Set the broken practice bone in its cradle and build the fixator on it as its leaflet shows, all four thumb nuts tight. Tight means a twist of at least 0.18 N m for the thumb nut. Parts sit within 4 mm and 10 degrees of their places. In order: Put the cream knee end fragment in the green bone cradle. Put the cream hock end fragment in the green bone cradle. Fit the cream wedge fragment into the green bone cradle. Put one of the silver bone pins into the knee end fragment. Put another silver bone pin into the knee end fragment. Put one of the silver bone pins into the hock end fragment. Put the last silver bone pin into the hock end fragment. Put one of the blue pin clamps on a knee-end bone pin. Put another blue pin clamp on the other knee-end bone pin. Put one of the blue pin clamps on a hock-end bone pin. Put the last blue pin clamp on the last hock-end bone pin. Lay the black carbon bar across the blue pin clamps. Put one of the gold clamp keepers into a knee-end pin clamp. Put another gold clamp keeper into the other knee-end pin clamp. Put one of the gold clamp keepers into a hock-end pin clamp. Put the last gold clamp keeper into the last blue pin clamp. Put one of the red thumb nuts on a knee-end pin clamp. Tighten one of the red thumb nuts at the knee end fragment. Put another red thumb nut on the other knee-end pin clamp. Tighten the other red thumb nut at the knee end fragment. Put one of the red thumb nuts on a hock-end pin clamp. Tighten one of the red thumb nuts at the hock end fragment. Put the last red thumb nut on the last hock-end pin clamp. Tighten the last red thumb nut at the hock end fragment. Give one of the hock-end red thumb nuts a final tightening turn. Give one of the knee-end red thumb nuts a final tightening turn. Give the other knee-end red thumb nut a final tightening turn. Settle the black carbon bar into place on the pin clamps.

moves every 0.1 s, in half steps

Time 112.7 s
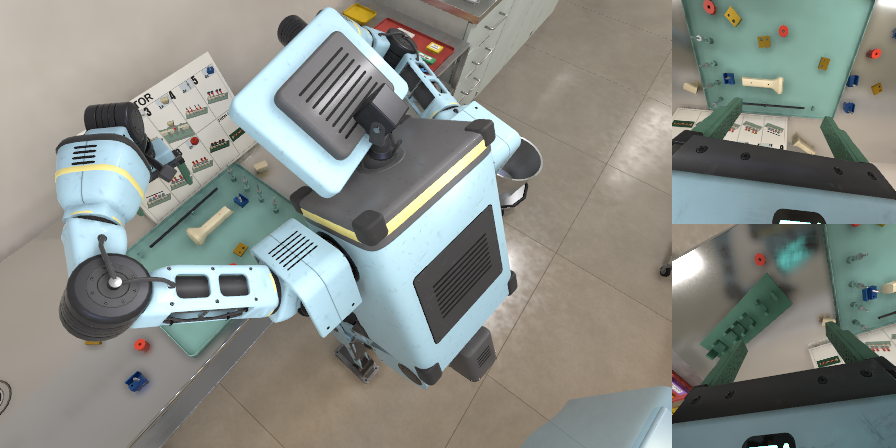C559 R481683443500600500427500431110e541662478 L408673368500600500428500431110e426622293

hold
hold
L497500497500498500500
L493500491500494500500
L489500485502488501500
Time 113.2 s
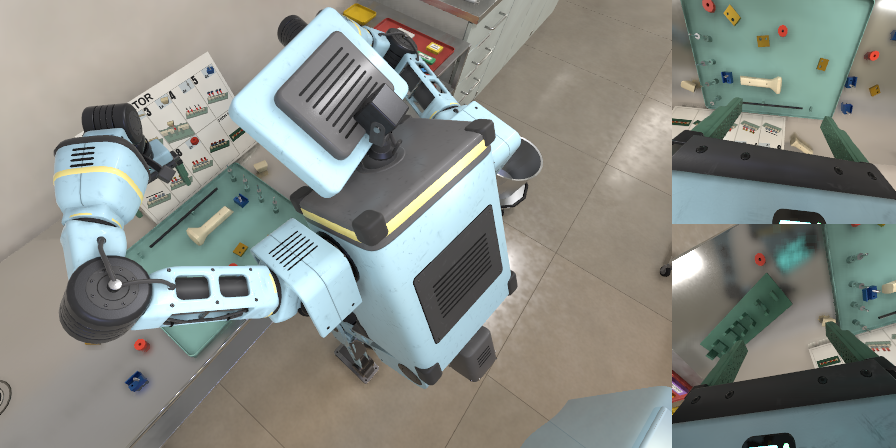C559 R481683444500600500427500431110e541662478 L407673367500600500430500429110e426623292

L485500479501484503500
L481500473503480503500e508504475
L478502468504476501500e510506470
L477502461504472501500e510512465
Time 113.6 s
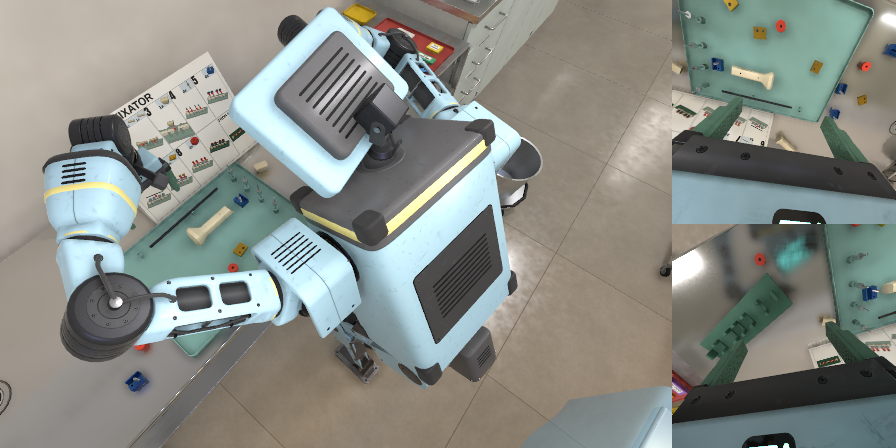C559 R481683444500600500427500431110e541662478 L403674360498600503442501418110e427624286

L475506455504470501500e509516462
L474510453504466501500e507520460
L474512453504464500500e507524460
L474516451505462498500e508528458
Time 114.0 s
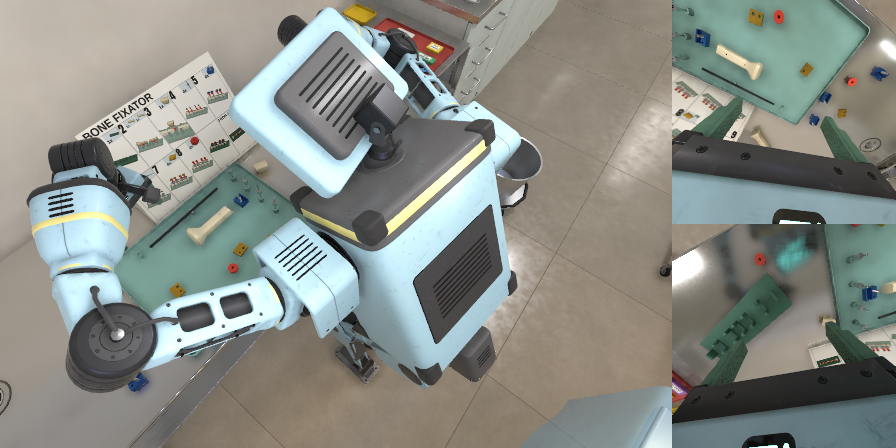C559 R481683443500600500427500431110e541662478 L398676350497600506465504406110e429629278

L477522450505460498500e509532456
L479528451506458496500e507540455
L482532454507458494500e506544459
L484538459507458492500
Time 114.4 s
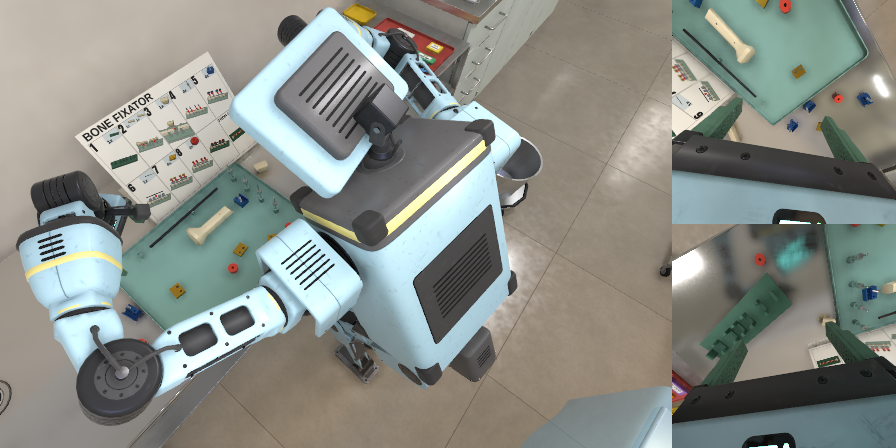C559 R481683443500600500427500431110e541662478 L393682340498599510496510401110e430637268

L487544467507458492500
L493548475506458490500
L496550483504460489500e496556479
L499554493504462489500e491562486
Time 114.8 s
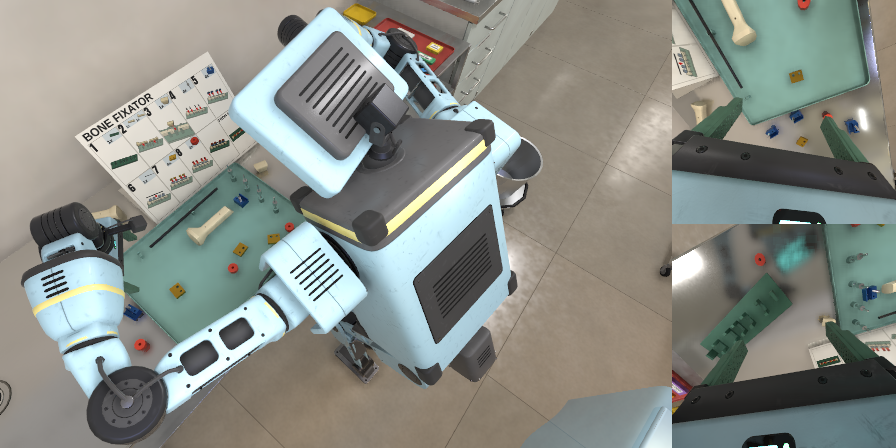C559 R481683443500600500427500431110e541662478 L392691335502599515524514404110e430649262

L502556505505466487500e488564491
L507556516505468487500e485562500
L511552526503470488500e478564511
L516546536501474486500e474562517
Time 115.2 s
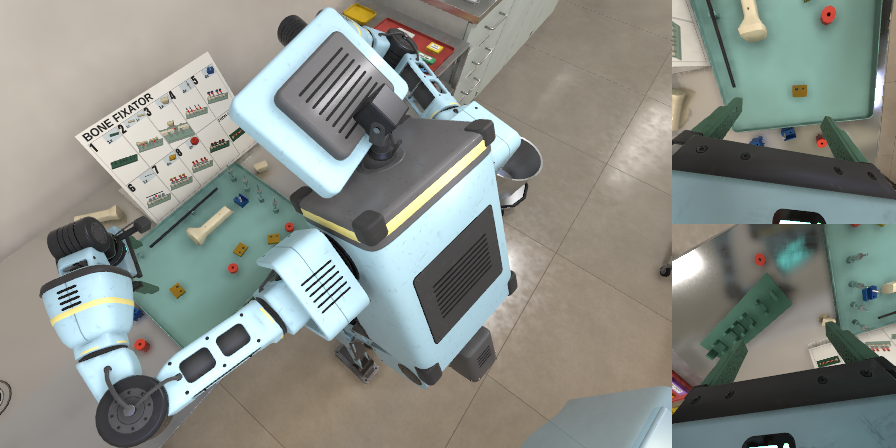C559 R481683443500600500427500431110e541662478 L393704339508598520550513415110e427663262

L520538547502478484500
L523534555501482486500e470550533
L524528557499484487500e469544539
L526520560496486488500e469536546
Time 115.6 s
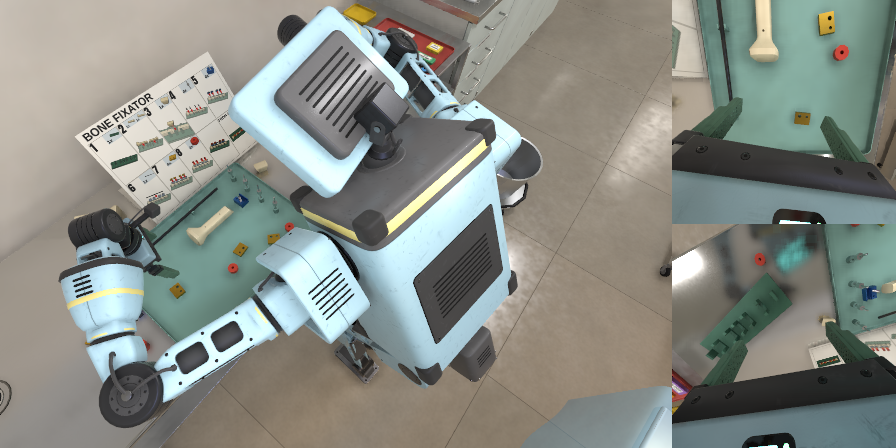C559 R481683443500600500427500431110e541661478 L398711351516596521563507422110e421674269

L527514562495488491500e468528552
L529510563493490495500e469518556
L527506561493492497500e471508557
L527502556492492499500e473502556
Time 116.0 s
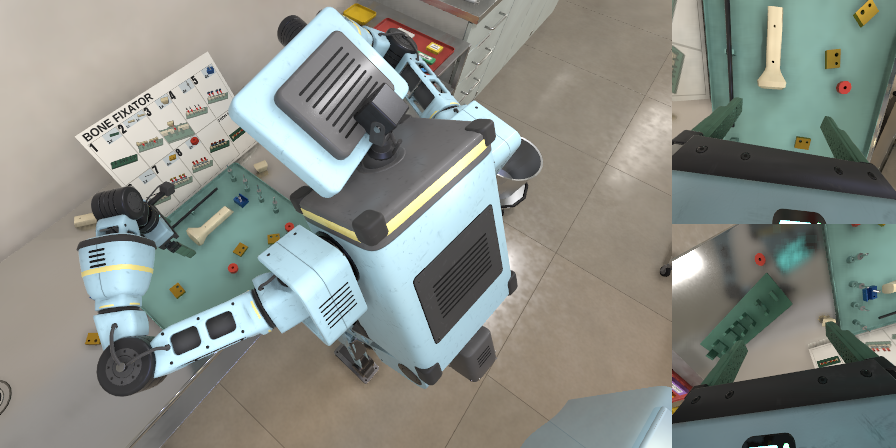C559 R481683444500600500427500431110e541661478 L404713364518597517568500427110e414679281

L527498552491492501500e476494555
L524494548490494504500e478490556
L521492545489494506500e480486555
L520492540491494507500e484482552
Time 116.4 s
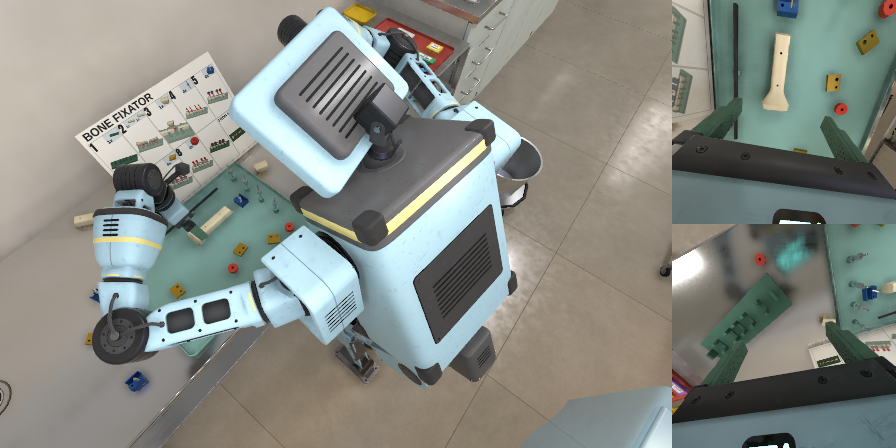C559 R481683443500600500427500431110e541661478 L409712373514598511572497430110e409677293

L519490533491494507500e487480542
L514490529492494510500e490478541
L511490526492494510500e491480538
L511490522494494510500e494480532
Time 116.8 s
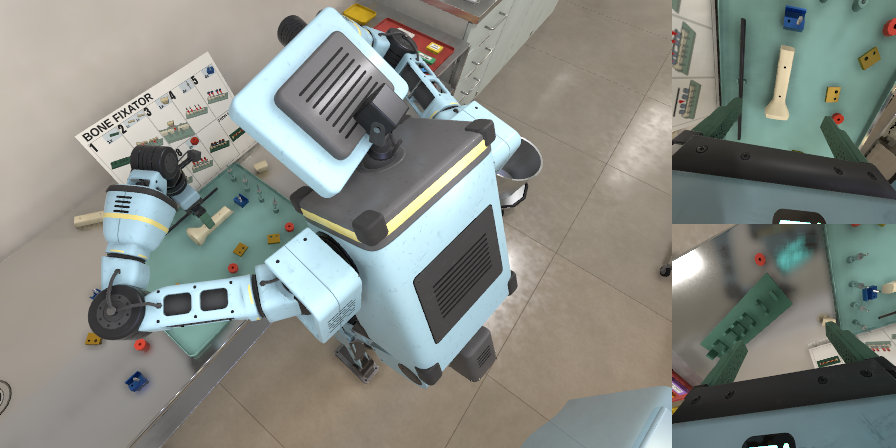C559 R481683443500600500427500431110e541662478 L412710380507600504575498434110e406672302

L508490518494494509500e496478526
L507490516495496507500e497482525
L504494510495496507500e498484516
L503496508498498506500e499486513
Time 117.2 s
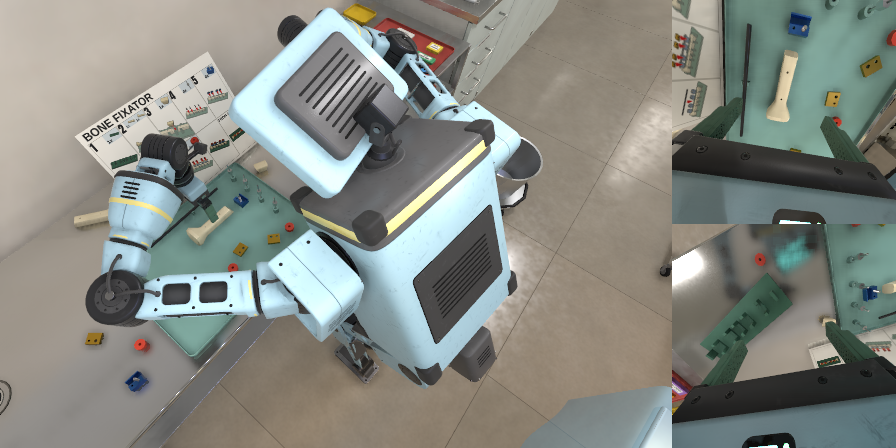C559 R481683444500600500427500431110e541662478 L414708383501600501578500437110e406668307

L502494505499498504500
L501498503
L499500502499500502500
hold
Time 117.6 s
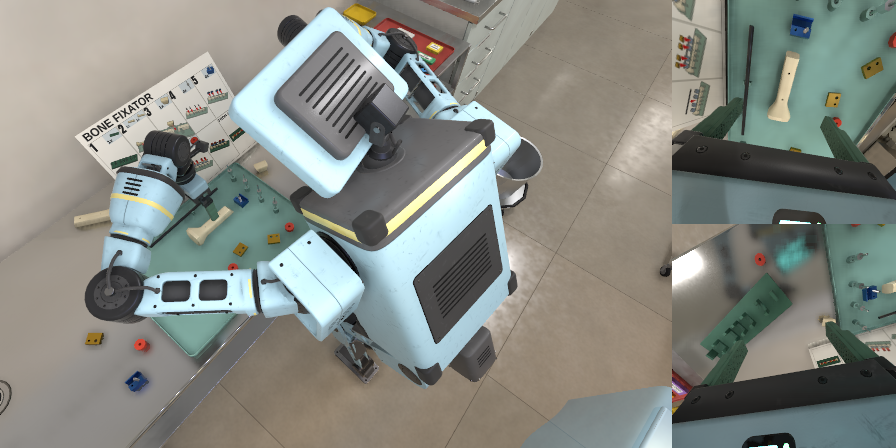C559 R481683443500600500427500431110e541662478 L414707384499600500578501437110e406667309

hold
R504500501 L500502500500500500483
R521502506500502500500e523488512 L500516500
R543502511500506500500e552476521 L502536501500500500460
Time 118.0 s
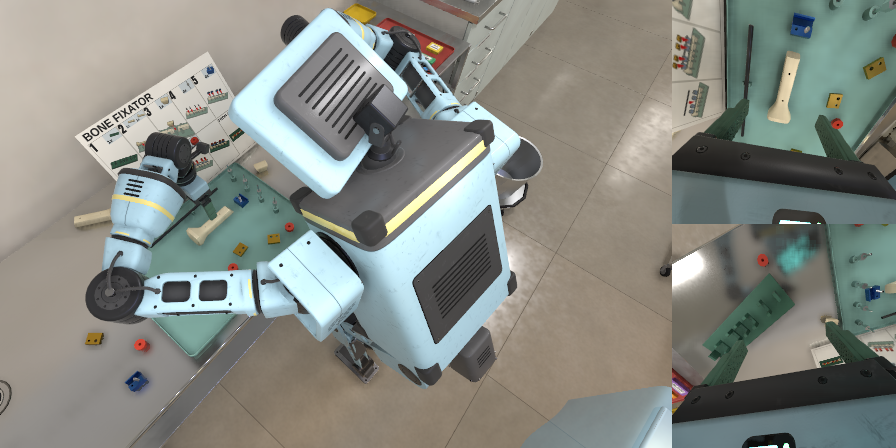C559 R484683444500600500427501432110e543661479 L414710384499600500578501437086e406668309

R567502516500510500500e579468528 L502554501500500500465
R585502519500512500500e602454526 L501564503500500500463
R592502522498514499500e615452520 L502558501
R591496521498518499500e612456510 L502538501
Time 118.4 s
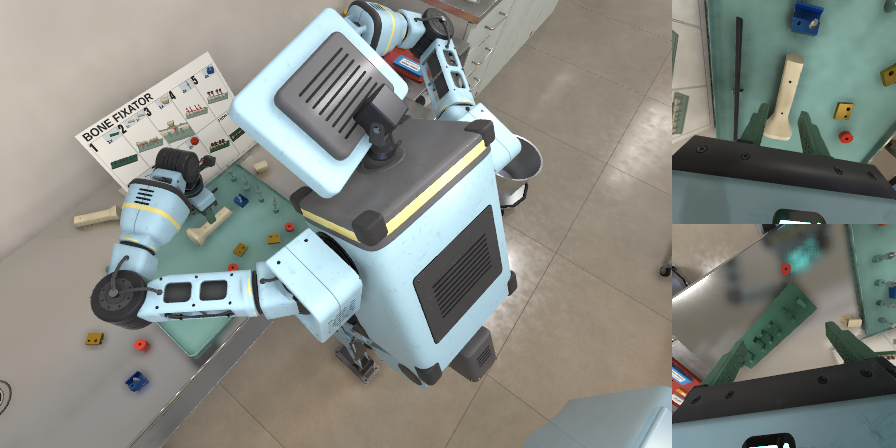C559 R502683449500600500420500440110e564652484 L414722384499600500578500437042e406672308

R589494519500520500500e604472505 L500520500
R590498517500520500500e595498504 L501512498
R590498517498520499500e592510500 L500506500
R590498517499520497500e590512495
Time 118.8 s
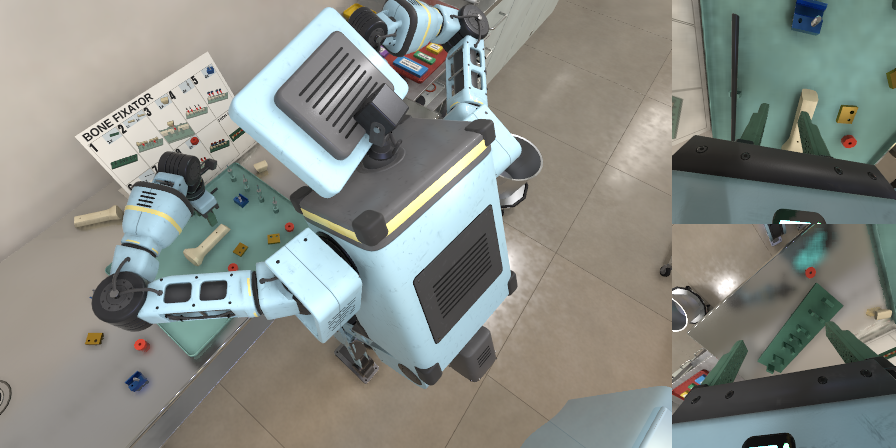C559 R522683452500600500412500453110e586650485 L414724384499600500578500437042e406673308

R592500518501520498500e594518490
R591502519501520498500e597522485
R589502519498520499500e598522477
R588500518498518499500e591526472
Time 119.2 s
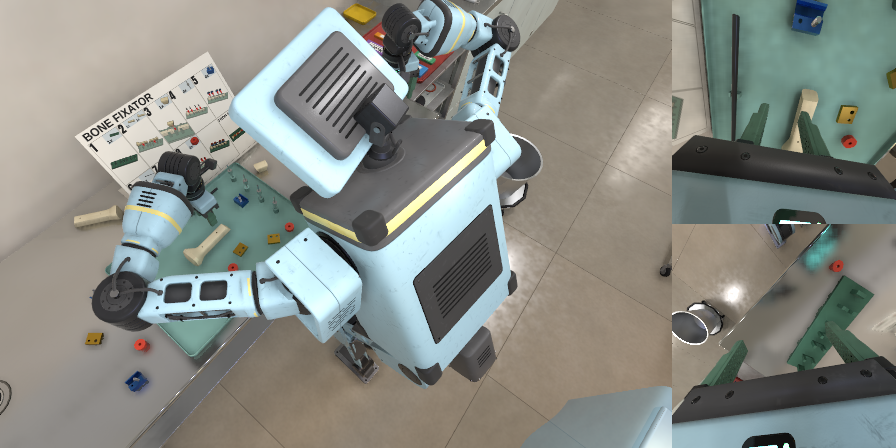C559 R541683456500600500406500466110e607654481 L414724384499600500578500437042e406673308

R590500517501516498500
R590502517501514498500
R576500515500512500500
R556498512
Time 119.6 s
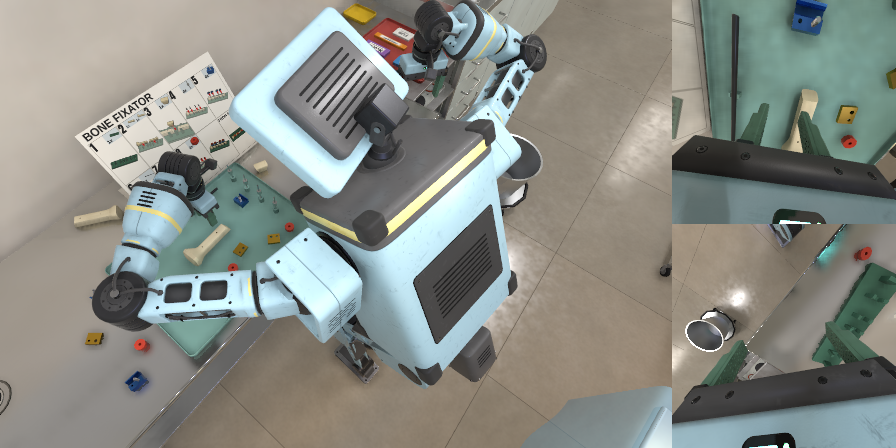C559 R557683459500600500403500475110e626661473 L414724384499600500578500437042e406673308

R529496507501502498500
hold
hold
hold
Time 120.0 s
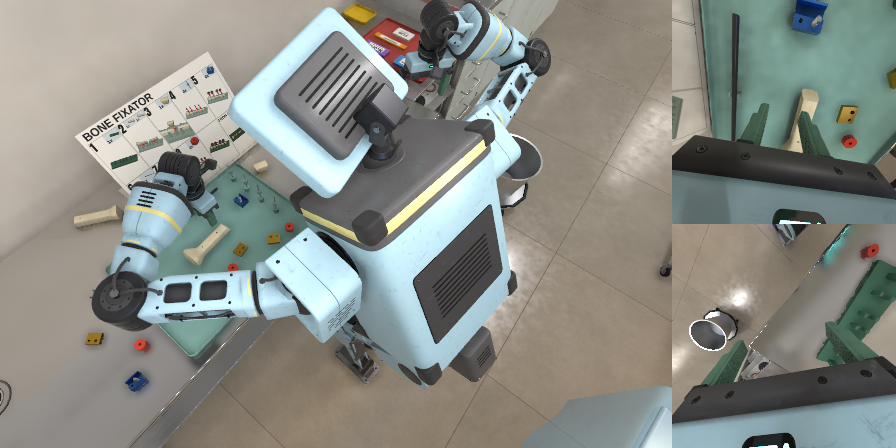C559 R561683460500600500403500476110e629663471 L414724384499600500578500437042e406673308

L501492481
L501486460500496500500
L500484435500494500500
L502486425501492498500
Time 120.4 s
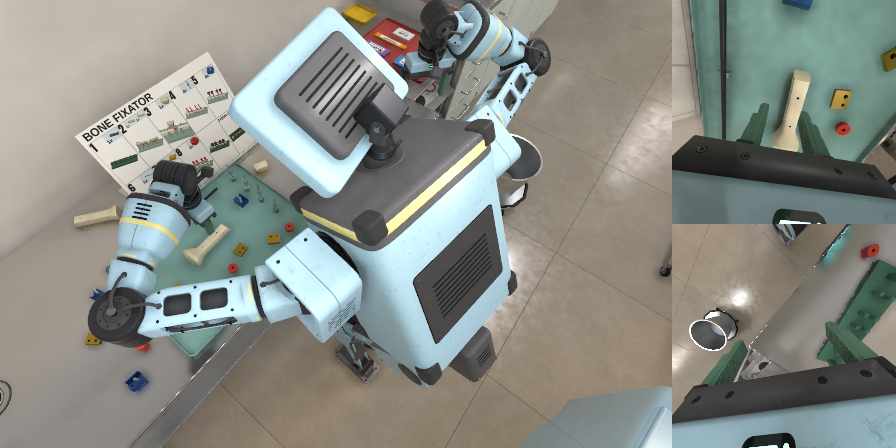C559 R561683460501600500403501476110e629663471 L414722374499600500580501440042e407673300

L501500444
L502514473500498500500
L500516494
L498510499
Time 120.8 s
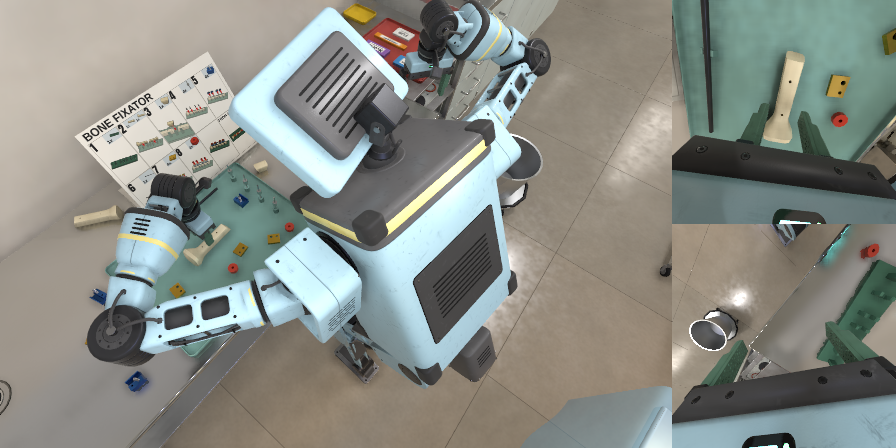C559 R561683460501600500403501476110e629663471 L415724369500600500581501441042e409673292

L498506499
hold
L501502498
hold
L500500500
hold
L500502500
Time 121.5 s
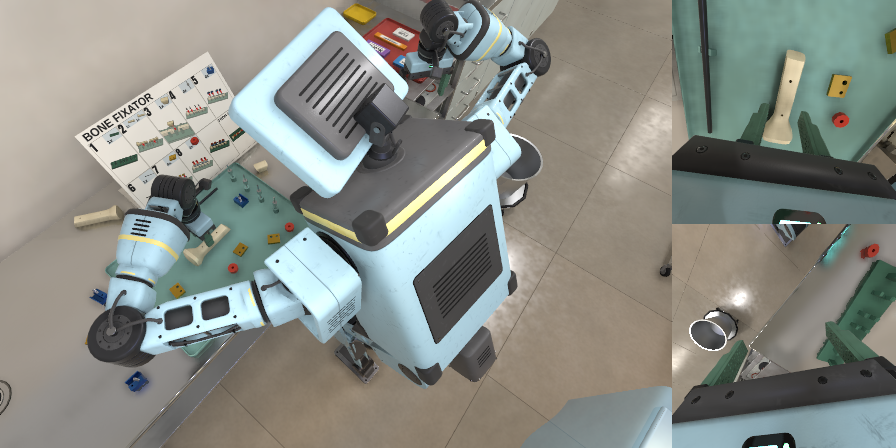C559 R561683460501600500403501476110e629663471 L414724368500600500581501441042e409673292

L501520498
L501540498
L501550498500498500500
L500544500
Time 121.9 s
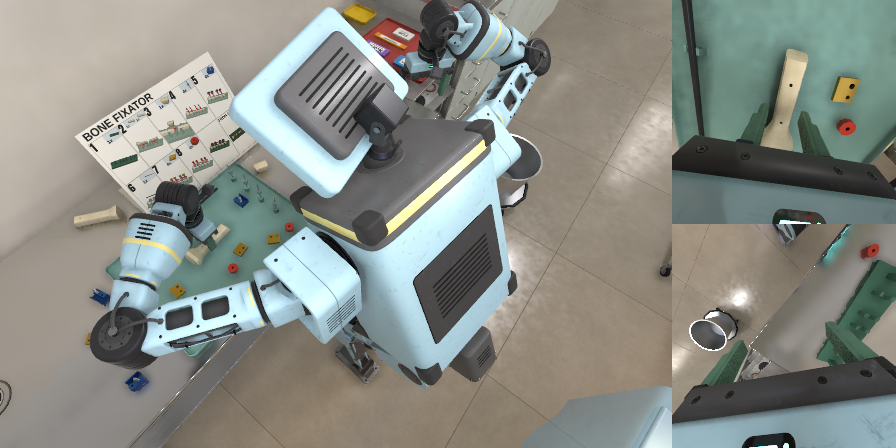C559 R561683460501600500403501476110e629663471 L415731368500600500581500442042e409676291

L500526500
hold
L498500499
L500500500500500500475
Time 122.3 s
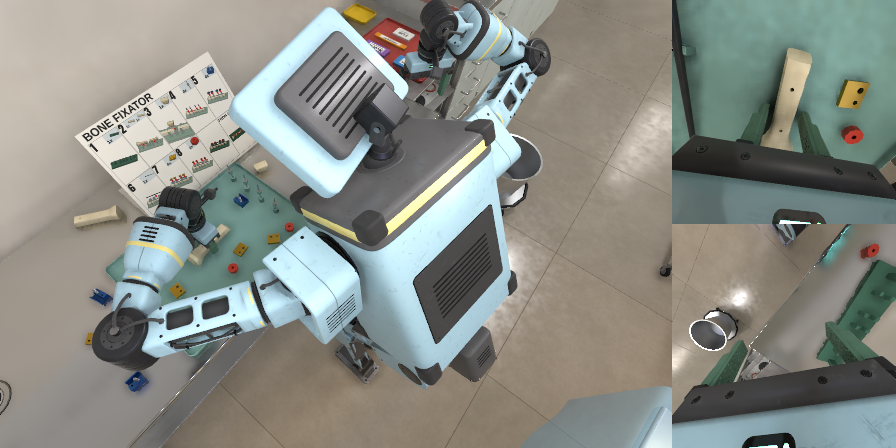C559 R561683460501600500403501476110e629663471 L415735368500600500581500442042e409677291

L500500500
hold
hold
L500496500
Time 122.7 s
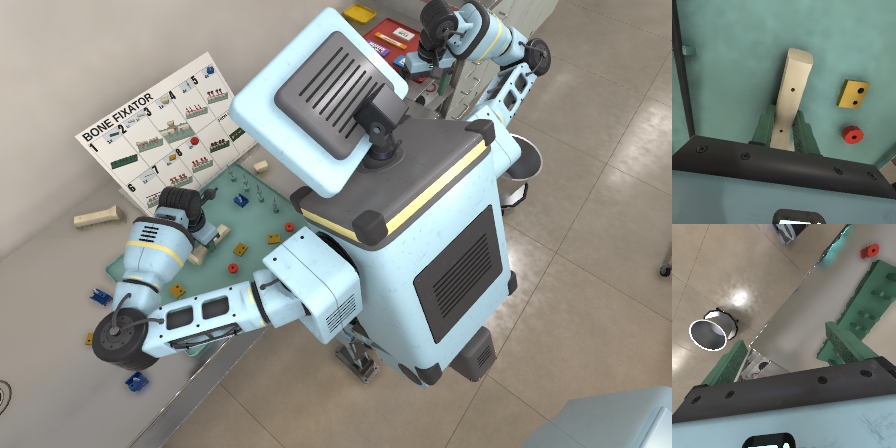C559 R561683460501600500403501476110e629663471 L414735368500600500581500442025e409677291

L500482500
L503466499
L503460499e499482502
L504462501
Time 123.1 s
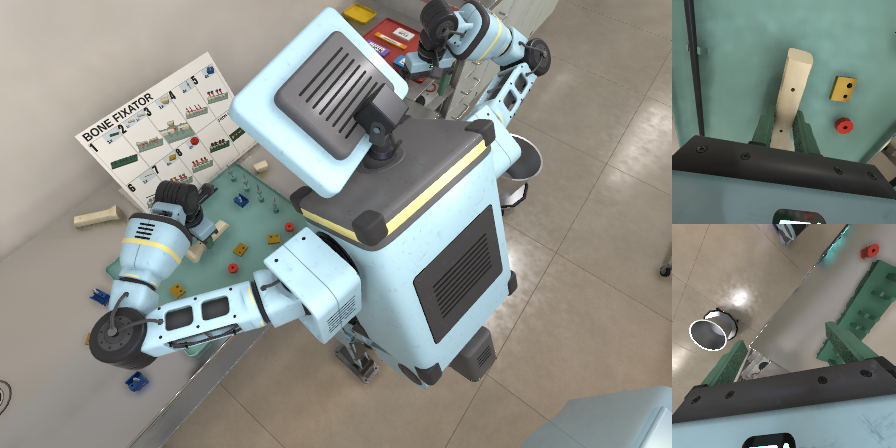C559 R561683460501600500403501476110e629663471 L415728368499600500581501442025e409675291

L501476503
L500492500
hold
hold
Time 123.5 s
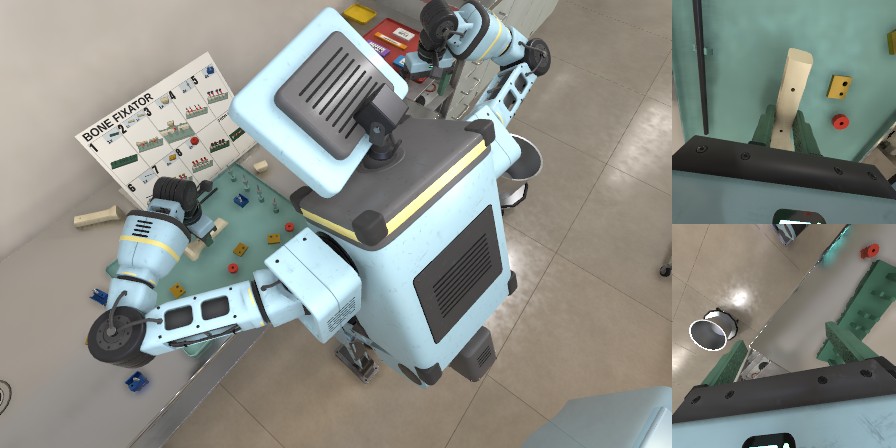C559 R561683460501600500403501476110e629663471 L415726368500600500581500442025e409673291

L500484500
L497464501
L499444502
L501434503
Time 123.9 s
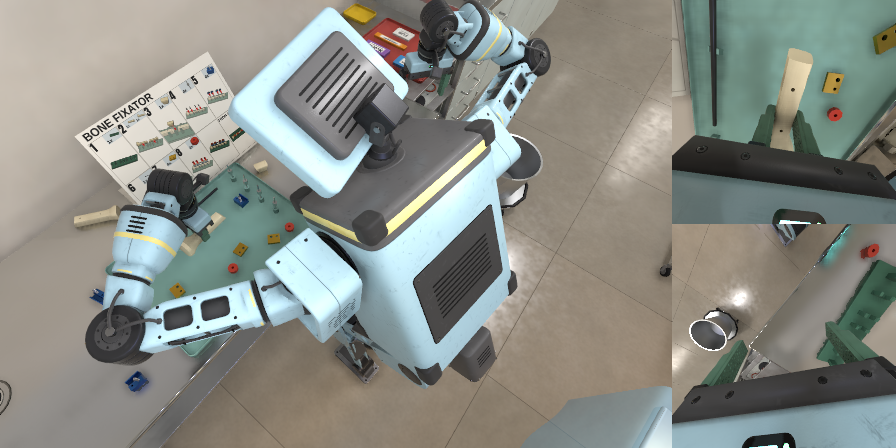C559 R561683460501600500403501476110e629663471 L415717368500600500581501442025e409672292

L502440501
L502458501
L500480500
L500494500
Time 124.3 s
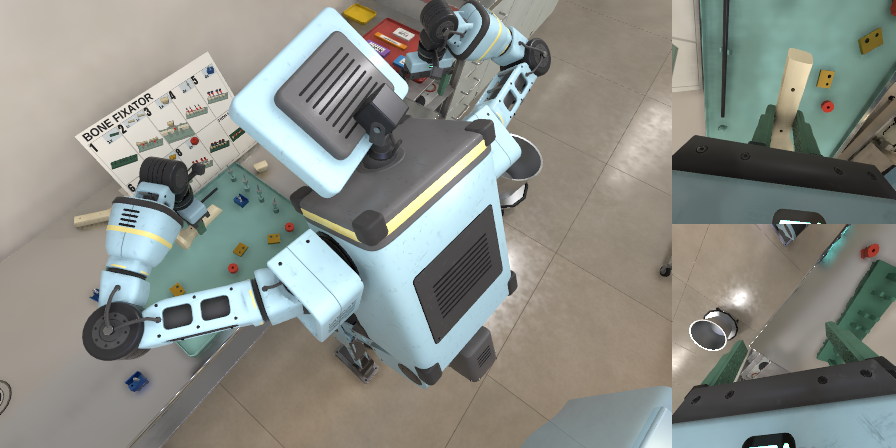C559 R561683460501600500403501476110e629663471 L415710368500600500581500442025e409669293

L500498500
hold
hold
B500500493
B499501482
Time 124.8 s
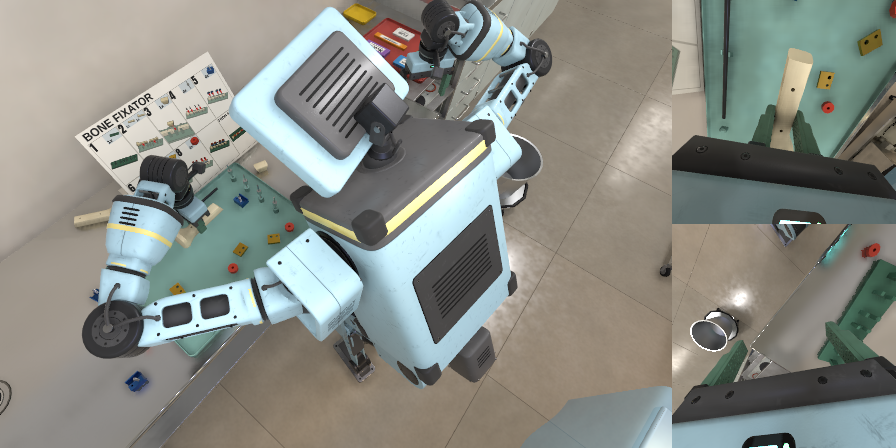C559 R562683460501600500403501476110e629663471 L415709369500600500581500441025e408669294

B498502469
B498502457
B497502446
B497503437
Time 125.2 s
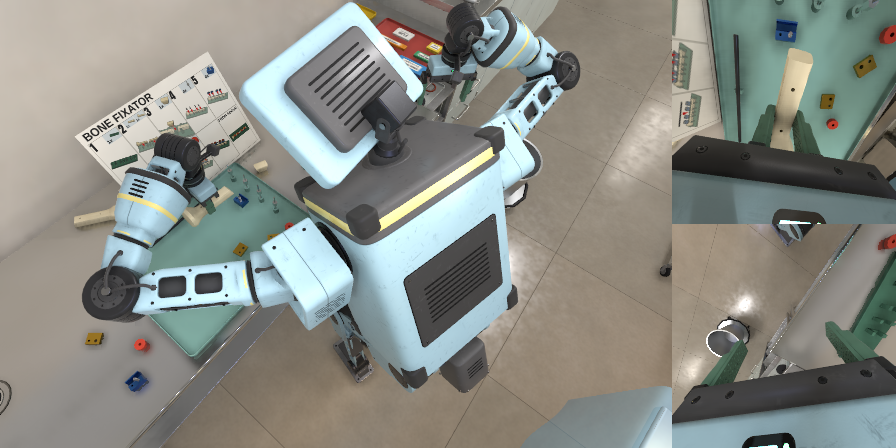C559 R578683456501600500400501491110e644663459 L420709387500600500572500430025e403669310

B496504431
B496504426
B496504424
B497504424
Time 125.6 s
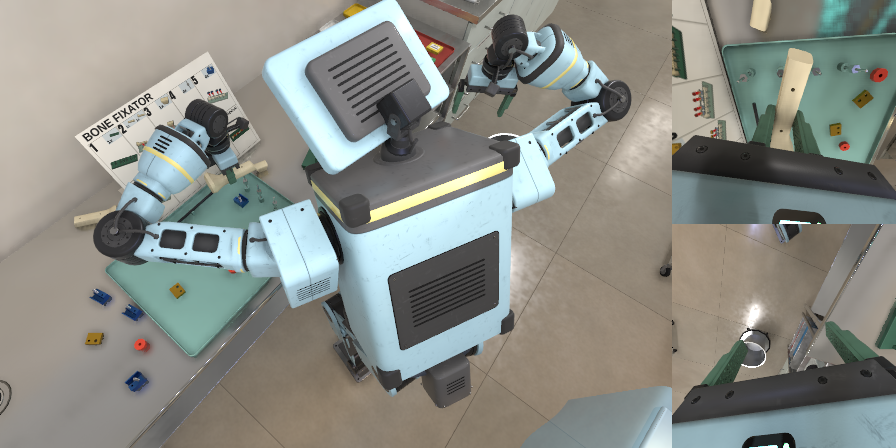C559 R601683444500600500401500513110e666663433 L431709411500600500554500416025e398669340

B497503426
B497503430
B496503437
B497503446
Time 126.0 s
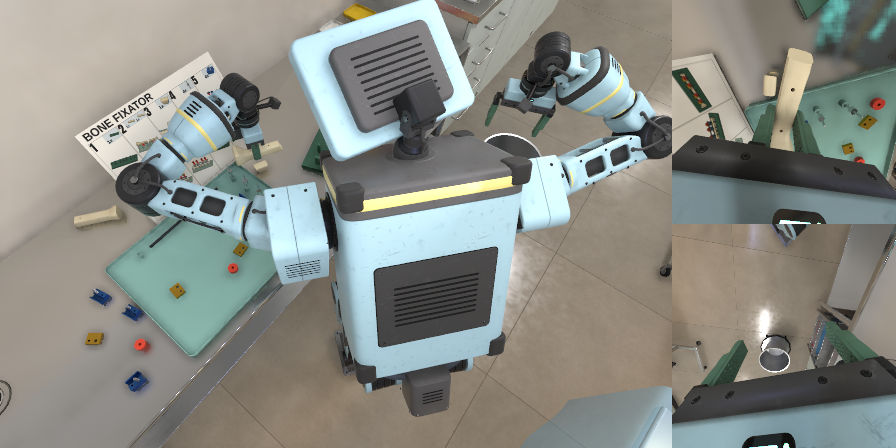C559 R619683429500600500406500533110e681663404 L447709432500600500536500407025e400669369

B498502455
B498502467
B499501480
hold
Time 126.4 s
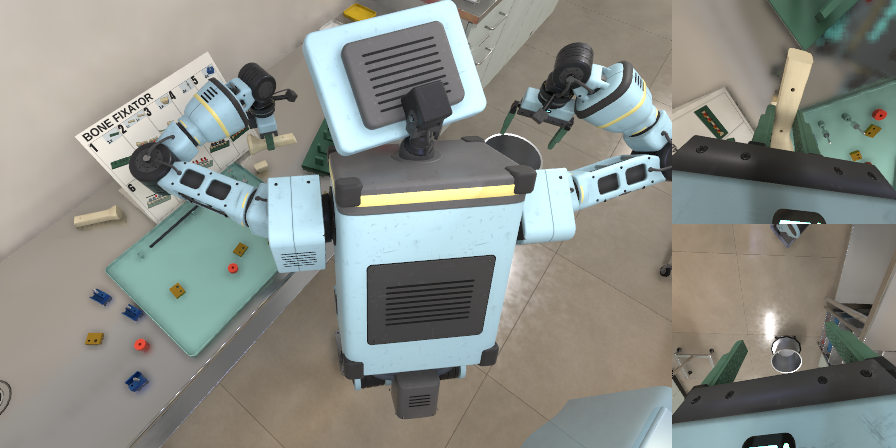C559 R626683421500600500409500541110e686663389 L455709439500600500528500404025e403669383

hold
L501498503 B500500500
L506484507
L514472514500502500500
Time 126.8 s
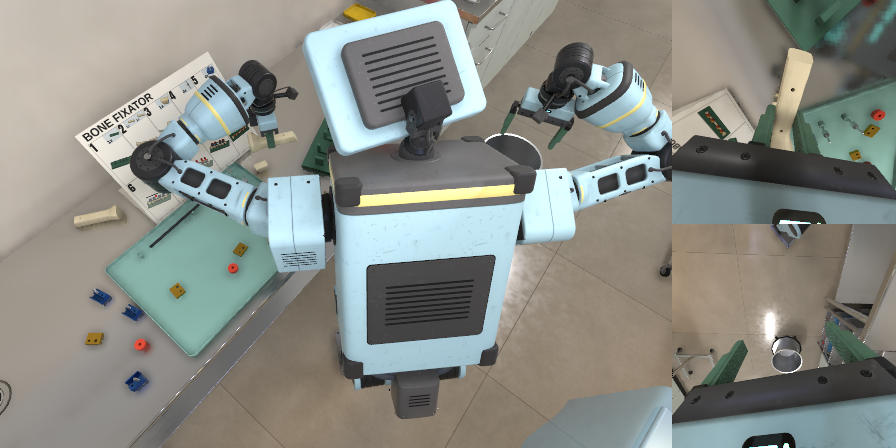C559 R626683421501600500409501541110e686663389 L455707440500600500528500404025e404669385

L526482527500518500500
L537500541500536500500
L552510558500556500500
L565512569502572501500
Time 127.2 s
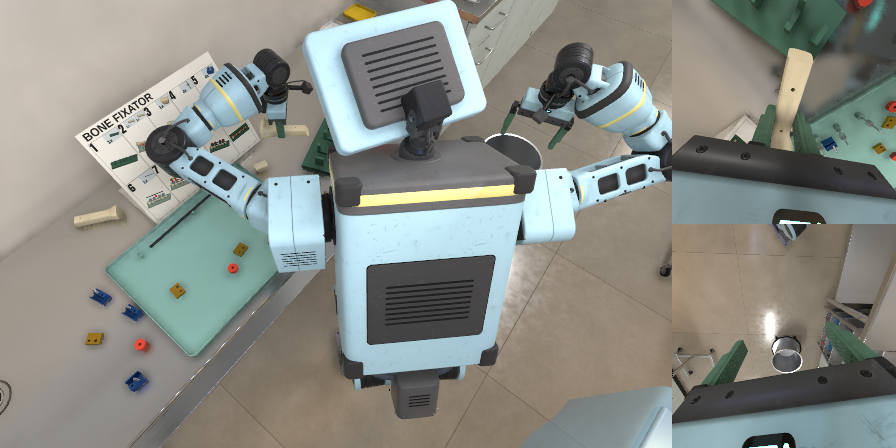C559 R626683421501600500409501541110e686663389 L465707450500600500496500400025e409669396

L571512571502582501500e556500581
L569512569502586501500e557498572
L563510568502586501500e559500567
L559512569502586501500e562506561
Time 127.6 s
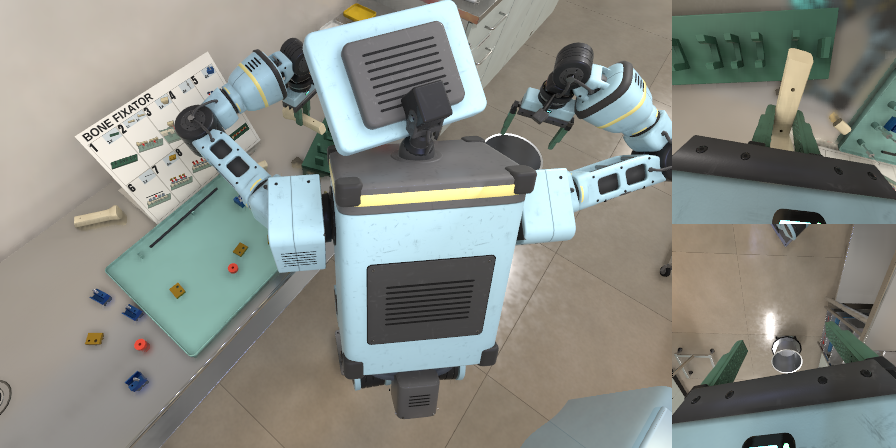C559 R626683421501600500409501541110e686663389 L479710465500600500438500422025e422669412

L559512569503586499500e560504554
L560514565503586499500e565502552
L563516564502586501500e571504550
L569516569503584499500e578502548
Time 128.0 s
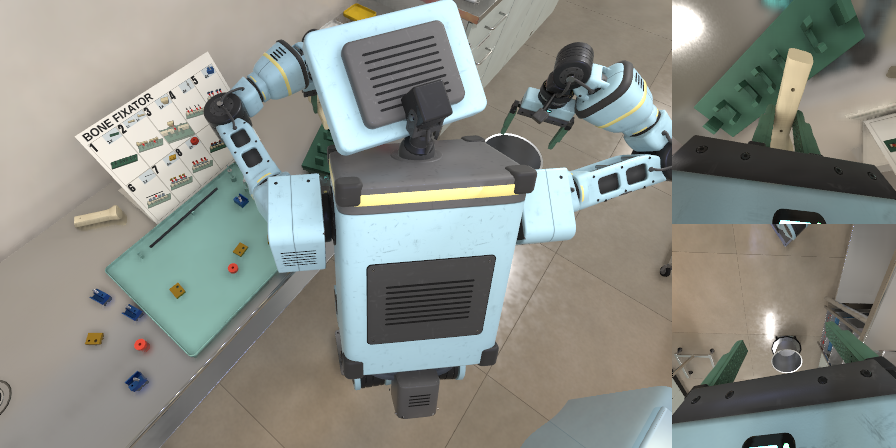C559 R626683421501600500409501541110e686662388 L492713480501600501403501475025e436670424

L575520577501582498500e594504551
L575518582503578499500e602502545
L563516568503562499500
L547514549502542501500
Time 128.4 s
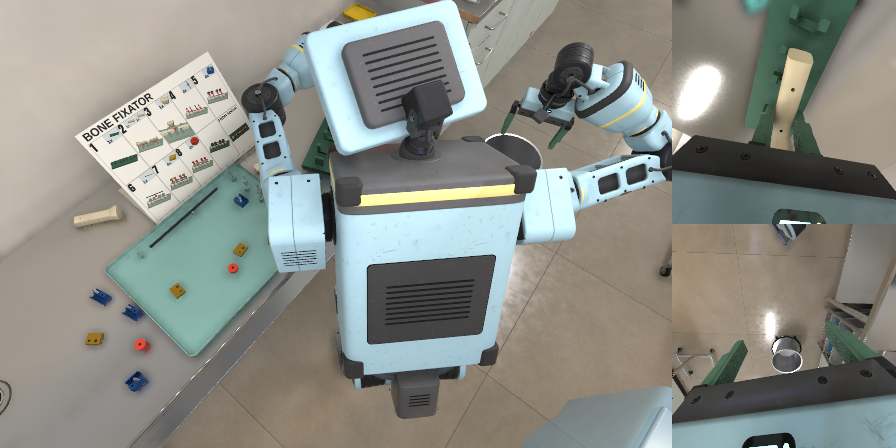C559 R626683422501600500409501541110e686663389 L507717495502600500403502525025e457670434

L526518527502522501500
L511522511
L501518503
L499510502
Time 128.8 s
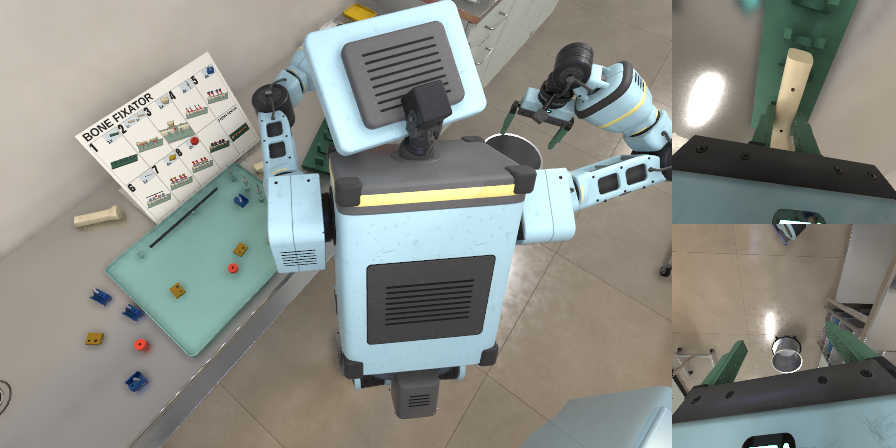C559 R626683422501600500409501541110e686663389 L510721497502600501405502531025e463672435

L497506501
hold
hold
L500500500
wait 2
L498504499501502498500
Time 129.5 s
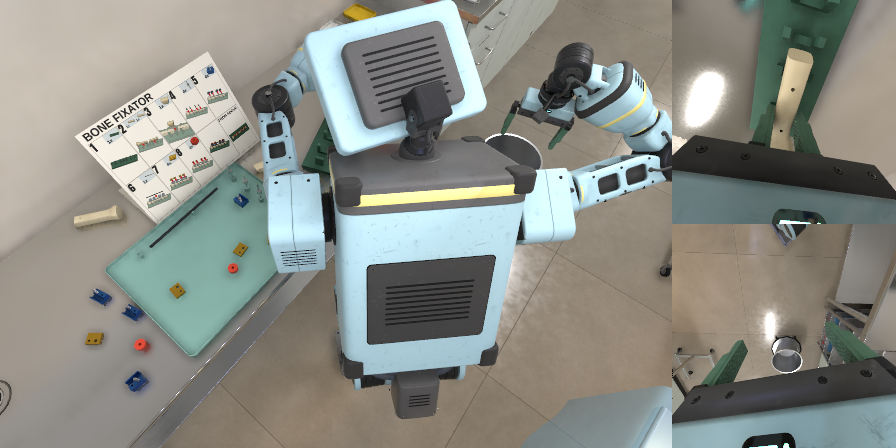C559 R626683422501600500409501541110e686663389 L509721498502600501405502531025e463672435

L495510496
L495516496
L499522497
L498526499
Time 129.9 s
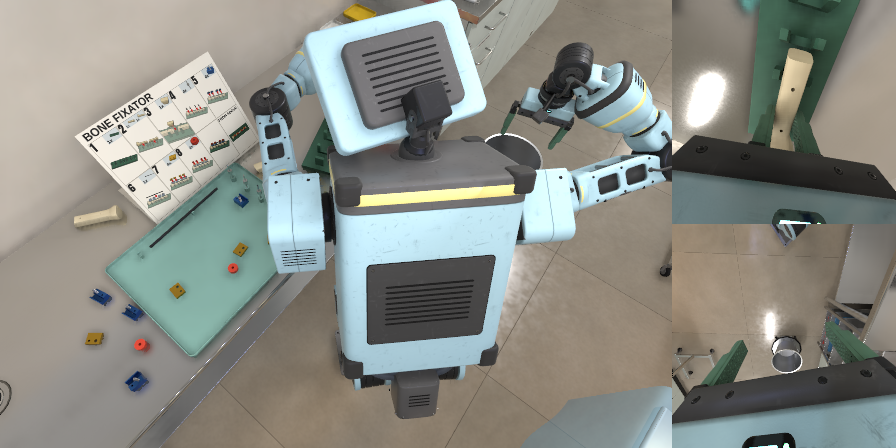C559 R626683421501600500409501541110e686663389 L509725497503600501405502532025e461675435

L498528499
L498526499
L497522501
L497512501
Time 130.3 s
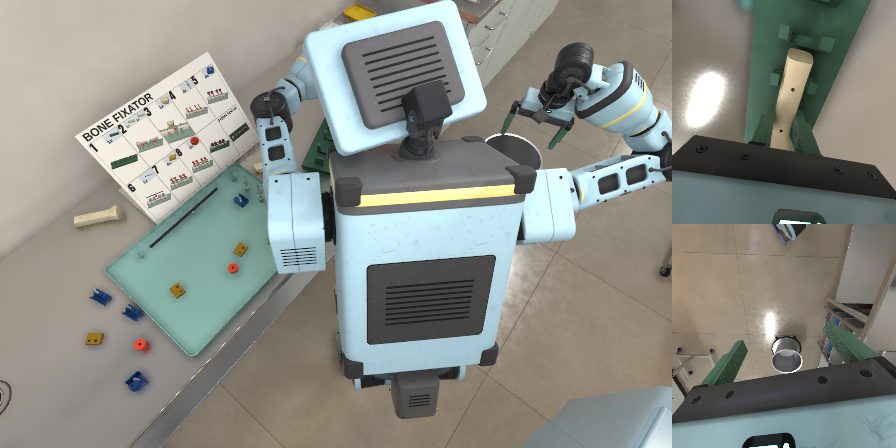C559 R626683421501600500409501541110e686663389 L509730497503600501405503532025e461678434

hold
L497506501502500501500
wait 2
L497506501502500501514
L497506501502500501513
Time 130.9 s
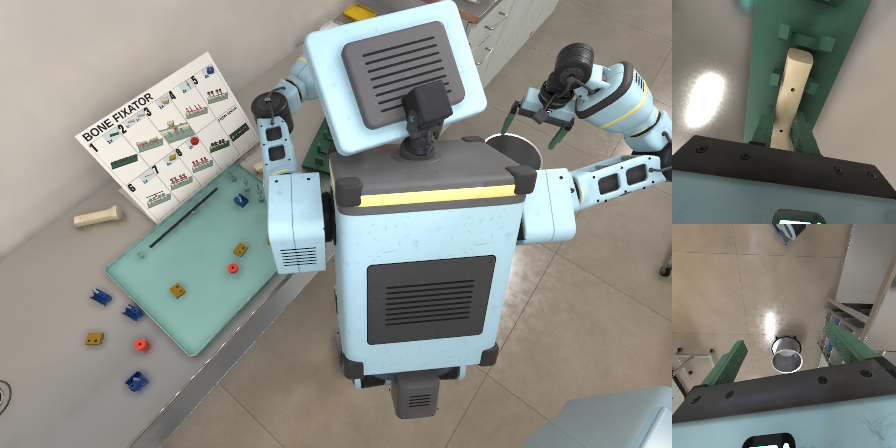C559 R626683421500600500409501541110e686663389 L508730497502600501405502531031e461678435

hold
L500500500
hold
hold
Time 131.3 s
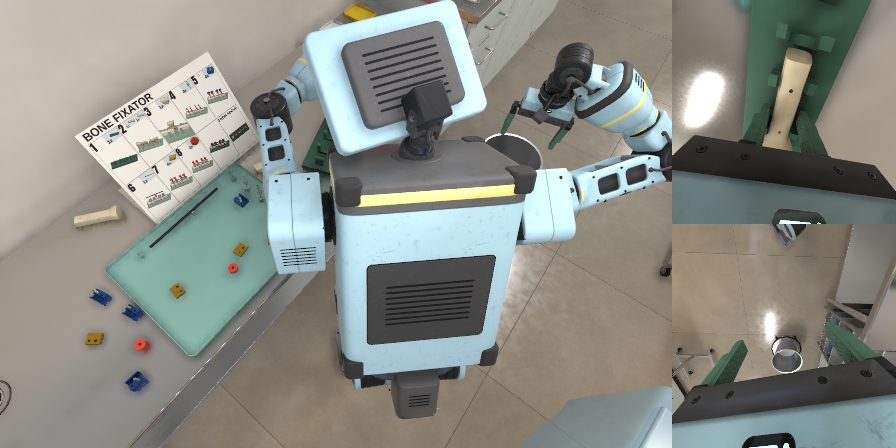C559 R626683421501600500409501541110e686663389 L508731497502600501405502532038e461678434

hold
L500476500
L498452499e497472501
L486428492e479458494
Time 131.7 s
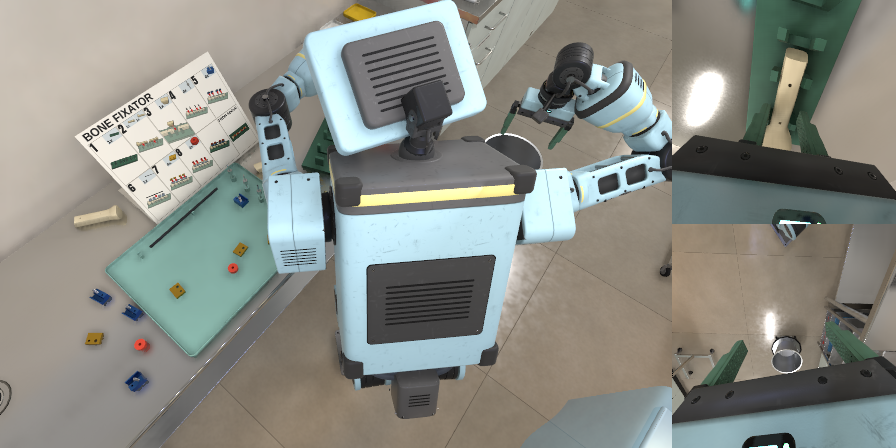C559 R626683422501600500409501541110e686663389 L508726497502600502405502532038e460675434

L466422478
L439442454500506500500
L416474434498512499500
L404496423498512499500
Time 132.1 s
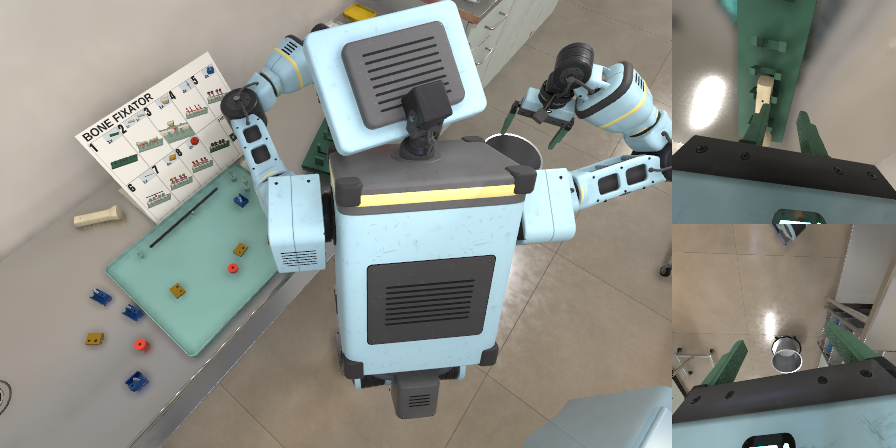C559 R626683421500600500409500541110e686663389 L496714488502600502406502535038e445670429

L401502419498512499500e390504435
L402498422497514501500e400498428
L399492423499516502500e408498422
L401494424498516499500e415504416
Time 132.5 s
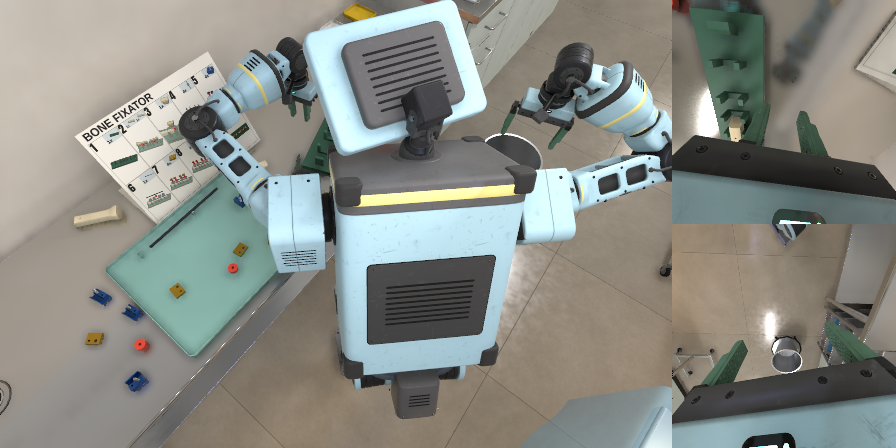C559 R626683421500600500409500541110e686663388 L475713471502600502411501545038e423671414

L400498421498516499500e421502408
L403500418497518501500
L407502415497518501500
L408508418497518501500
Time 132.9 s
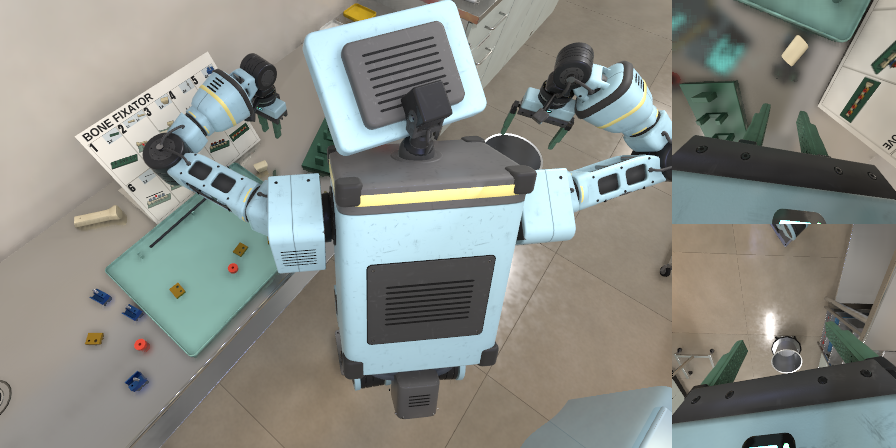C559 R626683421500600500409500541110e686663388 L452713451502600501418501557038e407671393

L405508419500518500500
L401502419500520500500
L399496419497520501500
L403494425497518501500
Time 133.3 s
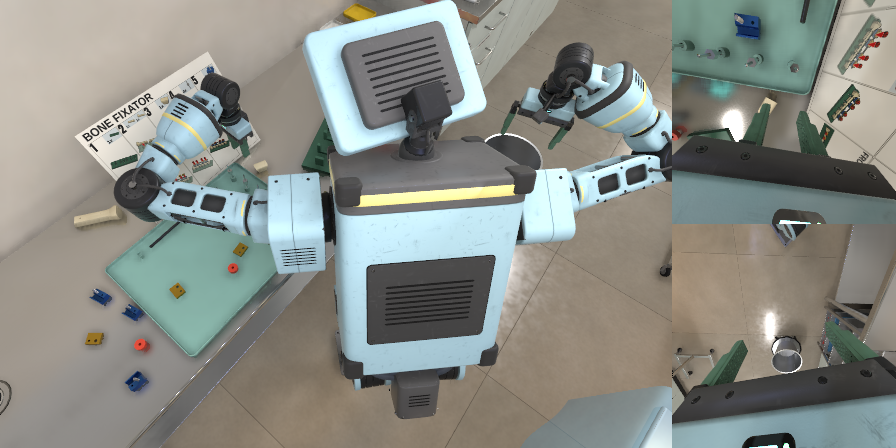C559 R626683421500600500409500541110e686663389 L433713436502600500426501567038e399671367

L406496428499518502500
L406498428499518502500
L404498427499518502500
L402498426500518500500e508498410
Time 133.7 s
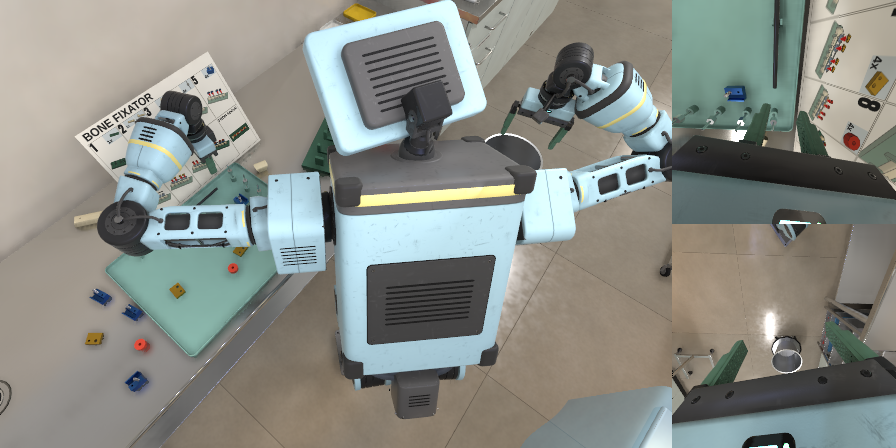C559 R626683421500600500409500541110e686663389 L410713419501600500437501577038e398669345

L401498426500518500500
L400498428499518502500
L402498428499518502500
L404500427499516502500
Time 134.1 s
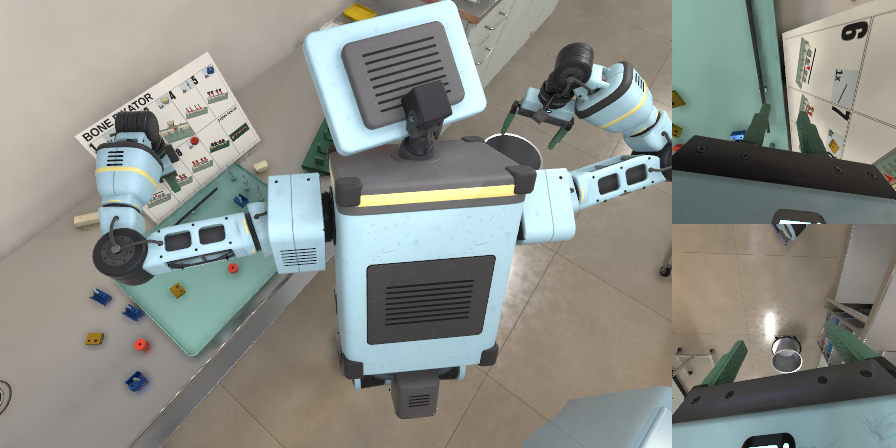C559 R626683421500600500409500541110e686663389 L389712403502600500447501585038e401669329

L406500423499516502500e517500453
L403496420499514502500e516506459
L402496422500514500500e512504470
L400498428500514500500e507500483
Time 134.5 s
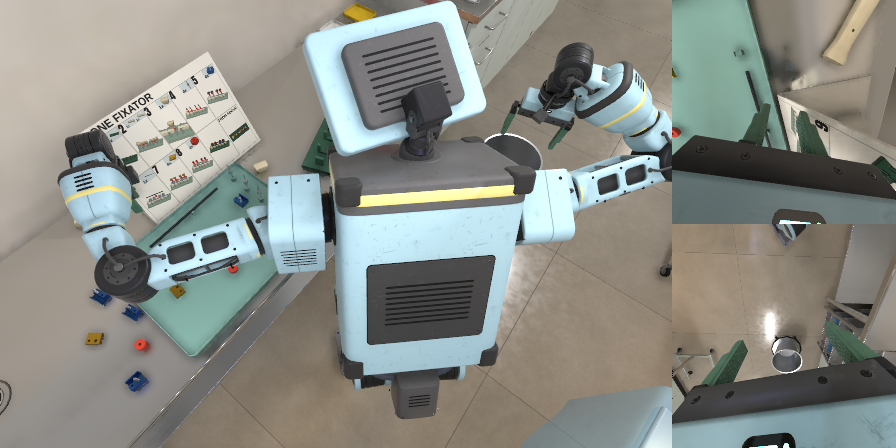C559 R626683421500600500409500541110e686663389 L368712386502600500457501590038e405669320

L396500437499514502505e500496500
L397502467499512502500e487496533
L395498499499512502500e475500568
L405502529501512503500
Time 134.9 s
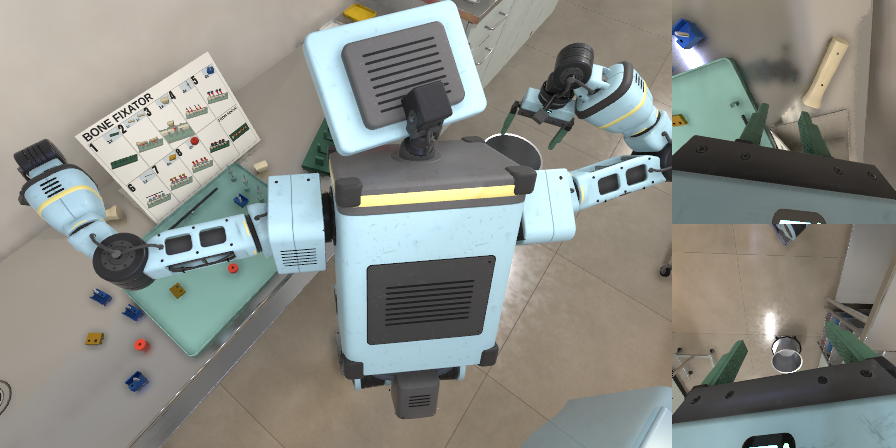C559 R626683421500600500409501541110e686663389 L346712380502600500465501594043e402669326

L417510551501514503500
L432520557499514504500
L452546545499508504503
L468564530
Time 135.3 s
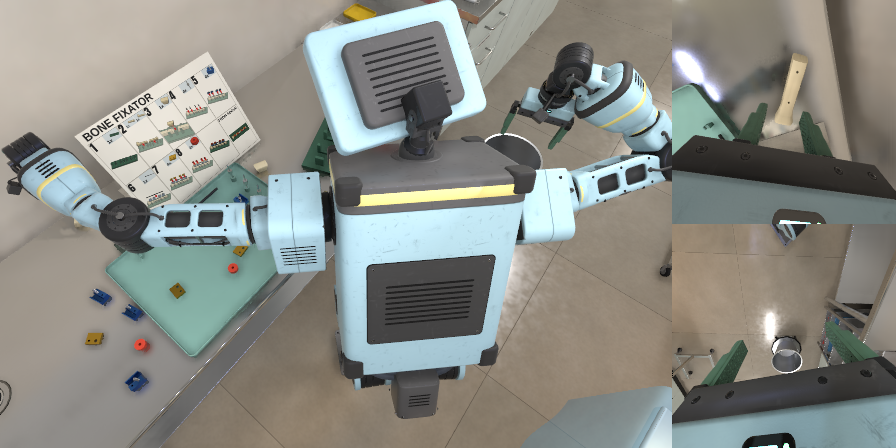C559 R626683422500600500409501541110e686663389 L333719389501600500472500596046e398670347

L483560515499500502496
L493546506
L499528504
L499512502
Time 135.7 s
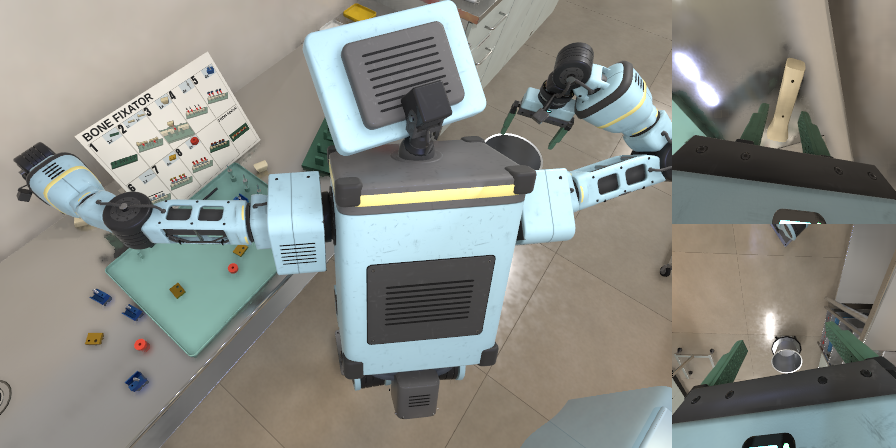C559 R626683422501600500409501541110e686663389 L331727390500600499472501596042e398671351

L499506502
hold
hold
hold
L500516500
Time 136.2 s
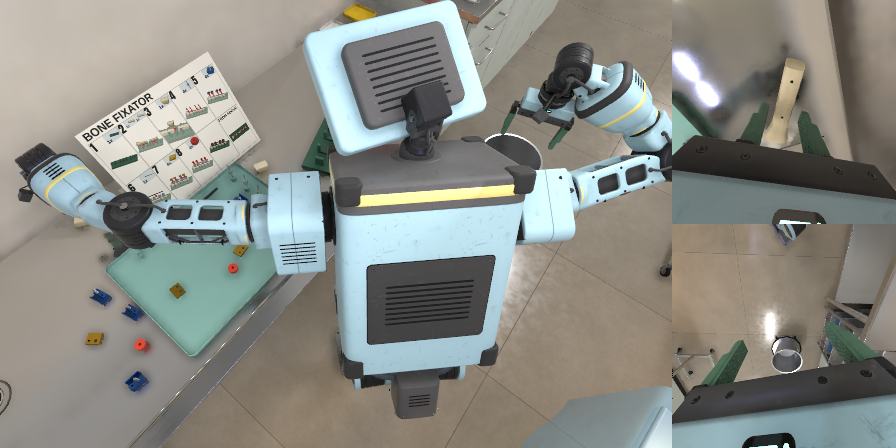C559 R626683421501600500409501541110e686663389 L331728391500600499472501596042e397672351

L501530498502502501500
L502538501
L502534501
L503520503
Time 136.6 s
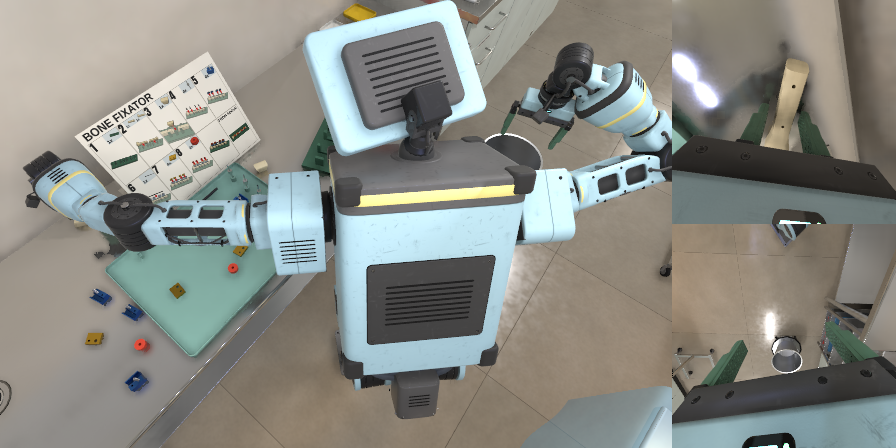C559 R626683421501600500409501541110e686663389 L331735391500600500473500596042e398672351

L502506501
hold
L500500500500500500475
hold
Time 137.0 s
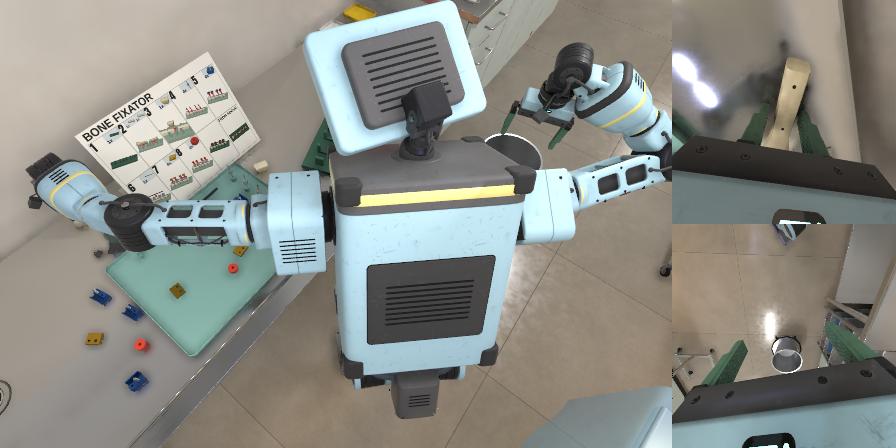C559 R626683421501600500409501541110e686663389 L332736391500600500473500596034e398672351

L500500500
hold
L500498500
L500484500
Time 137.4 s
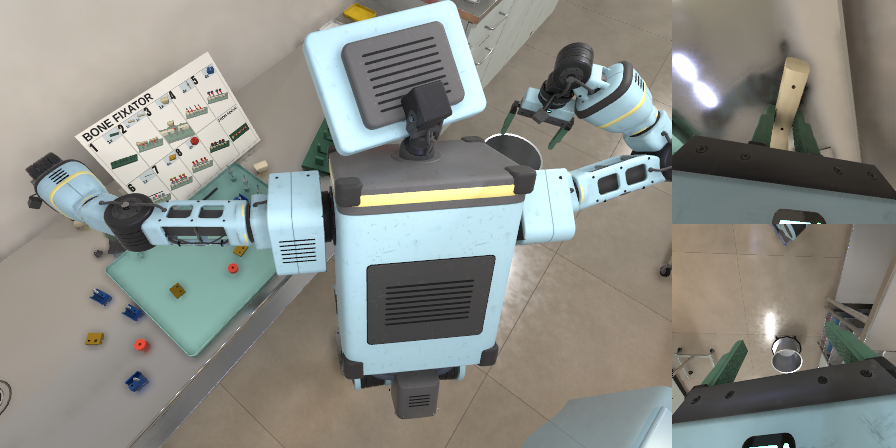C559 R626683421501600500409501541110e686663389 L332735391500600500473500596025e398672351

L498466499
L498456499
L500458500
L500474500
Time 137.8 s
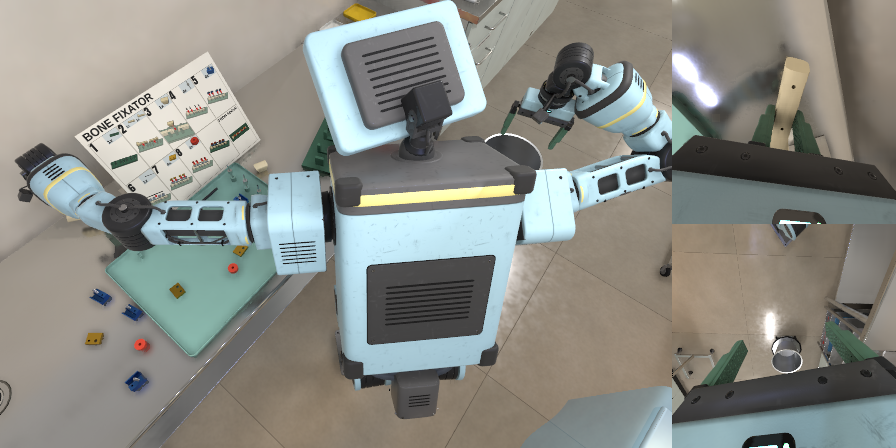C559 R626683421501600500409501541110e686663389 L331727390500600500473500596025e398671350

L500490500
hold
hold
L503480499
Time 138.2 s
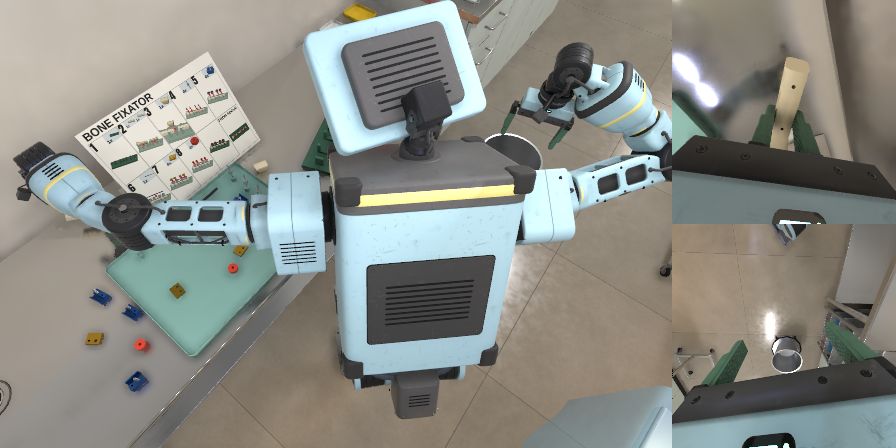C559 R626683422501600500409501541110e686663389 L331726390500600500473500596025e398671350

L507458494500502500500
L524446473500508500500
L544446449500518500500e510488409
L561462428501528498500e523492384
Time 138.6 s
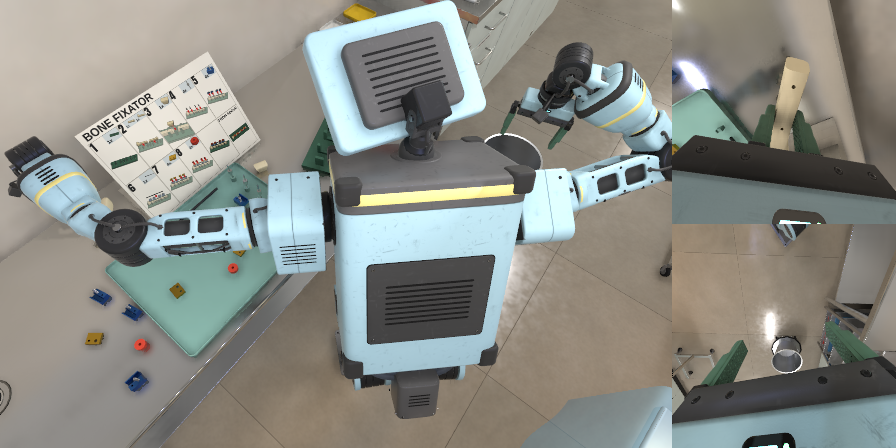C559 R626683422501600500409501541110e686663389 L336716385499600500480500598025e399669339

L577482416501536498500e533494375
L591496418499540497500e546492374
L601504431499542497500e552498387
L612502463499538497500e548502412
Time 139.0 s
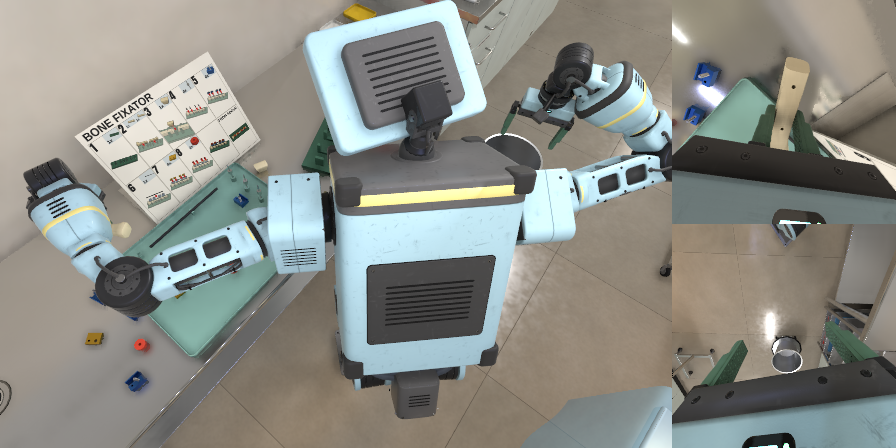C559 R626683421501600500409501541110e686663389 L355714369499600500508500600025e408668313

L619498498500534496500e541504435
L615498535500534496500e521500470
L605498559499536497500e501500498
L604498570501536498500e490502513
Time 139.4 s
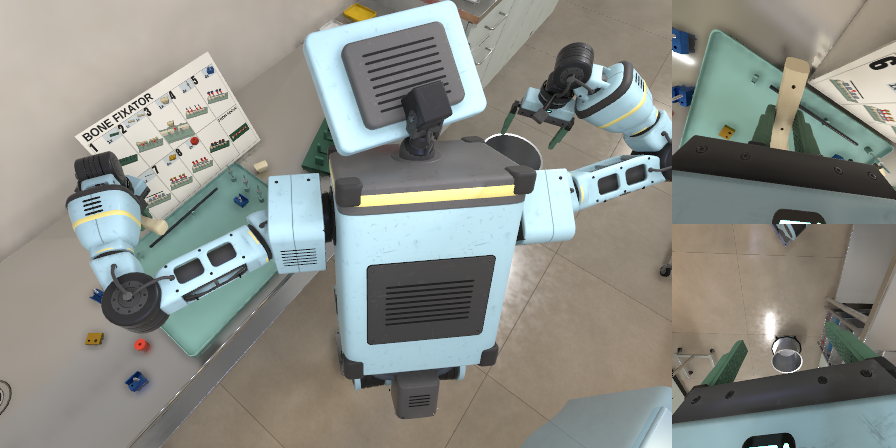C559 R626683421501600500409501541110e686663389 L381713376499600499536501593025e413668306

L607498571501536498500e483502527
L608496569501538498500e477504536
L604496570501540498500e471504551
L603498571499542497500e466500564
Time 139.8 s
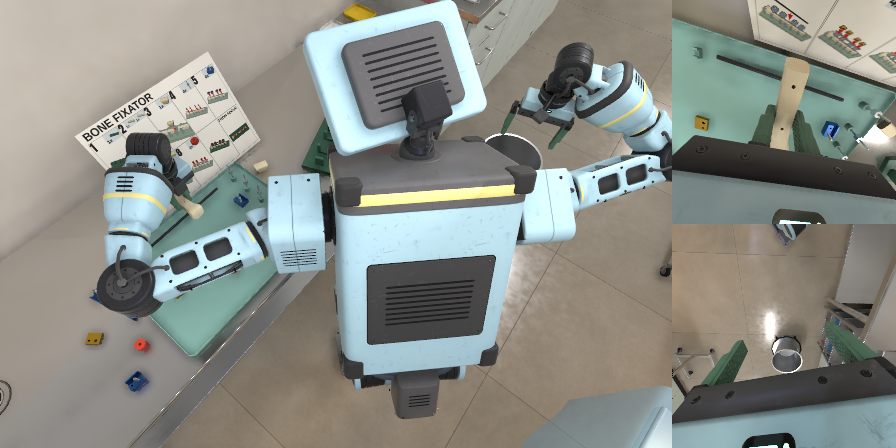C559 R626683421501600500409501541110e686663389 L401713389500600500558500582025e408669313

L603498571499544497500e463502576
L602496573501546498500e464506591
L601496577501546498500
L601494577501546498500
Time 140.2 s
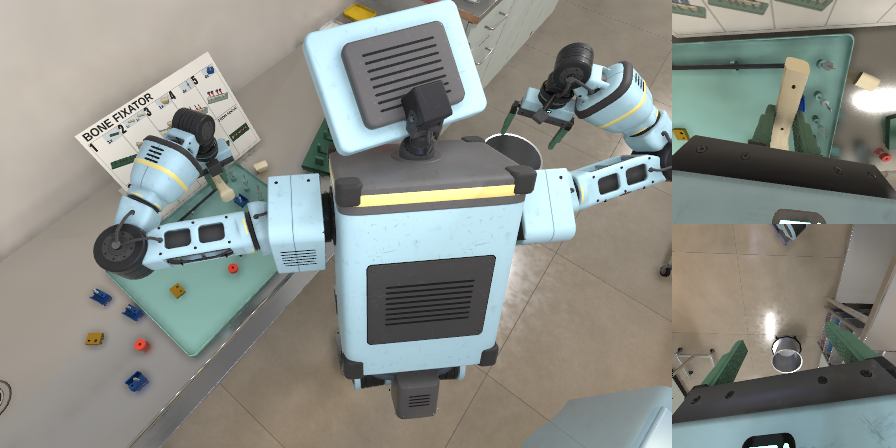C559 R626683421501600500409501541110e686663389 L425712407500600499584500554025e400669332

L601492577501546498500
L601494575500546500500
L601498577500544500500
L596500573501544498500
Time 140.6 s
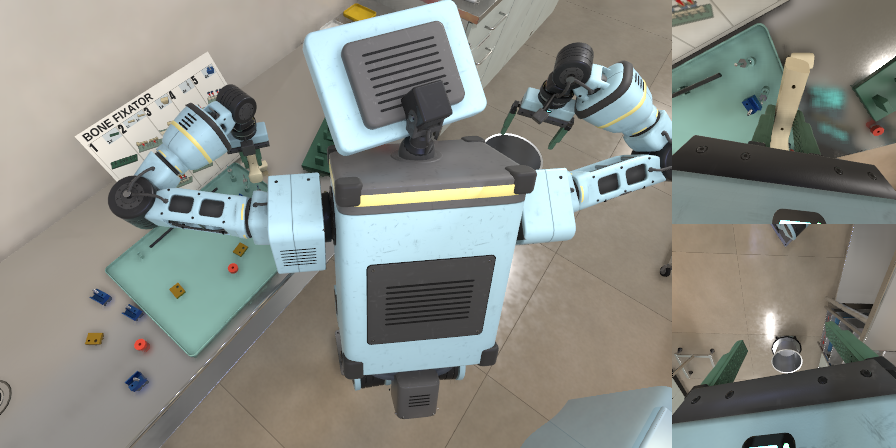C559 R626683421501600500409501541110e686663389 L444711421500600499596501527025e398670362

L593500570501542498500e526502629
L597498569500540500500e537496629
L602496569500540500500
L601496571501536498500
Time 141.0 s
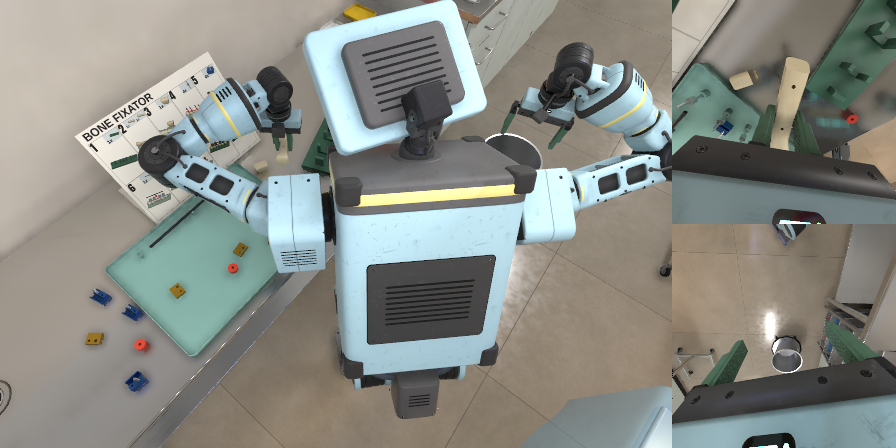C559 R626683422501600500409501541110e686663389 L465710436500600498600500496025e406670390

L598498574501534498500
L593498570500534500500
L589500562502532501500
L576516552503522499500e563502564
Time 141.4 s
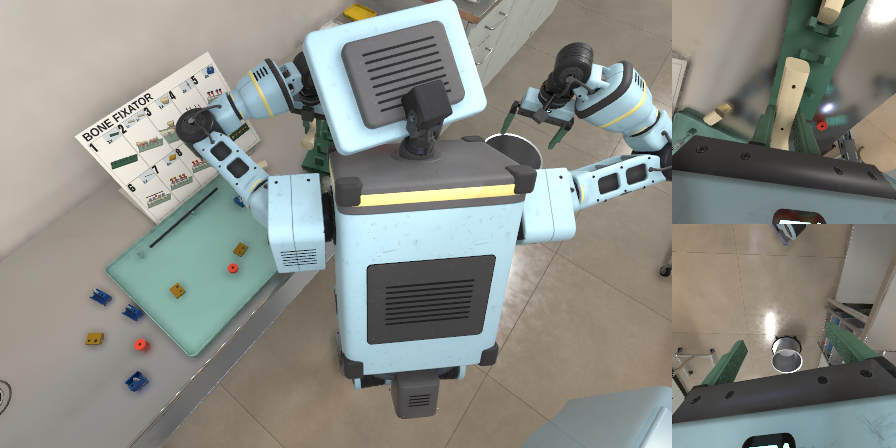C559 R626683422501600500409501541110e686663389 L488710452499600499595500469025e422671412

L558540543e546510542
L532550528
L511546511
L499532502
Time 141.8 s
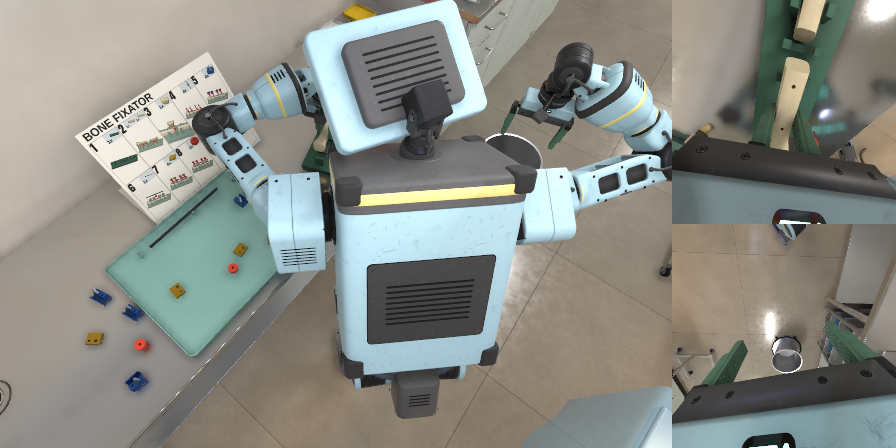C559 R626683422501600500409501541110e686662388 L494720457500600499595500468025e429674418

L500516500
L502508501
L503504499
L501502498
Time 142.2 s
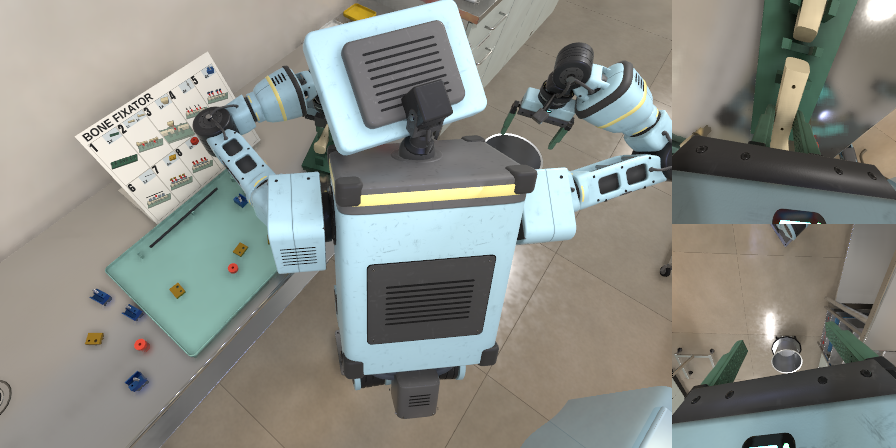C559 R626683422501600500409501541110e686662388 L495722457500600499595500468025e429676418

hold
hold
L504504500499500502500
L509510499
L506516500499500502500
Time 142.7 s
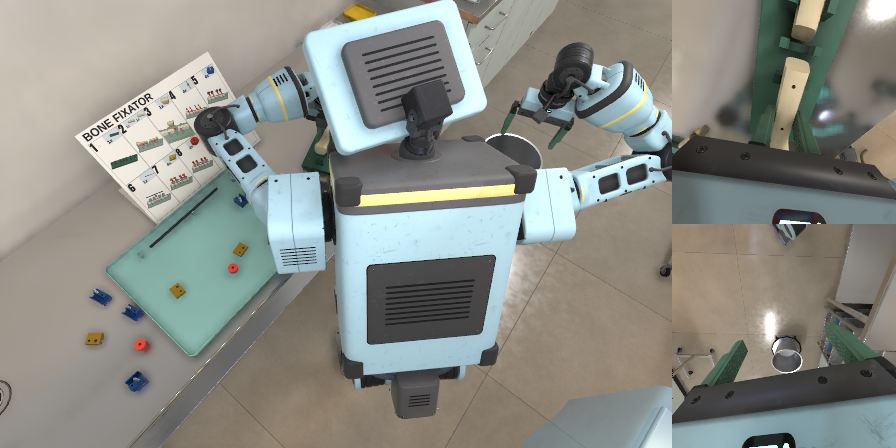C559 R626683421501600500409501541110e686662388 L495722457499600499595500468025e429676419

L503520499
L501524498
L501526498
L503528497
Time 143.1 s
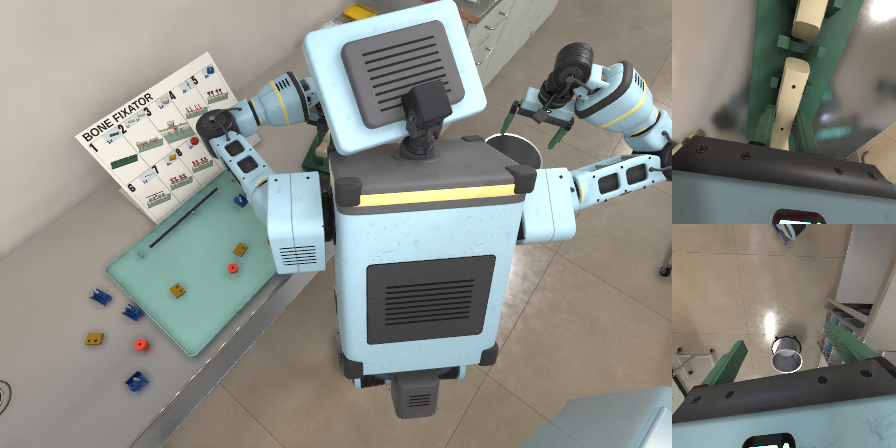C559 R626683422501600500409501541110e686662388 L496727457498600499595501468025e430679419

L504526495
L504516495
hold
hold
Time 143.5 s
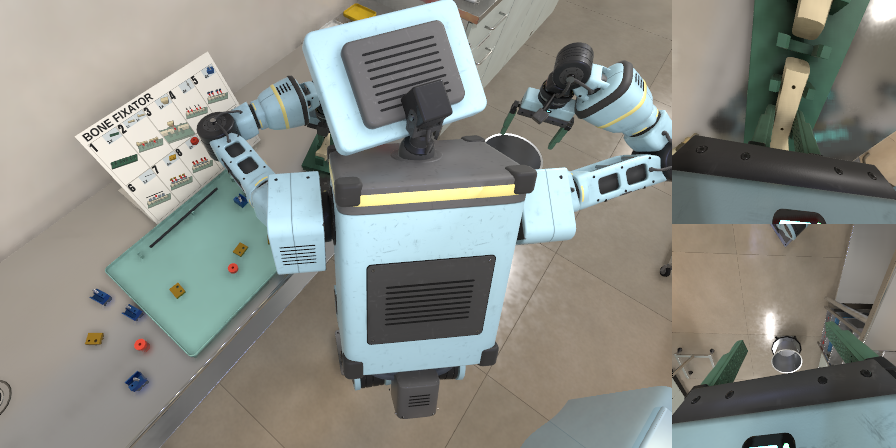C559 R626683421501600500409501541110e686662388 L495730457498600500595501468025e430680419

L504508495498502499515
L504508495498502499513
L503506497498500499500
hold
hold
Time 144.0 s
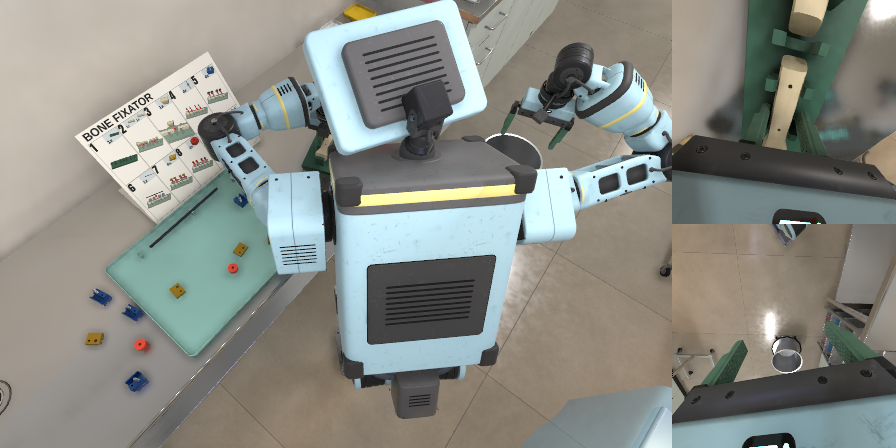C559 R626683421501600500409501541110e686662388 L496731456499600499595501468038e430681419

hold
L498478499
L496456500
L488444497500498500500
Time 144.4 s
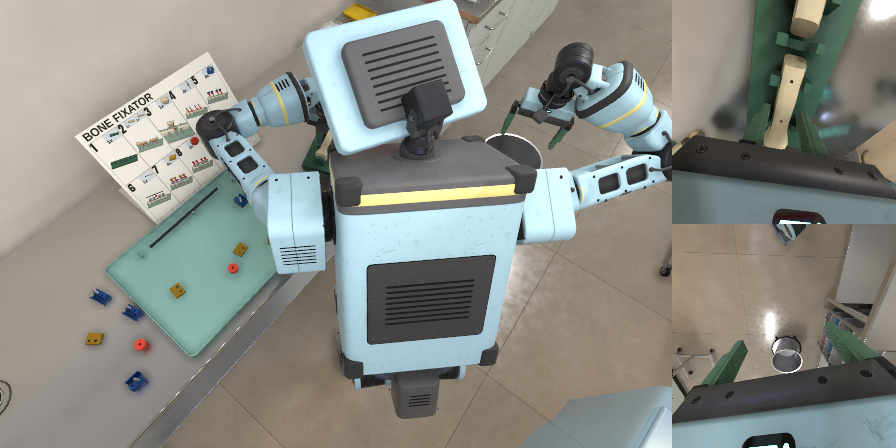C559 R626683422501600500409501541110e686662388 L496727456499600499595501468038e429679419

L477446493500490500500
L464468488500466500500e470478477
L454492486500440500504
L448504484500424500500
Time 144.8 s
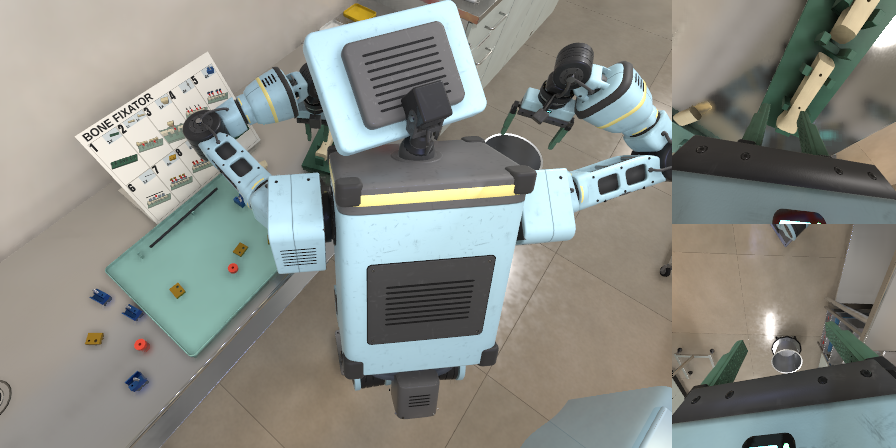C559 R626683421500600500409501541110e686663389 L487720453500600499600500499042e424675414

L447506483500418500500
L445508480500416500497
L448508479500414500500e462498455
L450506480500414500500e468494457
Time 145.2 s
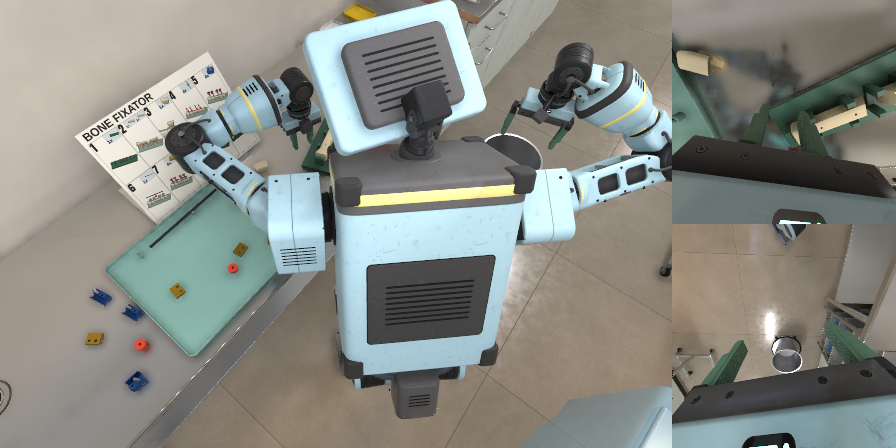C559 R626683422500600500409500541110e686663389 L477721450500600499586500552039e415675405

L451506483500416500500
L451508483499416502500
L451506483499416502500
L451506483500416500505
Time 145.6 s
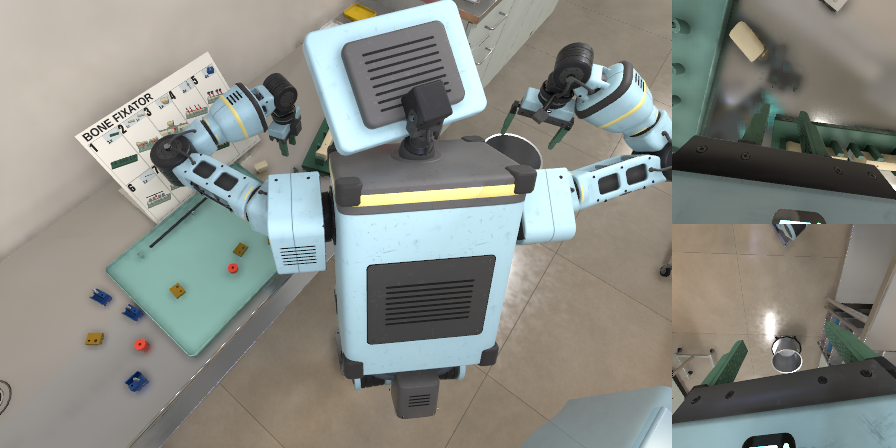C559 R626683422500600500409501541110e686663388 L465723446501600499531500595039e409676395

L448506484500414500500
L445506482499416502500e477492454
L441506481499418502497
L445506482500432500500
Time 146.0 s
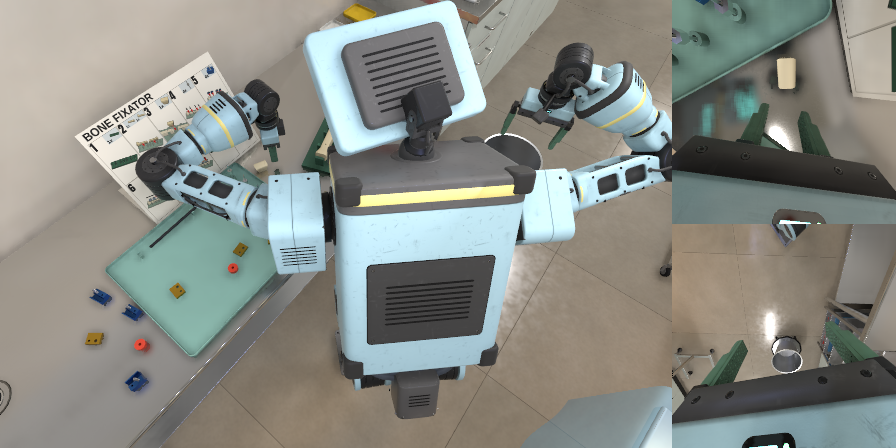C559 R626683421500600500409501541110e686663389 L455724442500600500477500597042e404675385

L452508485500448500500
L471516491500470500500
L489520496
L497518497
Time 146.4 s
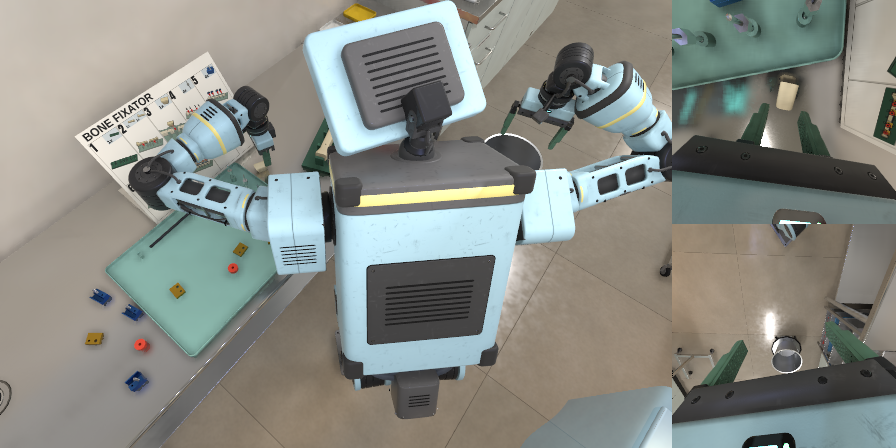C559 R626683422500600500409501541110e686663389 L448727440501600500453500588041e401675378

L499510497
L498506499500500500500
hold
hold
hold
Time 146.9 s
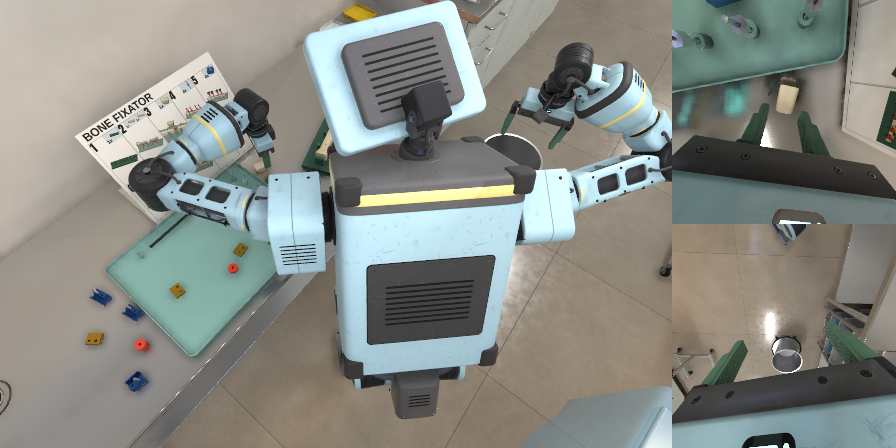C559 R626683421501600500409501541110e686663389 L448728440501600500453500588041e401676378

L500512500
L499524502499498502500
L499528502
L501524503
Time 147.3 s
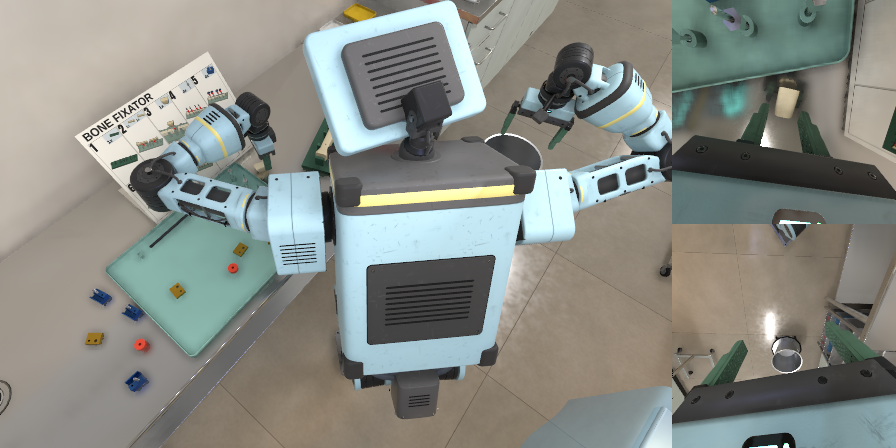C559 R626683422501600500409501541110e686663389 L448732440500600499452500588041e401677378

L500516500
L500506500
hold
L500500500500500500483
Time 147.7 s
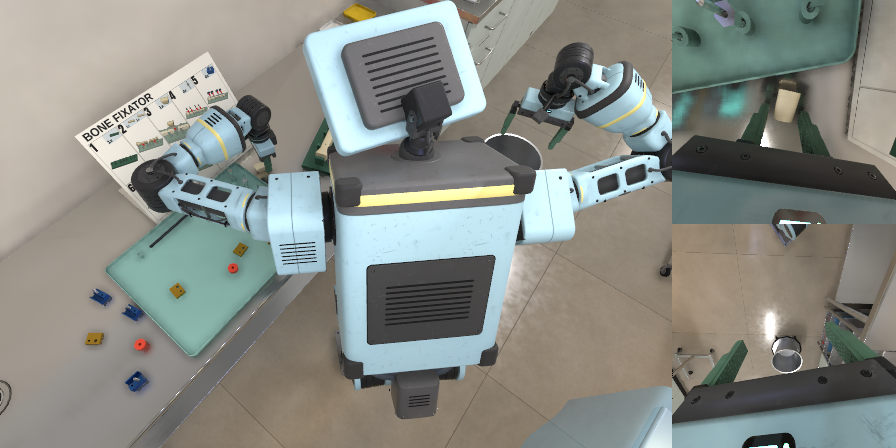C559 R626683421501600500409501541110e686663389 L448734440500600499452500588041e401678378

hold
hold
hold
L500498500
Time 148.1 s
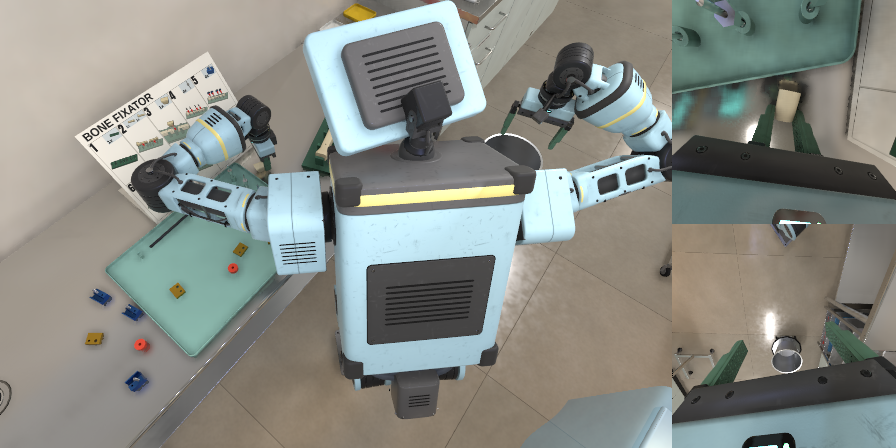C559 R626683421501600500409501541110e686663389 L448734440500600499452500588026e401678378

L500486500
L500470500
L500464500
L497466501
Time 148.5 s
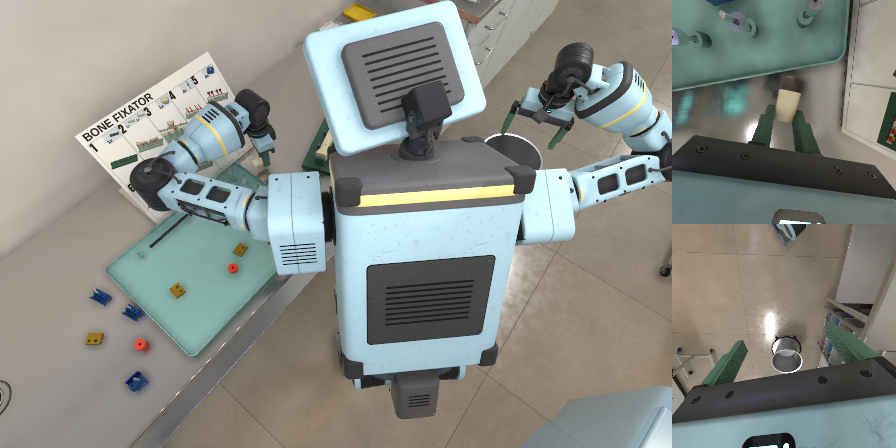C559 R626683421501600500409501541110e686663389 L448728440500600500452500588026e401676378

L497480501
hold
hold
L509484506
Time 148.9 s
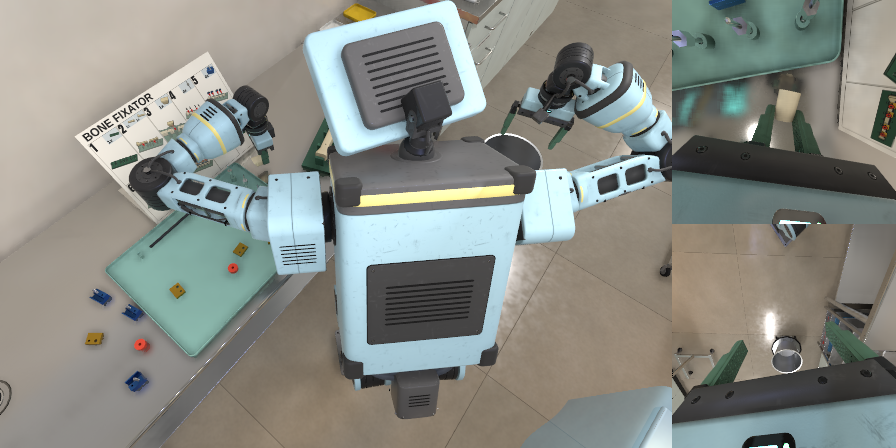C559 R626683421501600500409501541110e686663389 L447727440500600499452500588026e401676378

L519470512500498500500e505488519
L539472526500490500500e513488542
L555484539500480500500
L573490555499472502500
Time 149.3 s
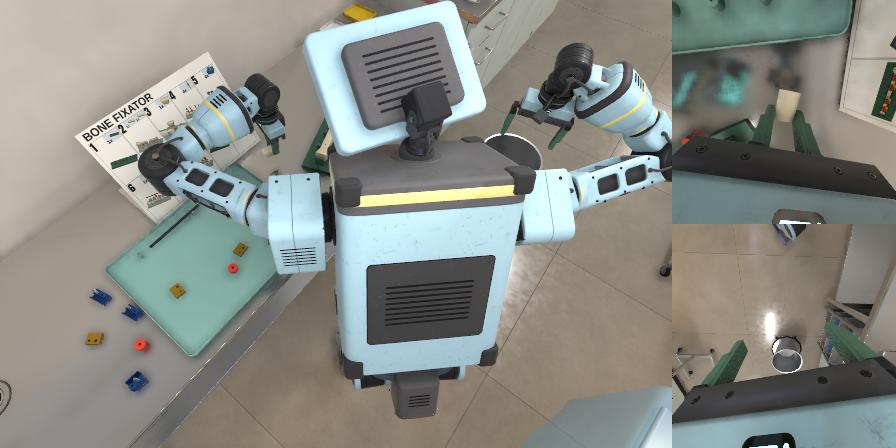C559 R626683421501600500409501541110e686663389 L457721447500600500444500583026e405674387

L583490568499466502500
L590492571499462502500
L593490570501458503500
L592490565501456503500e579492588
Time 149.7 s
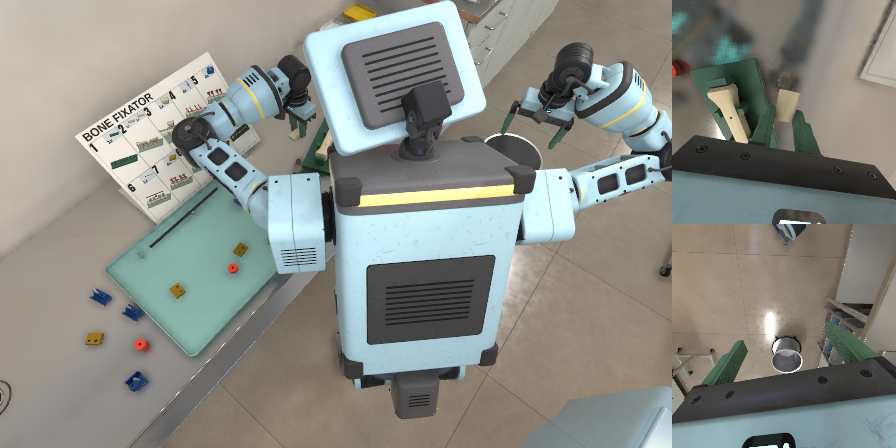C559 R626683422501600500409501541110e686663389 L474720460498600499425500566026e418675409

L592490561499458502500e581488578
L591490562500462500500
L589492564500466500500
L579492555502472501500
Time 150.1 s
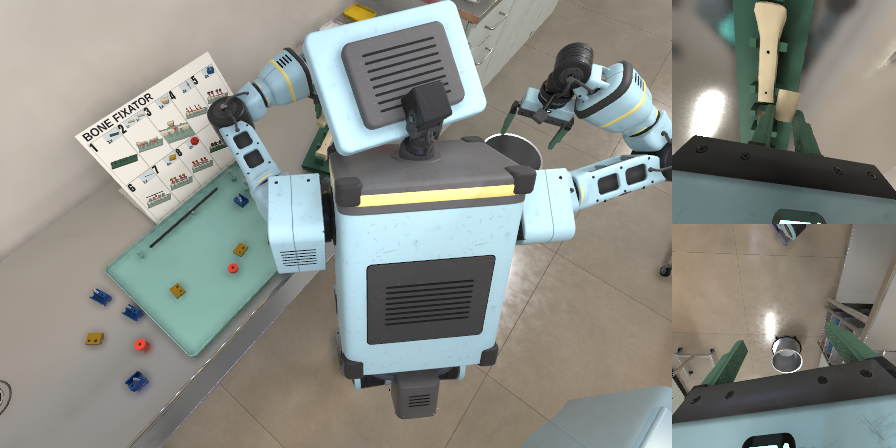C559 R626683422501600500409501541110e686663389 L496717475498600497408499539026e437673425

L563496541502480501500
L539508522500490500500
L514520508
L501518503
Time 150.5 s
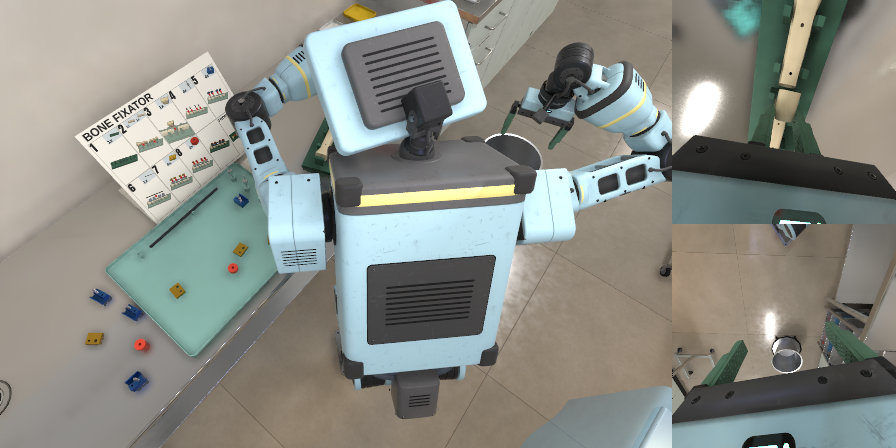C559 R626683422501600500409501541110e686663389 L503719479498600497405499532026e447674430

L500510500
L502504501
L500504500
hold
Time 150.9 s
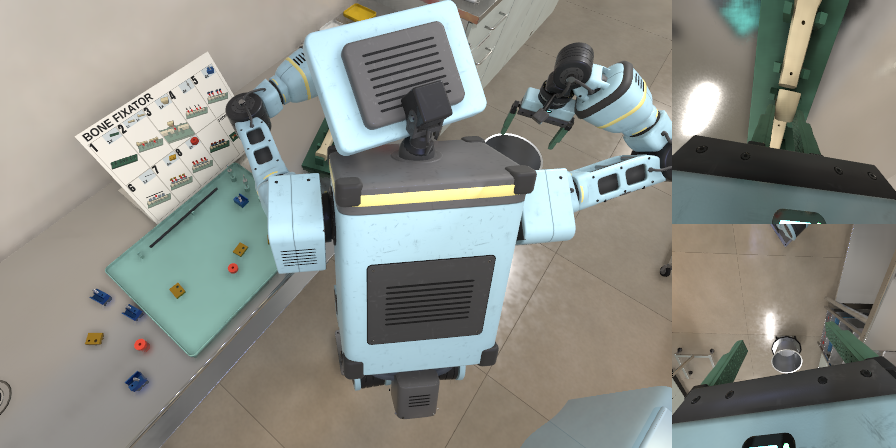C559 R626683421501600500409501541110e686663389 L503721479498600497406499533026e447674430

hold
hold
L502504501503500499500
L503508503503500497500
L502516501
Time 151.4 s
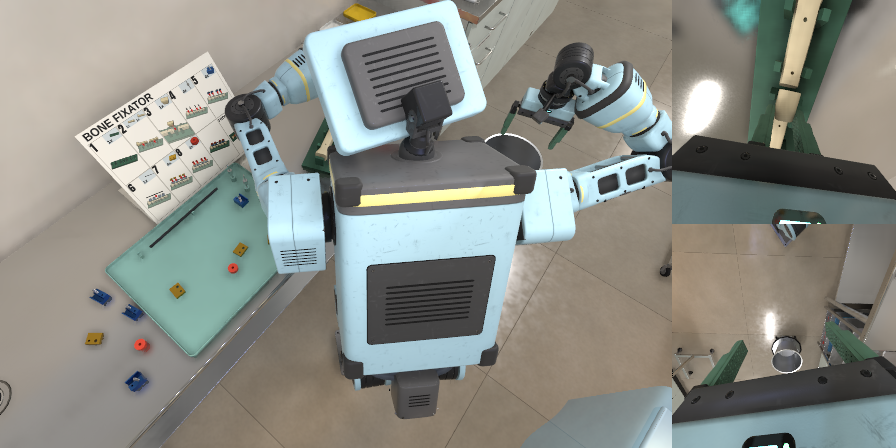C559 R626683421501600500409501541110e686663389 L503722480499600498406499533026e446675430

L501522498
L501526498e500506500
L500526500
L500528500
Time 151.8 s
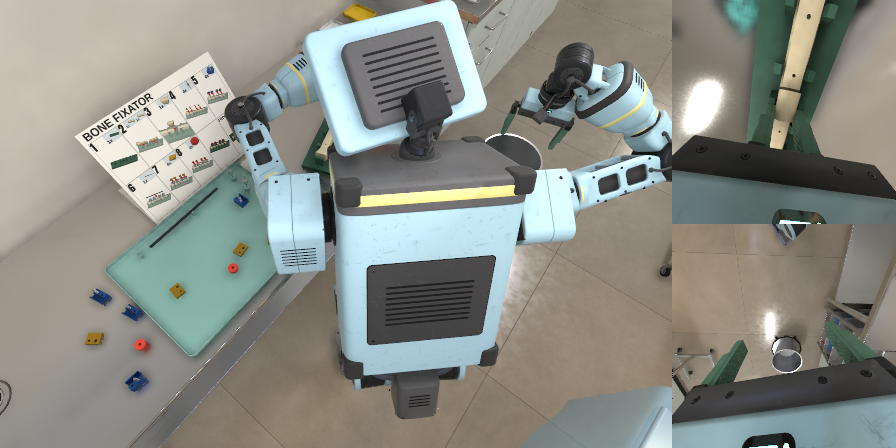C559 R626683421501600500409500541110e686663389 L503725480499600499406500533025e446676429

L500536500
L498538499
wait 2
L498522499
L496506499499500504500
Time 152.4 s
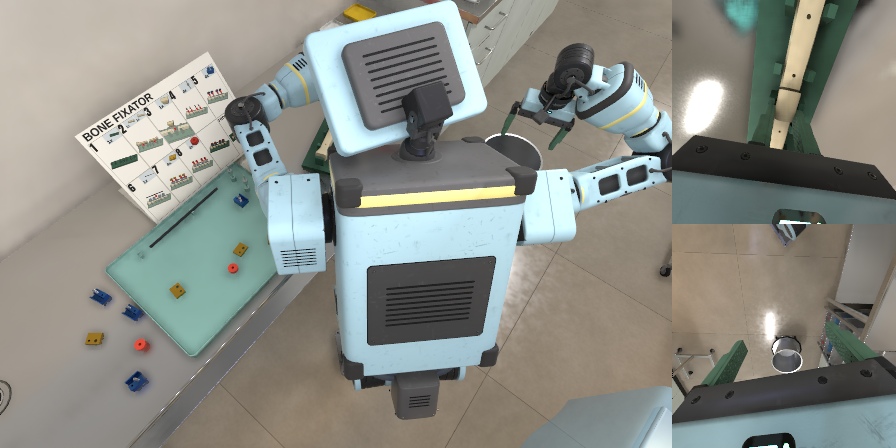C559 R626683421500600500409500541110e686663388 L503725480500600499406500533025e446677429

L496490499
L496478499
L496476499499500502500
L499488497
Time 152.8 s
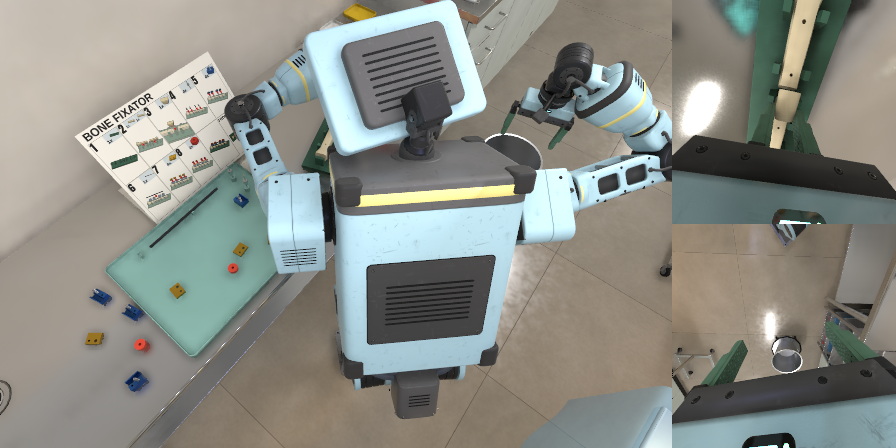C559 R626683421501600500409501541110e686663389 L503722479498600498406499533026e446675430

L502496501
hold
L502498501
hold
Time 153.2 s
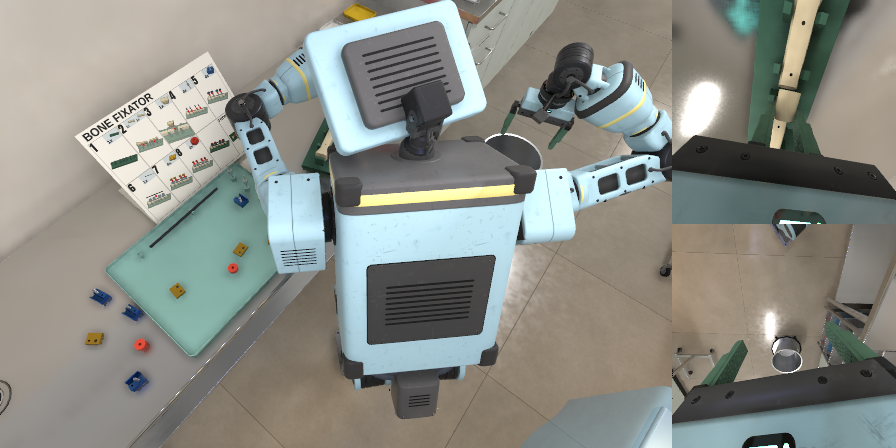C559 R626683421501600500409501541110e686663389 L503721479498600497406499533026e447675430

hold
L500500500
hold
L502502505501500496500
L503504508503500493500
L502512505
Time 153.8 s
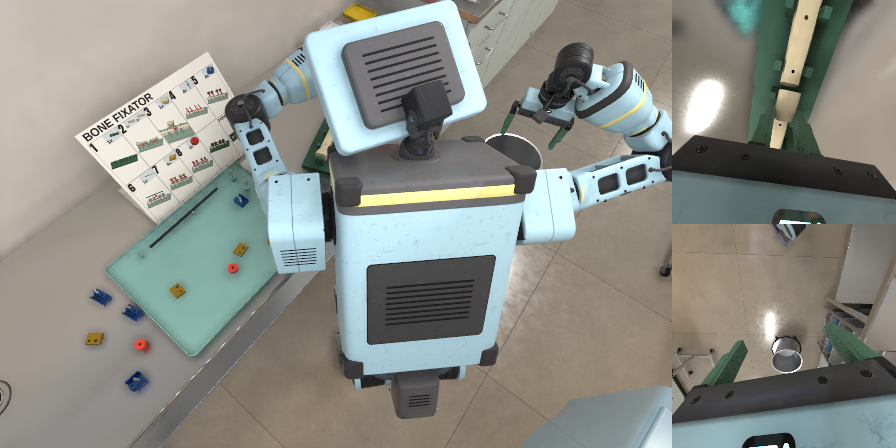C559 R626683422501600500409501541110e686663389 L503722480501600498406501533026e446675430

L502522501
L500526500
L500526500
L499526502
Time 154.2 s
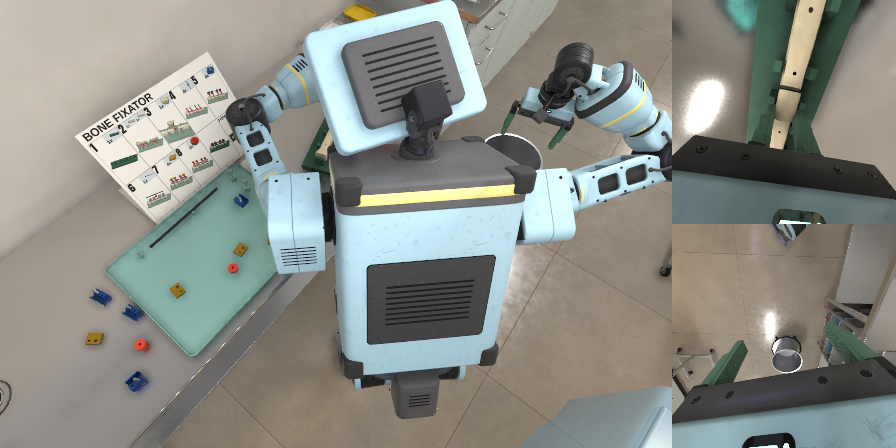C559 R626683421501600500409501541110e686663389 L503727480501600498406501533026e446678429

L501524503e502504501
L501518503
hold
hold
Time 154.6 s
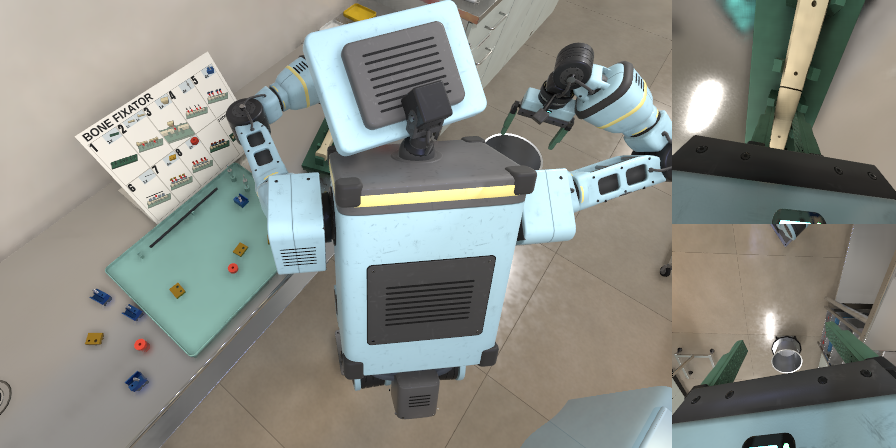C559 R626683421501600500409501541110e686663389 L503729481501600499405501533026e446678429

L500508500500500500512
hold
hold
hold
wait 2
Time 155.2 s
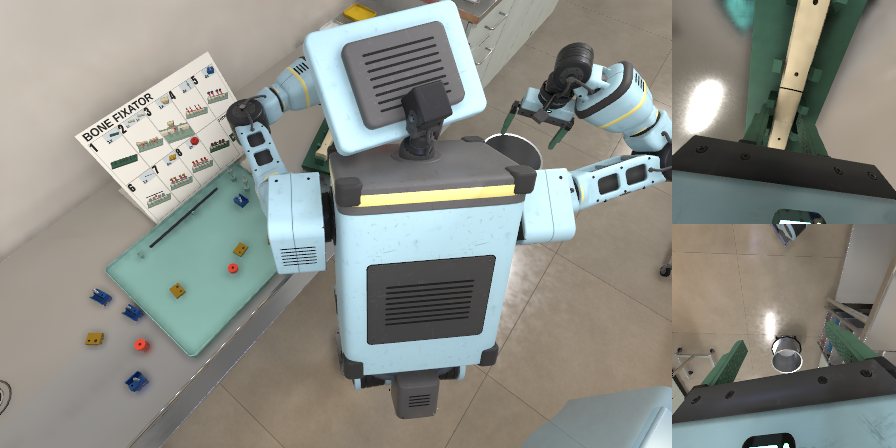C559 R626683421501600500409501541110e686663389 L503730481501600499405501533038e446679429

L500480500
L497458497
L481442482
L464440466500504500503
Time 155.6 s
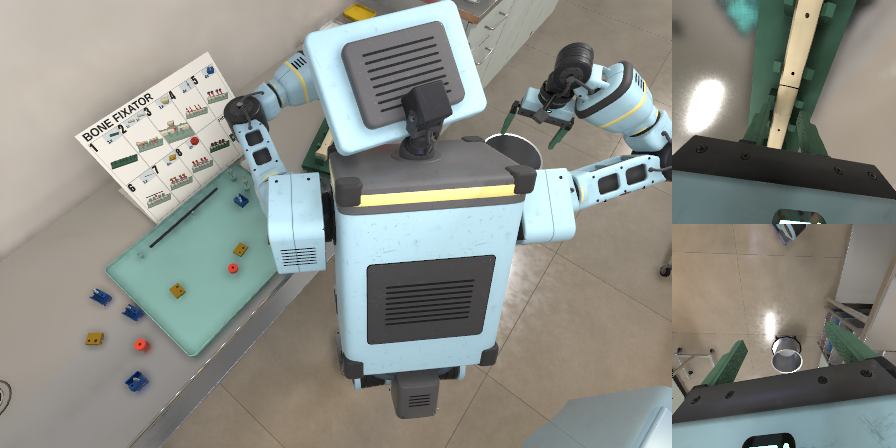C559 R626683422500600500409501541110e686663389 L502722479501600499405501533038e444675429

L442458445500508500500
L427482425500510500494
L416490415500512500500e405496430
L414490414498512499492e410494423
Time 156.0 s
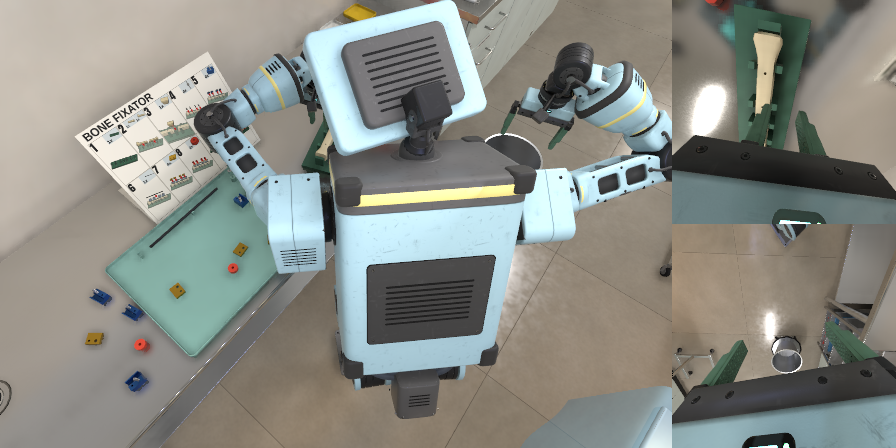C559 R626683422500600500409500541110e686663388 L490716467501600500408501538035e427674417

L411492417498514499500e414496414
L411498421499516502500e425498412
L413496422499516502500
L414496418498516499500
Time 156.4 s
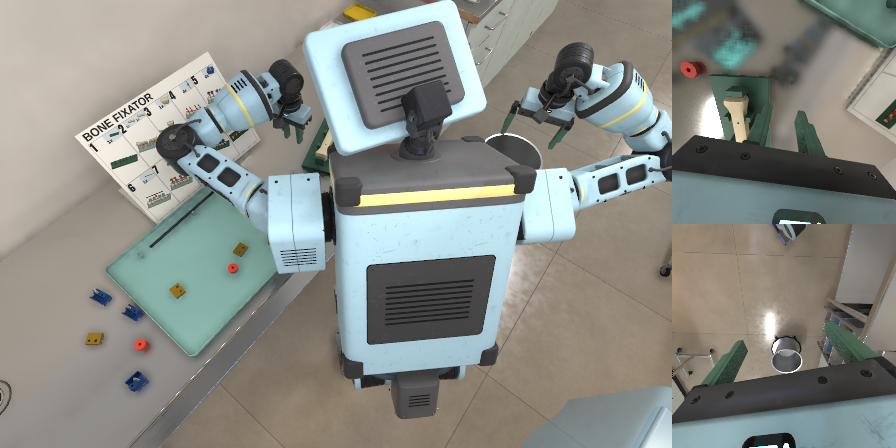C559 R626683422500600500409500541110e686663388 L469714447501600500413500549033e410673398

L414492420498516499500
L416488425499514502496
L416490425499514502500
L418494426500512500495
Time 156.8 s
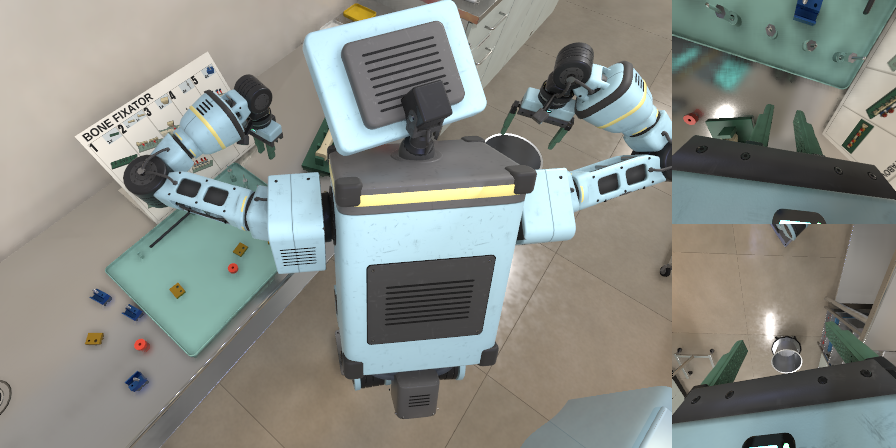C559 R626683422500600500409500541110e686663388 L450712431500600500419500559029e400672373

L422496430500510500500
L430496438500508500500
L456506459
L481518484
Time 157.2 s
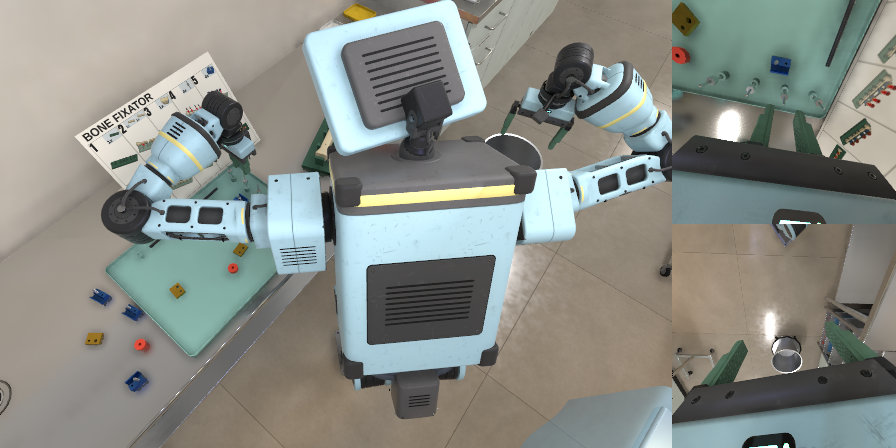C559 R626683421500600500409500541110e686663388 L436712418501600501422500563028e398670351

L493518495497500501500
L498510499
L500504500
L500504500
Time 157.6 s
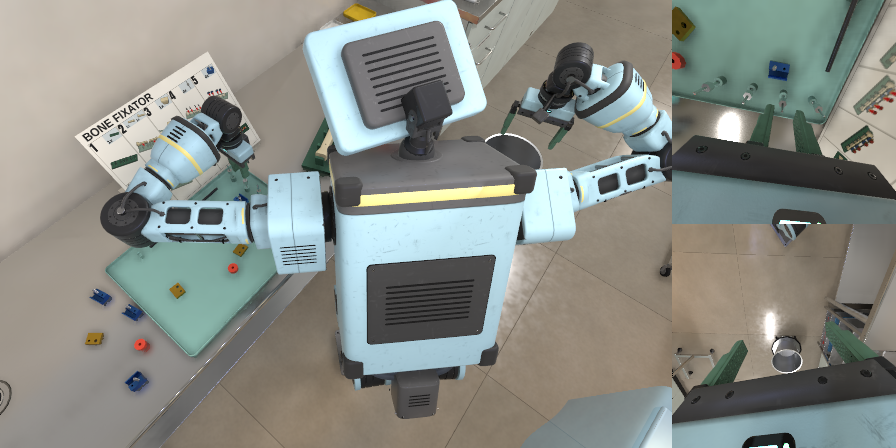C559 R626683422501600500409501541110e686663389 L435715417501600500422501563028e398670350

hold
hold
hold
L504520500500492500500
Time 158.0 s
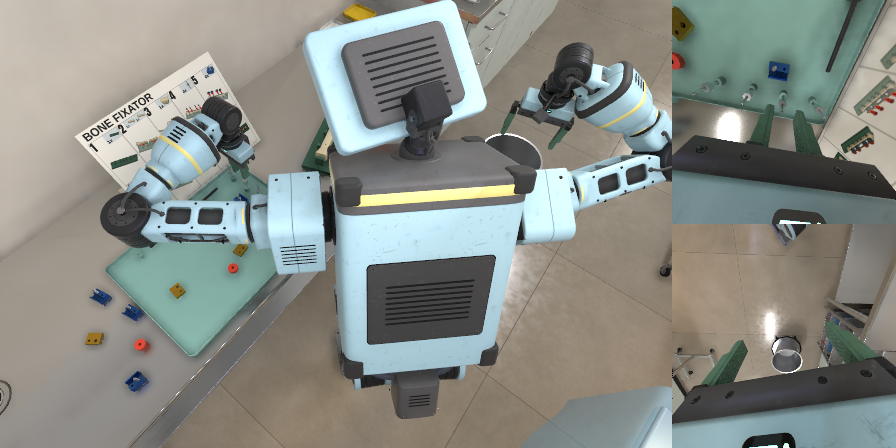C559 R626683421501600500409501541110e686663389 L435716417500600500422500562028e398670350

L506542500500486500500
L504552500500490500500
L501548498
L500530500
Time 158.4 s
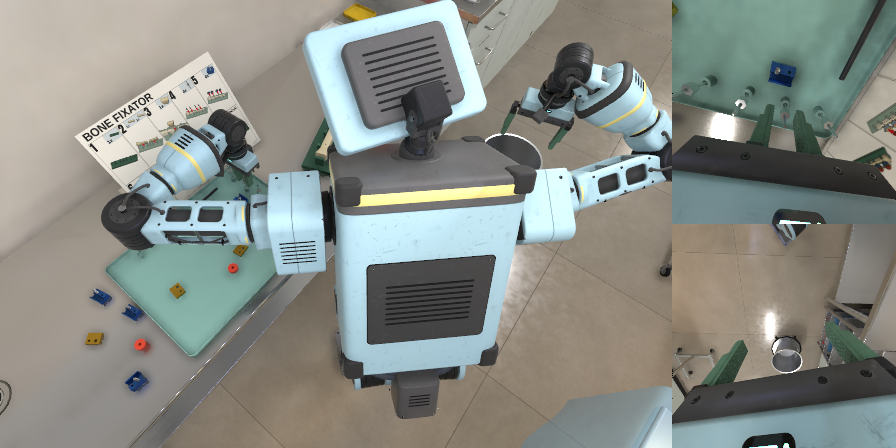C559 R626683422501600500409501541110e686663389 L436726417500600499418501558028e398671350

L500512500
hold
L500500500500500500478
hold
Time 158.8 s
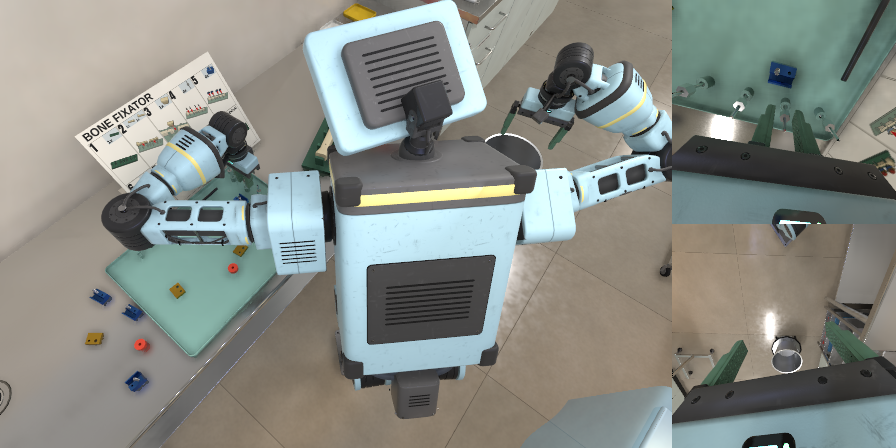C559 R626683421501600500409501541110e686663389 L436727417500600500418501558018e398671350

hold
hold
L501496498
L501482498
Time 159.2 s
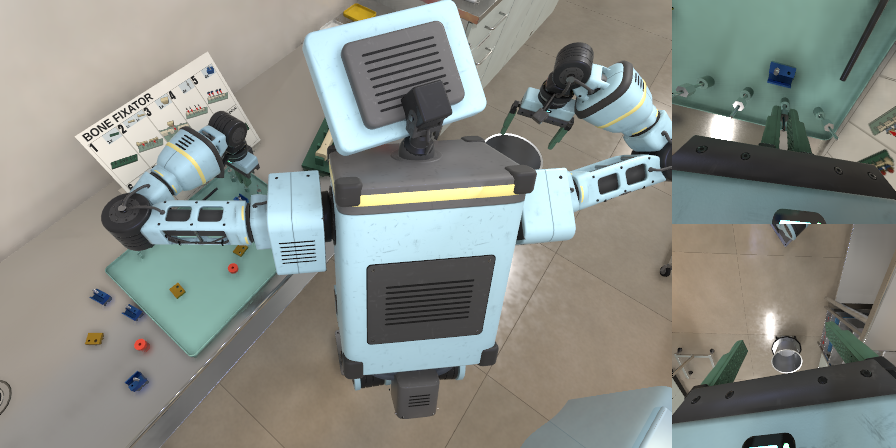C559 R626683422501600500409501541110e686663389 L436726417500600500418500558011e398671350

L501468498
L501460498
L502462501
L499476502
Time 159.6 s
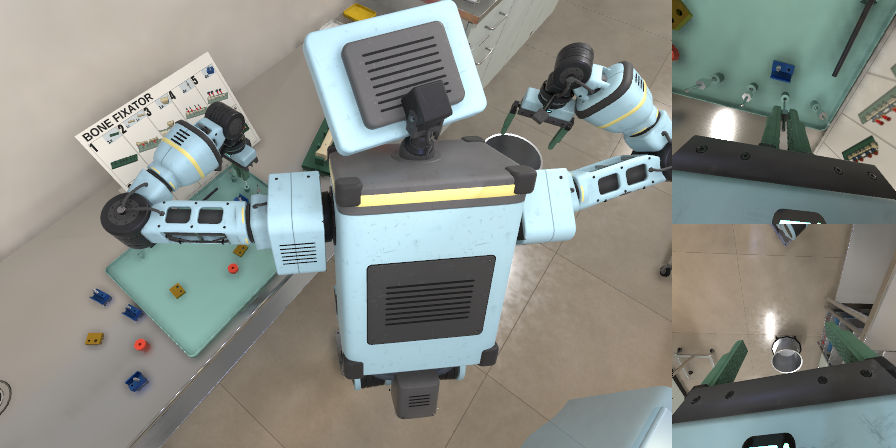C559 R626683421501600500409501541110e686663389 L436718417500600500418500558011e398670350

L499492502
hold
hold
L505482509
L517468522
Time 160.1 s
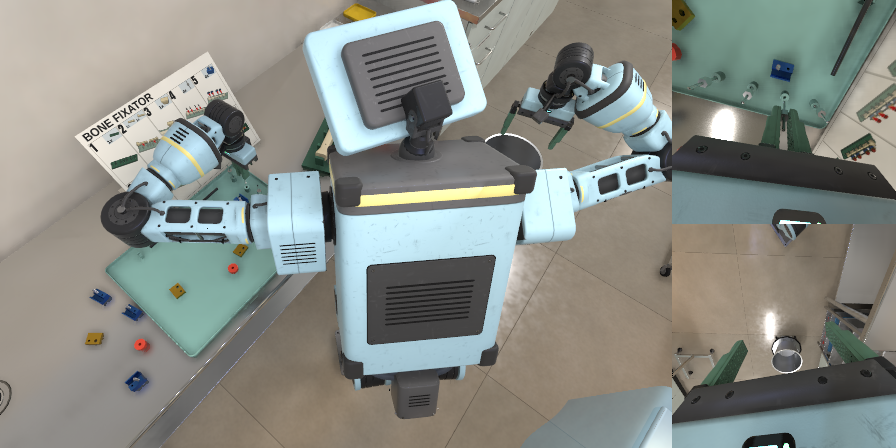C559 R626683421501600500409501541110e686663389 L437716418500600500418501558011e398670352

L542474551
L566490578e509506618
L581494593
L586492597503498499500
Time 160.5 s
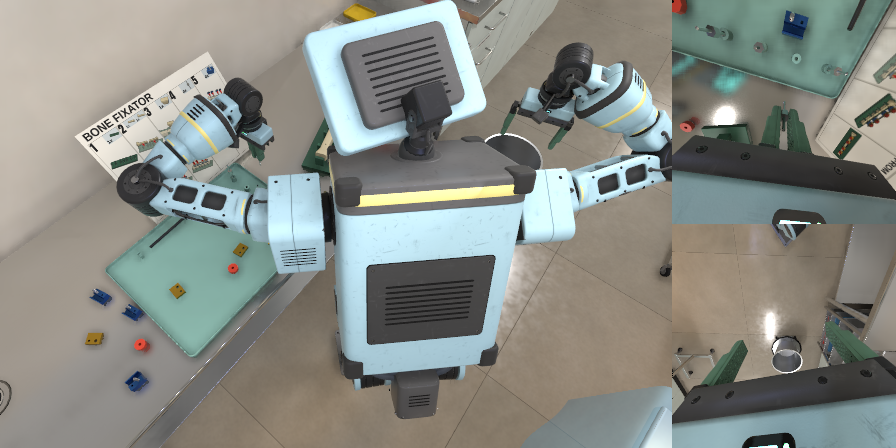C559 R626683422501600500409501541110e686663389 L449712433500600499418501558010e400671375

L589496594
L591496595
L591500597503498499500
L589502596e573498603
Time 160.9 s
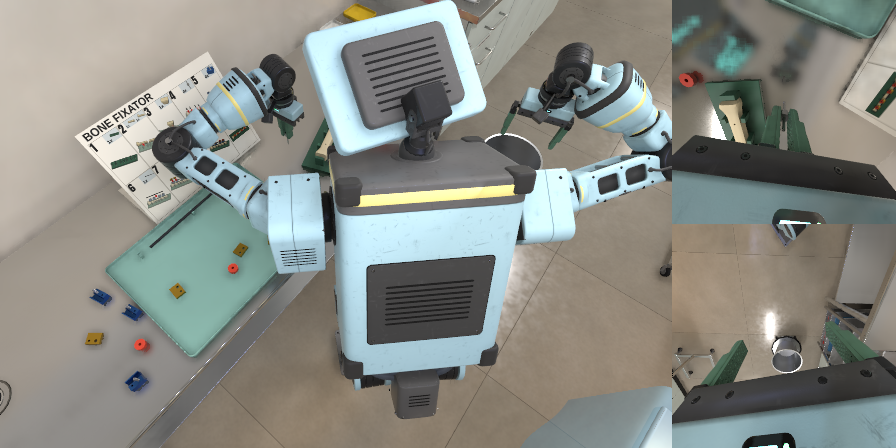C559 R626683422501600500409501541110e686663389 L469712453501600500417501556010e413673402

L584502592e578492591
L582498591503500497500e581492582
L582498591e583494572
L583498594503498499500
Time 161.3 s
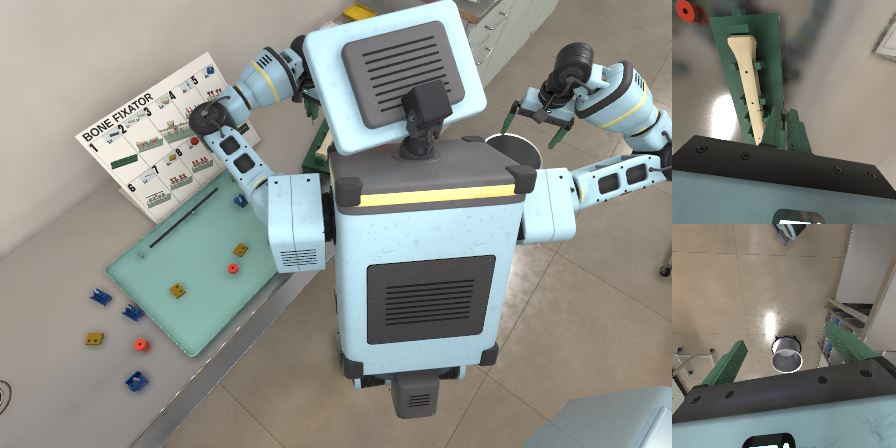C559 R626683421501600500409501541110e686663389 L487712473502600501417501556010e430671420

L583500594503498499500
L585498594
L581496588
L570496578
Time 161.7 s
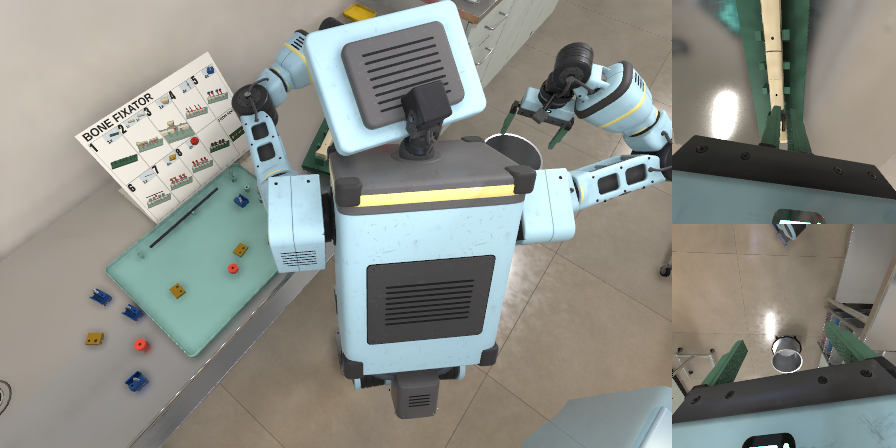C559 R626683422501600500409501541110e686663389 L505711492503600501417502555010e455669433

L542506551
L514516523
L496516509
L496510505
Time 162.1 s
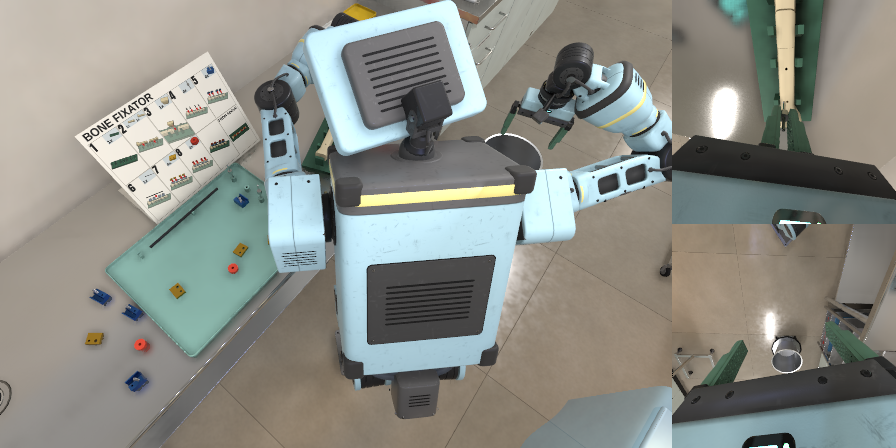C559 R626683421501600500409501541110e686663389 L511713499503600502417501555010e465669436

L498504506
L499502504
hold
hold
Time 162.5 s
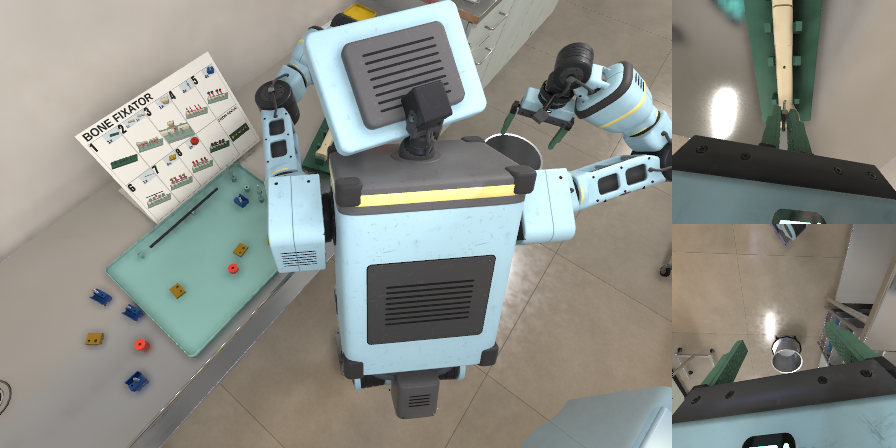C559 R626683422501600500409501541110e686663389 L510714500503600502417501555010e465670436

hold
L499504504501498498500
L495510507
L496518505
L499526502
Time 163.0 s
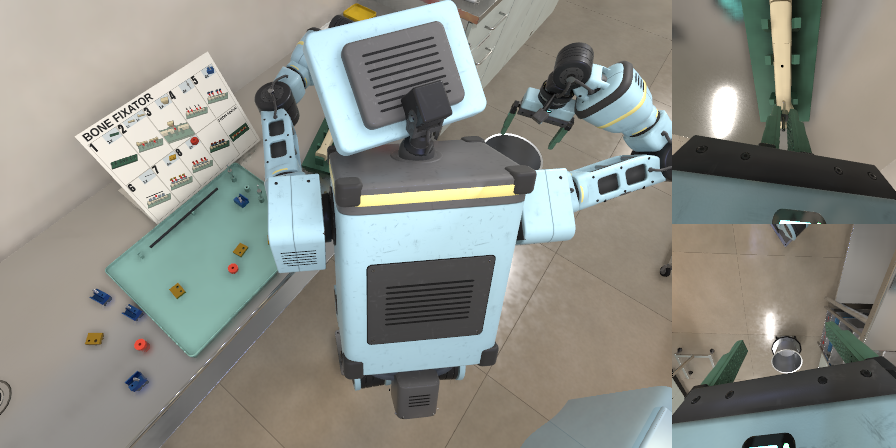C559 R626683421501600500409501541110e686663389 L510716501504600502416502555010e465671436

L500530500e499508502
L500532500
L500520500
hold
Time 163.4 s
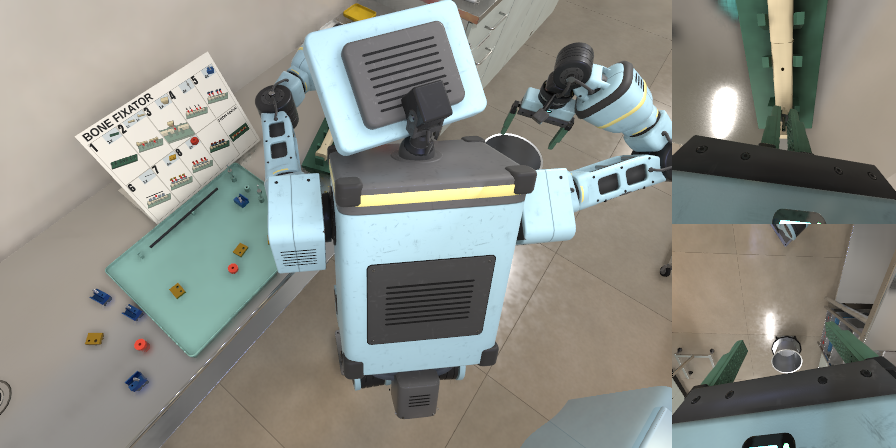C559 R626683421501600500409501541110e686663389 L510721501504600502416502555010e465673436

hold
L500502500500500500514
hold
hold
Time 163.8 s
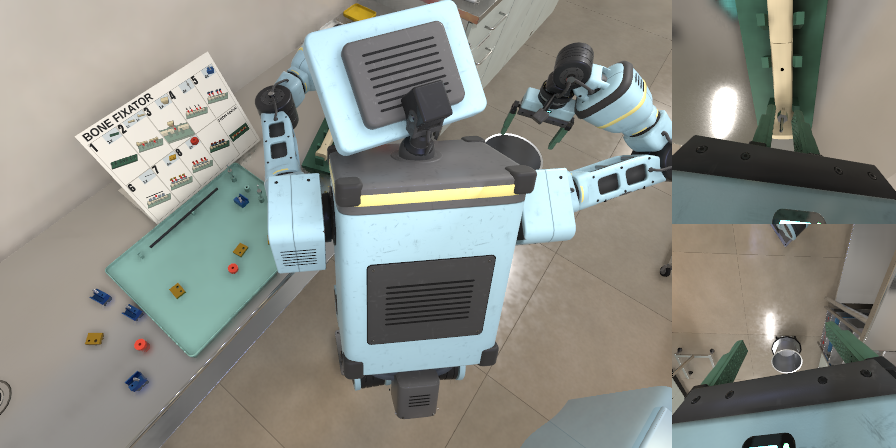C559 R626683421501600500409501541110e686663389 L510722501504600502416502555024e465673436

hold
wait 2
L500478500
L494456498
L478448480
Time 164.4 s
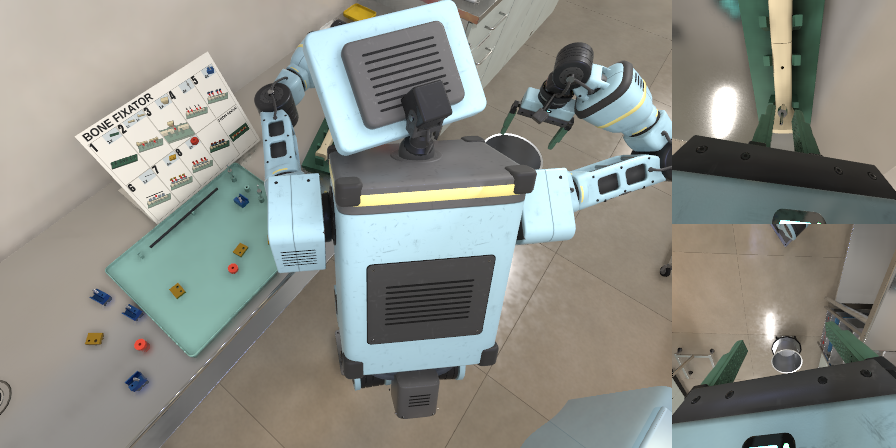C559 R626683422501600500409501541110e686663389 L509717501504600503416502555024e464671435

L454458458499500502500
L429474439499502502500
L413490426e385504454
L404502423497502501500e383506442
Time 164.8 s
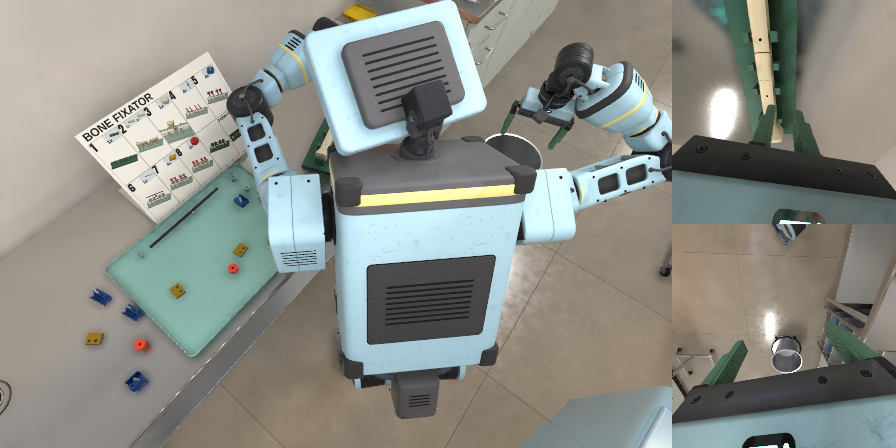C559 R626683422500600500409500541110e686663388 L496711489503600503417501556024e445670429

L400506421497504501504e390510435
L401504419e396508426
L401500415497504501497
L402502416497504501500
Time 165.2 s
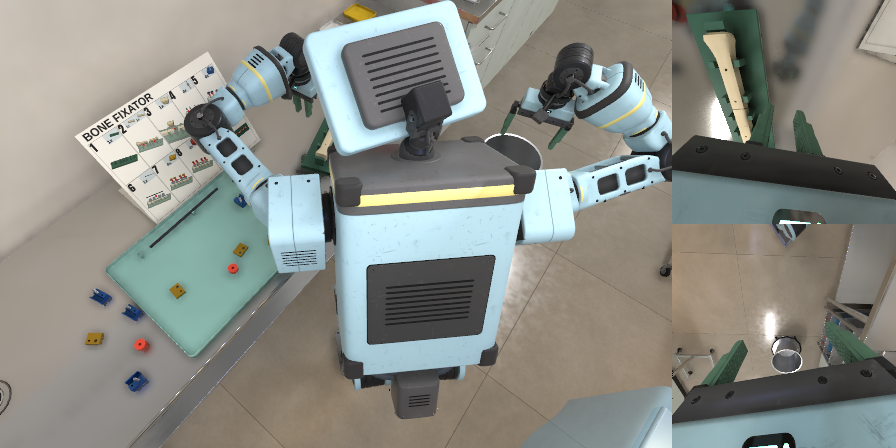C559 R626683422500600500409500541110e686663389 L475711471502600502418500558028e423671414

L405502419497506501500
L405508419
L405508419497504501500
L407506420497504501500e444494393
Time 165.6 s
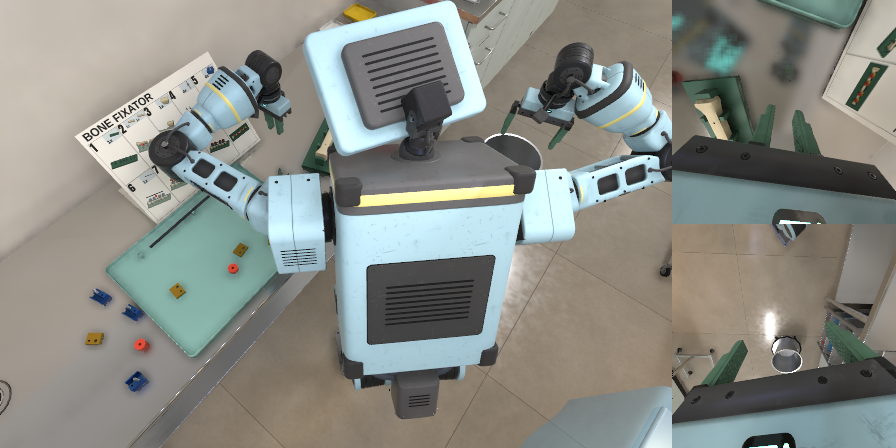C559 R626683422500600500409500541110e686663389 L455712454502600502420500560025e407673393

L409504420497504501500
L407502420497504501505
L407502420
L415502423497502501497
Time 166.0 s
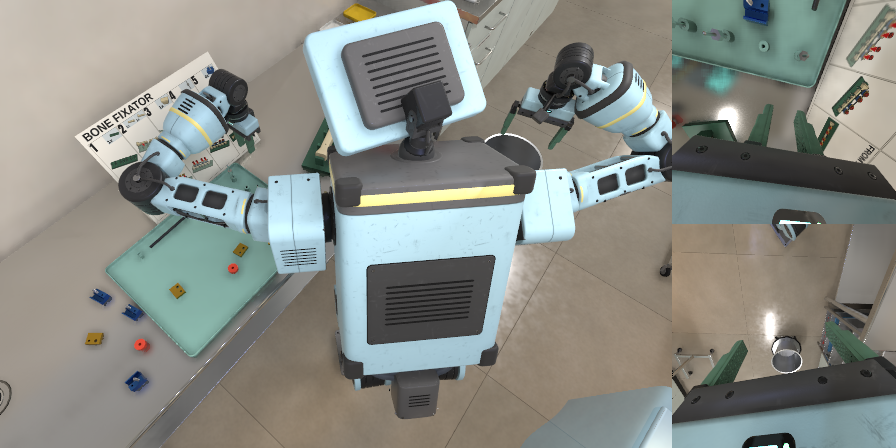C559 R626683422500600500409500541110e686663389 L435713437501600501422501562030e399672369

L427502434
L452508457499502502500
L478516478
L492514493
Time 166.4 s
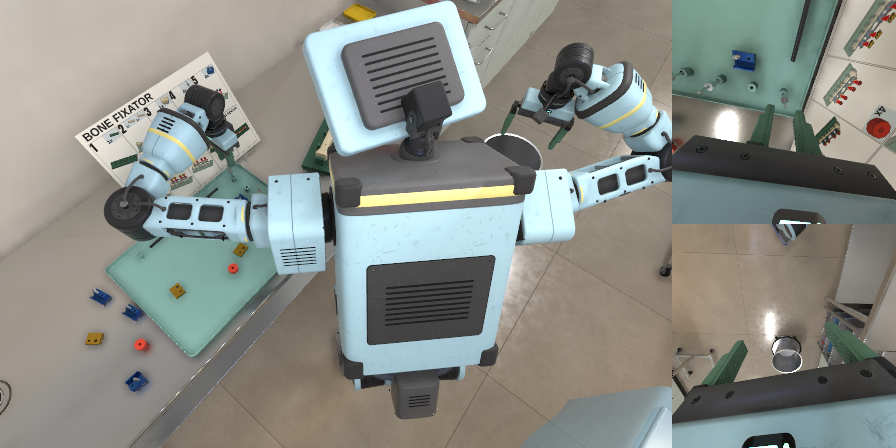C559 R626683421500600500409500541110e686663389 L424715427500600500423500563028e397671355

L496506499
L498502499
hold
hold
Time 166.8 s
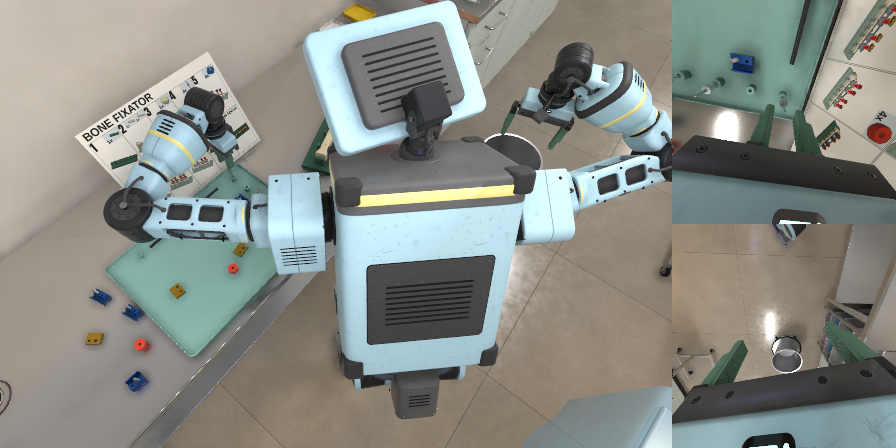C559 R626683421501600500409501541110e686663389 L423716426500600500423500563028e397671354

hold
L503520499500498500500
L504542500
L503554499
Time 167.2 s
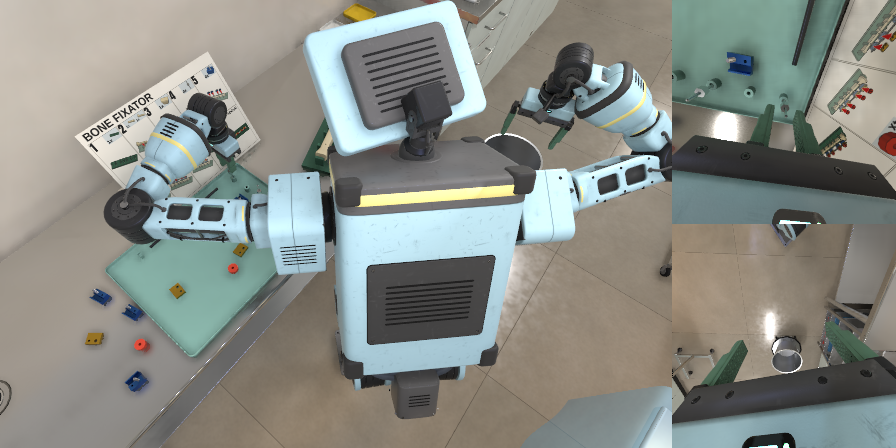C559 R626683421501600500409501541110e686663389 L424721426500600500422500563028e397671354

L501552498500498500500
L501532498
hold
hold
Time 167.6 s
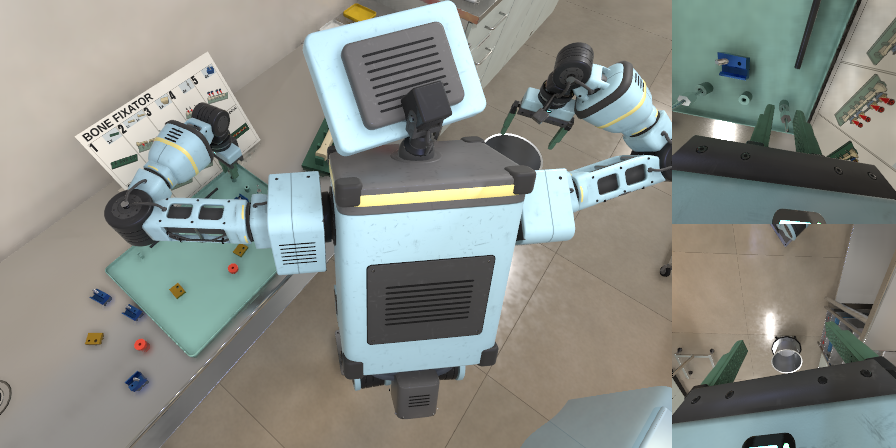C559 R626683421501600500409501541110e686663389 L424727426500600500422500562028e397672353

L500500500500500500479
hold
hold
hold
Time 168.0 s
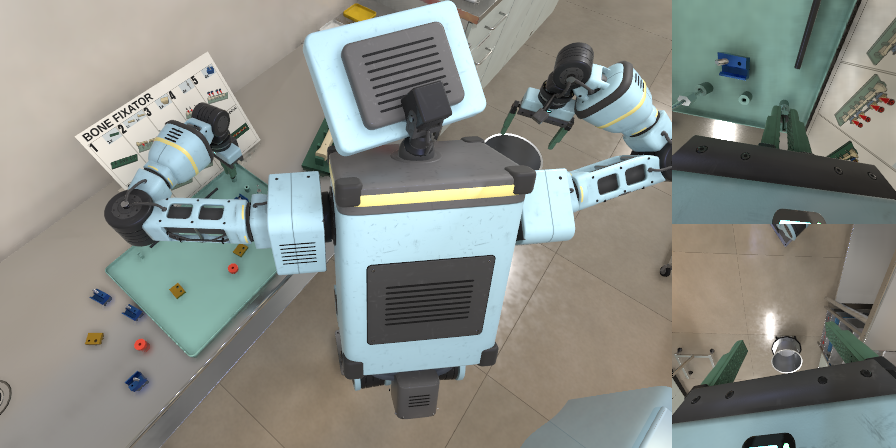C559 R626683421501600500409501541110e686663389 L424727426500600500422500562011e397672353

L502496501
L502482501
L500466500
L500460500
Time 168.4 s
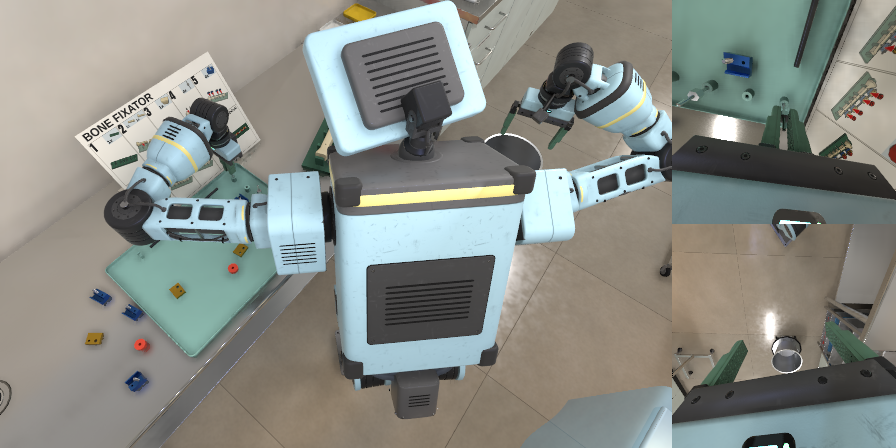C559 R626683421501600500409501541110e686663389 L424722426500600500422500562011e397672353

L498462499
L500478500
L500492500
hold
hold
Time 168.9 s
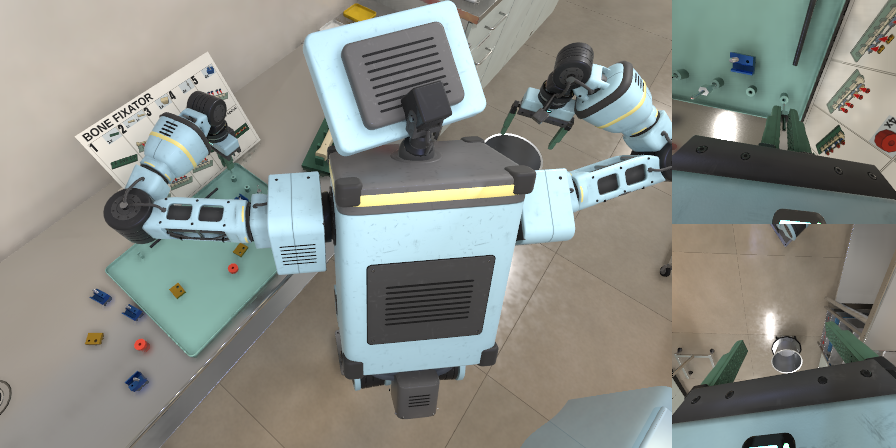C559 R626683422501600500409501541110e686663389 L424718426500600500422500562011e397671354

L507482505
L518466514
L543472537
L569488558498498499500e508502592
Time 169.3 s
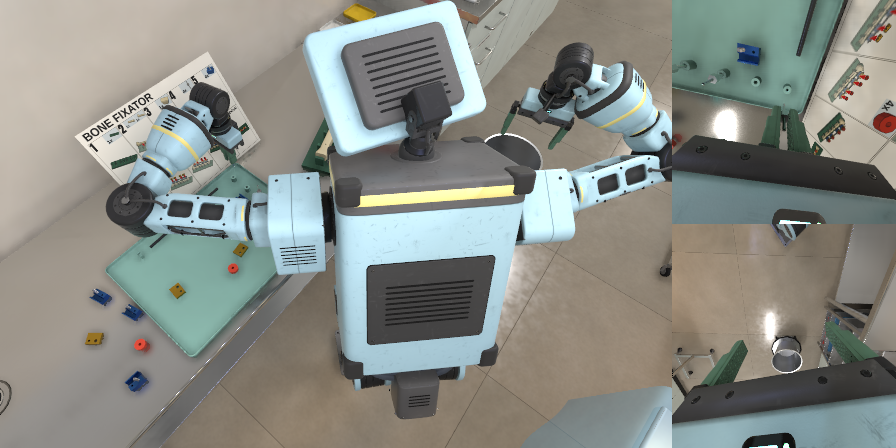C559 R626683421501600500409501541110e686663389 L429713429500600500422500562011e398672360

L586496571e517500608
L592494571500498500500
L595498568500496500500
L598500567500496500500
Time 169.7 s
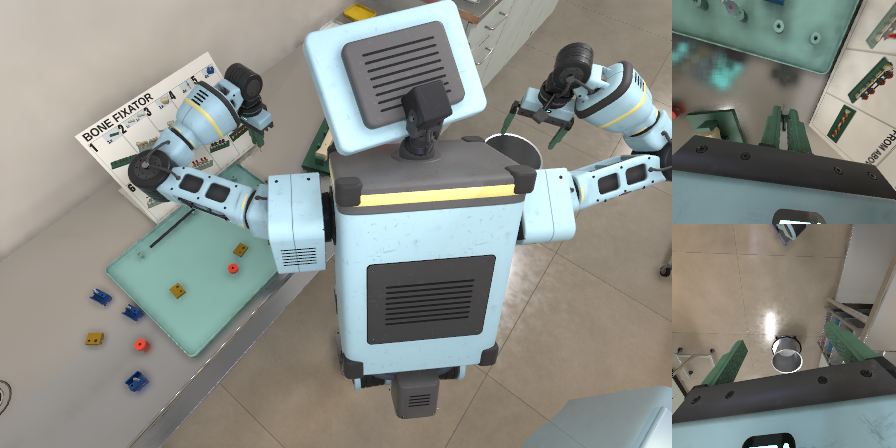C559 R626683422501600500409501541110e686663389 L445712443500600499421501561011e403672384

L600502568499496502500
L597500569e560496602
L598498572500498500500e569492597
L598498572500496500500e576494591
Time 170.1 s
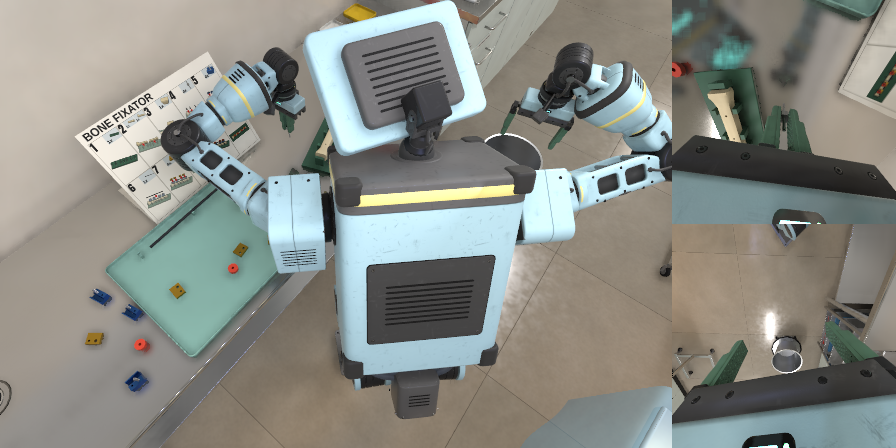C559 R626683422501600500409501541110e686663389 L469713460499600498419501558011e416672407

L597498569500496500500
L594498566500496500500
L593498570
L593502574500498500500
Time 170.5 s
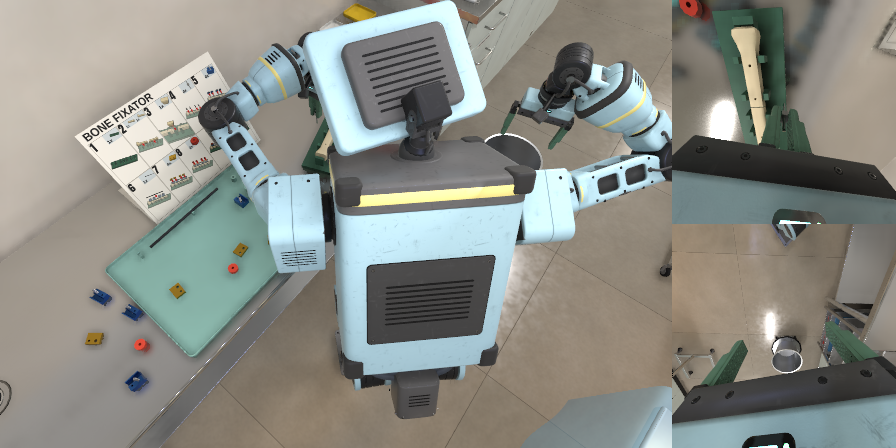C559 R626683422501600500409501541110e686663389 L487712472499600497417501556011e436671424

L585498568
L574496558502498501500e589486540
L546506536e556492522
L519516516e519502506
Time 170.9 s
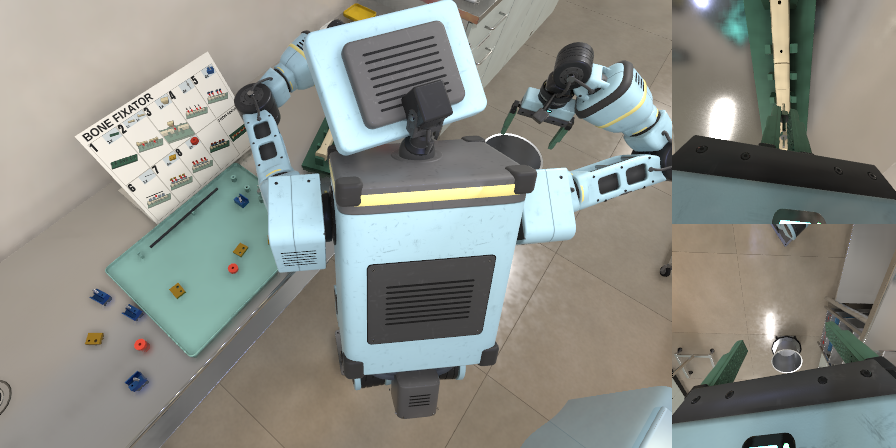C559 R626683422501600500409501541110e686663389 L506712486498600497417501555011e454669433

L502516505
L499508502
L499504502
hold
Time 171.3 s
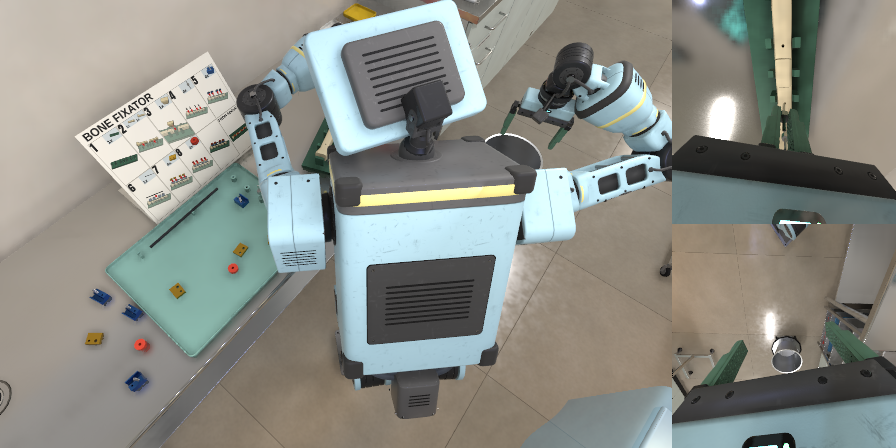C559 R626683422501600500409501541110e686663389 L506715487499600497416501555011e454670433

L499500502
hold
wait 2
L497504501
L497508503
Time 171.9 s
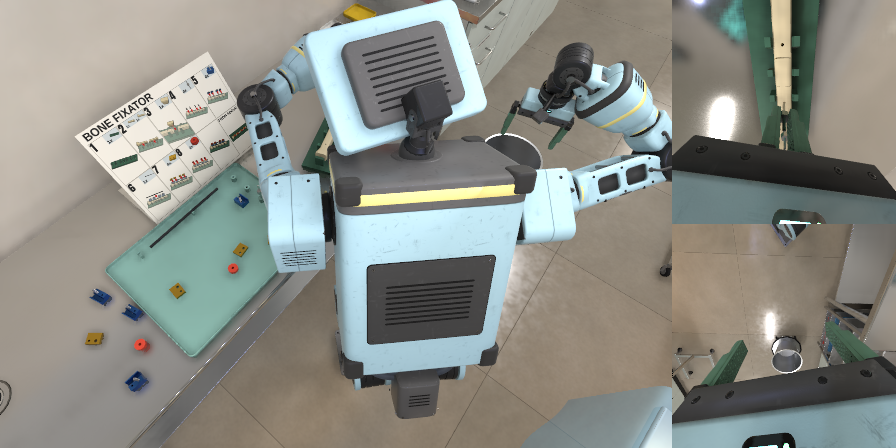C559 R626683421501600500409501541110e686663388 L506715487499600497417501555011e454671433

L497518503
L499526502
L500532500
L497532501
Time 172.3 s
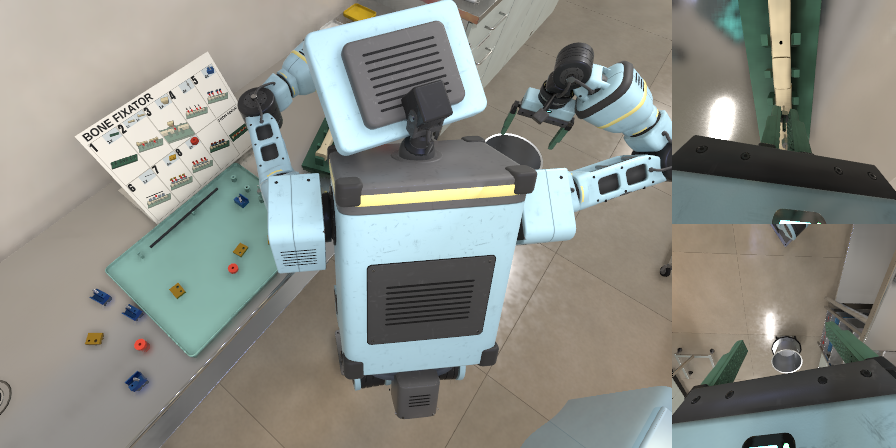C559 R626683421501600500409501541110e686663388 L505719488499600497417501555011e454673433

L497520501
hold
hold
L497504501500500500514
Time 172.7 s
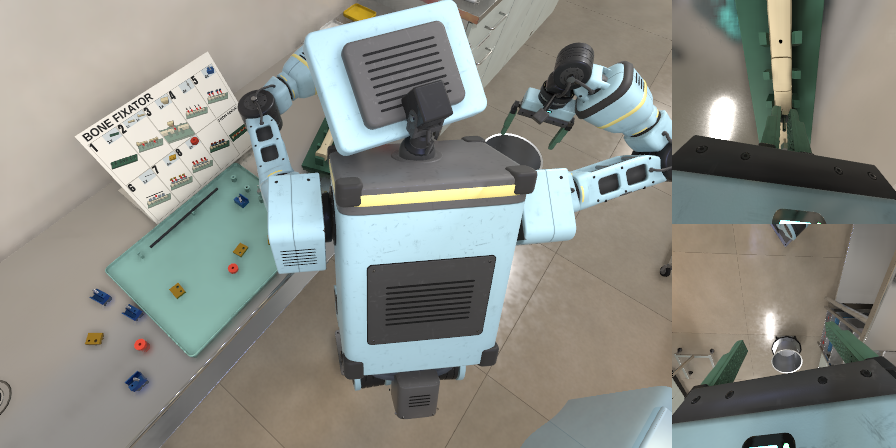C559 R626683421500600500409500541110e686663388 L505722488499600497417501555011e454674433

hold
hold
hold
hold
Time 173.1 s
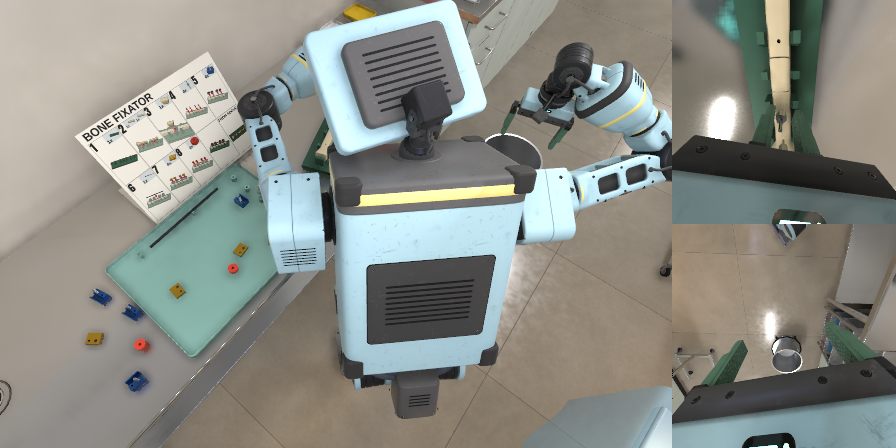C559 R626683422501600500409501541110e686663389 L505723488499600497417501555025e454675433

hold
L502480501
L501462496
L496462473
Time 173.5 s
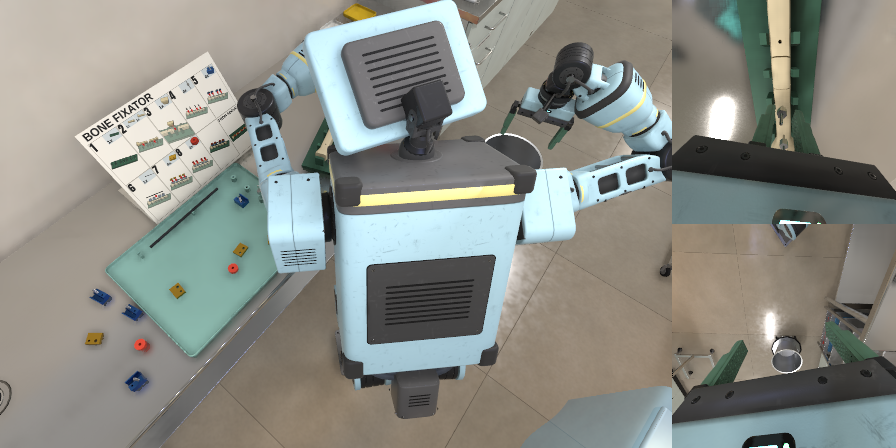C559 R626683422501600500409501541110e686663388 L505718488499600497417501555025e454673433

L490478449
L488494444e455498482
L491506453
L496506473
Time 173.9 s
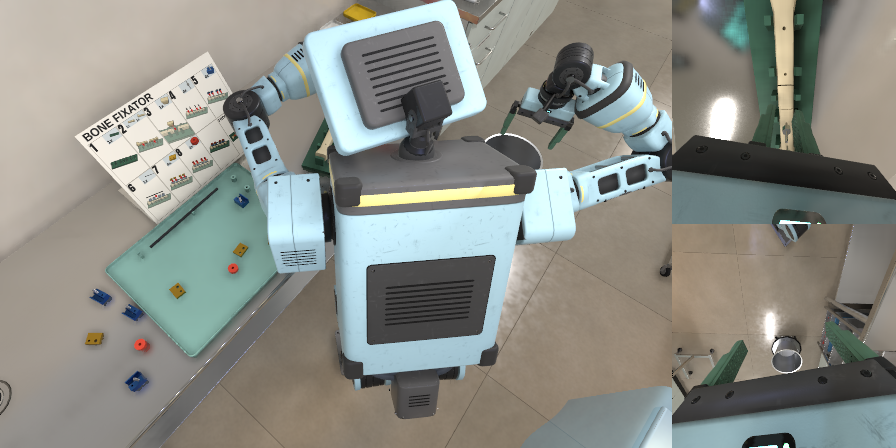C559 R626683421500600500409501541110e686663388 L503716477499600498417501555025e445672429

L498504488
hold
L500500500
B500499501
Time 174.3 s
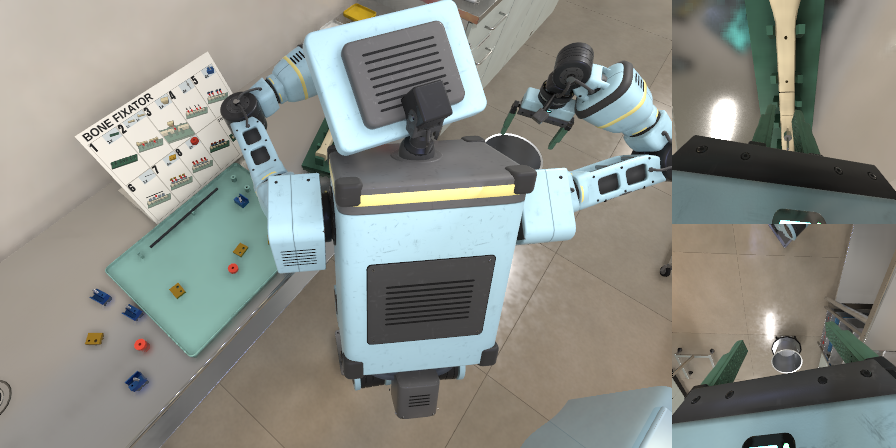C559 R626683422501600500409501541110e686663388 L503717476499600497417501555025e444673429

B498495508
B496488520
B494479533
B492473541
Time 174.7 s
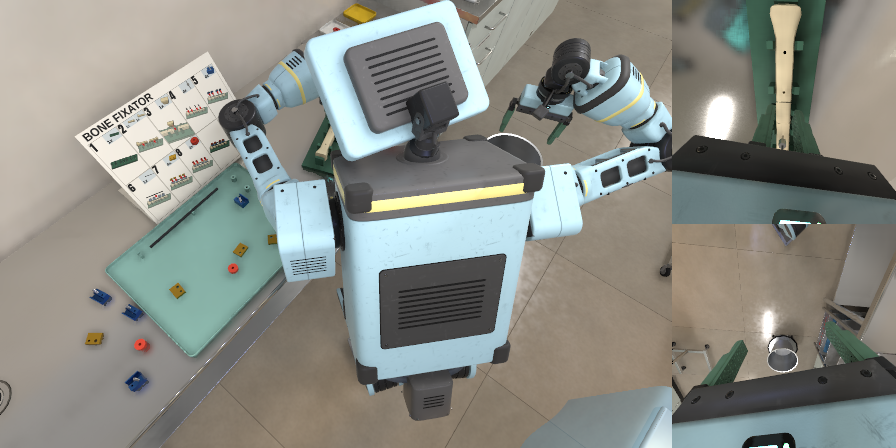C559 R626683426501600500406501534110e688663395 L500717471500600497413501549025e445673422

B492471544
B493473541
B494479533
B496488520
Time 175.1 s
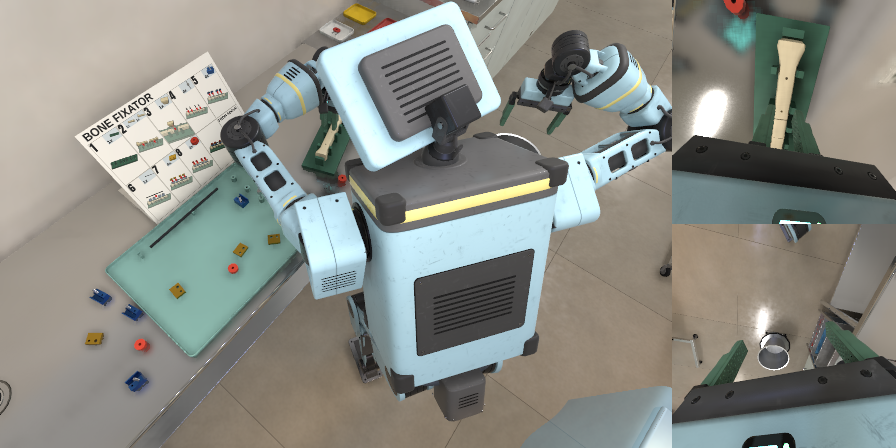C559 R628683433500600500403500524110e693663410 L497717464500600497408501539025e447673408

hold
hold
hold
hold
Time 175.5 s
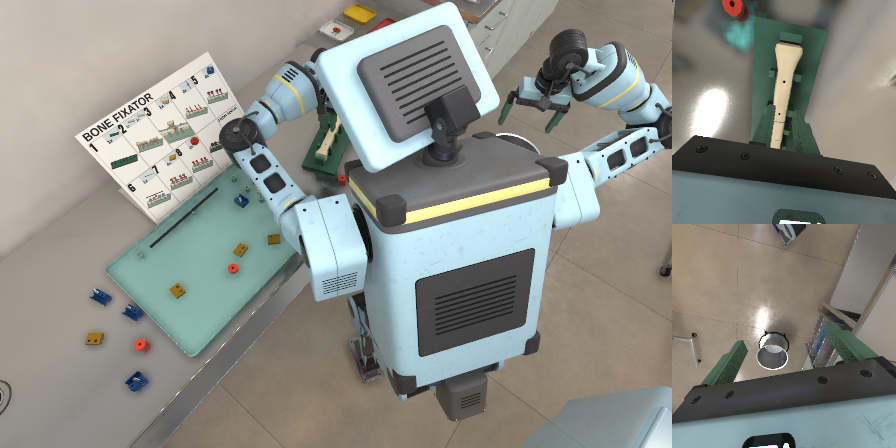C559 R627683433501600500403501523110e693663412 L496717463500600497408501539025e448673406

hold
hold
hold
L495484491
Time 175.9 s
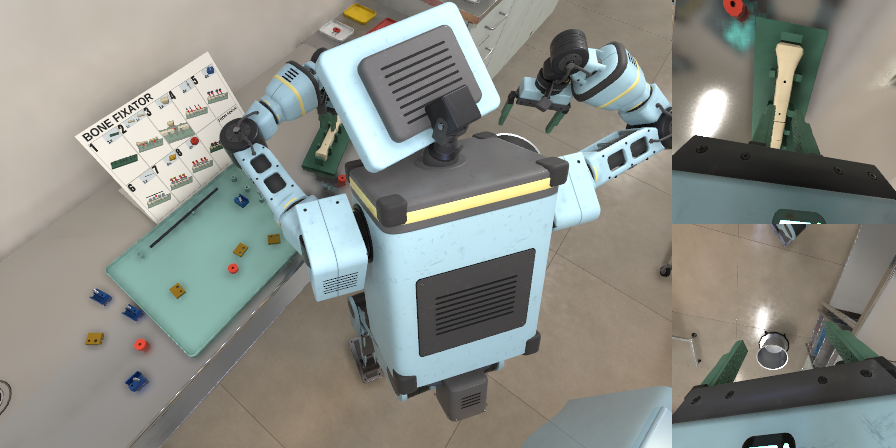C559 R627683433501600500403501523110e693663412 L496716463500600497408501539025e448673406

L487470480
L461474457500504500500
L436490433500508500500
L425498418501512498500
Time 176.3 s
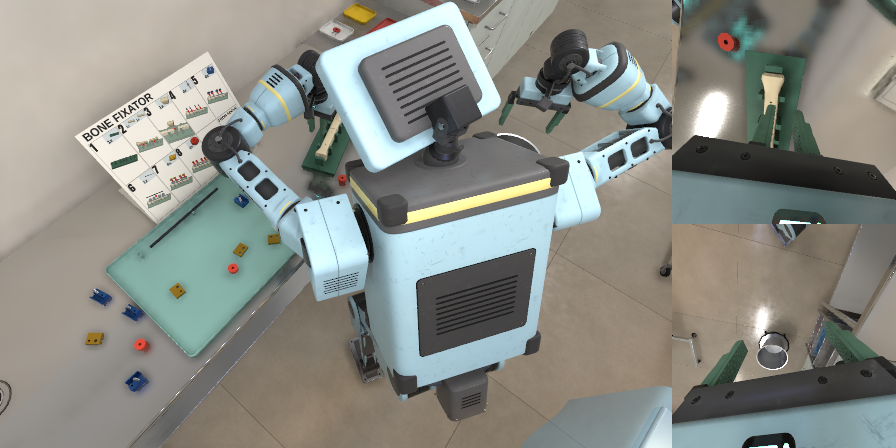C559 R627683433500600500403500523110e693663411 L487712452500600497409501542025e439672399

L427500415501514498504
L424502411500514500500e430500405
L422502409500516500500e436496397
L418500409500516500500e440500386
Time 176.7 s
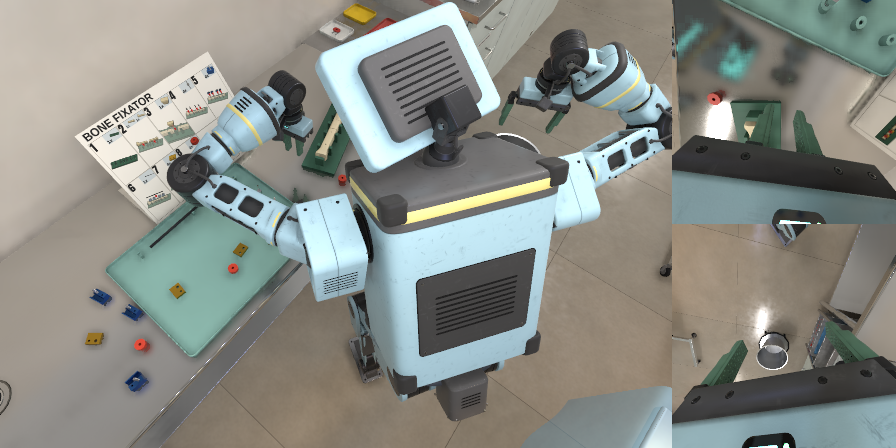C559 R627683433500600500403500523110e693663411 L472712435500600499414501551029e424672378

L417500411501516498500e451500381
L423500413500516500500e463498384
L428500415500514500500e470496380
L436498423500510500500e483492392
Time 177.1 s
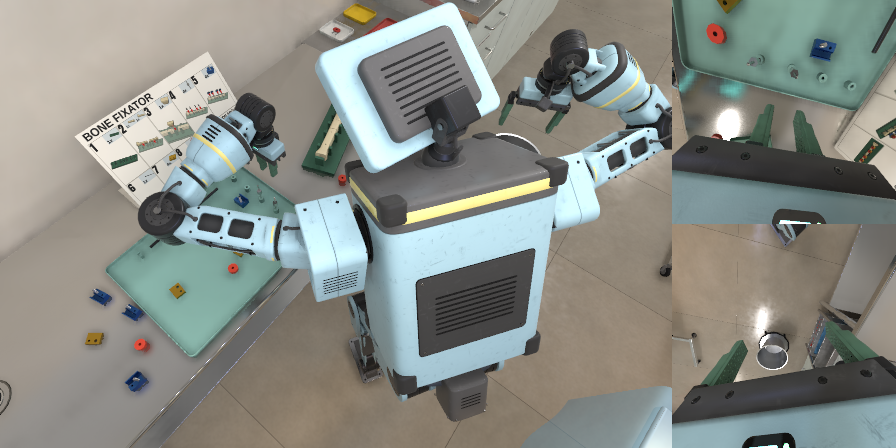C559 R627683433500600500403501523110e693663412 L454712414500600500421500561029e415672353

L446500431500508500500
L465510458
L485520483
L494516498
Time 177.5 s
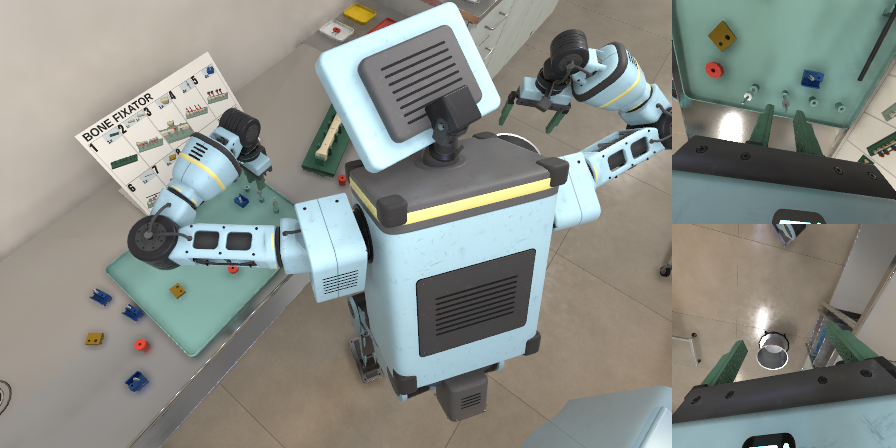C559 R627683433501600500403501523110e693663411 L448714407500600500423500563029e414671338

L498508499
hold
L500502500
hold
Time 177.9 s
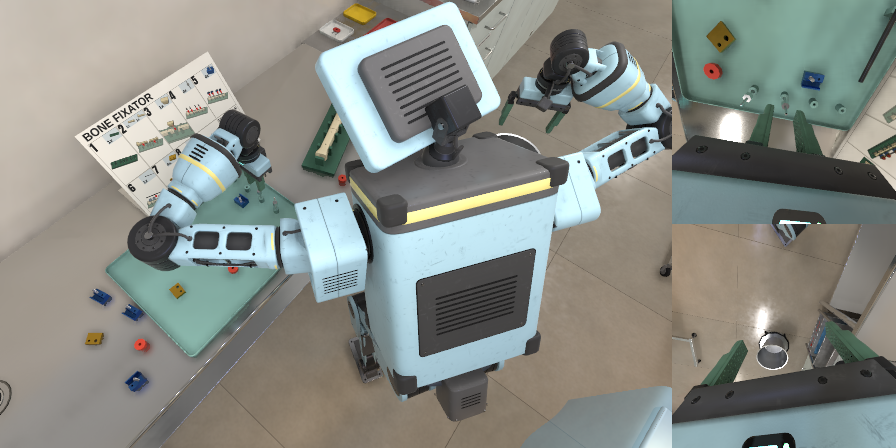C559 R627683433501600500403501523110e693663411 L447715407500600500422500563029e414672338

hold
hold
L500510506500492500500
L500522511500486500500
L501538509500490500500
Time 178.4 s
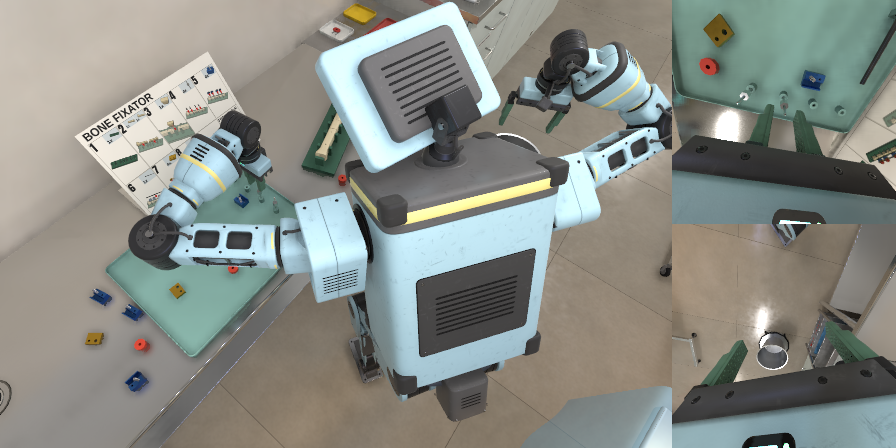C559 R627683433501600500403501523110e693663411 L447717408500600500420500560029e414672339

L501546503
L500544500500498500500
L497534501
L497518501
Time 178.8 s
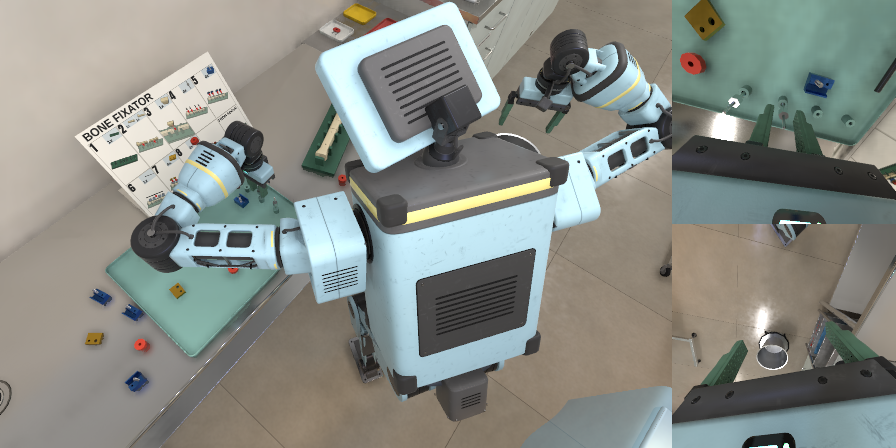C559 R627683433501600500403501523110e693663412 L447726408500600500418501557029e414674339

L498506499
hold
L500500500500500500478
L502500501
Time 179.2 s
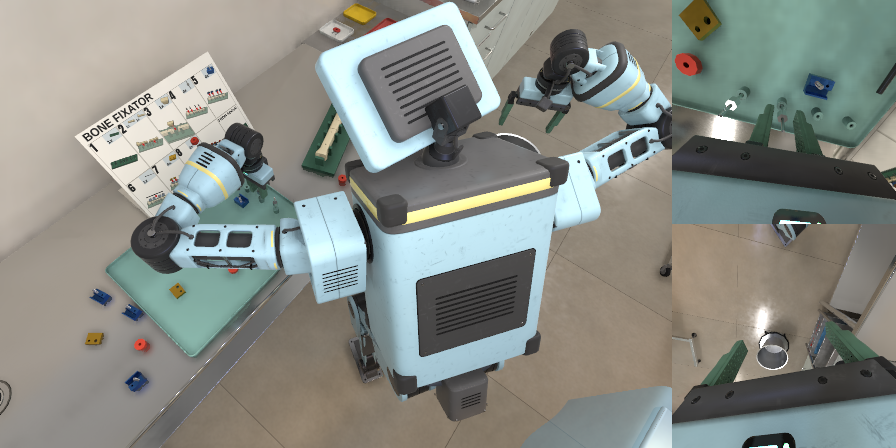C559 R627683433501600500403501523110e693663412 L447727408500600500418500557026e414675339

hold
L500500500
L498496499
L499482502
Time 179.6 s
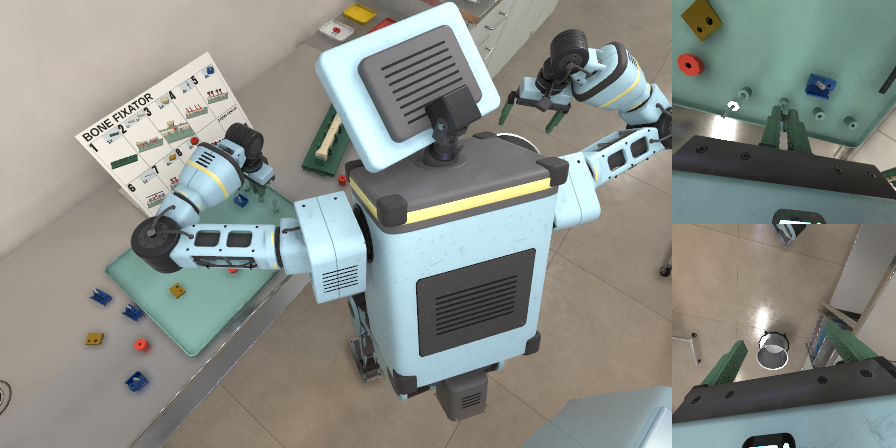C559 R627683433501600500403501523110e693663412 L447727408500600500418501557011e414675339

L499466502
L499458502
L500460500
L500476500
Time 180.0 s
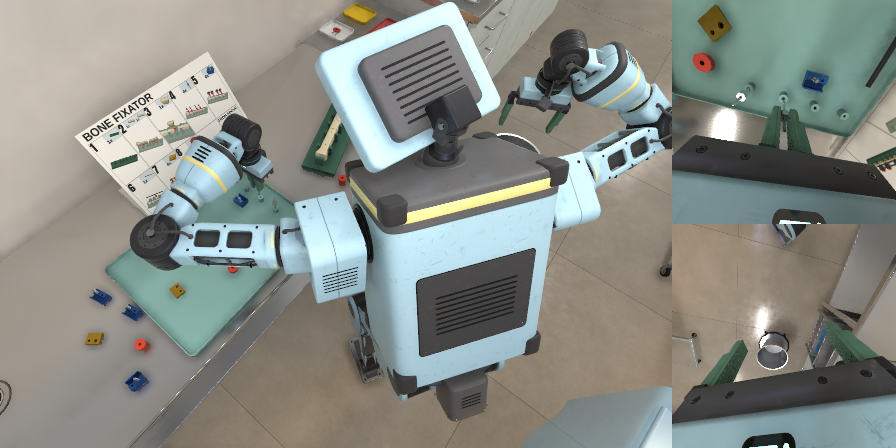C559 R627683433501600500403501523110e693663412 L447719409500600500418500557011e414673339

hold
hold
L500500500
L502496501
L506482507
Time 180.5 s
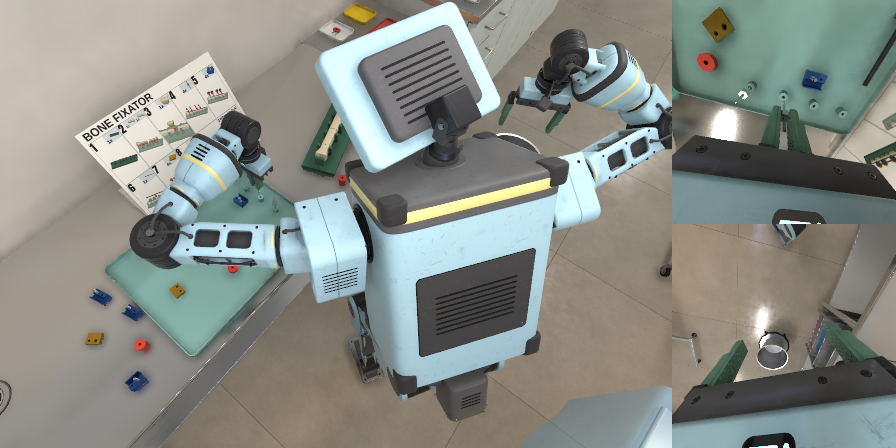C559 R627683433501600500403501523110e693663412 L447718409500600500418500557011e414673340

L516468519
L537470547
L559480573503500499500e511496597
L573492587
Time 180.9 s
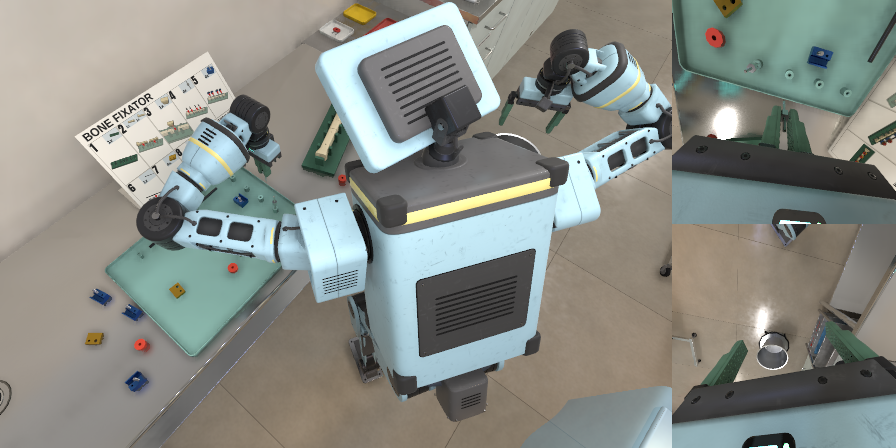C559 R627683433501600500403501523110e693663412 L453712416501600500418501557011e415672353

L578496591
L579498588503498499500
L582498587
L583498589503498499500
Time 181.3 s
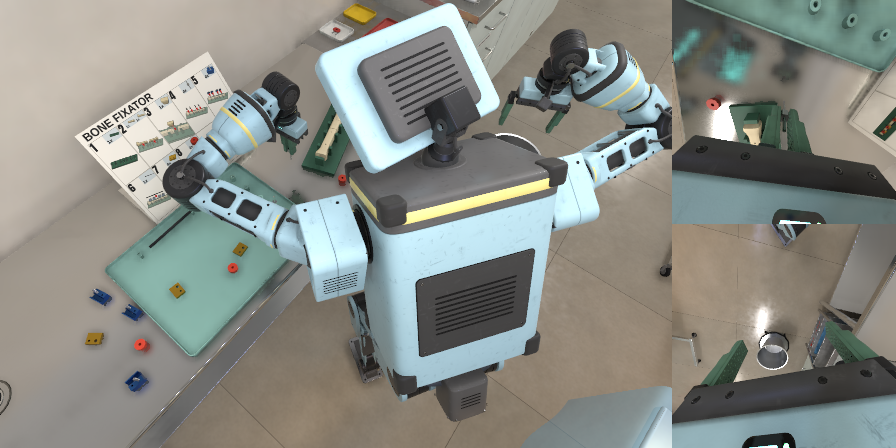C559 R627683433501600500403501523110e692663412 L472711437501600501417500556011e423673378

L583498594e566492600
L583498594504498500500e572490594
L579498592e576494584
L573498585e576494574
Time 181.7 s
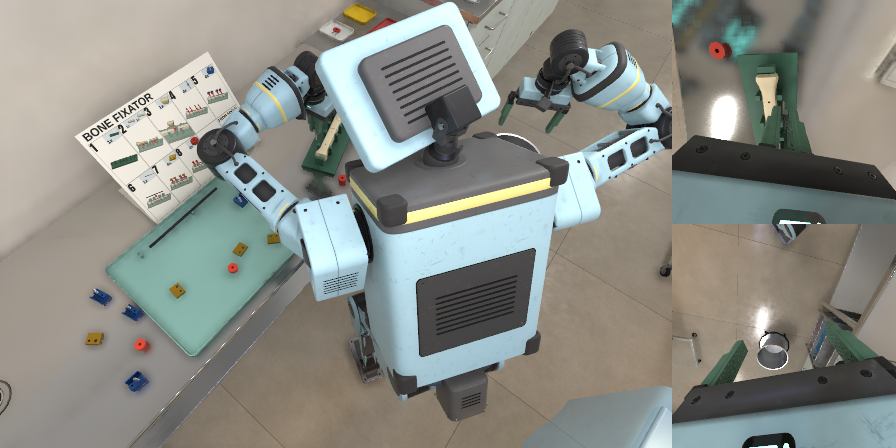C559 R627683433501600500403501523110e693663412 L489711457501600502417500555011e439672399

L565494575e572488561
L540508546
L517518522
L503518508
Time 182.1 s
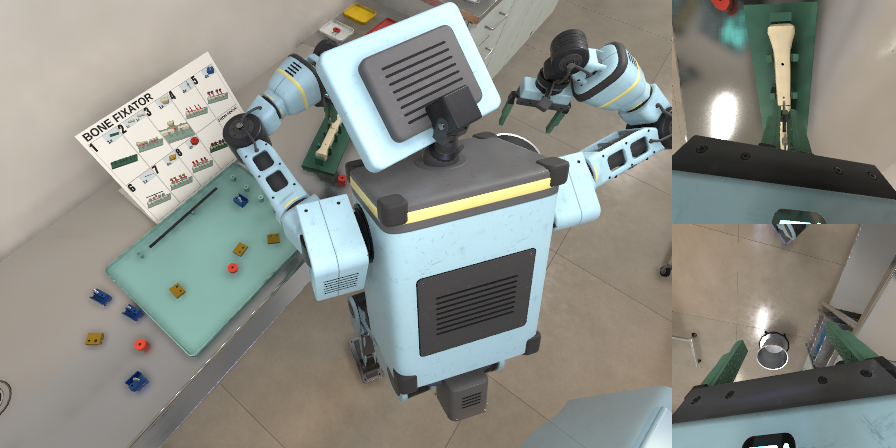C559 R628683433501600500403501523110e693663412 L499712468501600503417499555011e450671408

L501510503
L502504501
hold
hold
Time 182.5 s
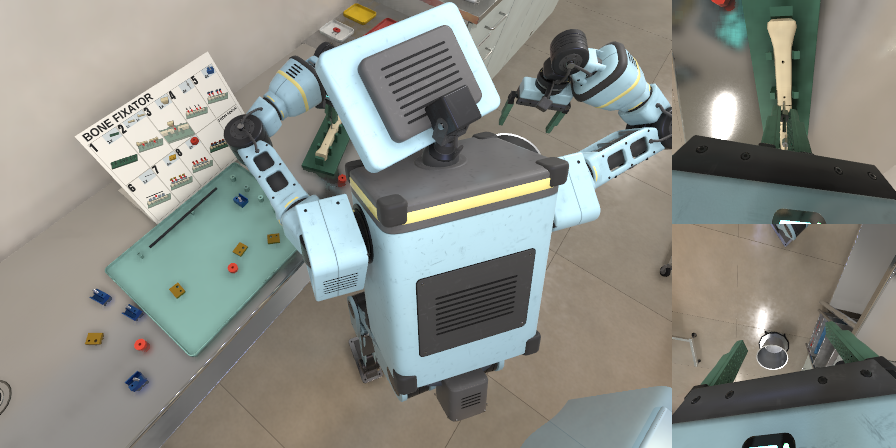C559 R627683433501600500403501523110e693663412 L500714468501600503417499555011e450672408

hold
L500506496
L499514493501498498500
L498522495
L499528497
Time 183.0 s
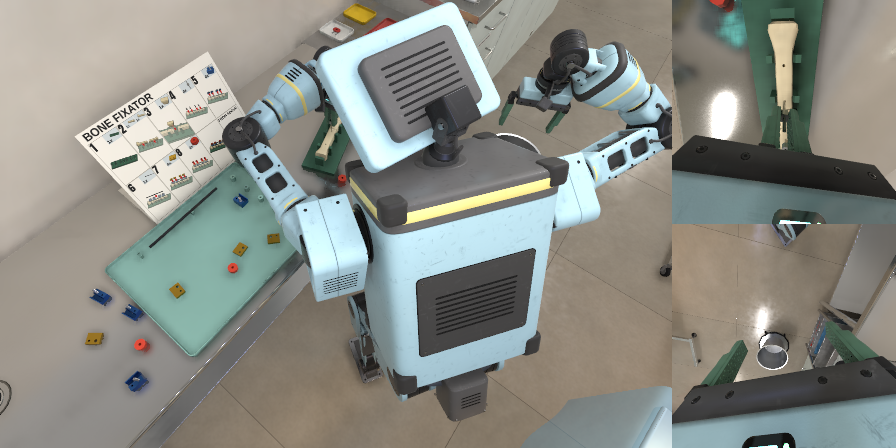C559 R627683433501600500403501523110e693663412 L499716467502600504416500555011e449674407

L501532498
L501534498
L501520498
hold
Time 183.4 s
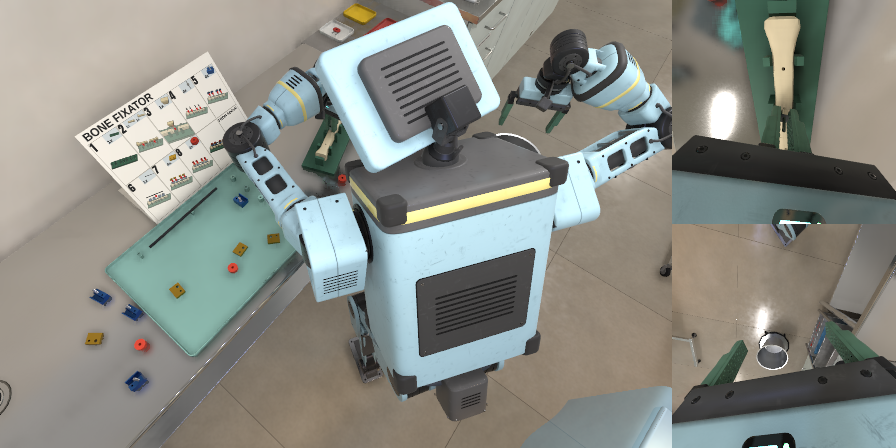C559 R627683433501600500403501523110e693663412 L499722467502600504416500555011e448677407

L501504498
hold
L501504498500500500515
L501504498500500500513
hold
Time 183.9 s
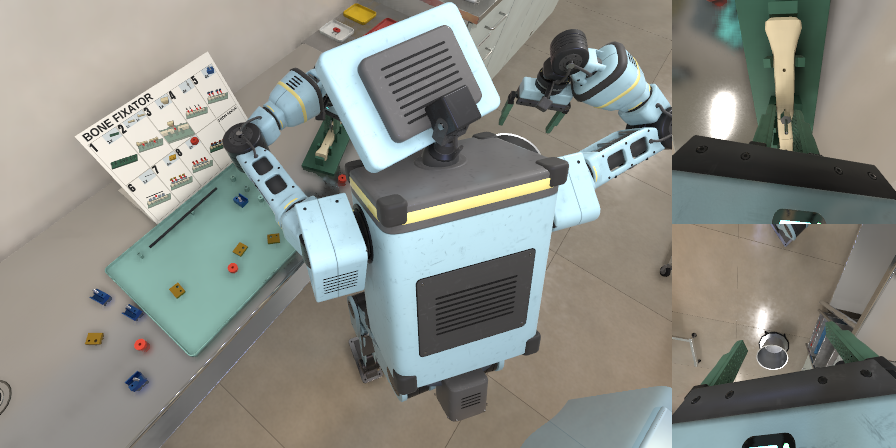C559 R627683433501600500403501523110e693663412 L499723467502600504416499555024e448677407

hold
hold
hold
L500482500
L497462497
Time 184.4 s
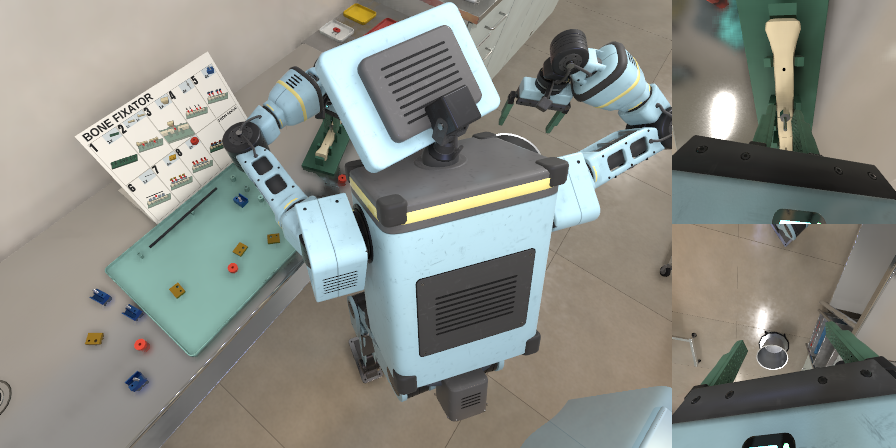C559 R627683433501600500403501523110e693663412 L499720467502600504416499555024e448676407

L488448482
L474446462497502501504
L460462432e447480455
L448482408498504499500e426490432
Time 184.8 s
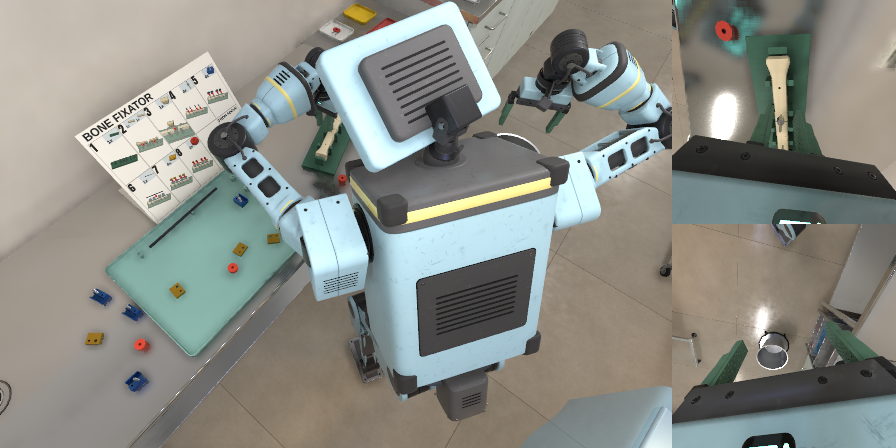C559 R627683433500600500403500523110e693663411 L493711456502600504417499556028e442672402

L440496396497504501500
L438502396497504501500
L440502398497506501500
L441502399496506500500
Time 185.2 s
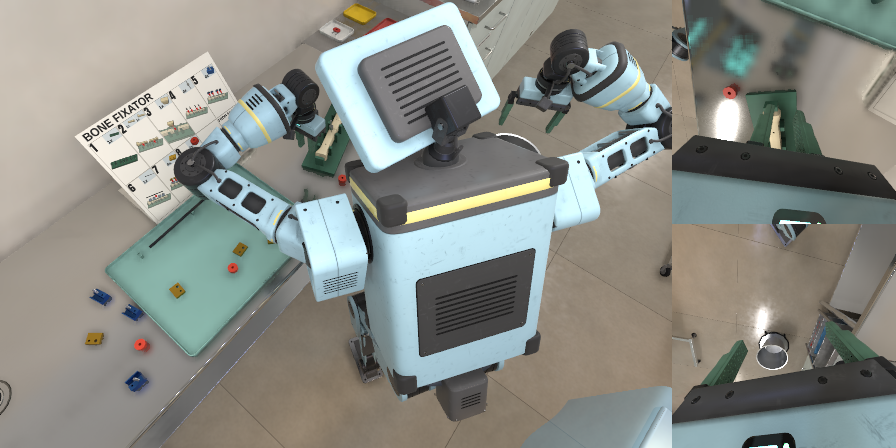C559 R627683433500600500403500523110e693663412 L481711437501600503419499558028e426672383

L442502397496506500500
L442502397496506500500
L440504396
L440504396497504501500
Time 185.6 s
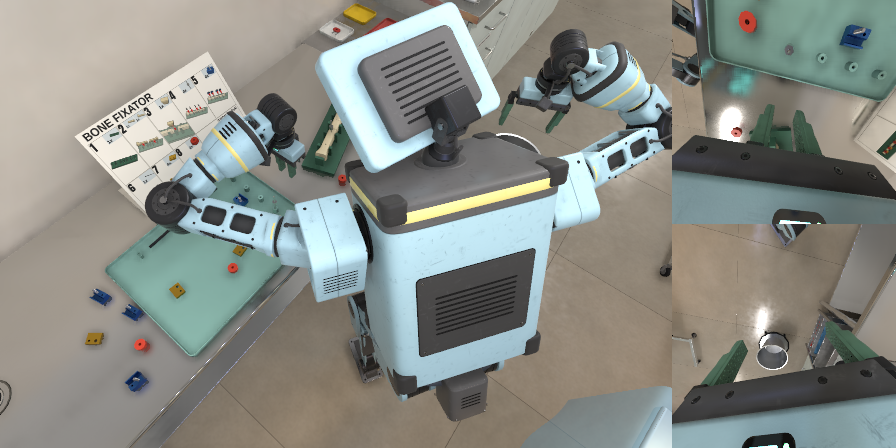C559 R627683433500600500403500523110e693663412 L467711412501600501421500561028e416673360

L445504405497504501500
L456502422
L474512453498502499500
L487520478
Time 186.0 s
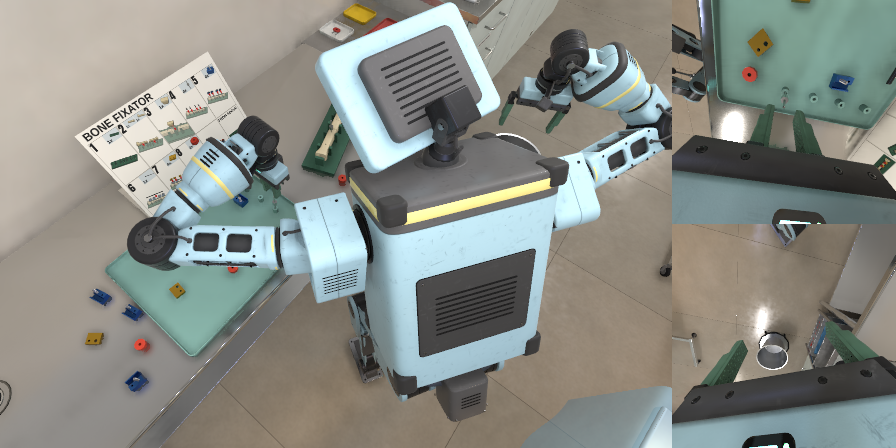C559 R627683433500600500403500523110e693663412 L460712399501600501422500563028e414672338

L496518494
L496510499
hold
L499502497
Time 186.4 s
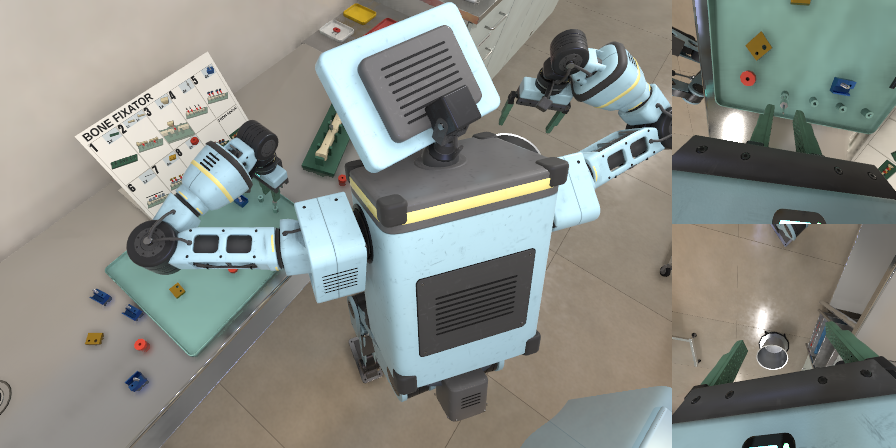C559 R627683433501600500403501523110e693663412 L459715398501600500423501563028e414672336

hold
hold
hold
L502522505499496502500
L504546510499494502500
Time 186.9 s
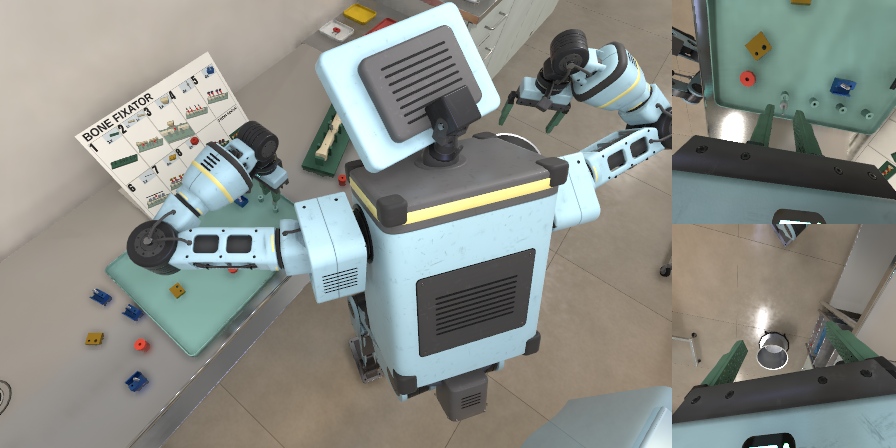C559 R627683433501600500403501523110e693663412 L459717398500600500422500562028e414673336

L503556508
L499552504500498500500
L498532499
hold
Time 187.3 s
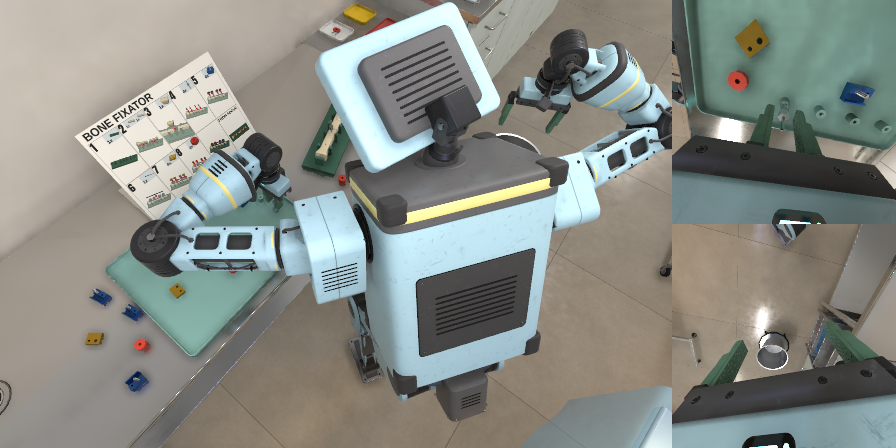C559 R627683433501600500403501523110e693663412 L459727399500600499421501561028e414675337

hold
L500500500500500500479
hold
hold
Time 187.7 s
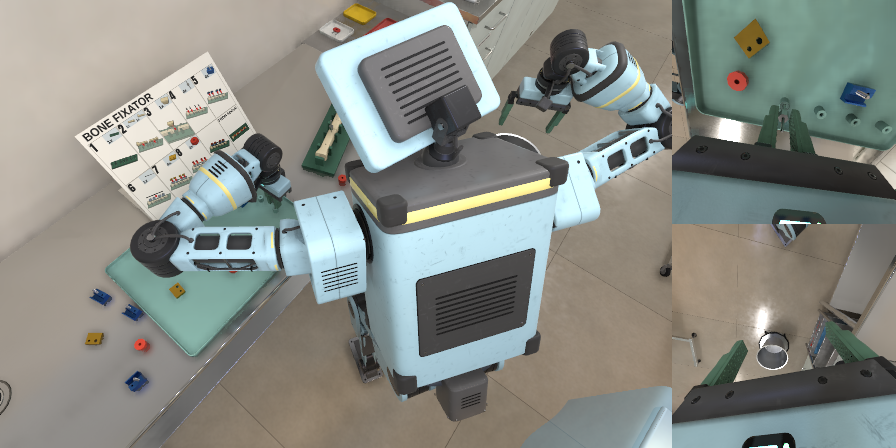C559 R627683433501600500403501523110e693663412 L459727399500600500421500561011e414675337

hold
L500498500
L502482501e499490502
L501466503e500484506
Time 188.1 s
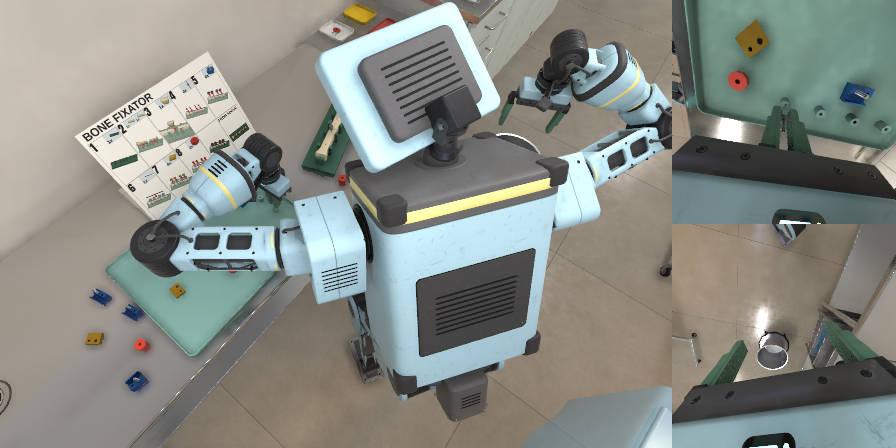C559 R627683433501600500403501523110e693662411 L459725399500600499421500561011e414674337

L501460503
L499462502
L497476501
hold
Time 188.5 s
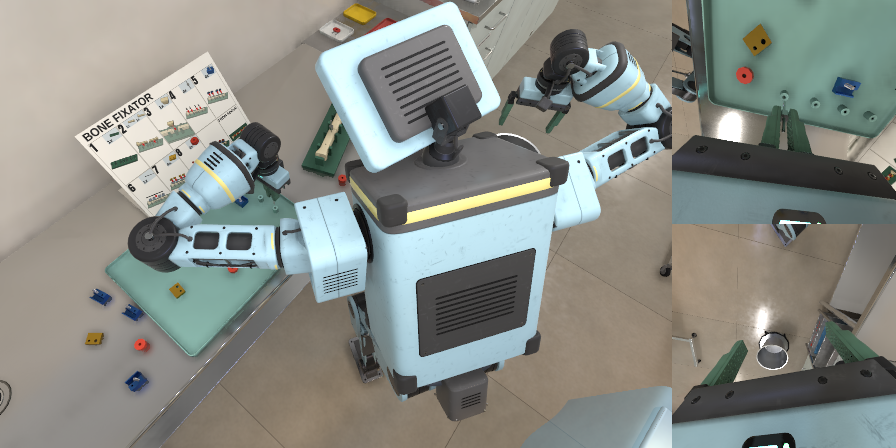C559 R627683433501600500403501523110e693663411 L459718399500600500421500561011e414672338

hold
L500500500
L502496501
L504482506
L512470518
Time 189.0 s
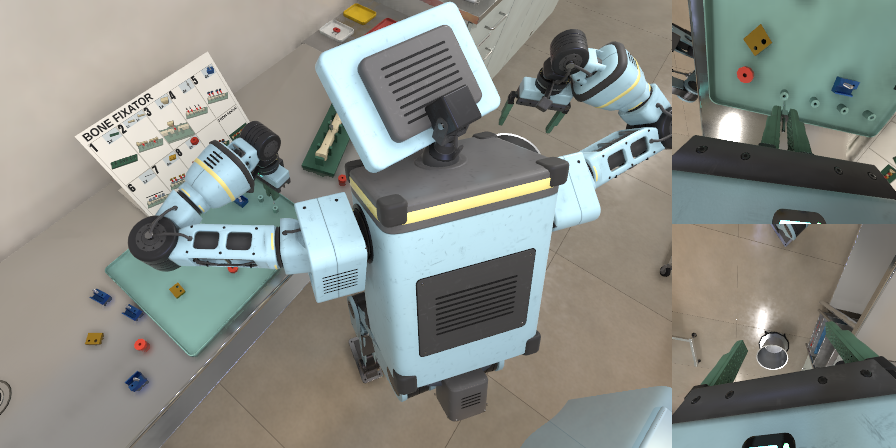C559 R627683433501600500403501523110e693663412 L459717400500600500421500561011e414672339

L530474549501498498500
L548484580
L562490594503496497500
L569492597
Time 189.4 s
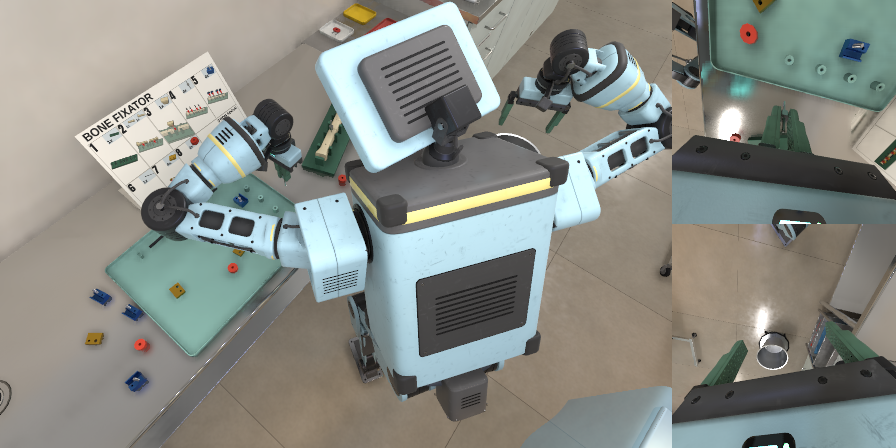C559 R627683433501600500403501523110e693663412 L467713412501600500420501560011e416673359

L571492602505496498500e542500620
L572492611506496496500e551496615
L571490613504494495500e558494607
L565488606503494497500e563492596
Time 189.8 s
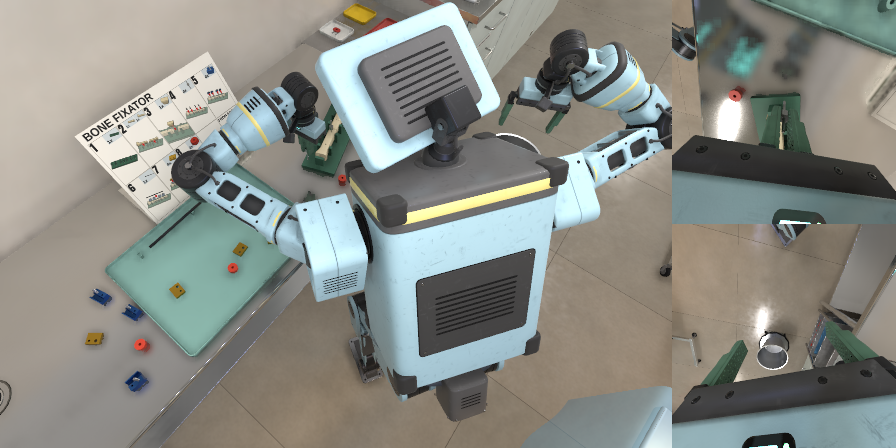C559 R627683433501600500403501523110e693663412 L484710437504600502418502556011e427673384

L557490594505496498500
L548498580
L530516549
L512528520
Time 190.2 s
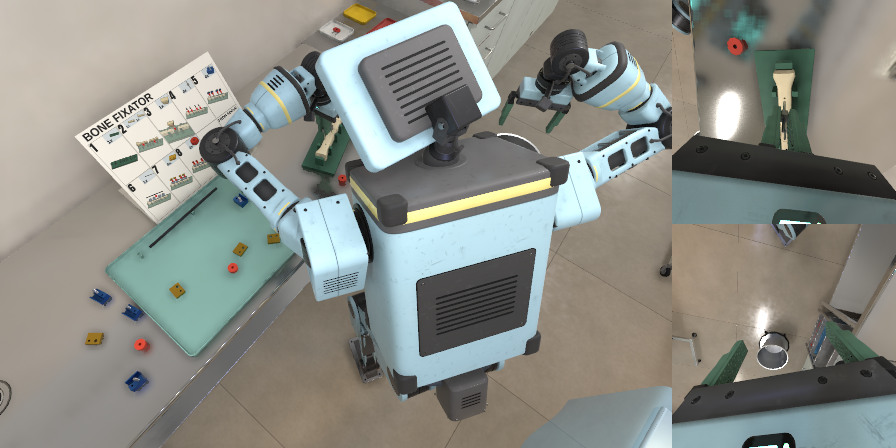C559 R627683433501600500403501523110e693662411 L494710453505600504417502555011e438672398

L500524504
L497512501
hold
L500502500
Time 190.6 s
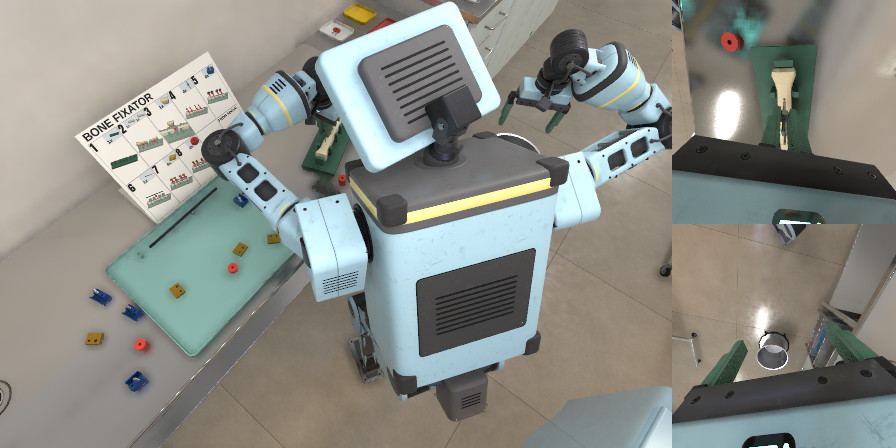C559 R627683433501600500403501523110e693663411 L495714454505600505417501555011e438674398

hold
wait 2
L500502500
L501508498
L501518498
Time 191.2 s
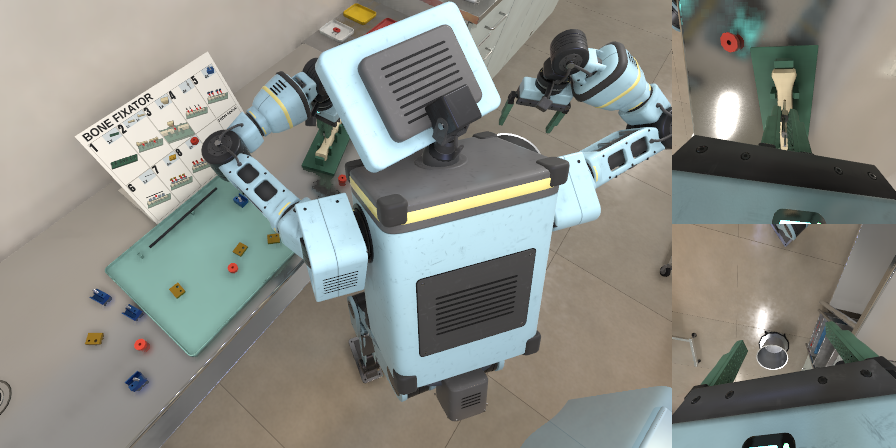C559 R627683433501600500403501523110e693663411 L495715454505600505417501555011e438674398

L502528501
L502532501
L502530501
L500518500
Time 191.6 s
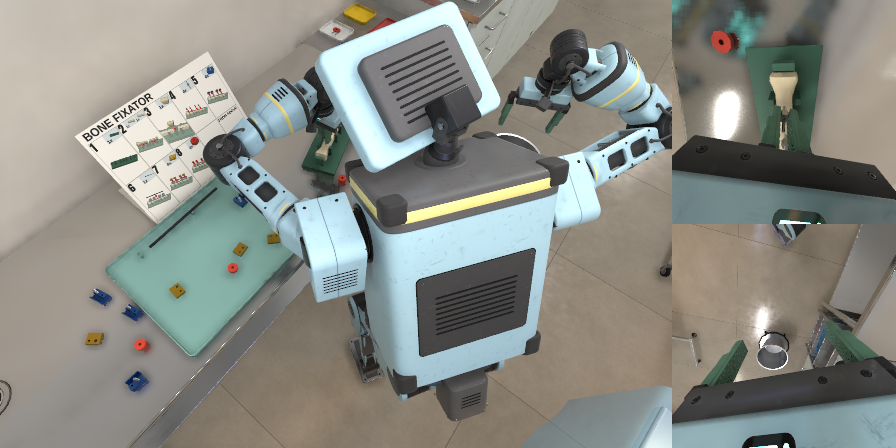C559 R627683433501600500403501523110e693663411 L495721454505600505417501555011e438678398

hold
hold
hold
L500498500498500499515
L500500500500500500513
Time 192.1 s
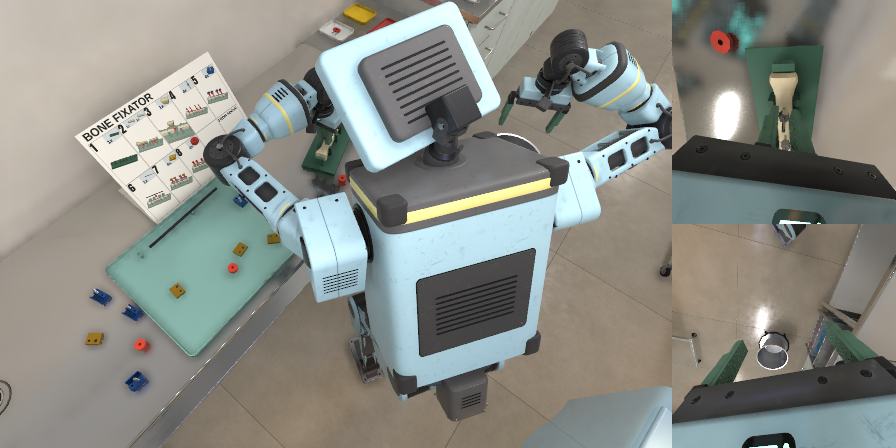C559 R627683433501600500403501523110e693663411 L495722454505600504417502555016e438678398

hold
L501500498
hold
hold
hold
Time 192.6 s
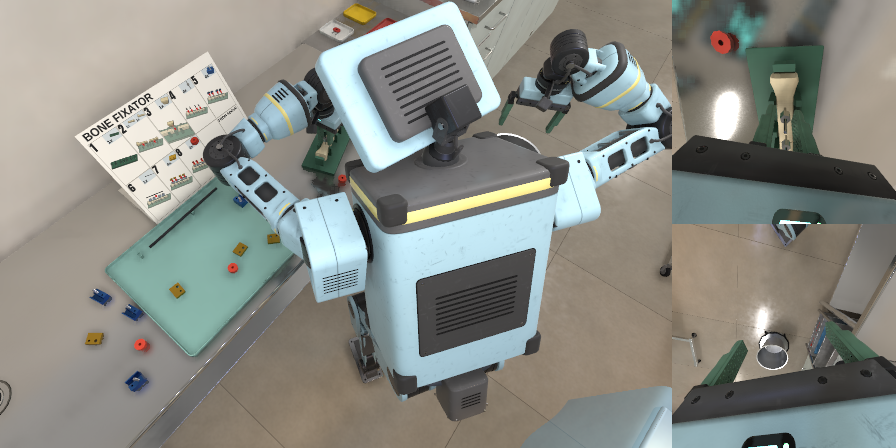C559 R627683433501600500403501523110e693663411 L495721454505600505417501555024e438678398

L497478501
L494456498500500500504e499472502
L486444488500496500500
L469450475500488500500
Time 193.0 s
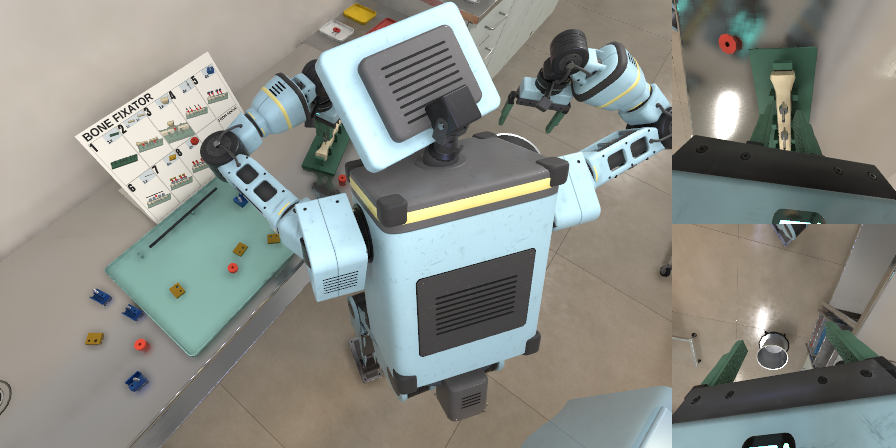C559 R627683433501600500403501523110e693663412 L494715454505600505416501555028e437674397

L444476458503470499500
L424504442505452498504
L412516430508438497500
L406516423507426499503e435502383
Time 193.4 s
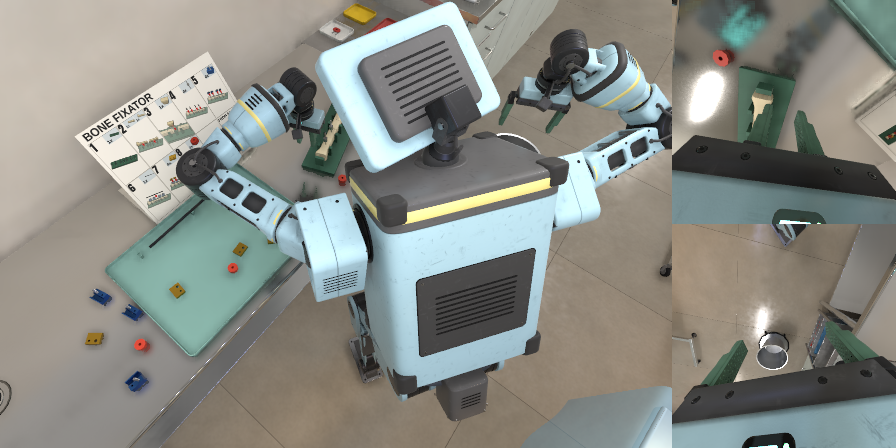C559 R627683433500600500403500523110e693663411 L478712442504599510403501524032e425674381

L404514423509420499500
L403512425508416501504
L403512425509416504500
L401514424509418506503
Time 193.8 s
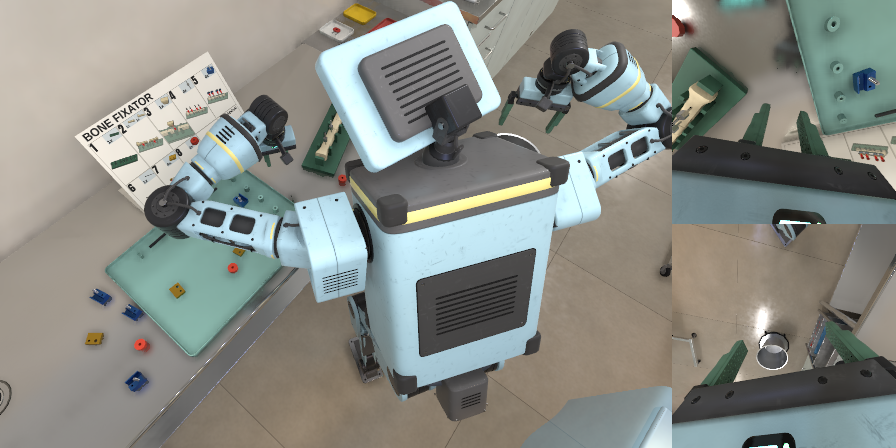C559 R627683433500600500403500523110e693662411 L457715425494598517407501464039e415674355

L402516426507424505500
L405516432505432504500
L420512442503450503500
L439512454503468503500
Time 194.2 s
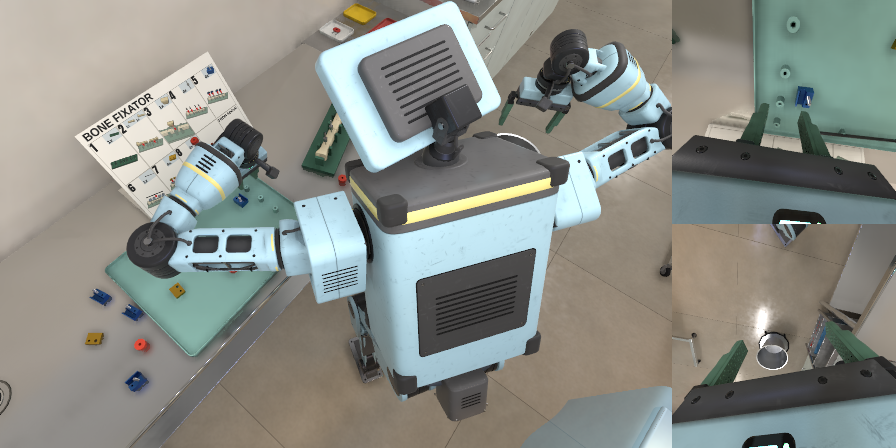C559 R627683433500600500403500523110e693662411 L439718412484597516432501426042e414672333

L463516470501482503500
L484522485499494502505
L493516495
L498508499500500500500
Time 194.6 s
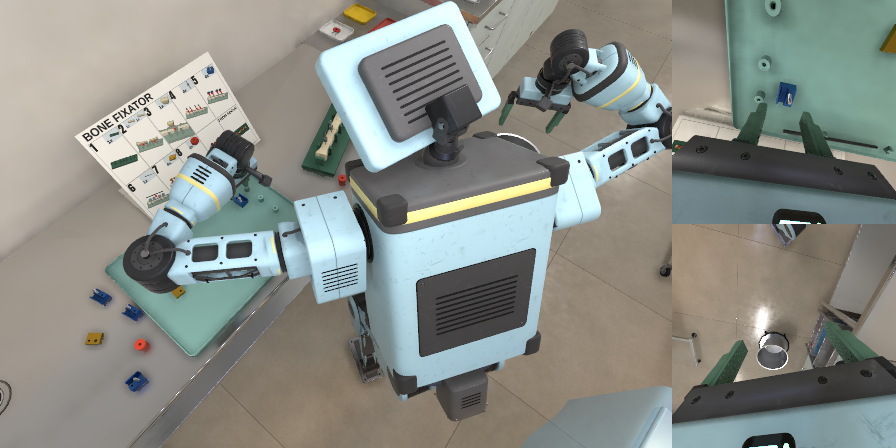C559 R627683433501600500403501523110e693662411 L432722406480597515441500419047e415672326

L500504500500498500497
L500504500
hold
hold
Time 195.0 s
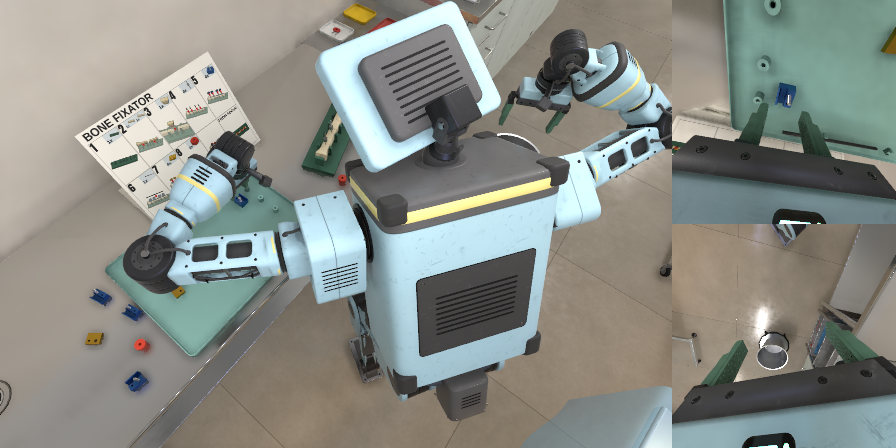C559 R627683433501600500403501523110e693662411 L432723406480597515442500419044e415672326

hold
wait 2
L497526503500502500500
L495552502
L496562500
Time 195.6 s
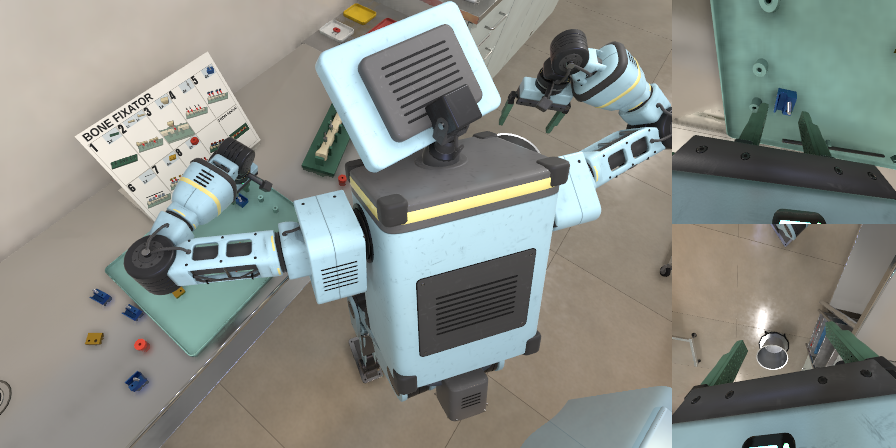C559 R627683433501600500403501523110e693662411 L432730406480597515441500419044e415673327

L497552501
L500532500
hold
hold
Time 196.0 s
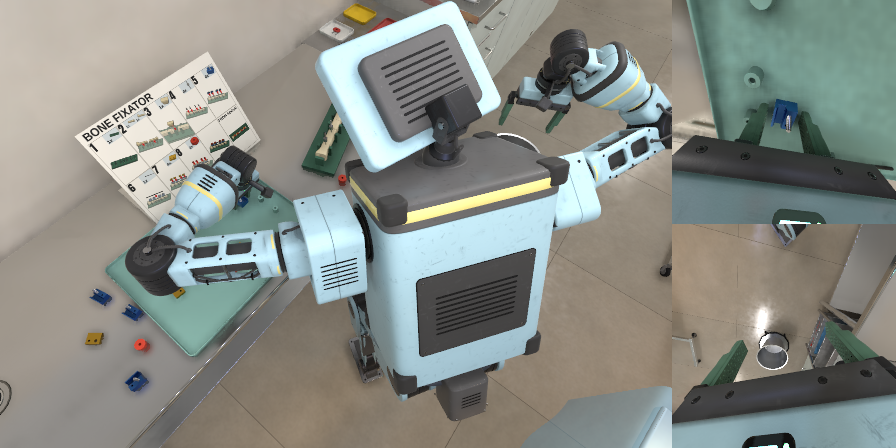C559 R627683433501600500403501523110e693662411 L431735406480597515441500419044e415674327

L500500500500500500475
hold
hold
hold
L500498500
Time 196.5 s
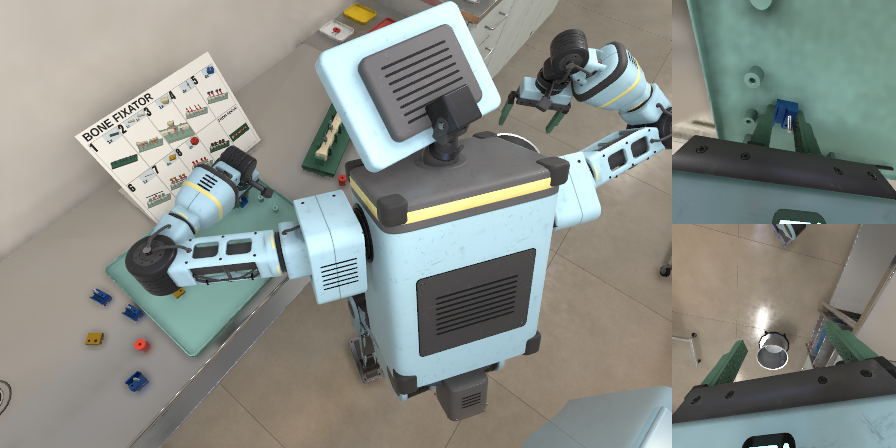C559 R627683433501600500403501523110e693662411 L431735406480597515441500419026e415674327

L500486500
L500472500500500500490
L502464501
L501464503
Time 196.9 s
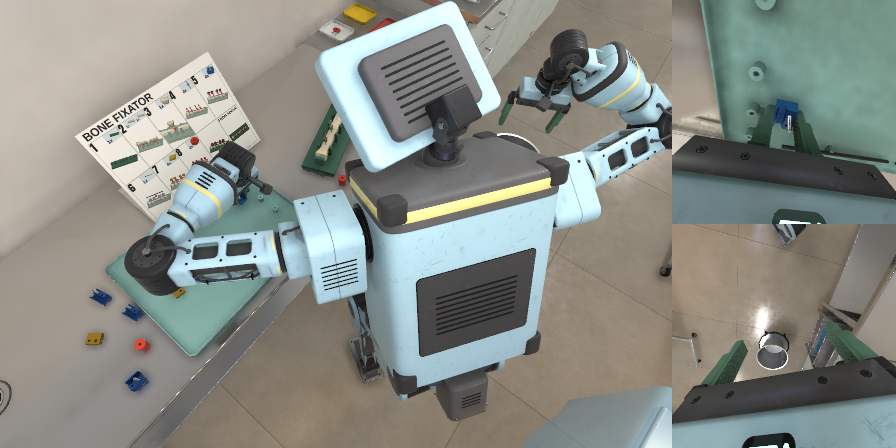C559 R627683433501600500403501523110e693662411 L431731406480597515441500419026e415673327

L499478502
hold
L500500500
hold
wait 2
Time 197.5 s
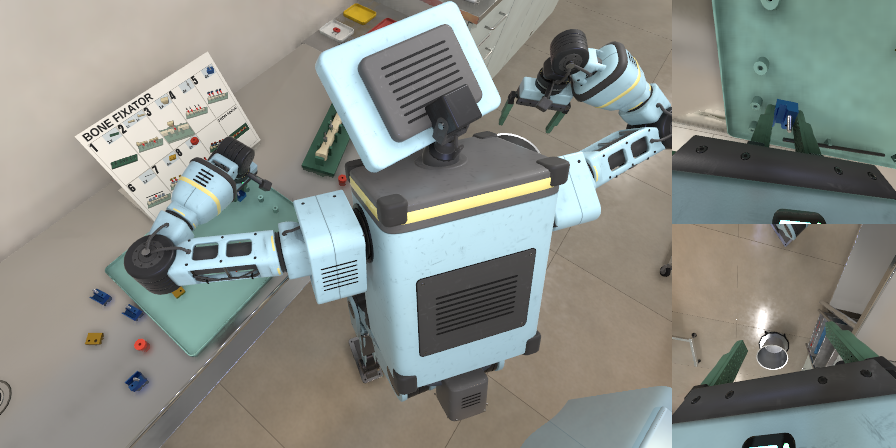C559 R627683433501600500403501523110e693662411 L431728407480597515441500419026e415673327

L506484507
L514468514500502500500
L528466533500508500500
L543476549500514500500e495504567
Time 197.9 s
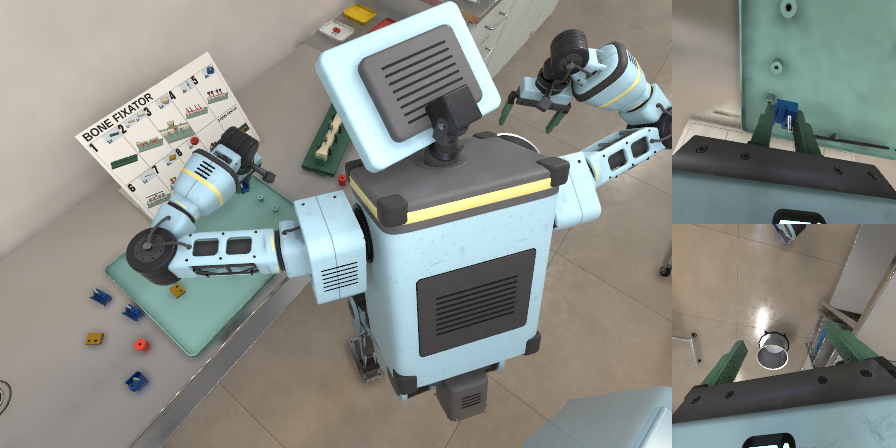C559 R627683433501600500403501523110e693662411 L436722412481597516438501422026e414673332

L556478570500522500500
L566474582500528500500
L575472586500532500500
L578470585500534500500
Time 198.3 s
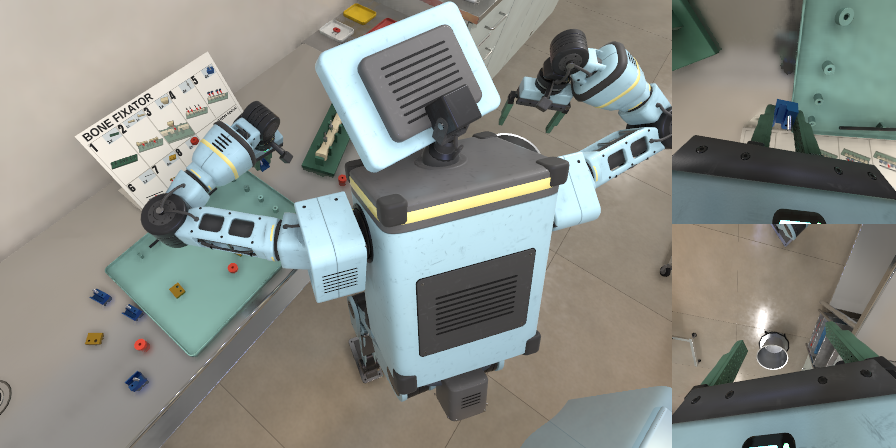C559 R627683433501600500403501523110e693662411 L448717427484597518425500434026e415675353

L575470586502538501500e526494603
L572474589502542501500e533490600
L573478592502544501500e540492598
L576480595500544500500e547492597
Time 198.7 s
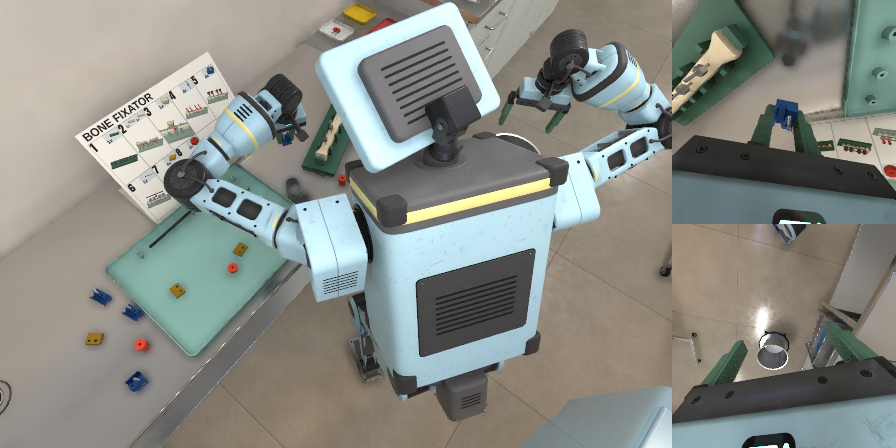C559 R627683433501600500403501523110e693663412 L465712446490597523408500460026e422673376

L578480591500542500500e552492590
L581476588503544499500e560488587
L583476589503542499500e563488579
L584474592502542501500e575486582
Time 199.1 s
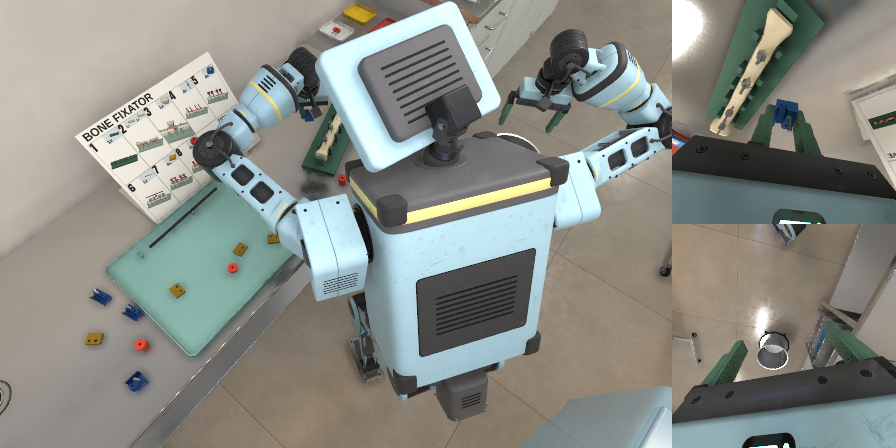C559 R627683433501600500403501523110e693662411 L482707466498597524400500491026e435671395

L583476589502540501500e578484574
L582474587503538499500e583482568
L576474589503534499500e591478562
L571474591502530501500
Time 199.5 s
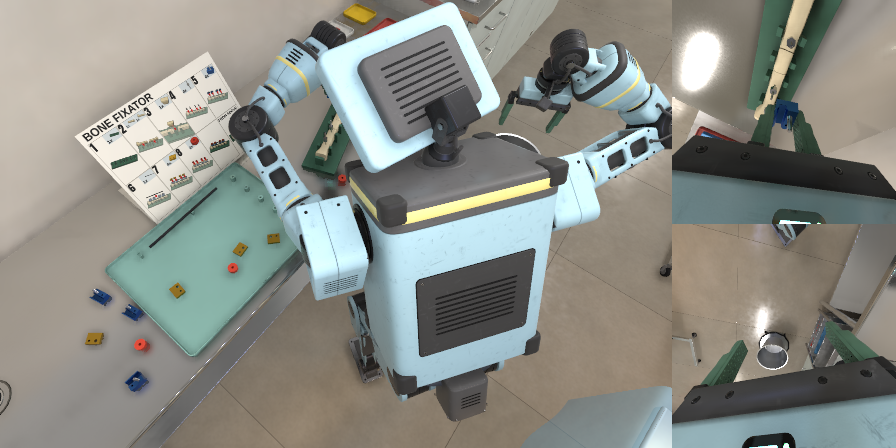C559 R627683433501600500403501523110e693663412 L502701487506597524403500522026e454667410

L563480579502522501500
L555486561502516501500
L533498537502510501500
L510512517
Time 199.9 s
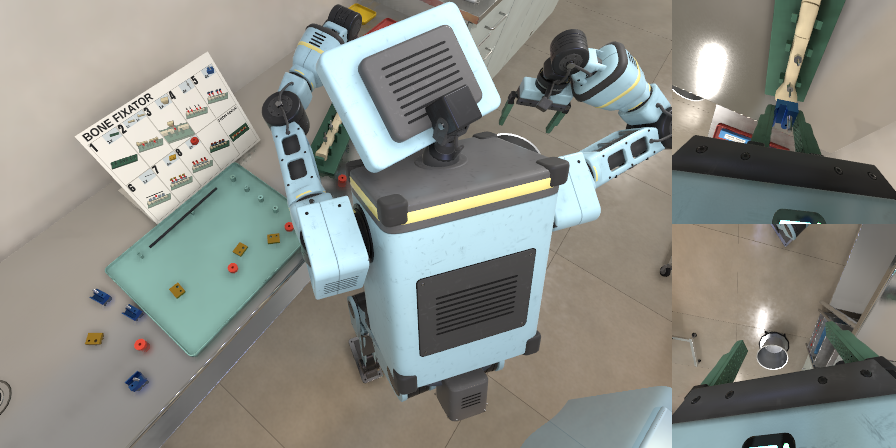C559 R628683433501600500403501523110e693663412 L512699498508597523406500533026e473663419

L498514506
L499508502
L501504498
hold
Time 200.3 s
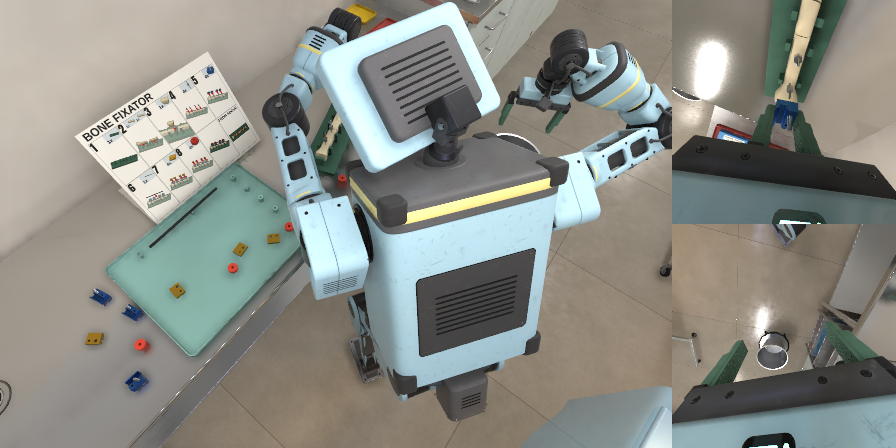C559 R627683433501600500403501523110e693663412 L512701499508597524406500533026e473665419

hold
hold
L499514497501498498500
L497528497
L496532499
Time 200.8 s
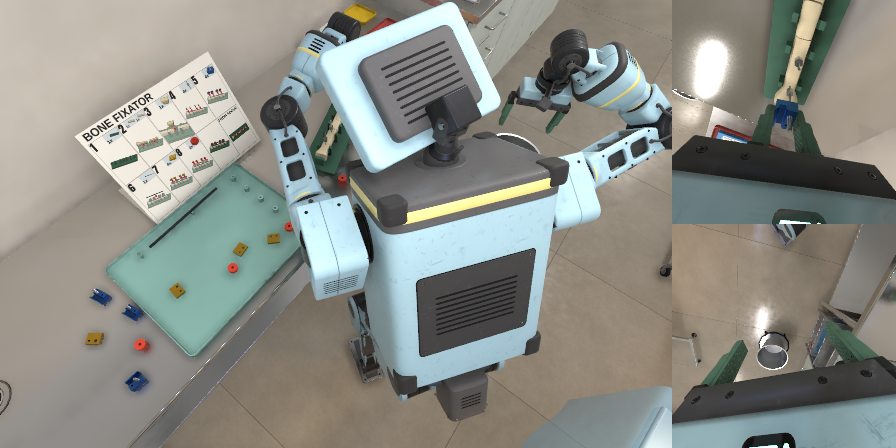C559 R627683433501600500403501523110e693663412 L512703498508597524405500532026e471667418

L500528500
L503530499
L501534498
L499534497
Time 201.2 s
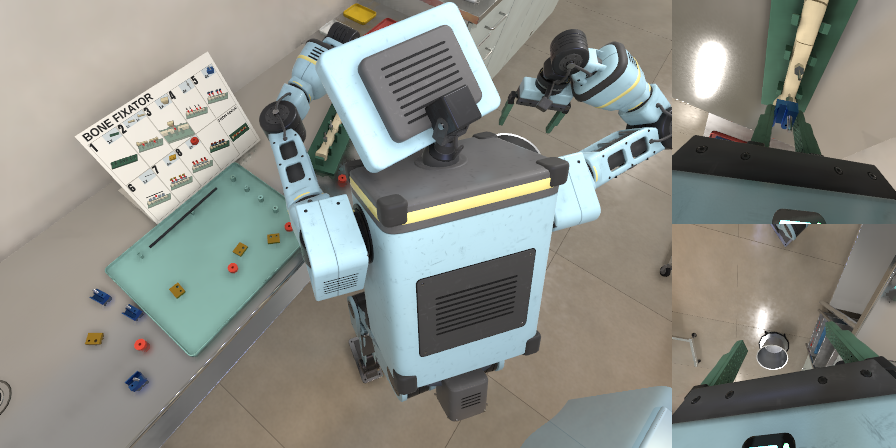C559 R627683433501600500403501523110e693663412 L511710498509597524405500532026e470671418

L498532499
L498530499
L500526500e496504499
L500516500e498502499
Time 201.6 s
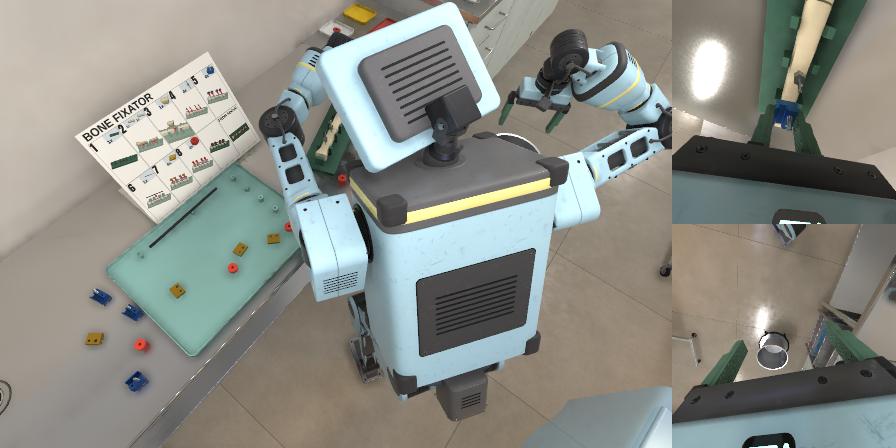C559 R627683433501600500403501523110e693663412 L511717498509597524405500532026e469674418

Le500502500
hold
hold
L500502500500500500515
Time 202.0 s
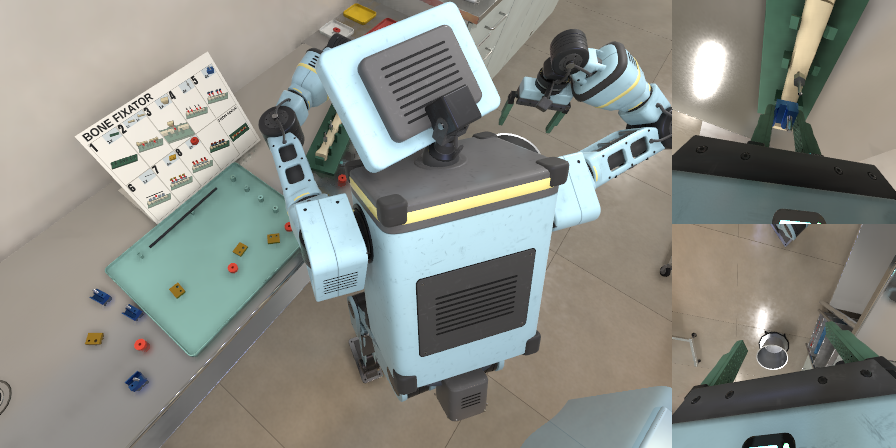C559 R627683433501600500403501523110e693663412 L511718498509597524405500532026e469674418

L500502500500500500513
hold
hold
hold
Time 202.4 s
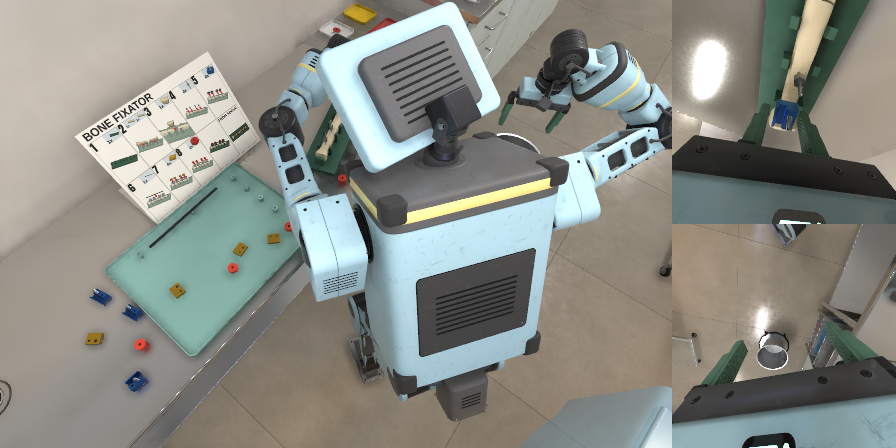C559 R627683433501600500403501523110e693663412 L511718498509597524405500532039e469674418

hold
L500476500
L496452494
L482436475
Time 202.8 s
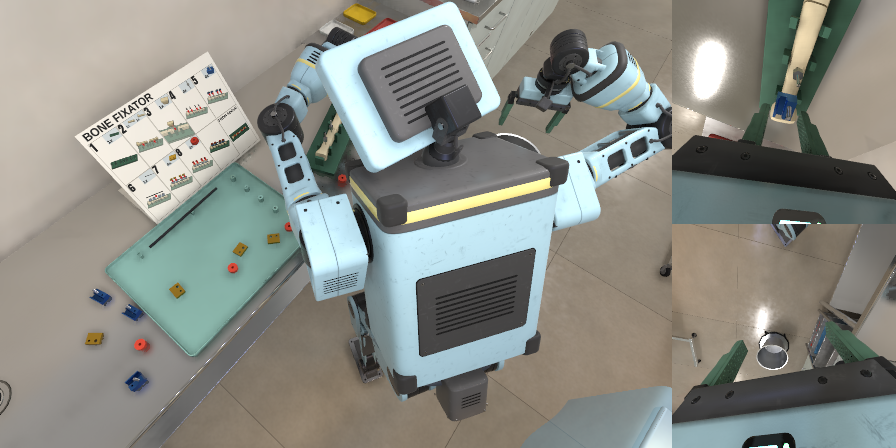C559 R627683433501600500403501523110e693663412 L510711497509597524405500532039e469672418

L463442453500500500504
L442466429e410492455
L430492412498502499500e396504441
L423510402e395512430
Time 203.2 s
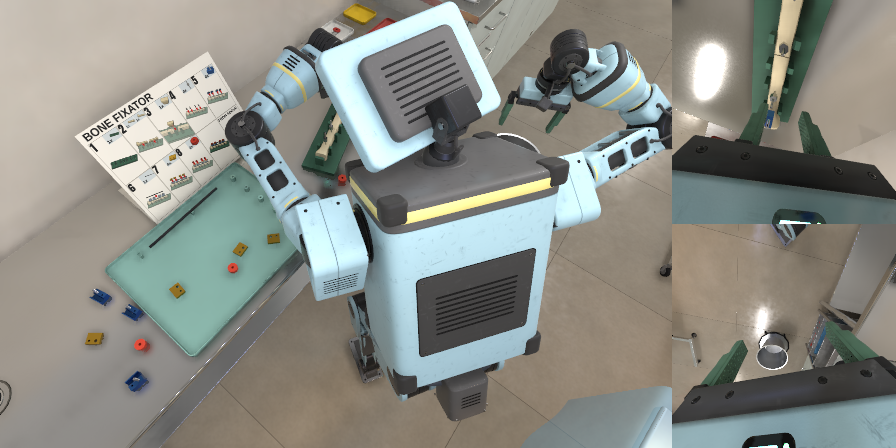C559 R627683433500600500403500523110e693663411 L500705484509597524405500533043e451670409

L423516402498502499500
L423514402
L423508402498502499503
L422510400498504499500
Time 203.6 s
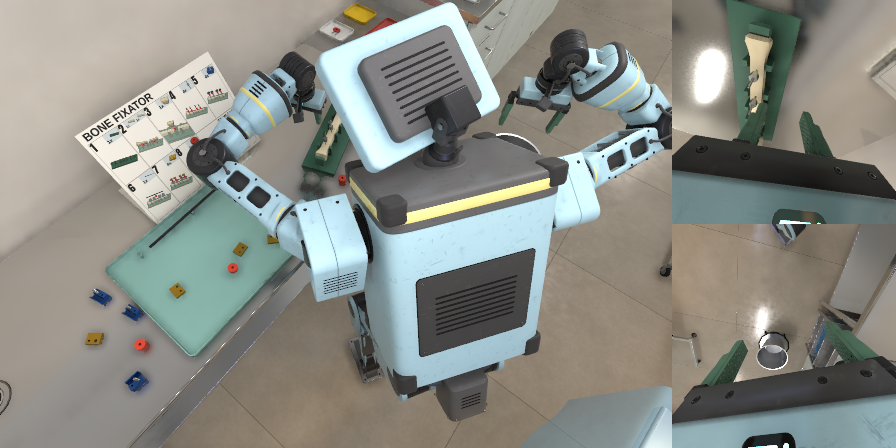C559 R627683433500600500403500523110e693663412 L481707460509597524406500534046e432673391

L421514395498504499497
L422512393e436500380
L421510395497502501500
L422510398
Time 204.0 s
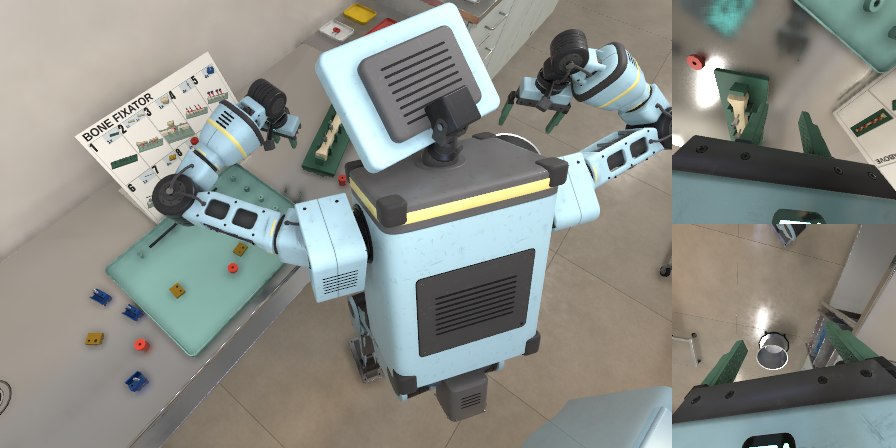C559 R627683433500600500403500523110e693663412 L464710438509597524407500536043e418674366

L424512399498502499500
L424510400498504499500
L423508402498504499505
L421506402
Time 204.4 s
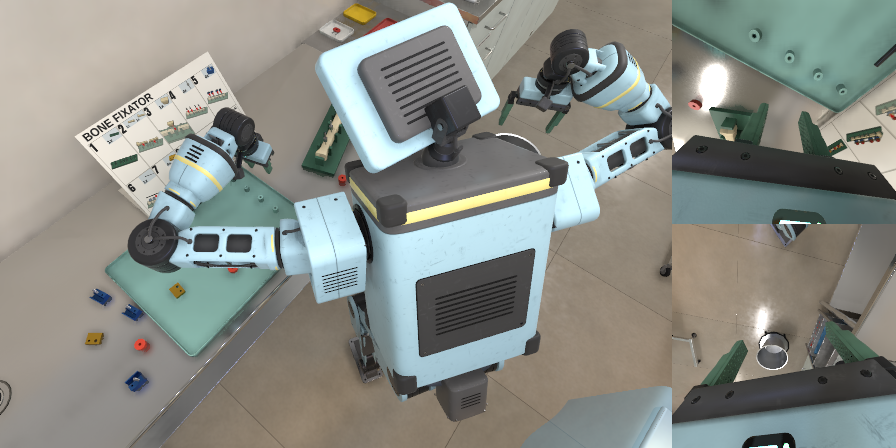C559 R627683433500600500403500523110e693663412 L450712419510597523407501537043e414673337

L422504400499502502500
L423504402
L421508402498502499503
L423512402498502499500e545482389
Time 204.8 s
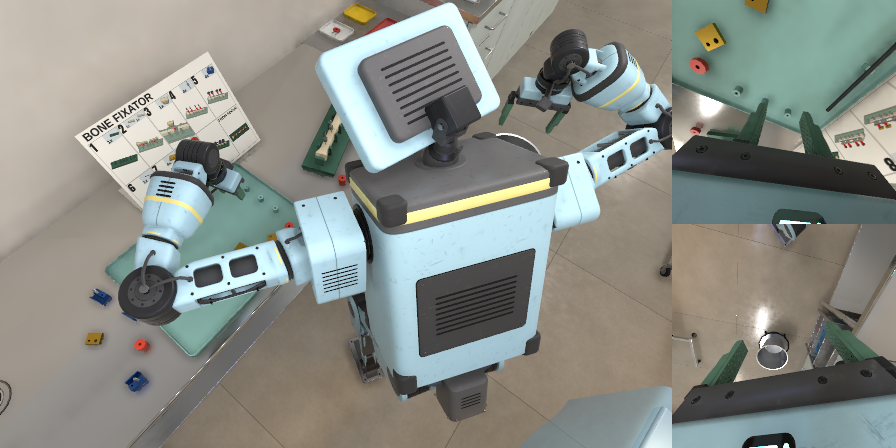C559 R627683433500600500403500523110e693663412 L431713395510597523408501539046e420667309

L424512400500502500500e550486402
L427506402500504500500e551488415
L430504401e551490426
L427506402497502501500e546496439
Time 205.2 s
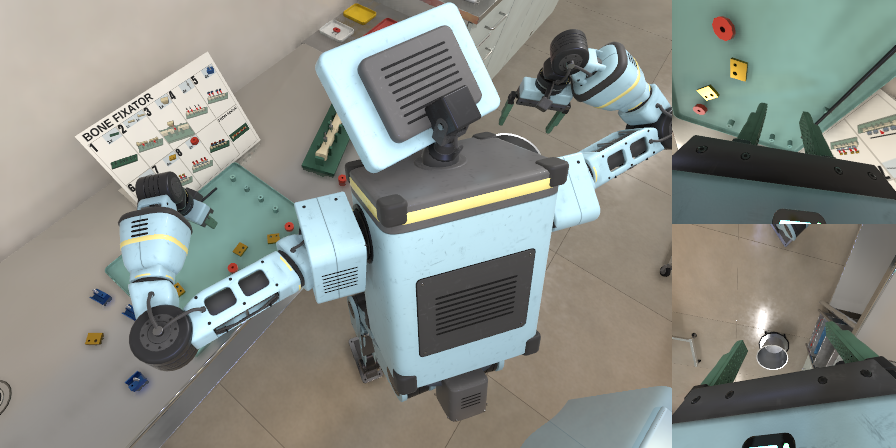C559 R627683433500600500403500523110e693663412 L415714374511597523409501541046e431665289

L423510402497502501505e542496450
L423514402e539496457
L425514401500502500500e533500466
L425510403500502500497e526506474
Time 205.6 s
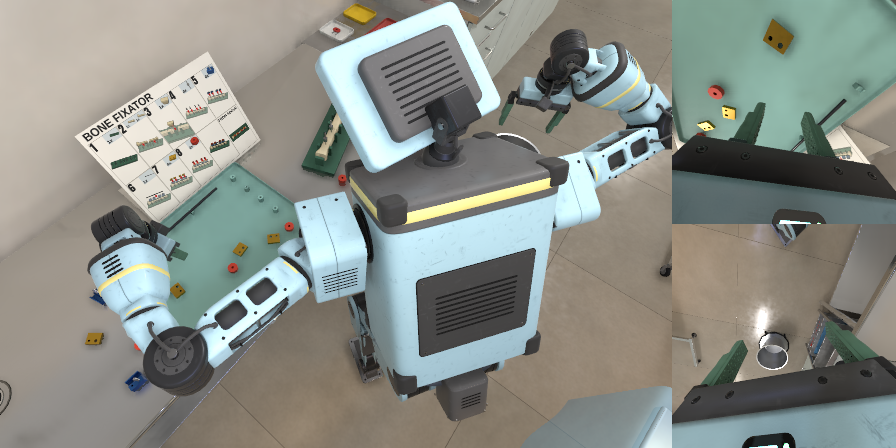C559 R627683433500600500403500523110e693663411 L399717353512597523409501542051e439664280

L418508403499502502500
L418506405
L421508406
L427510408499502502500
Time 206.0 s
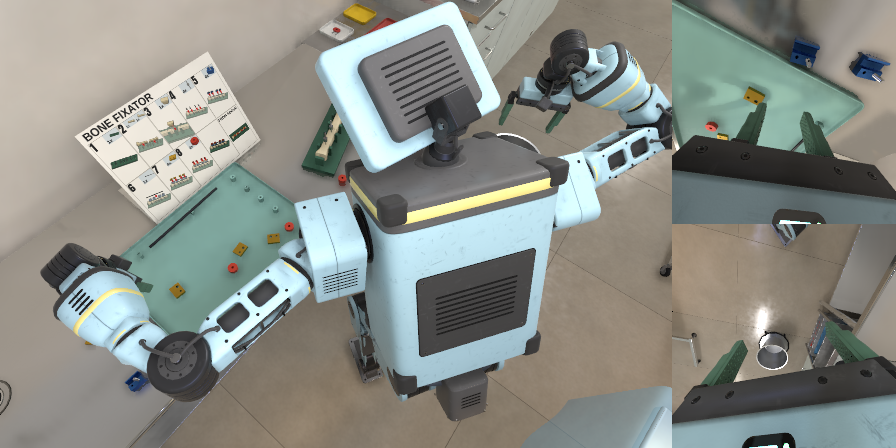C559 R627683433500600500403500523110e693663411 L384718335511597523410500543048e441665278

L437514416
L459520447497500501505
L481524477
L494520493499500502497
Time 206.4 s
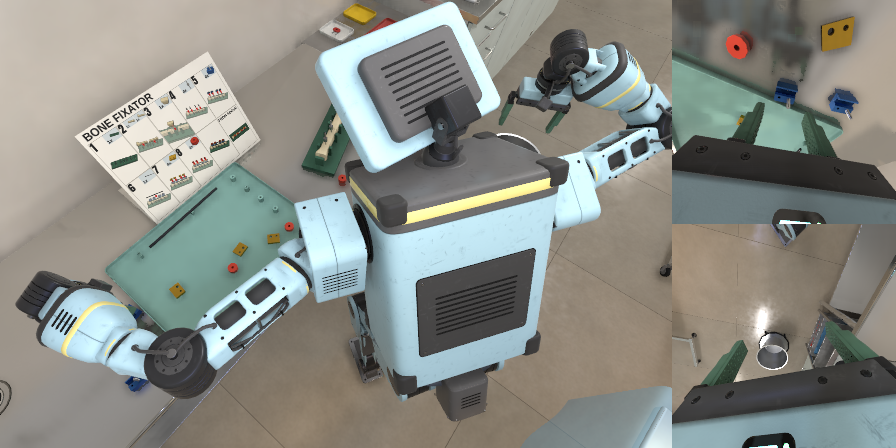C559 R627683433501600500403501523110e693663411 L375723322511597522410501543053e439666279

L497510497
L499504497500500500500
hold
hold
hold
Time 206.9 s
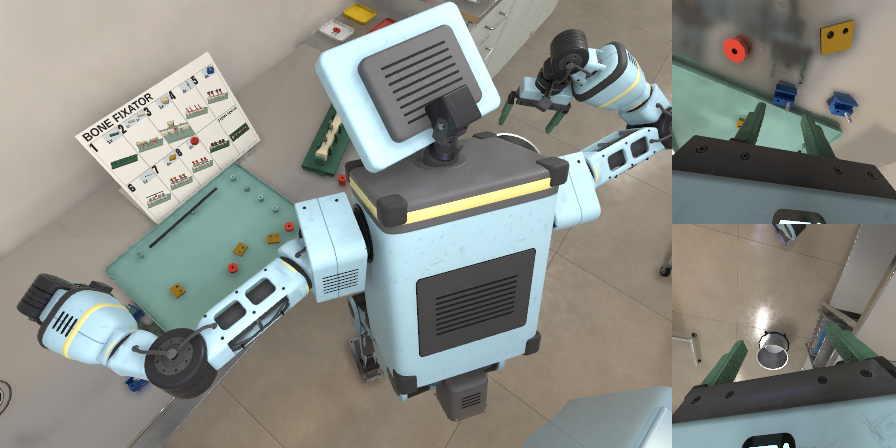C559 R627683433501600500403501523110e693663411 L374724321511597522410500543050e439666279

hold
L502524501e501516498
L504546500e498520499
L502554501500502500500
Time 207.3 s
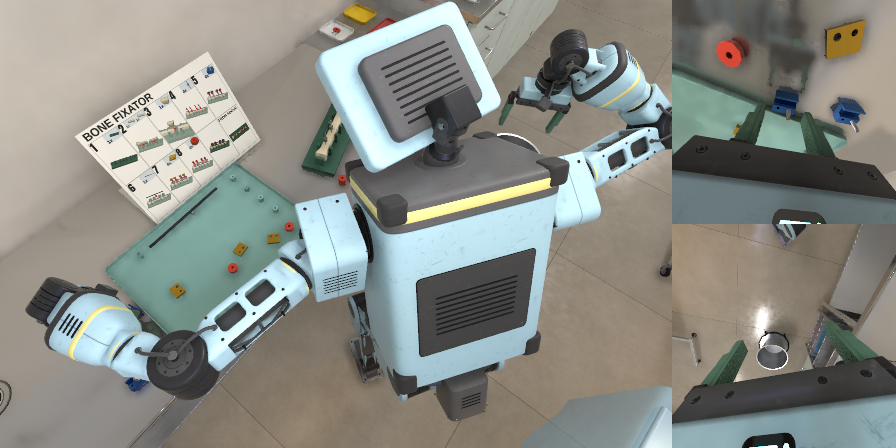C559 R627683433501600500403501523110e693663411 L375729321511597522410500544050e439669279

L500550500
L500530500
L500510500
hold
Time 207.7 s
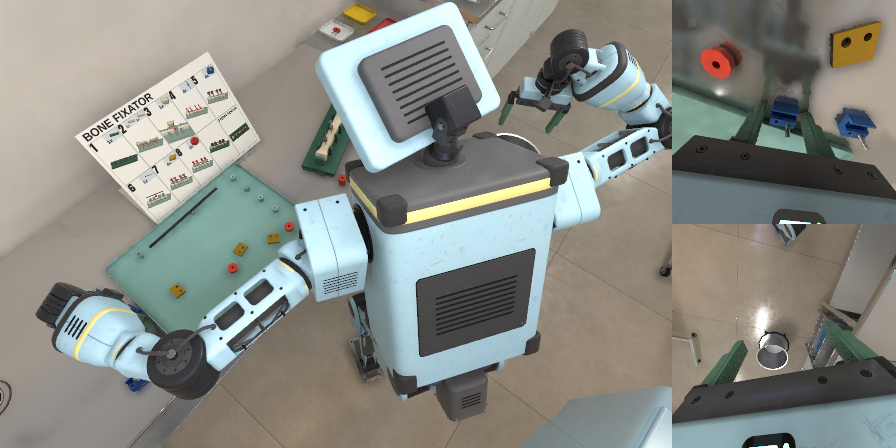C559 R627683433501600500403501523110e693663412 L375736321511597522410500544050e439670279

L500500500498500499474
hold
L500500500500500500500
hold
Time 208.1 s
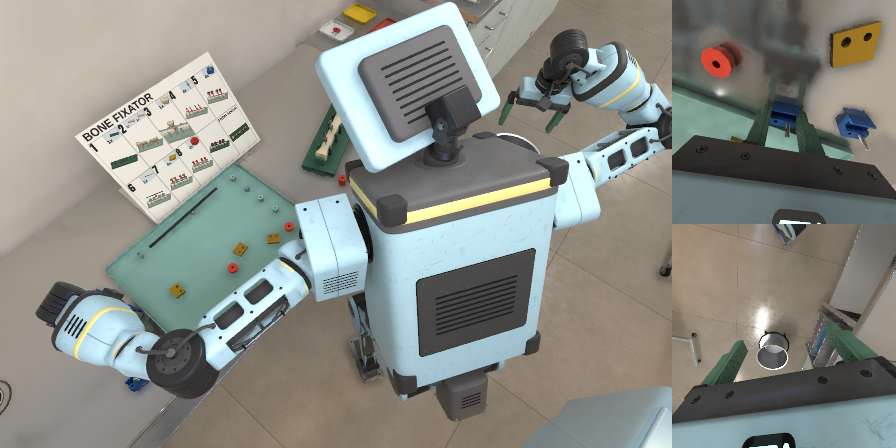C559 R627683433501600500403501523110e693663412 L375736321511597521410501544033e439670280

L500498500
L500486500
L500472500
L502466501
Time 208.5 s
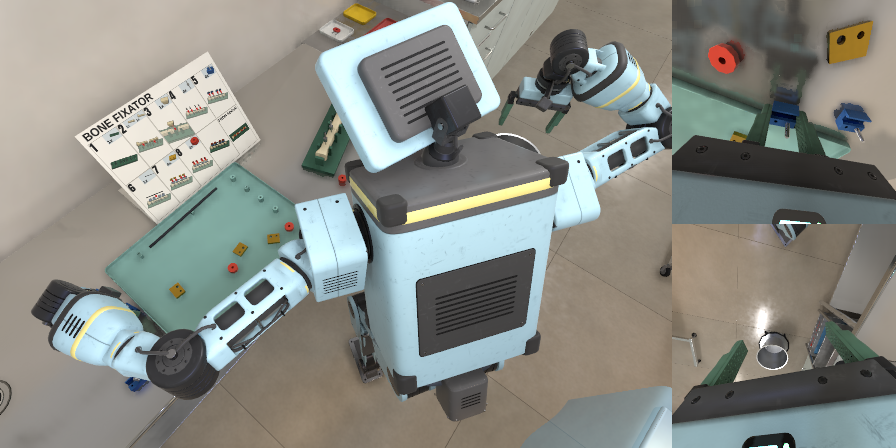C559 R627683433501600500403501523110e693663412 L375732321511597521410501544033e439669279

L502468501
L500480500
L500492500
hold
L500500500
L500498500
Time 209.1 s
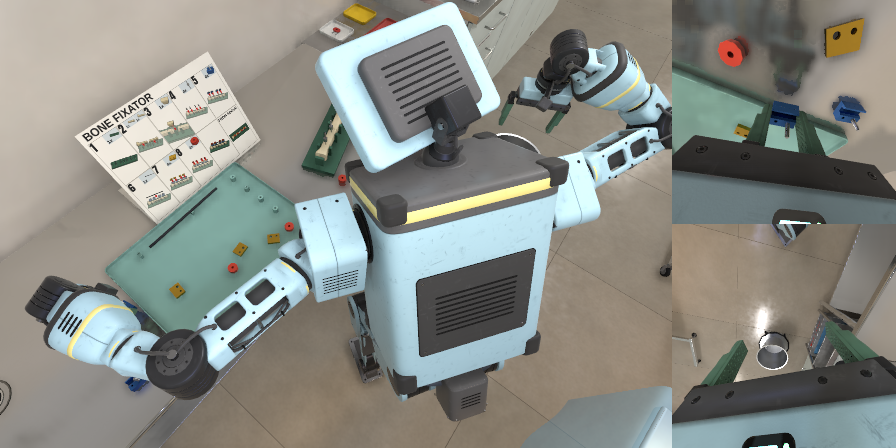C559 R627683433501600500403501523110e693663412 L375728322511597521410501544033e439668279

L505484509
L515468521
L534470539500494500500
L550480559500488500500
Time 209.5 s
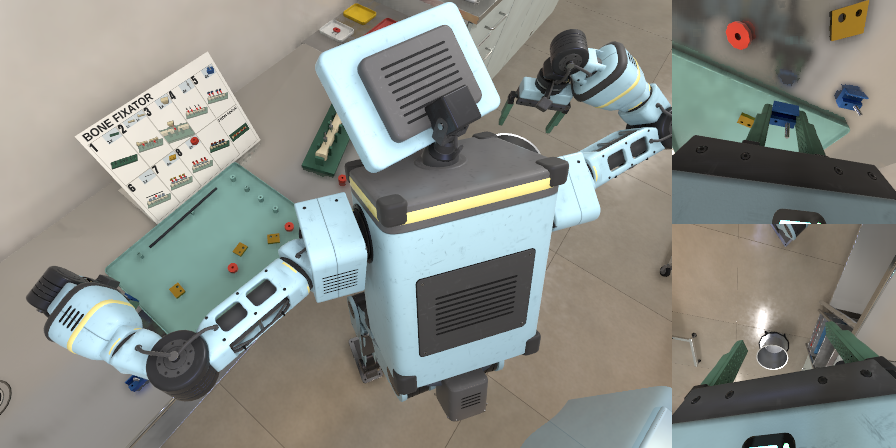C559 R627683433501600500403501523110e693663412 L378723326511597521410501543033e441666278

L564484577500482500500e513496488
L574482590501480498500
L577484598503478499500
L581486599503474499500
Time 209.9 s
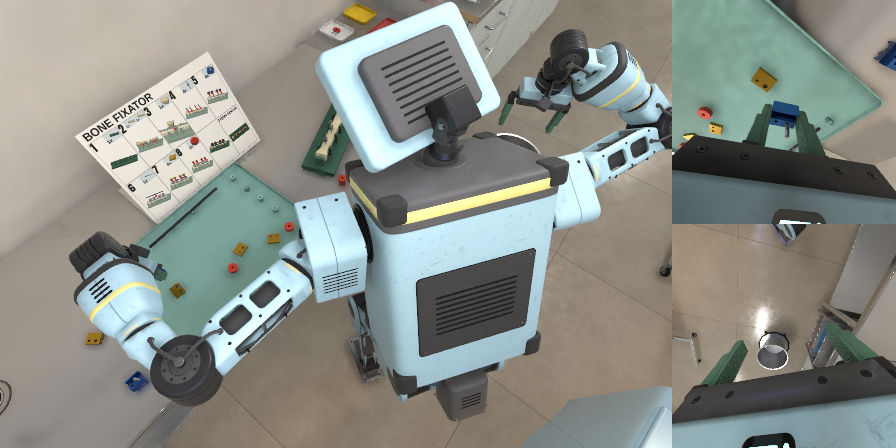C559 R627683433501600500403501523110e693663412 L393720345507597523404500529033e443664276

L579490598501472498500e487494512
L579490598501472498500e476498523
L576488600501470498500e464498535
L575488597500468500500e459494544
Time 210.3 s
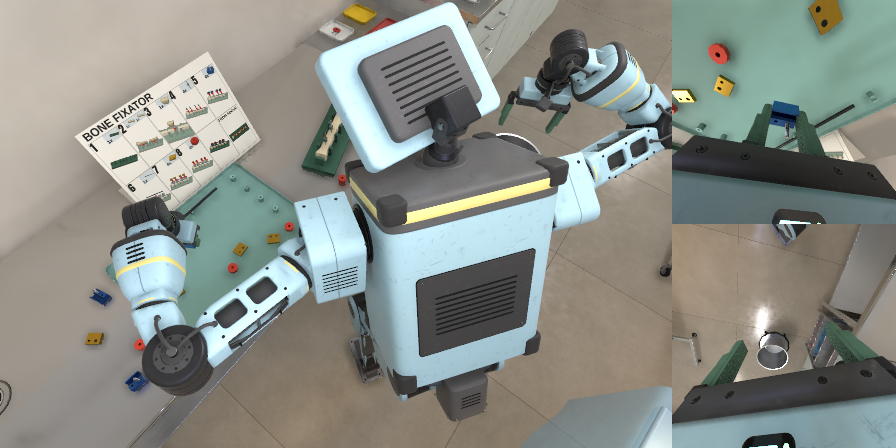C559 R627683433501600500403501523110e693663412 L408718363503597524401501511033e438663281

L575488597502468501500e452496556
L574486590503466499500e449508563
L574484590501464498500e441514578
L577484593501464498500e436522606
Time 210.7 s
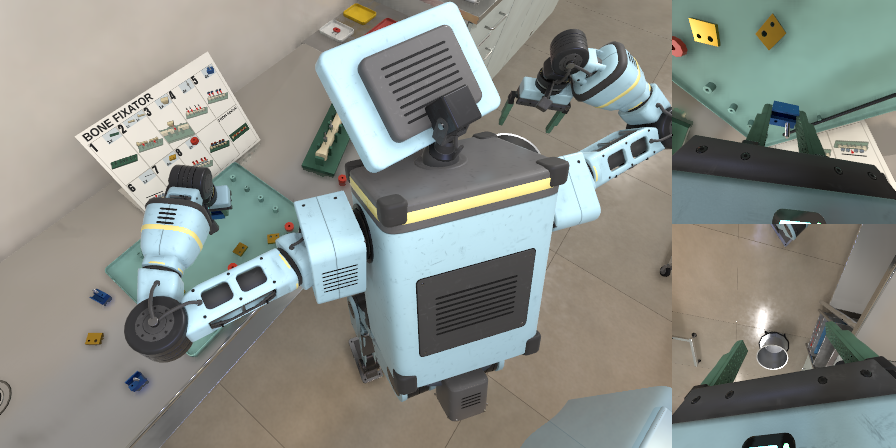C559 R627683433501600500403501523110e693663412 L424715383497597524401500486033e427663295

L579486598500464500500
L578486600502464501500
L577486598503464499500
L576484595501462498500
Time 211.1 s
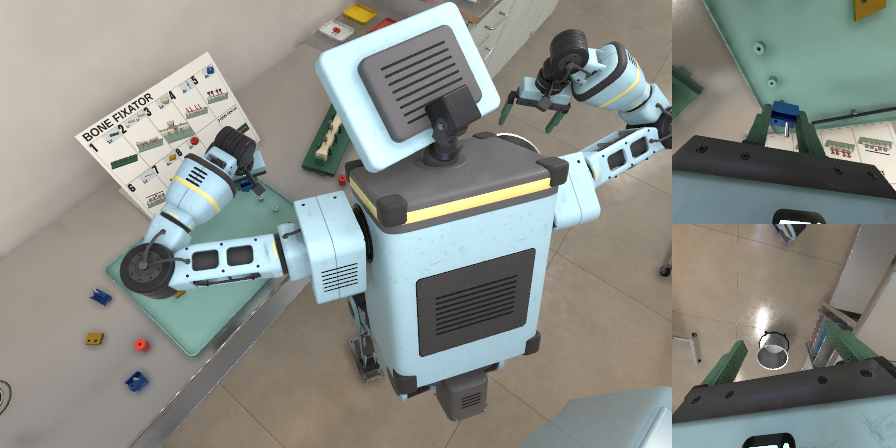C559 R627683433501600500403501523110e693663412 L441712404490597523408500461033e415671326

L575486599500462500500e496530677
L572492600500464500500e516520670
L573492598502466501500e532510657
L575488593502466501500e542490642
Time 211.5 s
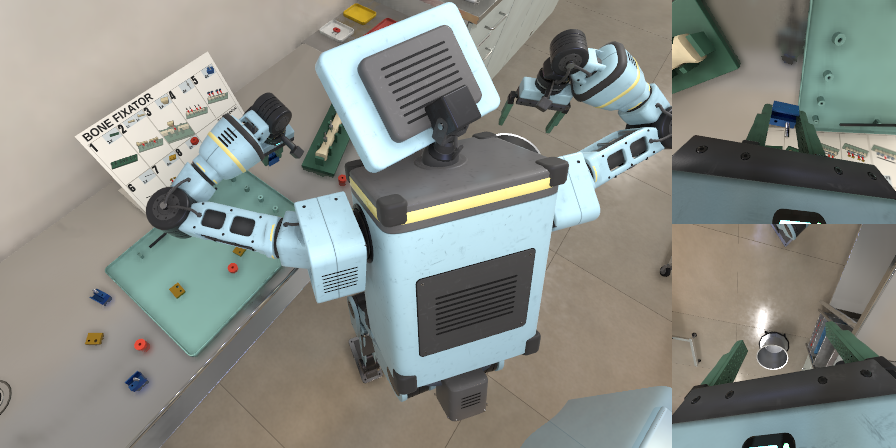C559 R627683433501600500403501523110e693663412 L459709428484597519424500435033e417676363

L577486593502468501500e552460629
L578486596502468501500e561442617
L579486594503470499500e570442606
L580488590501472498500e579454598
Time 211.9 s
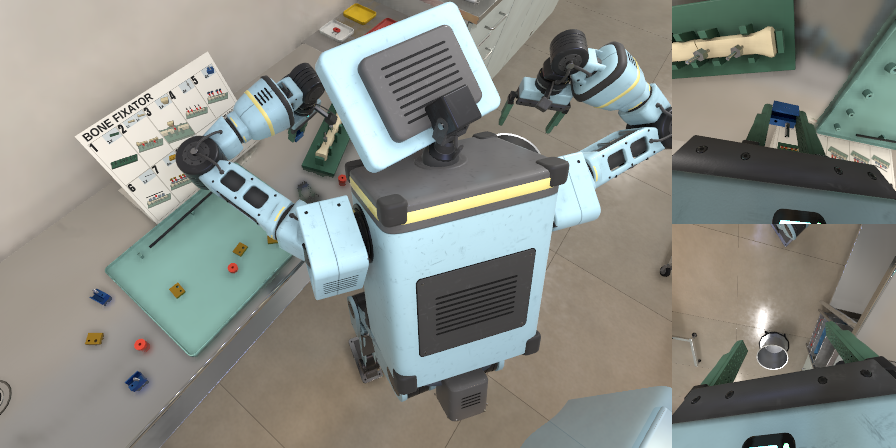C559 R627683433501600500403501523110e693663412 L475706448479597515442500418033e430666389

L582490591501474498500e589470594
L584494592502474501500
L581490595502476501500
L578484596501480498500
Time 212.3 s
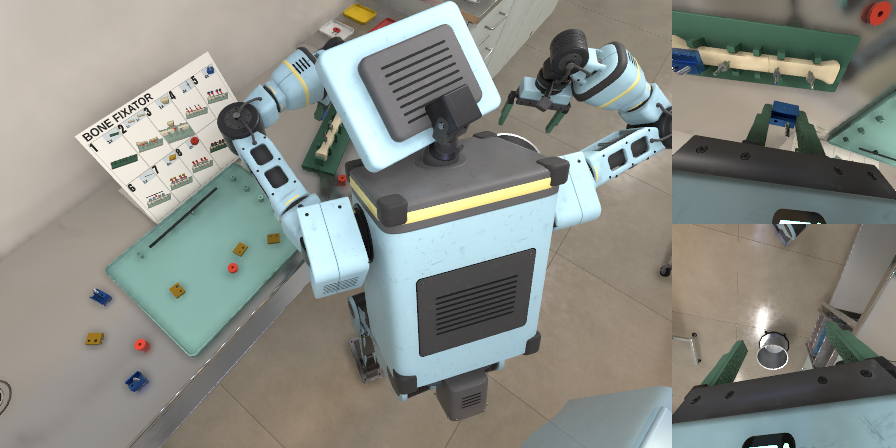C559 R627683433501600500403501523110e693662411 L493704468476597510459500409033e452661409

L566480587503484499500
L553484571503488499500
L533500546503494499500
L514514523
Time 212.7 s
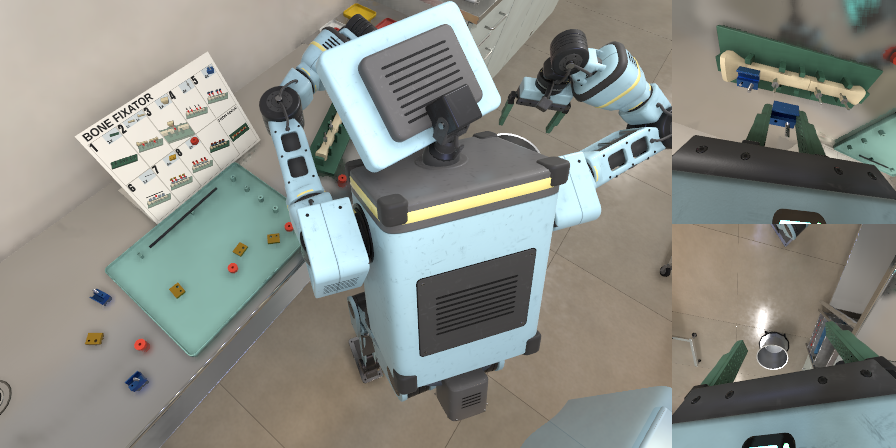C559 R628683433501600500403501523110e693662411 L505701483475597509468500405033e472659418

L503516510
hold
L501502503
hold
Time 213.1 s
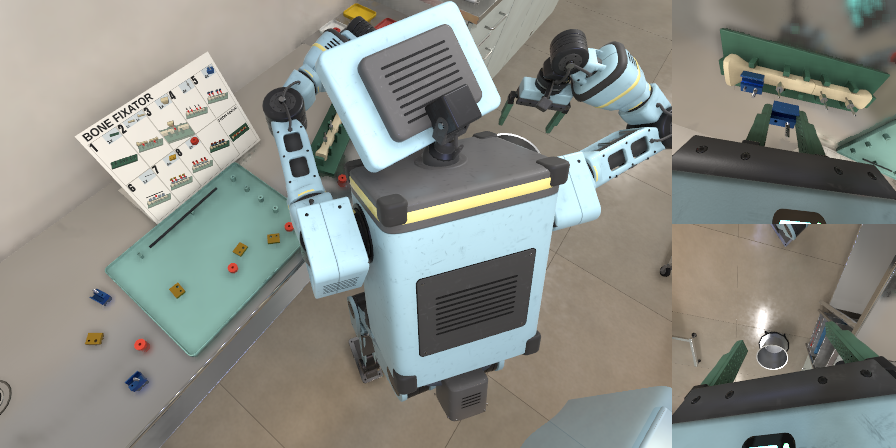C559 R627683433501600500403501523110e693662411 L505703484476597509468501405033e473660418

hold
hold
L502512501500498500500
L504526501e503508503
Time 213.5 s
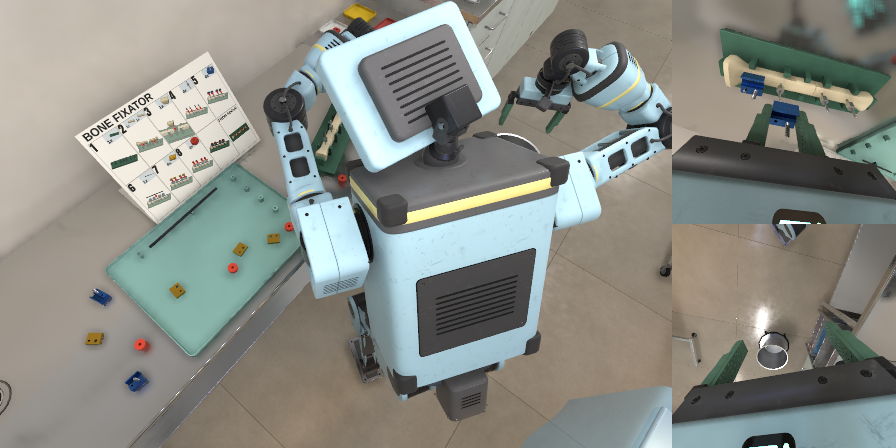C559 R627683433501600500403501523110e693662411 L506705484476597509469501405033e473661418

L504530501e503506503
L502524501
L503524499
L501530498
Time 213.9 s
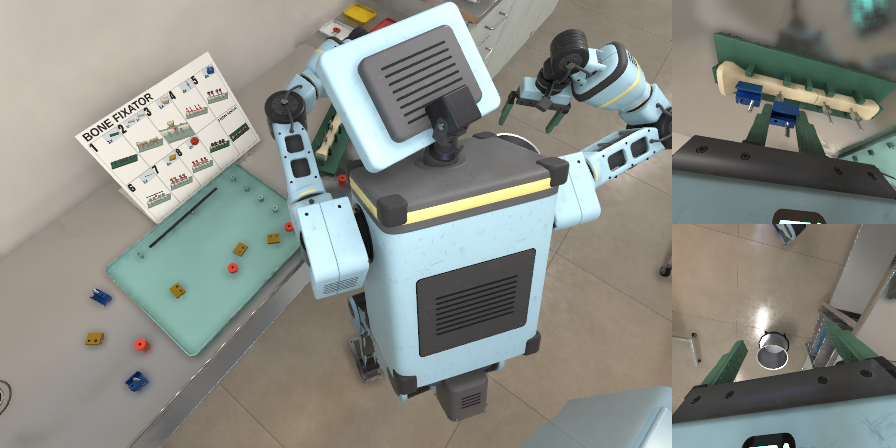C559 R627683433501600500403501523110e693663412 L506711484476597509469501405033e473663419

L503528499
L503526499
L503524497
L503520499
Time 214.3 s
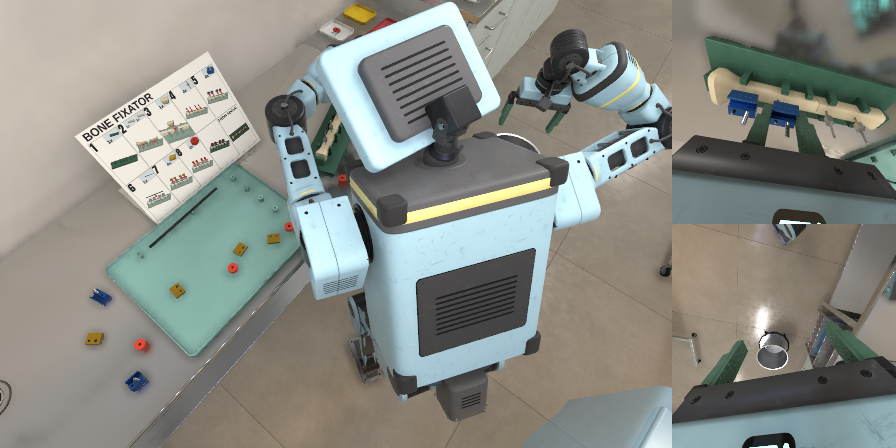C559 R627683433501600500403501523110e693663412 L507716484476597509469501405033e473666419

L500512500
hold
hold
hold
L500506500498500499514
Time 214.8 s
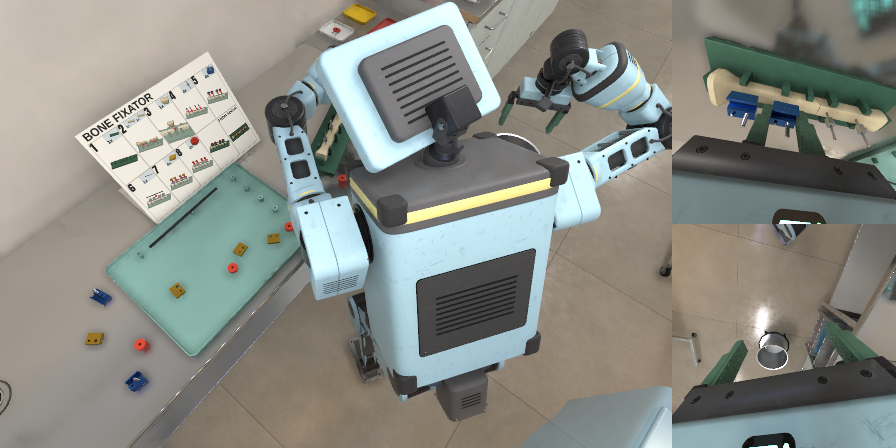C559 R627683433501600500403501523110e693663412 L507717484475596510469502405033e473667419

L500506500498500499513
hold
hold
hold
hold
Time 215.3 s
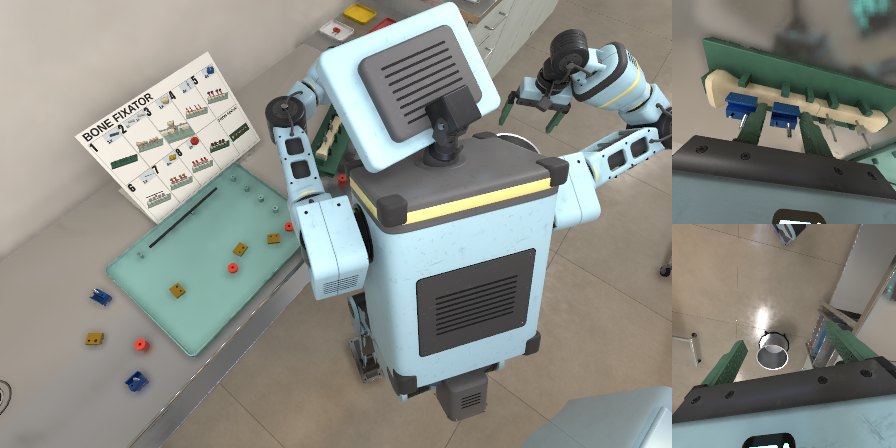C559 R627683433501600500403501523110e693663412 L507718484476597509469501405046e473667419

L500478500
L496454499
L481438484500498500500
L461440463500496500500
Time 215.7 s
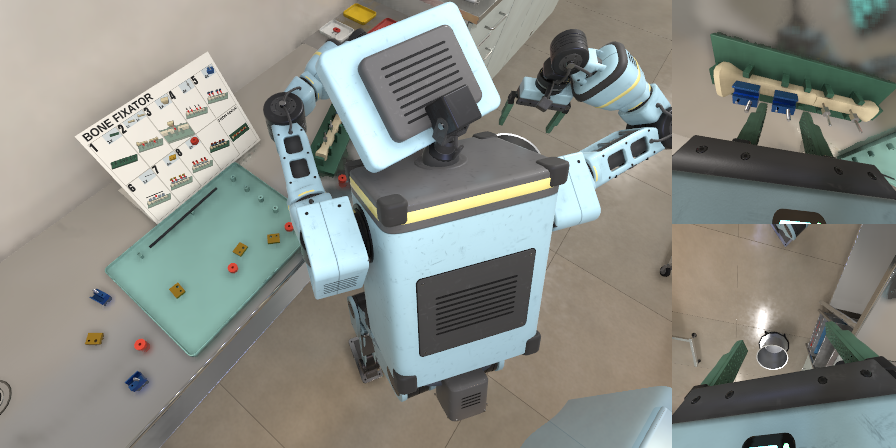C559 R628683433500600500403501523110e693663412 L505710483476597509469501405046e471664418

L434462439500490500500e416470462
Re500500500 L415492421499484497500e397472446
L408508413497482497500e394488436
L408510412497480497500e397504429
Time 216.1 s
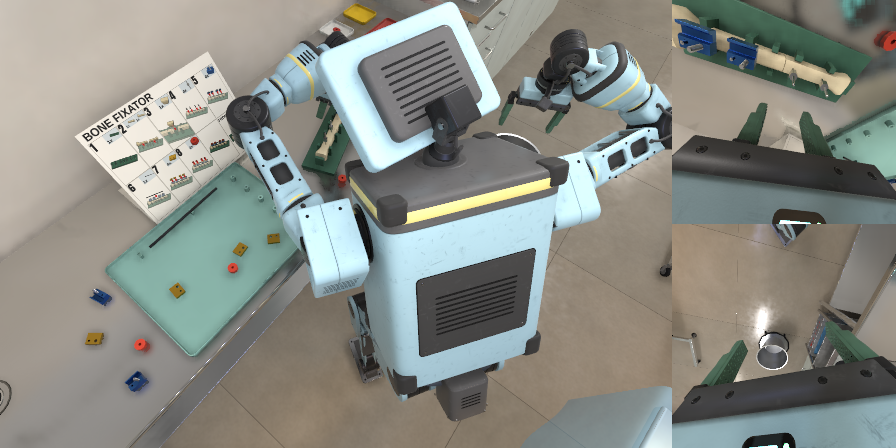C559 R627683433500600500403500523110e693663411 L489705468476597506479501402046e451659407

L409510410498480495500e403510425
L408510407498478495500e409510414
L408512412498476495500e418512409
L409512416498474495500e429514407
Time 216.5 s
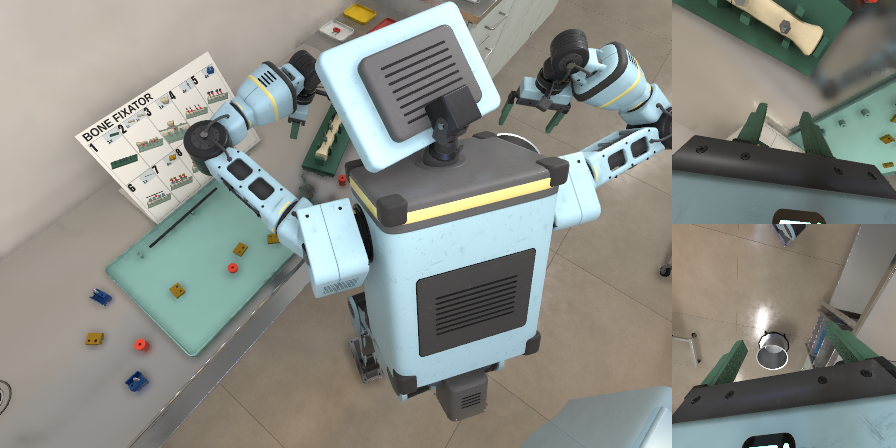C559 R627683433500600500403500523110e693663411 L469707448479598503494501400046e431661389

L410514412498474495500e436516401
L413512411500474496500e443512395
L412514409500472496500
L412514409500470496504
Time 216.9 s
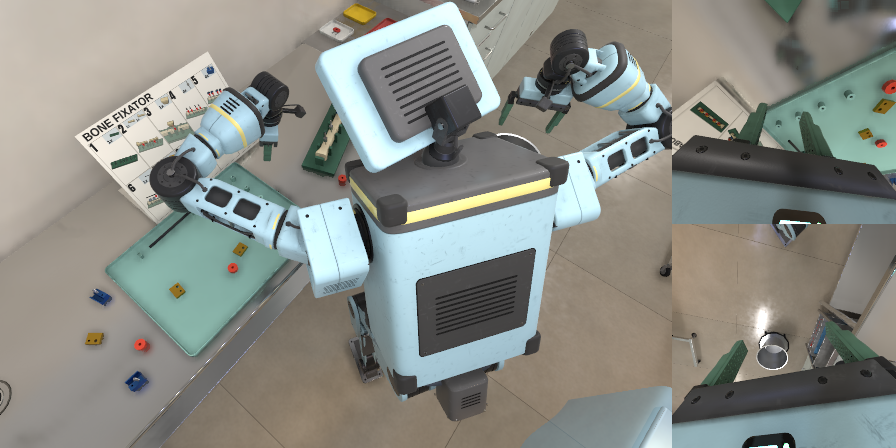C559 R627683433500600500403500523110e693663411 L450710429482598499515501401046e418664366

L410514408500470496500
L411512410500472496500
L412512413500472496500
L415512416502470494500
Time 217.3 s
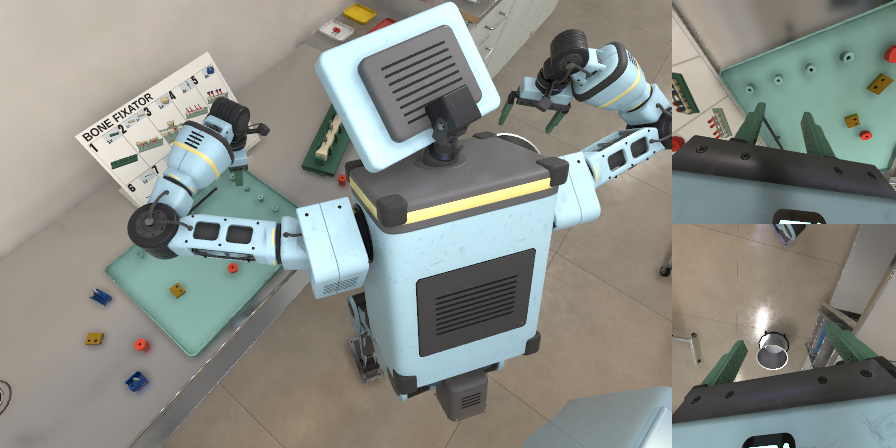C559 R627683433500600500403500523110e693663411 L431713410487599496536501407050e414668340

L417510417502470494500
L416506413501470496500
L416504413501472496503
L416506413501472496500
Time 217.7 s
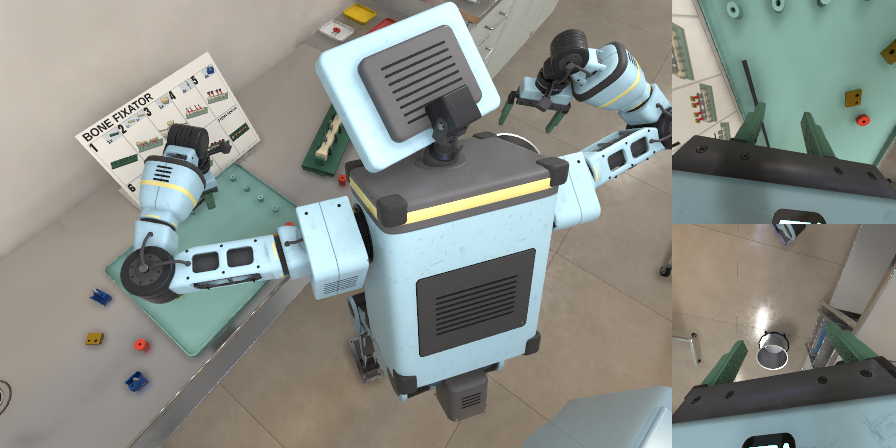C559 R627683433500600500403500523110e693663411 L413715391492600495555501417053e417671318

L415508410501472496495e525514422
L415510410503472497500e526516431
L413512416503472497500e523512442
L410512419503474497500e522504457
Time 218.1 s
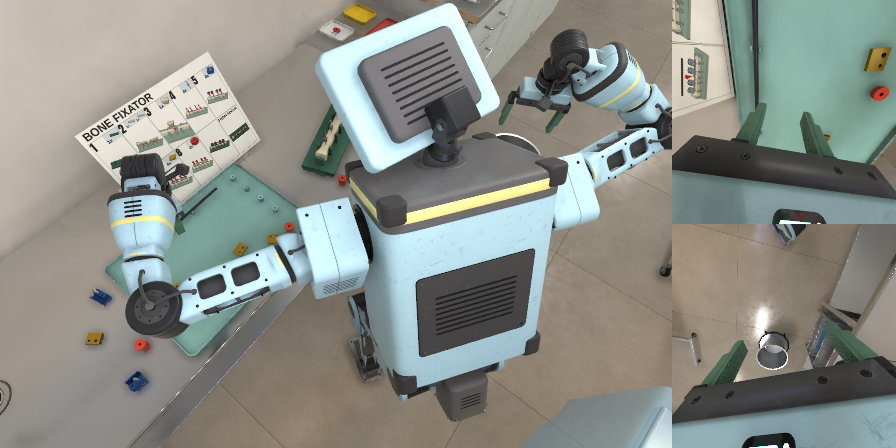C559 R627683433500600500403500523110e693663412 L394717372496600496572501430048e422673303

L407512415503476499500e515506467
L408508413503478499500e513506477
L409508414503478499500e509504484
L414510414503480499504e506500491
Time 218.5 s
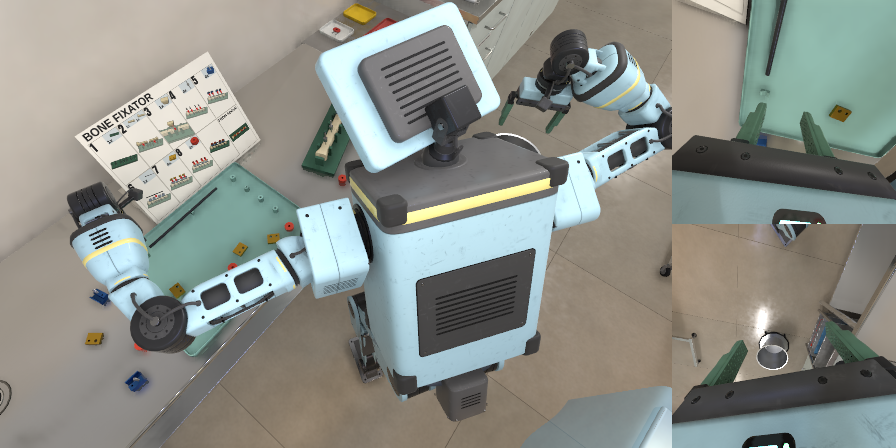C559 R627683433501600500403501523110e693663412 L375719353499600498583500444048e425674297

L418510415503480499500e501498498
L421508419502482501497e494498509
L423506428502486501500e488498519
L432508443500490500500
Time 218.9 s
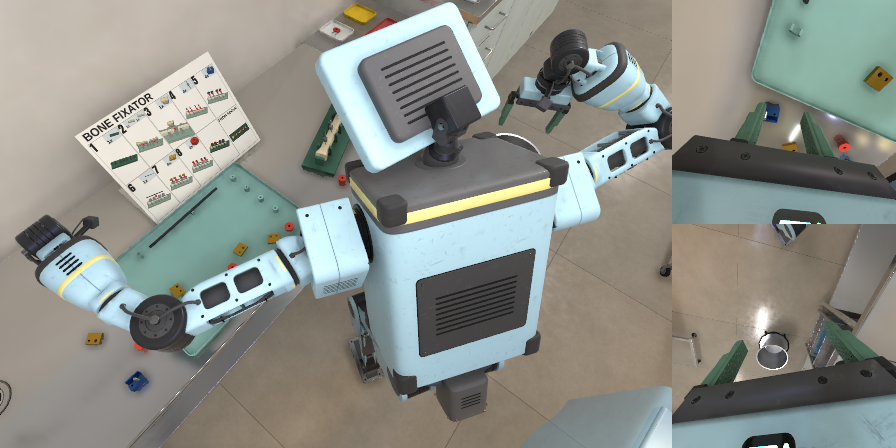C559 R627683433500600500403500523110e693663412 L357721336500600500589500455049e424674299

L455514467499494502500
L479520487499498502500
L492516499
L496508500
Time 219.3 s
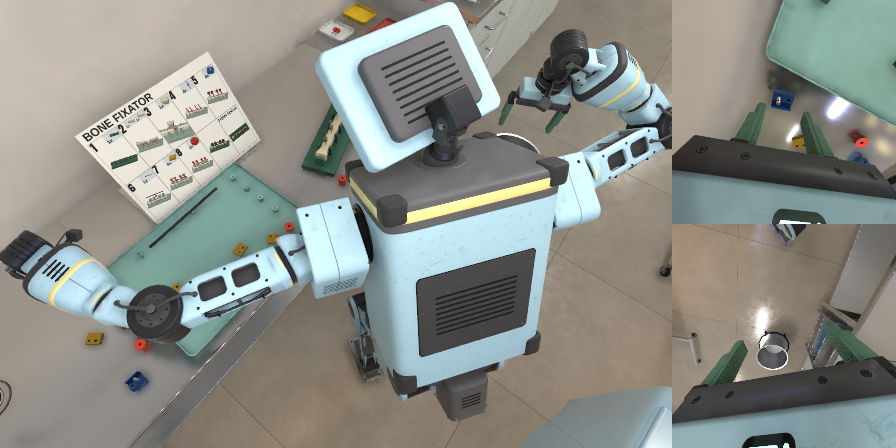C559 R627683433501600500403501523110e693663411 L351724331500600500591500458049e423673302

L497504501
L497502501
hold
hold
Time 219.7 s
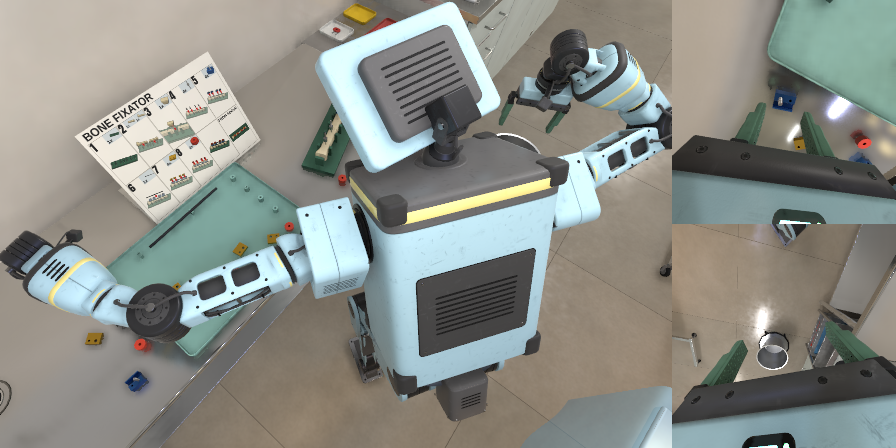C559 R627683433501600500403501523110e693663412 L351725331500600500591500458049e422673302

hold
L499524502
L499548502
L499556502
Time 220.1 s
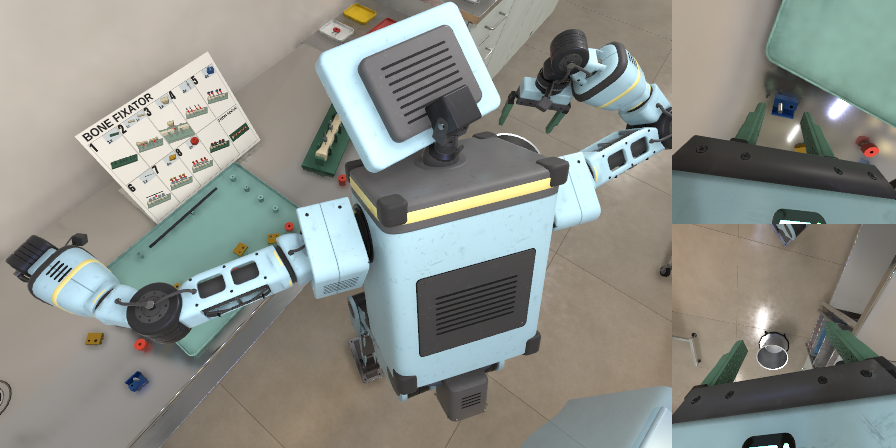C559 R627683433501600500403501523110e693663412 L351731331500600500591500458049e422674303

L499548502
L501528503
hold
L500500500
L500500500500500500475
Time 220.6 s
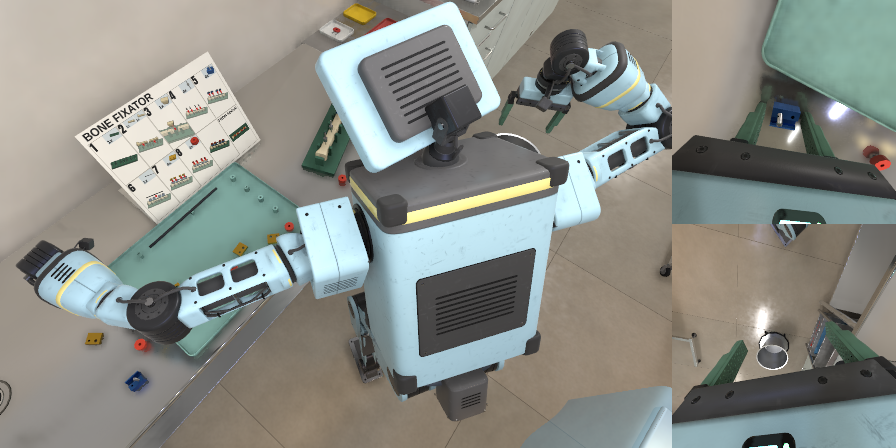C559 R627683433501600500403501523110e693663412 L351736331500600500591500458049e422674303

hold
hold
hold
L498498499
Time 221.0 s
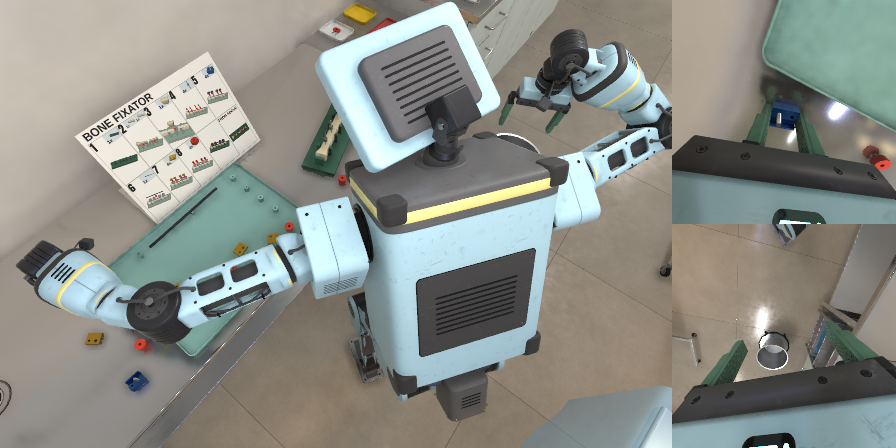C559 R627683433501600500403501523110e693663412 L351736331500600500591500458033e422674303

L498486499
L497474501
L498468499
L498468499
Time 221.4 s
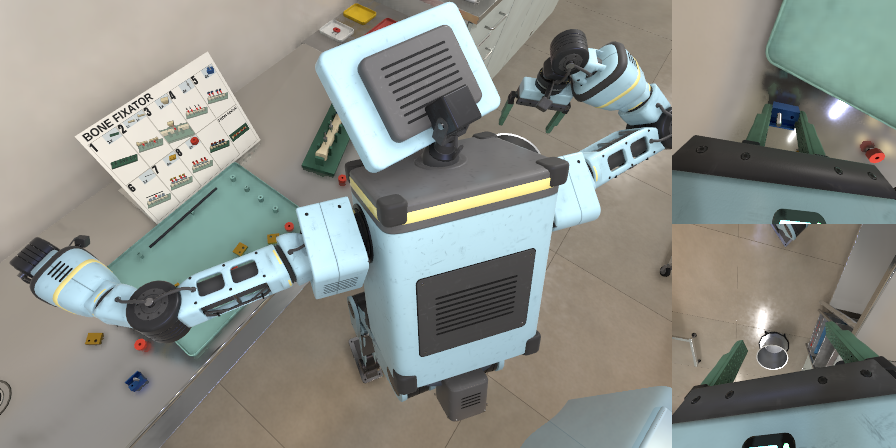C559 R627683433501600500403501523110e693663412 L350732331499600500591500458033e422674303

L500480500
hold
L500500500
hold
L502496501
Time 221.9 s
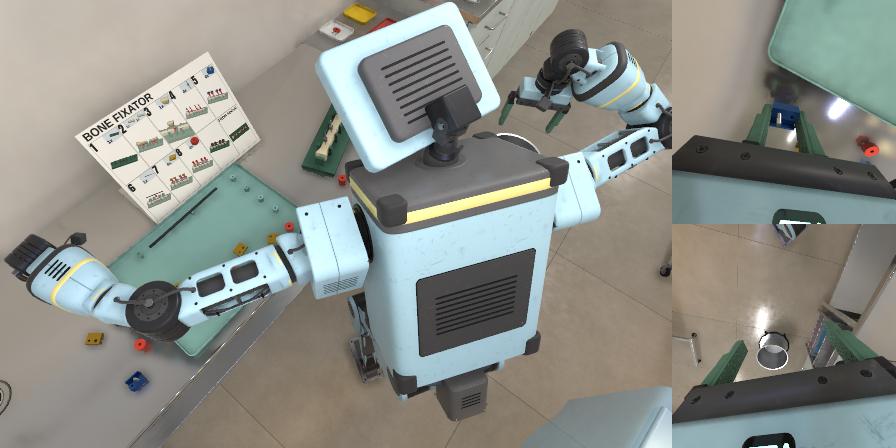C559 R627683433501600500403501523110e693663412 L350729331500600500591500458033e422673303

L507482505
L514468512
L528472526500512500500e507504483
L543482539500526500500e510508480
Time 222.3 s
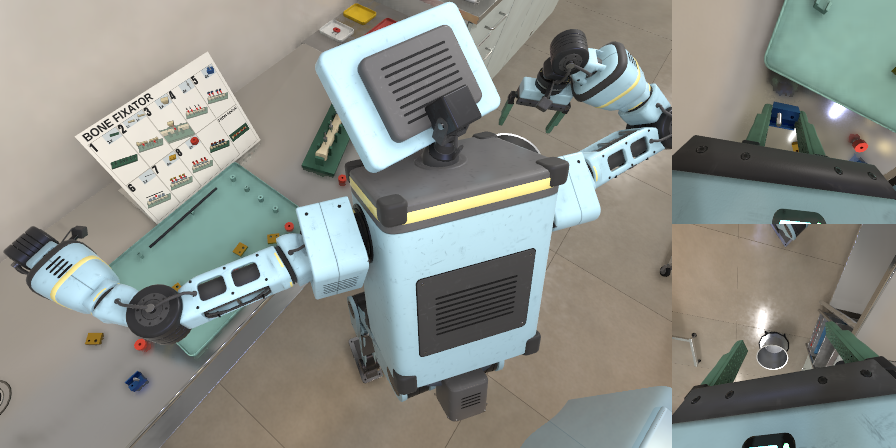C559 R627683433501600500403501523110e693663412 L352725333499600500590501457033e423673301

L561486557500540500500e512508475
L579486571500550500500
L588484581501560498500
L589484583499566497500
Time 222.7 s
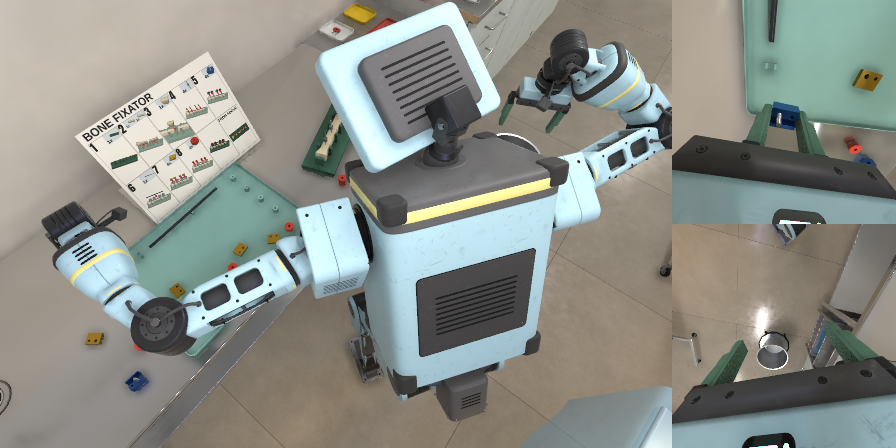C559 R627683433501600500403501523110e693663412 L367722346498600500572501430033e426674296

L591486586499572497500e493502508
L591486586501578498500e491504516
L589484585501582498500e487500523
L588484581501584498500
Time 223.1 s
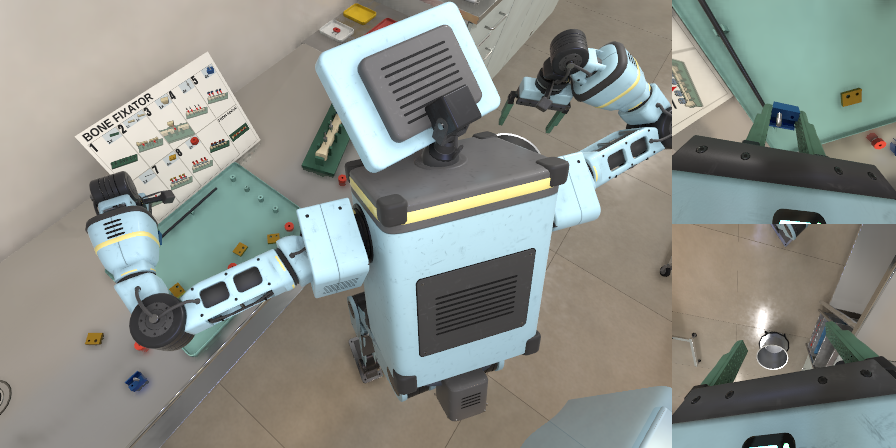C559 R627683433501600500403501523110e693663412 L388718367499600500517500402033e424674299

L590486577501586498500
L586490571500586500500
L584490570500586500500
L582490570501584498500
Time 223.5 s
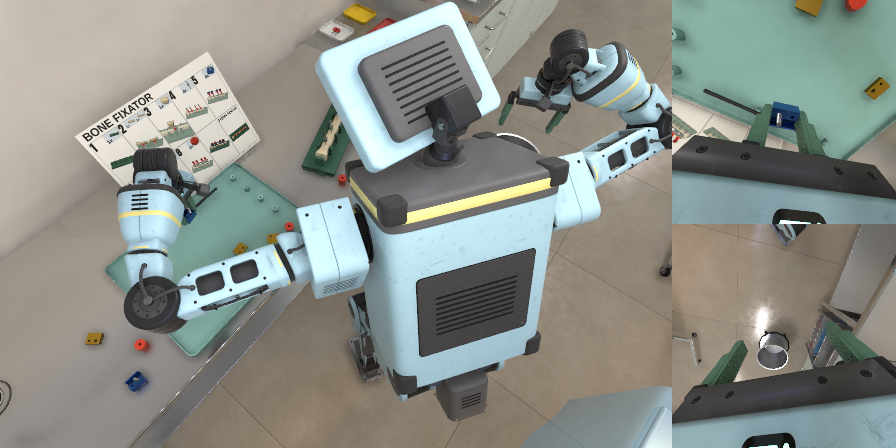C559 R627683433501600500403501523110e693663412 L407715383499600501454500411033e420672307

L579490566501584498500
L577488565500586500500
L575488567500586500500
L573490566500584500500
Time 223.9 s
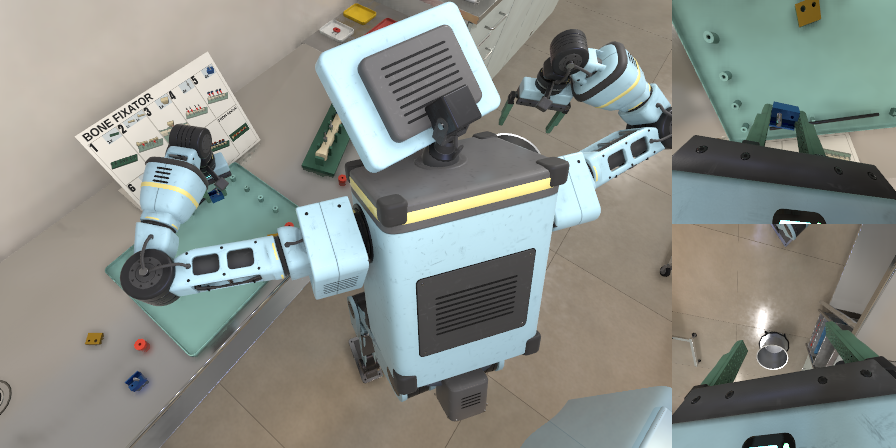C559 R627683433501600500403501523110e693663412 L424713397500600501410500456033e416670321

L575490567500584500500
Re498500499 L576488569500584500500e491484587
L576488569501584498500
L576488569501586498500
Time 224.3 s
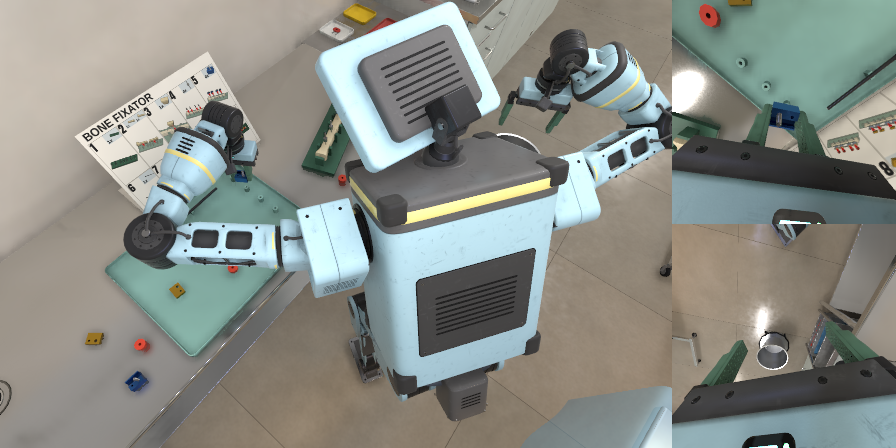C559 R627683433501600500403501523110e693663412 L440710412500600501402500518033e414667340

L579490572500586500500
L584488577502584501500e517484608
L587488578501584498500e525482609
L591488580501584498500e535484611
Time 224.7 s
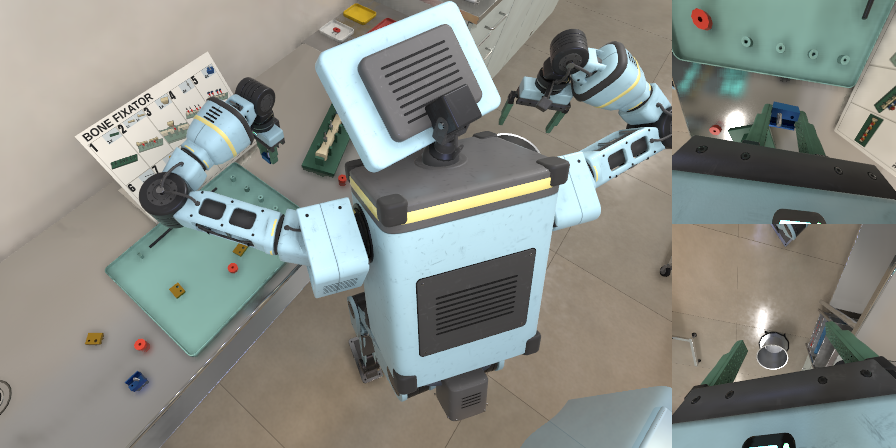C559 R627683433501600500403501523110e693662411 L458708428501600500432501573033e417664363

L589486579503580499500e543488608
L588482581503578499500e552486603
L587482578502574501500e561486600
L590482577502568501500e566488593
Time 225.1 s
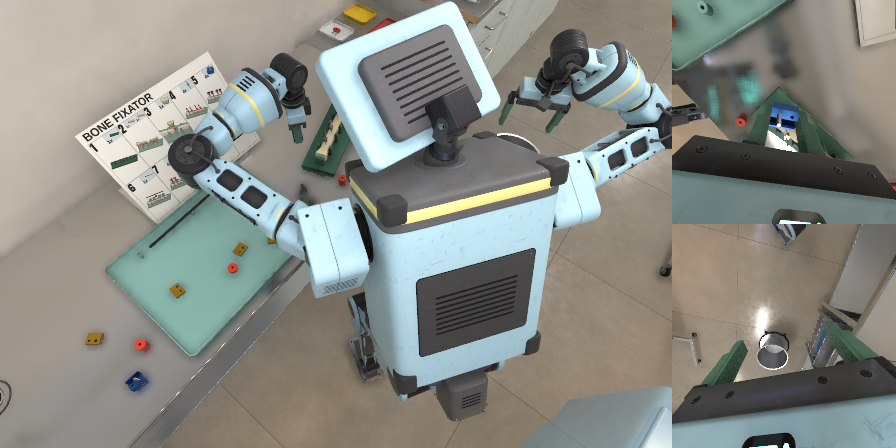C559 R627683433501600500403501523110e693663412 L477705445502600500484501599033e429661386

L587484578500562500500e573490587
L581484578501554498500e578490581
L566490565503542499500e568492562
L549496550502530501500e552496542
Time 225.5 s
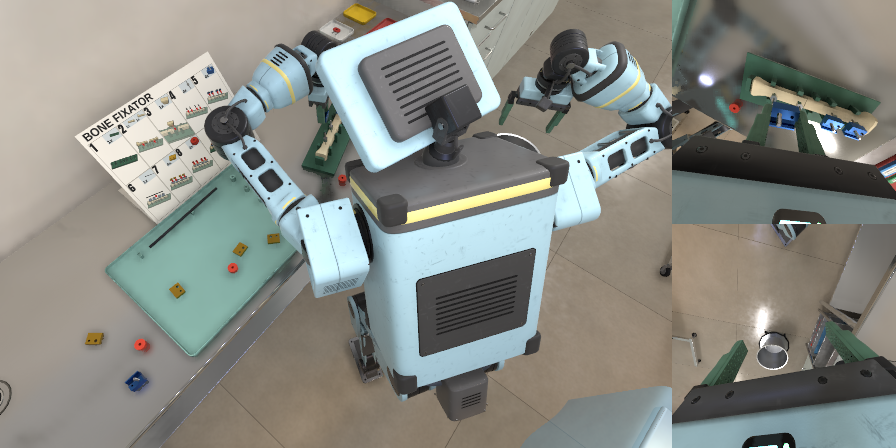C559 R627683433501600500403501523110e693663412 L495702461502600499525501597033e445659403

L529506529502516501500e531502525
L513516512e510510508
L504516501e501510503
L503508499e498504499
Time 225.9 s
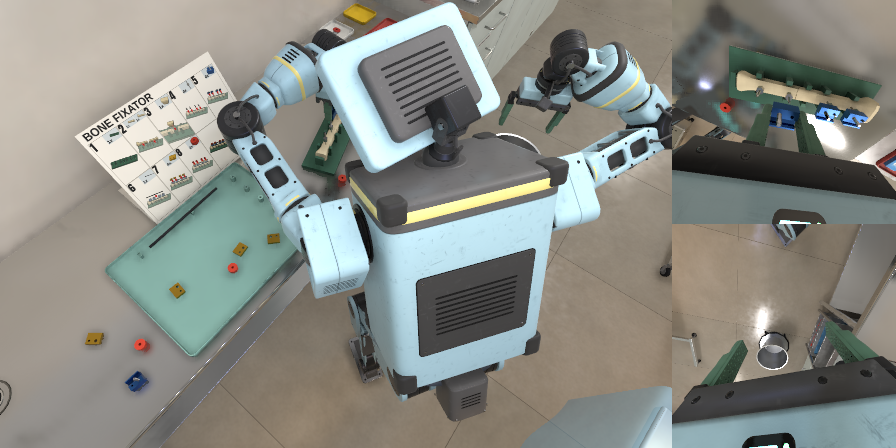C559 R627683433501600500403501523110e693663412 L499704465501600499531500595033e449660406

L501504498e500498500
hold
hold
hold
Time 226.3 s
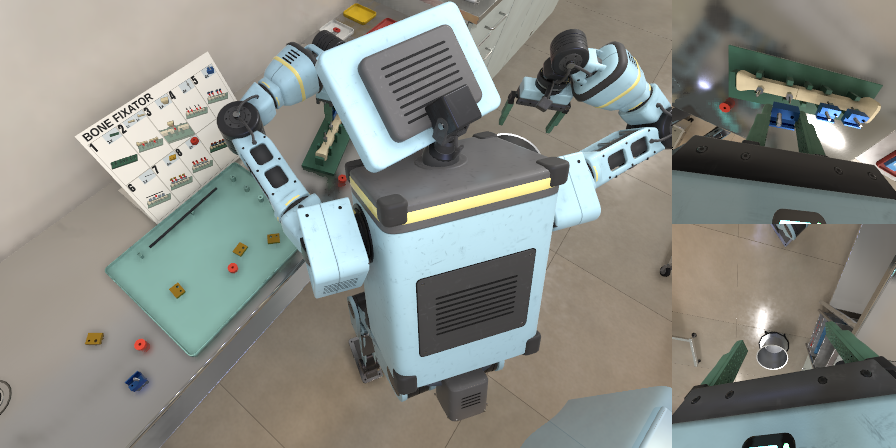C559 R627683433501600500403501523110e693663411 L499705465501600500531500595033e449660406

hold
L503514499
L503528499499502497500
L501534498
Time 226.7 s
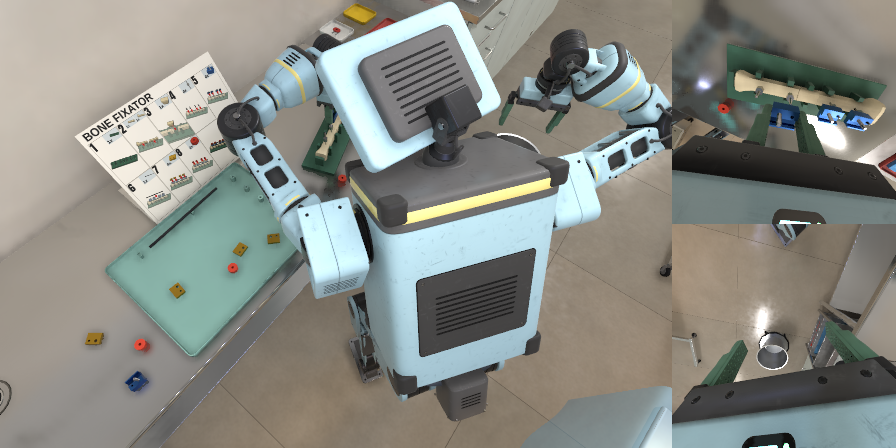C559 R627683433501600500403501523110e693663411 L499707464502600499531500595033e448662406

L500530500500500500500
L503530499
L503530499
L500530500
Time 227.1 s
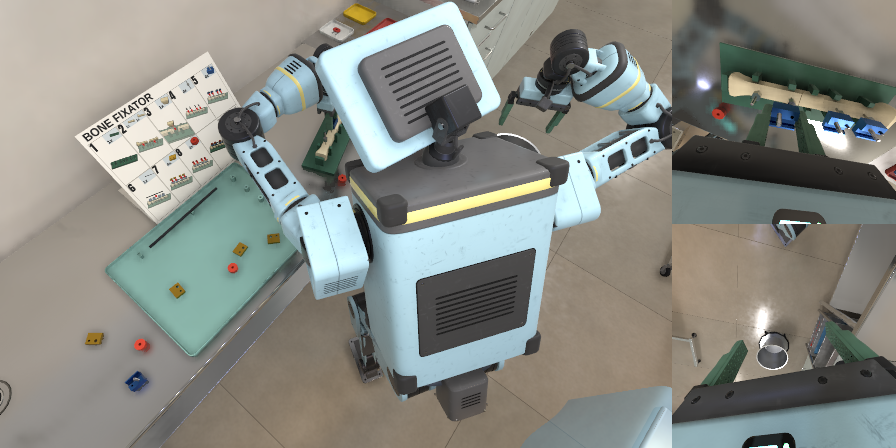C559 R627683433501600500403501523110e693663411 L500714464502600499532500595033e448666406

L498528499
L498516499
L501506498
hold
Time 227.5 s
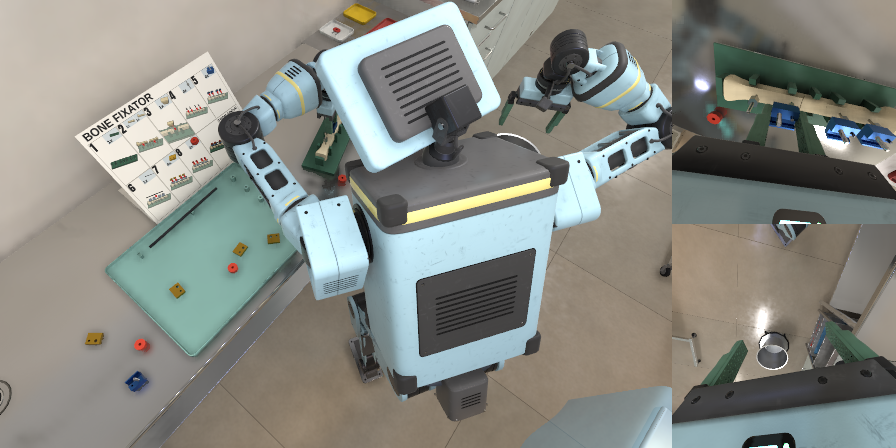C559 R627683433501600500403501523110e693663411 L499718464502600500532500595033e448667406

hold
L500506500498500499514
L498506499498500499513
hold
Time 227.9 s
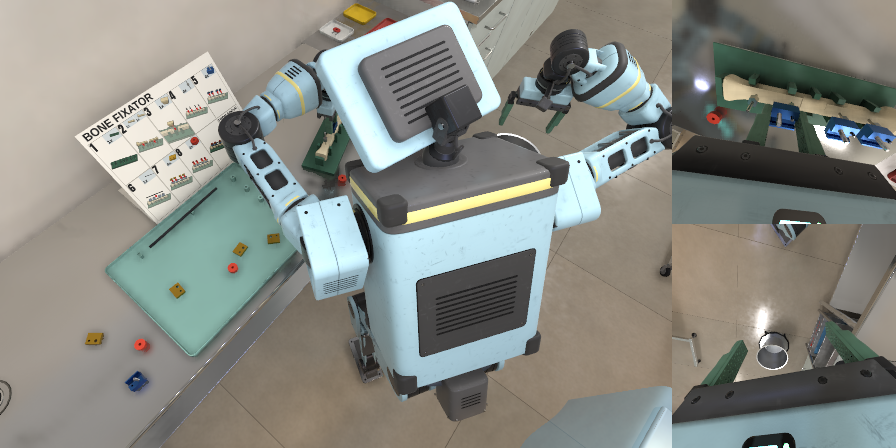C559 R627683433501600500403501523110e693663411 L499718464502600500532500595033e447668406

L501504498
hold
hold
L500502500
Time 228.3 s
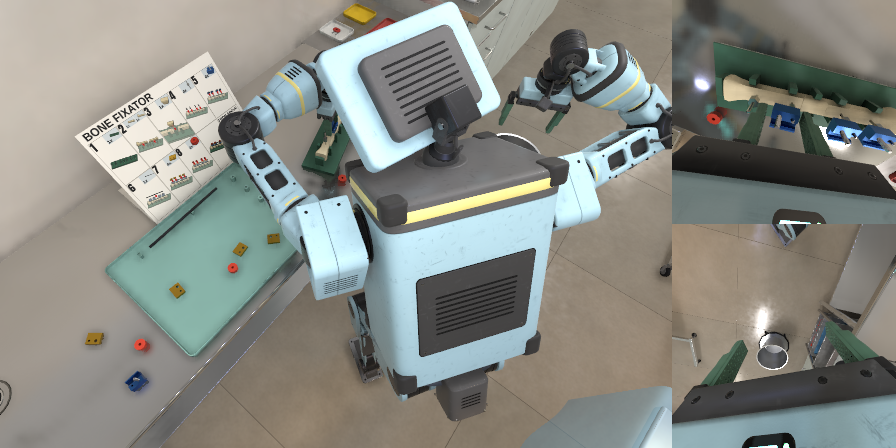C559 R627683433501600500403501523110e693663411 L499718464502600499532500595046e448668406

hold
hold
hold
L500478500
L499454497
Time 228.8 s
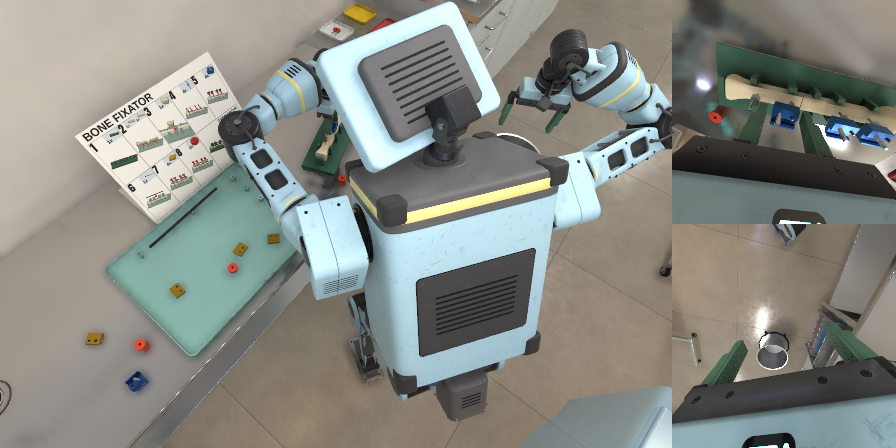C559 R627683433501600500403501523110e693663411 L499715464502600499532500595046e448667406

L487434480502498501500e484464485
L469434459500496500500e464458466
L445458433500490500500e439478443
L429490413500482500500e423500424
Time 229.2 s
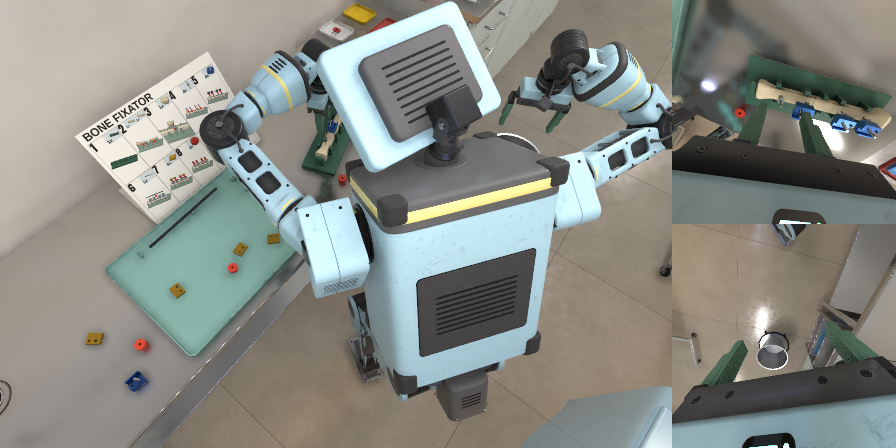C559 R627683433500600500403500523110e693662411 L493705456502600500528500596046e440660399

L421506397498478499500e417510406
L422506393498476499500e422510398
L425508397497478501500e433510393
L427510404499478502500
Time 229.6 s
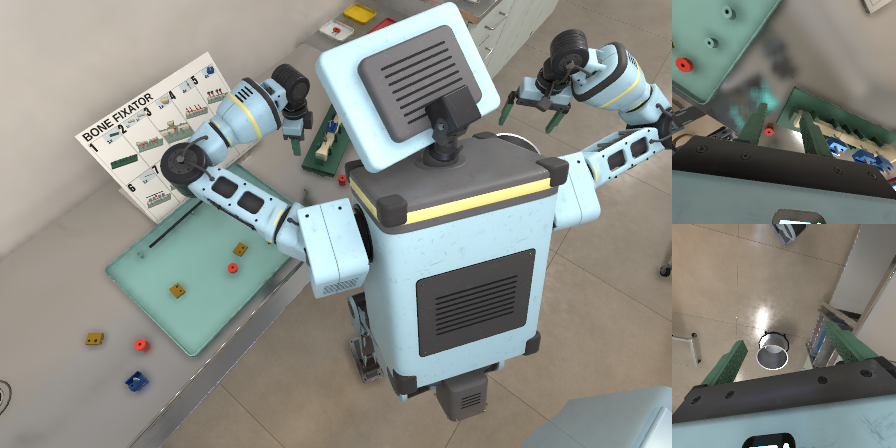C559 R627683433500600500403500523110e693663411 L477706434502600500512500599046e424663378

L426512406500480500500
L423518407498482499500
L416516415497484501500
L406510422497482501500
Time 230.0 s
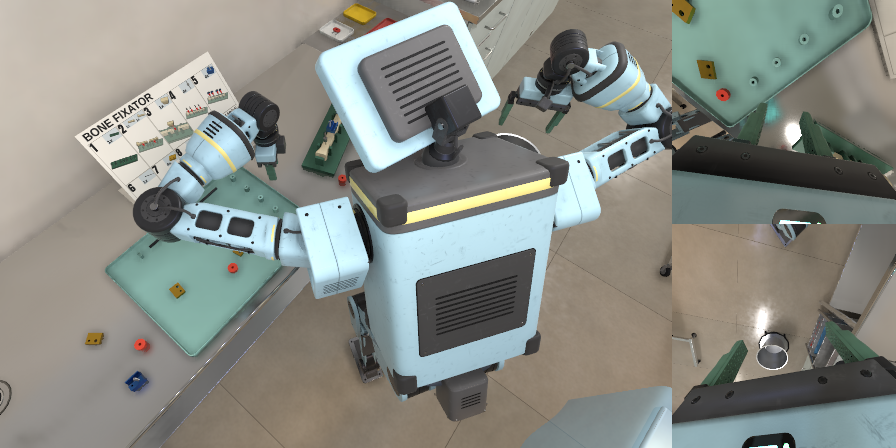C559 R627683433500600500403500523110e693663411 L457709412502600500496500600046e415667352

L401508424498480499500
L400510421500480500500
L405508415499482502500
L415506410499484502500
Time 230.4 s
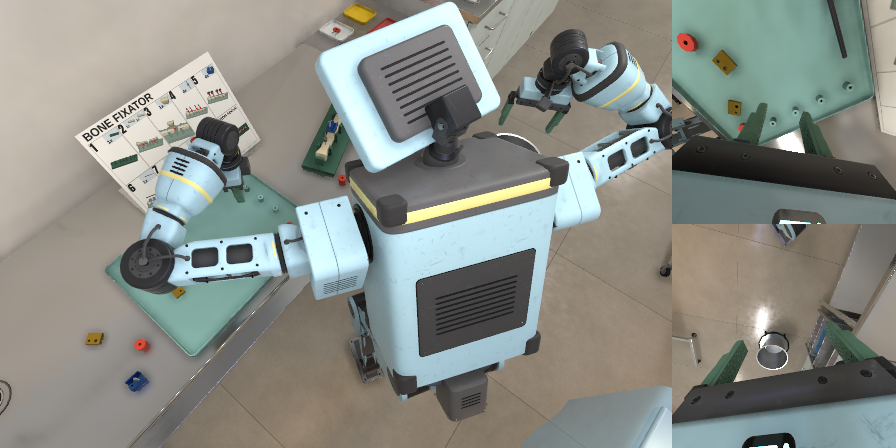C559 R627683433500600500403500523110e693663411 L436711395502600500482500598046e415670324

L426508406499482502500e530514387
L432508402499478502500e537520392
L441508394498480499500
L448508389498482499500
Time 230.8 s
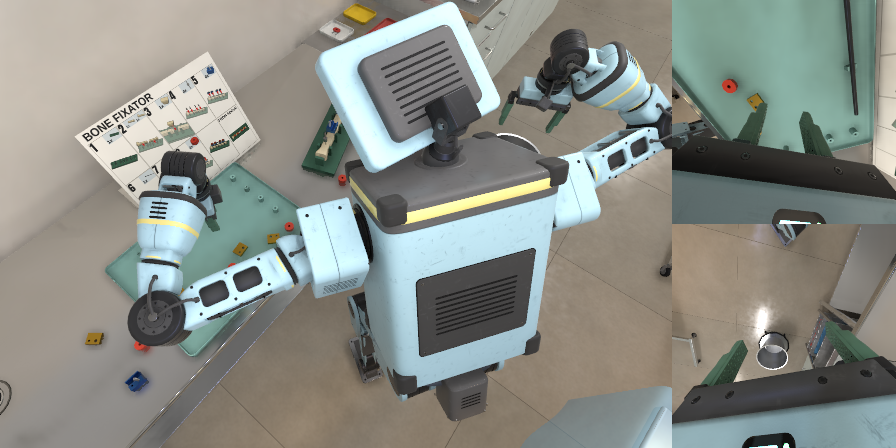C559 R627683433500600500403500523110e693663411 L424712376502600501470500595046e424673300

L454514383499482502500
L460514379499480502500e580498398
L469510378499480502500e587478408
L477506379497480501500e593470414
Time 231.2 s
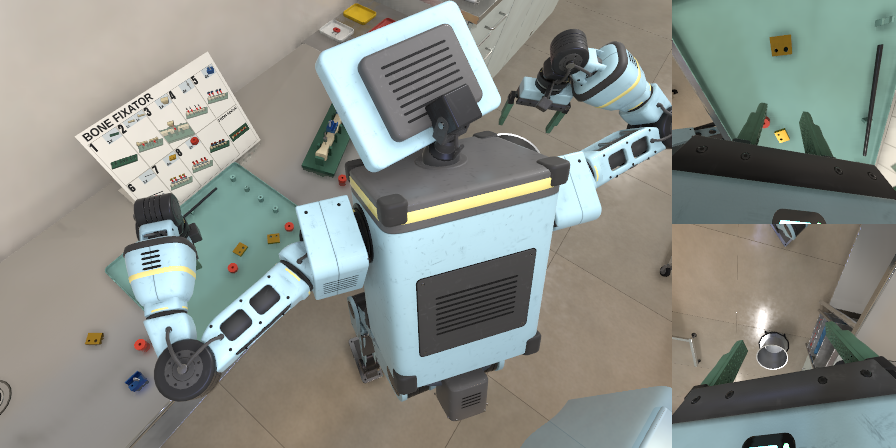C559 R627683433501600500403501523110e693662411 L415715347501600500455500589046e441672278

L477506381498482499500e588484430
L469506384500484500503e577500449
L460510385500484500500e565506461
L453510386499482502496e555506470
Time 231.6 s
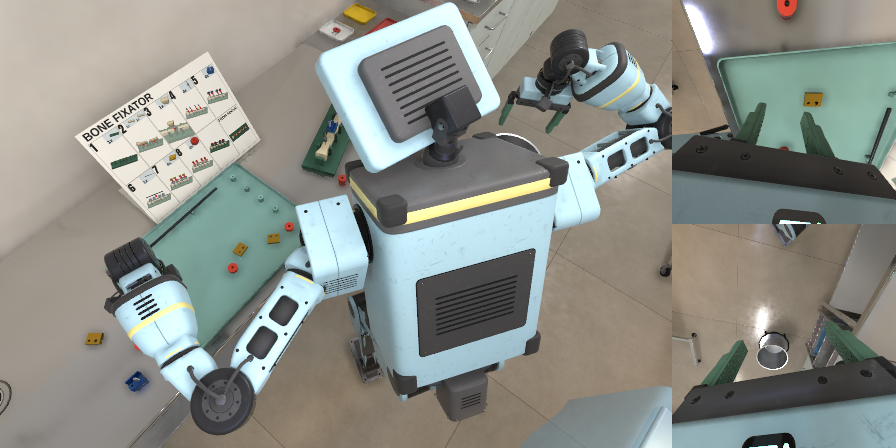C559 R627683433501600500403501523110e693663412 L407717321501600501444500583049e458671266

L450510387497478501500e540502480
L448510387498476499496e527502487
L445510385498478499500e513502494
L443512389499480502500
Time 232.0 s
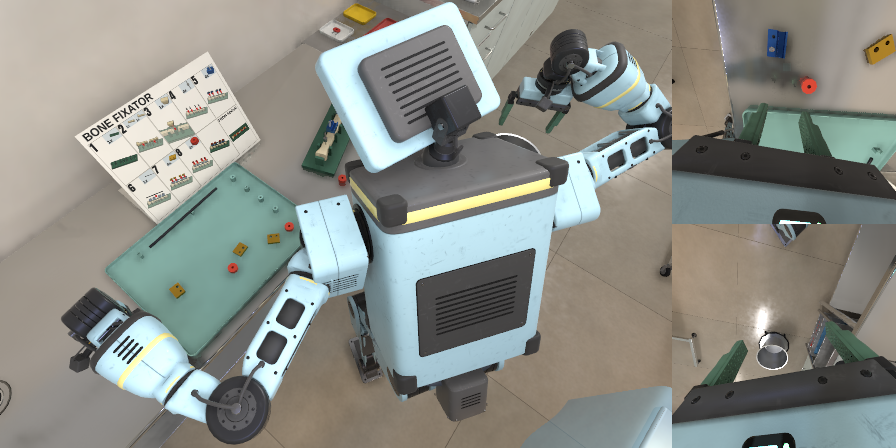C559 R627683433501600500403501523110e693663412 L396719297501600500431501572044e464672263

L450510400499482502500
L458510416497486501500
L471520448497492501500
L486526477
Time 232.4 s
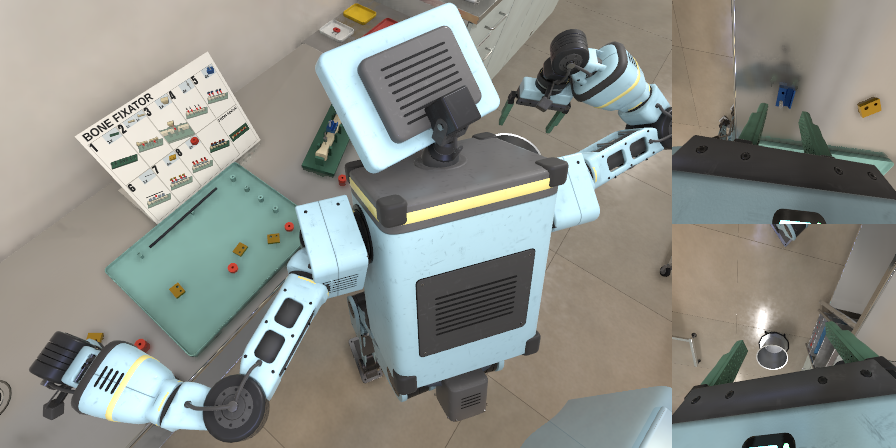C559 R627683433500600500403500523110e693663412 L389722282501600500425501566044e463672263

L493520495
L496510499
L496504499
L498504499
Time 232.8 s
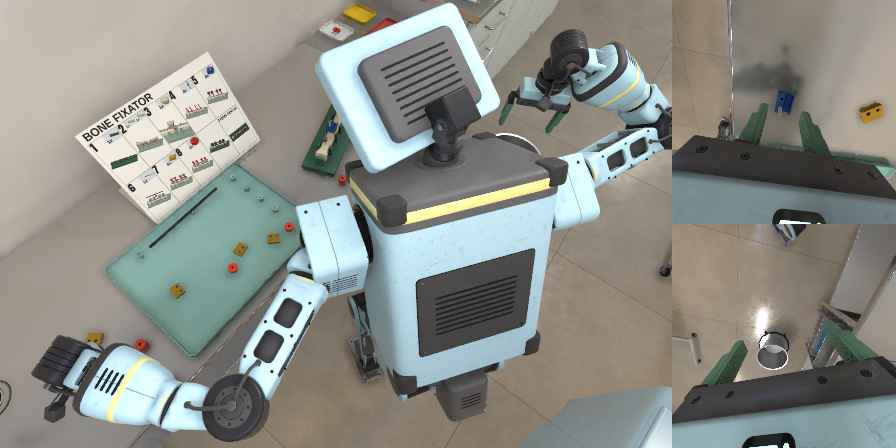C559 R627683433501600500403501523110e693663412 L388725281501600500425501566044e463673263

hold
hold
hold
L499522502
L499544504500498500500
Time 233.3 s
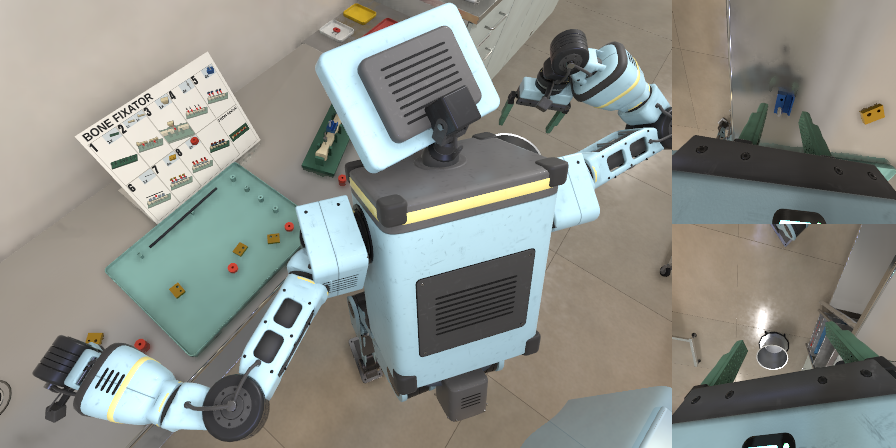C559 R627683433501600500403501523110e693663412 L388727281501600500425501566044e463673263

L499554504e502530501
L499550502
L500530500
hold
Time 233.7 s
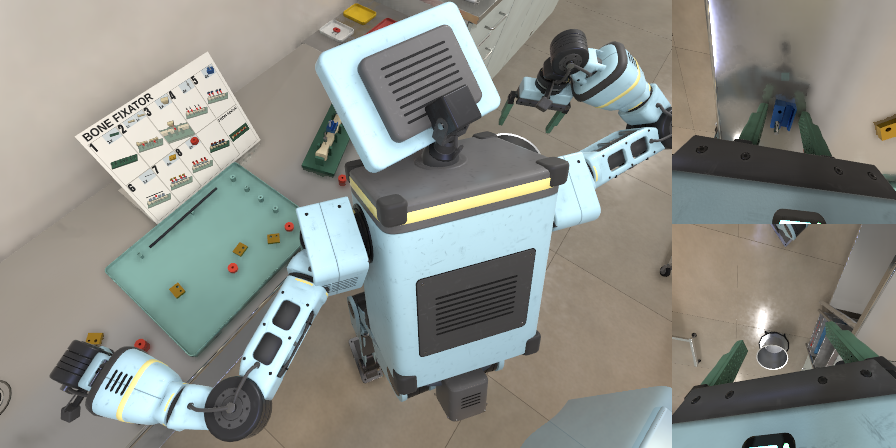C559 R627683433501600500403501523110e693663412 L388736281501600500424501565044e463678264

L500500500
L500500500500500500474
hold
hold
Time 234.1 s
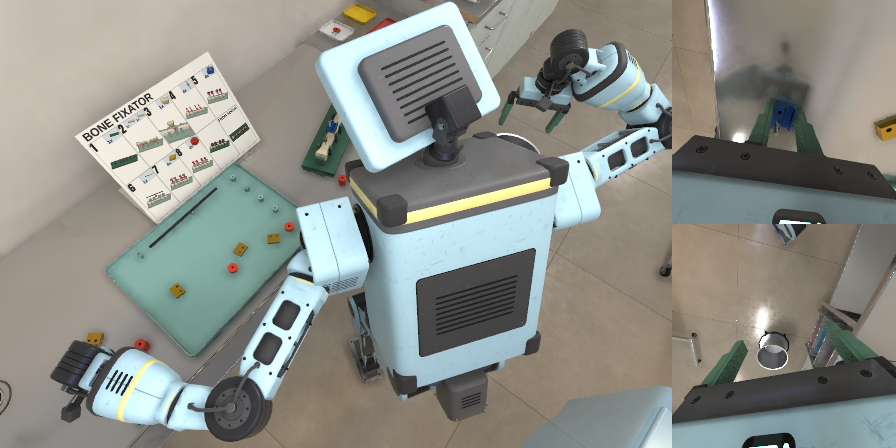C559 R627683433501600500403501523110e693663411 L388736281501600500424501565027e463678264

hold
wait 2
L500498500
L502486501
L502474501
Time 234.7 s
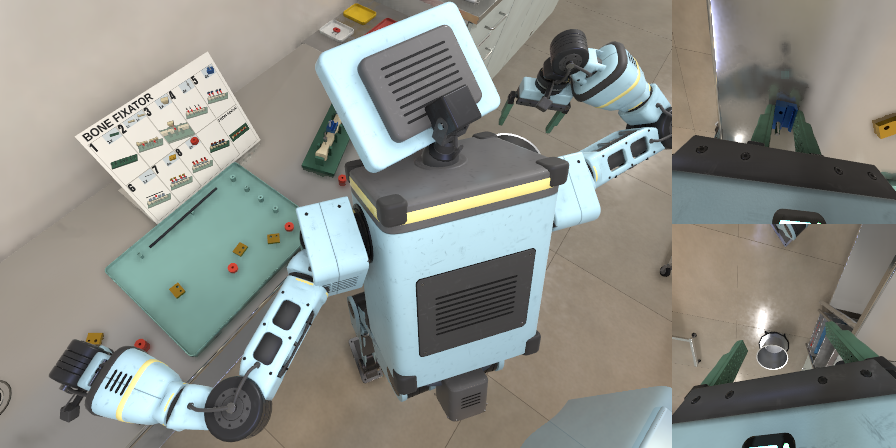C559 R627683433501600500403501523110e693663411 L388734281500600500424501565026e463678263

L501468498
L501468498
L501480498
hold
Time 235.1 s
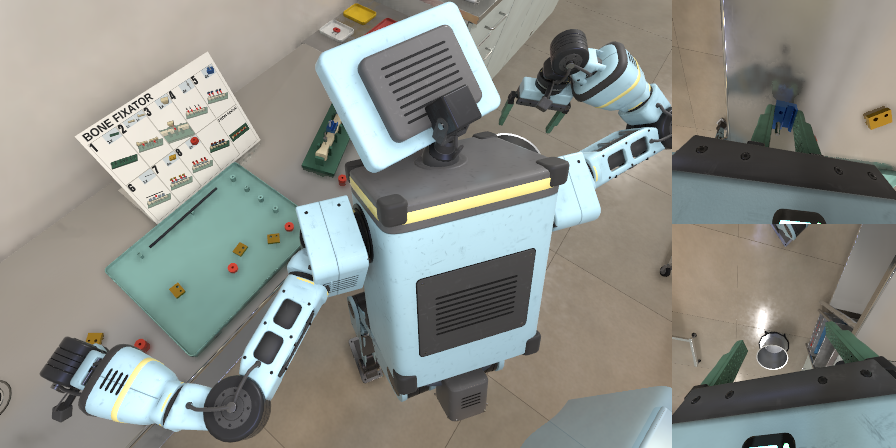C559 R627683433501600500403501523110e693663412 L388729281501600500424501565026e463675263

hold
hold
L503482508
L511464522500502500500
L523468546500514500500
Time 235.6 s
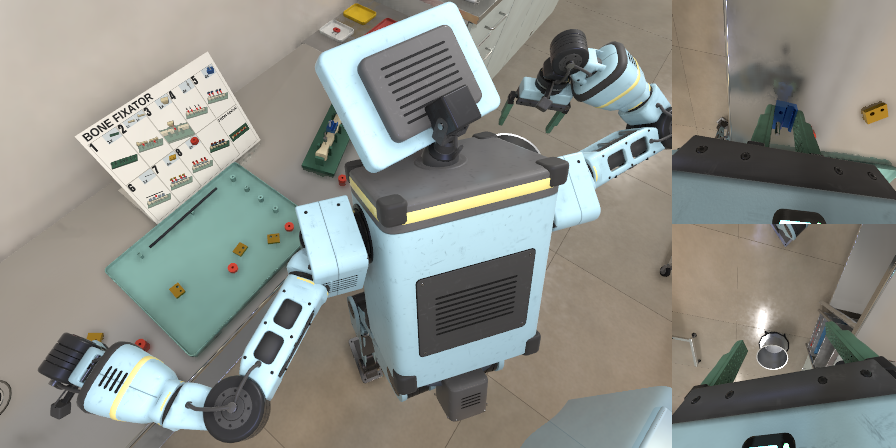C559 R627683433501600500403501523110e693663412 L389726283501600500425501566026e463673263

L534482570500528500500e508500497
L543486591500540500500e505504498
L549484604503550499500e497500501
L551484609503556499500e490498504
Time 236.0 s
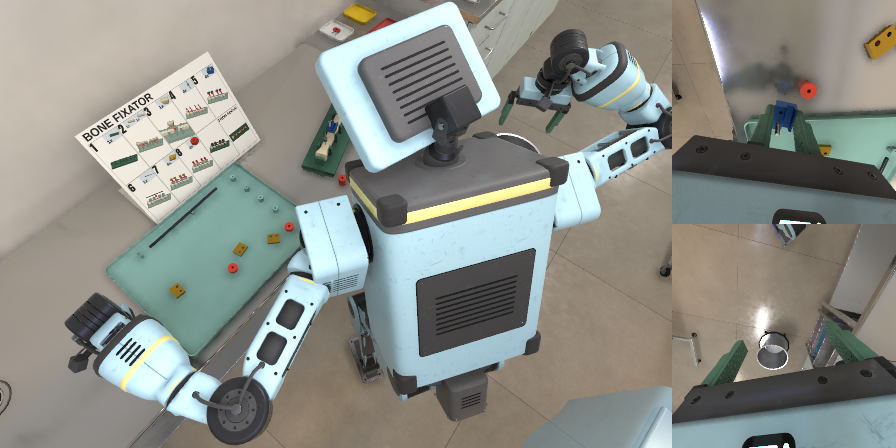C559 R627683433501600500403501523110e693663412 L398722301500600500446500584026e464673262

L552488607501556498500e476498512
L550490611501554498500e465498516
L548490616501552498500e452498524
L542488620501544498500e436498537
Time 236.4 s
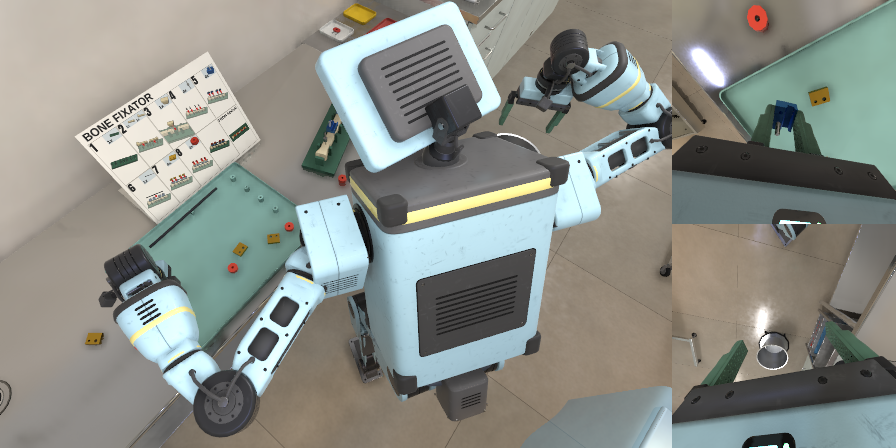C559 R627683433501600500403501523110e693662411 L409719325500600499483501599026e457672266

L533484621501538498500e426494546
L525484620503542499500e417494562
L521484620503548499500e415494573
L524488622500548500500e413498584
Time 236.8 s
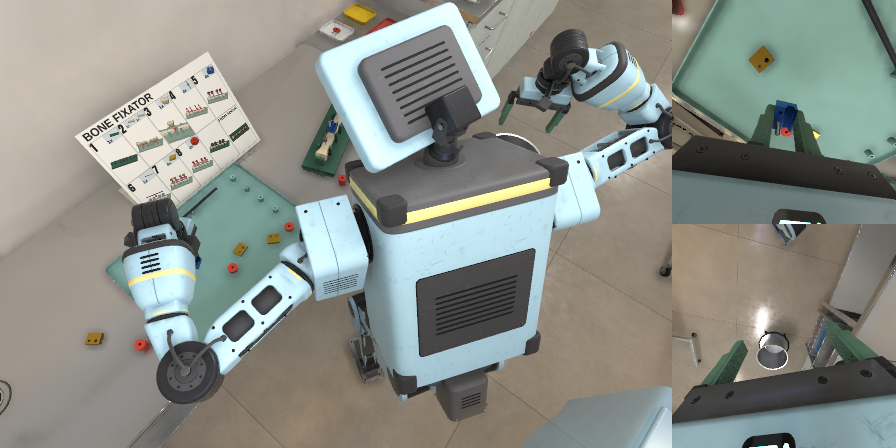C559 R627683433501600500403501523110e692663412 L415716351501600500515500599026e440671279

L533488623500546500500e416496596
L540488620502544501500e427494602
L550492613501546498500
L558486607501550498500
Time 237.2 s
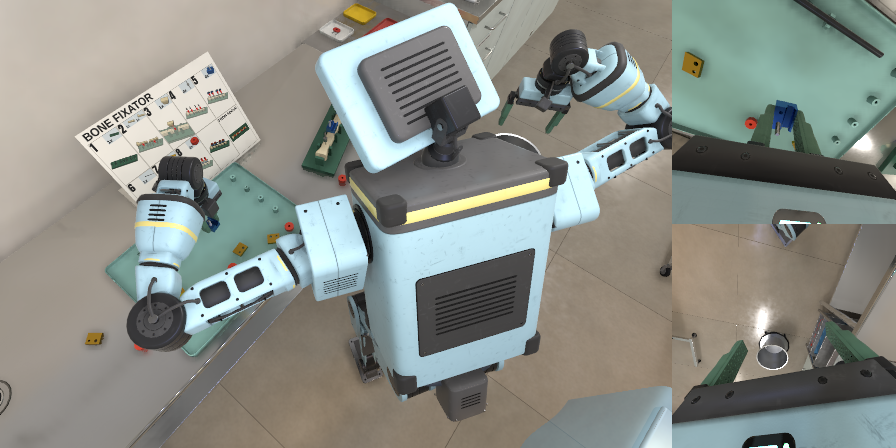C559 R627683433501600500403501523110e693663412 L423714376501600499548500588026e423670300

L568486605501552498500
L577486598500546500500
L582484591500540500500
L587484584501544498500e480492619
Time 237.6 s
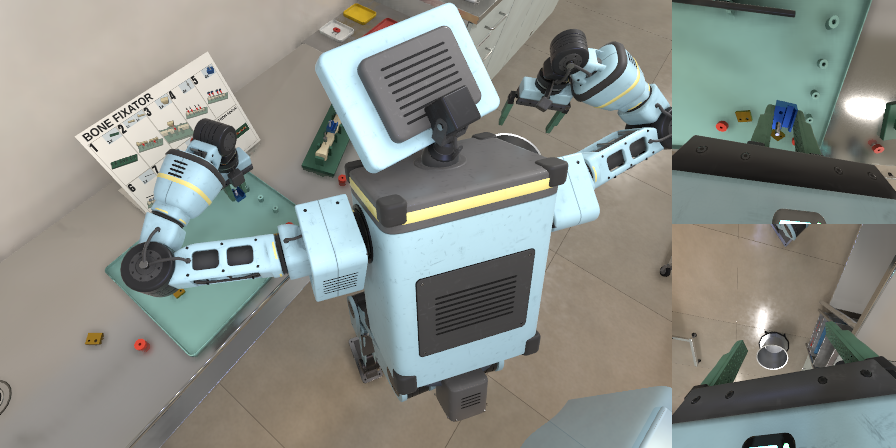C559 R627683433501600500403501523110e692663412 L439710397501600498575501566026e415670326

L589484579501550498500e490490617
L590484577503550499500e503490622
L592486578500546500500e510494625
L591484580500542500500e521492625
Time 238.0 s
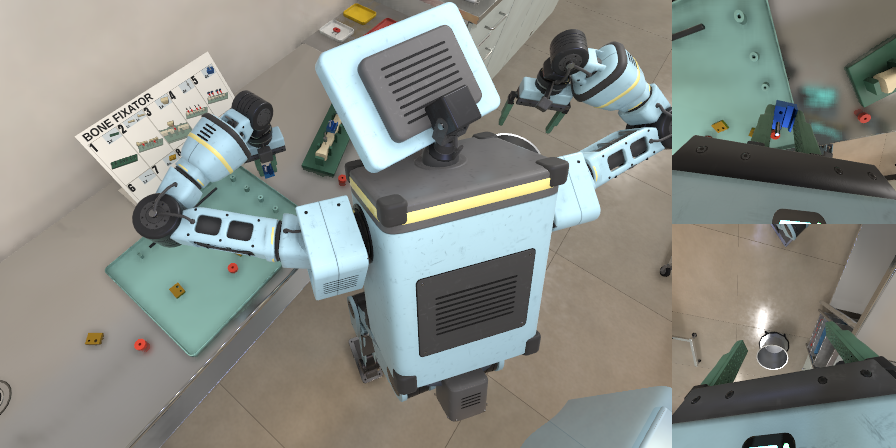C559 R627683433501600500403501523110e693663412 L458707414501600498594500535026e415668353

L589484579500542500500e531490620
L586482582501546498500e544486617
L584484585501552498500e553490614
L584486592501554498500e565492612
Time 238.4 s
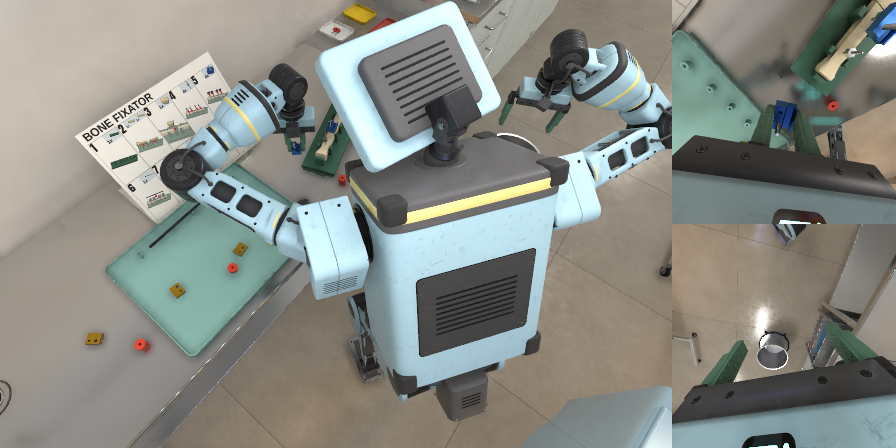C559 R627683433501600500403501523110e693663412 L477703432501600497600499501026e424666380

L582486591500552500500e569492601
L570488578502540501500e568488583
L553494560502528501500e554490558
L528506537503514499500
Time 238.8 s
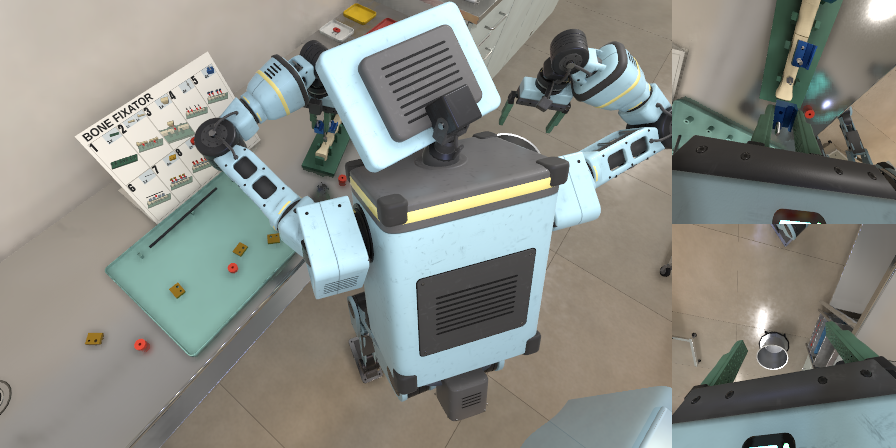C559 R627683433501600500403501523110e693662412 L491701448500600497596500472026e439663398

L512518518501506498500
L504518506
L501510503
L501504503
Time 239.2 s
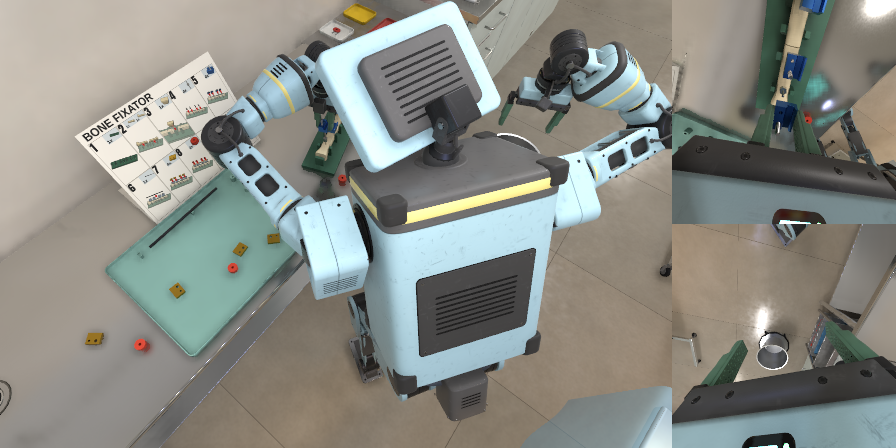C559 R627683433501600500403501523110e693662411 L494704451500600497595499467026e440665400

hold
hold
hold
L501512503502498501500
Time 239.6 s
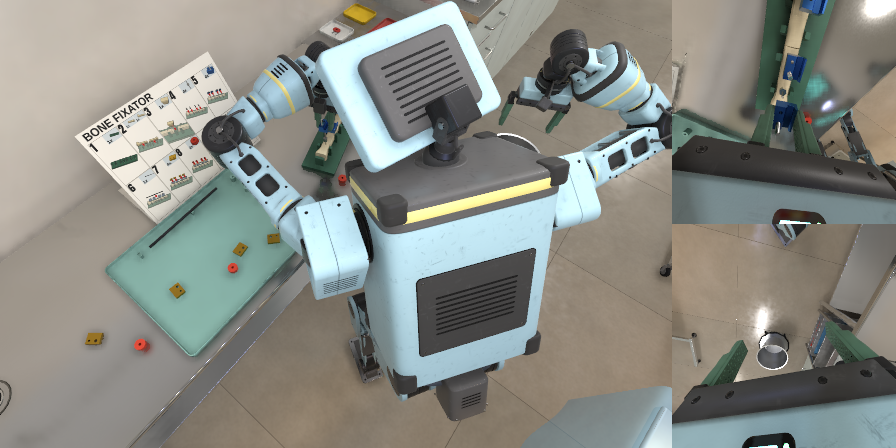C559 R627683433501600500403501523110e693662411 L495704452500600497595499468026e441665400

L504526506
L502532505
L500530504
L500530500
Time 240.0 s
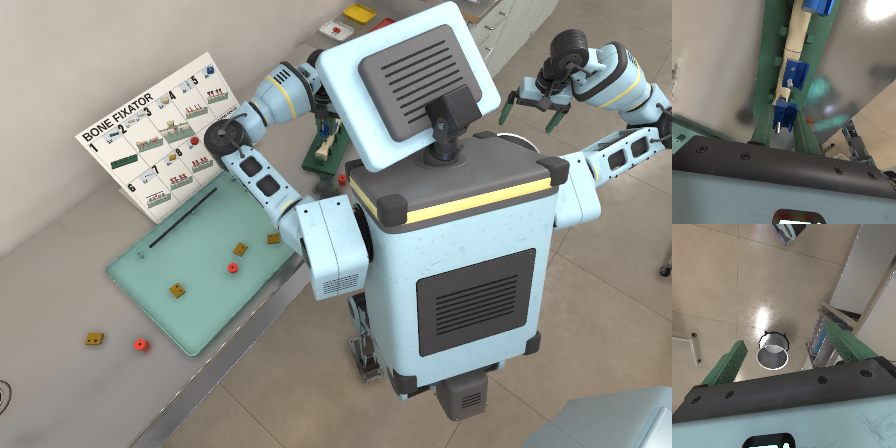C559 R627683433501600500403501523110e693662411 L495711453500600498595499468026e441668400

L499532497
L498534499
L500530500
L500518500
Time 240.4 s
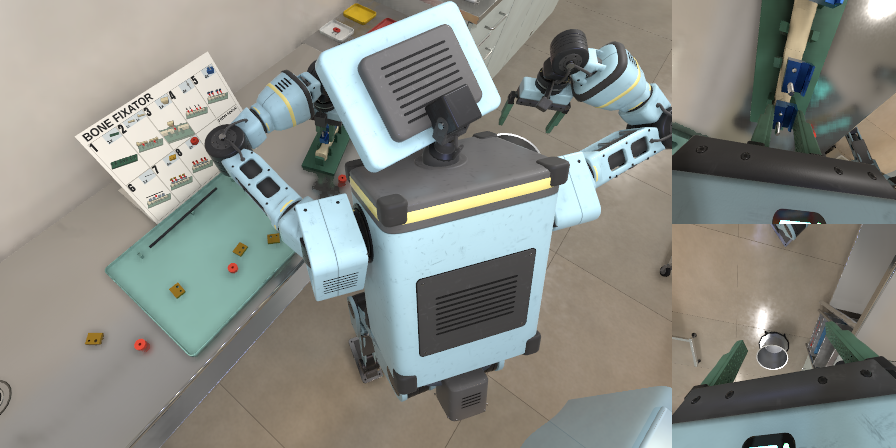C559 R627683433501600500403501523110e693662411 L495718452500600498595499468026e440672400

hold
hold
hold
L500504500499500502515
L500504500499500502513
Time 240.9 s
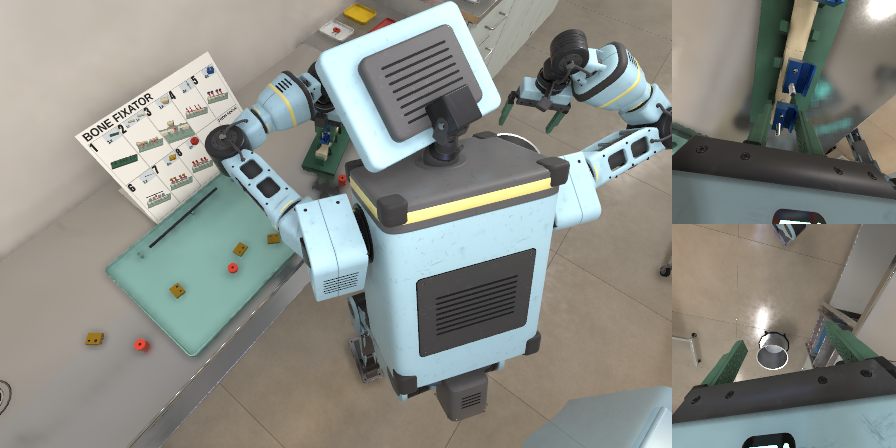C559 R627683433501600500403501523110e693662411 L495718452499600498595500468039e440672400

hold
hold
hold
hold
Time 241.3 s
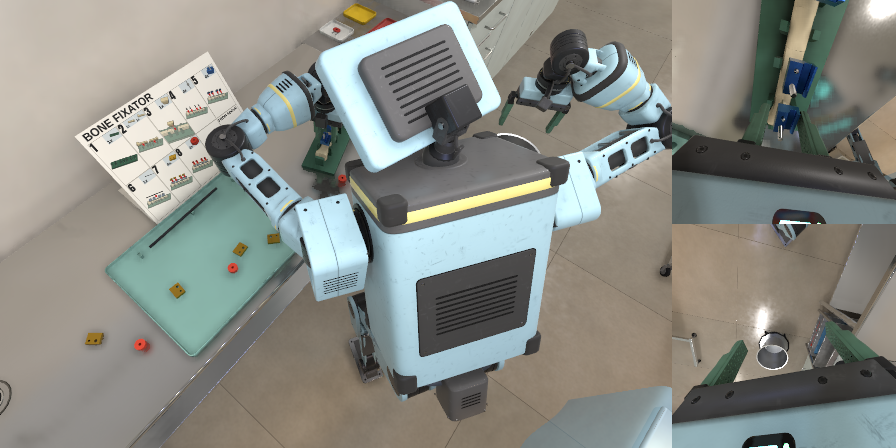C559 R627683433501600500403501523110e693662411 L495718452499600498595500468039e440672400

hold
L499476502
L496452499e500470500
L484436487
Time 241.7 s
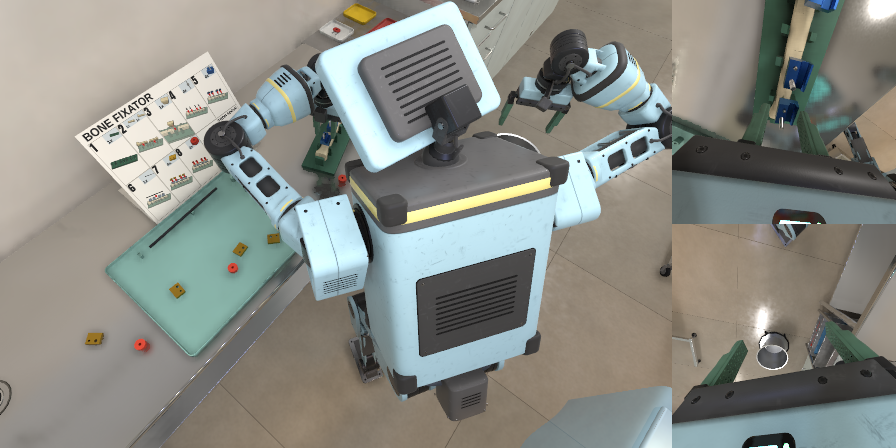C559 R627683433501600500403501523110e693663411 L494712452499600498595500468039e440669400

L467436476500496500503
L450458469500476500500
L434490465500452500496
L417512454500436500500
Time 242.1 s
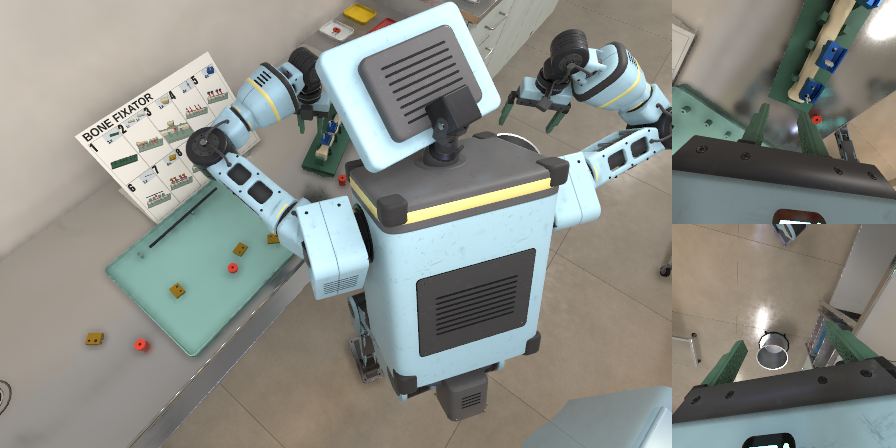C559 R627683433500600500403500523110e693663411 L485704446499600498599500486040e433666392

L407520448500428500495e438508413
L403524442500422500500e443508406
L405524442500418500500e449512402
L406526445500416500500e460512406
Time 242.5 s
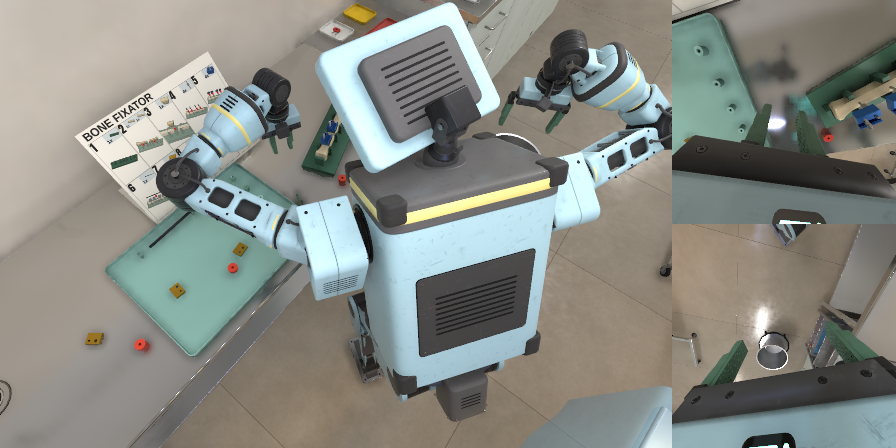C559 R627683433500600500403500523110e693663412 L464709434501600499591500542035e421668372

L407526448500414500497e468508408
L408522446500414500500
L409520442497414501500
L409518438499414502500
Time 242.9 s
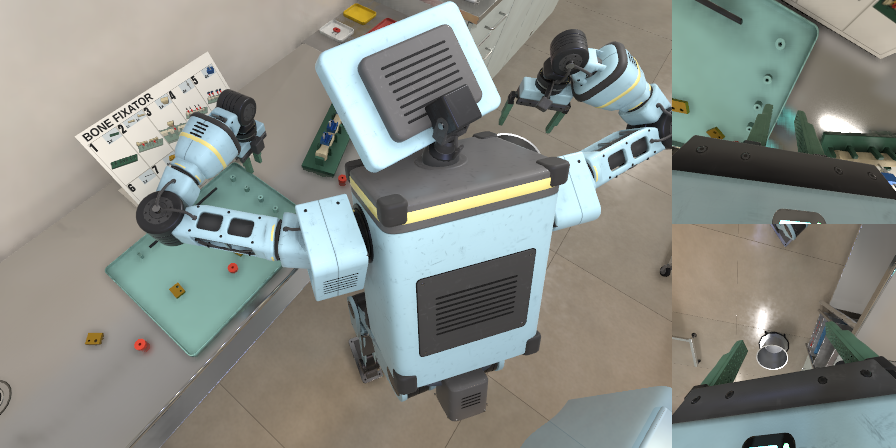C559 R627683433500600500403500523110e693662411 L444714422501600499547500588032e415670352

L411518438499414502497
L407518441500414500500
L402518443500414500500
L403520442499418502500
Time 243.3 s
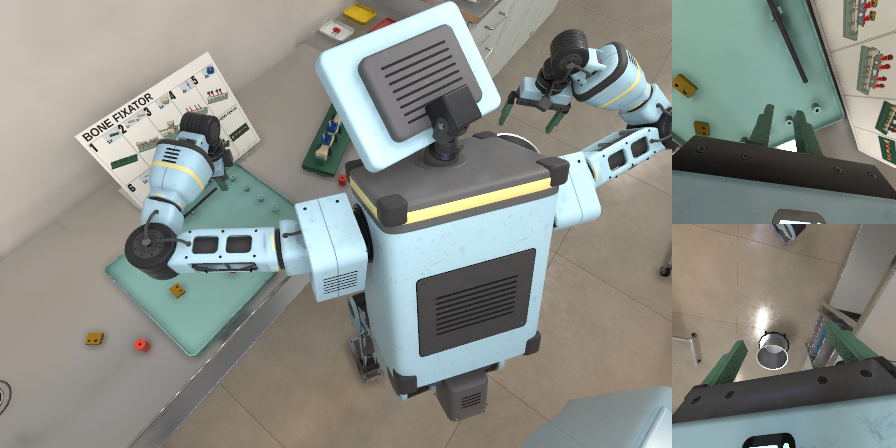C559 R627683433500600500403500523110e693662411 L424718410501600500484500599029e414671333

L405522441499420502496
L405520441500428500500
L406518443500436500500
L418514452497450501500
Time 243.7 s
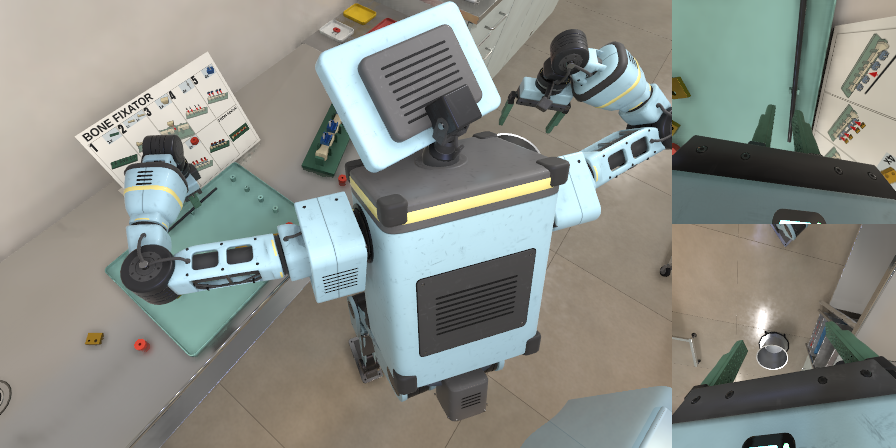C559 R627683433500600500403500523110e693662411 L401723396501600500431501573025e416670320

L437512464497466501500
L463518479499484502500
L485526490
L494522498
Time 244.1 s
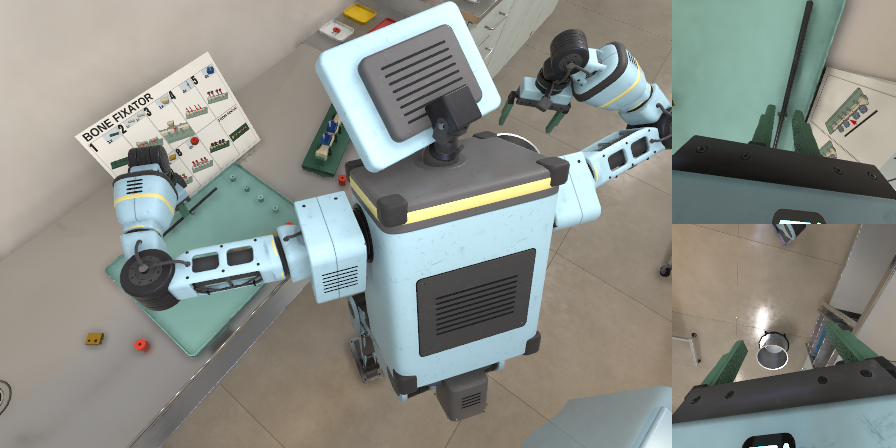C559 R627683433501600500403501523110e693662411 L394727391500600499424501565025e417670318

L496510500
hold
L498502499
hold
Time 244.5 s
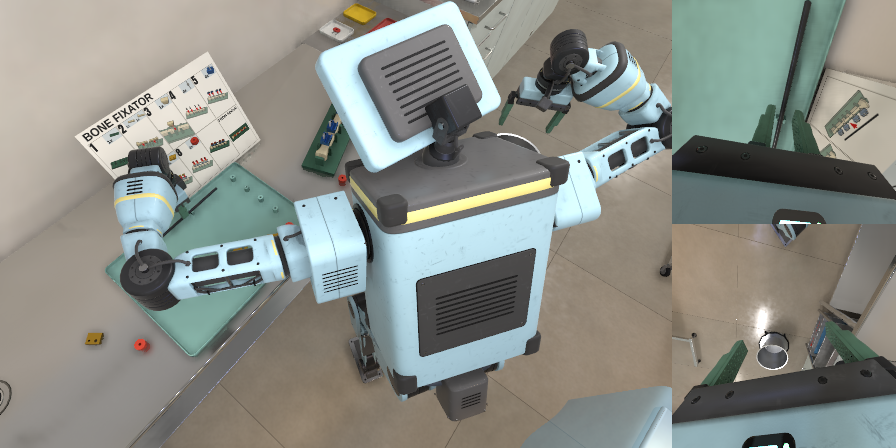C559 R627683433501600500403501523110e693662411 L394728391500600500424500565025e417670318

hold
hold
L500512500
L500526500501498498500
L502532501
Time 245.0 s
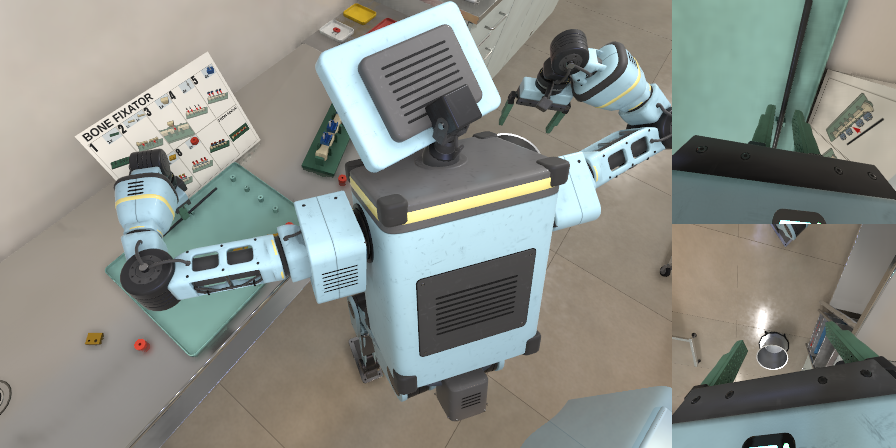C559 R627683433501600500403501523110e693662411 L394731391501600500424501565025e417670318

L502530501
L502518501
hold
hold
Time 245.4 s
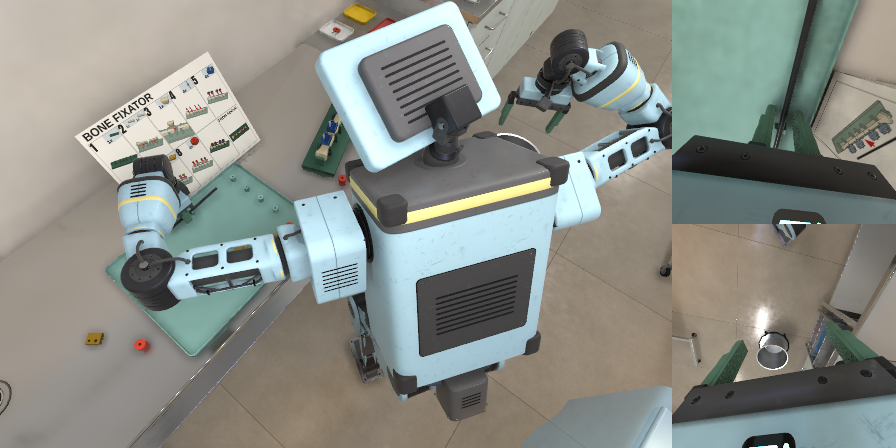C559 R627683433501600500403501523110e693662411 L394735392501600500423501564025e416671318

L500500500500500500475
hold
hold
hold
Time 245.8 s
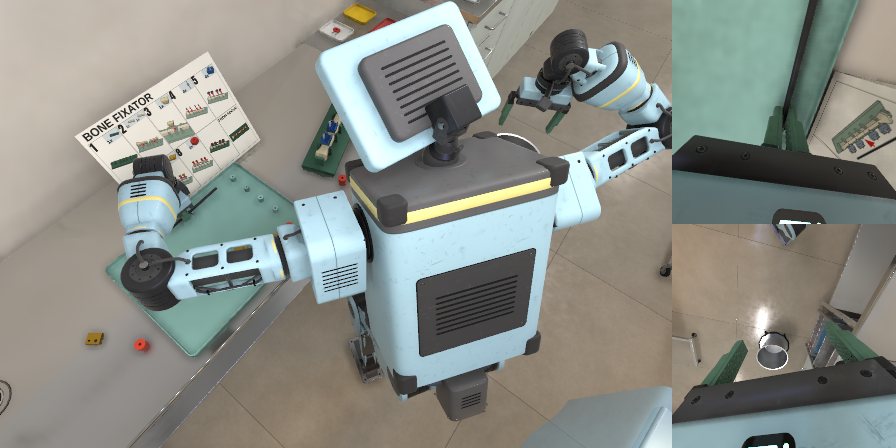C559 R627683433501600500403501523110e693662411 L394735392501600500423501564007e416671318

L500498500
L502486501
L502470501
L500462500
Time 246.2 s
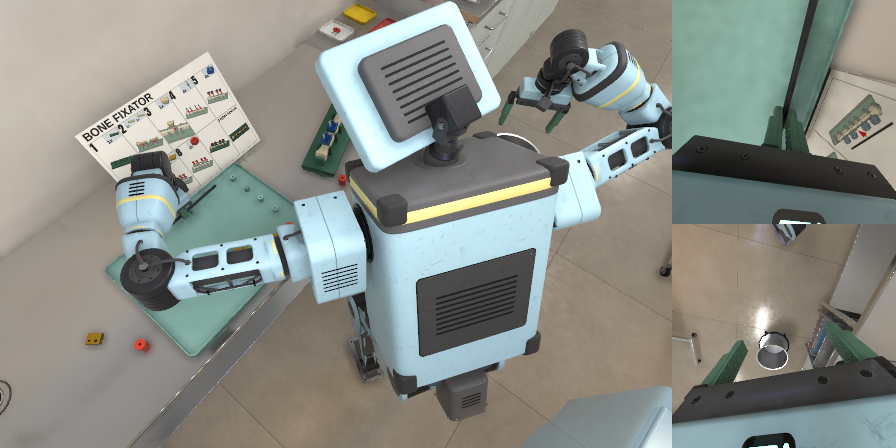C559 R627683433501600500403501523110e693662411 L394731392501600500423501564006e417670318

L498462499
L497476501
hold
hold
hold
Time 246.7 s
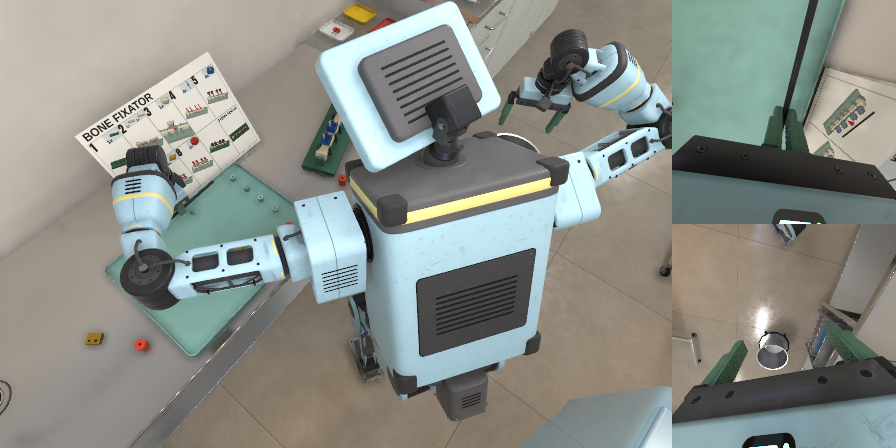C559 R627683433501600500403501523110e693662411 L394727392501600500423501564006e417670318

L508482501
L520466508
L546466531499498502500
L571476554499494502500
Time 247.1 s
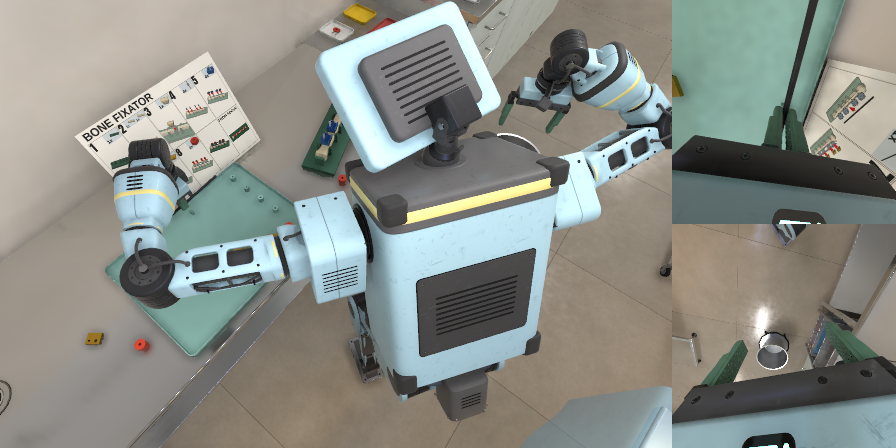C559 R627683433501600500403501523110e693662411 L399721394500600500423500564006e416670319

L587478567497492501500
L593478570498492499500
L594480572498492499500
L594480572500492500500
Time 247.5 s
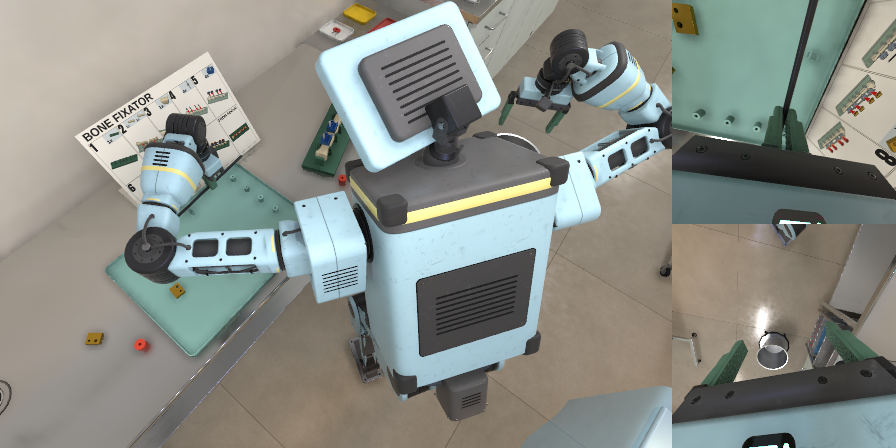C559 R627683433501600500403501523110e693662411 L415717407500600499420501560006e414672334

L592478571499492502500e500504591
L588478570497490501500e506498597
L587482574497490501500e513498602
L588488576497490501500e521500608
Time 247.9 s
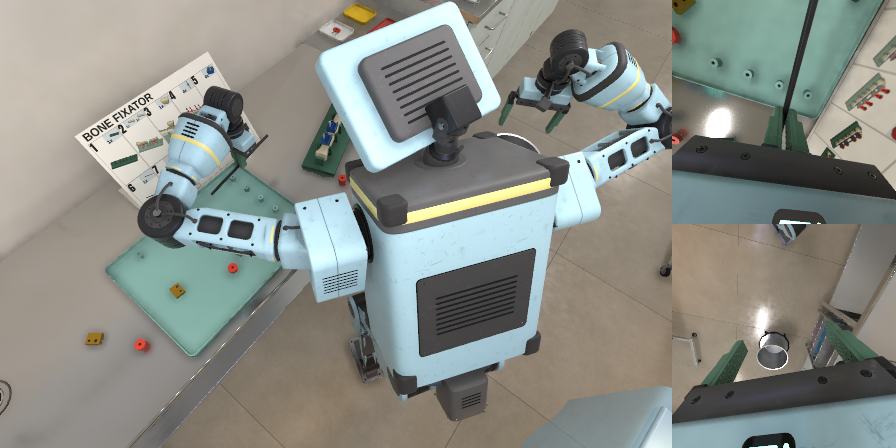C559 R627683433501600500403501523110e693662411 L437712425499600497415500553006e415673354

L592488576497488501500e529498606
L595488570497488501500
L595486570500490500500e544482600
L597486571500490500500e549474593
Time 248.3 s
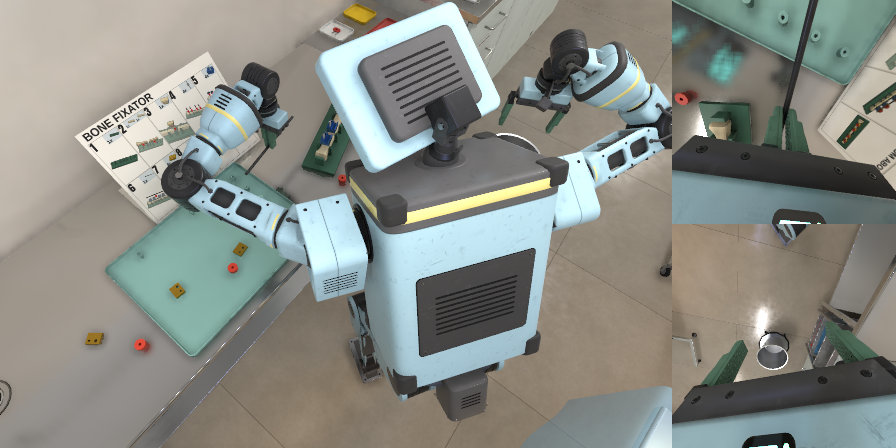C559 R627683433501600500403501523110e693662411 L458710441498600495411501546006e423671377

L597484569497490501500e558468592
L599486570497490501500e566466589
L597484569500490500500e572468583
L596486567500492500500
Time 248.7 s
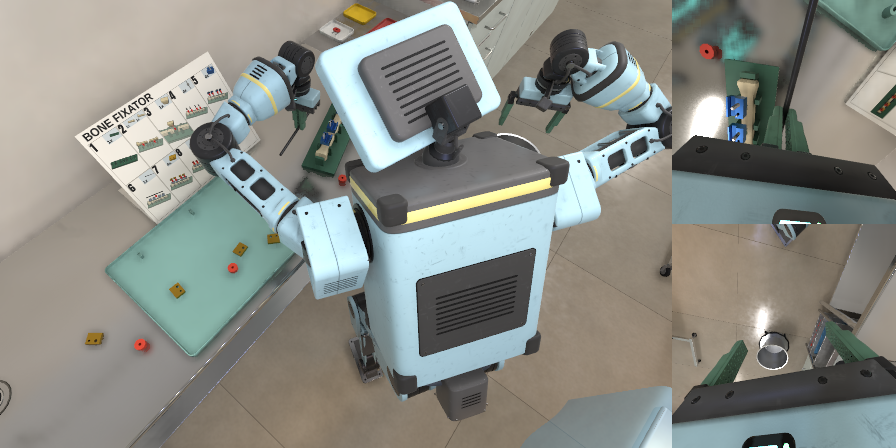C559 R627683433501600500403501523110e693662411 L479707456498600493408501539006e437664397

L595484568500492500500
L594486568499492502500
L588490561500494500500
L576496552500496500500
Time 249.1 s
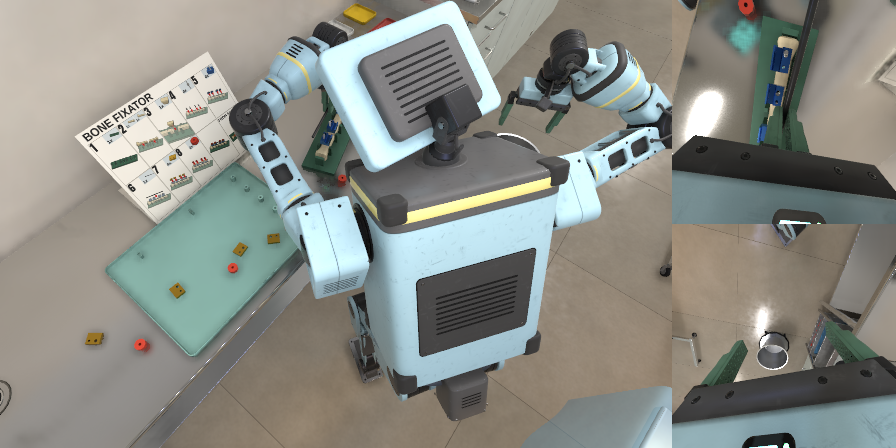C559 R627683433501600500403501523110e693662411 L499704470498600491406501534006e457662412

L546512531e550498525
L516528513
L500526504
L497516501
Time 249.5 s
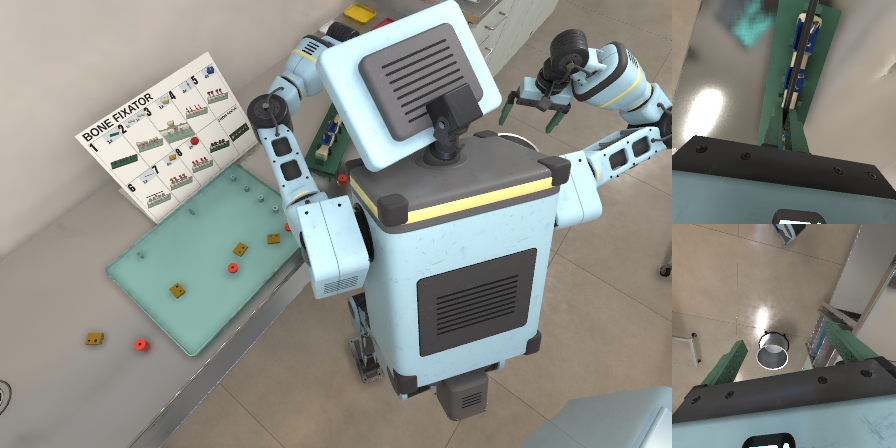C559 R627683433501600500403501523110e693662411 L505708474498600492405501533006e464663415

hold
L500502500
hold
hold
L498514499
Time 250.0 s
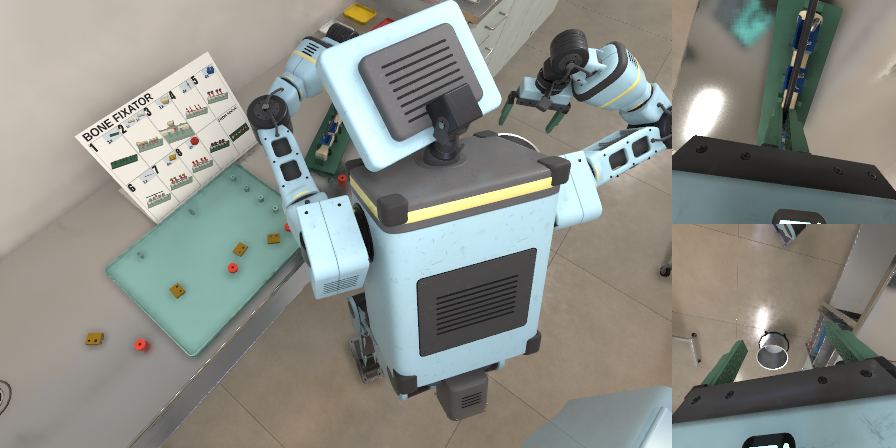C559 R627683433501600500403501523110e693662411 L505708474498600492406501533006e464663415

L496528499
L496532499
L500526500
L502524501
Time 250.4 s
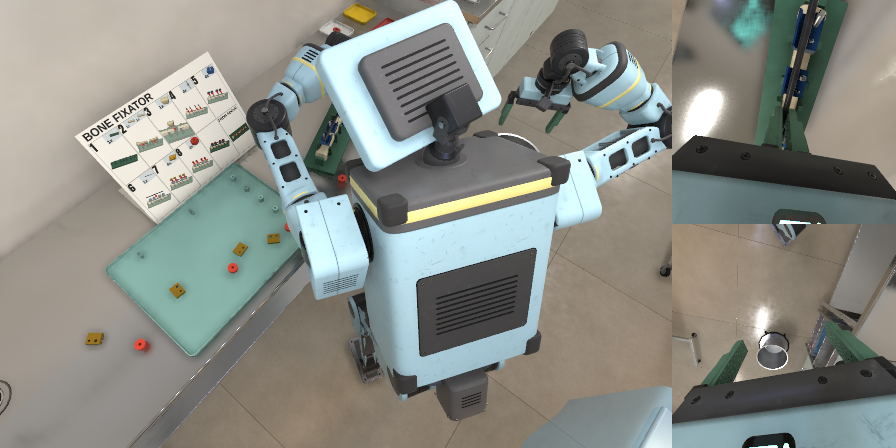C559 R627683433501600500403501523110e693662411 L504714474498600492406501533006e463667415

L503522499
L501514498
hold
hold
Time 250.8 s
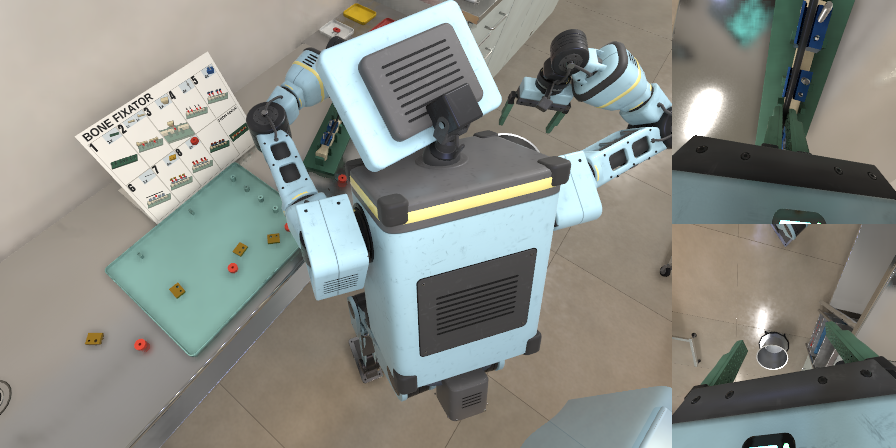C559 R627683433501600500403501523110e693662411 L505717474498600493406501533006e462668415

hold
L498504499497498501515
L498504499497498501513
hold
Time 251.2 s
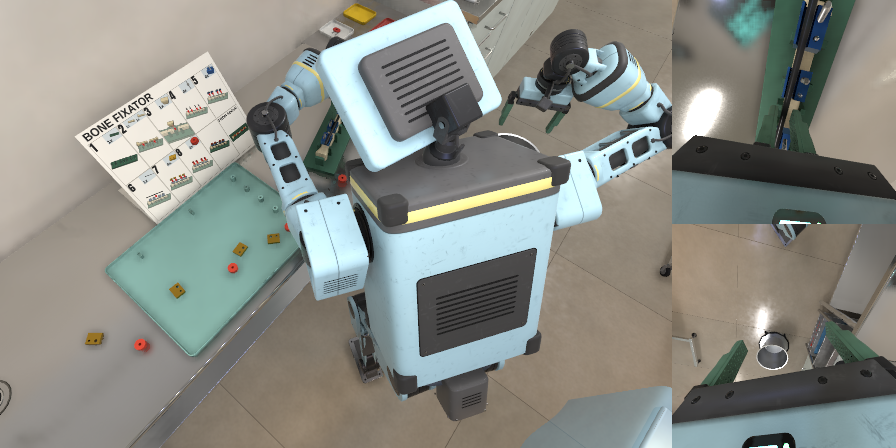C559 R627683433501600500403501523110e693662411 L505717474498600492405501532019e463669415

hold
hold
hold
L497478501
L494454500
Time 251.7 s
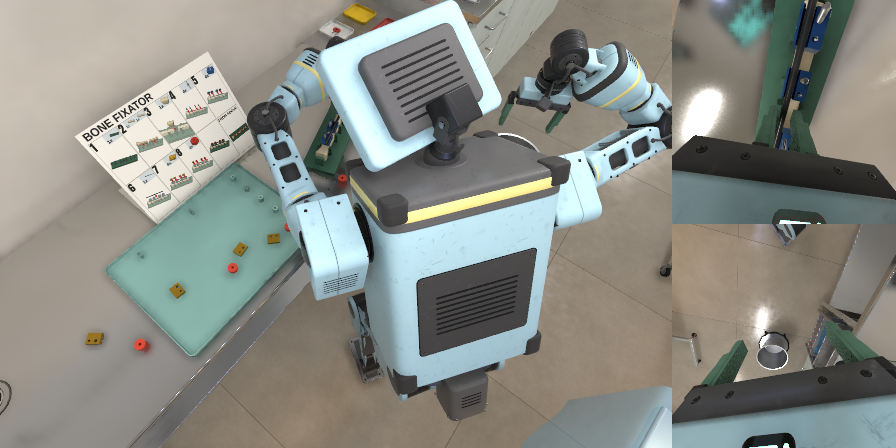C559 R627683433501600500403501523110e693662411 L504716474498600491405501532019e463668415

L481436482e477462487
L465434458500500500503
L440460435500498500500
L424492420501496498504
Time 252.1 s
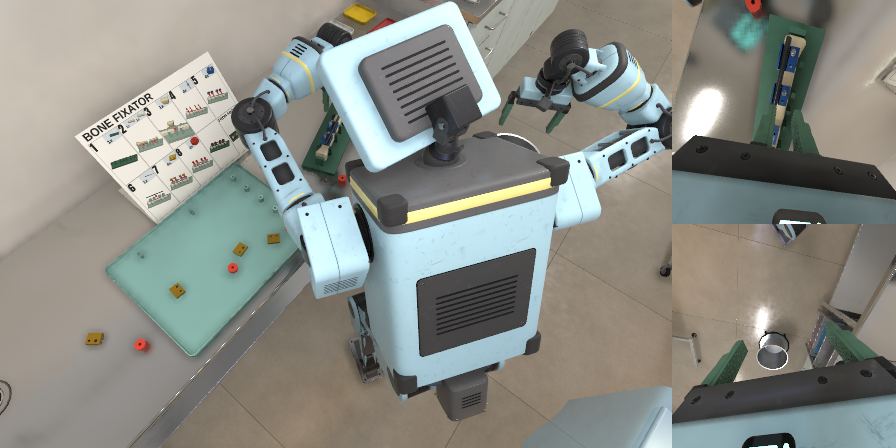C559 R628683433500600500403500523110e693662411 L497704466498600492405500532022e453662409

L418512413500496500500
L422514410500496500500e411510421
L422512409500496500500e416508413
L419512405500496500503e422510404
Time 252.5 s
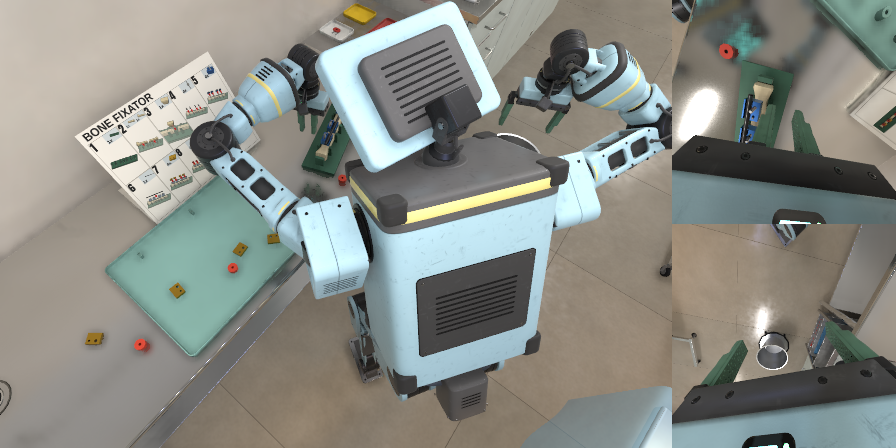C559 R627683433500600500403500523110e693663411 L482706450498600493404500529024e433664392

L418514405500494500500e427512393
L417516406499494497500
L417516411499494497500
L418518413500494500504
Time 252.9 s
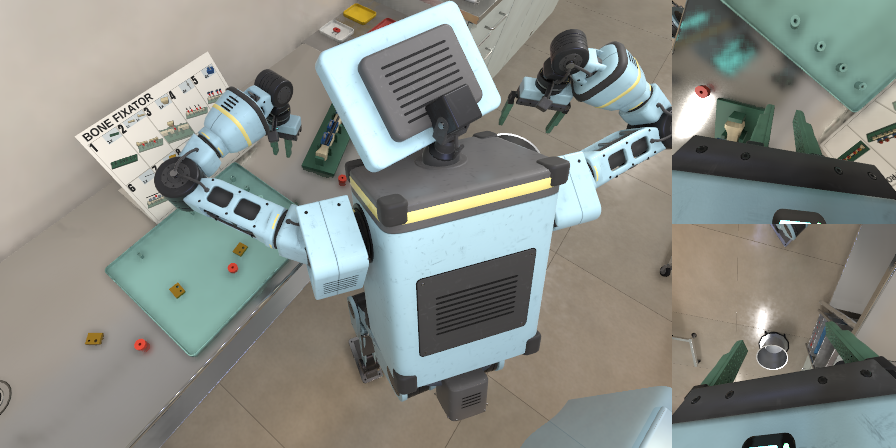C559 R627683433500600500403500523110e693662411 L465709430499600494403501525027e419667369

L420518414500494500500
L420516414500494500500
L421512412500494500500
L424510409500494500503
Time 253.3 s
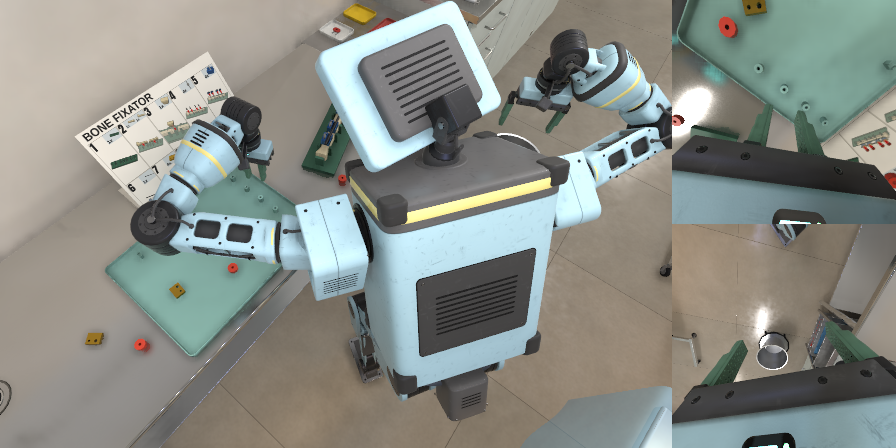C559 R627683433500600500403500523110e693662411 L445713409500600495402501520031e414670342

L423510413502494501500
L420510414502494501500
L422510410500492500500
L421512406500492500504e532504388
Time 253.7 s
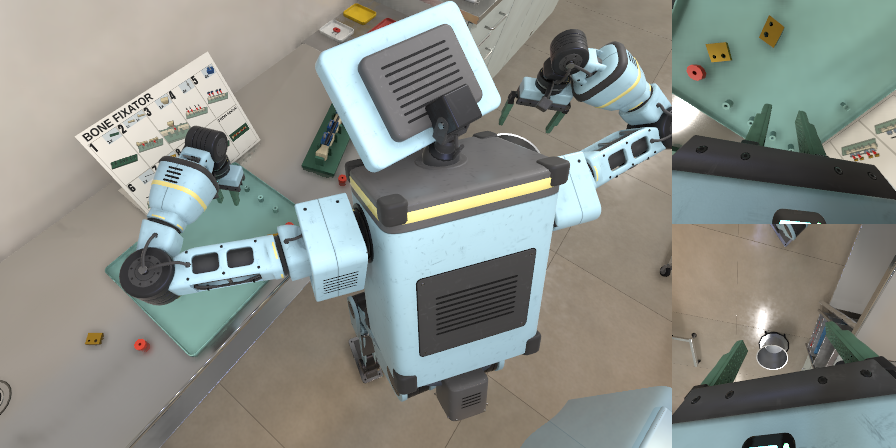C559 R627683433500600500403500523110e693662411 L428715390500600496401501515034e417669316

L421514408502494501500e538506399
L419512412502494501500e541506409
L421512412500494500500e540502421
L425516412500494500503e540506432
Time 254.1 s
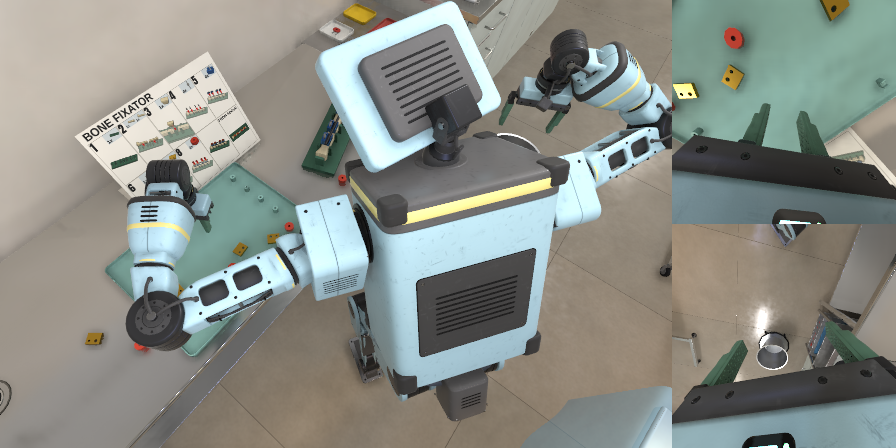C559 R627683433500600500403500523110e693662411 L411717370501600497401501511038e426671296

Re499504502 L422514409502494501500
L422512409500494500500e537498450
L420512410500494500500e530492463
L424514411501494503503e525496471
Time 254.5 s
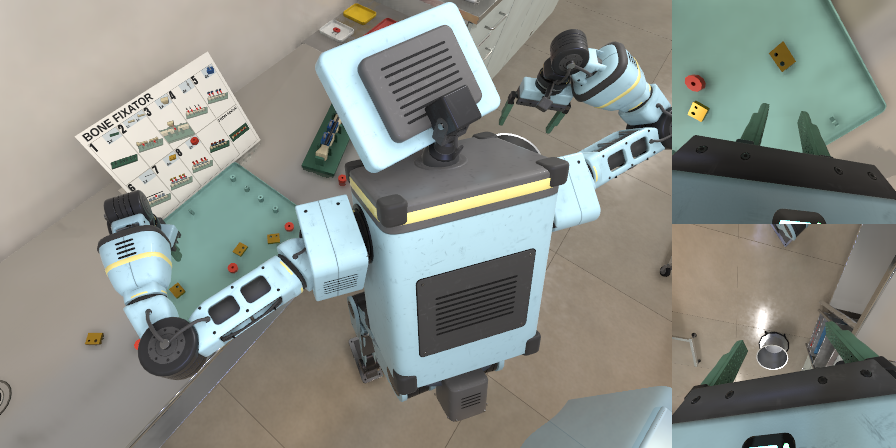C559 R627683433501600500403501523110e693663411 L397720353501600498400501507041e433671285

L422514410501494503500e520502478
L422510409500494500500e512500487
L422508410500494500500e504502495
L419510412501496503504e500502500
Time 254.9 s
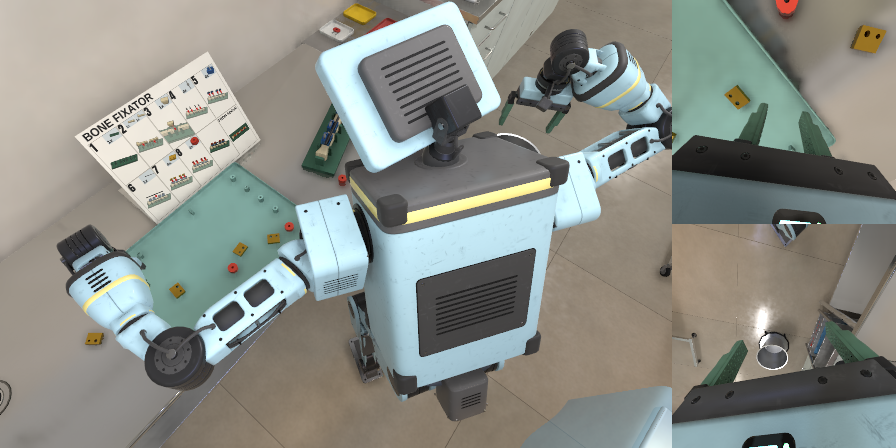C559 R627683433500600500403500523110e693662411 L378723331501600499400501502044e436671282

L418514413501496503500e489502511
L420516414500496500500e480504522
L427514419500496500500
L438512430
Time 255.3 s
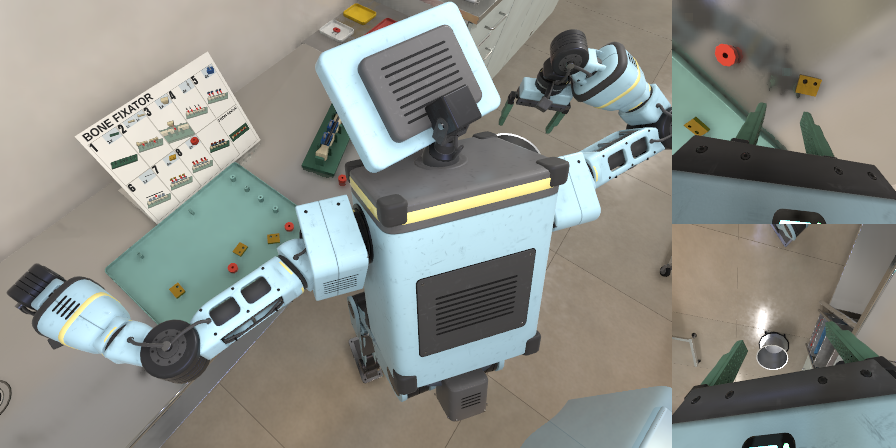C559 R627683433501600500403501523110e693663411 L361726312502600500400502499048e433672286

L460518456499498502500
L480526481499500502504
L491520496
L496510500499500502500
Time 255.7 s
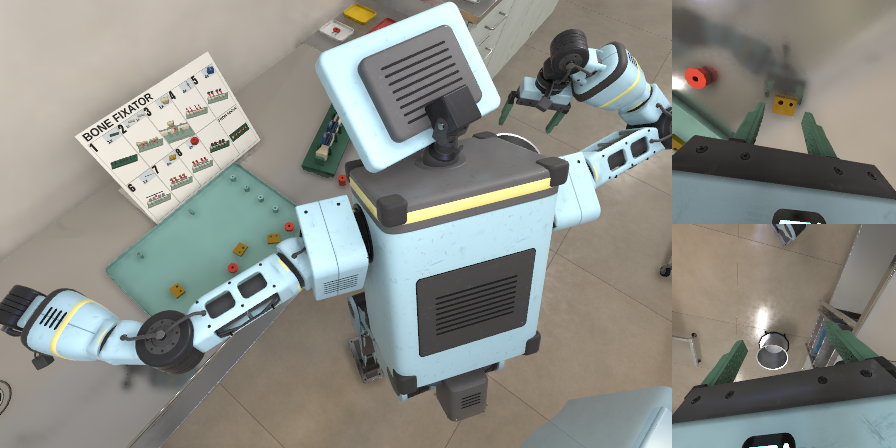C559 R627683433501600500403501523110e693663411 L355730305501600500400501499052e430673289

L497504501
hold
hold
L500500500500500500503
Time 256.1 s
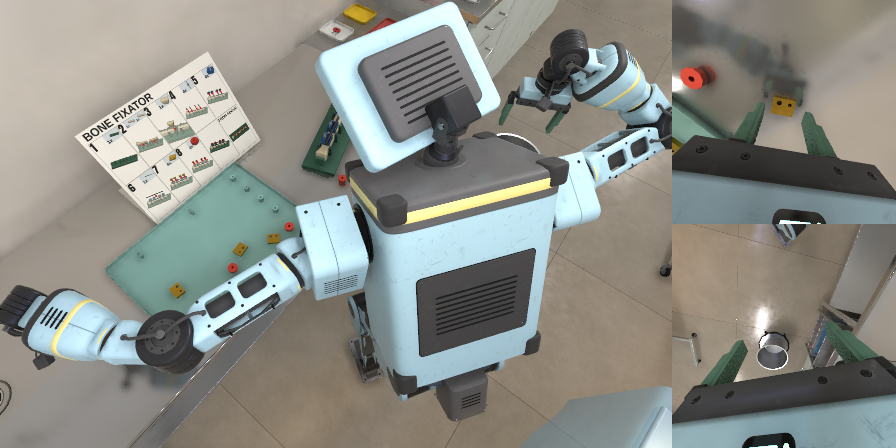C559 R627683433501600500403501523110e693663411 L355731305500600500400500499052e430673289

hold
L500506500500500500494
L502518501
L502526501500498500500
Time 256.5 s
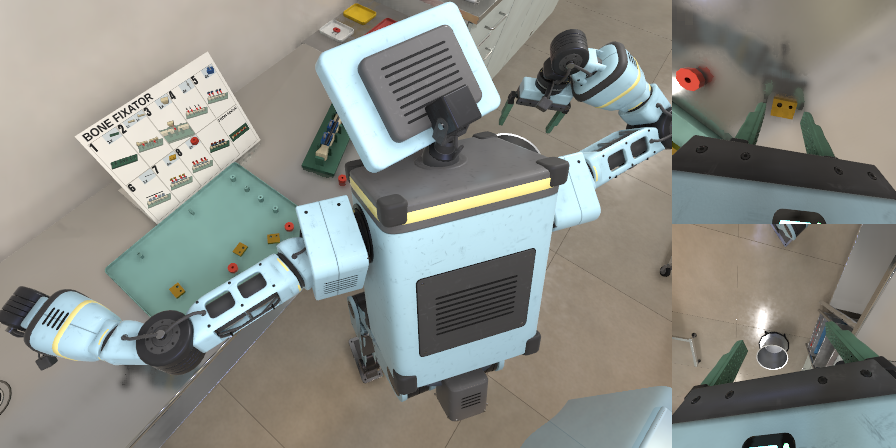C559 R627683433501600500403501523110e693663411 L355733305501600500400501499049e430673289

L501530498
L499522497
L498510499
hold
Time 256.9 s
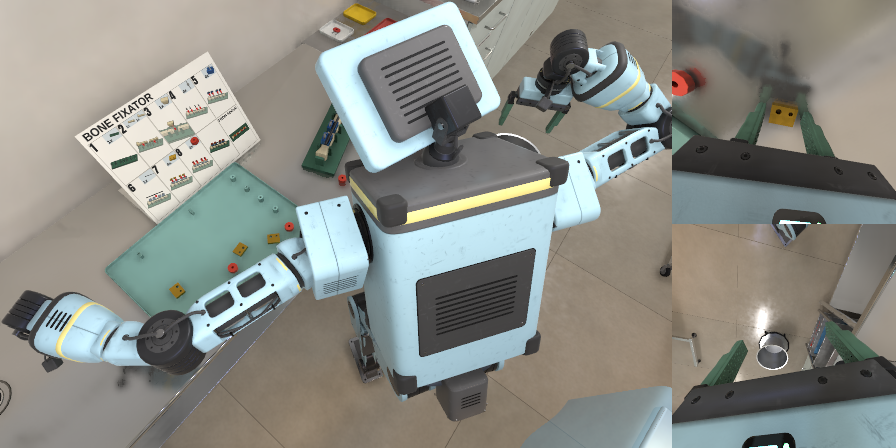C559 R627683433501600500403501523110e693663411 L355737305500600500400500498049e430674289

hold
L500500500500500500475
hold
hold
hold
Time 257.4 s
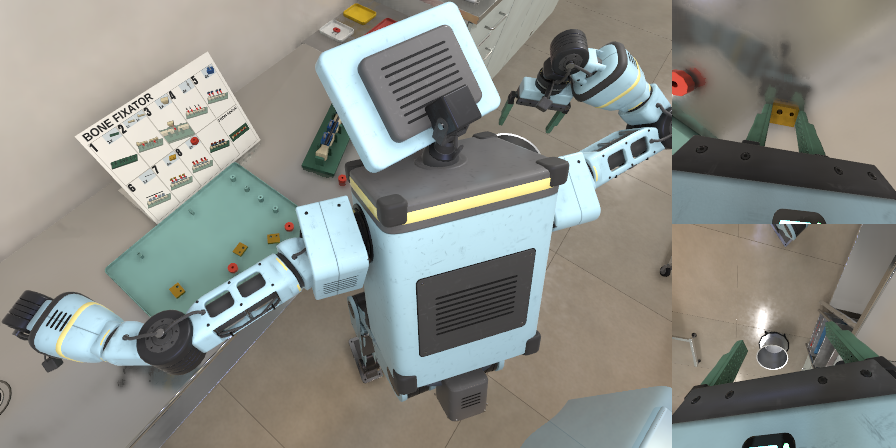C559 R627683433501600500403501523110e693663411 L355737305500600500400500498033e430674289

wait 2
L500492500
L500480500
L501470498
L503464499
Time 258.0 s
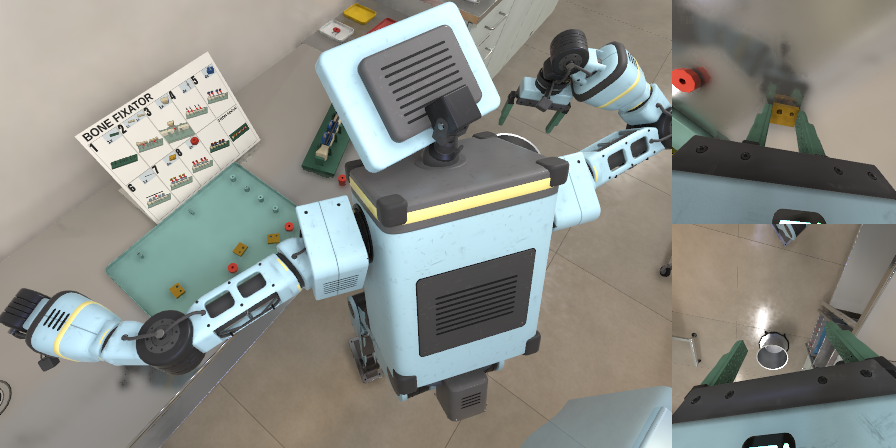C559 R627683433501600500403501523110e693663411 L355733305500600500400500498033e430673289

L503472499
L500486500
hold
hold
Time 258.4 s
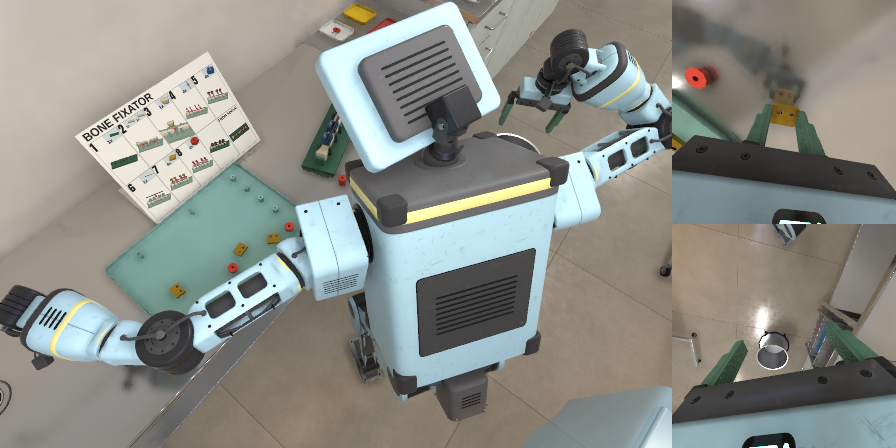C559 R627683433501600500403501523110e693663411 L355730305500600500400500498033e431672289

hold
L501488498
L501474498
L501470498
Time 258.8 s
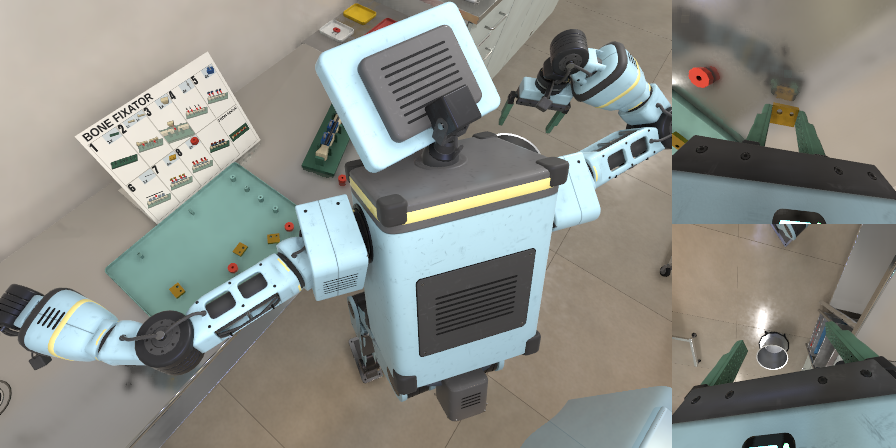C559 R627683433501600500403501523110e693663411 L355727305500600500400500498033e431671289

L500472500
L499482502
hold
L500500500
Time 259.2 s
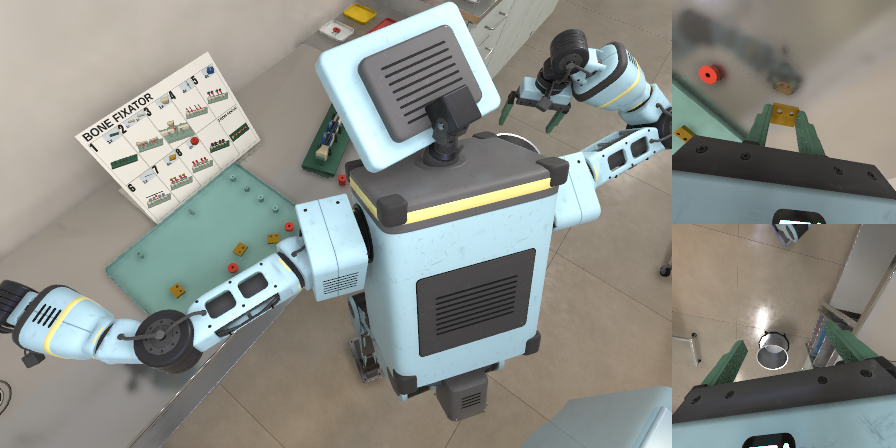C559 R627683433501600500403501523110e693663411 L355723305500600500400500498033e431670289

hold
hold
B501497503
B504490509
B506483516
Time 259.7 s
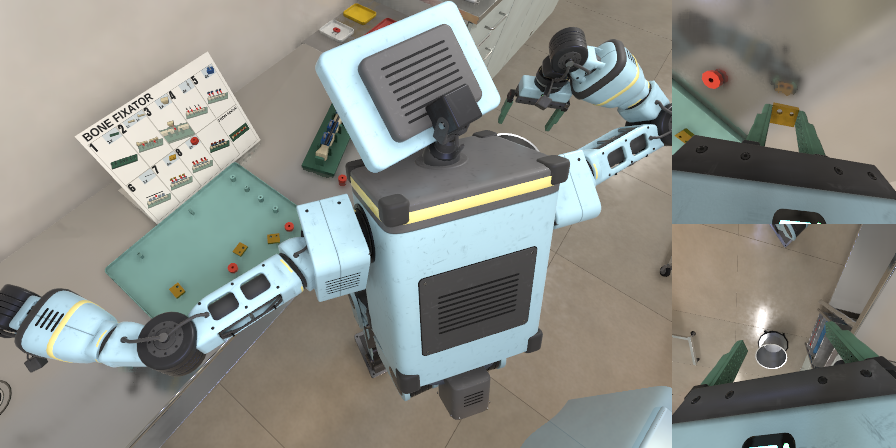C559 R627683434501600500402501522110e693663414 L357724303501600500400501497033e433670288

B508477522
B510472527
B512468530
B512466532
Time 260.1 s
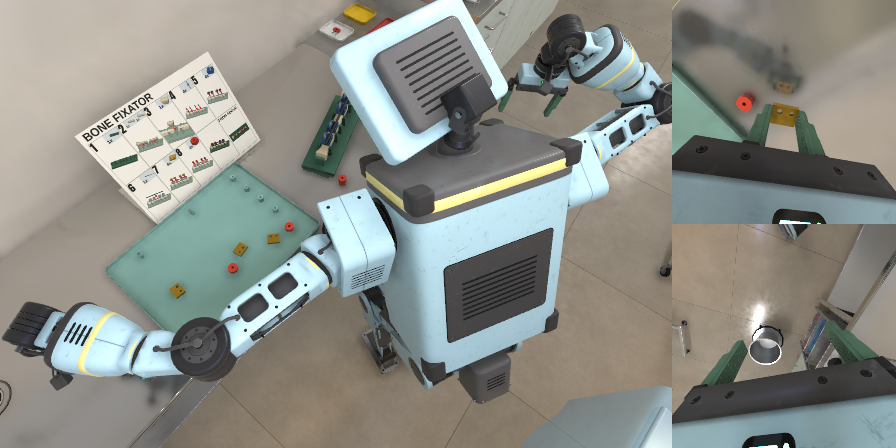C559 R630683448501600500401501513110e697663431 L372723294500600500401501488033e447670286

B512466532
B512468531
B511471528
B509475524
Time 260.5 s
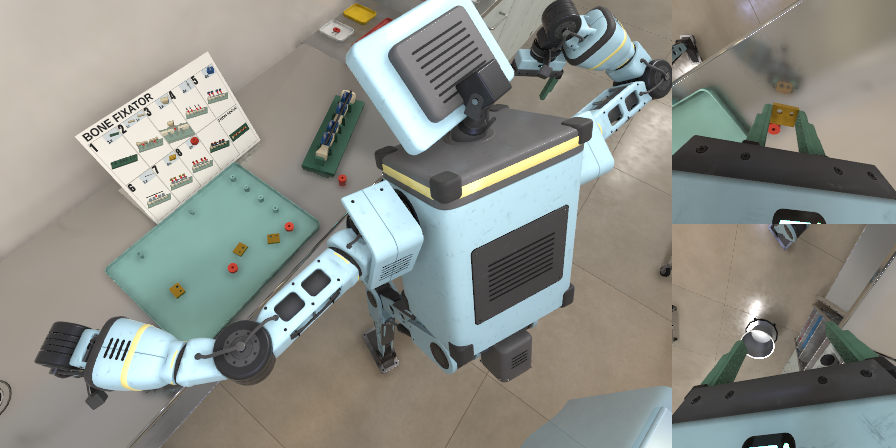C559 R632683463501600500400501505110e700663452 L389723286500600500402500479033e464670284

B507481518
B505487513
hold
hold
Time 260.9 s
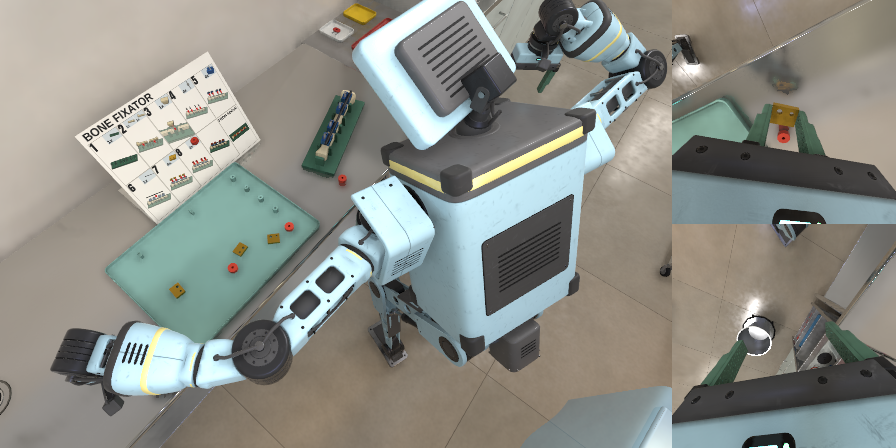C559 R632683468500600500400500501110e700663461 L395723284500600500403500476033e472670284

hold
hold
hold
L505480509
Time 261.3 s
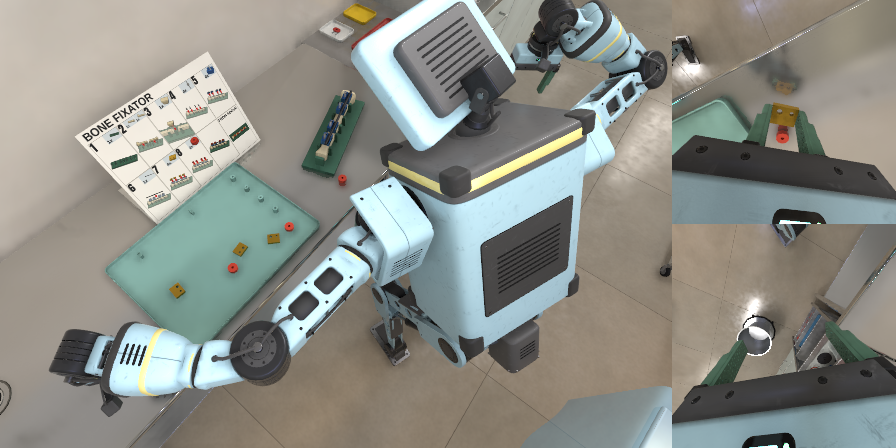C559 R632683468501600500400501502110e700663461 L394723284500600500403500476033e471670284

L508464518
L519468538500506500500
L534482561500512500500
L547486586501516498500
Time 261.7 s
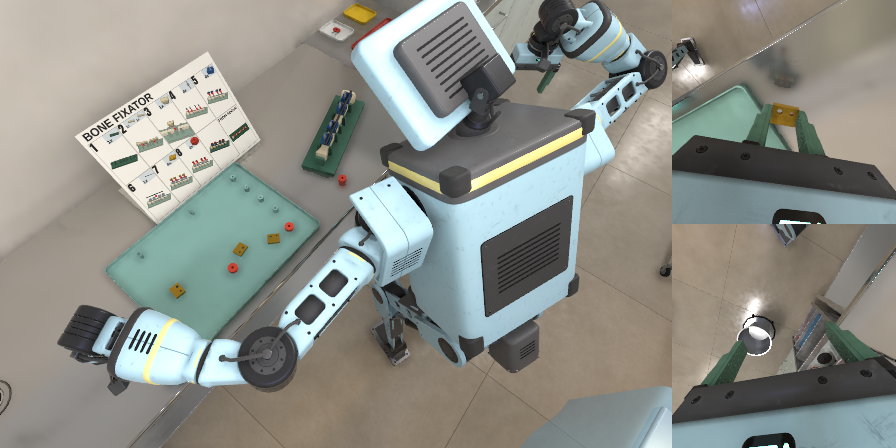C559 R632683468501600500400501501110e700663461 L399717294500600500402500482033e475668281

L557486605501520498500
L560484613501524498500e518504488
L559484612501526498500e506508496
L559486606503526499500e500504500
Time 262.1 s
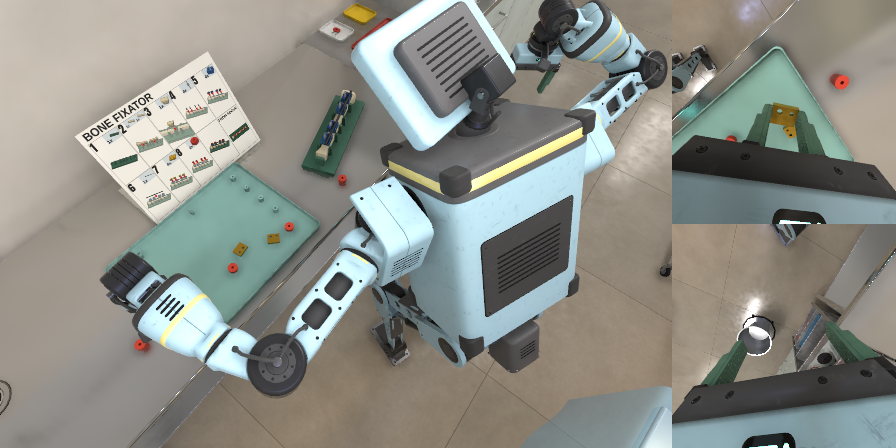C559 R632683468501600500400501501110e700663461 L410714314500600499400500497033e478668279

L561490600501528498500e494502504
L561490600501530498500e488500508
L562492604501532498500e480504513
L560492608501534498500e466500525
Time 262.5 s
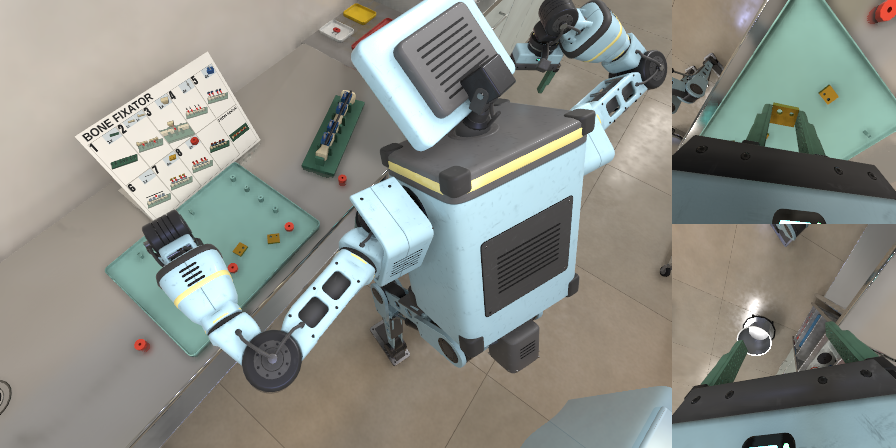C559 R632683468501600500400501501110e700663461 L425711339500600499402500522033e476669280

L557490611503536499500e455502536
L559490610501536498500e451500541
L562490609501536498500e445504551
L563490607501536498500
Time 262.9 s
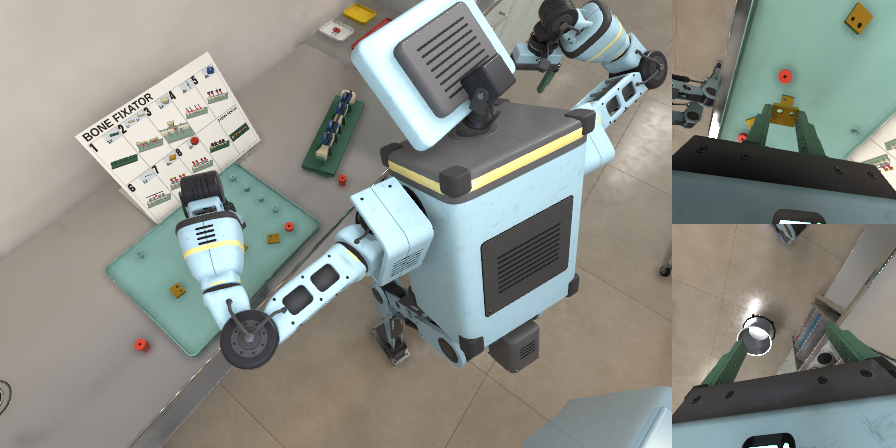C559 R632683468501600500400501501110e700663461 L438709362501600499412501547033e466669289

L559488610500538500500
L555490610500538500500
L554492612501538498500
L555494610501538498500
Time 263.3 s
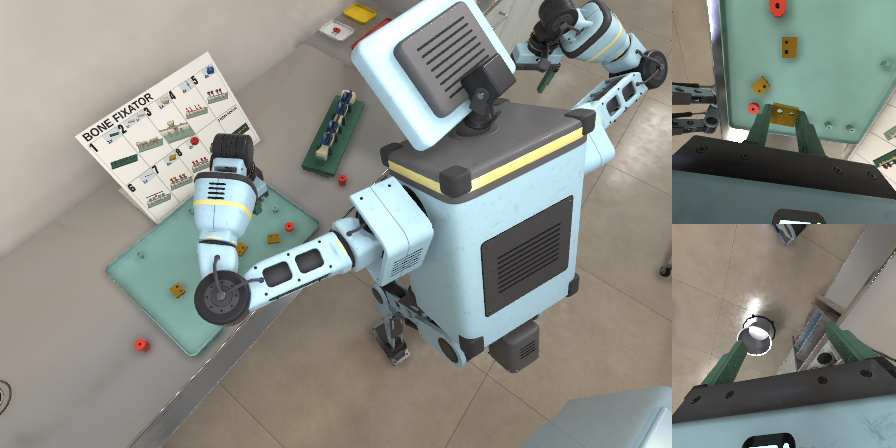C559 R632683468501600500400501501110e700662461 L450707386501600499429501570033e452669308

L556492608502538501500
L558490607502538501500
L560488608501538498500e469498626
L556488607501538498500e481494628
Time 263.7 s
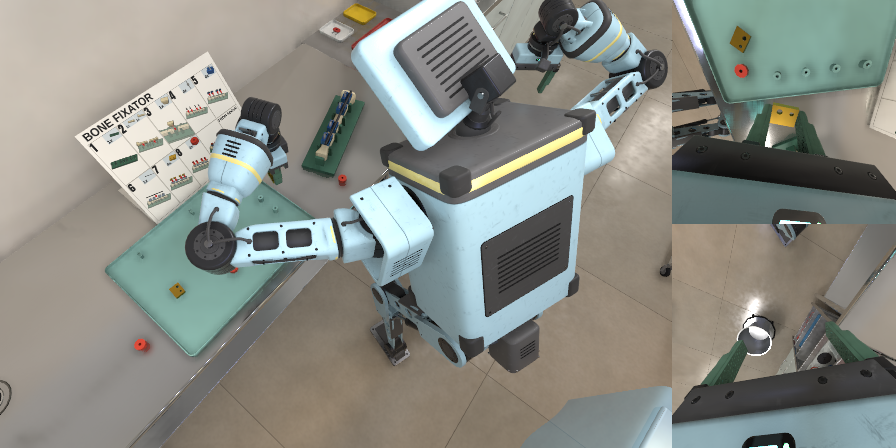C559 R632683468501600500400501502110e700662461 L463705409501600499451501587033e443670334

L553486603500538500500e491492624
L560488604500536500500e501494626
L563488605502536501500e512494626
L563490607502536501500e523486621
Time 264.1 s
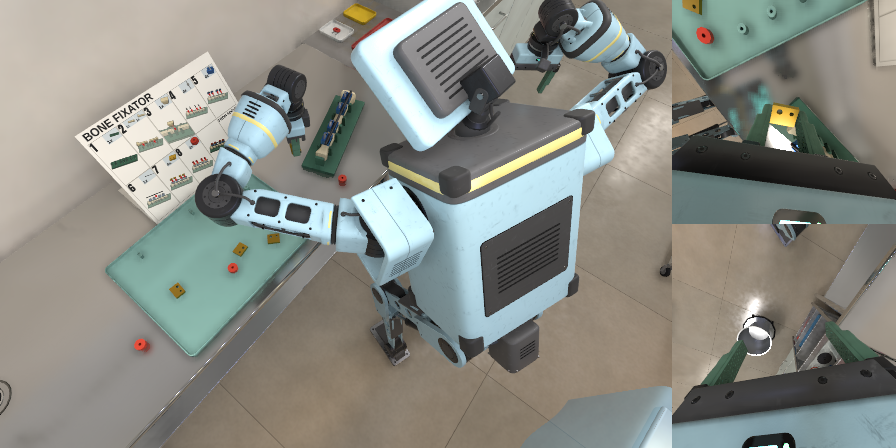C559 R632683468501600500400501501110e700663461 L476702432500600498477502597033e443668362

L558488607502534501500e531472611
L556488607500532500500e539474606
L554490608503532499500e547480603
L555490610502530501500
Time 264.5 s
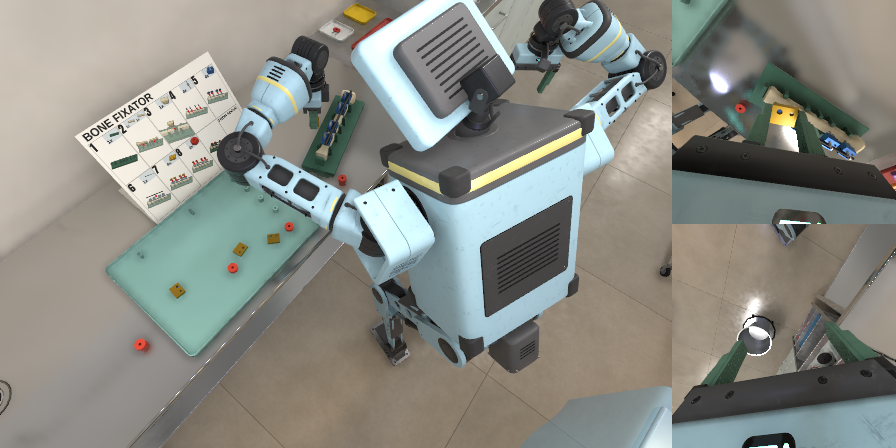C559 R632683468501600500400501501110e700663461 L487700452500600498499502600033e451663386

L555488610502528501500
L554488608502528501500
L552490607502526501500
L553490605502522501500e592480582
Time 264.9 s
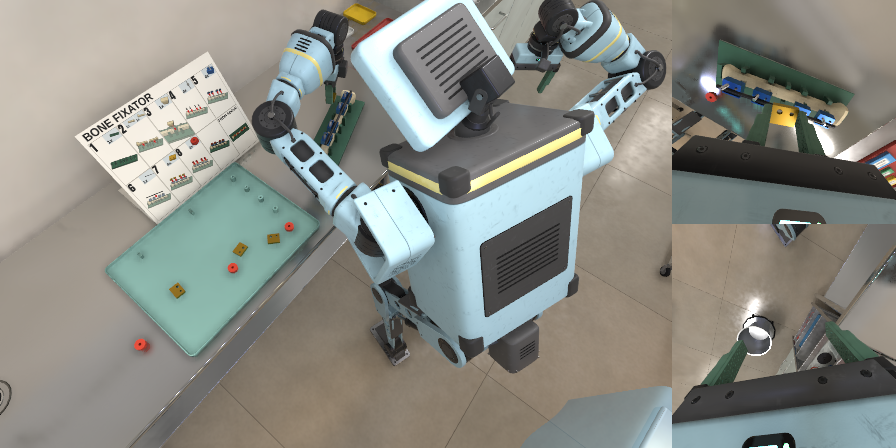C559 R632683468501600500400501502110e700663461 L500698478500600498522502598033e468661408

L556488602502520501500
L552488592503518499500
L542496577503514499500
L522506548
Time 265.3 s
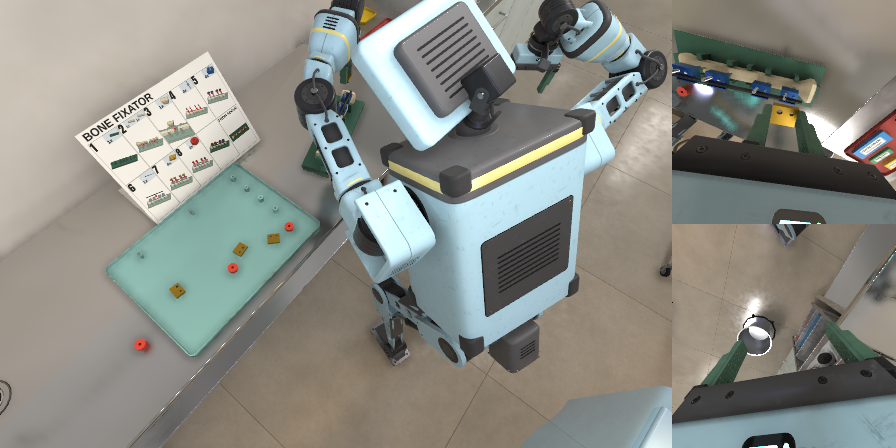C559 R632683468501600500400501502110e700663461 L510696495500600498533502595033e491657423

L507518520502502501500
L498516506
L499510502
hold
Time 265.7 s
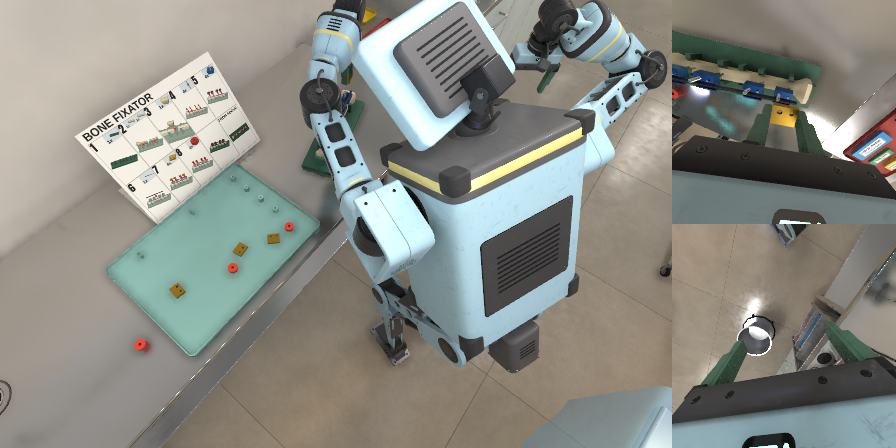C559 R631683468501600500400501501110e700663461 L511699498500600499534501594033e494659424

hold
hold
L502514494500496496500
L502528490497492492500
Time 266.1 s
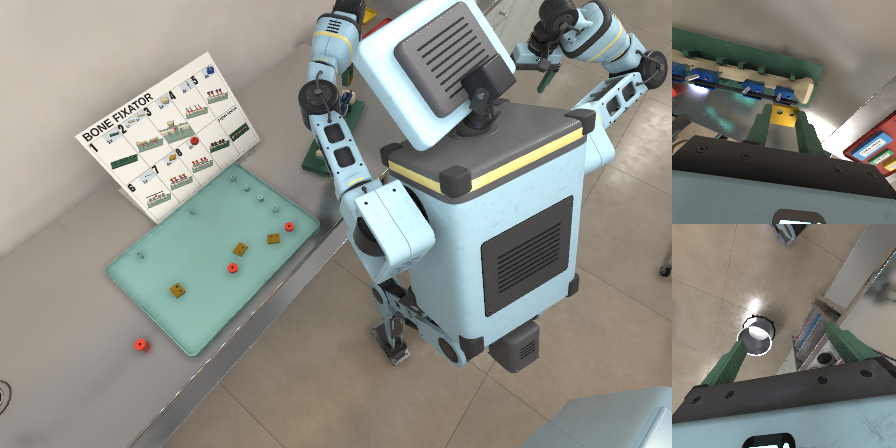C559 R632683468500600500400500501110e700663461 L512701497502600499532501595033e493660424

L500532494
L500528500499498497500
L500528500
L500528500
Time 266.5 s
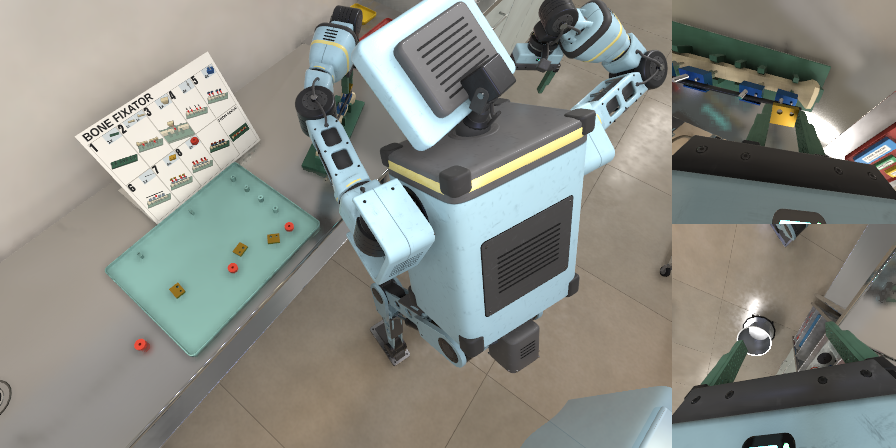C559 R632683468501600500400501502110e700663461 L512707497504600498530501595033e491664424

L499528502
L496526505
L496522505
L497518501
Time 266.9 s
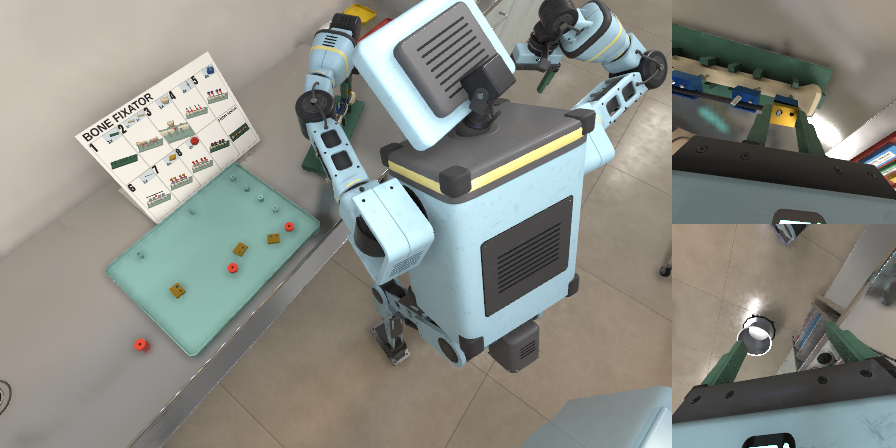C559 R632683468501600500400501502110e700663461 L511713497504600498530501595033e491667424

L498512499
L497508501e497496497
hold
L500504500500500500500
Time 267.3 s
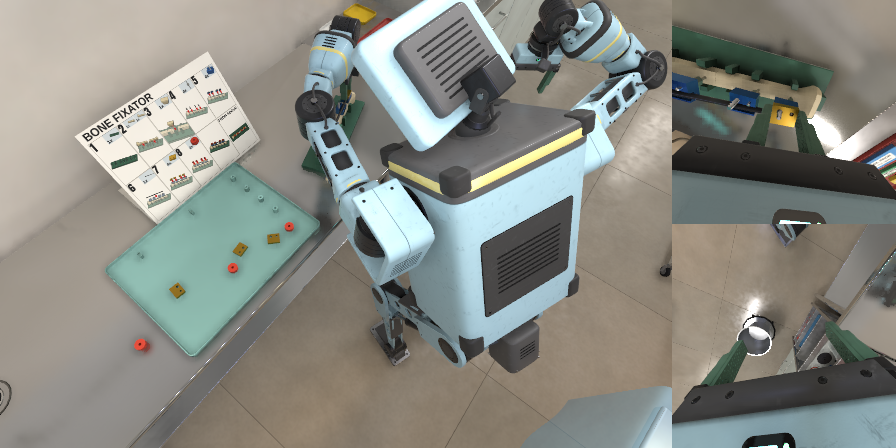C559 R632683468501600500400501501110e700663461 L511714497504600498530501595033e490667424

hold
hold
L500504500500500500514
L500504500498500499513
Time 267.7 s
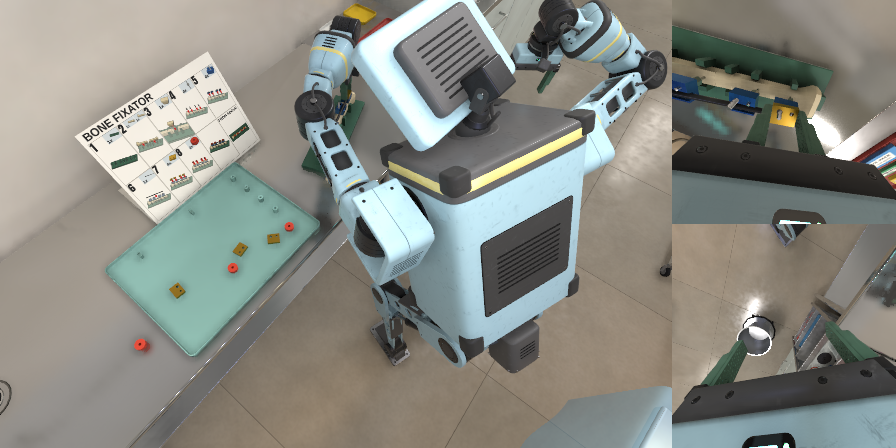C559 R632683468501600500400501501110e700663461 L511714498504600499530500595040e490667424

hold
hold
hold
hold
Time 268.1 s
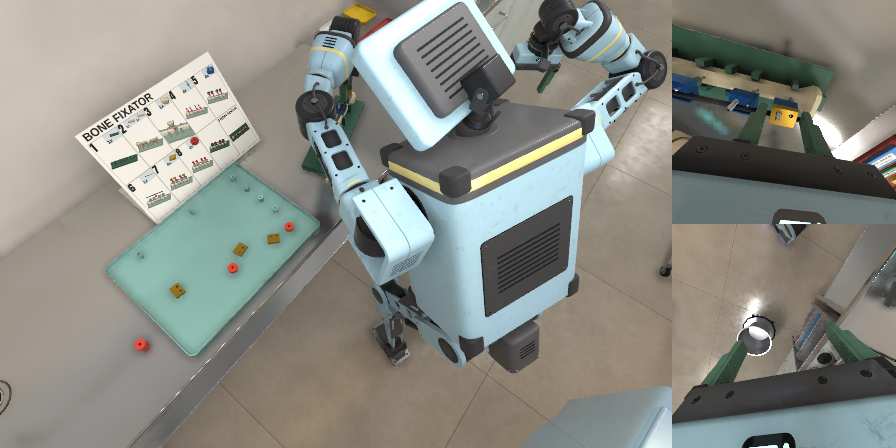C559 R632683468501600500400501501110e700663461 L511714497504600498530501595046e491667424

hold
L499476497
L499450493
L493422480
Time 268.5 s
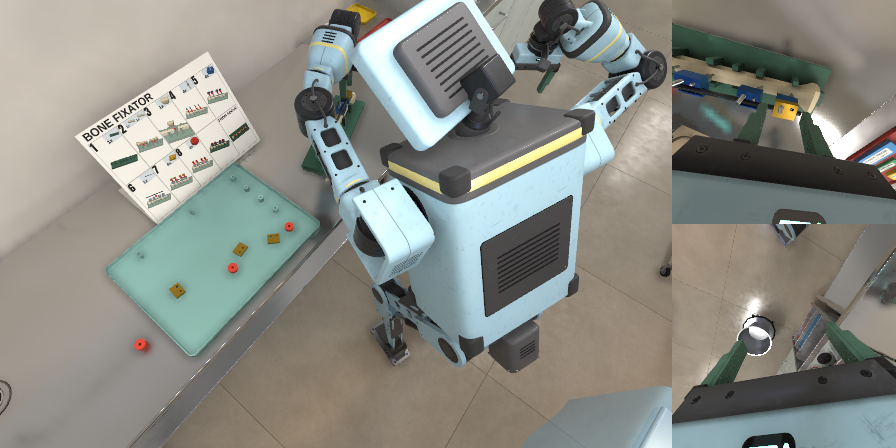C559 R632683468501600500400501501110e700663461 L511709497504600498530501595046e490664424

L485416462
L471440437502496501500
L460478417500492500500e407494441
L454504404500490500500e402504428
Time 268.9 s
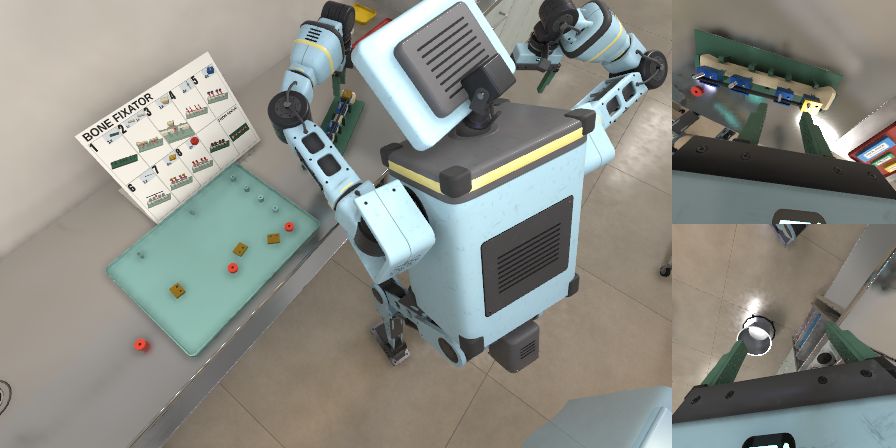C559 R632683468500600500400500502110e700663461 L504697482503600499526500596046e476660415

L458516395500488500500
L459524387497488501500
L458526384497488501500
L456528385498486499500
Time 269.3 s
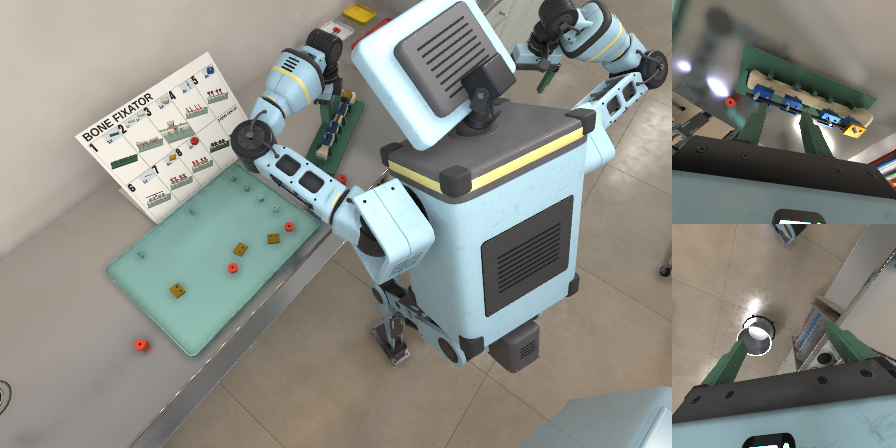C559 R632683468500600500400500501110e700662461 L495702458502600500518500598046e457664396

L453528386498486499503
L449528385498486499500e447516390
L447530386499486502495e453512380
L448528387499484502500e464512376
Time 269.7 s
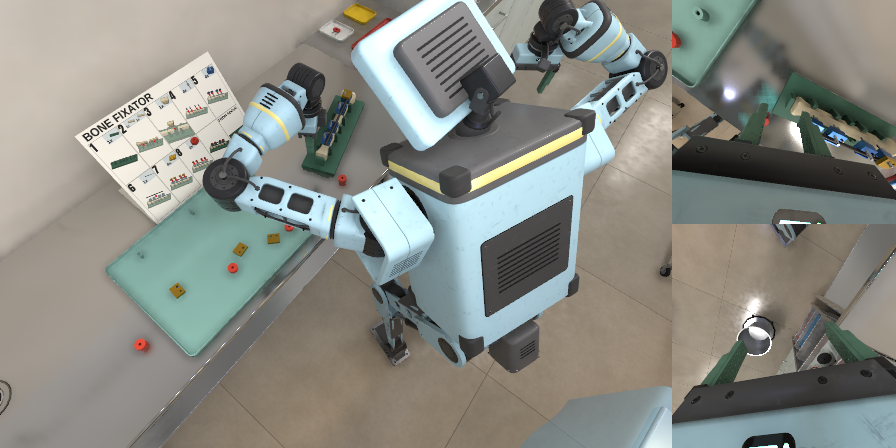C559 R632683468500600500400500501110e700663461 L485707437501600500509500600044e445668372

L449524385498484499500
L450520387498486499500
L451522390497486501500
L453522391499488502500
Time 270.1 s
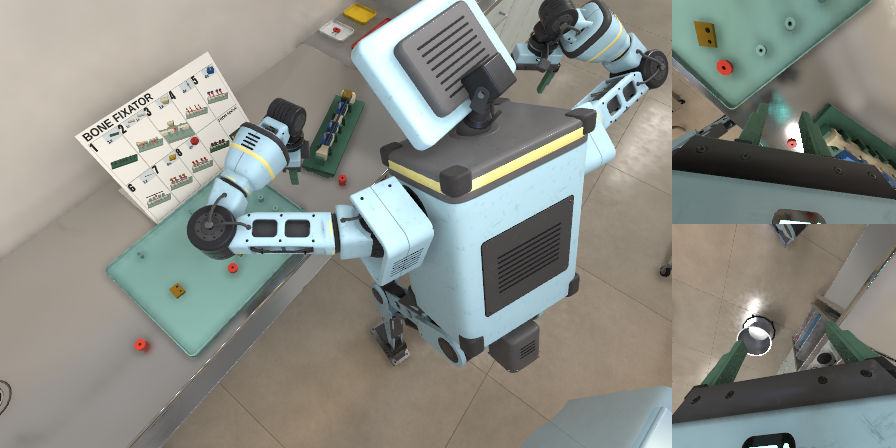C559 R632683468500600500400500501110e700662461 L475711413501600500497500600044e442670344

L455526387499488502500
L456526383497488501500
L459520387498490499500
L463528399500492500500e555496378
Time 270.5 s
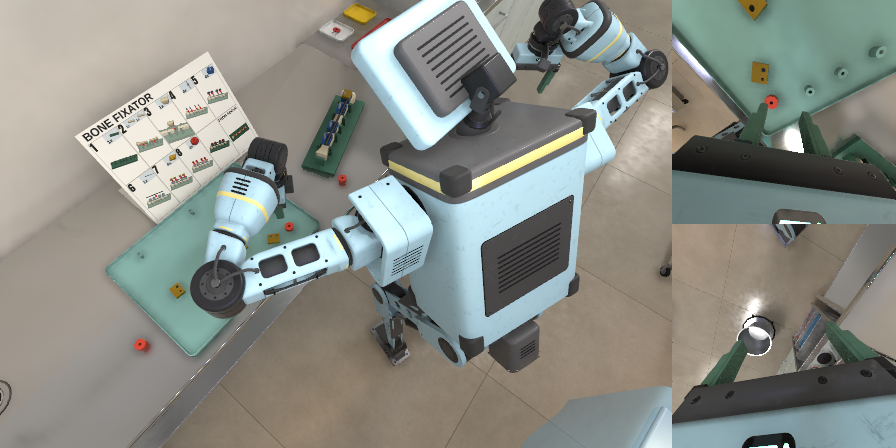C559 R632683468500600500400500501110e700662461 L464717385500600500488500599044e449670313

L470544419500494500500e554500403
L480552449
L488546476499498502500
L494534493
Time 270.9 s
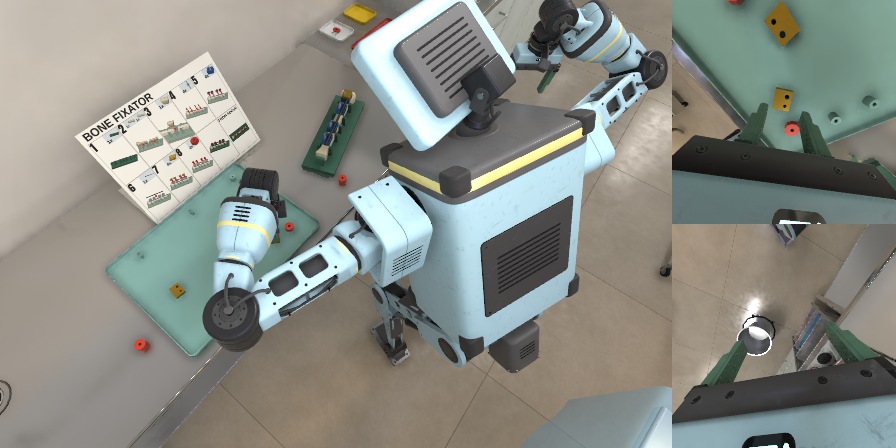C559 R632683468501600500400501502110e700663461 L460727376500600500486500599044e458669299

L496518499
L498508499
L498504499
hold
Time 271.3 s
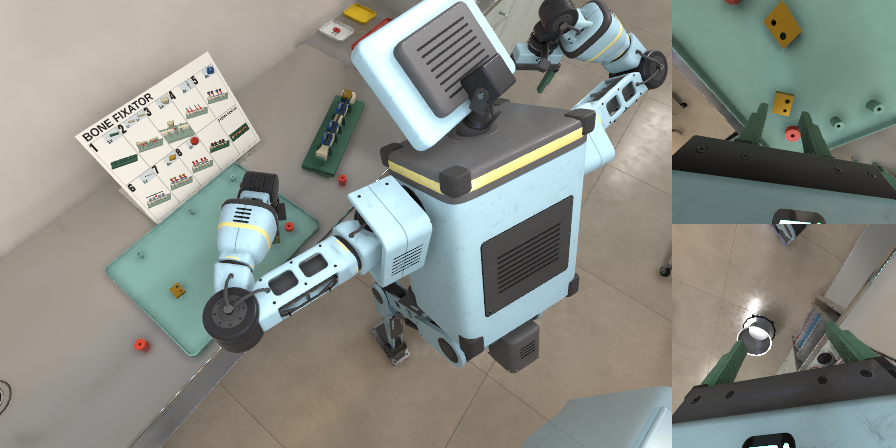C559 R632683468501600500400501501110e700663461 L460729376500600500486500599044e458669298

hold
L500502500
L497512497
L495524491499500497500
L496532494
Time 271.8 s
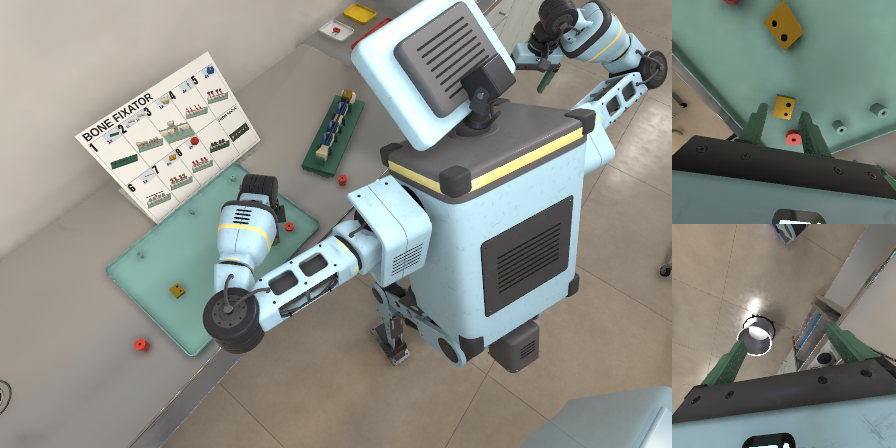C559 R632683468501600500400501501110e700663461 L459732375500600500486500599044e458669298

L497532497
L500522500
L500508500
hold
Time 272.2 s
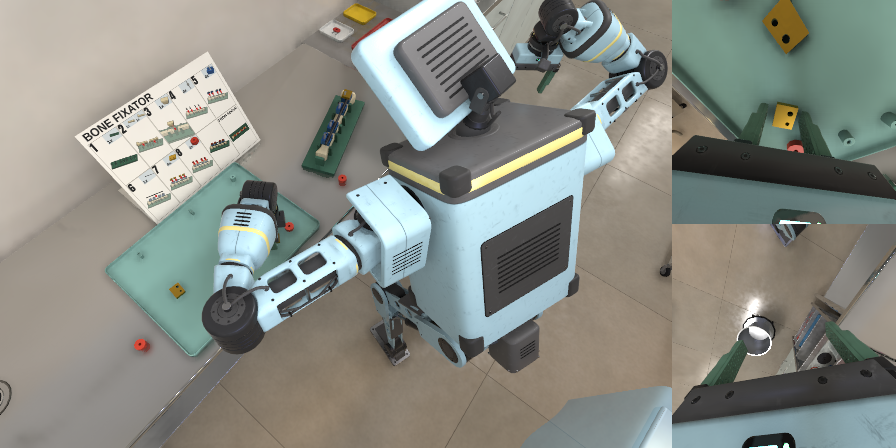C559 R632683468501600500400501501110e700663461 L459736374501600500485501599044e458669298

L500500500500500500474
hold
hold
hold
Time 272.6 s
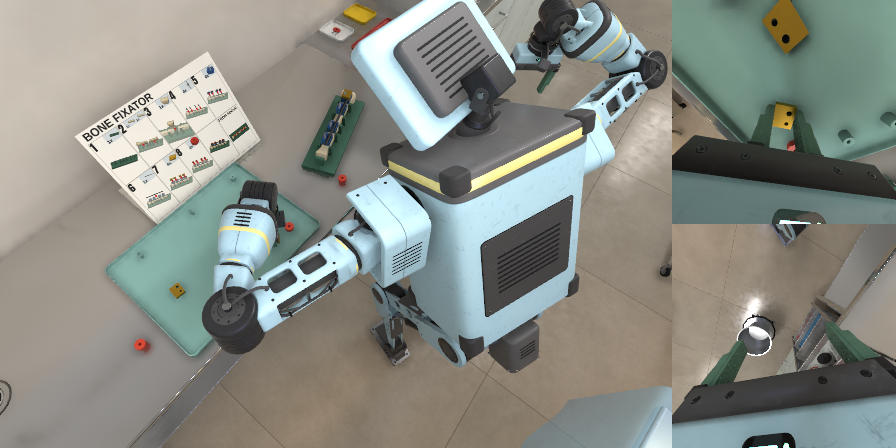C559 R632683468501600500400501501110e700663461 L459736374501600500485501599026e458669298

L500498500
L503486499
L503472497
L501466498
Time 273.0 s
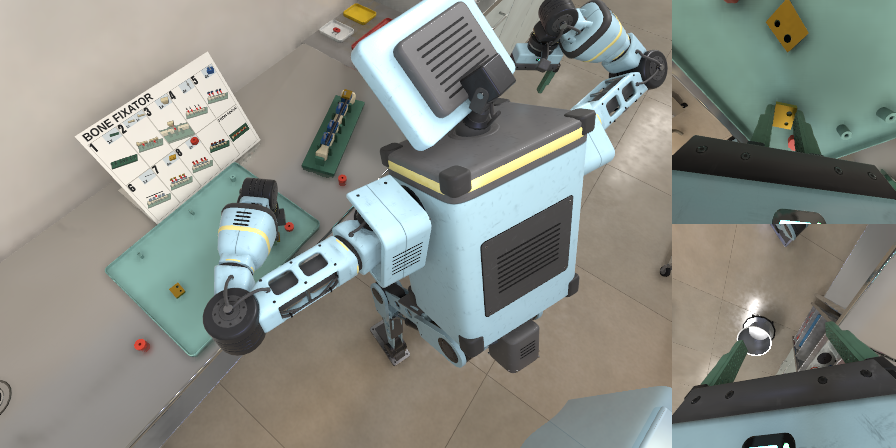C559 R632683468501600500400501501110e700663461 L460732374500600500486500599026e458669298

L498468499
L497480501
hold
hold
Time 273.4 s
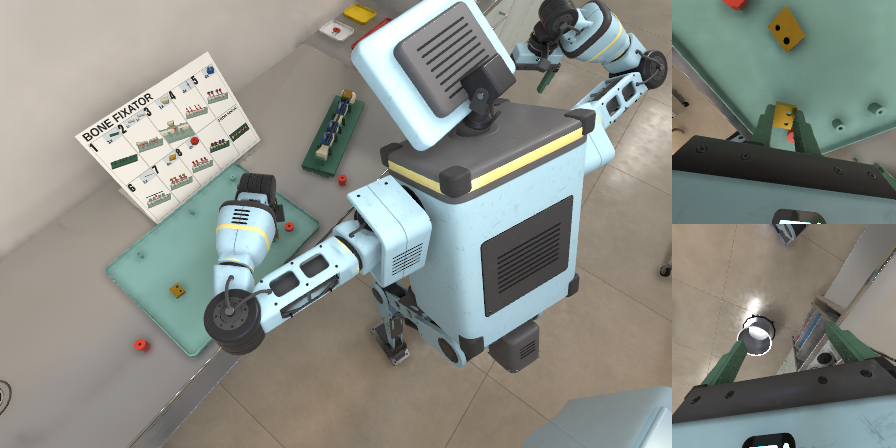C559 R632683468501600500400501501110e700663461 L459729374501600500486501599026e459668297

hold
L503482508
L508464518500498500500
L517462539500494500500
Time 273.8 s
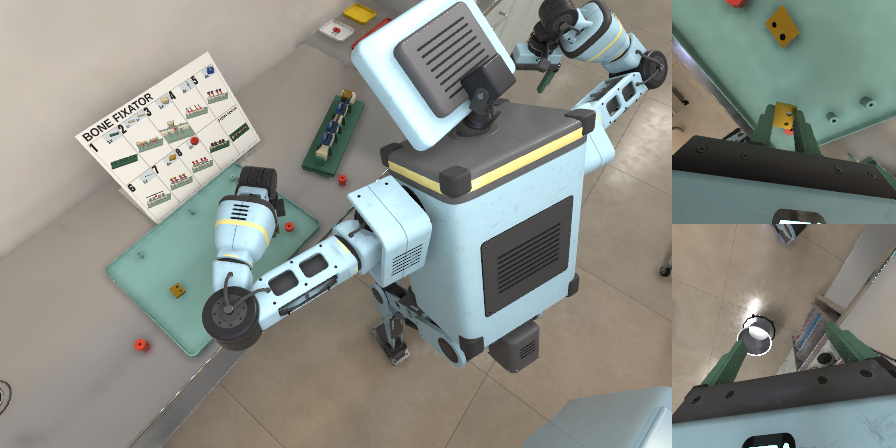C559 R632683468501600500400501501110e700663461 L460724377500600500484500599026e458669299

L525470562500488500500
L533472589500482500500
L540472604500476500500
L544474606500472500500e452506636
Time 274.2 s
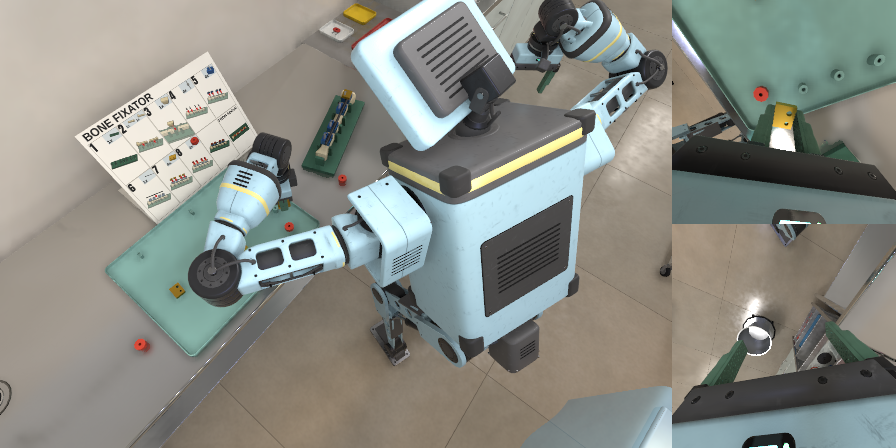C559 R632683468501600500400501501110e700663461 L468718396500600499470501595026e447671319

L546476600500470500500e467498631
L548474601500466500500
L549472604500466500500
L549470610502464501500
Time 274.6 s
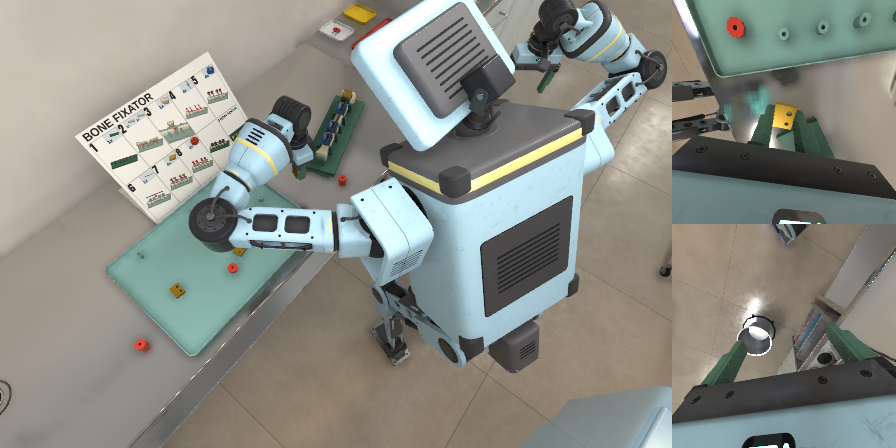C559 R632683468501600500400501501110e700663461 L478712418500600499448501585026e442670348

L550472613503462499500
L549472608503462499500e526482624
L549474604500464500500e531480611
L551474604502464501500e540480609
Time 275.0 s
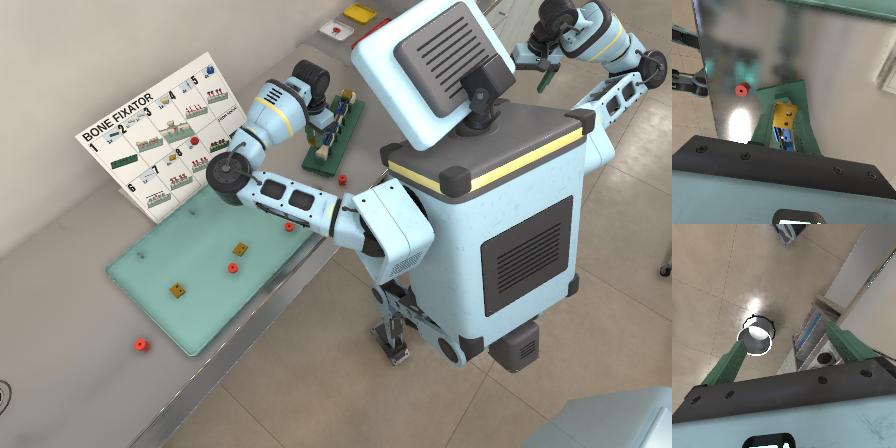C559 R632683468501600500400501502110e700662461 L489706442501600499426501567026e446667376

L550476606502466501500e550480606
L546472605502468501500e556476598
L543470601502468501500e559478588
L543474601502470501500e566478582
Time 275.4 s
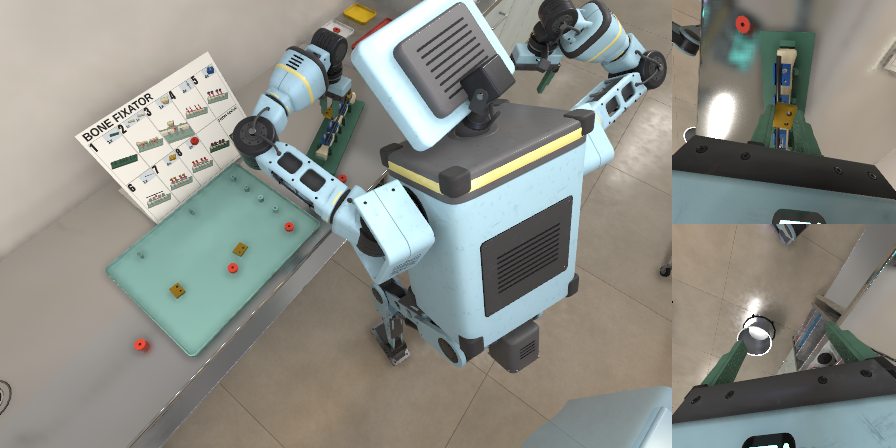C559 R632683468501600500400501501110e700663461 L498701462500600500413501550026e458662397

L545478602502474501500e574478579
L540480594502480501500e575480571
L530486575502486501500e565488554
L517498548503492499500e540494529
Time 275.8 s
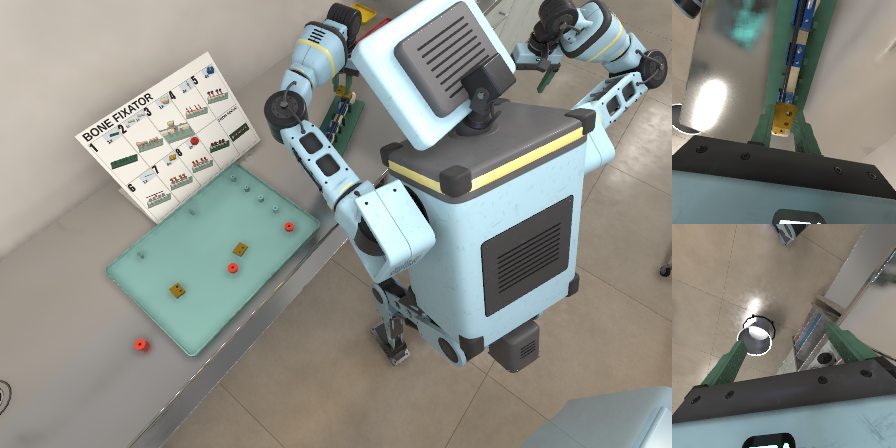C559 R632683468501600500400501502110e700662461 L508696482500600500406500535026e474658413

L506514524
L497514507
L497508503
hold
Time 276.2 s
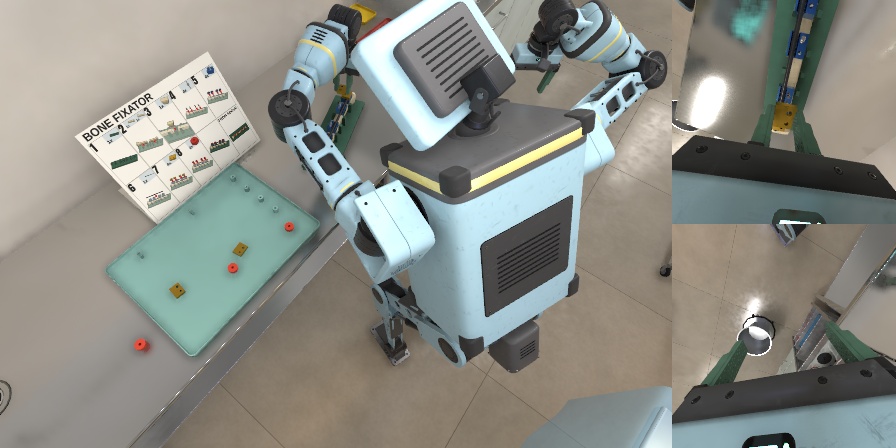C559 R632683468501600500400501501110e700663461 L508699484501600501406500534026e476659415

L497502501
hold
hold
hold
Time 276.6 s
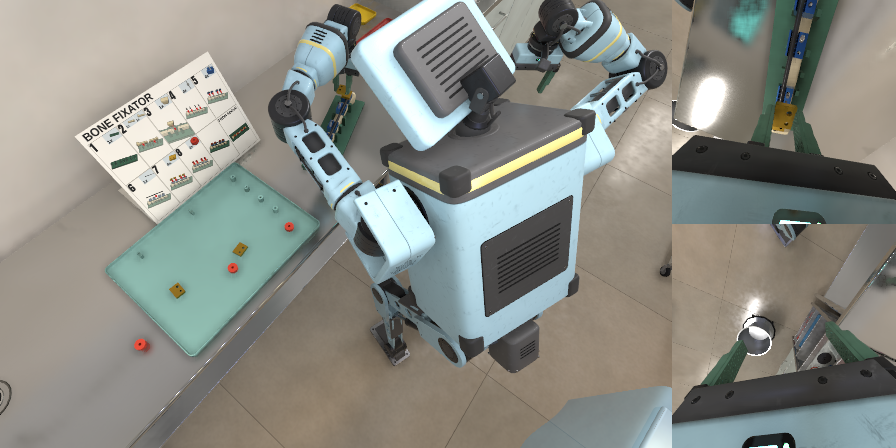C559 R632683468501600500400501501110e700663461 L507699484501600501406500534026e476659415

L498512495499498502500
L497526492
L496532494500498500500
L496530499
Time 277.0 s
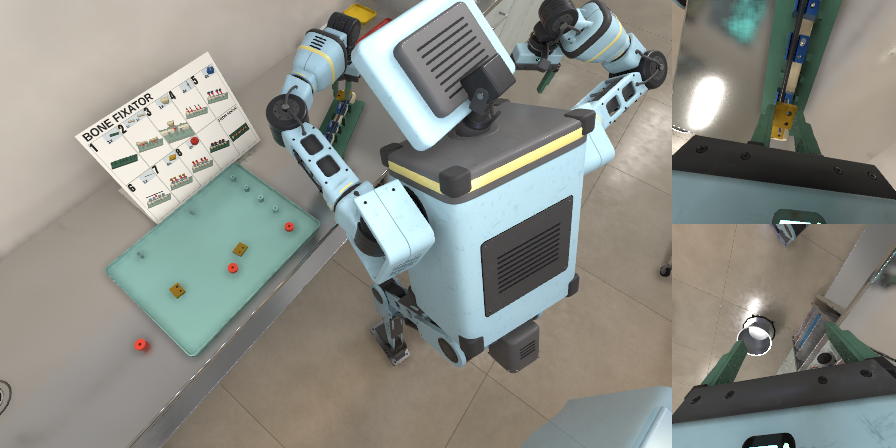C559 R632683468501600500400501501110e700663461 L507703483500600500406500533026e475661414

L498530499
L500530500
L497528503
L493526506
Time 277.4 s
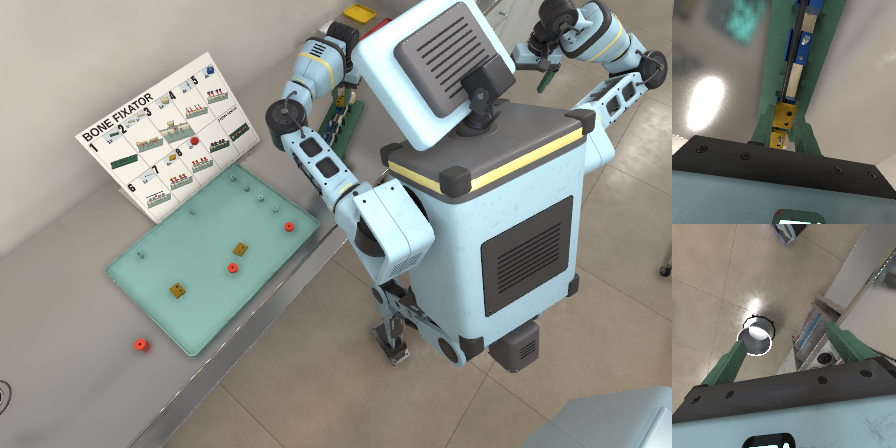C559 R632683468501600500400501501110e700663461 L506710484500600500406500533026e474665414

L494524504
L497520503
L497514501
L500508500
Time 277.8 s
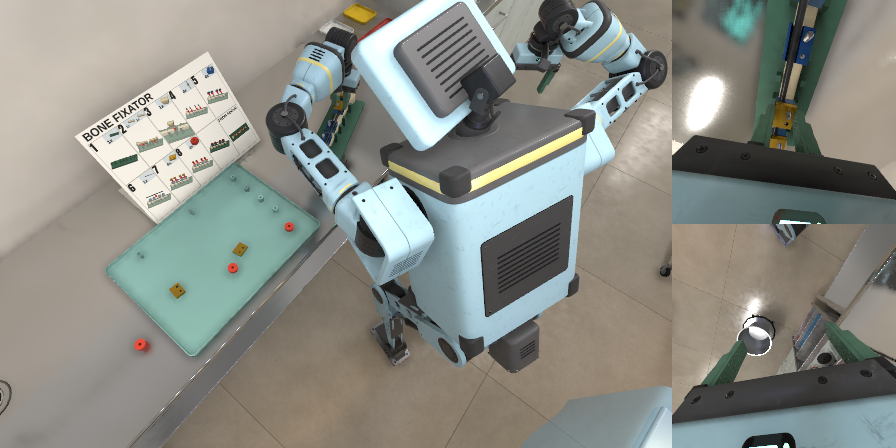C559 R632683468501600500400501501110e700663461 L505714484500600501406500533026e474667414

hold
hold
hold
hold
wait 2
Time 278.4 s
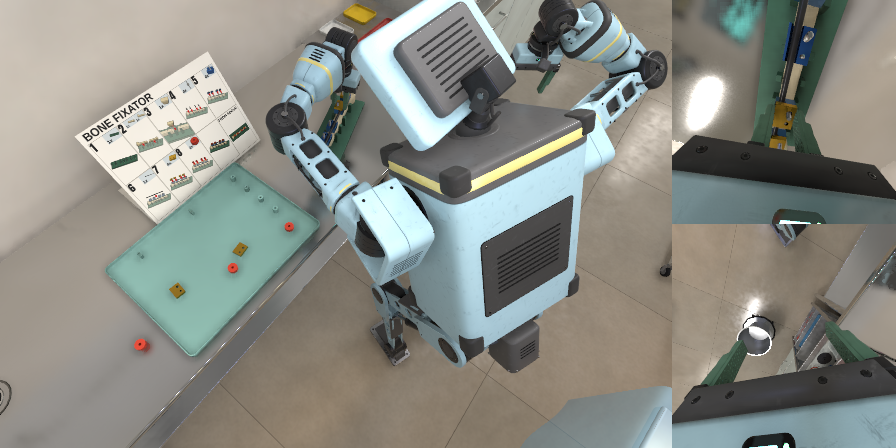C559 R632683468501600500400501501110e700663461 L505714484500600501406500533026e474668414

L498502499497500501514
L498502499497500501513
L500502500500500500500
hold
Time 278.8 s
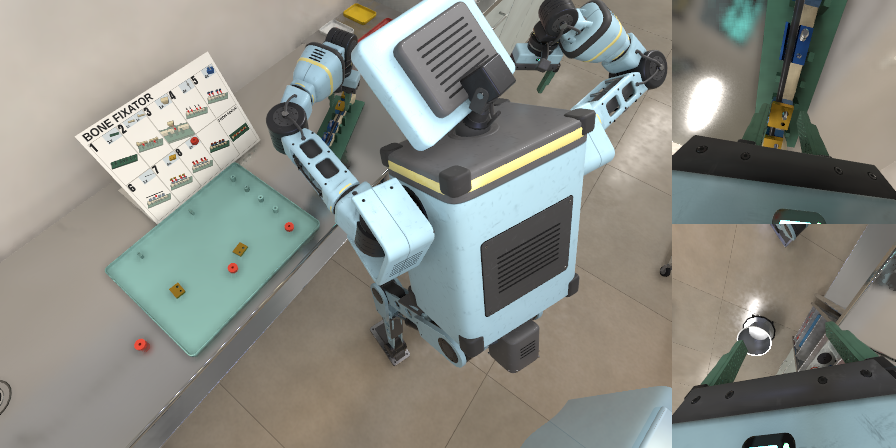C559 R632683468501600500400501501110e700663461 L505714484500600500406500533039e474668414

hold
hold
L502478501
L500454496
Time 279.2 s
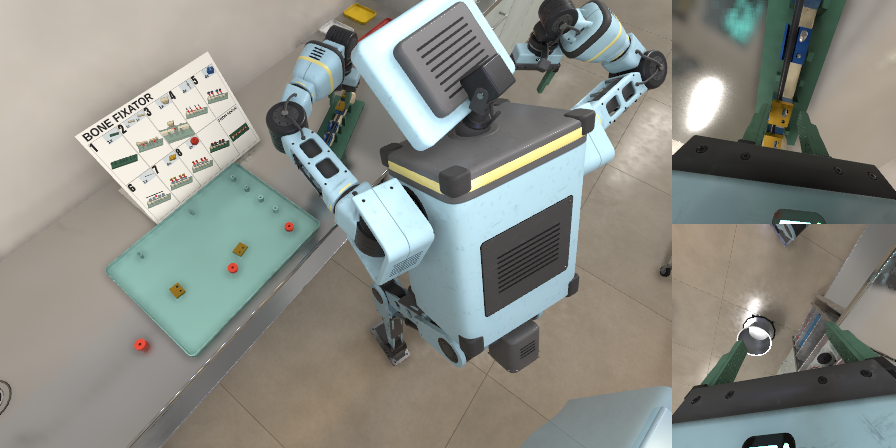C559 R632683468501600500400501501110e700663461 L505711484500600500406500533039e474667414

L489434478e486462486
L474432453500498500505e464460466
L458458427500484500500
L445494407498470499500
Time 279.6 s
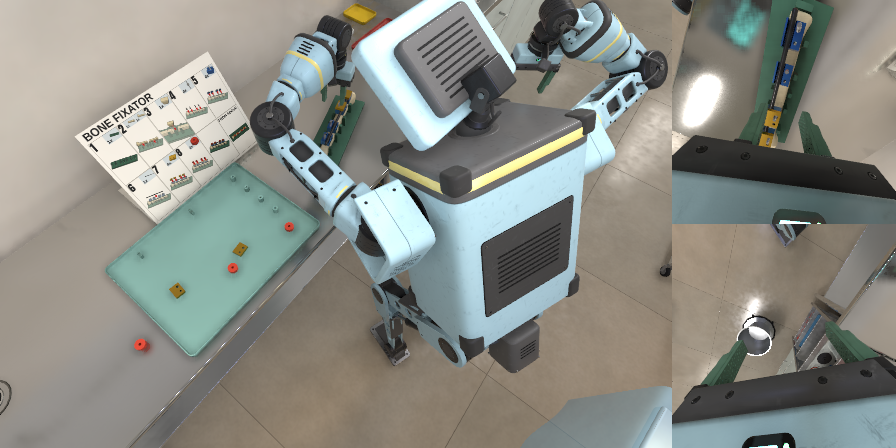C559 R632683468500600500400500501110e700663461 L499701472500600500403500525044e467661407

L438514396498464499500
L437520393500464500500
L437524393500462500500e435514394
L438526396498460499500e444514392
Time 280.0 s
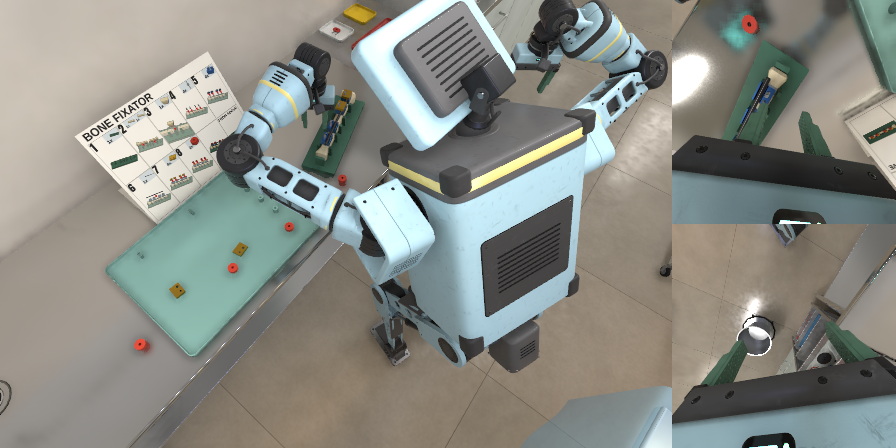C559 R632683468500600500400500501110e700662461 L487704453499600501400499502044e451664386

L438526397498458499500e454514389
L438526397498456499504e463514384
L435524394498454499500
L435526392498454499500
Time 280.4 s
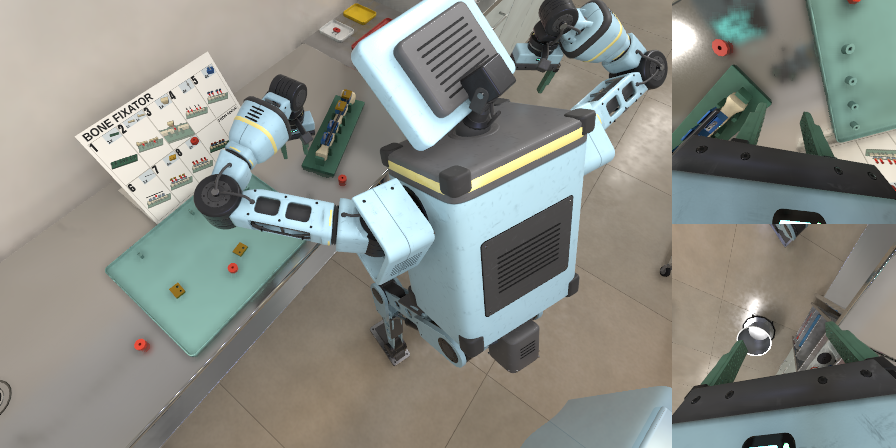C559 R632683468500600500400500501110e700663461 L473709430500600500405500470048e443667360

L438524391498454499500
L443522391498456499500
L441520390500456500500
L438518391500458500500
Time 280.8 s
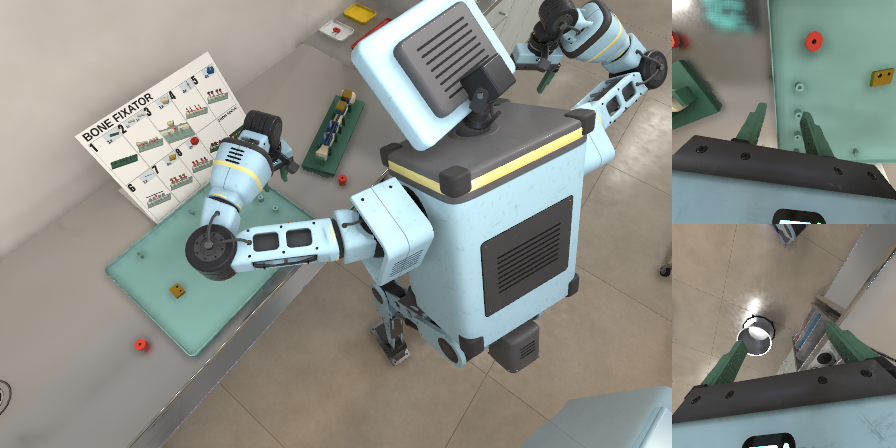C559 R632683468500600500400500501110e700663461 L460714407500600501420500440048e443670332

L436522390498460499500
L437524393498464499504
L435528392500466500500
L433530393500470500500e556500404
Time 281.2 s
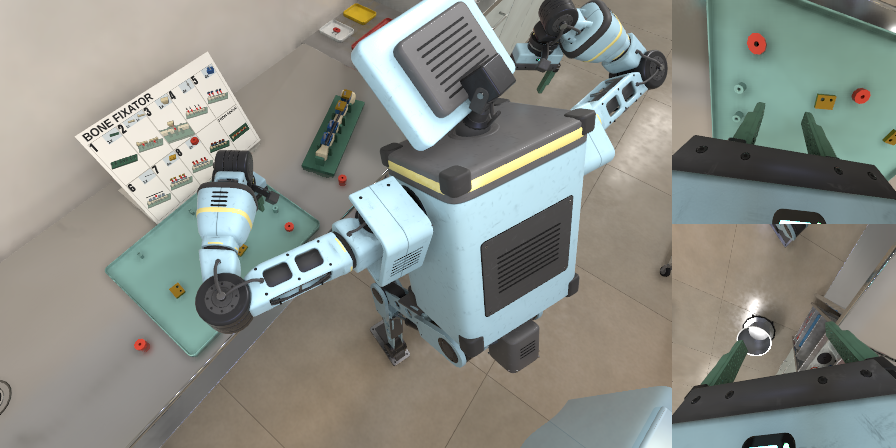C559 R632683468500600500400500501110e700663461 L445720380501600501442501418052e453670306

L443528406500476500500e549506425
L457526429499484502500
L476528458499492502500
L490532481498496499503
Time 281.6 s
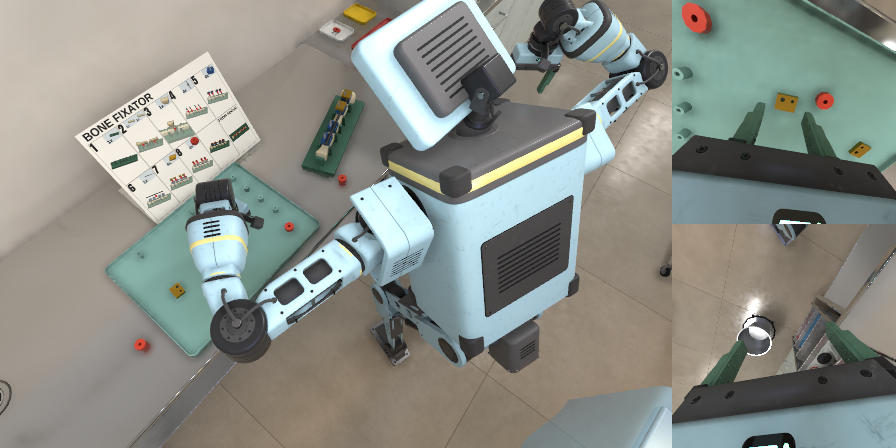C559 R632683468501600500400501501110e700662461 L437727367500600500451501413052e461670294

L498524495
L498514499500500500495
L499506502
L500504500
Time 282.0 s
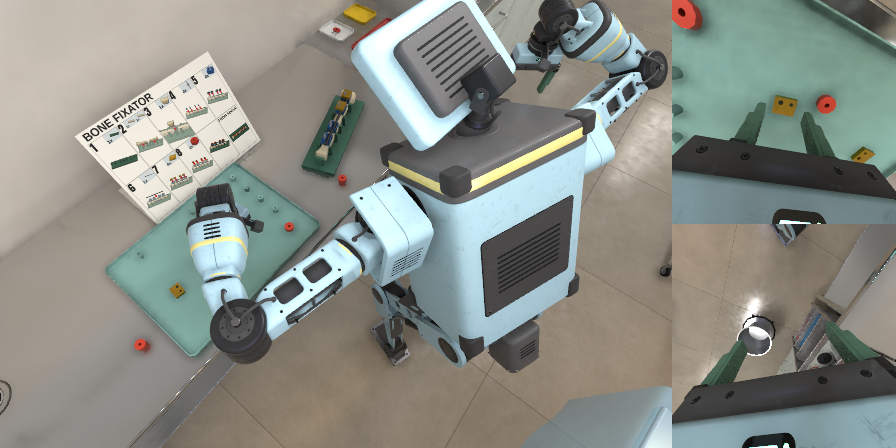C559 R632683468501600500400501502110e700662461 L437729367501600500451501413050e462670294

hold
hold
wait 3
L500512500
L500524500
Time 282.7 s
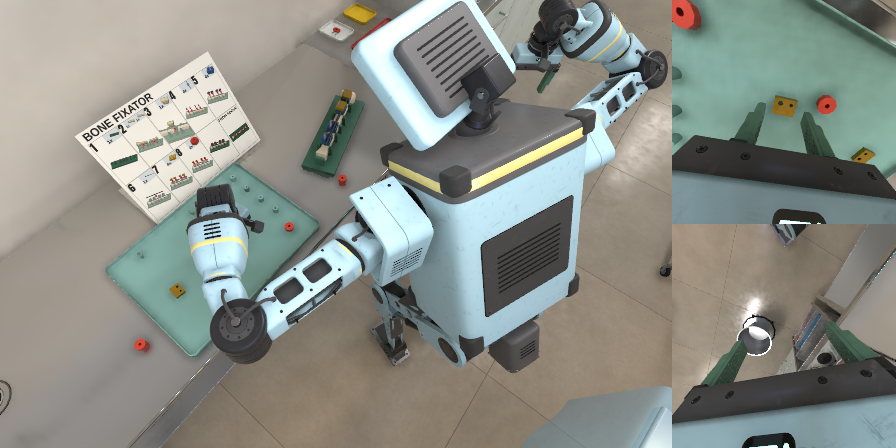C559 R632683468501600500400501501110e700662461 L437731366501600500451500413050e462670294

L500528500
L500526500
L500518500
L499506502501500503500
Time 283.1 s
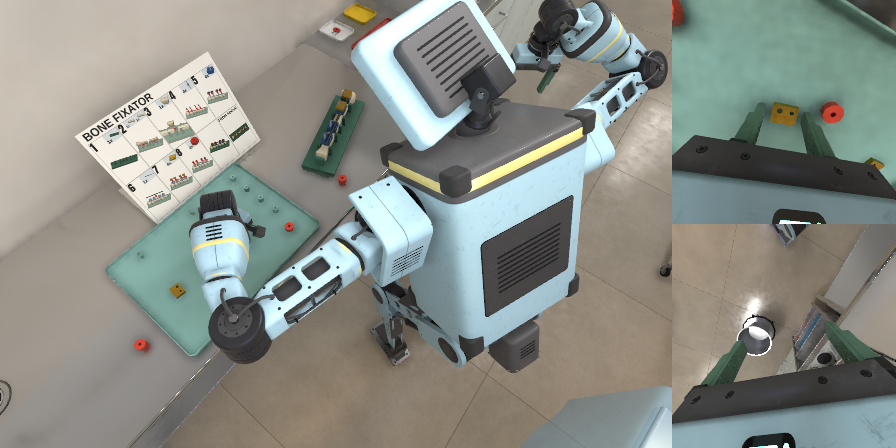C559 R632683468501600500400501501110e700662461 L437736366501600500451500413050e461670294

hold
L500498500500500500474
hold
L500500500
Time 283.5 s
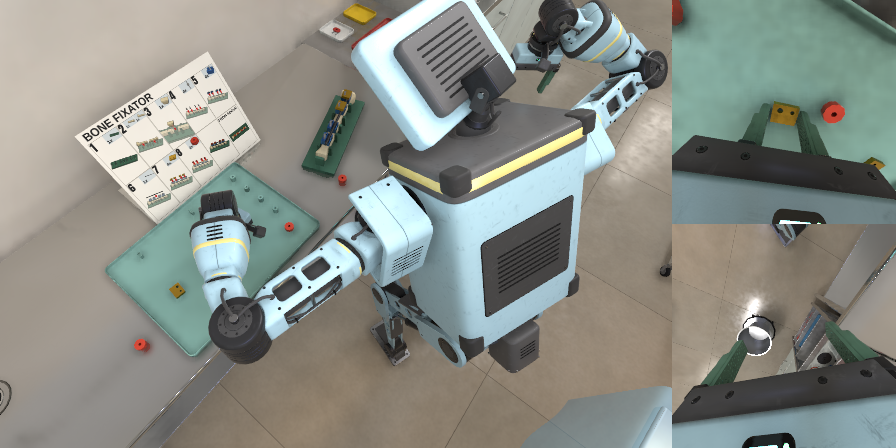C559 R632683468501600500400501501110e700662461 L437736366500600500451500413034e461670294

hold
L500498500
L500486500
L499472502
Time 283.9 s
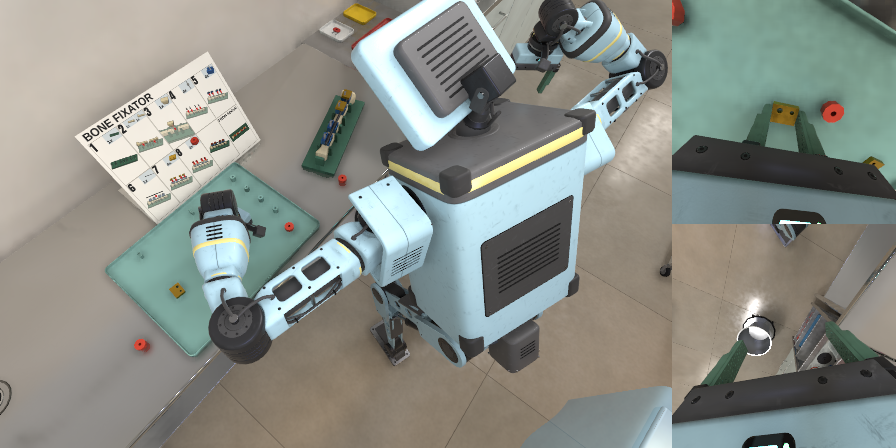C559 R632683468501600500400501501110e700662461 L437735367500600500451500413033e461670294

L499464502
L501466503
L502480501
hold
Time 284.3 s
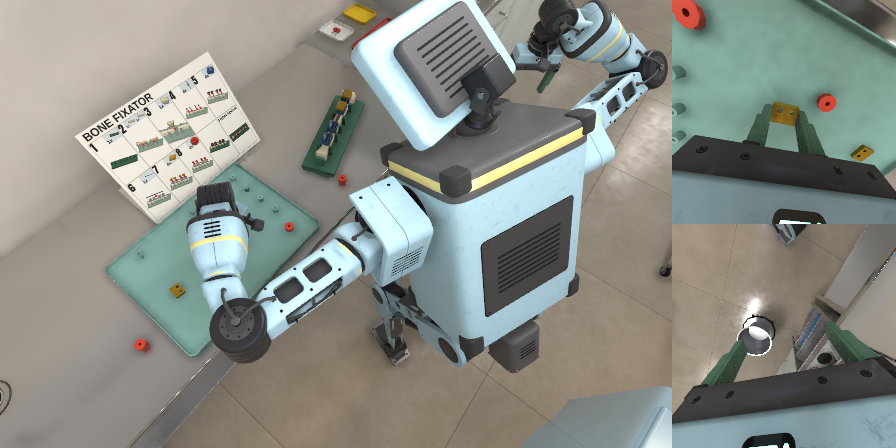C559 R632683468501600500400501501110e700662461 L437728367500600501451500413033e461670294

hold
hold
L504484506
L509468514500502500500
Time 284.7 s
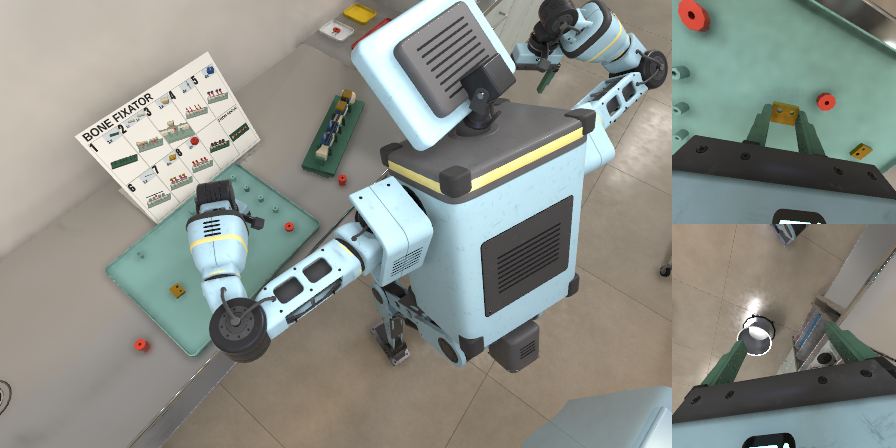C559 R632683468501600500400501501110e700662461 L437727367500600500451500413033e461670294

L519468529500514500500
L526476543500526500500
L541478564500544500500
L555476584500560500500
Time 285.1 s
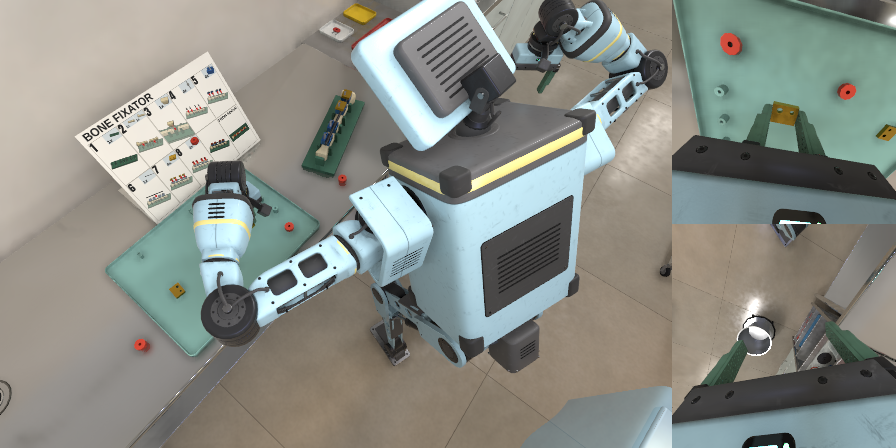C559 R632683468501600500400501501110e700662461 L445720379500600501431500428033e456670301

L560476593500572500500
L561476595502580501500
L561476589502582501500
L559478584501584498500e465496598
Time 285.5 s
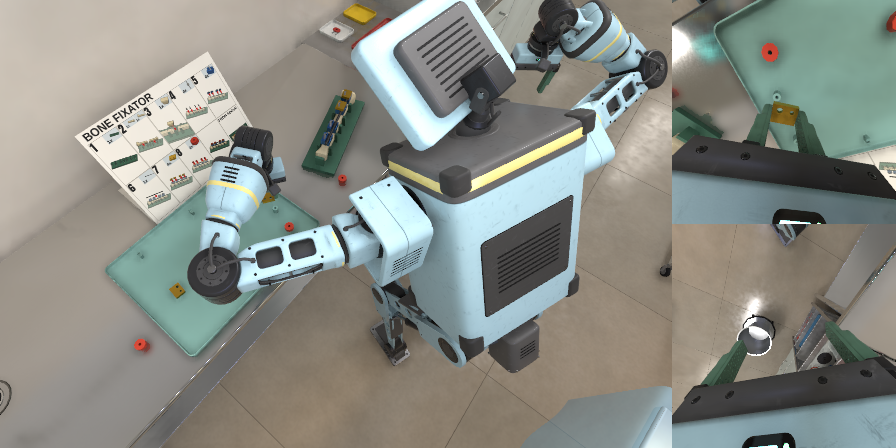C559 R632683468501600500400501501110e700662461 L458715399500600501402500479033e446670320

L555476582501586498500e472488597
L551474583503586499500e481486600
L549472582502584501500e487492598
L549470582502584501500e494490605
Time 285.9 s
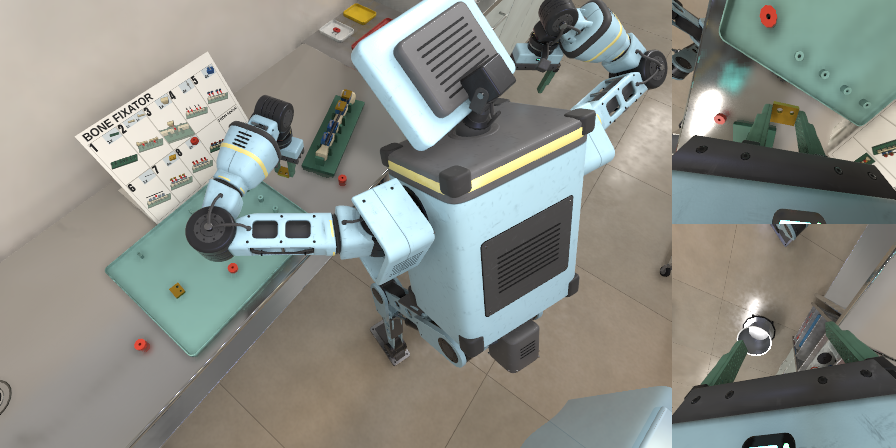C559 R632683468501600500400501501110e700663461 L467710414501600501406500534033e442668342

L550472578501586498500e501490604
L552474575501586498500e507488595
L553476577503584499500
L555476582502584501500
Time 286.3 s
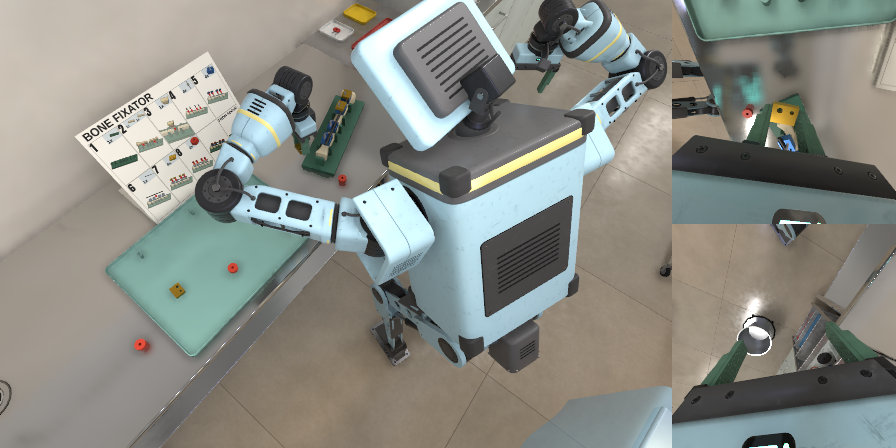C559 R632683468501600500400501501110e700663461 L480704433503600501452501587033e443666363

L559478590500584500500
L561476595501584498500
L562474598501578498500e550480606
L560474593503568499500e555464595
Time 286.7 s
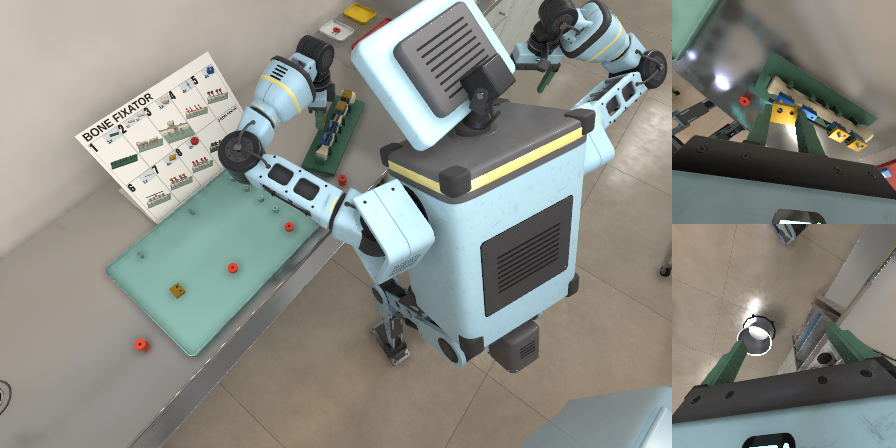C559 R632683468501600500400501502110e700663461 L493698454503600498509502600033e452663387

L549478576502552501500e550462569
L535486557502534501500e539474548
L519500533502518501500
L507516514
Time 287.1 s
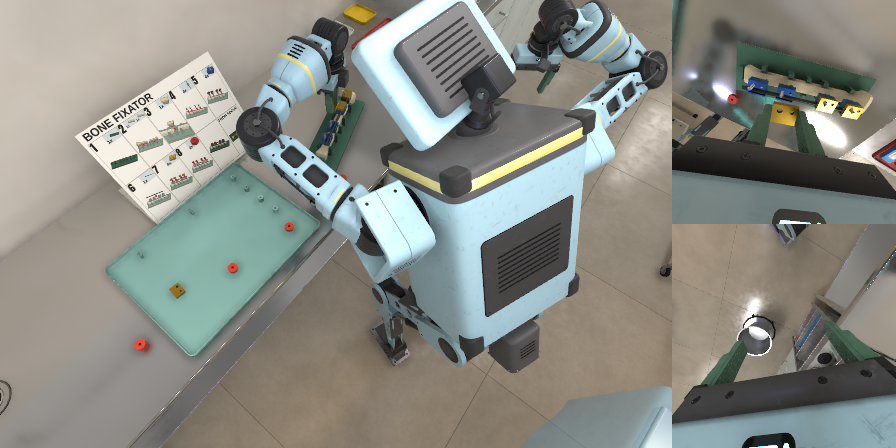C559 R632683468501600500400501501110e700663461 L500696464503600498531501595033e461658399

L500516504
L501508503
L502502501
hold
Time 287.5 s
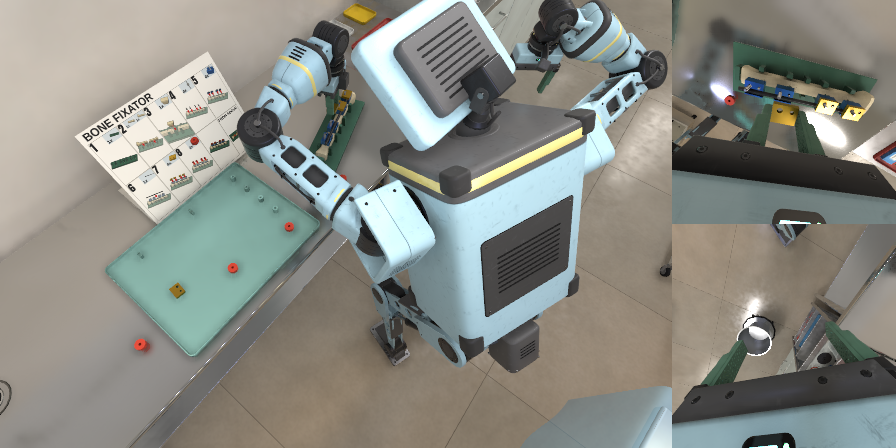C559 R632683468501600500400501501110e700663461 L500698465502600498531501595033e461659400

hold
L500500500
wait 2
L503514497501498503500
L504528495503496503500
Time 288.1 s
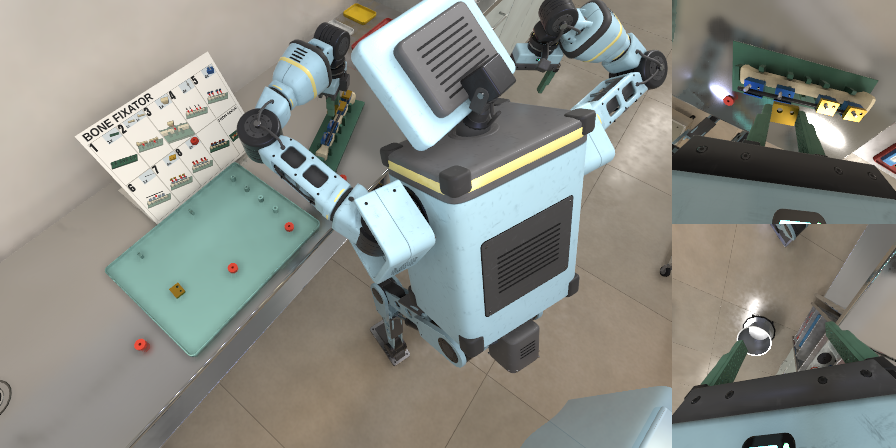C559 R632683468501600500400501501110e700663461 L501700464501600499530501595033e461659400

L504534495
L503532499
L502530501
L499528502
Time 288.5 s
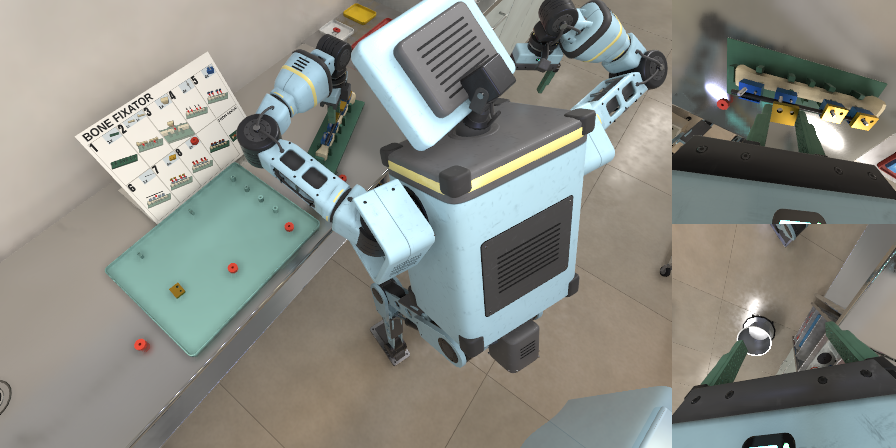C559 R632683468501600500400501501110e700663461 L501706464501600500530500596033e460663399

L497528501
L497528503
L497526503
L497520501
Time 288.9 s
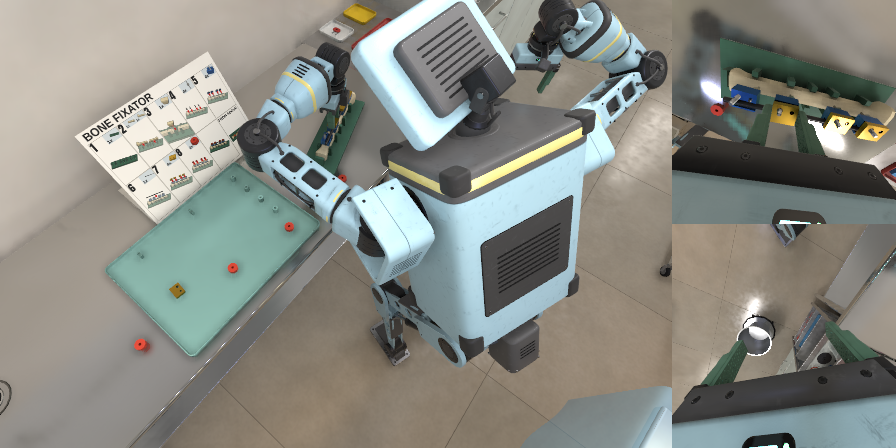C559 R632683468501600500400501501110e700663461 L501713464501600500530500596033e460666399

L498512499
L500506500
hold
hold
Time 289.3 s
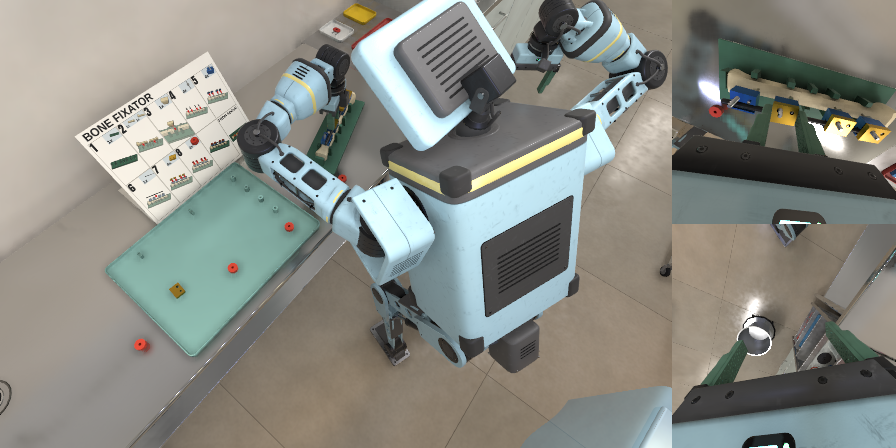C559 R632683468501600500400501501110e700663461 L501714464501600500530500596033e459667399

L500506500499500502514
L500506500499500502513
L501504498498500499500
L500500500
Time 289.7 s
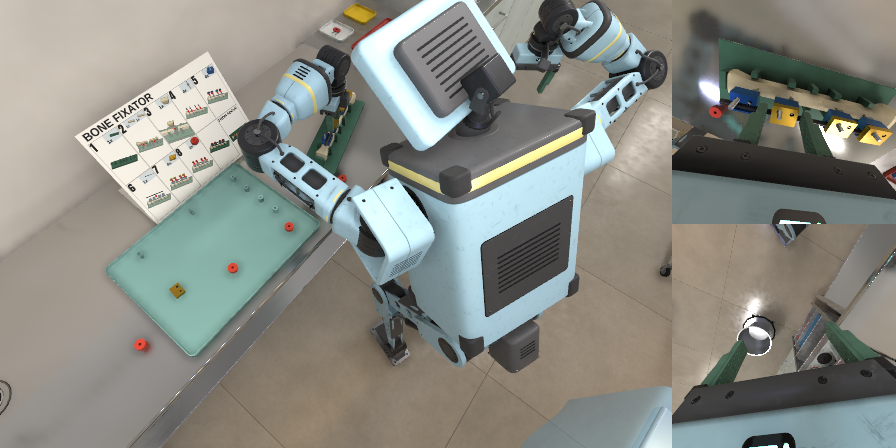C559 R632683468501600500400501501110e700663461 L501714464500600499530500596046e459667399

hold
hold
L498478499
L493458495e497472492
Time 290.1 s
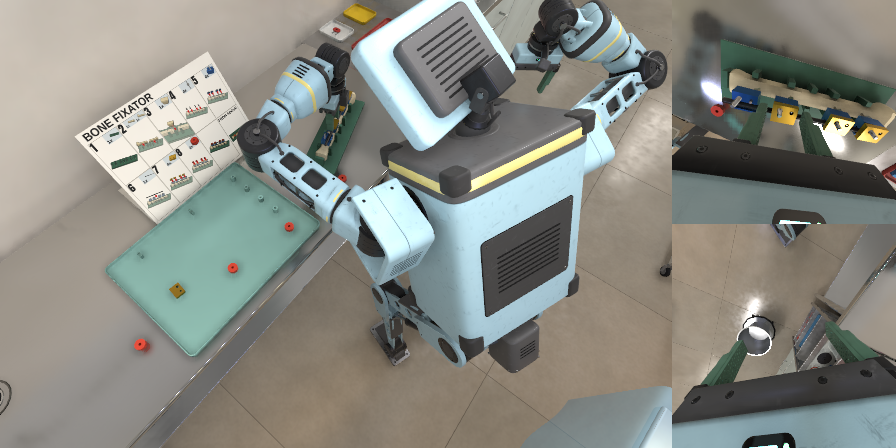C559 R632683468501600500400501501110e700663461 L500711464501600500530500596046e459667399

L480456475500496500500
L462468450500492500500
L441490427500488500500
L428510411500484500500
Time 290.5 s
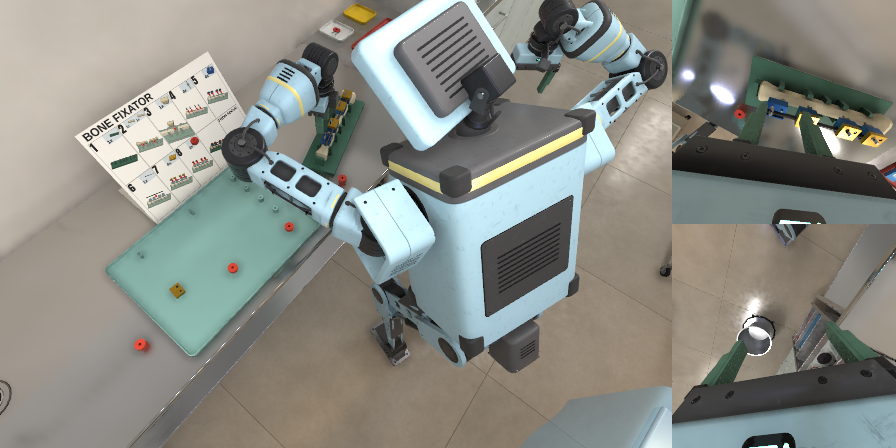C559 R632683468500600500400500501110e700663461 L491706452500600500523500597046e453663389

L425518403500480500500e449512391
L425516403500478500504e457510386
L427514404498478499500e467508383
L426514406498476499497
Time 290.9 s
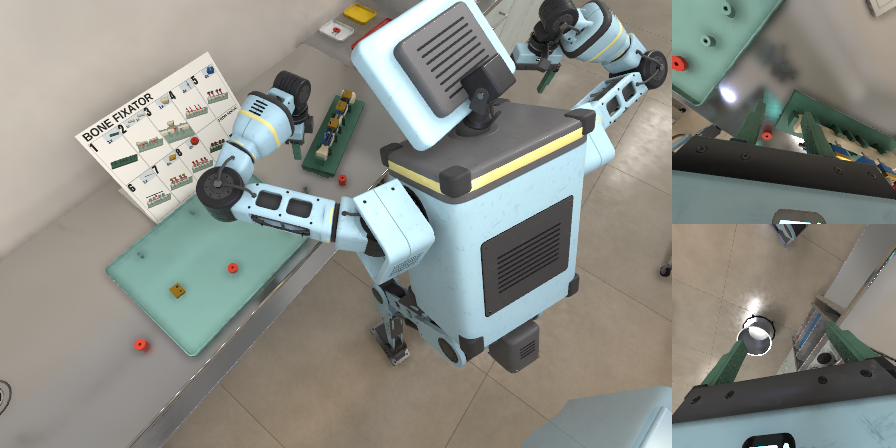C559 R632683468500600500400500502110e700663461 L477710434501600500509500600050e443666364

L423514407499474502500
L421518406499474502500
L427518408498474499500
L429520407498472499500
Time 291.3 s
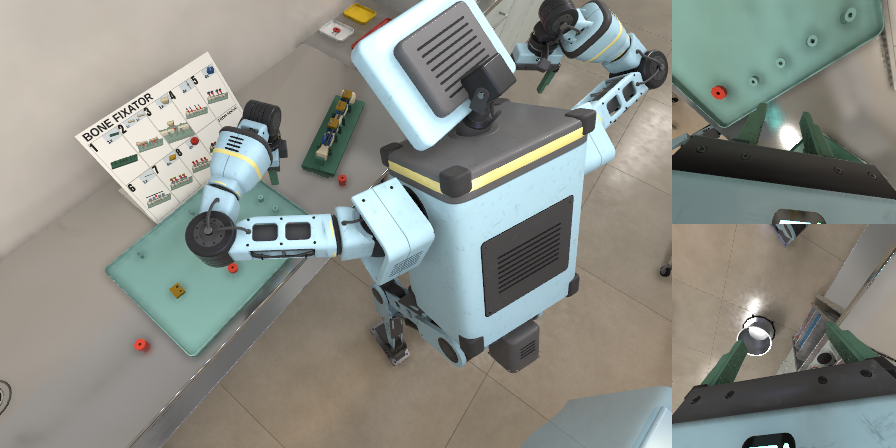C559 R632683468500600500400500501110e700662461 L458714411501600500487500599047e442669339

L428520405498470499500
L424518405500470500500
L422516404499472502504
L423514402499472502500
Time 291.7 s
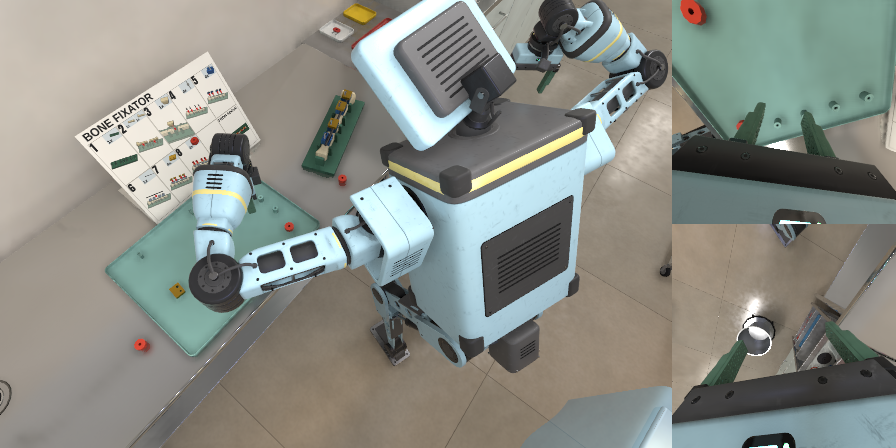C559 R632683468500600500400500501110e700662461 L444717393500600500468500595051e448670316

L426514399500472500497e538504416
L429514396500472500500e541508424
L427512397499474502500
L425514403497476501500
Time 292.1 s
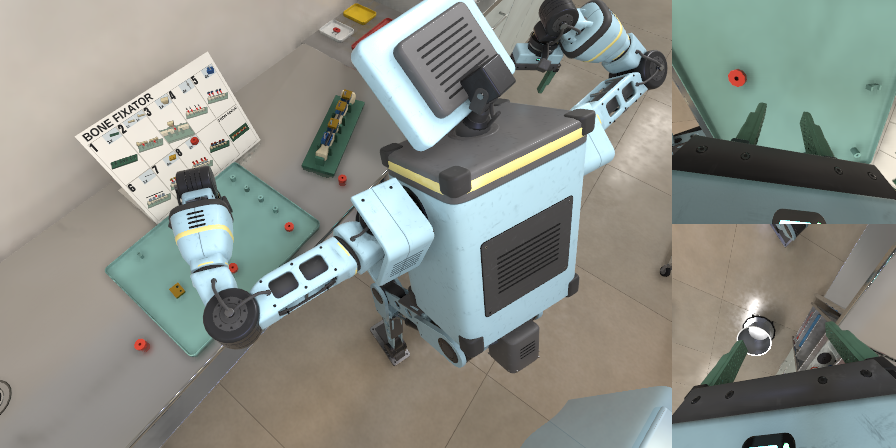C559 R632683468500600500400500501110e700663461 L426720369500600500447500585048e457671299

L424516405498476499500
L425516407500478500500e526502467
L424516409499480502505e520504476
L425516412499482502500e512506486
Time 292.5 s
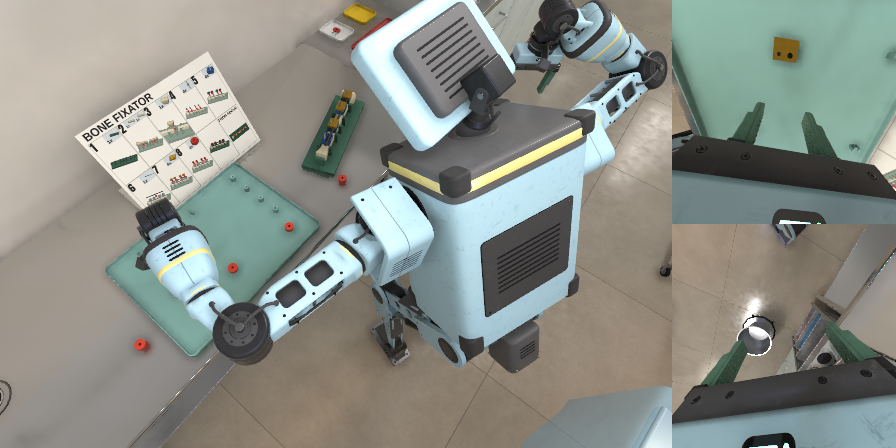C559 R632683468500600500400500501110e700663461 L410724348501600500434500576053e462671293

L437516421499484502496
L451516435499490502500
L471518460499494502500
L487520484
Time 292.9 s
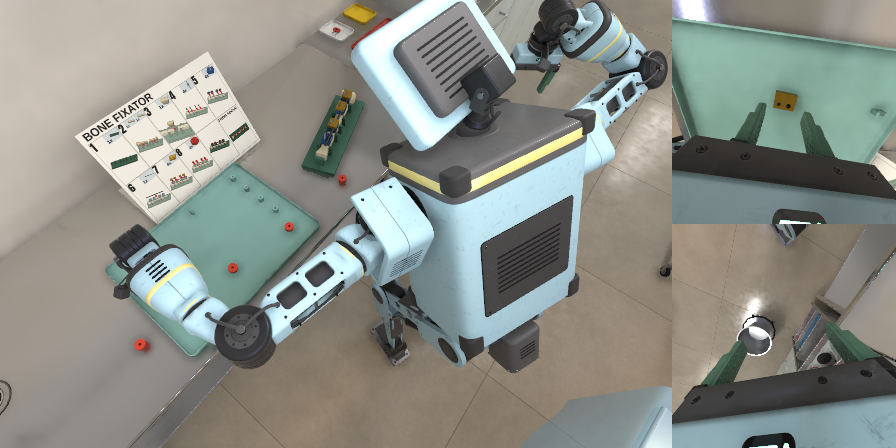C559 R632683468501600500400501501110e700663461 L401728337500600500429500571049e464671291

L495516496
hold
L500502500
hold
L500500500
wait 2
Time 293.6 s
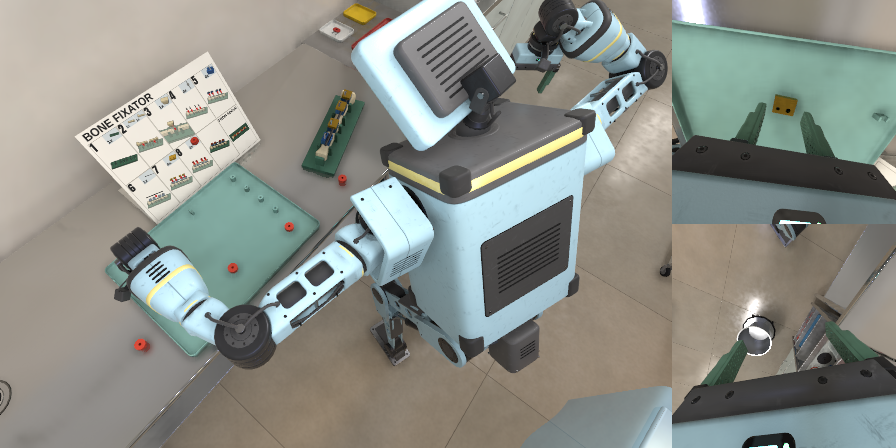C559 R632683468501600500400501501110e700663461 L400729336500600500429500571049e464671291

L498514499
L496526499499500497500
L496532500
L497530503
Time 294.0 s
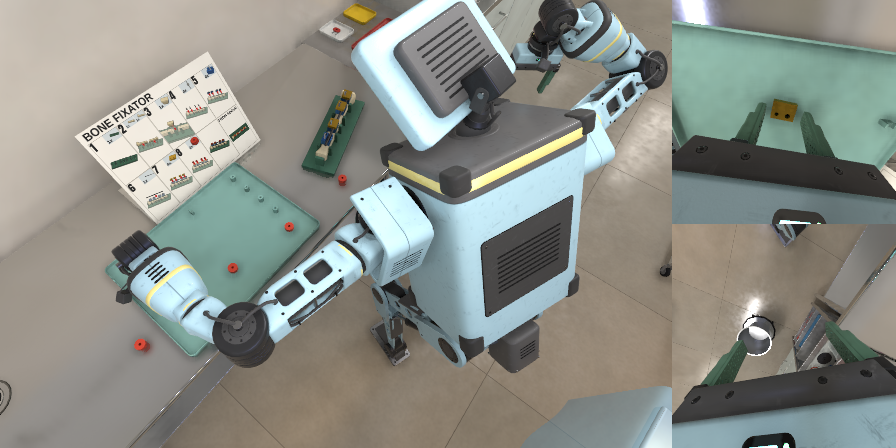C559 R632683468501600500400501501110e700663461 L400733336501600500429501571049e462671293

L499520502
hold
hold
L500500500500500500475
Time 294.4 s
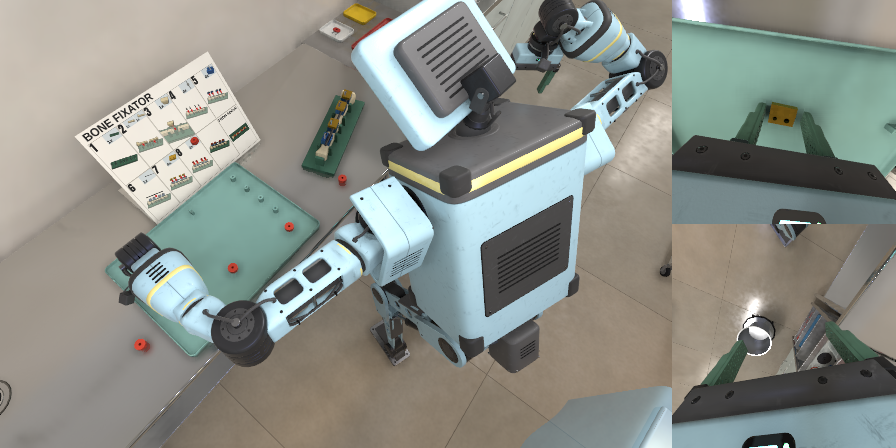C559 R632683468501600500400501501110e700663461 L400736337501600499429501571049e462671293

hold
hold
hold
L500498500
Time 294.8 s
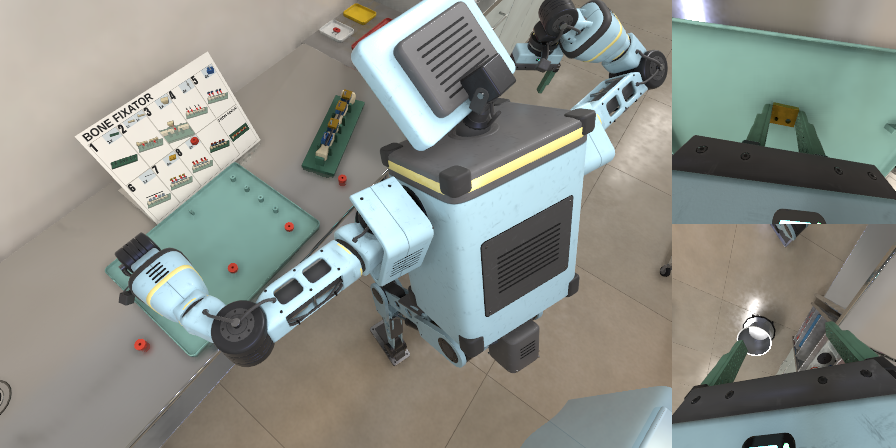C559 R632683468501600500400501501110e700663461 L400736337501600499429501571033e462671293

L500486500
L500474500
L500466500
L499468502
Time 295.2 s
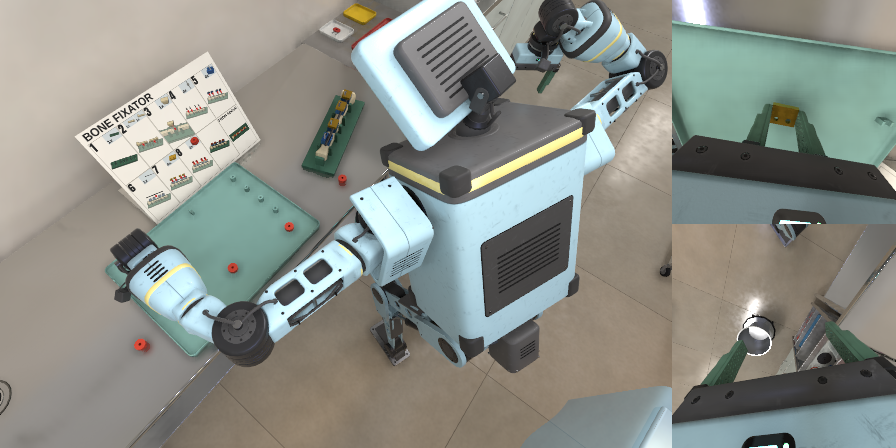C559 R632683468501600500400501501110e700663461 L400731337501600500429501571033e462671293

L499480502
hold
hold
hold
L507480505
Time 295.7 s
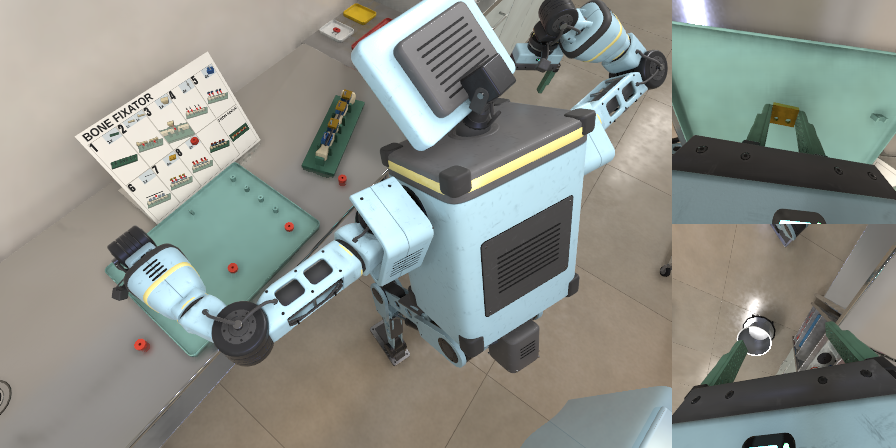C559 R632683468501600500400501501110e700663461 L399729337501600499429501571033e462671293

L516462515500498500500e501506498
L532462534500490500500
L548472554500480500500
L564478571500472500500
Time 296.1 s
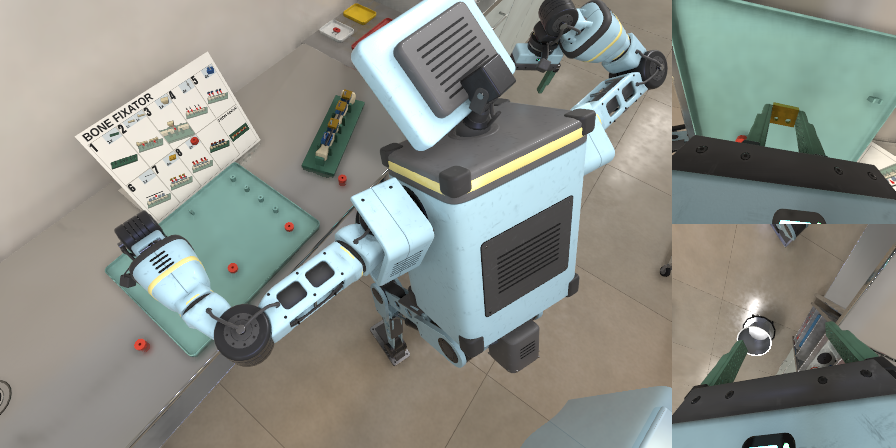C559 R632683468501600500400501501110e700663461 L406722344500600499424501565033e463671292

L573478585501466498500
L581480595501460498500
L582482597501454498500e476504527
L582480597501450498500e470506537
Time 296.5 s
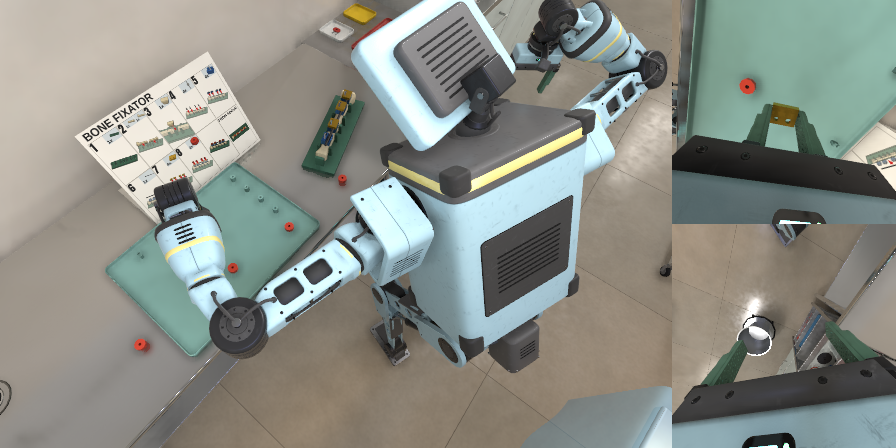C559 R632683468501600500400501501110e700663461 L422718363500600500409500540033e460671296

L582478597501448498500
L579476594501446498500
L576474591503444499500
L574472590503442499500
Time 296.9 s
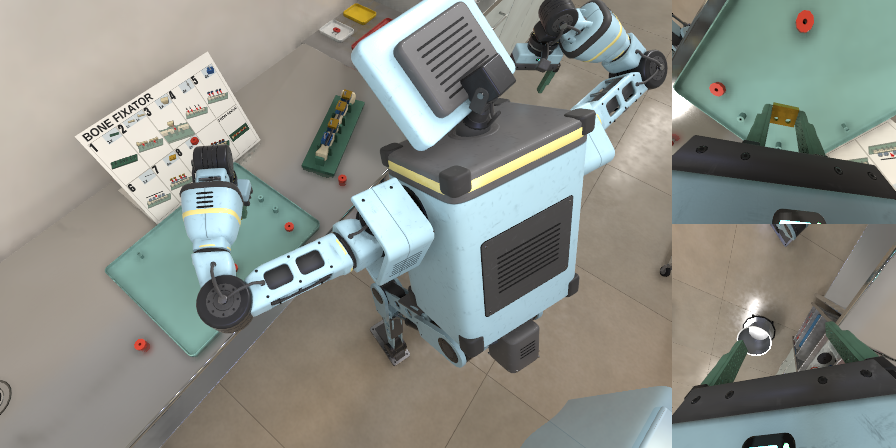C559 R632683468501600500400501501110e700663461 L439712383500600501400500502033e452670308

L576472591501440498500
L578474591501440498500
Re500502500 L579476592500440500500e468486601
L578474590502442501500
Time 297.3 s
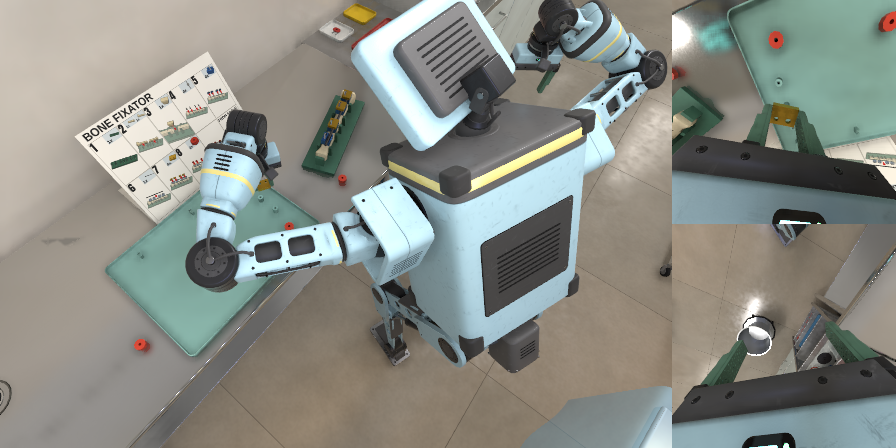C559 R632683468501600500400501501110e700663461 L456707403500600501409501459033e444668328

L576470589502444501500
L577474587501446498500
L577478587501446498500
L578480590503450499500e512474615
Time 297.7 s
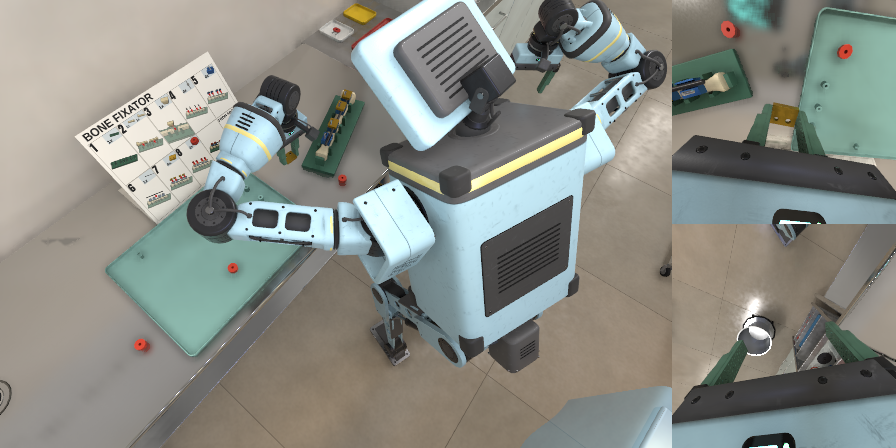C559 R632683468501600500400501501110e700663461 L473701422499600501433500426033e442664353

L580480590502454501500e521468614
L580476590502458501500
L578474590500462500500
L565478580502470501500
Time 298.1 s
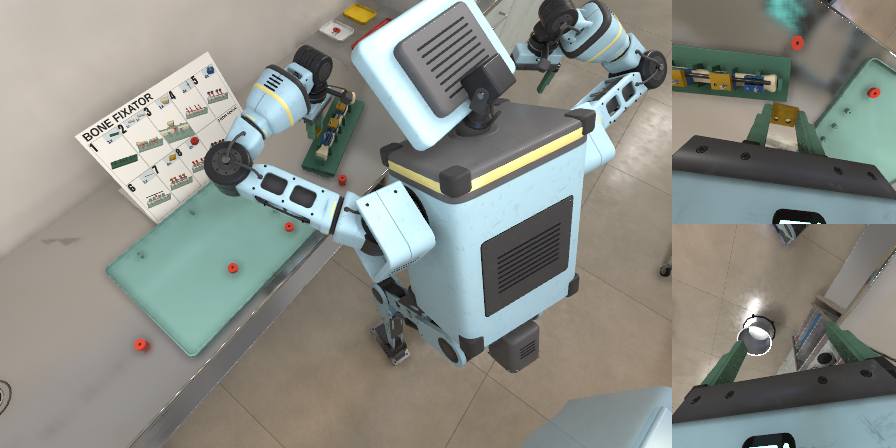C559 R632683468501600500400501501110e700663461 L490696441499600501459500409033e449658379

L549488565502478501500
L527504539
L510516517501496498500
L500516504
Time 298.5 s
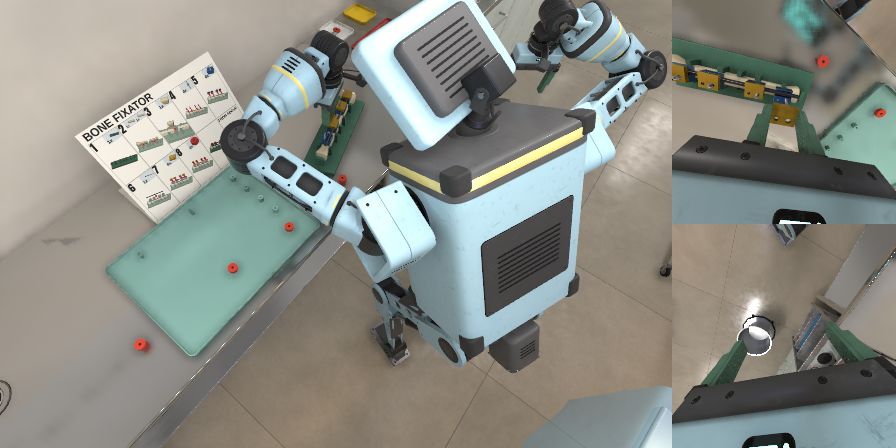C559 R632683468501600500400501501110e700663461 L497696451498600501469501405033e454657389

L499508504
hold
hold
L500502500
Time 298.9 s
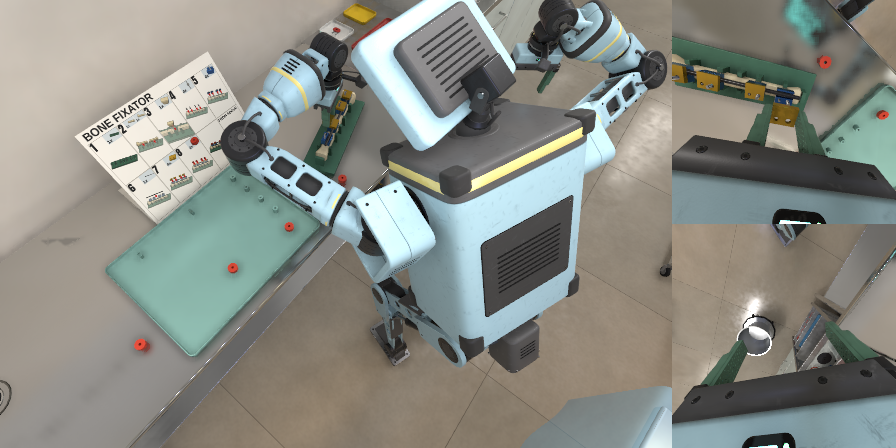C559 R632683468501600500400501501110e700663461 L497697451499600501469501405033e454658389

hold
hold
hold
L498512499
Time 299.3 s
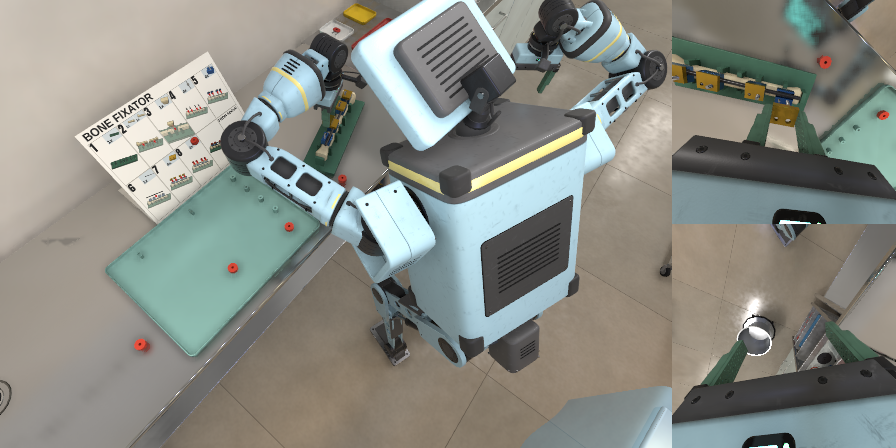C559 R632683468501600500400501501110e700663461 L497697451499600501469501405033e454658389

L494528498
L496536499e493512491
L498538499502502501500
L499538502
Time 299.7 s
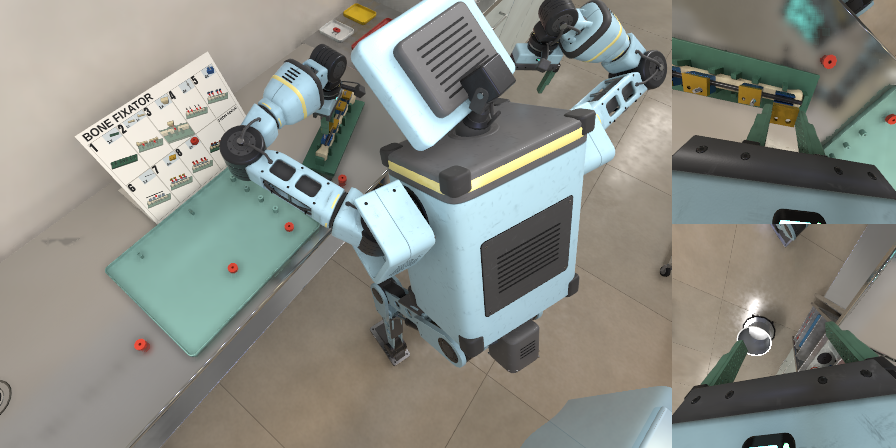C559 R632683468501600500400501501110e700663461 L496705451498600502468502405033e453661388

L497538501
L494534500
L491530501
L495526502
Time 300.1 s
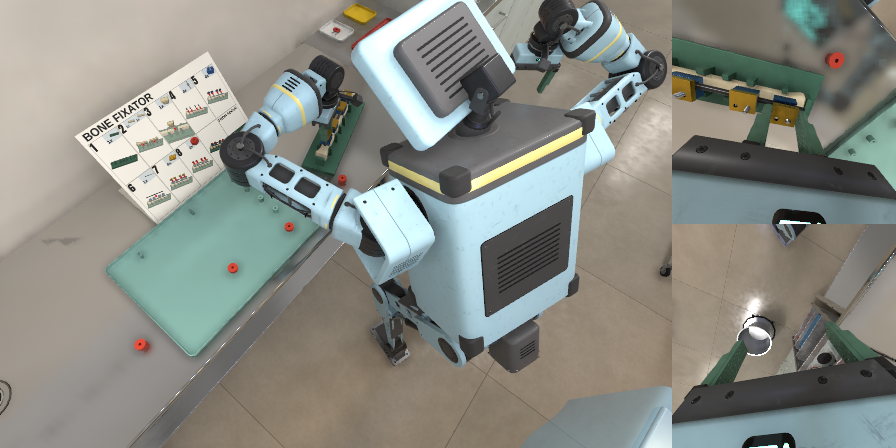C559 R632683468501600500400501501110e700663461 L495712451499600502468502405033e452665388

L499520502
L500512500
L500506500
hold
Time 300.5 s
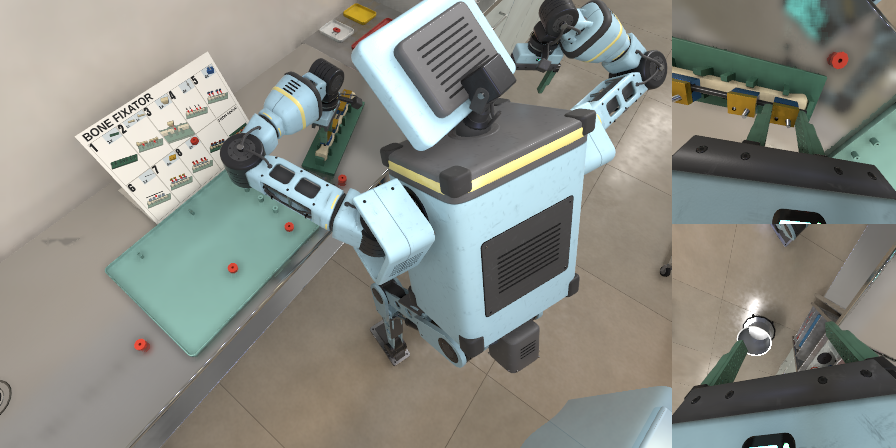C559 R632683468501600500400501501110e700663461 L495714452498600503468502405033e452666388

hold
L500506500498500499515
L500506500498500499513
hold
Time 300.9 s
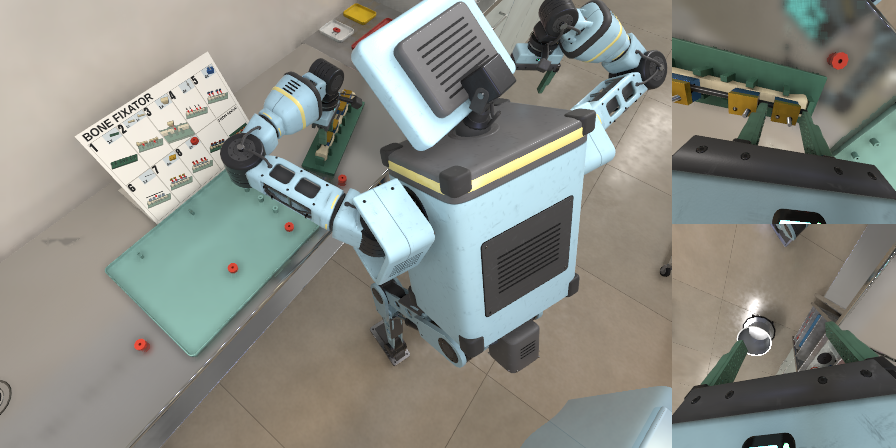C559 R632683468501600500400501501110e700663461 L495714452499600502468502405046e452666388

hold
hold
hold
L498486499
L499466497
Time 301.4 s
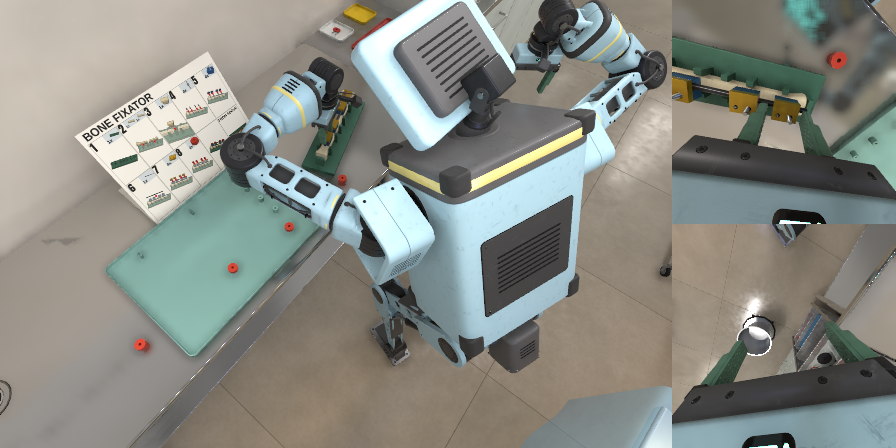C559 R632683468501600500400501501110e700663461 L495712452499600502468502405046e452666388

L507454488500502500500
L517462474500508500503e494478487
L526494457500524500500e493492484
L534532442498538499494e487512478
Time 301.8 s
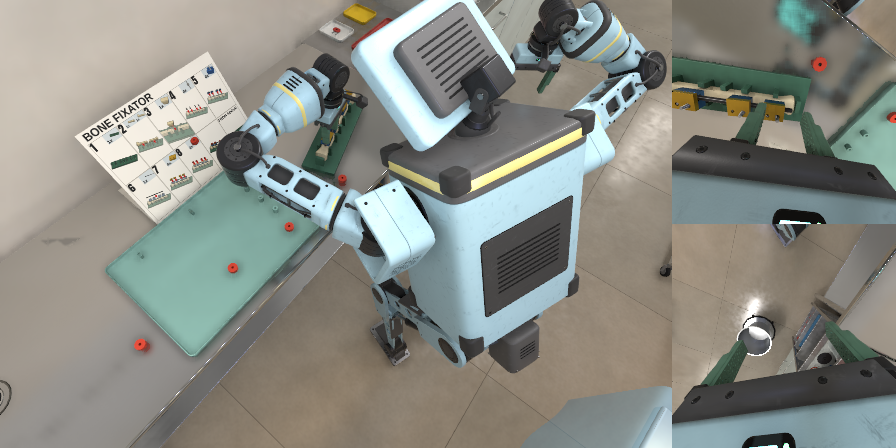C559 R632683468501600500400501501110e700663461 L499708445499600502457502410048e451662386

L538556433496548499500
L539566429496552499500
L536566432498544499500
L529558445498532499500
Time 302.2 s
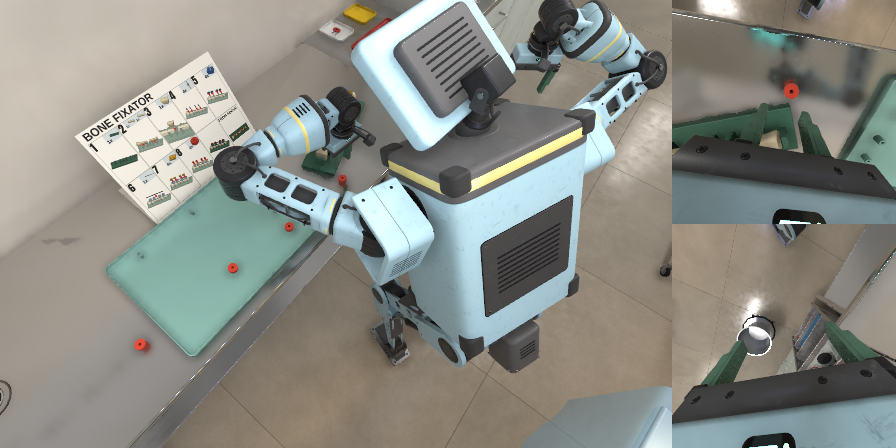C559 R632683468501600500400501501110e700663461 L507722430500600501429500429043e448669381

L515548467498516499500
L508538486498506499503
L501524496
L498512499500500500496
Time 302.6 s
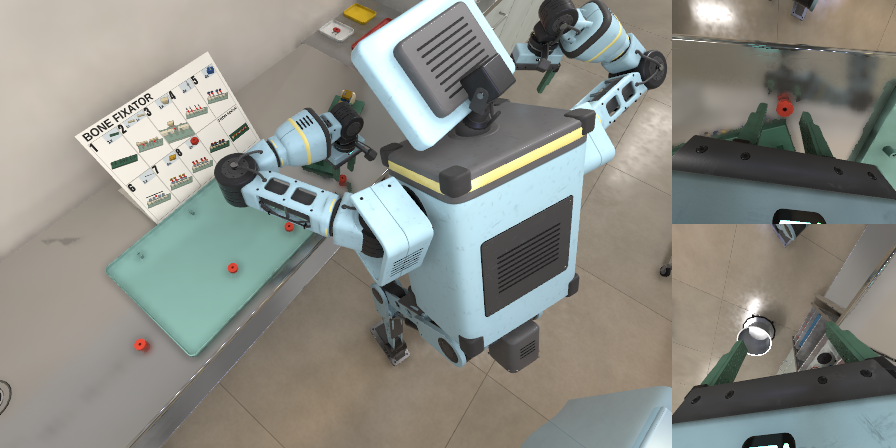C559 R632683468501600500400501502110e700663461 L508729427500600500426500433046e448674380

L497506501
hold
hold
hold
L497512501500498500500
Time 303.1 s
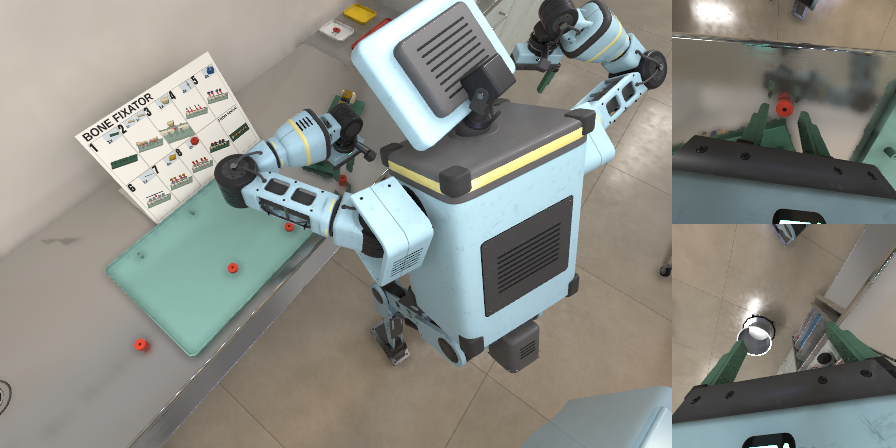C559 R632683468501600500400501501110e700663461 L508729427500600500426500433041e448674380

L494526500500496500500
L496532500500496500500
L500530500e497508497
L500520500
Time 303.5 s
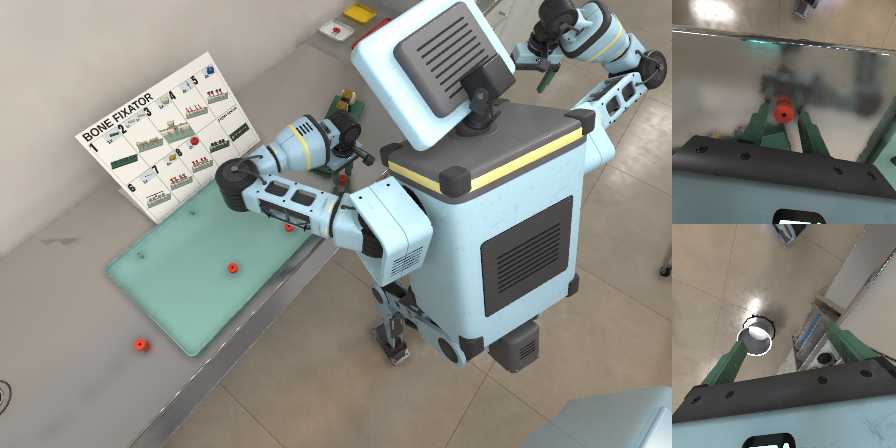C559 R632683468501600500400501501110e700663461 L507735427500600500427500431041e448677379

L500506500
hold
L500500500500500500475
hold
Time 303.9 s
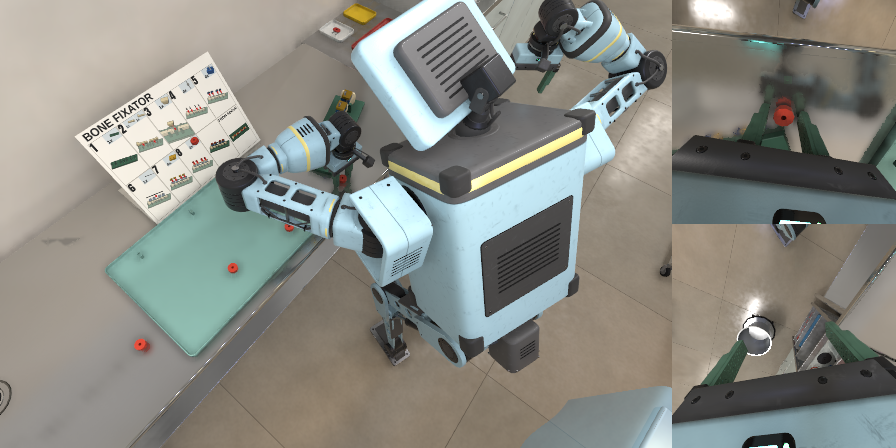C559 R632683468501600500400501501110e700663461 L508736427500600500427500431040e448677379

hold
hold
L500498500
L500486500
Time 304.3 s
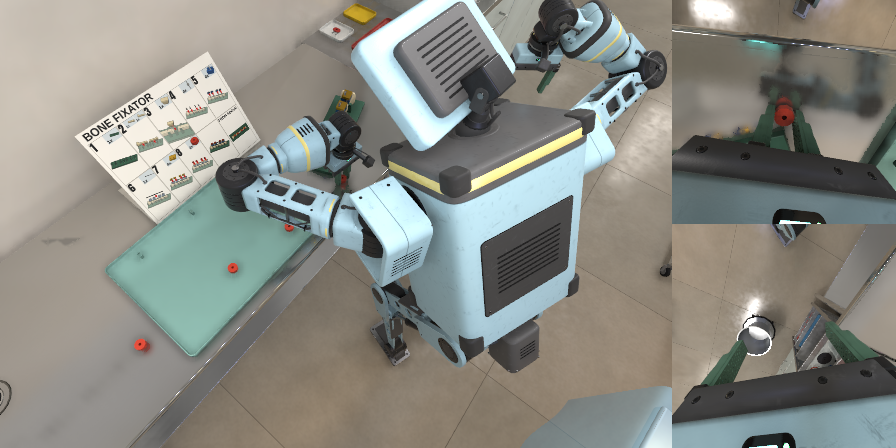C559 R632683468501600500400501501110e700663461 L507736427500600500427500431025e448677379

L502472501
L500464500
L498466499
L498478499
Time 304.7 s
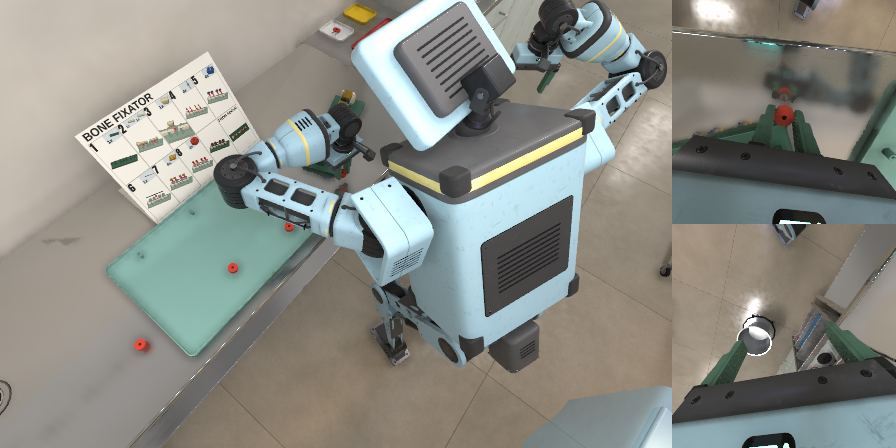C559 R632683468501600500400501501110e700663461 L507729427500600500427500431025e448674379

hold
hold
hold
L502482505
L504462510500498500500
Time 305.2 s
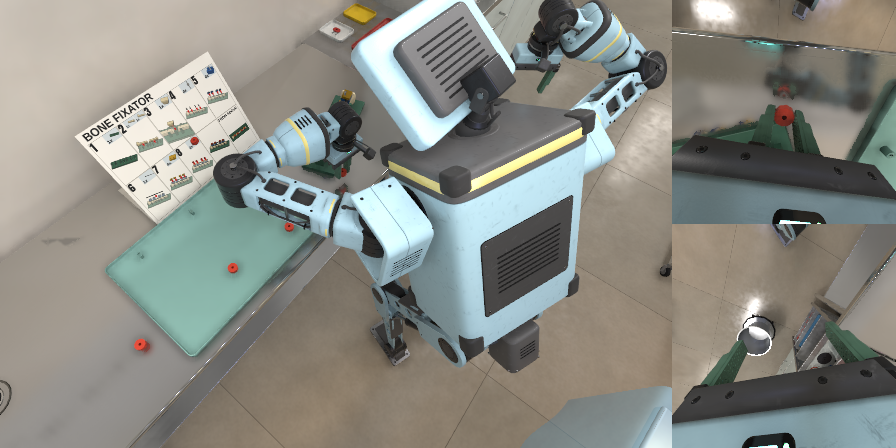C559 R632683468501600500400501501110e700663461 L508727428500600500427500431025e448673379

L502452527500490500500
L498452547500478500500
L500452571500462500500e522466543
L500454591500446500500
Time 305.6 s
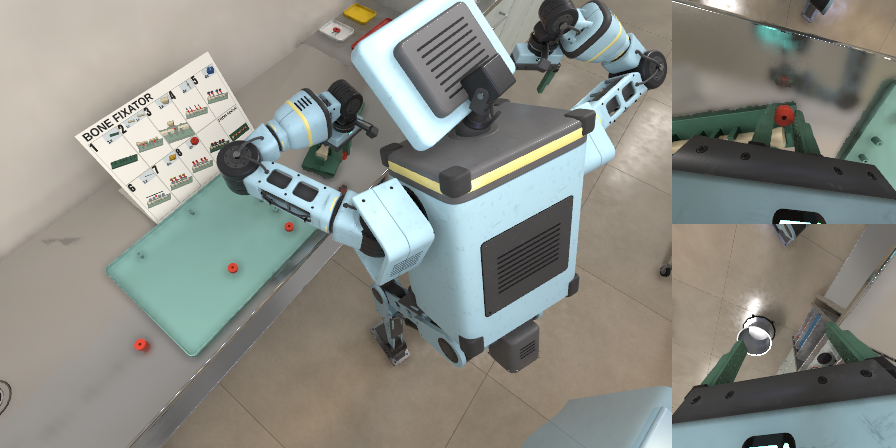C559 R632683468501600500400501502110e700663461 L508717437500600500440500420025e451667386

L502454602500432500500
L505454605500424500500
L505454605502420501500
L503456605502418501500
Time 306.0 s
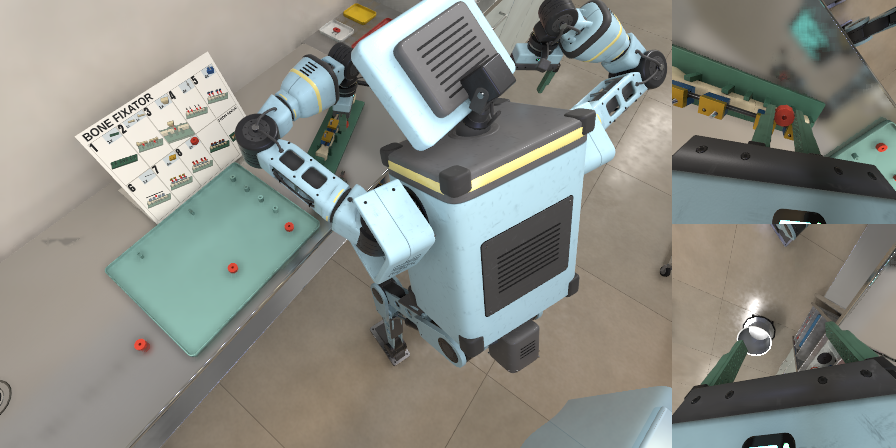C559 R632683468501600500400501501110e700663461 L508707460501600499490499401025e461661400

L501456604502416501500e562466559
L503454605502420501500
L504456598504432501500
L503460594502440501500
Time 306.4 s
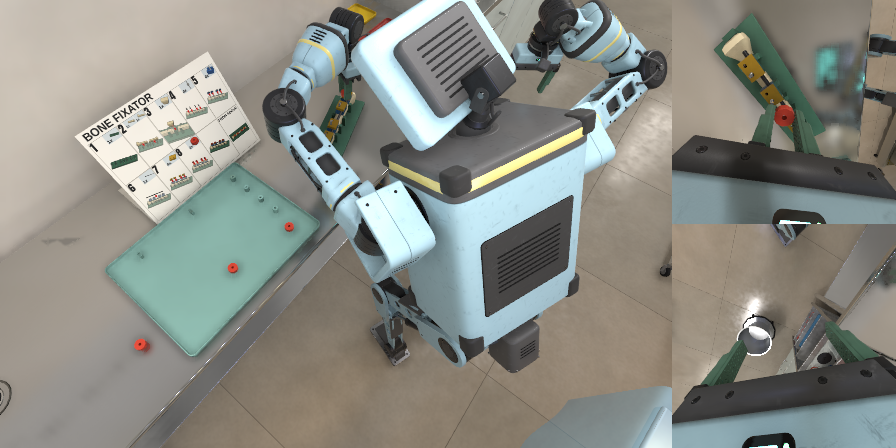C559 R632683468501600500400501502110e700663461 L509697481501600500546499411025e476655413

L501472578502454501500
L501490561502470501500
L500510539502484501500
L499526519
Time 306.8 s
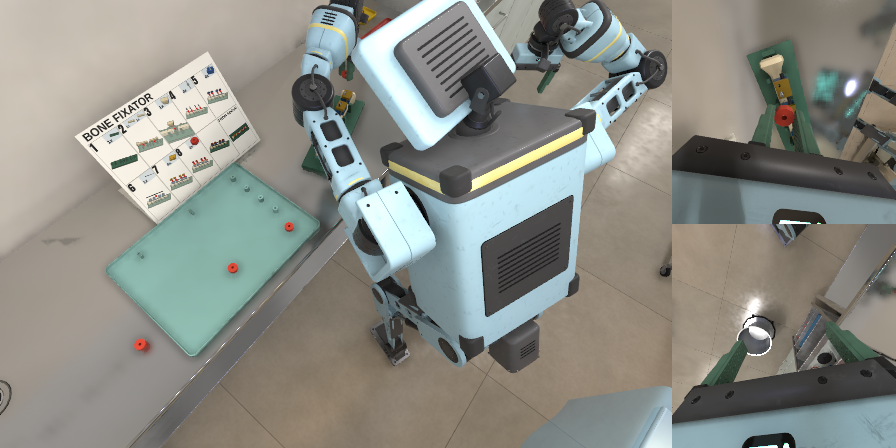C559 R632683468501600500400501501110e700663461 L510694495501600500566499425025e490654421

L497526507
L499516502
L502506501
L502502501
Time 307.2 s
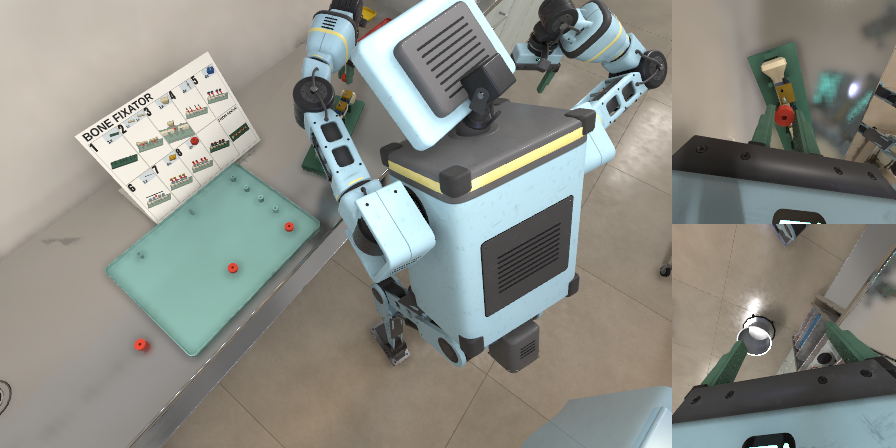C559 R632683468501600500400501501110e700663461 L510698496501600501567500425025e490656422

hold
hold
L501514498513500512500
L504528495523500518500e454498475
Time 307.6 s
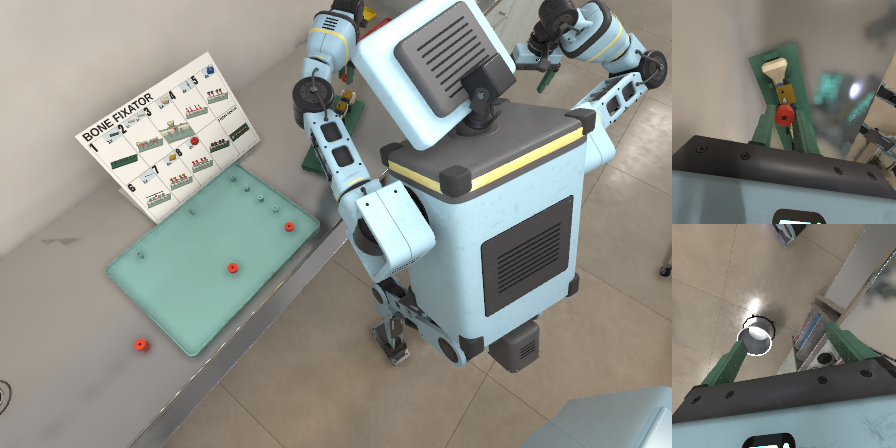C559 R632683468501600500400501502110e700663461 L510699496498600504567505426025e488656421

L503540493517500511500
L500542496
L499536502
L500524504496500499500
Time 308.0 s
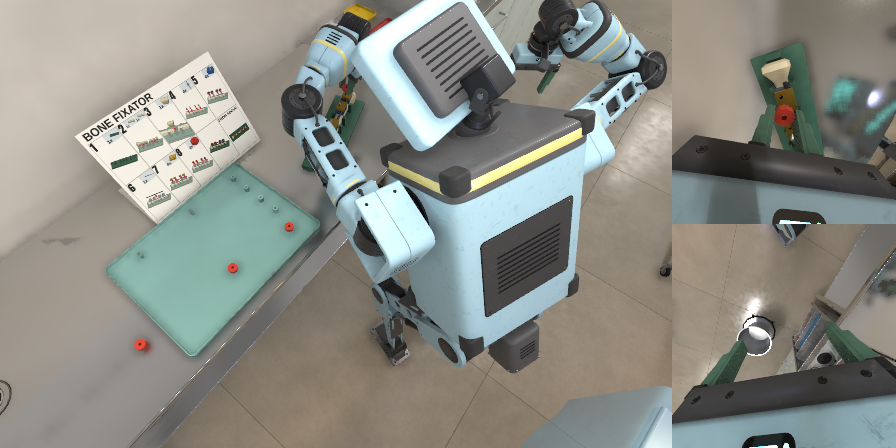C559 R632683468501600500400501501110e700663461 L510707495493599511566513426025e482659419

L501516503
L501514503
L499510502
L500506500
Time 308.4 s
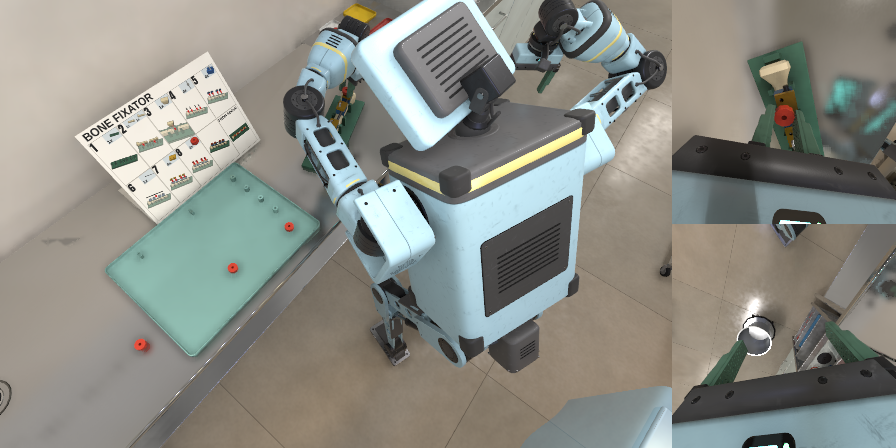C559 R632683468501600500400501501110e700663461 L510710495493599510566512426025e483660419

hold
hold
hold
L498502499497548503500
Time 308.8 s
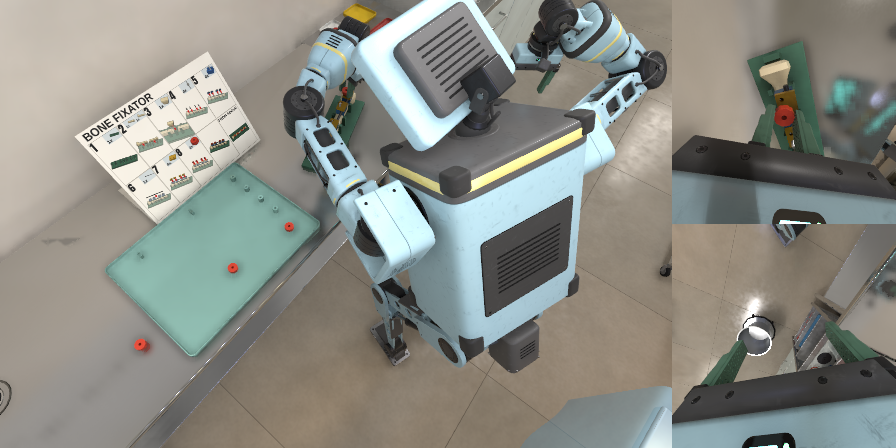C559 R632683468501600500400501501110e700663461 L510710495493599510563512424025e483660419

L498502499493596508500e497500497
L498502499492616510500
L500502500491616512500
L500502500491616512500e505498504
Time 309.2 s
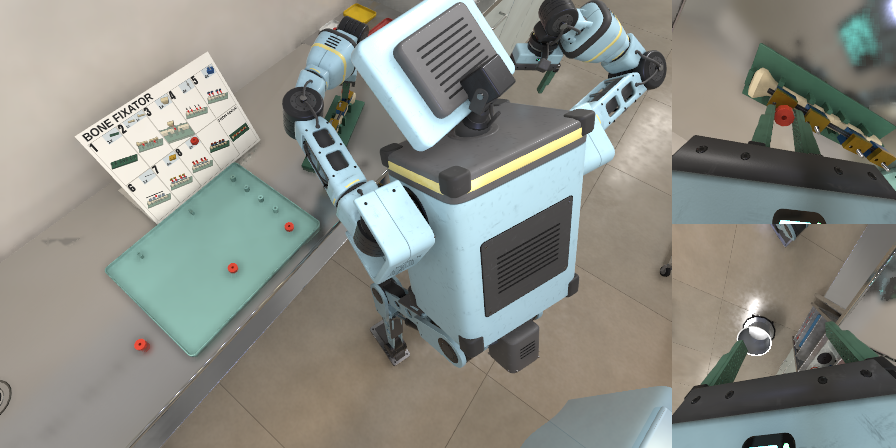C559 R632683468501600500400501501110e700663461 L510710495494599510484509402025e483661419

L502500501489618511500
L502500501489618511500
L502500501492618510500e503500503
Re501498498 L500500500492618510500
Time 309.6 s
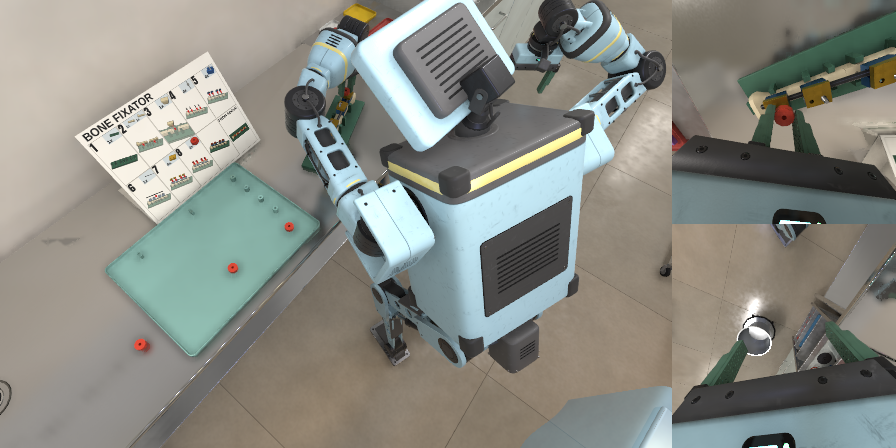C559 R632683468501600500400501501110e700663461 L510710496494599509414499449025e484661420

L500500500491616512500
L500500500491616512500
L500502500491616512500
L500500500491618512500e502496501
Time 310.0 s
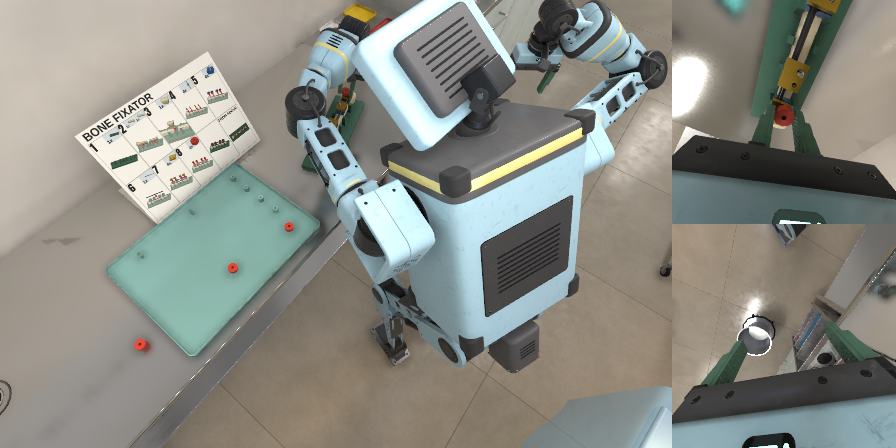C559 R632683468501600500400501502110e700663461 L510710496493599508406491533025e484661420

L500500500491616512500
L500500500492616510500
L501500498492618510500
L501500498491618512500e498498499
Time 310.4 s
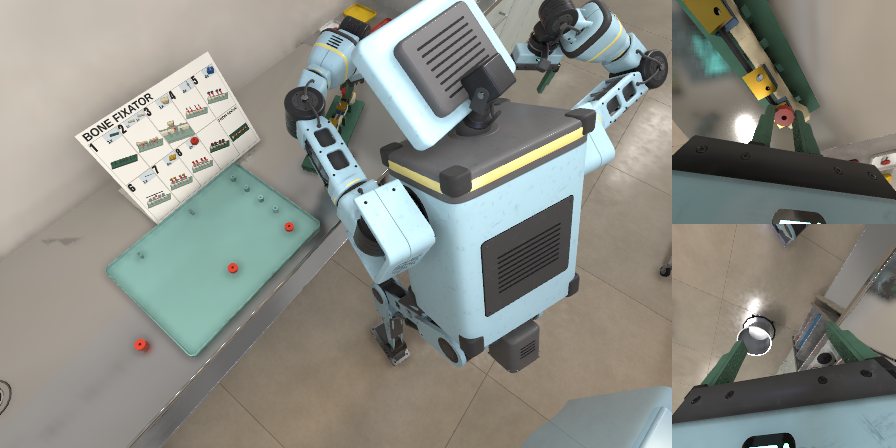C559 R632683468501600500400501501110e700662461 L510710495493599508456489589025e484661420

L500500500491616512500
L500498500491616512500
L500498500492618510500e495496496
L500500500492618510500
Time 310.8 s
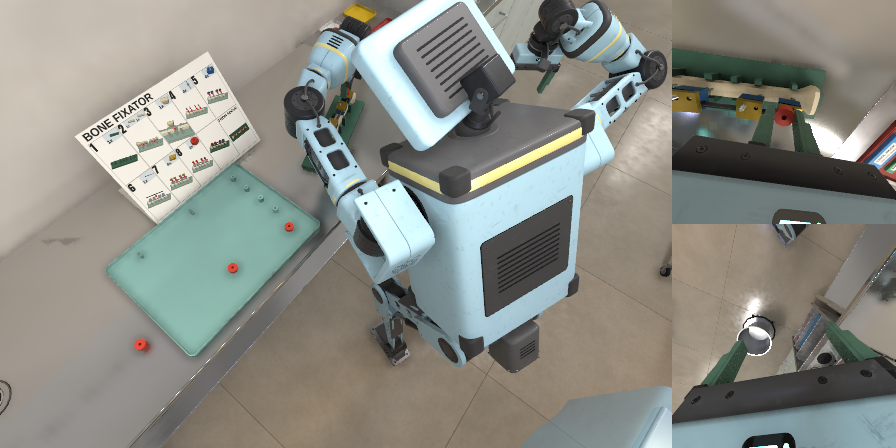C559 R632683468501600500400501501110e700663461 L510710495492599509550496587025e484661420

L500500500491616512500
L500500500491616512500e497502497
L500500500492616510500
L500500500492618510500e494496493
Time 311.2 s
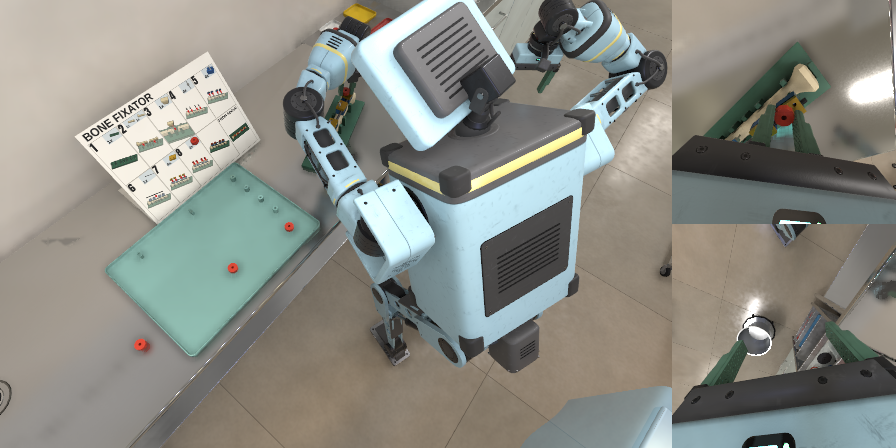C559 R632683468501600500400501501110e700663461 L510710495492599510598506518025e483661420

L500500500492610510500
L500500500495568507500
L500500500499526502500
hold
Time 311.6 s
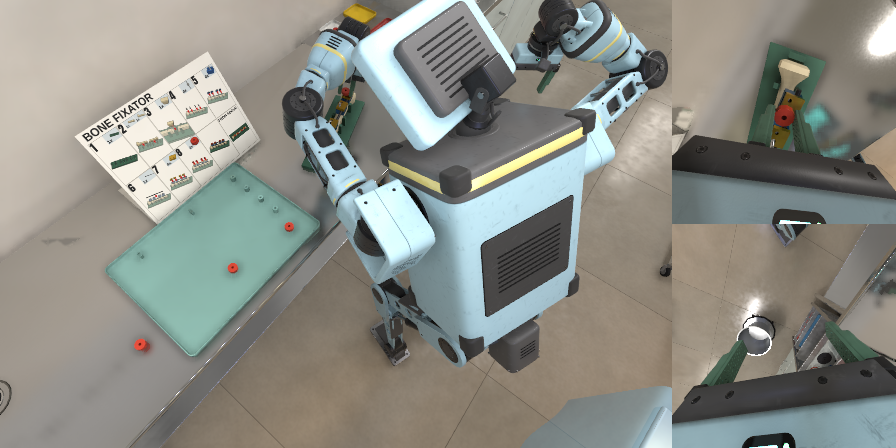C559 R632683468501600500400501501110e700662461 L510710495492599510597510476025e483661419

hold
hold
L500500500500500500516
hold
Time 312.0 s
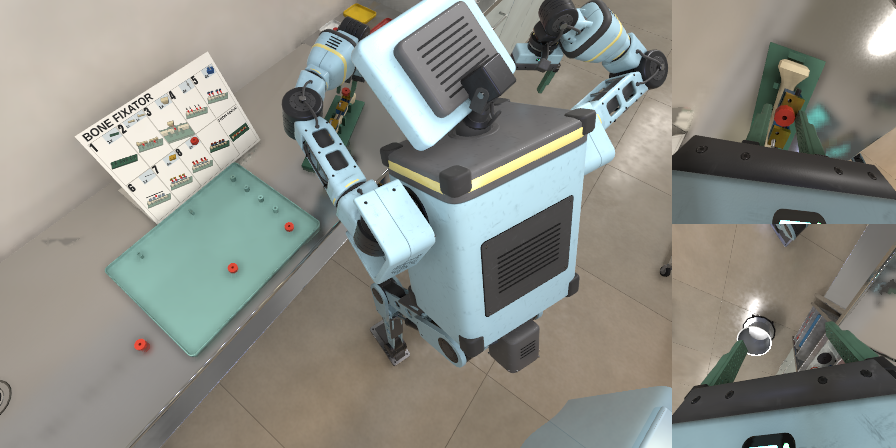C559 R632683468501600500400501501110e700662461 L510710495492599511597510476040e483661419

hold
hold
L500500500501486498500
L502500501504442495500
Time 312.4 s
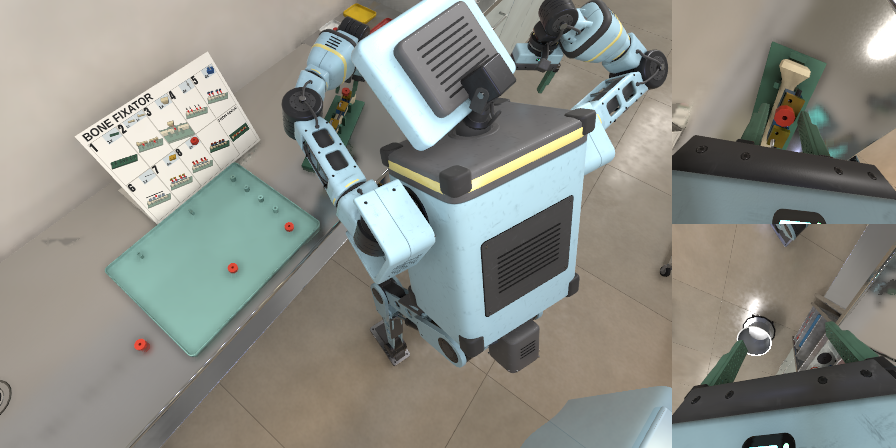C559 R632683468501600500400501501110e700662461 L510710495492599510599509485041e483661419

L502500501507402492500e504494501
L501500498508386490500
L500498500509384488500
L500500500509384488500e502500501
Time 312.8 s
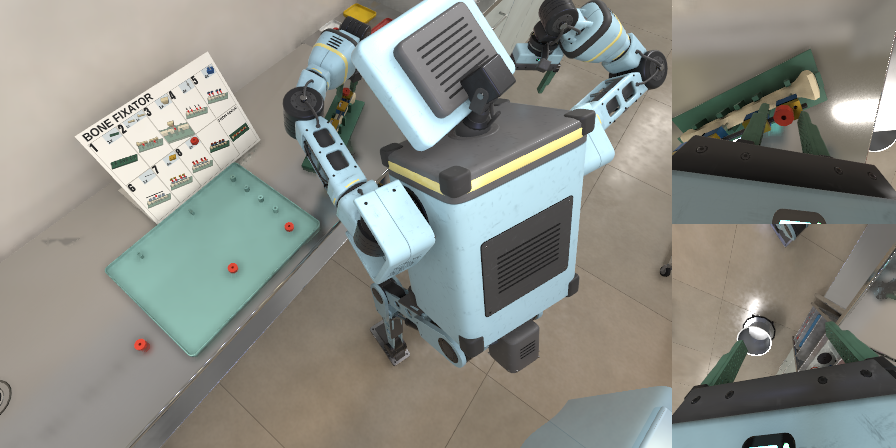C559 R632683468501600500400501501110e700663461 L510710495492599510577500564041e483661419

L500500500511384489500
L501500498511384489500
L501500498510384487500e498500499
L500500500510384487500
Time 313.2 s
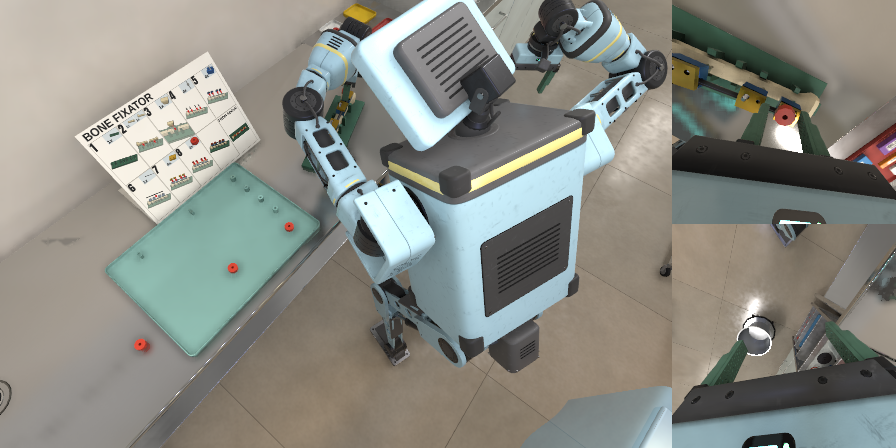C559 R632683468501600500400501501110e700663461 L510710495492599510501490599041e483661419

L498498499511384489500e500494500
L500500500511384489500
L500500500512384487500
L501502498510384487500e500498500
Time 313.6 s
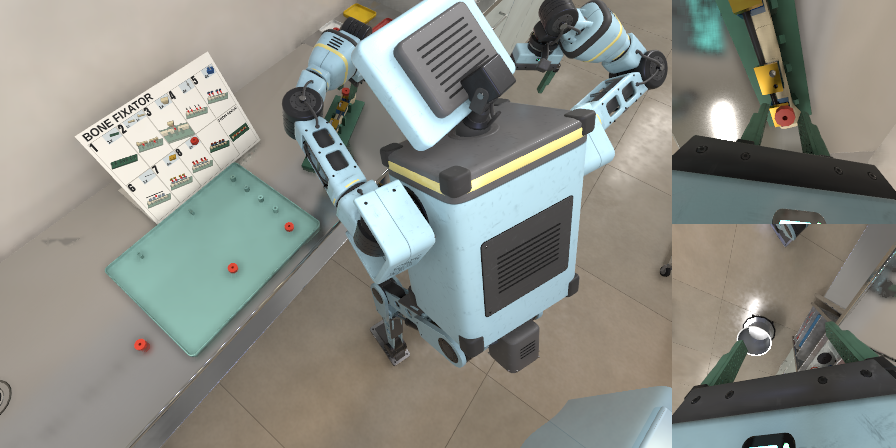C559 R632683468501600500400501501110e700663461 L510710495492599511425487564041e483661419

L500500500510384487500
L502498501512384487500
L502500501510384487500
L500498500510384487500e499496497
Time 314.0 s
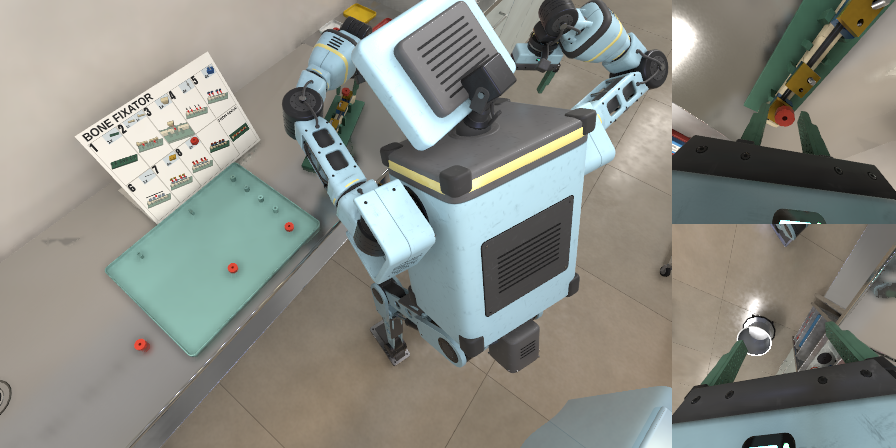C559 R632683468501600500400501501110e700662461 L510710495492599511402494483041e483661419

L500500500510384487500
L501500498512384487500
L500500500510384487500e500498500
L498500499510384487500
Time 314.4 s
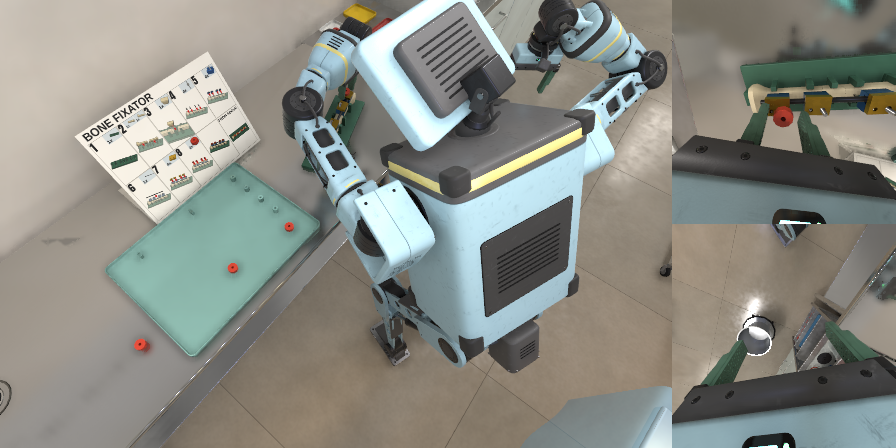C559 R632683468501600500400501501110e700663461 L510710495492599511449505414041e483661419

L500500500510386487500
L500502500510384487500
L499500502512384487500e501498503
L500500500512386487500
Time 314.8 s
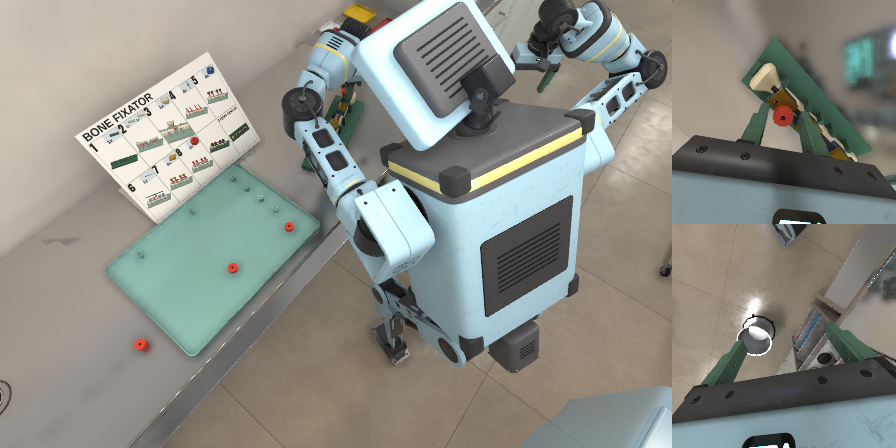C559 R632683468501600500400501501110e700663461 L510710495491599512532514406041e483661419

L500500500509398488500
L498502499505440493500
L500500500
L500500500500498500500
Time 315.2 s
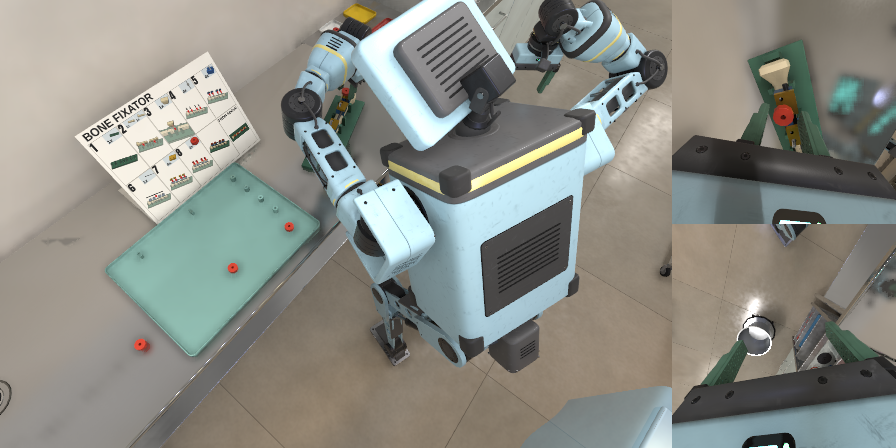C559 R632683468501600500400501501110e700663461 L510710495491599512565515425041e482662419

hold
hold
L500500500500500500475
hold
hold
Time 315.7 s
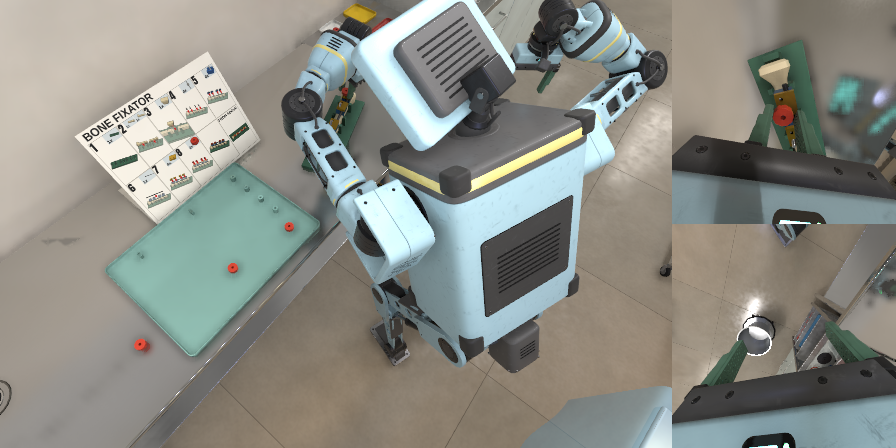C559 R632683468501600500400501501110e700663461 L510710495491599511565514425026e482662419

hold
L500500500499514504500e501494498
L500498500496558511500
L499496502491596518500e509490506
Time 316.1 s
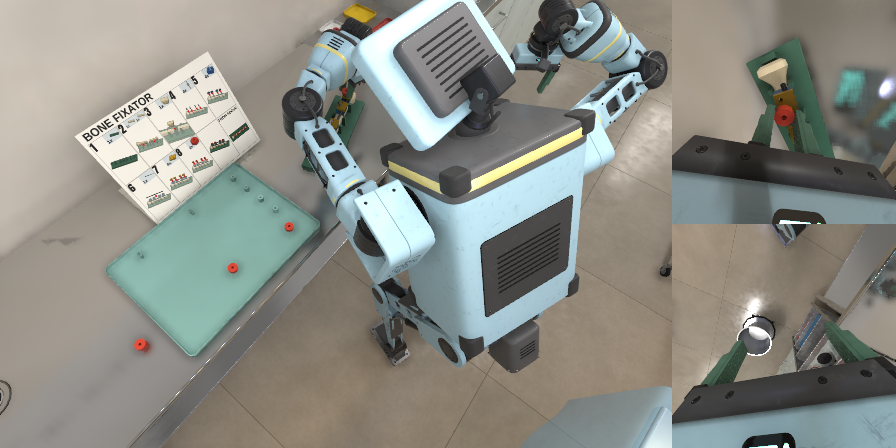C559 R632683468501600500400501501110e700663461 L510710495490599512550516415025e483661419

L499496502487610516500
L499498502485610511500
L497500501484612509500e504496501
L499500502486612509500
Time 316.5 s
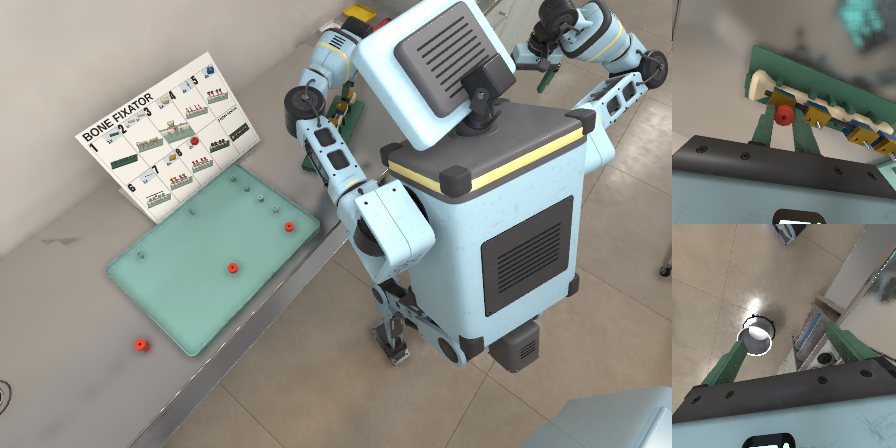C559 R632683468501600500400501501110e700662461 L510710495489599510469507405025e484660420

L499498502486610509500
L499500502486610509500
L500500500487612510500e502498501
L500500500489616511500
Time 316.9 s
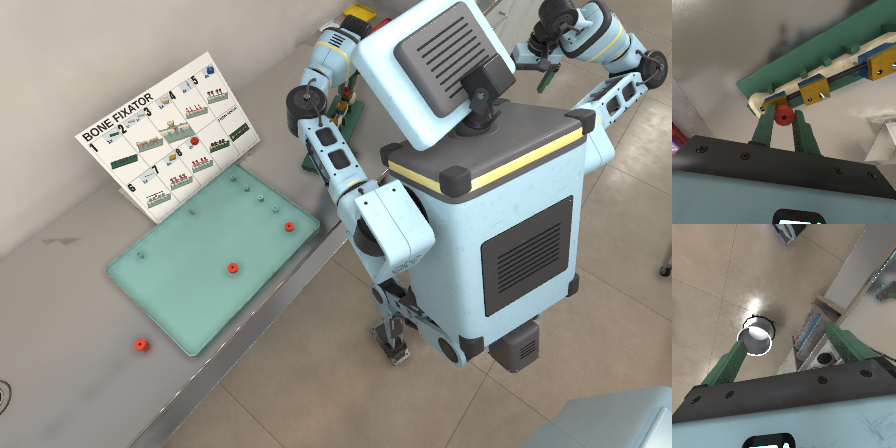C559 R632683468501600500400501501110e700663461 L510710496490599509409495458025e485660420

L500500500489616511500
L500502500487616510500e502496501
L500500500487618510500
L502498501487618510500
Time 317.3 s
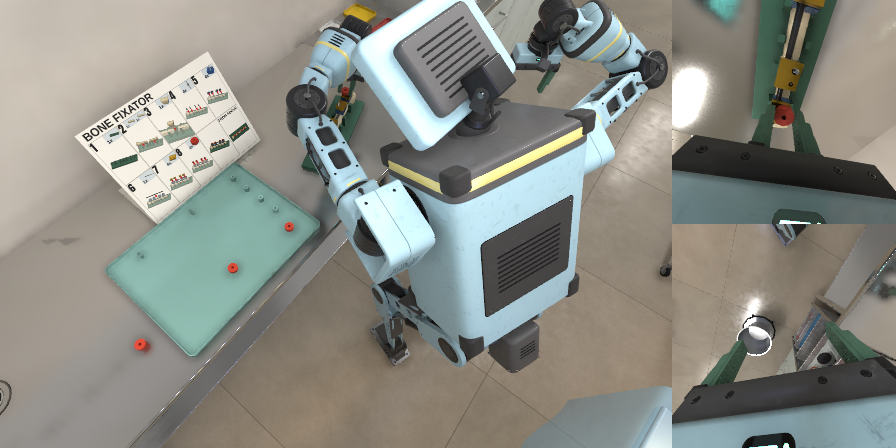C559 R632683468501600500400501501110e700662461 L510710496490599509411488543025e485660420

L501502498489616511500
L501500498489616511500e499498502
L500500500489616511500
L500500500489618511500
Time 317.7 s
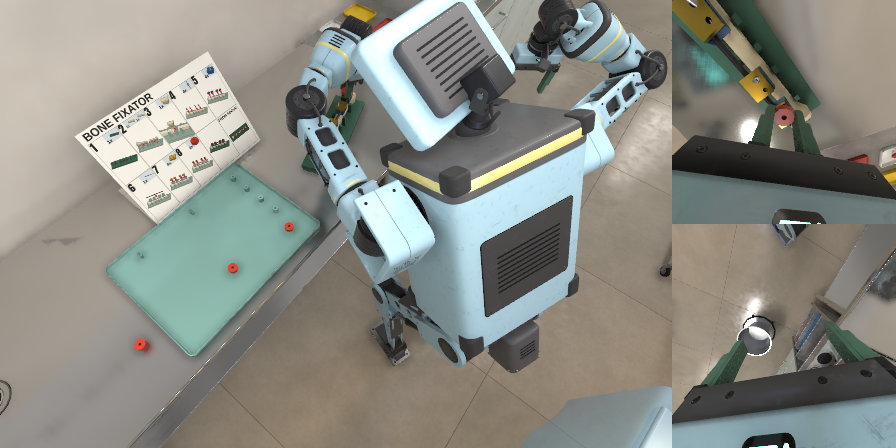C559 R632683468501600500400501501110e700663461 L510710496490599508465489593025e485661420

L500500500487618510500e499498497
L500500500487616510500
L500500500489616511500
L500500500489616511500e497498497
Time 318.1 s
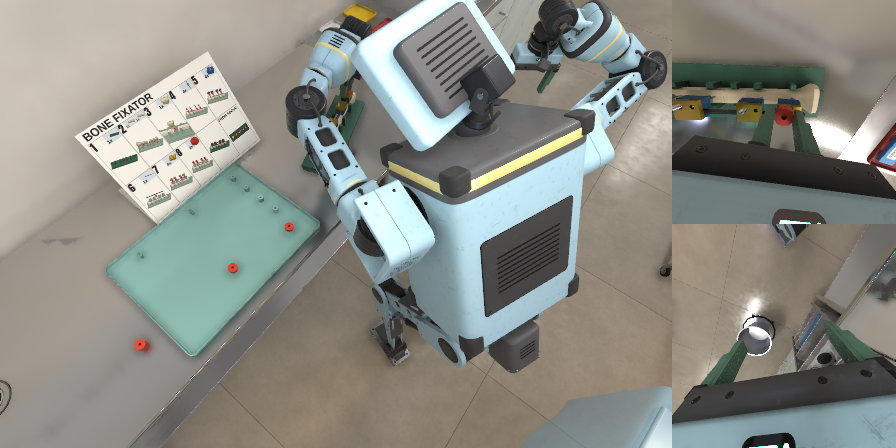C559 R632683468501600500400501501110e700663461 L510710495490599509559499581025e484661420

L500500500489618511500
L500500500487616510500
L500502500487616510500e502496501
L500500500490612509500
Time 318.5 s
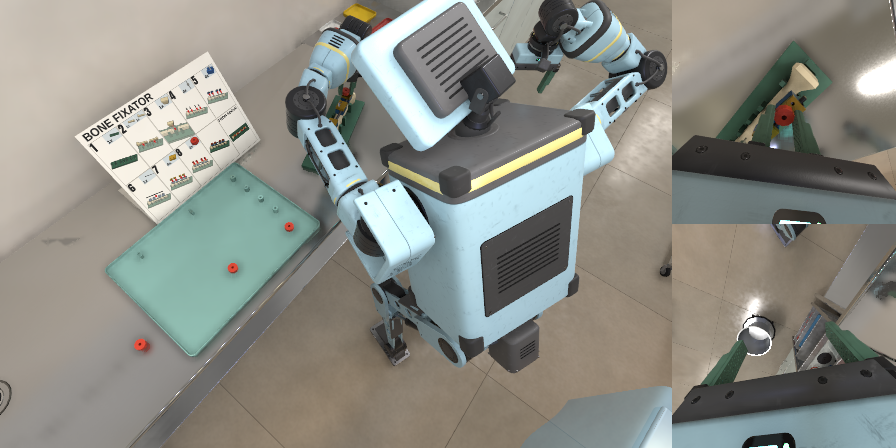C559 R632683468501600500400501501110e700663461 L510710495490599509599509508025e485660420

L500500500493574506500
L498502499497528503500
L500500500
hold
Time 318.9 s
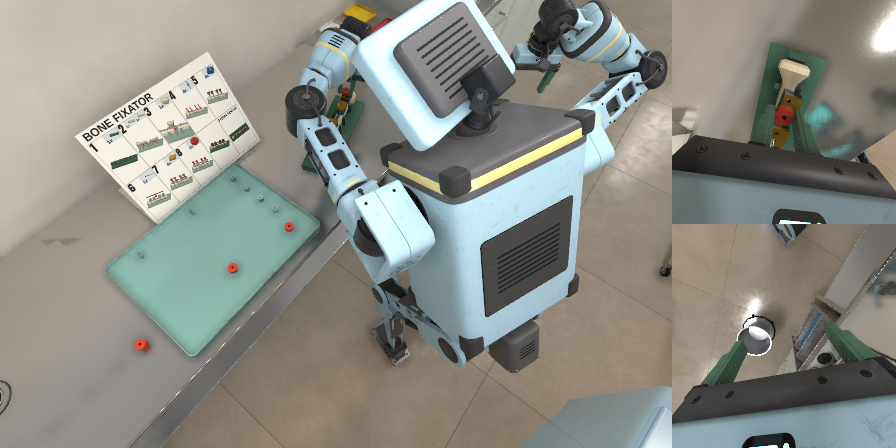C559 R632683468501600500400501501110e700663461 L510710495490599509596512475025e484660420

L500500500500500500516
hold
hold
hold
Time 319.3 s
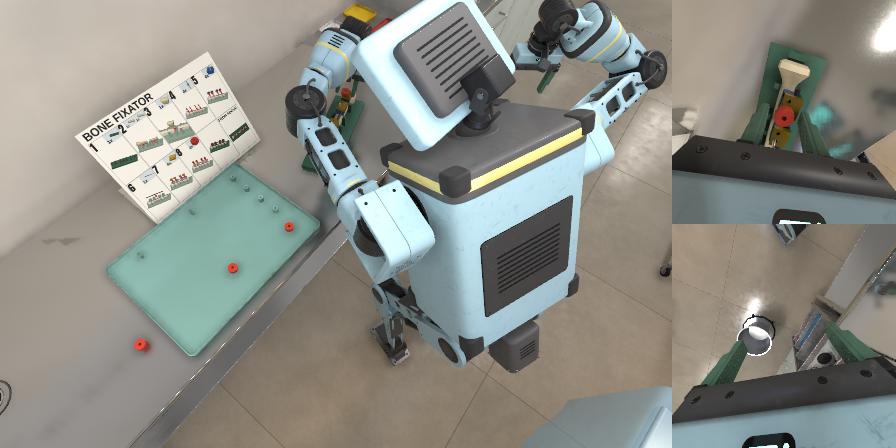C559 R632683468501600500400501501110e700663461 L510710495490599509596512474041e484660420

L500500500500494500500
L500500500506456496500
L500500500509412493500
L500500500513388490500e501496503
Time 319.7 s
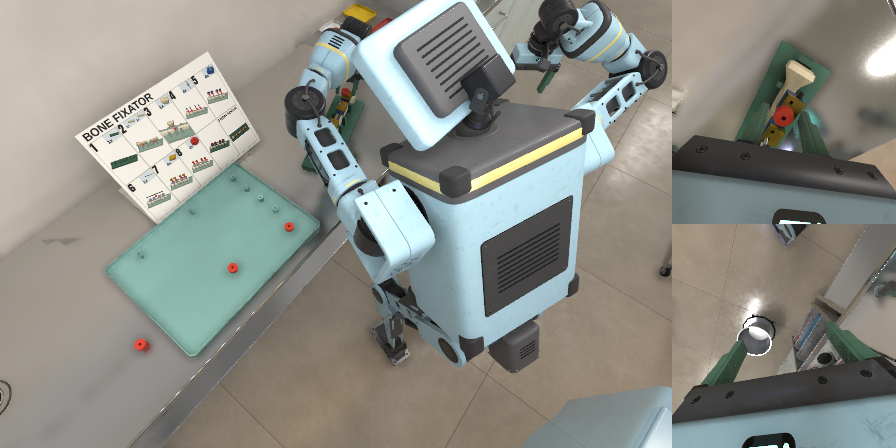C559 R632683468501600500400501501110e700663461 L510710495490599509599510507041e484661420

L502500501513384490500
L502498501513384490500
L502500501513382490500e502500501
L500498500514382491500
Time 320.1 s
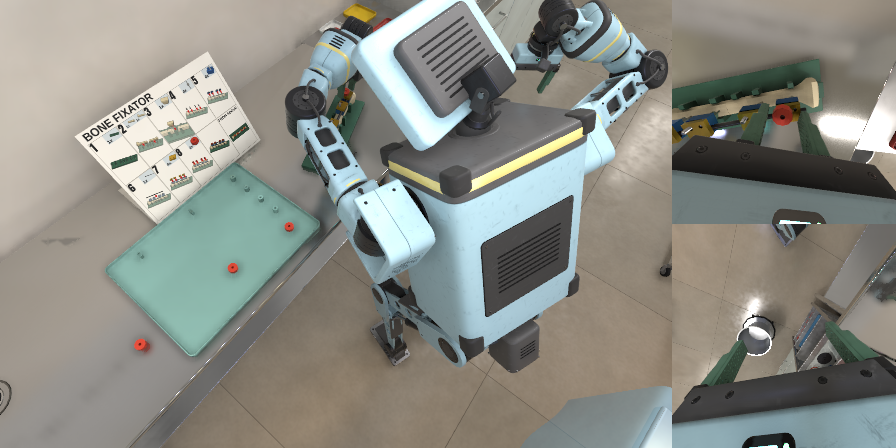C559 R632683468501600500400501501110e700663461 L510710496489599509559499581041e484661420

L500498500514384491500e499494497
L498500499513384488500
L498500499513382488500
L498502499513382488500e500498500
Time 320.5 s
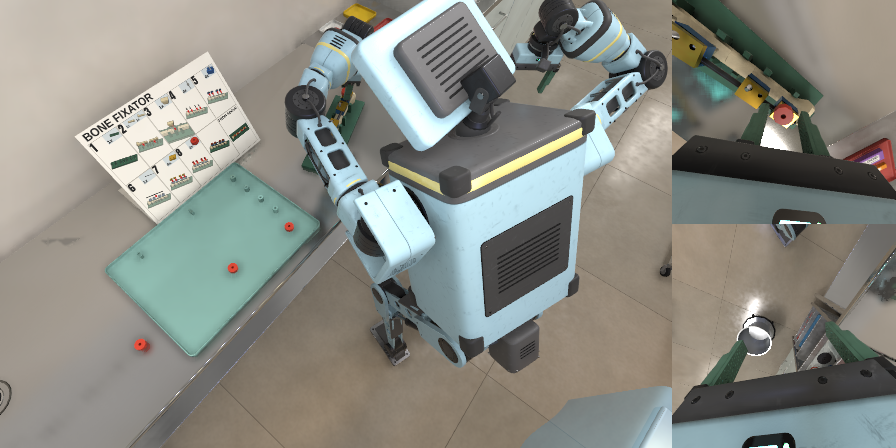C559 R632683468501600500400501501110e700663461 L510710496489599510487489599041e484661420

L503500499515384489500
L503500499515384489500
L501500498514384486500
L500500500514384486500e501500503
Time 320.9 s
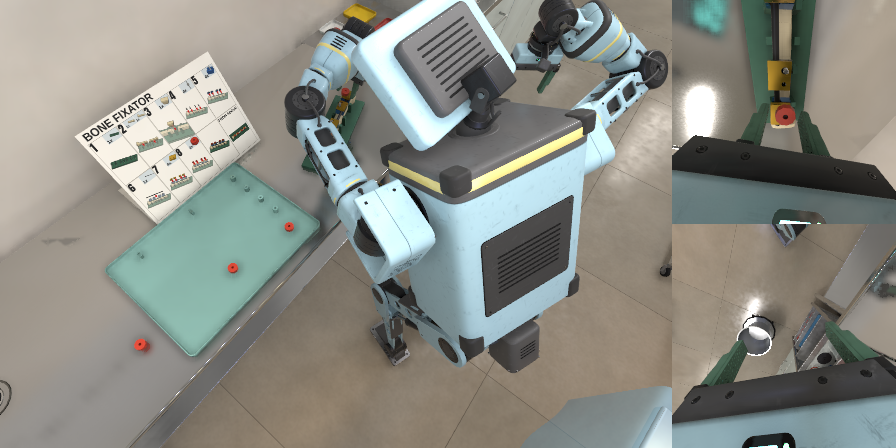C559 R632683468501600500400501501110e700662461 L510710495488599511411485542041e484661420

L499500502513384488500
L500500500513384488500
L500500500514382486500e501500503
L500500500514382486500
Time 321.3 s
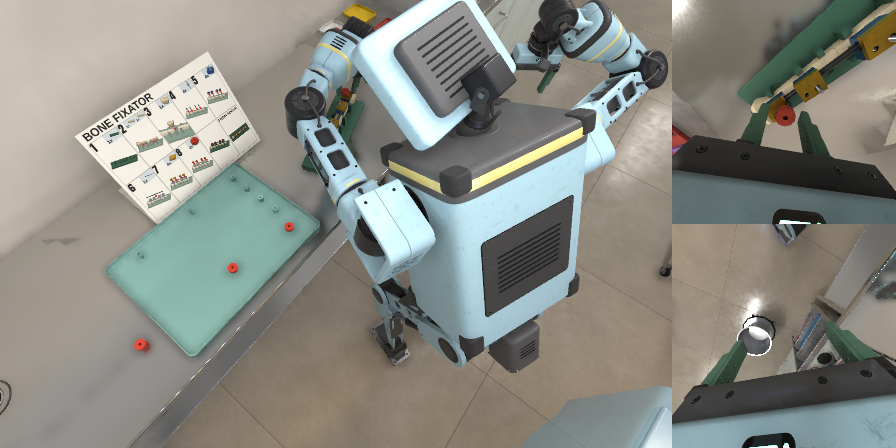C559 R632683468501600500400501502110e700662461 L510710496488599510410494457041e484661420

L500498500513386488500
L500500500513384488500e499496497
L500500500516384487500
L500500500516384487500
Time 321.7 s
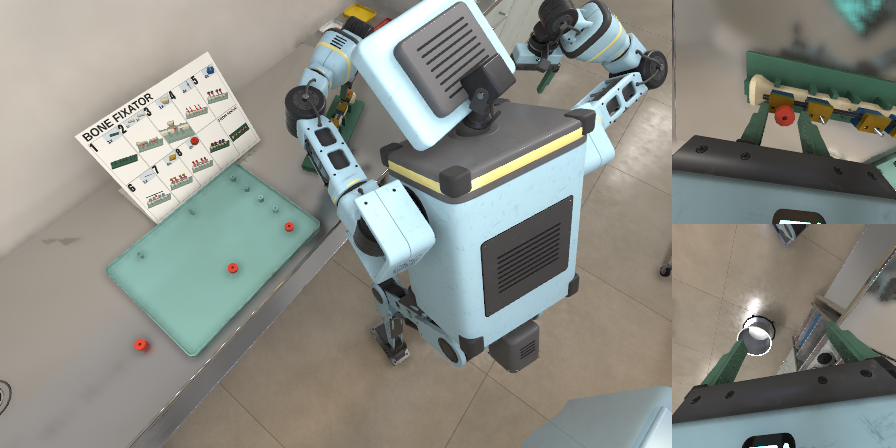C559 R632683468501600500400501501110e700663461 L510710496488599511464506407041e484661420

L500500500514384486500
L498502499513384488500e500498500
L500502500513388488500
L500500500510426491500
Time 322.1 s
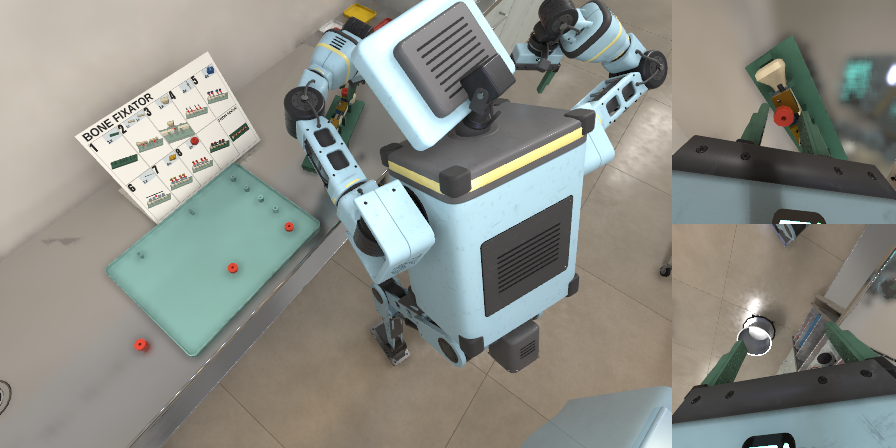C559 R632683468501600500400501501110e700663461 L510710495488599511556516418041e484661420

L500500500503470497500
hold
hold
hold
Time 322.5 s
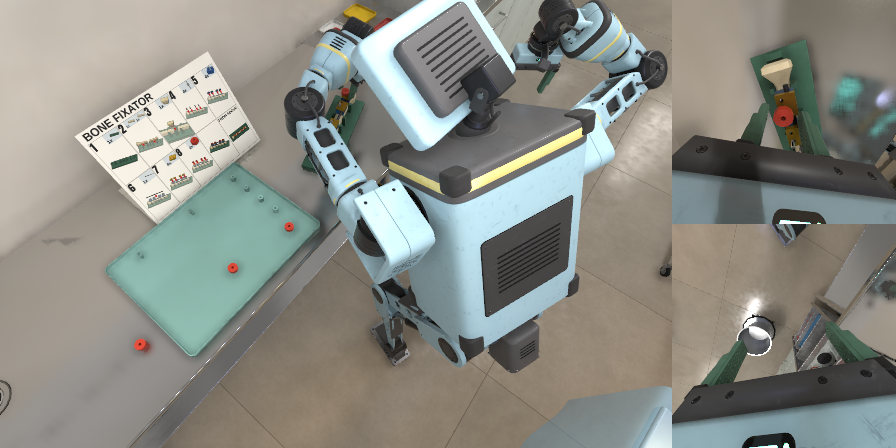C559 R632683468501600500400501501110e700663461 L510710495488599511566516427041e484662420

L500500500500502500475
hold
hold
hold
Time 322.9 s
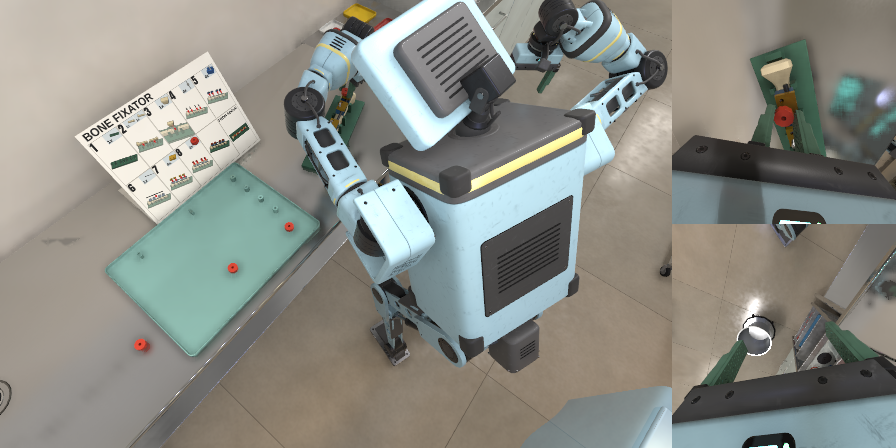C559 R632683468501600500400501501110e700663461 L510710495488599511566516426026e484662420

hold
hold
L500500500497520501500
L501500498493564506500
L499500497488598508500
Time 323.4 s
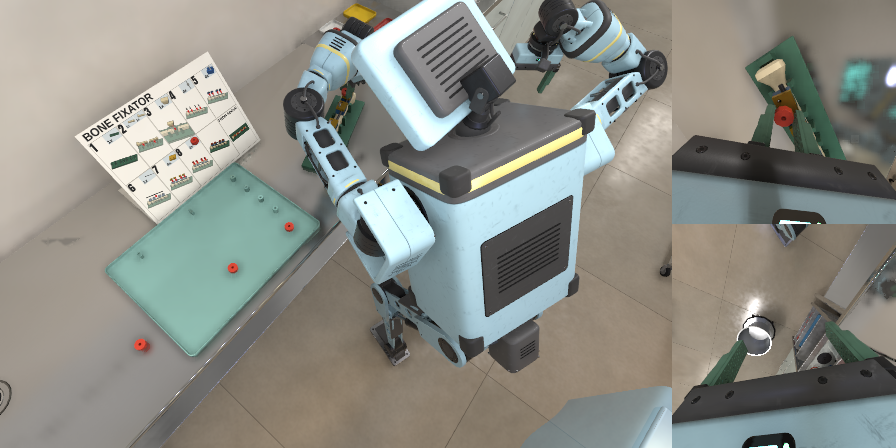C559 R632683468501600500400501501110e700663461 L510710495488599512539515409026e483662420

L498500499486610509500e502494501
L498500499486610509500
L500500500487612510500
L498500499487612510500
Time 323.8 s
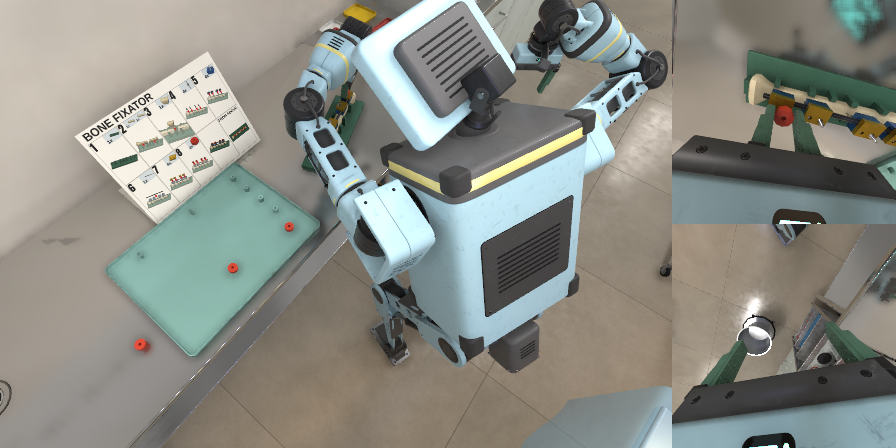C559 R632683468501600500400501501110e700662461 L510710495490599510458505409026e484662420

L497500501487614510500e501496498
L498500499487616510500
L498500499487616510500
L498500499487616510500e501498498
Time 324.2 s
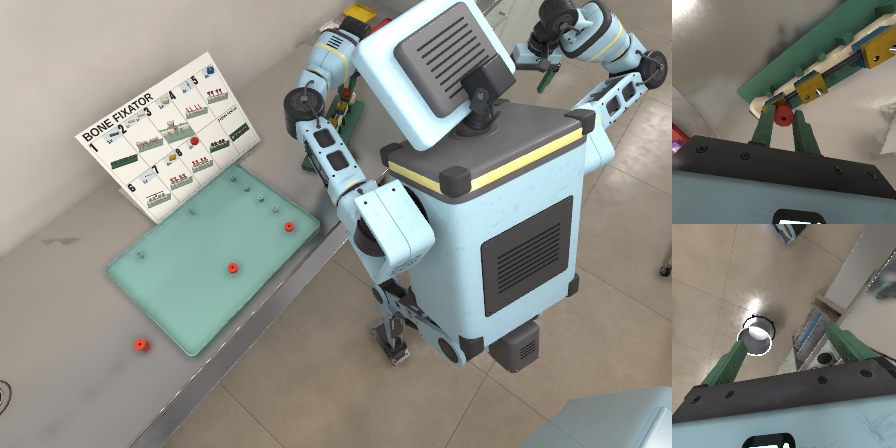C559 R632683468501600500400501502110e700663461 L510710495492599509404495472026e484662420

L498500499489616511500
L498502499489618511500
L500502500489618511500e500500500
L499500502489616511500
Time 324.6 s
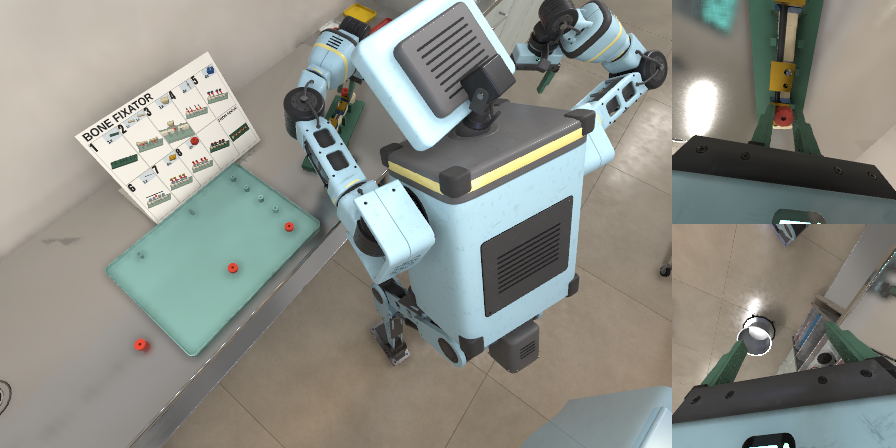C559 R632683468501600500400501501110e700663461 L510710495492599509418488556026e484661420

L499500502489616511500
L499500504489616511500e503496499
L499500502491618512500
L499500502491618512500
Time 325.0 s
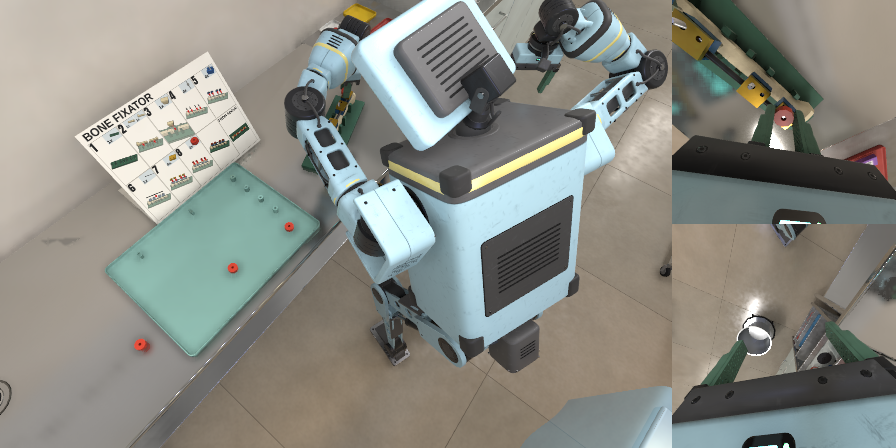C559 R632683468501600500400500502110e700662461 L510710495491599508480490597026e484661420

L499502502491616512500e498500499
L501500503489618511500
L501500503489618511500
L499500502490618509500e500496500
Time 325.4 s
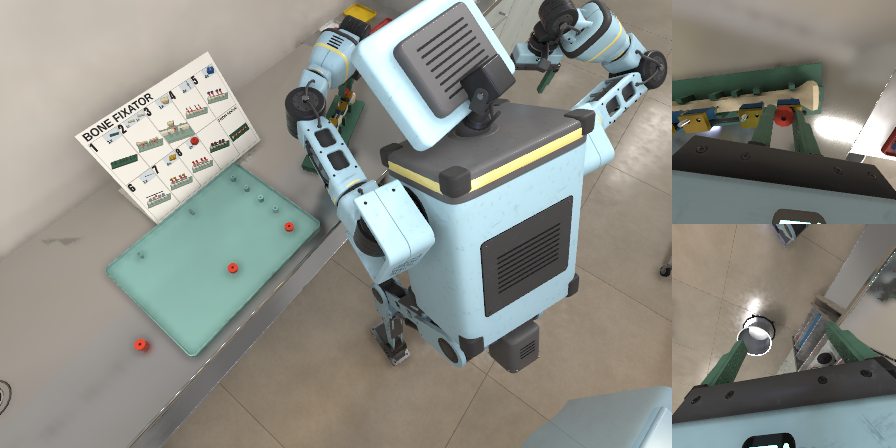C559 R632683468501600500400501501110e700663461 L510710496491599508562499579026e484662420

L500500500490618509500
L500500500492616510500
L502502501492616510500e499500502
L502502501492602510500
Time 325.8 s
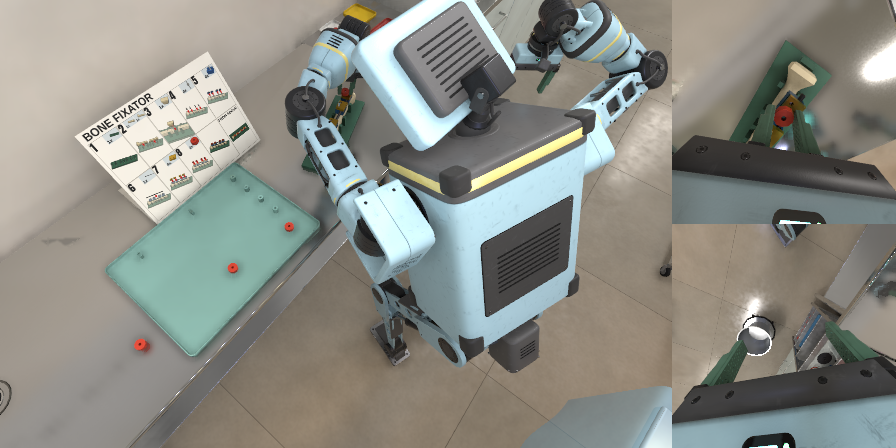C559 R632683468501600500400501501110e700662461 L510710496491599508600509503026e484661420

L500500500496560505500
L500500500
hold
hold
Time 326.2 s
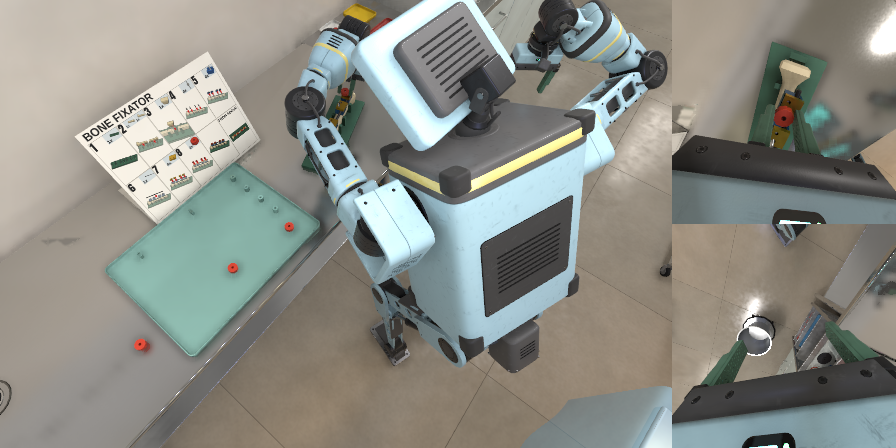C559 R632683468501600500400501501110e700663461 L510710495491599509597511477026e484661420

L500500500502500501515
hold
L500500500500500500500
hold
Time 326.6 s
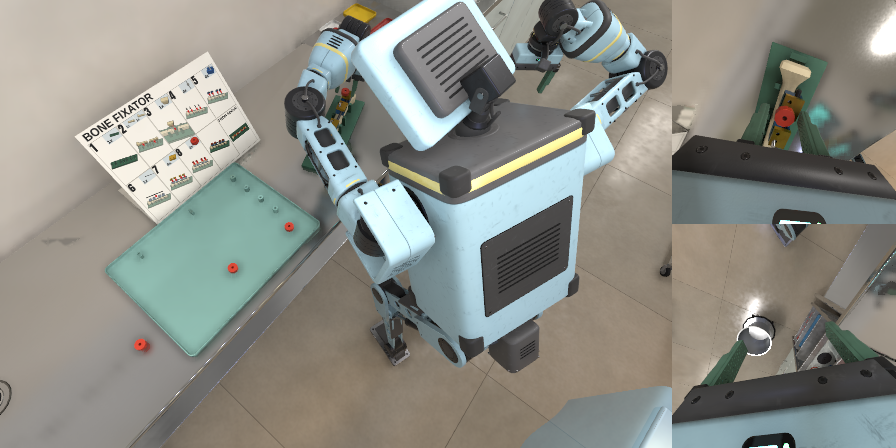C559 R632683468501600500400501501110e700663461 L510710495491599509597511477041e484661420

L500500500501486498500
L500500500506444496500
L498500499509406493500e497496497
L500500500512390492500
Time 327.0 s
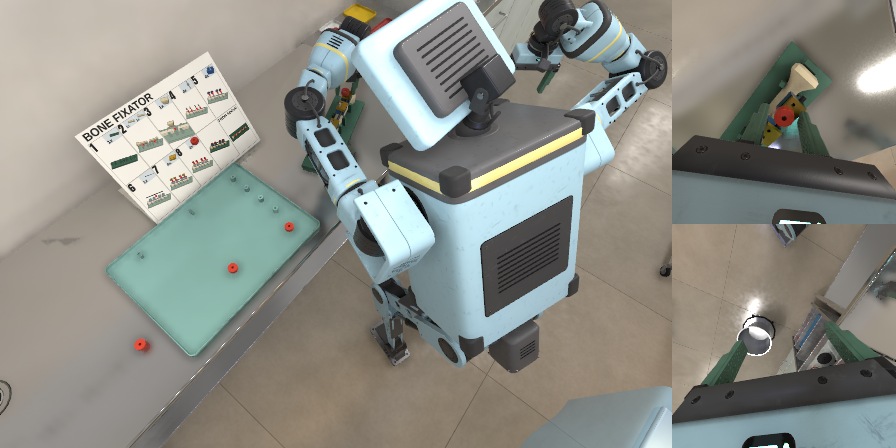C559 R632683468501600500400501501110e700663461 L510710495490599509597507525041e484661420

L500498500513386490500
L500500500513386490500e500496500
L498500499511386489500
L500500500511388489500
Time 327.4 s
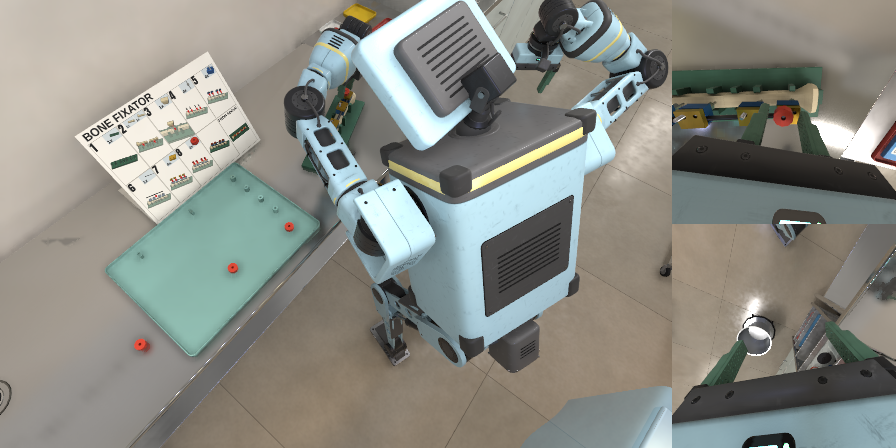C559 R632683468501600500400501502110e700662461 L510710496490599510545496589041e484661420

L501502498513388490500
L501500498513388490500e498498499
L503500499513386488500
L503498499513386488500
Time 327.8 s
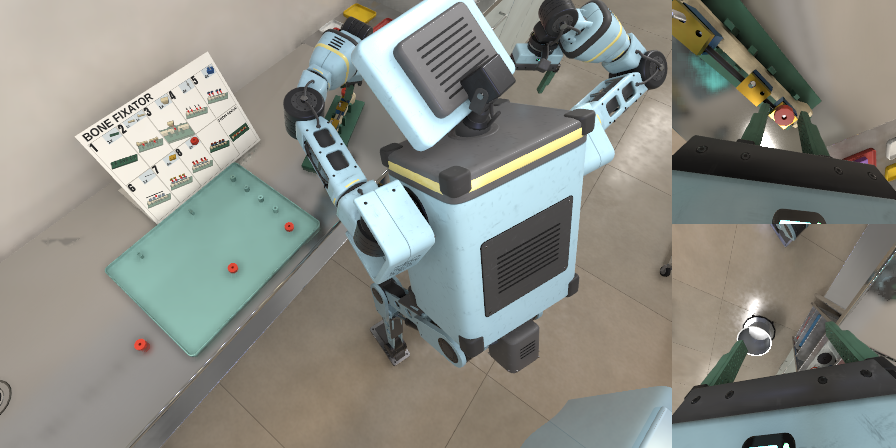C559 R632683468501600500400501501110e700663461 L510710495489599510464486592041e484661420

L500498500513388488500e500494500
L500500500513386488500
L500498500512386487500
L498502499512388487500
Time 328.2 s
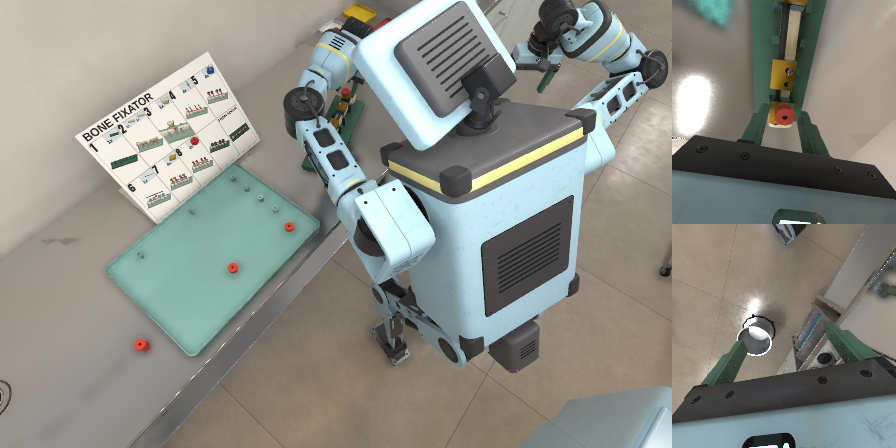C559 R632683468501600500400501501110e700662461 L510710495489599511406486532041e484661420

L498500499512388487500e501500503
L501500498512388487500
L502498501513386488500
L502500501513388488500e500498500
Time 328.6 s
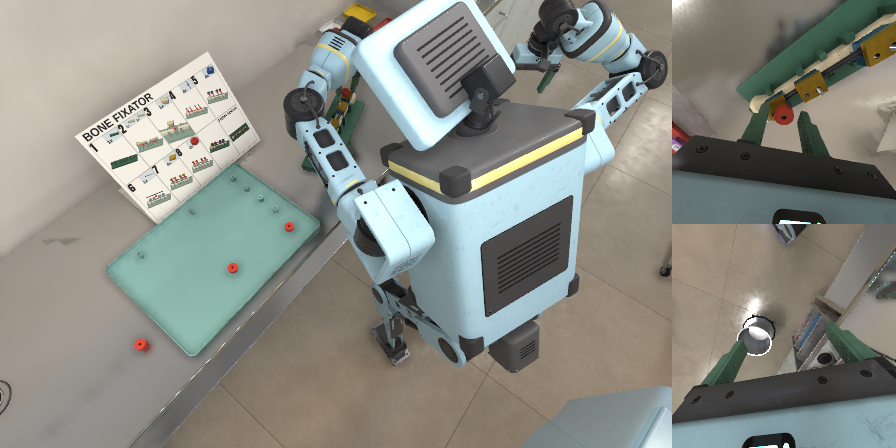C559 R632683468501600500400501501110e700663461 L510710495489599511413496451041e484662420

L501502498512388487500
L500500500512388487500
L499500502513386488500
L500500500513386488500e498500499
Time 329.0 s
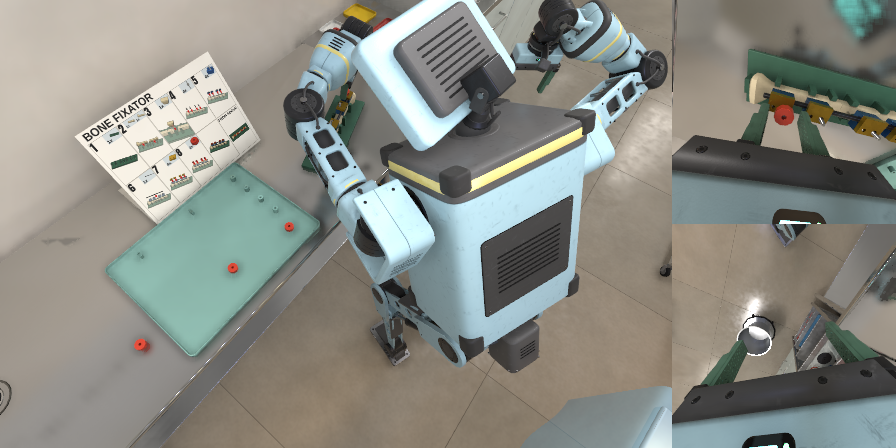C559 R632683468501600500400501501110e700662461 L510710495489599511479508403041e484663420

L498500499511400489500
L499500502507442494500
hold
L500500500
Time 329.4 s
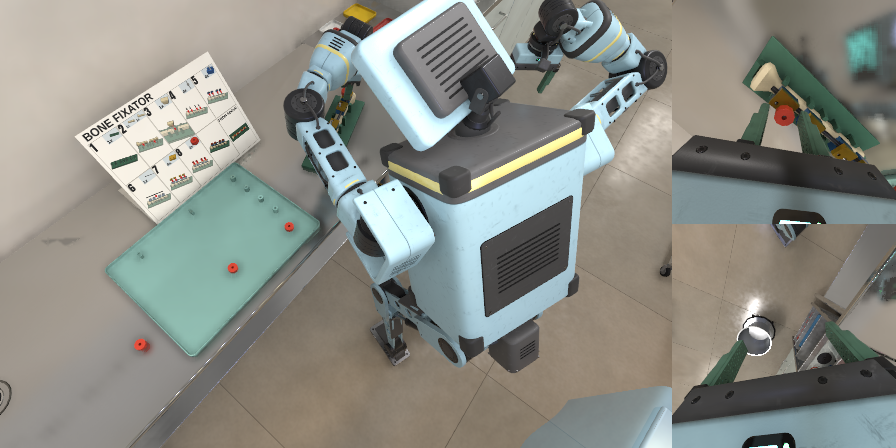C559 R632683468501600500400501501110e700663461 L510710495489599511515512402041e484663420

hold
hold
hold
L500500500500500500475
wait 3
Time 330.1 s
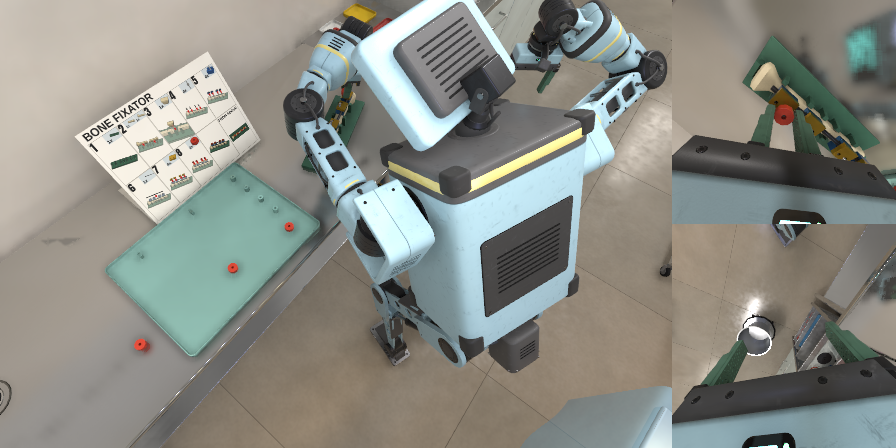C559 R632683468501600500400501501110e700663461 L510710495489599511515512402026e484663420

L500500500500514500500
L500502500495556502500
L500504500491596505500e493502495
L500504500491612507500
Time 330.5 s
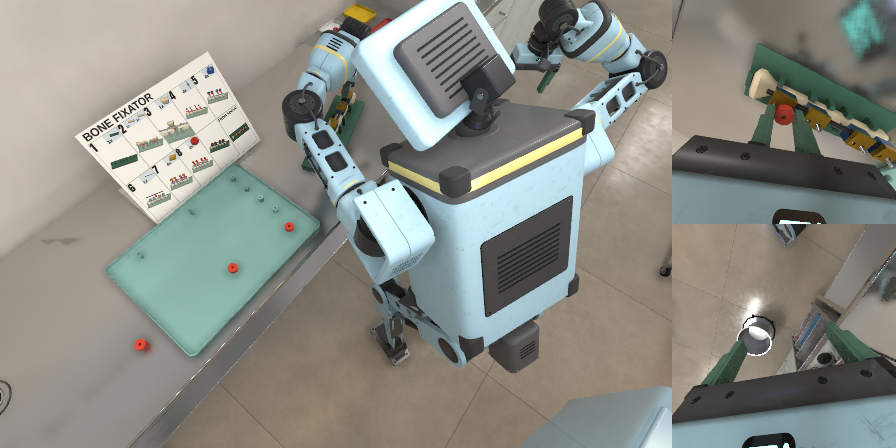C559 R632683468501600500400501501110e700663461 L510710495491599512477509403026e483663419

L499504502489614511500
L499504502488614513500e506494502
L500504500488614513500
L498506499491614512500
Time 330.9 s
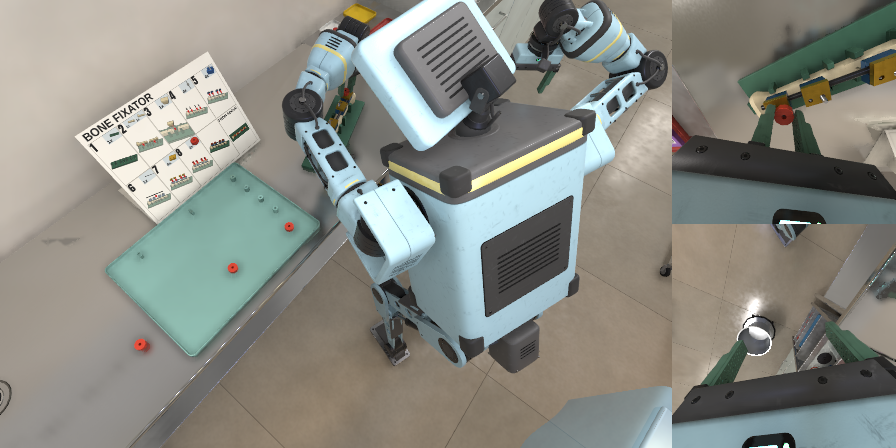C559 R632683468501600500400501502110e700663461 L510710496493599511411499454026e483662419

L498506499491616512500
L497506501490614513500e505498504
L499506502490614513500
L499506502491614512500
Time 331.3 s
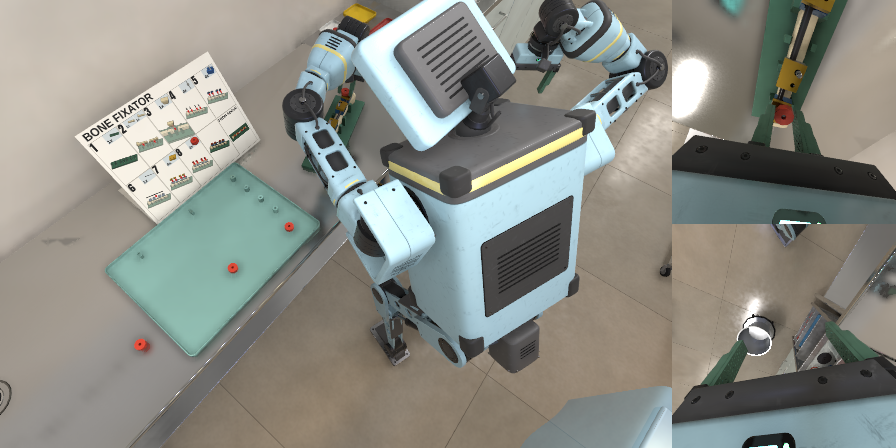C559 R632683468501600500400501501110e700662461 L510710496493599510408490537026e483662420

L497506501493614512500e498496499
L497506501493616512500
L497506501493616512500
L497504501493614512500
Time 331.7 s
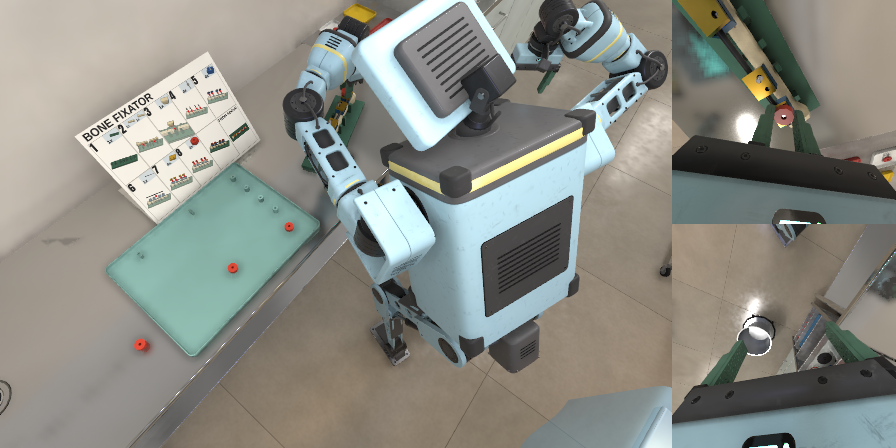C559 R632683468501600500400501502110e700663461 L510710495493599509468489594026e483662420

L497504501493616512500e498500499
L497506501493616512500
L499506504495616513500
L497504503496616511500e493500495
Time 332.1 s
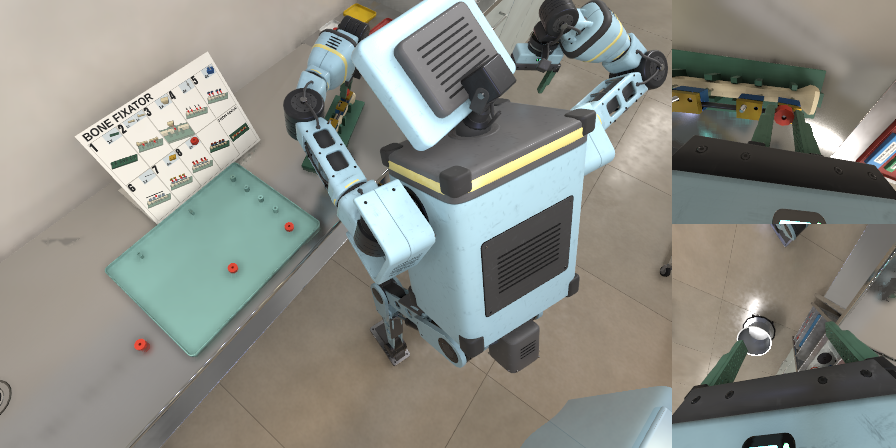C559 R632683468501600500400501501110e700663461 L510710495493599509550496586026e484662420

L497504501496616511500
L497504501494614510500
L500504500494614510500e496498499
L500504500494616510500
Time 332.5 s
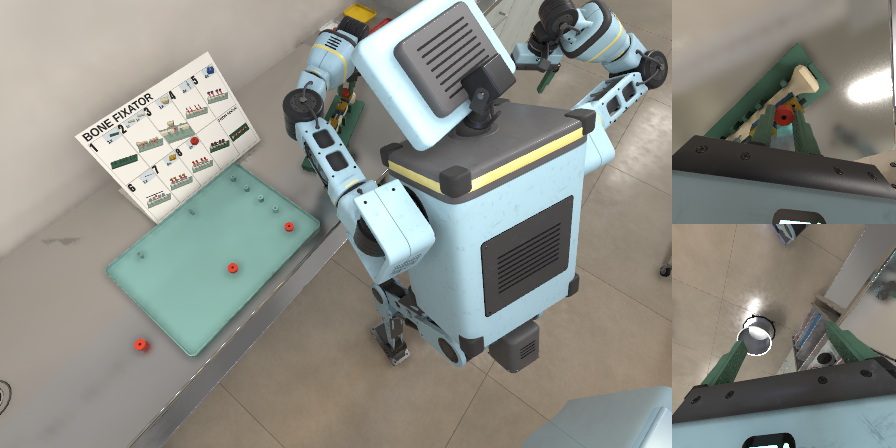C559 R632683468501600500400501501110e700663461 L510710495493599509596504529026e483662420

L499504502494602510500
L497504501496558505500
L497504501499518502500
hold
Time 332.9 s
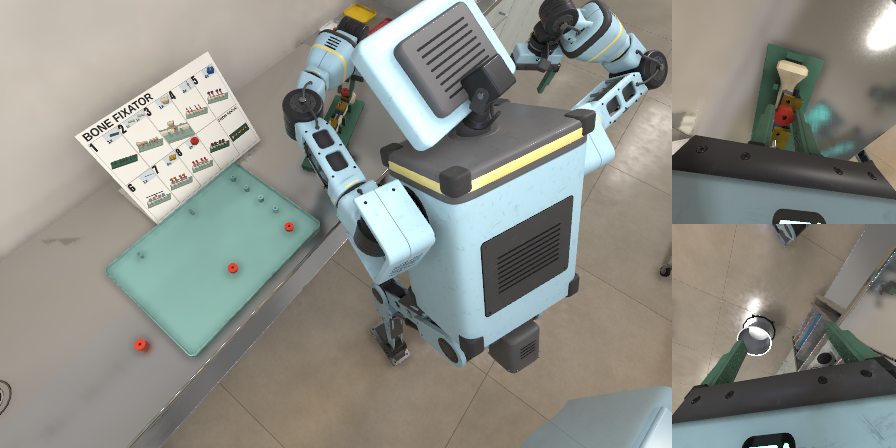C559 R632683468501600500400501501110e700663461 L510710495493599510595509471025e483662419

hold
L500504500500500500515
hold
hold
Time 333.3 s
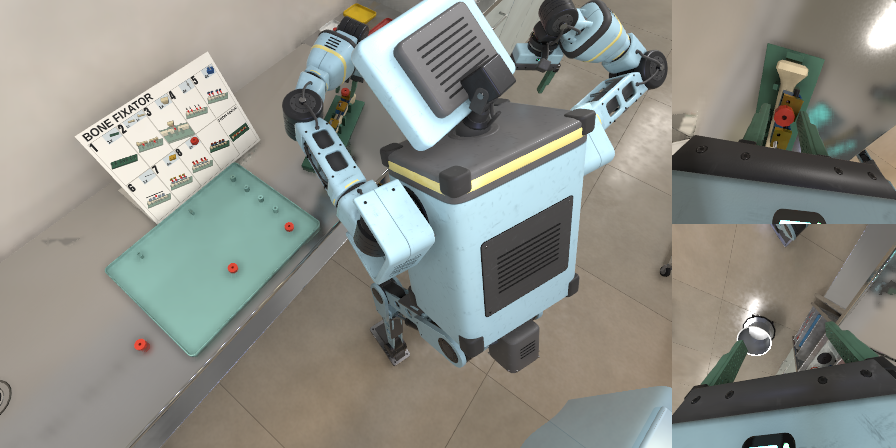C559 R632683468501600500400501501110e700663461 L510711495493599510595510471040e483662419

hold
hold
hold
L500478500
L499454497
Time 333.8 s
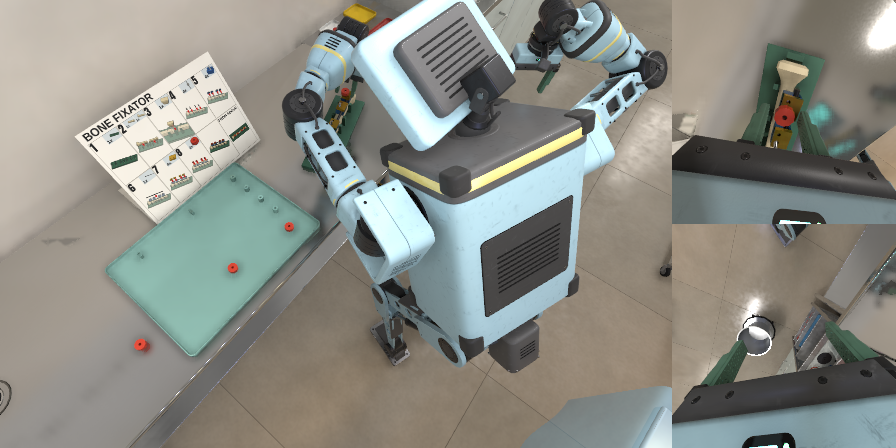C559 R632683468501600500400501501110e700663461 L510709495493599510595510471040e483662419

L497428486e494458487
L491420468500496500500e482450480
L484440455500482500500
L479474444498462499500
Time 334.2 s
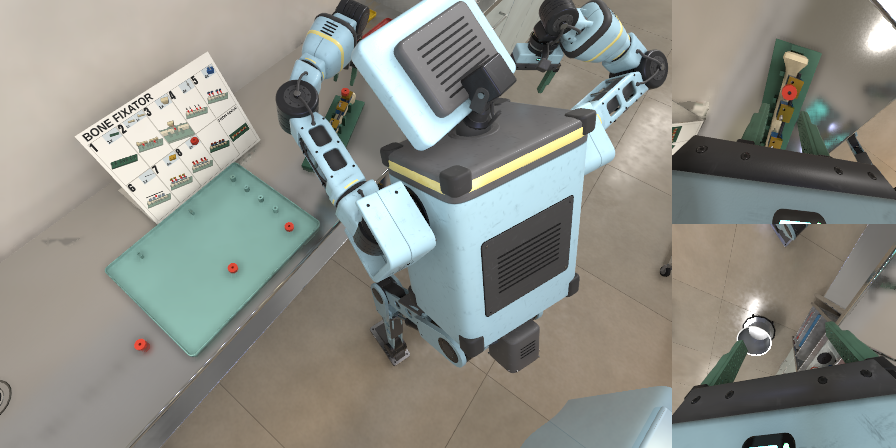C559 R632683468500600500400500502110e700662461 L508694489492599510597510476040e479653415

L474502431498440499500
L468512418499424497500
L465518410497418497500e439500443
L466520409497416497500
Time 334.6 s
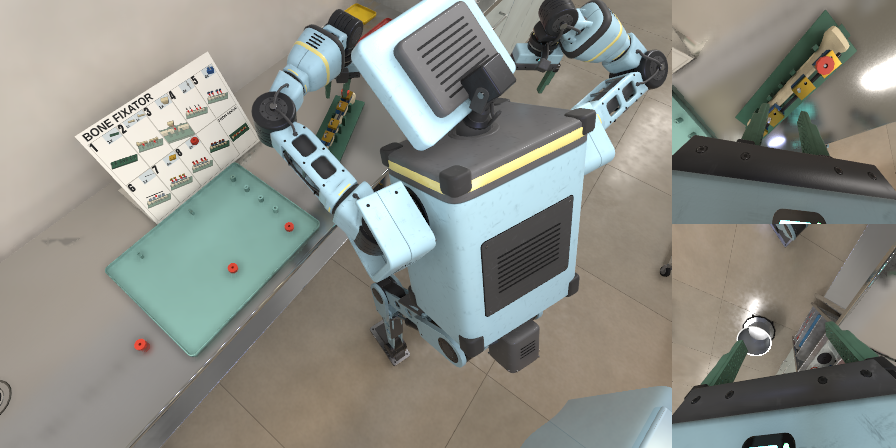C559 R632683468500600500400500501110e700663461 L501696473490599505596508527040e467653405

L468520412499414497500
L471518417500416496500
L471518417500416496500e455508439
L471518417497414497500e458502433
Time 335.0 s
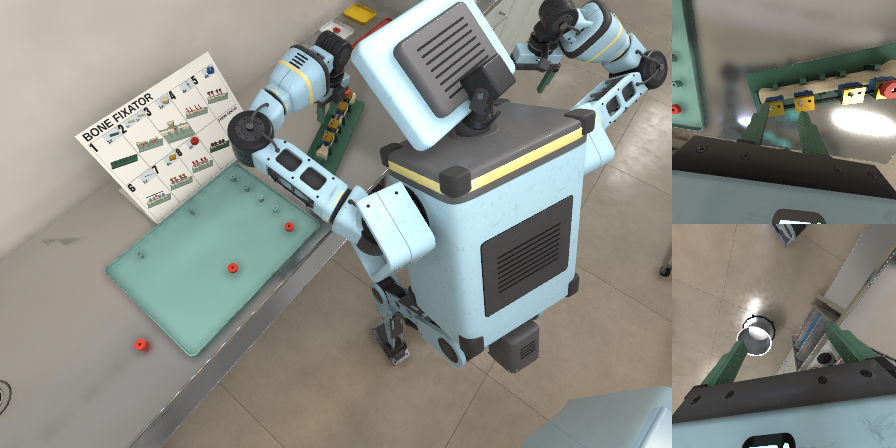C559 R632683468500600500400500501110e700663461 L495700454492600499562506579040e456655392

L474516421499414497500e462502433
L477516424501416496500e467504433
L476518426501416496500
L474516429501414498500
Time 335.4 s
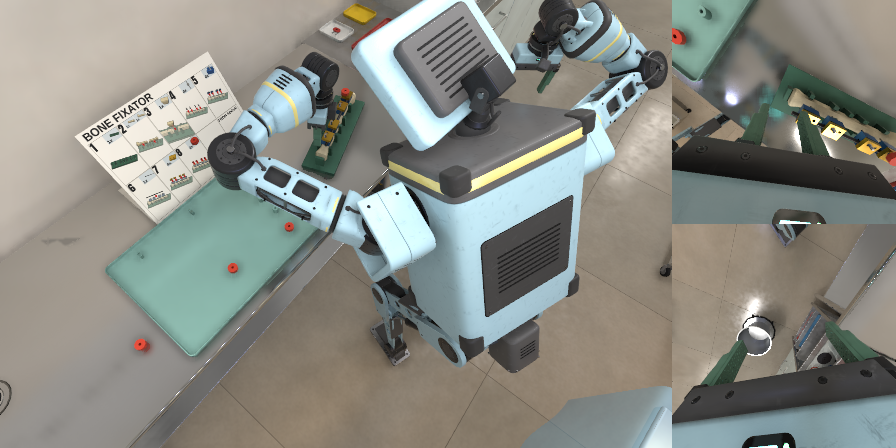C559 R632683468500600500400500502110e700662461 L489704438496600496503504600040e448656376

L476516432501414498500
L476518432501414498500
L477520428503416499500e482508415
L476520419503416499500
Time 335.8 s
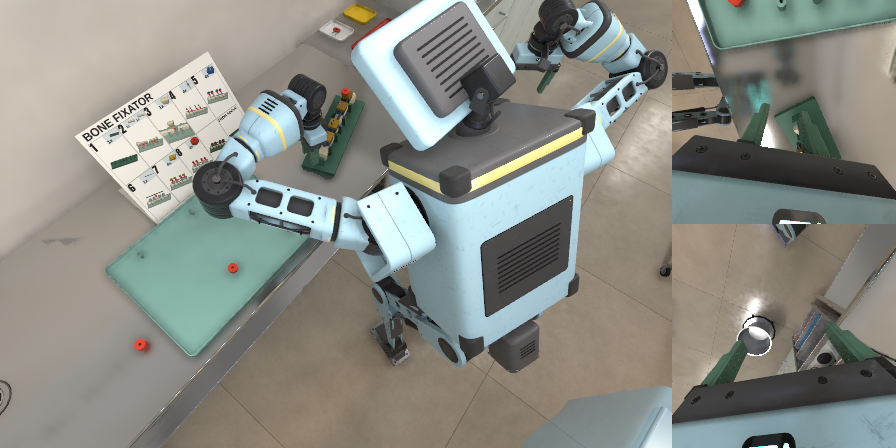C559 R632683468500600500400500501110e700663461 L485707425499600496450503587040e443659360

L475518412503414499500
L470518408502414501504
L465522404502416501500
L464524402500416500497
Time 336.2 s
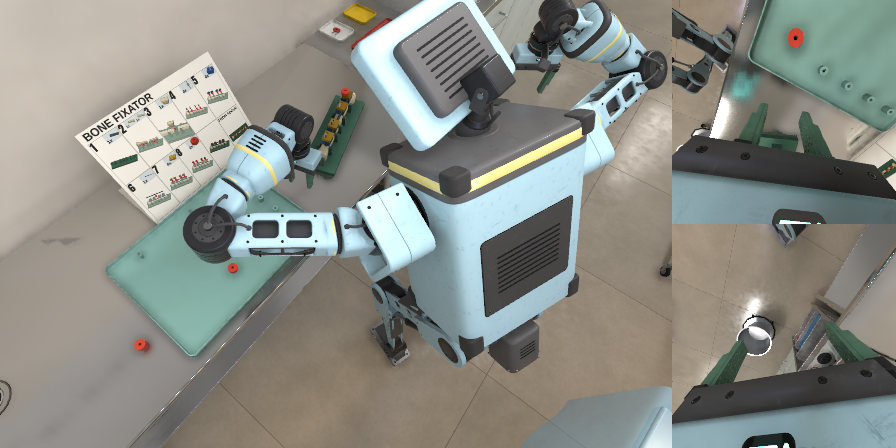C559 R632683468500600500400500501110e700663461 L479711406501600499408501540044e443664335

L468522412500422500500
L471522426501432503500
L477536444499458502500
L483552457
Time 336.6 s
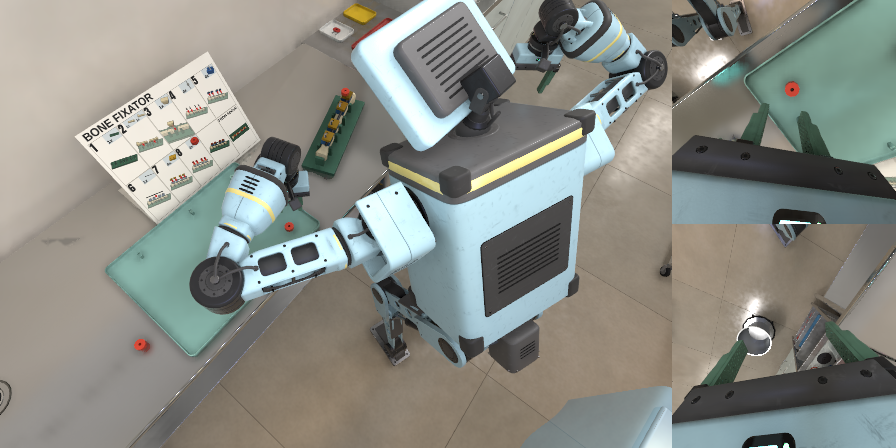C559 R632683468500600500400500501110e700663461 L472717388500600501401500487042e449671313

L491552475
L496544488
L499526497
L499514502
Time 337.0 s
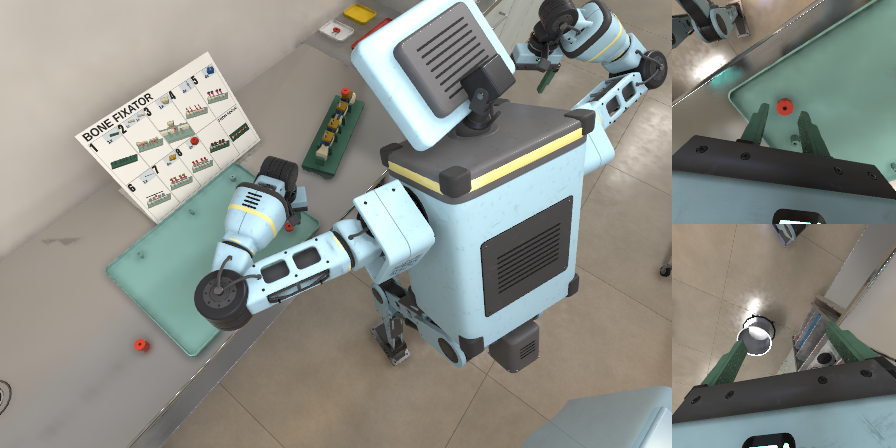C559 R632683468501600500400501502110e700663461 L470727383501600500401500485042e451672309

L499506502
L500504500
hold
hold
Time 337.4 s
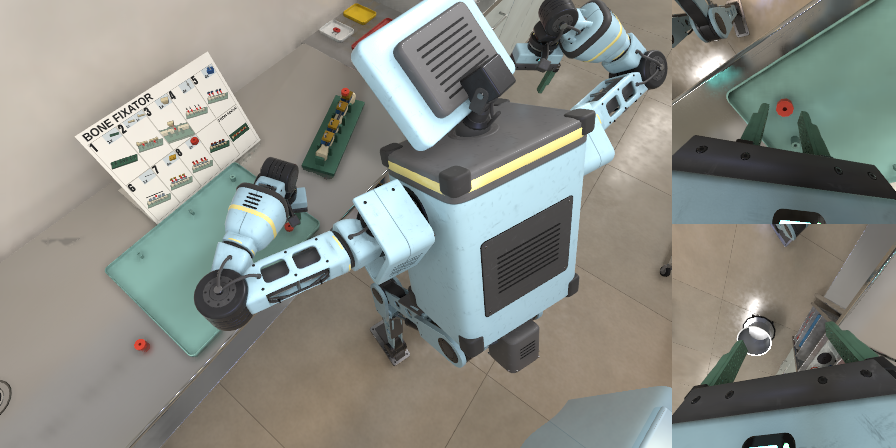C559 R632683468501600500400501501110e700663461 L470728383500600500401500485042e451672309

hold
L498514499500498500500
L498528499
L498532499
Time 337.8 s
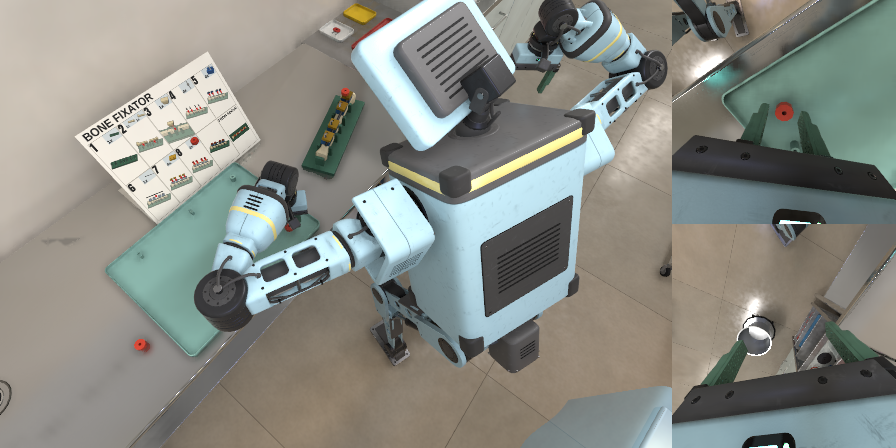C559 R632683468501600500400501501110e700663461 L470731383500600500401500484042e451672309

L499528502502498501500
L499518502
L500506500500500500500
hold
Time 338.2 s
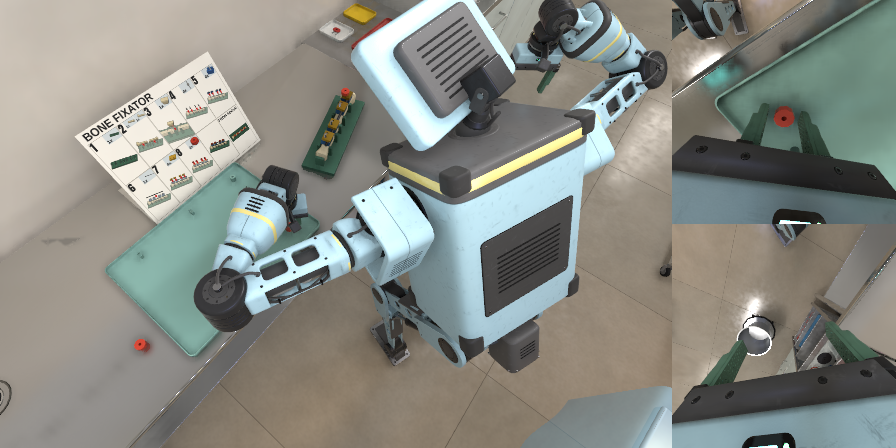C559 R632683468501600500400501501110e700663461 L470735383500600500401500484042e451673309

L499498502500500500475
hold
L500500500
hold
L500498500
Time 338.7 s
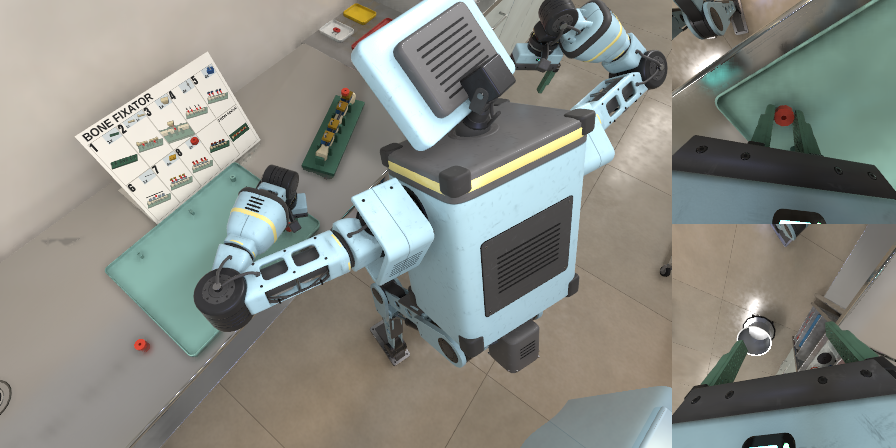C559 R632683468501600500400501501110e700663461 L470735384500600500401500483026e451673309

L500486500
L499472502
L500464500
L500464500
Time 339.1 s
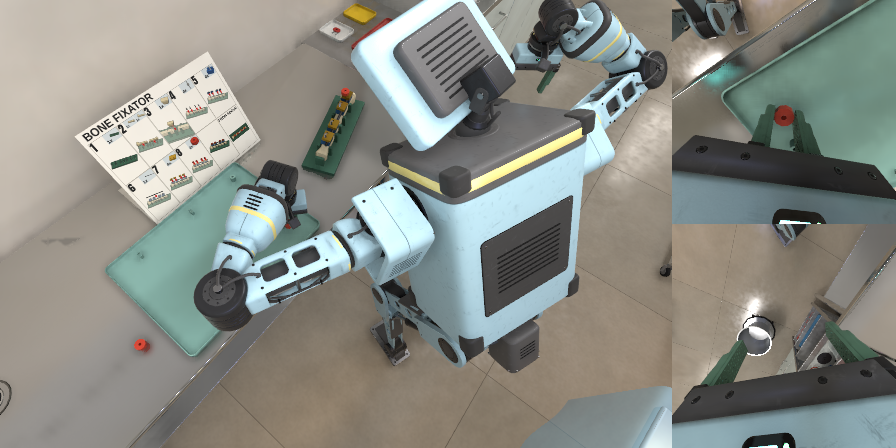C559 R632683468501600500400501501110e700663461 L470730384500600500401500484026e451672309

L500478500
hold
L500500500
hold
L502496501
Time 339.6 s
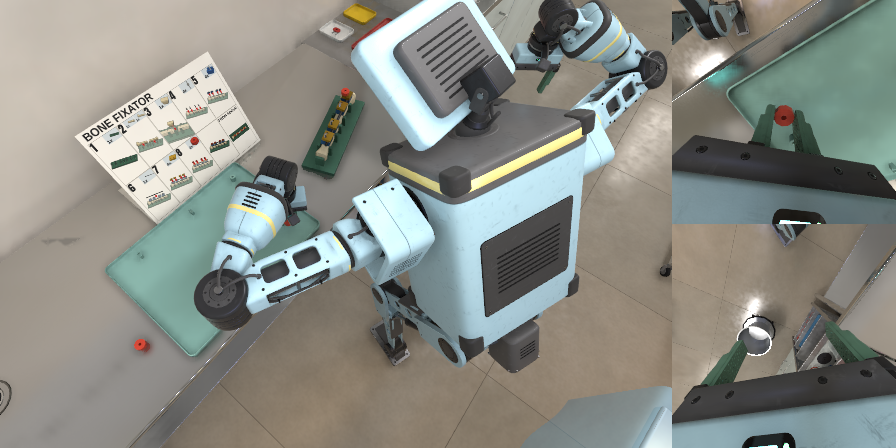C559 R632683468501600500400501501110e700663461 L470727384500600500401500484026e451672309

L502478505
L503462514
L513460533500490500500
L523466555500478500500
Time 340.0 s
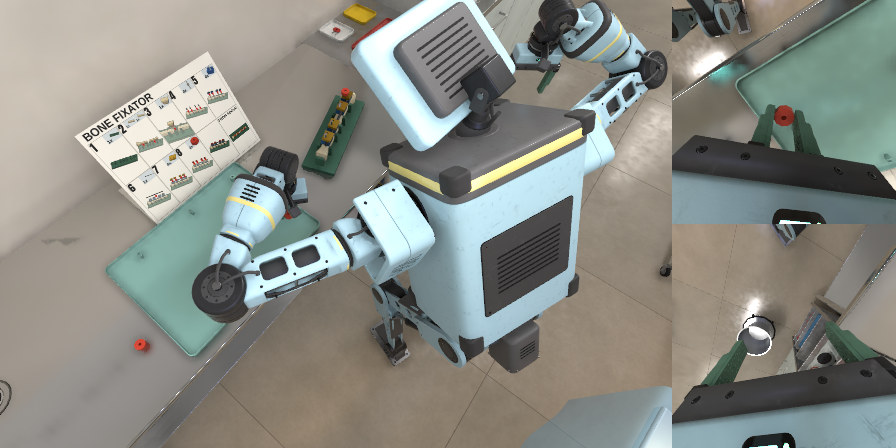C559 R632683467501600500400501501110e700663461 L471721387500600500402500481026e449671313

Re498500499 L529472578500464500500e465470604
L532472599500452500500e467462625
L535468611500442500500e477460637
L542466616501434498500e492458639
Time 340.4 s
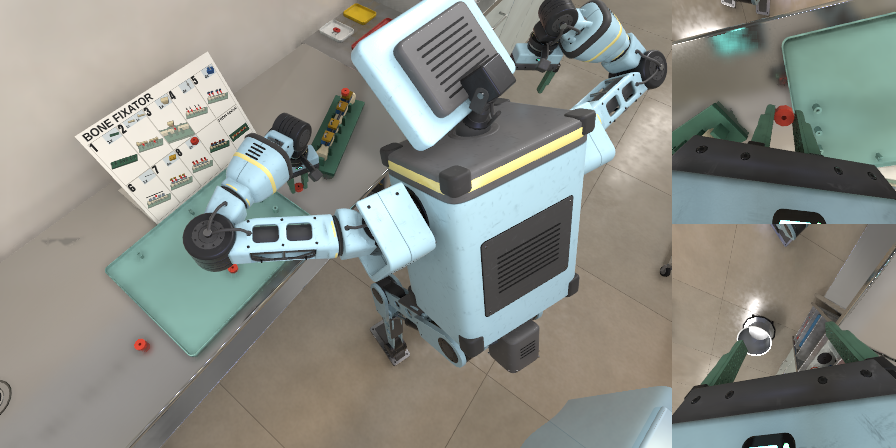C559 R632683468501600500400501502110e700663461 L477715404500600500411500455026e442664339

L545462619501428498500
L546462617500424500500
L543464612502422501500
L539468608502422501500
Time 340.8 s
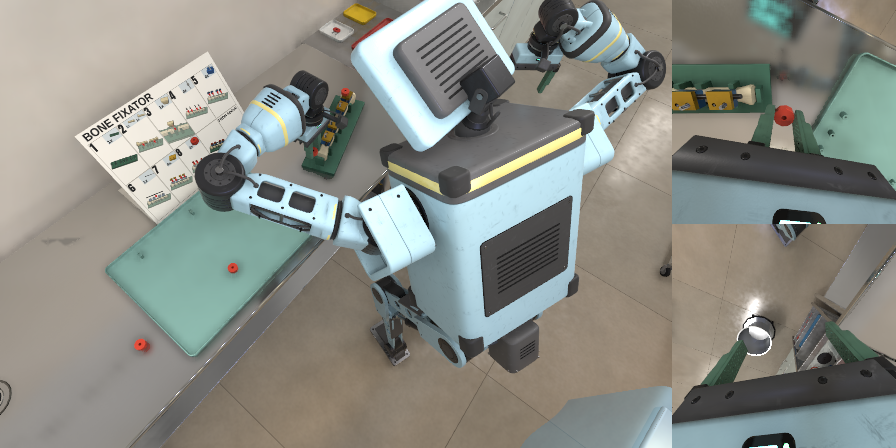C559 R632683468501600500400501501110e700663461 L486707429500600499447499415026e446655368

L540470609503422499500e543464601
L542470610503424499500
L542468611502428501500
L540466611500432500500
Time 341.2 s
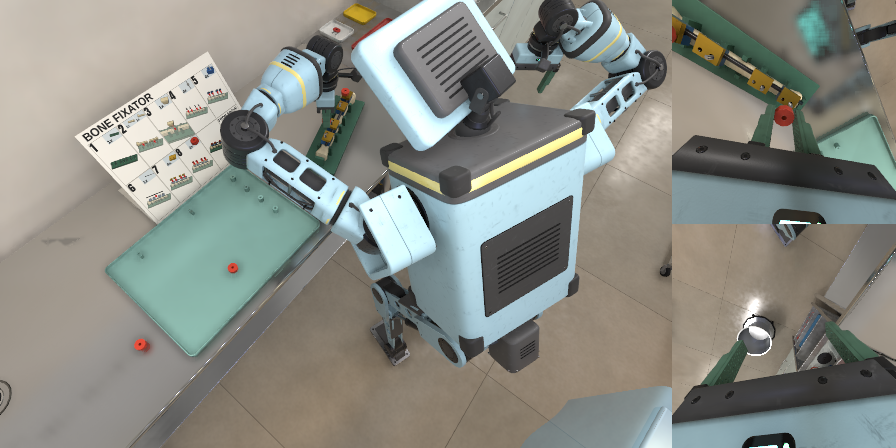C559 R632683468501600500400501502110e700663461 L497699456501600500508500400026e457648390

L539466608502440501500
L539472602502448501500
L530482585502460501500
L521496566502472501500e553498545
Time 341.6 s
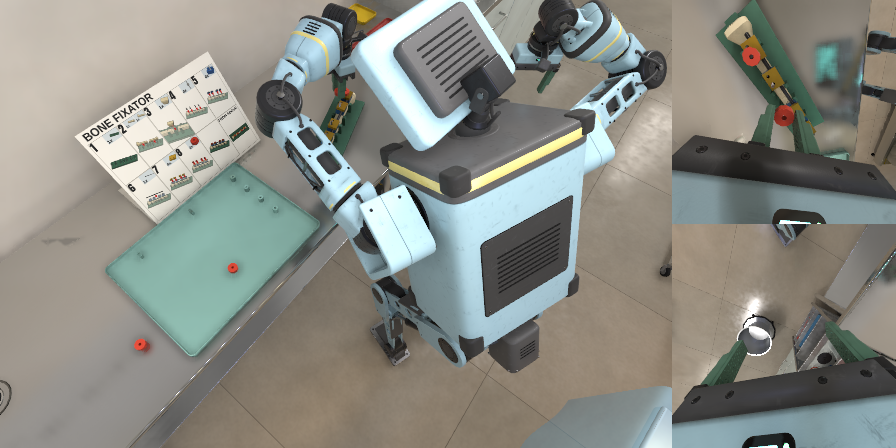C559 R632683468501600500400501502110e700663461 L505693477501600500545499411026e473645408

L509516538502484501500e529502525
L500528517
L496526505
L497514501
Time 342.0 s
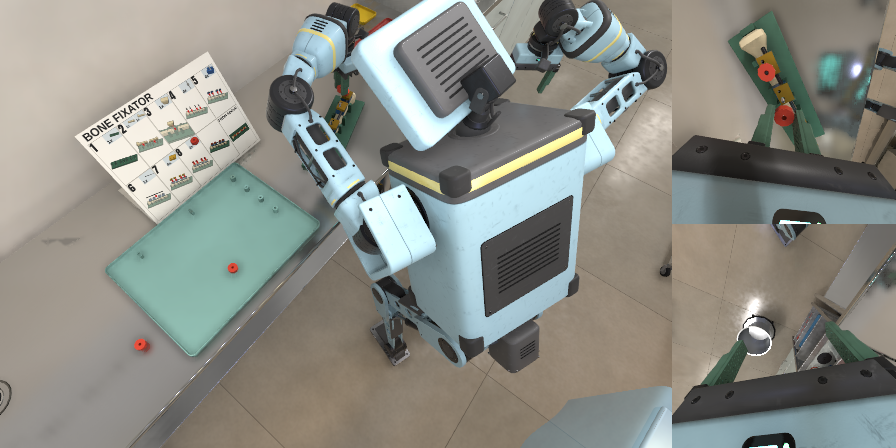C559 R632683468501600500400501501110e700663461 L506697482500600500552500414026e477647411

L497506501
hold
hold
hold
hold
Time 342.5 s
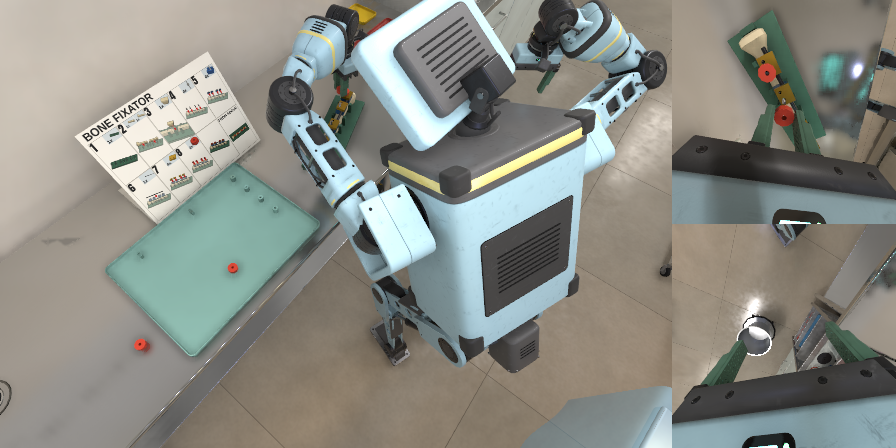C559 R632683468501600500400501501110e700663461 L506698483500600500552500414026e476647411

L497514497514500508500
L496528494525500514500
L497536492517502511500
L499538497
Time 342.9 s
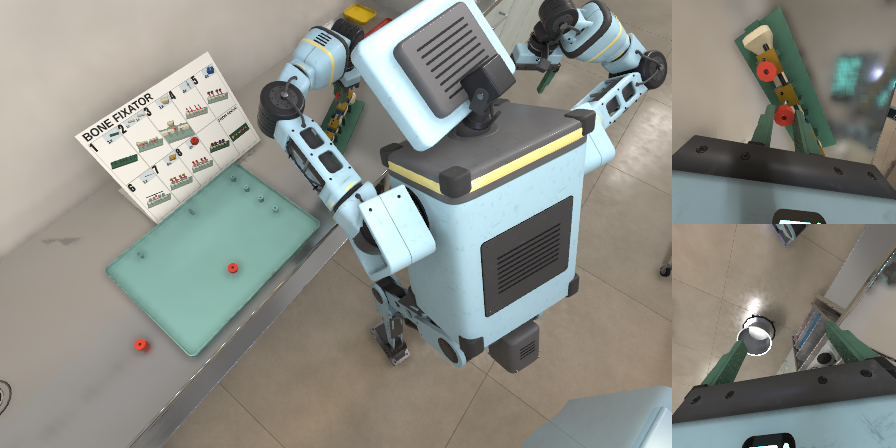C559 R632683467501600500400501501110e700663461 L505704481493599512550514415026e472648408

L501534503498500499500
L500524504497500497500
L499516504
L497512501500500500500
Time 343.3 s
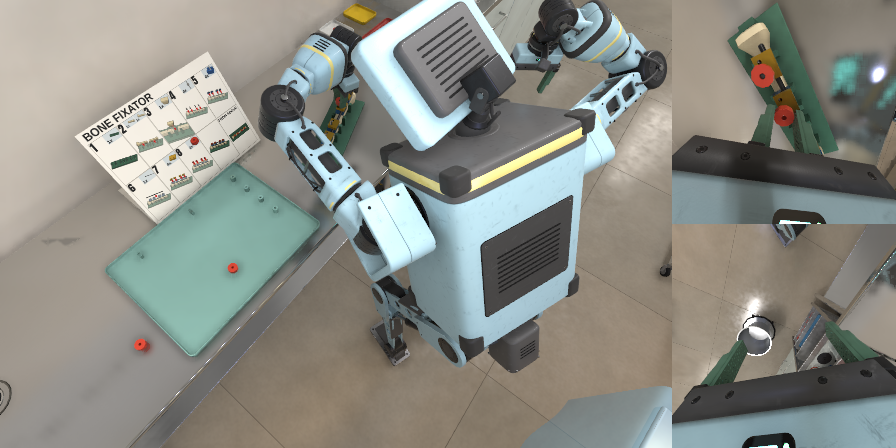C559 R632683468501600500400501502110e700663461 L505709482495599510551512415026e472651409

L498508499
L500506500
hold
hold
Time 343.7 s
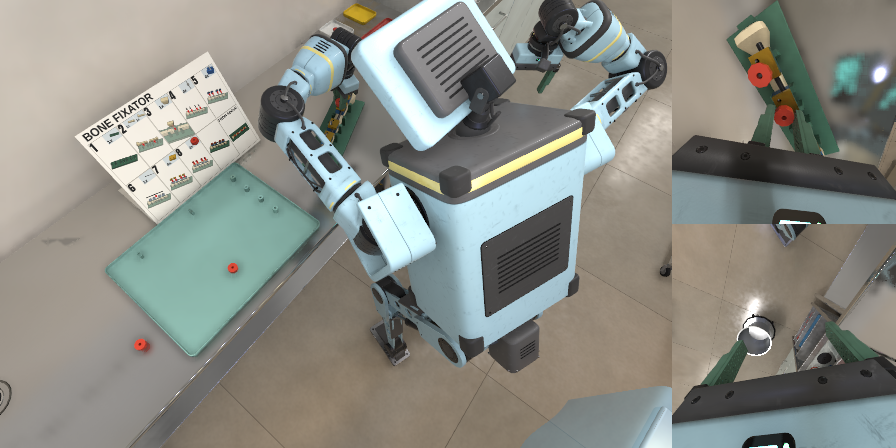C559 R632683468501600500400501501110e700663461 L505710482494599511551512415026e472652409

hold
L500502500496546505500e502498501
L500502500494594509500
L500502500494612510500
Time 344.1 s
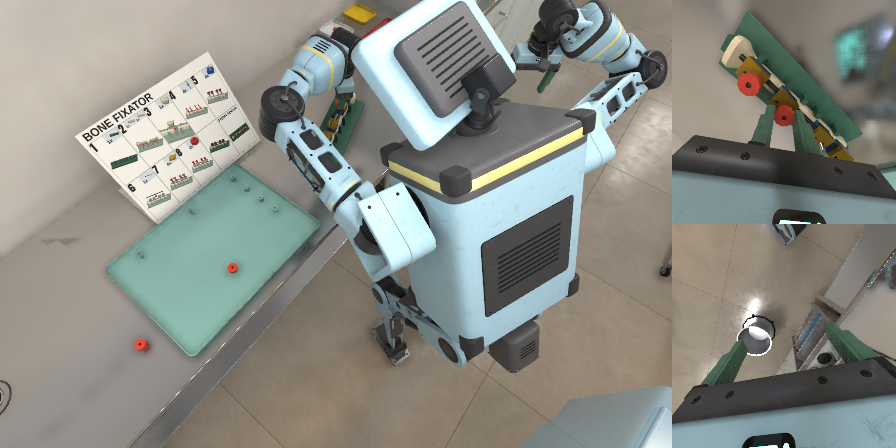C559 R632683468501600500400501501110e700663461 L505710482495599510509511401026e472652409

L500500500494612510500e499506502
L500502500491614512500
L500502500491614512500
L500502500492612510500e501508503
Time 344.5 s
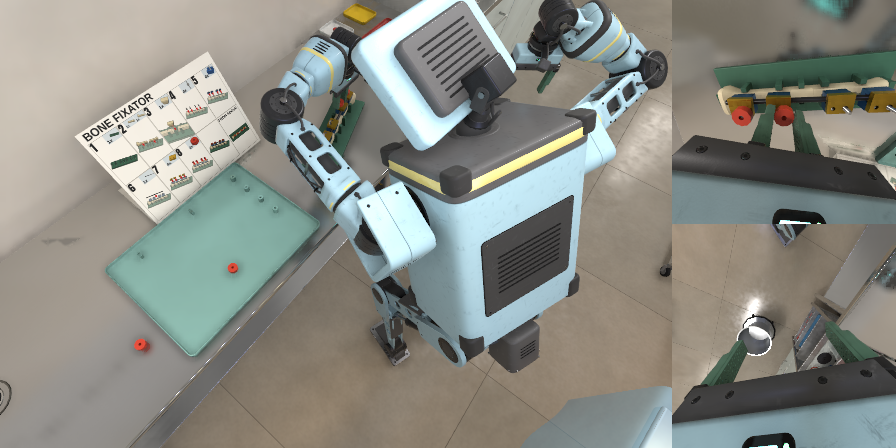C559 R632683468501600500400501501110e700662461 L505710482495599509431503427026e472654410

L500502500494614510500
L500502500493614512500e501506503
L500502500491612512500
L500502500492612510500e500502500
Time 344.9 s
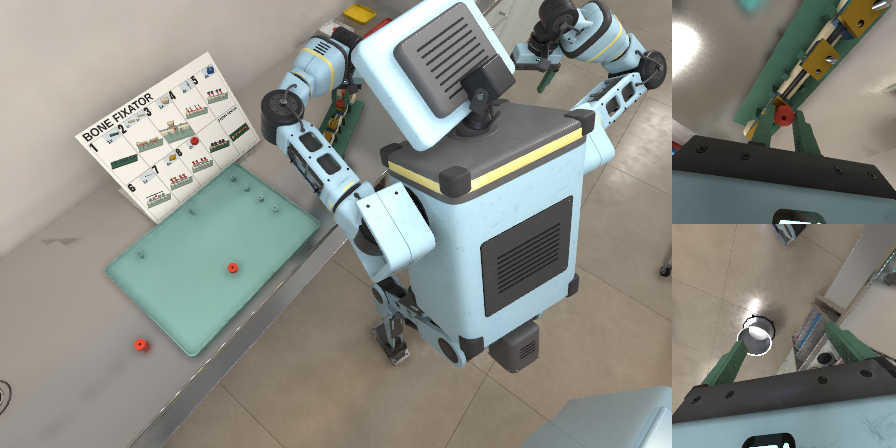C559 R632683468501600500400501501110e700663461 L505710482494599509400495493026e472655410

L498500499492612510500
L498500499493614512500
L500500500493614512500e501504503
L500500500491614512500
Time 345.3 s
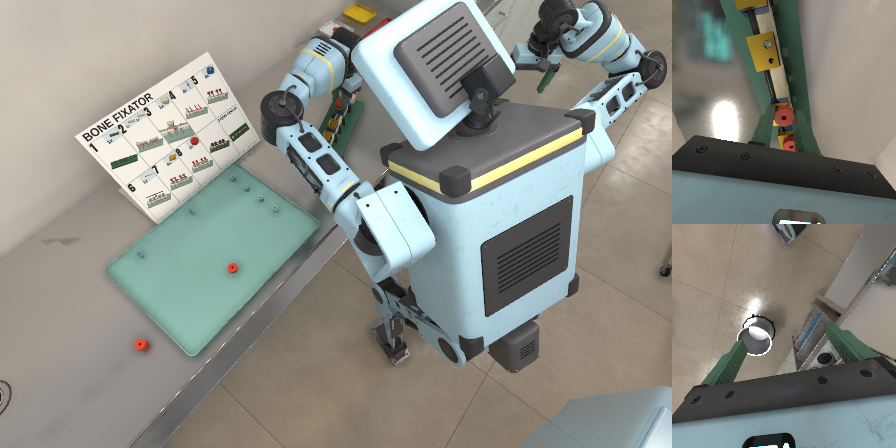C559 R632683468501600500400501501110e700663461 L505710482493599508437489577026e471656410

L498500499492612510500e500498500
L500500500494612510500
L500498500494614510500
L500498500493614512500e498504499
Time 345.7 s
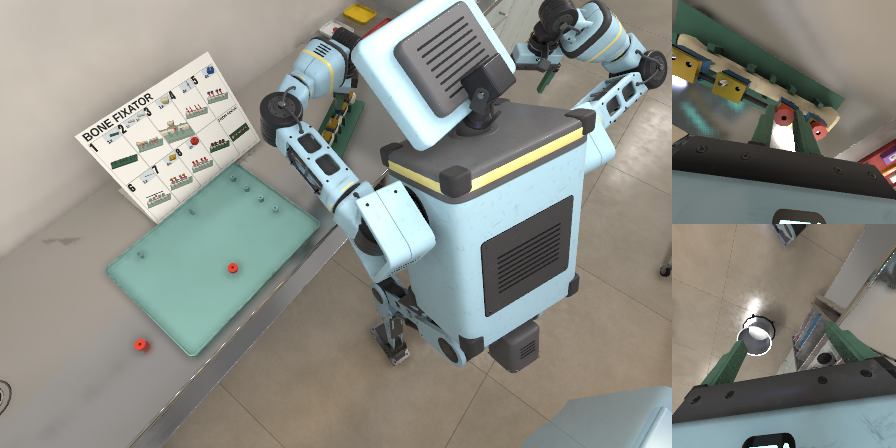C559 R632683468501600500400501501110e700663461 L505710482493599509516492598026e471657410

L500498500493614512500
L500498500494614510500e498502499
L500498500492612510500
L500498500492614510500e500498500
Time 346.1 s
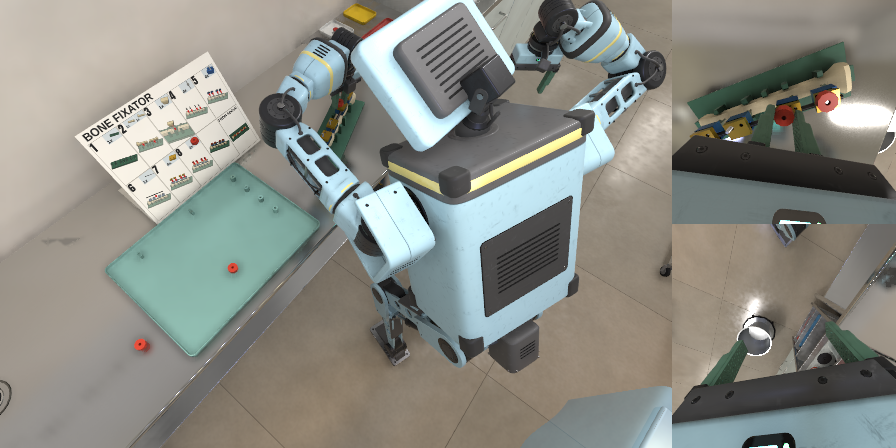C559 R632683468501600500400501501110e700663461 L505710482492599509584501554026e471658410

L500498500494614510500
L500498500494614510500
L500500500494606510500
L500500500495568507500e502496501
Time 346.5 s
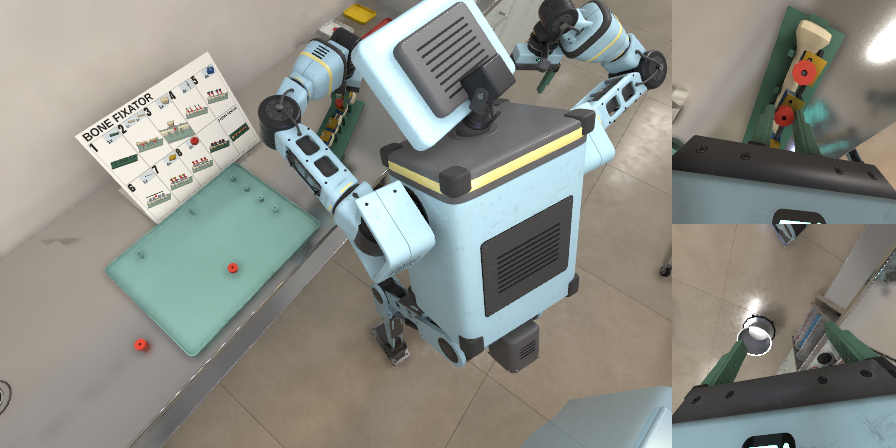C559 R632683468501600500400501501110e700663461 L505710482493599510597509479026e470659410

hold
hold
hold
L500498500500502500515
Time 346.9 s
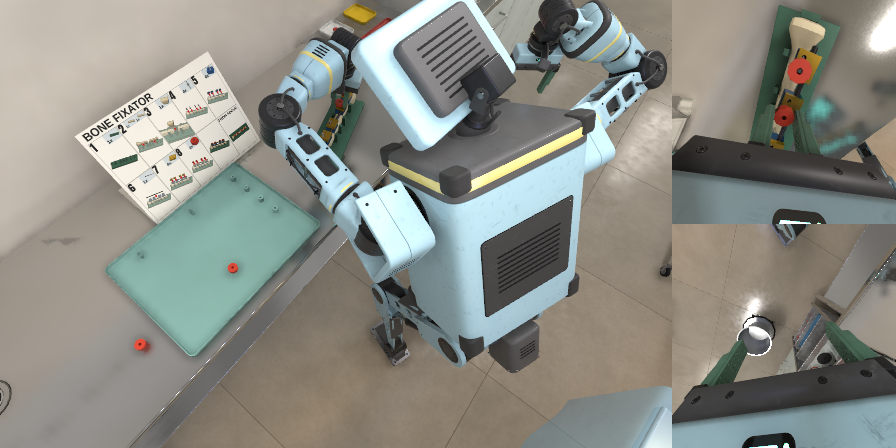C559 R632683468501600500400501501110e700663461 L505710482493599510596509475026e470658410

hold
hold
hold
L500500500501494498500
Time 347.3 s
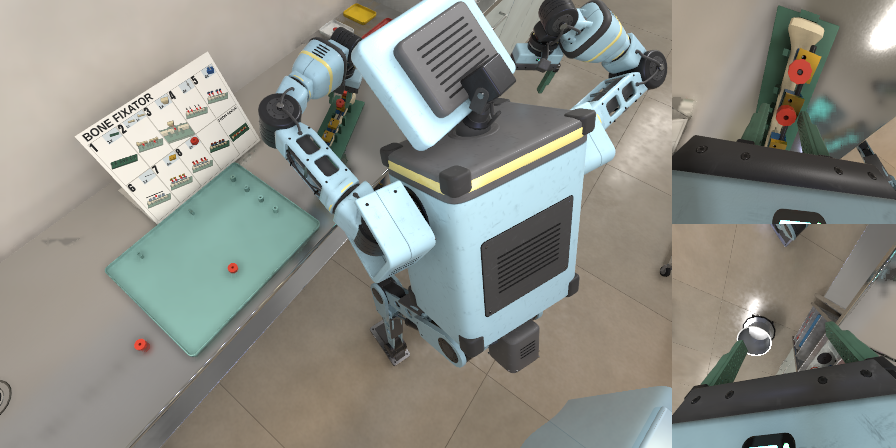C559 R632683468501600500400501501110e700663461 L505710482493599510596509474041e470657410

L500500500504456495500
L500502500507412492500
L500502500508388490500e502498501
L500500500507384488500
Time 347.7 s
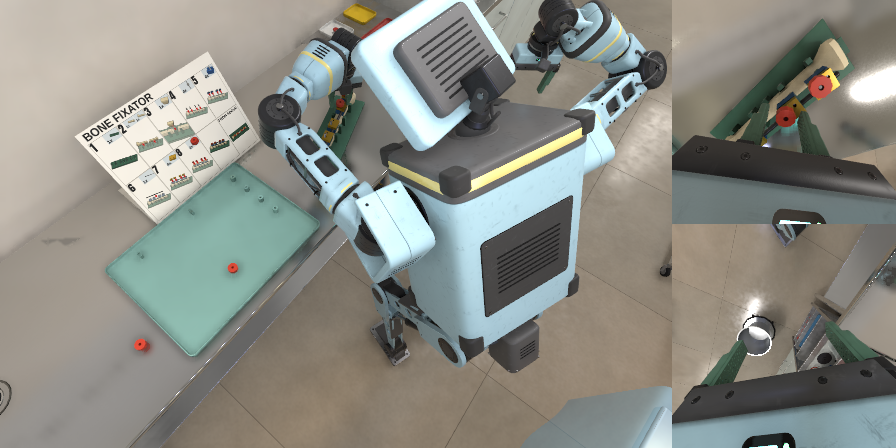C559 R632683468501600500400501501110e700663461 L505710482492599511592503538041e470658409

L502500501509384488500e501494498
L500500500509386488500
L500500500509384488500
L501502498509384488500e502496501
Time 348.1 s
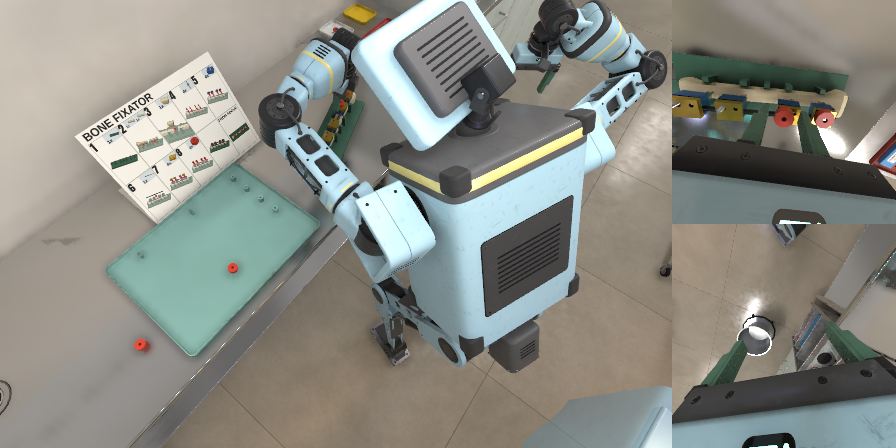C559 R632683468501600500400501501110e700663461 L505710482492599511531492595041e470657410

L503500499510384487500
L500498500510384487500e501490498
L498500499510384487500
L500500500510384487500
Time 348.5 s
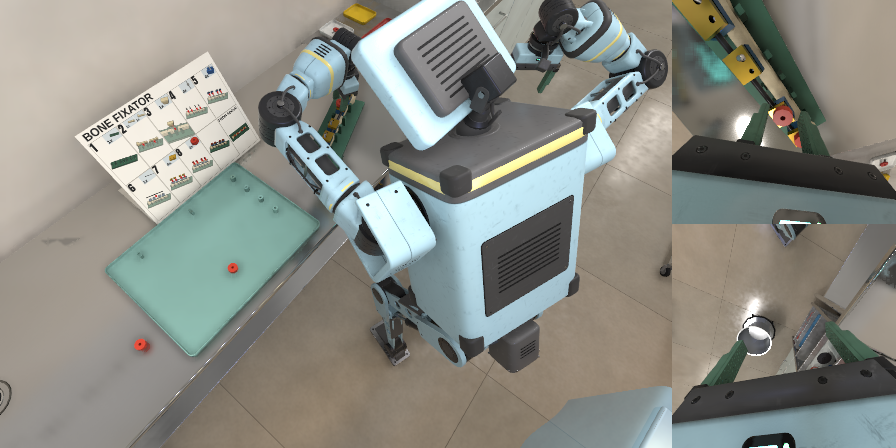C559 R632683468501600500400501502110e700662461 L505710482492599511448486584041e471656409

L501502498510384487500e500500500
L500500500510384487500
L501500498510384487500e501492498
L500500500508384486500
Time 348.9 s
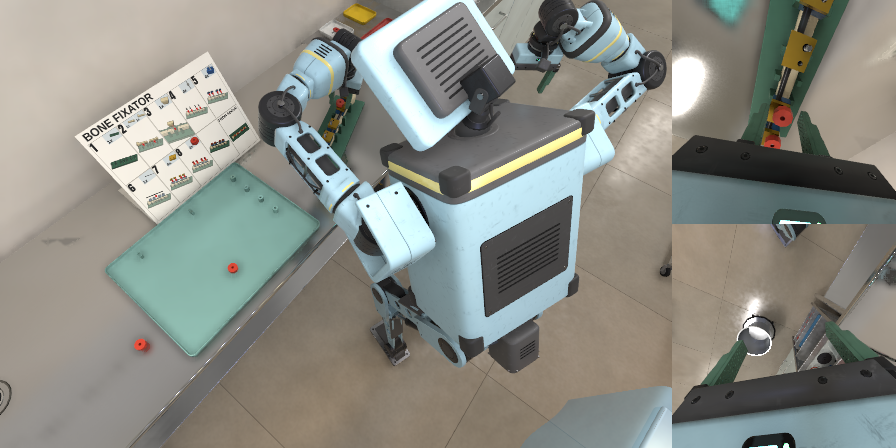C559 R632683468501600500400501501110e700663461 L505710482492599512401491514041e470655409

L500500500508384486500
L500500500510384487500e499496497
L500498500510386487500
L500498500510384487500e501492498
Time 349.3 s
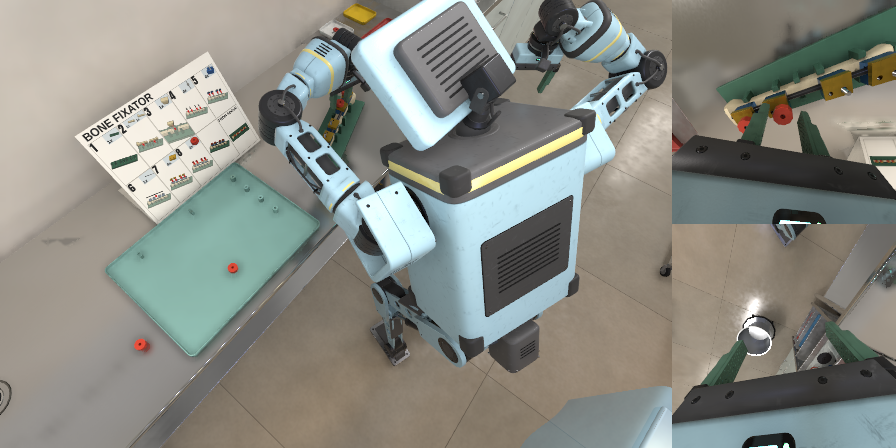C559 R632683468501600500400501501110e700663461 L505710482492599512425502434041e471655409

L500502500510384487500
L500502500510384487500e501492498
L500502500510384485500
L502500501510384485500
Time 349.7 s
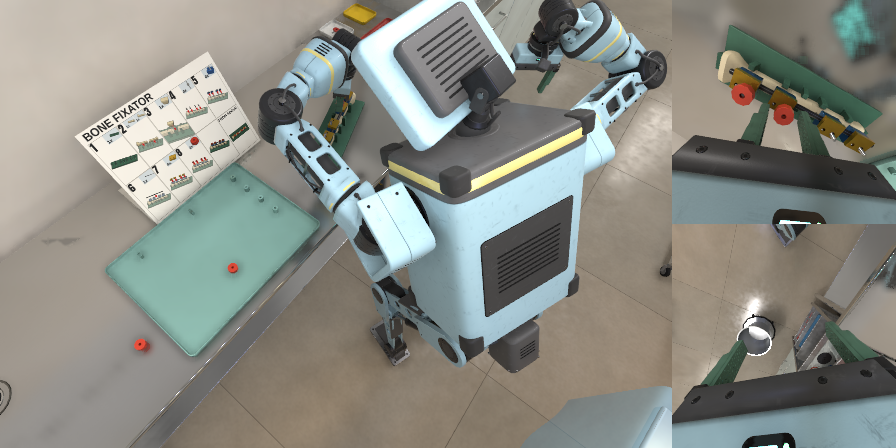C559 R632683468501600500400501501110e700663461 L505710482492599512492512401041e471653409

L500500500508384486500e503490499
L500498500508388486500
L500498500506428491500
L500500500503472497500
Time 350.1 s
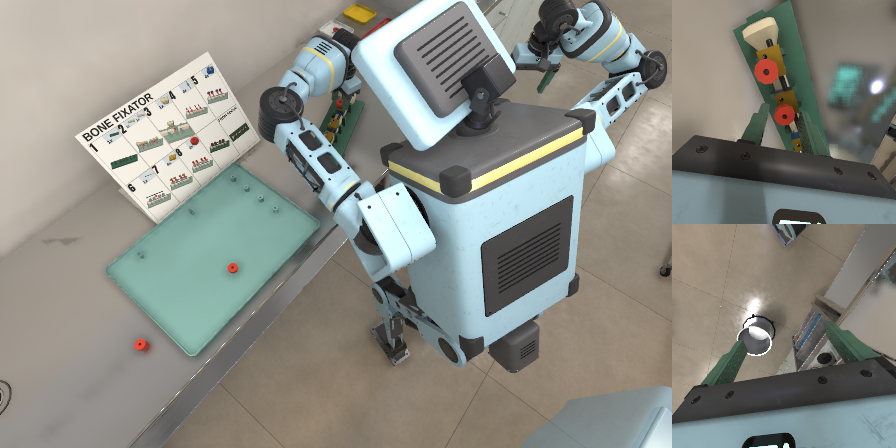C559 R632683468501600500400501501110e700663461 L505710482492599512563514423041e471652409

hold
L500500500500500500500
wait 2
L500500500500500500475
hold
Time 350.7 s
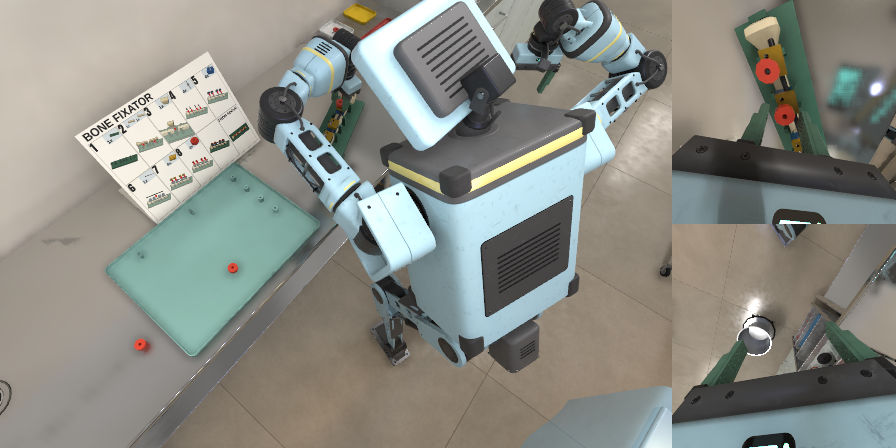C559 R632683468501600500400501501110e700663461 L505710482492599512563514424037e471652409

hold
hold
L500500500497522503500
L499500502491564512500
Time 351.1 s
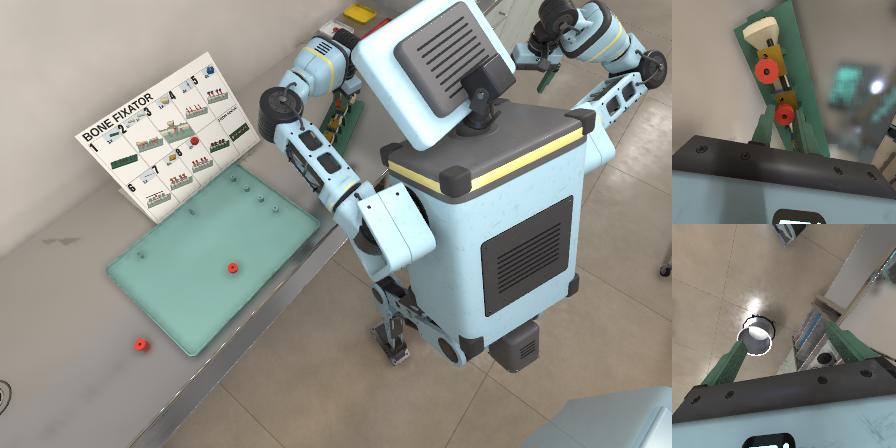C559 R632683468501600500400501501110e700663461 L505710482492599512558514420025e471652409

L499500502487598516500e510502508
L501500503486612514500
L499500502487616512500e503504503
L499500504487616510500
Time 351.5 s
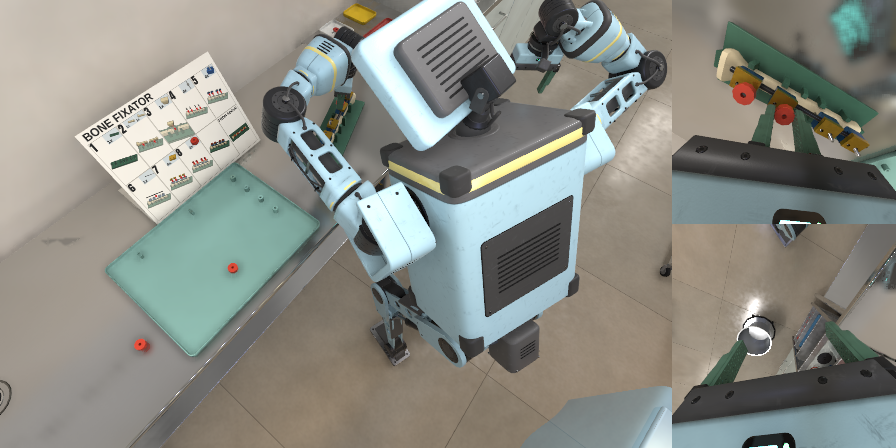C559 R632683468501600500400501501110e700663461 L505710482490599509483507402025e473653410

L499502504487618510500e503504503
L499502504490618509500
L499502502490616509500
L499502502489616511500e500502500
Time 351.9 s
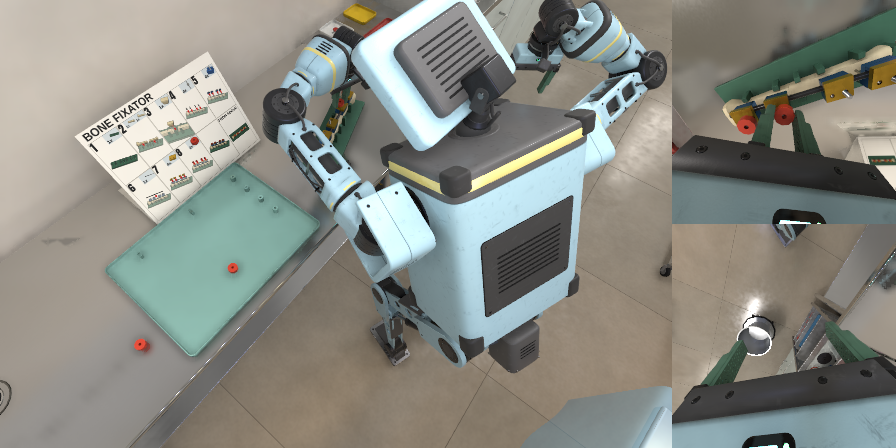C559 R632683468501600500400501501110e700663461 L505710483492599508414497450025e473655411

L500502500489616511500
L500502500489618511500
L500502500490616509500e498504499
L502502501490616509500
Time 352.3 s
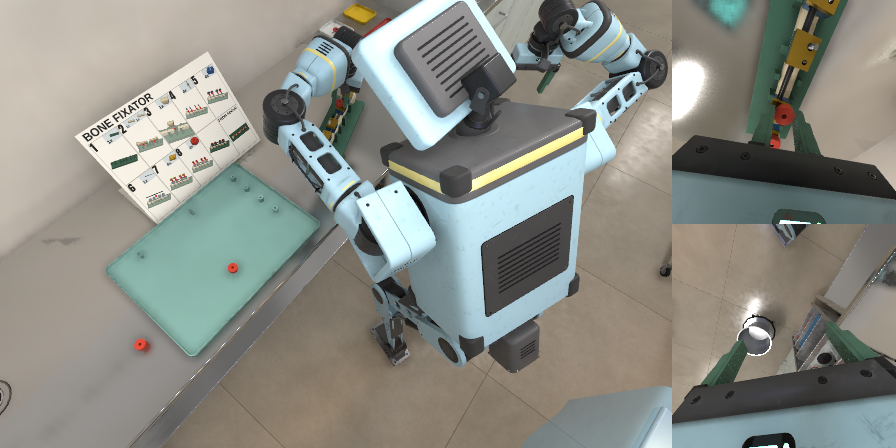C559 R632683468501600500400501501110e700663461 L505710483491599508403489524025e473656411

L502502501489616511500
L502502501489616511500e500502500
L503502499489618511500
L503502499490618509500
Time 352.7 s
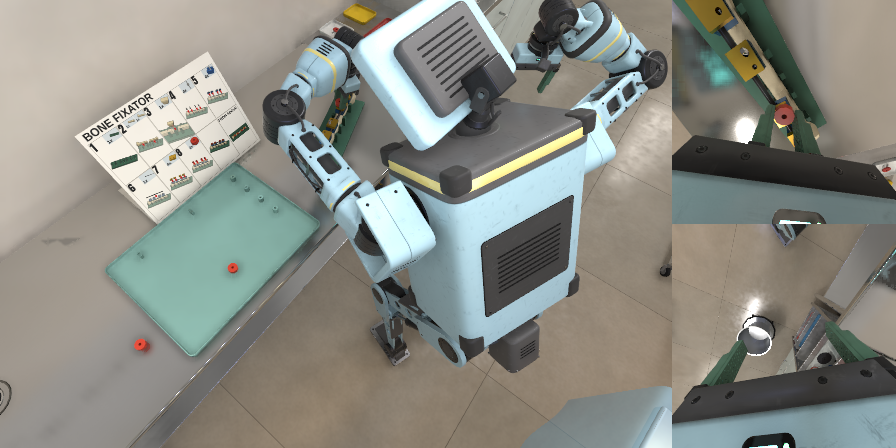C559 R632683468501600500400501502110e700662461 L506710483490599508466489593025e472656411

L501504498488618508500e497502497
L501504498487616510500
L501502498489616511500
L503502499489618511500e498504499
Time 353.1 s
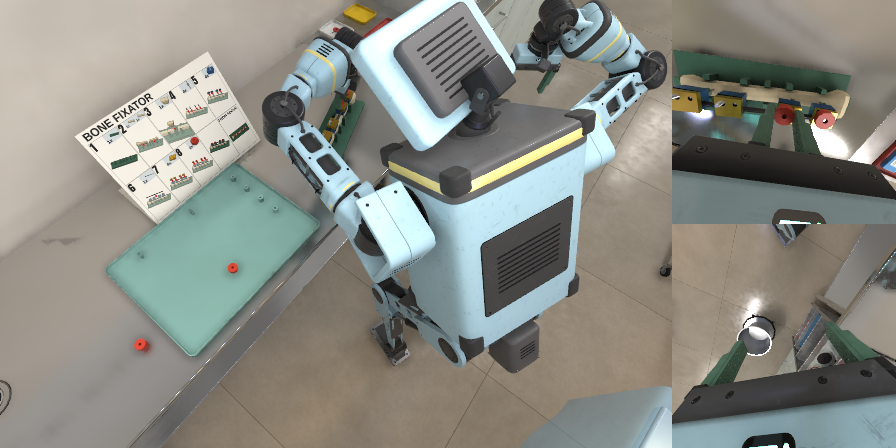C559 R632683468501600500400501501110e700663461 L506710482490599508550498586025e472657411

L500502500488616508500
L500502500487618510500e499502497
L498500499490618509500
L498500499490618509500e498500499
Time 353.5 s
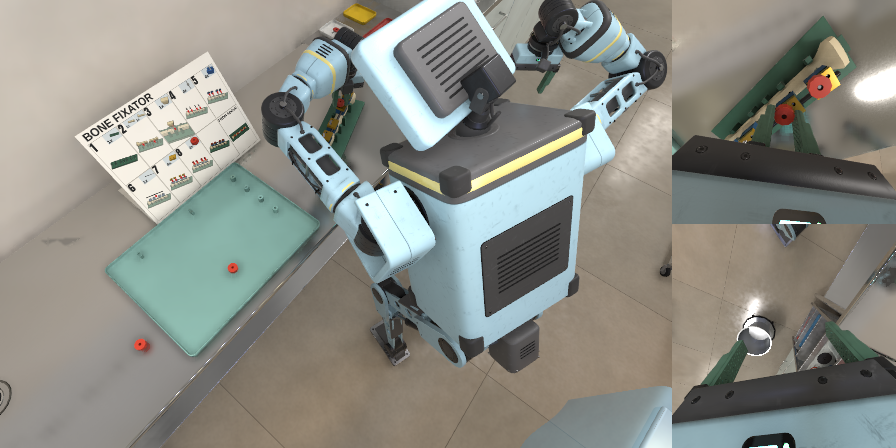C559 R632683468501600500400501501110e700663461 L506710482491599509598508517025e472658411

L498500499490598509500
L498500499493554506500
hold
hold
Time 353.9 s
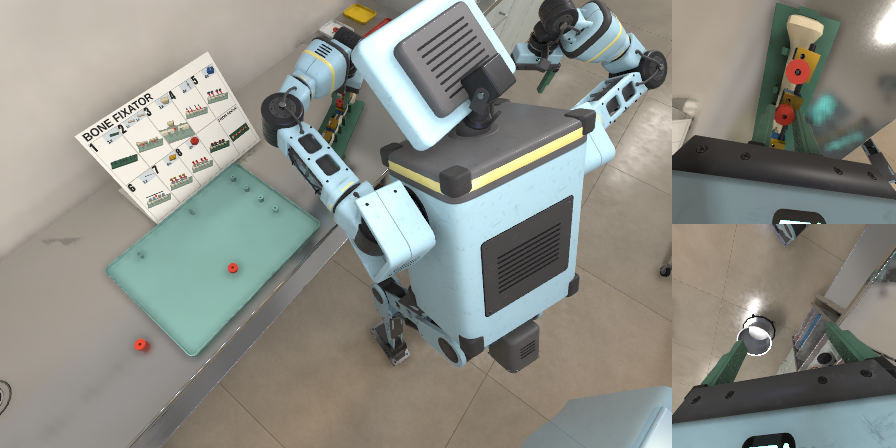C559 R632683468501600500400501501110e700663461 L505710482491599508595512471025e472658411

hold
hold
L500502500500500500516
hold
hold
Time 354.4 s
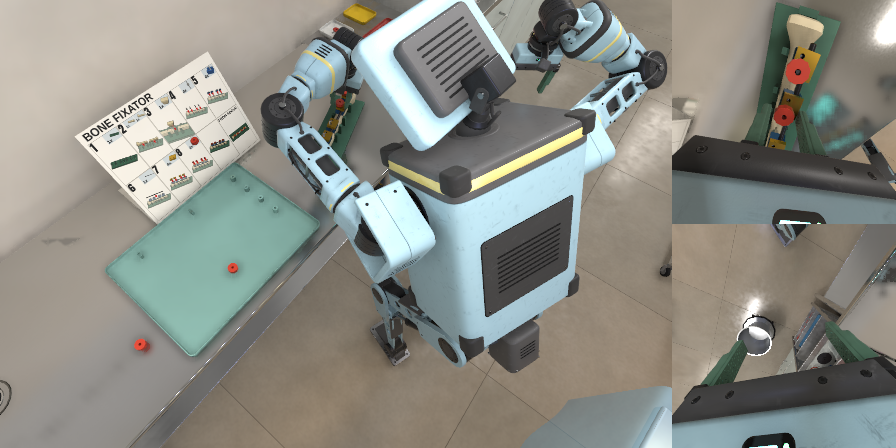C559 R632683468501600500400501501110e700663461 L505710482491599508595511471041e472658411

hold
L500498500503482499500
L503498499507438494500
L503500499510400491500e502494501
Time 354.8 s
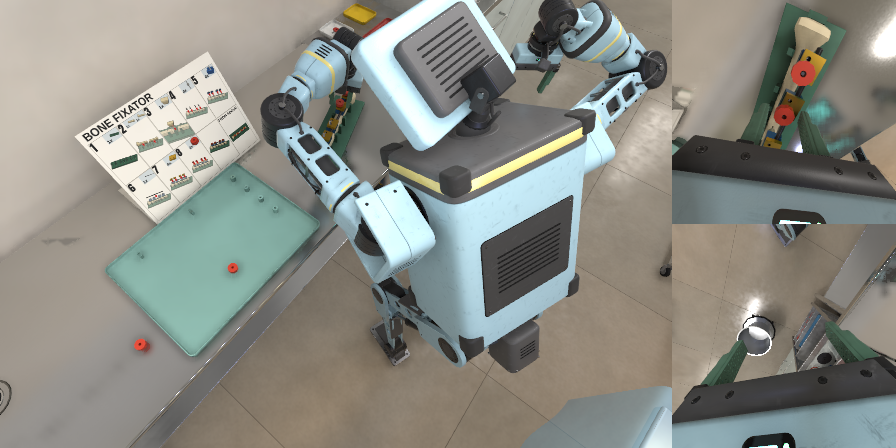C559 R632683468501600500400501501110e700663461 L505710482491599509599510491041e471658411

L502500501512384492500
L502500501512382492500
L502500501513384490500e502496501
L500500500513384490500
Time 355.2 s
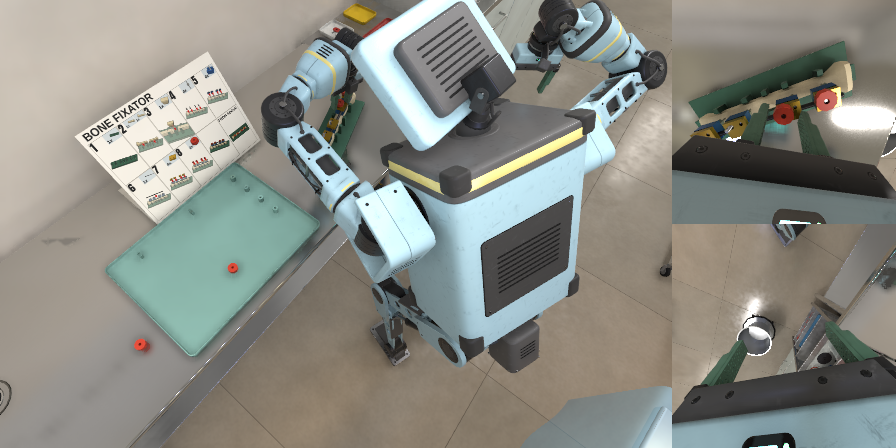C559 R632683468501600500400501501110e700663461 L506710482490599509571501570041e472657411

L500500500513384490500e501492498
L500500500513382488500
L500498500513382488500
L500500500513384490500e502498501
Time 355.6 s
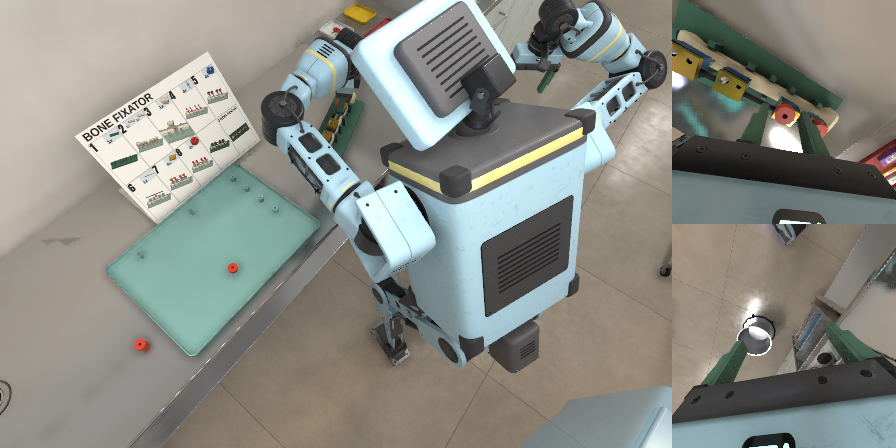C559 R632683468501600500400501501110e700663461 L506710482490599510492489599041e472657410

L499500502513384490500
L499500502513382488500e502496501
L500500500513382488500
L500500500513384488500e501492498
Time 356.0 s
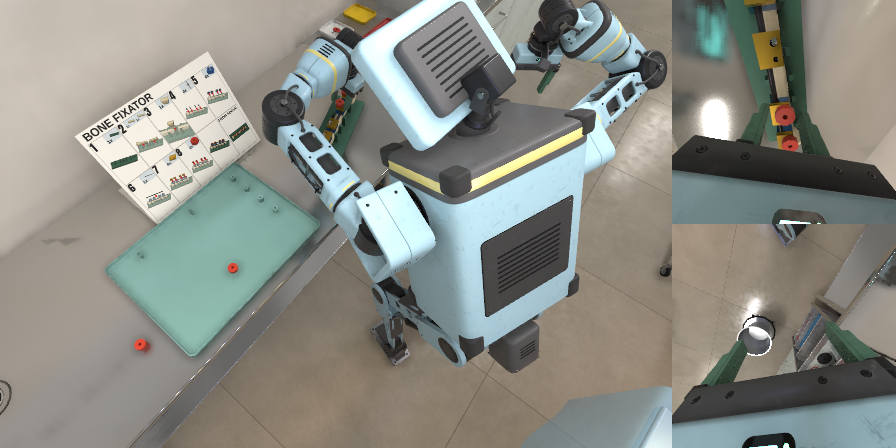C559 R632683468501600500400501501110e700663461 L506710483489599510419485556041e472656411

L500502500513384488500
L500500500513384488500
L500500500514382486500e500498500
L500500500514382486500
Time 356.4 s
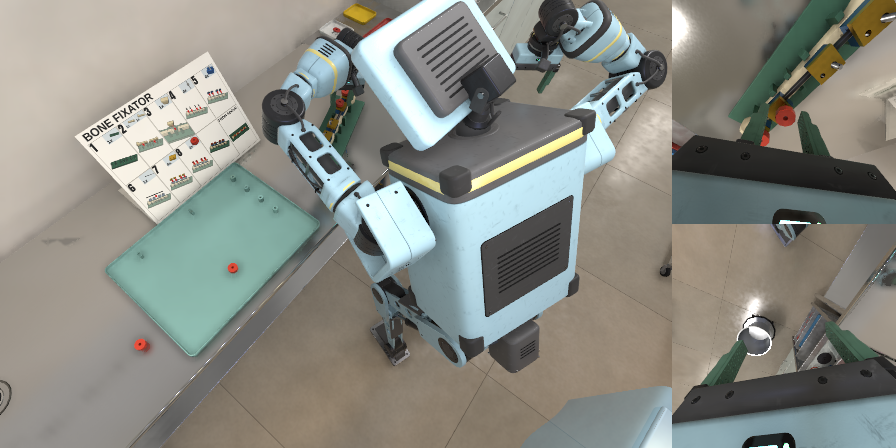C559 R632683468501600500400501501110e700663461 L506710483489599510402491484041e472655411

L500500500513384488500
L500498500513384488500e501492498
L500500500514384486500
L500500500514384486500
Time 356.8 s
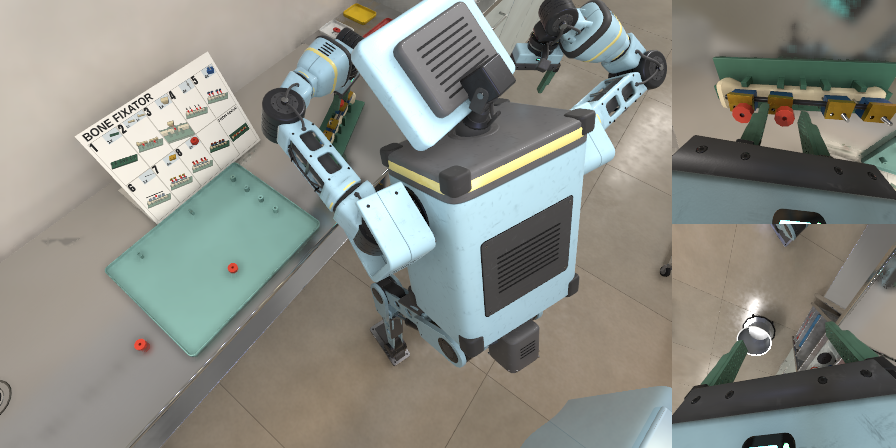C559 R632683468501600500400501501110e700663461 L506710482489599511459506409041e472654410

L498502499512382487500e501494498
L498500499512382487500
L502498501513384488500
L502500501513402490500
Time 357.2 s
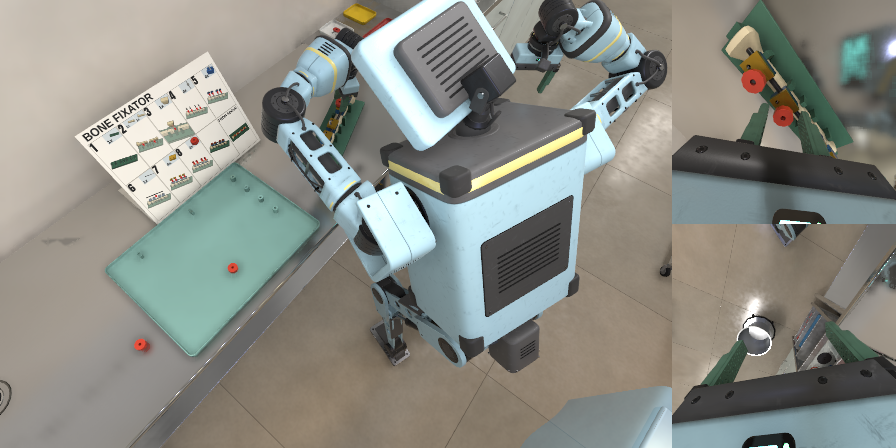C559 R632683468501600500400501501110e700663461 L505710482489599511543514411041e472654410

L500500500507446494500e501492498
hold
hold
L500500500500500500500
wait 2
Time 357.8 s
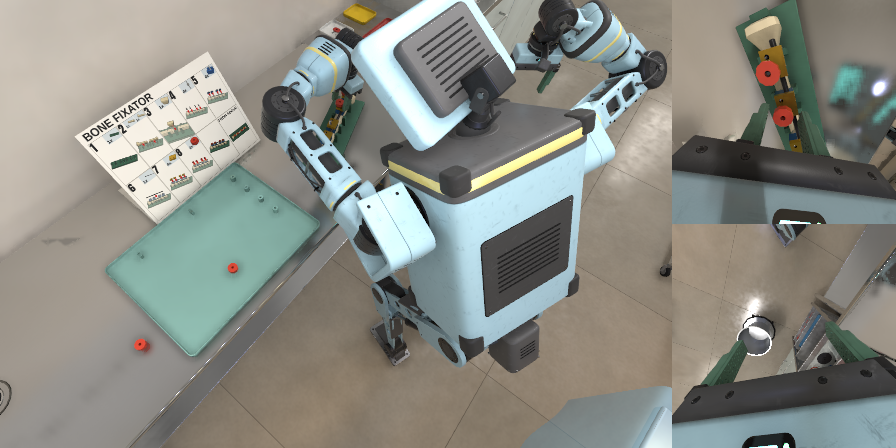C559 R632683468501600500400501501110e700663461 L506710482489599511564515425041e472653410

L500500500500500500475
hold
hold
hold
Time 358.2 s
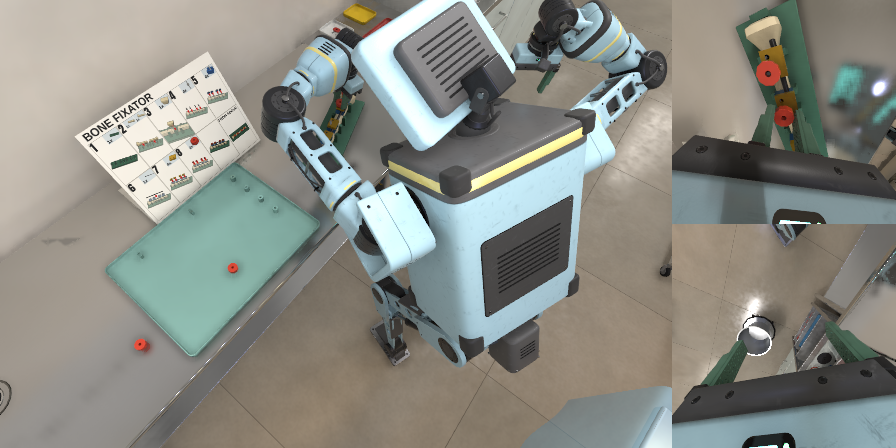C559 R632683468501600500400501501110e700663461 L506710482489599511564516425025e472653410

L500500500497518501500
L500500500494560504500
L500500500491596507500
L500500500488610508500e498504499
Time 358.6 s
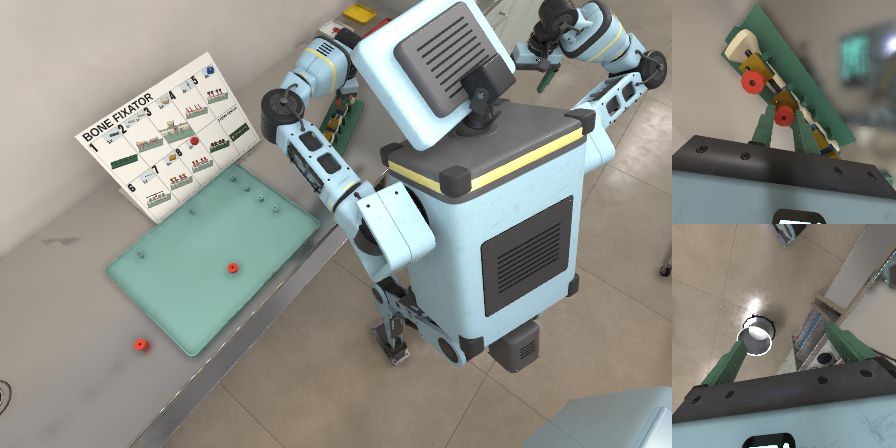C559 R632683468501600500400501501110e700663461 L506710482491599511519513403025e472654410

L500500500487612510500
L500500500487610510500
L500502500488610508500
L497502501488612508500e500504500
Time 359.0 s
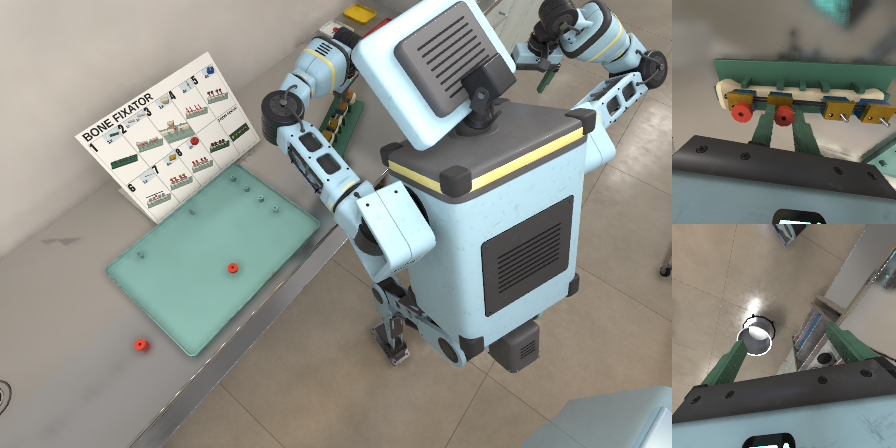C559 R632683468501600500400501501110e700663461 L505710482492599509450504414025e472656410

L497502501488612508500
L499502502490614509500
L500502500492616510500e498506499
L498502499492618510500
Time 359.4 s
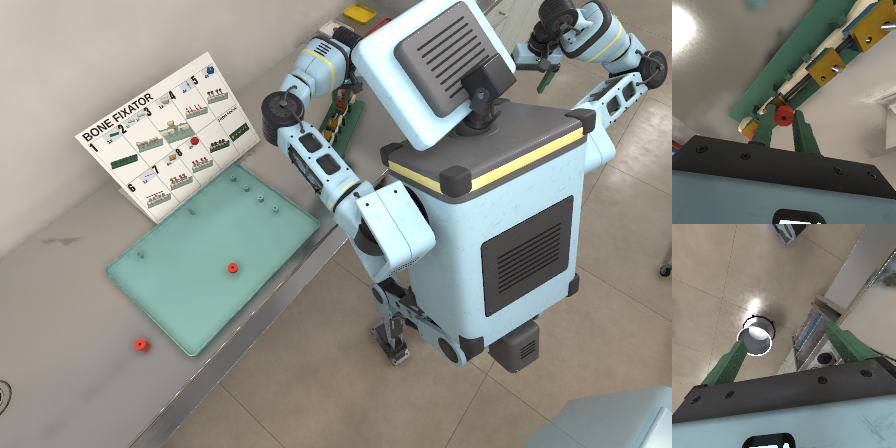C559 R632683468501600500400501501110e700663461 L505710483493599508401494492025e472657411

L498502499490618509500e500502500
L499502502490616509500
L499502502492618510500e500502500
L500502500492618510500
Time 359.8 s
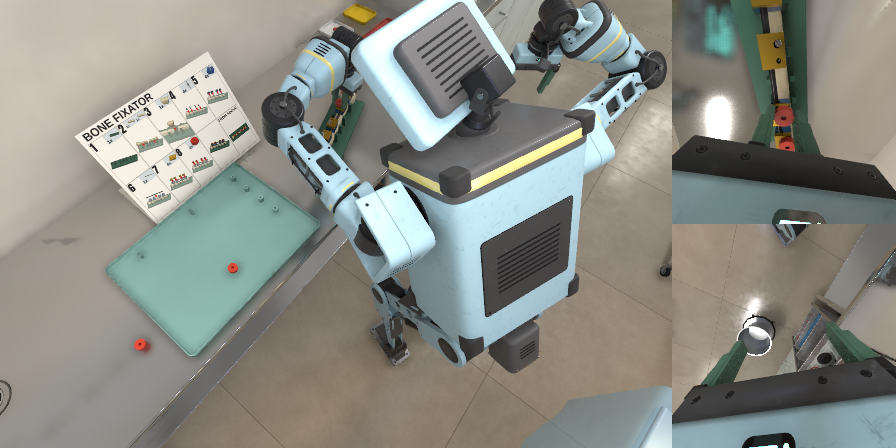C559 R632683468501600500400501501110e700663461 L505710483493599507430490571025e472658411

L498502499492618510500e497500497
L500502500492616510500
L500500500492618510500
L500502500492618510500e500502500
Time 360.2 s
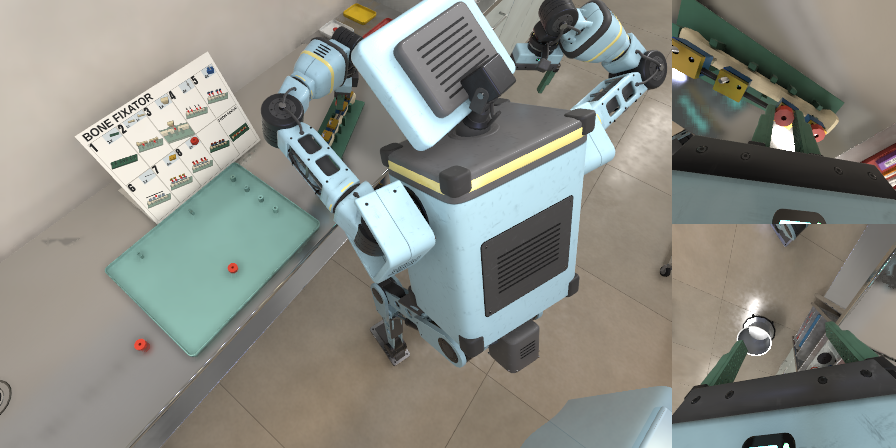C559 R632683468501600500400501501110e700663461 L505710482492599507510494599025e472659411

L499502502492616510500
L499502502492616510500
L502502501493618508500e496504499
L502502501493618508500
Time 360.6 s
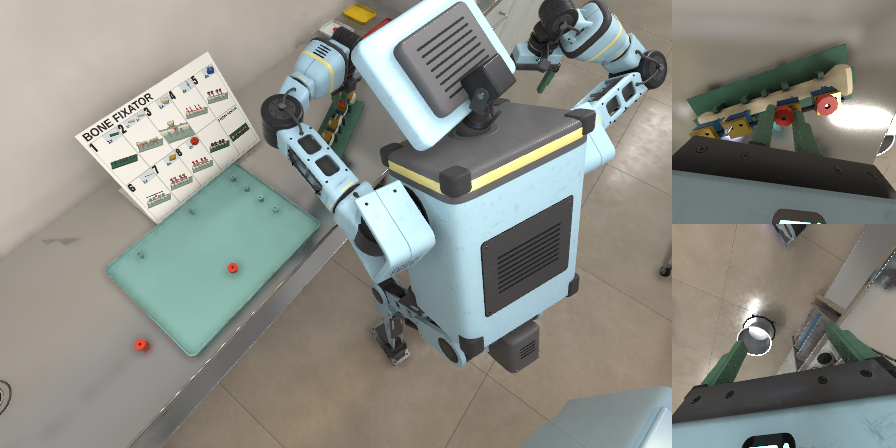C559 R632683468501600500400501501110e700663461 L505710482492599508576501565025e472659411

L500502500492616510500
L500502500492616510500e498498499
L500502500491612507500
L500502500493574506500
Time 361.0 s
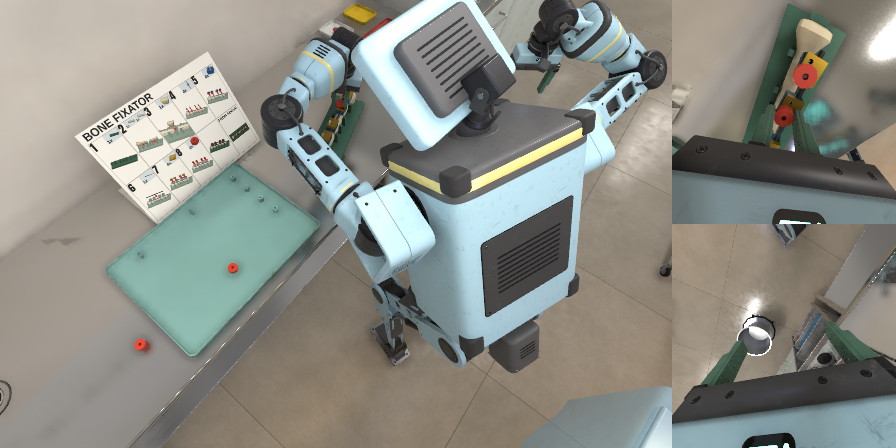C559 R632683468501600500400501501110e700663461 L505710482492599508597509478025e471659411

L500502500497528501500
hold
L500502500500500500500
hold
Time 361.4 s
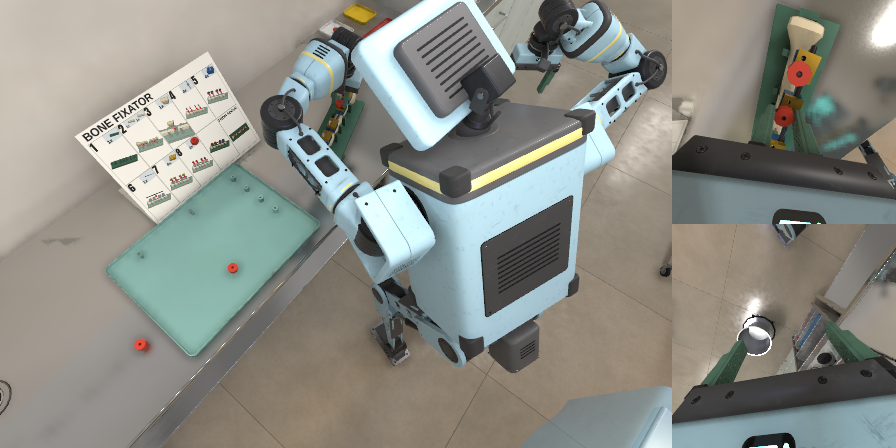C559 R632683468501600500400501501110e700663461 L505710482493599508596510473025e471660411

L500502500500500500516
hold
hold
hold
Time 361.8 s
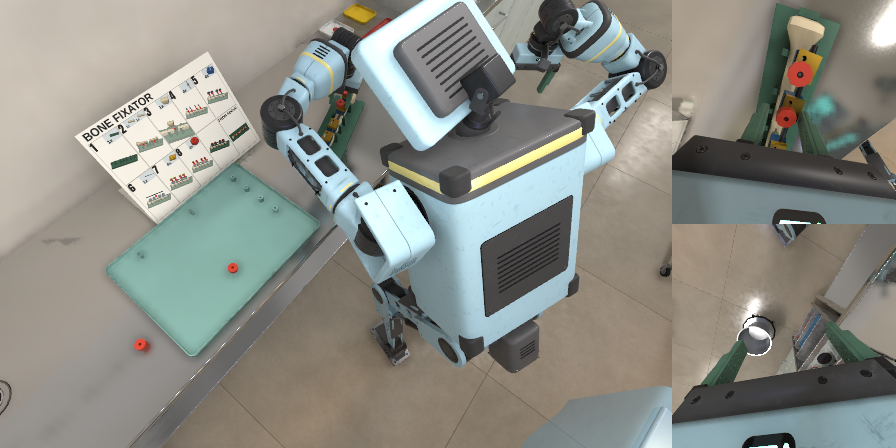C559 R632683468501600500400501501110e700663461 L505711482492599508596510472041e471660411

L500500500500494500500
L500500500503456497500
L500500500507412494500e503496503
L500498500510388491500
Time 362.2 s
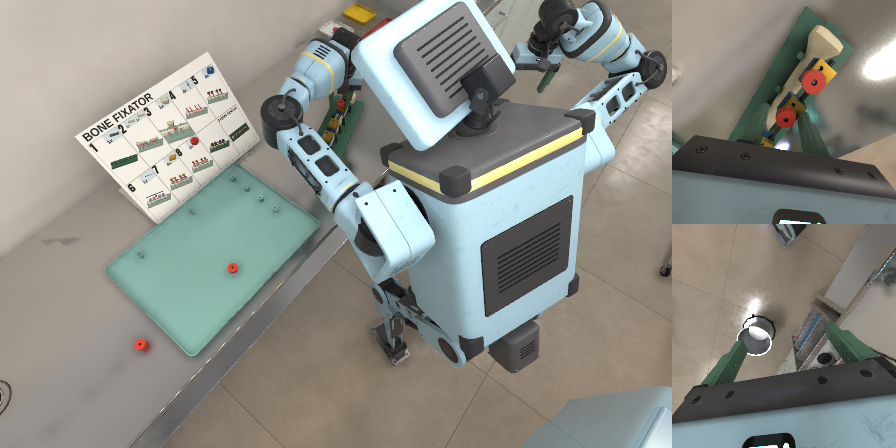C559 R632683468501600500400501501110e700663461 L505711482492599508600508505041e471660411

L502498501510384491500e500494500
L500500500510384491500
L498500499510384491500e501492496
L499500497511384489500
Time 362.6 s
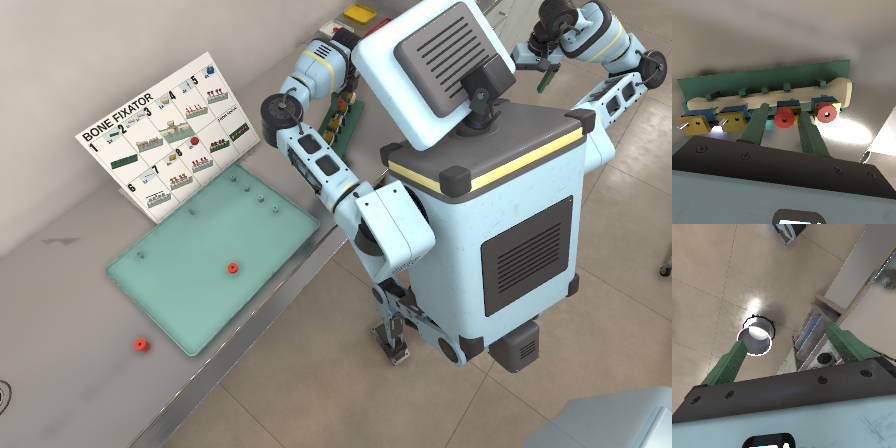C559 R632683468501600500400501501110e700663461 L505711482491599509553497585041e471658411

L501498498511384489500
L503500499509384488500e501498498
L502500501511384489500
L502500501510384491500
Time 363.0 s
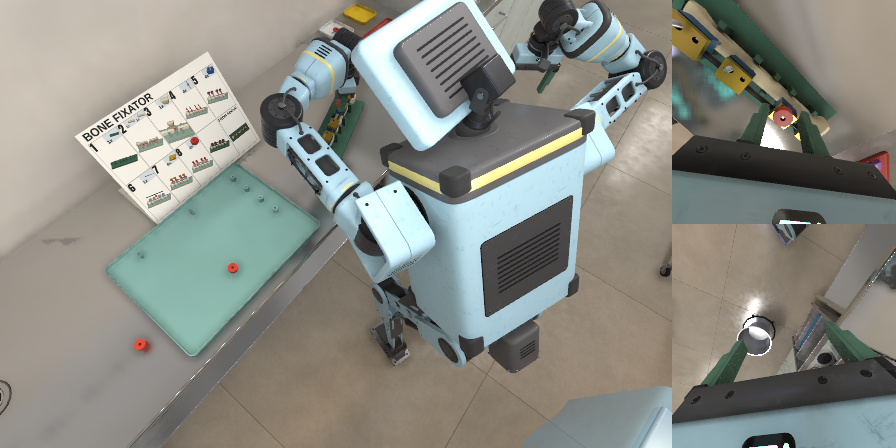C559 R632683468501600500400501501110e700663461 L505710483491599509469488594041e471658410

L501500498511384489500e503496503
L501500498511384489500
L499498497511386489500
L498500499509386488500e501494498
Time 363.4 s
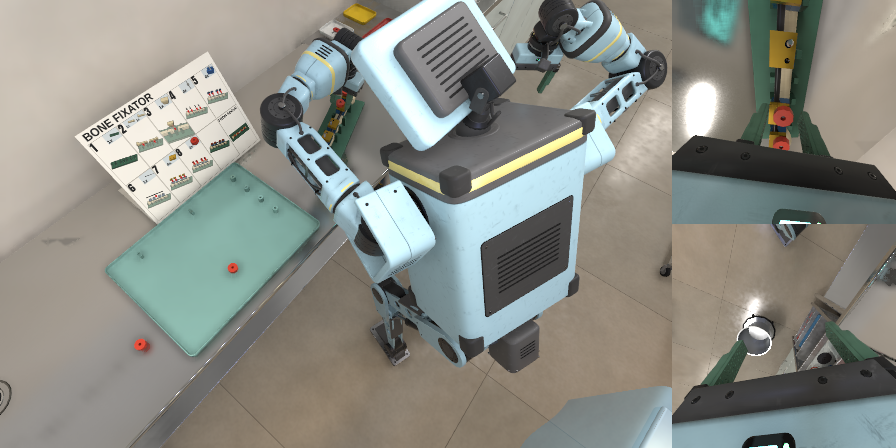C559 R632683468501600500400501501110e700663461 L505710482491599510408488537041e471658410

L498500499510384487500
L500500500512384487500
L500500500511384489500e502494501
L500500500509384488500
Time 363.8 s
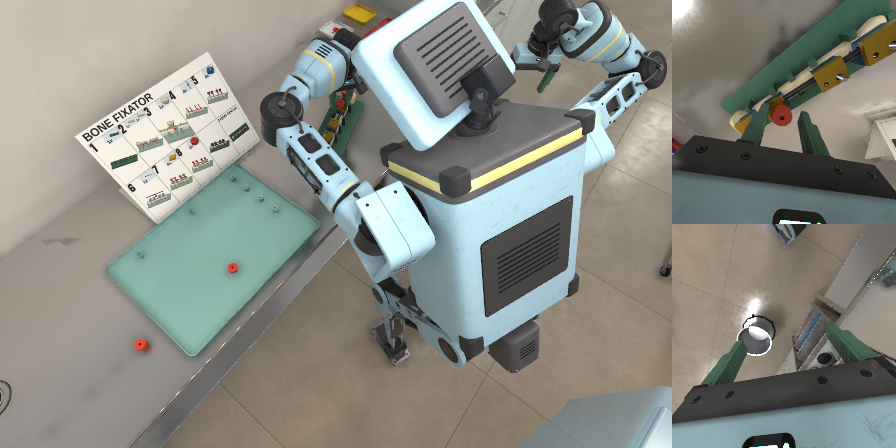C559 R632683468501600500400501501110e700663461 L505710482491599510412497453041e471657410

L501498503511384489500
L502500501511386489500
L502500501512386487500e499494497
L500500500512384487500
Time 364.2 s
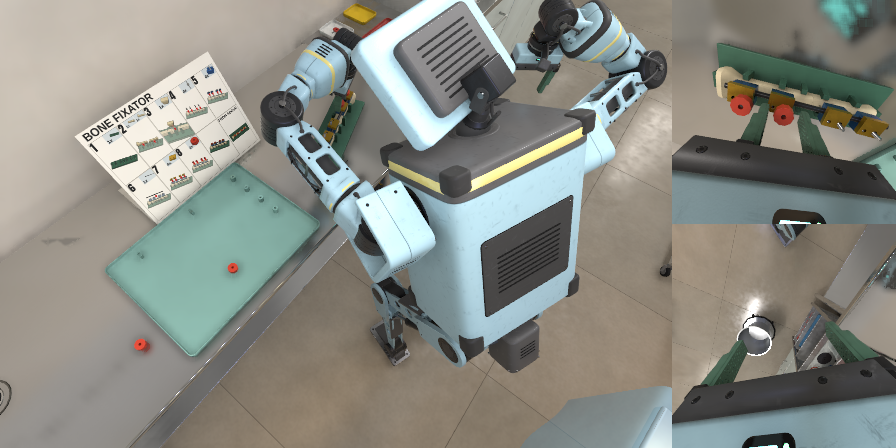C559 R632683468501600500400501501110e700663461 L505710482491599510468507406041e471656410

L500498500511382489500
L500502500509386488500e502496501
L500502500509390488500
L500500500507428492500
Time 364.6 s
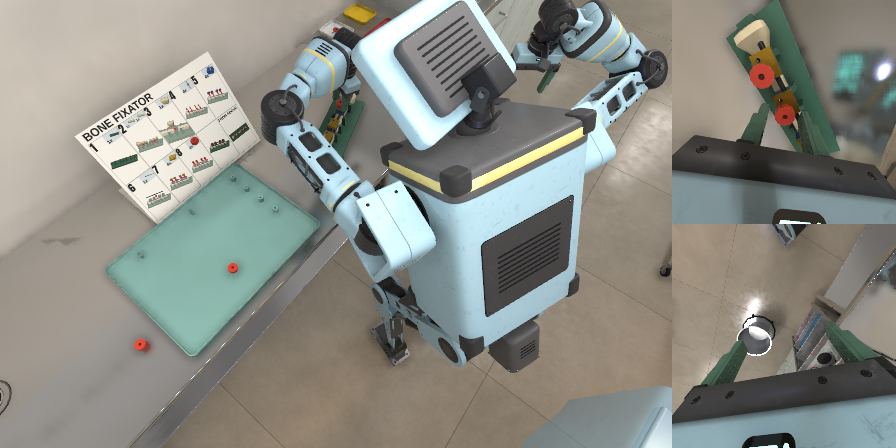C559 R632683468501600500400501502110e700662461 L505710482491599510556513418041e472655410

L500502500503472497500
L500500500
L500500500500500500500
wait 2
L500500500500500500475
hold
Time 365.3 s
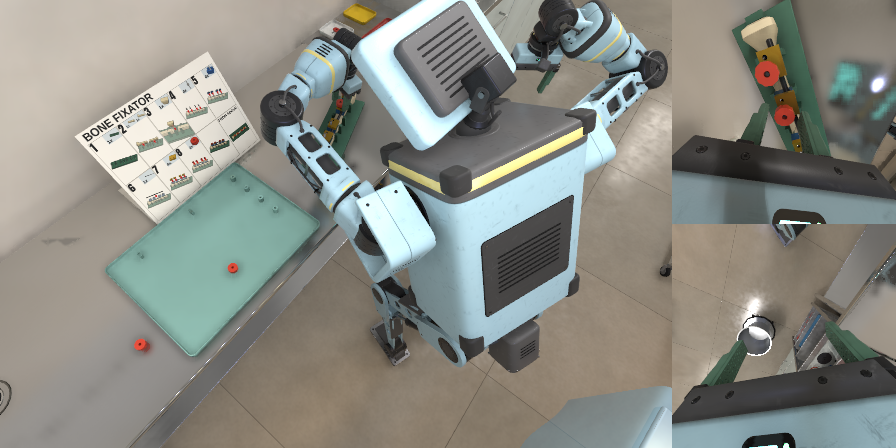C559 R632683468501600500400501501110e700662461 L505710482491599510561514422041e471656410

hold
hold
L500500500497522503500
L499500502493568508500e507494505
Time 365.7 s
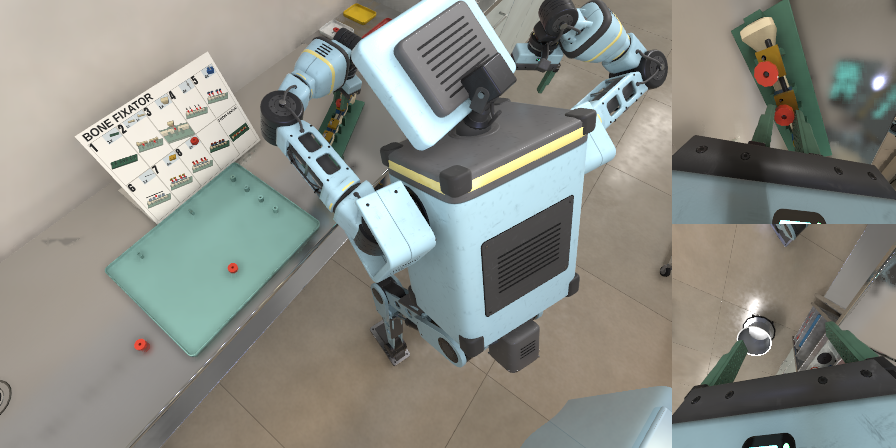C559 R632683468501600500400501501110e700662461 L505710482491599510556513418025e472656410

L499500502489602511500
L499500502488614513500
L499500502489616511500
L502500501487616510500e503504503
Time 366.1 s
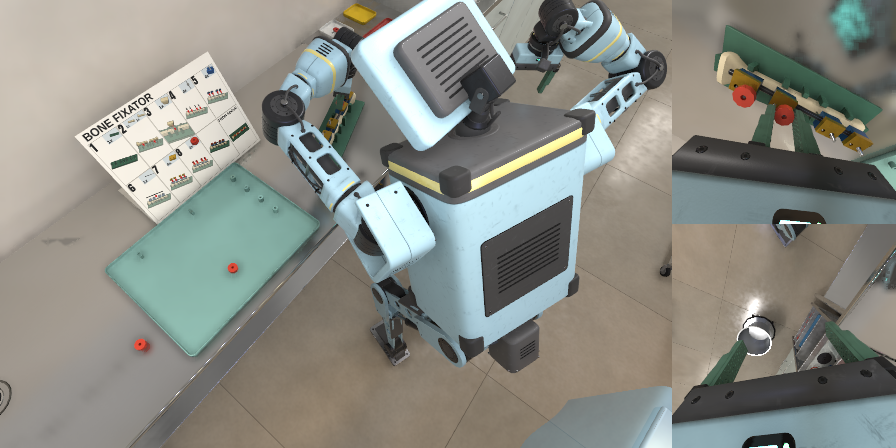C559 R632683468501600500400501501110e700663461 L505710483491599509478507403025e472657411

L500500500487616510500
L499500502487618510500e502500501
L499500502488618508500
L499500502490618509500
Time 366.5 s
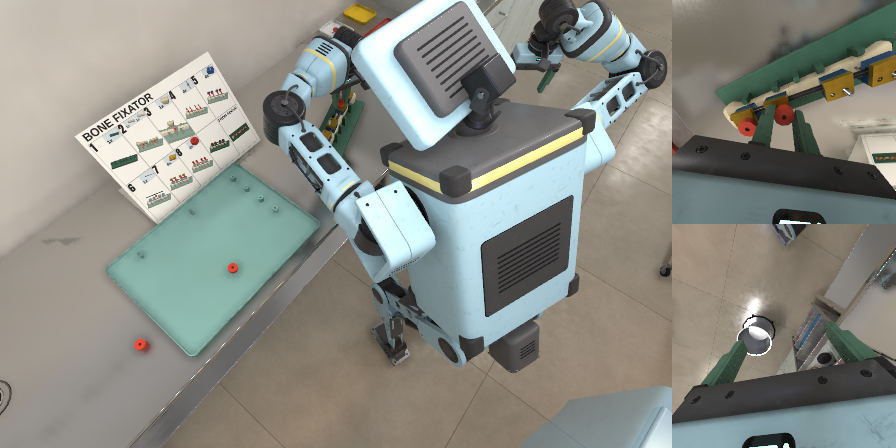C559 R632683468501600500400501502110e700663461 L505710483492599508412496453025e473657411

L502500501490618509500e502498501
L502500501492616510500
L500500500492616510500
L498502499490618509500e498502499
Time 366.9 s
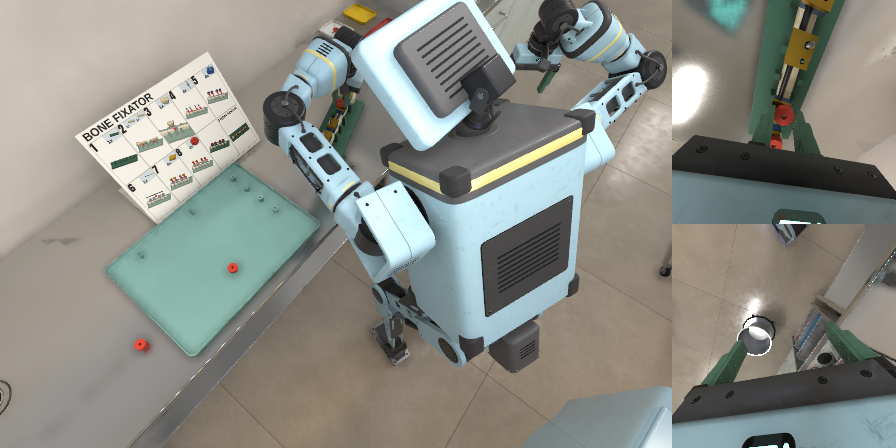C559 R632683468501600500400501501110e700663461 L506710483491599508408489538025e473658411

L500502500489618511500
L500502500492616510500
L500502500492618510500e498504499
L500502500490616509500
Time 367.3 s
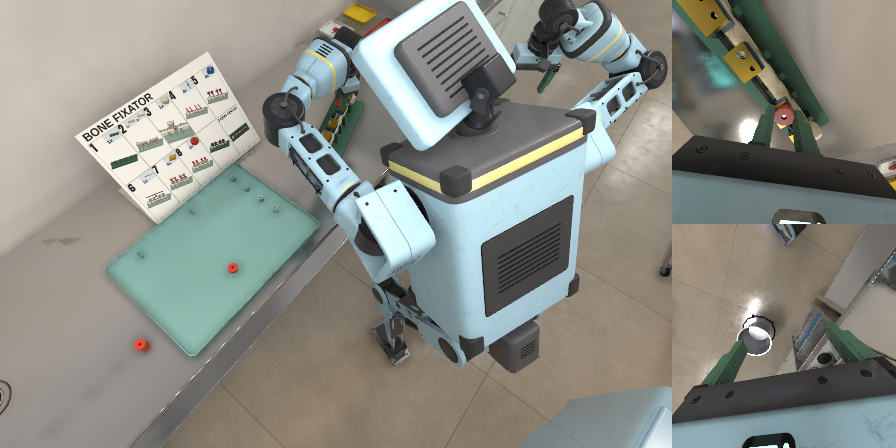C559 R632683468501600500400501501110e700663461 L506710483491599508470490595025e472658411

L500502500490618509500
L500502500492618510500e496502499
L500502500492618510500
L500502500492618510500e496500499
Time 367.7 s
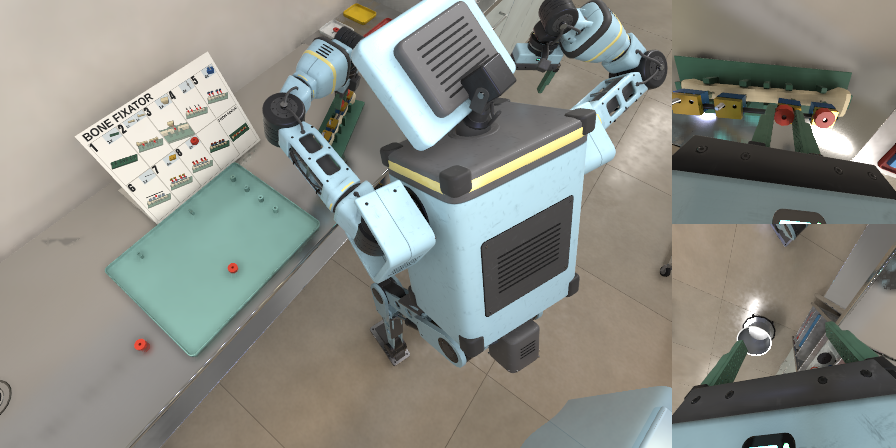C559 R632683468501600500400501501110e700663461 L506710482490599507554499584025e472659412

L500502500491618507500
L498500499491616507500e493500495
L497500501492618510500
L500502500492618510500
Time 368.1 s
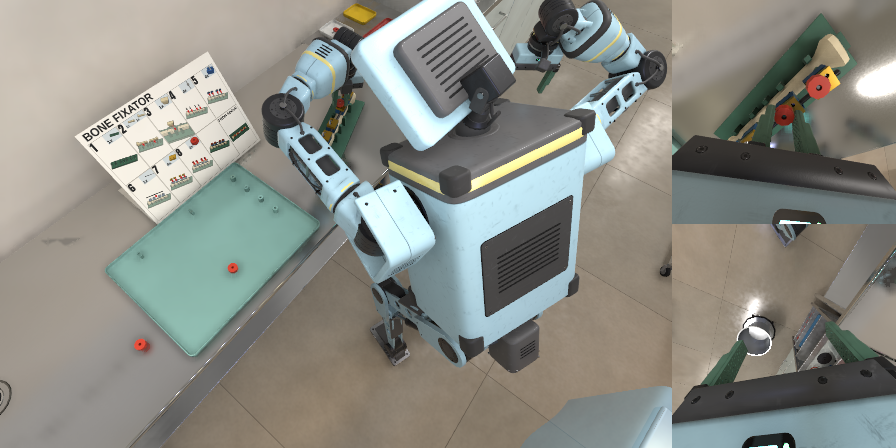C559 R632683468501600500400501501110e700663461 L506711482491599508597507523025e472659411

L500502500493594508500e498500499
L500502500497550503500
hold
hold
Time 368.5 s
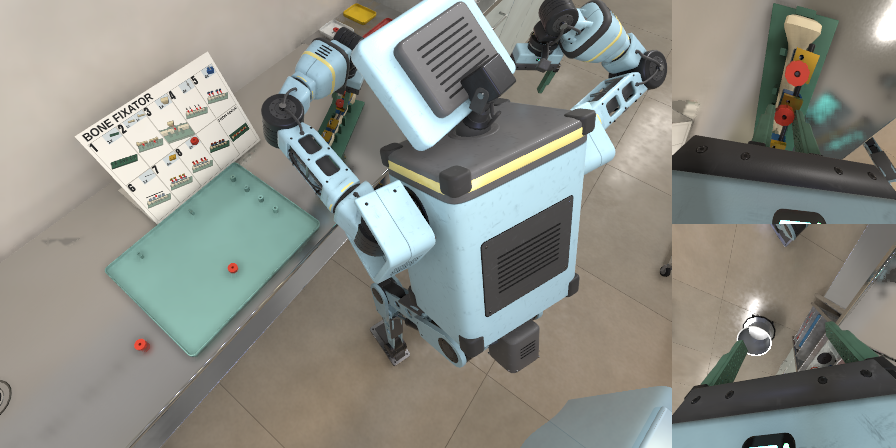C559 R632683468501600500400501501110e700663461 L506711482491599508594511469025e472659411

L500502500500500500516
hold
hold
hold
hold
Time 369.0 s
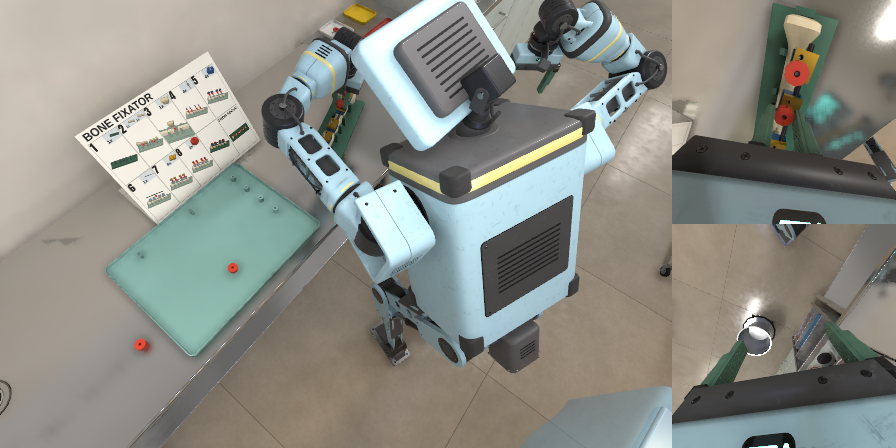C559 R632683468501600500400501501110e700663461 L506711482491599508594511469025e472659411

hold
hold
hold
hold
hold
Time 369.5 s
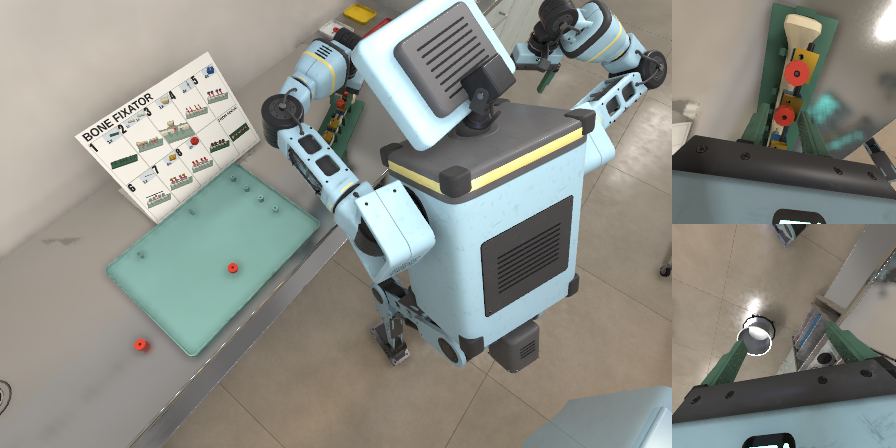C559 R632683468501600500400501501110e700663461 L506711482491599508594511469041e472659411

L497478501
L496456499
L488438482
L477436465500496500500
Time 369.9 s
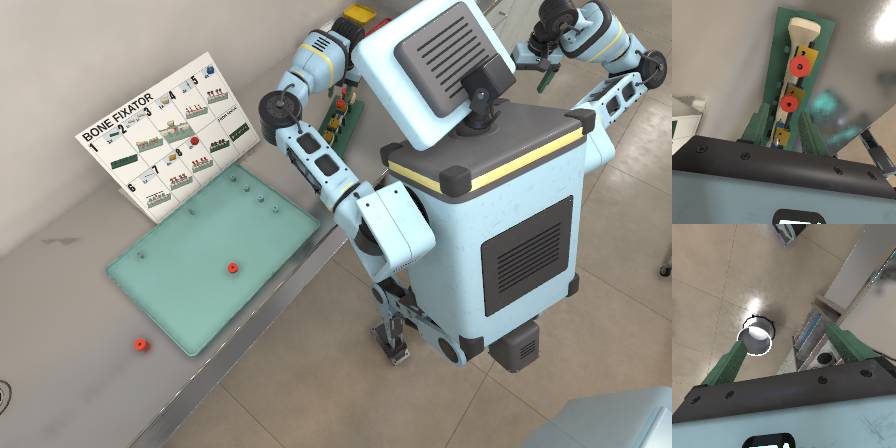C559 R632683468501600500400501501110e700663461 L504701480491599509594512469041e471656410

L470458451500474500500e468472461
L469492442499452497500
L460512423499434497500
L450522405499424497500
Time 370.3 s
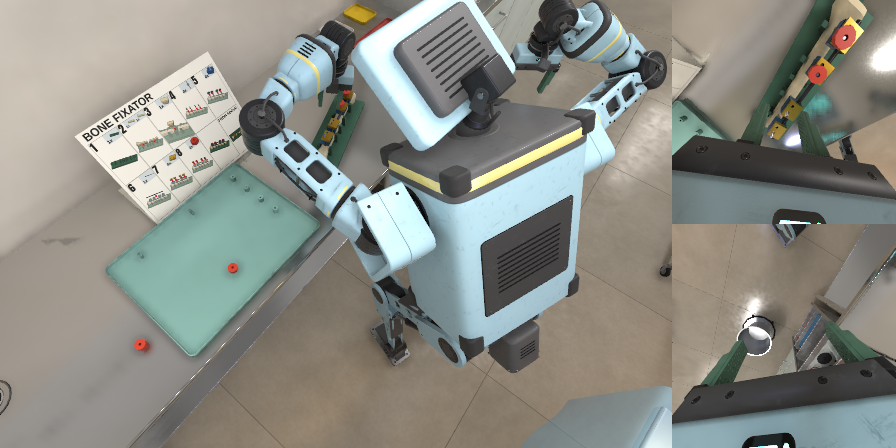C559 R632683468500600500400500501110e700663461 L496699465489599505599510507041e462653400

L448522399499416497500e444504424
L452520405497416497500e453504425
L456518411499414497500e460506428
L456520416499414497500e464510428
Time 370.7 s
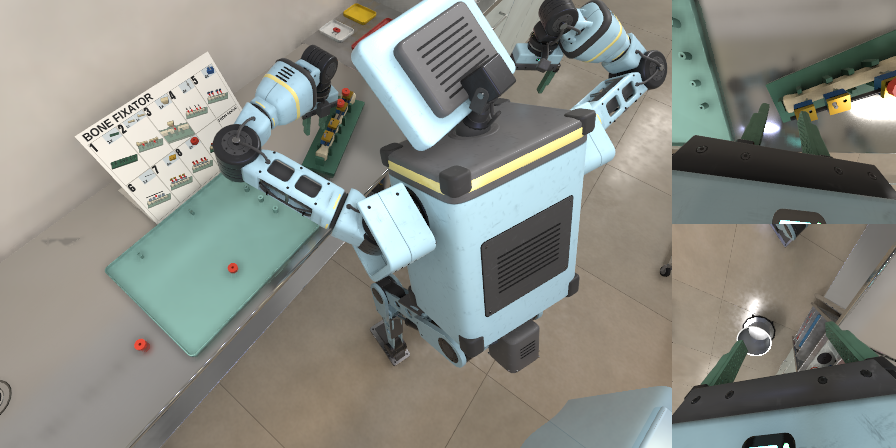C559 R632683468500600500400500501110e700663461 L487703447490600499581509558041e451654383

L457516420499414497500e467510422
L457514420499414497500e472508420
L460512423501414498500
L463512427501414498500
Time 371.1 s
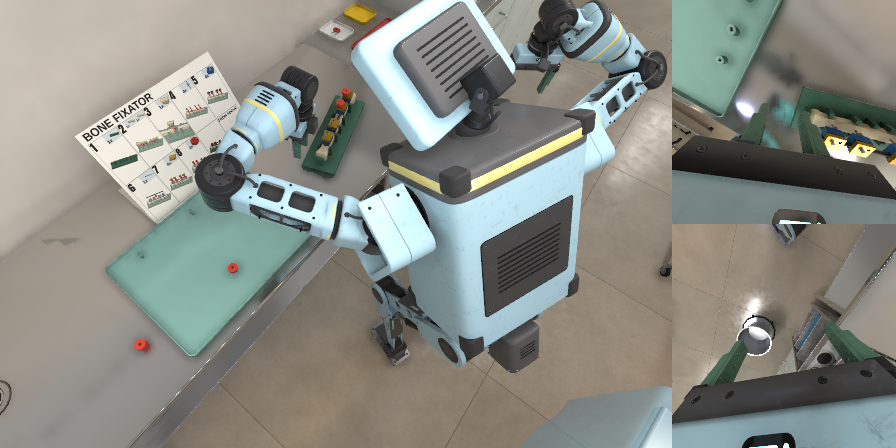C559 R632683468500600500400500501110e700663461 L478706431494600495530507595041e445657365

L462514429501414498500
L461516431501414498500
L463514431502414501500e494514412
L464514434502416501500e500512414
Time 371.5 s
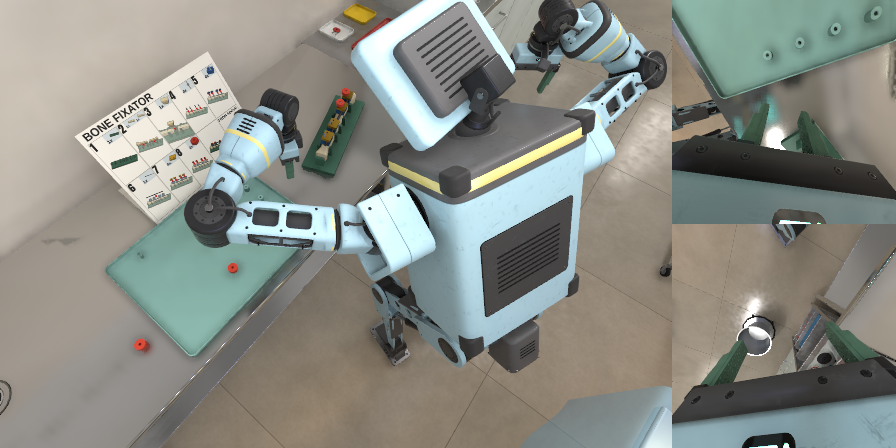C559 R632683468500600500400500501110e700663461 L469710414500600495459505591041e442661346

L464514434502416501500
L463516431500416500500
L462516429500414500500
L461518426502414501500
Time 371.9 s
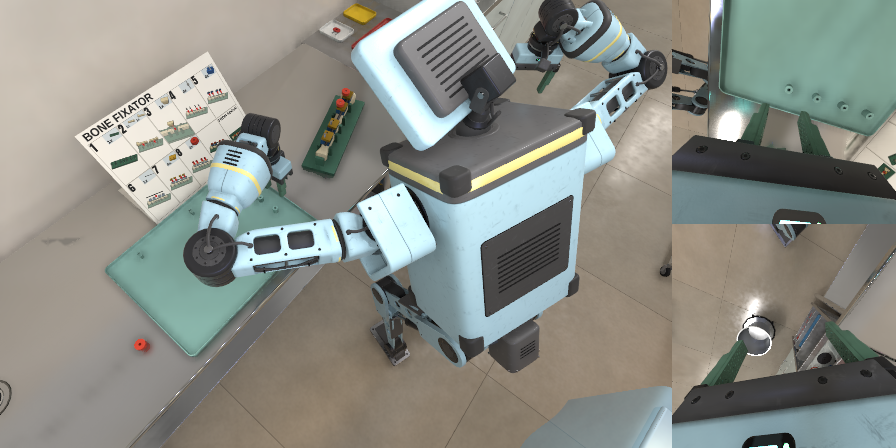C559 R632683468500600500400500501110e700663461 L460713399503600497413504549041e444666328

L460518422501414503500
L459516419501416503500
L457516420501416503500
L452518420499416502500e547532420
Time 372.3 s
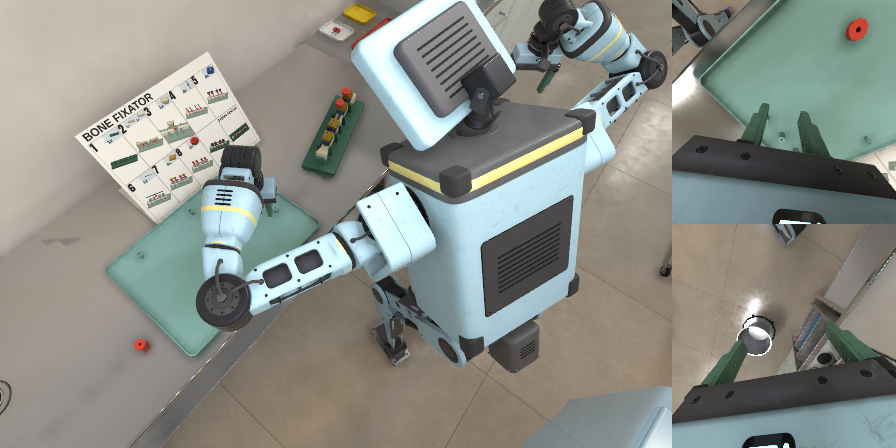C559 R632683468500600500400500501110e700663461 L451717381502600500401502487041e452672307

L446518414499416502500e551534421
L442516408499418502500e556530424
L444518404499424502500e556524436
Re501496498 L450518411499434502500e554522446
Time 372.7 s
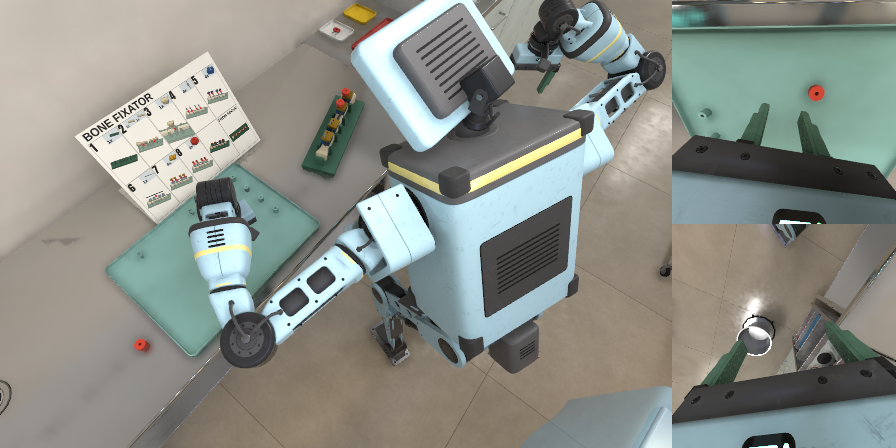C559 R632683468500600500400500501110e700663461 L440720364502600501421502439041e464678292

L461518431499450502500e542518461
L475518455499468502500
L485526473497484501500
L493528486
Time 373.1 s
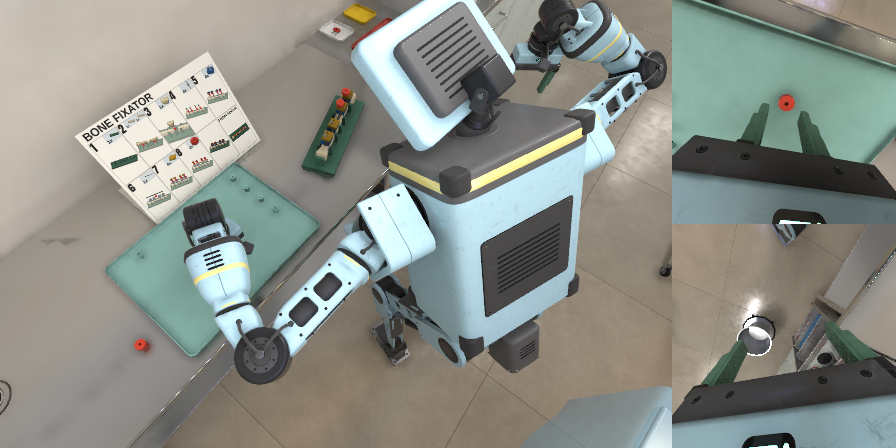C559 R632683468501600500400501502110e700663461 L434726352501600500441500420041e470681285

L498522495
L503512499500500500500
L503506499
hold
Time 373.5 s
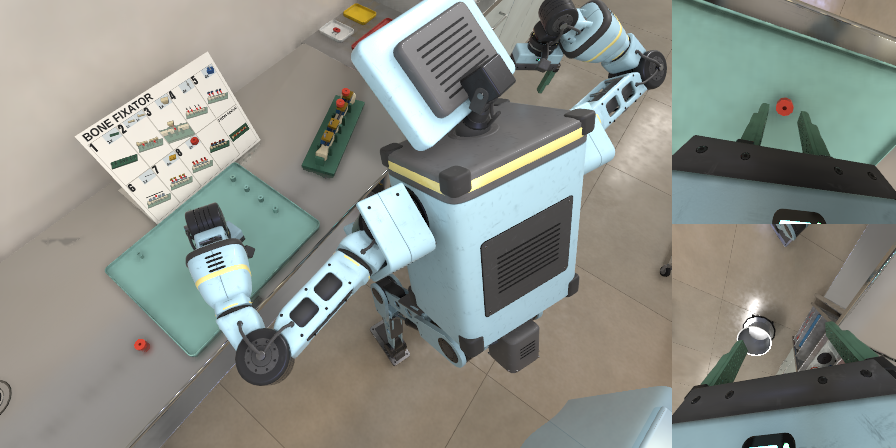C559 R632683468501600500400501502110e700663461 L434728352501600500441500420041e471681285

hold
hold
L501512498500494500500
L500524496500488500500
L499532497500490500500e507508494
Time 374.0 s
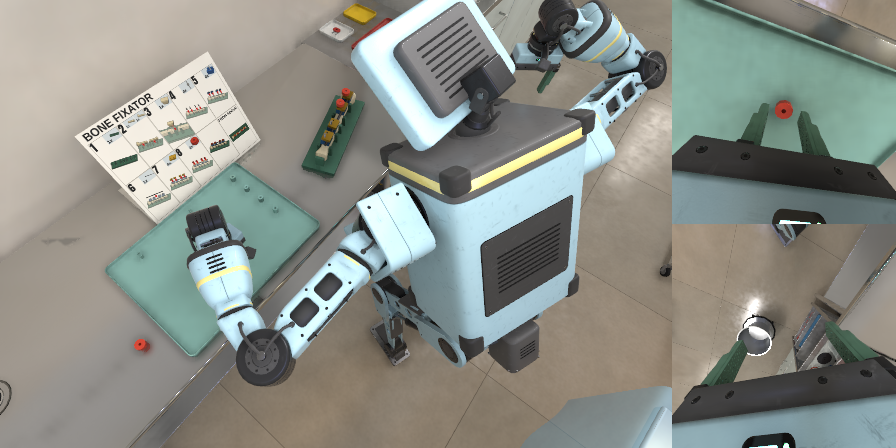C559 R632683468501600500400501501110e700663461 L434731351501600500444500417041e472681284

L498530499
L500520500
hold
hold
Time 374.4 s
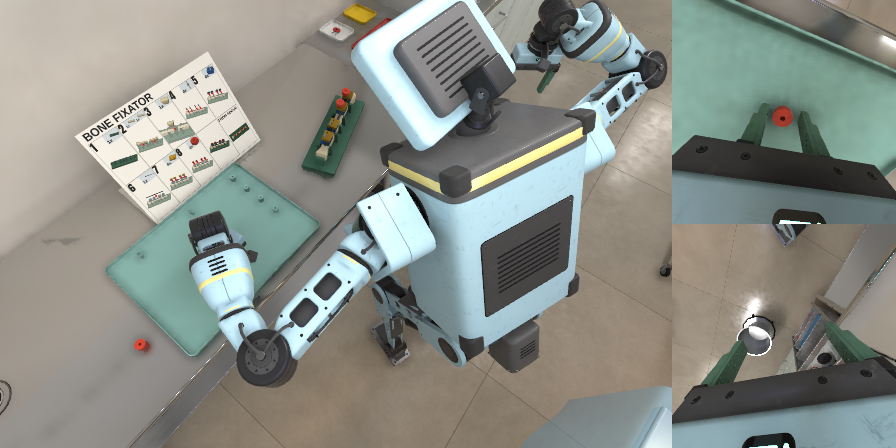C559 R632683468501600500400501501110e700663461 L434735351501600500446500416041e472682284

L500498500502500501475
hold
hold
hold
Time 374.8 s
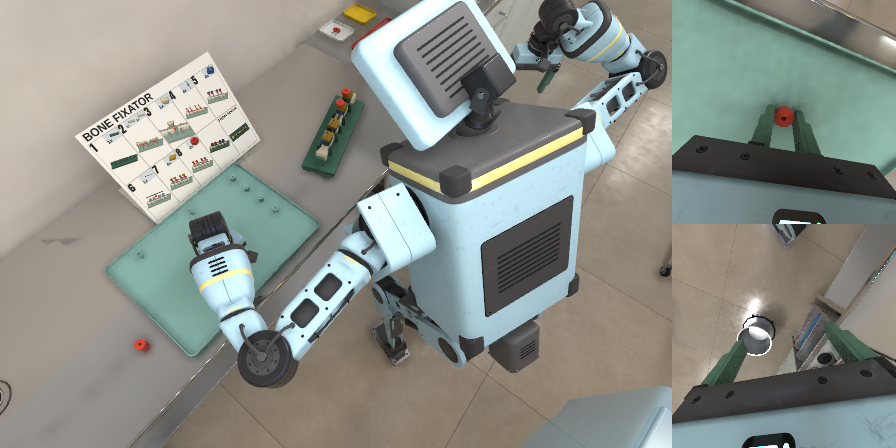C559 R632683468501600500400501501110e700663461 L434735351500600501446501416025e473682284

L500498500
L500486500
L500472500
L500466500
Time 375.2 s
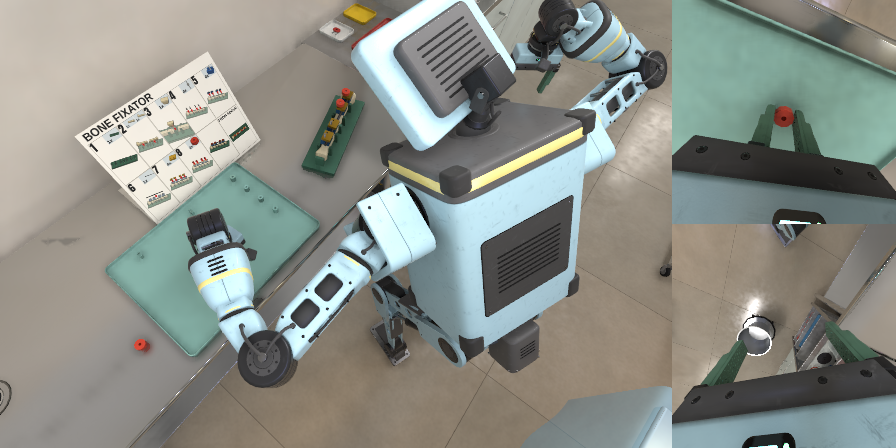C559 R632683468501600500400501501110e700663461 L434731351500600501446501416025e473681284

L499468502
L502480501
L500492500
hold
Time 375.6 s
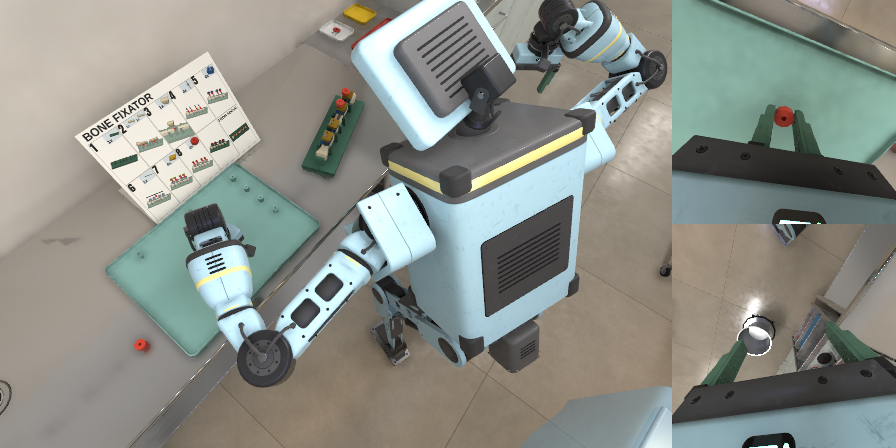C559 R632683468501600500400501501110e700663461 L434727351500600501446501416025e472681284

hold
L505480509e493504506
L513462520e487502512
L530460544498494499500e471494525
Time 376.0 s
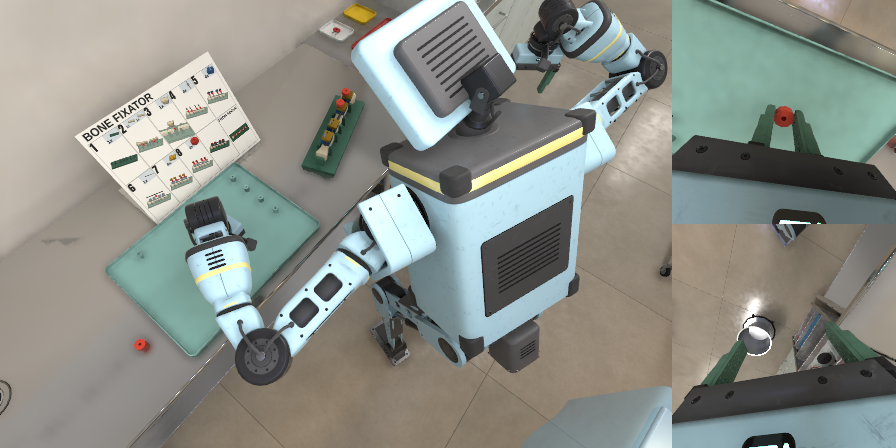C559 R632683468501600500400501502110e700663461 L436722354500600501446501416025e471681285

L544470567498486499500e460488536
L556476587500480500500e448480548
L558476598500478500500e440472564
L563480605501474498500e433468581
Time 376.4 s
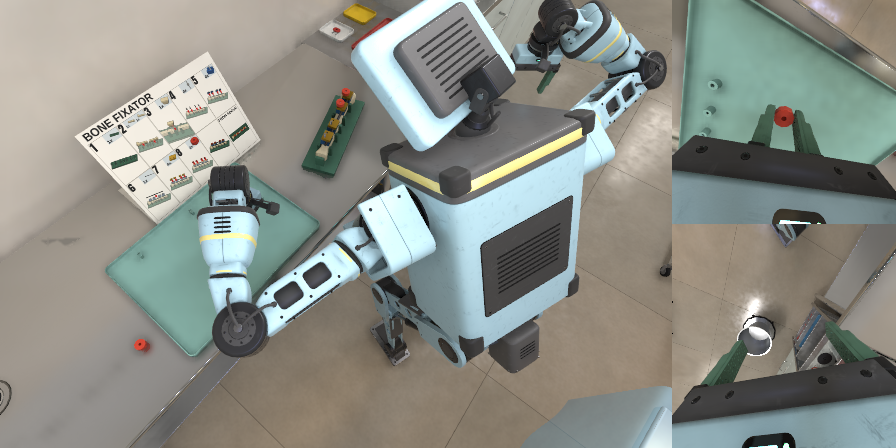C559 R632683468501600500400501501110e700663461 L448717373500600500459500409025e460677296

L563476611503472499500e435460597
L562480609501470498500
L559474610501468498500
L560472608501466498500
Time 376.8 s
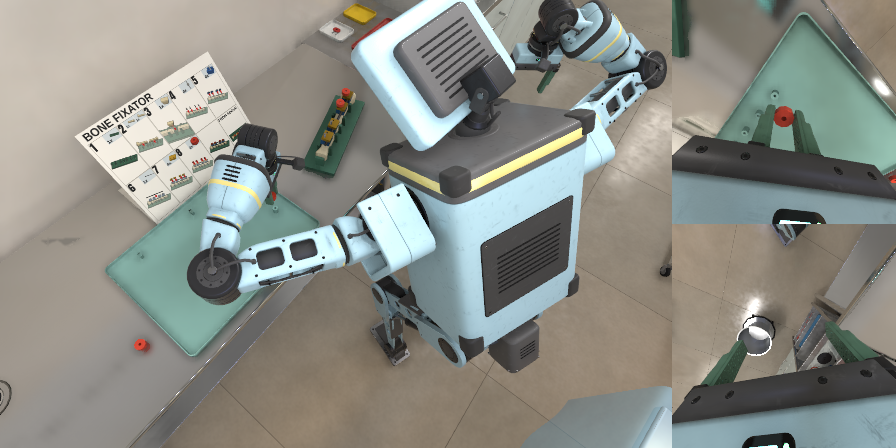C559 R632683468501600500400501501110e700663461 L461711397500600500481500402025e447668319

L563470605501466498500e472454624
L563468607502466501500e482450624
L560466608502466501500e495452630
L562470609501468498500e506460630
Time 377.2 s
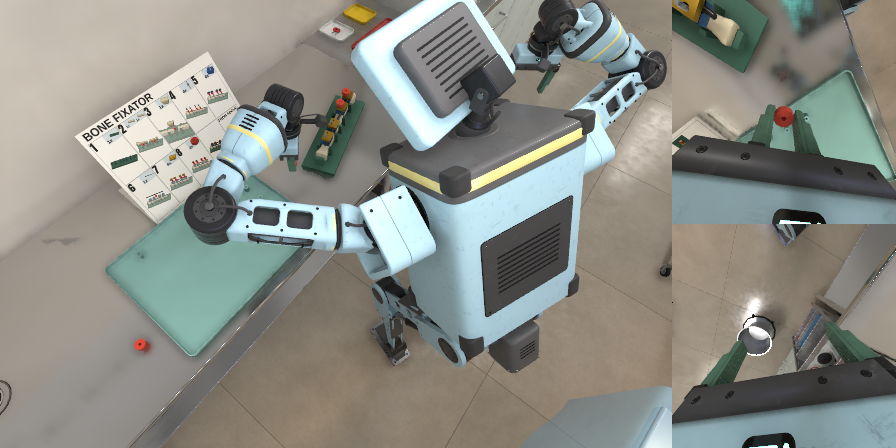C559 R632683468501600500400501502110e700663461 L475704420500600500506500400025e443658347

L560472608501468498500e517460623
L556476607502470501500
L556476608502470501500
L559478606503474499500
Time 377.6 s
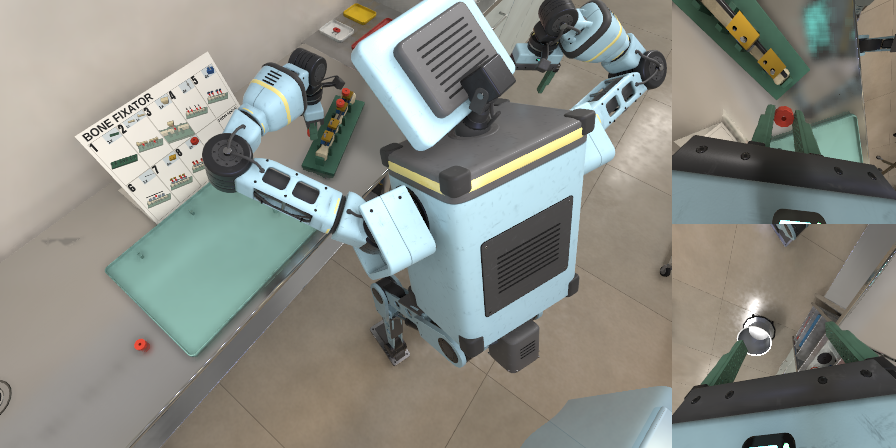C559 R632683468501600500400501501110e700663461 L487699443500600500528500404025e448651373

L563478601503478499500
L557480590502482501500e554478591
L547484577502486501500e552480575
L526500547502492501500
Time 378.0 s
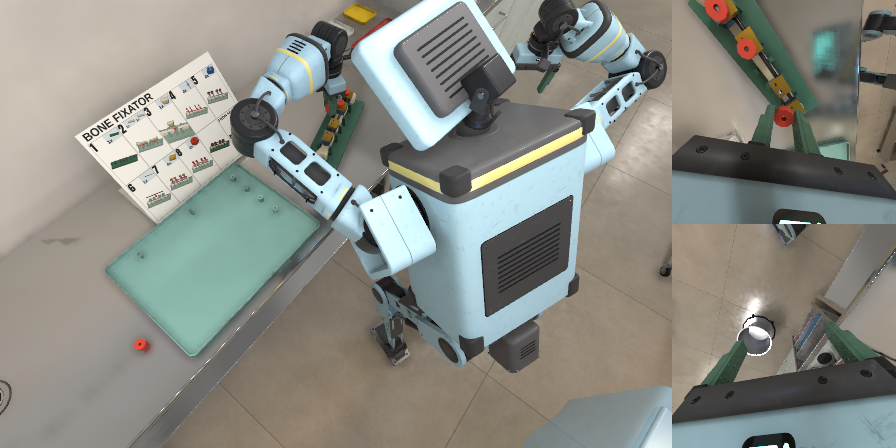C559 R632683468501600500400501502110e700663461 L498695460500600501539500408025e459646393

L510516519
L500516504
hold
L500502500500498500500
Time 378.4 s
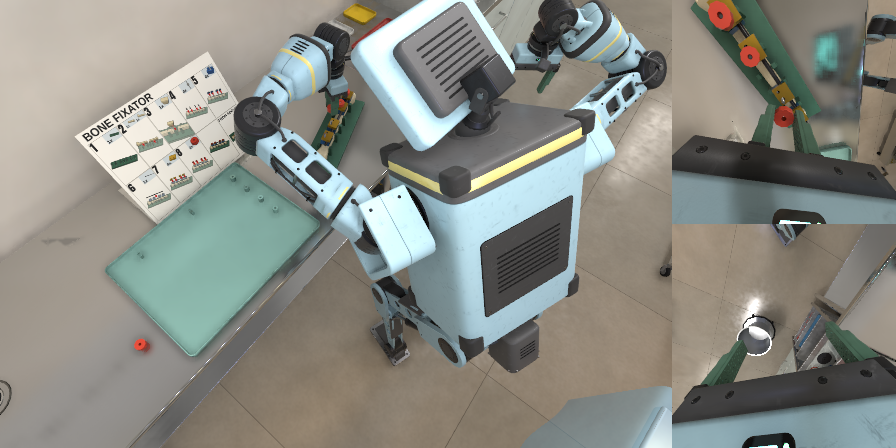C559 R632683468501600500400501501110e700663461 L499698463500600501541501409025e461647395

hold
hold
L500500500
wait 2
L501512498508502507500
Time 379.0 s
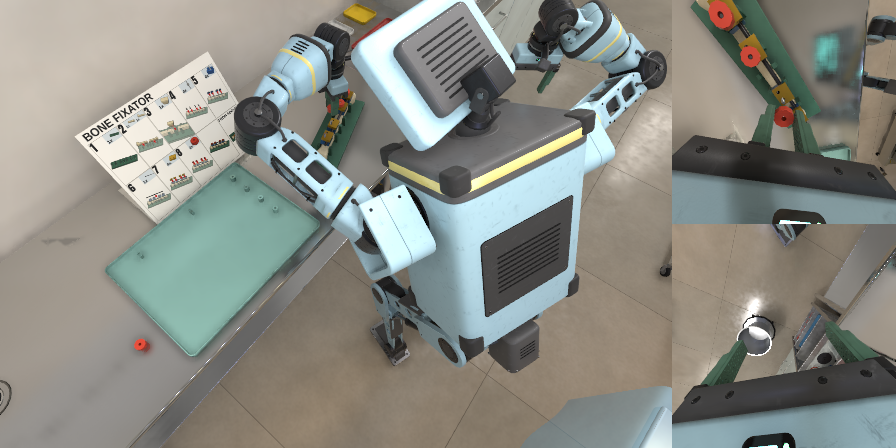C559 R632683468501600500400501501110e700663461 L499698463500600502541502409025e461648396

L501526498516502513500
L500538500513500512500
L498542499
L497536501500500500500
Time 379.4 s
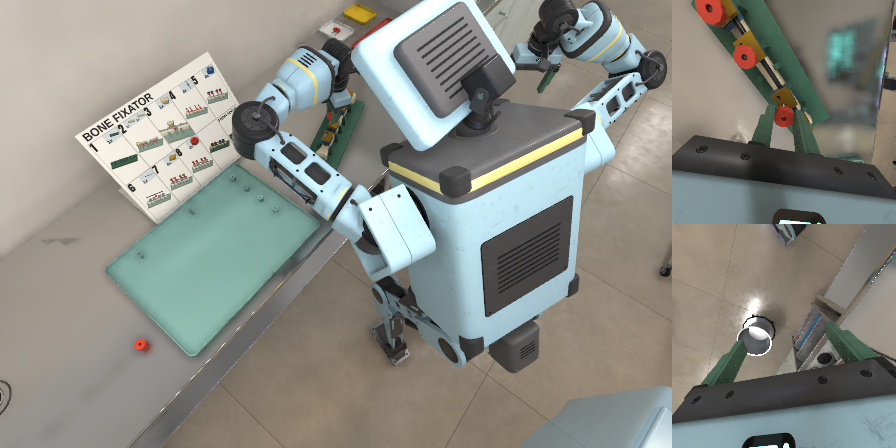C559 R632683468501600500400501501110e700663461 L499706462493599509540511409025e459650395

L497524503499500497500
L497516503
L497514501
L497510501
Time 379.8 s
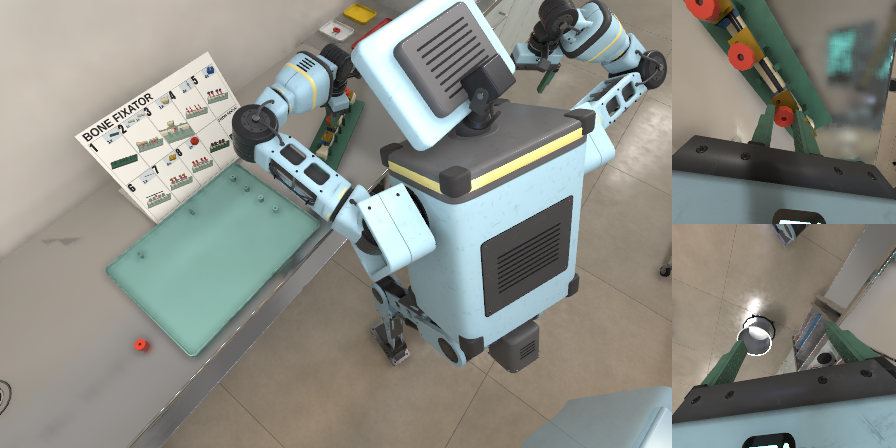C559 R632683468501600500400501501110e700663461 L499710463494599508540510409025e459652395

L497506501
hold
hold
L500502500497546503500e500500500
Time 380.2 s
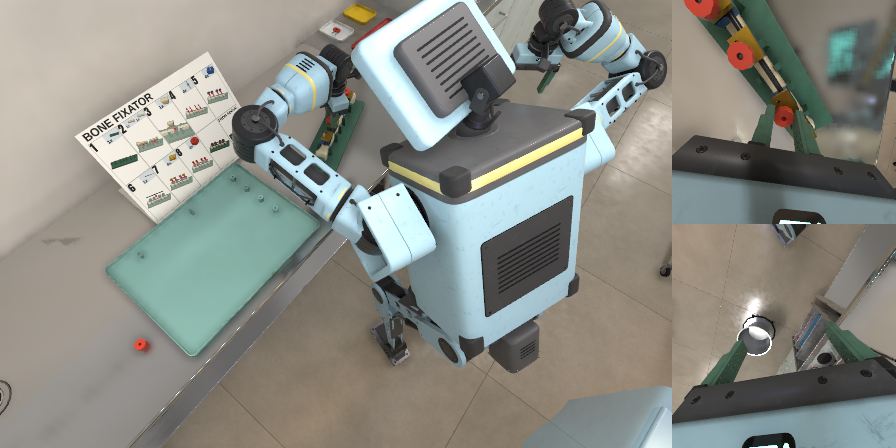C559 R632683468501600500400501501110e700663461 L499710463494599508540510409025e459652395

L502502501493594506500
L503502499493612508500e501502503
L501502498493612508500
L501502498493614508500
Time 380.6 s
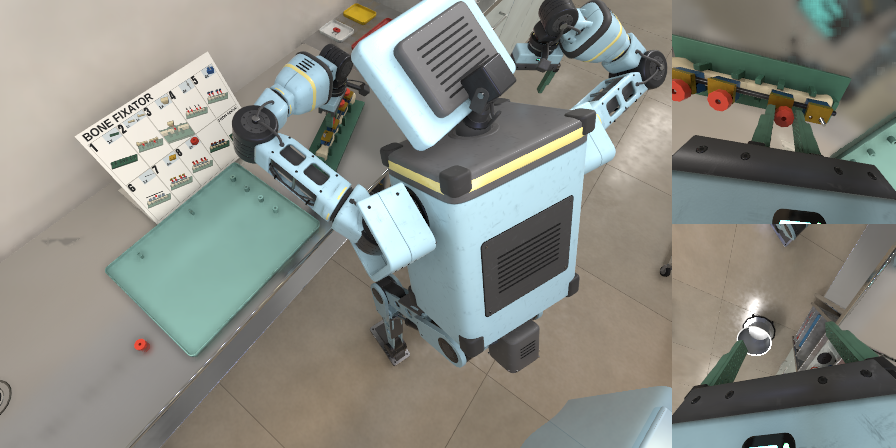C559 R632683468501600500400501502110e700663461 L499710463495600507457504410025e459653395

L500502500493614508500e499508502
L498502499493614508500
L498502499493614508500
L498502499493614508500e501504503
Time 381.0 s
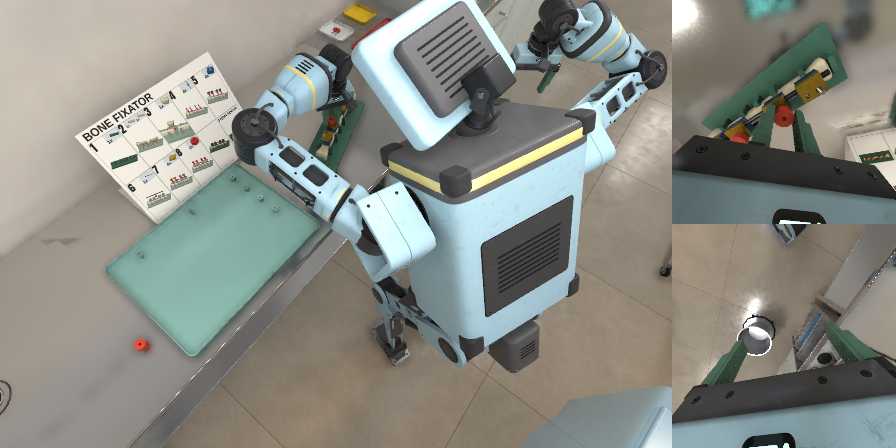C559 R632683468501600500400501501110e700663461 L499710463495600507404497473025e458655395

L498500499492614510500
L498500499492614510500
L498500499493614508500e498504499
L498500499493612508500
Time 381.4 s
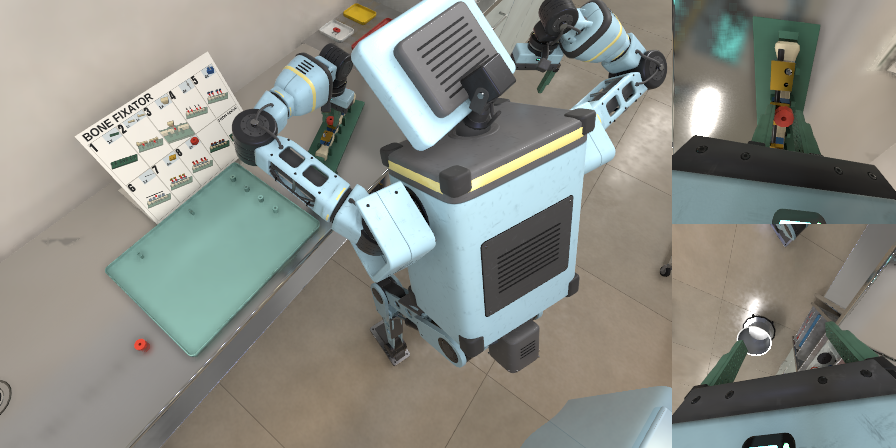C559 R632683468501600500400500502110e700663461 L498710463494600506416492554025e458656396

L500500500493614508500
L500500500493614508500e500502500
L499500502493612508500
L499500502493614508500
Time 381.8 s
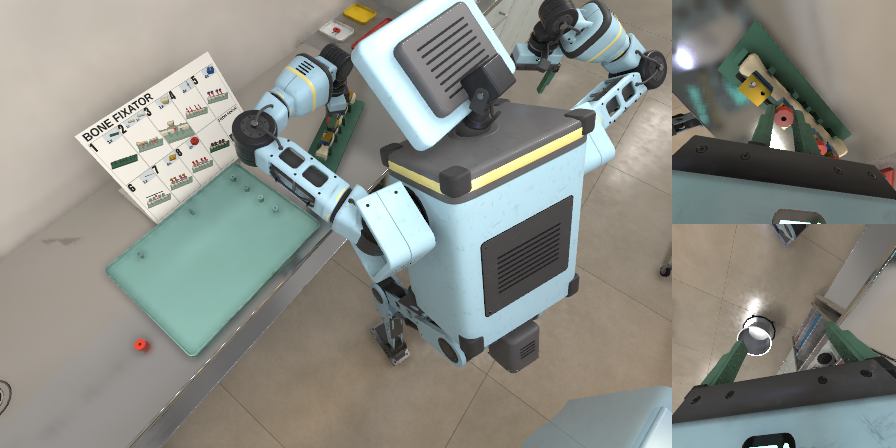C559 R632683468501600500400501501110e700663461 L498710463493600506474493596025e458657396

L499498502493614508500e500500500
L499498502494614509500
L501500503494614509500
L502500501493612508500e500502500
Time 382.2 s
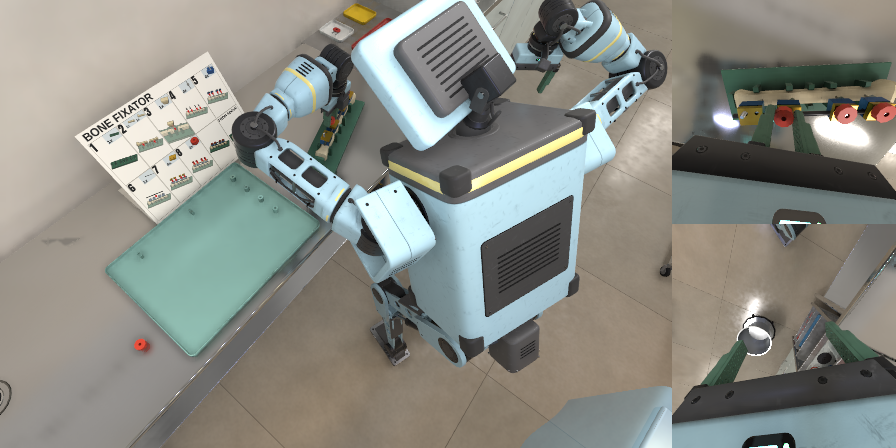C559 R632683468501600500400501501110e700663461 L498710463492599507564500577025e458658396

L500500500493612508500
L502500501493614508500
L502500501493614508500e498506499
L502500501493614508500
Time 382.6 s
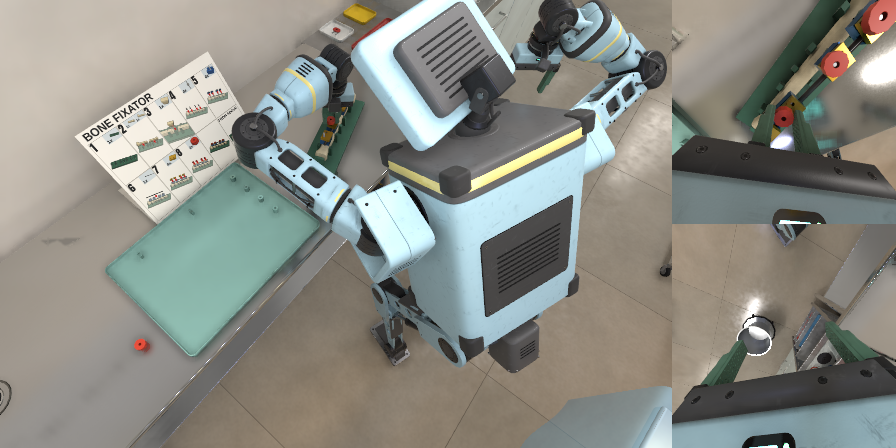C559 R632683468501600500400501501110e700663461 L499710463493599507599506514025e458659396

L502498501495606507500e499500497
L500498500497566503500
L500498500499526502500
hold
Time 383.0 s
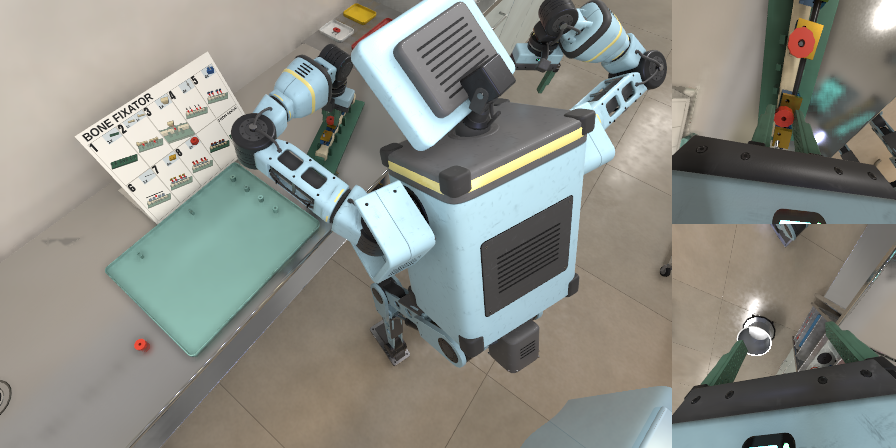C559 R632683468501600500400501501110e700663461 L499710463493599508592509463025e458659396

hold
hold
L500500500500500500515
hold
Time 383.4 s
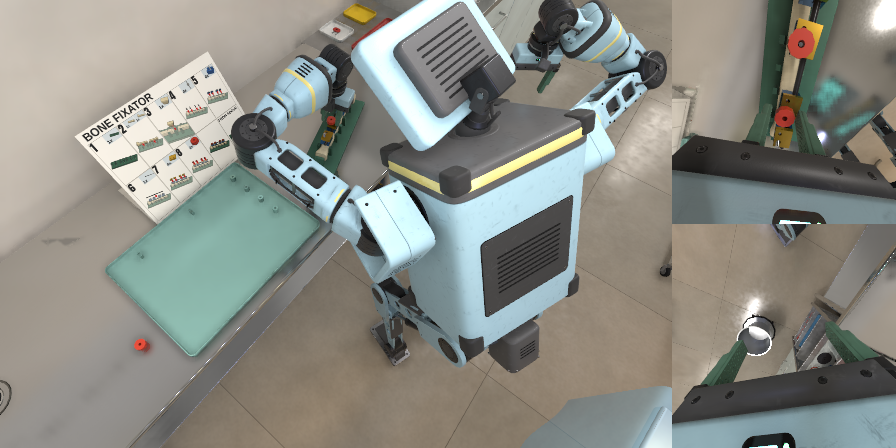C559 R632683468501600500400501501110e700663461 L499710463493599508592510463040e458659396

hold
hold
L500500500501490498500
L500500500503448497500
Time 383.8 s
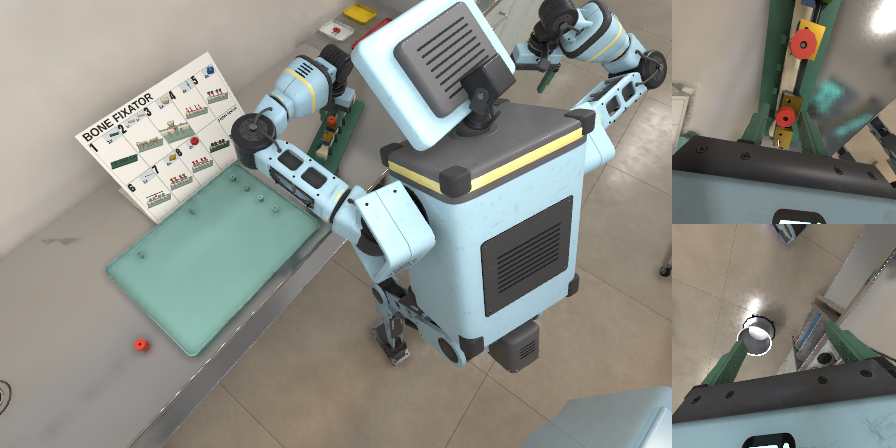C559 R632683468501600500400501501110e700663461 L499710463493599508593509466040e458659396

L498500499505404493500e502496501
L500500500507386492500
L501500498507384492500e499496497
L501500498508384490500
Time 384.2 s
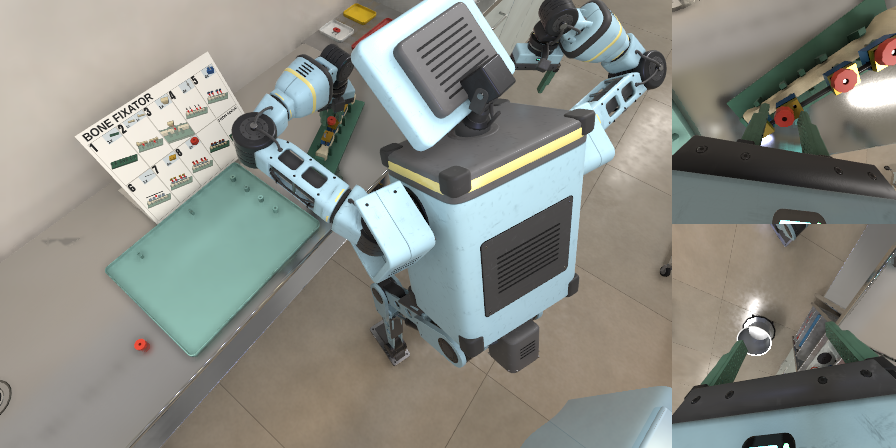C559 R632683468501600500400501501110e700663461 L499710463493599508586503551040e458659396

L498500499510384491500e501490498
L498502499509384493500
L500500500507384492500
L503500499508384490500e500500500
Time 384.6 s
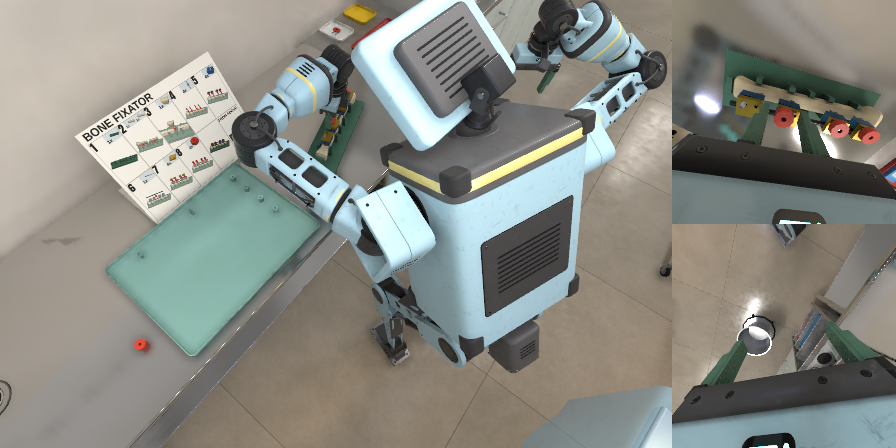C559 R632683468501600500400501501110e700663461 L499710463492599507517494598040e458658396

L501498498510382491500
L501498498510384491500e501490498
L500500500511384489500
L502500501511384489500
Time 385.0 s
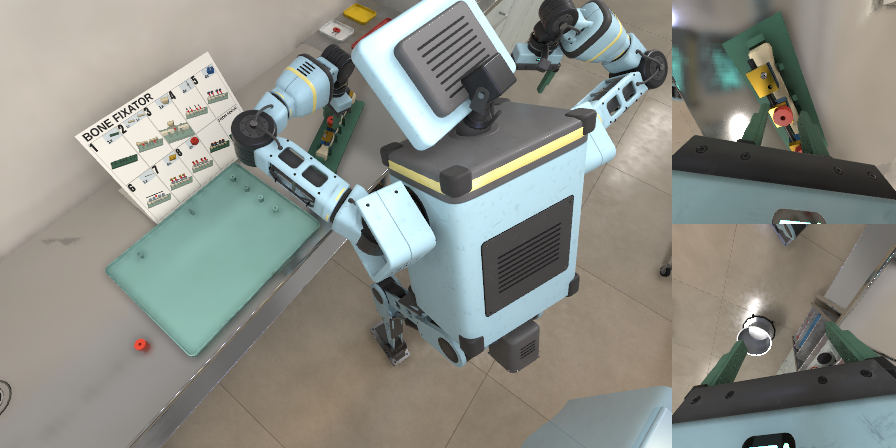C559 R632683468501600500400501502110e700662461 L499710463492599509436489576040e458656395

L500502500508384490500e502496501
L500500500508384490500
L500500500508384490500
L500500500509384488500e499496497
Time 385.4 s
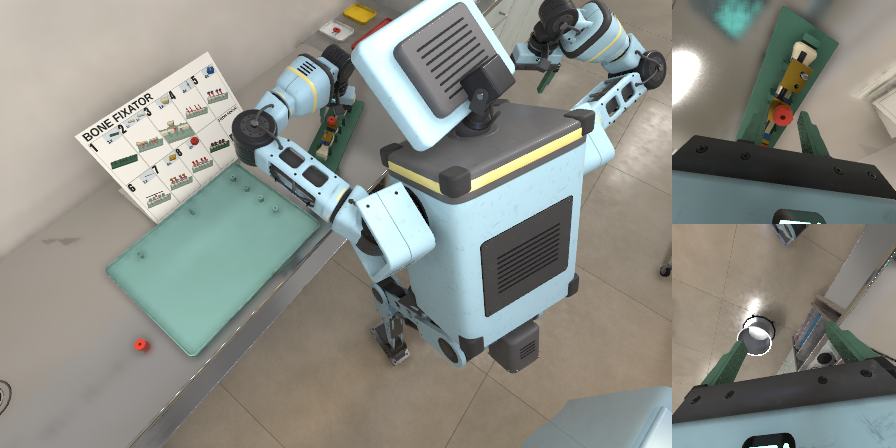C559 R632683468501600500400501501110e700663461 L499710463492599508401491510040e458656396

L500502500509384488500
L500500500510382491500e501492498
L500500500508384490500
L501498498509384488500e501492498
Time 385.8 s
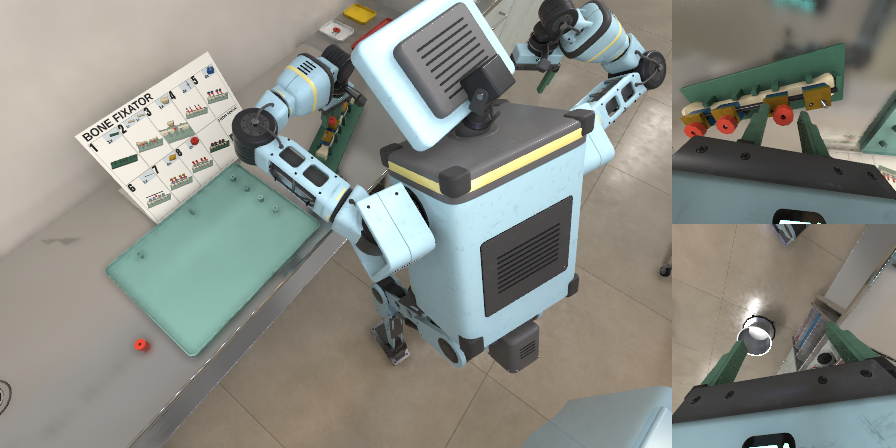C559 R632683468501600500400501501110e700663461 L499710463493599508436502423040e458655395

L500500500511384489500
L500500500510384491500
L500500500508384490500e502494501
L502500501509384488500
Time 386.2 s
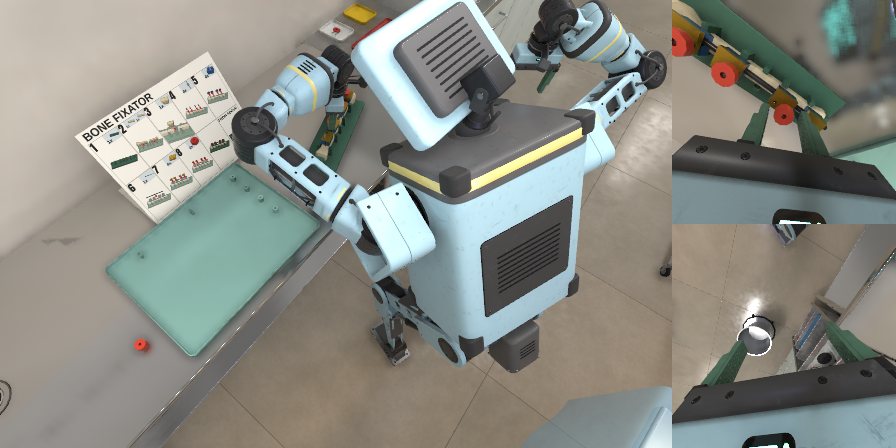C559 R632683468501600500400501502110e700663461 L499710463492599509517510402040e458654395

L502498501508394490500e501492498
L500500500504436495500
L500498500503478499500
L500500500
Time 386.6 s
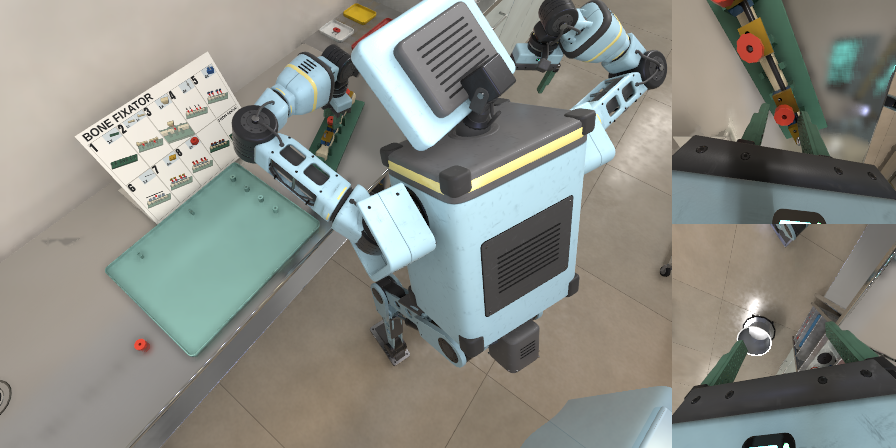C559 R632683468501600500400501502110e700663461 L499710463492599509554512417040e459653395

hold
hold
L500500500500500500476
hold
hold
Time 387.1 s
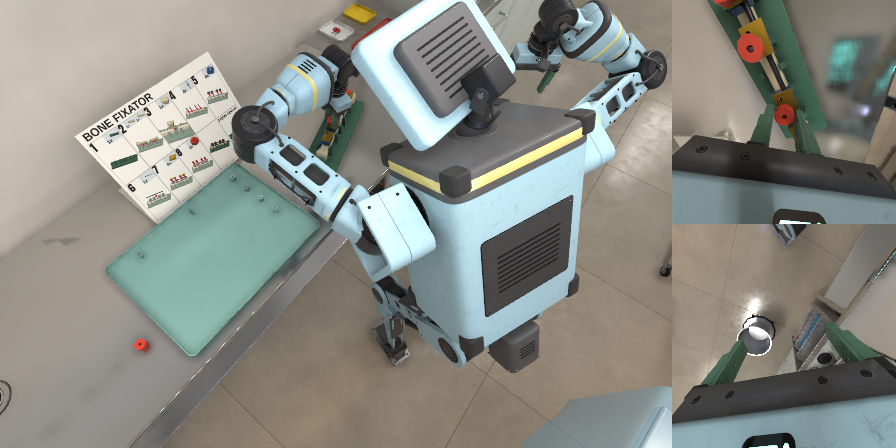C559 R632683468501600500400501501110e700663461 L499710463492599509554512417026e459653395

hold
L500500500497512501500
L500500500493552506500
L500502500489594511500e504500506
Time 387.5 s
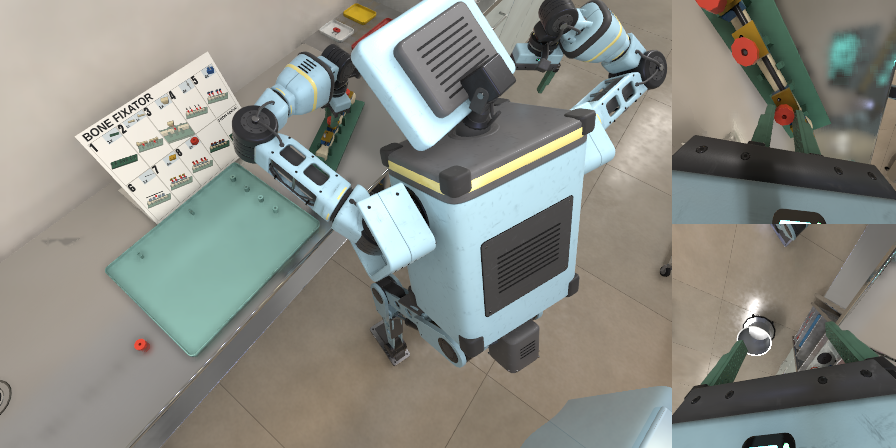C559 R632683468501600500400501501110e700663461 L499710463492599509547511412026e459653395

L498502499487612510500
L497502501488616508500
L499502502488616508500e501504503
L499504502488616508500
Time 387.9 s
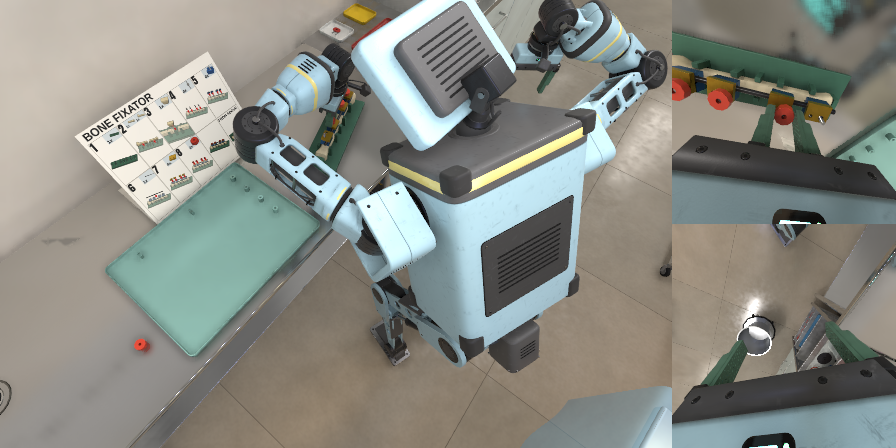C559 R632683468501600500400501501110e700663461 L498710463492599507457503410026e459654396

L499502502489618506500
L499502502489618506500e499508502
L499502502491618507500
L502502501491618507500e501504503
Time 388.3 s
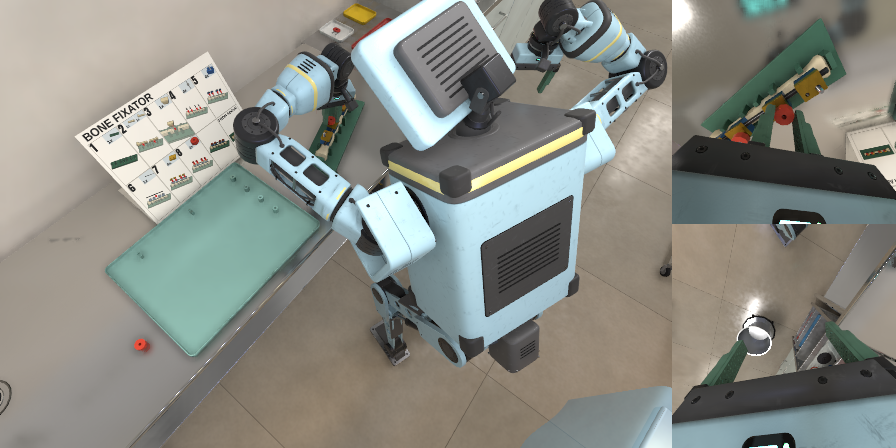C559 R632683468501600500400501501110e700663461 L499710463492600506403494476026e459656397

L502502501491616507500
L502502501490616509500e501504503
L502502501490618509500
L502504501491618507500e500500500
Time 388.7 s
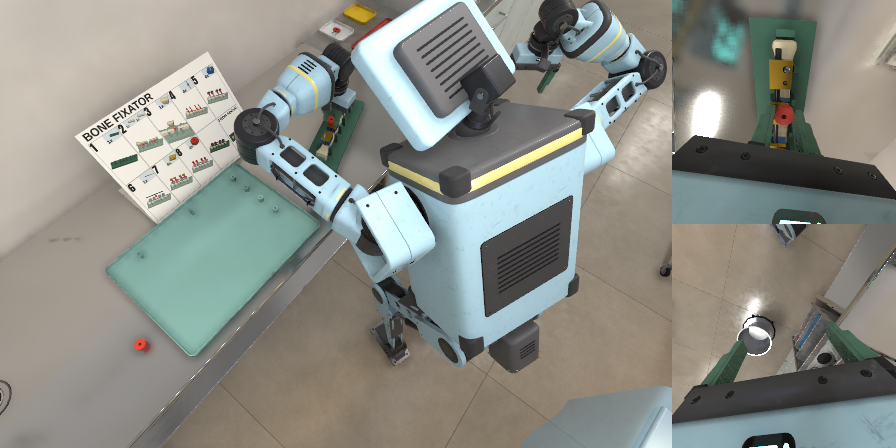C559 R632683468501600500400501501110e700663461 L499710463492599506419490558026e459657397

L500504500491618507500
L500504500491618507500
L500502500491618507500e498508499
L501502498491616507500
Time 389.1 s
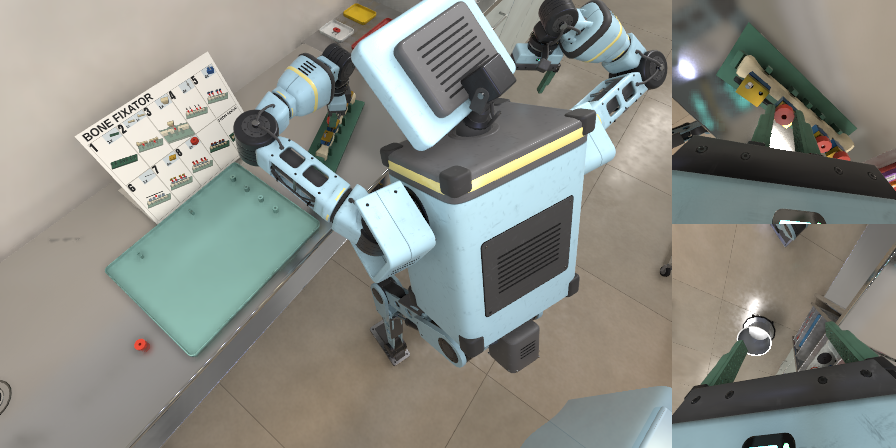C559 R632683468501600500400501501110e700663461 L499710463492599506494493600026e459658397

L501502498491616507500e500500500
L501502498490618509500
L500502500490616509500
L500502500489616506500e500502500
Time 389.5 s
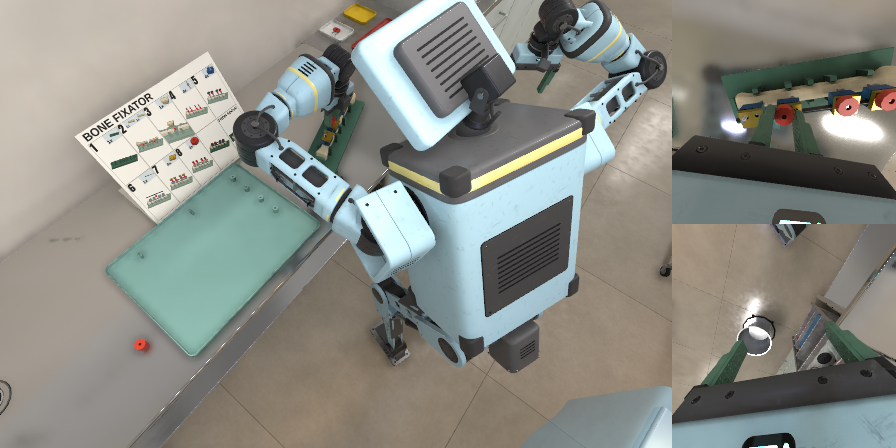C559 R632683468501600500400501501110e700663461 L499710463491599507573502569026e459658397

L497502501489616506500
L498504499491618507500
L498504499491616507500e497504497
L498504499491606507500
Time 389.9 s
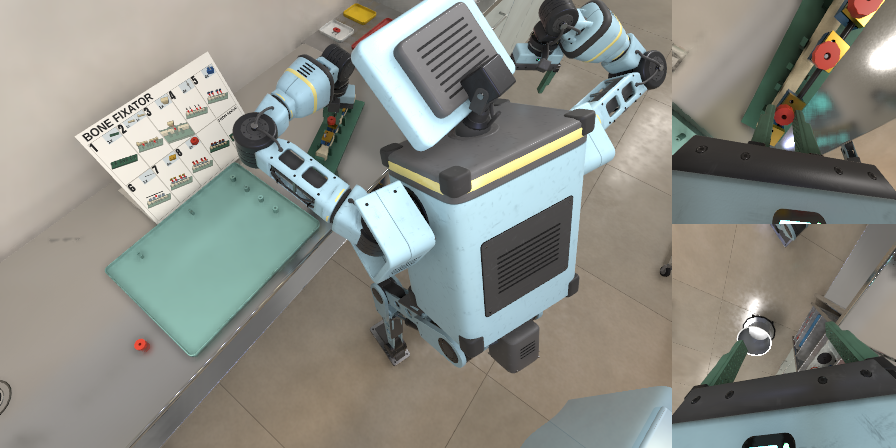C559 R632683468501600500400501501110e700663461 L499710463492599507599509489026e458659396

L498504499494564504500
hold
hold
L498504499499500502515
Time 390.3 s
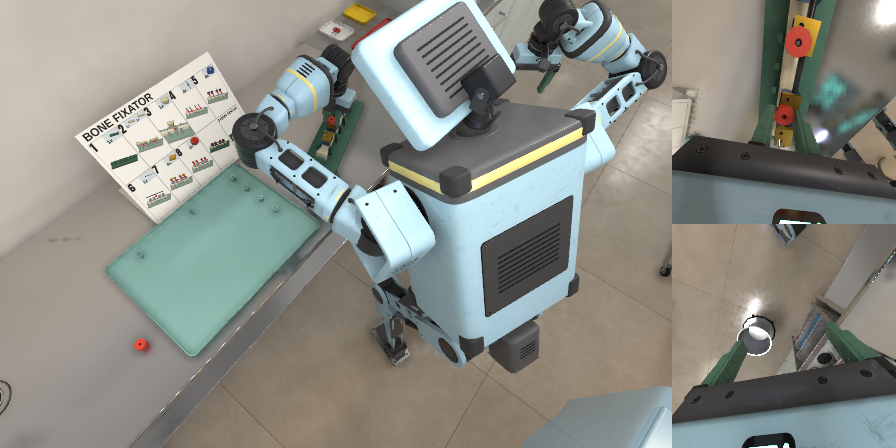C559 R632683468501600500400501501110e700663461 L499710463492599507591510461026e458659396

hold
hold
hold
hold
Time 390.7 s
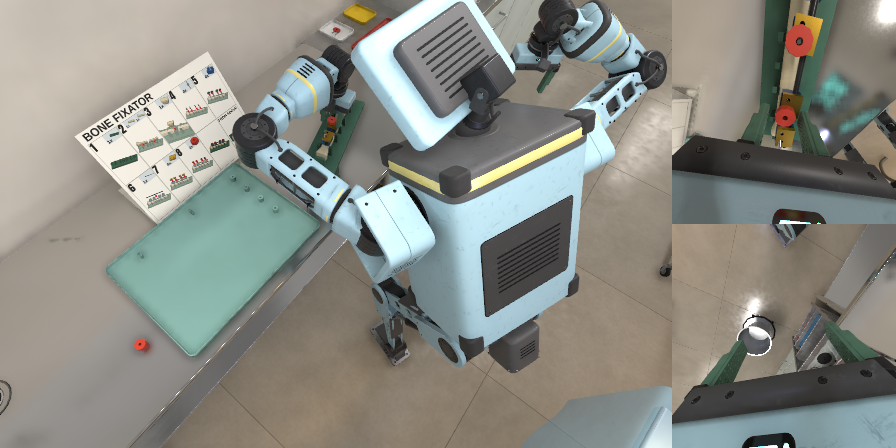C559 R632683468501600500400501501110e700663461 L499711463491599507591511461041e458660397

L502498501503468497500
L502498501507422494500e502496501
L500500500509394493500
L500500500509386493500e502494501
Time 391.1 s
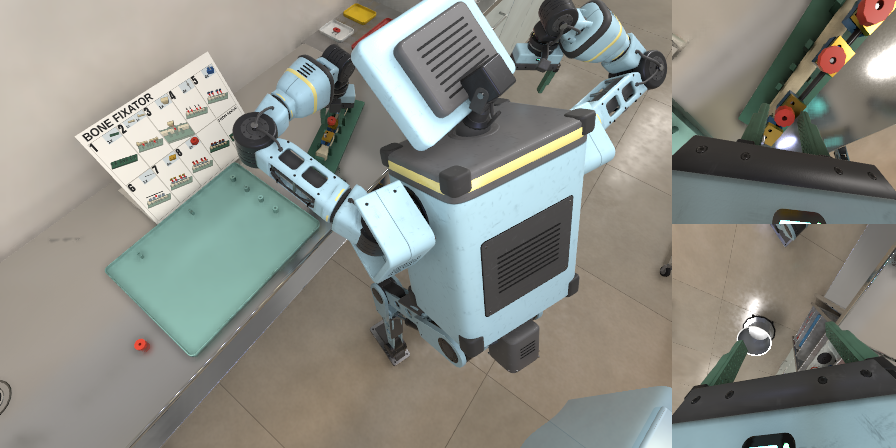C559 R632683468501600500400501501110e700663461 L499710463491599507598508518041e458659397

L500500500509384493500
L499498502511382494500
L500500500511384494500e501492498
L501500498512384492500
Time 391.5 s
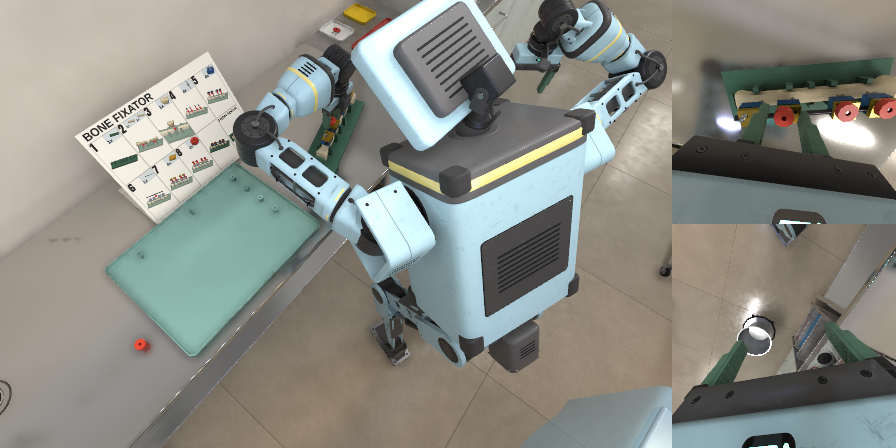C559 R632683468501600500400501501110e700663461 L499710463490599507550499587041e459658397

L501498498512384492500
L500498500512384492500e502494501
L500500500512384492500
L500500500512384492500
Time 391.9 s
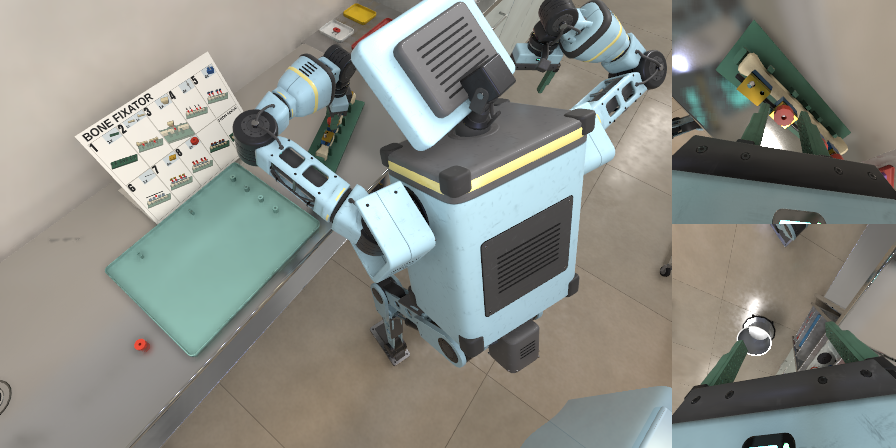C559 R632683468501600500400501501110e700663461 L499710463490599508466489593041e459657396

L500502500510384491500e500500500
L502502501512384492500
L502500501512384492500e502494501
L500500500510384491500
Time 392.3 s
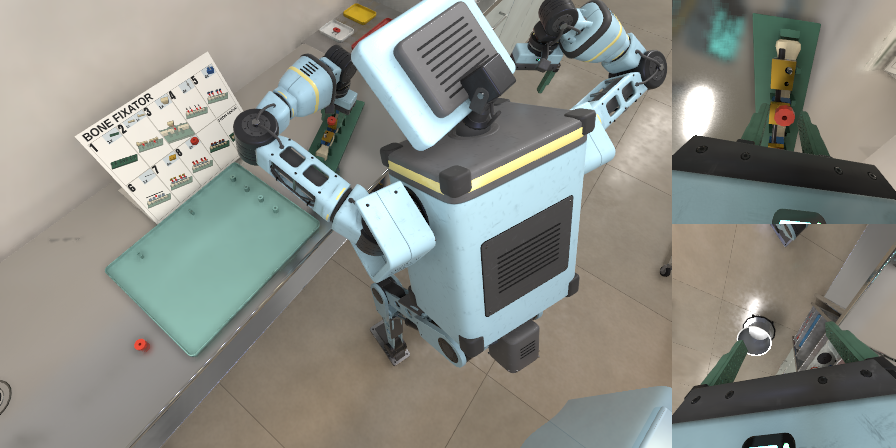C559 R632683468501600500400501501110e700663461 L499710463490599508406488533041e459657397

L498498499513384490500e502494501
L500500500513382490500
L500500500513382490500e501492498
L500502500511384489500
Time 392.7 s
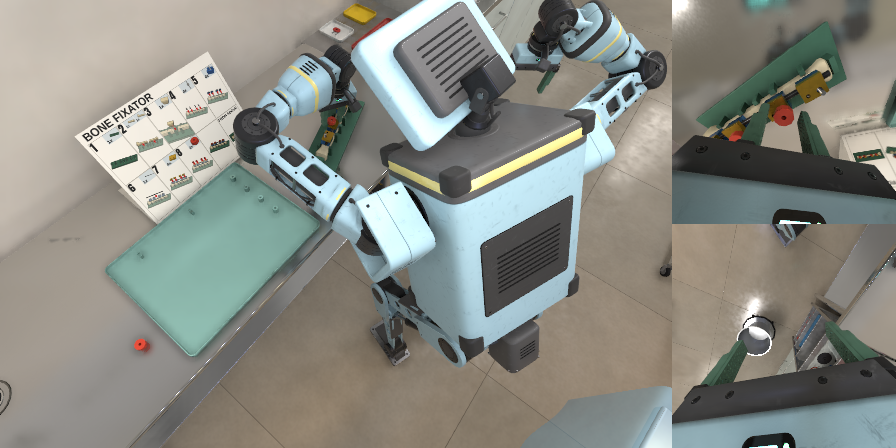C559 R632683468501600500400501501110e700663461 L499710463490599508414496449041e459656396

L501500498512386492500
L499500497512384492500e499496497
L500500500513384490500
L499500502513384490500
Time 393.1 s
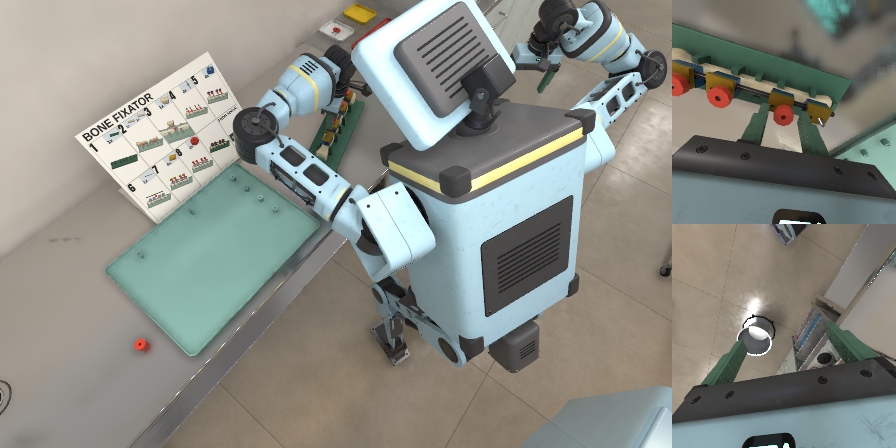C559 R632683468501600500400501501110e700663461 L499710463490599508472505404041e459655396

L500502500511384489500e502494501
L500500500511384489500
L500498500509414493500
L500500500505460498500
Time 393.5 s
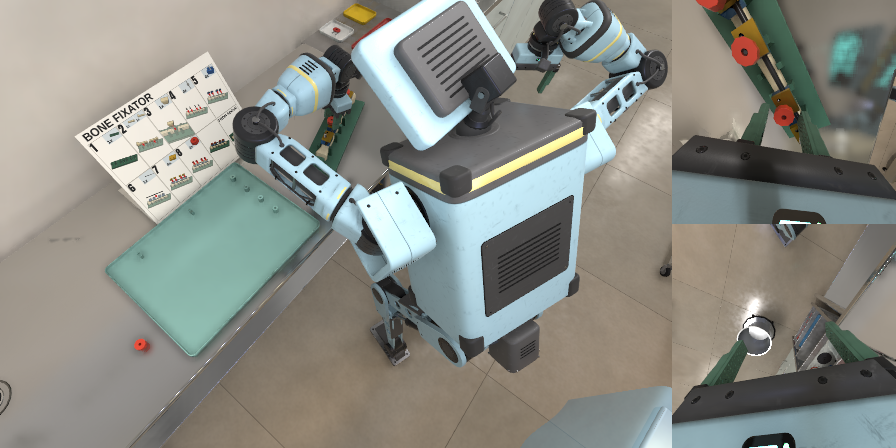C559 R632683468501600500400501502110e700662461 L499710463490599508548512413041e459655396

hold
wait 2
L500500500500500500475
hold
hold
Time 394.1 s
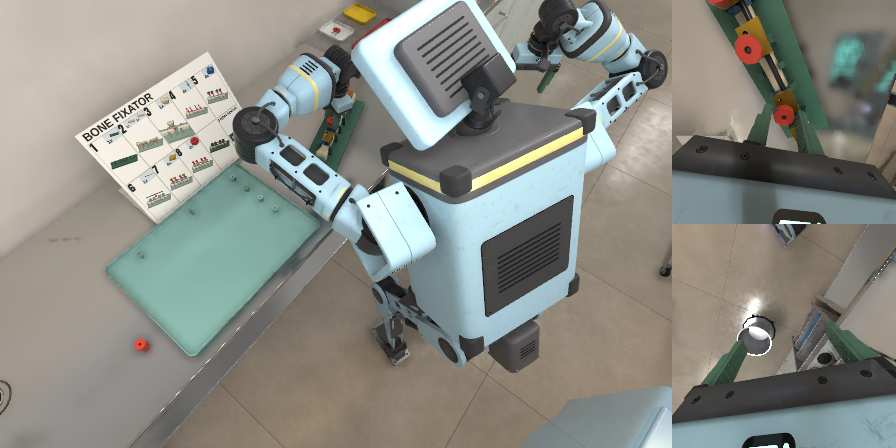C559 R632683468501600500400501501110e700662461 L499710463490599509552513416032e459655396

hold
L500500500497510501500
L499500502492550503500
L499498502487592506500e504502506
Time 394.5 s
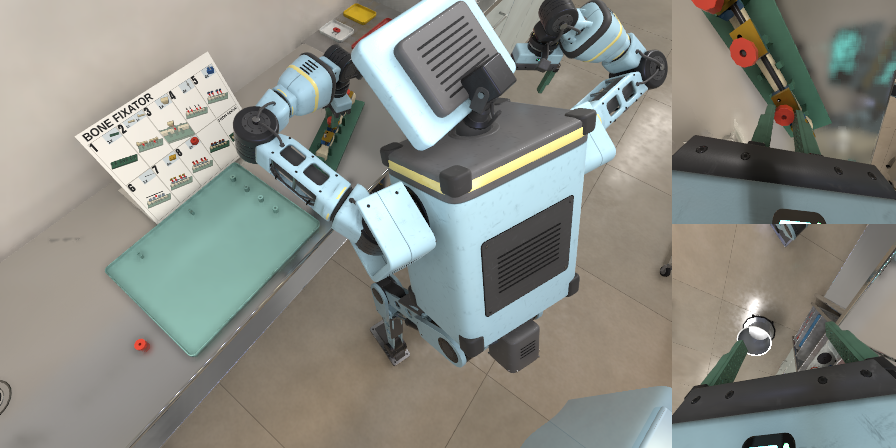C559 R632683468501600500400501501110e700662461 L499710463490599508546512412026e459655396

L499498502486612507500
L499500502487614506500e503498503
L499500502487616506500
L499500502489618506500
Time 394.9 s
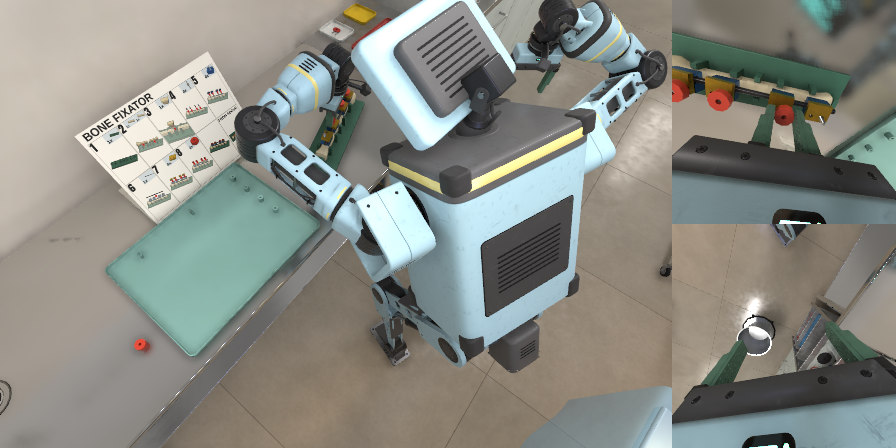C559 R632683468501600500400501501110e700663461 L499710463491599506456501410026e460655397

L501502503490616504500
L499500502490618504500e501504503
L500500500489618506500
L500500500489618506500
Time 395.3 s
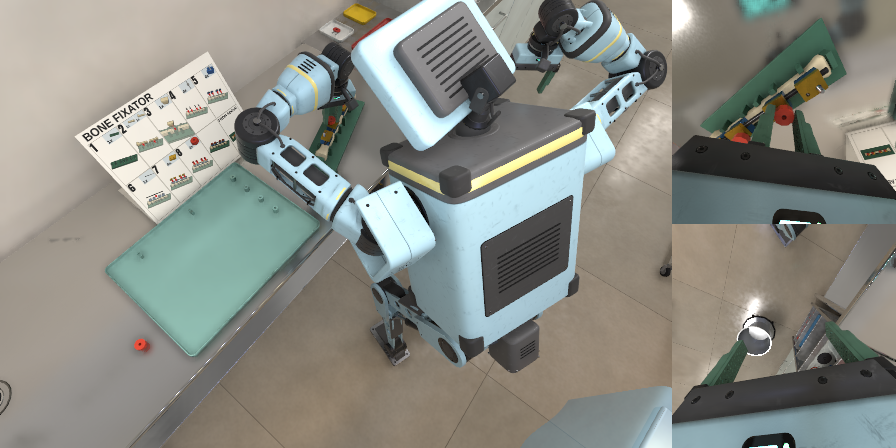C559 R632683468501600500400501501110e700663461 L499710464492600505403493476026e459657397

L500500500489616506500e501504503
L500500500490618504500
L502500501491618505500e500502500
L502500501491616507500
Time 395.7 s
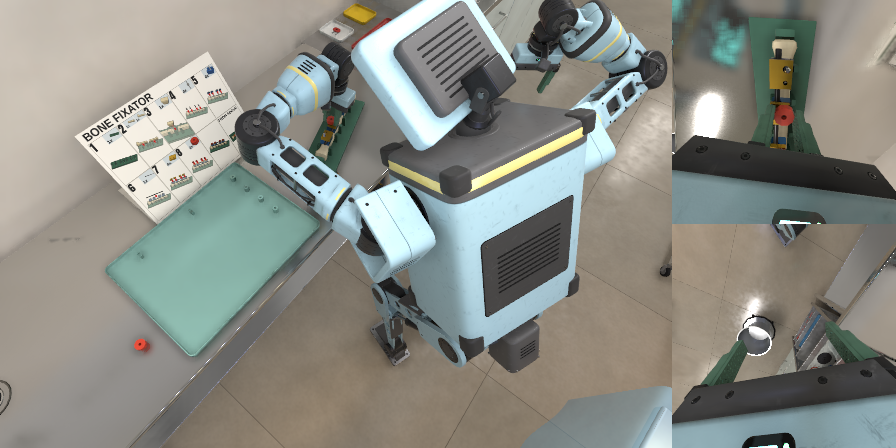C559 R632683468501600500400501501110e700663461 L499710464492600504414491550026e459658398

L503500499491618507500e500500500
L503502499490618504500
L500502500490618504500
L498502499491616507500e500502500
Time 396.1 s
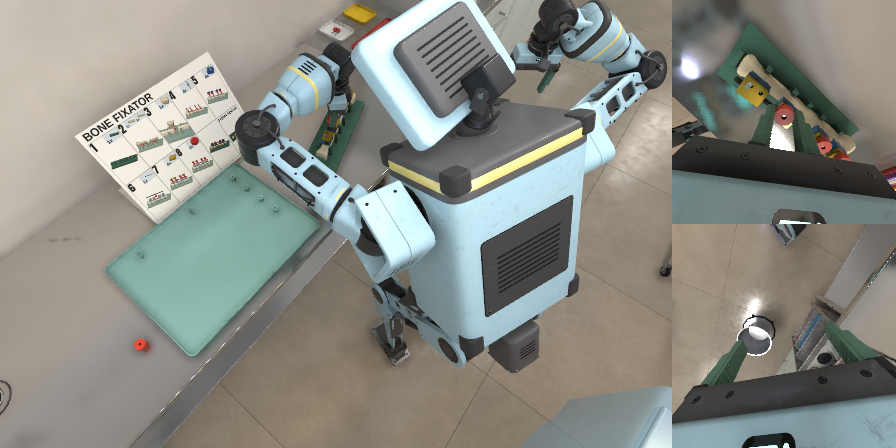C559 R632683468501600500400501501110e700663461 L499710463492600504494495600026e459659398

L498502499491616507500
L498502499491618505500
L498502499490618504500e498504499
L498500499489618506500
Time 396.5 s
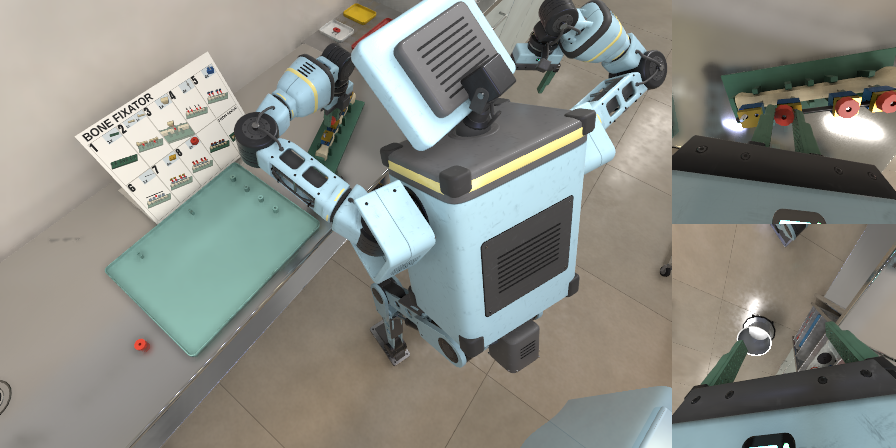C559 R632683468501600500400501502110e700663461 L499710463491600505572503569026e459660398

L500502500491618507500
L501502498491616505500e498500499
L499502497490616504500
L498502499490610504500
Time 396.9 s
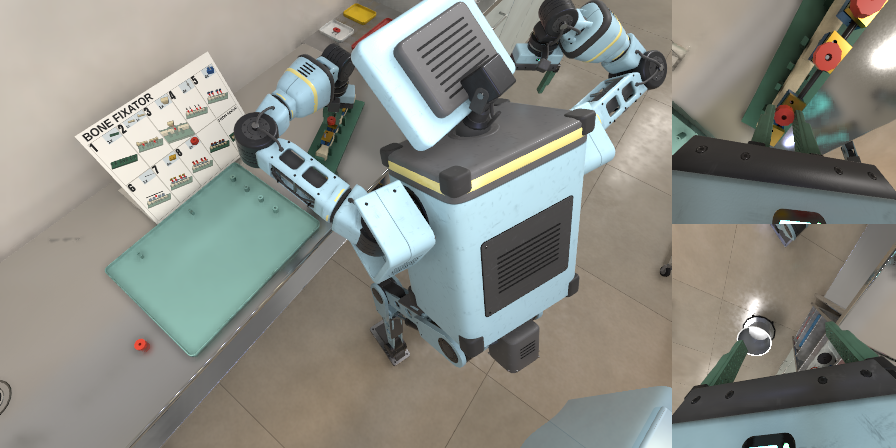C559 R632683468501600500400501501110e700663461 L499710463491599505599509489026e459660397

L497502501494568504500
L500502500497526501500
hold
hold
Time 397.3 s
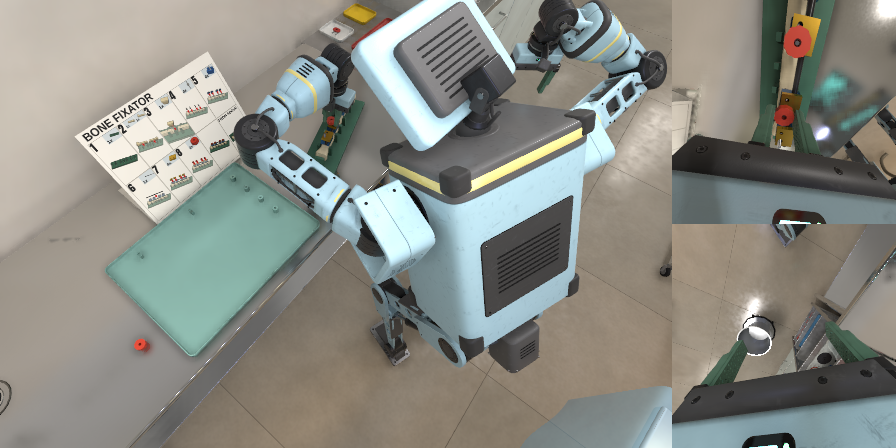C559 R632683468501600500400501501110e700663461 L499710463492600505591510459026e459661397

L498502499500498500515
hold
hold
L500502500
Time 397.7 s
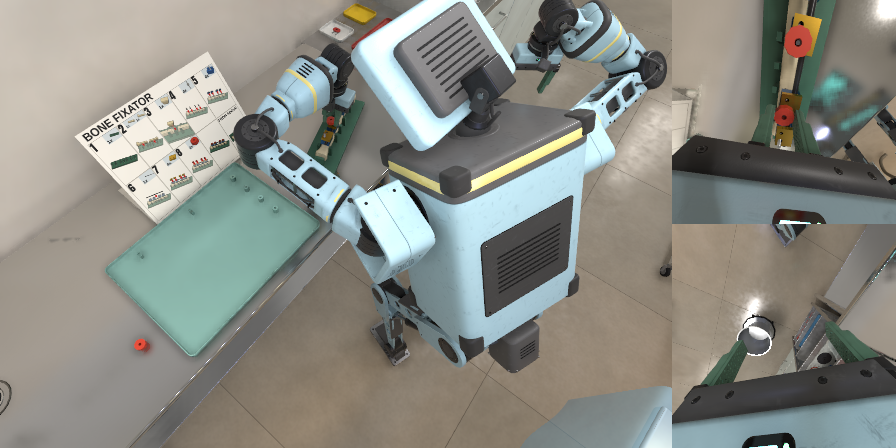C559 R632683468501600500400501501110e700663461 L499710463492600505591510459026e458661397

hold
hold
L500498500500492500500
L502498501504452500500e502490501
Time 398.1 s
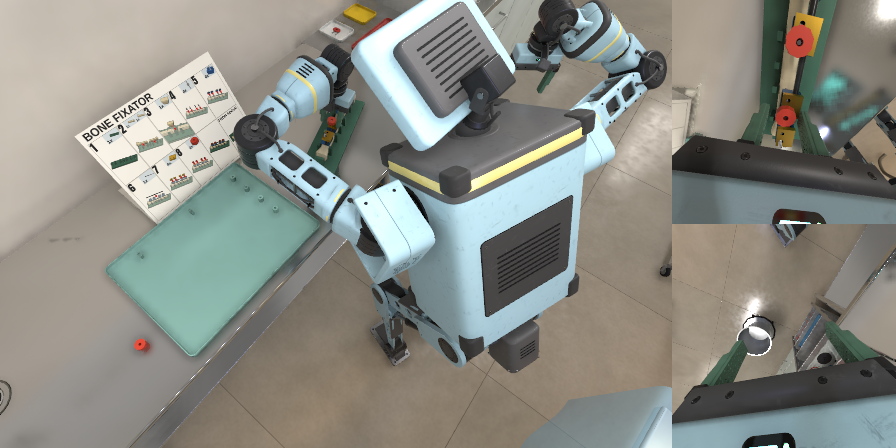C559 R632683468501600500400501501110e700663461 L499711463492600505592510461041e459661397

L501498503508408497500
L502500501510388496500
L500502500511386494500e498496499
L500500500511384494500
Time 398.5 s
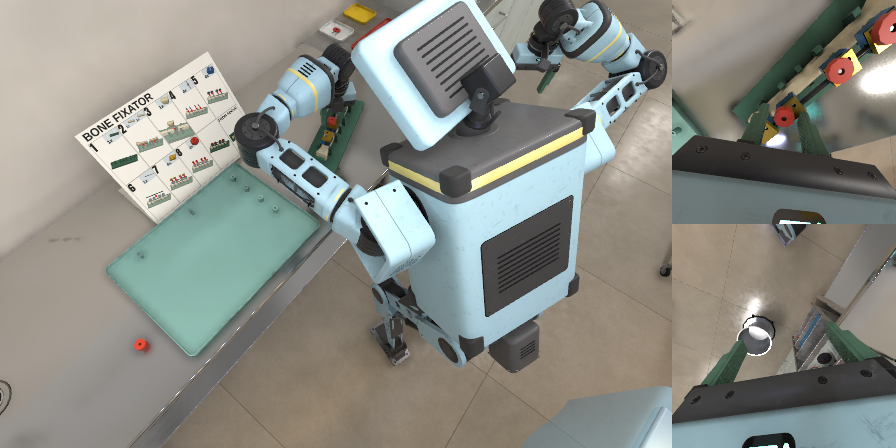C559 R632683468501600500400501501110e700663461 L499711463491599505597508525041e459660397

L500498500511382494500
L500498500510382496500e503492499
L501500498510384496500
L503498499513384494500
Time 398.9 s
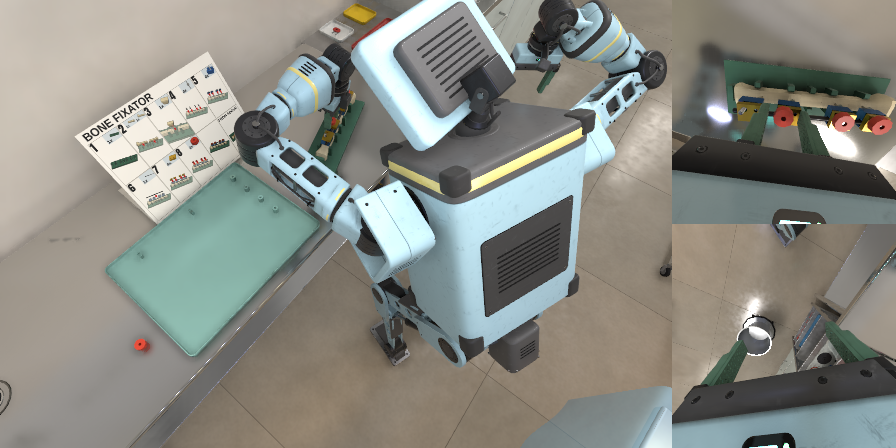C559 R632683468501600500400501501110e700663461 L499710463490599505533498594041e459659397

L500500500511384494500e499498497
L500500500511384494500
L502500501511384494500
L502502501511384494500e502496501
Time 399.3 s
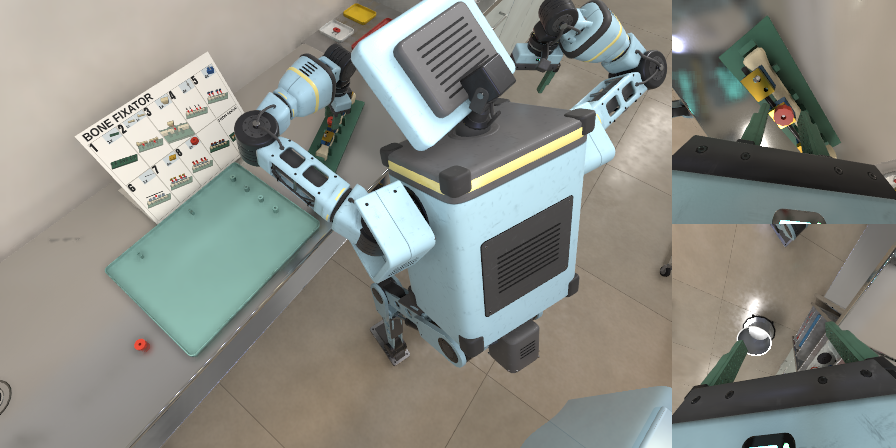C559 R632683468501600500400501501110e700663461 L499710463490599506450490586041e459659398

L500500500511384494500
L498500499513382494500
L500500500514382493500e499496497
L500500500512384492500
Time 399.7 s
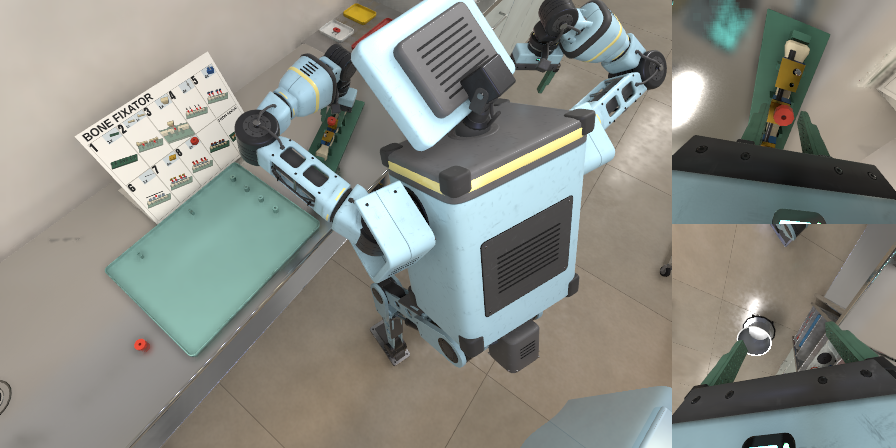C559 R632683468501600500400501501110e700663461 L499710463490599506404488526041e459658398

L500498500512384492500e502494501
L500500500512384492500
L500500500511386494500e502494501
L500500500511384494500
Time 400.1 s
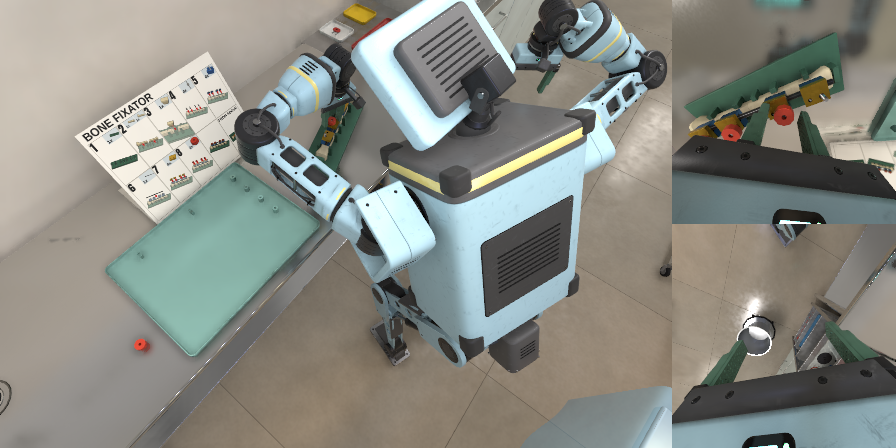C559 R632683468501600500400501501110e700663461 L499710463490599506418495443041e459657397

L500498500514384493500
L500500500514384493500e498494495
L500500500512384492500
L500500500512384492500
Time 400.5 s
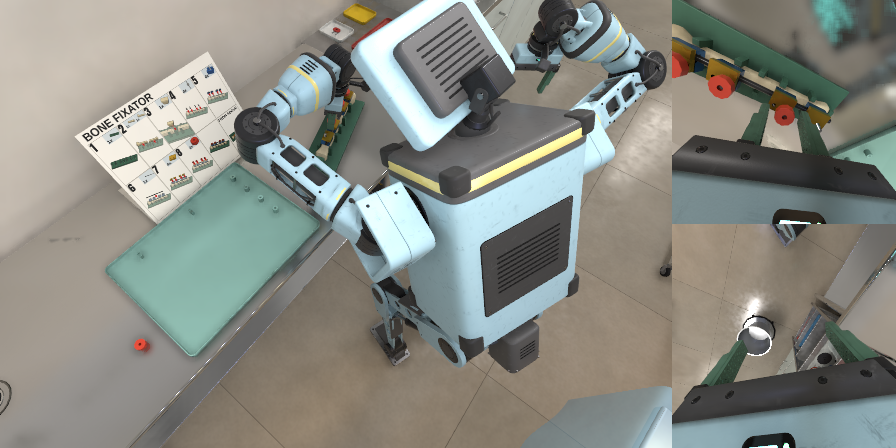C559 R632683468501600500400501501110e700663461 L499710463490599507500507400041e459656397

L500500500511390494500e502494501
L500500500506432496500
L500498500503476499500
L500500500
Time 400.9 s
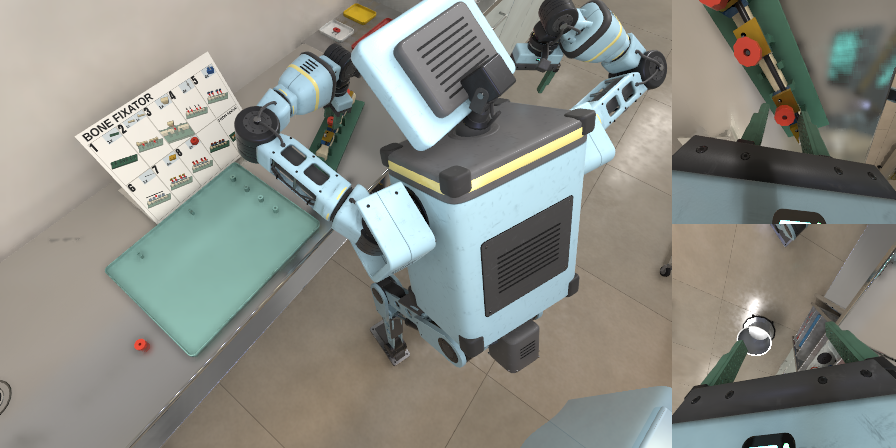C559 R632683468501600500400501501110e700663461 L499710463490599506550511414041e459655397

L500500500500500500500
hold
hold
L500500500500500500476
hold
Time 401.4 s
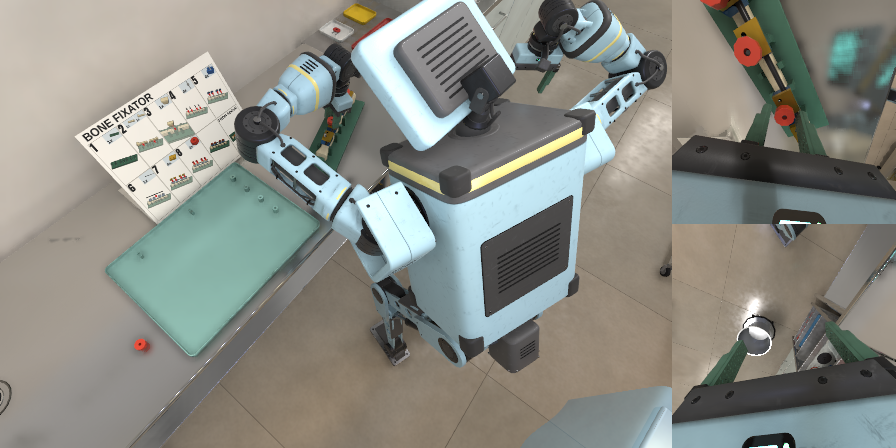C559 R632683468501600500400501501110e700663461 L499710463490599506551511414028e459655397

hold
hold
L500502500497526501500
L500502500492574503500
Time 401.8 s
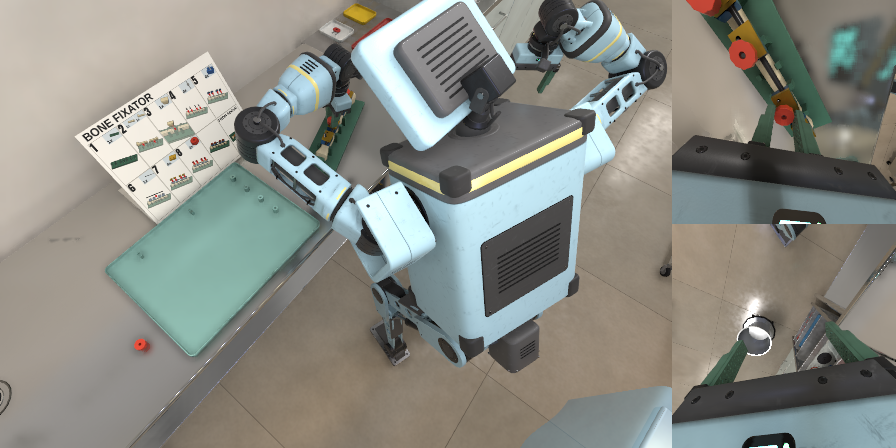C559 R632683468501600500400501501110e700663461 L499710463490599506537510408025e459656397

L500504500490606504500e498506499
L500504500489614506500
L500502500489616506500
L498504499487618506500e501504503
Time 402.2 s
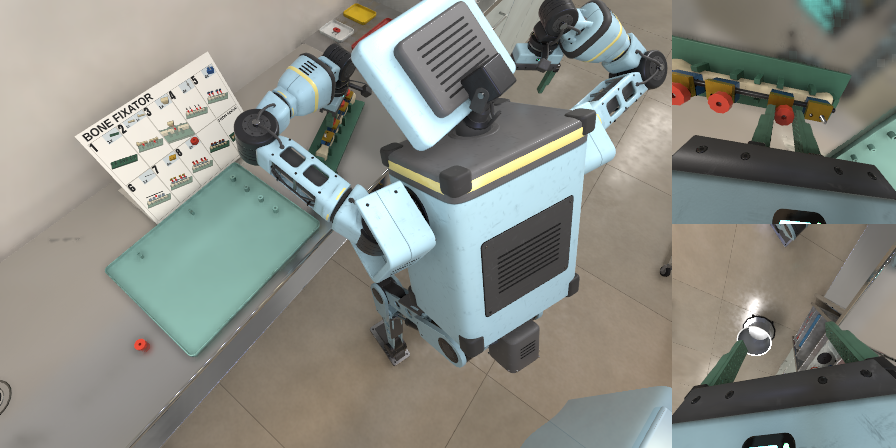C559 R632683468501600500400501501110e700663461 L499710463491599507455502411025e459657397

L498504499489618506500
L498504499489618506500
L498504499488616508500e500502500
L497504501488616508500
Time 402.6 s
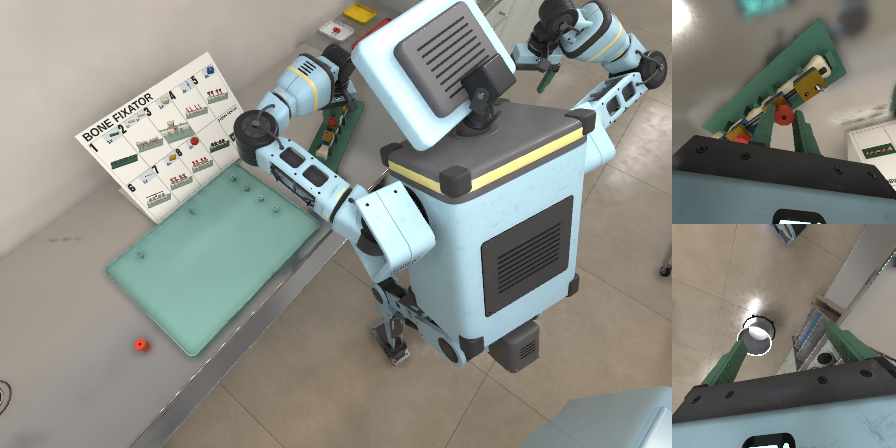C559 R632683468501600500400501501110e700663461 L499710463492599506403493478025e459658397

L500504500488618508500
L499504502488618508500e500502500
L499504502490616509500
L500504500491616507500
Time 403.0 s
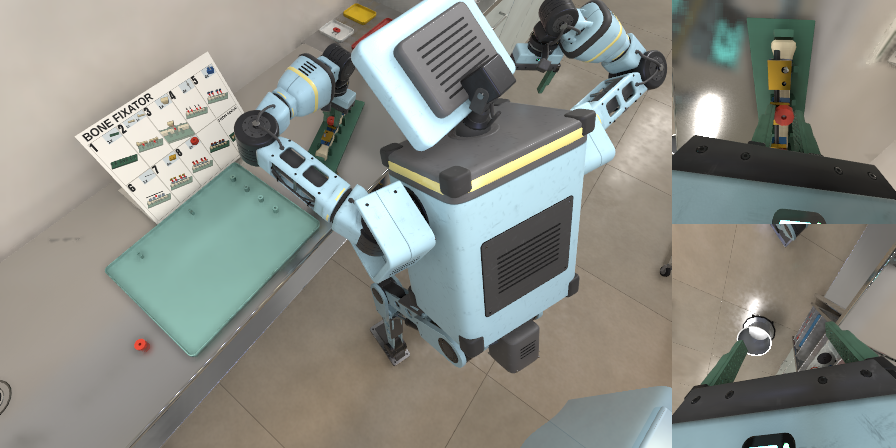C559 R632683468501600500400501501110e700663461 L499710463491599506421490560025e459658397

L500504500489618506500e500504500
L500504500488616508500
L500504500490616509500
L498504499491618507500e498504499
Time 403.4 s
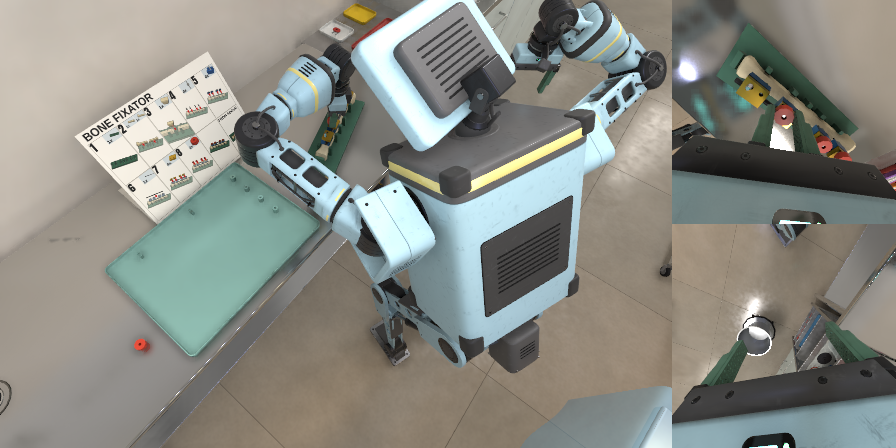C559 R632683468501600500400501501110e700663461 L499710463491599506495494600025e459660397

L497504501489618506500
L499506502488618508500e498500499
L499506502491618507500
L500506500491618507500
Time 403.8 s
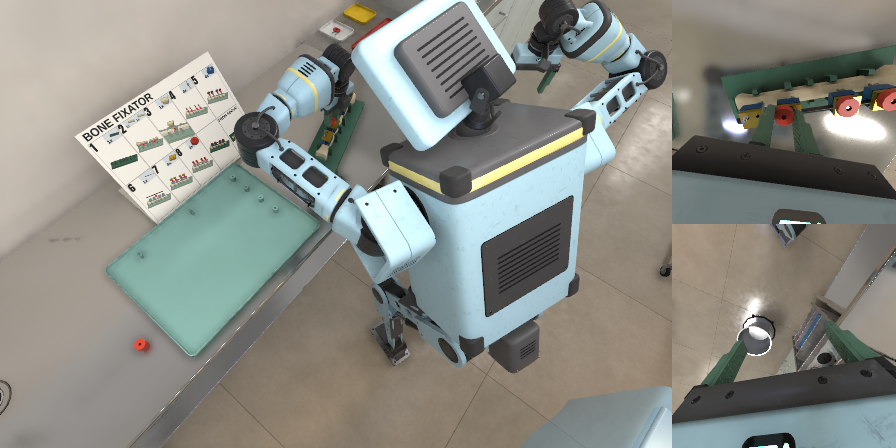C559 R632683468501600500400501501110e700663461 L499710463491599506574503568025e459660397

L500506500491618507500e498502499
L500506500491618507500
L500506500489616506500
L500504500489618506500e500502500
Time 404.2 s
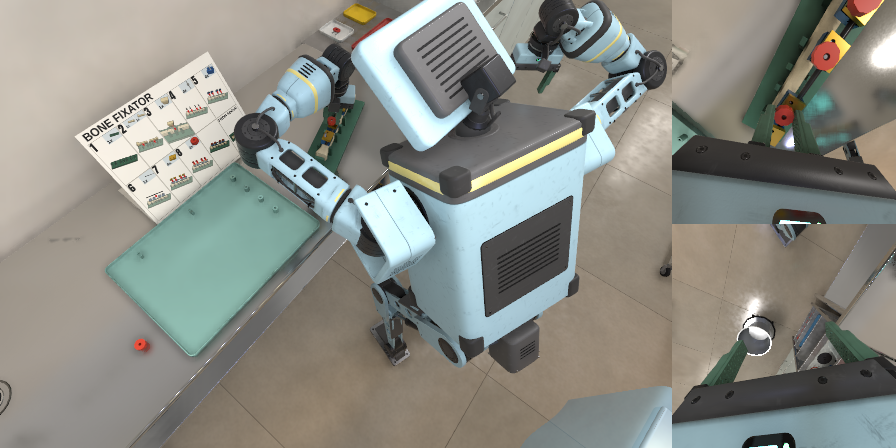C559 R632683468501600500400501502110e700663461 L499710463491599506599510487025e459661397

L500504500491592505500
L500504500497546503500
hold
hold
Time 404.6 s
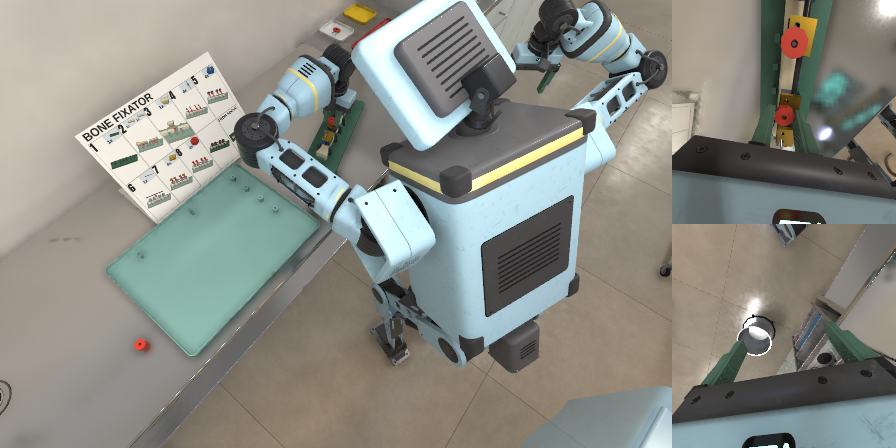C559 R632683468501600500400501501110e700663461 L499710463491599506589511457025e459660397

L500504500500498500516
hold
hold
hold
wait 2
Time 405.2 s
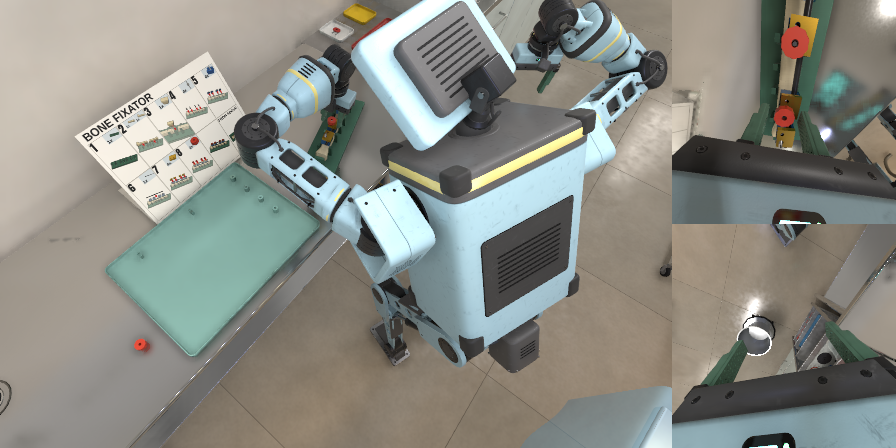C559 R632683468501600500400501501110e700663461 L499711463491599506590511457041e459660397

L501476498
L498452495
L490448481501494498500
L478462463500484500500
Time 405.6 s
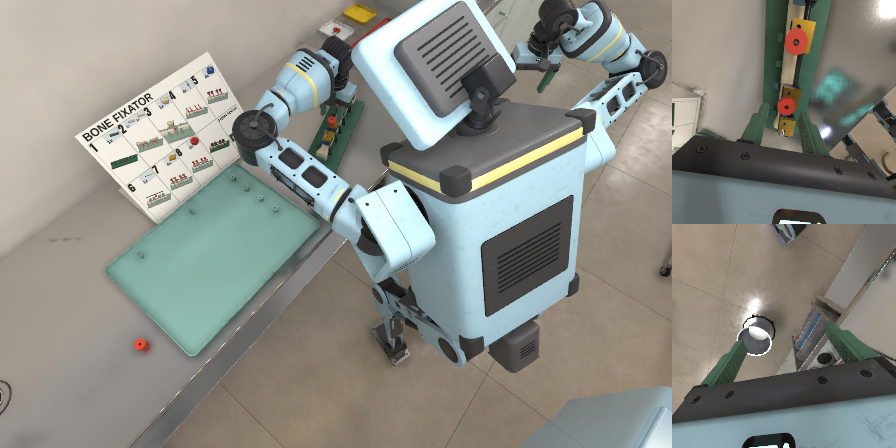C559 R632683468500600500400500502110e700663461 L498703461491599506591511459041e458657396

L458486438498468499500e467488444
L443504421498452499500
L433516404499436497500
L429518398501426498500
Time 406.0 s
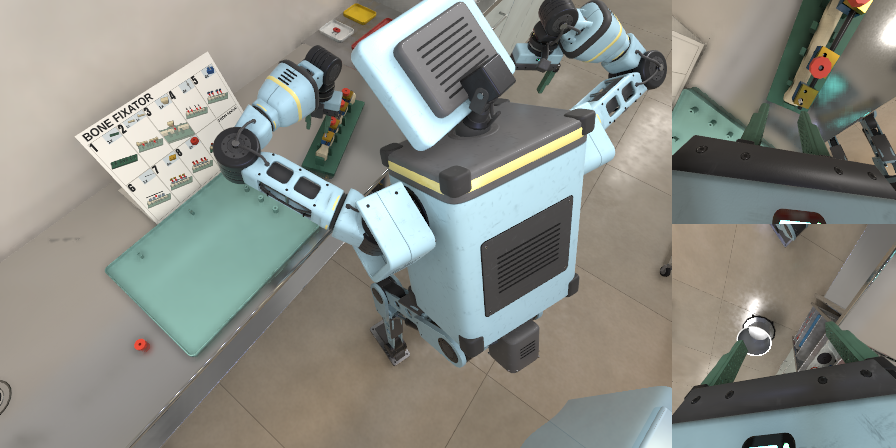C559 R632683468500600500400500501110e700663461 L487703445490599503599510492041e449657380

L429516396501418498500e462514390
L431514397498414499500e472512392
L431514403498412499500e479516390
L433518409499412497500e489518394
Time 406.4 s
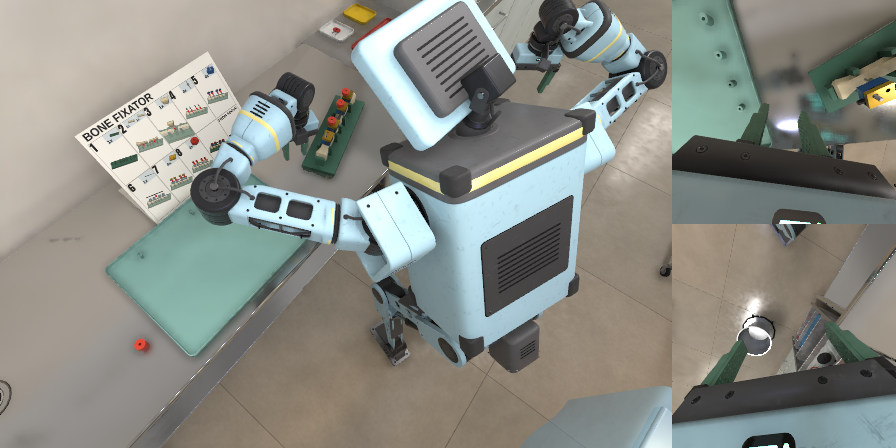C559 R632683468500600500400500501110e700663461 L472706423491600497585509552041e443661356

L437518415499412497500e495520399
L443516417501410498500e503522402
L444512419500412500500e508520404
L444510419500412500500e516520407
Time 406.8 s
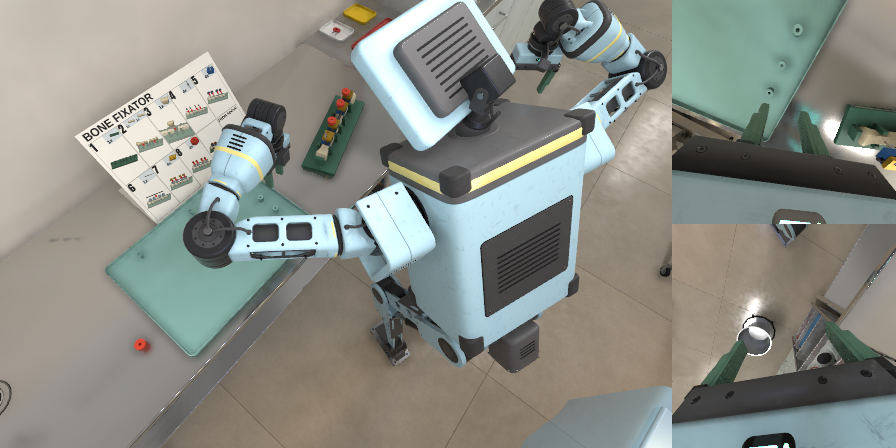C559 R632683468500600500400500501110e700663461 L459710405496600494535507593041e443665334

L445510422500410500500e520520411
L448512425500412500500e525520417
L449510428502412501500
L450510426502412501500
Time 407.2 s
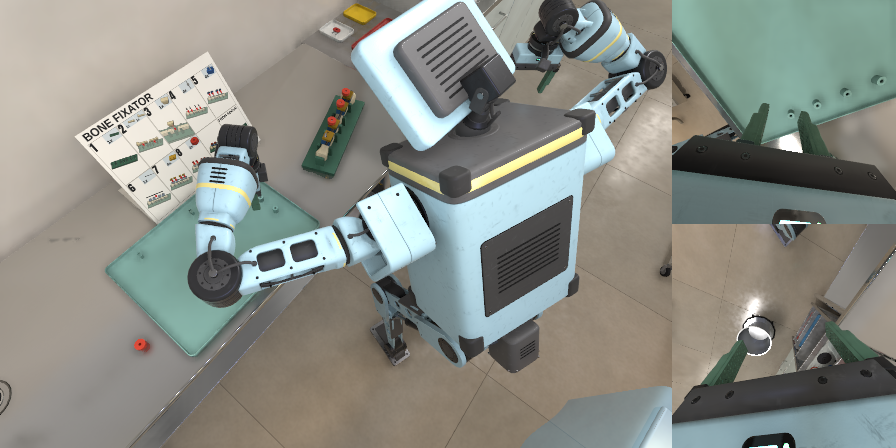C559 R632683468500600500400500502110e700663461 L448712389501600494470506595041e448670316

L447510423502412501500
L444512424502412501500
L445514426500410500500
L445516426499410502500e536514452
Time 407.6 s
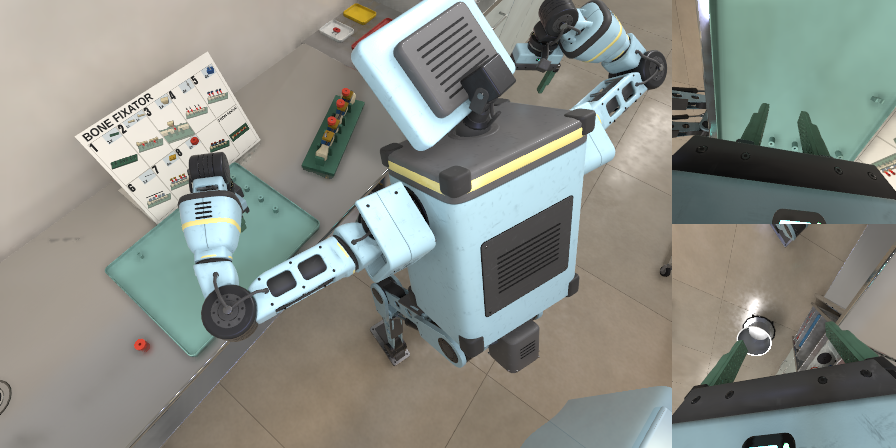C559 R632683468500600500400500501110e700663461 L436714372504600497417505556041e456673301

L444514424499412502500e536518454
L447512418499412502500e535514456
L447512418499412502500e535512460
L446514420499412502500e530512469
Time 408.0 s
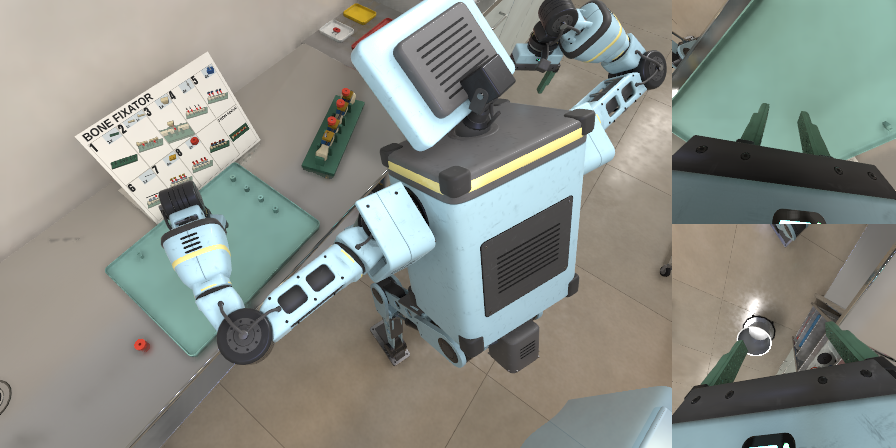C559 R632683468501600500400501501110e700663461 L426717357504600499400504501041e464676292

L441512420499412504500e526506474
L436510418499412504500e517504483
L431510414499412502500e514502486
L428512411499412502500e507500494
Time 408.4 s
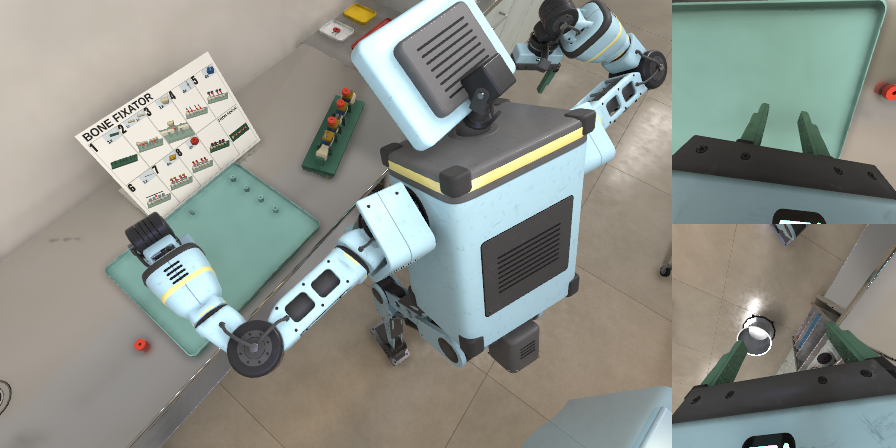C559 R632683468501600500400501501110e700663461 L411720337502600502426503433041e468677287

L428514406497414503500e500500500
L428514405497418503500e493498506
L425518401497424501500e485500516
L427518402499434502500
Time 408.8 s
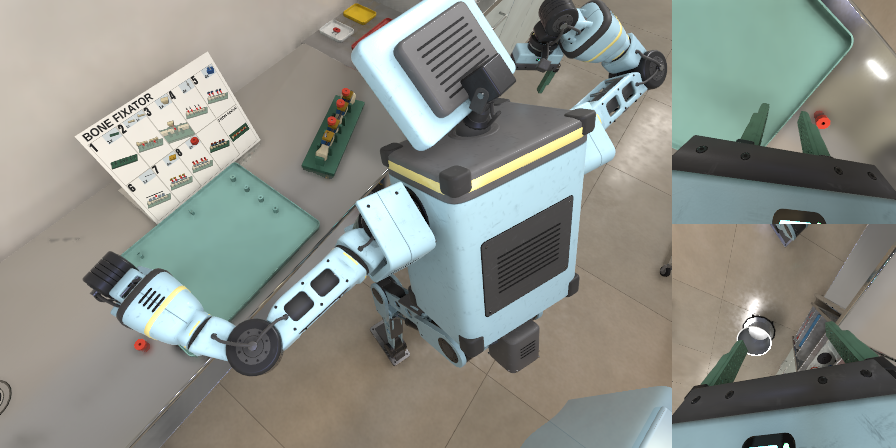C559 R632683468500600500400500501110e700663461 L395723316501600501479501402041e466677289

L437514415497448501500
L453510434497464501500
L474514464499482502500
L489520485499494502500
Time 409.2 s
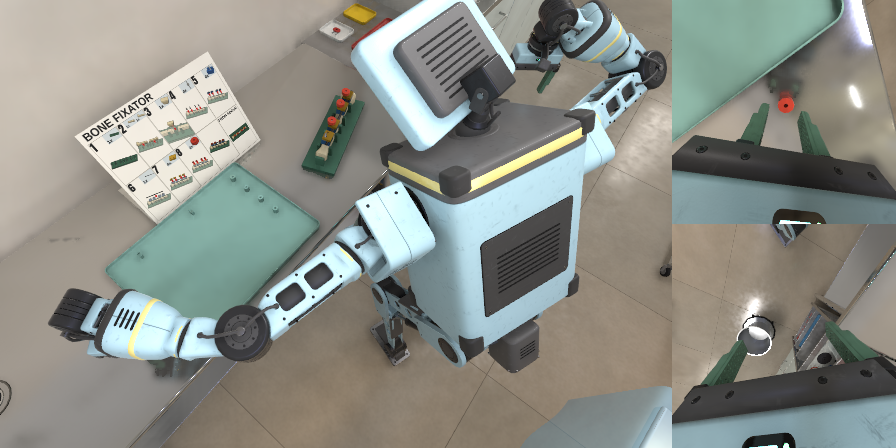C559 R632683468501600500400501501110e700663461 L385726302501600501508501400041e462676294

L497516497
L498508499
L499504502
hold
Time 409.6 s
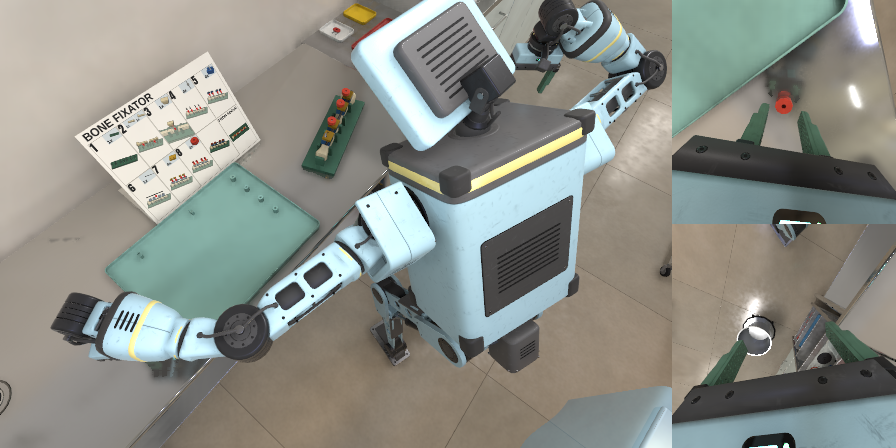C559 R632683468501600500400501501110e700663461 L385729301500600501509500400041e461676294

L502502501
hold
L500500500
hold
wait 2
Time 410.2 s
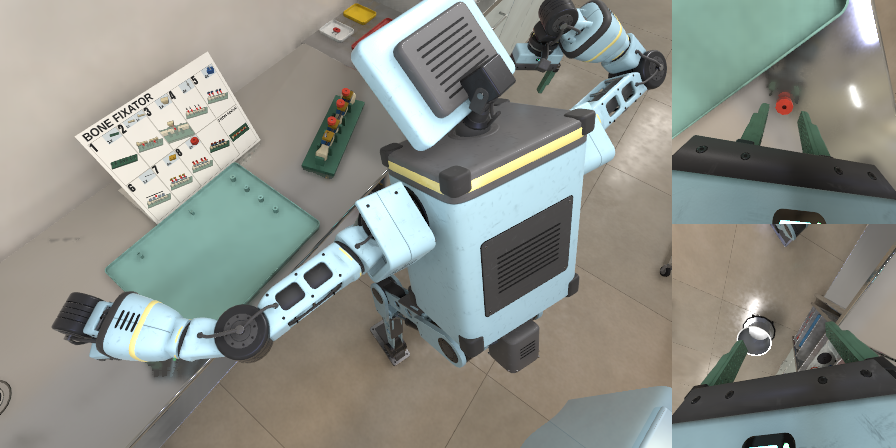C559 R632683468501600500400501501110e700663461 L385729301500600500508500400041e462676294

L499514502
L499528502
L502532501499500502500
L503528499
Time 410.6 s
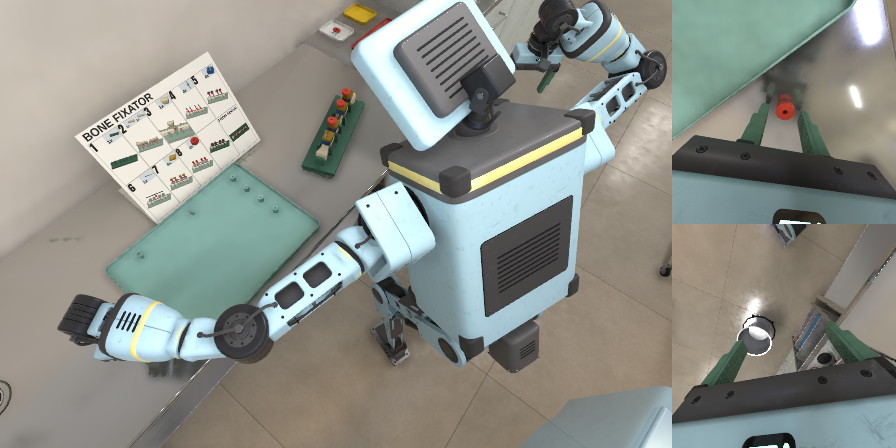C559 R632683468501600500400501501110e700663461 L385733302500600500508500400041e462676294

L503516499
hold
L500500500
L500500500500500500475
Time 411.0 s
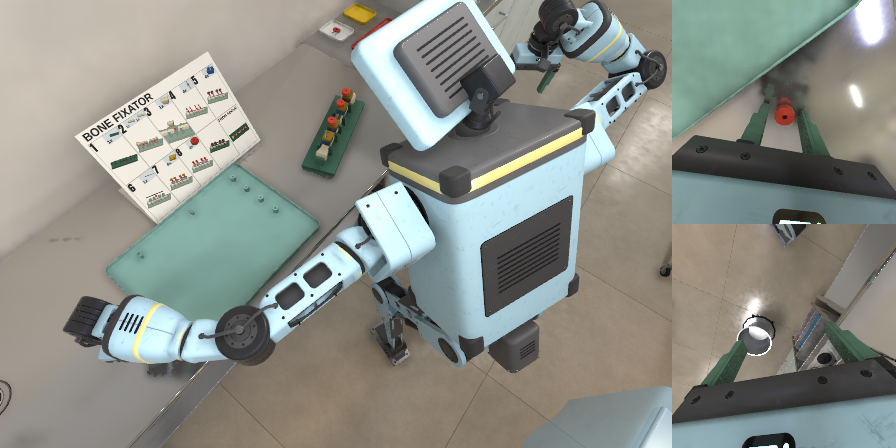C559 R632683468501600500400501501110e700663461 L385735301500600500508500400041e462677293

hold
hold
hold
L500498500
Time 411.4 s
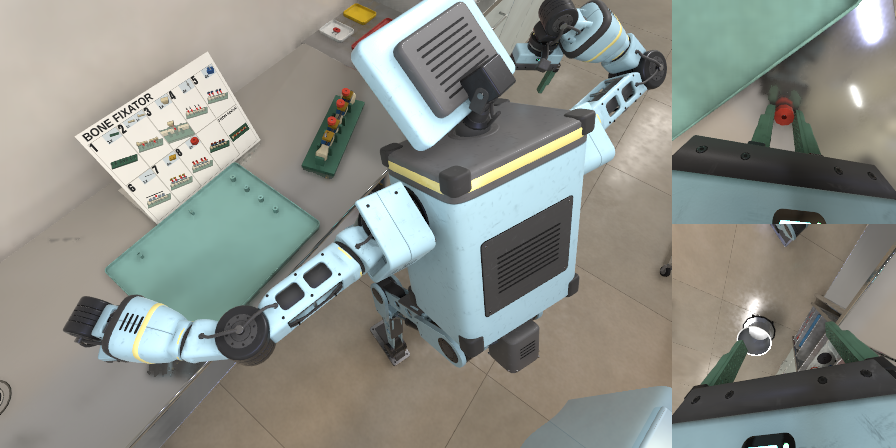C559 R632683468501600500400501501110e700663461 L385736301500600500508500400026e462677293

L499486502
L499474502
L499470502
L499470502
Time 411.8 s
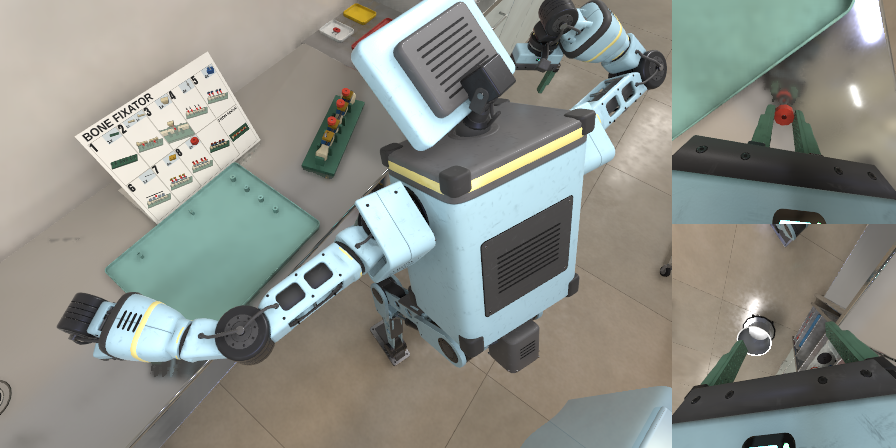C559 R632683468501600500400501501110e700663461 L385730302500600500508500400025e462676293

L499480502
L500494500
hold
hold
L506480507
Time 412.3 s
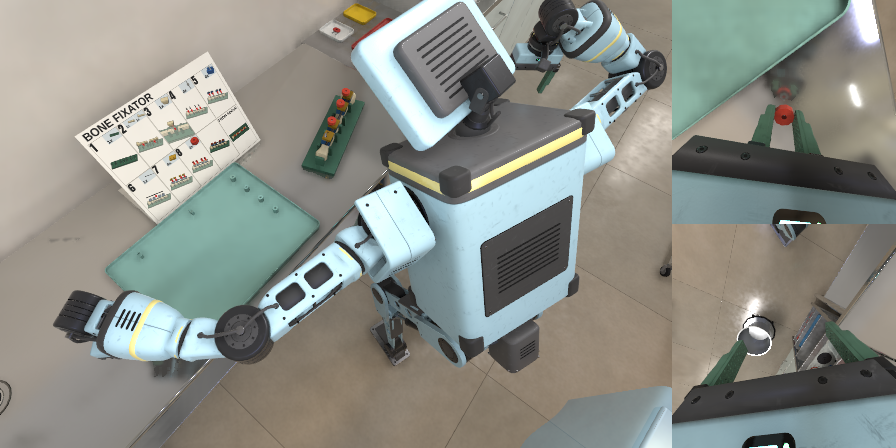C559 R632683468501600500400501501110e700663461 L385729302500600500508500400025e462675293

L515464517e507508492
L538468545500498500500e520510478
L559480578501496498500e528512473
L571484593501496498500
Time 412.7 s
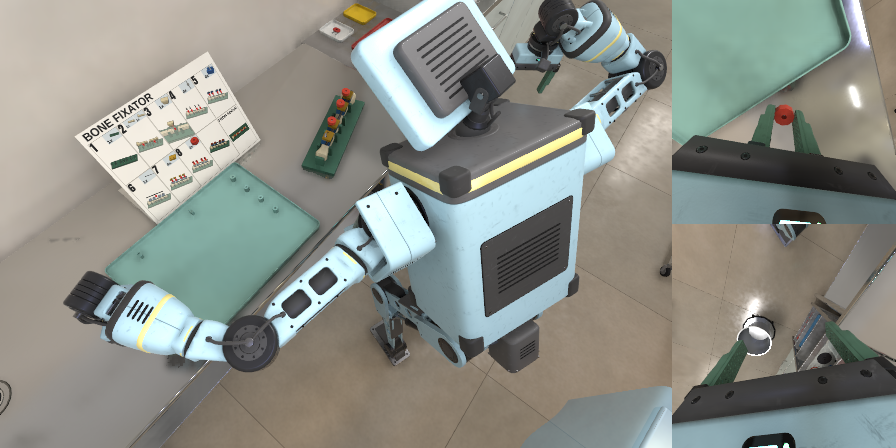C559 R632683468501600500400501501110e700663461 L392722311499600500510500400025e466677289

L571480597501496498500
L575478599501494498500
L578478602501494498500
L578480600501494498500
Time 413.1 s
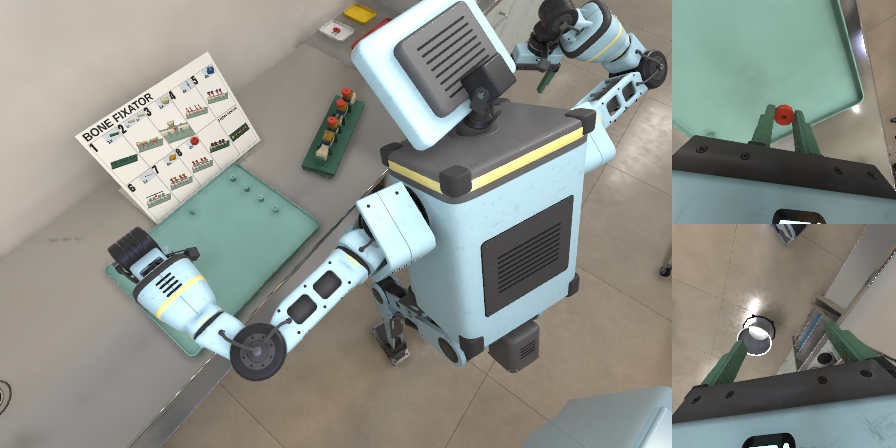C559 R632683468501600500400501502110e700663461 L406718330499600500513500401026e469677287

L575480599501494498500
L573478598501492498500
L573476598501492498500
L571478597501492498500
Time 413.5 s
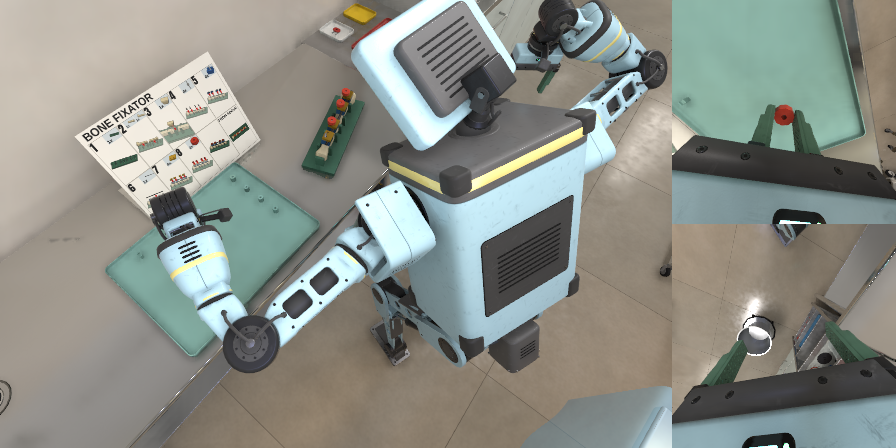C559 R632683468501600500400501501110e700663461 L424713353499600500519500402026e465675290

L573482596501492498500
L571482597501492498500
L568482598501492498500
L567482602500494500500
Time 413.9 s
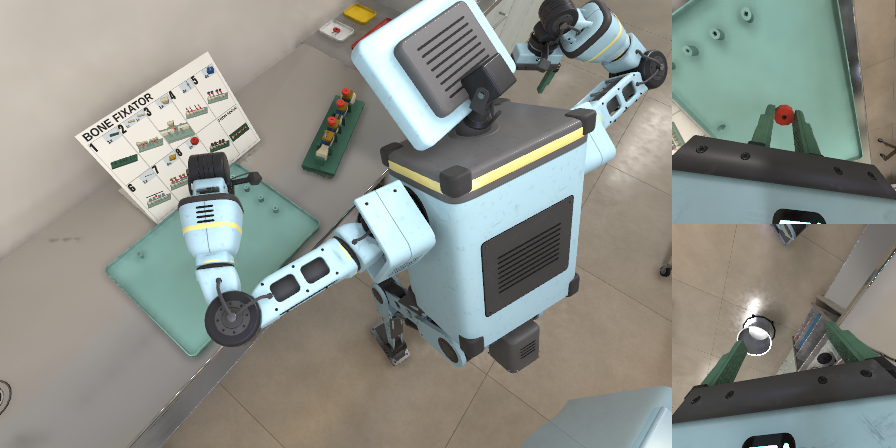C559 R632683468501600500400501501110e700663461 L439709374500600499525500403026e456671301

L569482603500494500500
L572480600501492498500
L575480597501492498500
Re498500499 L574478594502492501500e469472604
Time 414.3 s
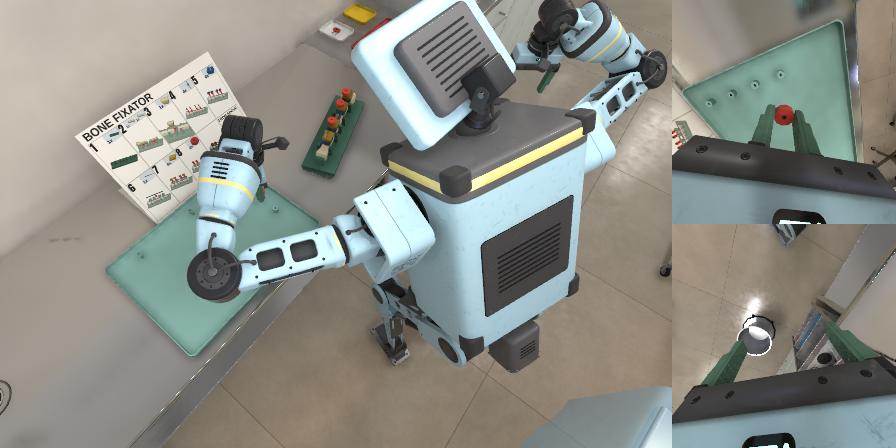C559 R632683468501600500400501501110e700663461 L455705396500600499530499405026e446668322

L574478594502492501500e478466610
L573476596500494500500e485462617
L573478598501494498500
L575480599501494498500
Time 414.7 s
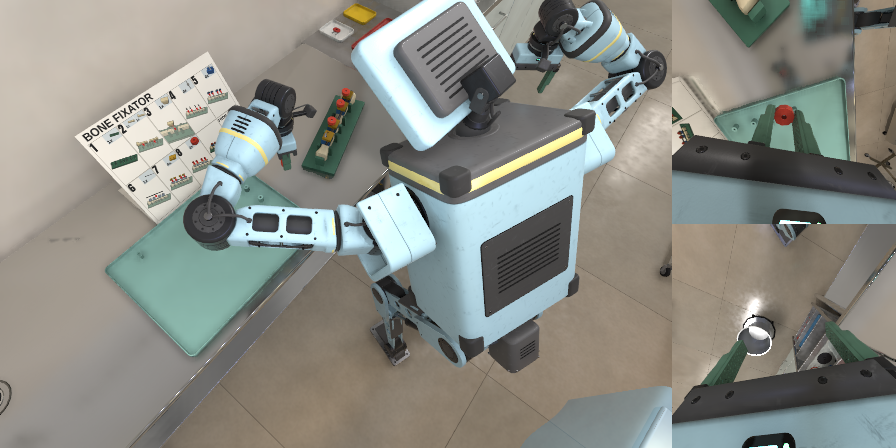C559 R632683468501600500400501502110e700663461 L470700416499600499535499406025e442660347

L576484600500494500500
L576482600502494501500
L572480600e534472613
L563484590501496498500e540474600
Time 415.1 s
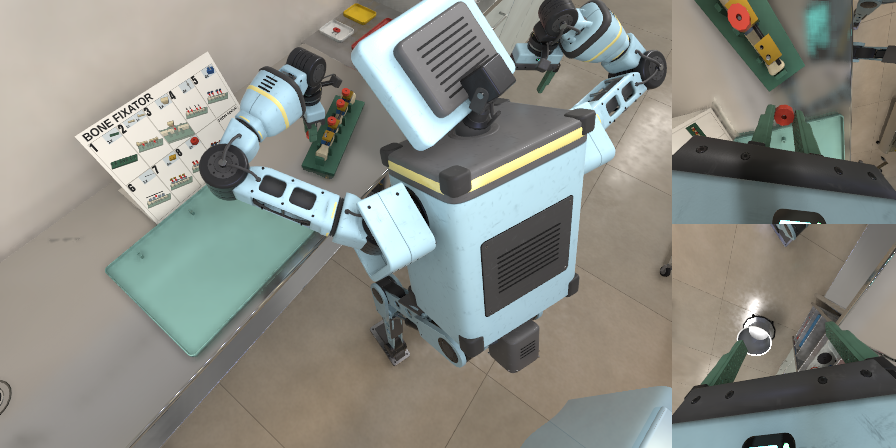C559 R632683468501600500400501501110e700663461 L487696438499600499538499408025e448655374

L551490577500496500500e537482580
L530504549
L511516522
L501516507
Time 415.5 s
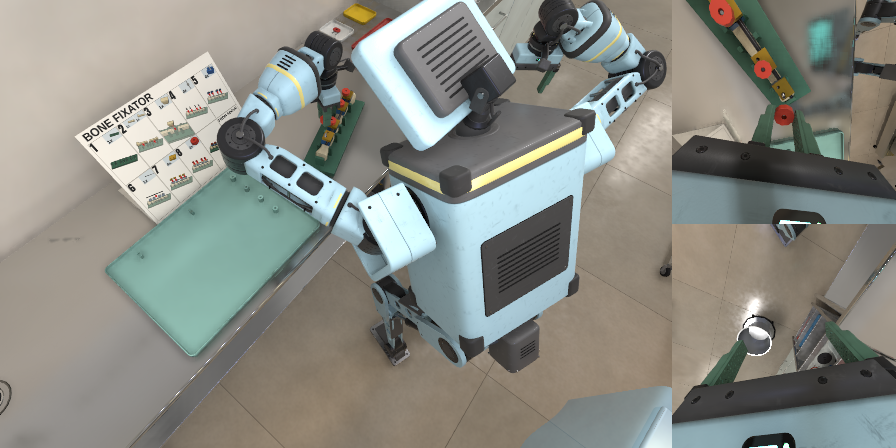C559 R632683468501600500400501501110e700663461 L494696449499600499540499408025e453653386

L499510502
L499506502
hold
hold
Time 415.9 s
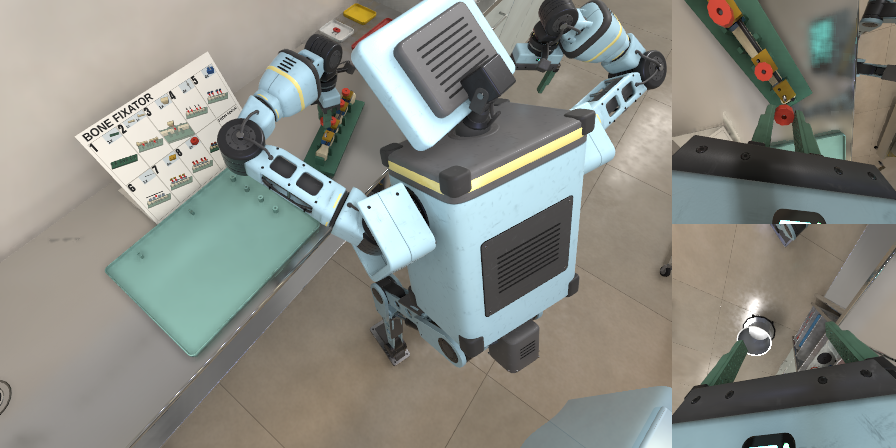C559 R632683468501600500400501501110e700663461 L494698450499600499540499408025e453654386

hold
hold
L503514497508500512500
L506528496514500525500
L506536496512500520500
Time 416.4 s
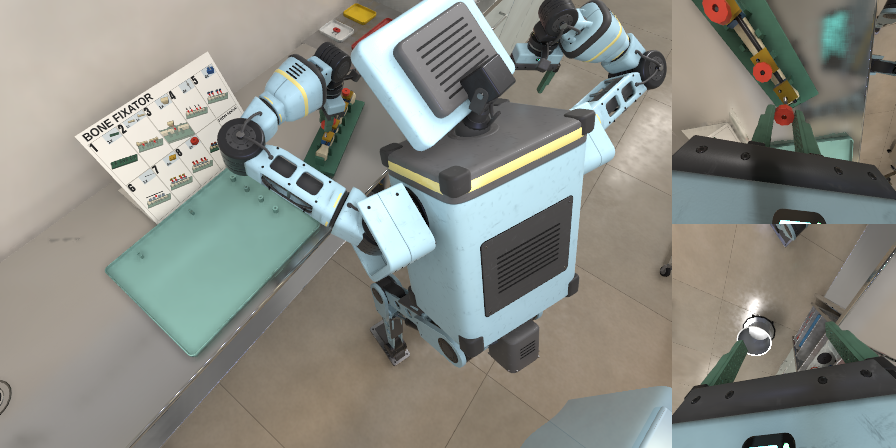C559 R632683468501600500400501501110e700663461 L495702449488599505539510409025e453654387

L503538497
L498534499499500497500
L496526500
L497518503499500497500
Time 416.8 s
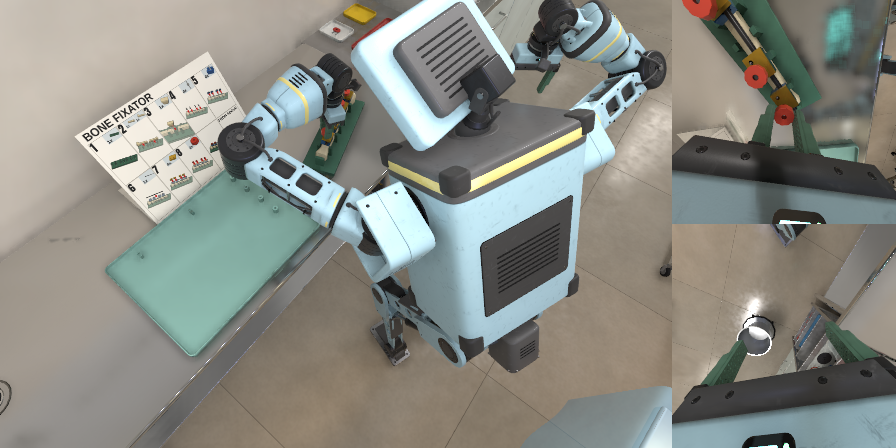C559 R632683468501600500400501501110e700663461 L495708449489599505540509409025e452657387

L500512504
L501508503
L500506500
L498504499
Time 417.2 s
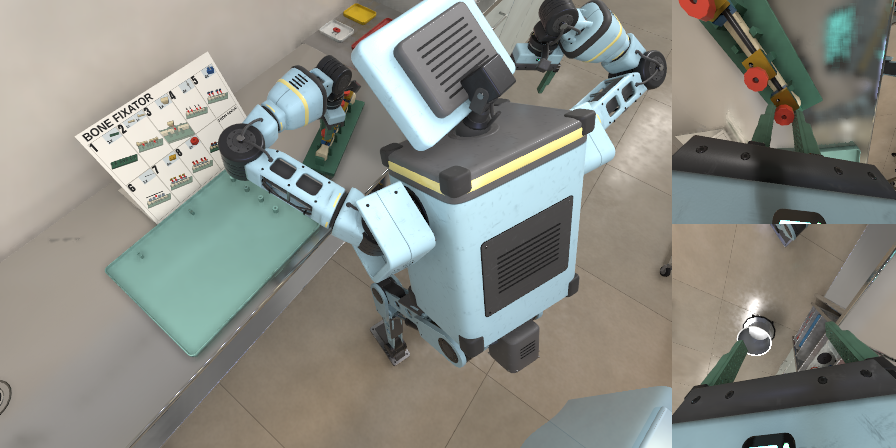C559 R632683468501600500400501501110e700663461 L495709450489599506540509409025e452658387

hold
hold
L500504500494548504500e500498500
L498504499489596506500
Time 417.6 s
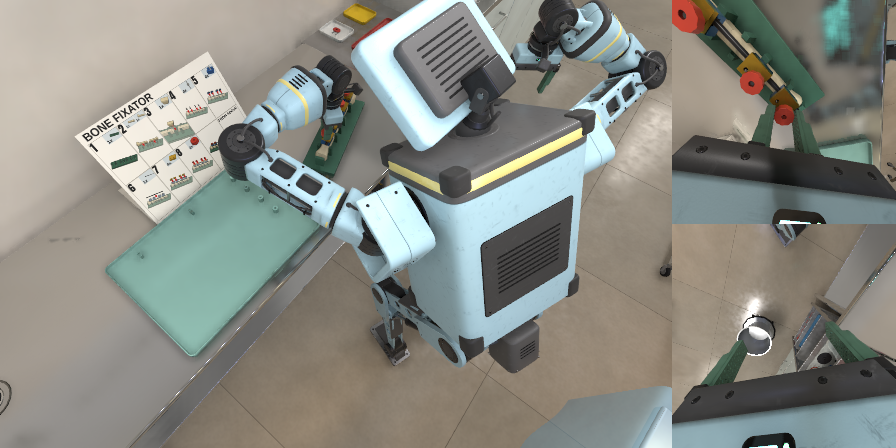C559 R632683468501600500400501501110e700663461 L495709450489599506517508402025e452658387

L498504499488616508500e500502500
L498504499489618506500
L499504502486618507500
L499504502486618507500e501502503
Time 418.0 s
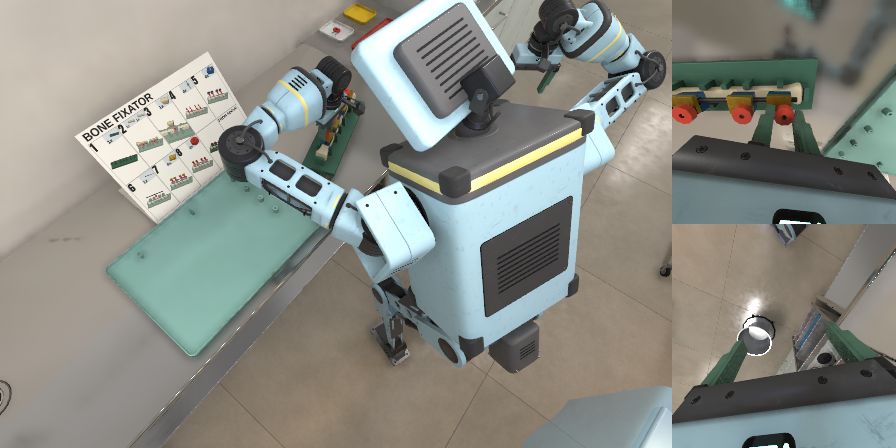C559 R632683468501600500400501501110e700663461 L494709450489599507436498423025e452659387

L499504502488618508500
L499504502489618506500
L499504502488620508500e500502500
L501504503488618508500
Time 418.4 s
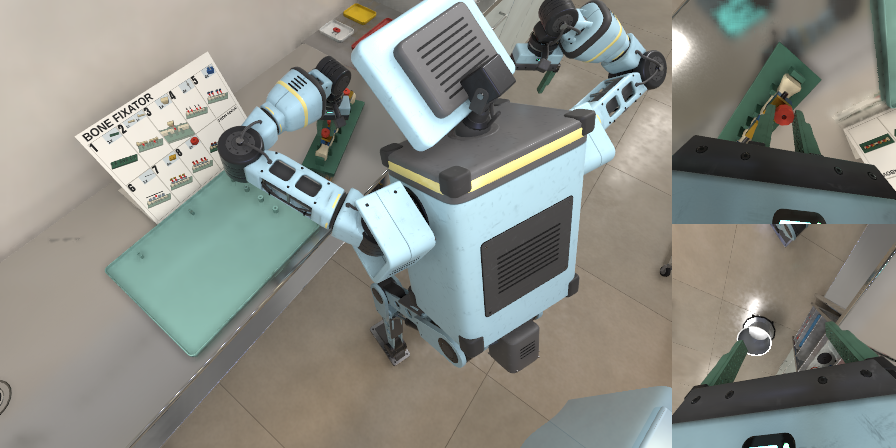C559 R632683468501600500400501501110e700663461 L495710450490599507400490500025e452659386

L502502501488618508500
L502502501487618506500e500500500
L502502501487618506500
L502502501489618506500
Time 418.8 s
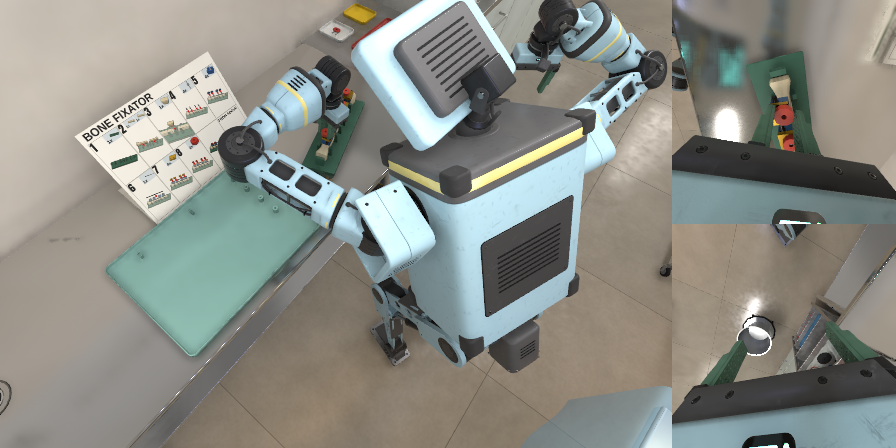C559 R632683468501600500400501502110e700663461 L495710450491599506437490577025e452659387

L502502501489618506500
L501502498489618506500e499504502
L501502498489618506500
L501502498489616506500e498500499
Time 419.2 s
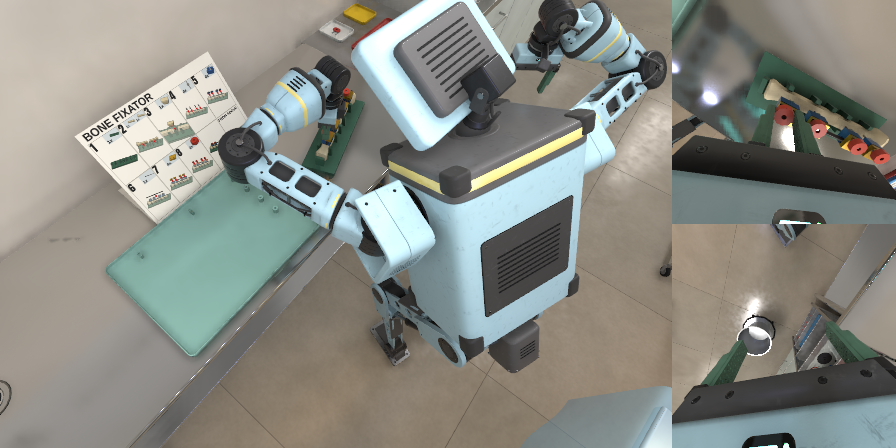C559 R632683468501600500400501501110e700663461 L495710450491599505508495600025e452661387

L501502498489618506500
L501502498489618506500
L499502497489616506500e501500503
L501502498488616508500
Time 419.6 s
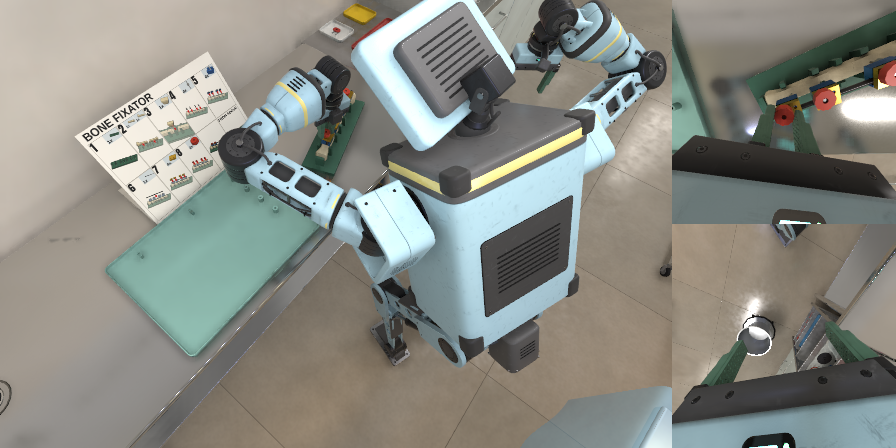C559 R632683468501600500400501501110e700663461 L495710450491599505581504558025e452661387

L501502498488618508500
L500502500487618506500e501502503
L498502499487618506500
L500502500489608506500
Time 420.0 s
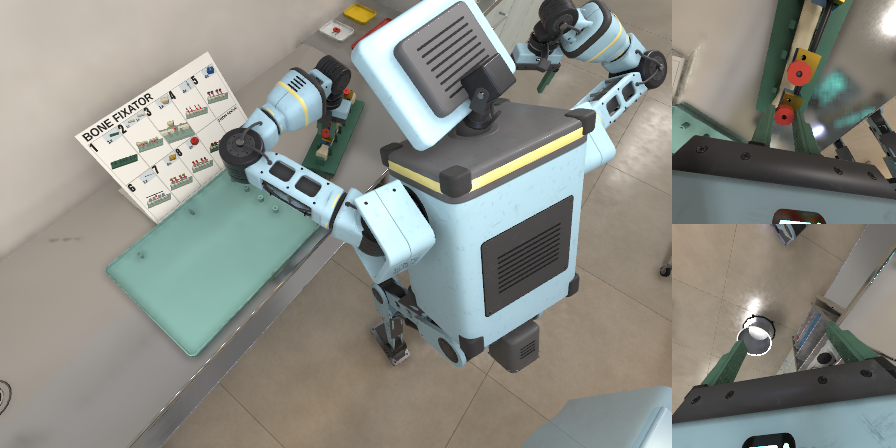C559 R632683468501600500400501501110e700663461 L495710450490599505596511475025e452662387

L500502500492568503500
L500502500497526501500
hold
hold
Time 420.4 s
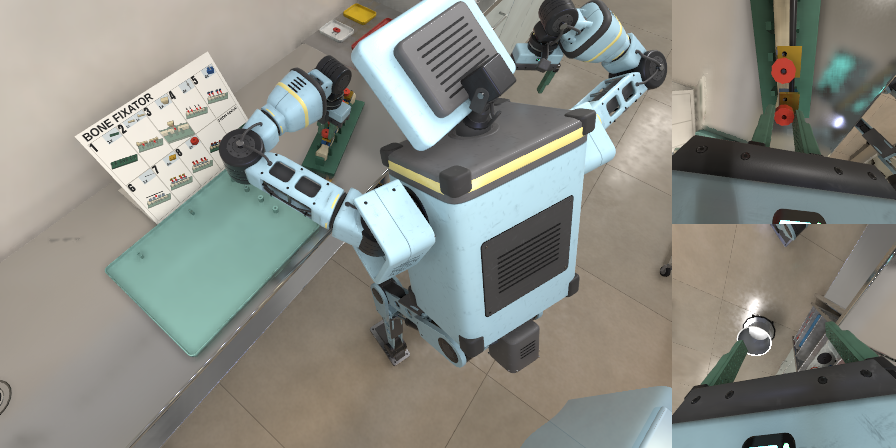C559 R632683468501600500400501501110e700663461 L495710450490599505584511446025e452662387

L500502500500500500515
hold
hold
L500498500500498500500
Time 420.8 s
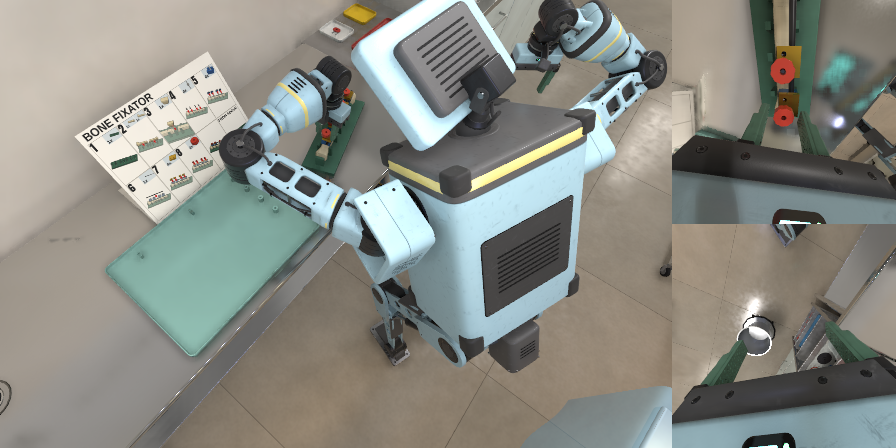C559 R632683468501600500400501501110e700663461 L495710450490599505584511446040e452663387

L500498500500490500500
L500498500505452498500e499492497
L498500499510408496500
L498500499513388494500
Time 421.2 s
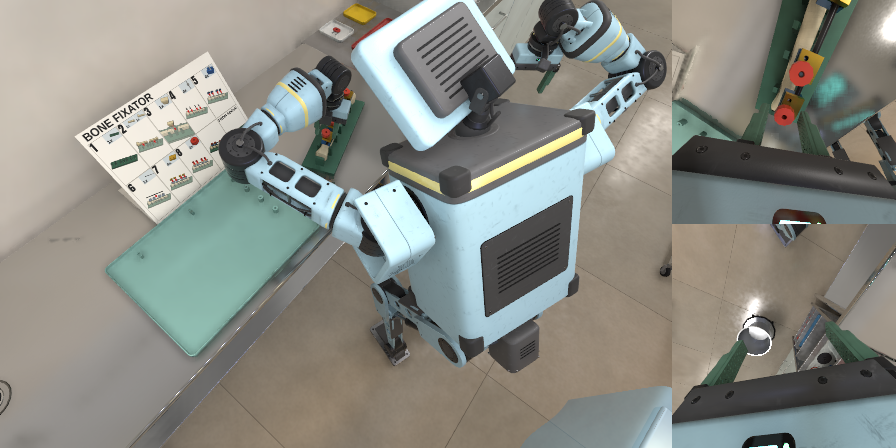C559 R632683468501600500400501501110e700663461 L495710450490599505597511479040e452662387

L500500500513384494500e500494500
L502500501513384494500
L502500501513382494500
L500500500514382493500e500496500
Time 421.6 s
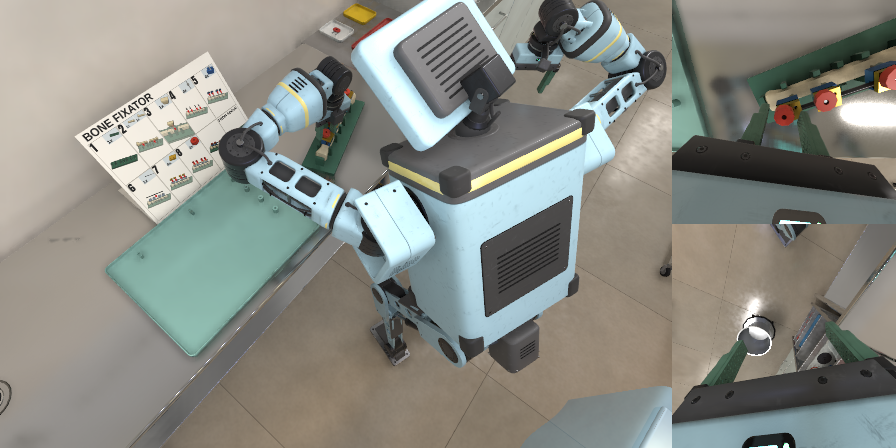C559 R632683468501600500400501501110e700663461 L495710450489599506572504570040e452661387

L499500502514384493500
L500500500513384494500
L500502500513384494500e500498504
L500500500513384494500
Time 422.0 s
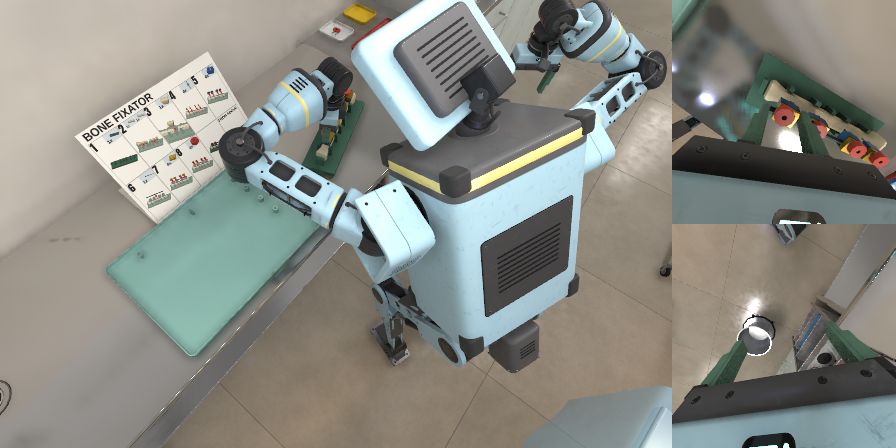C559 R632683468501600500400501501110e700663461 L495710450489599506494493600040e452661387

L500500500514384493500e504494501
L500500500514384493500
L500498500514384493500
L500500500514384493500e502496501
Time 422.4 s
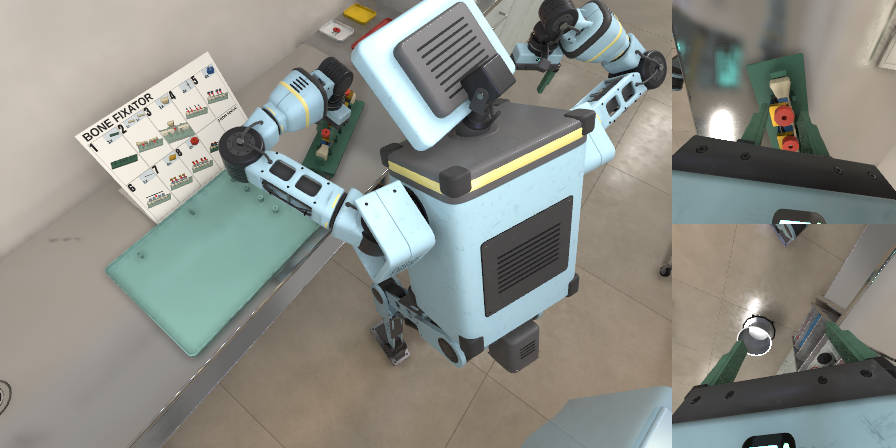C559 R632683468501600500400501502110e700663461 L495710450488599506427487567040e452660387

L500500500514384493500
L500498500514384493500
L500500500514384493500e500498500
L500502500514384493500
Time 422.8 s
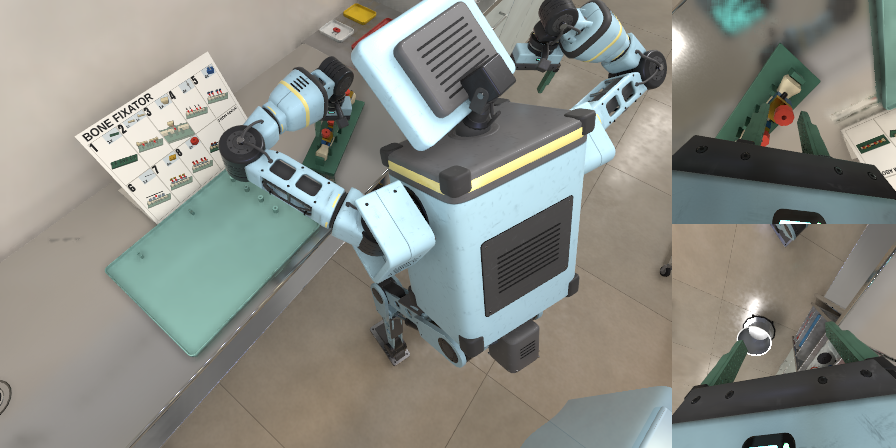C559 R632683468501600500400501501110e700663461 L495710450488599507403490476040e452660387

L500500500514384491500
L500500500514384491500e498498495
L500500500514382493500
L500500500514382493500
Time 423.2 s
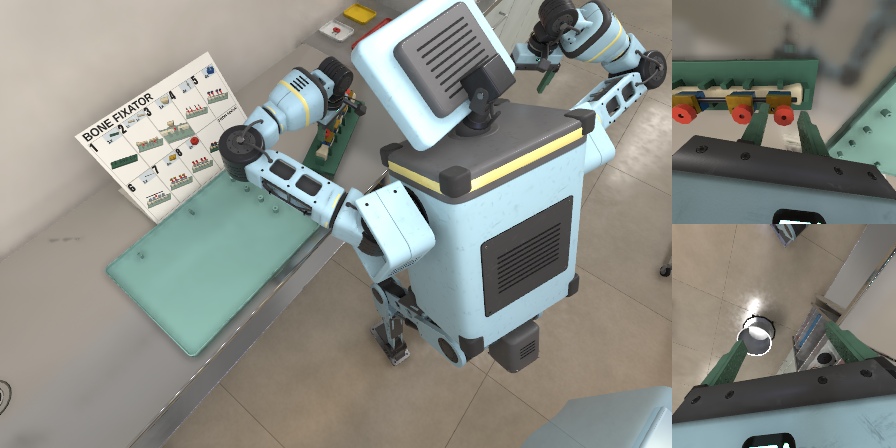C559 R632683468501600500400501501110e700663461 L495710450488599507456501410040e452659387

L500502500514384491500e501494498
L500500500514386491500
L500498500514392493500
L500500500509430495500
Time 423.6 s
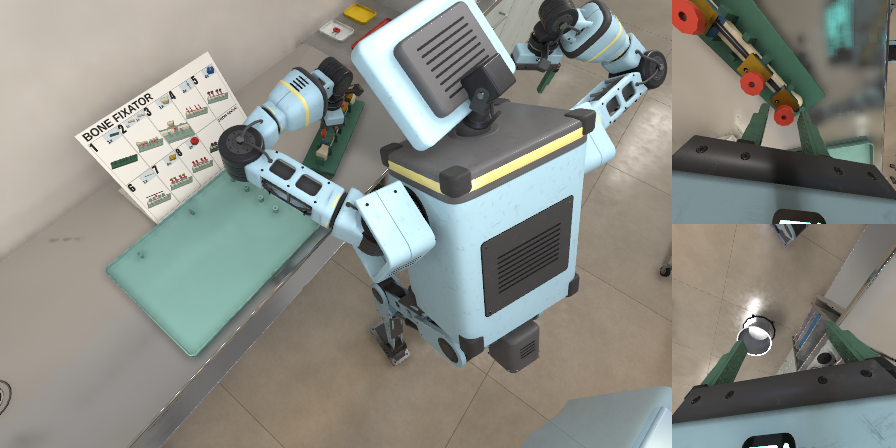C559 R632683468501600500400501501110e700663461 L495710450488599507534511406040e452659387

L500500500
L500500500500496500500
hold
hold
L500500500500500500476
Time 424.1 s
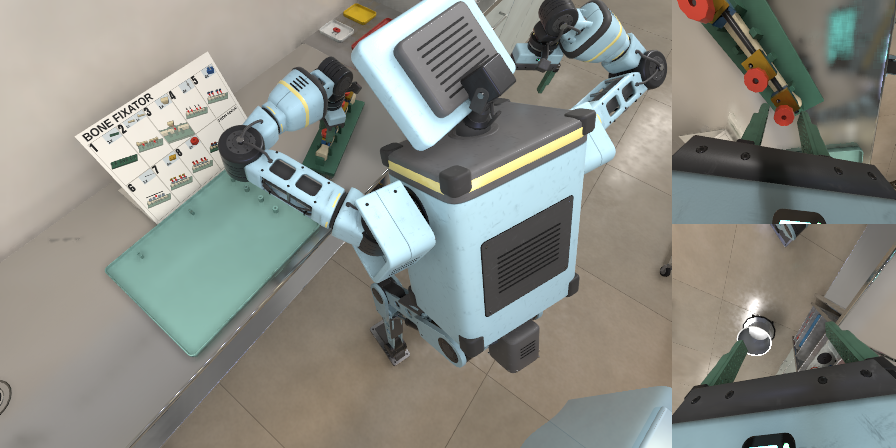C559 R632683468501600500400501501110e700663461 L495710450488599507538511408040e452659387

hold
hold
hold
hold
hold
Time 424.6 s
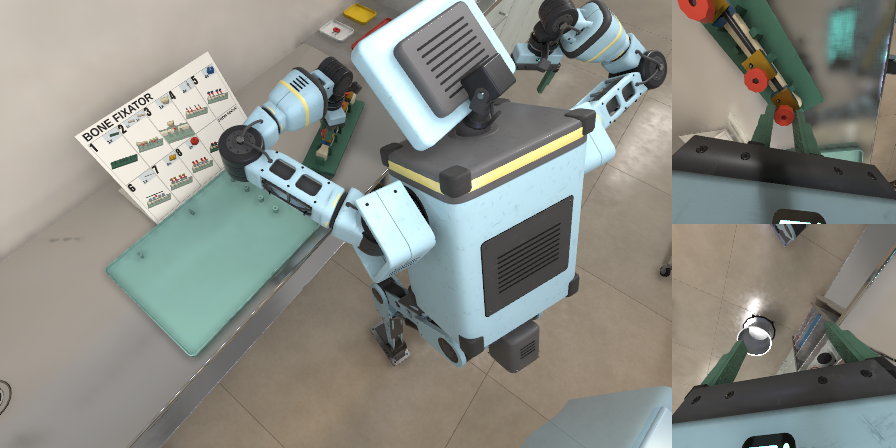C559 R632683468501600500400501501110e700663461 L495710450488599507538511408026e452659387

L500500500496526500500
L500500500488570502500
L500500500485602505500e503496503
L500502500485612505500
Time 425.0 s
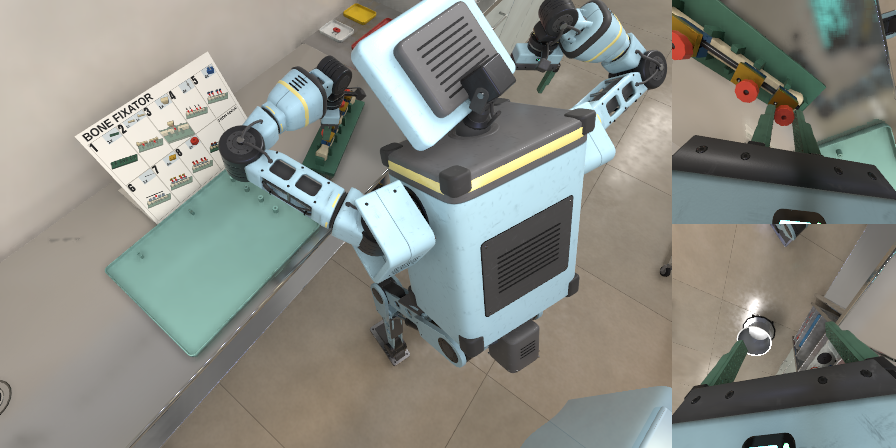C559 R632683468501600500400501501110e700663461 L495710450489599506495505400026e452659387

L498502499485616505500
L498502499487616506500
L498502499487616506500e501500498
L498502499487616506500
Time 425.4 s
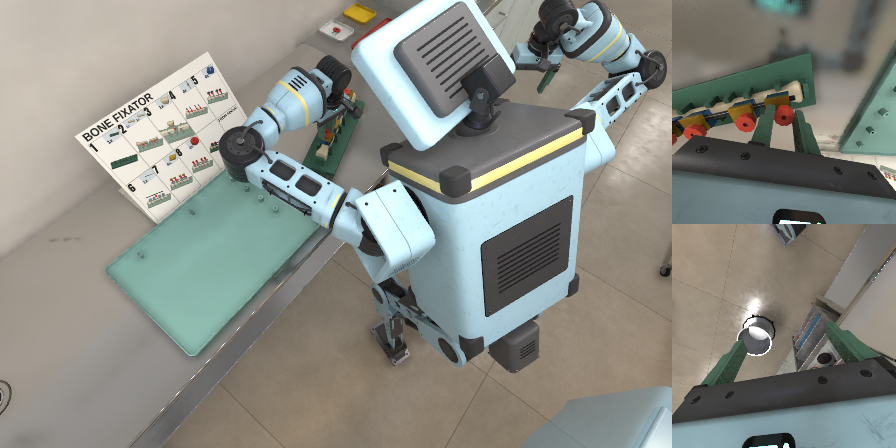C559 R632683468501600500400501501110e700663461 L495710450490599505421495439026e452660387

L499502502487616506500
L499502502487618506500e501502503
L499502502487618506500
L500502500487616506500
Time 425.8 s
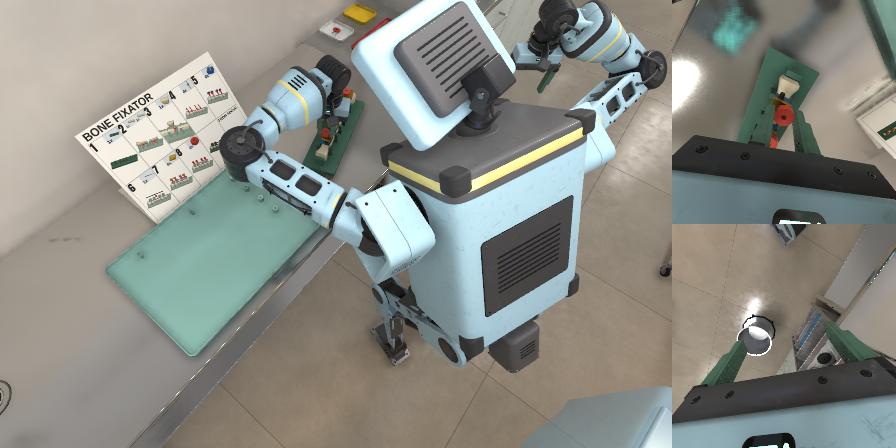C559 R632683468501600500400501501110e700663461 L495710450491599504403490522026e452661388

L500502500489616506500e501502503
L500500500490616504500
L500500500490616504500
L500500500489618506500e500498500
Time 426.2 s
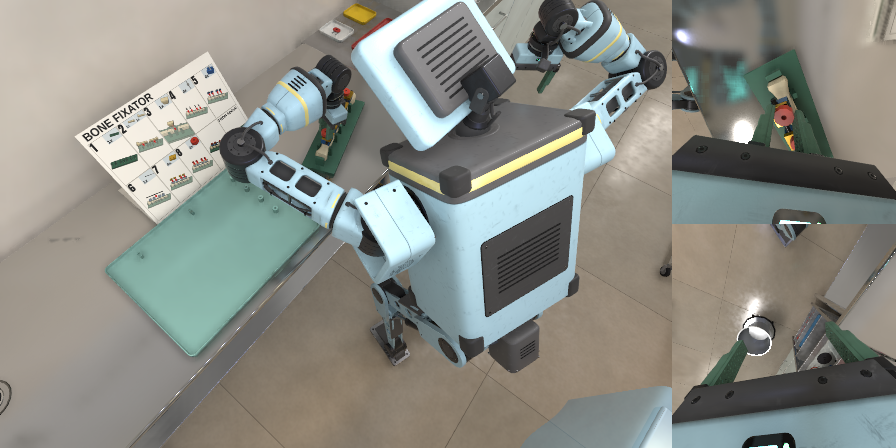C559 R632683468501600500400501501110e700663461 L495710450490599504454492589026e452662388

L500500500489618506500
L500500500490618504500
L498500499488616504500e500502500
L500500500489616506500
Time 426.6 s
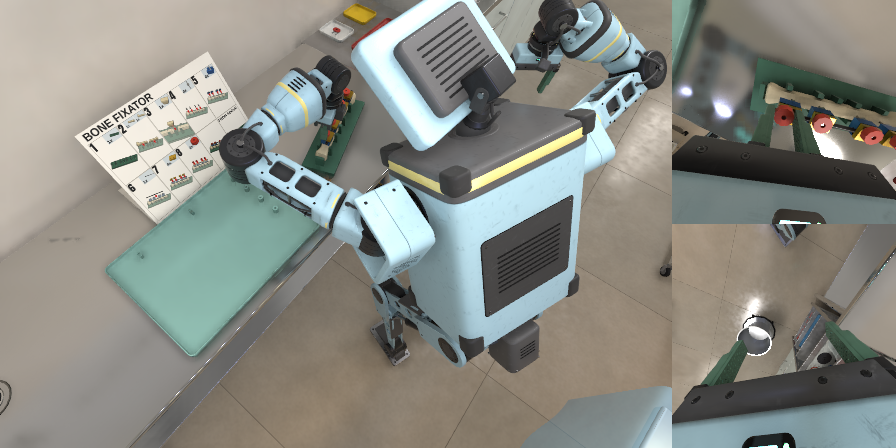C559 R632683468501600500400501501110e700663461 L495710450490599504529499596026e452662388

L500500500489618506500
L500502500490618504500e500504500
L500502500488618504500
L500502500488618504500e500500500
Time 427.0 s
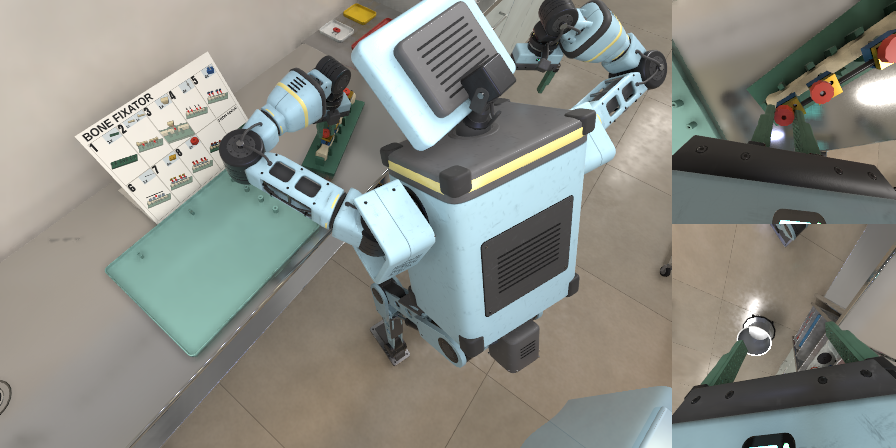C559 R632683468501600500400501501110e700663461 L495710450490599504595508529026e452663388

L500502500490618504500
L498502499490618504500
L500500500490594504500e501500503
L500500500495550502500
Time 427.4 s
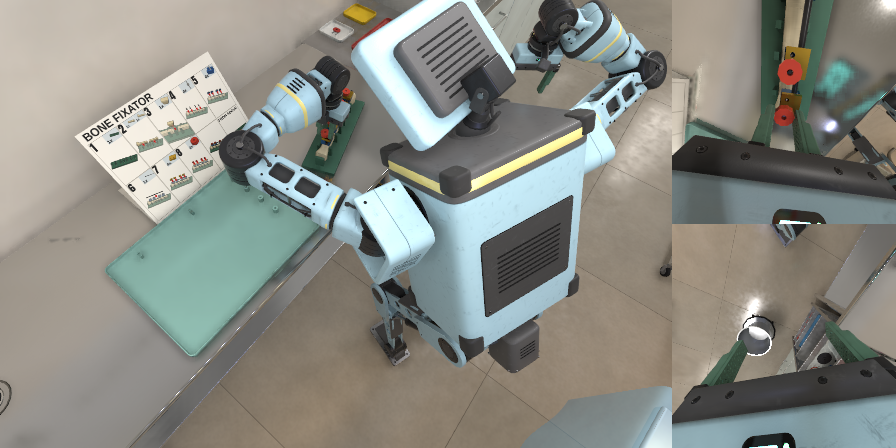C559 R632683468501600500400501501110e700663461 L494710450490599505586511451026e452663387

hold
hold
hold
L500502500500500500515
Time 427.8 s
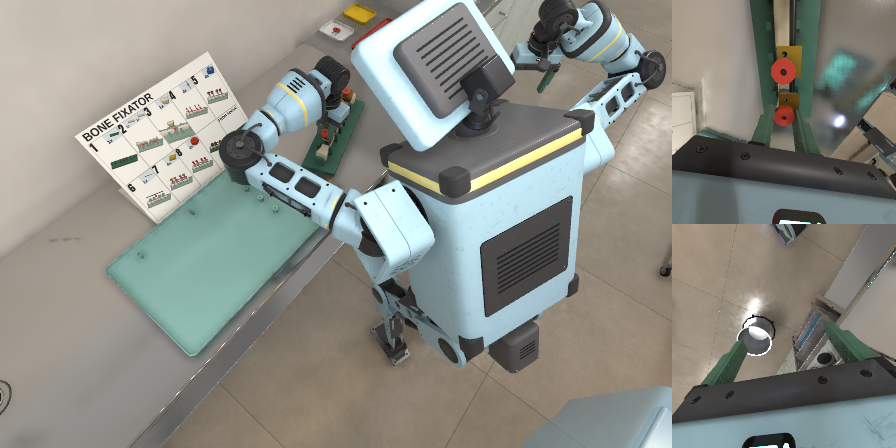C559 R632683468501600500400501501110e700663461 L494710450490599505583511445026e452663387

hold
L500500500
hold
L500498500503478499500
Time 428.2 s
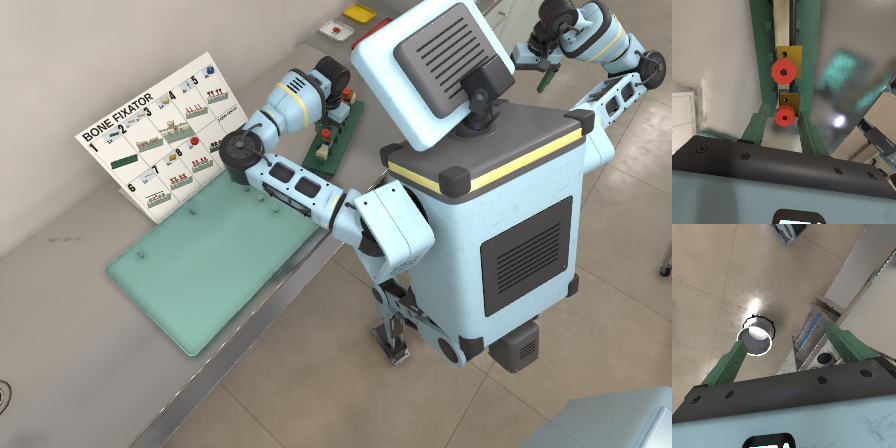C559 R632683468501600500400501501110e700663461 L494710450490599505583511445041e452663387

L500500500505432498500
L501500498510398496500e502494501
L503500499512386496500
L502500501512384496500
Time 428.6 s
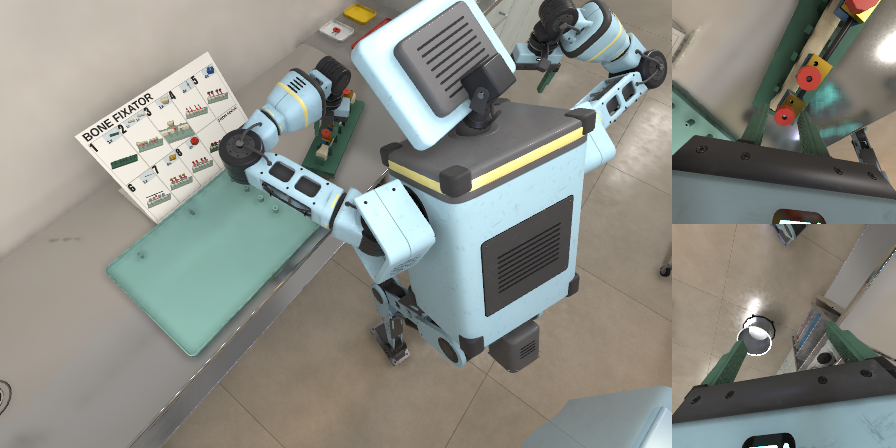C559 R632683468501600500400501502110e700662461 L495710450490599505599510496041e452662387

L502502501513382494500e501500503
L502500501513384494500
L500498500512384496500e500496500
L500498500512384496500
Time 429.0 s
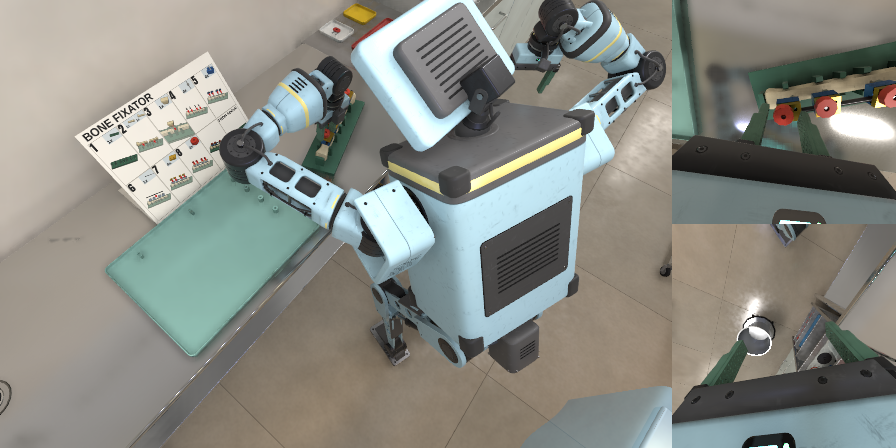C559 R632683468501600500400501501110e700663461 L495710450489599505559503581041e452662388

L500500500513384494500e499494497
L500502500513384494500
L498500499515382495500
L498500499513384494500e500498500
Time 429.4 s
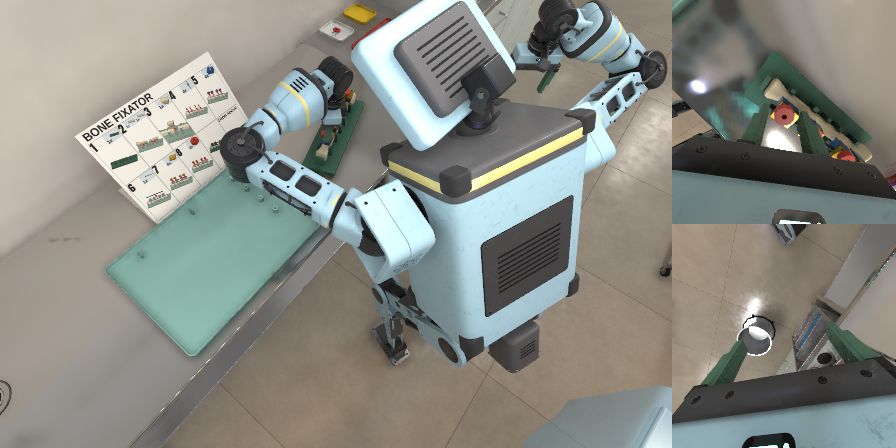C559 R632683468501600500400501502110e700663461 L495710450488599505477492597041e452662388

L498500499513384494500
L500500500513384494500
L500502500513384494500e500494500
L500500500513384494500
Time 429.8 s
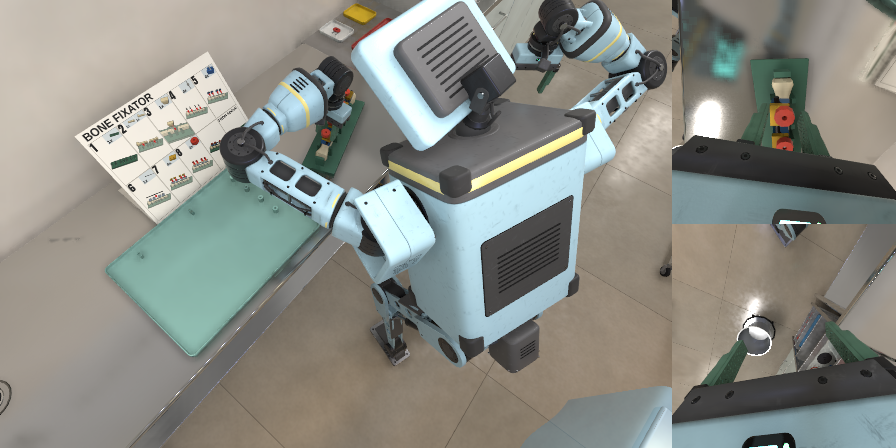C559 R632683468501600500400501502110e700663461 L495710450488599505411487544041e452661388

L502500501515384495500
L502502501516384493500
L500500500514384493500e497496497
L500500500514384493500
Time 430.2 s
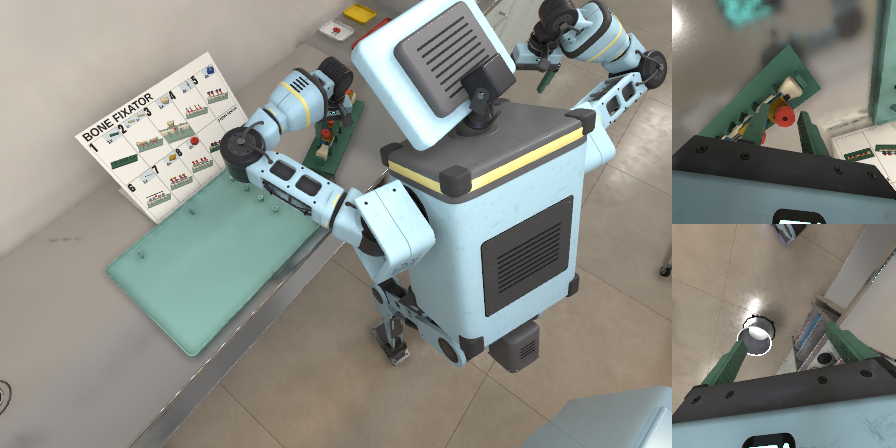C559 R632683468501600500400501501110e700663461 L495710450489599505409492460041e452661388

L500498500513384494500
L500498500513382494500e498498499
L500500500514384493500
L500500500516384493500
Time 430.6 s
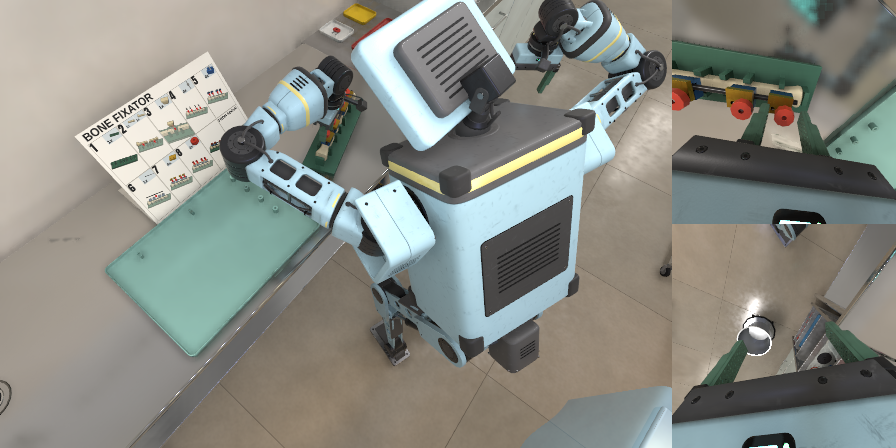C559 R632683468501600500400501501110e700663461 L495710450489599505471502404041e452661388

L500500500515384495500e500498500
L500500500510406496500
L502500501506450496500
hold
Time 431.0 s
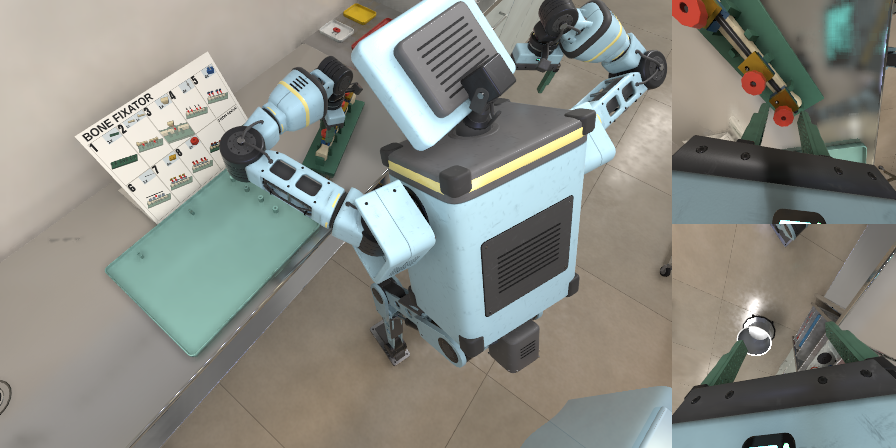C559 R632683468501600500400501501110e700663461 L495710450489599505535509407041e452661388

L500500500
hold
hold
L500500500500500500475
hold
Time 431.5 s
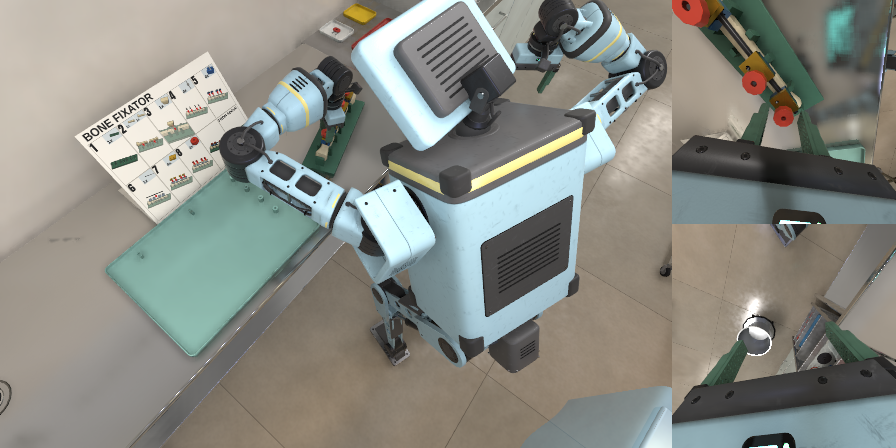C559 R632683468501600500400501501110e700663461 L495710450489599506535509407035e452661388

hold
hold
L500500500497520501500
L500500500495564502500e498496499
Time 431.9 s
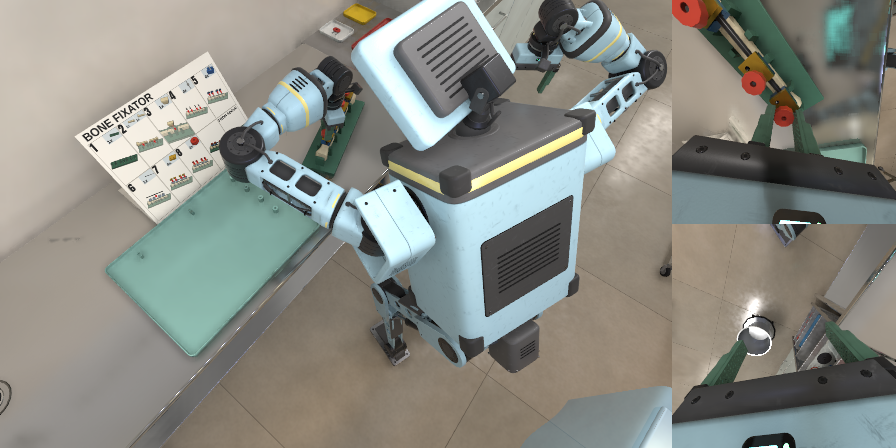C559 R632683468501600500400501501110e700663461 L495710450489599506530509405026e452661388

L500500500490600503500
L498500499488612504500
L498500499487614506500e501502503
L500500500487614506500
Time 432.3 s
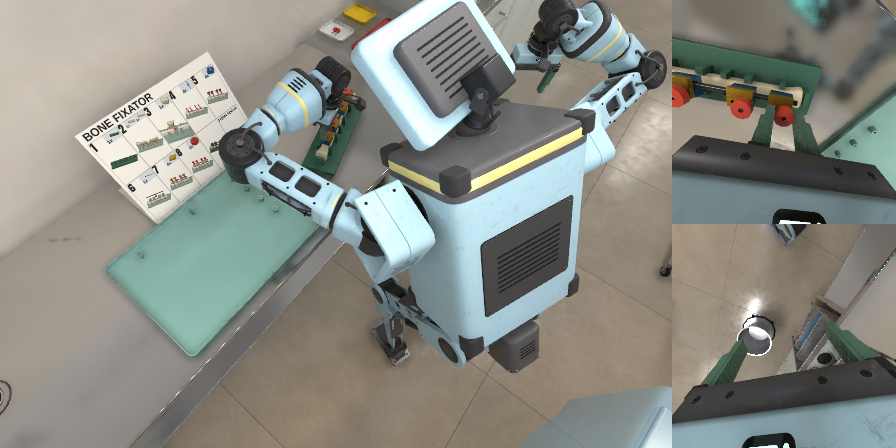C559 R632683468501600500400501501110e700663461 L495710450490599506463502407026e452661387

L501500498488612504500
L500500500488612504500e500498500
L498500499490614504500
L500500500490614504500
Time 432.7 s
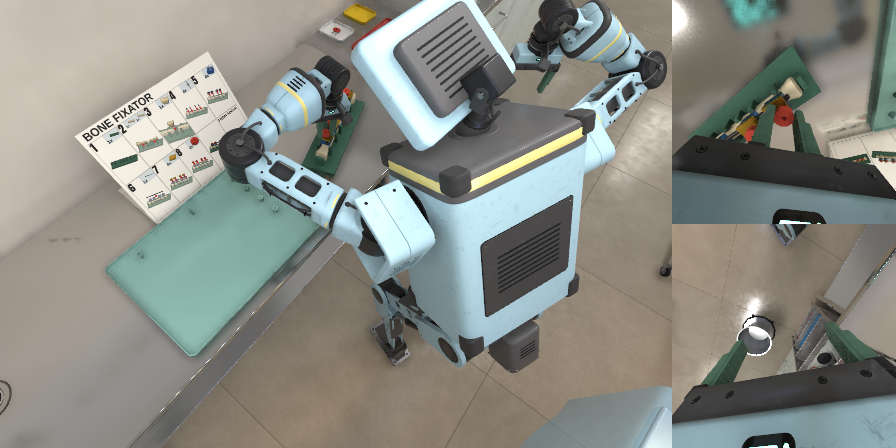C559 R632683468501600500400501501110e700663461 L495710450492600505403493475026e452662387

L500500500490614504500
L498500499489614506500e500496500
L498500499491616507500
L498500499491614507500
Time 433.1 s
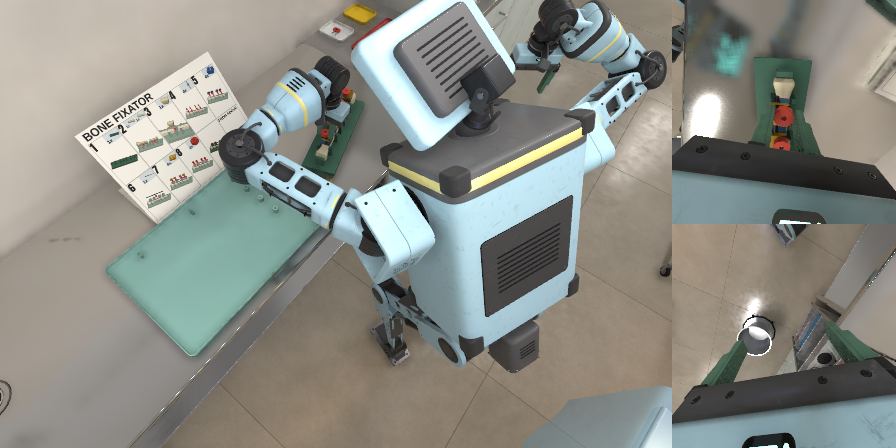C559 R632683468501600500400501501110e700663461 L495710450491600505418490556026e452662387

L498500499490614504500
L499500502490614504500e500500500
L499502502489614506500
L499502502491614507500
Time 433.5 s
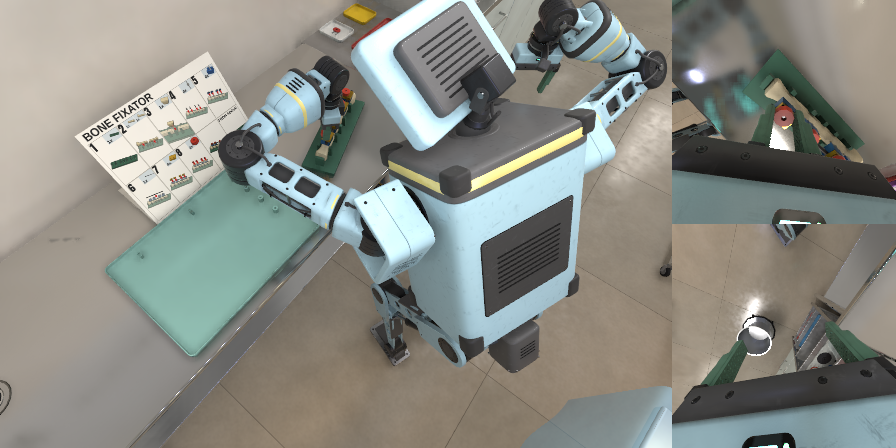C559 R632683468501600500400501501110e700663461 L494710450491600504489495599026e452663387

L500502500491612505500e500502500
L500502500491612505500
L500502500489614506500
L499502502489614506500e501502503
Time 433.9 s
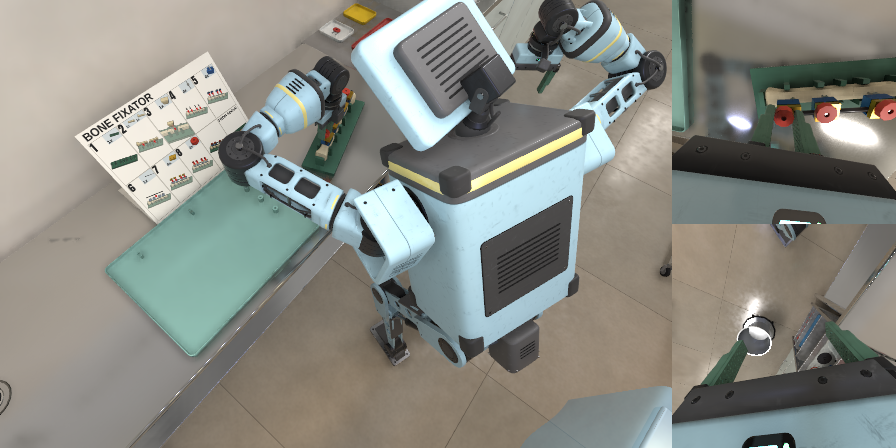C559 R632683468501600500400501501110e700663461 L495710450491599505567503575026e452664387

L499502502490614504500
L499502502491614505500e499498497
L500500500491614505500
L500500500491614507500
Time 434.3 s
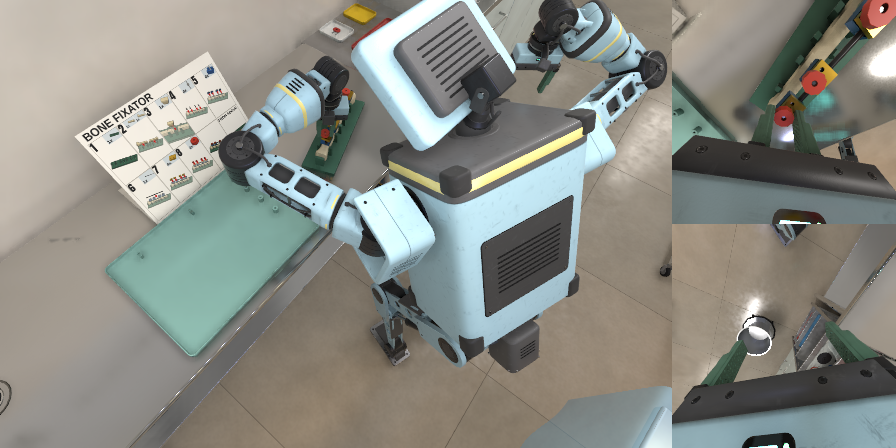C559 R632683468501600500400501501110e700663461 L494710450491599505599508510026e452664387

L500502500491592505500
L500500500495548502500
hold
hold
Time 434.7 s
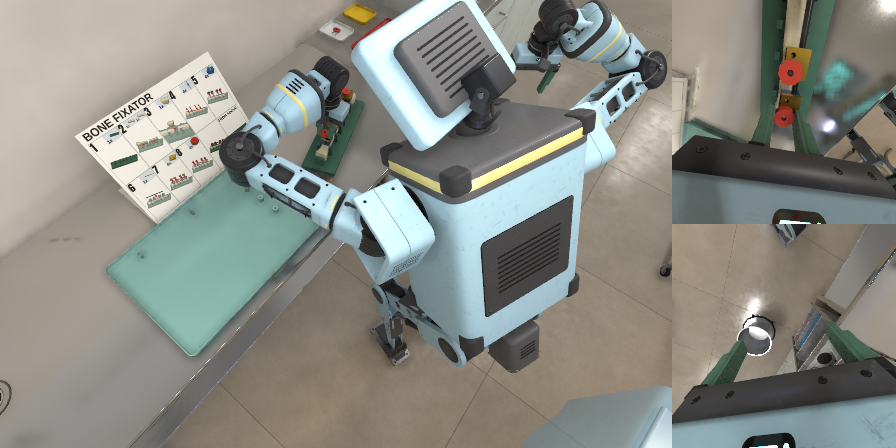C559 R632683468501600500400501501110e700663461 L494710450491599505590510458026e452664387

L500500500500500500515
hold
hold
hold
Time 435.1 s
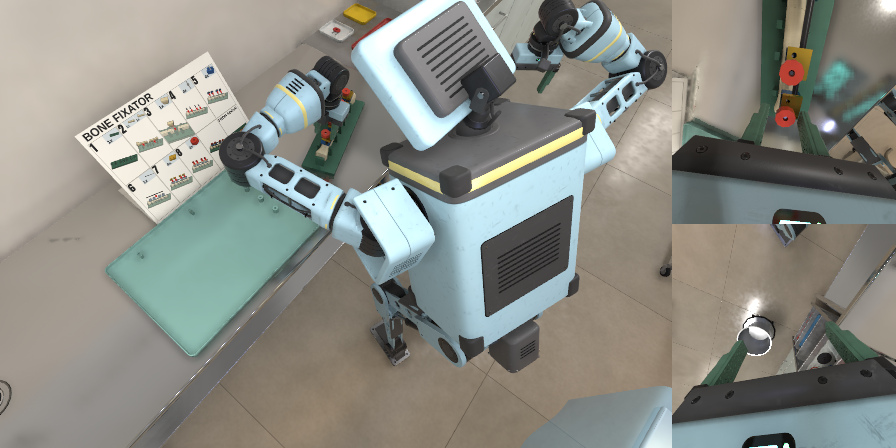C559 R632683468501600500400501501110e700663461 L494710450491599505590510458041e452665387

L500500500502494501500
L500500500505456498500e499494497
L500500500509412495500
L500500500510390496500
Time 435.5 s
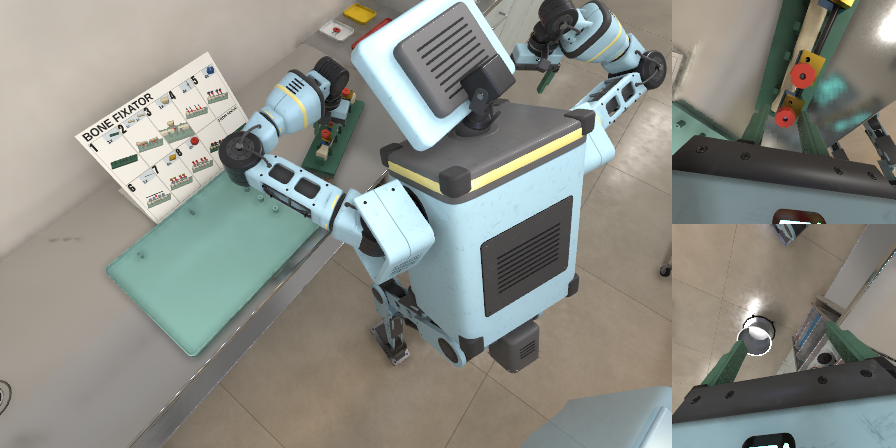C559 R632683468501600500400501501110e700663461 L494710450491599505599509489041e452664387

L500500500510384496500e500496500
L500500500511384494500
L500498500511384494500
L499500497510384496500e499494497
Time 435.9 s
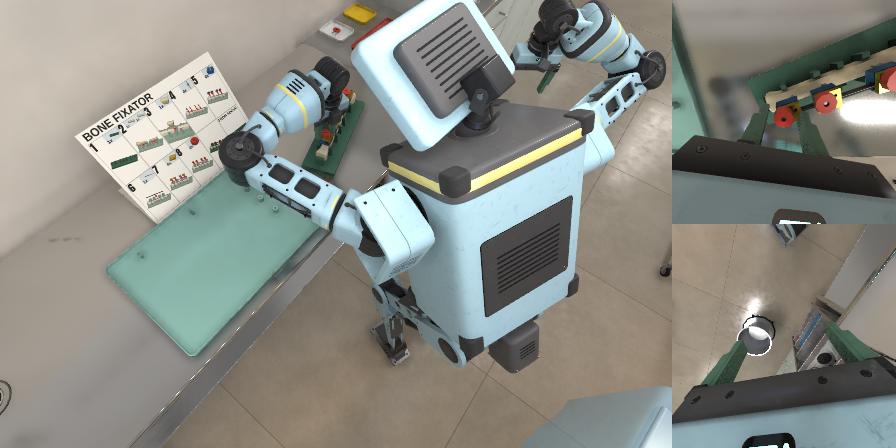C559 R632683468501600500400501501110e700663461 L494710450491599505573503569041e452664387

L501502498510384496500
L500500500512384496500
L501500503513384494500e501500503
L502500501513384494500
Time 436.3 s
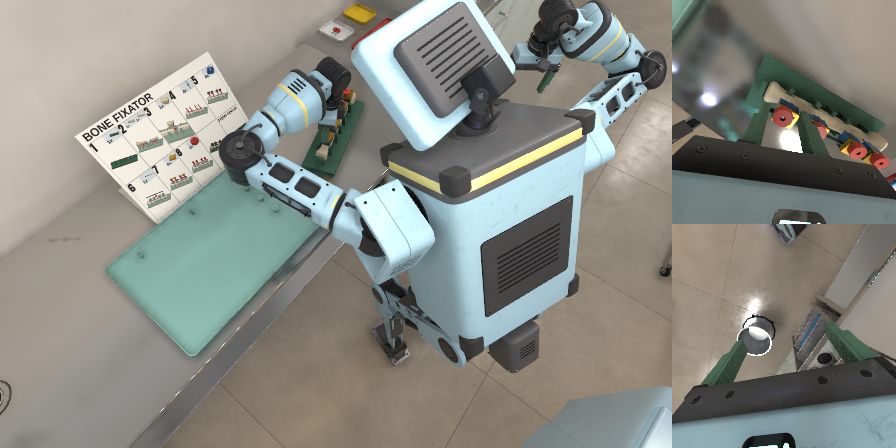C559 R632683468501600500400501501110e700663461 L495710450489599506495494600041e452663387

L502502501511384494500e500496500
L502500501511384494500
L500500500513384494500
L501500498514382493500e499496497
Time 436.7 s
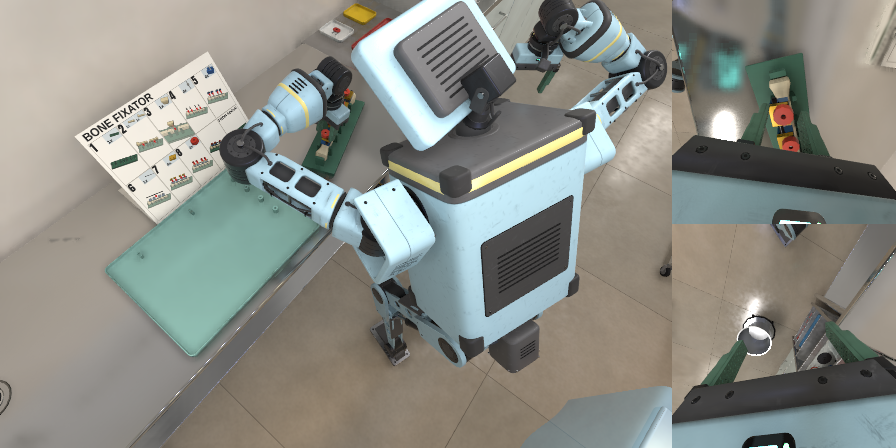C559 R632683468501600500400501502110e700663461 L495710450489599505428489568041e452663388

L501500498514384493500
L498498499512384492500
L500498500512384492500
L500500500511382494500e500496500
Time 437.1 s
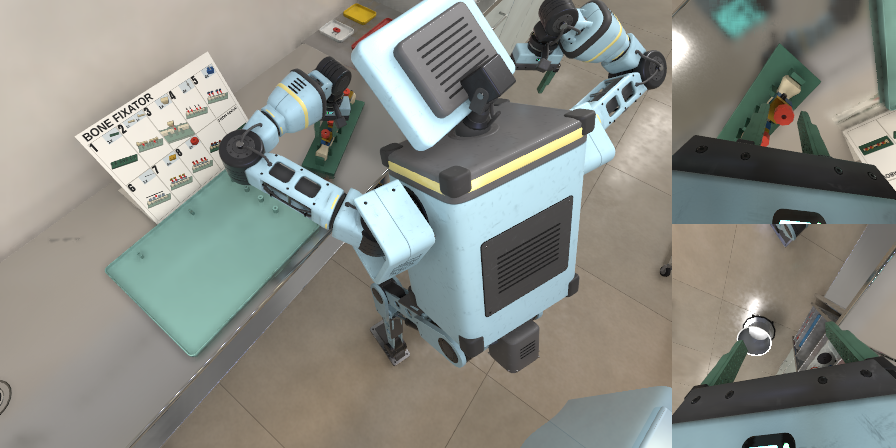C559 R632683468501600500400501501110e700663461 L495710450490599506403492477041e452663387

L500502500511384494500
L500498500513384494500
L500498500513386494500e499494497
L500500500514384493500
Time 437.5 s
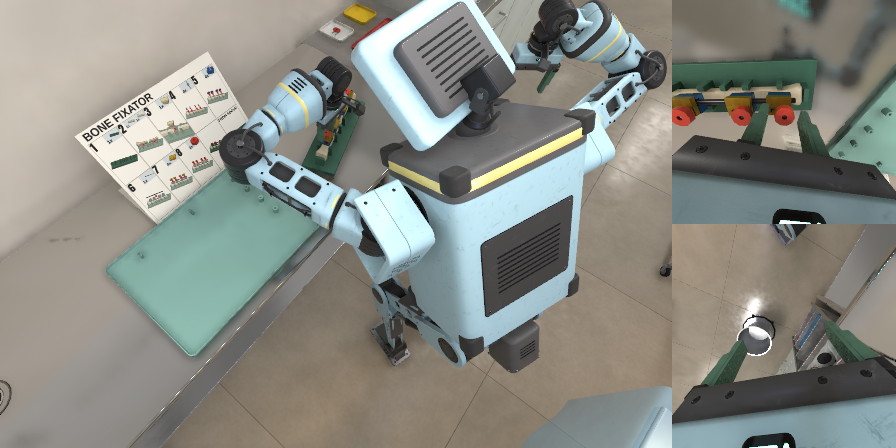C559 R632683468501600500400501501110e700663461 L495710450489599506454500411041e452662387

L500500500514382493500
L501502498512384492500e500502500
L500500500511390494500
L499500502508428497500
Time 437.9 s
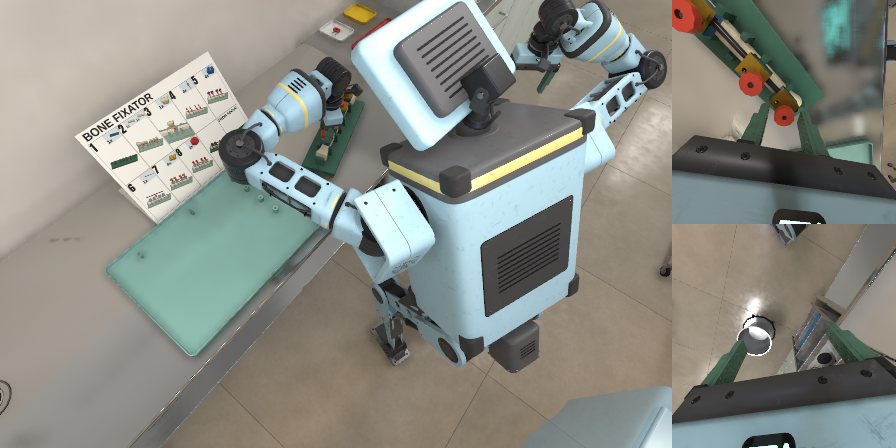C559 R632683468501600500400501501110e700663461 L494710450489599506536509407041e452662387

hold
L500500500501496498500
hold
L500500500500500500500
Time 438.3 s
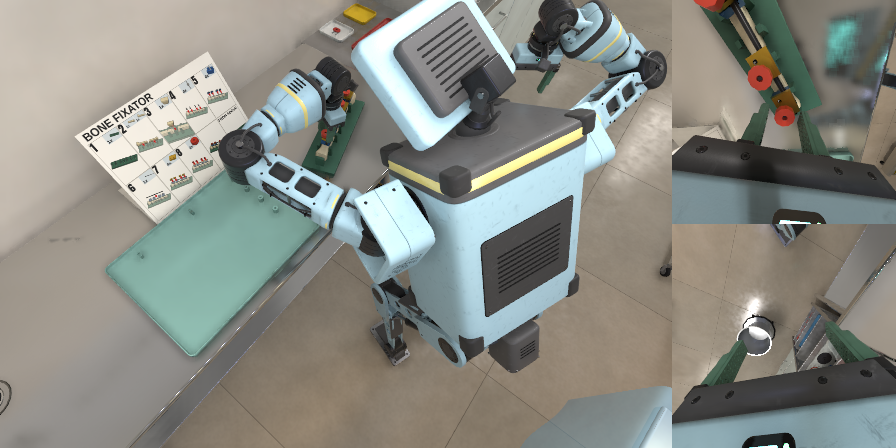C559 R632683468501600500400501501110e700663461 L494710450490599506548510413041e452662387

hold
hold
hold
L500498500500500500476
hold
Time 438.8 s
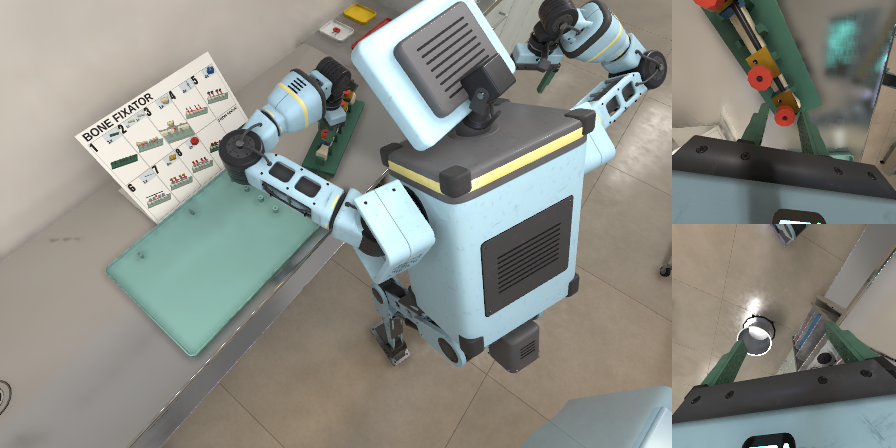C559 R632683468501600500400501501110e700663461 L495710450490599506548510413036e452662387

L500500500
hold
L500500500497522501500
L502500501494568504500e500498500
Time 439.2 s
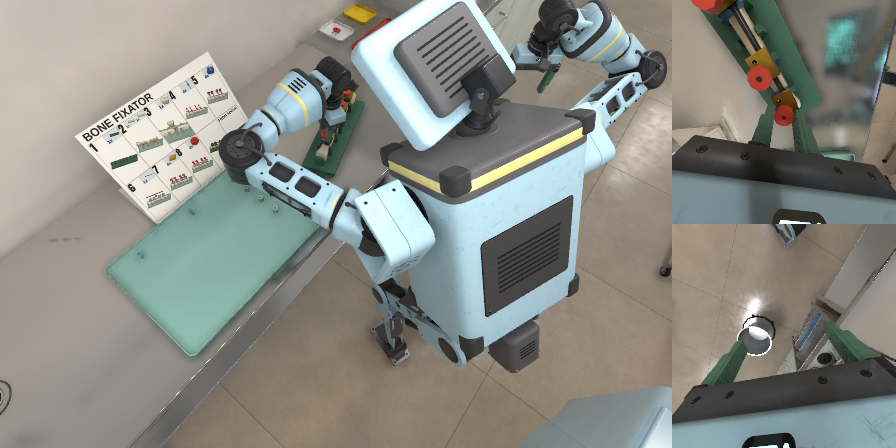C559 R632683468501600500400501501110e700663461 L495710450490599506543510410025e452662387

L502500501490602504500
L500500500489614506500e500500500
L500500500489618506500
L500500500489618506500e499498497
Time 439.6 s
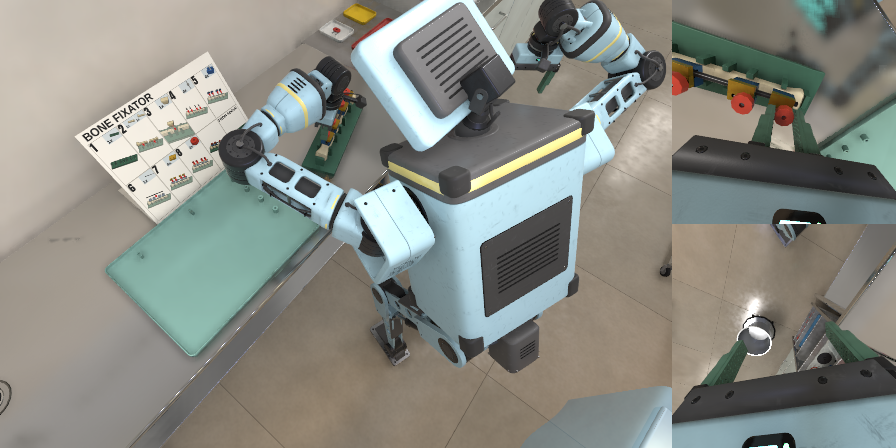C559 R632683468501600500400501501110e700663461 L495710450490599506474504403025e452663387

L500500500487616506500
L500500500489616506500
L500502500489618506500e500500500
L498500499489618506500
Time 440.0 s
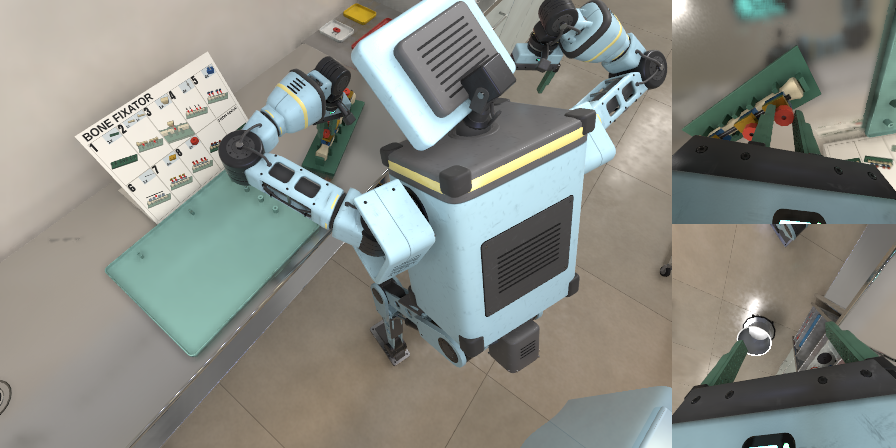C559 R632683468501600500400501501110e700663461 L495710450491599506406494467025e452663387

L500500500488618508500
L500502500488616508500
L500502500489616506500e500498500
L500500500489616506500
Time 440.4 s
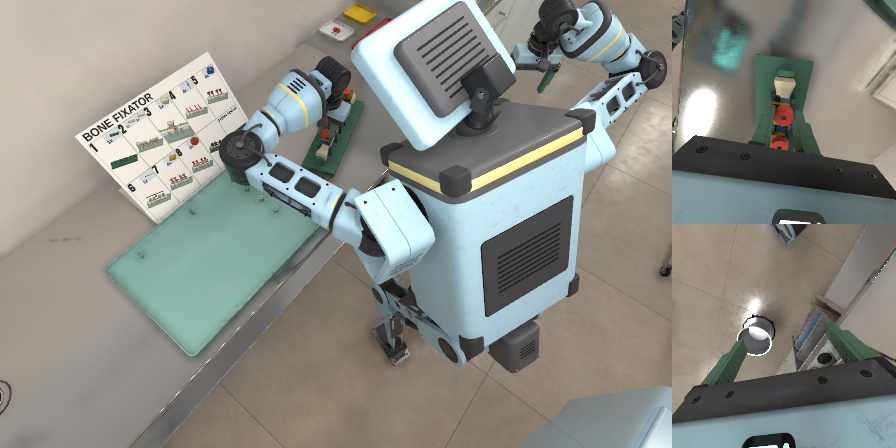C559 R632683468501600500400501501110e700663461 L495710450491599505415490552025e452663387

L500500500491618507500
L499500502491618507500e500502500
L499500502489616506500
L500500500489616506500
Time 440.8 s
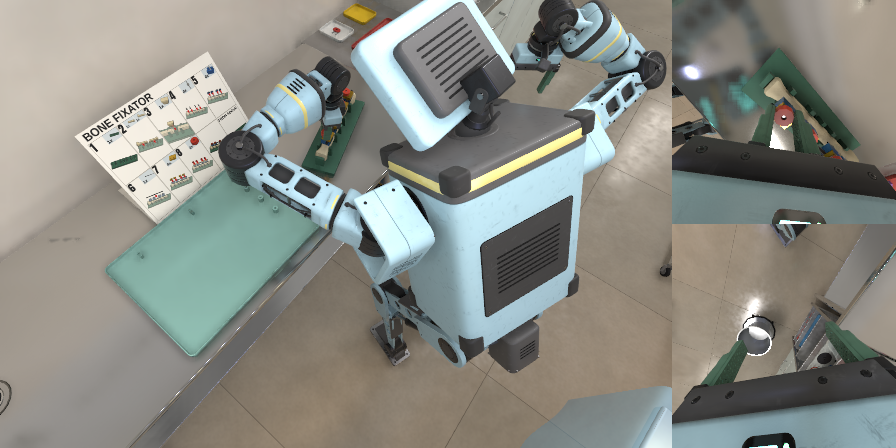C559 R632683468501600500400501501110e700663461 L495710450491599505485493599025e452664387

L501500498491618507500e499500497
L498500499491618507500
L498500499489618506500e499496497
L500502500489616506500
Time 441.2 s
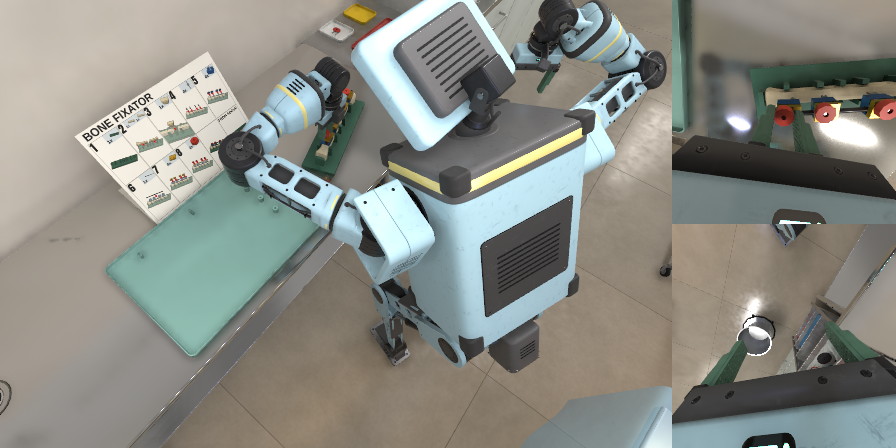C559 R632683468501600500400501501110e700663461 L495710450491599505567502575025e452664387

L500502500491616507500
L501500498491618507500e499500497
L501500498489618506500
L500500500489616506500
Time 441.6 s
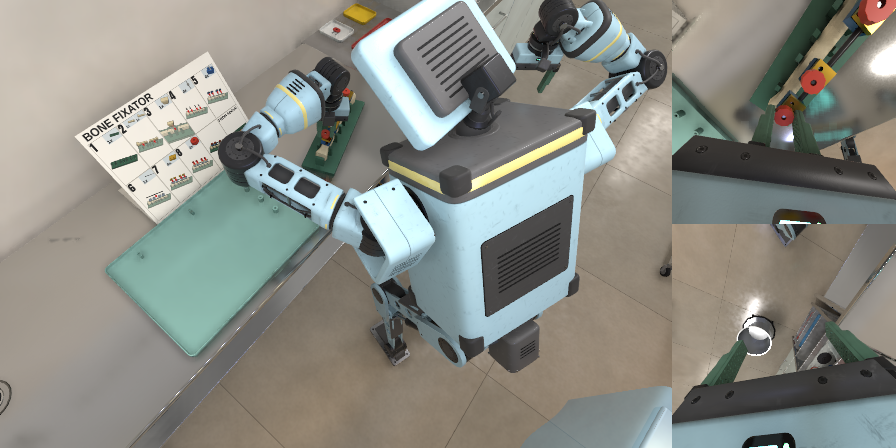C559 R632683468501600500400501502110e700663461 L495710450491599506599510497025e452664387

L500500500491594505500
L500500500497550503500
hold
L500500500500502500500
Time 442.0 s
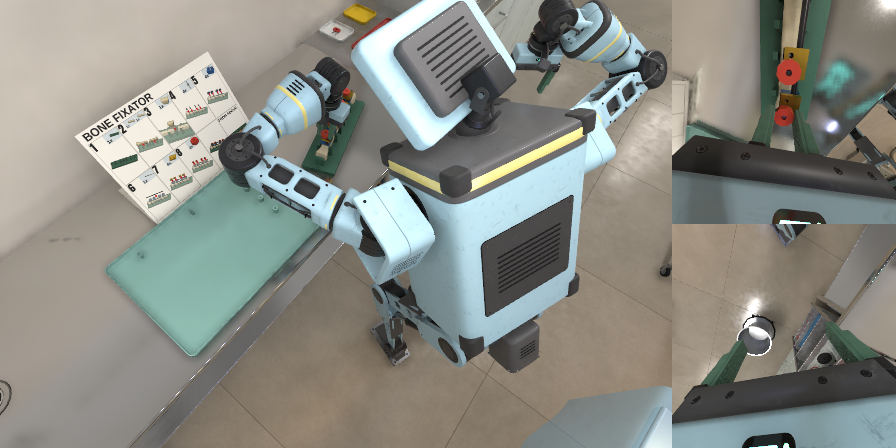C559 R632683468501600500400501501110e700663461 L495710450490599506589511455025e452665387

hold
hold
L500500500500500500516
hold
hold
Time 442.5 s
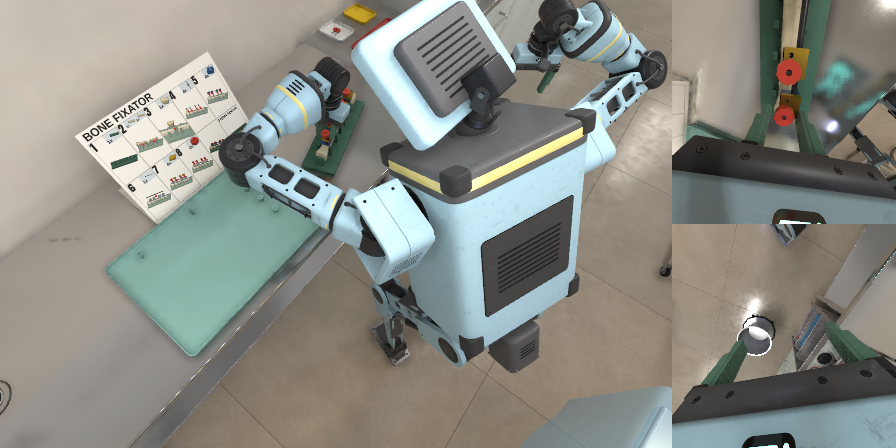C559 R632683468501600500400501501110e700663461 L495710450490599506589511455041e452665387

hold
L502500501503478499500e499490497
L502500501508432497500
L499498502511398494500
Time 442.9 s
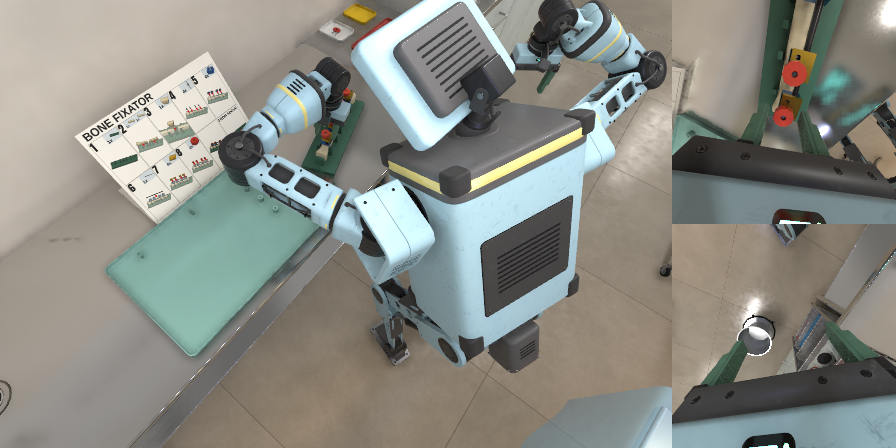C559 R632683468501600500400501501110e700663461 L495710450490599506596511476041e452663387

L500500500511384494500
L500502500511382494500e500498500
L500500500513382494500
L500498500513384494500
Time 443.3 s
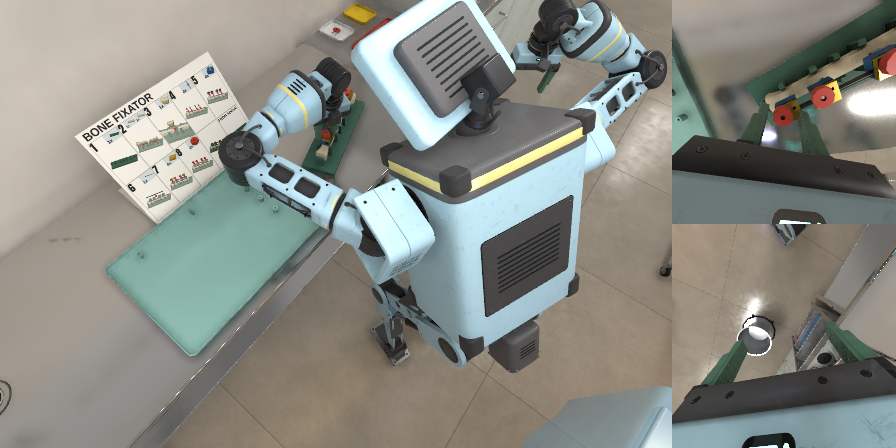C559 R632683468501600500400501501110e700663461 L495710450489599507581505559041e452664387

L501500498514384493500e500500500
L500500500514384493500
L500500500514382493500e499494497
L500500500512382492500
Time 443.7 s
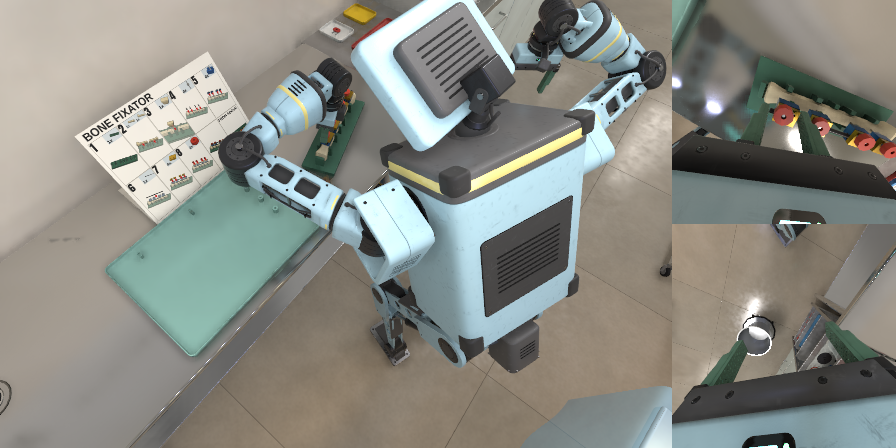C559 R632683468501600500400501501110e700663461 L495710450489599507507494600041e452663387

L500500500512384492500
L501502498512384492500
L500500500514384493500e500496500
L500498500514382493500
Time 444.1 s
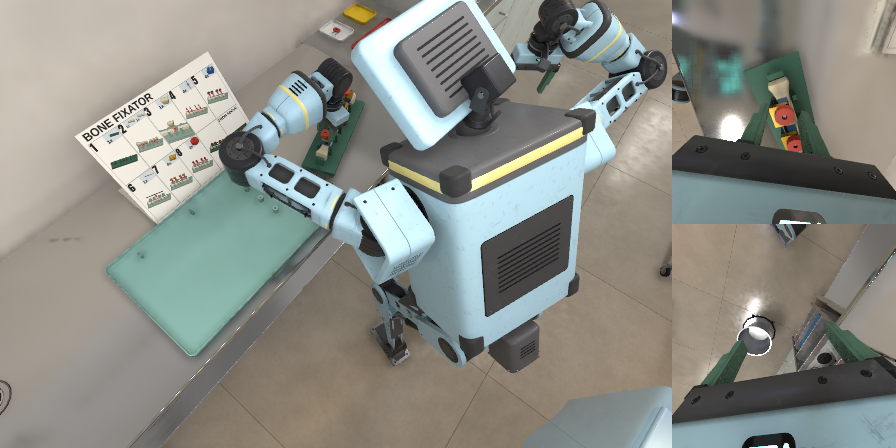C559 R632683468501600500400501501110e700663461 L495711450489599507428487569041e452664387

L498498499513384490500
L498500499513384490500e499498497
L500502500512384492500
L502500501514382493500
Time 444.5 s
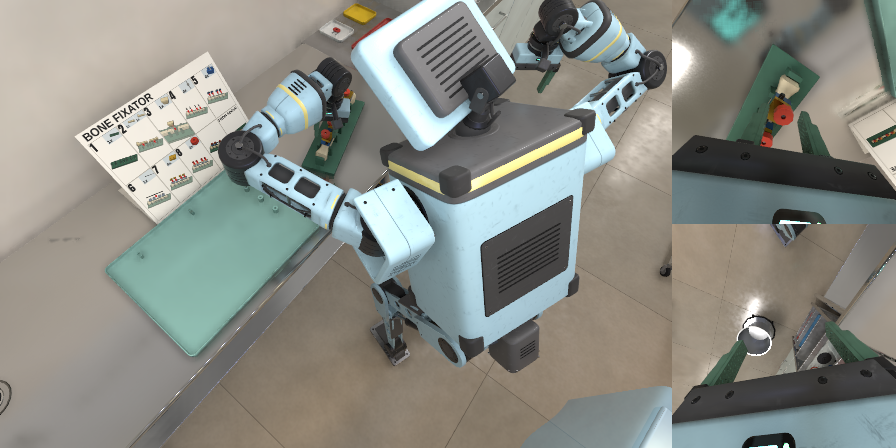C559 R631683468501600500400501501110e700663461 L494710450489599507401490488041e452663387

L502502501514382493500e500498500
L502500501511406494500
L500500500506450496500
hold
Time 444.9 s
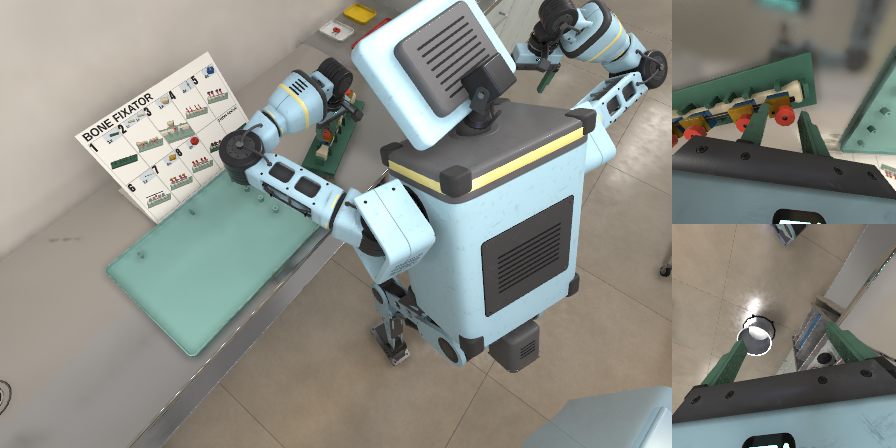C559 R632683468501600500400501502110e700663461 L495710450489599507427497431041e452663387

L500500500
hold
hold
L500500500500500500475
hold
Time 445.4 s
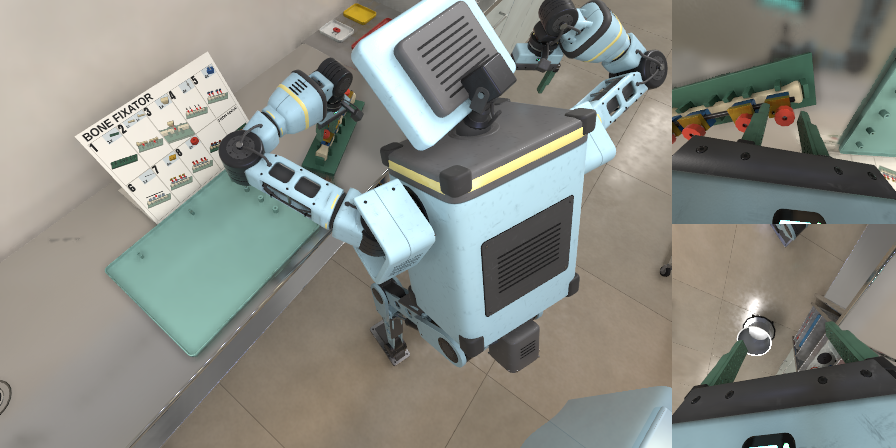C559 R632683468501600500400501501110e700663461 L495710450489599507429497430033e452663387

hold
hold
L500500500500504500500
L497500501494540500500
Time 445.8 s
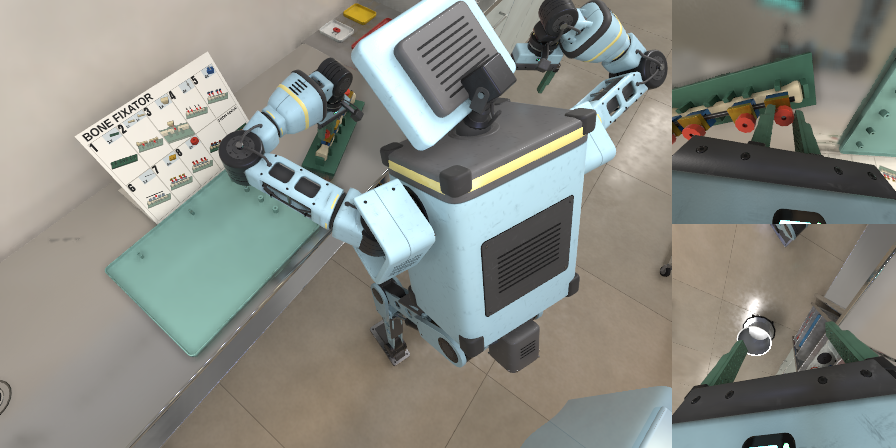C559 R632683468501600500400501501110e700663461 L495710450489599507429497430026e452663387

L497500501486584497500
L496500500484606498500
L496500500487610499500e500500500
L497500501490610498500
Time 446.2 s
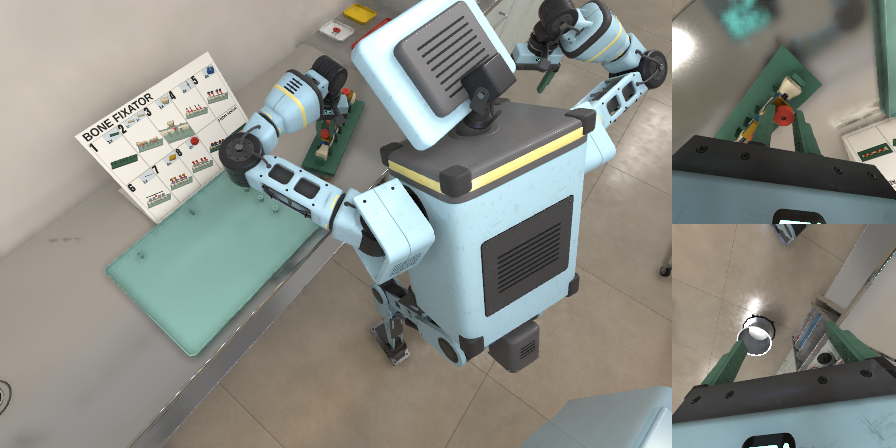C559 R632683468501600500400501501110e700663461 L494710450494600504400494494026e452664387

L497500501491610496500
L497500503493610497500
L497502503494612498500e501504503
L499502502494612498500
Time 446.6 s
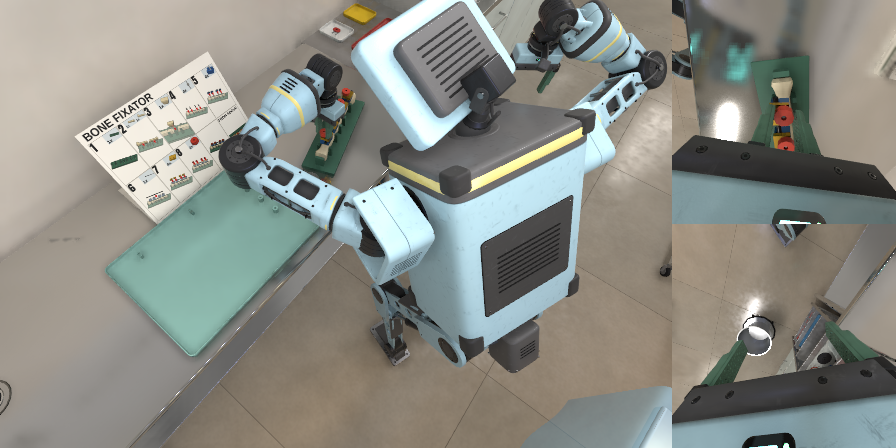C559 R632683468501600500400501501110e700663461 L494710451498600501428498569026e451666387

L499502502496612499500
L499502502497610501500e500500500
L500502500499610502500
L500502500499610502500
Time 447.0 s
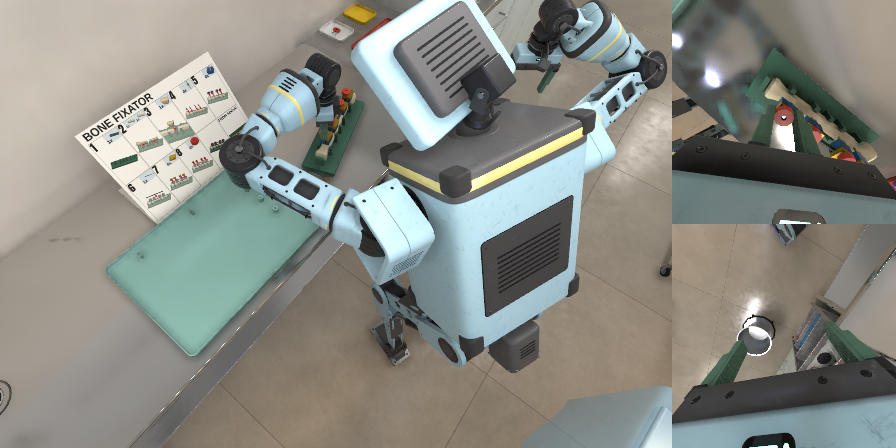C559 R632683468501600500400501501110e700663461 L494710451499600500491500600026e452667387

L500502500500612500500
L502502501500612500500e500502500
L502502501500606500500
L502502501500572500500
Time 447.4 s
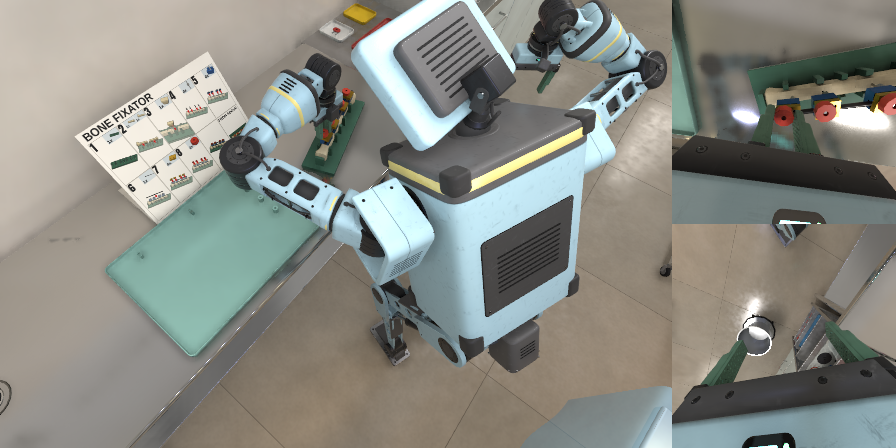C559 R632683468501600500400501501110e700663461 L494710451499600500566501575026e452668387

L502502501500530500500
hold
hold
L502502501501498498500
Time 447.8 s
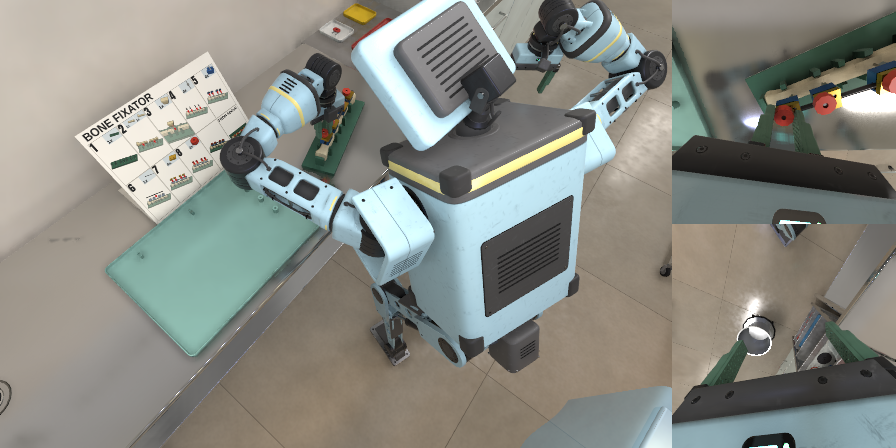C559 R632683468501600500400501501110e700663461 L494710451498600500581501559026e452668387

L502502501501494498500
L500502500500492500500
L500502500500490500515
hold
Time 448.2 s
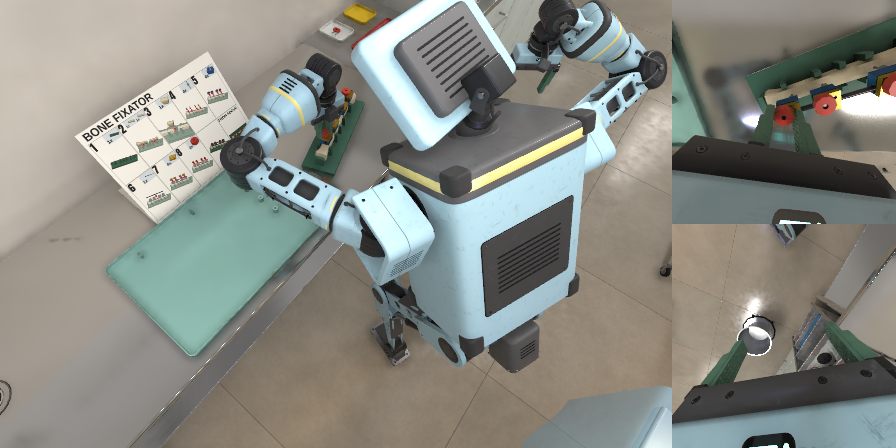C559 R632683468501600500400501502110e700663461 L494711451499600500578501563033e452668388

hold
hold
hold
hold
L499478502
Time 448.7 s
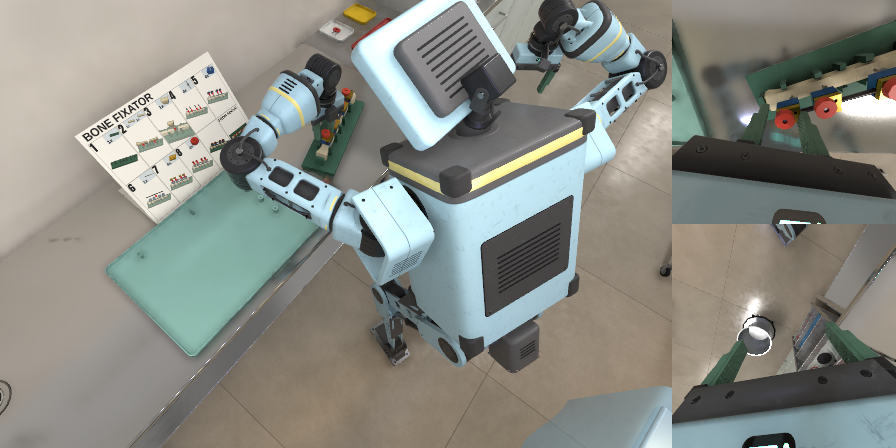C559 R632683468501600500400501501110e700663461 L494711451499600500577501564041e452668387

L499460502500496500500
L501462507500482500500
L504476510500462500500e507478509
L504486510500438500500
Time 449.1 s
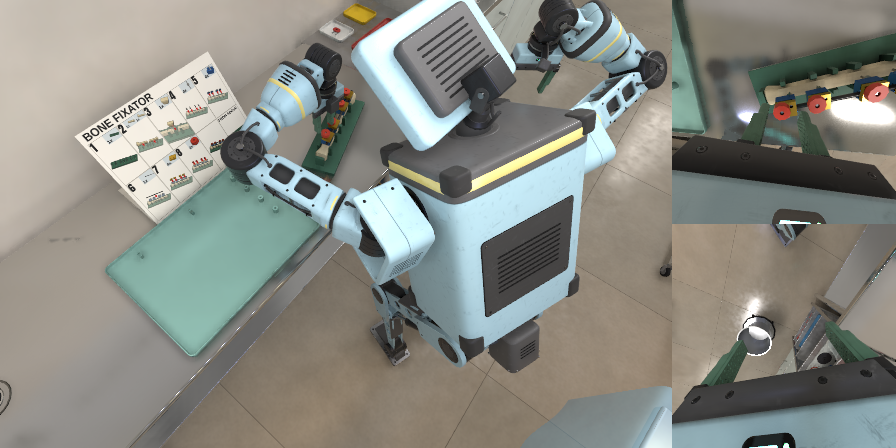C559 R632683468501600500400501501110e700663461 L494704452499600500567501574041e453664389

L503494508498422499500
L502498505498414499500
L504500506501412498500
L504500506501412498500e503490503
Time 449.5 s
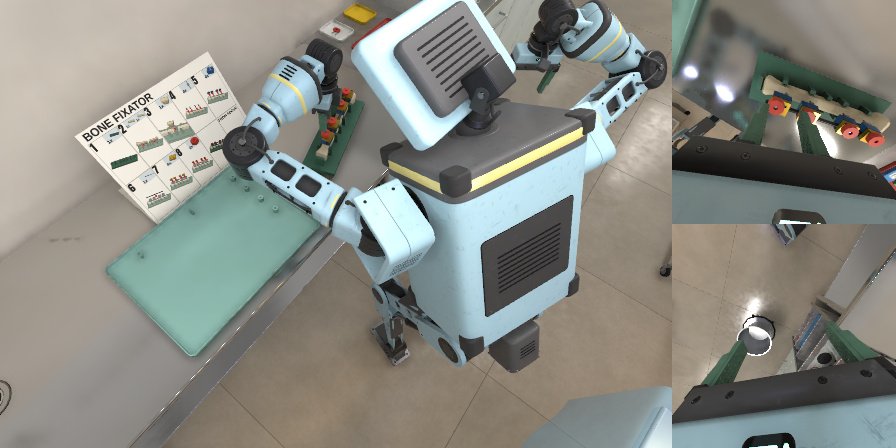C559 R632683468501600500400501501110e700663461 L495703453500600499520501598041e454663390

L504502506499412497500
L505500509499414497500
L505502509501414498500
L503502508500412500500e503490503
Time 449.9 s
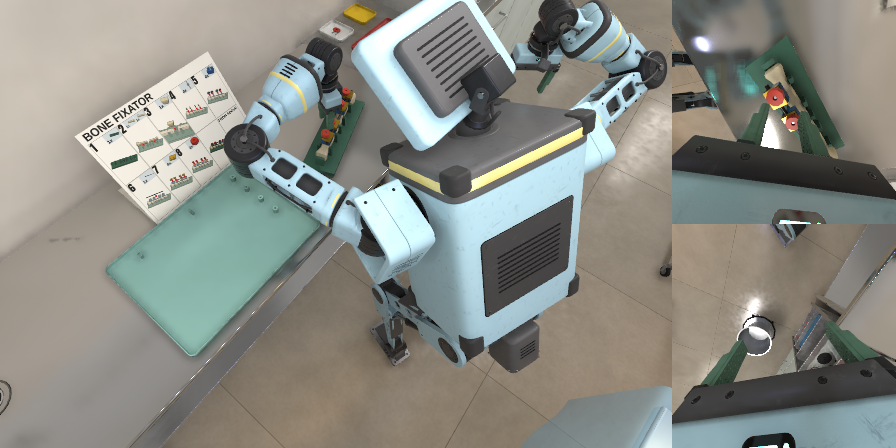C559 R632683468501600500400501502110e700663461 L496703455502600500450501586041e454662391

L503504508501412498500
L503502510501412498500
L503500508501414498500
L505498509501414498500e502492505
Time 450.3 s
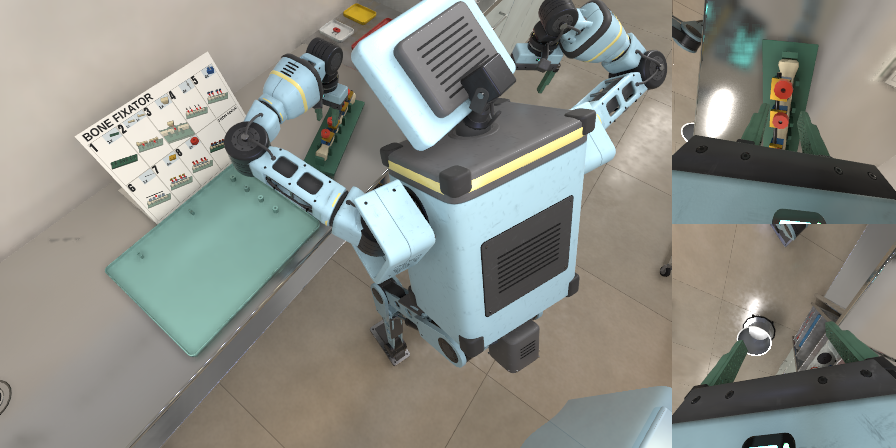C559 R632683468501600500400501501110e700663461 L496703457503600501408502538041e455661392

L505500509503412499500e505488504
L503502510502412501500e505488504
L503500510502414501500
L503500510503414499500
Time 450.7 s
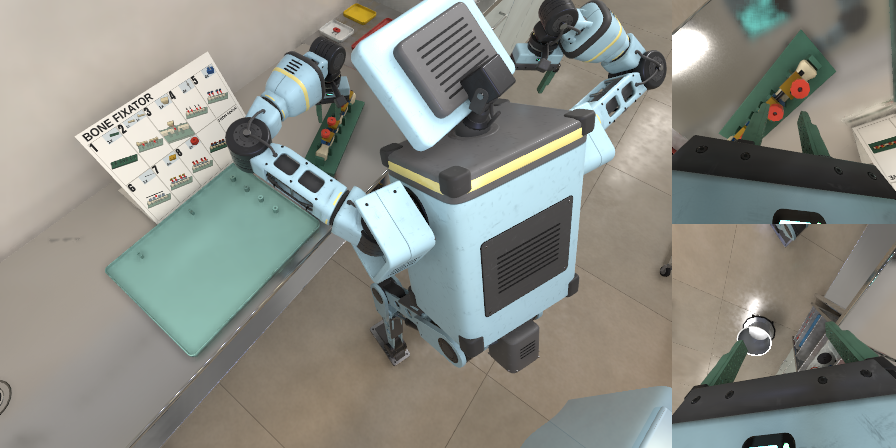C559 R632683468501600500400501501110e700663461 L497703459501600504403502474041e456659393

L503502508503412499500
L505502509502412501500e506492507
L505502509500414500500e512486513
L504500510502414501500e511484511
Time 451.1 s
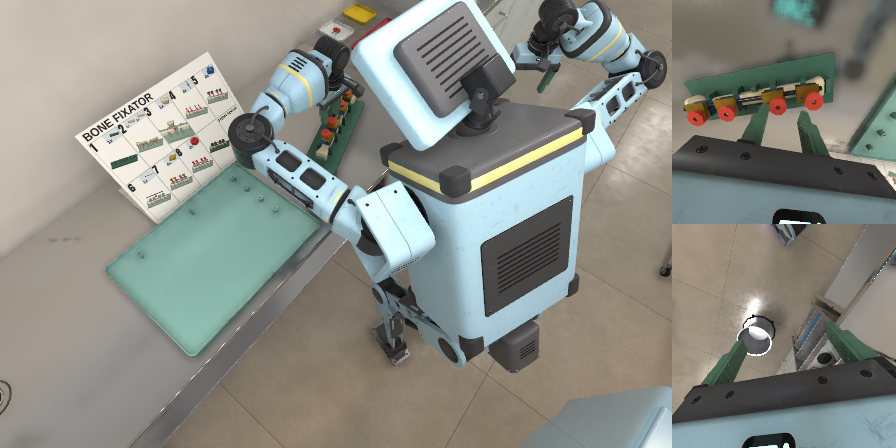C559 R632683468501600500400501501110e700663461 L498704461498600505439503421041e457657394

L504502510502418501500
L505502509502436501500
L504506506500460500500
L501504503500480500500
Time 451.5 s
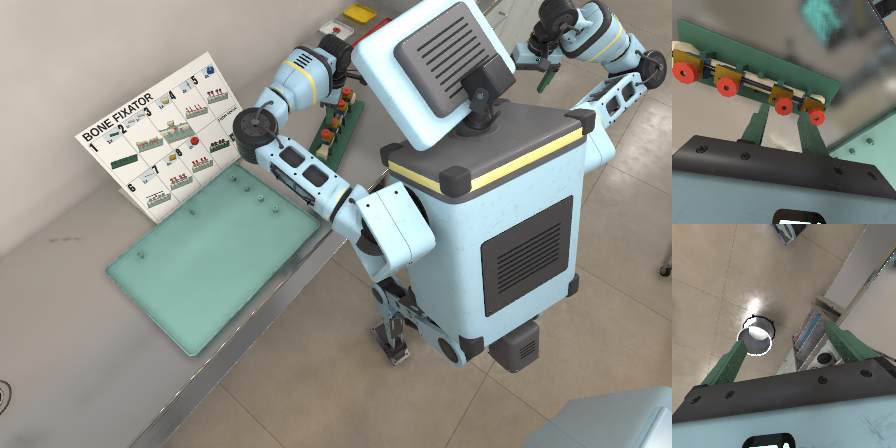C559 R632683468501600500400501501110e700663461 L499704463495600504482503402041e459656397

L499502502500490500500
hold
hold
L500502500500500500500
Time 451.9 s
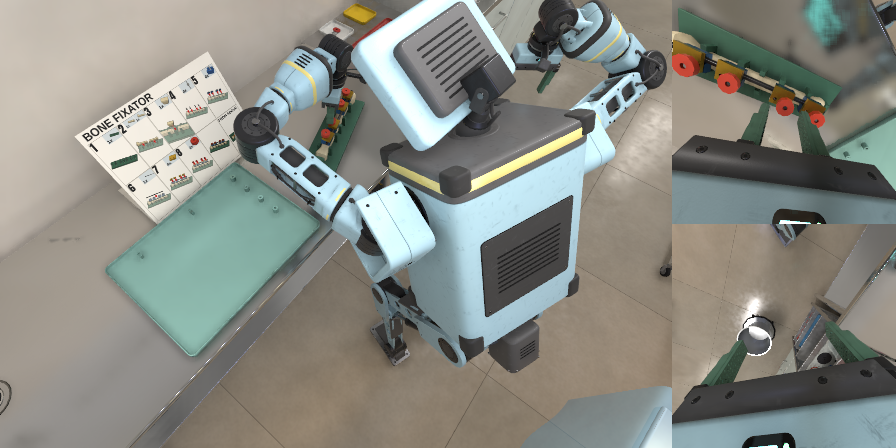C559 R632683468501600500400501501110e700663461 L499705463495600504486503401041e459656397

hold
hold
hold
L501508498502500505500
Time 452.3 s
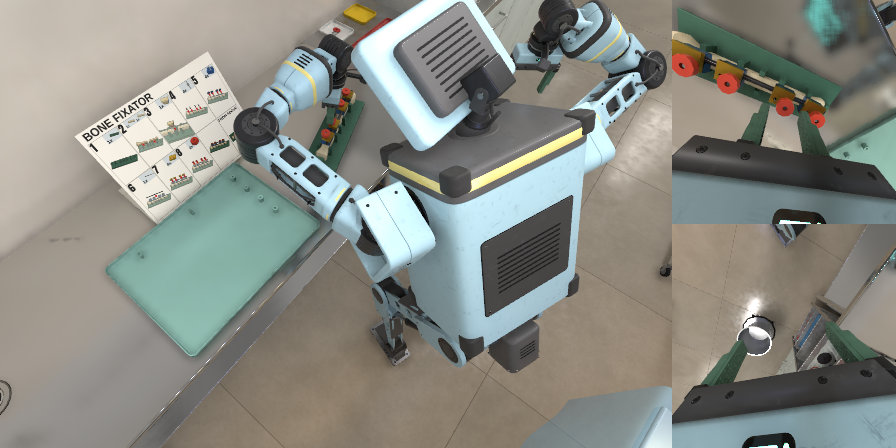C559 R632683468501600500400501501110e700663461 L499705463494600504486503401041e459656397

L501518498504500510500
L500522500
L499520502
L498516499
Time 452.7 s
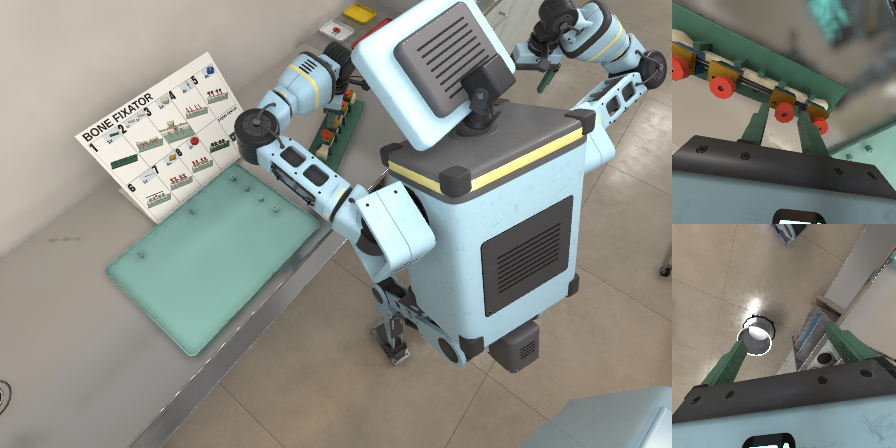C559 R632683468501600500400501501110e700663461 L499709463490599506486504401041e459657397

L500510500500500500475
L500504500
hold
hold
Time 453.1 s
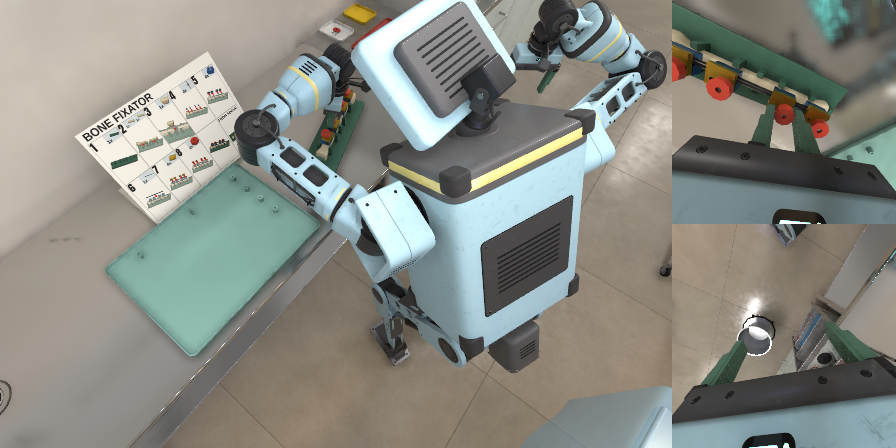C559 R632683468501600500400501501110e700663461 L499710463490599506486504401025e459658397

L500500500500508500500
L500500500496546500500e500500500
L499500502489588500500
L499502502487608499500e501506503
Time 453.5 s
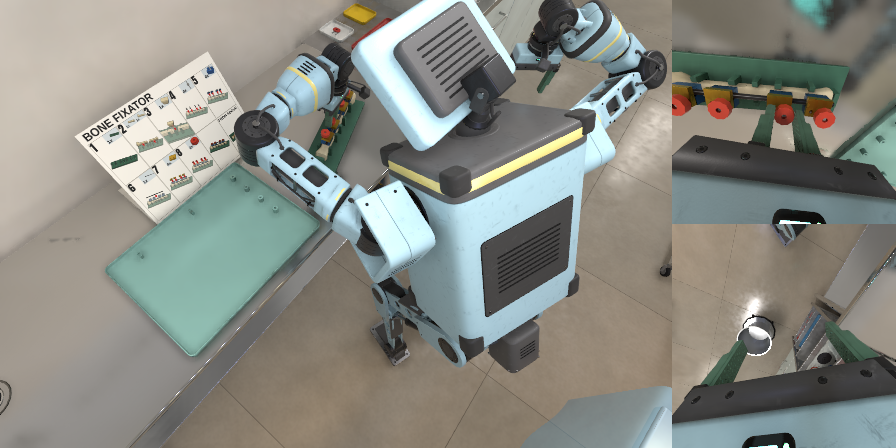C559 R632683468501600500400501501110e700663461 L499710463492600505454501411025e459659397

L497502501488610497500
L498502499490612498500
L496502499490612498500e498506499
L496502500491612496500
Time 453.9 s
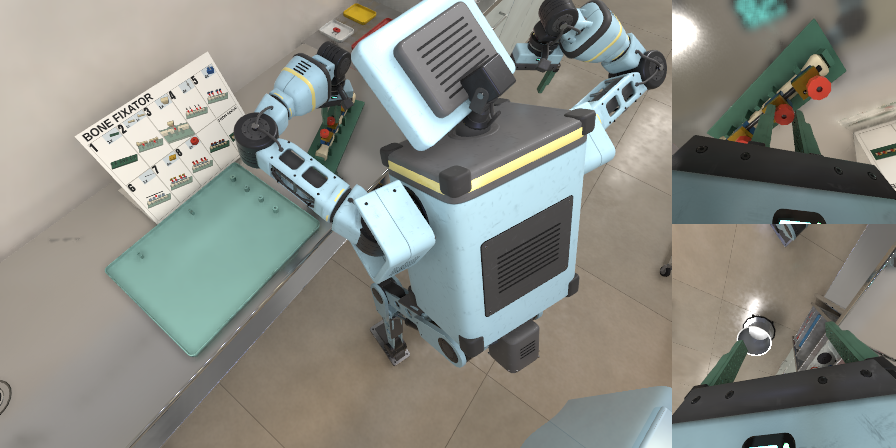C559 R632683468501600500400501502110e700663461 L498710463496600503404497474025e459660397

L496502500493612497500
L498502499494612498500e501504503
L500502500496612500500
L500502500497610501500
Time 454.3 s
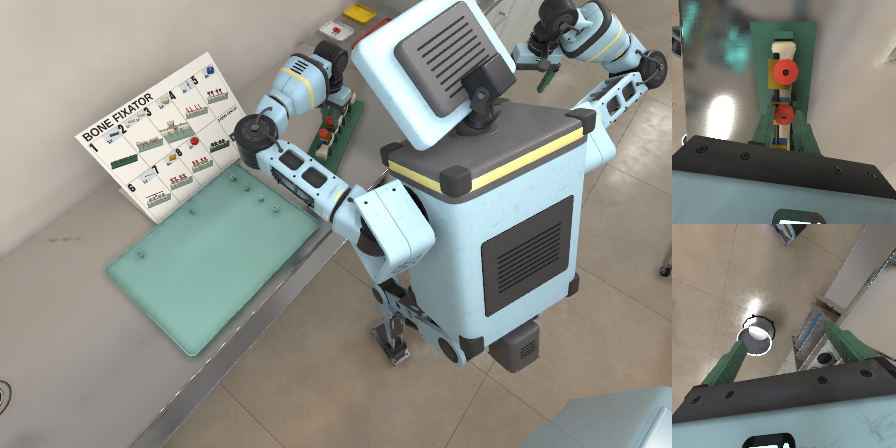C559 R632683468501600500400501502110e700663461 L498710464499600500415499553025e459661398

L500502500497612501500
L498502499497612501500e501504503
L500502500500612500500
L500502500500612500500
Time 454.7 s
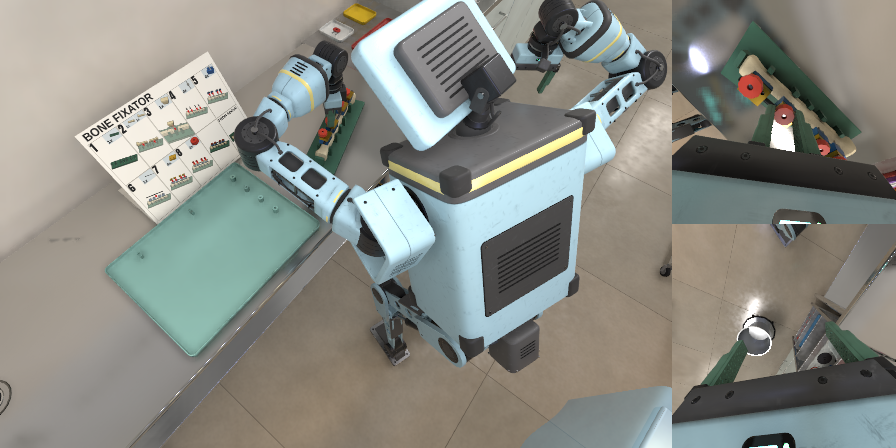C559 R632683468501600500400501501110e700663461 L498710463499600500482500598025e458663398

L500502500499606502500e500500500
L502502501499568502500
L502502501
hold
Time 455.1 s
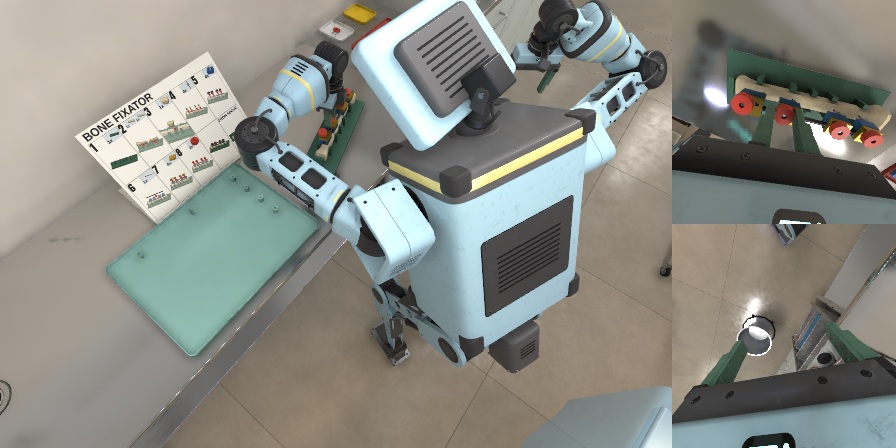C559 R632683468501600500400501501110e700663461 L498710463498600500531500595025e459663398

hold
L502500501501500498500
L500500500501496498500
L500500500500492500500
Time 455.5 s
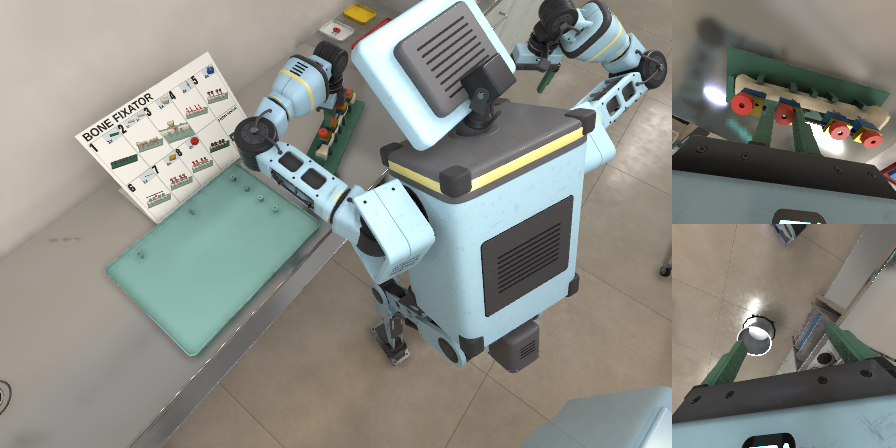C559 R632683468501600500400501501110e700663461 L498710463499600500529500596025e458663398

L499500502500492500515
L499500502500494500500
hold
hold
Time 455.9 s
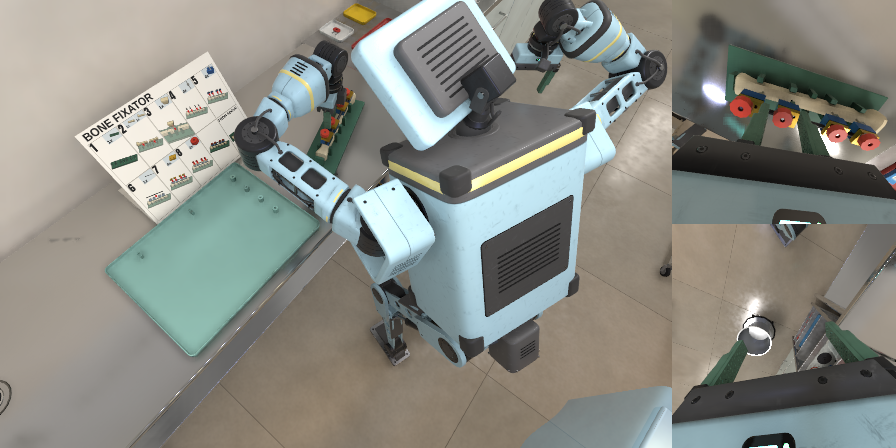C559 R632683468501600500400501501110e700663461 L498710464499600500525500597040e459663398

hold
hold
L502478501
L503458503500498500500
L506458511500486500500
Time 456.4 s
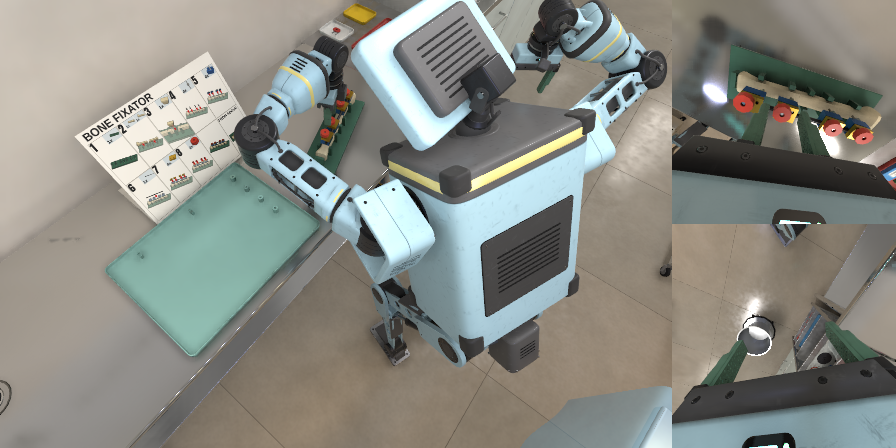C559 R632683468501600500400501501110e700663461 L498706464498600500525500597040e459661398

L509472516498472499500
L506484517498448499500
L506494513499426497500e513488510
L506500511501416498500
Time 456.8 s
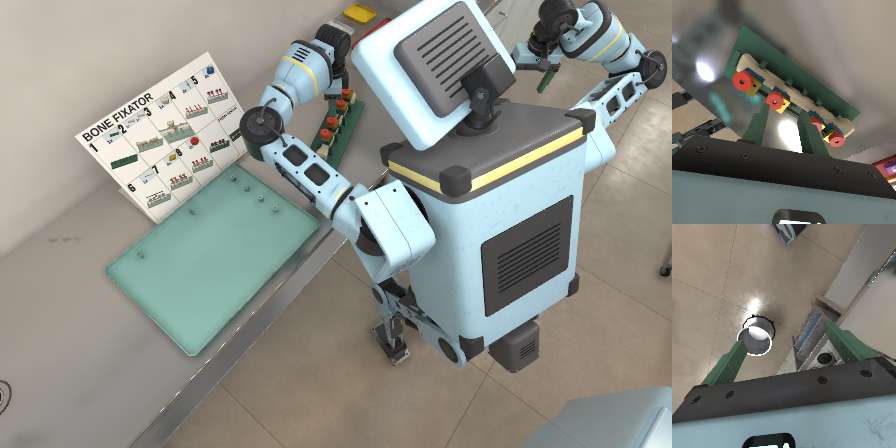C559 R632683468501600500400501501110e700663461 L500702467499600499496501600040e462659401

L506500511501414498500
L506502513499416497500
L507502516499416497500e511494511
L507502516499414497500e510490508
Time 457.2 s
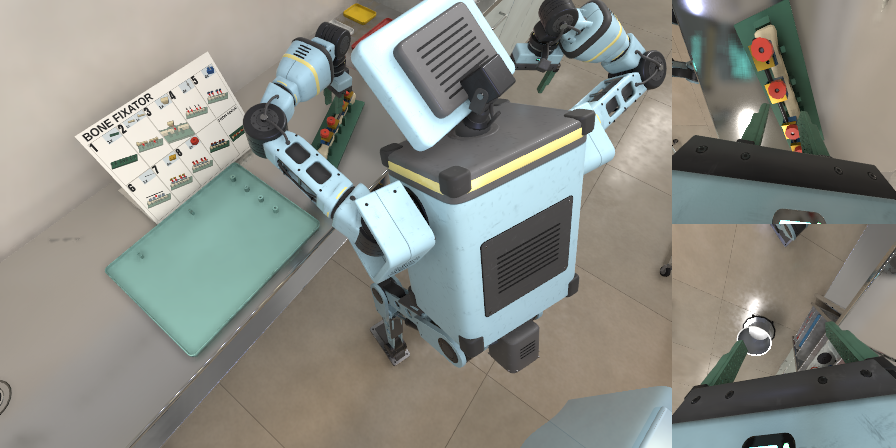C559 R632683468501600500400501501110e700663461 L501702470502600499432502573040e464658403

L507500514501414498500e508494507
L507502514501416498500e508496507
L507504514501414498500e507492505
L506504513503414499500
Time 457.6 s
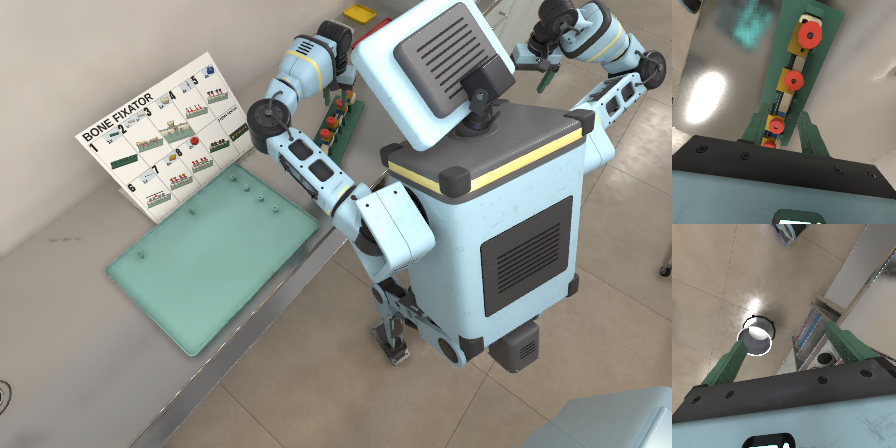C559 R632683468501600500400501501110e700663461 L503703473503600501402503518040e466656405

L504502512503416499500
L504504512503414499500
L503502514503414499500
L505500515503416499500e509490506
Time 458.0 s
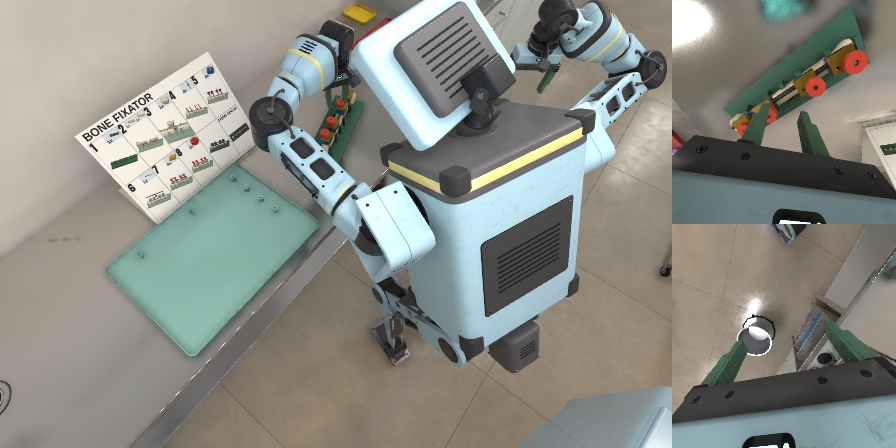C559 R632683468501600500400501501110e700663461 L503703476502600504407504463040e467656406

L506500513503416499500e512486509
L507500516502414501500e515488510
L507502516502414501500e516492513
L508504518502416501500e518494514
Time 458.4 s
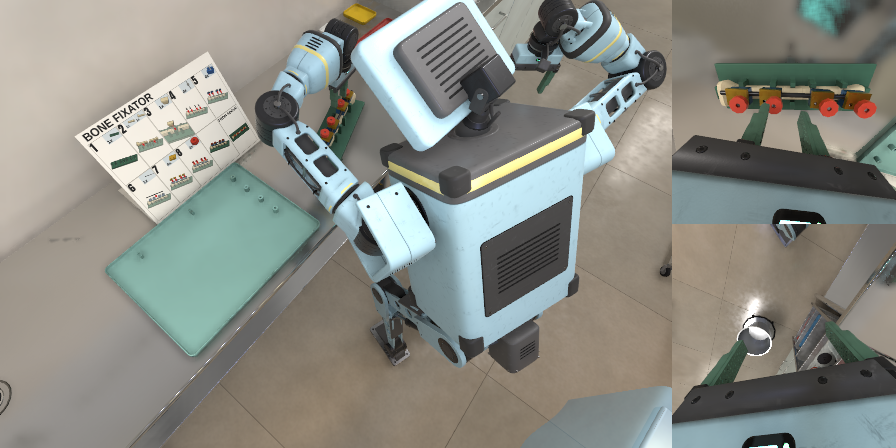C559 R632683468501600500400501501110e700663461 L505703479498600506454505411040e470654408

L505504519502420501500e520492514
L505506515502440501500
L504502512502464501500
L502504505500482500500
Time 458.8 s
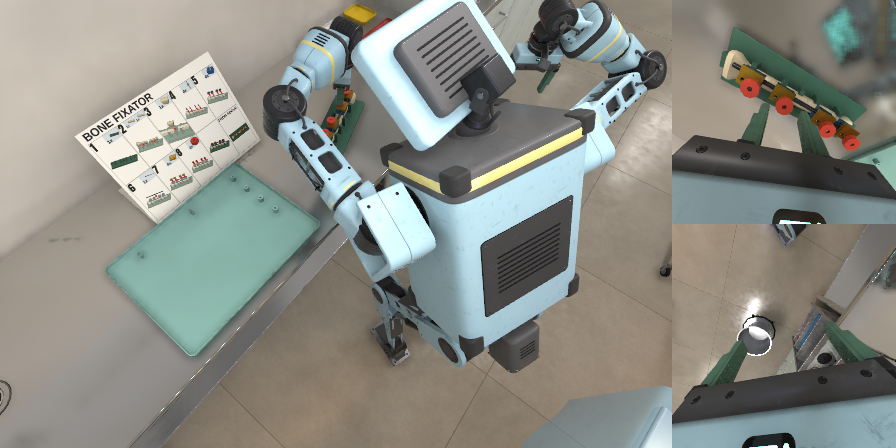C559 R632683468501600500400501501110e700663461 L506704482495600506497506400040e473653411

L499504502500492500500
L499502502500496500500
L500500500
hold
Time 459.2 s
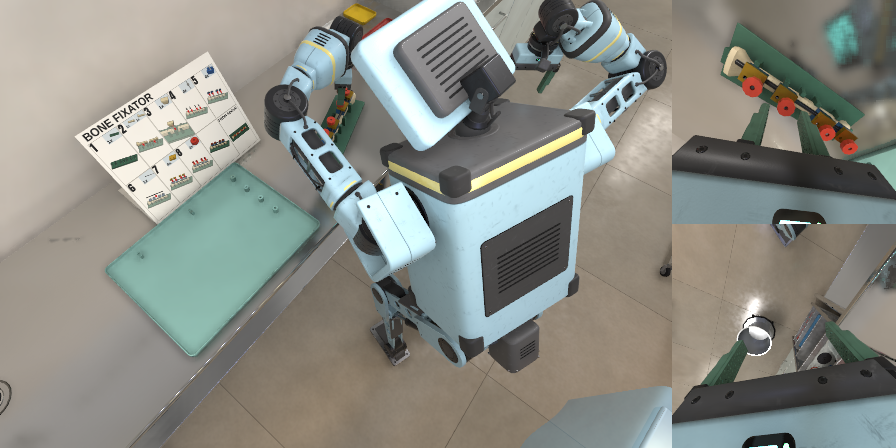C559 R632683468501600500400501501110e700663461 L506705483495600505502505400040e474653411

hold
hold
L501510498504502506500
L503520497506504511500
L503524497
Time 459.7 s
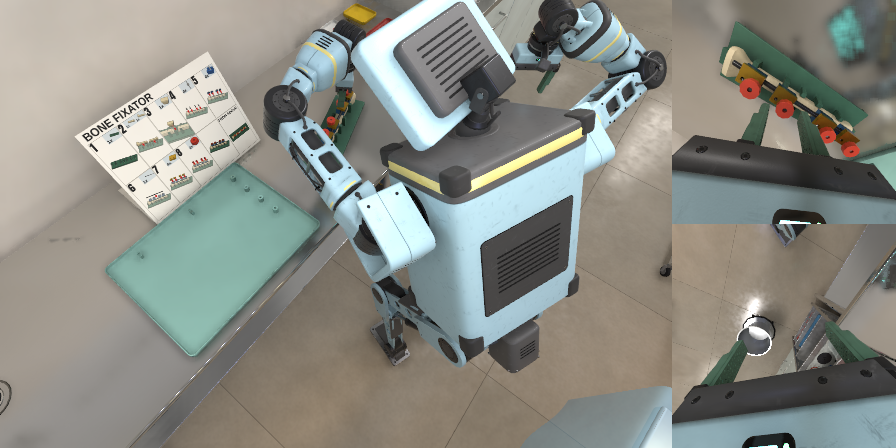C559 R632683468501600500400501501110e700663461 L506707482491599508500508400040e473653411

L501522498501502503500
L497518501
L497510501500500500476
hold
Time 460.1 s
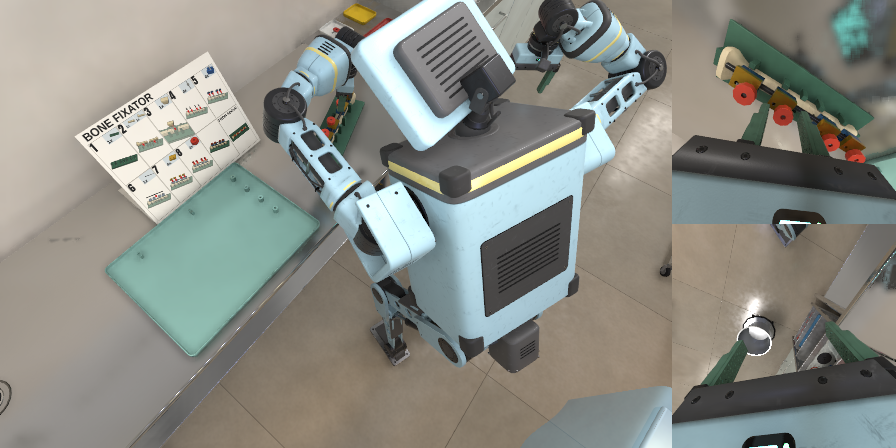C559 R632683468501600500400501501110e700663461 L506710482490599508499508400035e473655411

hold
L500500500
L500500500500506500500
L499502502495544502500e500502500
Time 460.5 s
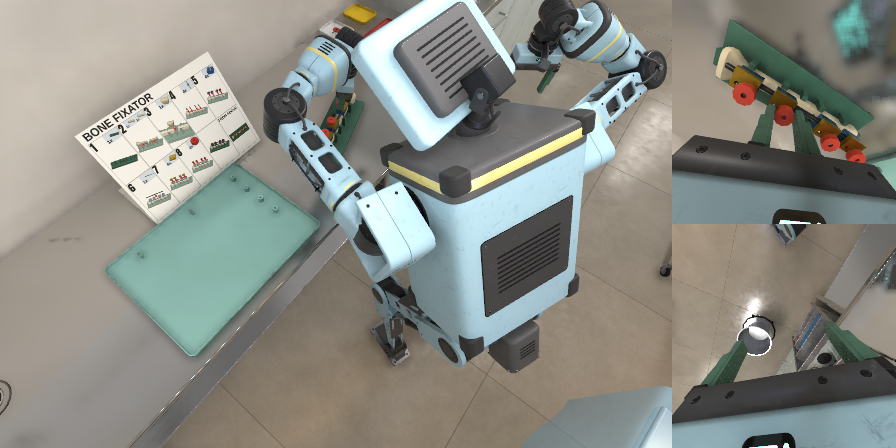C559 R632683468501600500400501501110e700663461 L506710482490599508499508400026e473655411

L499502502488584502500
L499502502485604500500e503506503
L497502501485612500500
L497502501487612499500
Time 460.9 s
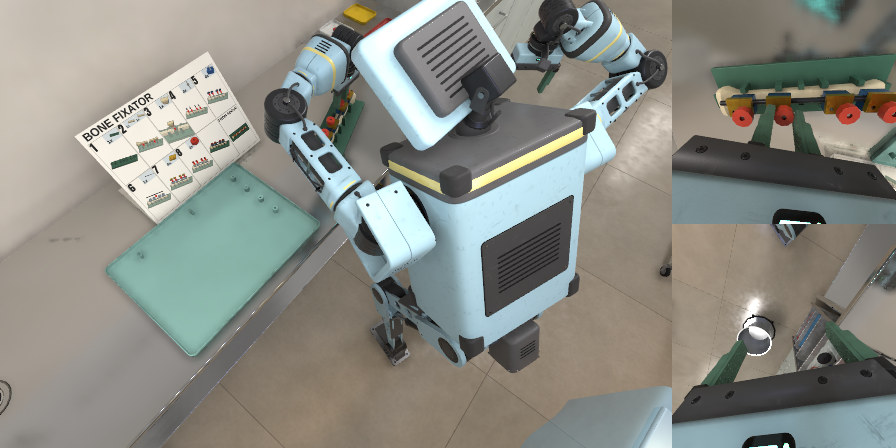C559 R632683468501600500400501502110e700662461 L505710483494600505433500426026e473656412

L499502504490608498500e503510503
L497502503491606496500
L497502503493608497500
L497504501494610498500e502508505
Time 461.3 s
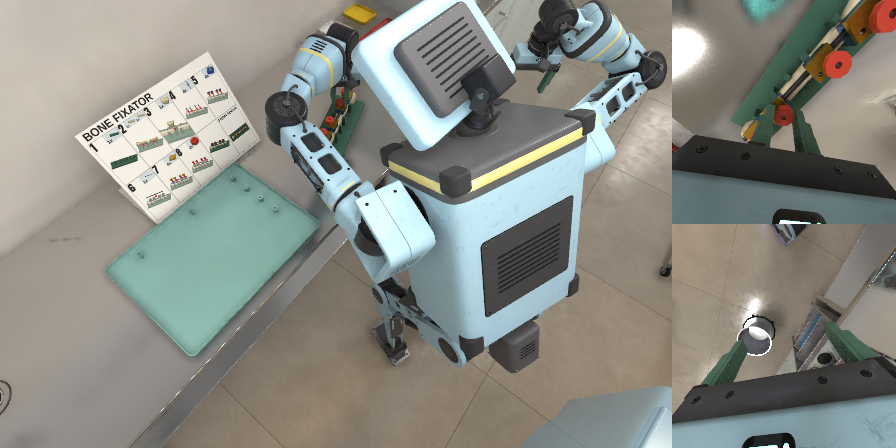C559 R632683468501600500400501501110e700663461 L505710483499600501400499496026e474659412

L499504502496612500500
L501504503497614501500
L502504501499614502500e498508499
L500504500500614500500
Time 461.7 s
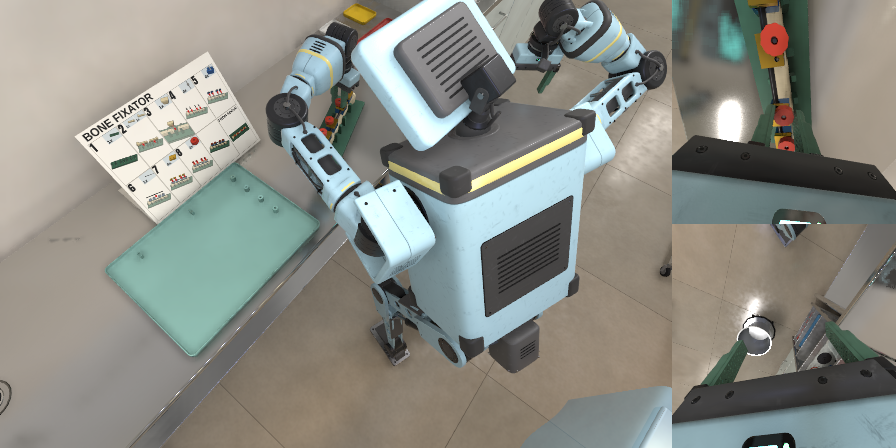C559 R632683468501600500400501501110e700663461 L505710483499600500430499572026e474660413

L500504500500614500500e496504499
L499504502500614500500
L499504502499614502500
L499504502500580500500e501502503
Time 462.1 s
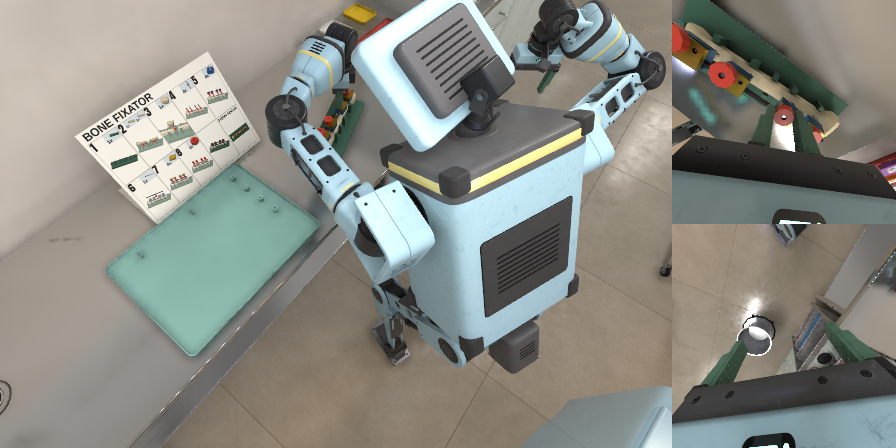C559 R632683468500600500400500501110e700663462 L505710483499600500506500600026e474661413

L500504500500536500500
L500504500
L500504500500504500500
hold
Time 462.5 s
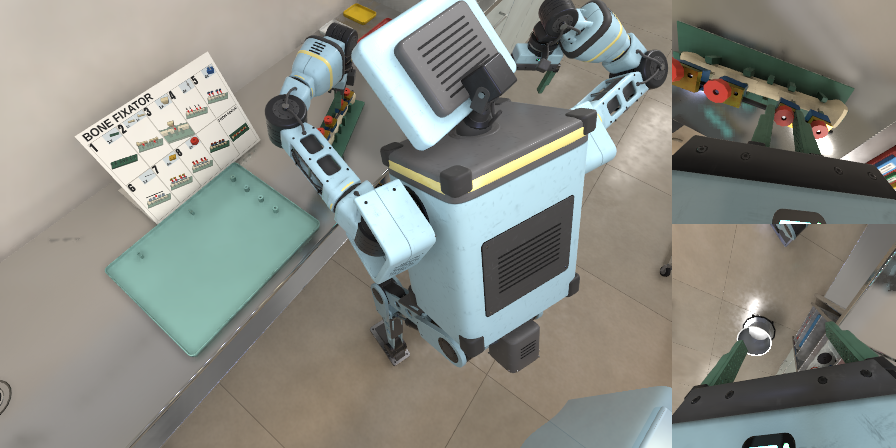C559 R632683468501600500400501502110e700662461 L505710483499600500522500598026e474661413

hold
hold
L500504500500498500500
L500502500500494500500
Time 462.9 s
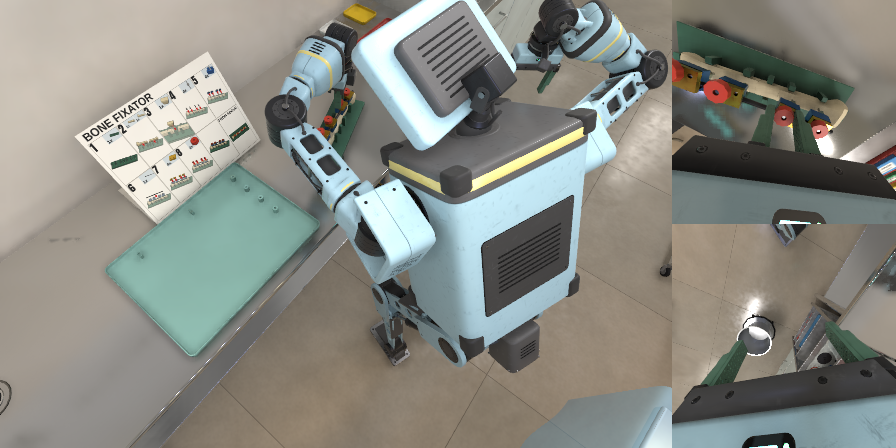C559 R632683468501600500400501502110e700662461 L505710483499600500522500598026e474661413

L500502500500490500500
L500502500500490500515
hold
hold
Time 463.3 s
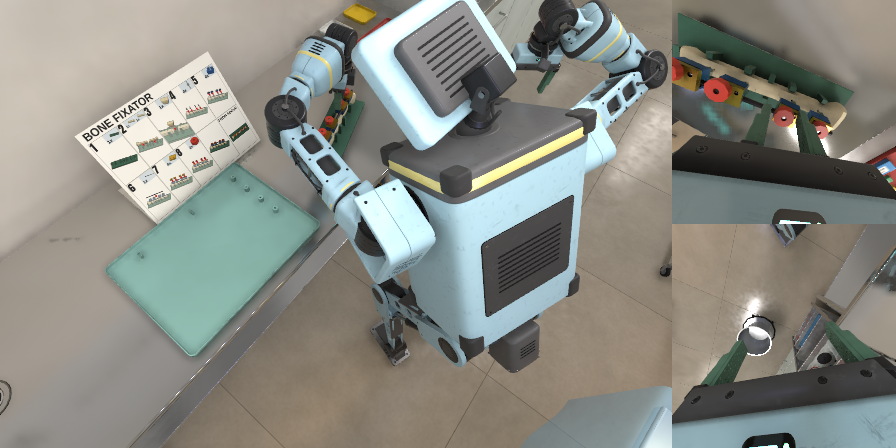C559 R632683468501600500400501502110e700662461 L505711483499600500516500599041e473661413

hold
hold
hold
L498476499
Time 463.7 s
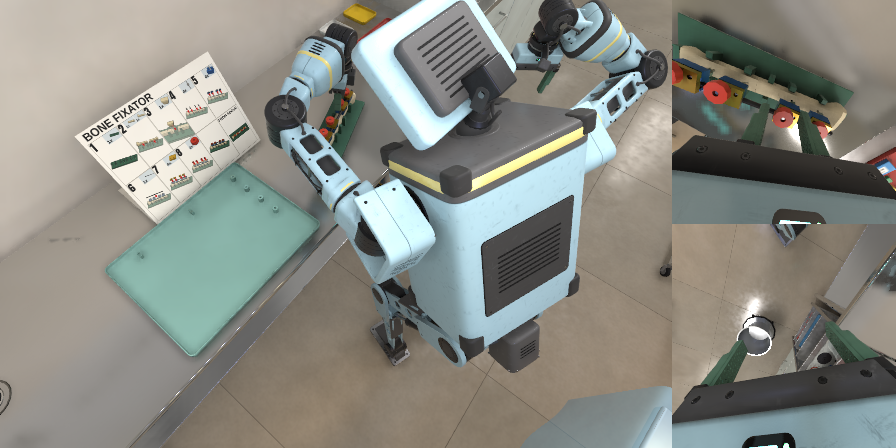C559 R632683468501600500400501501110e700662461 L505710483499600500516500599041e473661413

L497456501500496500500
L501458507500480500500
L506476511498462499500
L504488510498438499500e516488509
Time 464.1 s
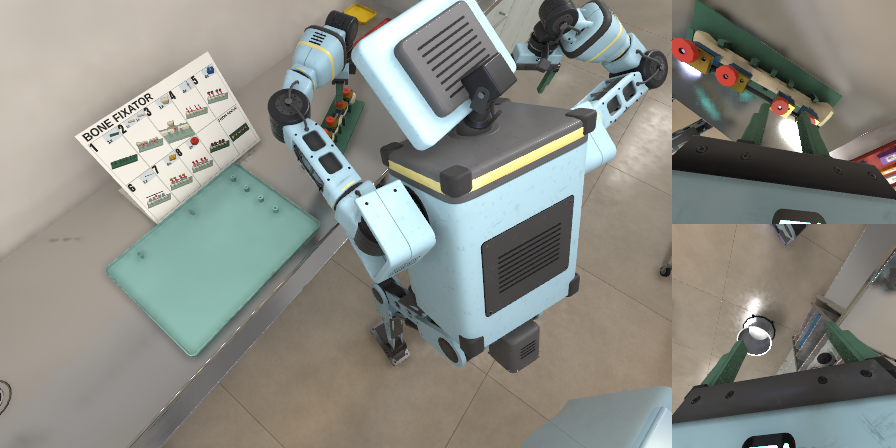C559 R632683468501600500400501501110e700662461 L505703485499600500495500600041e476658414

L505494509498420499500e514488508
L506498507498414499500e512494507
L505498509499412497500e510494506
L505502509499410497500
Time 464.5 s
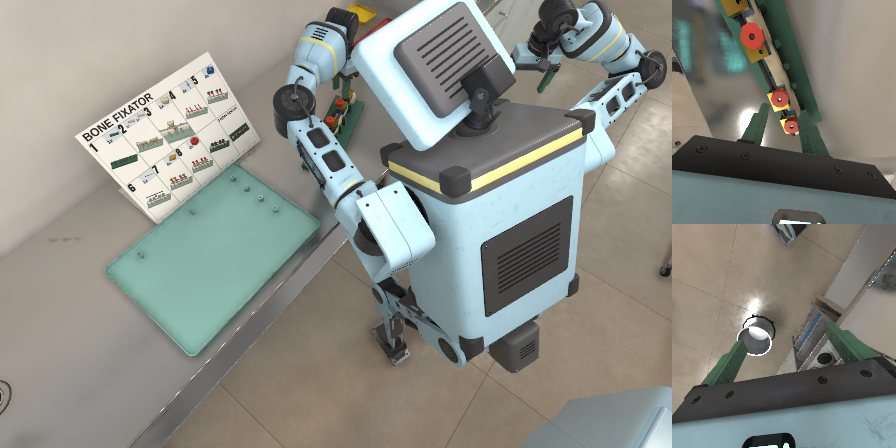C559 R632683468501600500400501501110e700663461 L506702487501600498436502577041e478656415

L505500509501410498500
L507502509501410498500
L507504509501412498500e507496505
L504504510501412498500e506494502
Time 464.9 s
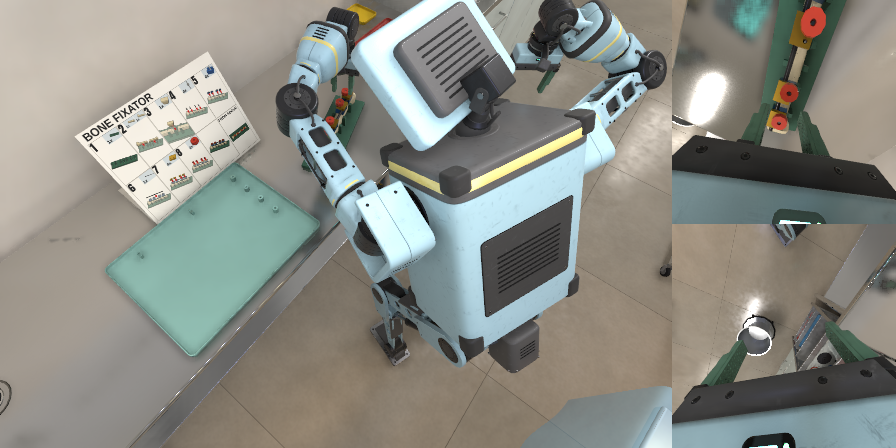C559 R632683468501600500400501501110e700663461 L508703489503600500402503521041e480656416

L503502510501410498500e504496501
L503504510501412498500e504498501
L504502510503412499500e503494499
L504500510503410499500e504490500
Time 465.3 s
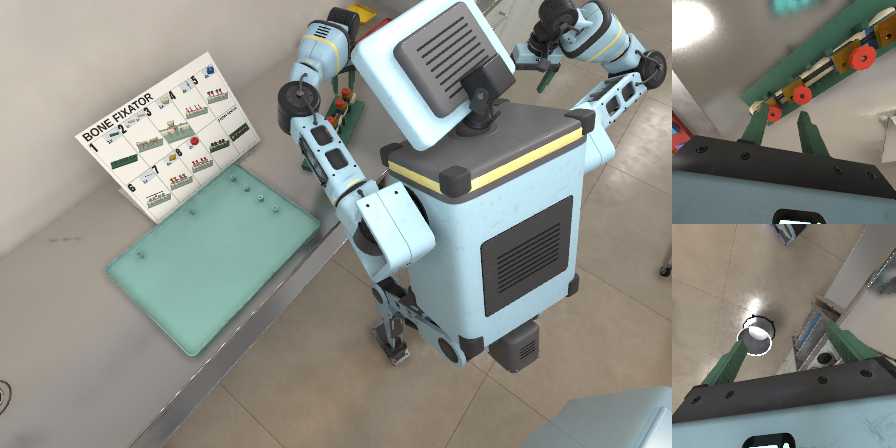C559 R632683468501600500400501501110e700663461 L508703491503600504410504456041e481655417

L503500510503412499500
L502500512503412499500
L502504512503410499500
L504504512504410501500
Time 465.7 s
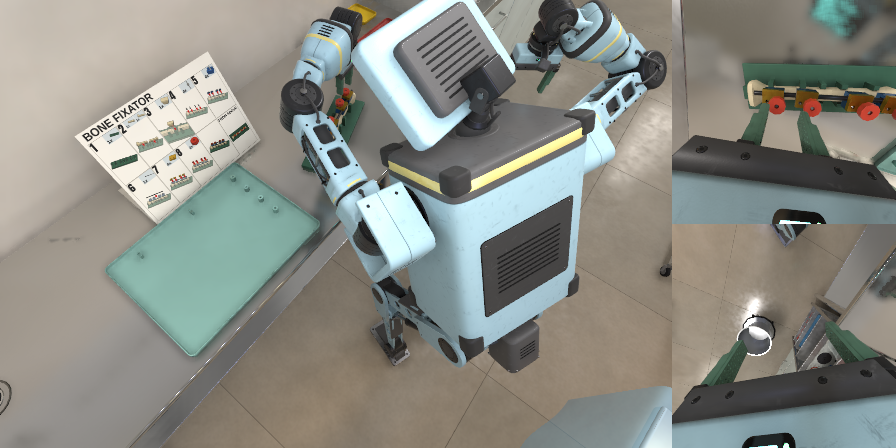C559 R632683468501600500400501501110e700663461 L509704493501600506449505414041e482654417

L504504510504416501500e516488509
L505504509502436501500
L503504508500460500500
L502502505500480500500
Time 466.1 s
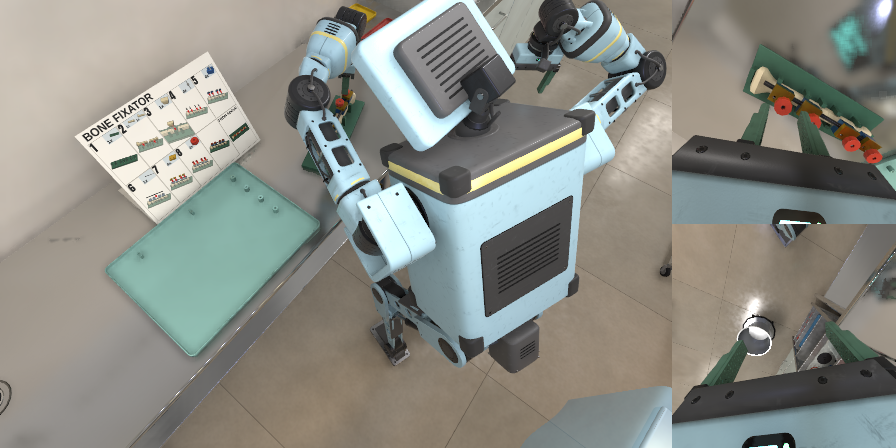C559 R632683468501600500400501501110e700663461 L510705495496600506496506400041e485653419

L501502503500490500500
hold
hold
hold
L504510501501490507500
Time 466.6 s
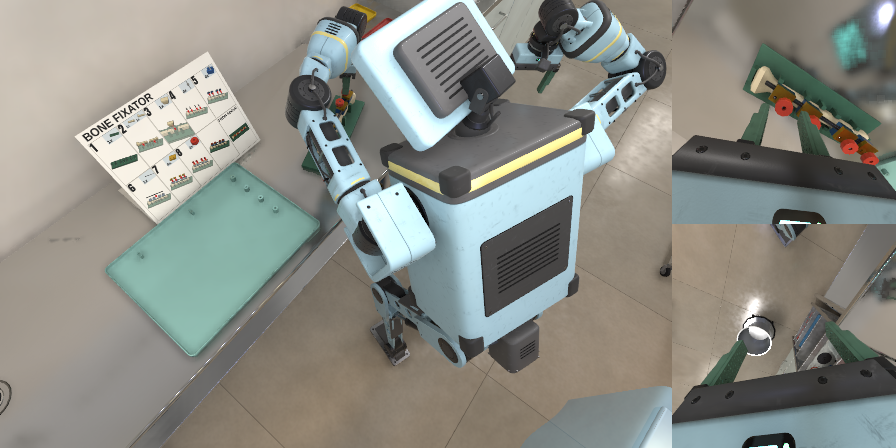C559 R632683468501600500400501501110e700663461 L510705495496600506499506400041e486653419

L505520504501482513500
L506522502500488511500
L502520501499496504500
L497514501
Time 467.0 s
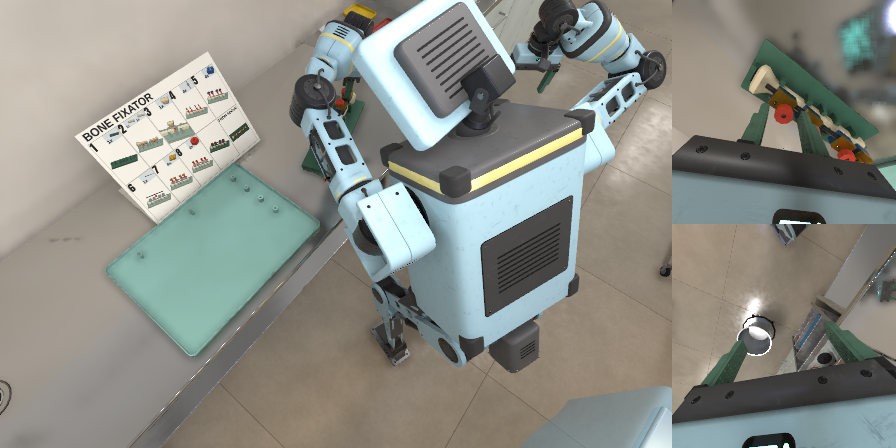C559 R632683468501600500400501501110e700663461 L511709496489599506507506400041e488654421

L497510501500500500476
hold
hold
hold
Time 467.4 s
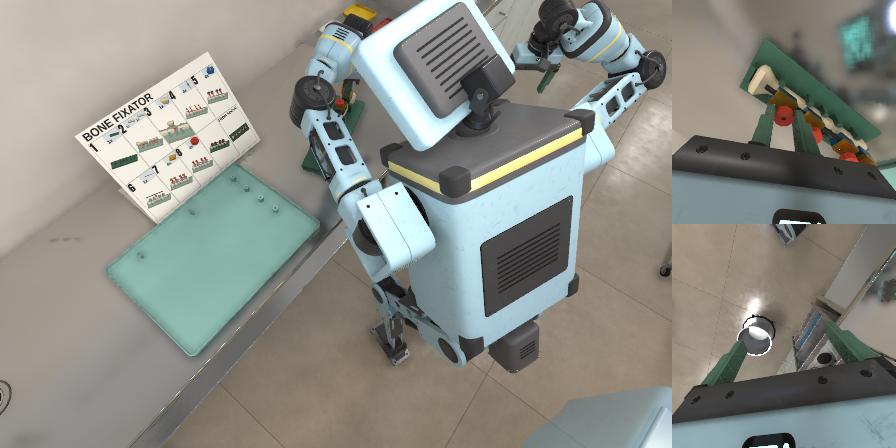C559 R632683468501600500400501501110e700663461 L510710496489599506507507400025e488655421

L500500500498508499500
L500500500494544500500
L499502502490584498500e500504500
L497502501488606497500
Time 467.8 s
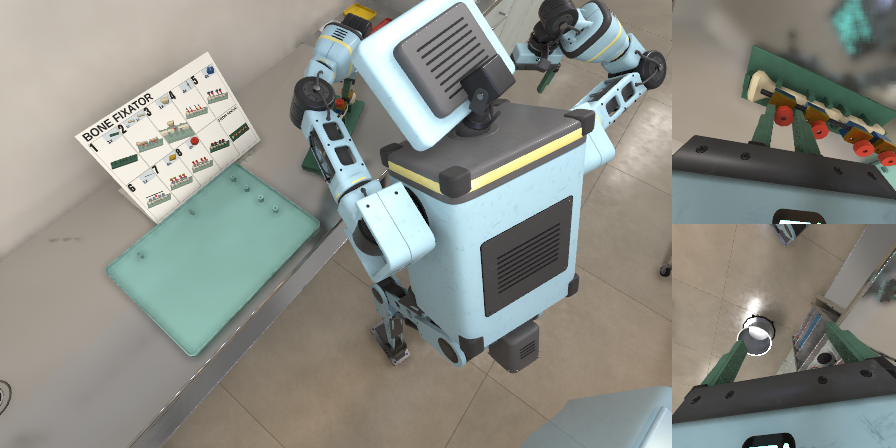C559 R632683468501600500400501501110e700663461 L510710496491599505475503403025e488655421

L497502503488610497500
L497504503490608498500
L497504501490610498500e504508501
L497504501493610497500
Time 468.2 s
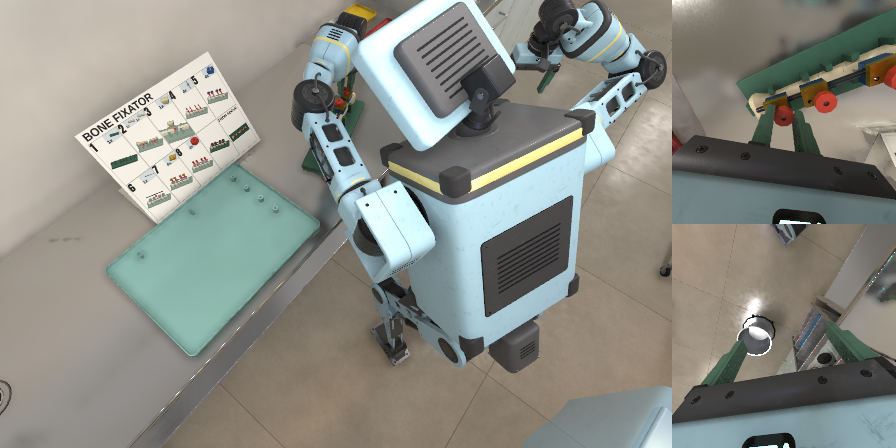C559 R632683468501600500400501501110e700663461 L510710496496600502413498451025e488657422

L497504503493610495500
L497504501494610498500
L500504500496614500500e502506501
L500504500497616501500
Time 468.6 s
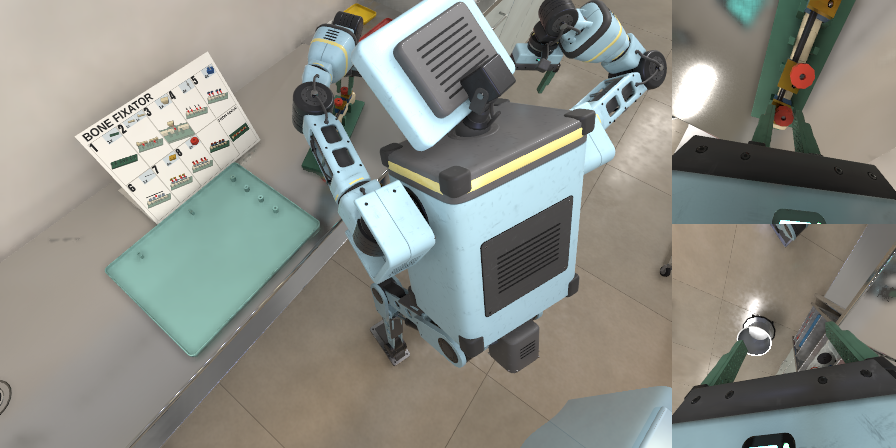C559 R632683468501600500400501501110e700663461 L509710497499600501405499531025e488659422

L500502500497616501500e500498500
L500502500497614501500
L500502500497614501500
L500504500497616501500
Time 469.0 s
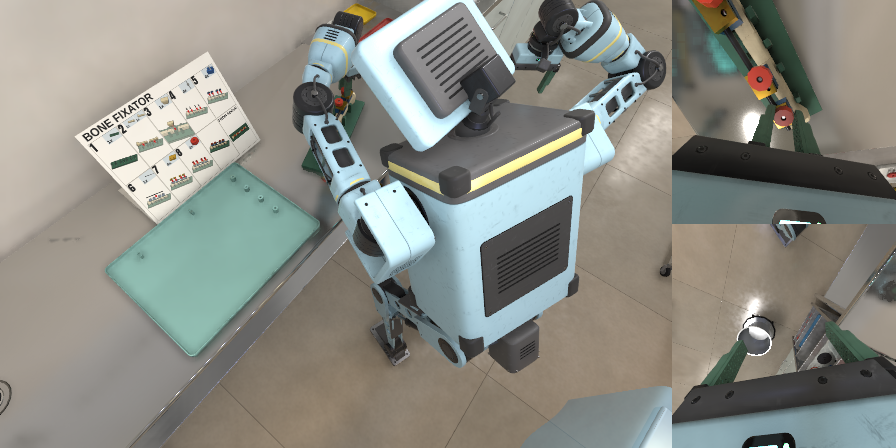C559 R632683468501600500400501501110e700663461 L509710496499600500462499592025e489660422

L500504500497616501500e499504497
L502504501500616500500
L502504501500614500500
L500504500500588500500e497502501
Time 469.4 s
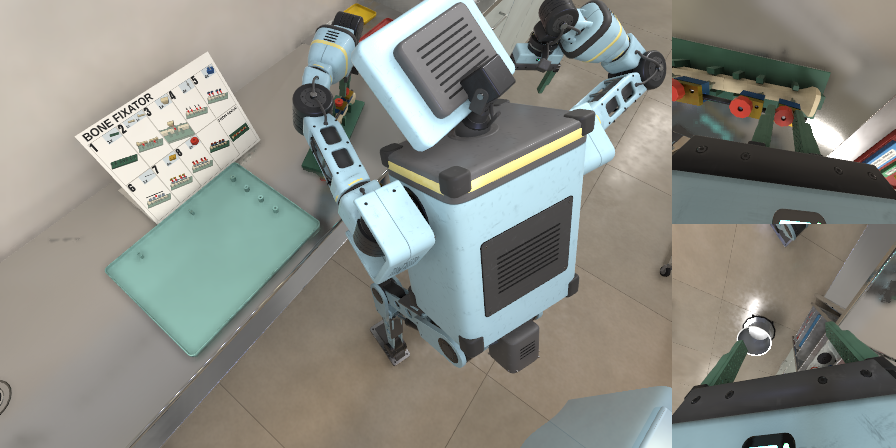C559 R632683468501600500400501501110e700663461 L510710496498600500544501590025e488661422

L500504500500542500500
hold
hold
hold
L497504501500498500500
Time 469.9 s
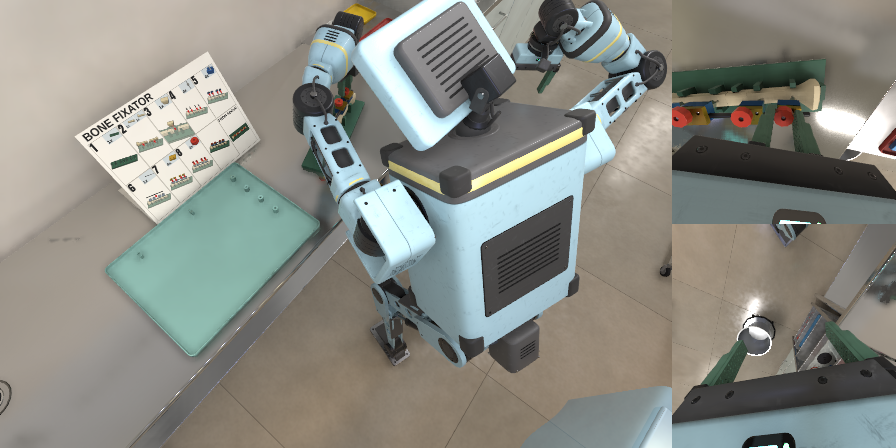C559 R632683468501600500400501501110e700663461 L510710496498600500559501581025e489661422

L497504501500494500500
L499502502500492500500
L500502500500492500516
hold
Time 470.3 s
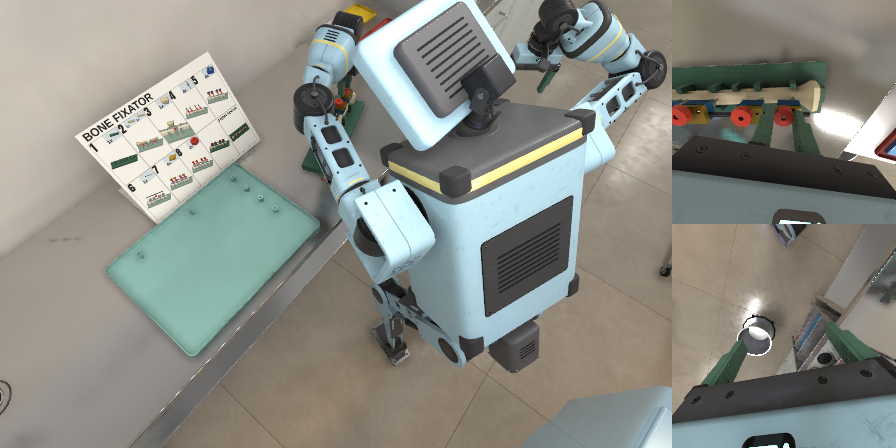C559 R632683468501600500400501501110e700663461 L509710496498600500555501583025e489661422

hold
hold
hold
hold
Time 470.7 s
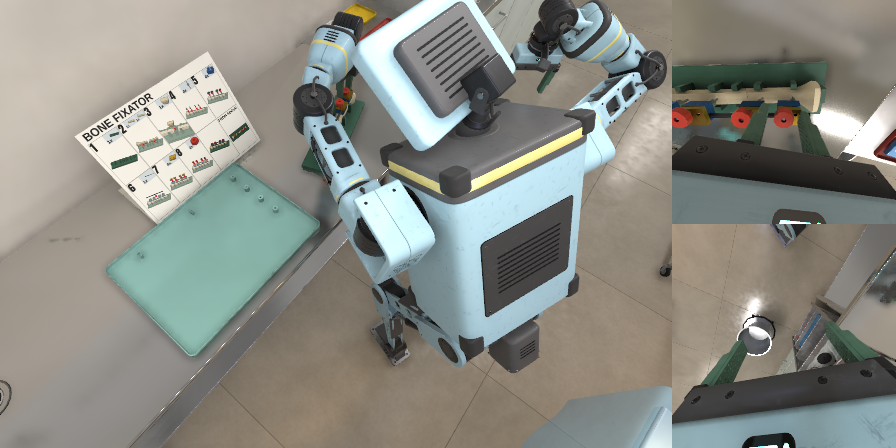C559 R632683468501600500400501501110e700663461 L509711496498600500555501584041e489661422

L500478500
L500460496501496498500
L498458488501486498503
L493470480500472500495
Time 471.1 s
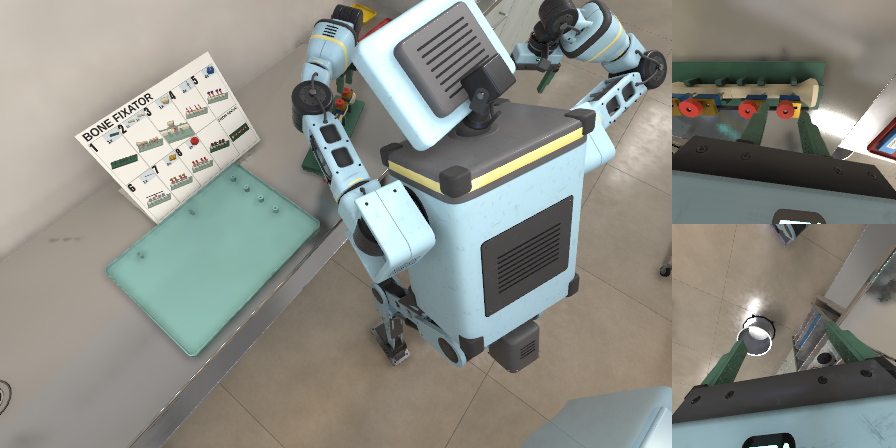C559 R632683468501600500400501501110e700663461 L509704495499600500551500586044e488658421

L491482475500448500500e473484483
L492494471500428500492e471486482
L493500469500416500500e468492478
L492504471500414500500e470498479
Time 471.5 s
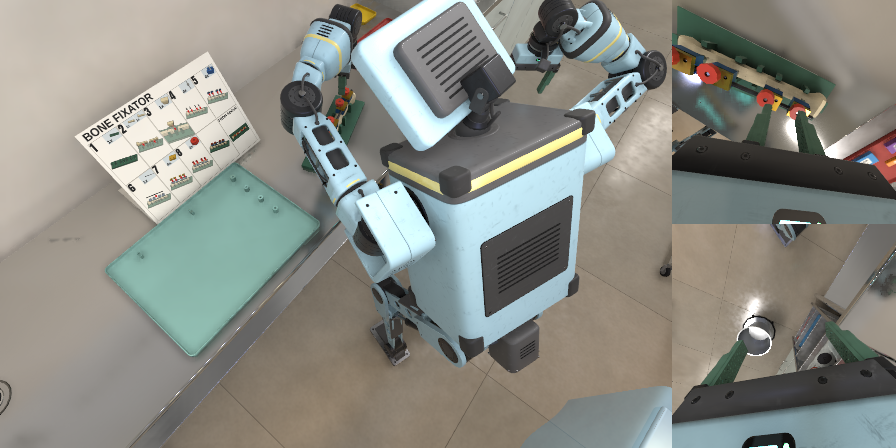C559 R632683468501600500400501501110e700663461 L507702489499600500505500600034e481655417

L494502472501414498500e473496483
L494506472499414497495e475494481
L491504473498414499500
L490506472500414500497
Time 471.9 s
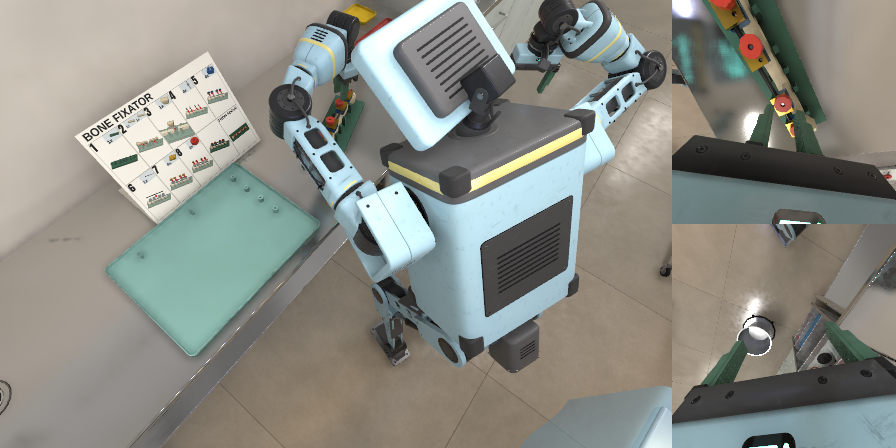C559 R632683468501600500400501501110e700663461 L506703483499600499444500583029e476654413

L491506468500416500500
L490508466501422498500e470494473
L492510471501444498500
L497508481500468500500
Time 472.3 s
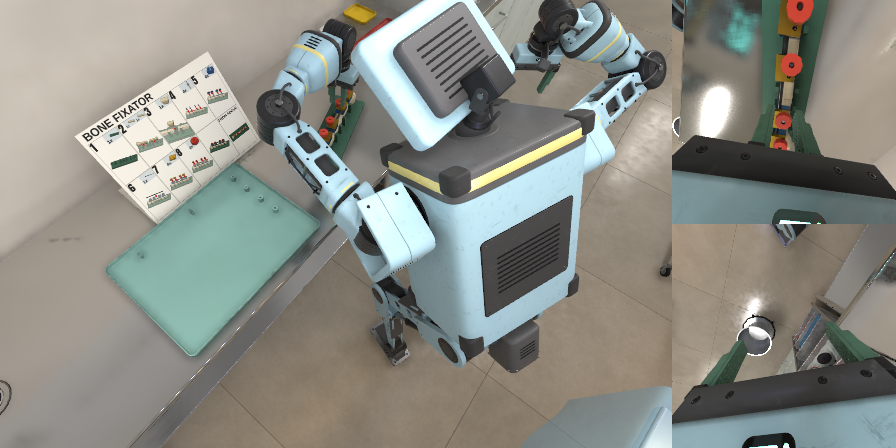C559 R632683468501600500400501501110e700663461 L504705477500600500409500542026e469653408

L501506492498484499500
L501504496498492499503
hold
L499500497500500500496
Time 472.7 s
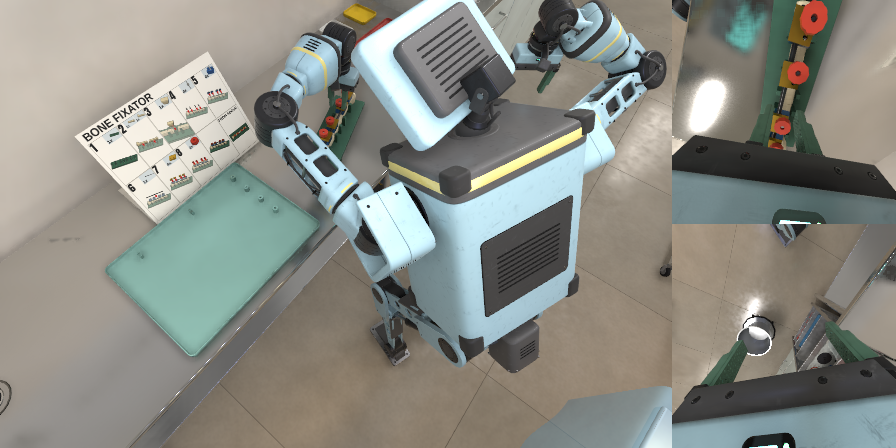C559 R632683468501600500400501502110e700663461 L504706476500600500406500534029e469654407

hold
hold
hold
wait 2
L502520501
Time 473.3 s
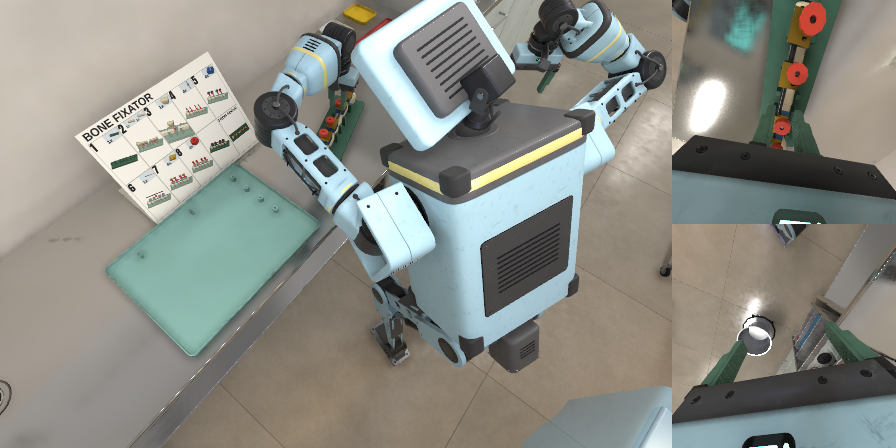C559 R632683468501600500400501501110e700663461 L504705475500600500406500534024e469654407

L502542501
L503552499
L505546498
L503530497
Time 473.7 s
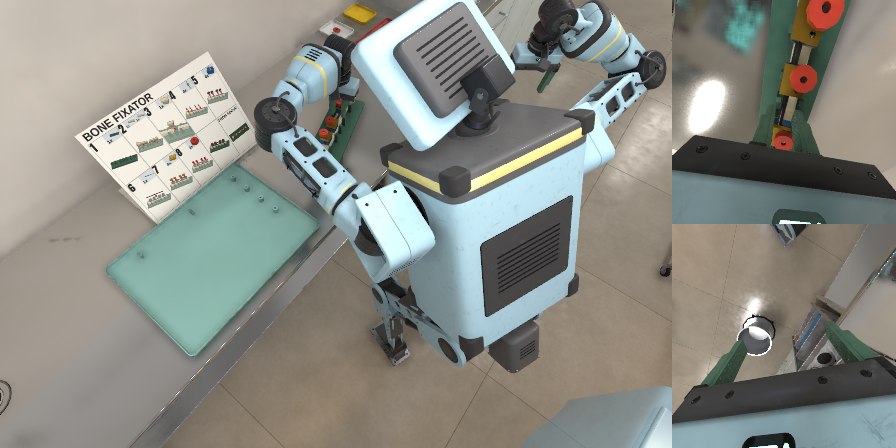C559 R632683468501600500400501501110e700663461 L504715475500600500406500534024e468659407

hold
L500500500
L500500500500500500476
hold
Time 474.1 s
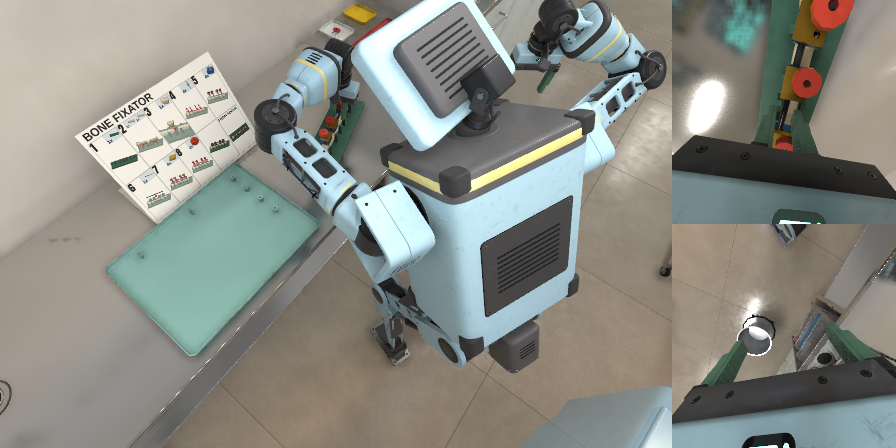C559 R632683468501600500400501501110e700663461 L505716475500600500406500534021e468660407

hold
hold
hold
L496498499500498500500e497494497
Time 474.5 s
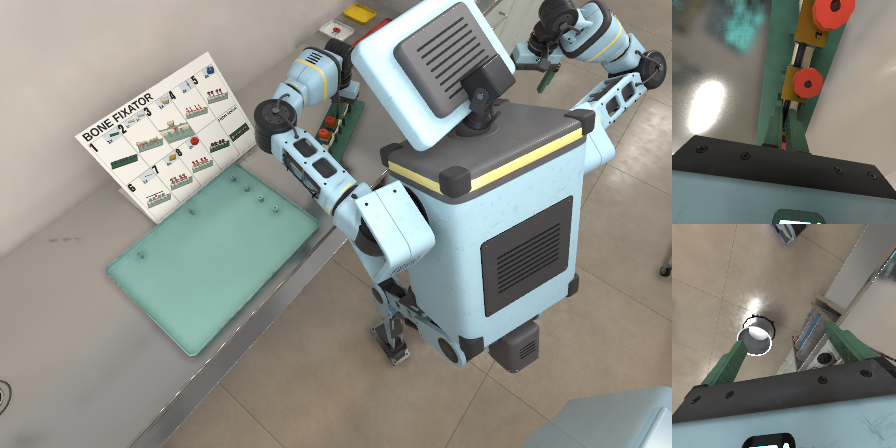C559 R632683468501600500400501501110e700663461 L505716475500600499406500534006e468660407

L491498494500496500500e494494493
L490498492500496500500e493494491
L492500493500496500500
L493500495
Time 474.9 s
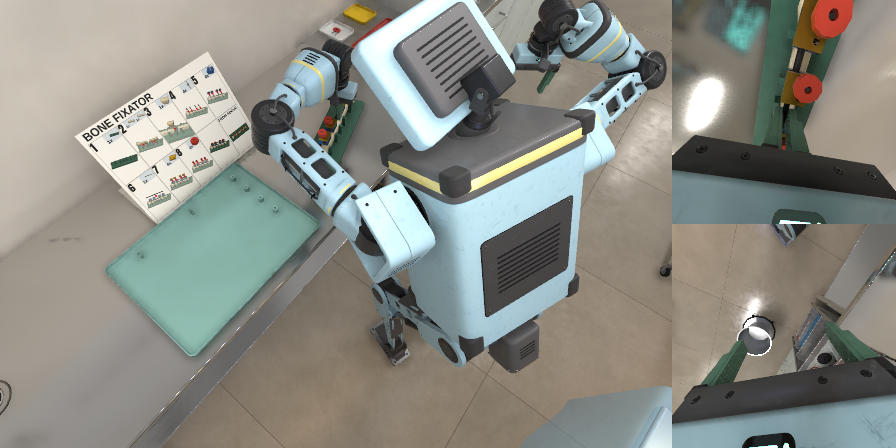C559 R632683468501600500400501502110e700663461 L503716474500600500405500532006e466659406

L494500500
L498502499
L503502499
L507502499
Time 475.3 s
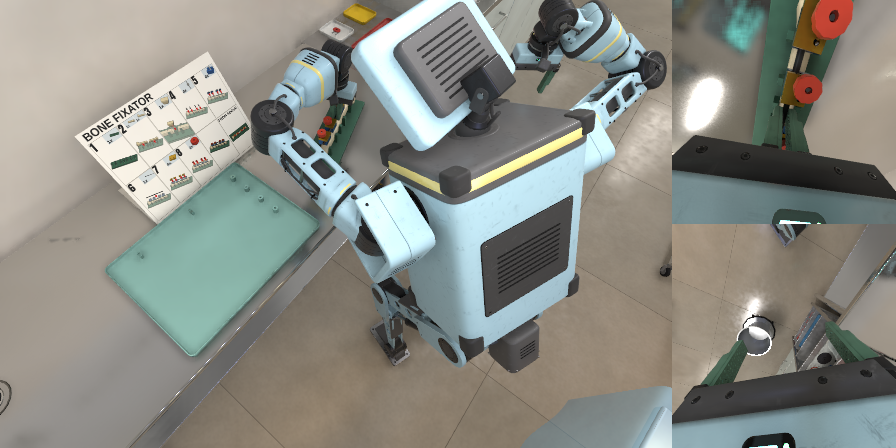C559 R632683468501600500400501502110e700663461 L503716474500600500405500531006e466659406

L507502499
L504502500
L503502499
hold
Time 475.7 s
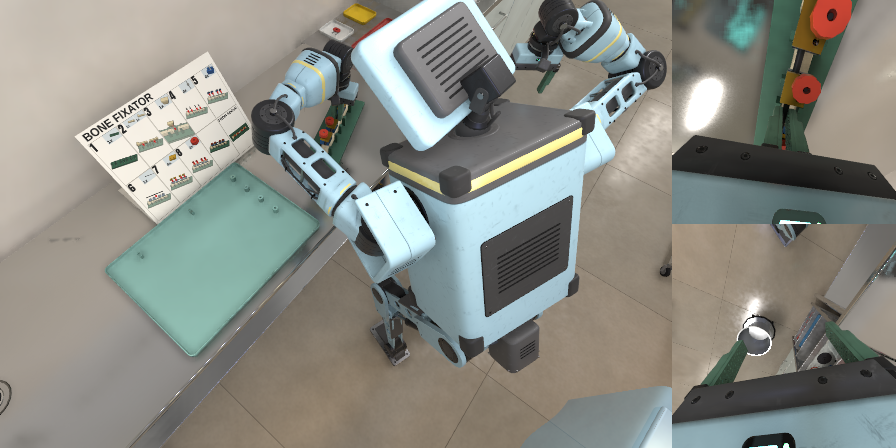C559 R632683468501600500400501501110e700663461 L504716474500600500405500531006e466659406

L500502500500500500517
L500502500
hold
hold
hold
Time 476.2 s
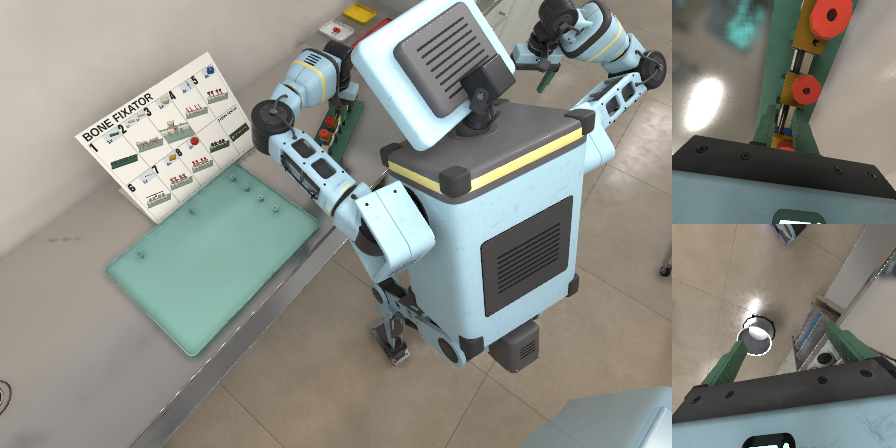C559 R632683468501600500400501501110e700663461 L504717473500600500405500531023e466659406

hold
L502476501
L503448499500500500505
L500418485
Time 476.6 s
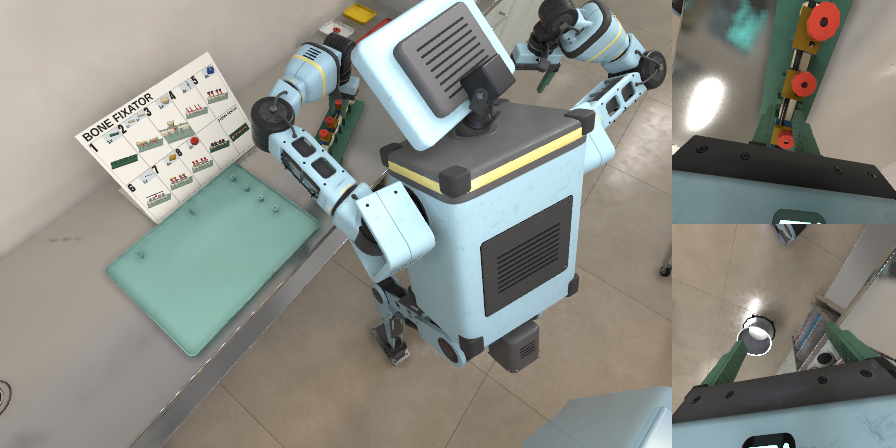C559 R632683468501600500400501501110e700663461 L504709473500600500405500531029e467657406

L495402464500500500517e488450471
L493402437e476442452
L491410415500500500513
L490414406
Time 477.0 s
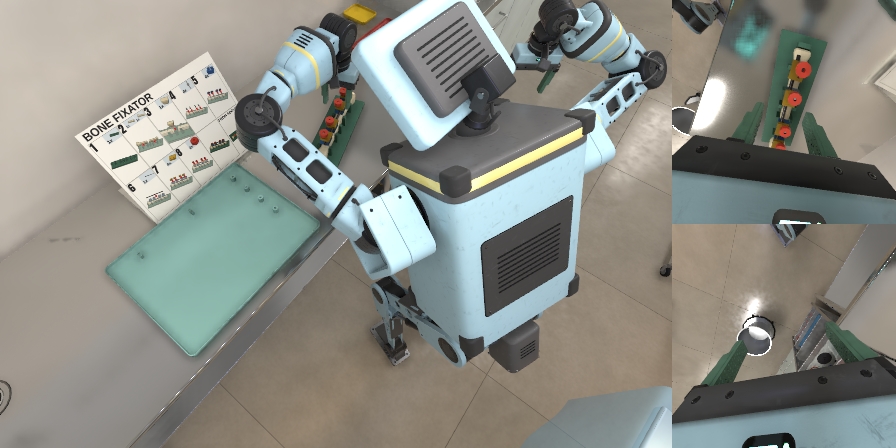C559 R632683468500600500400500501110e700663461 L503689458500600501405500531054e462646396

L491418410498500499505
L494438433
L497462458
L500480478
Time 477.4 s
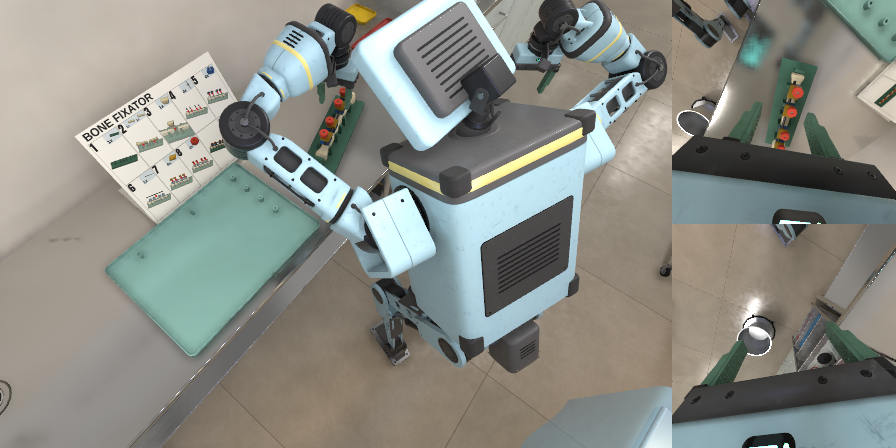C559 R632683468500600500400500501110e700663461 L502678446500600500405500532060e457641386

L501488492
L501494498
L500496500
hold
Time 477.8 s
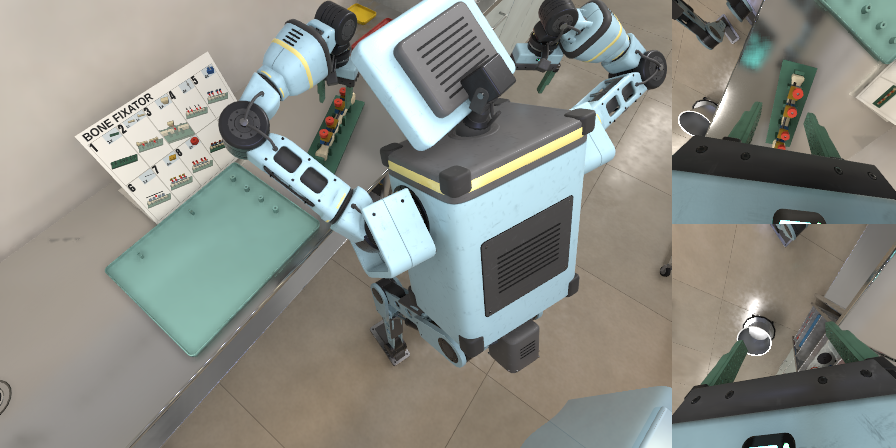C559 R632683468501600500400501501110e700663461 L502676445500600500405500532060e457640385

hold
hold
hold
hold
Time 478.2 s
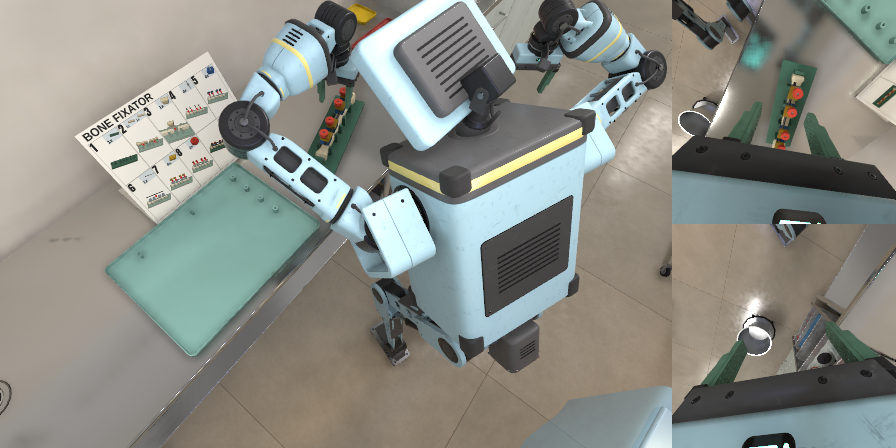C559 R632683468501600500400501501110e700663461 L502676445500600500405501532060e457640385

hold
hold
hold
hold
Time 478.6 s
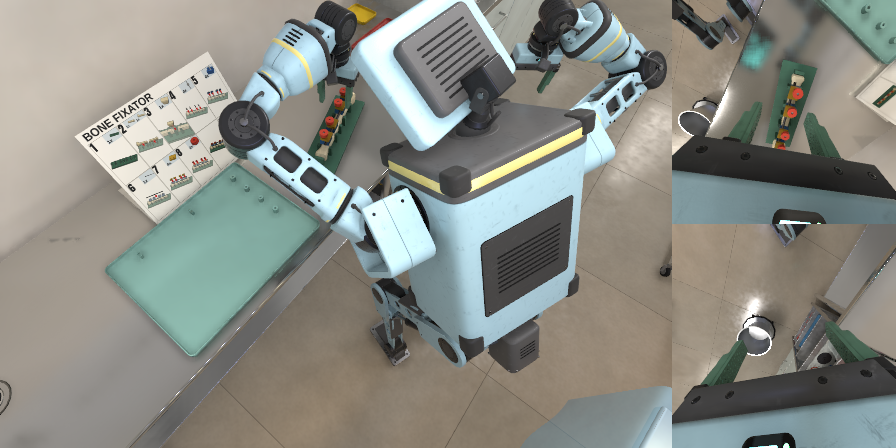C559 R632683468501600500400501501110e700663461 L502676445501600500405501532060e457640385

done
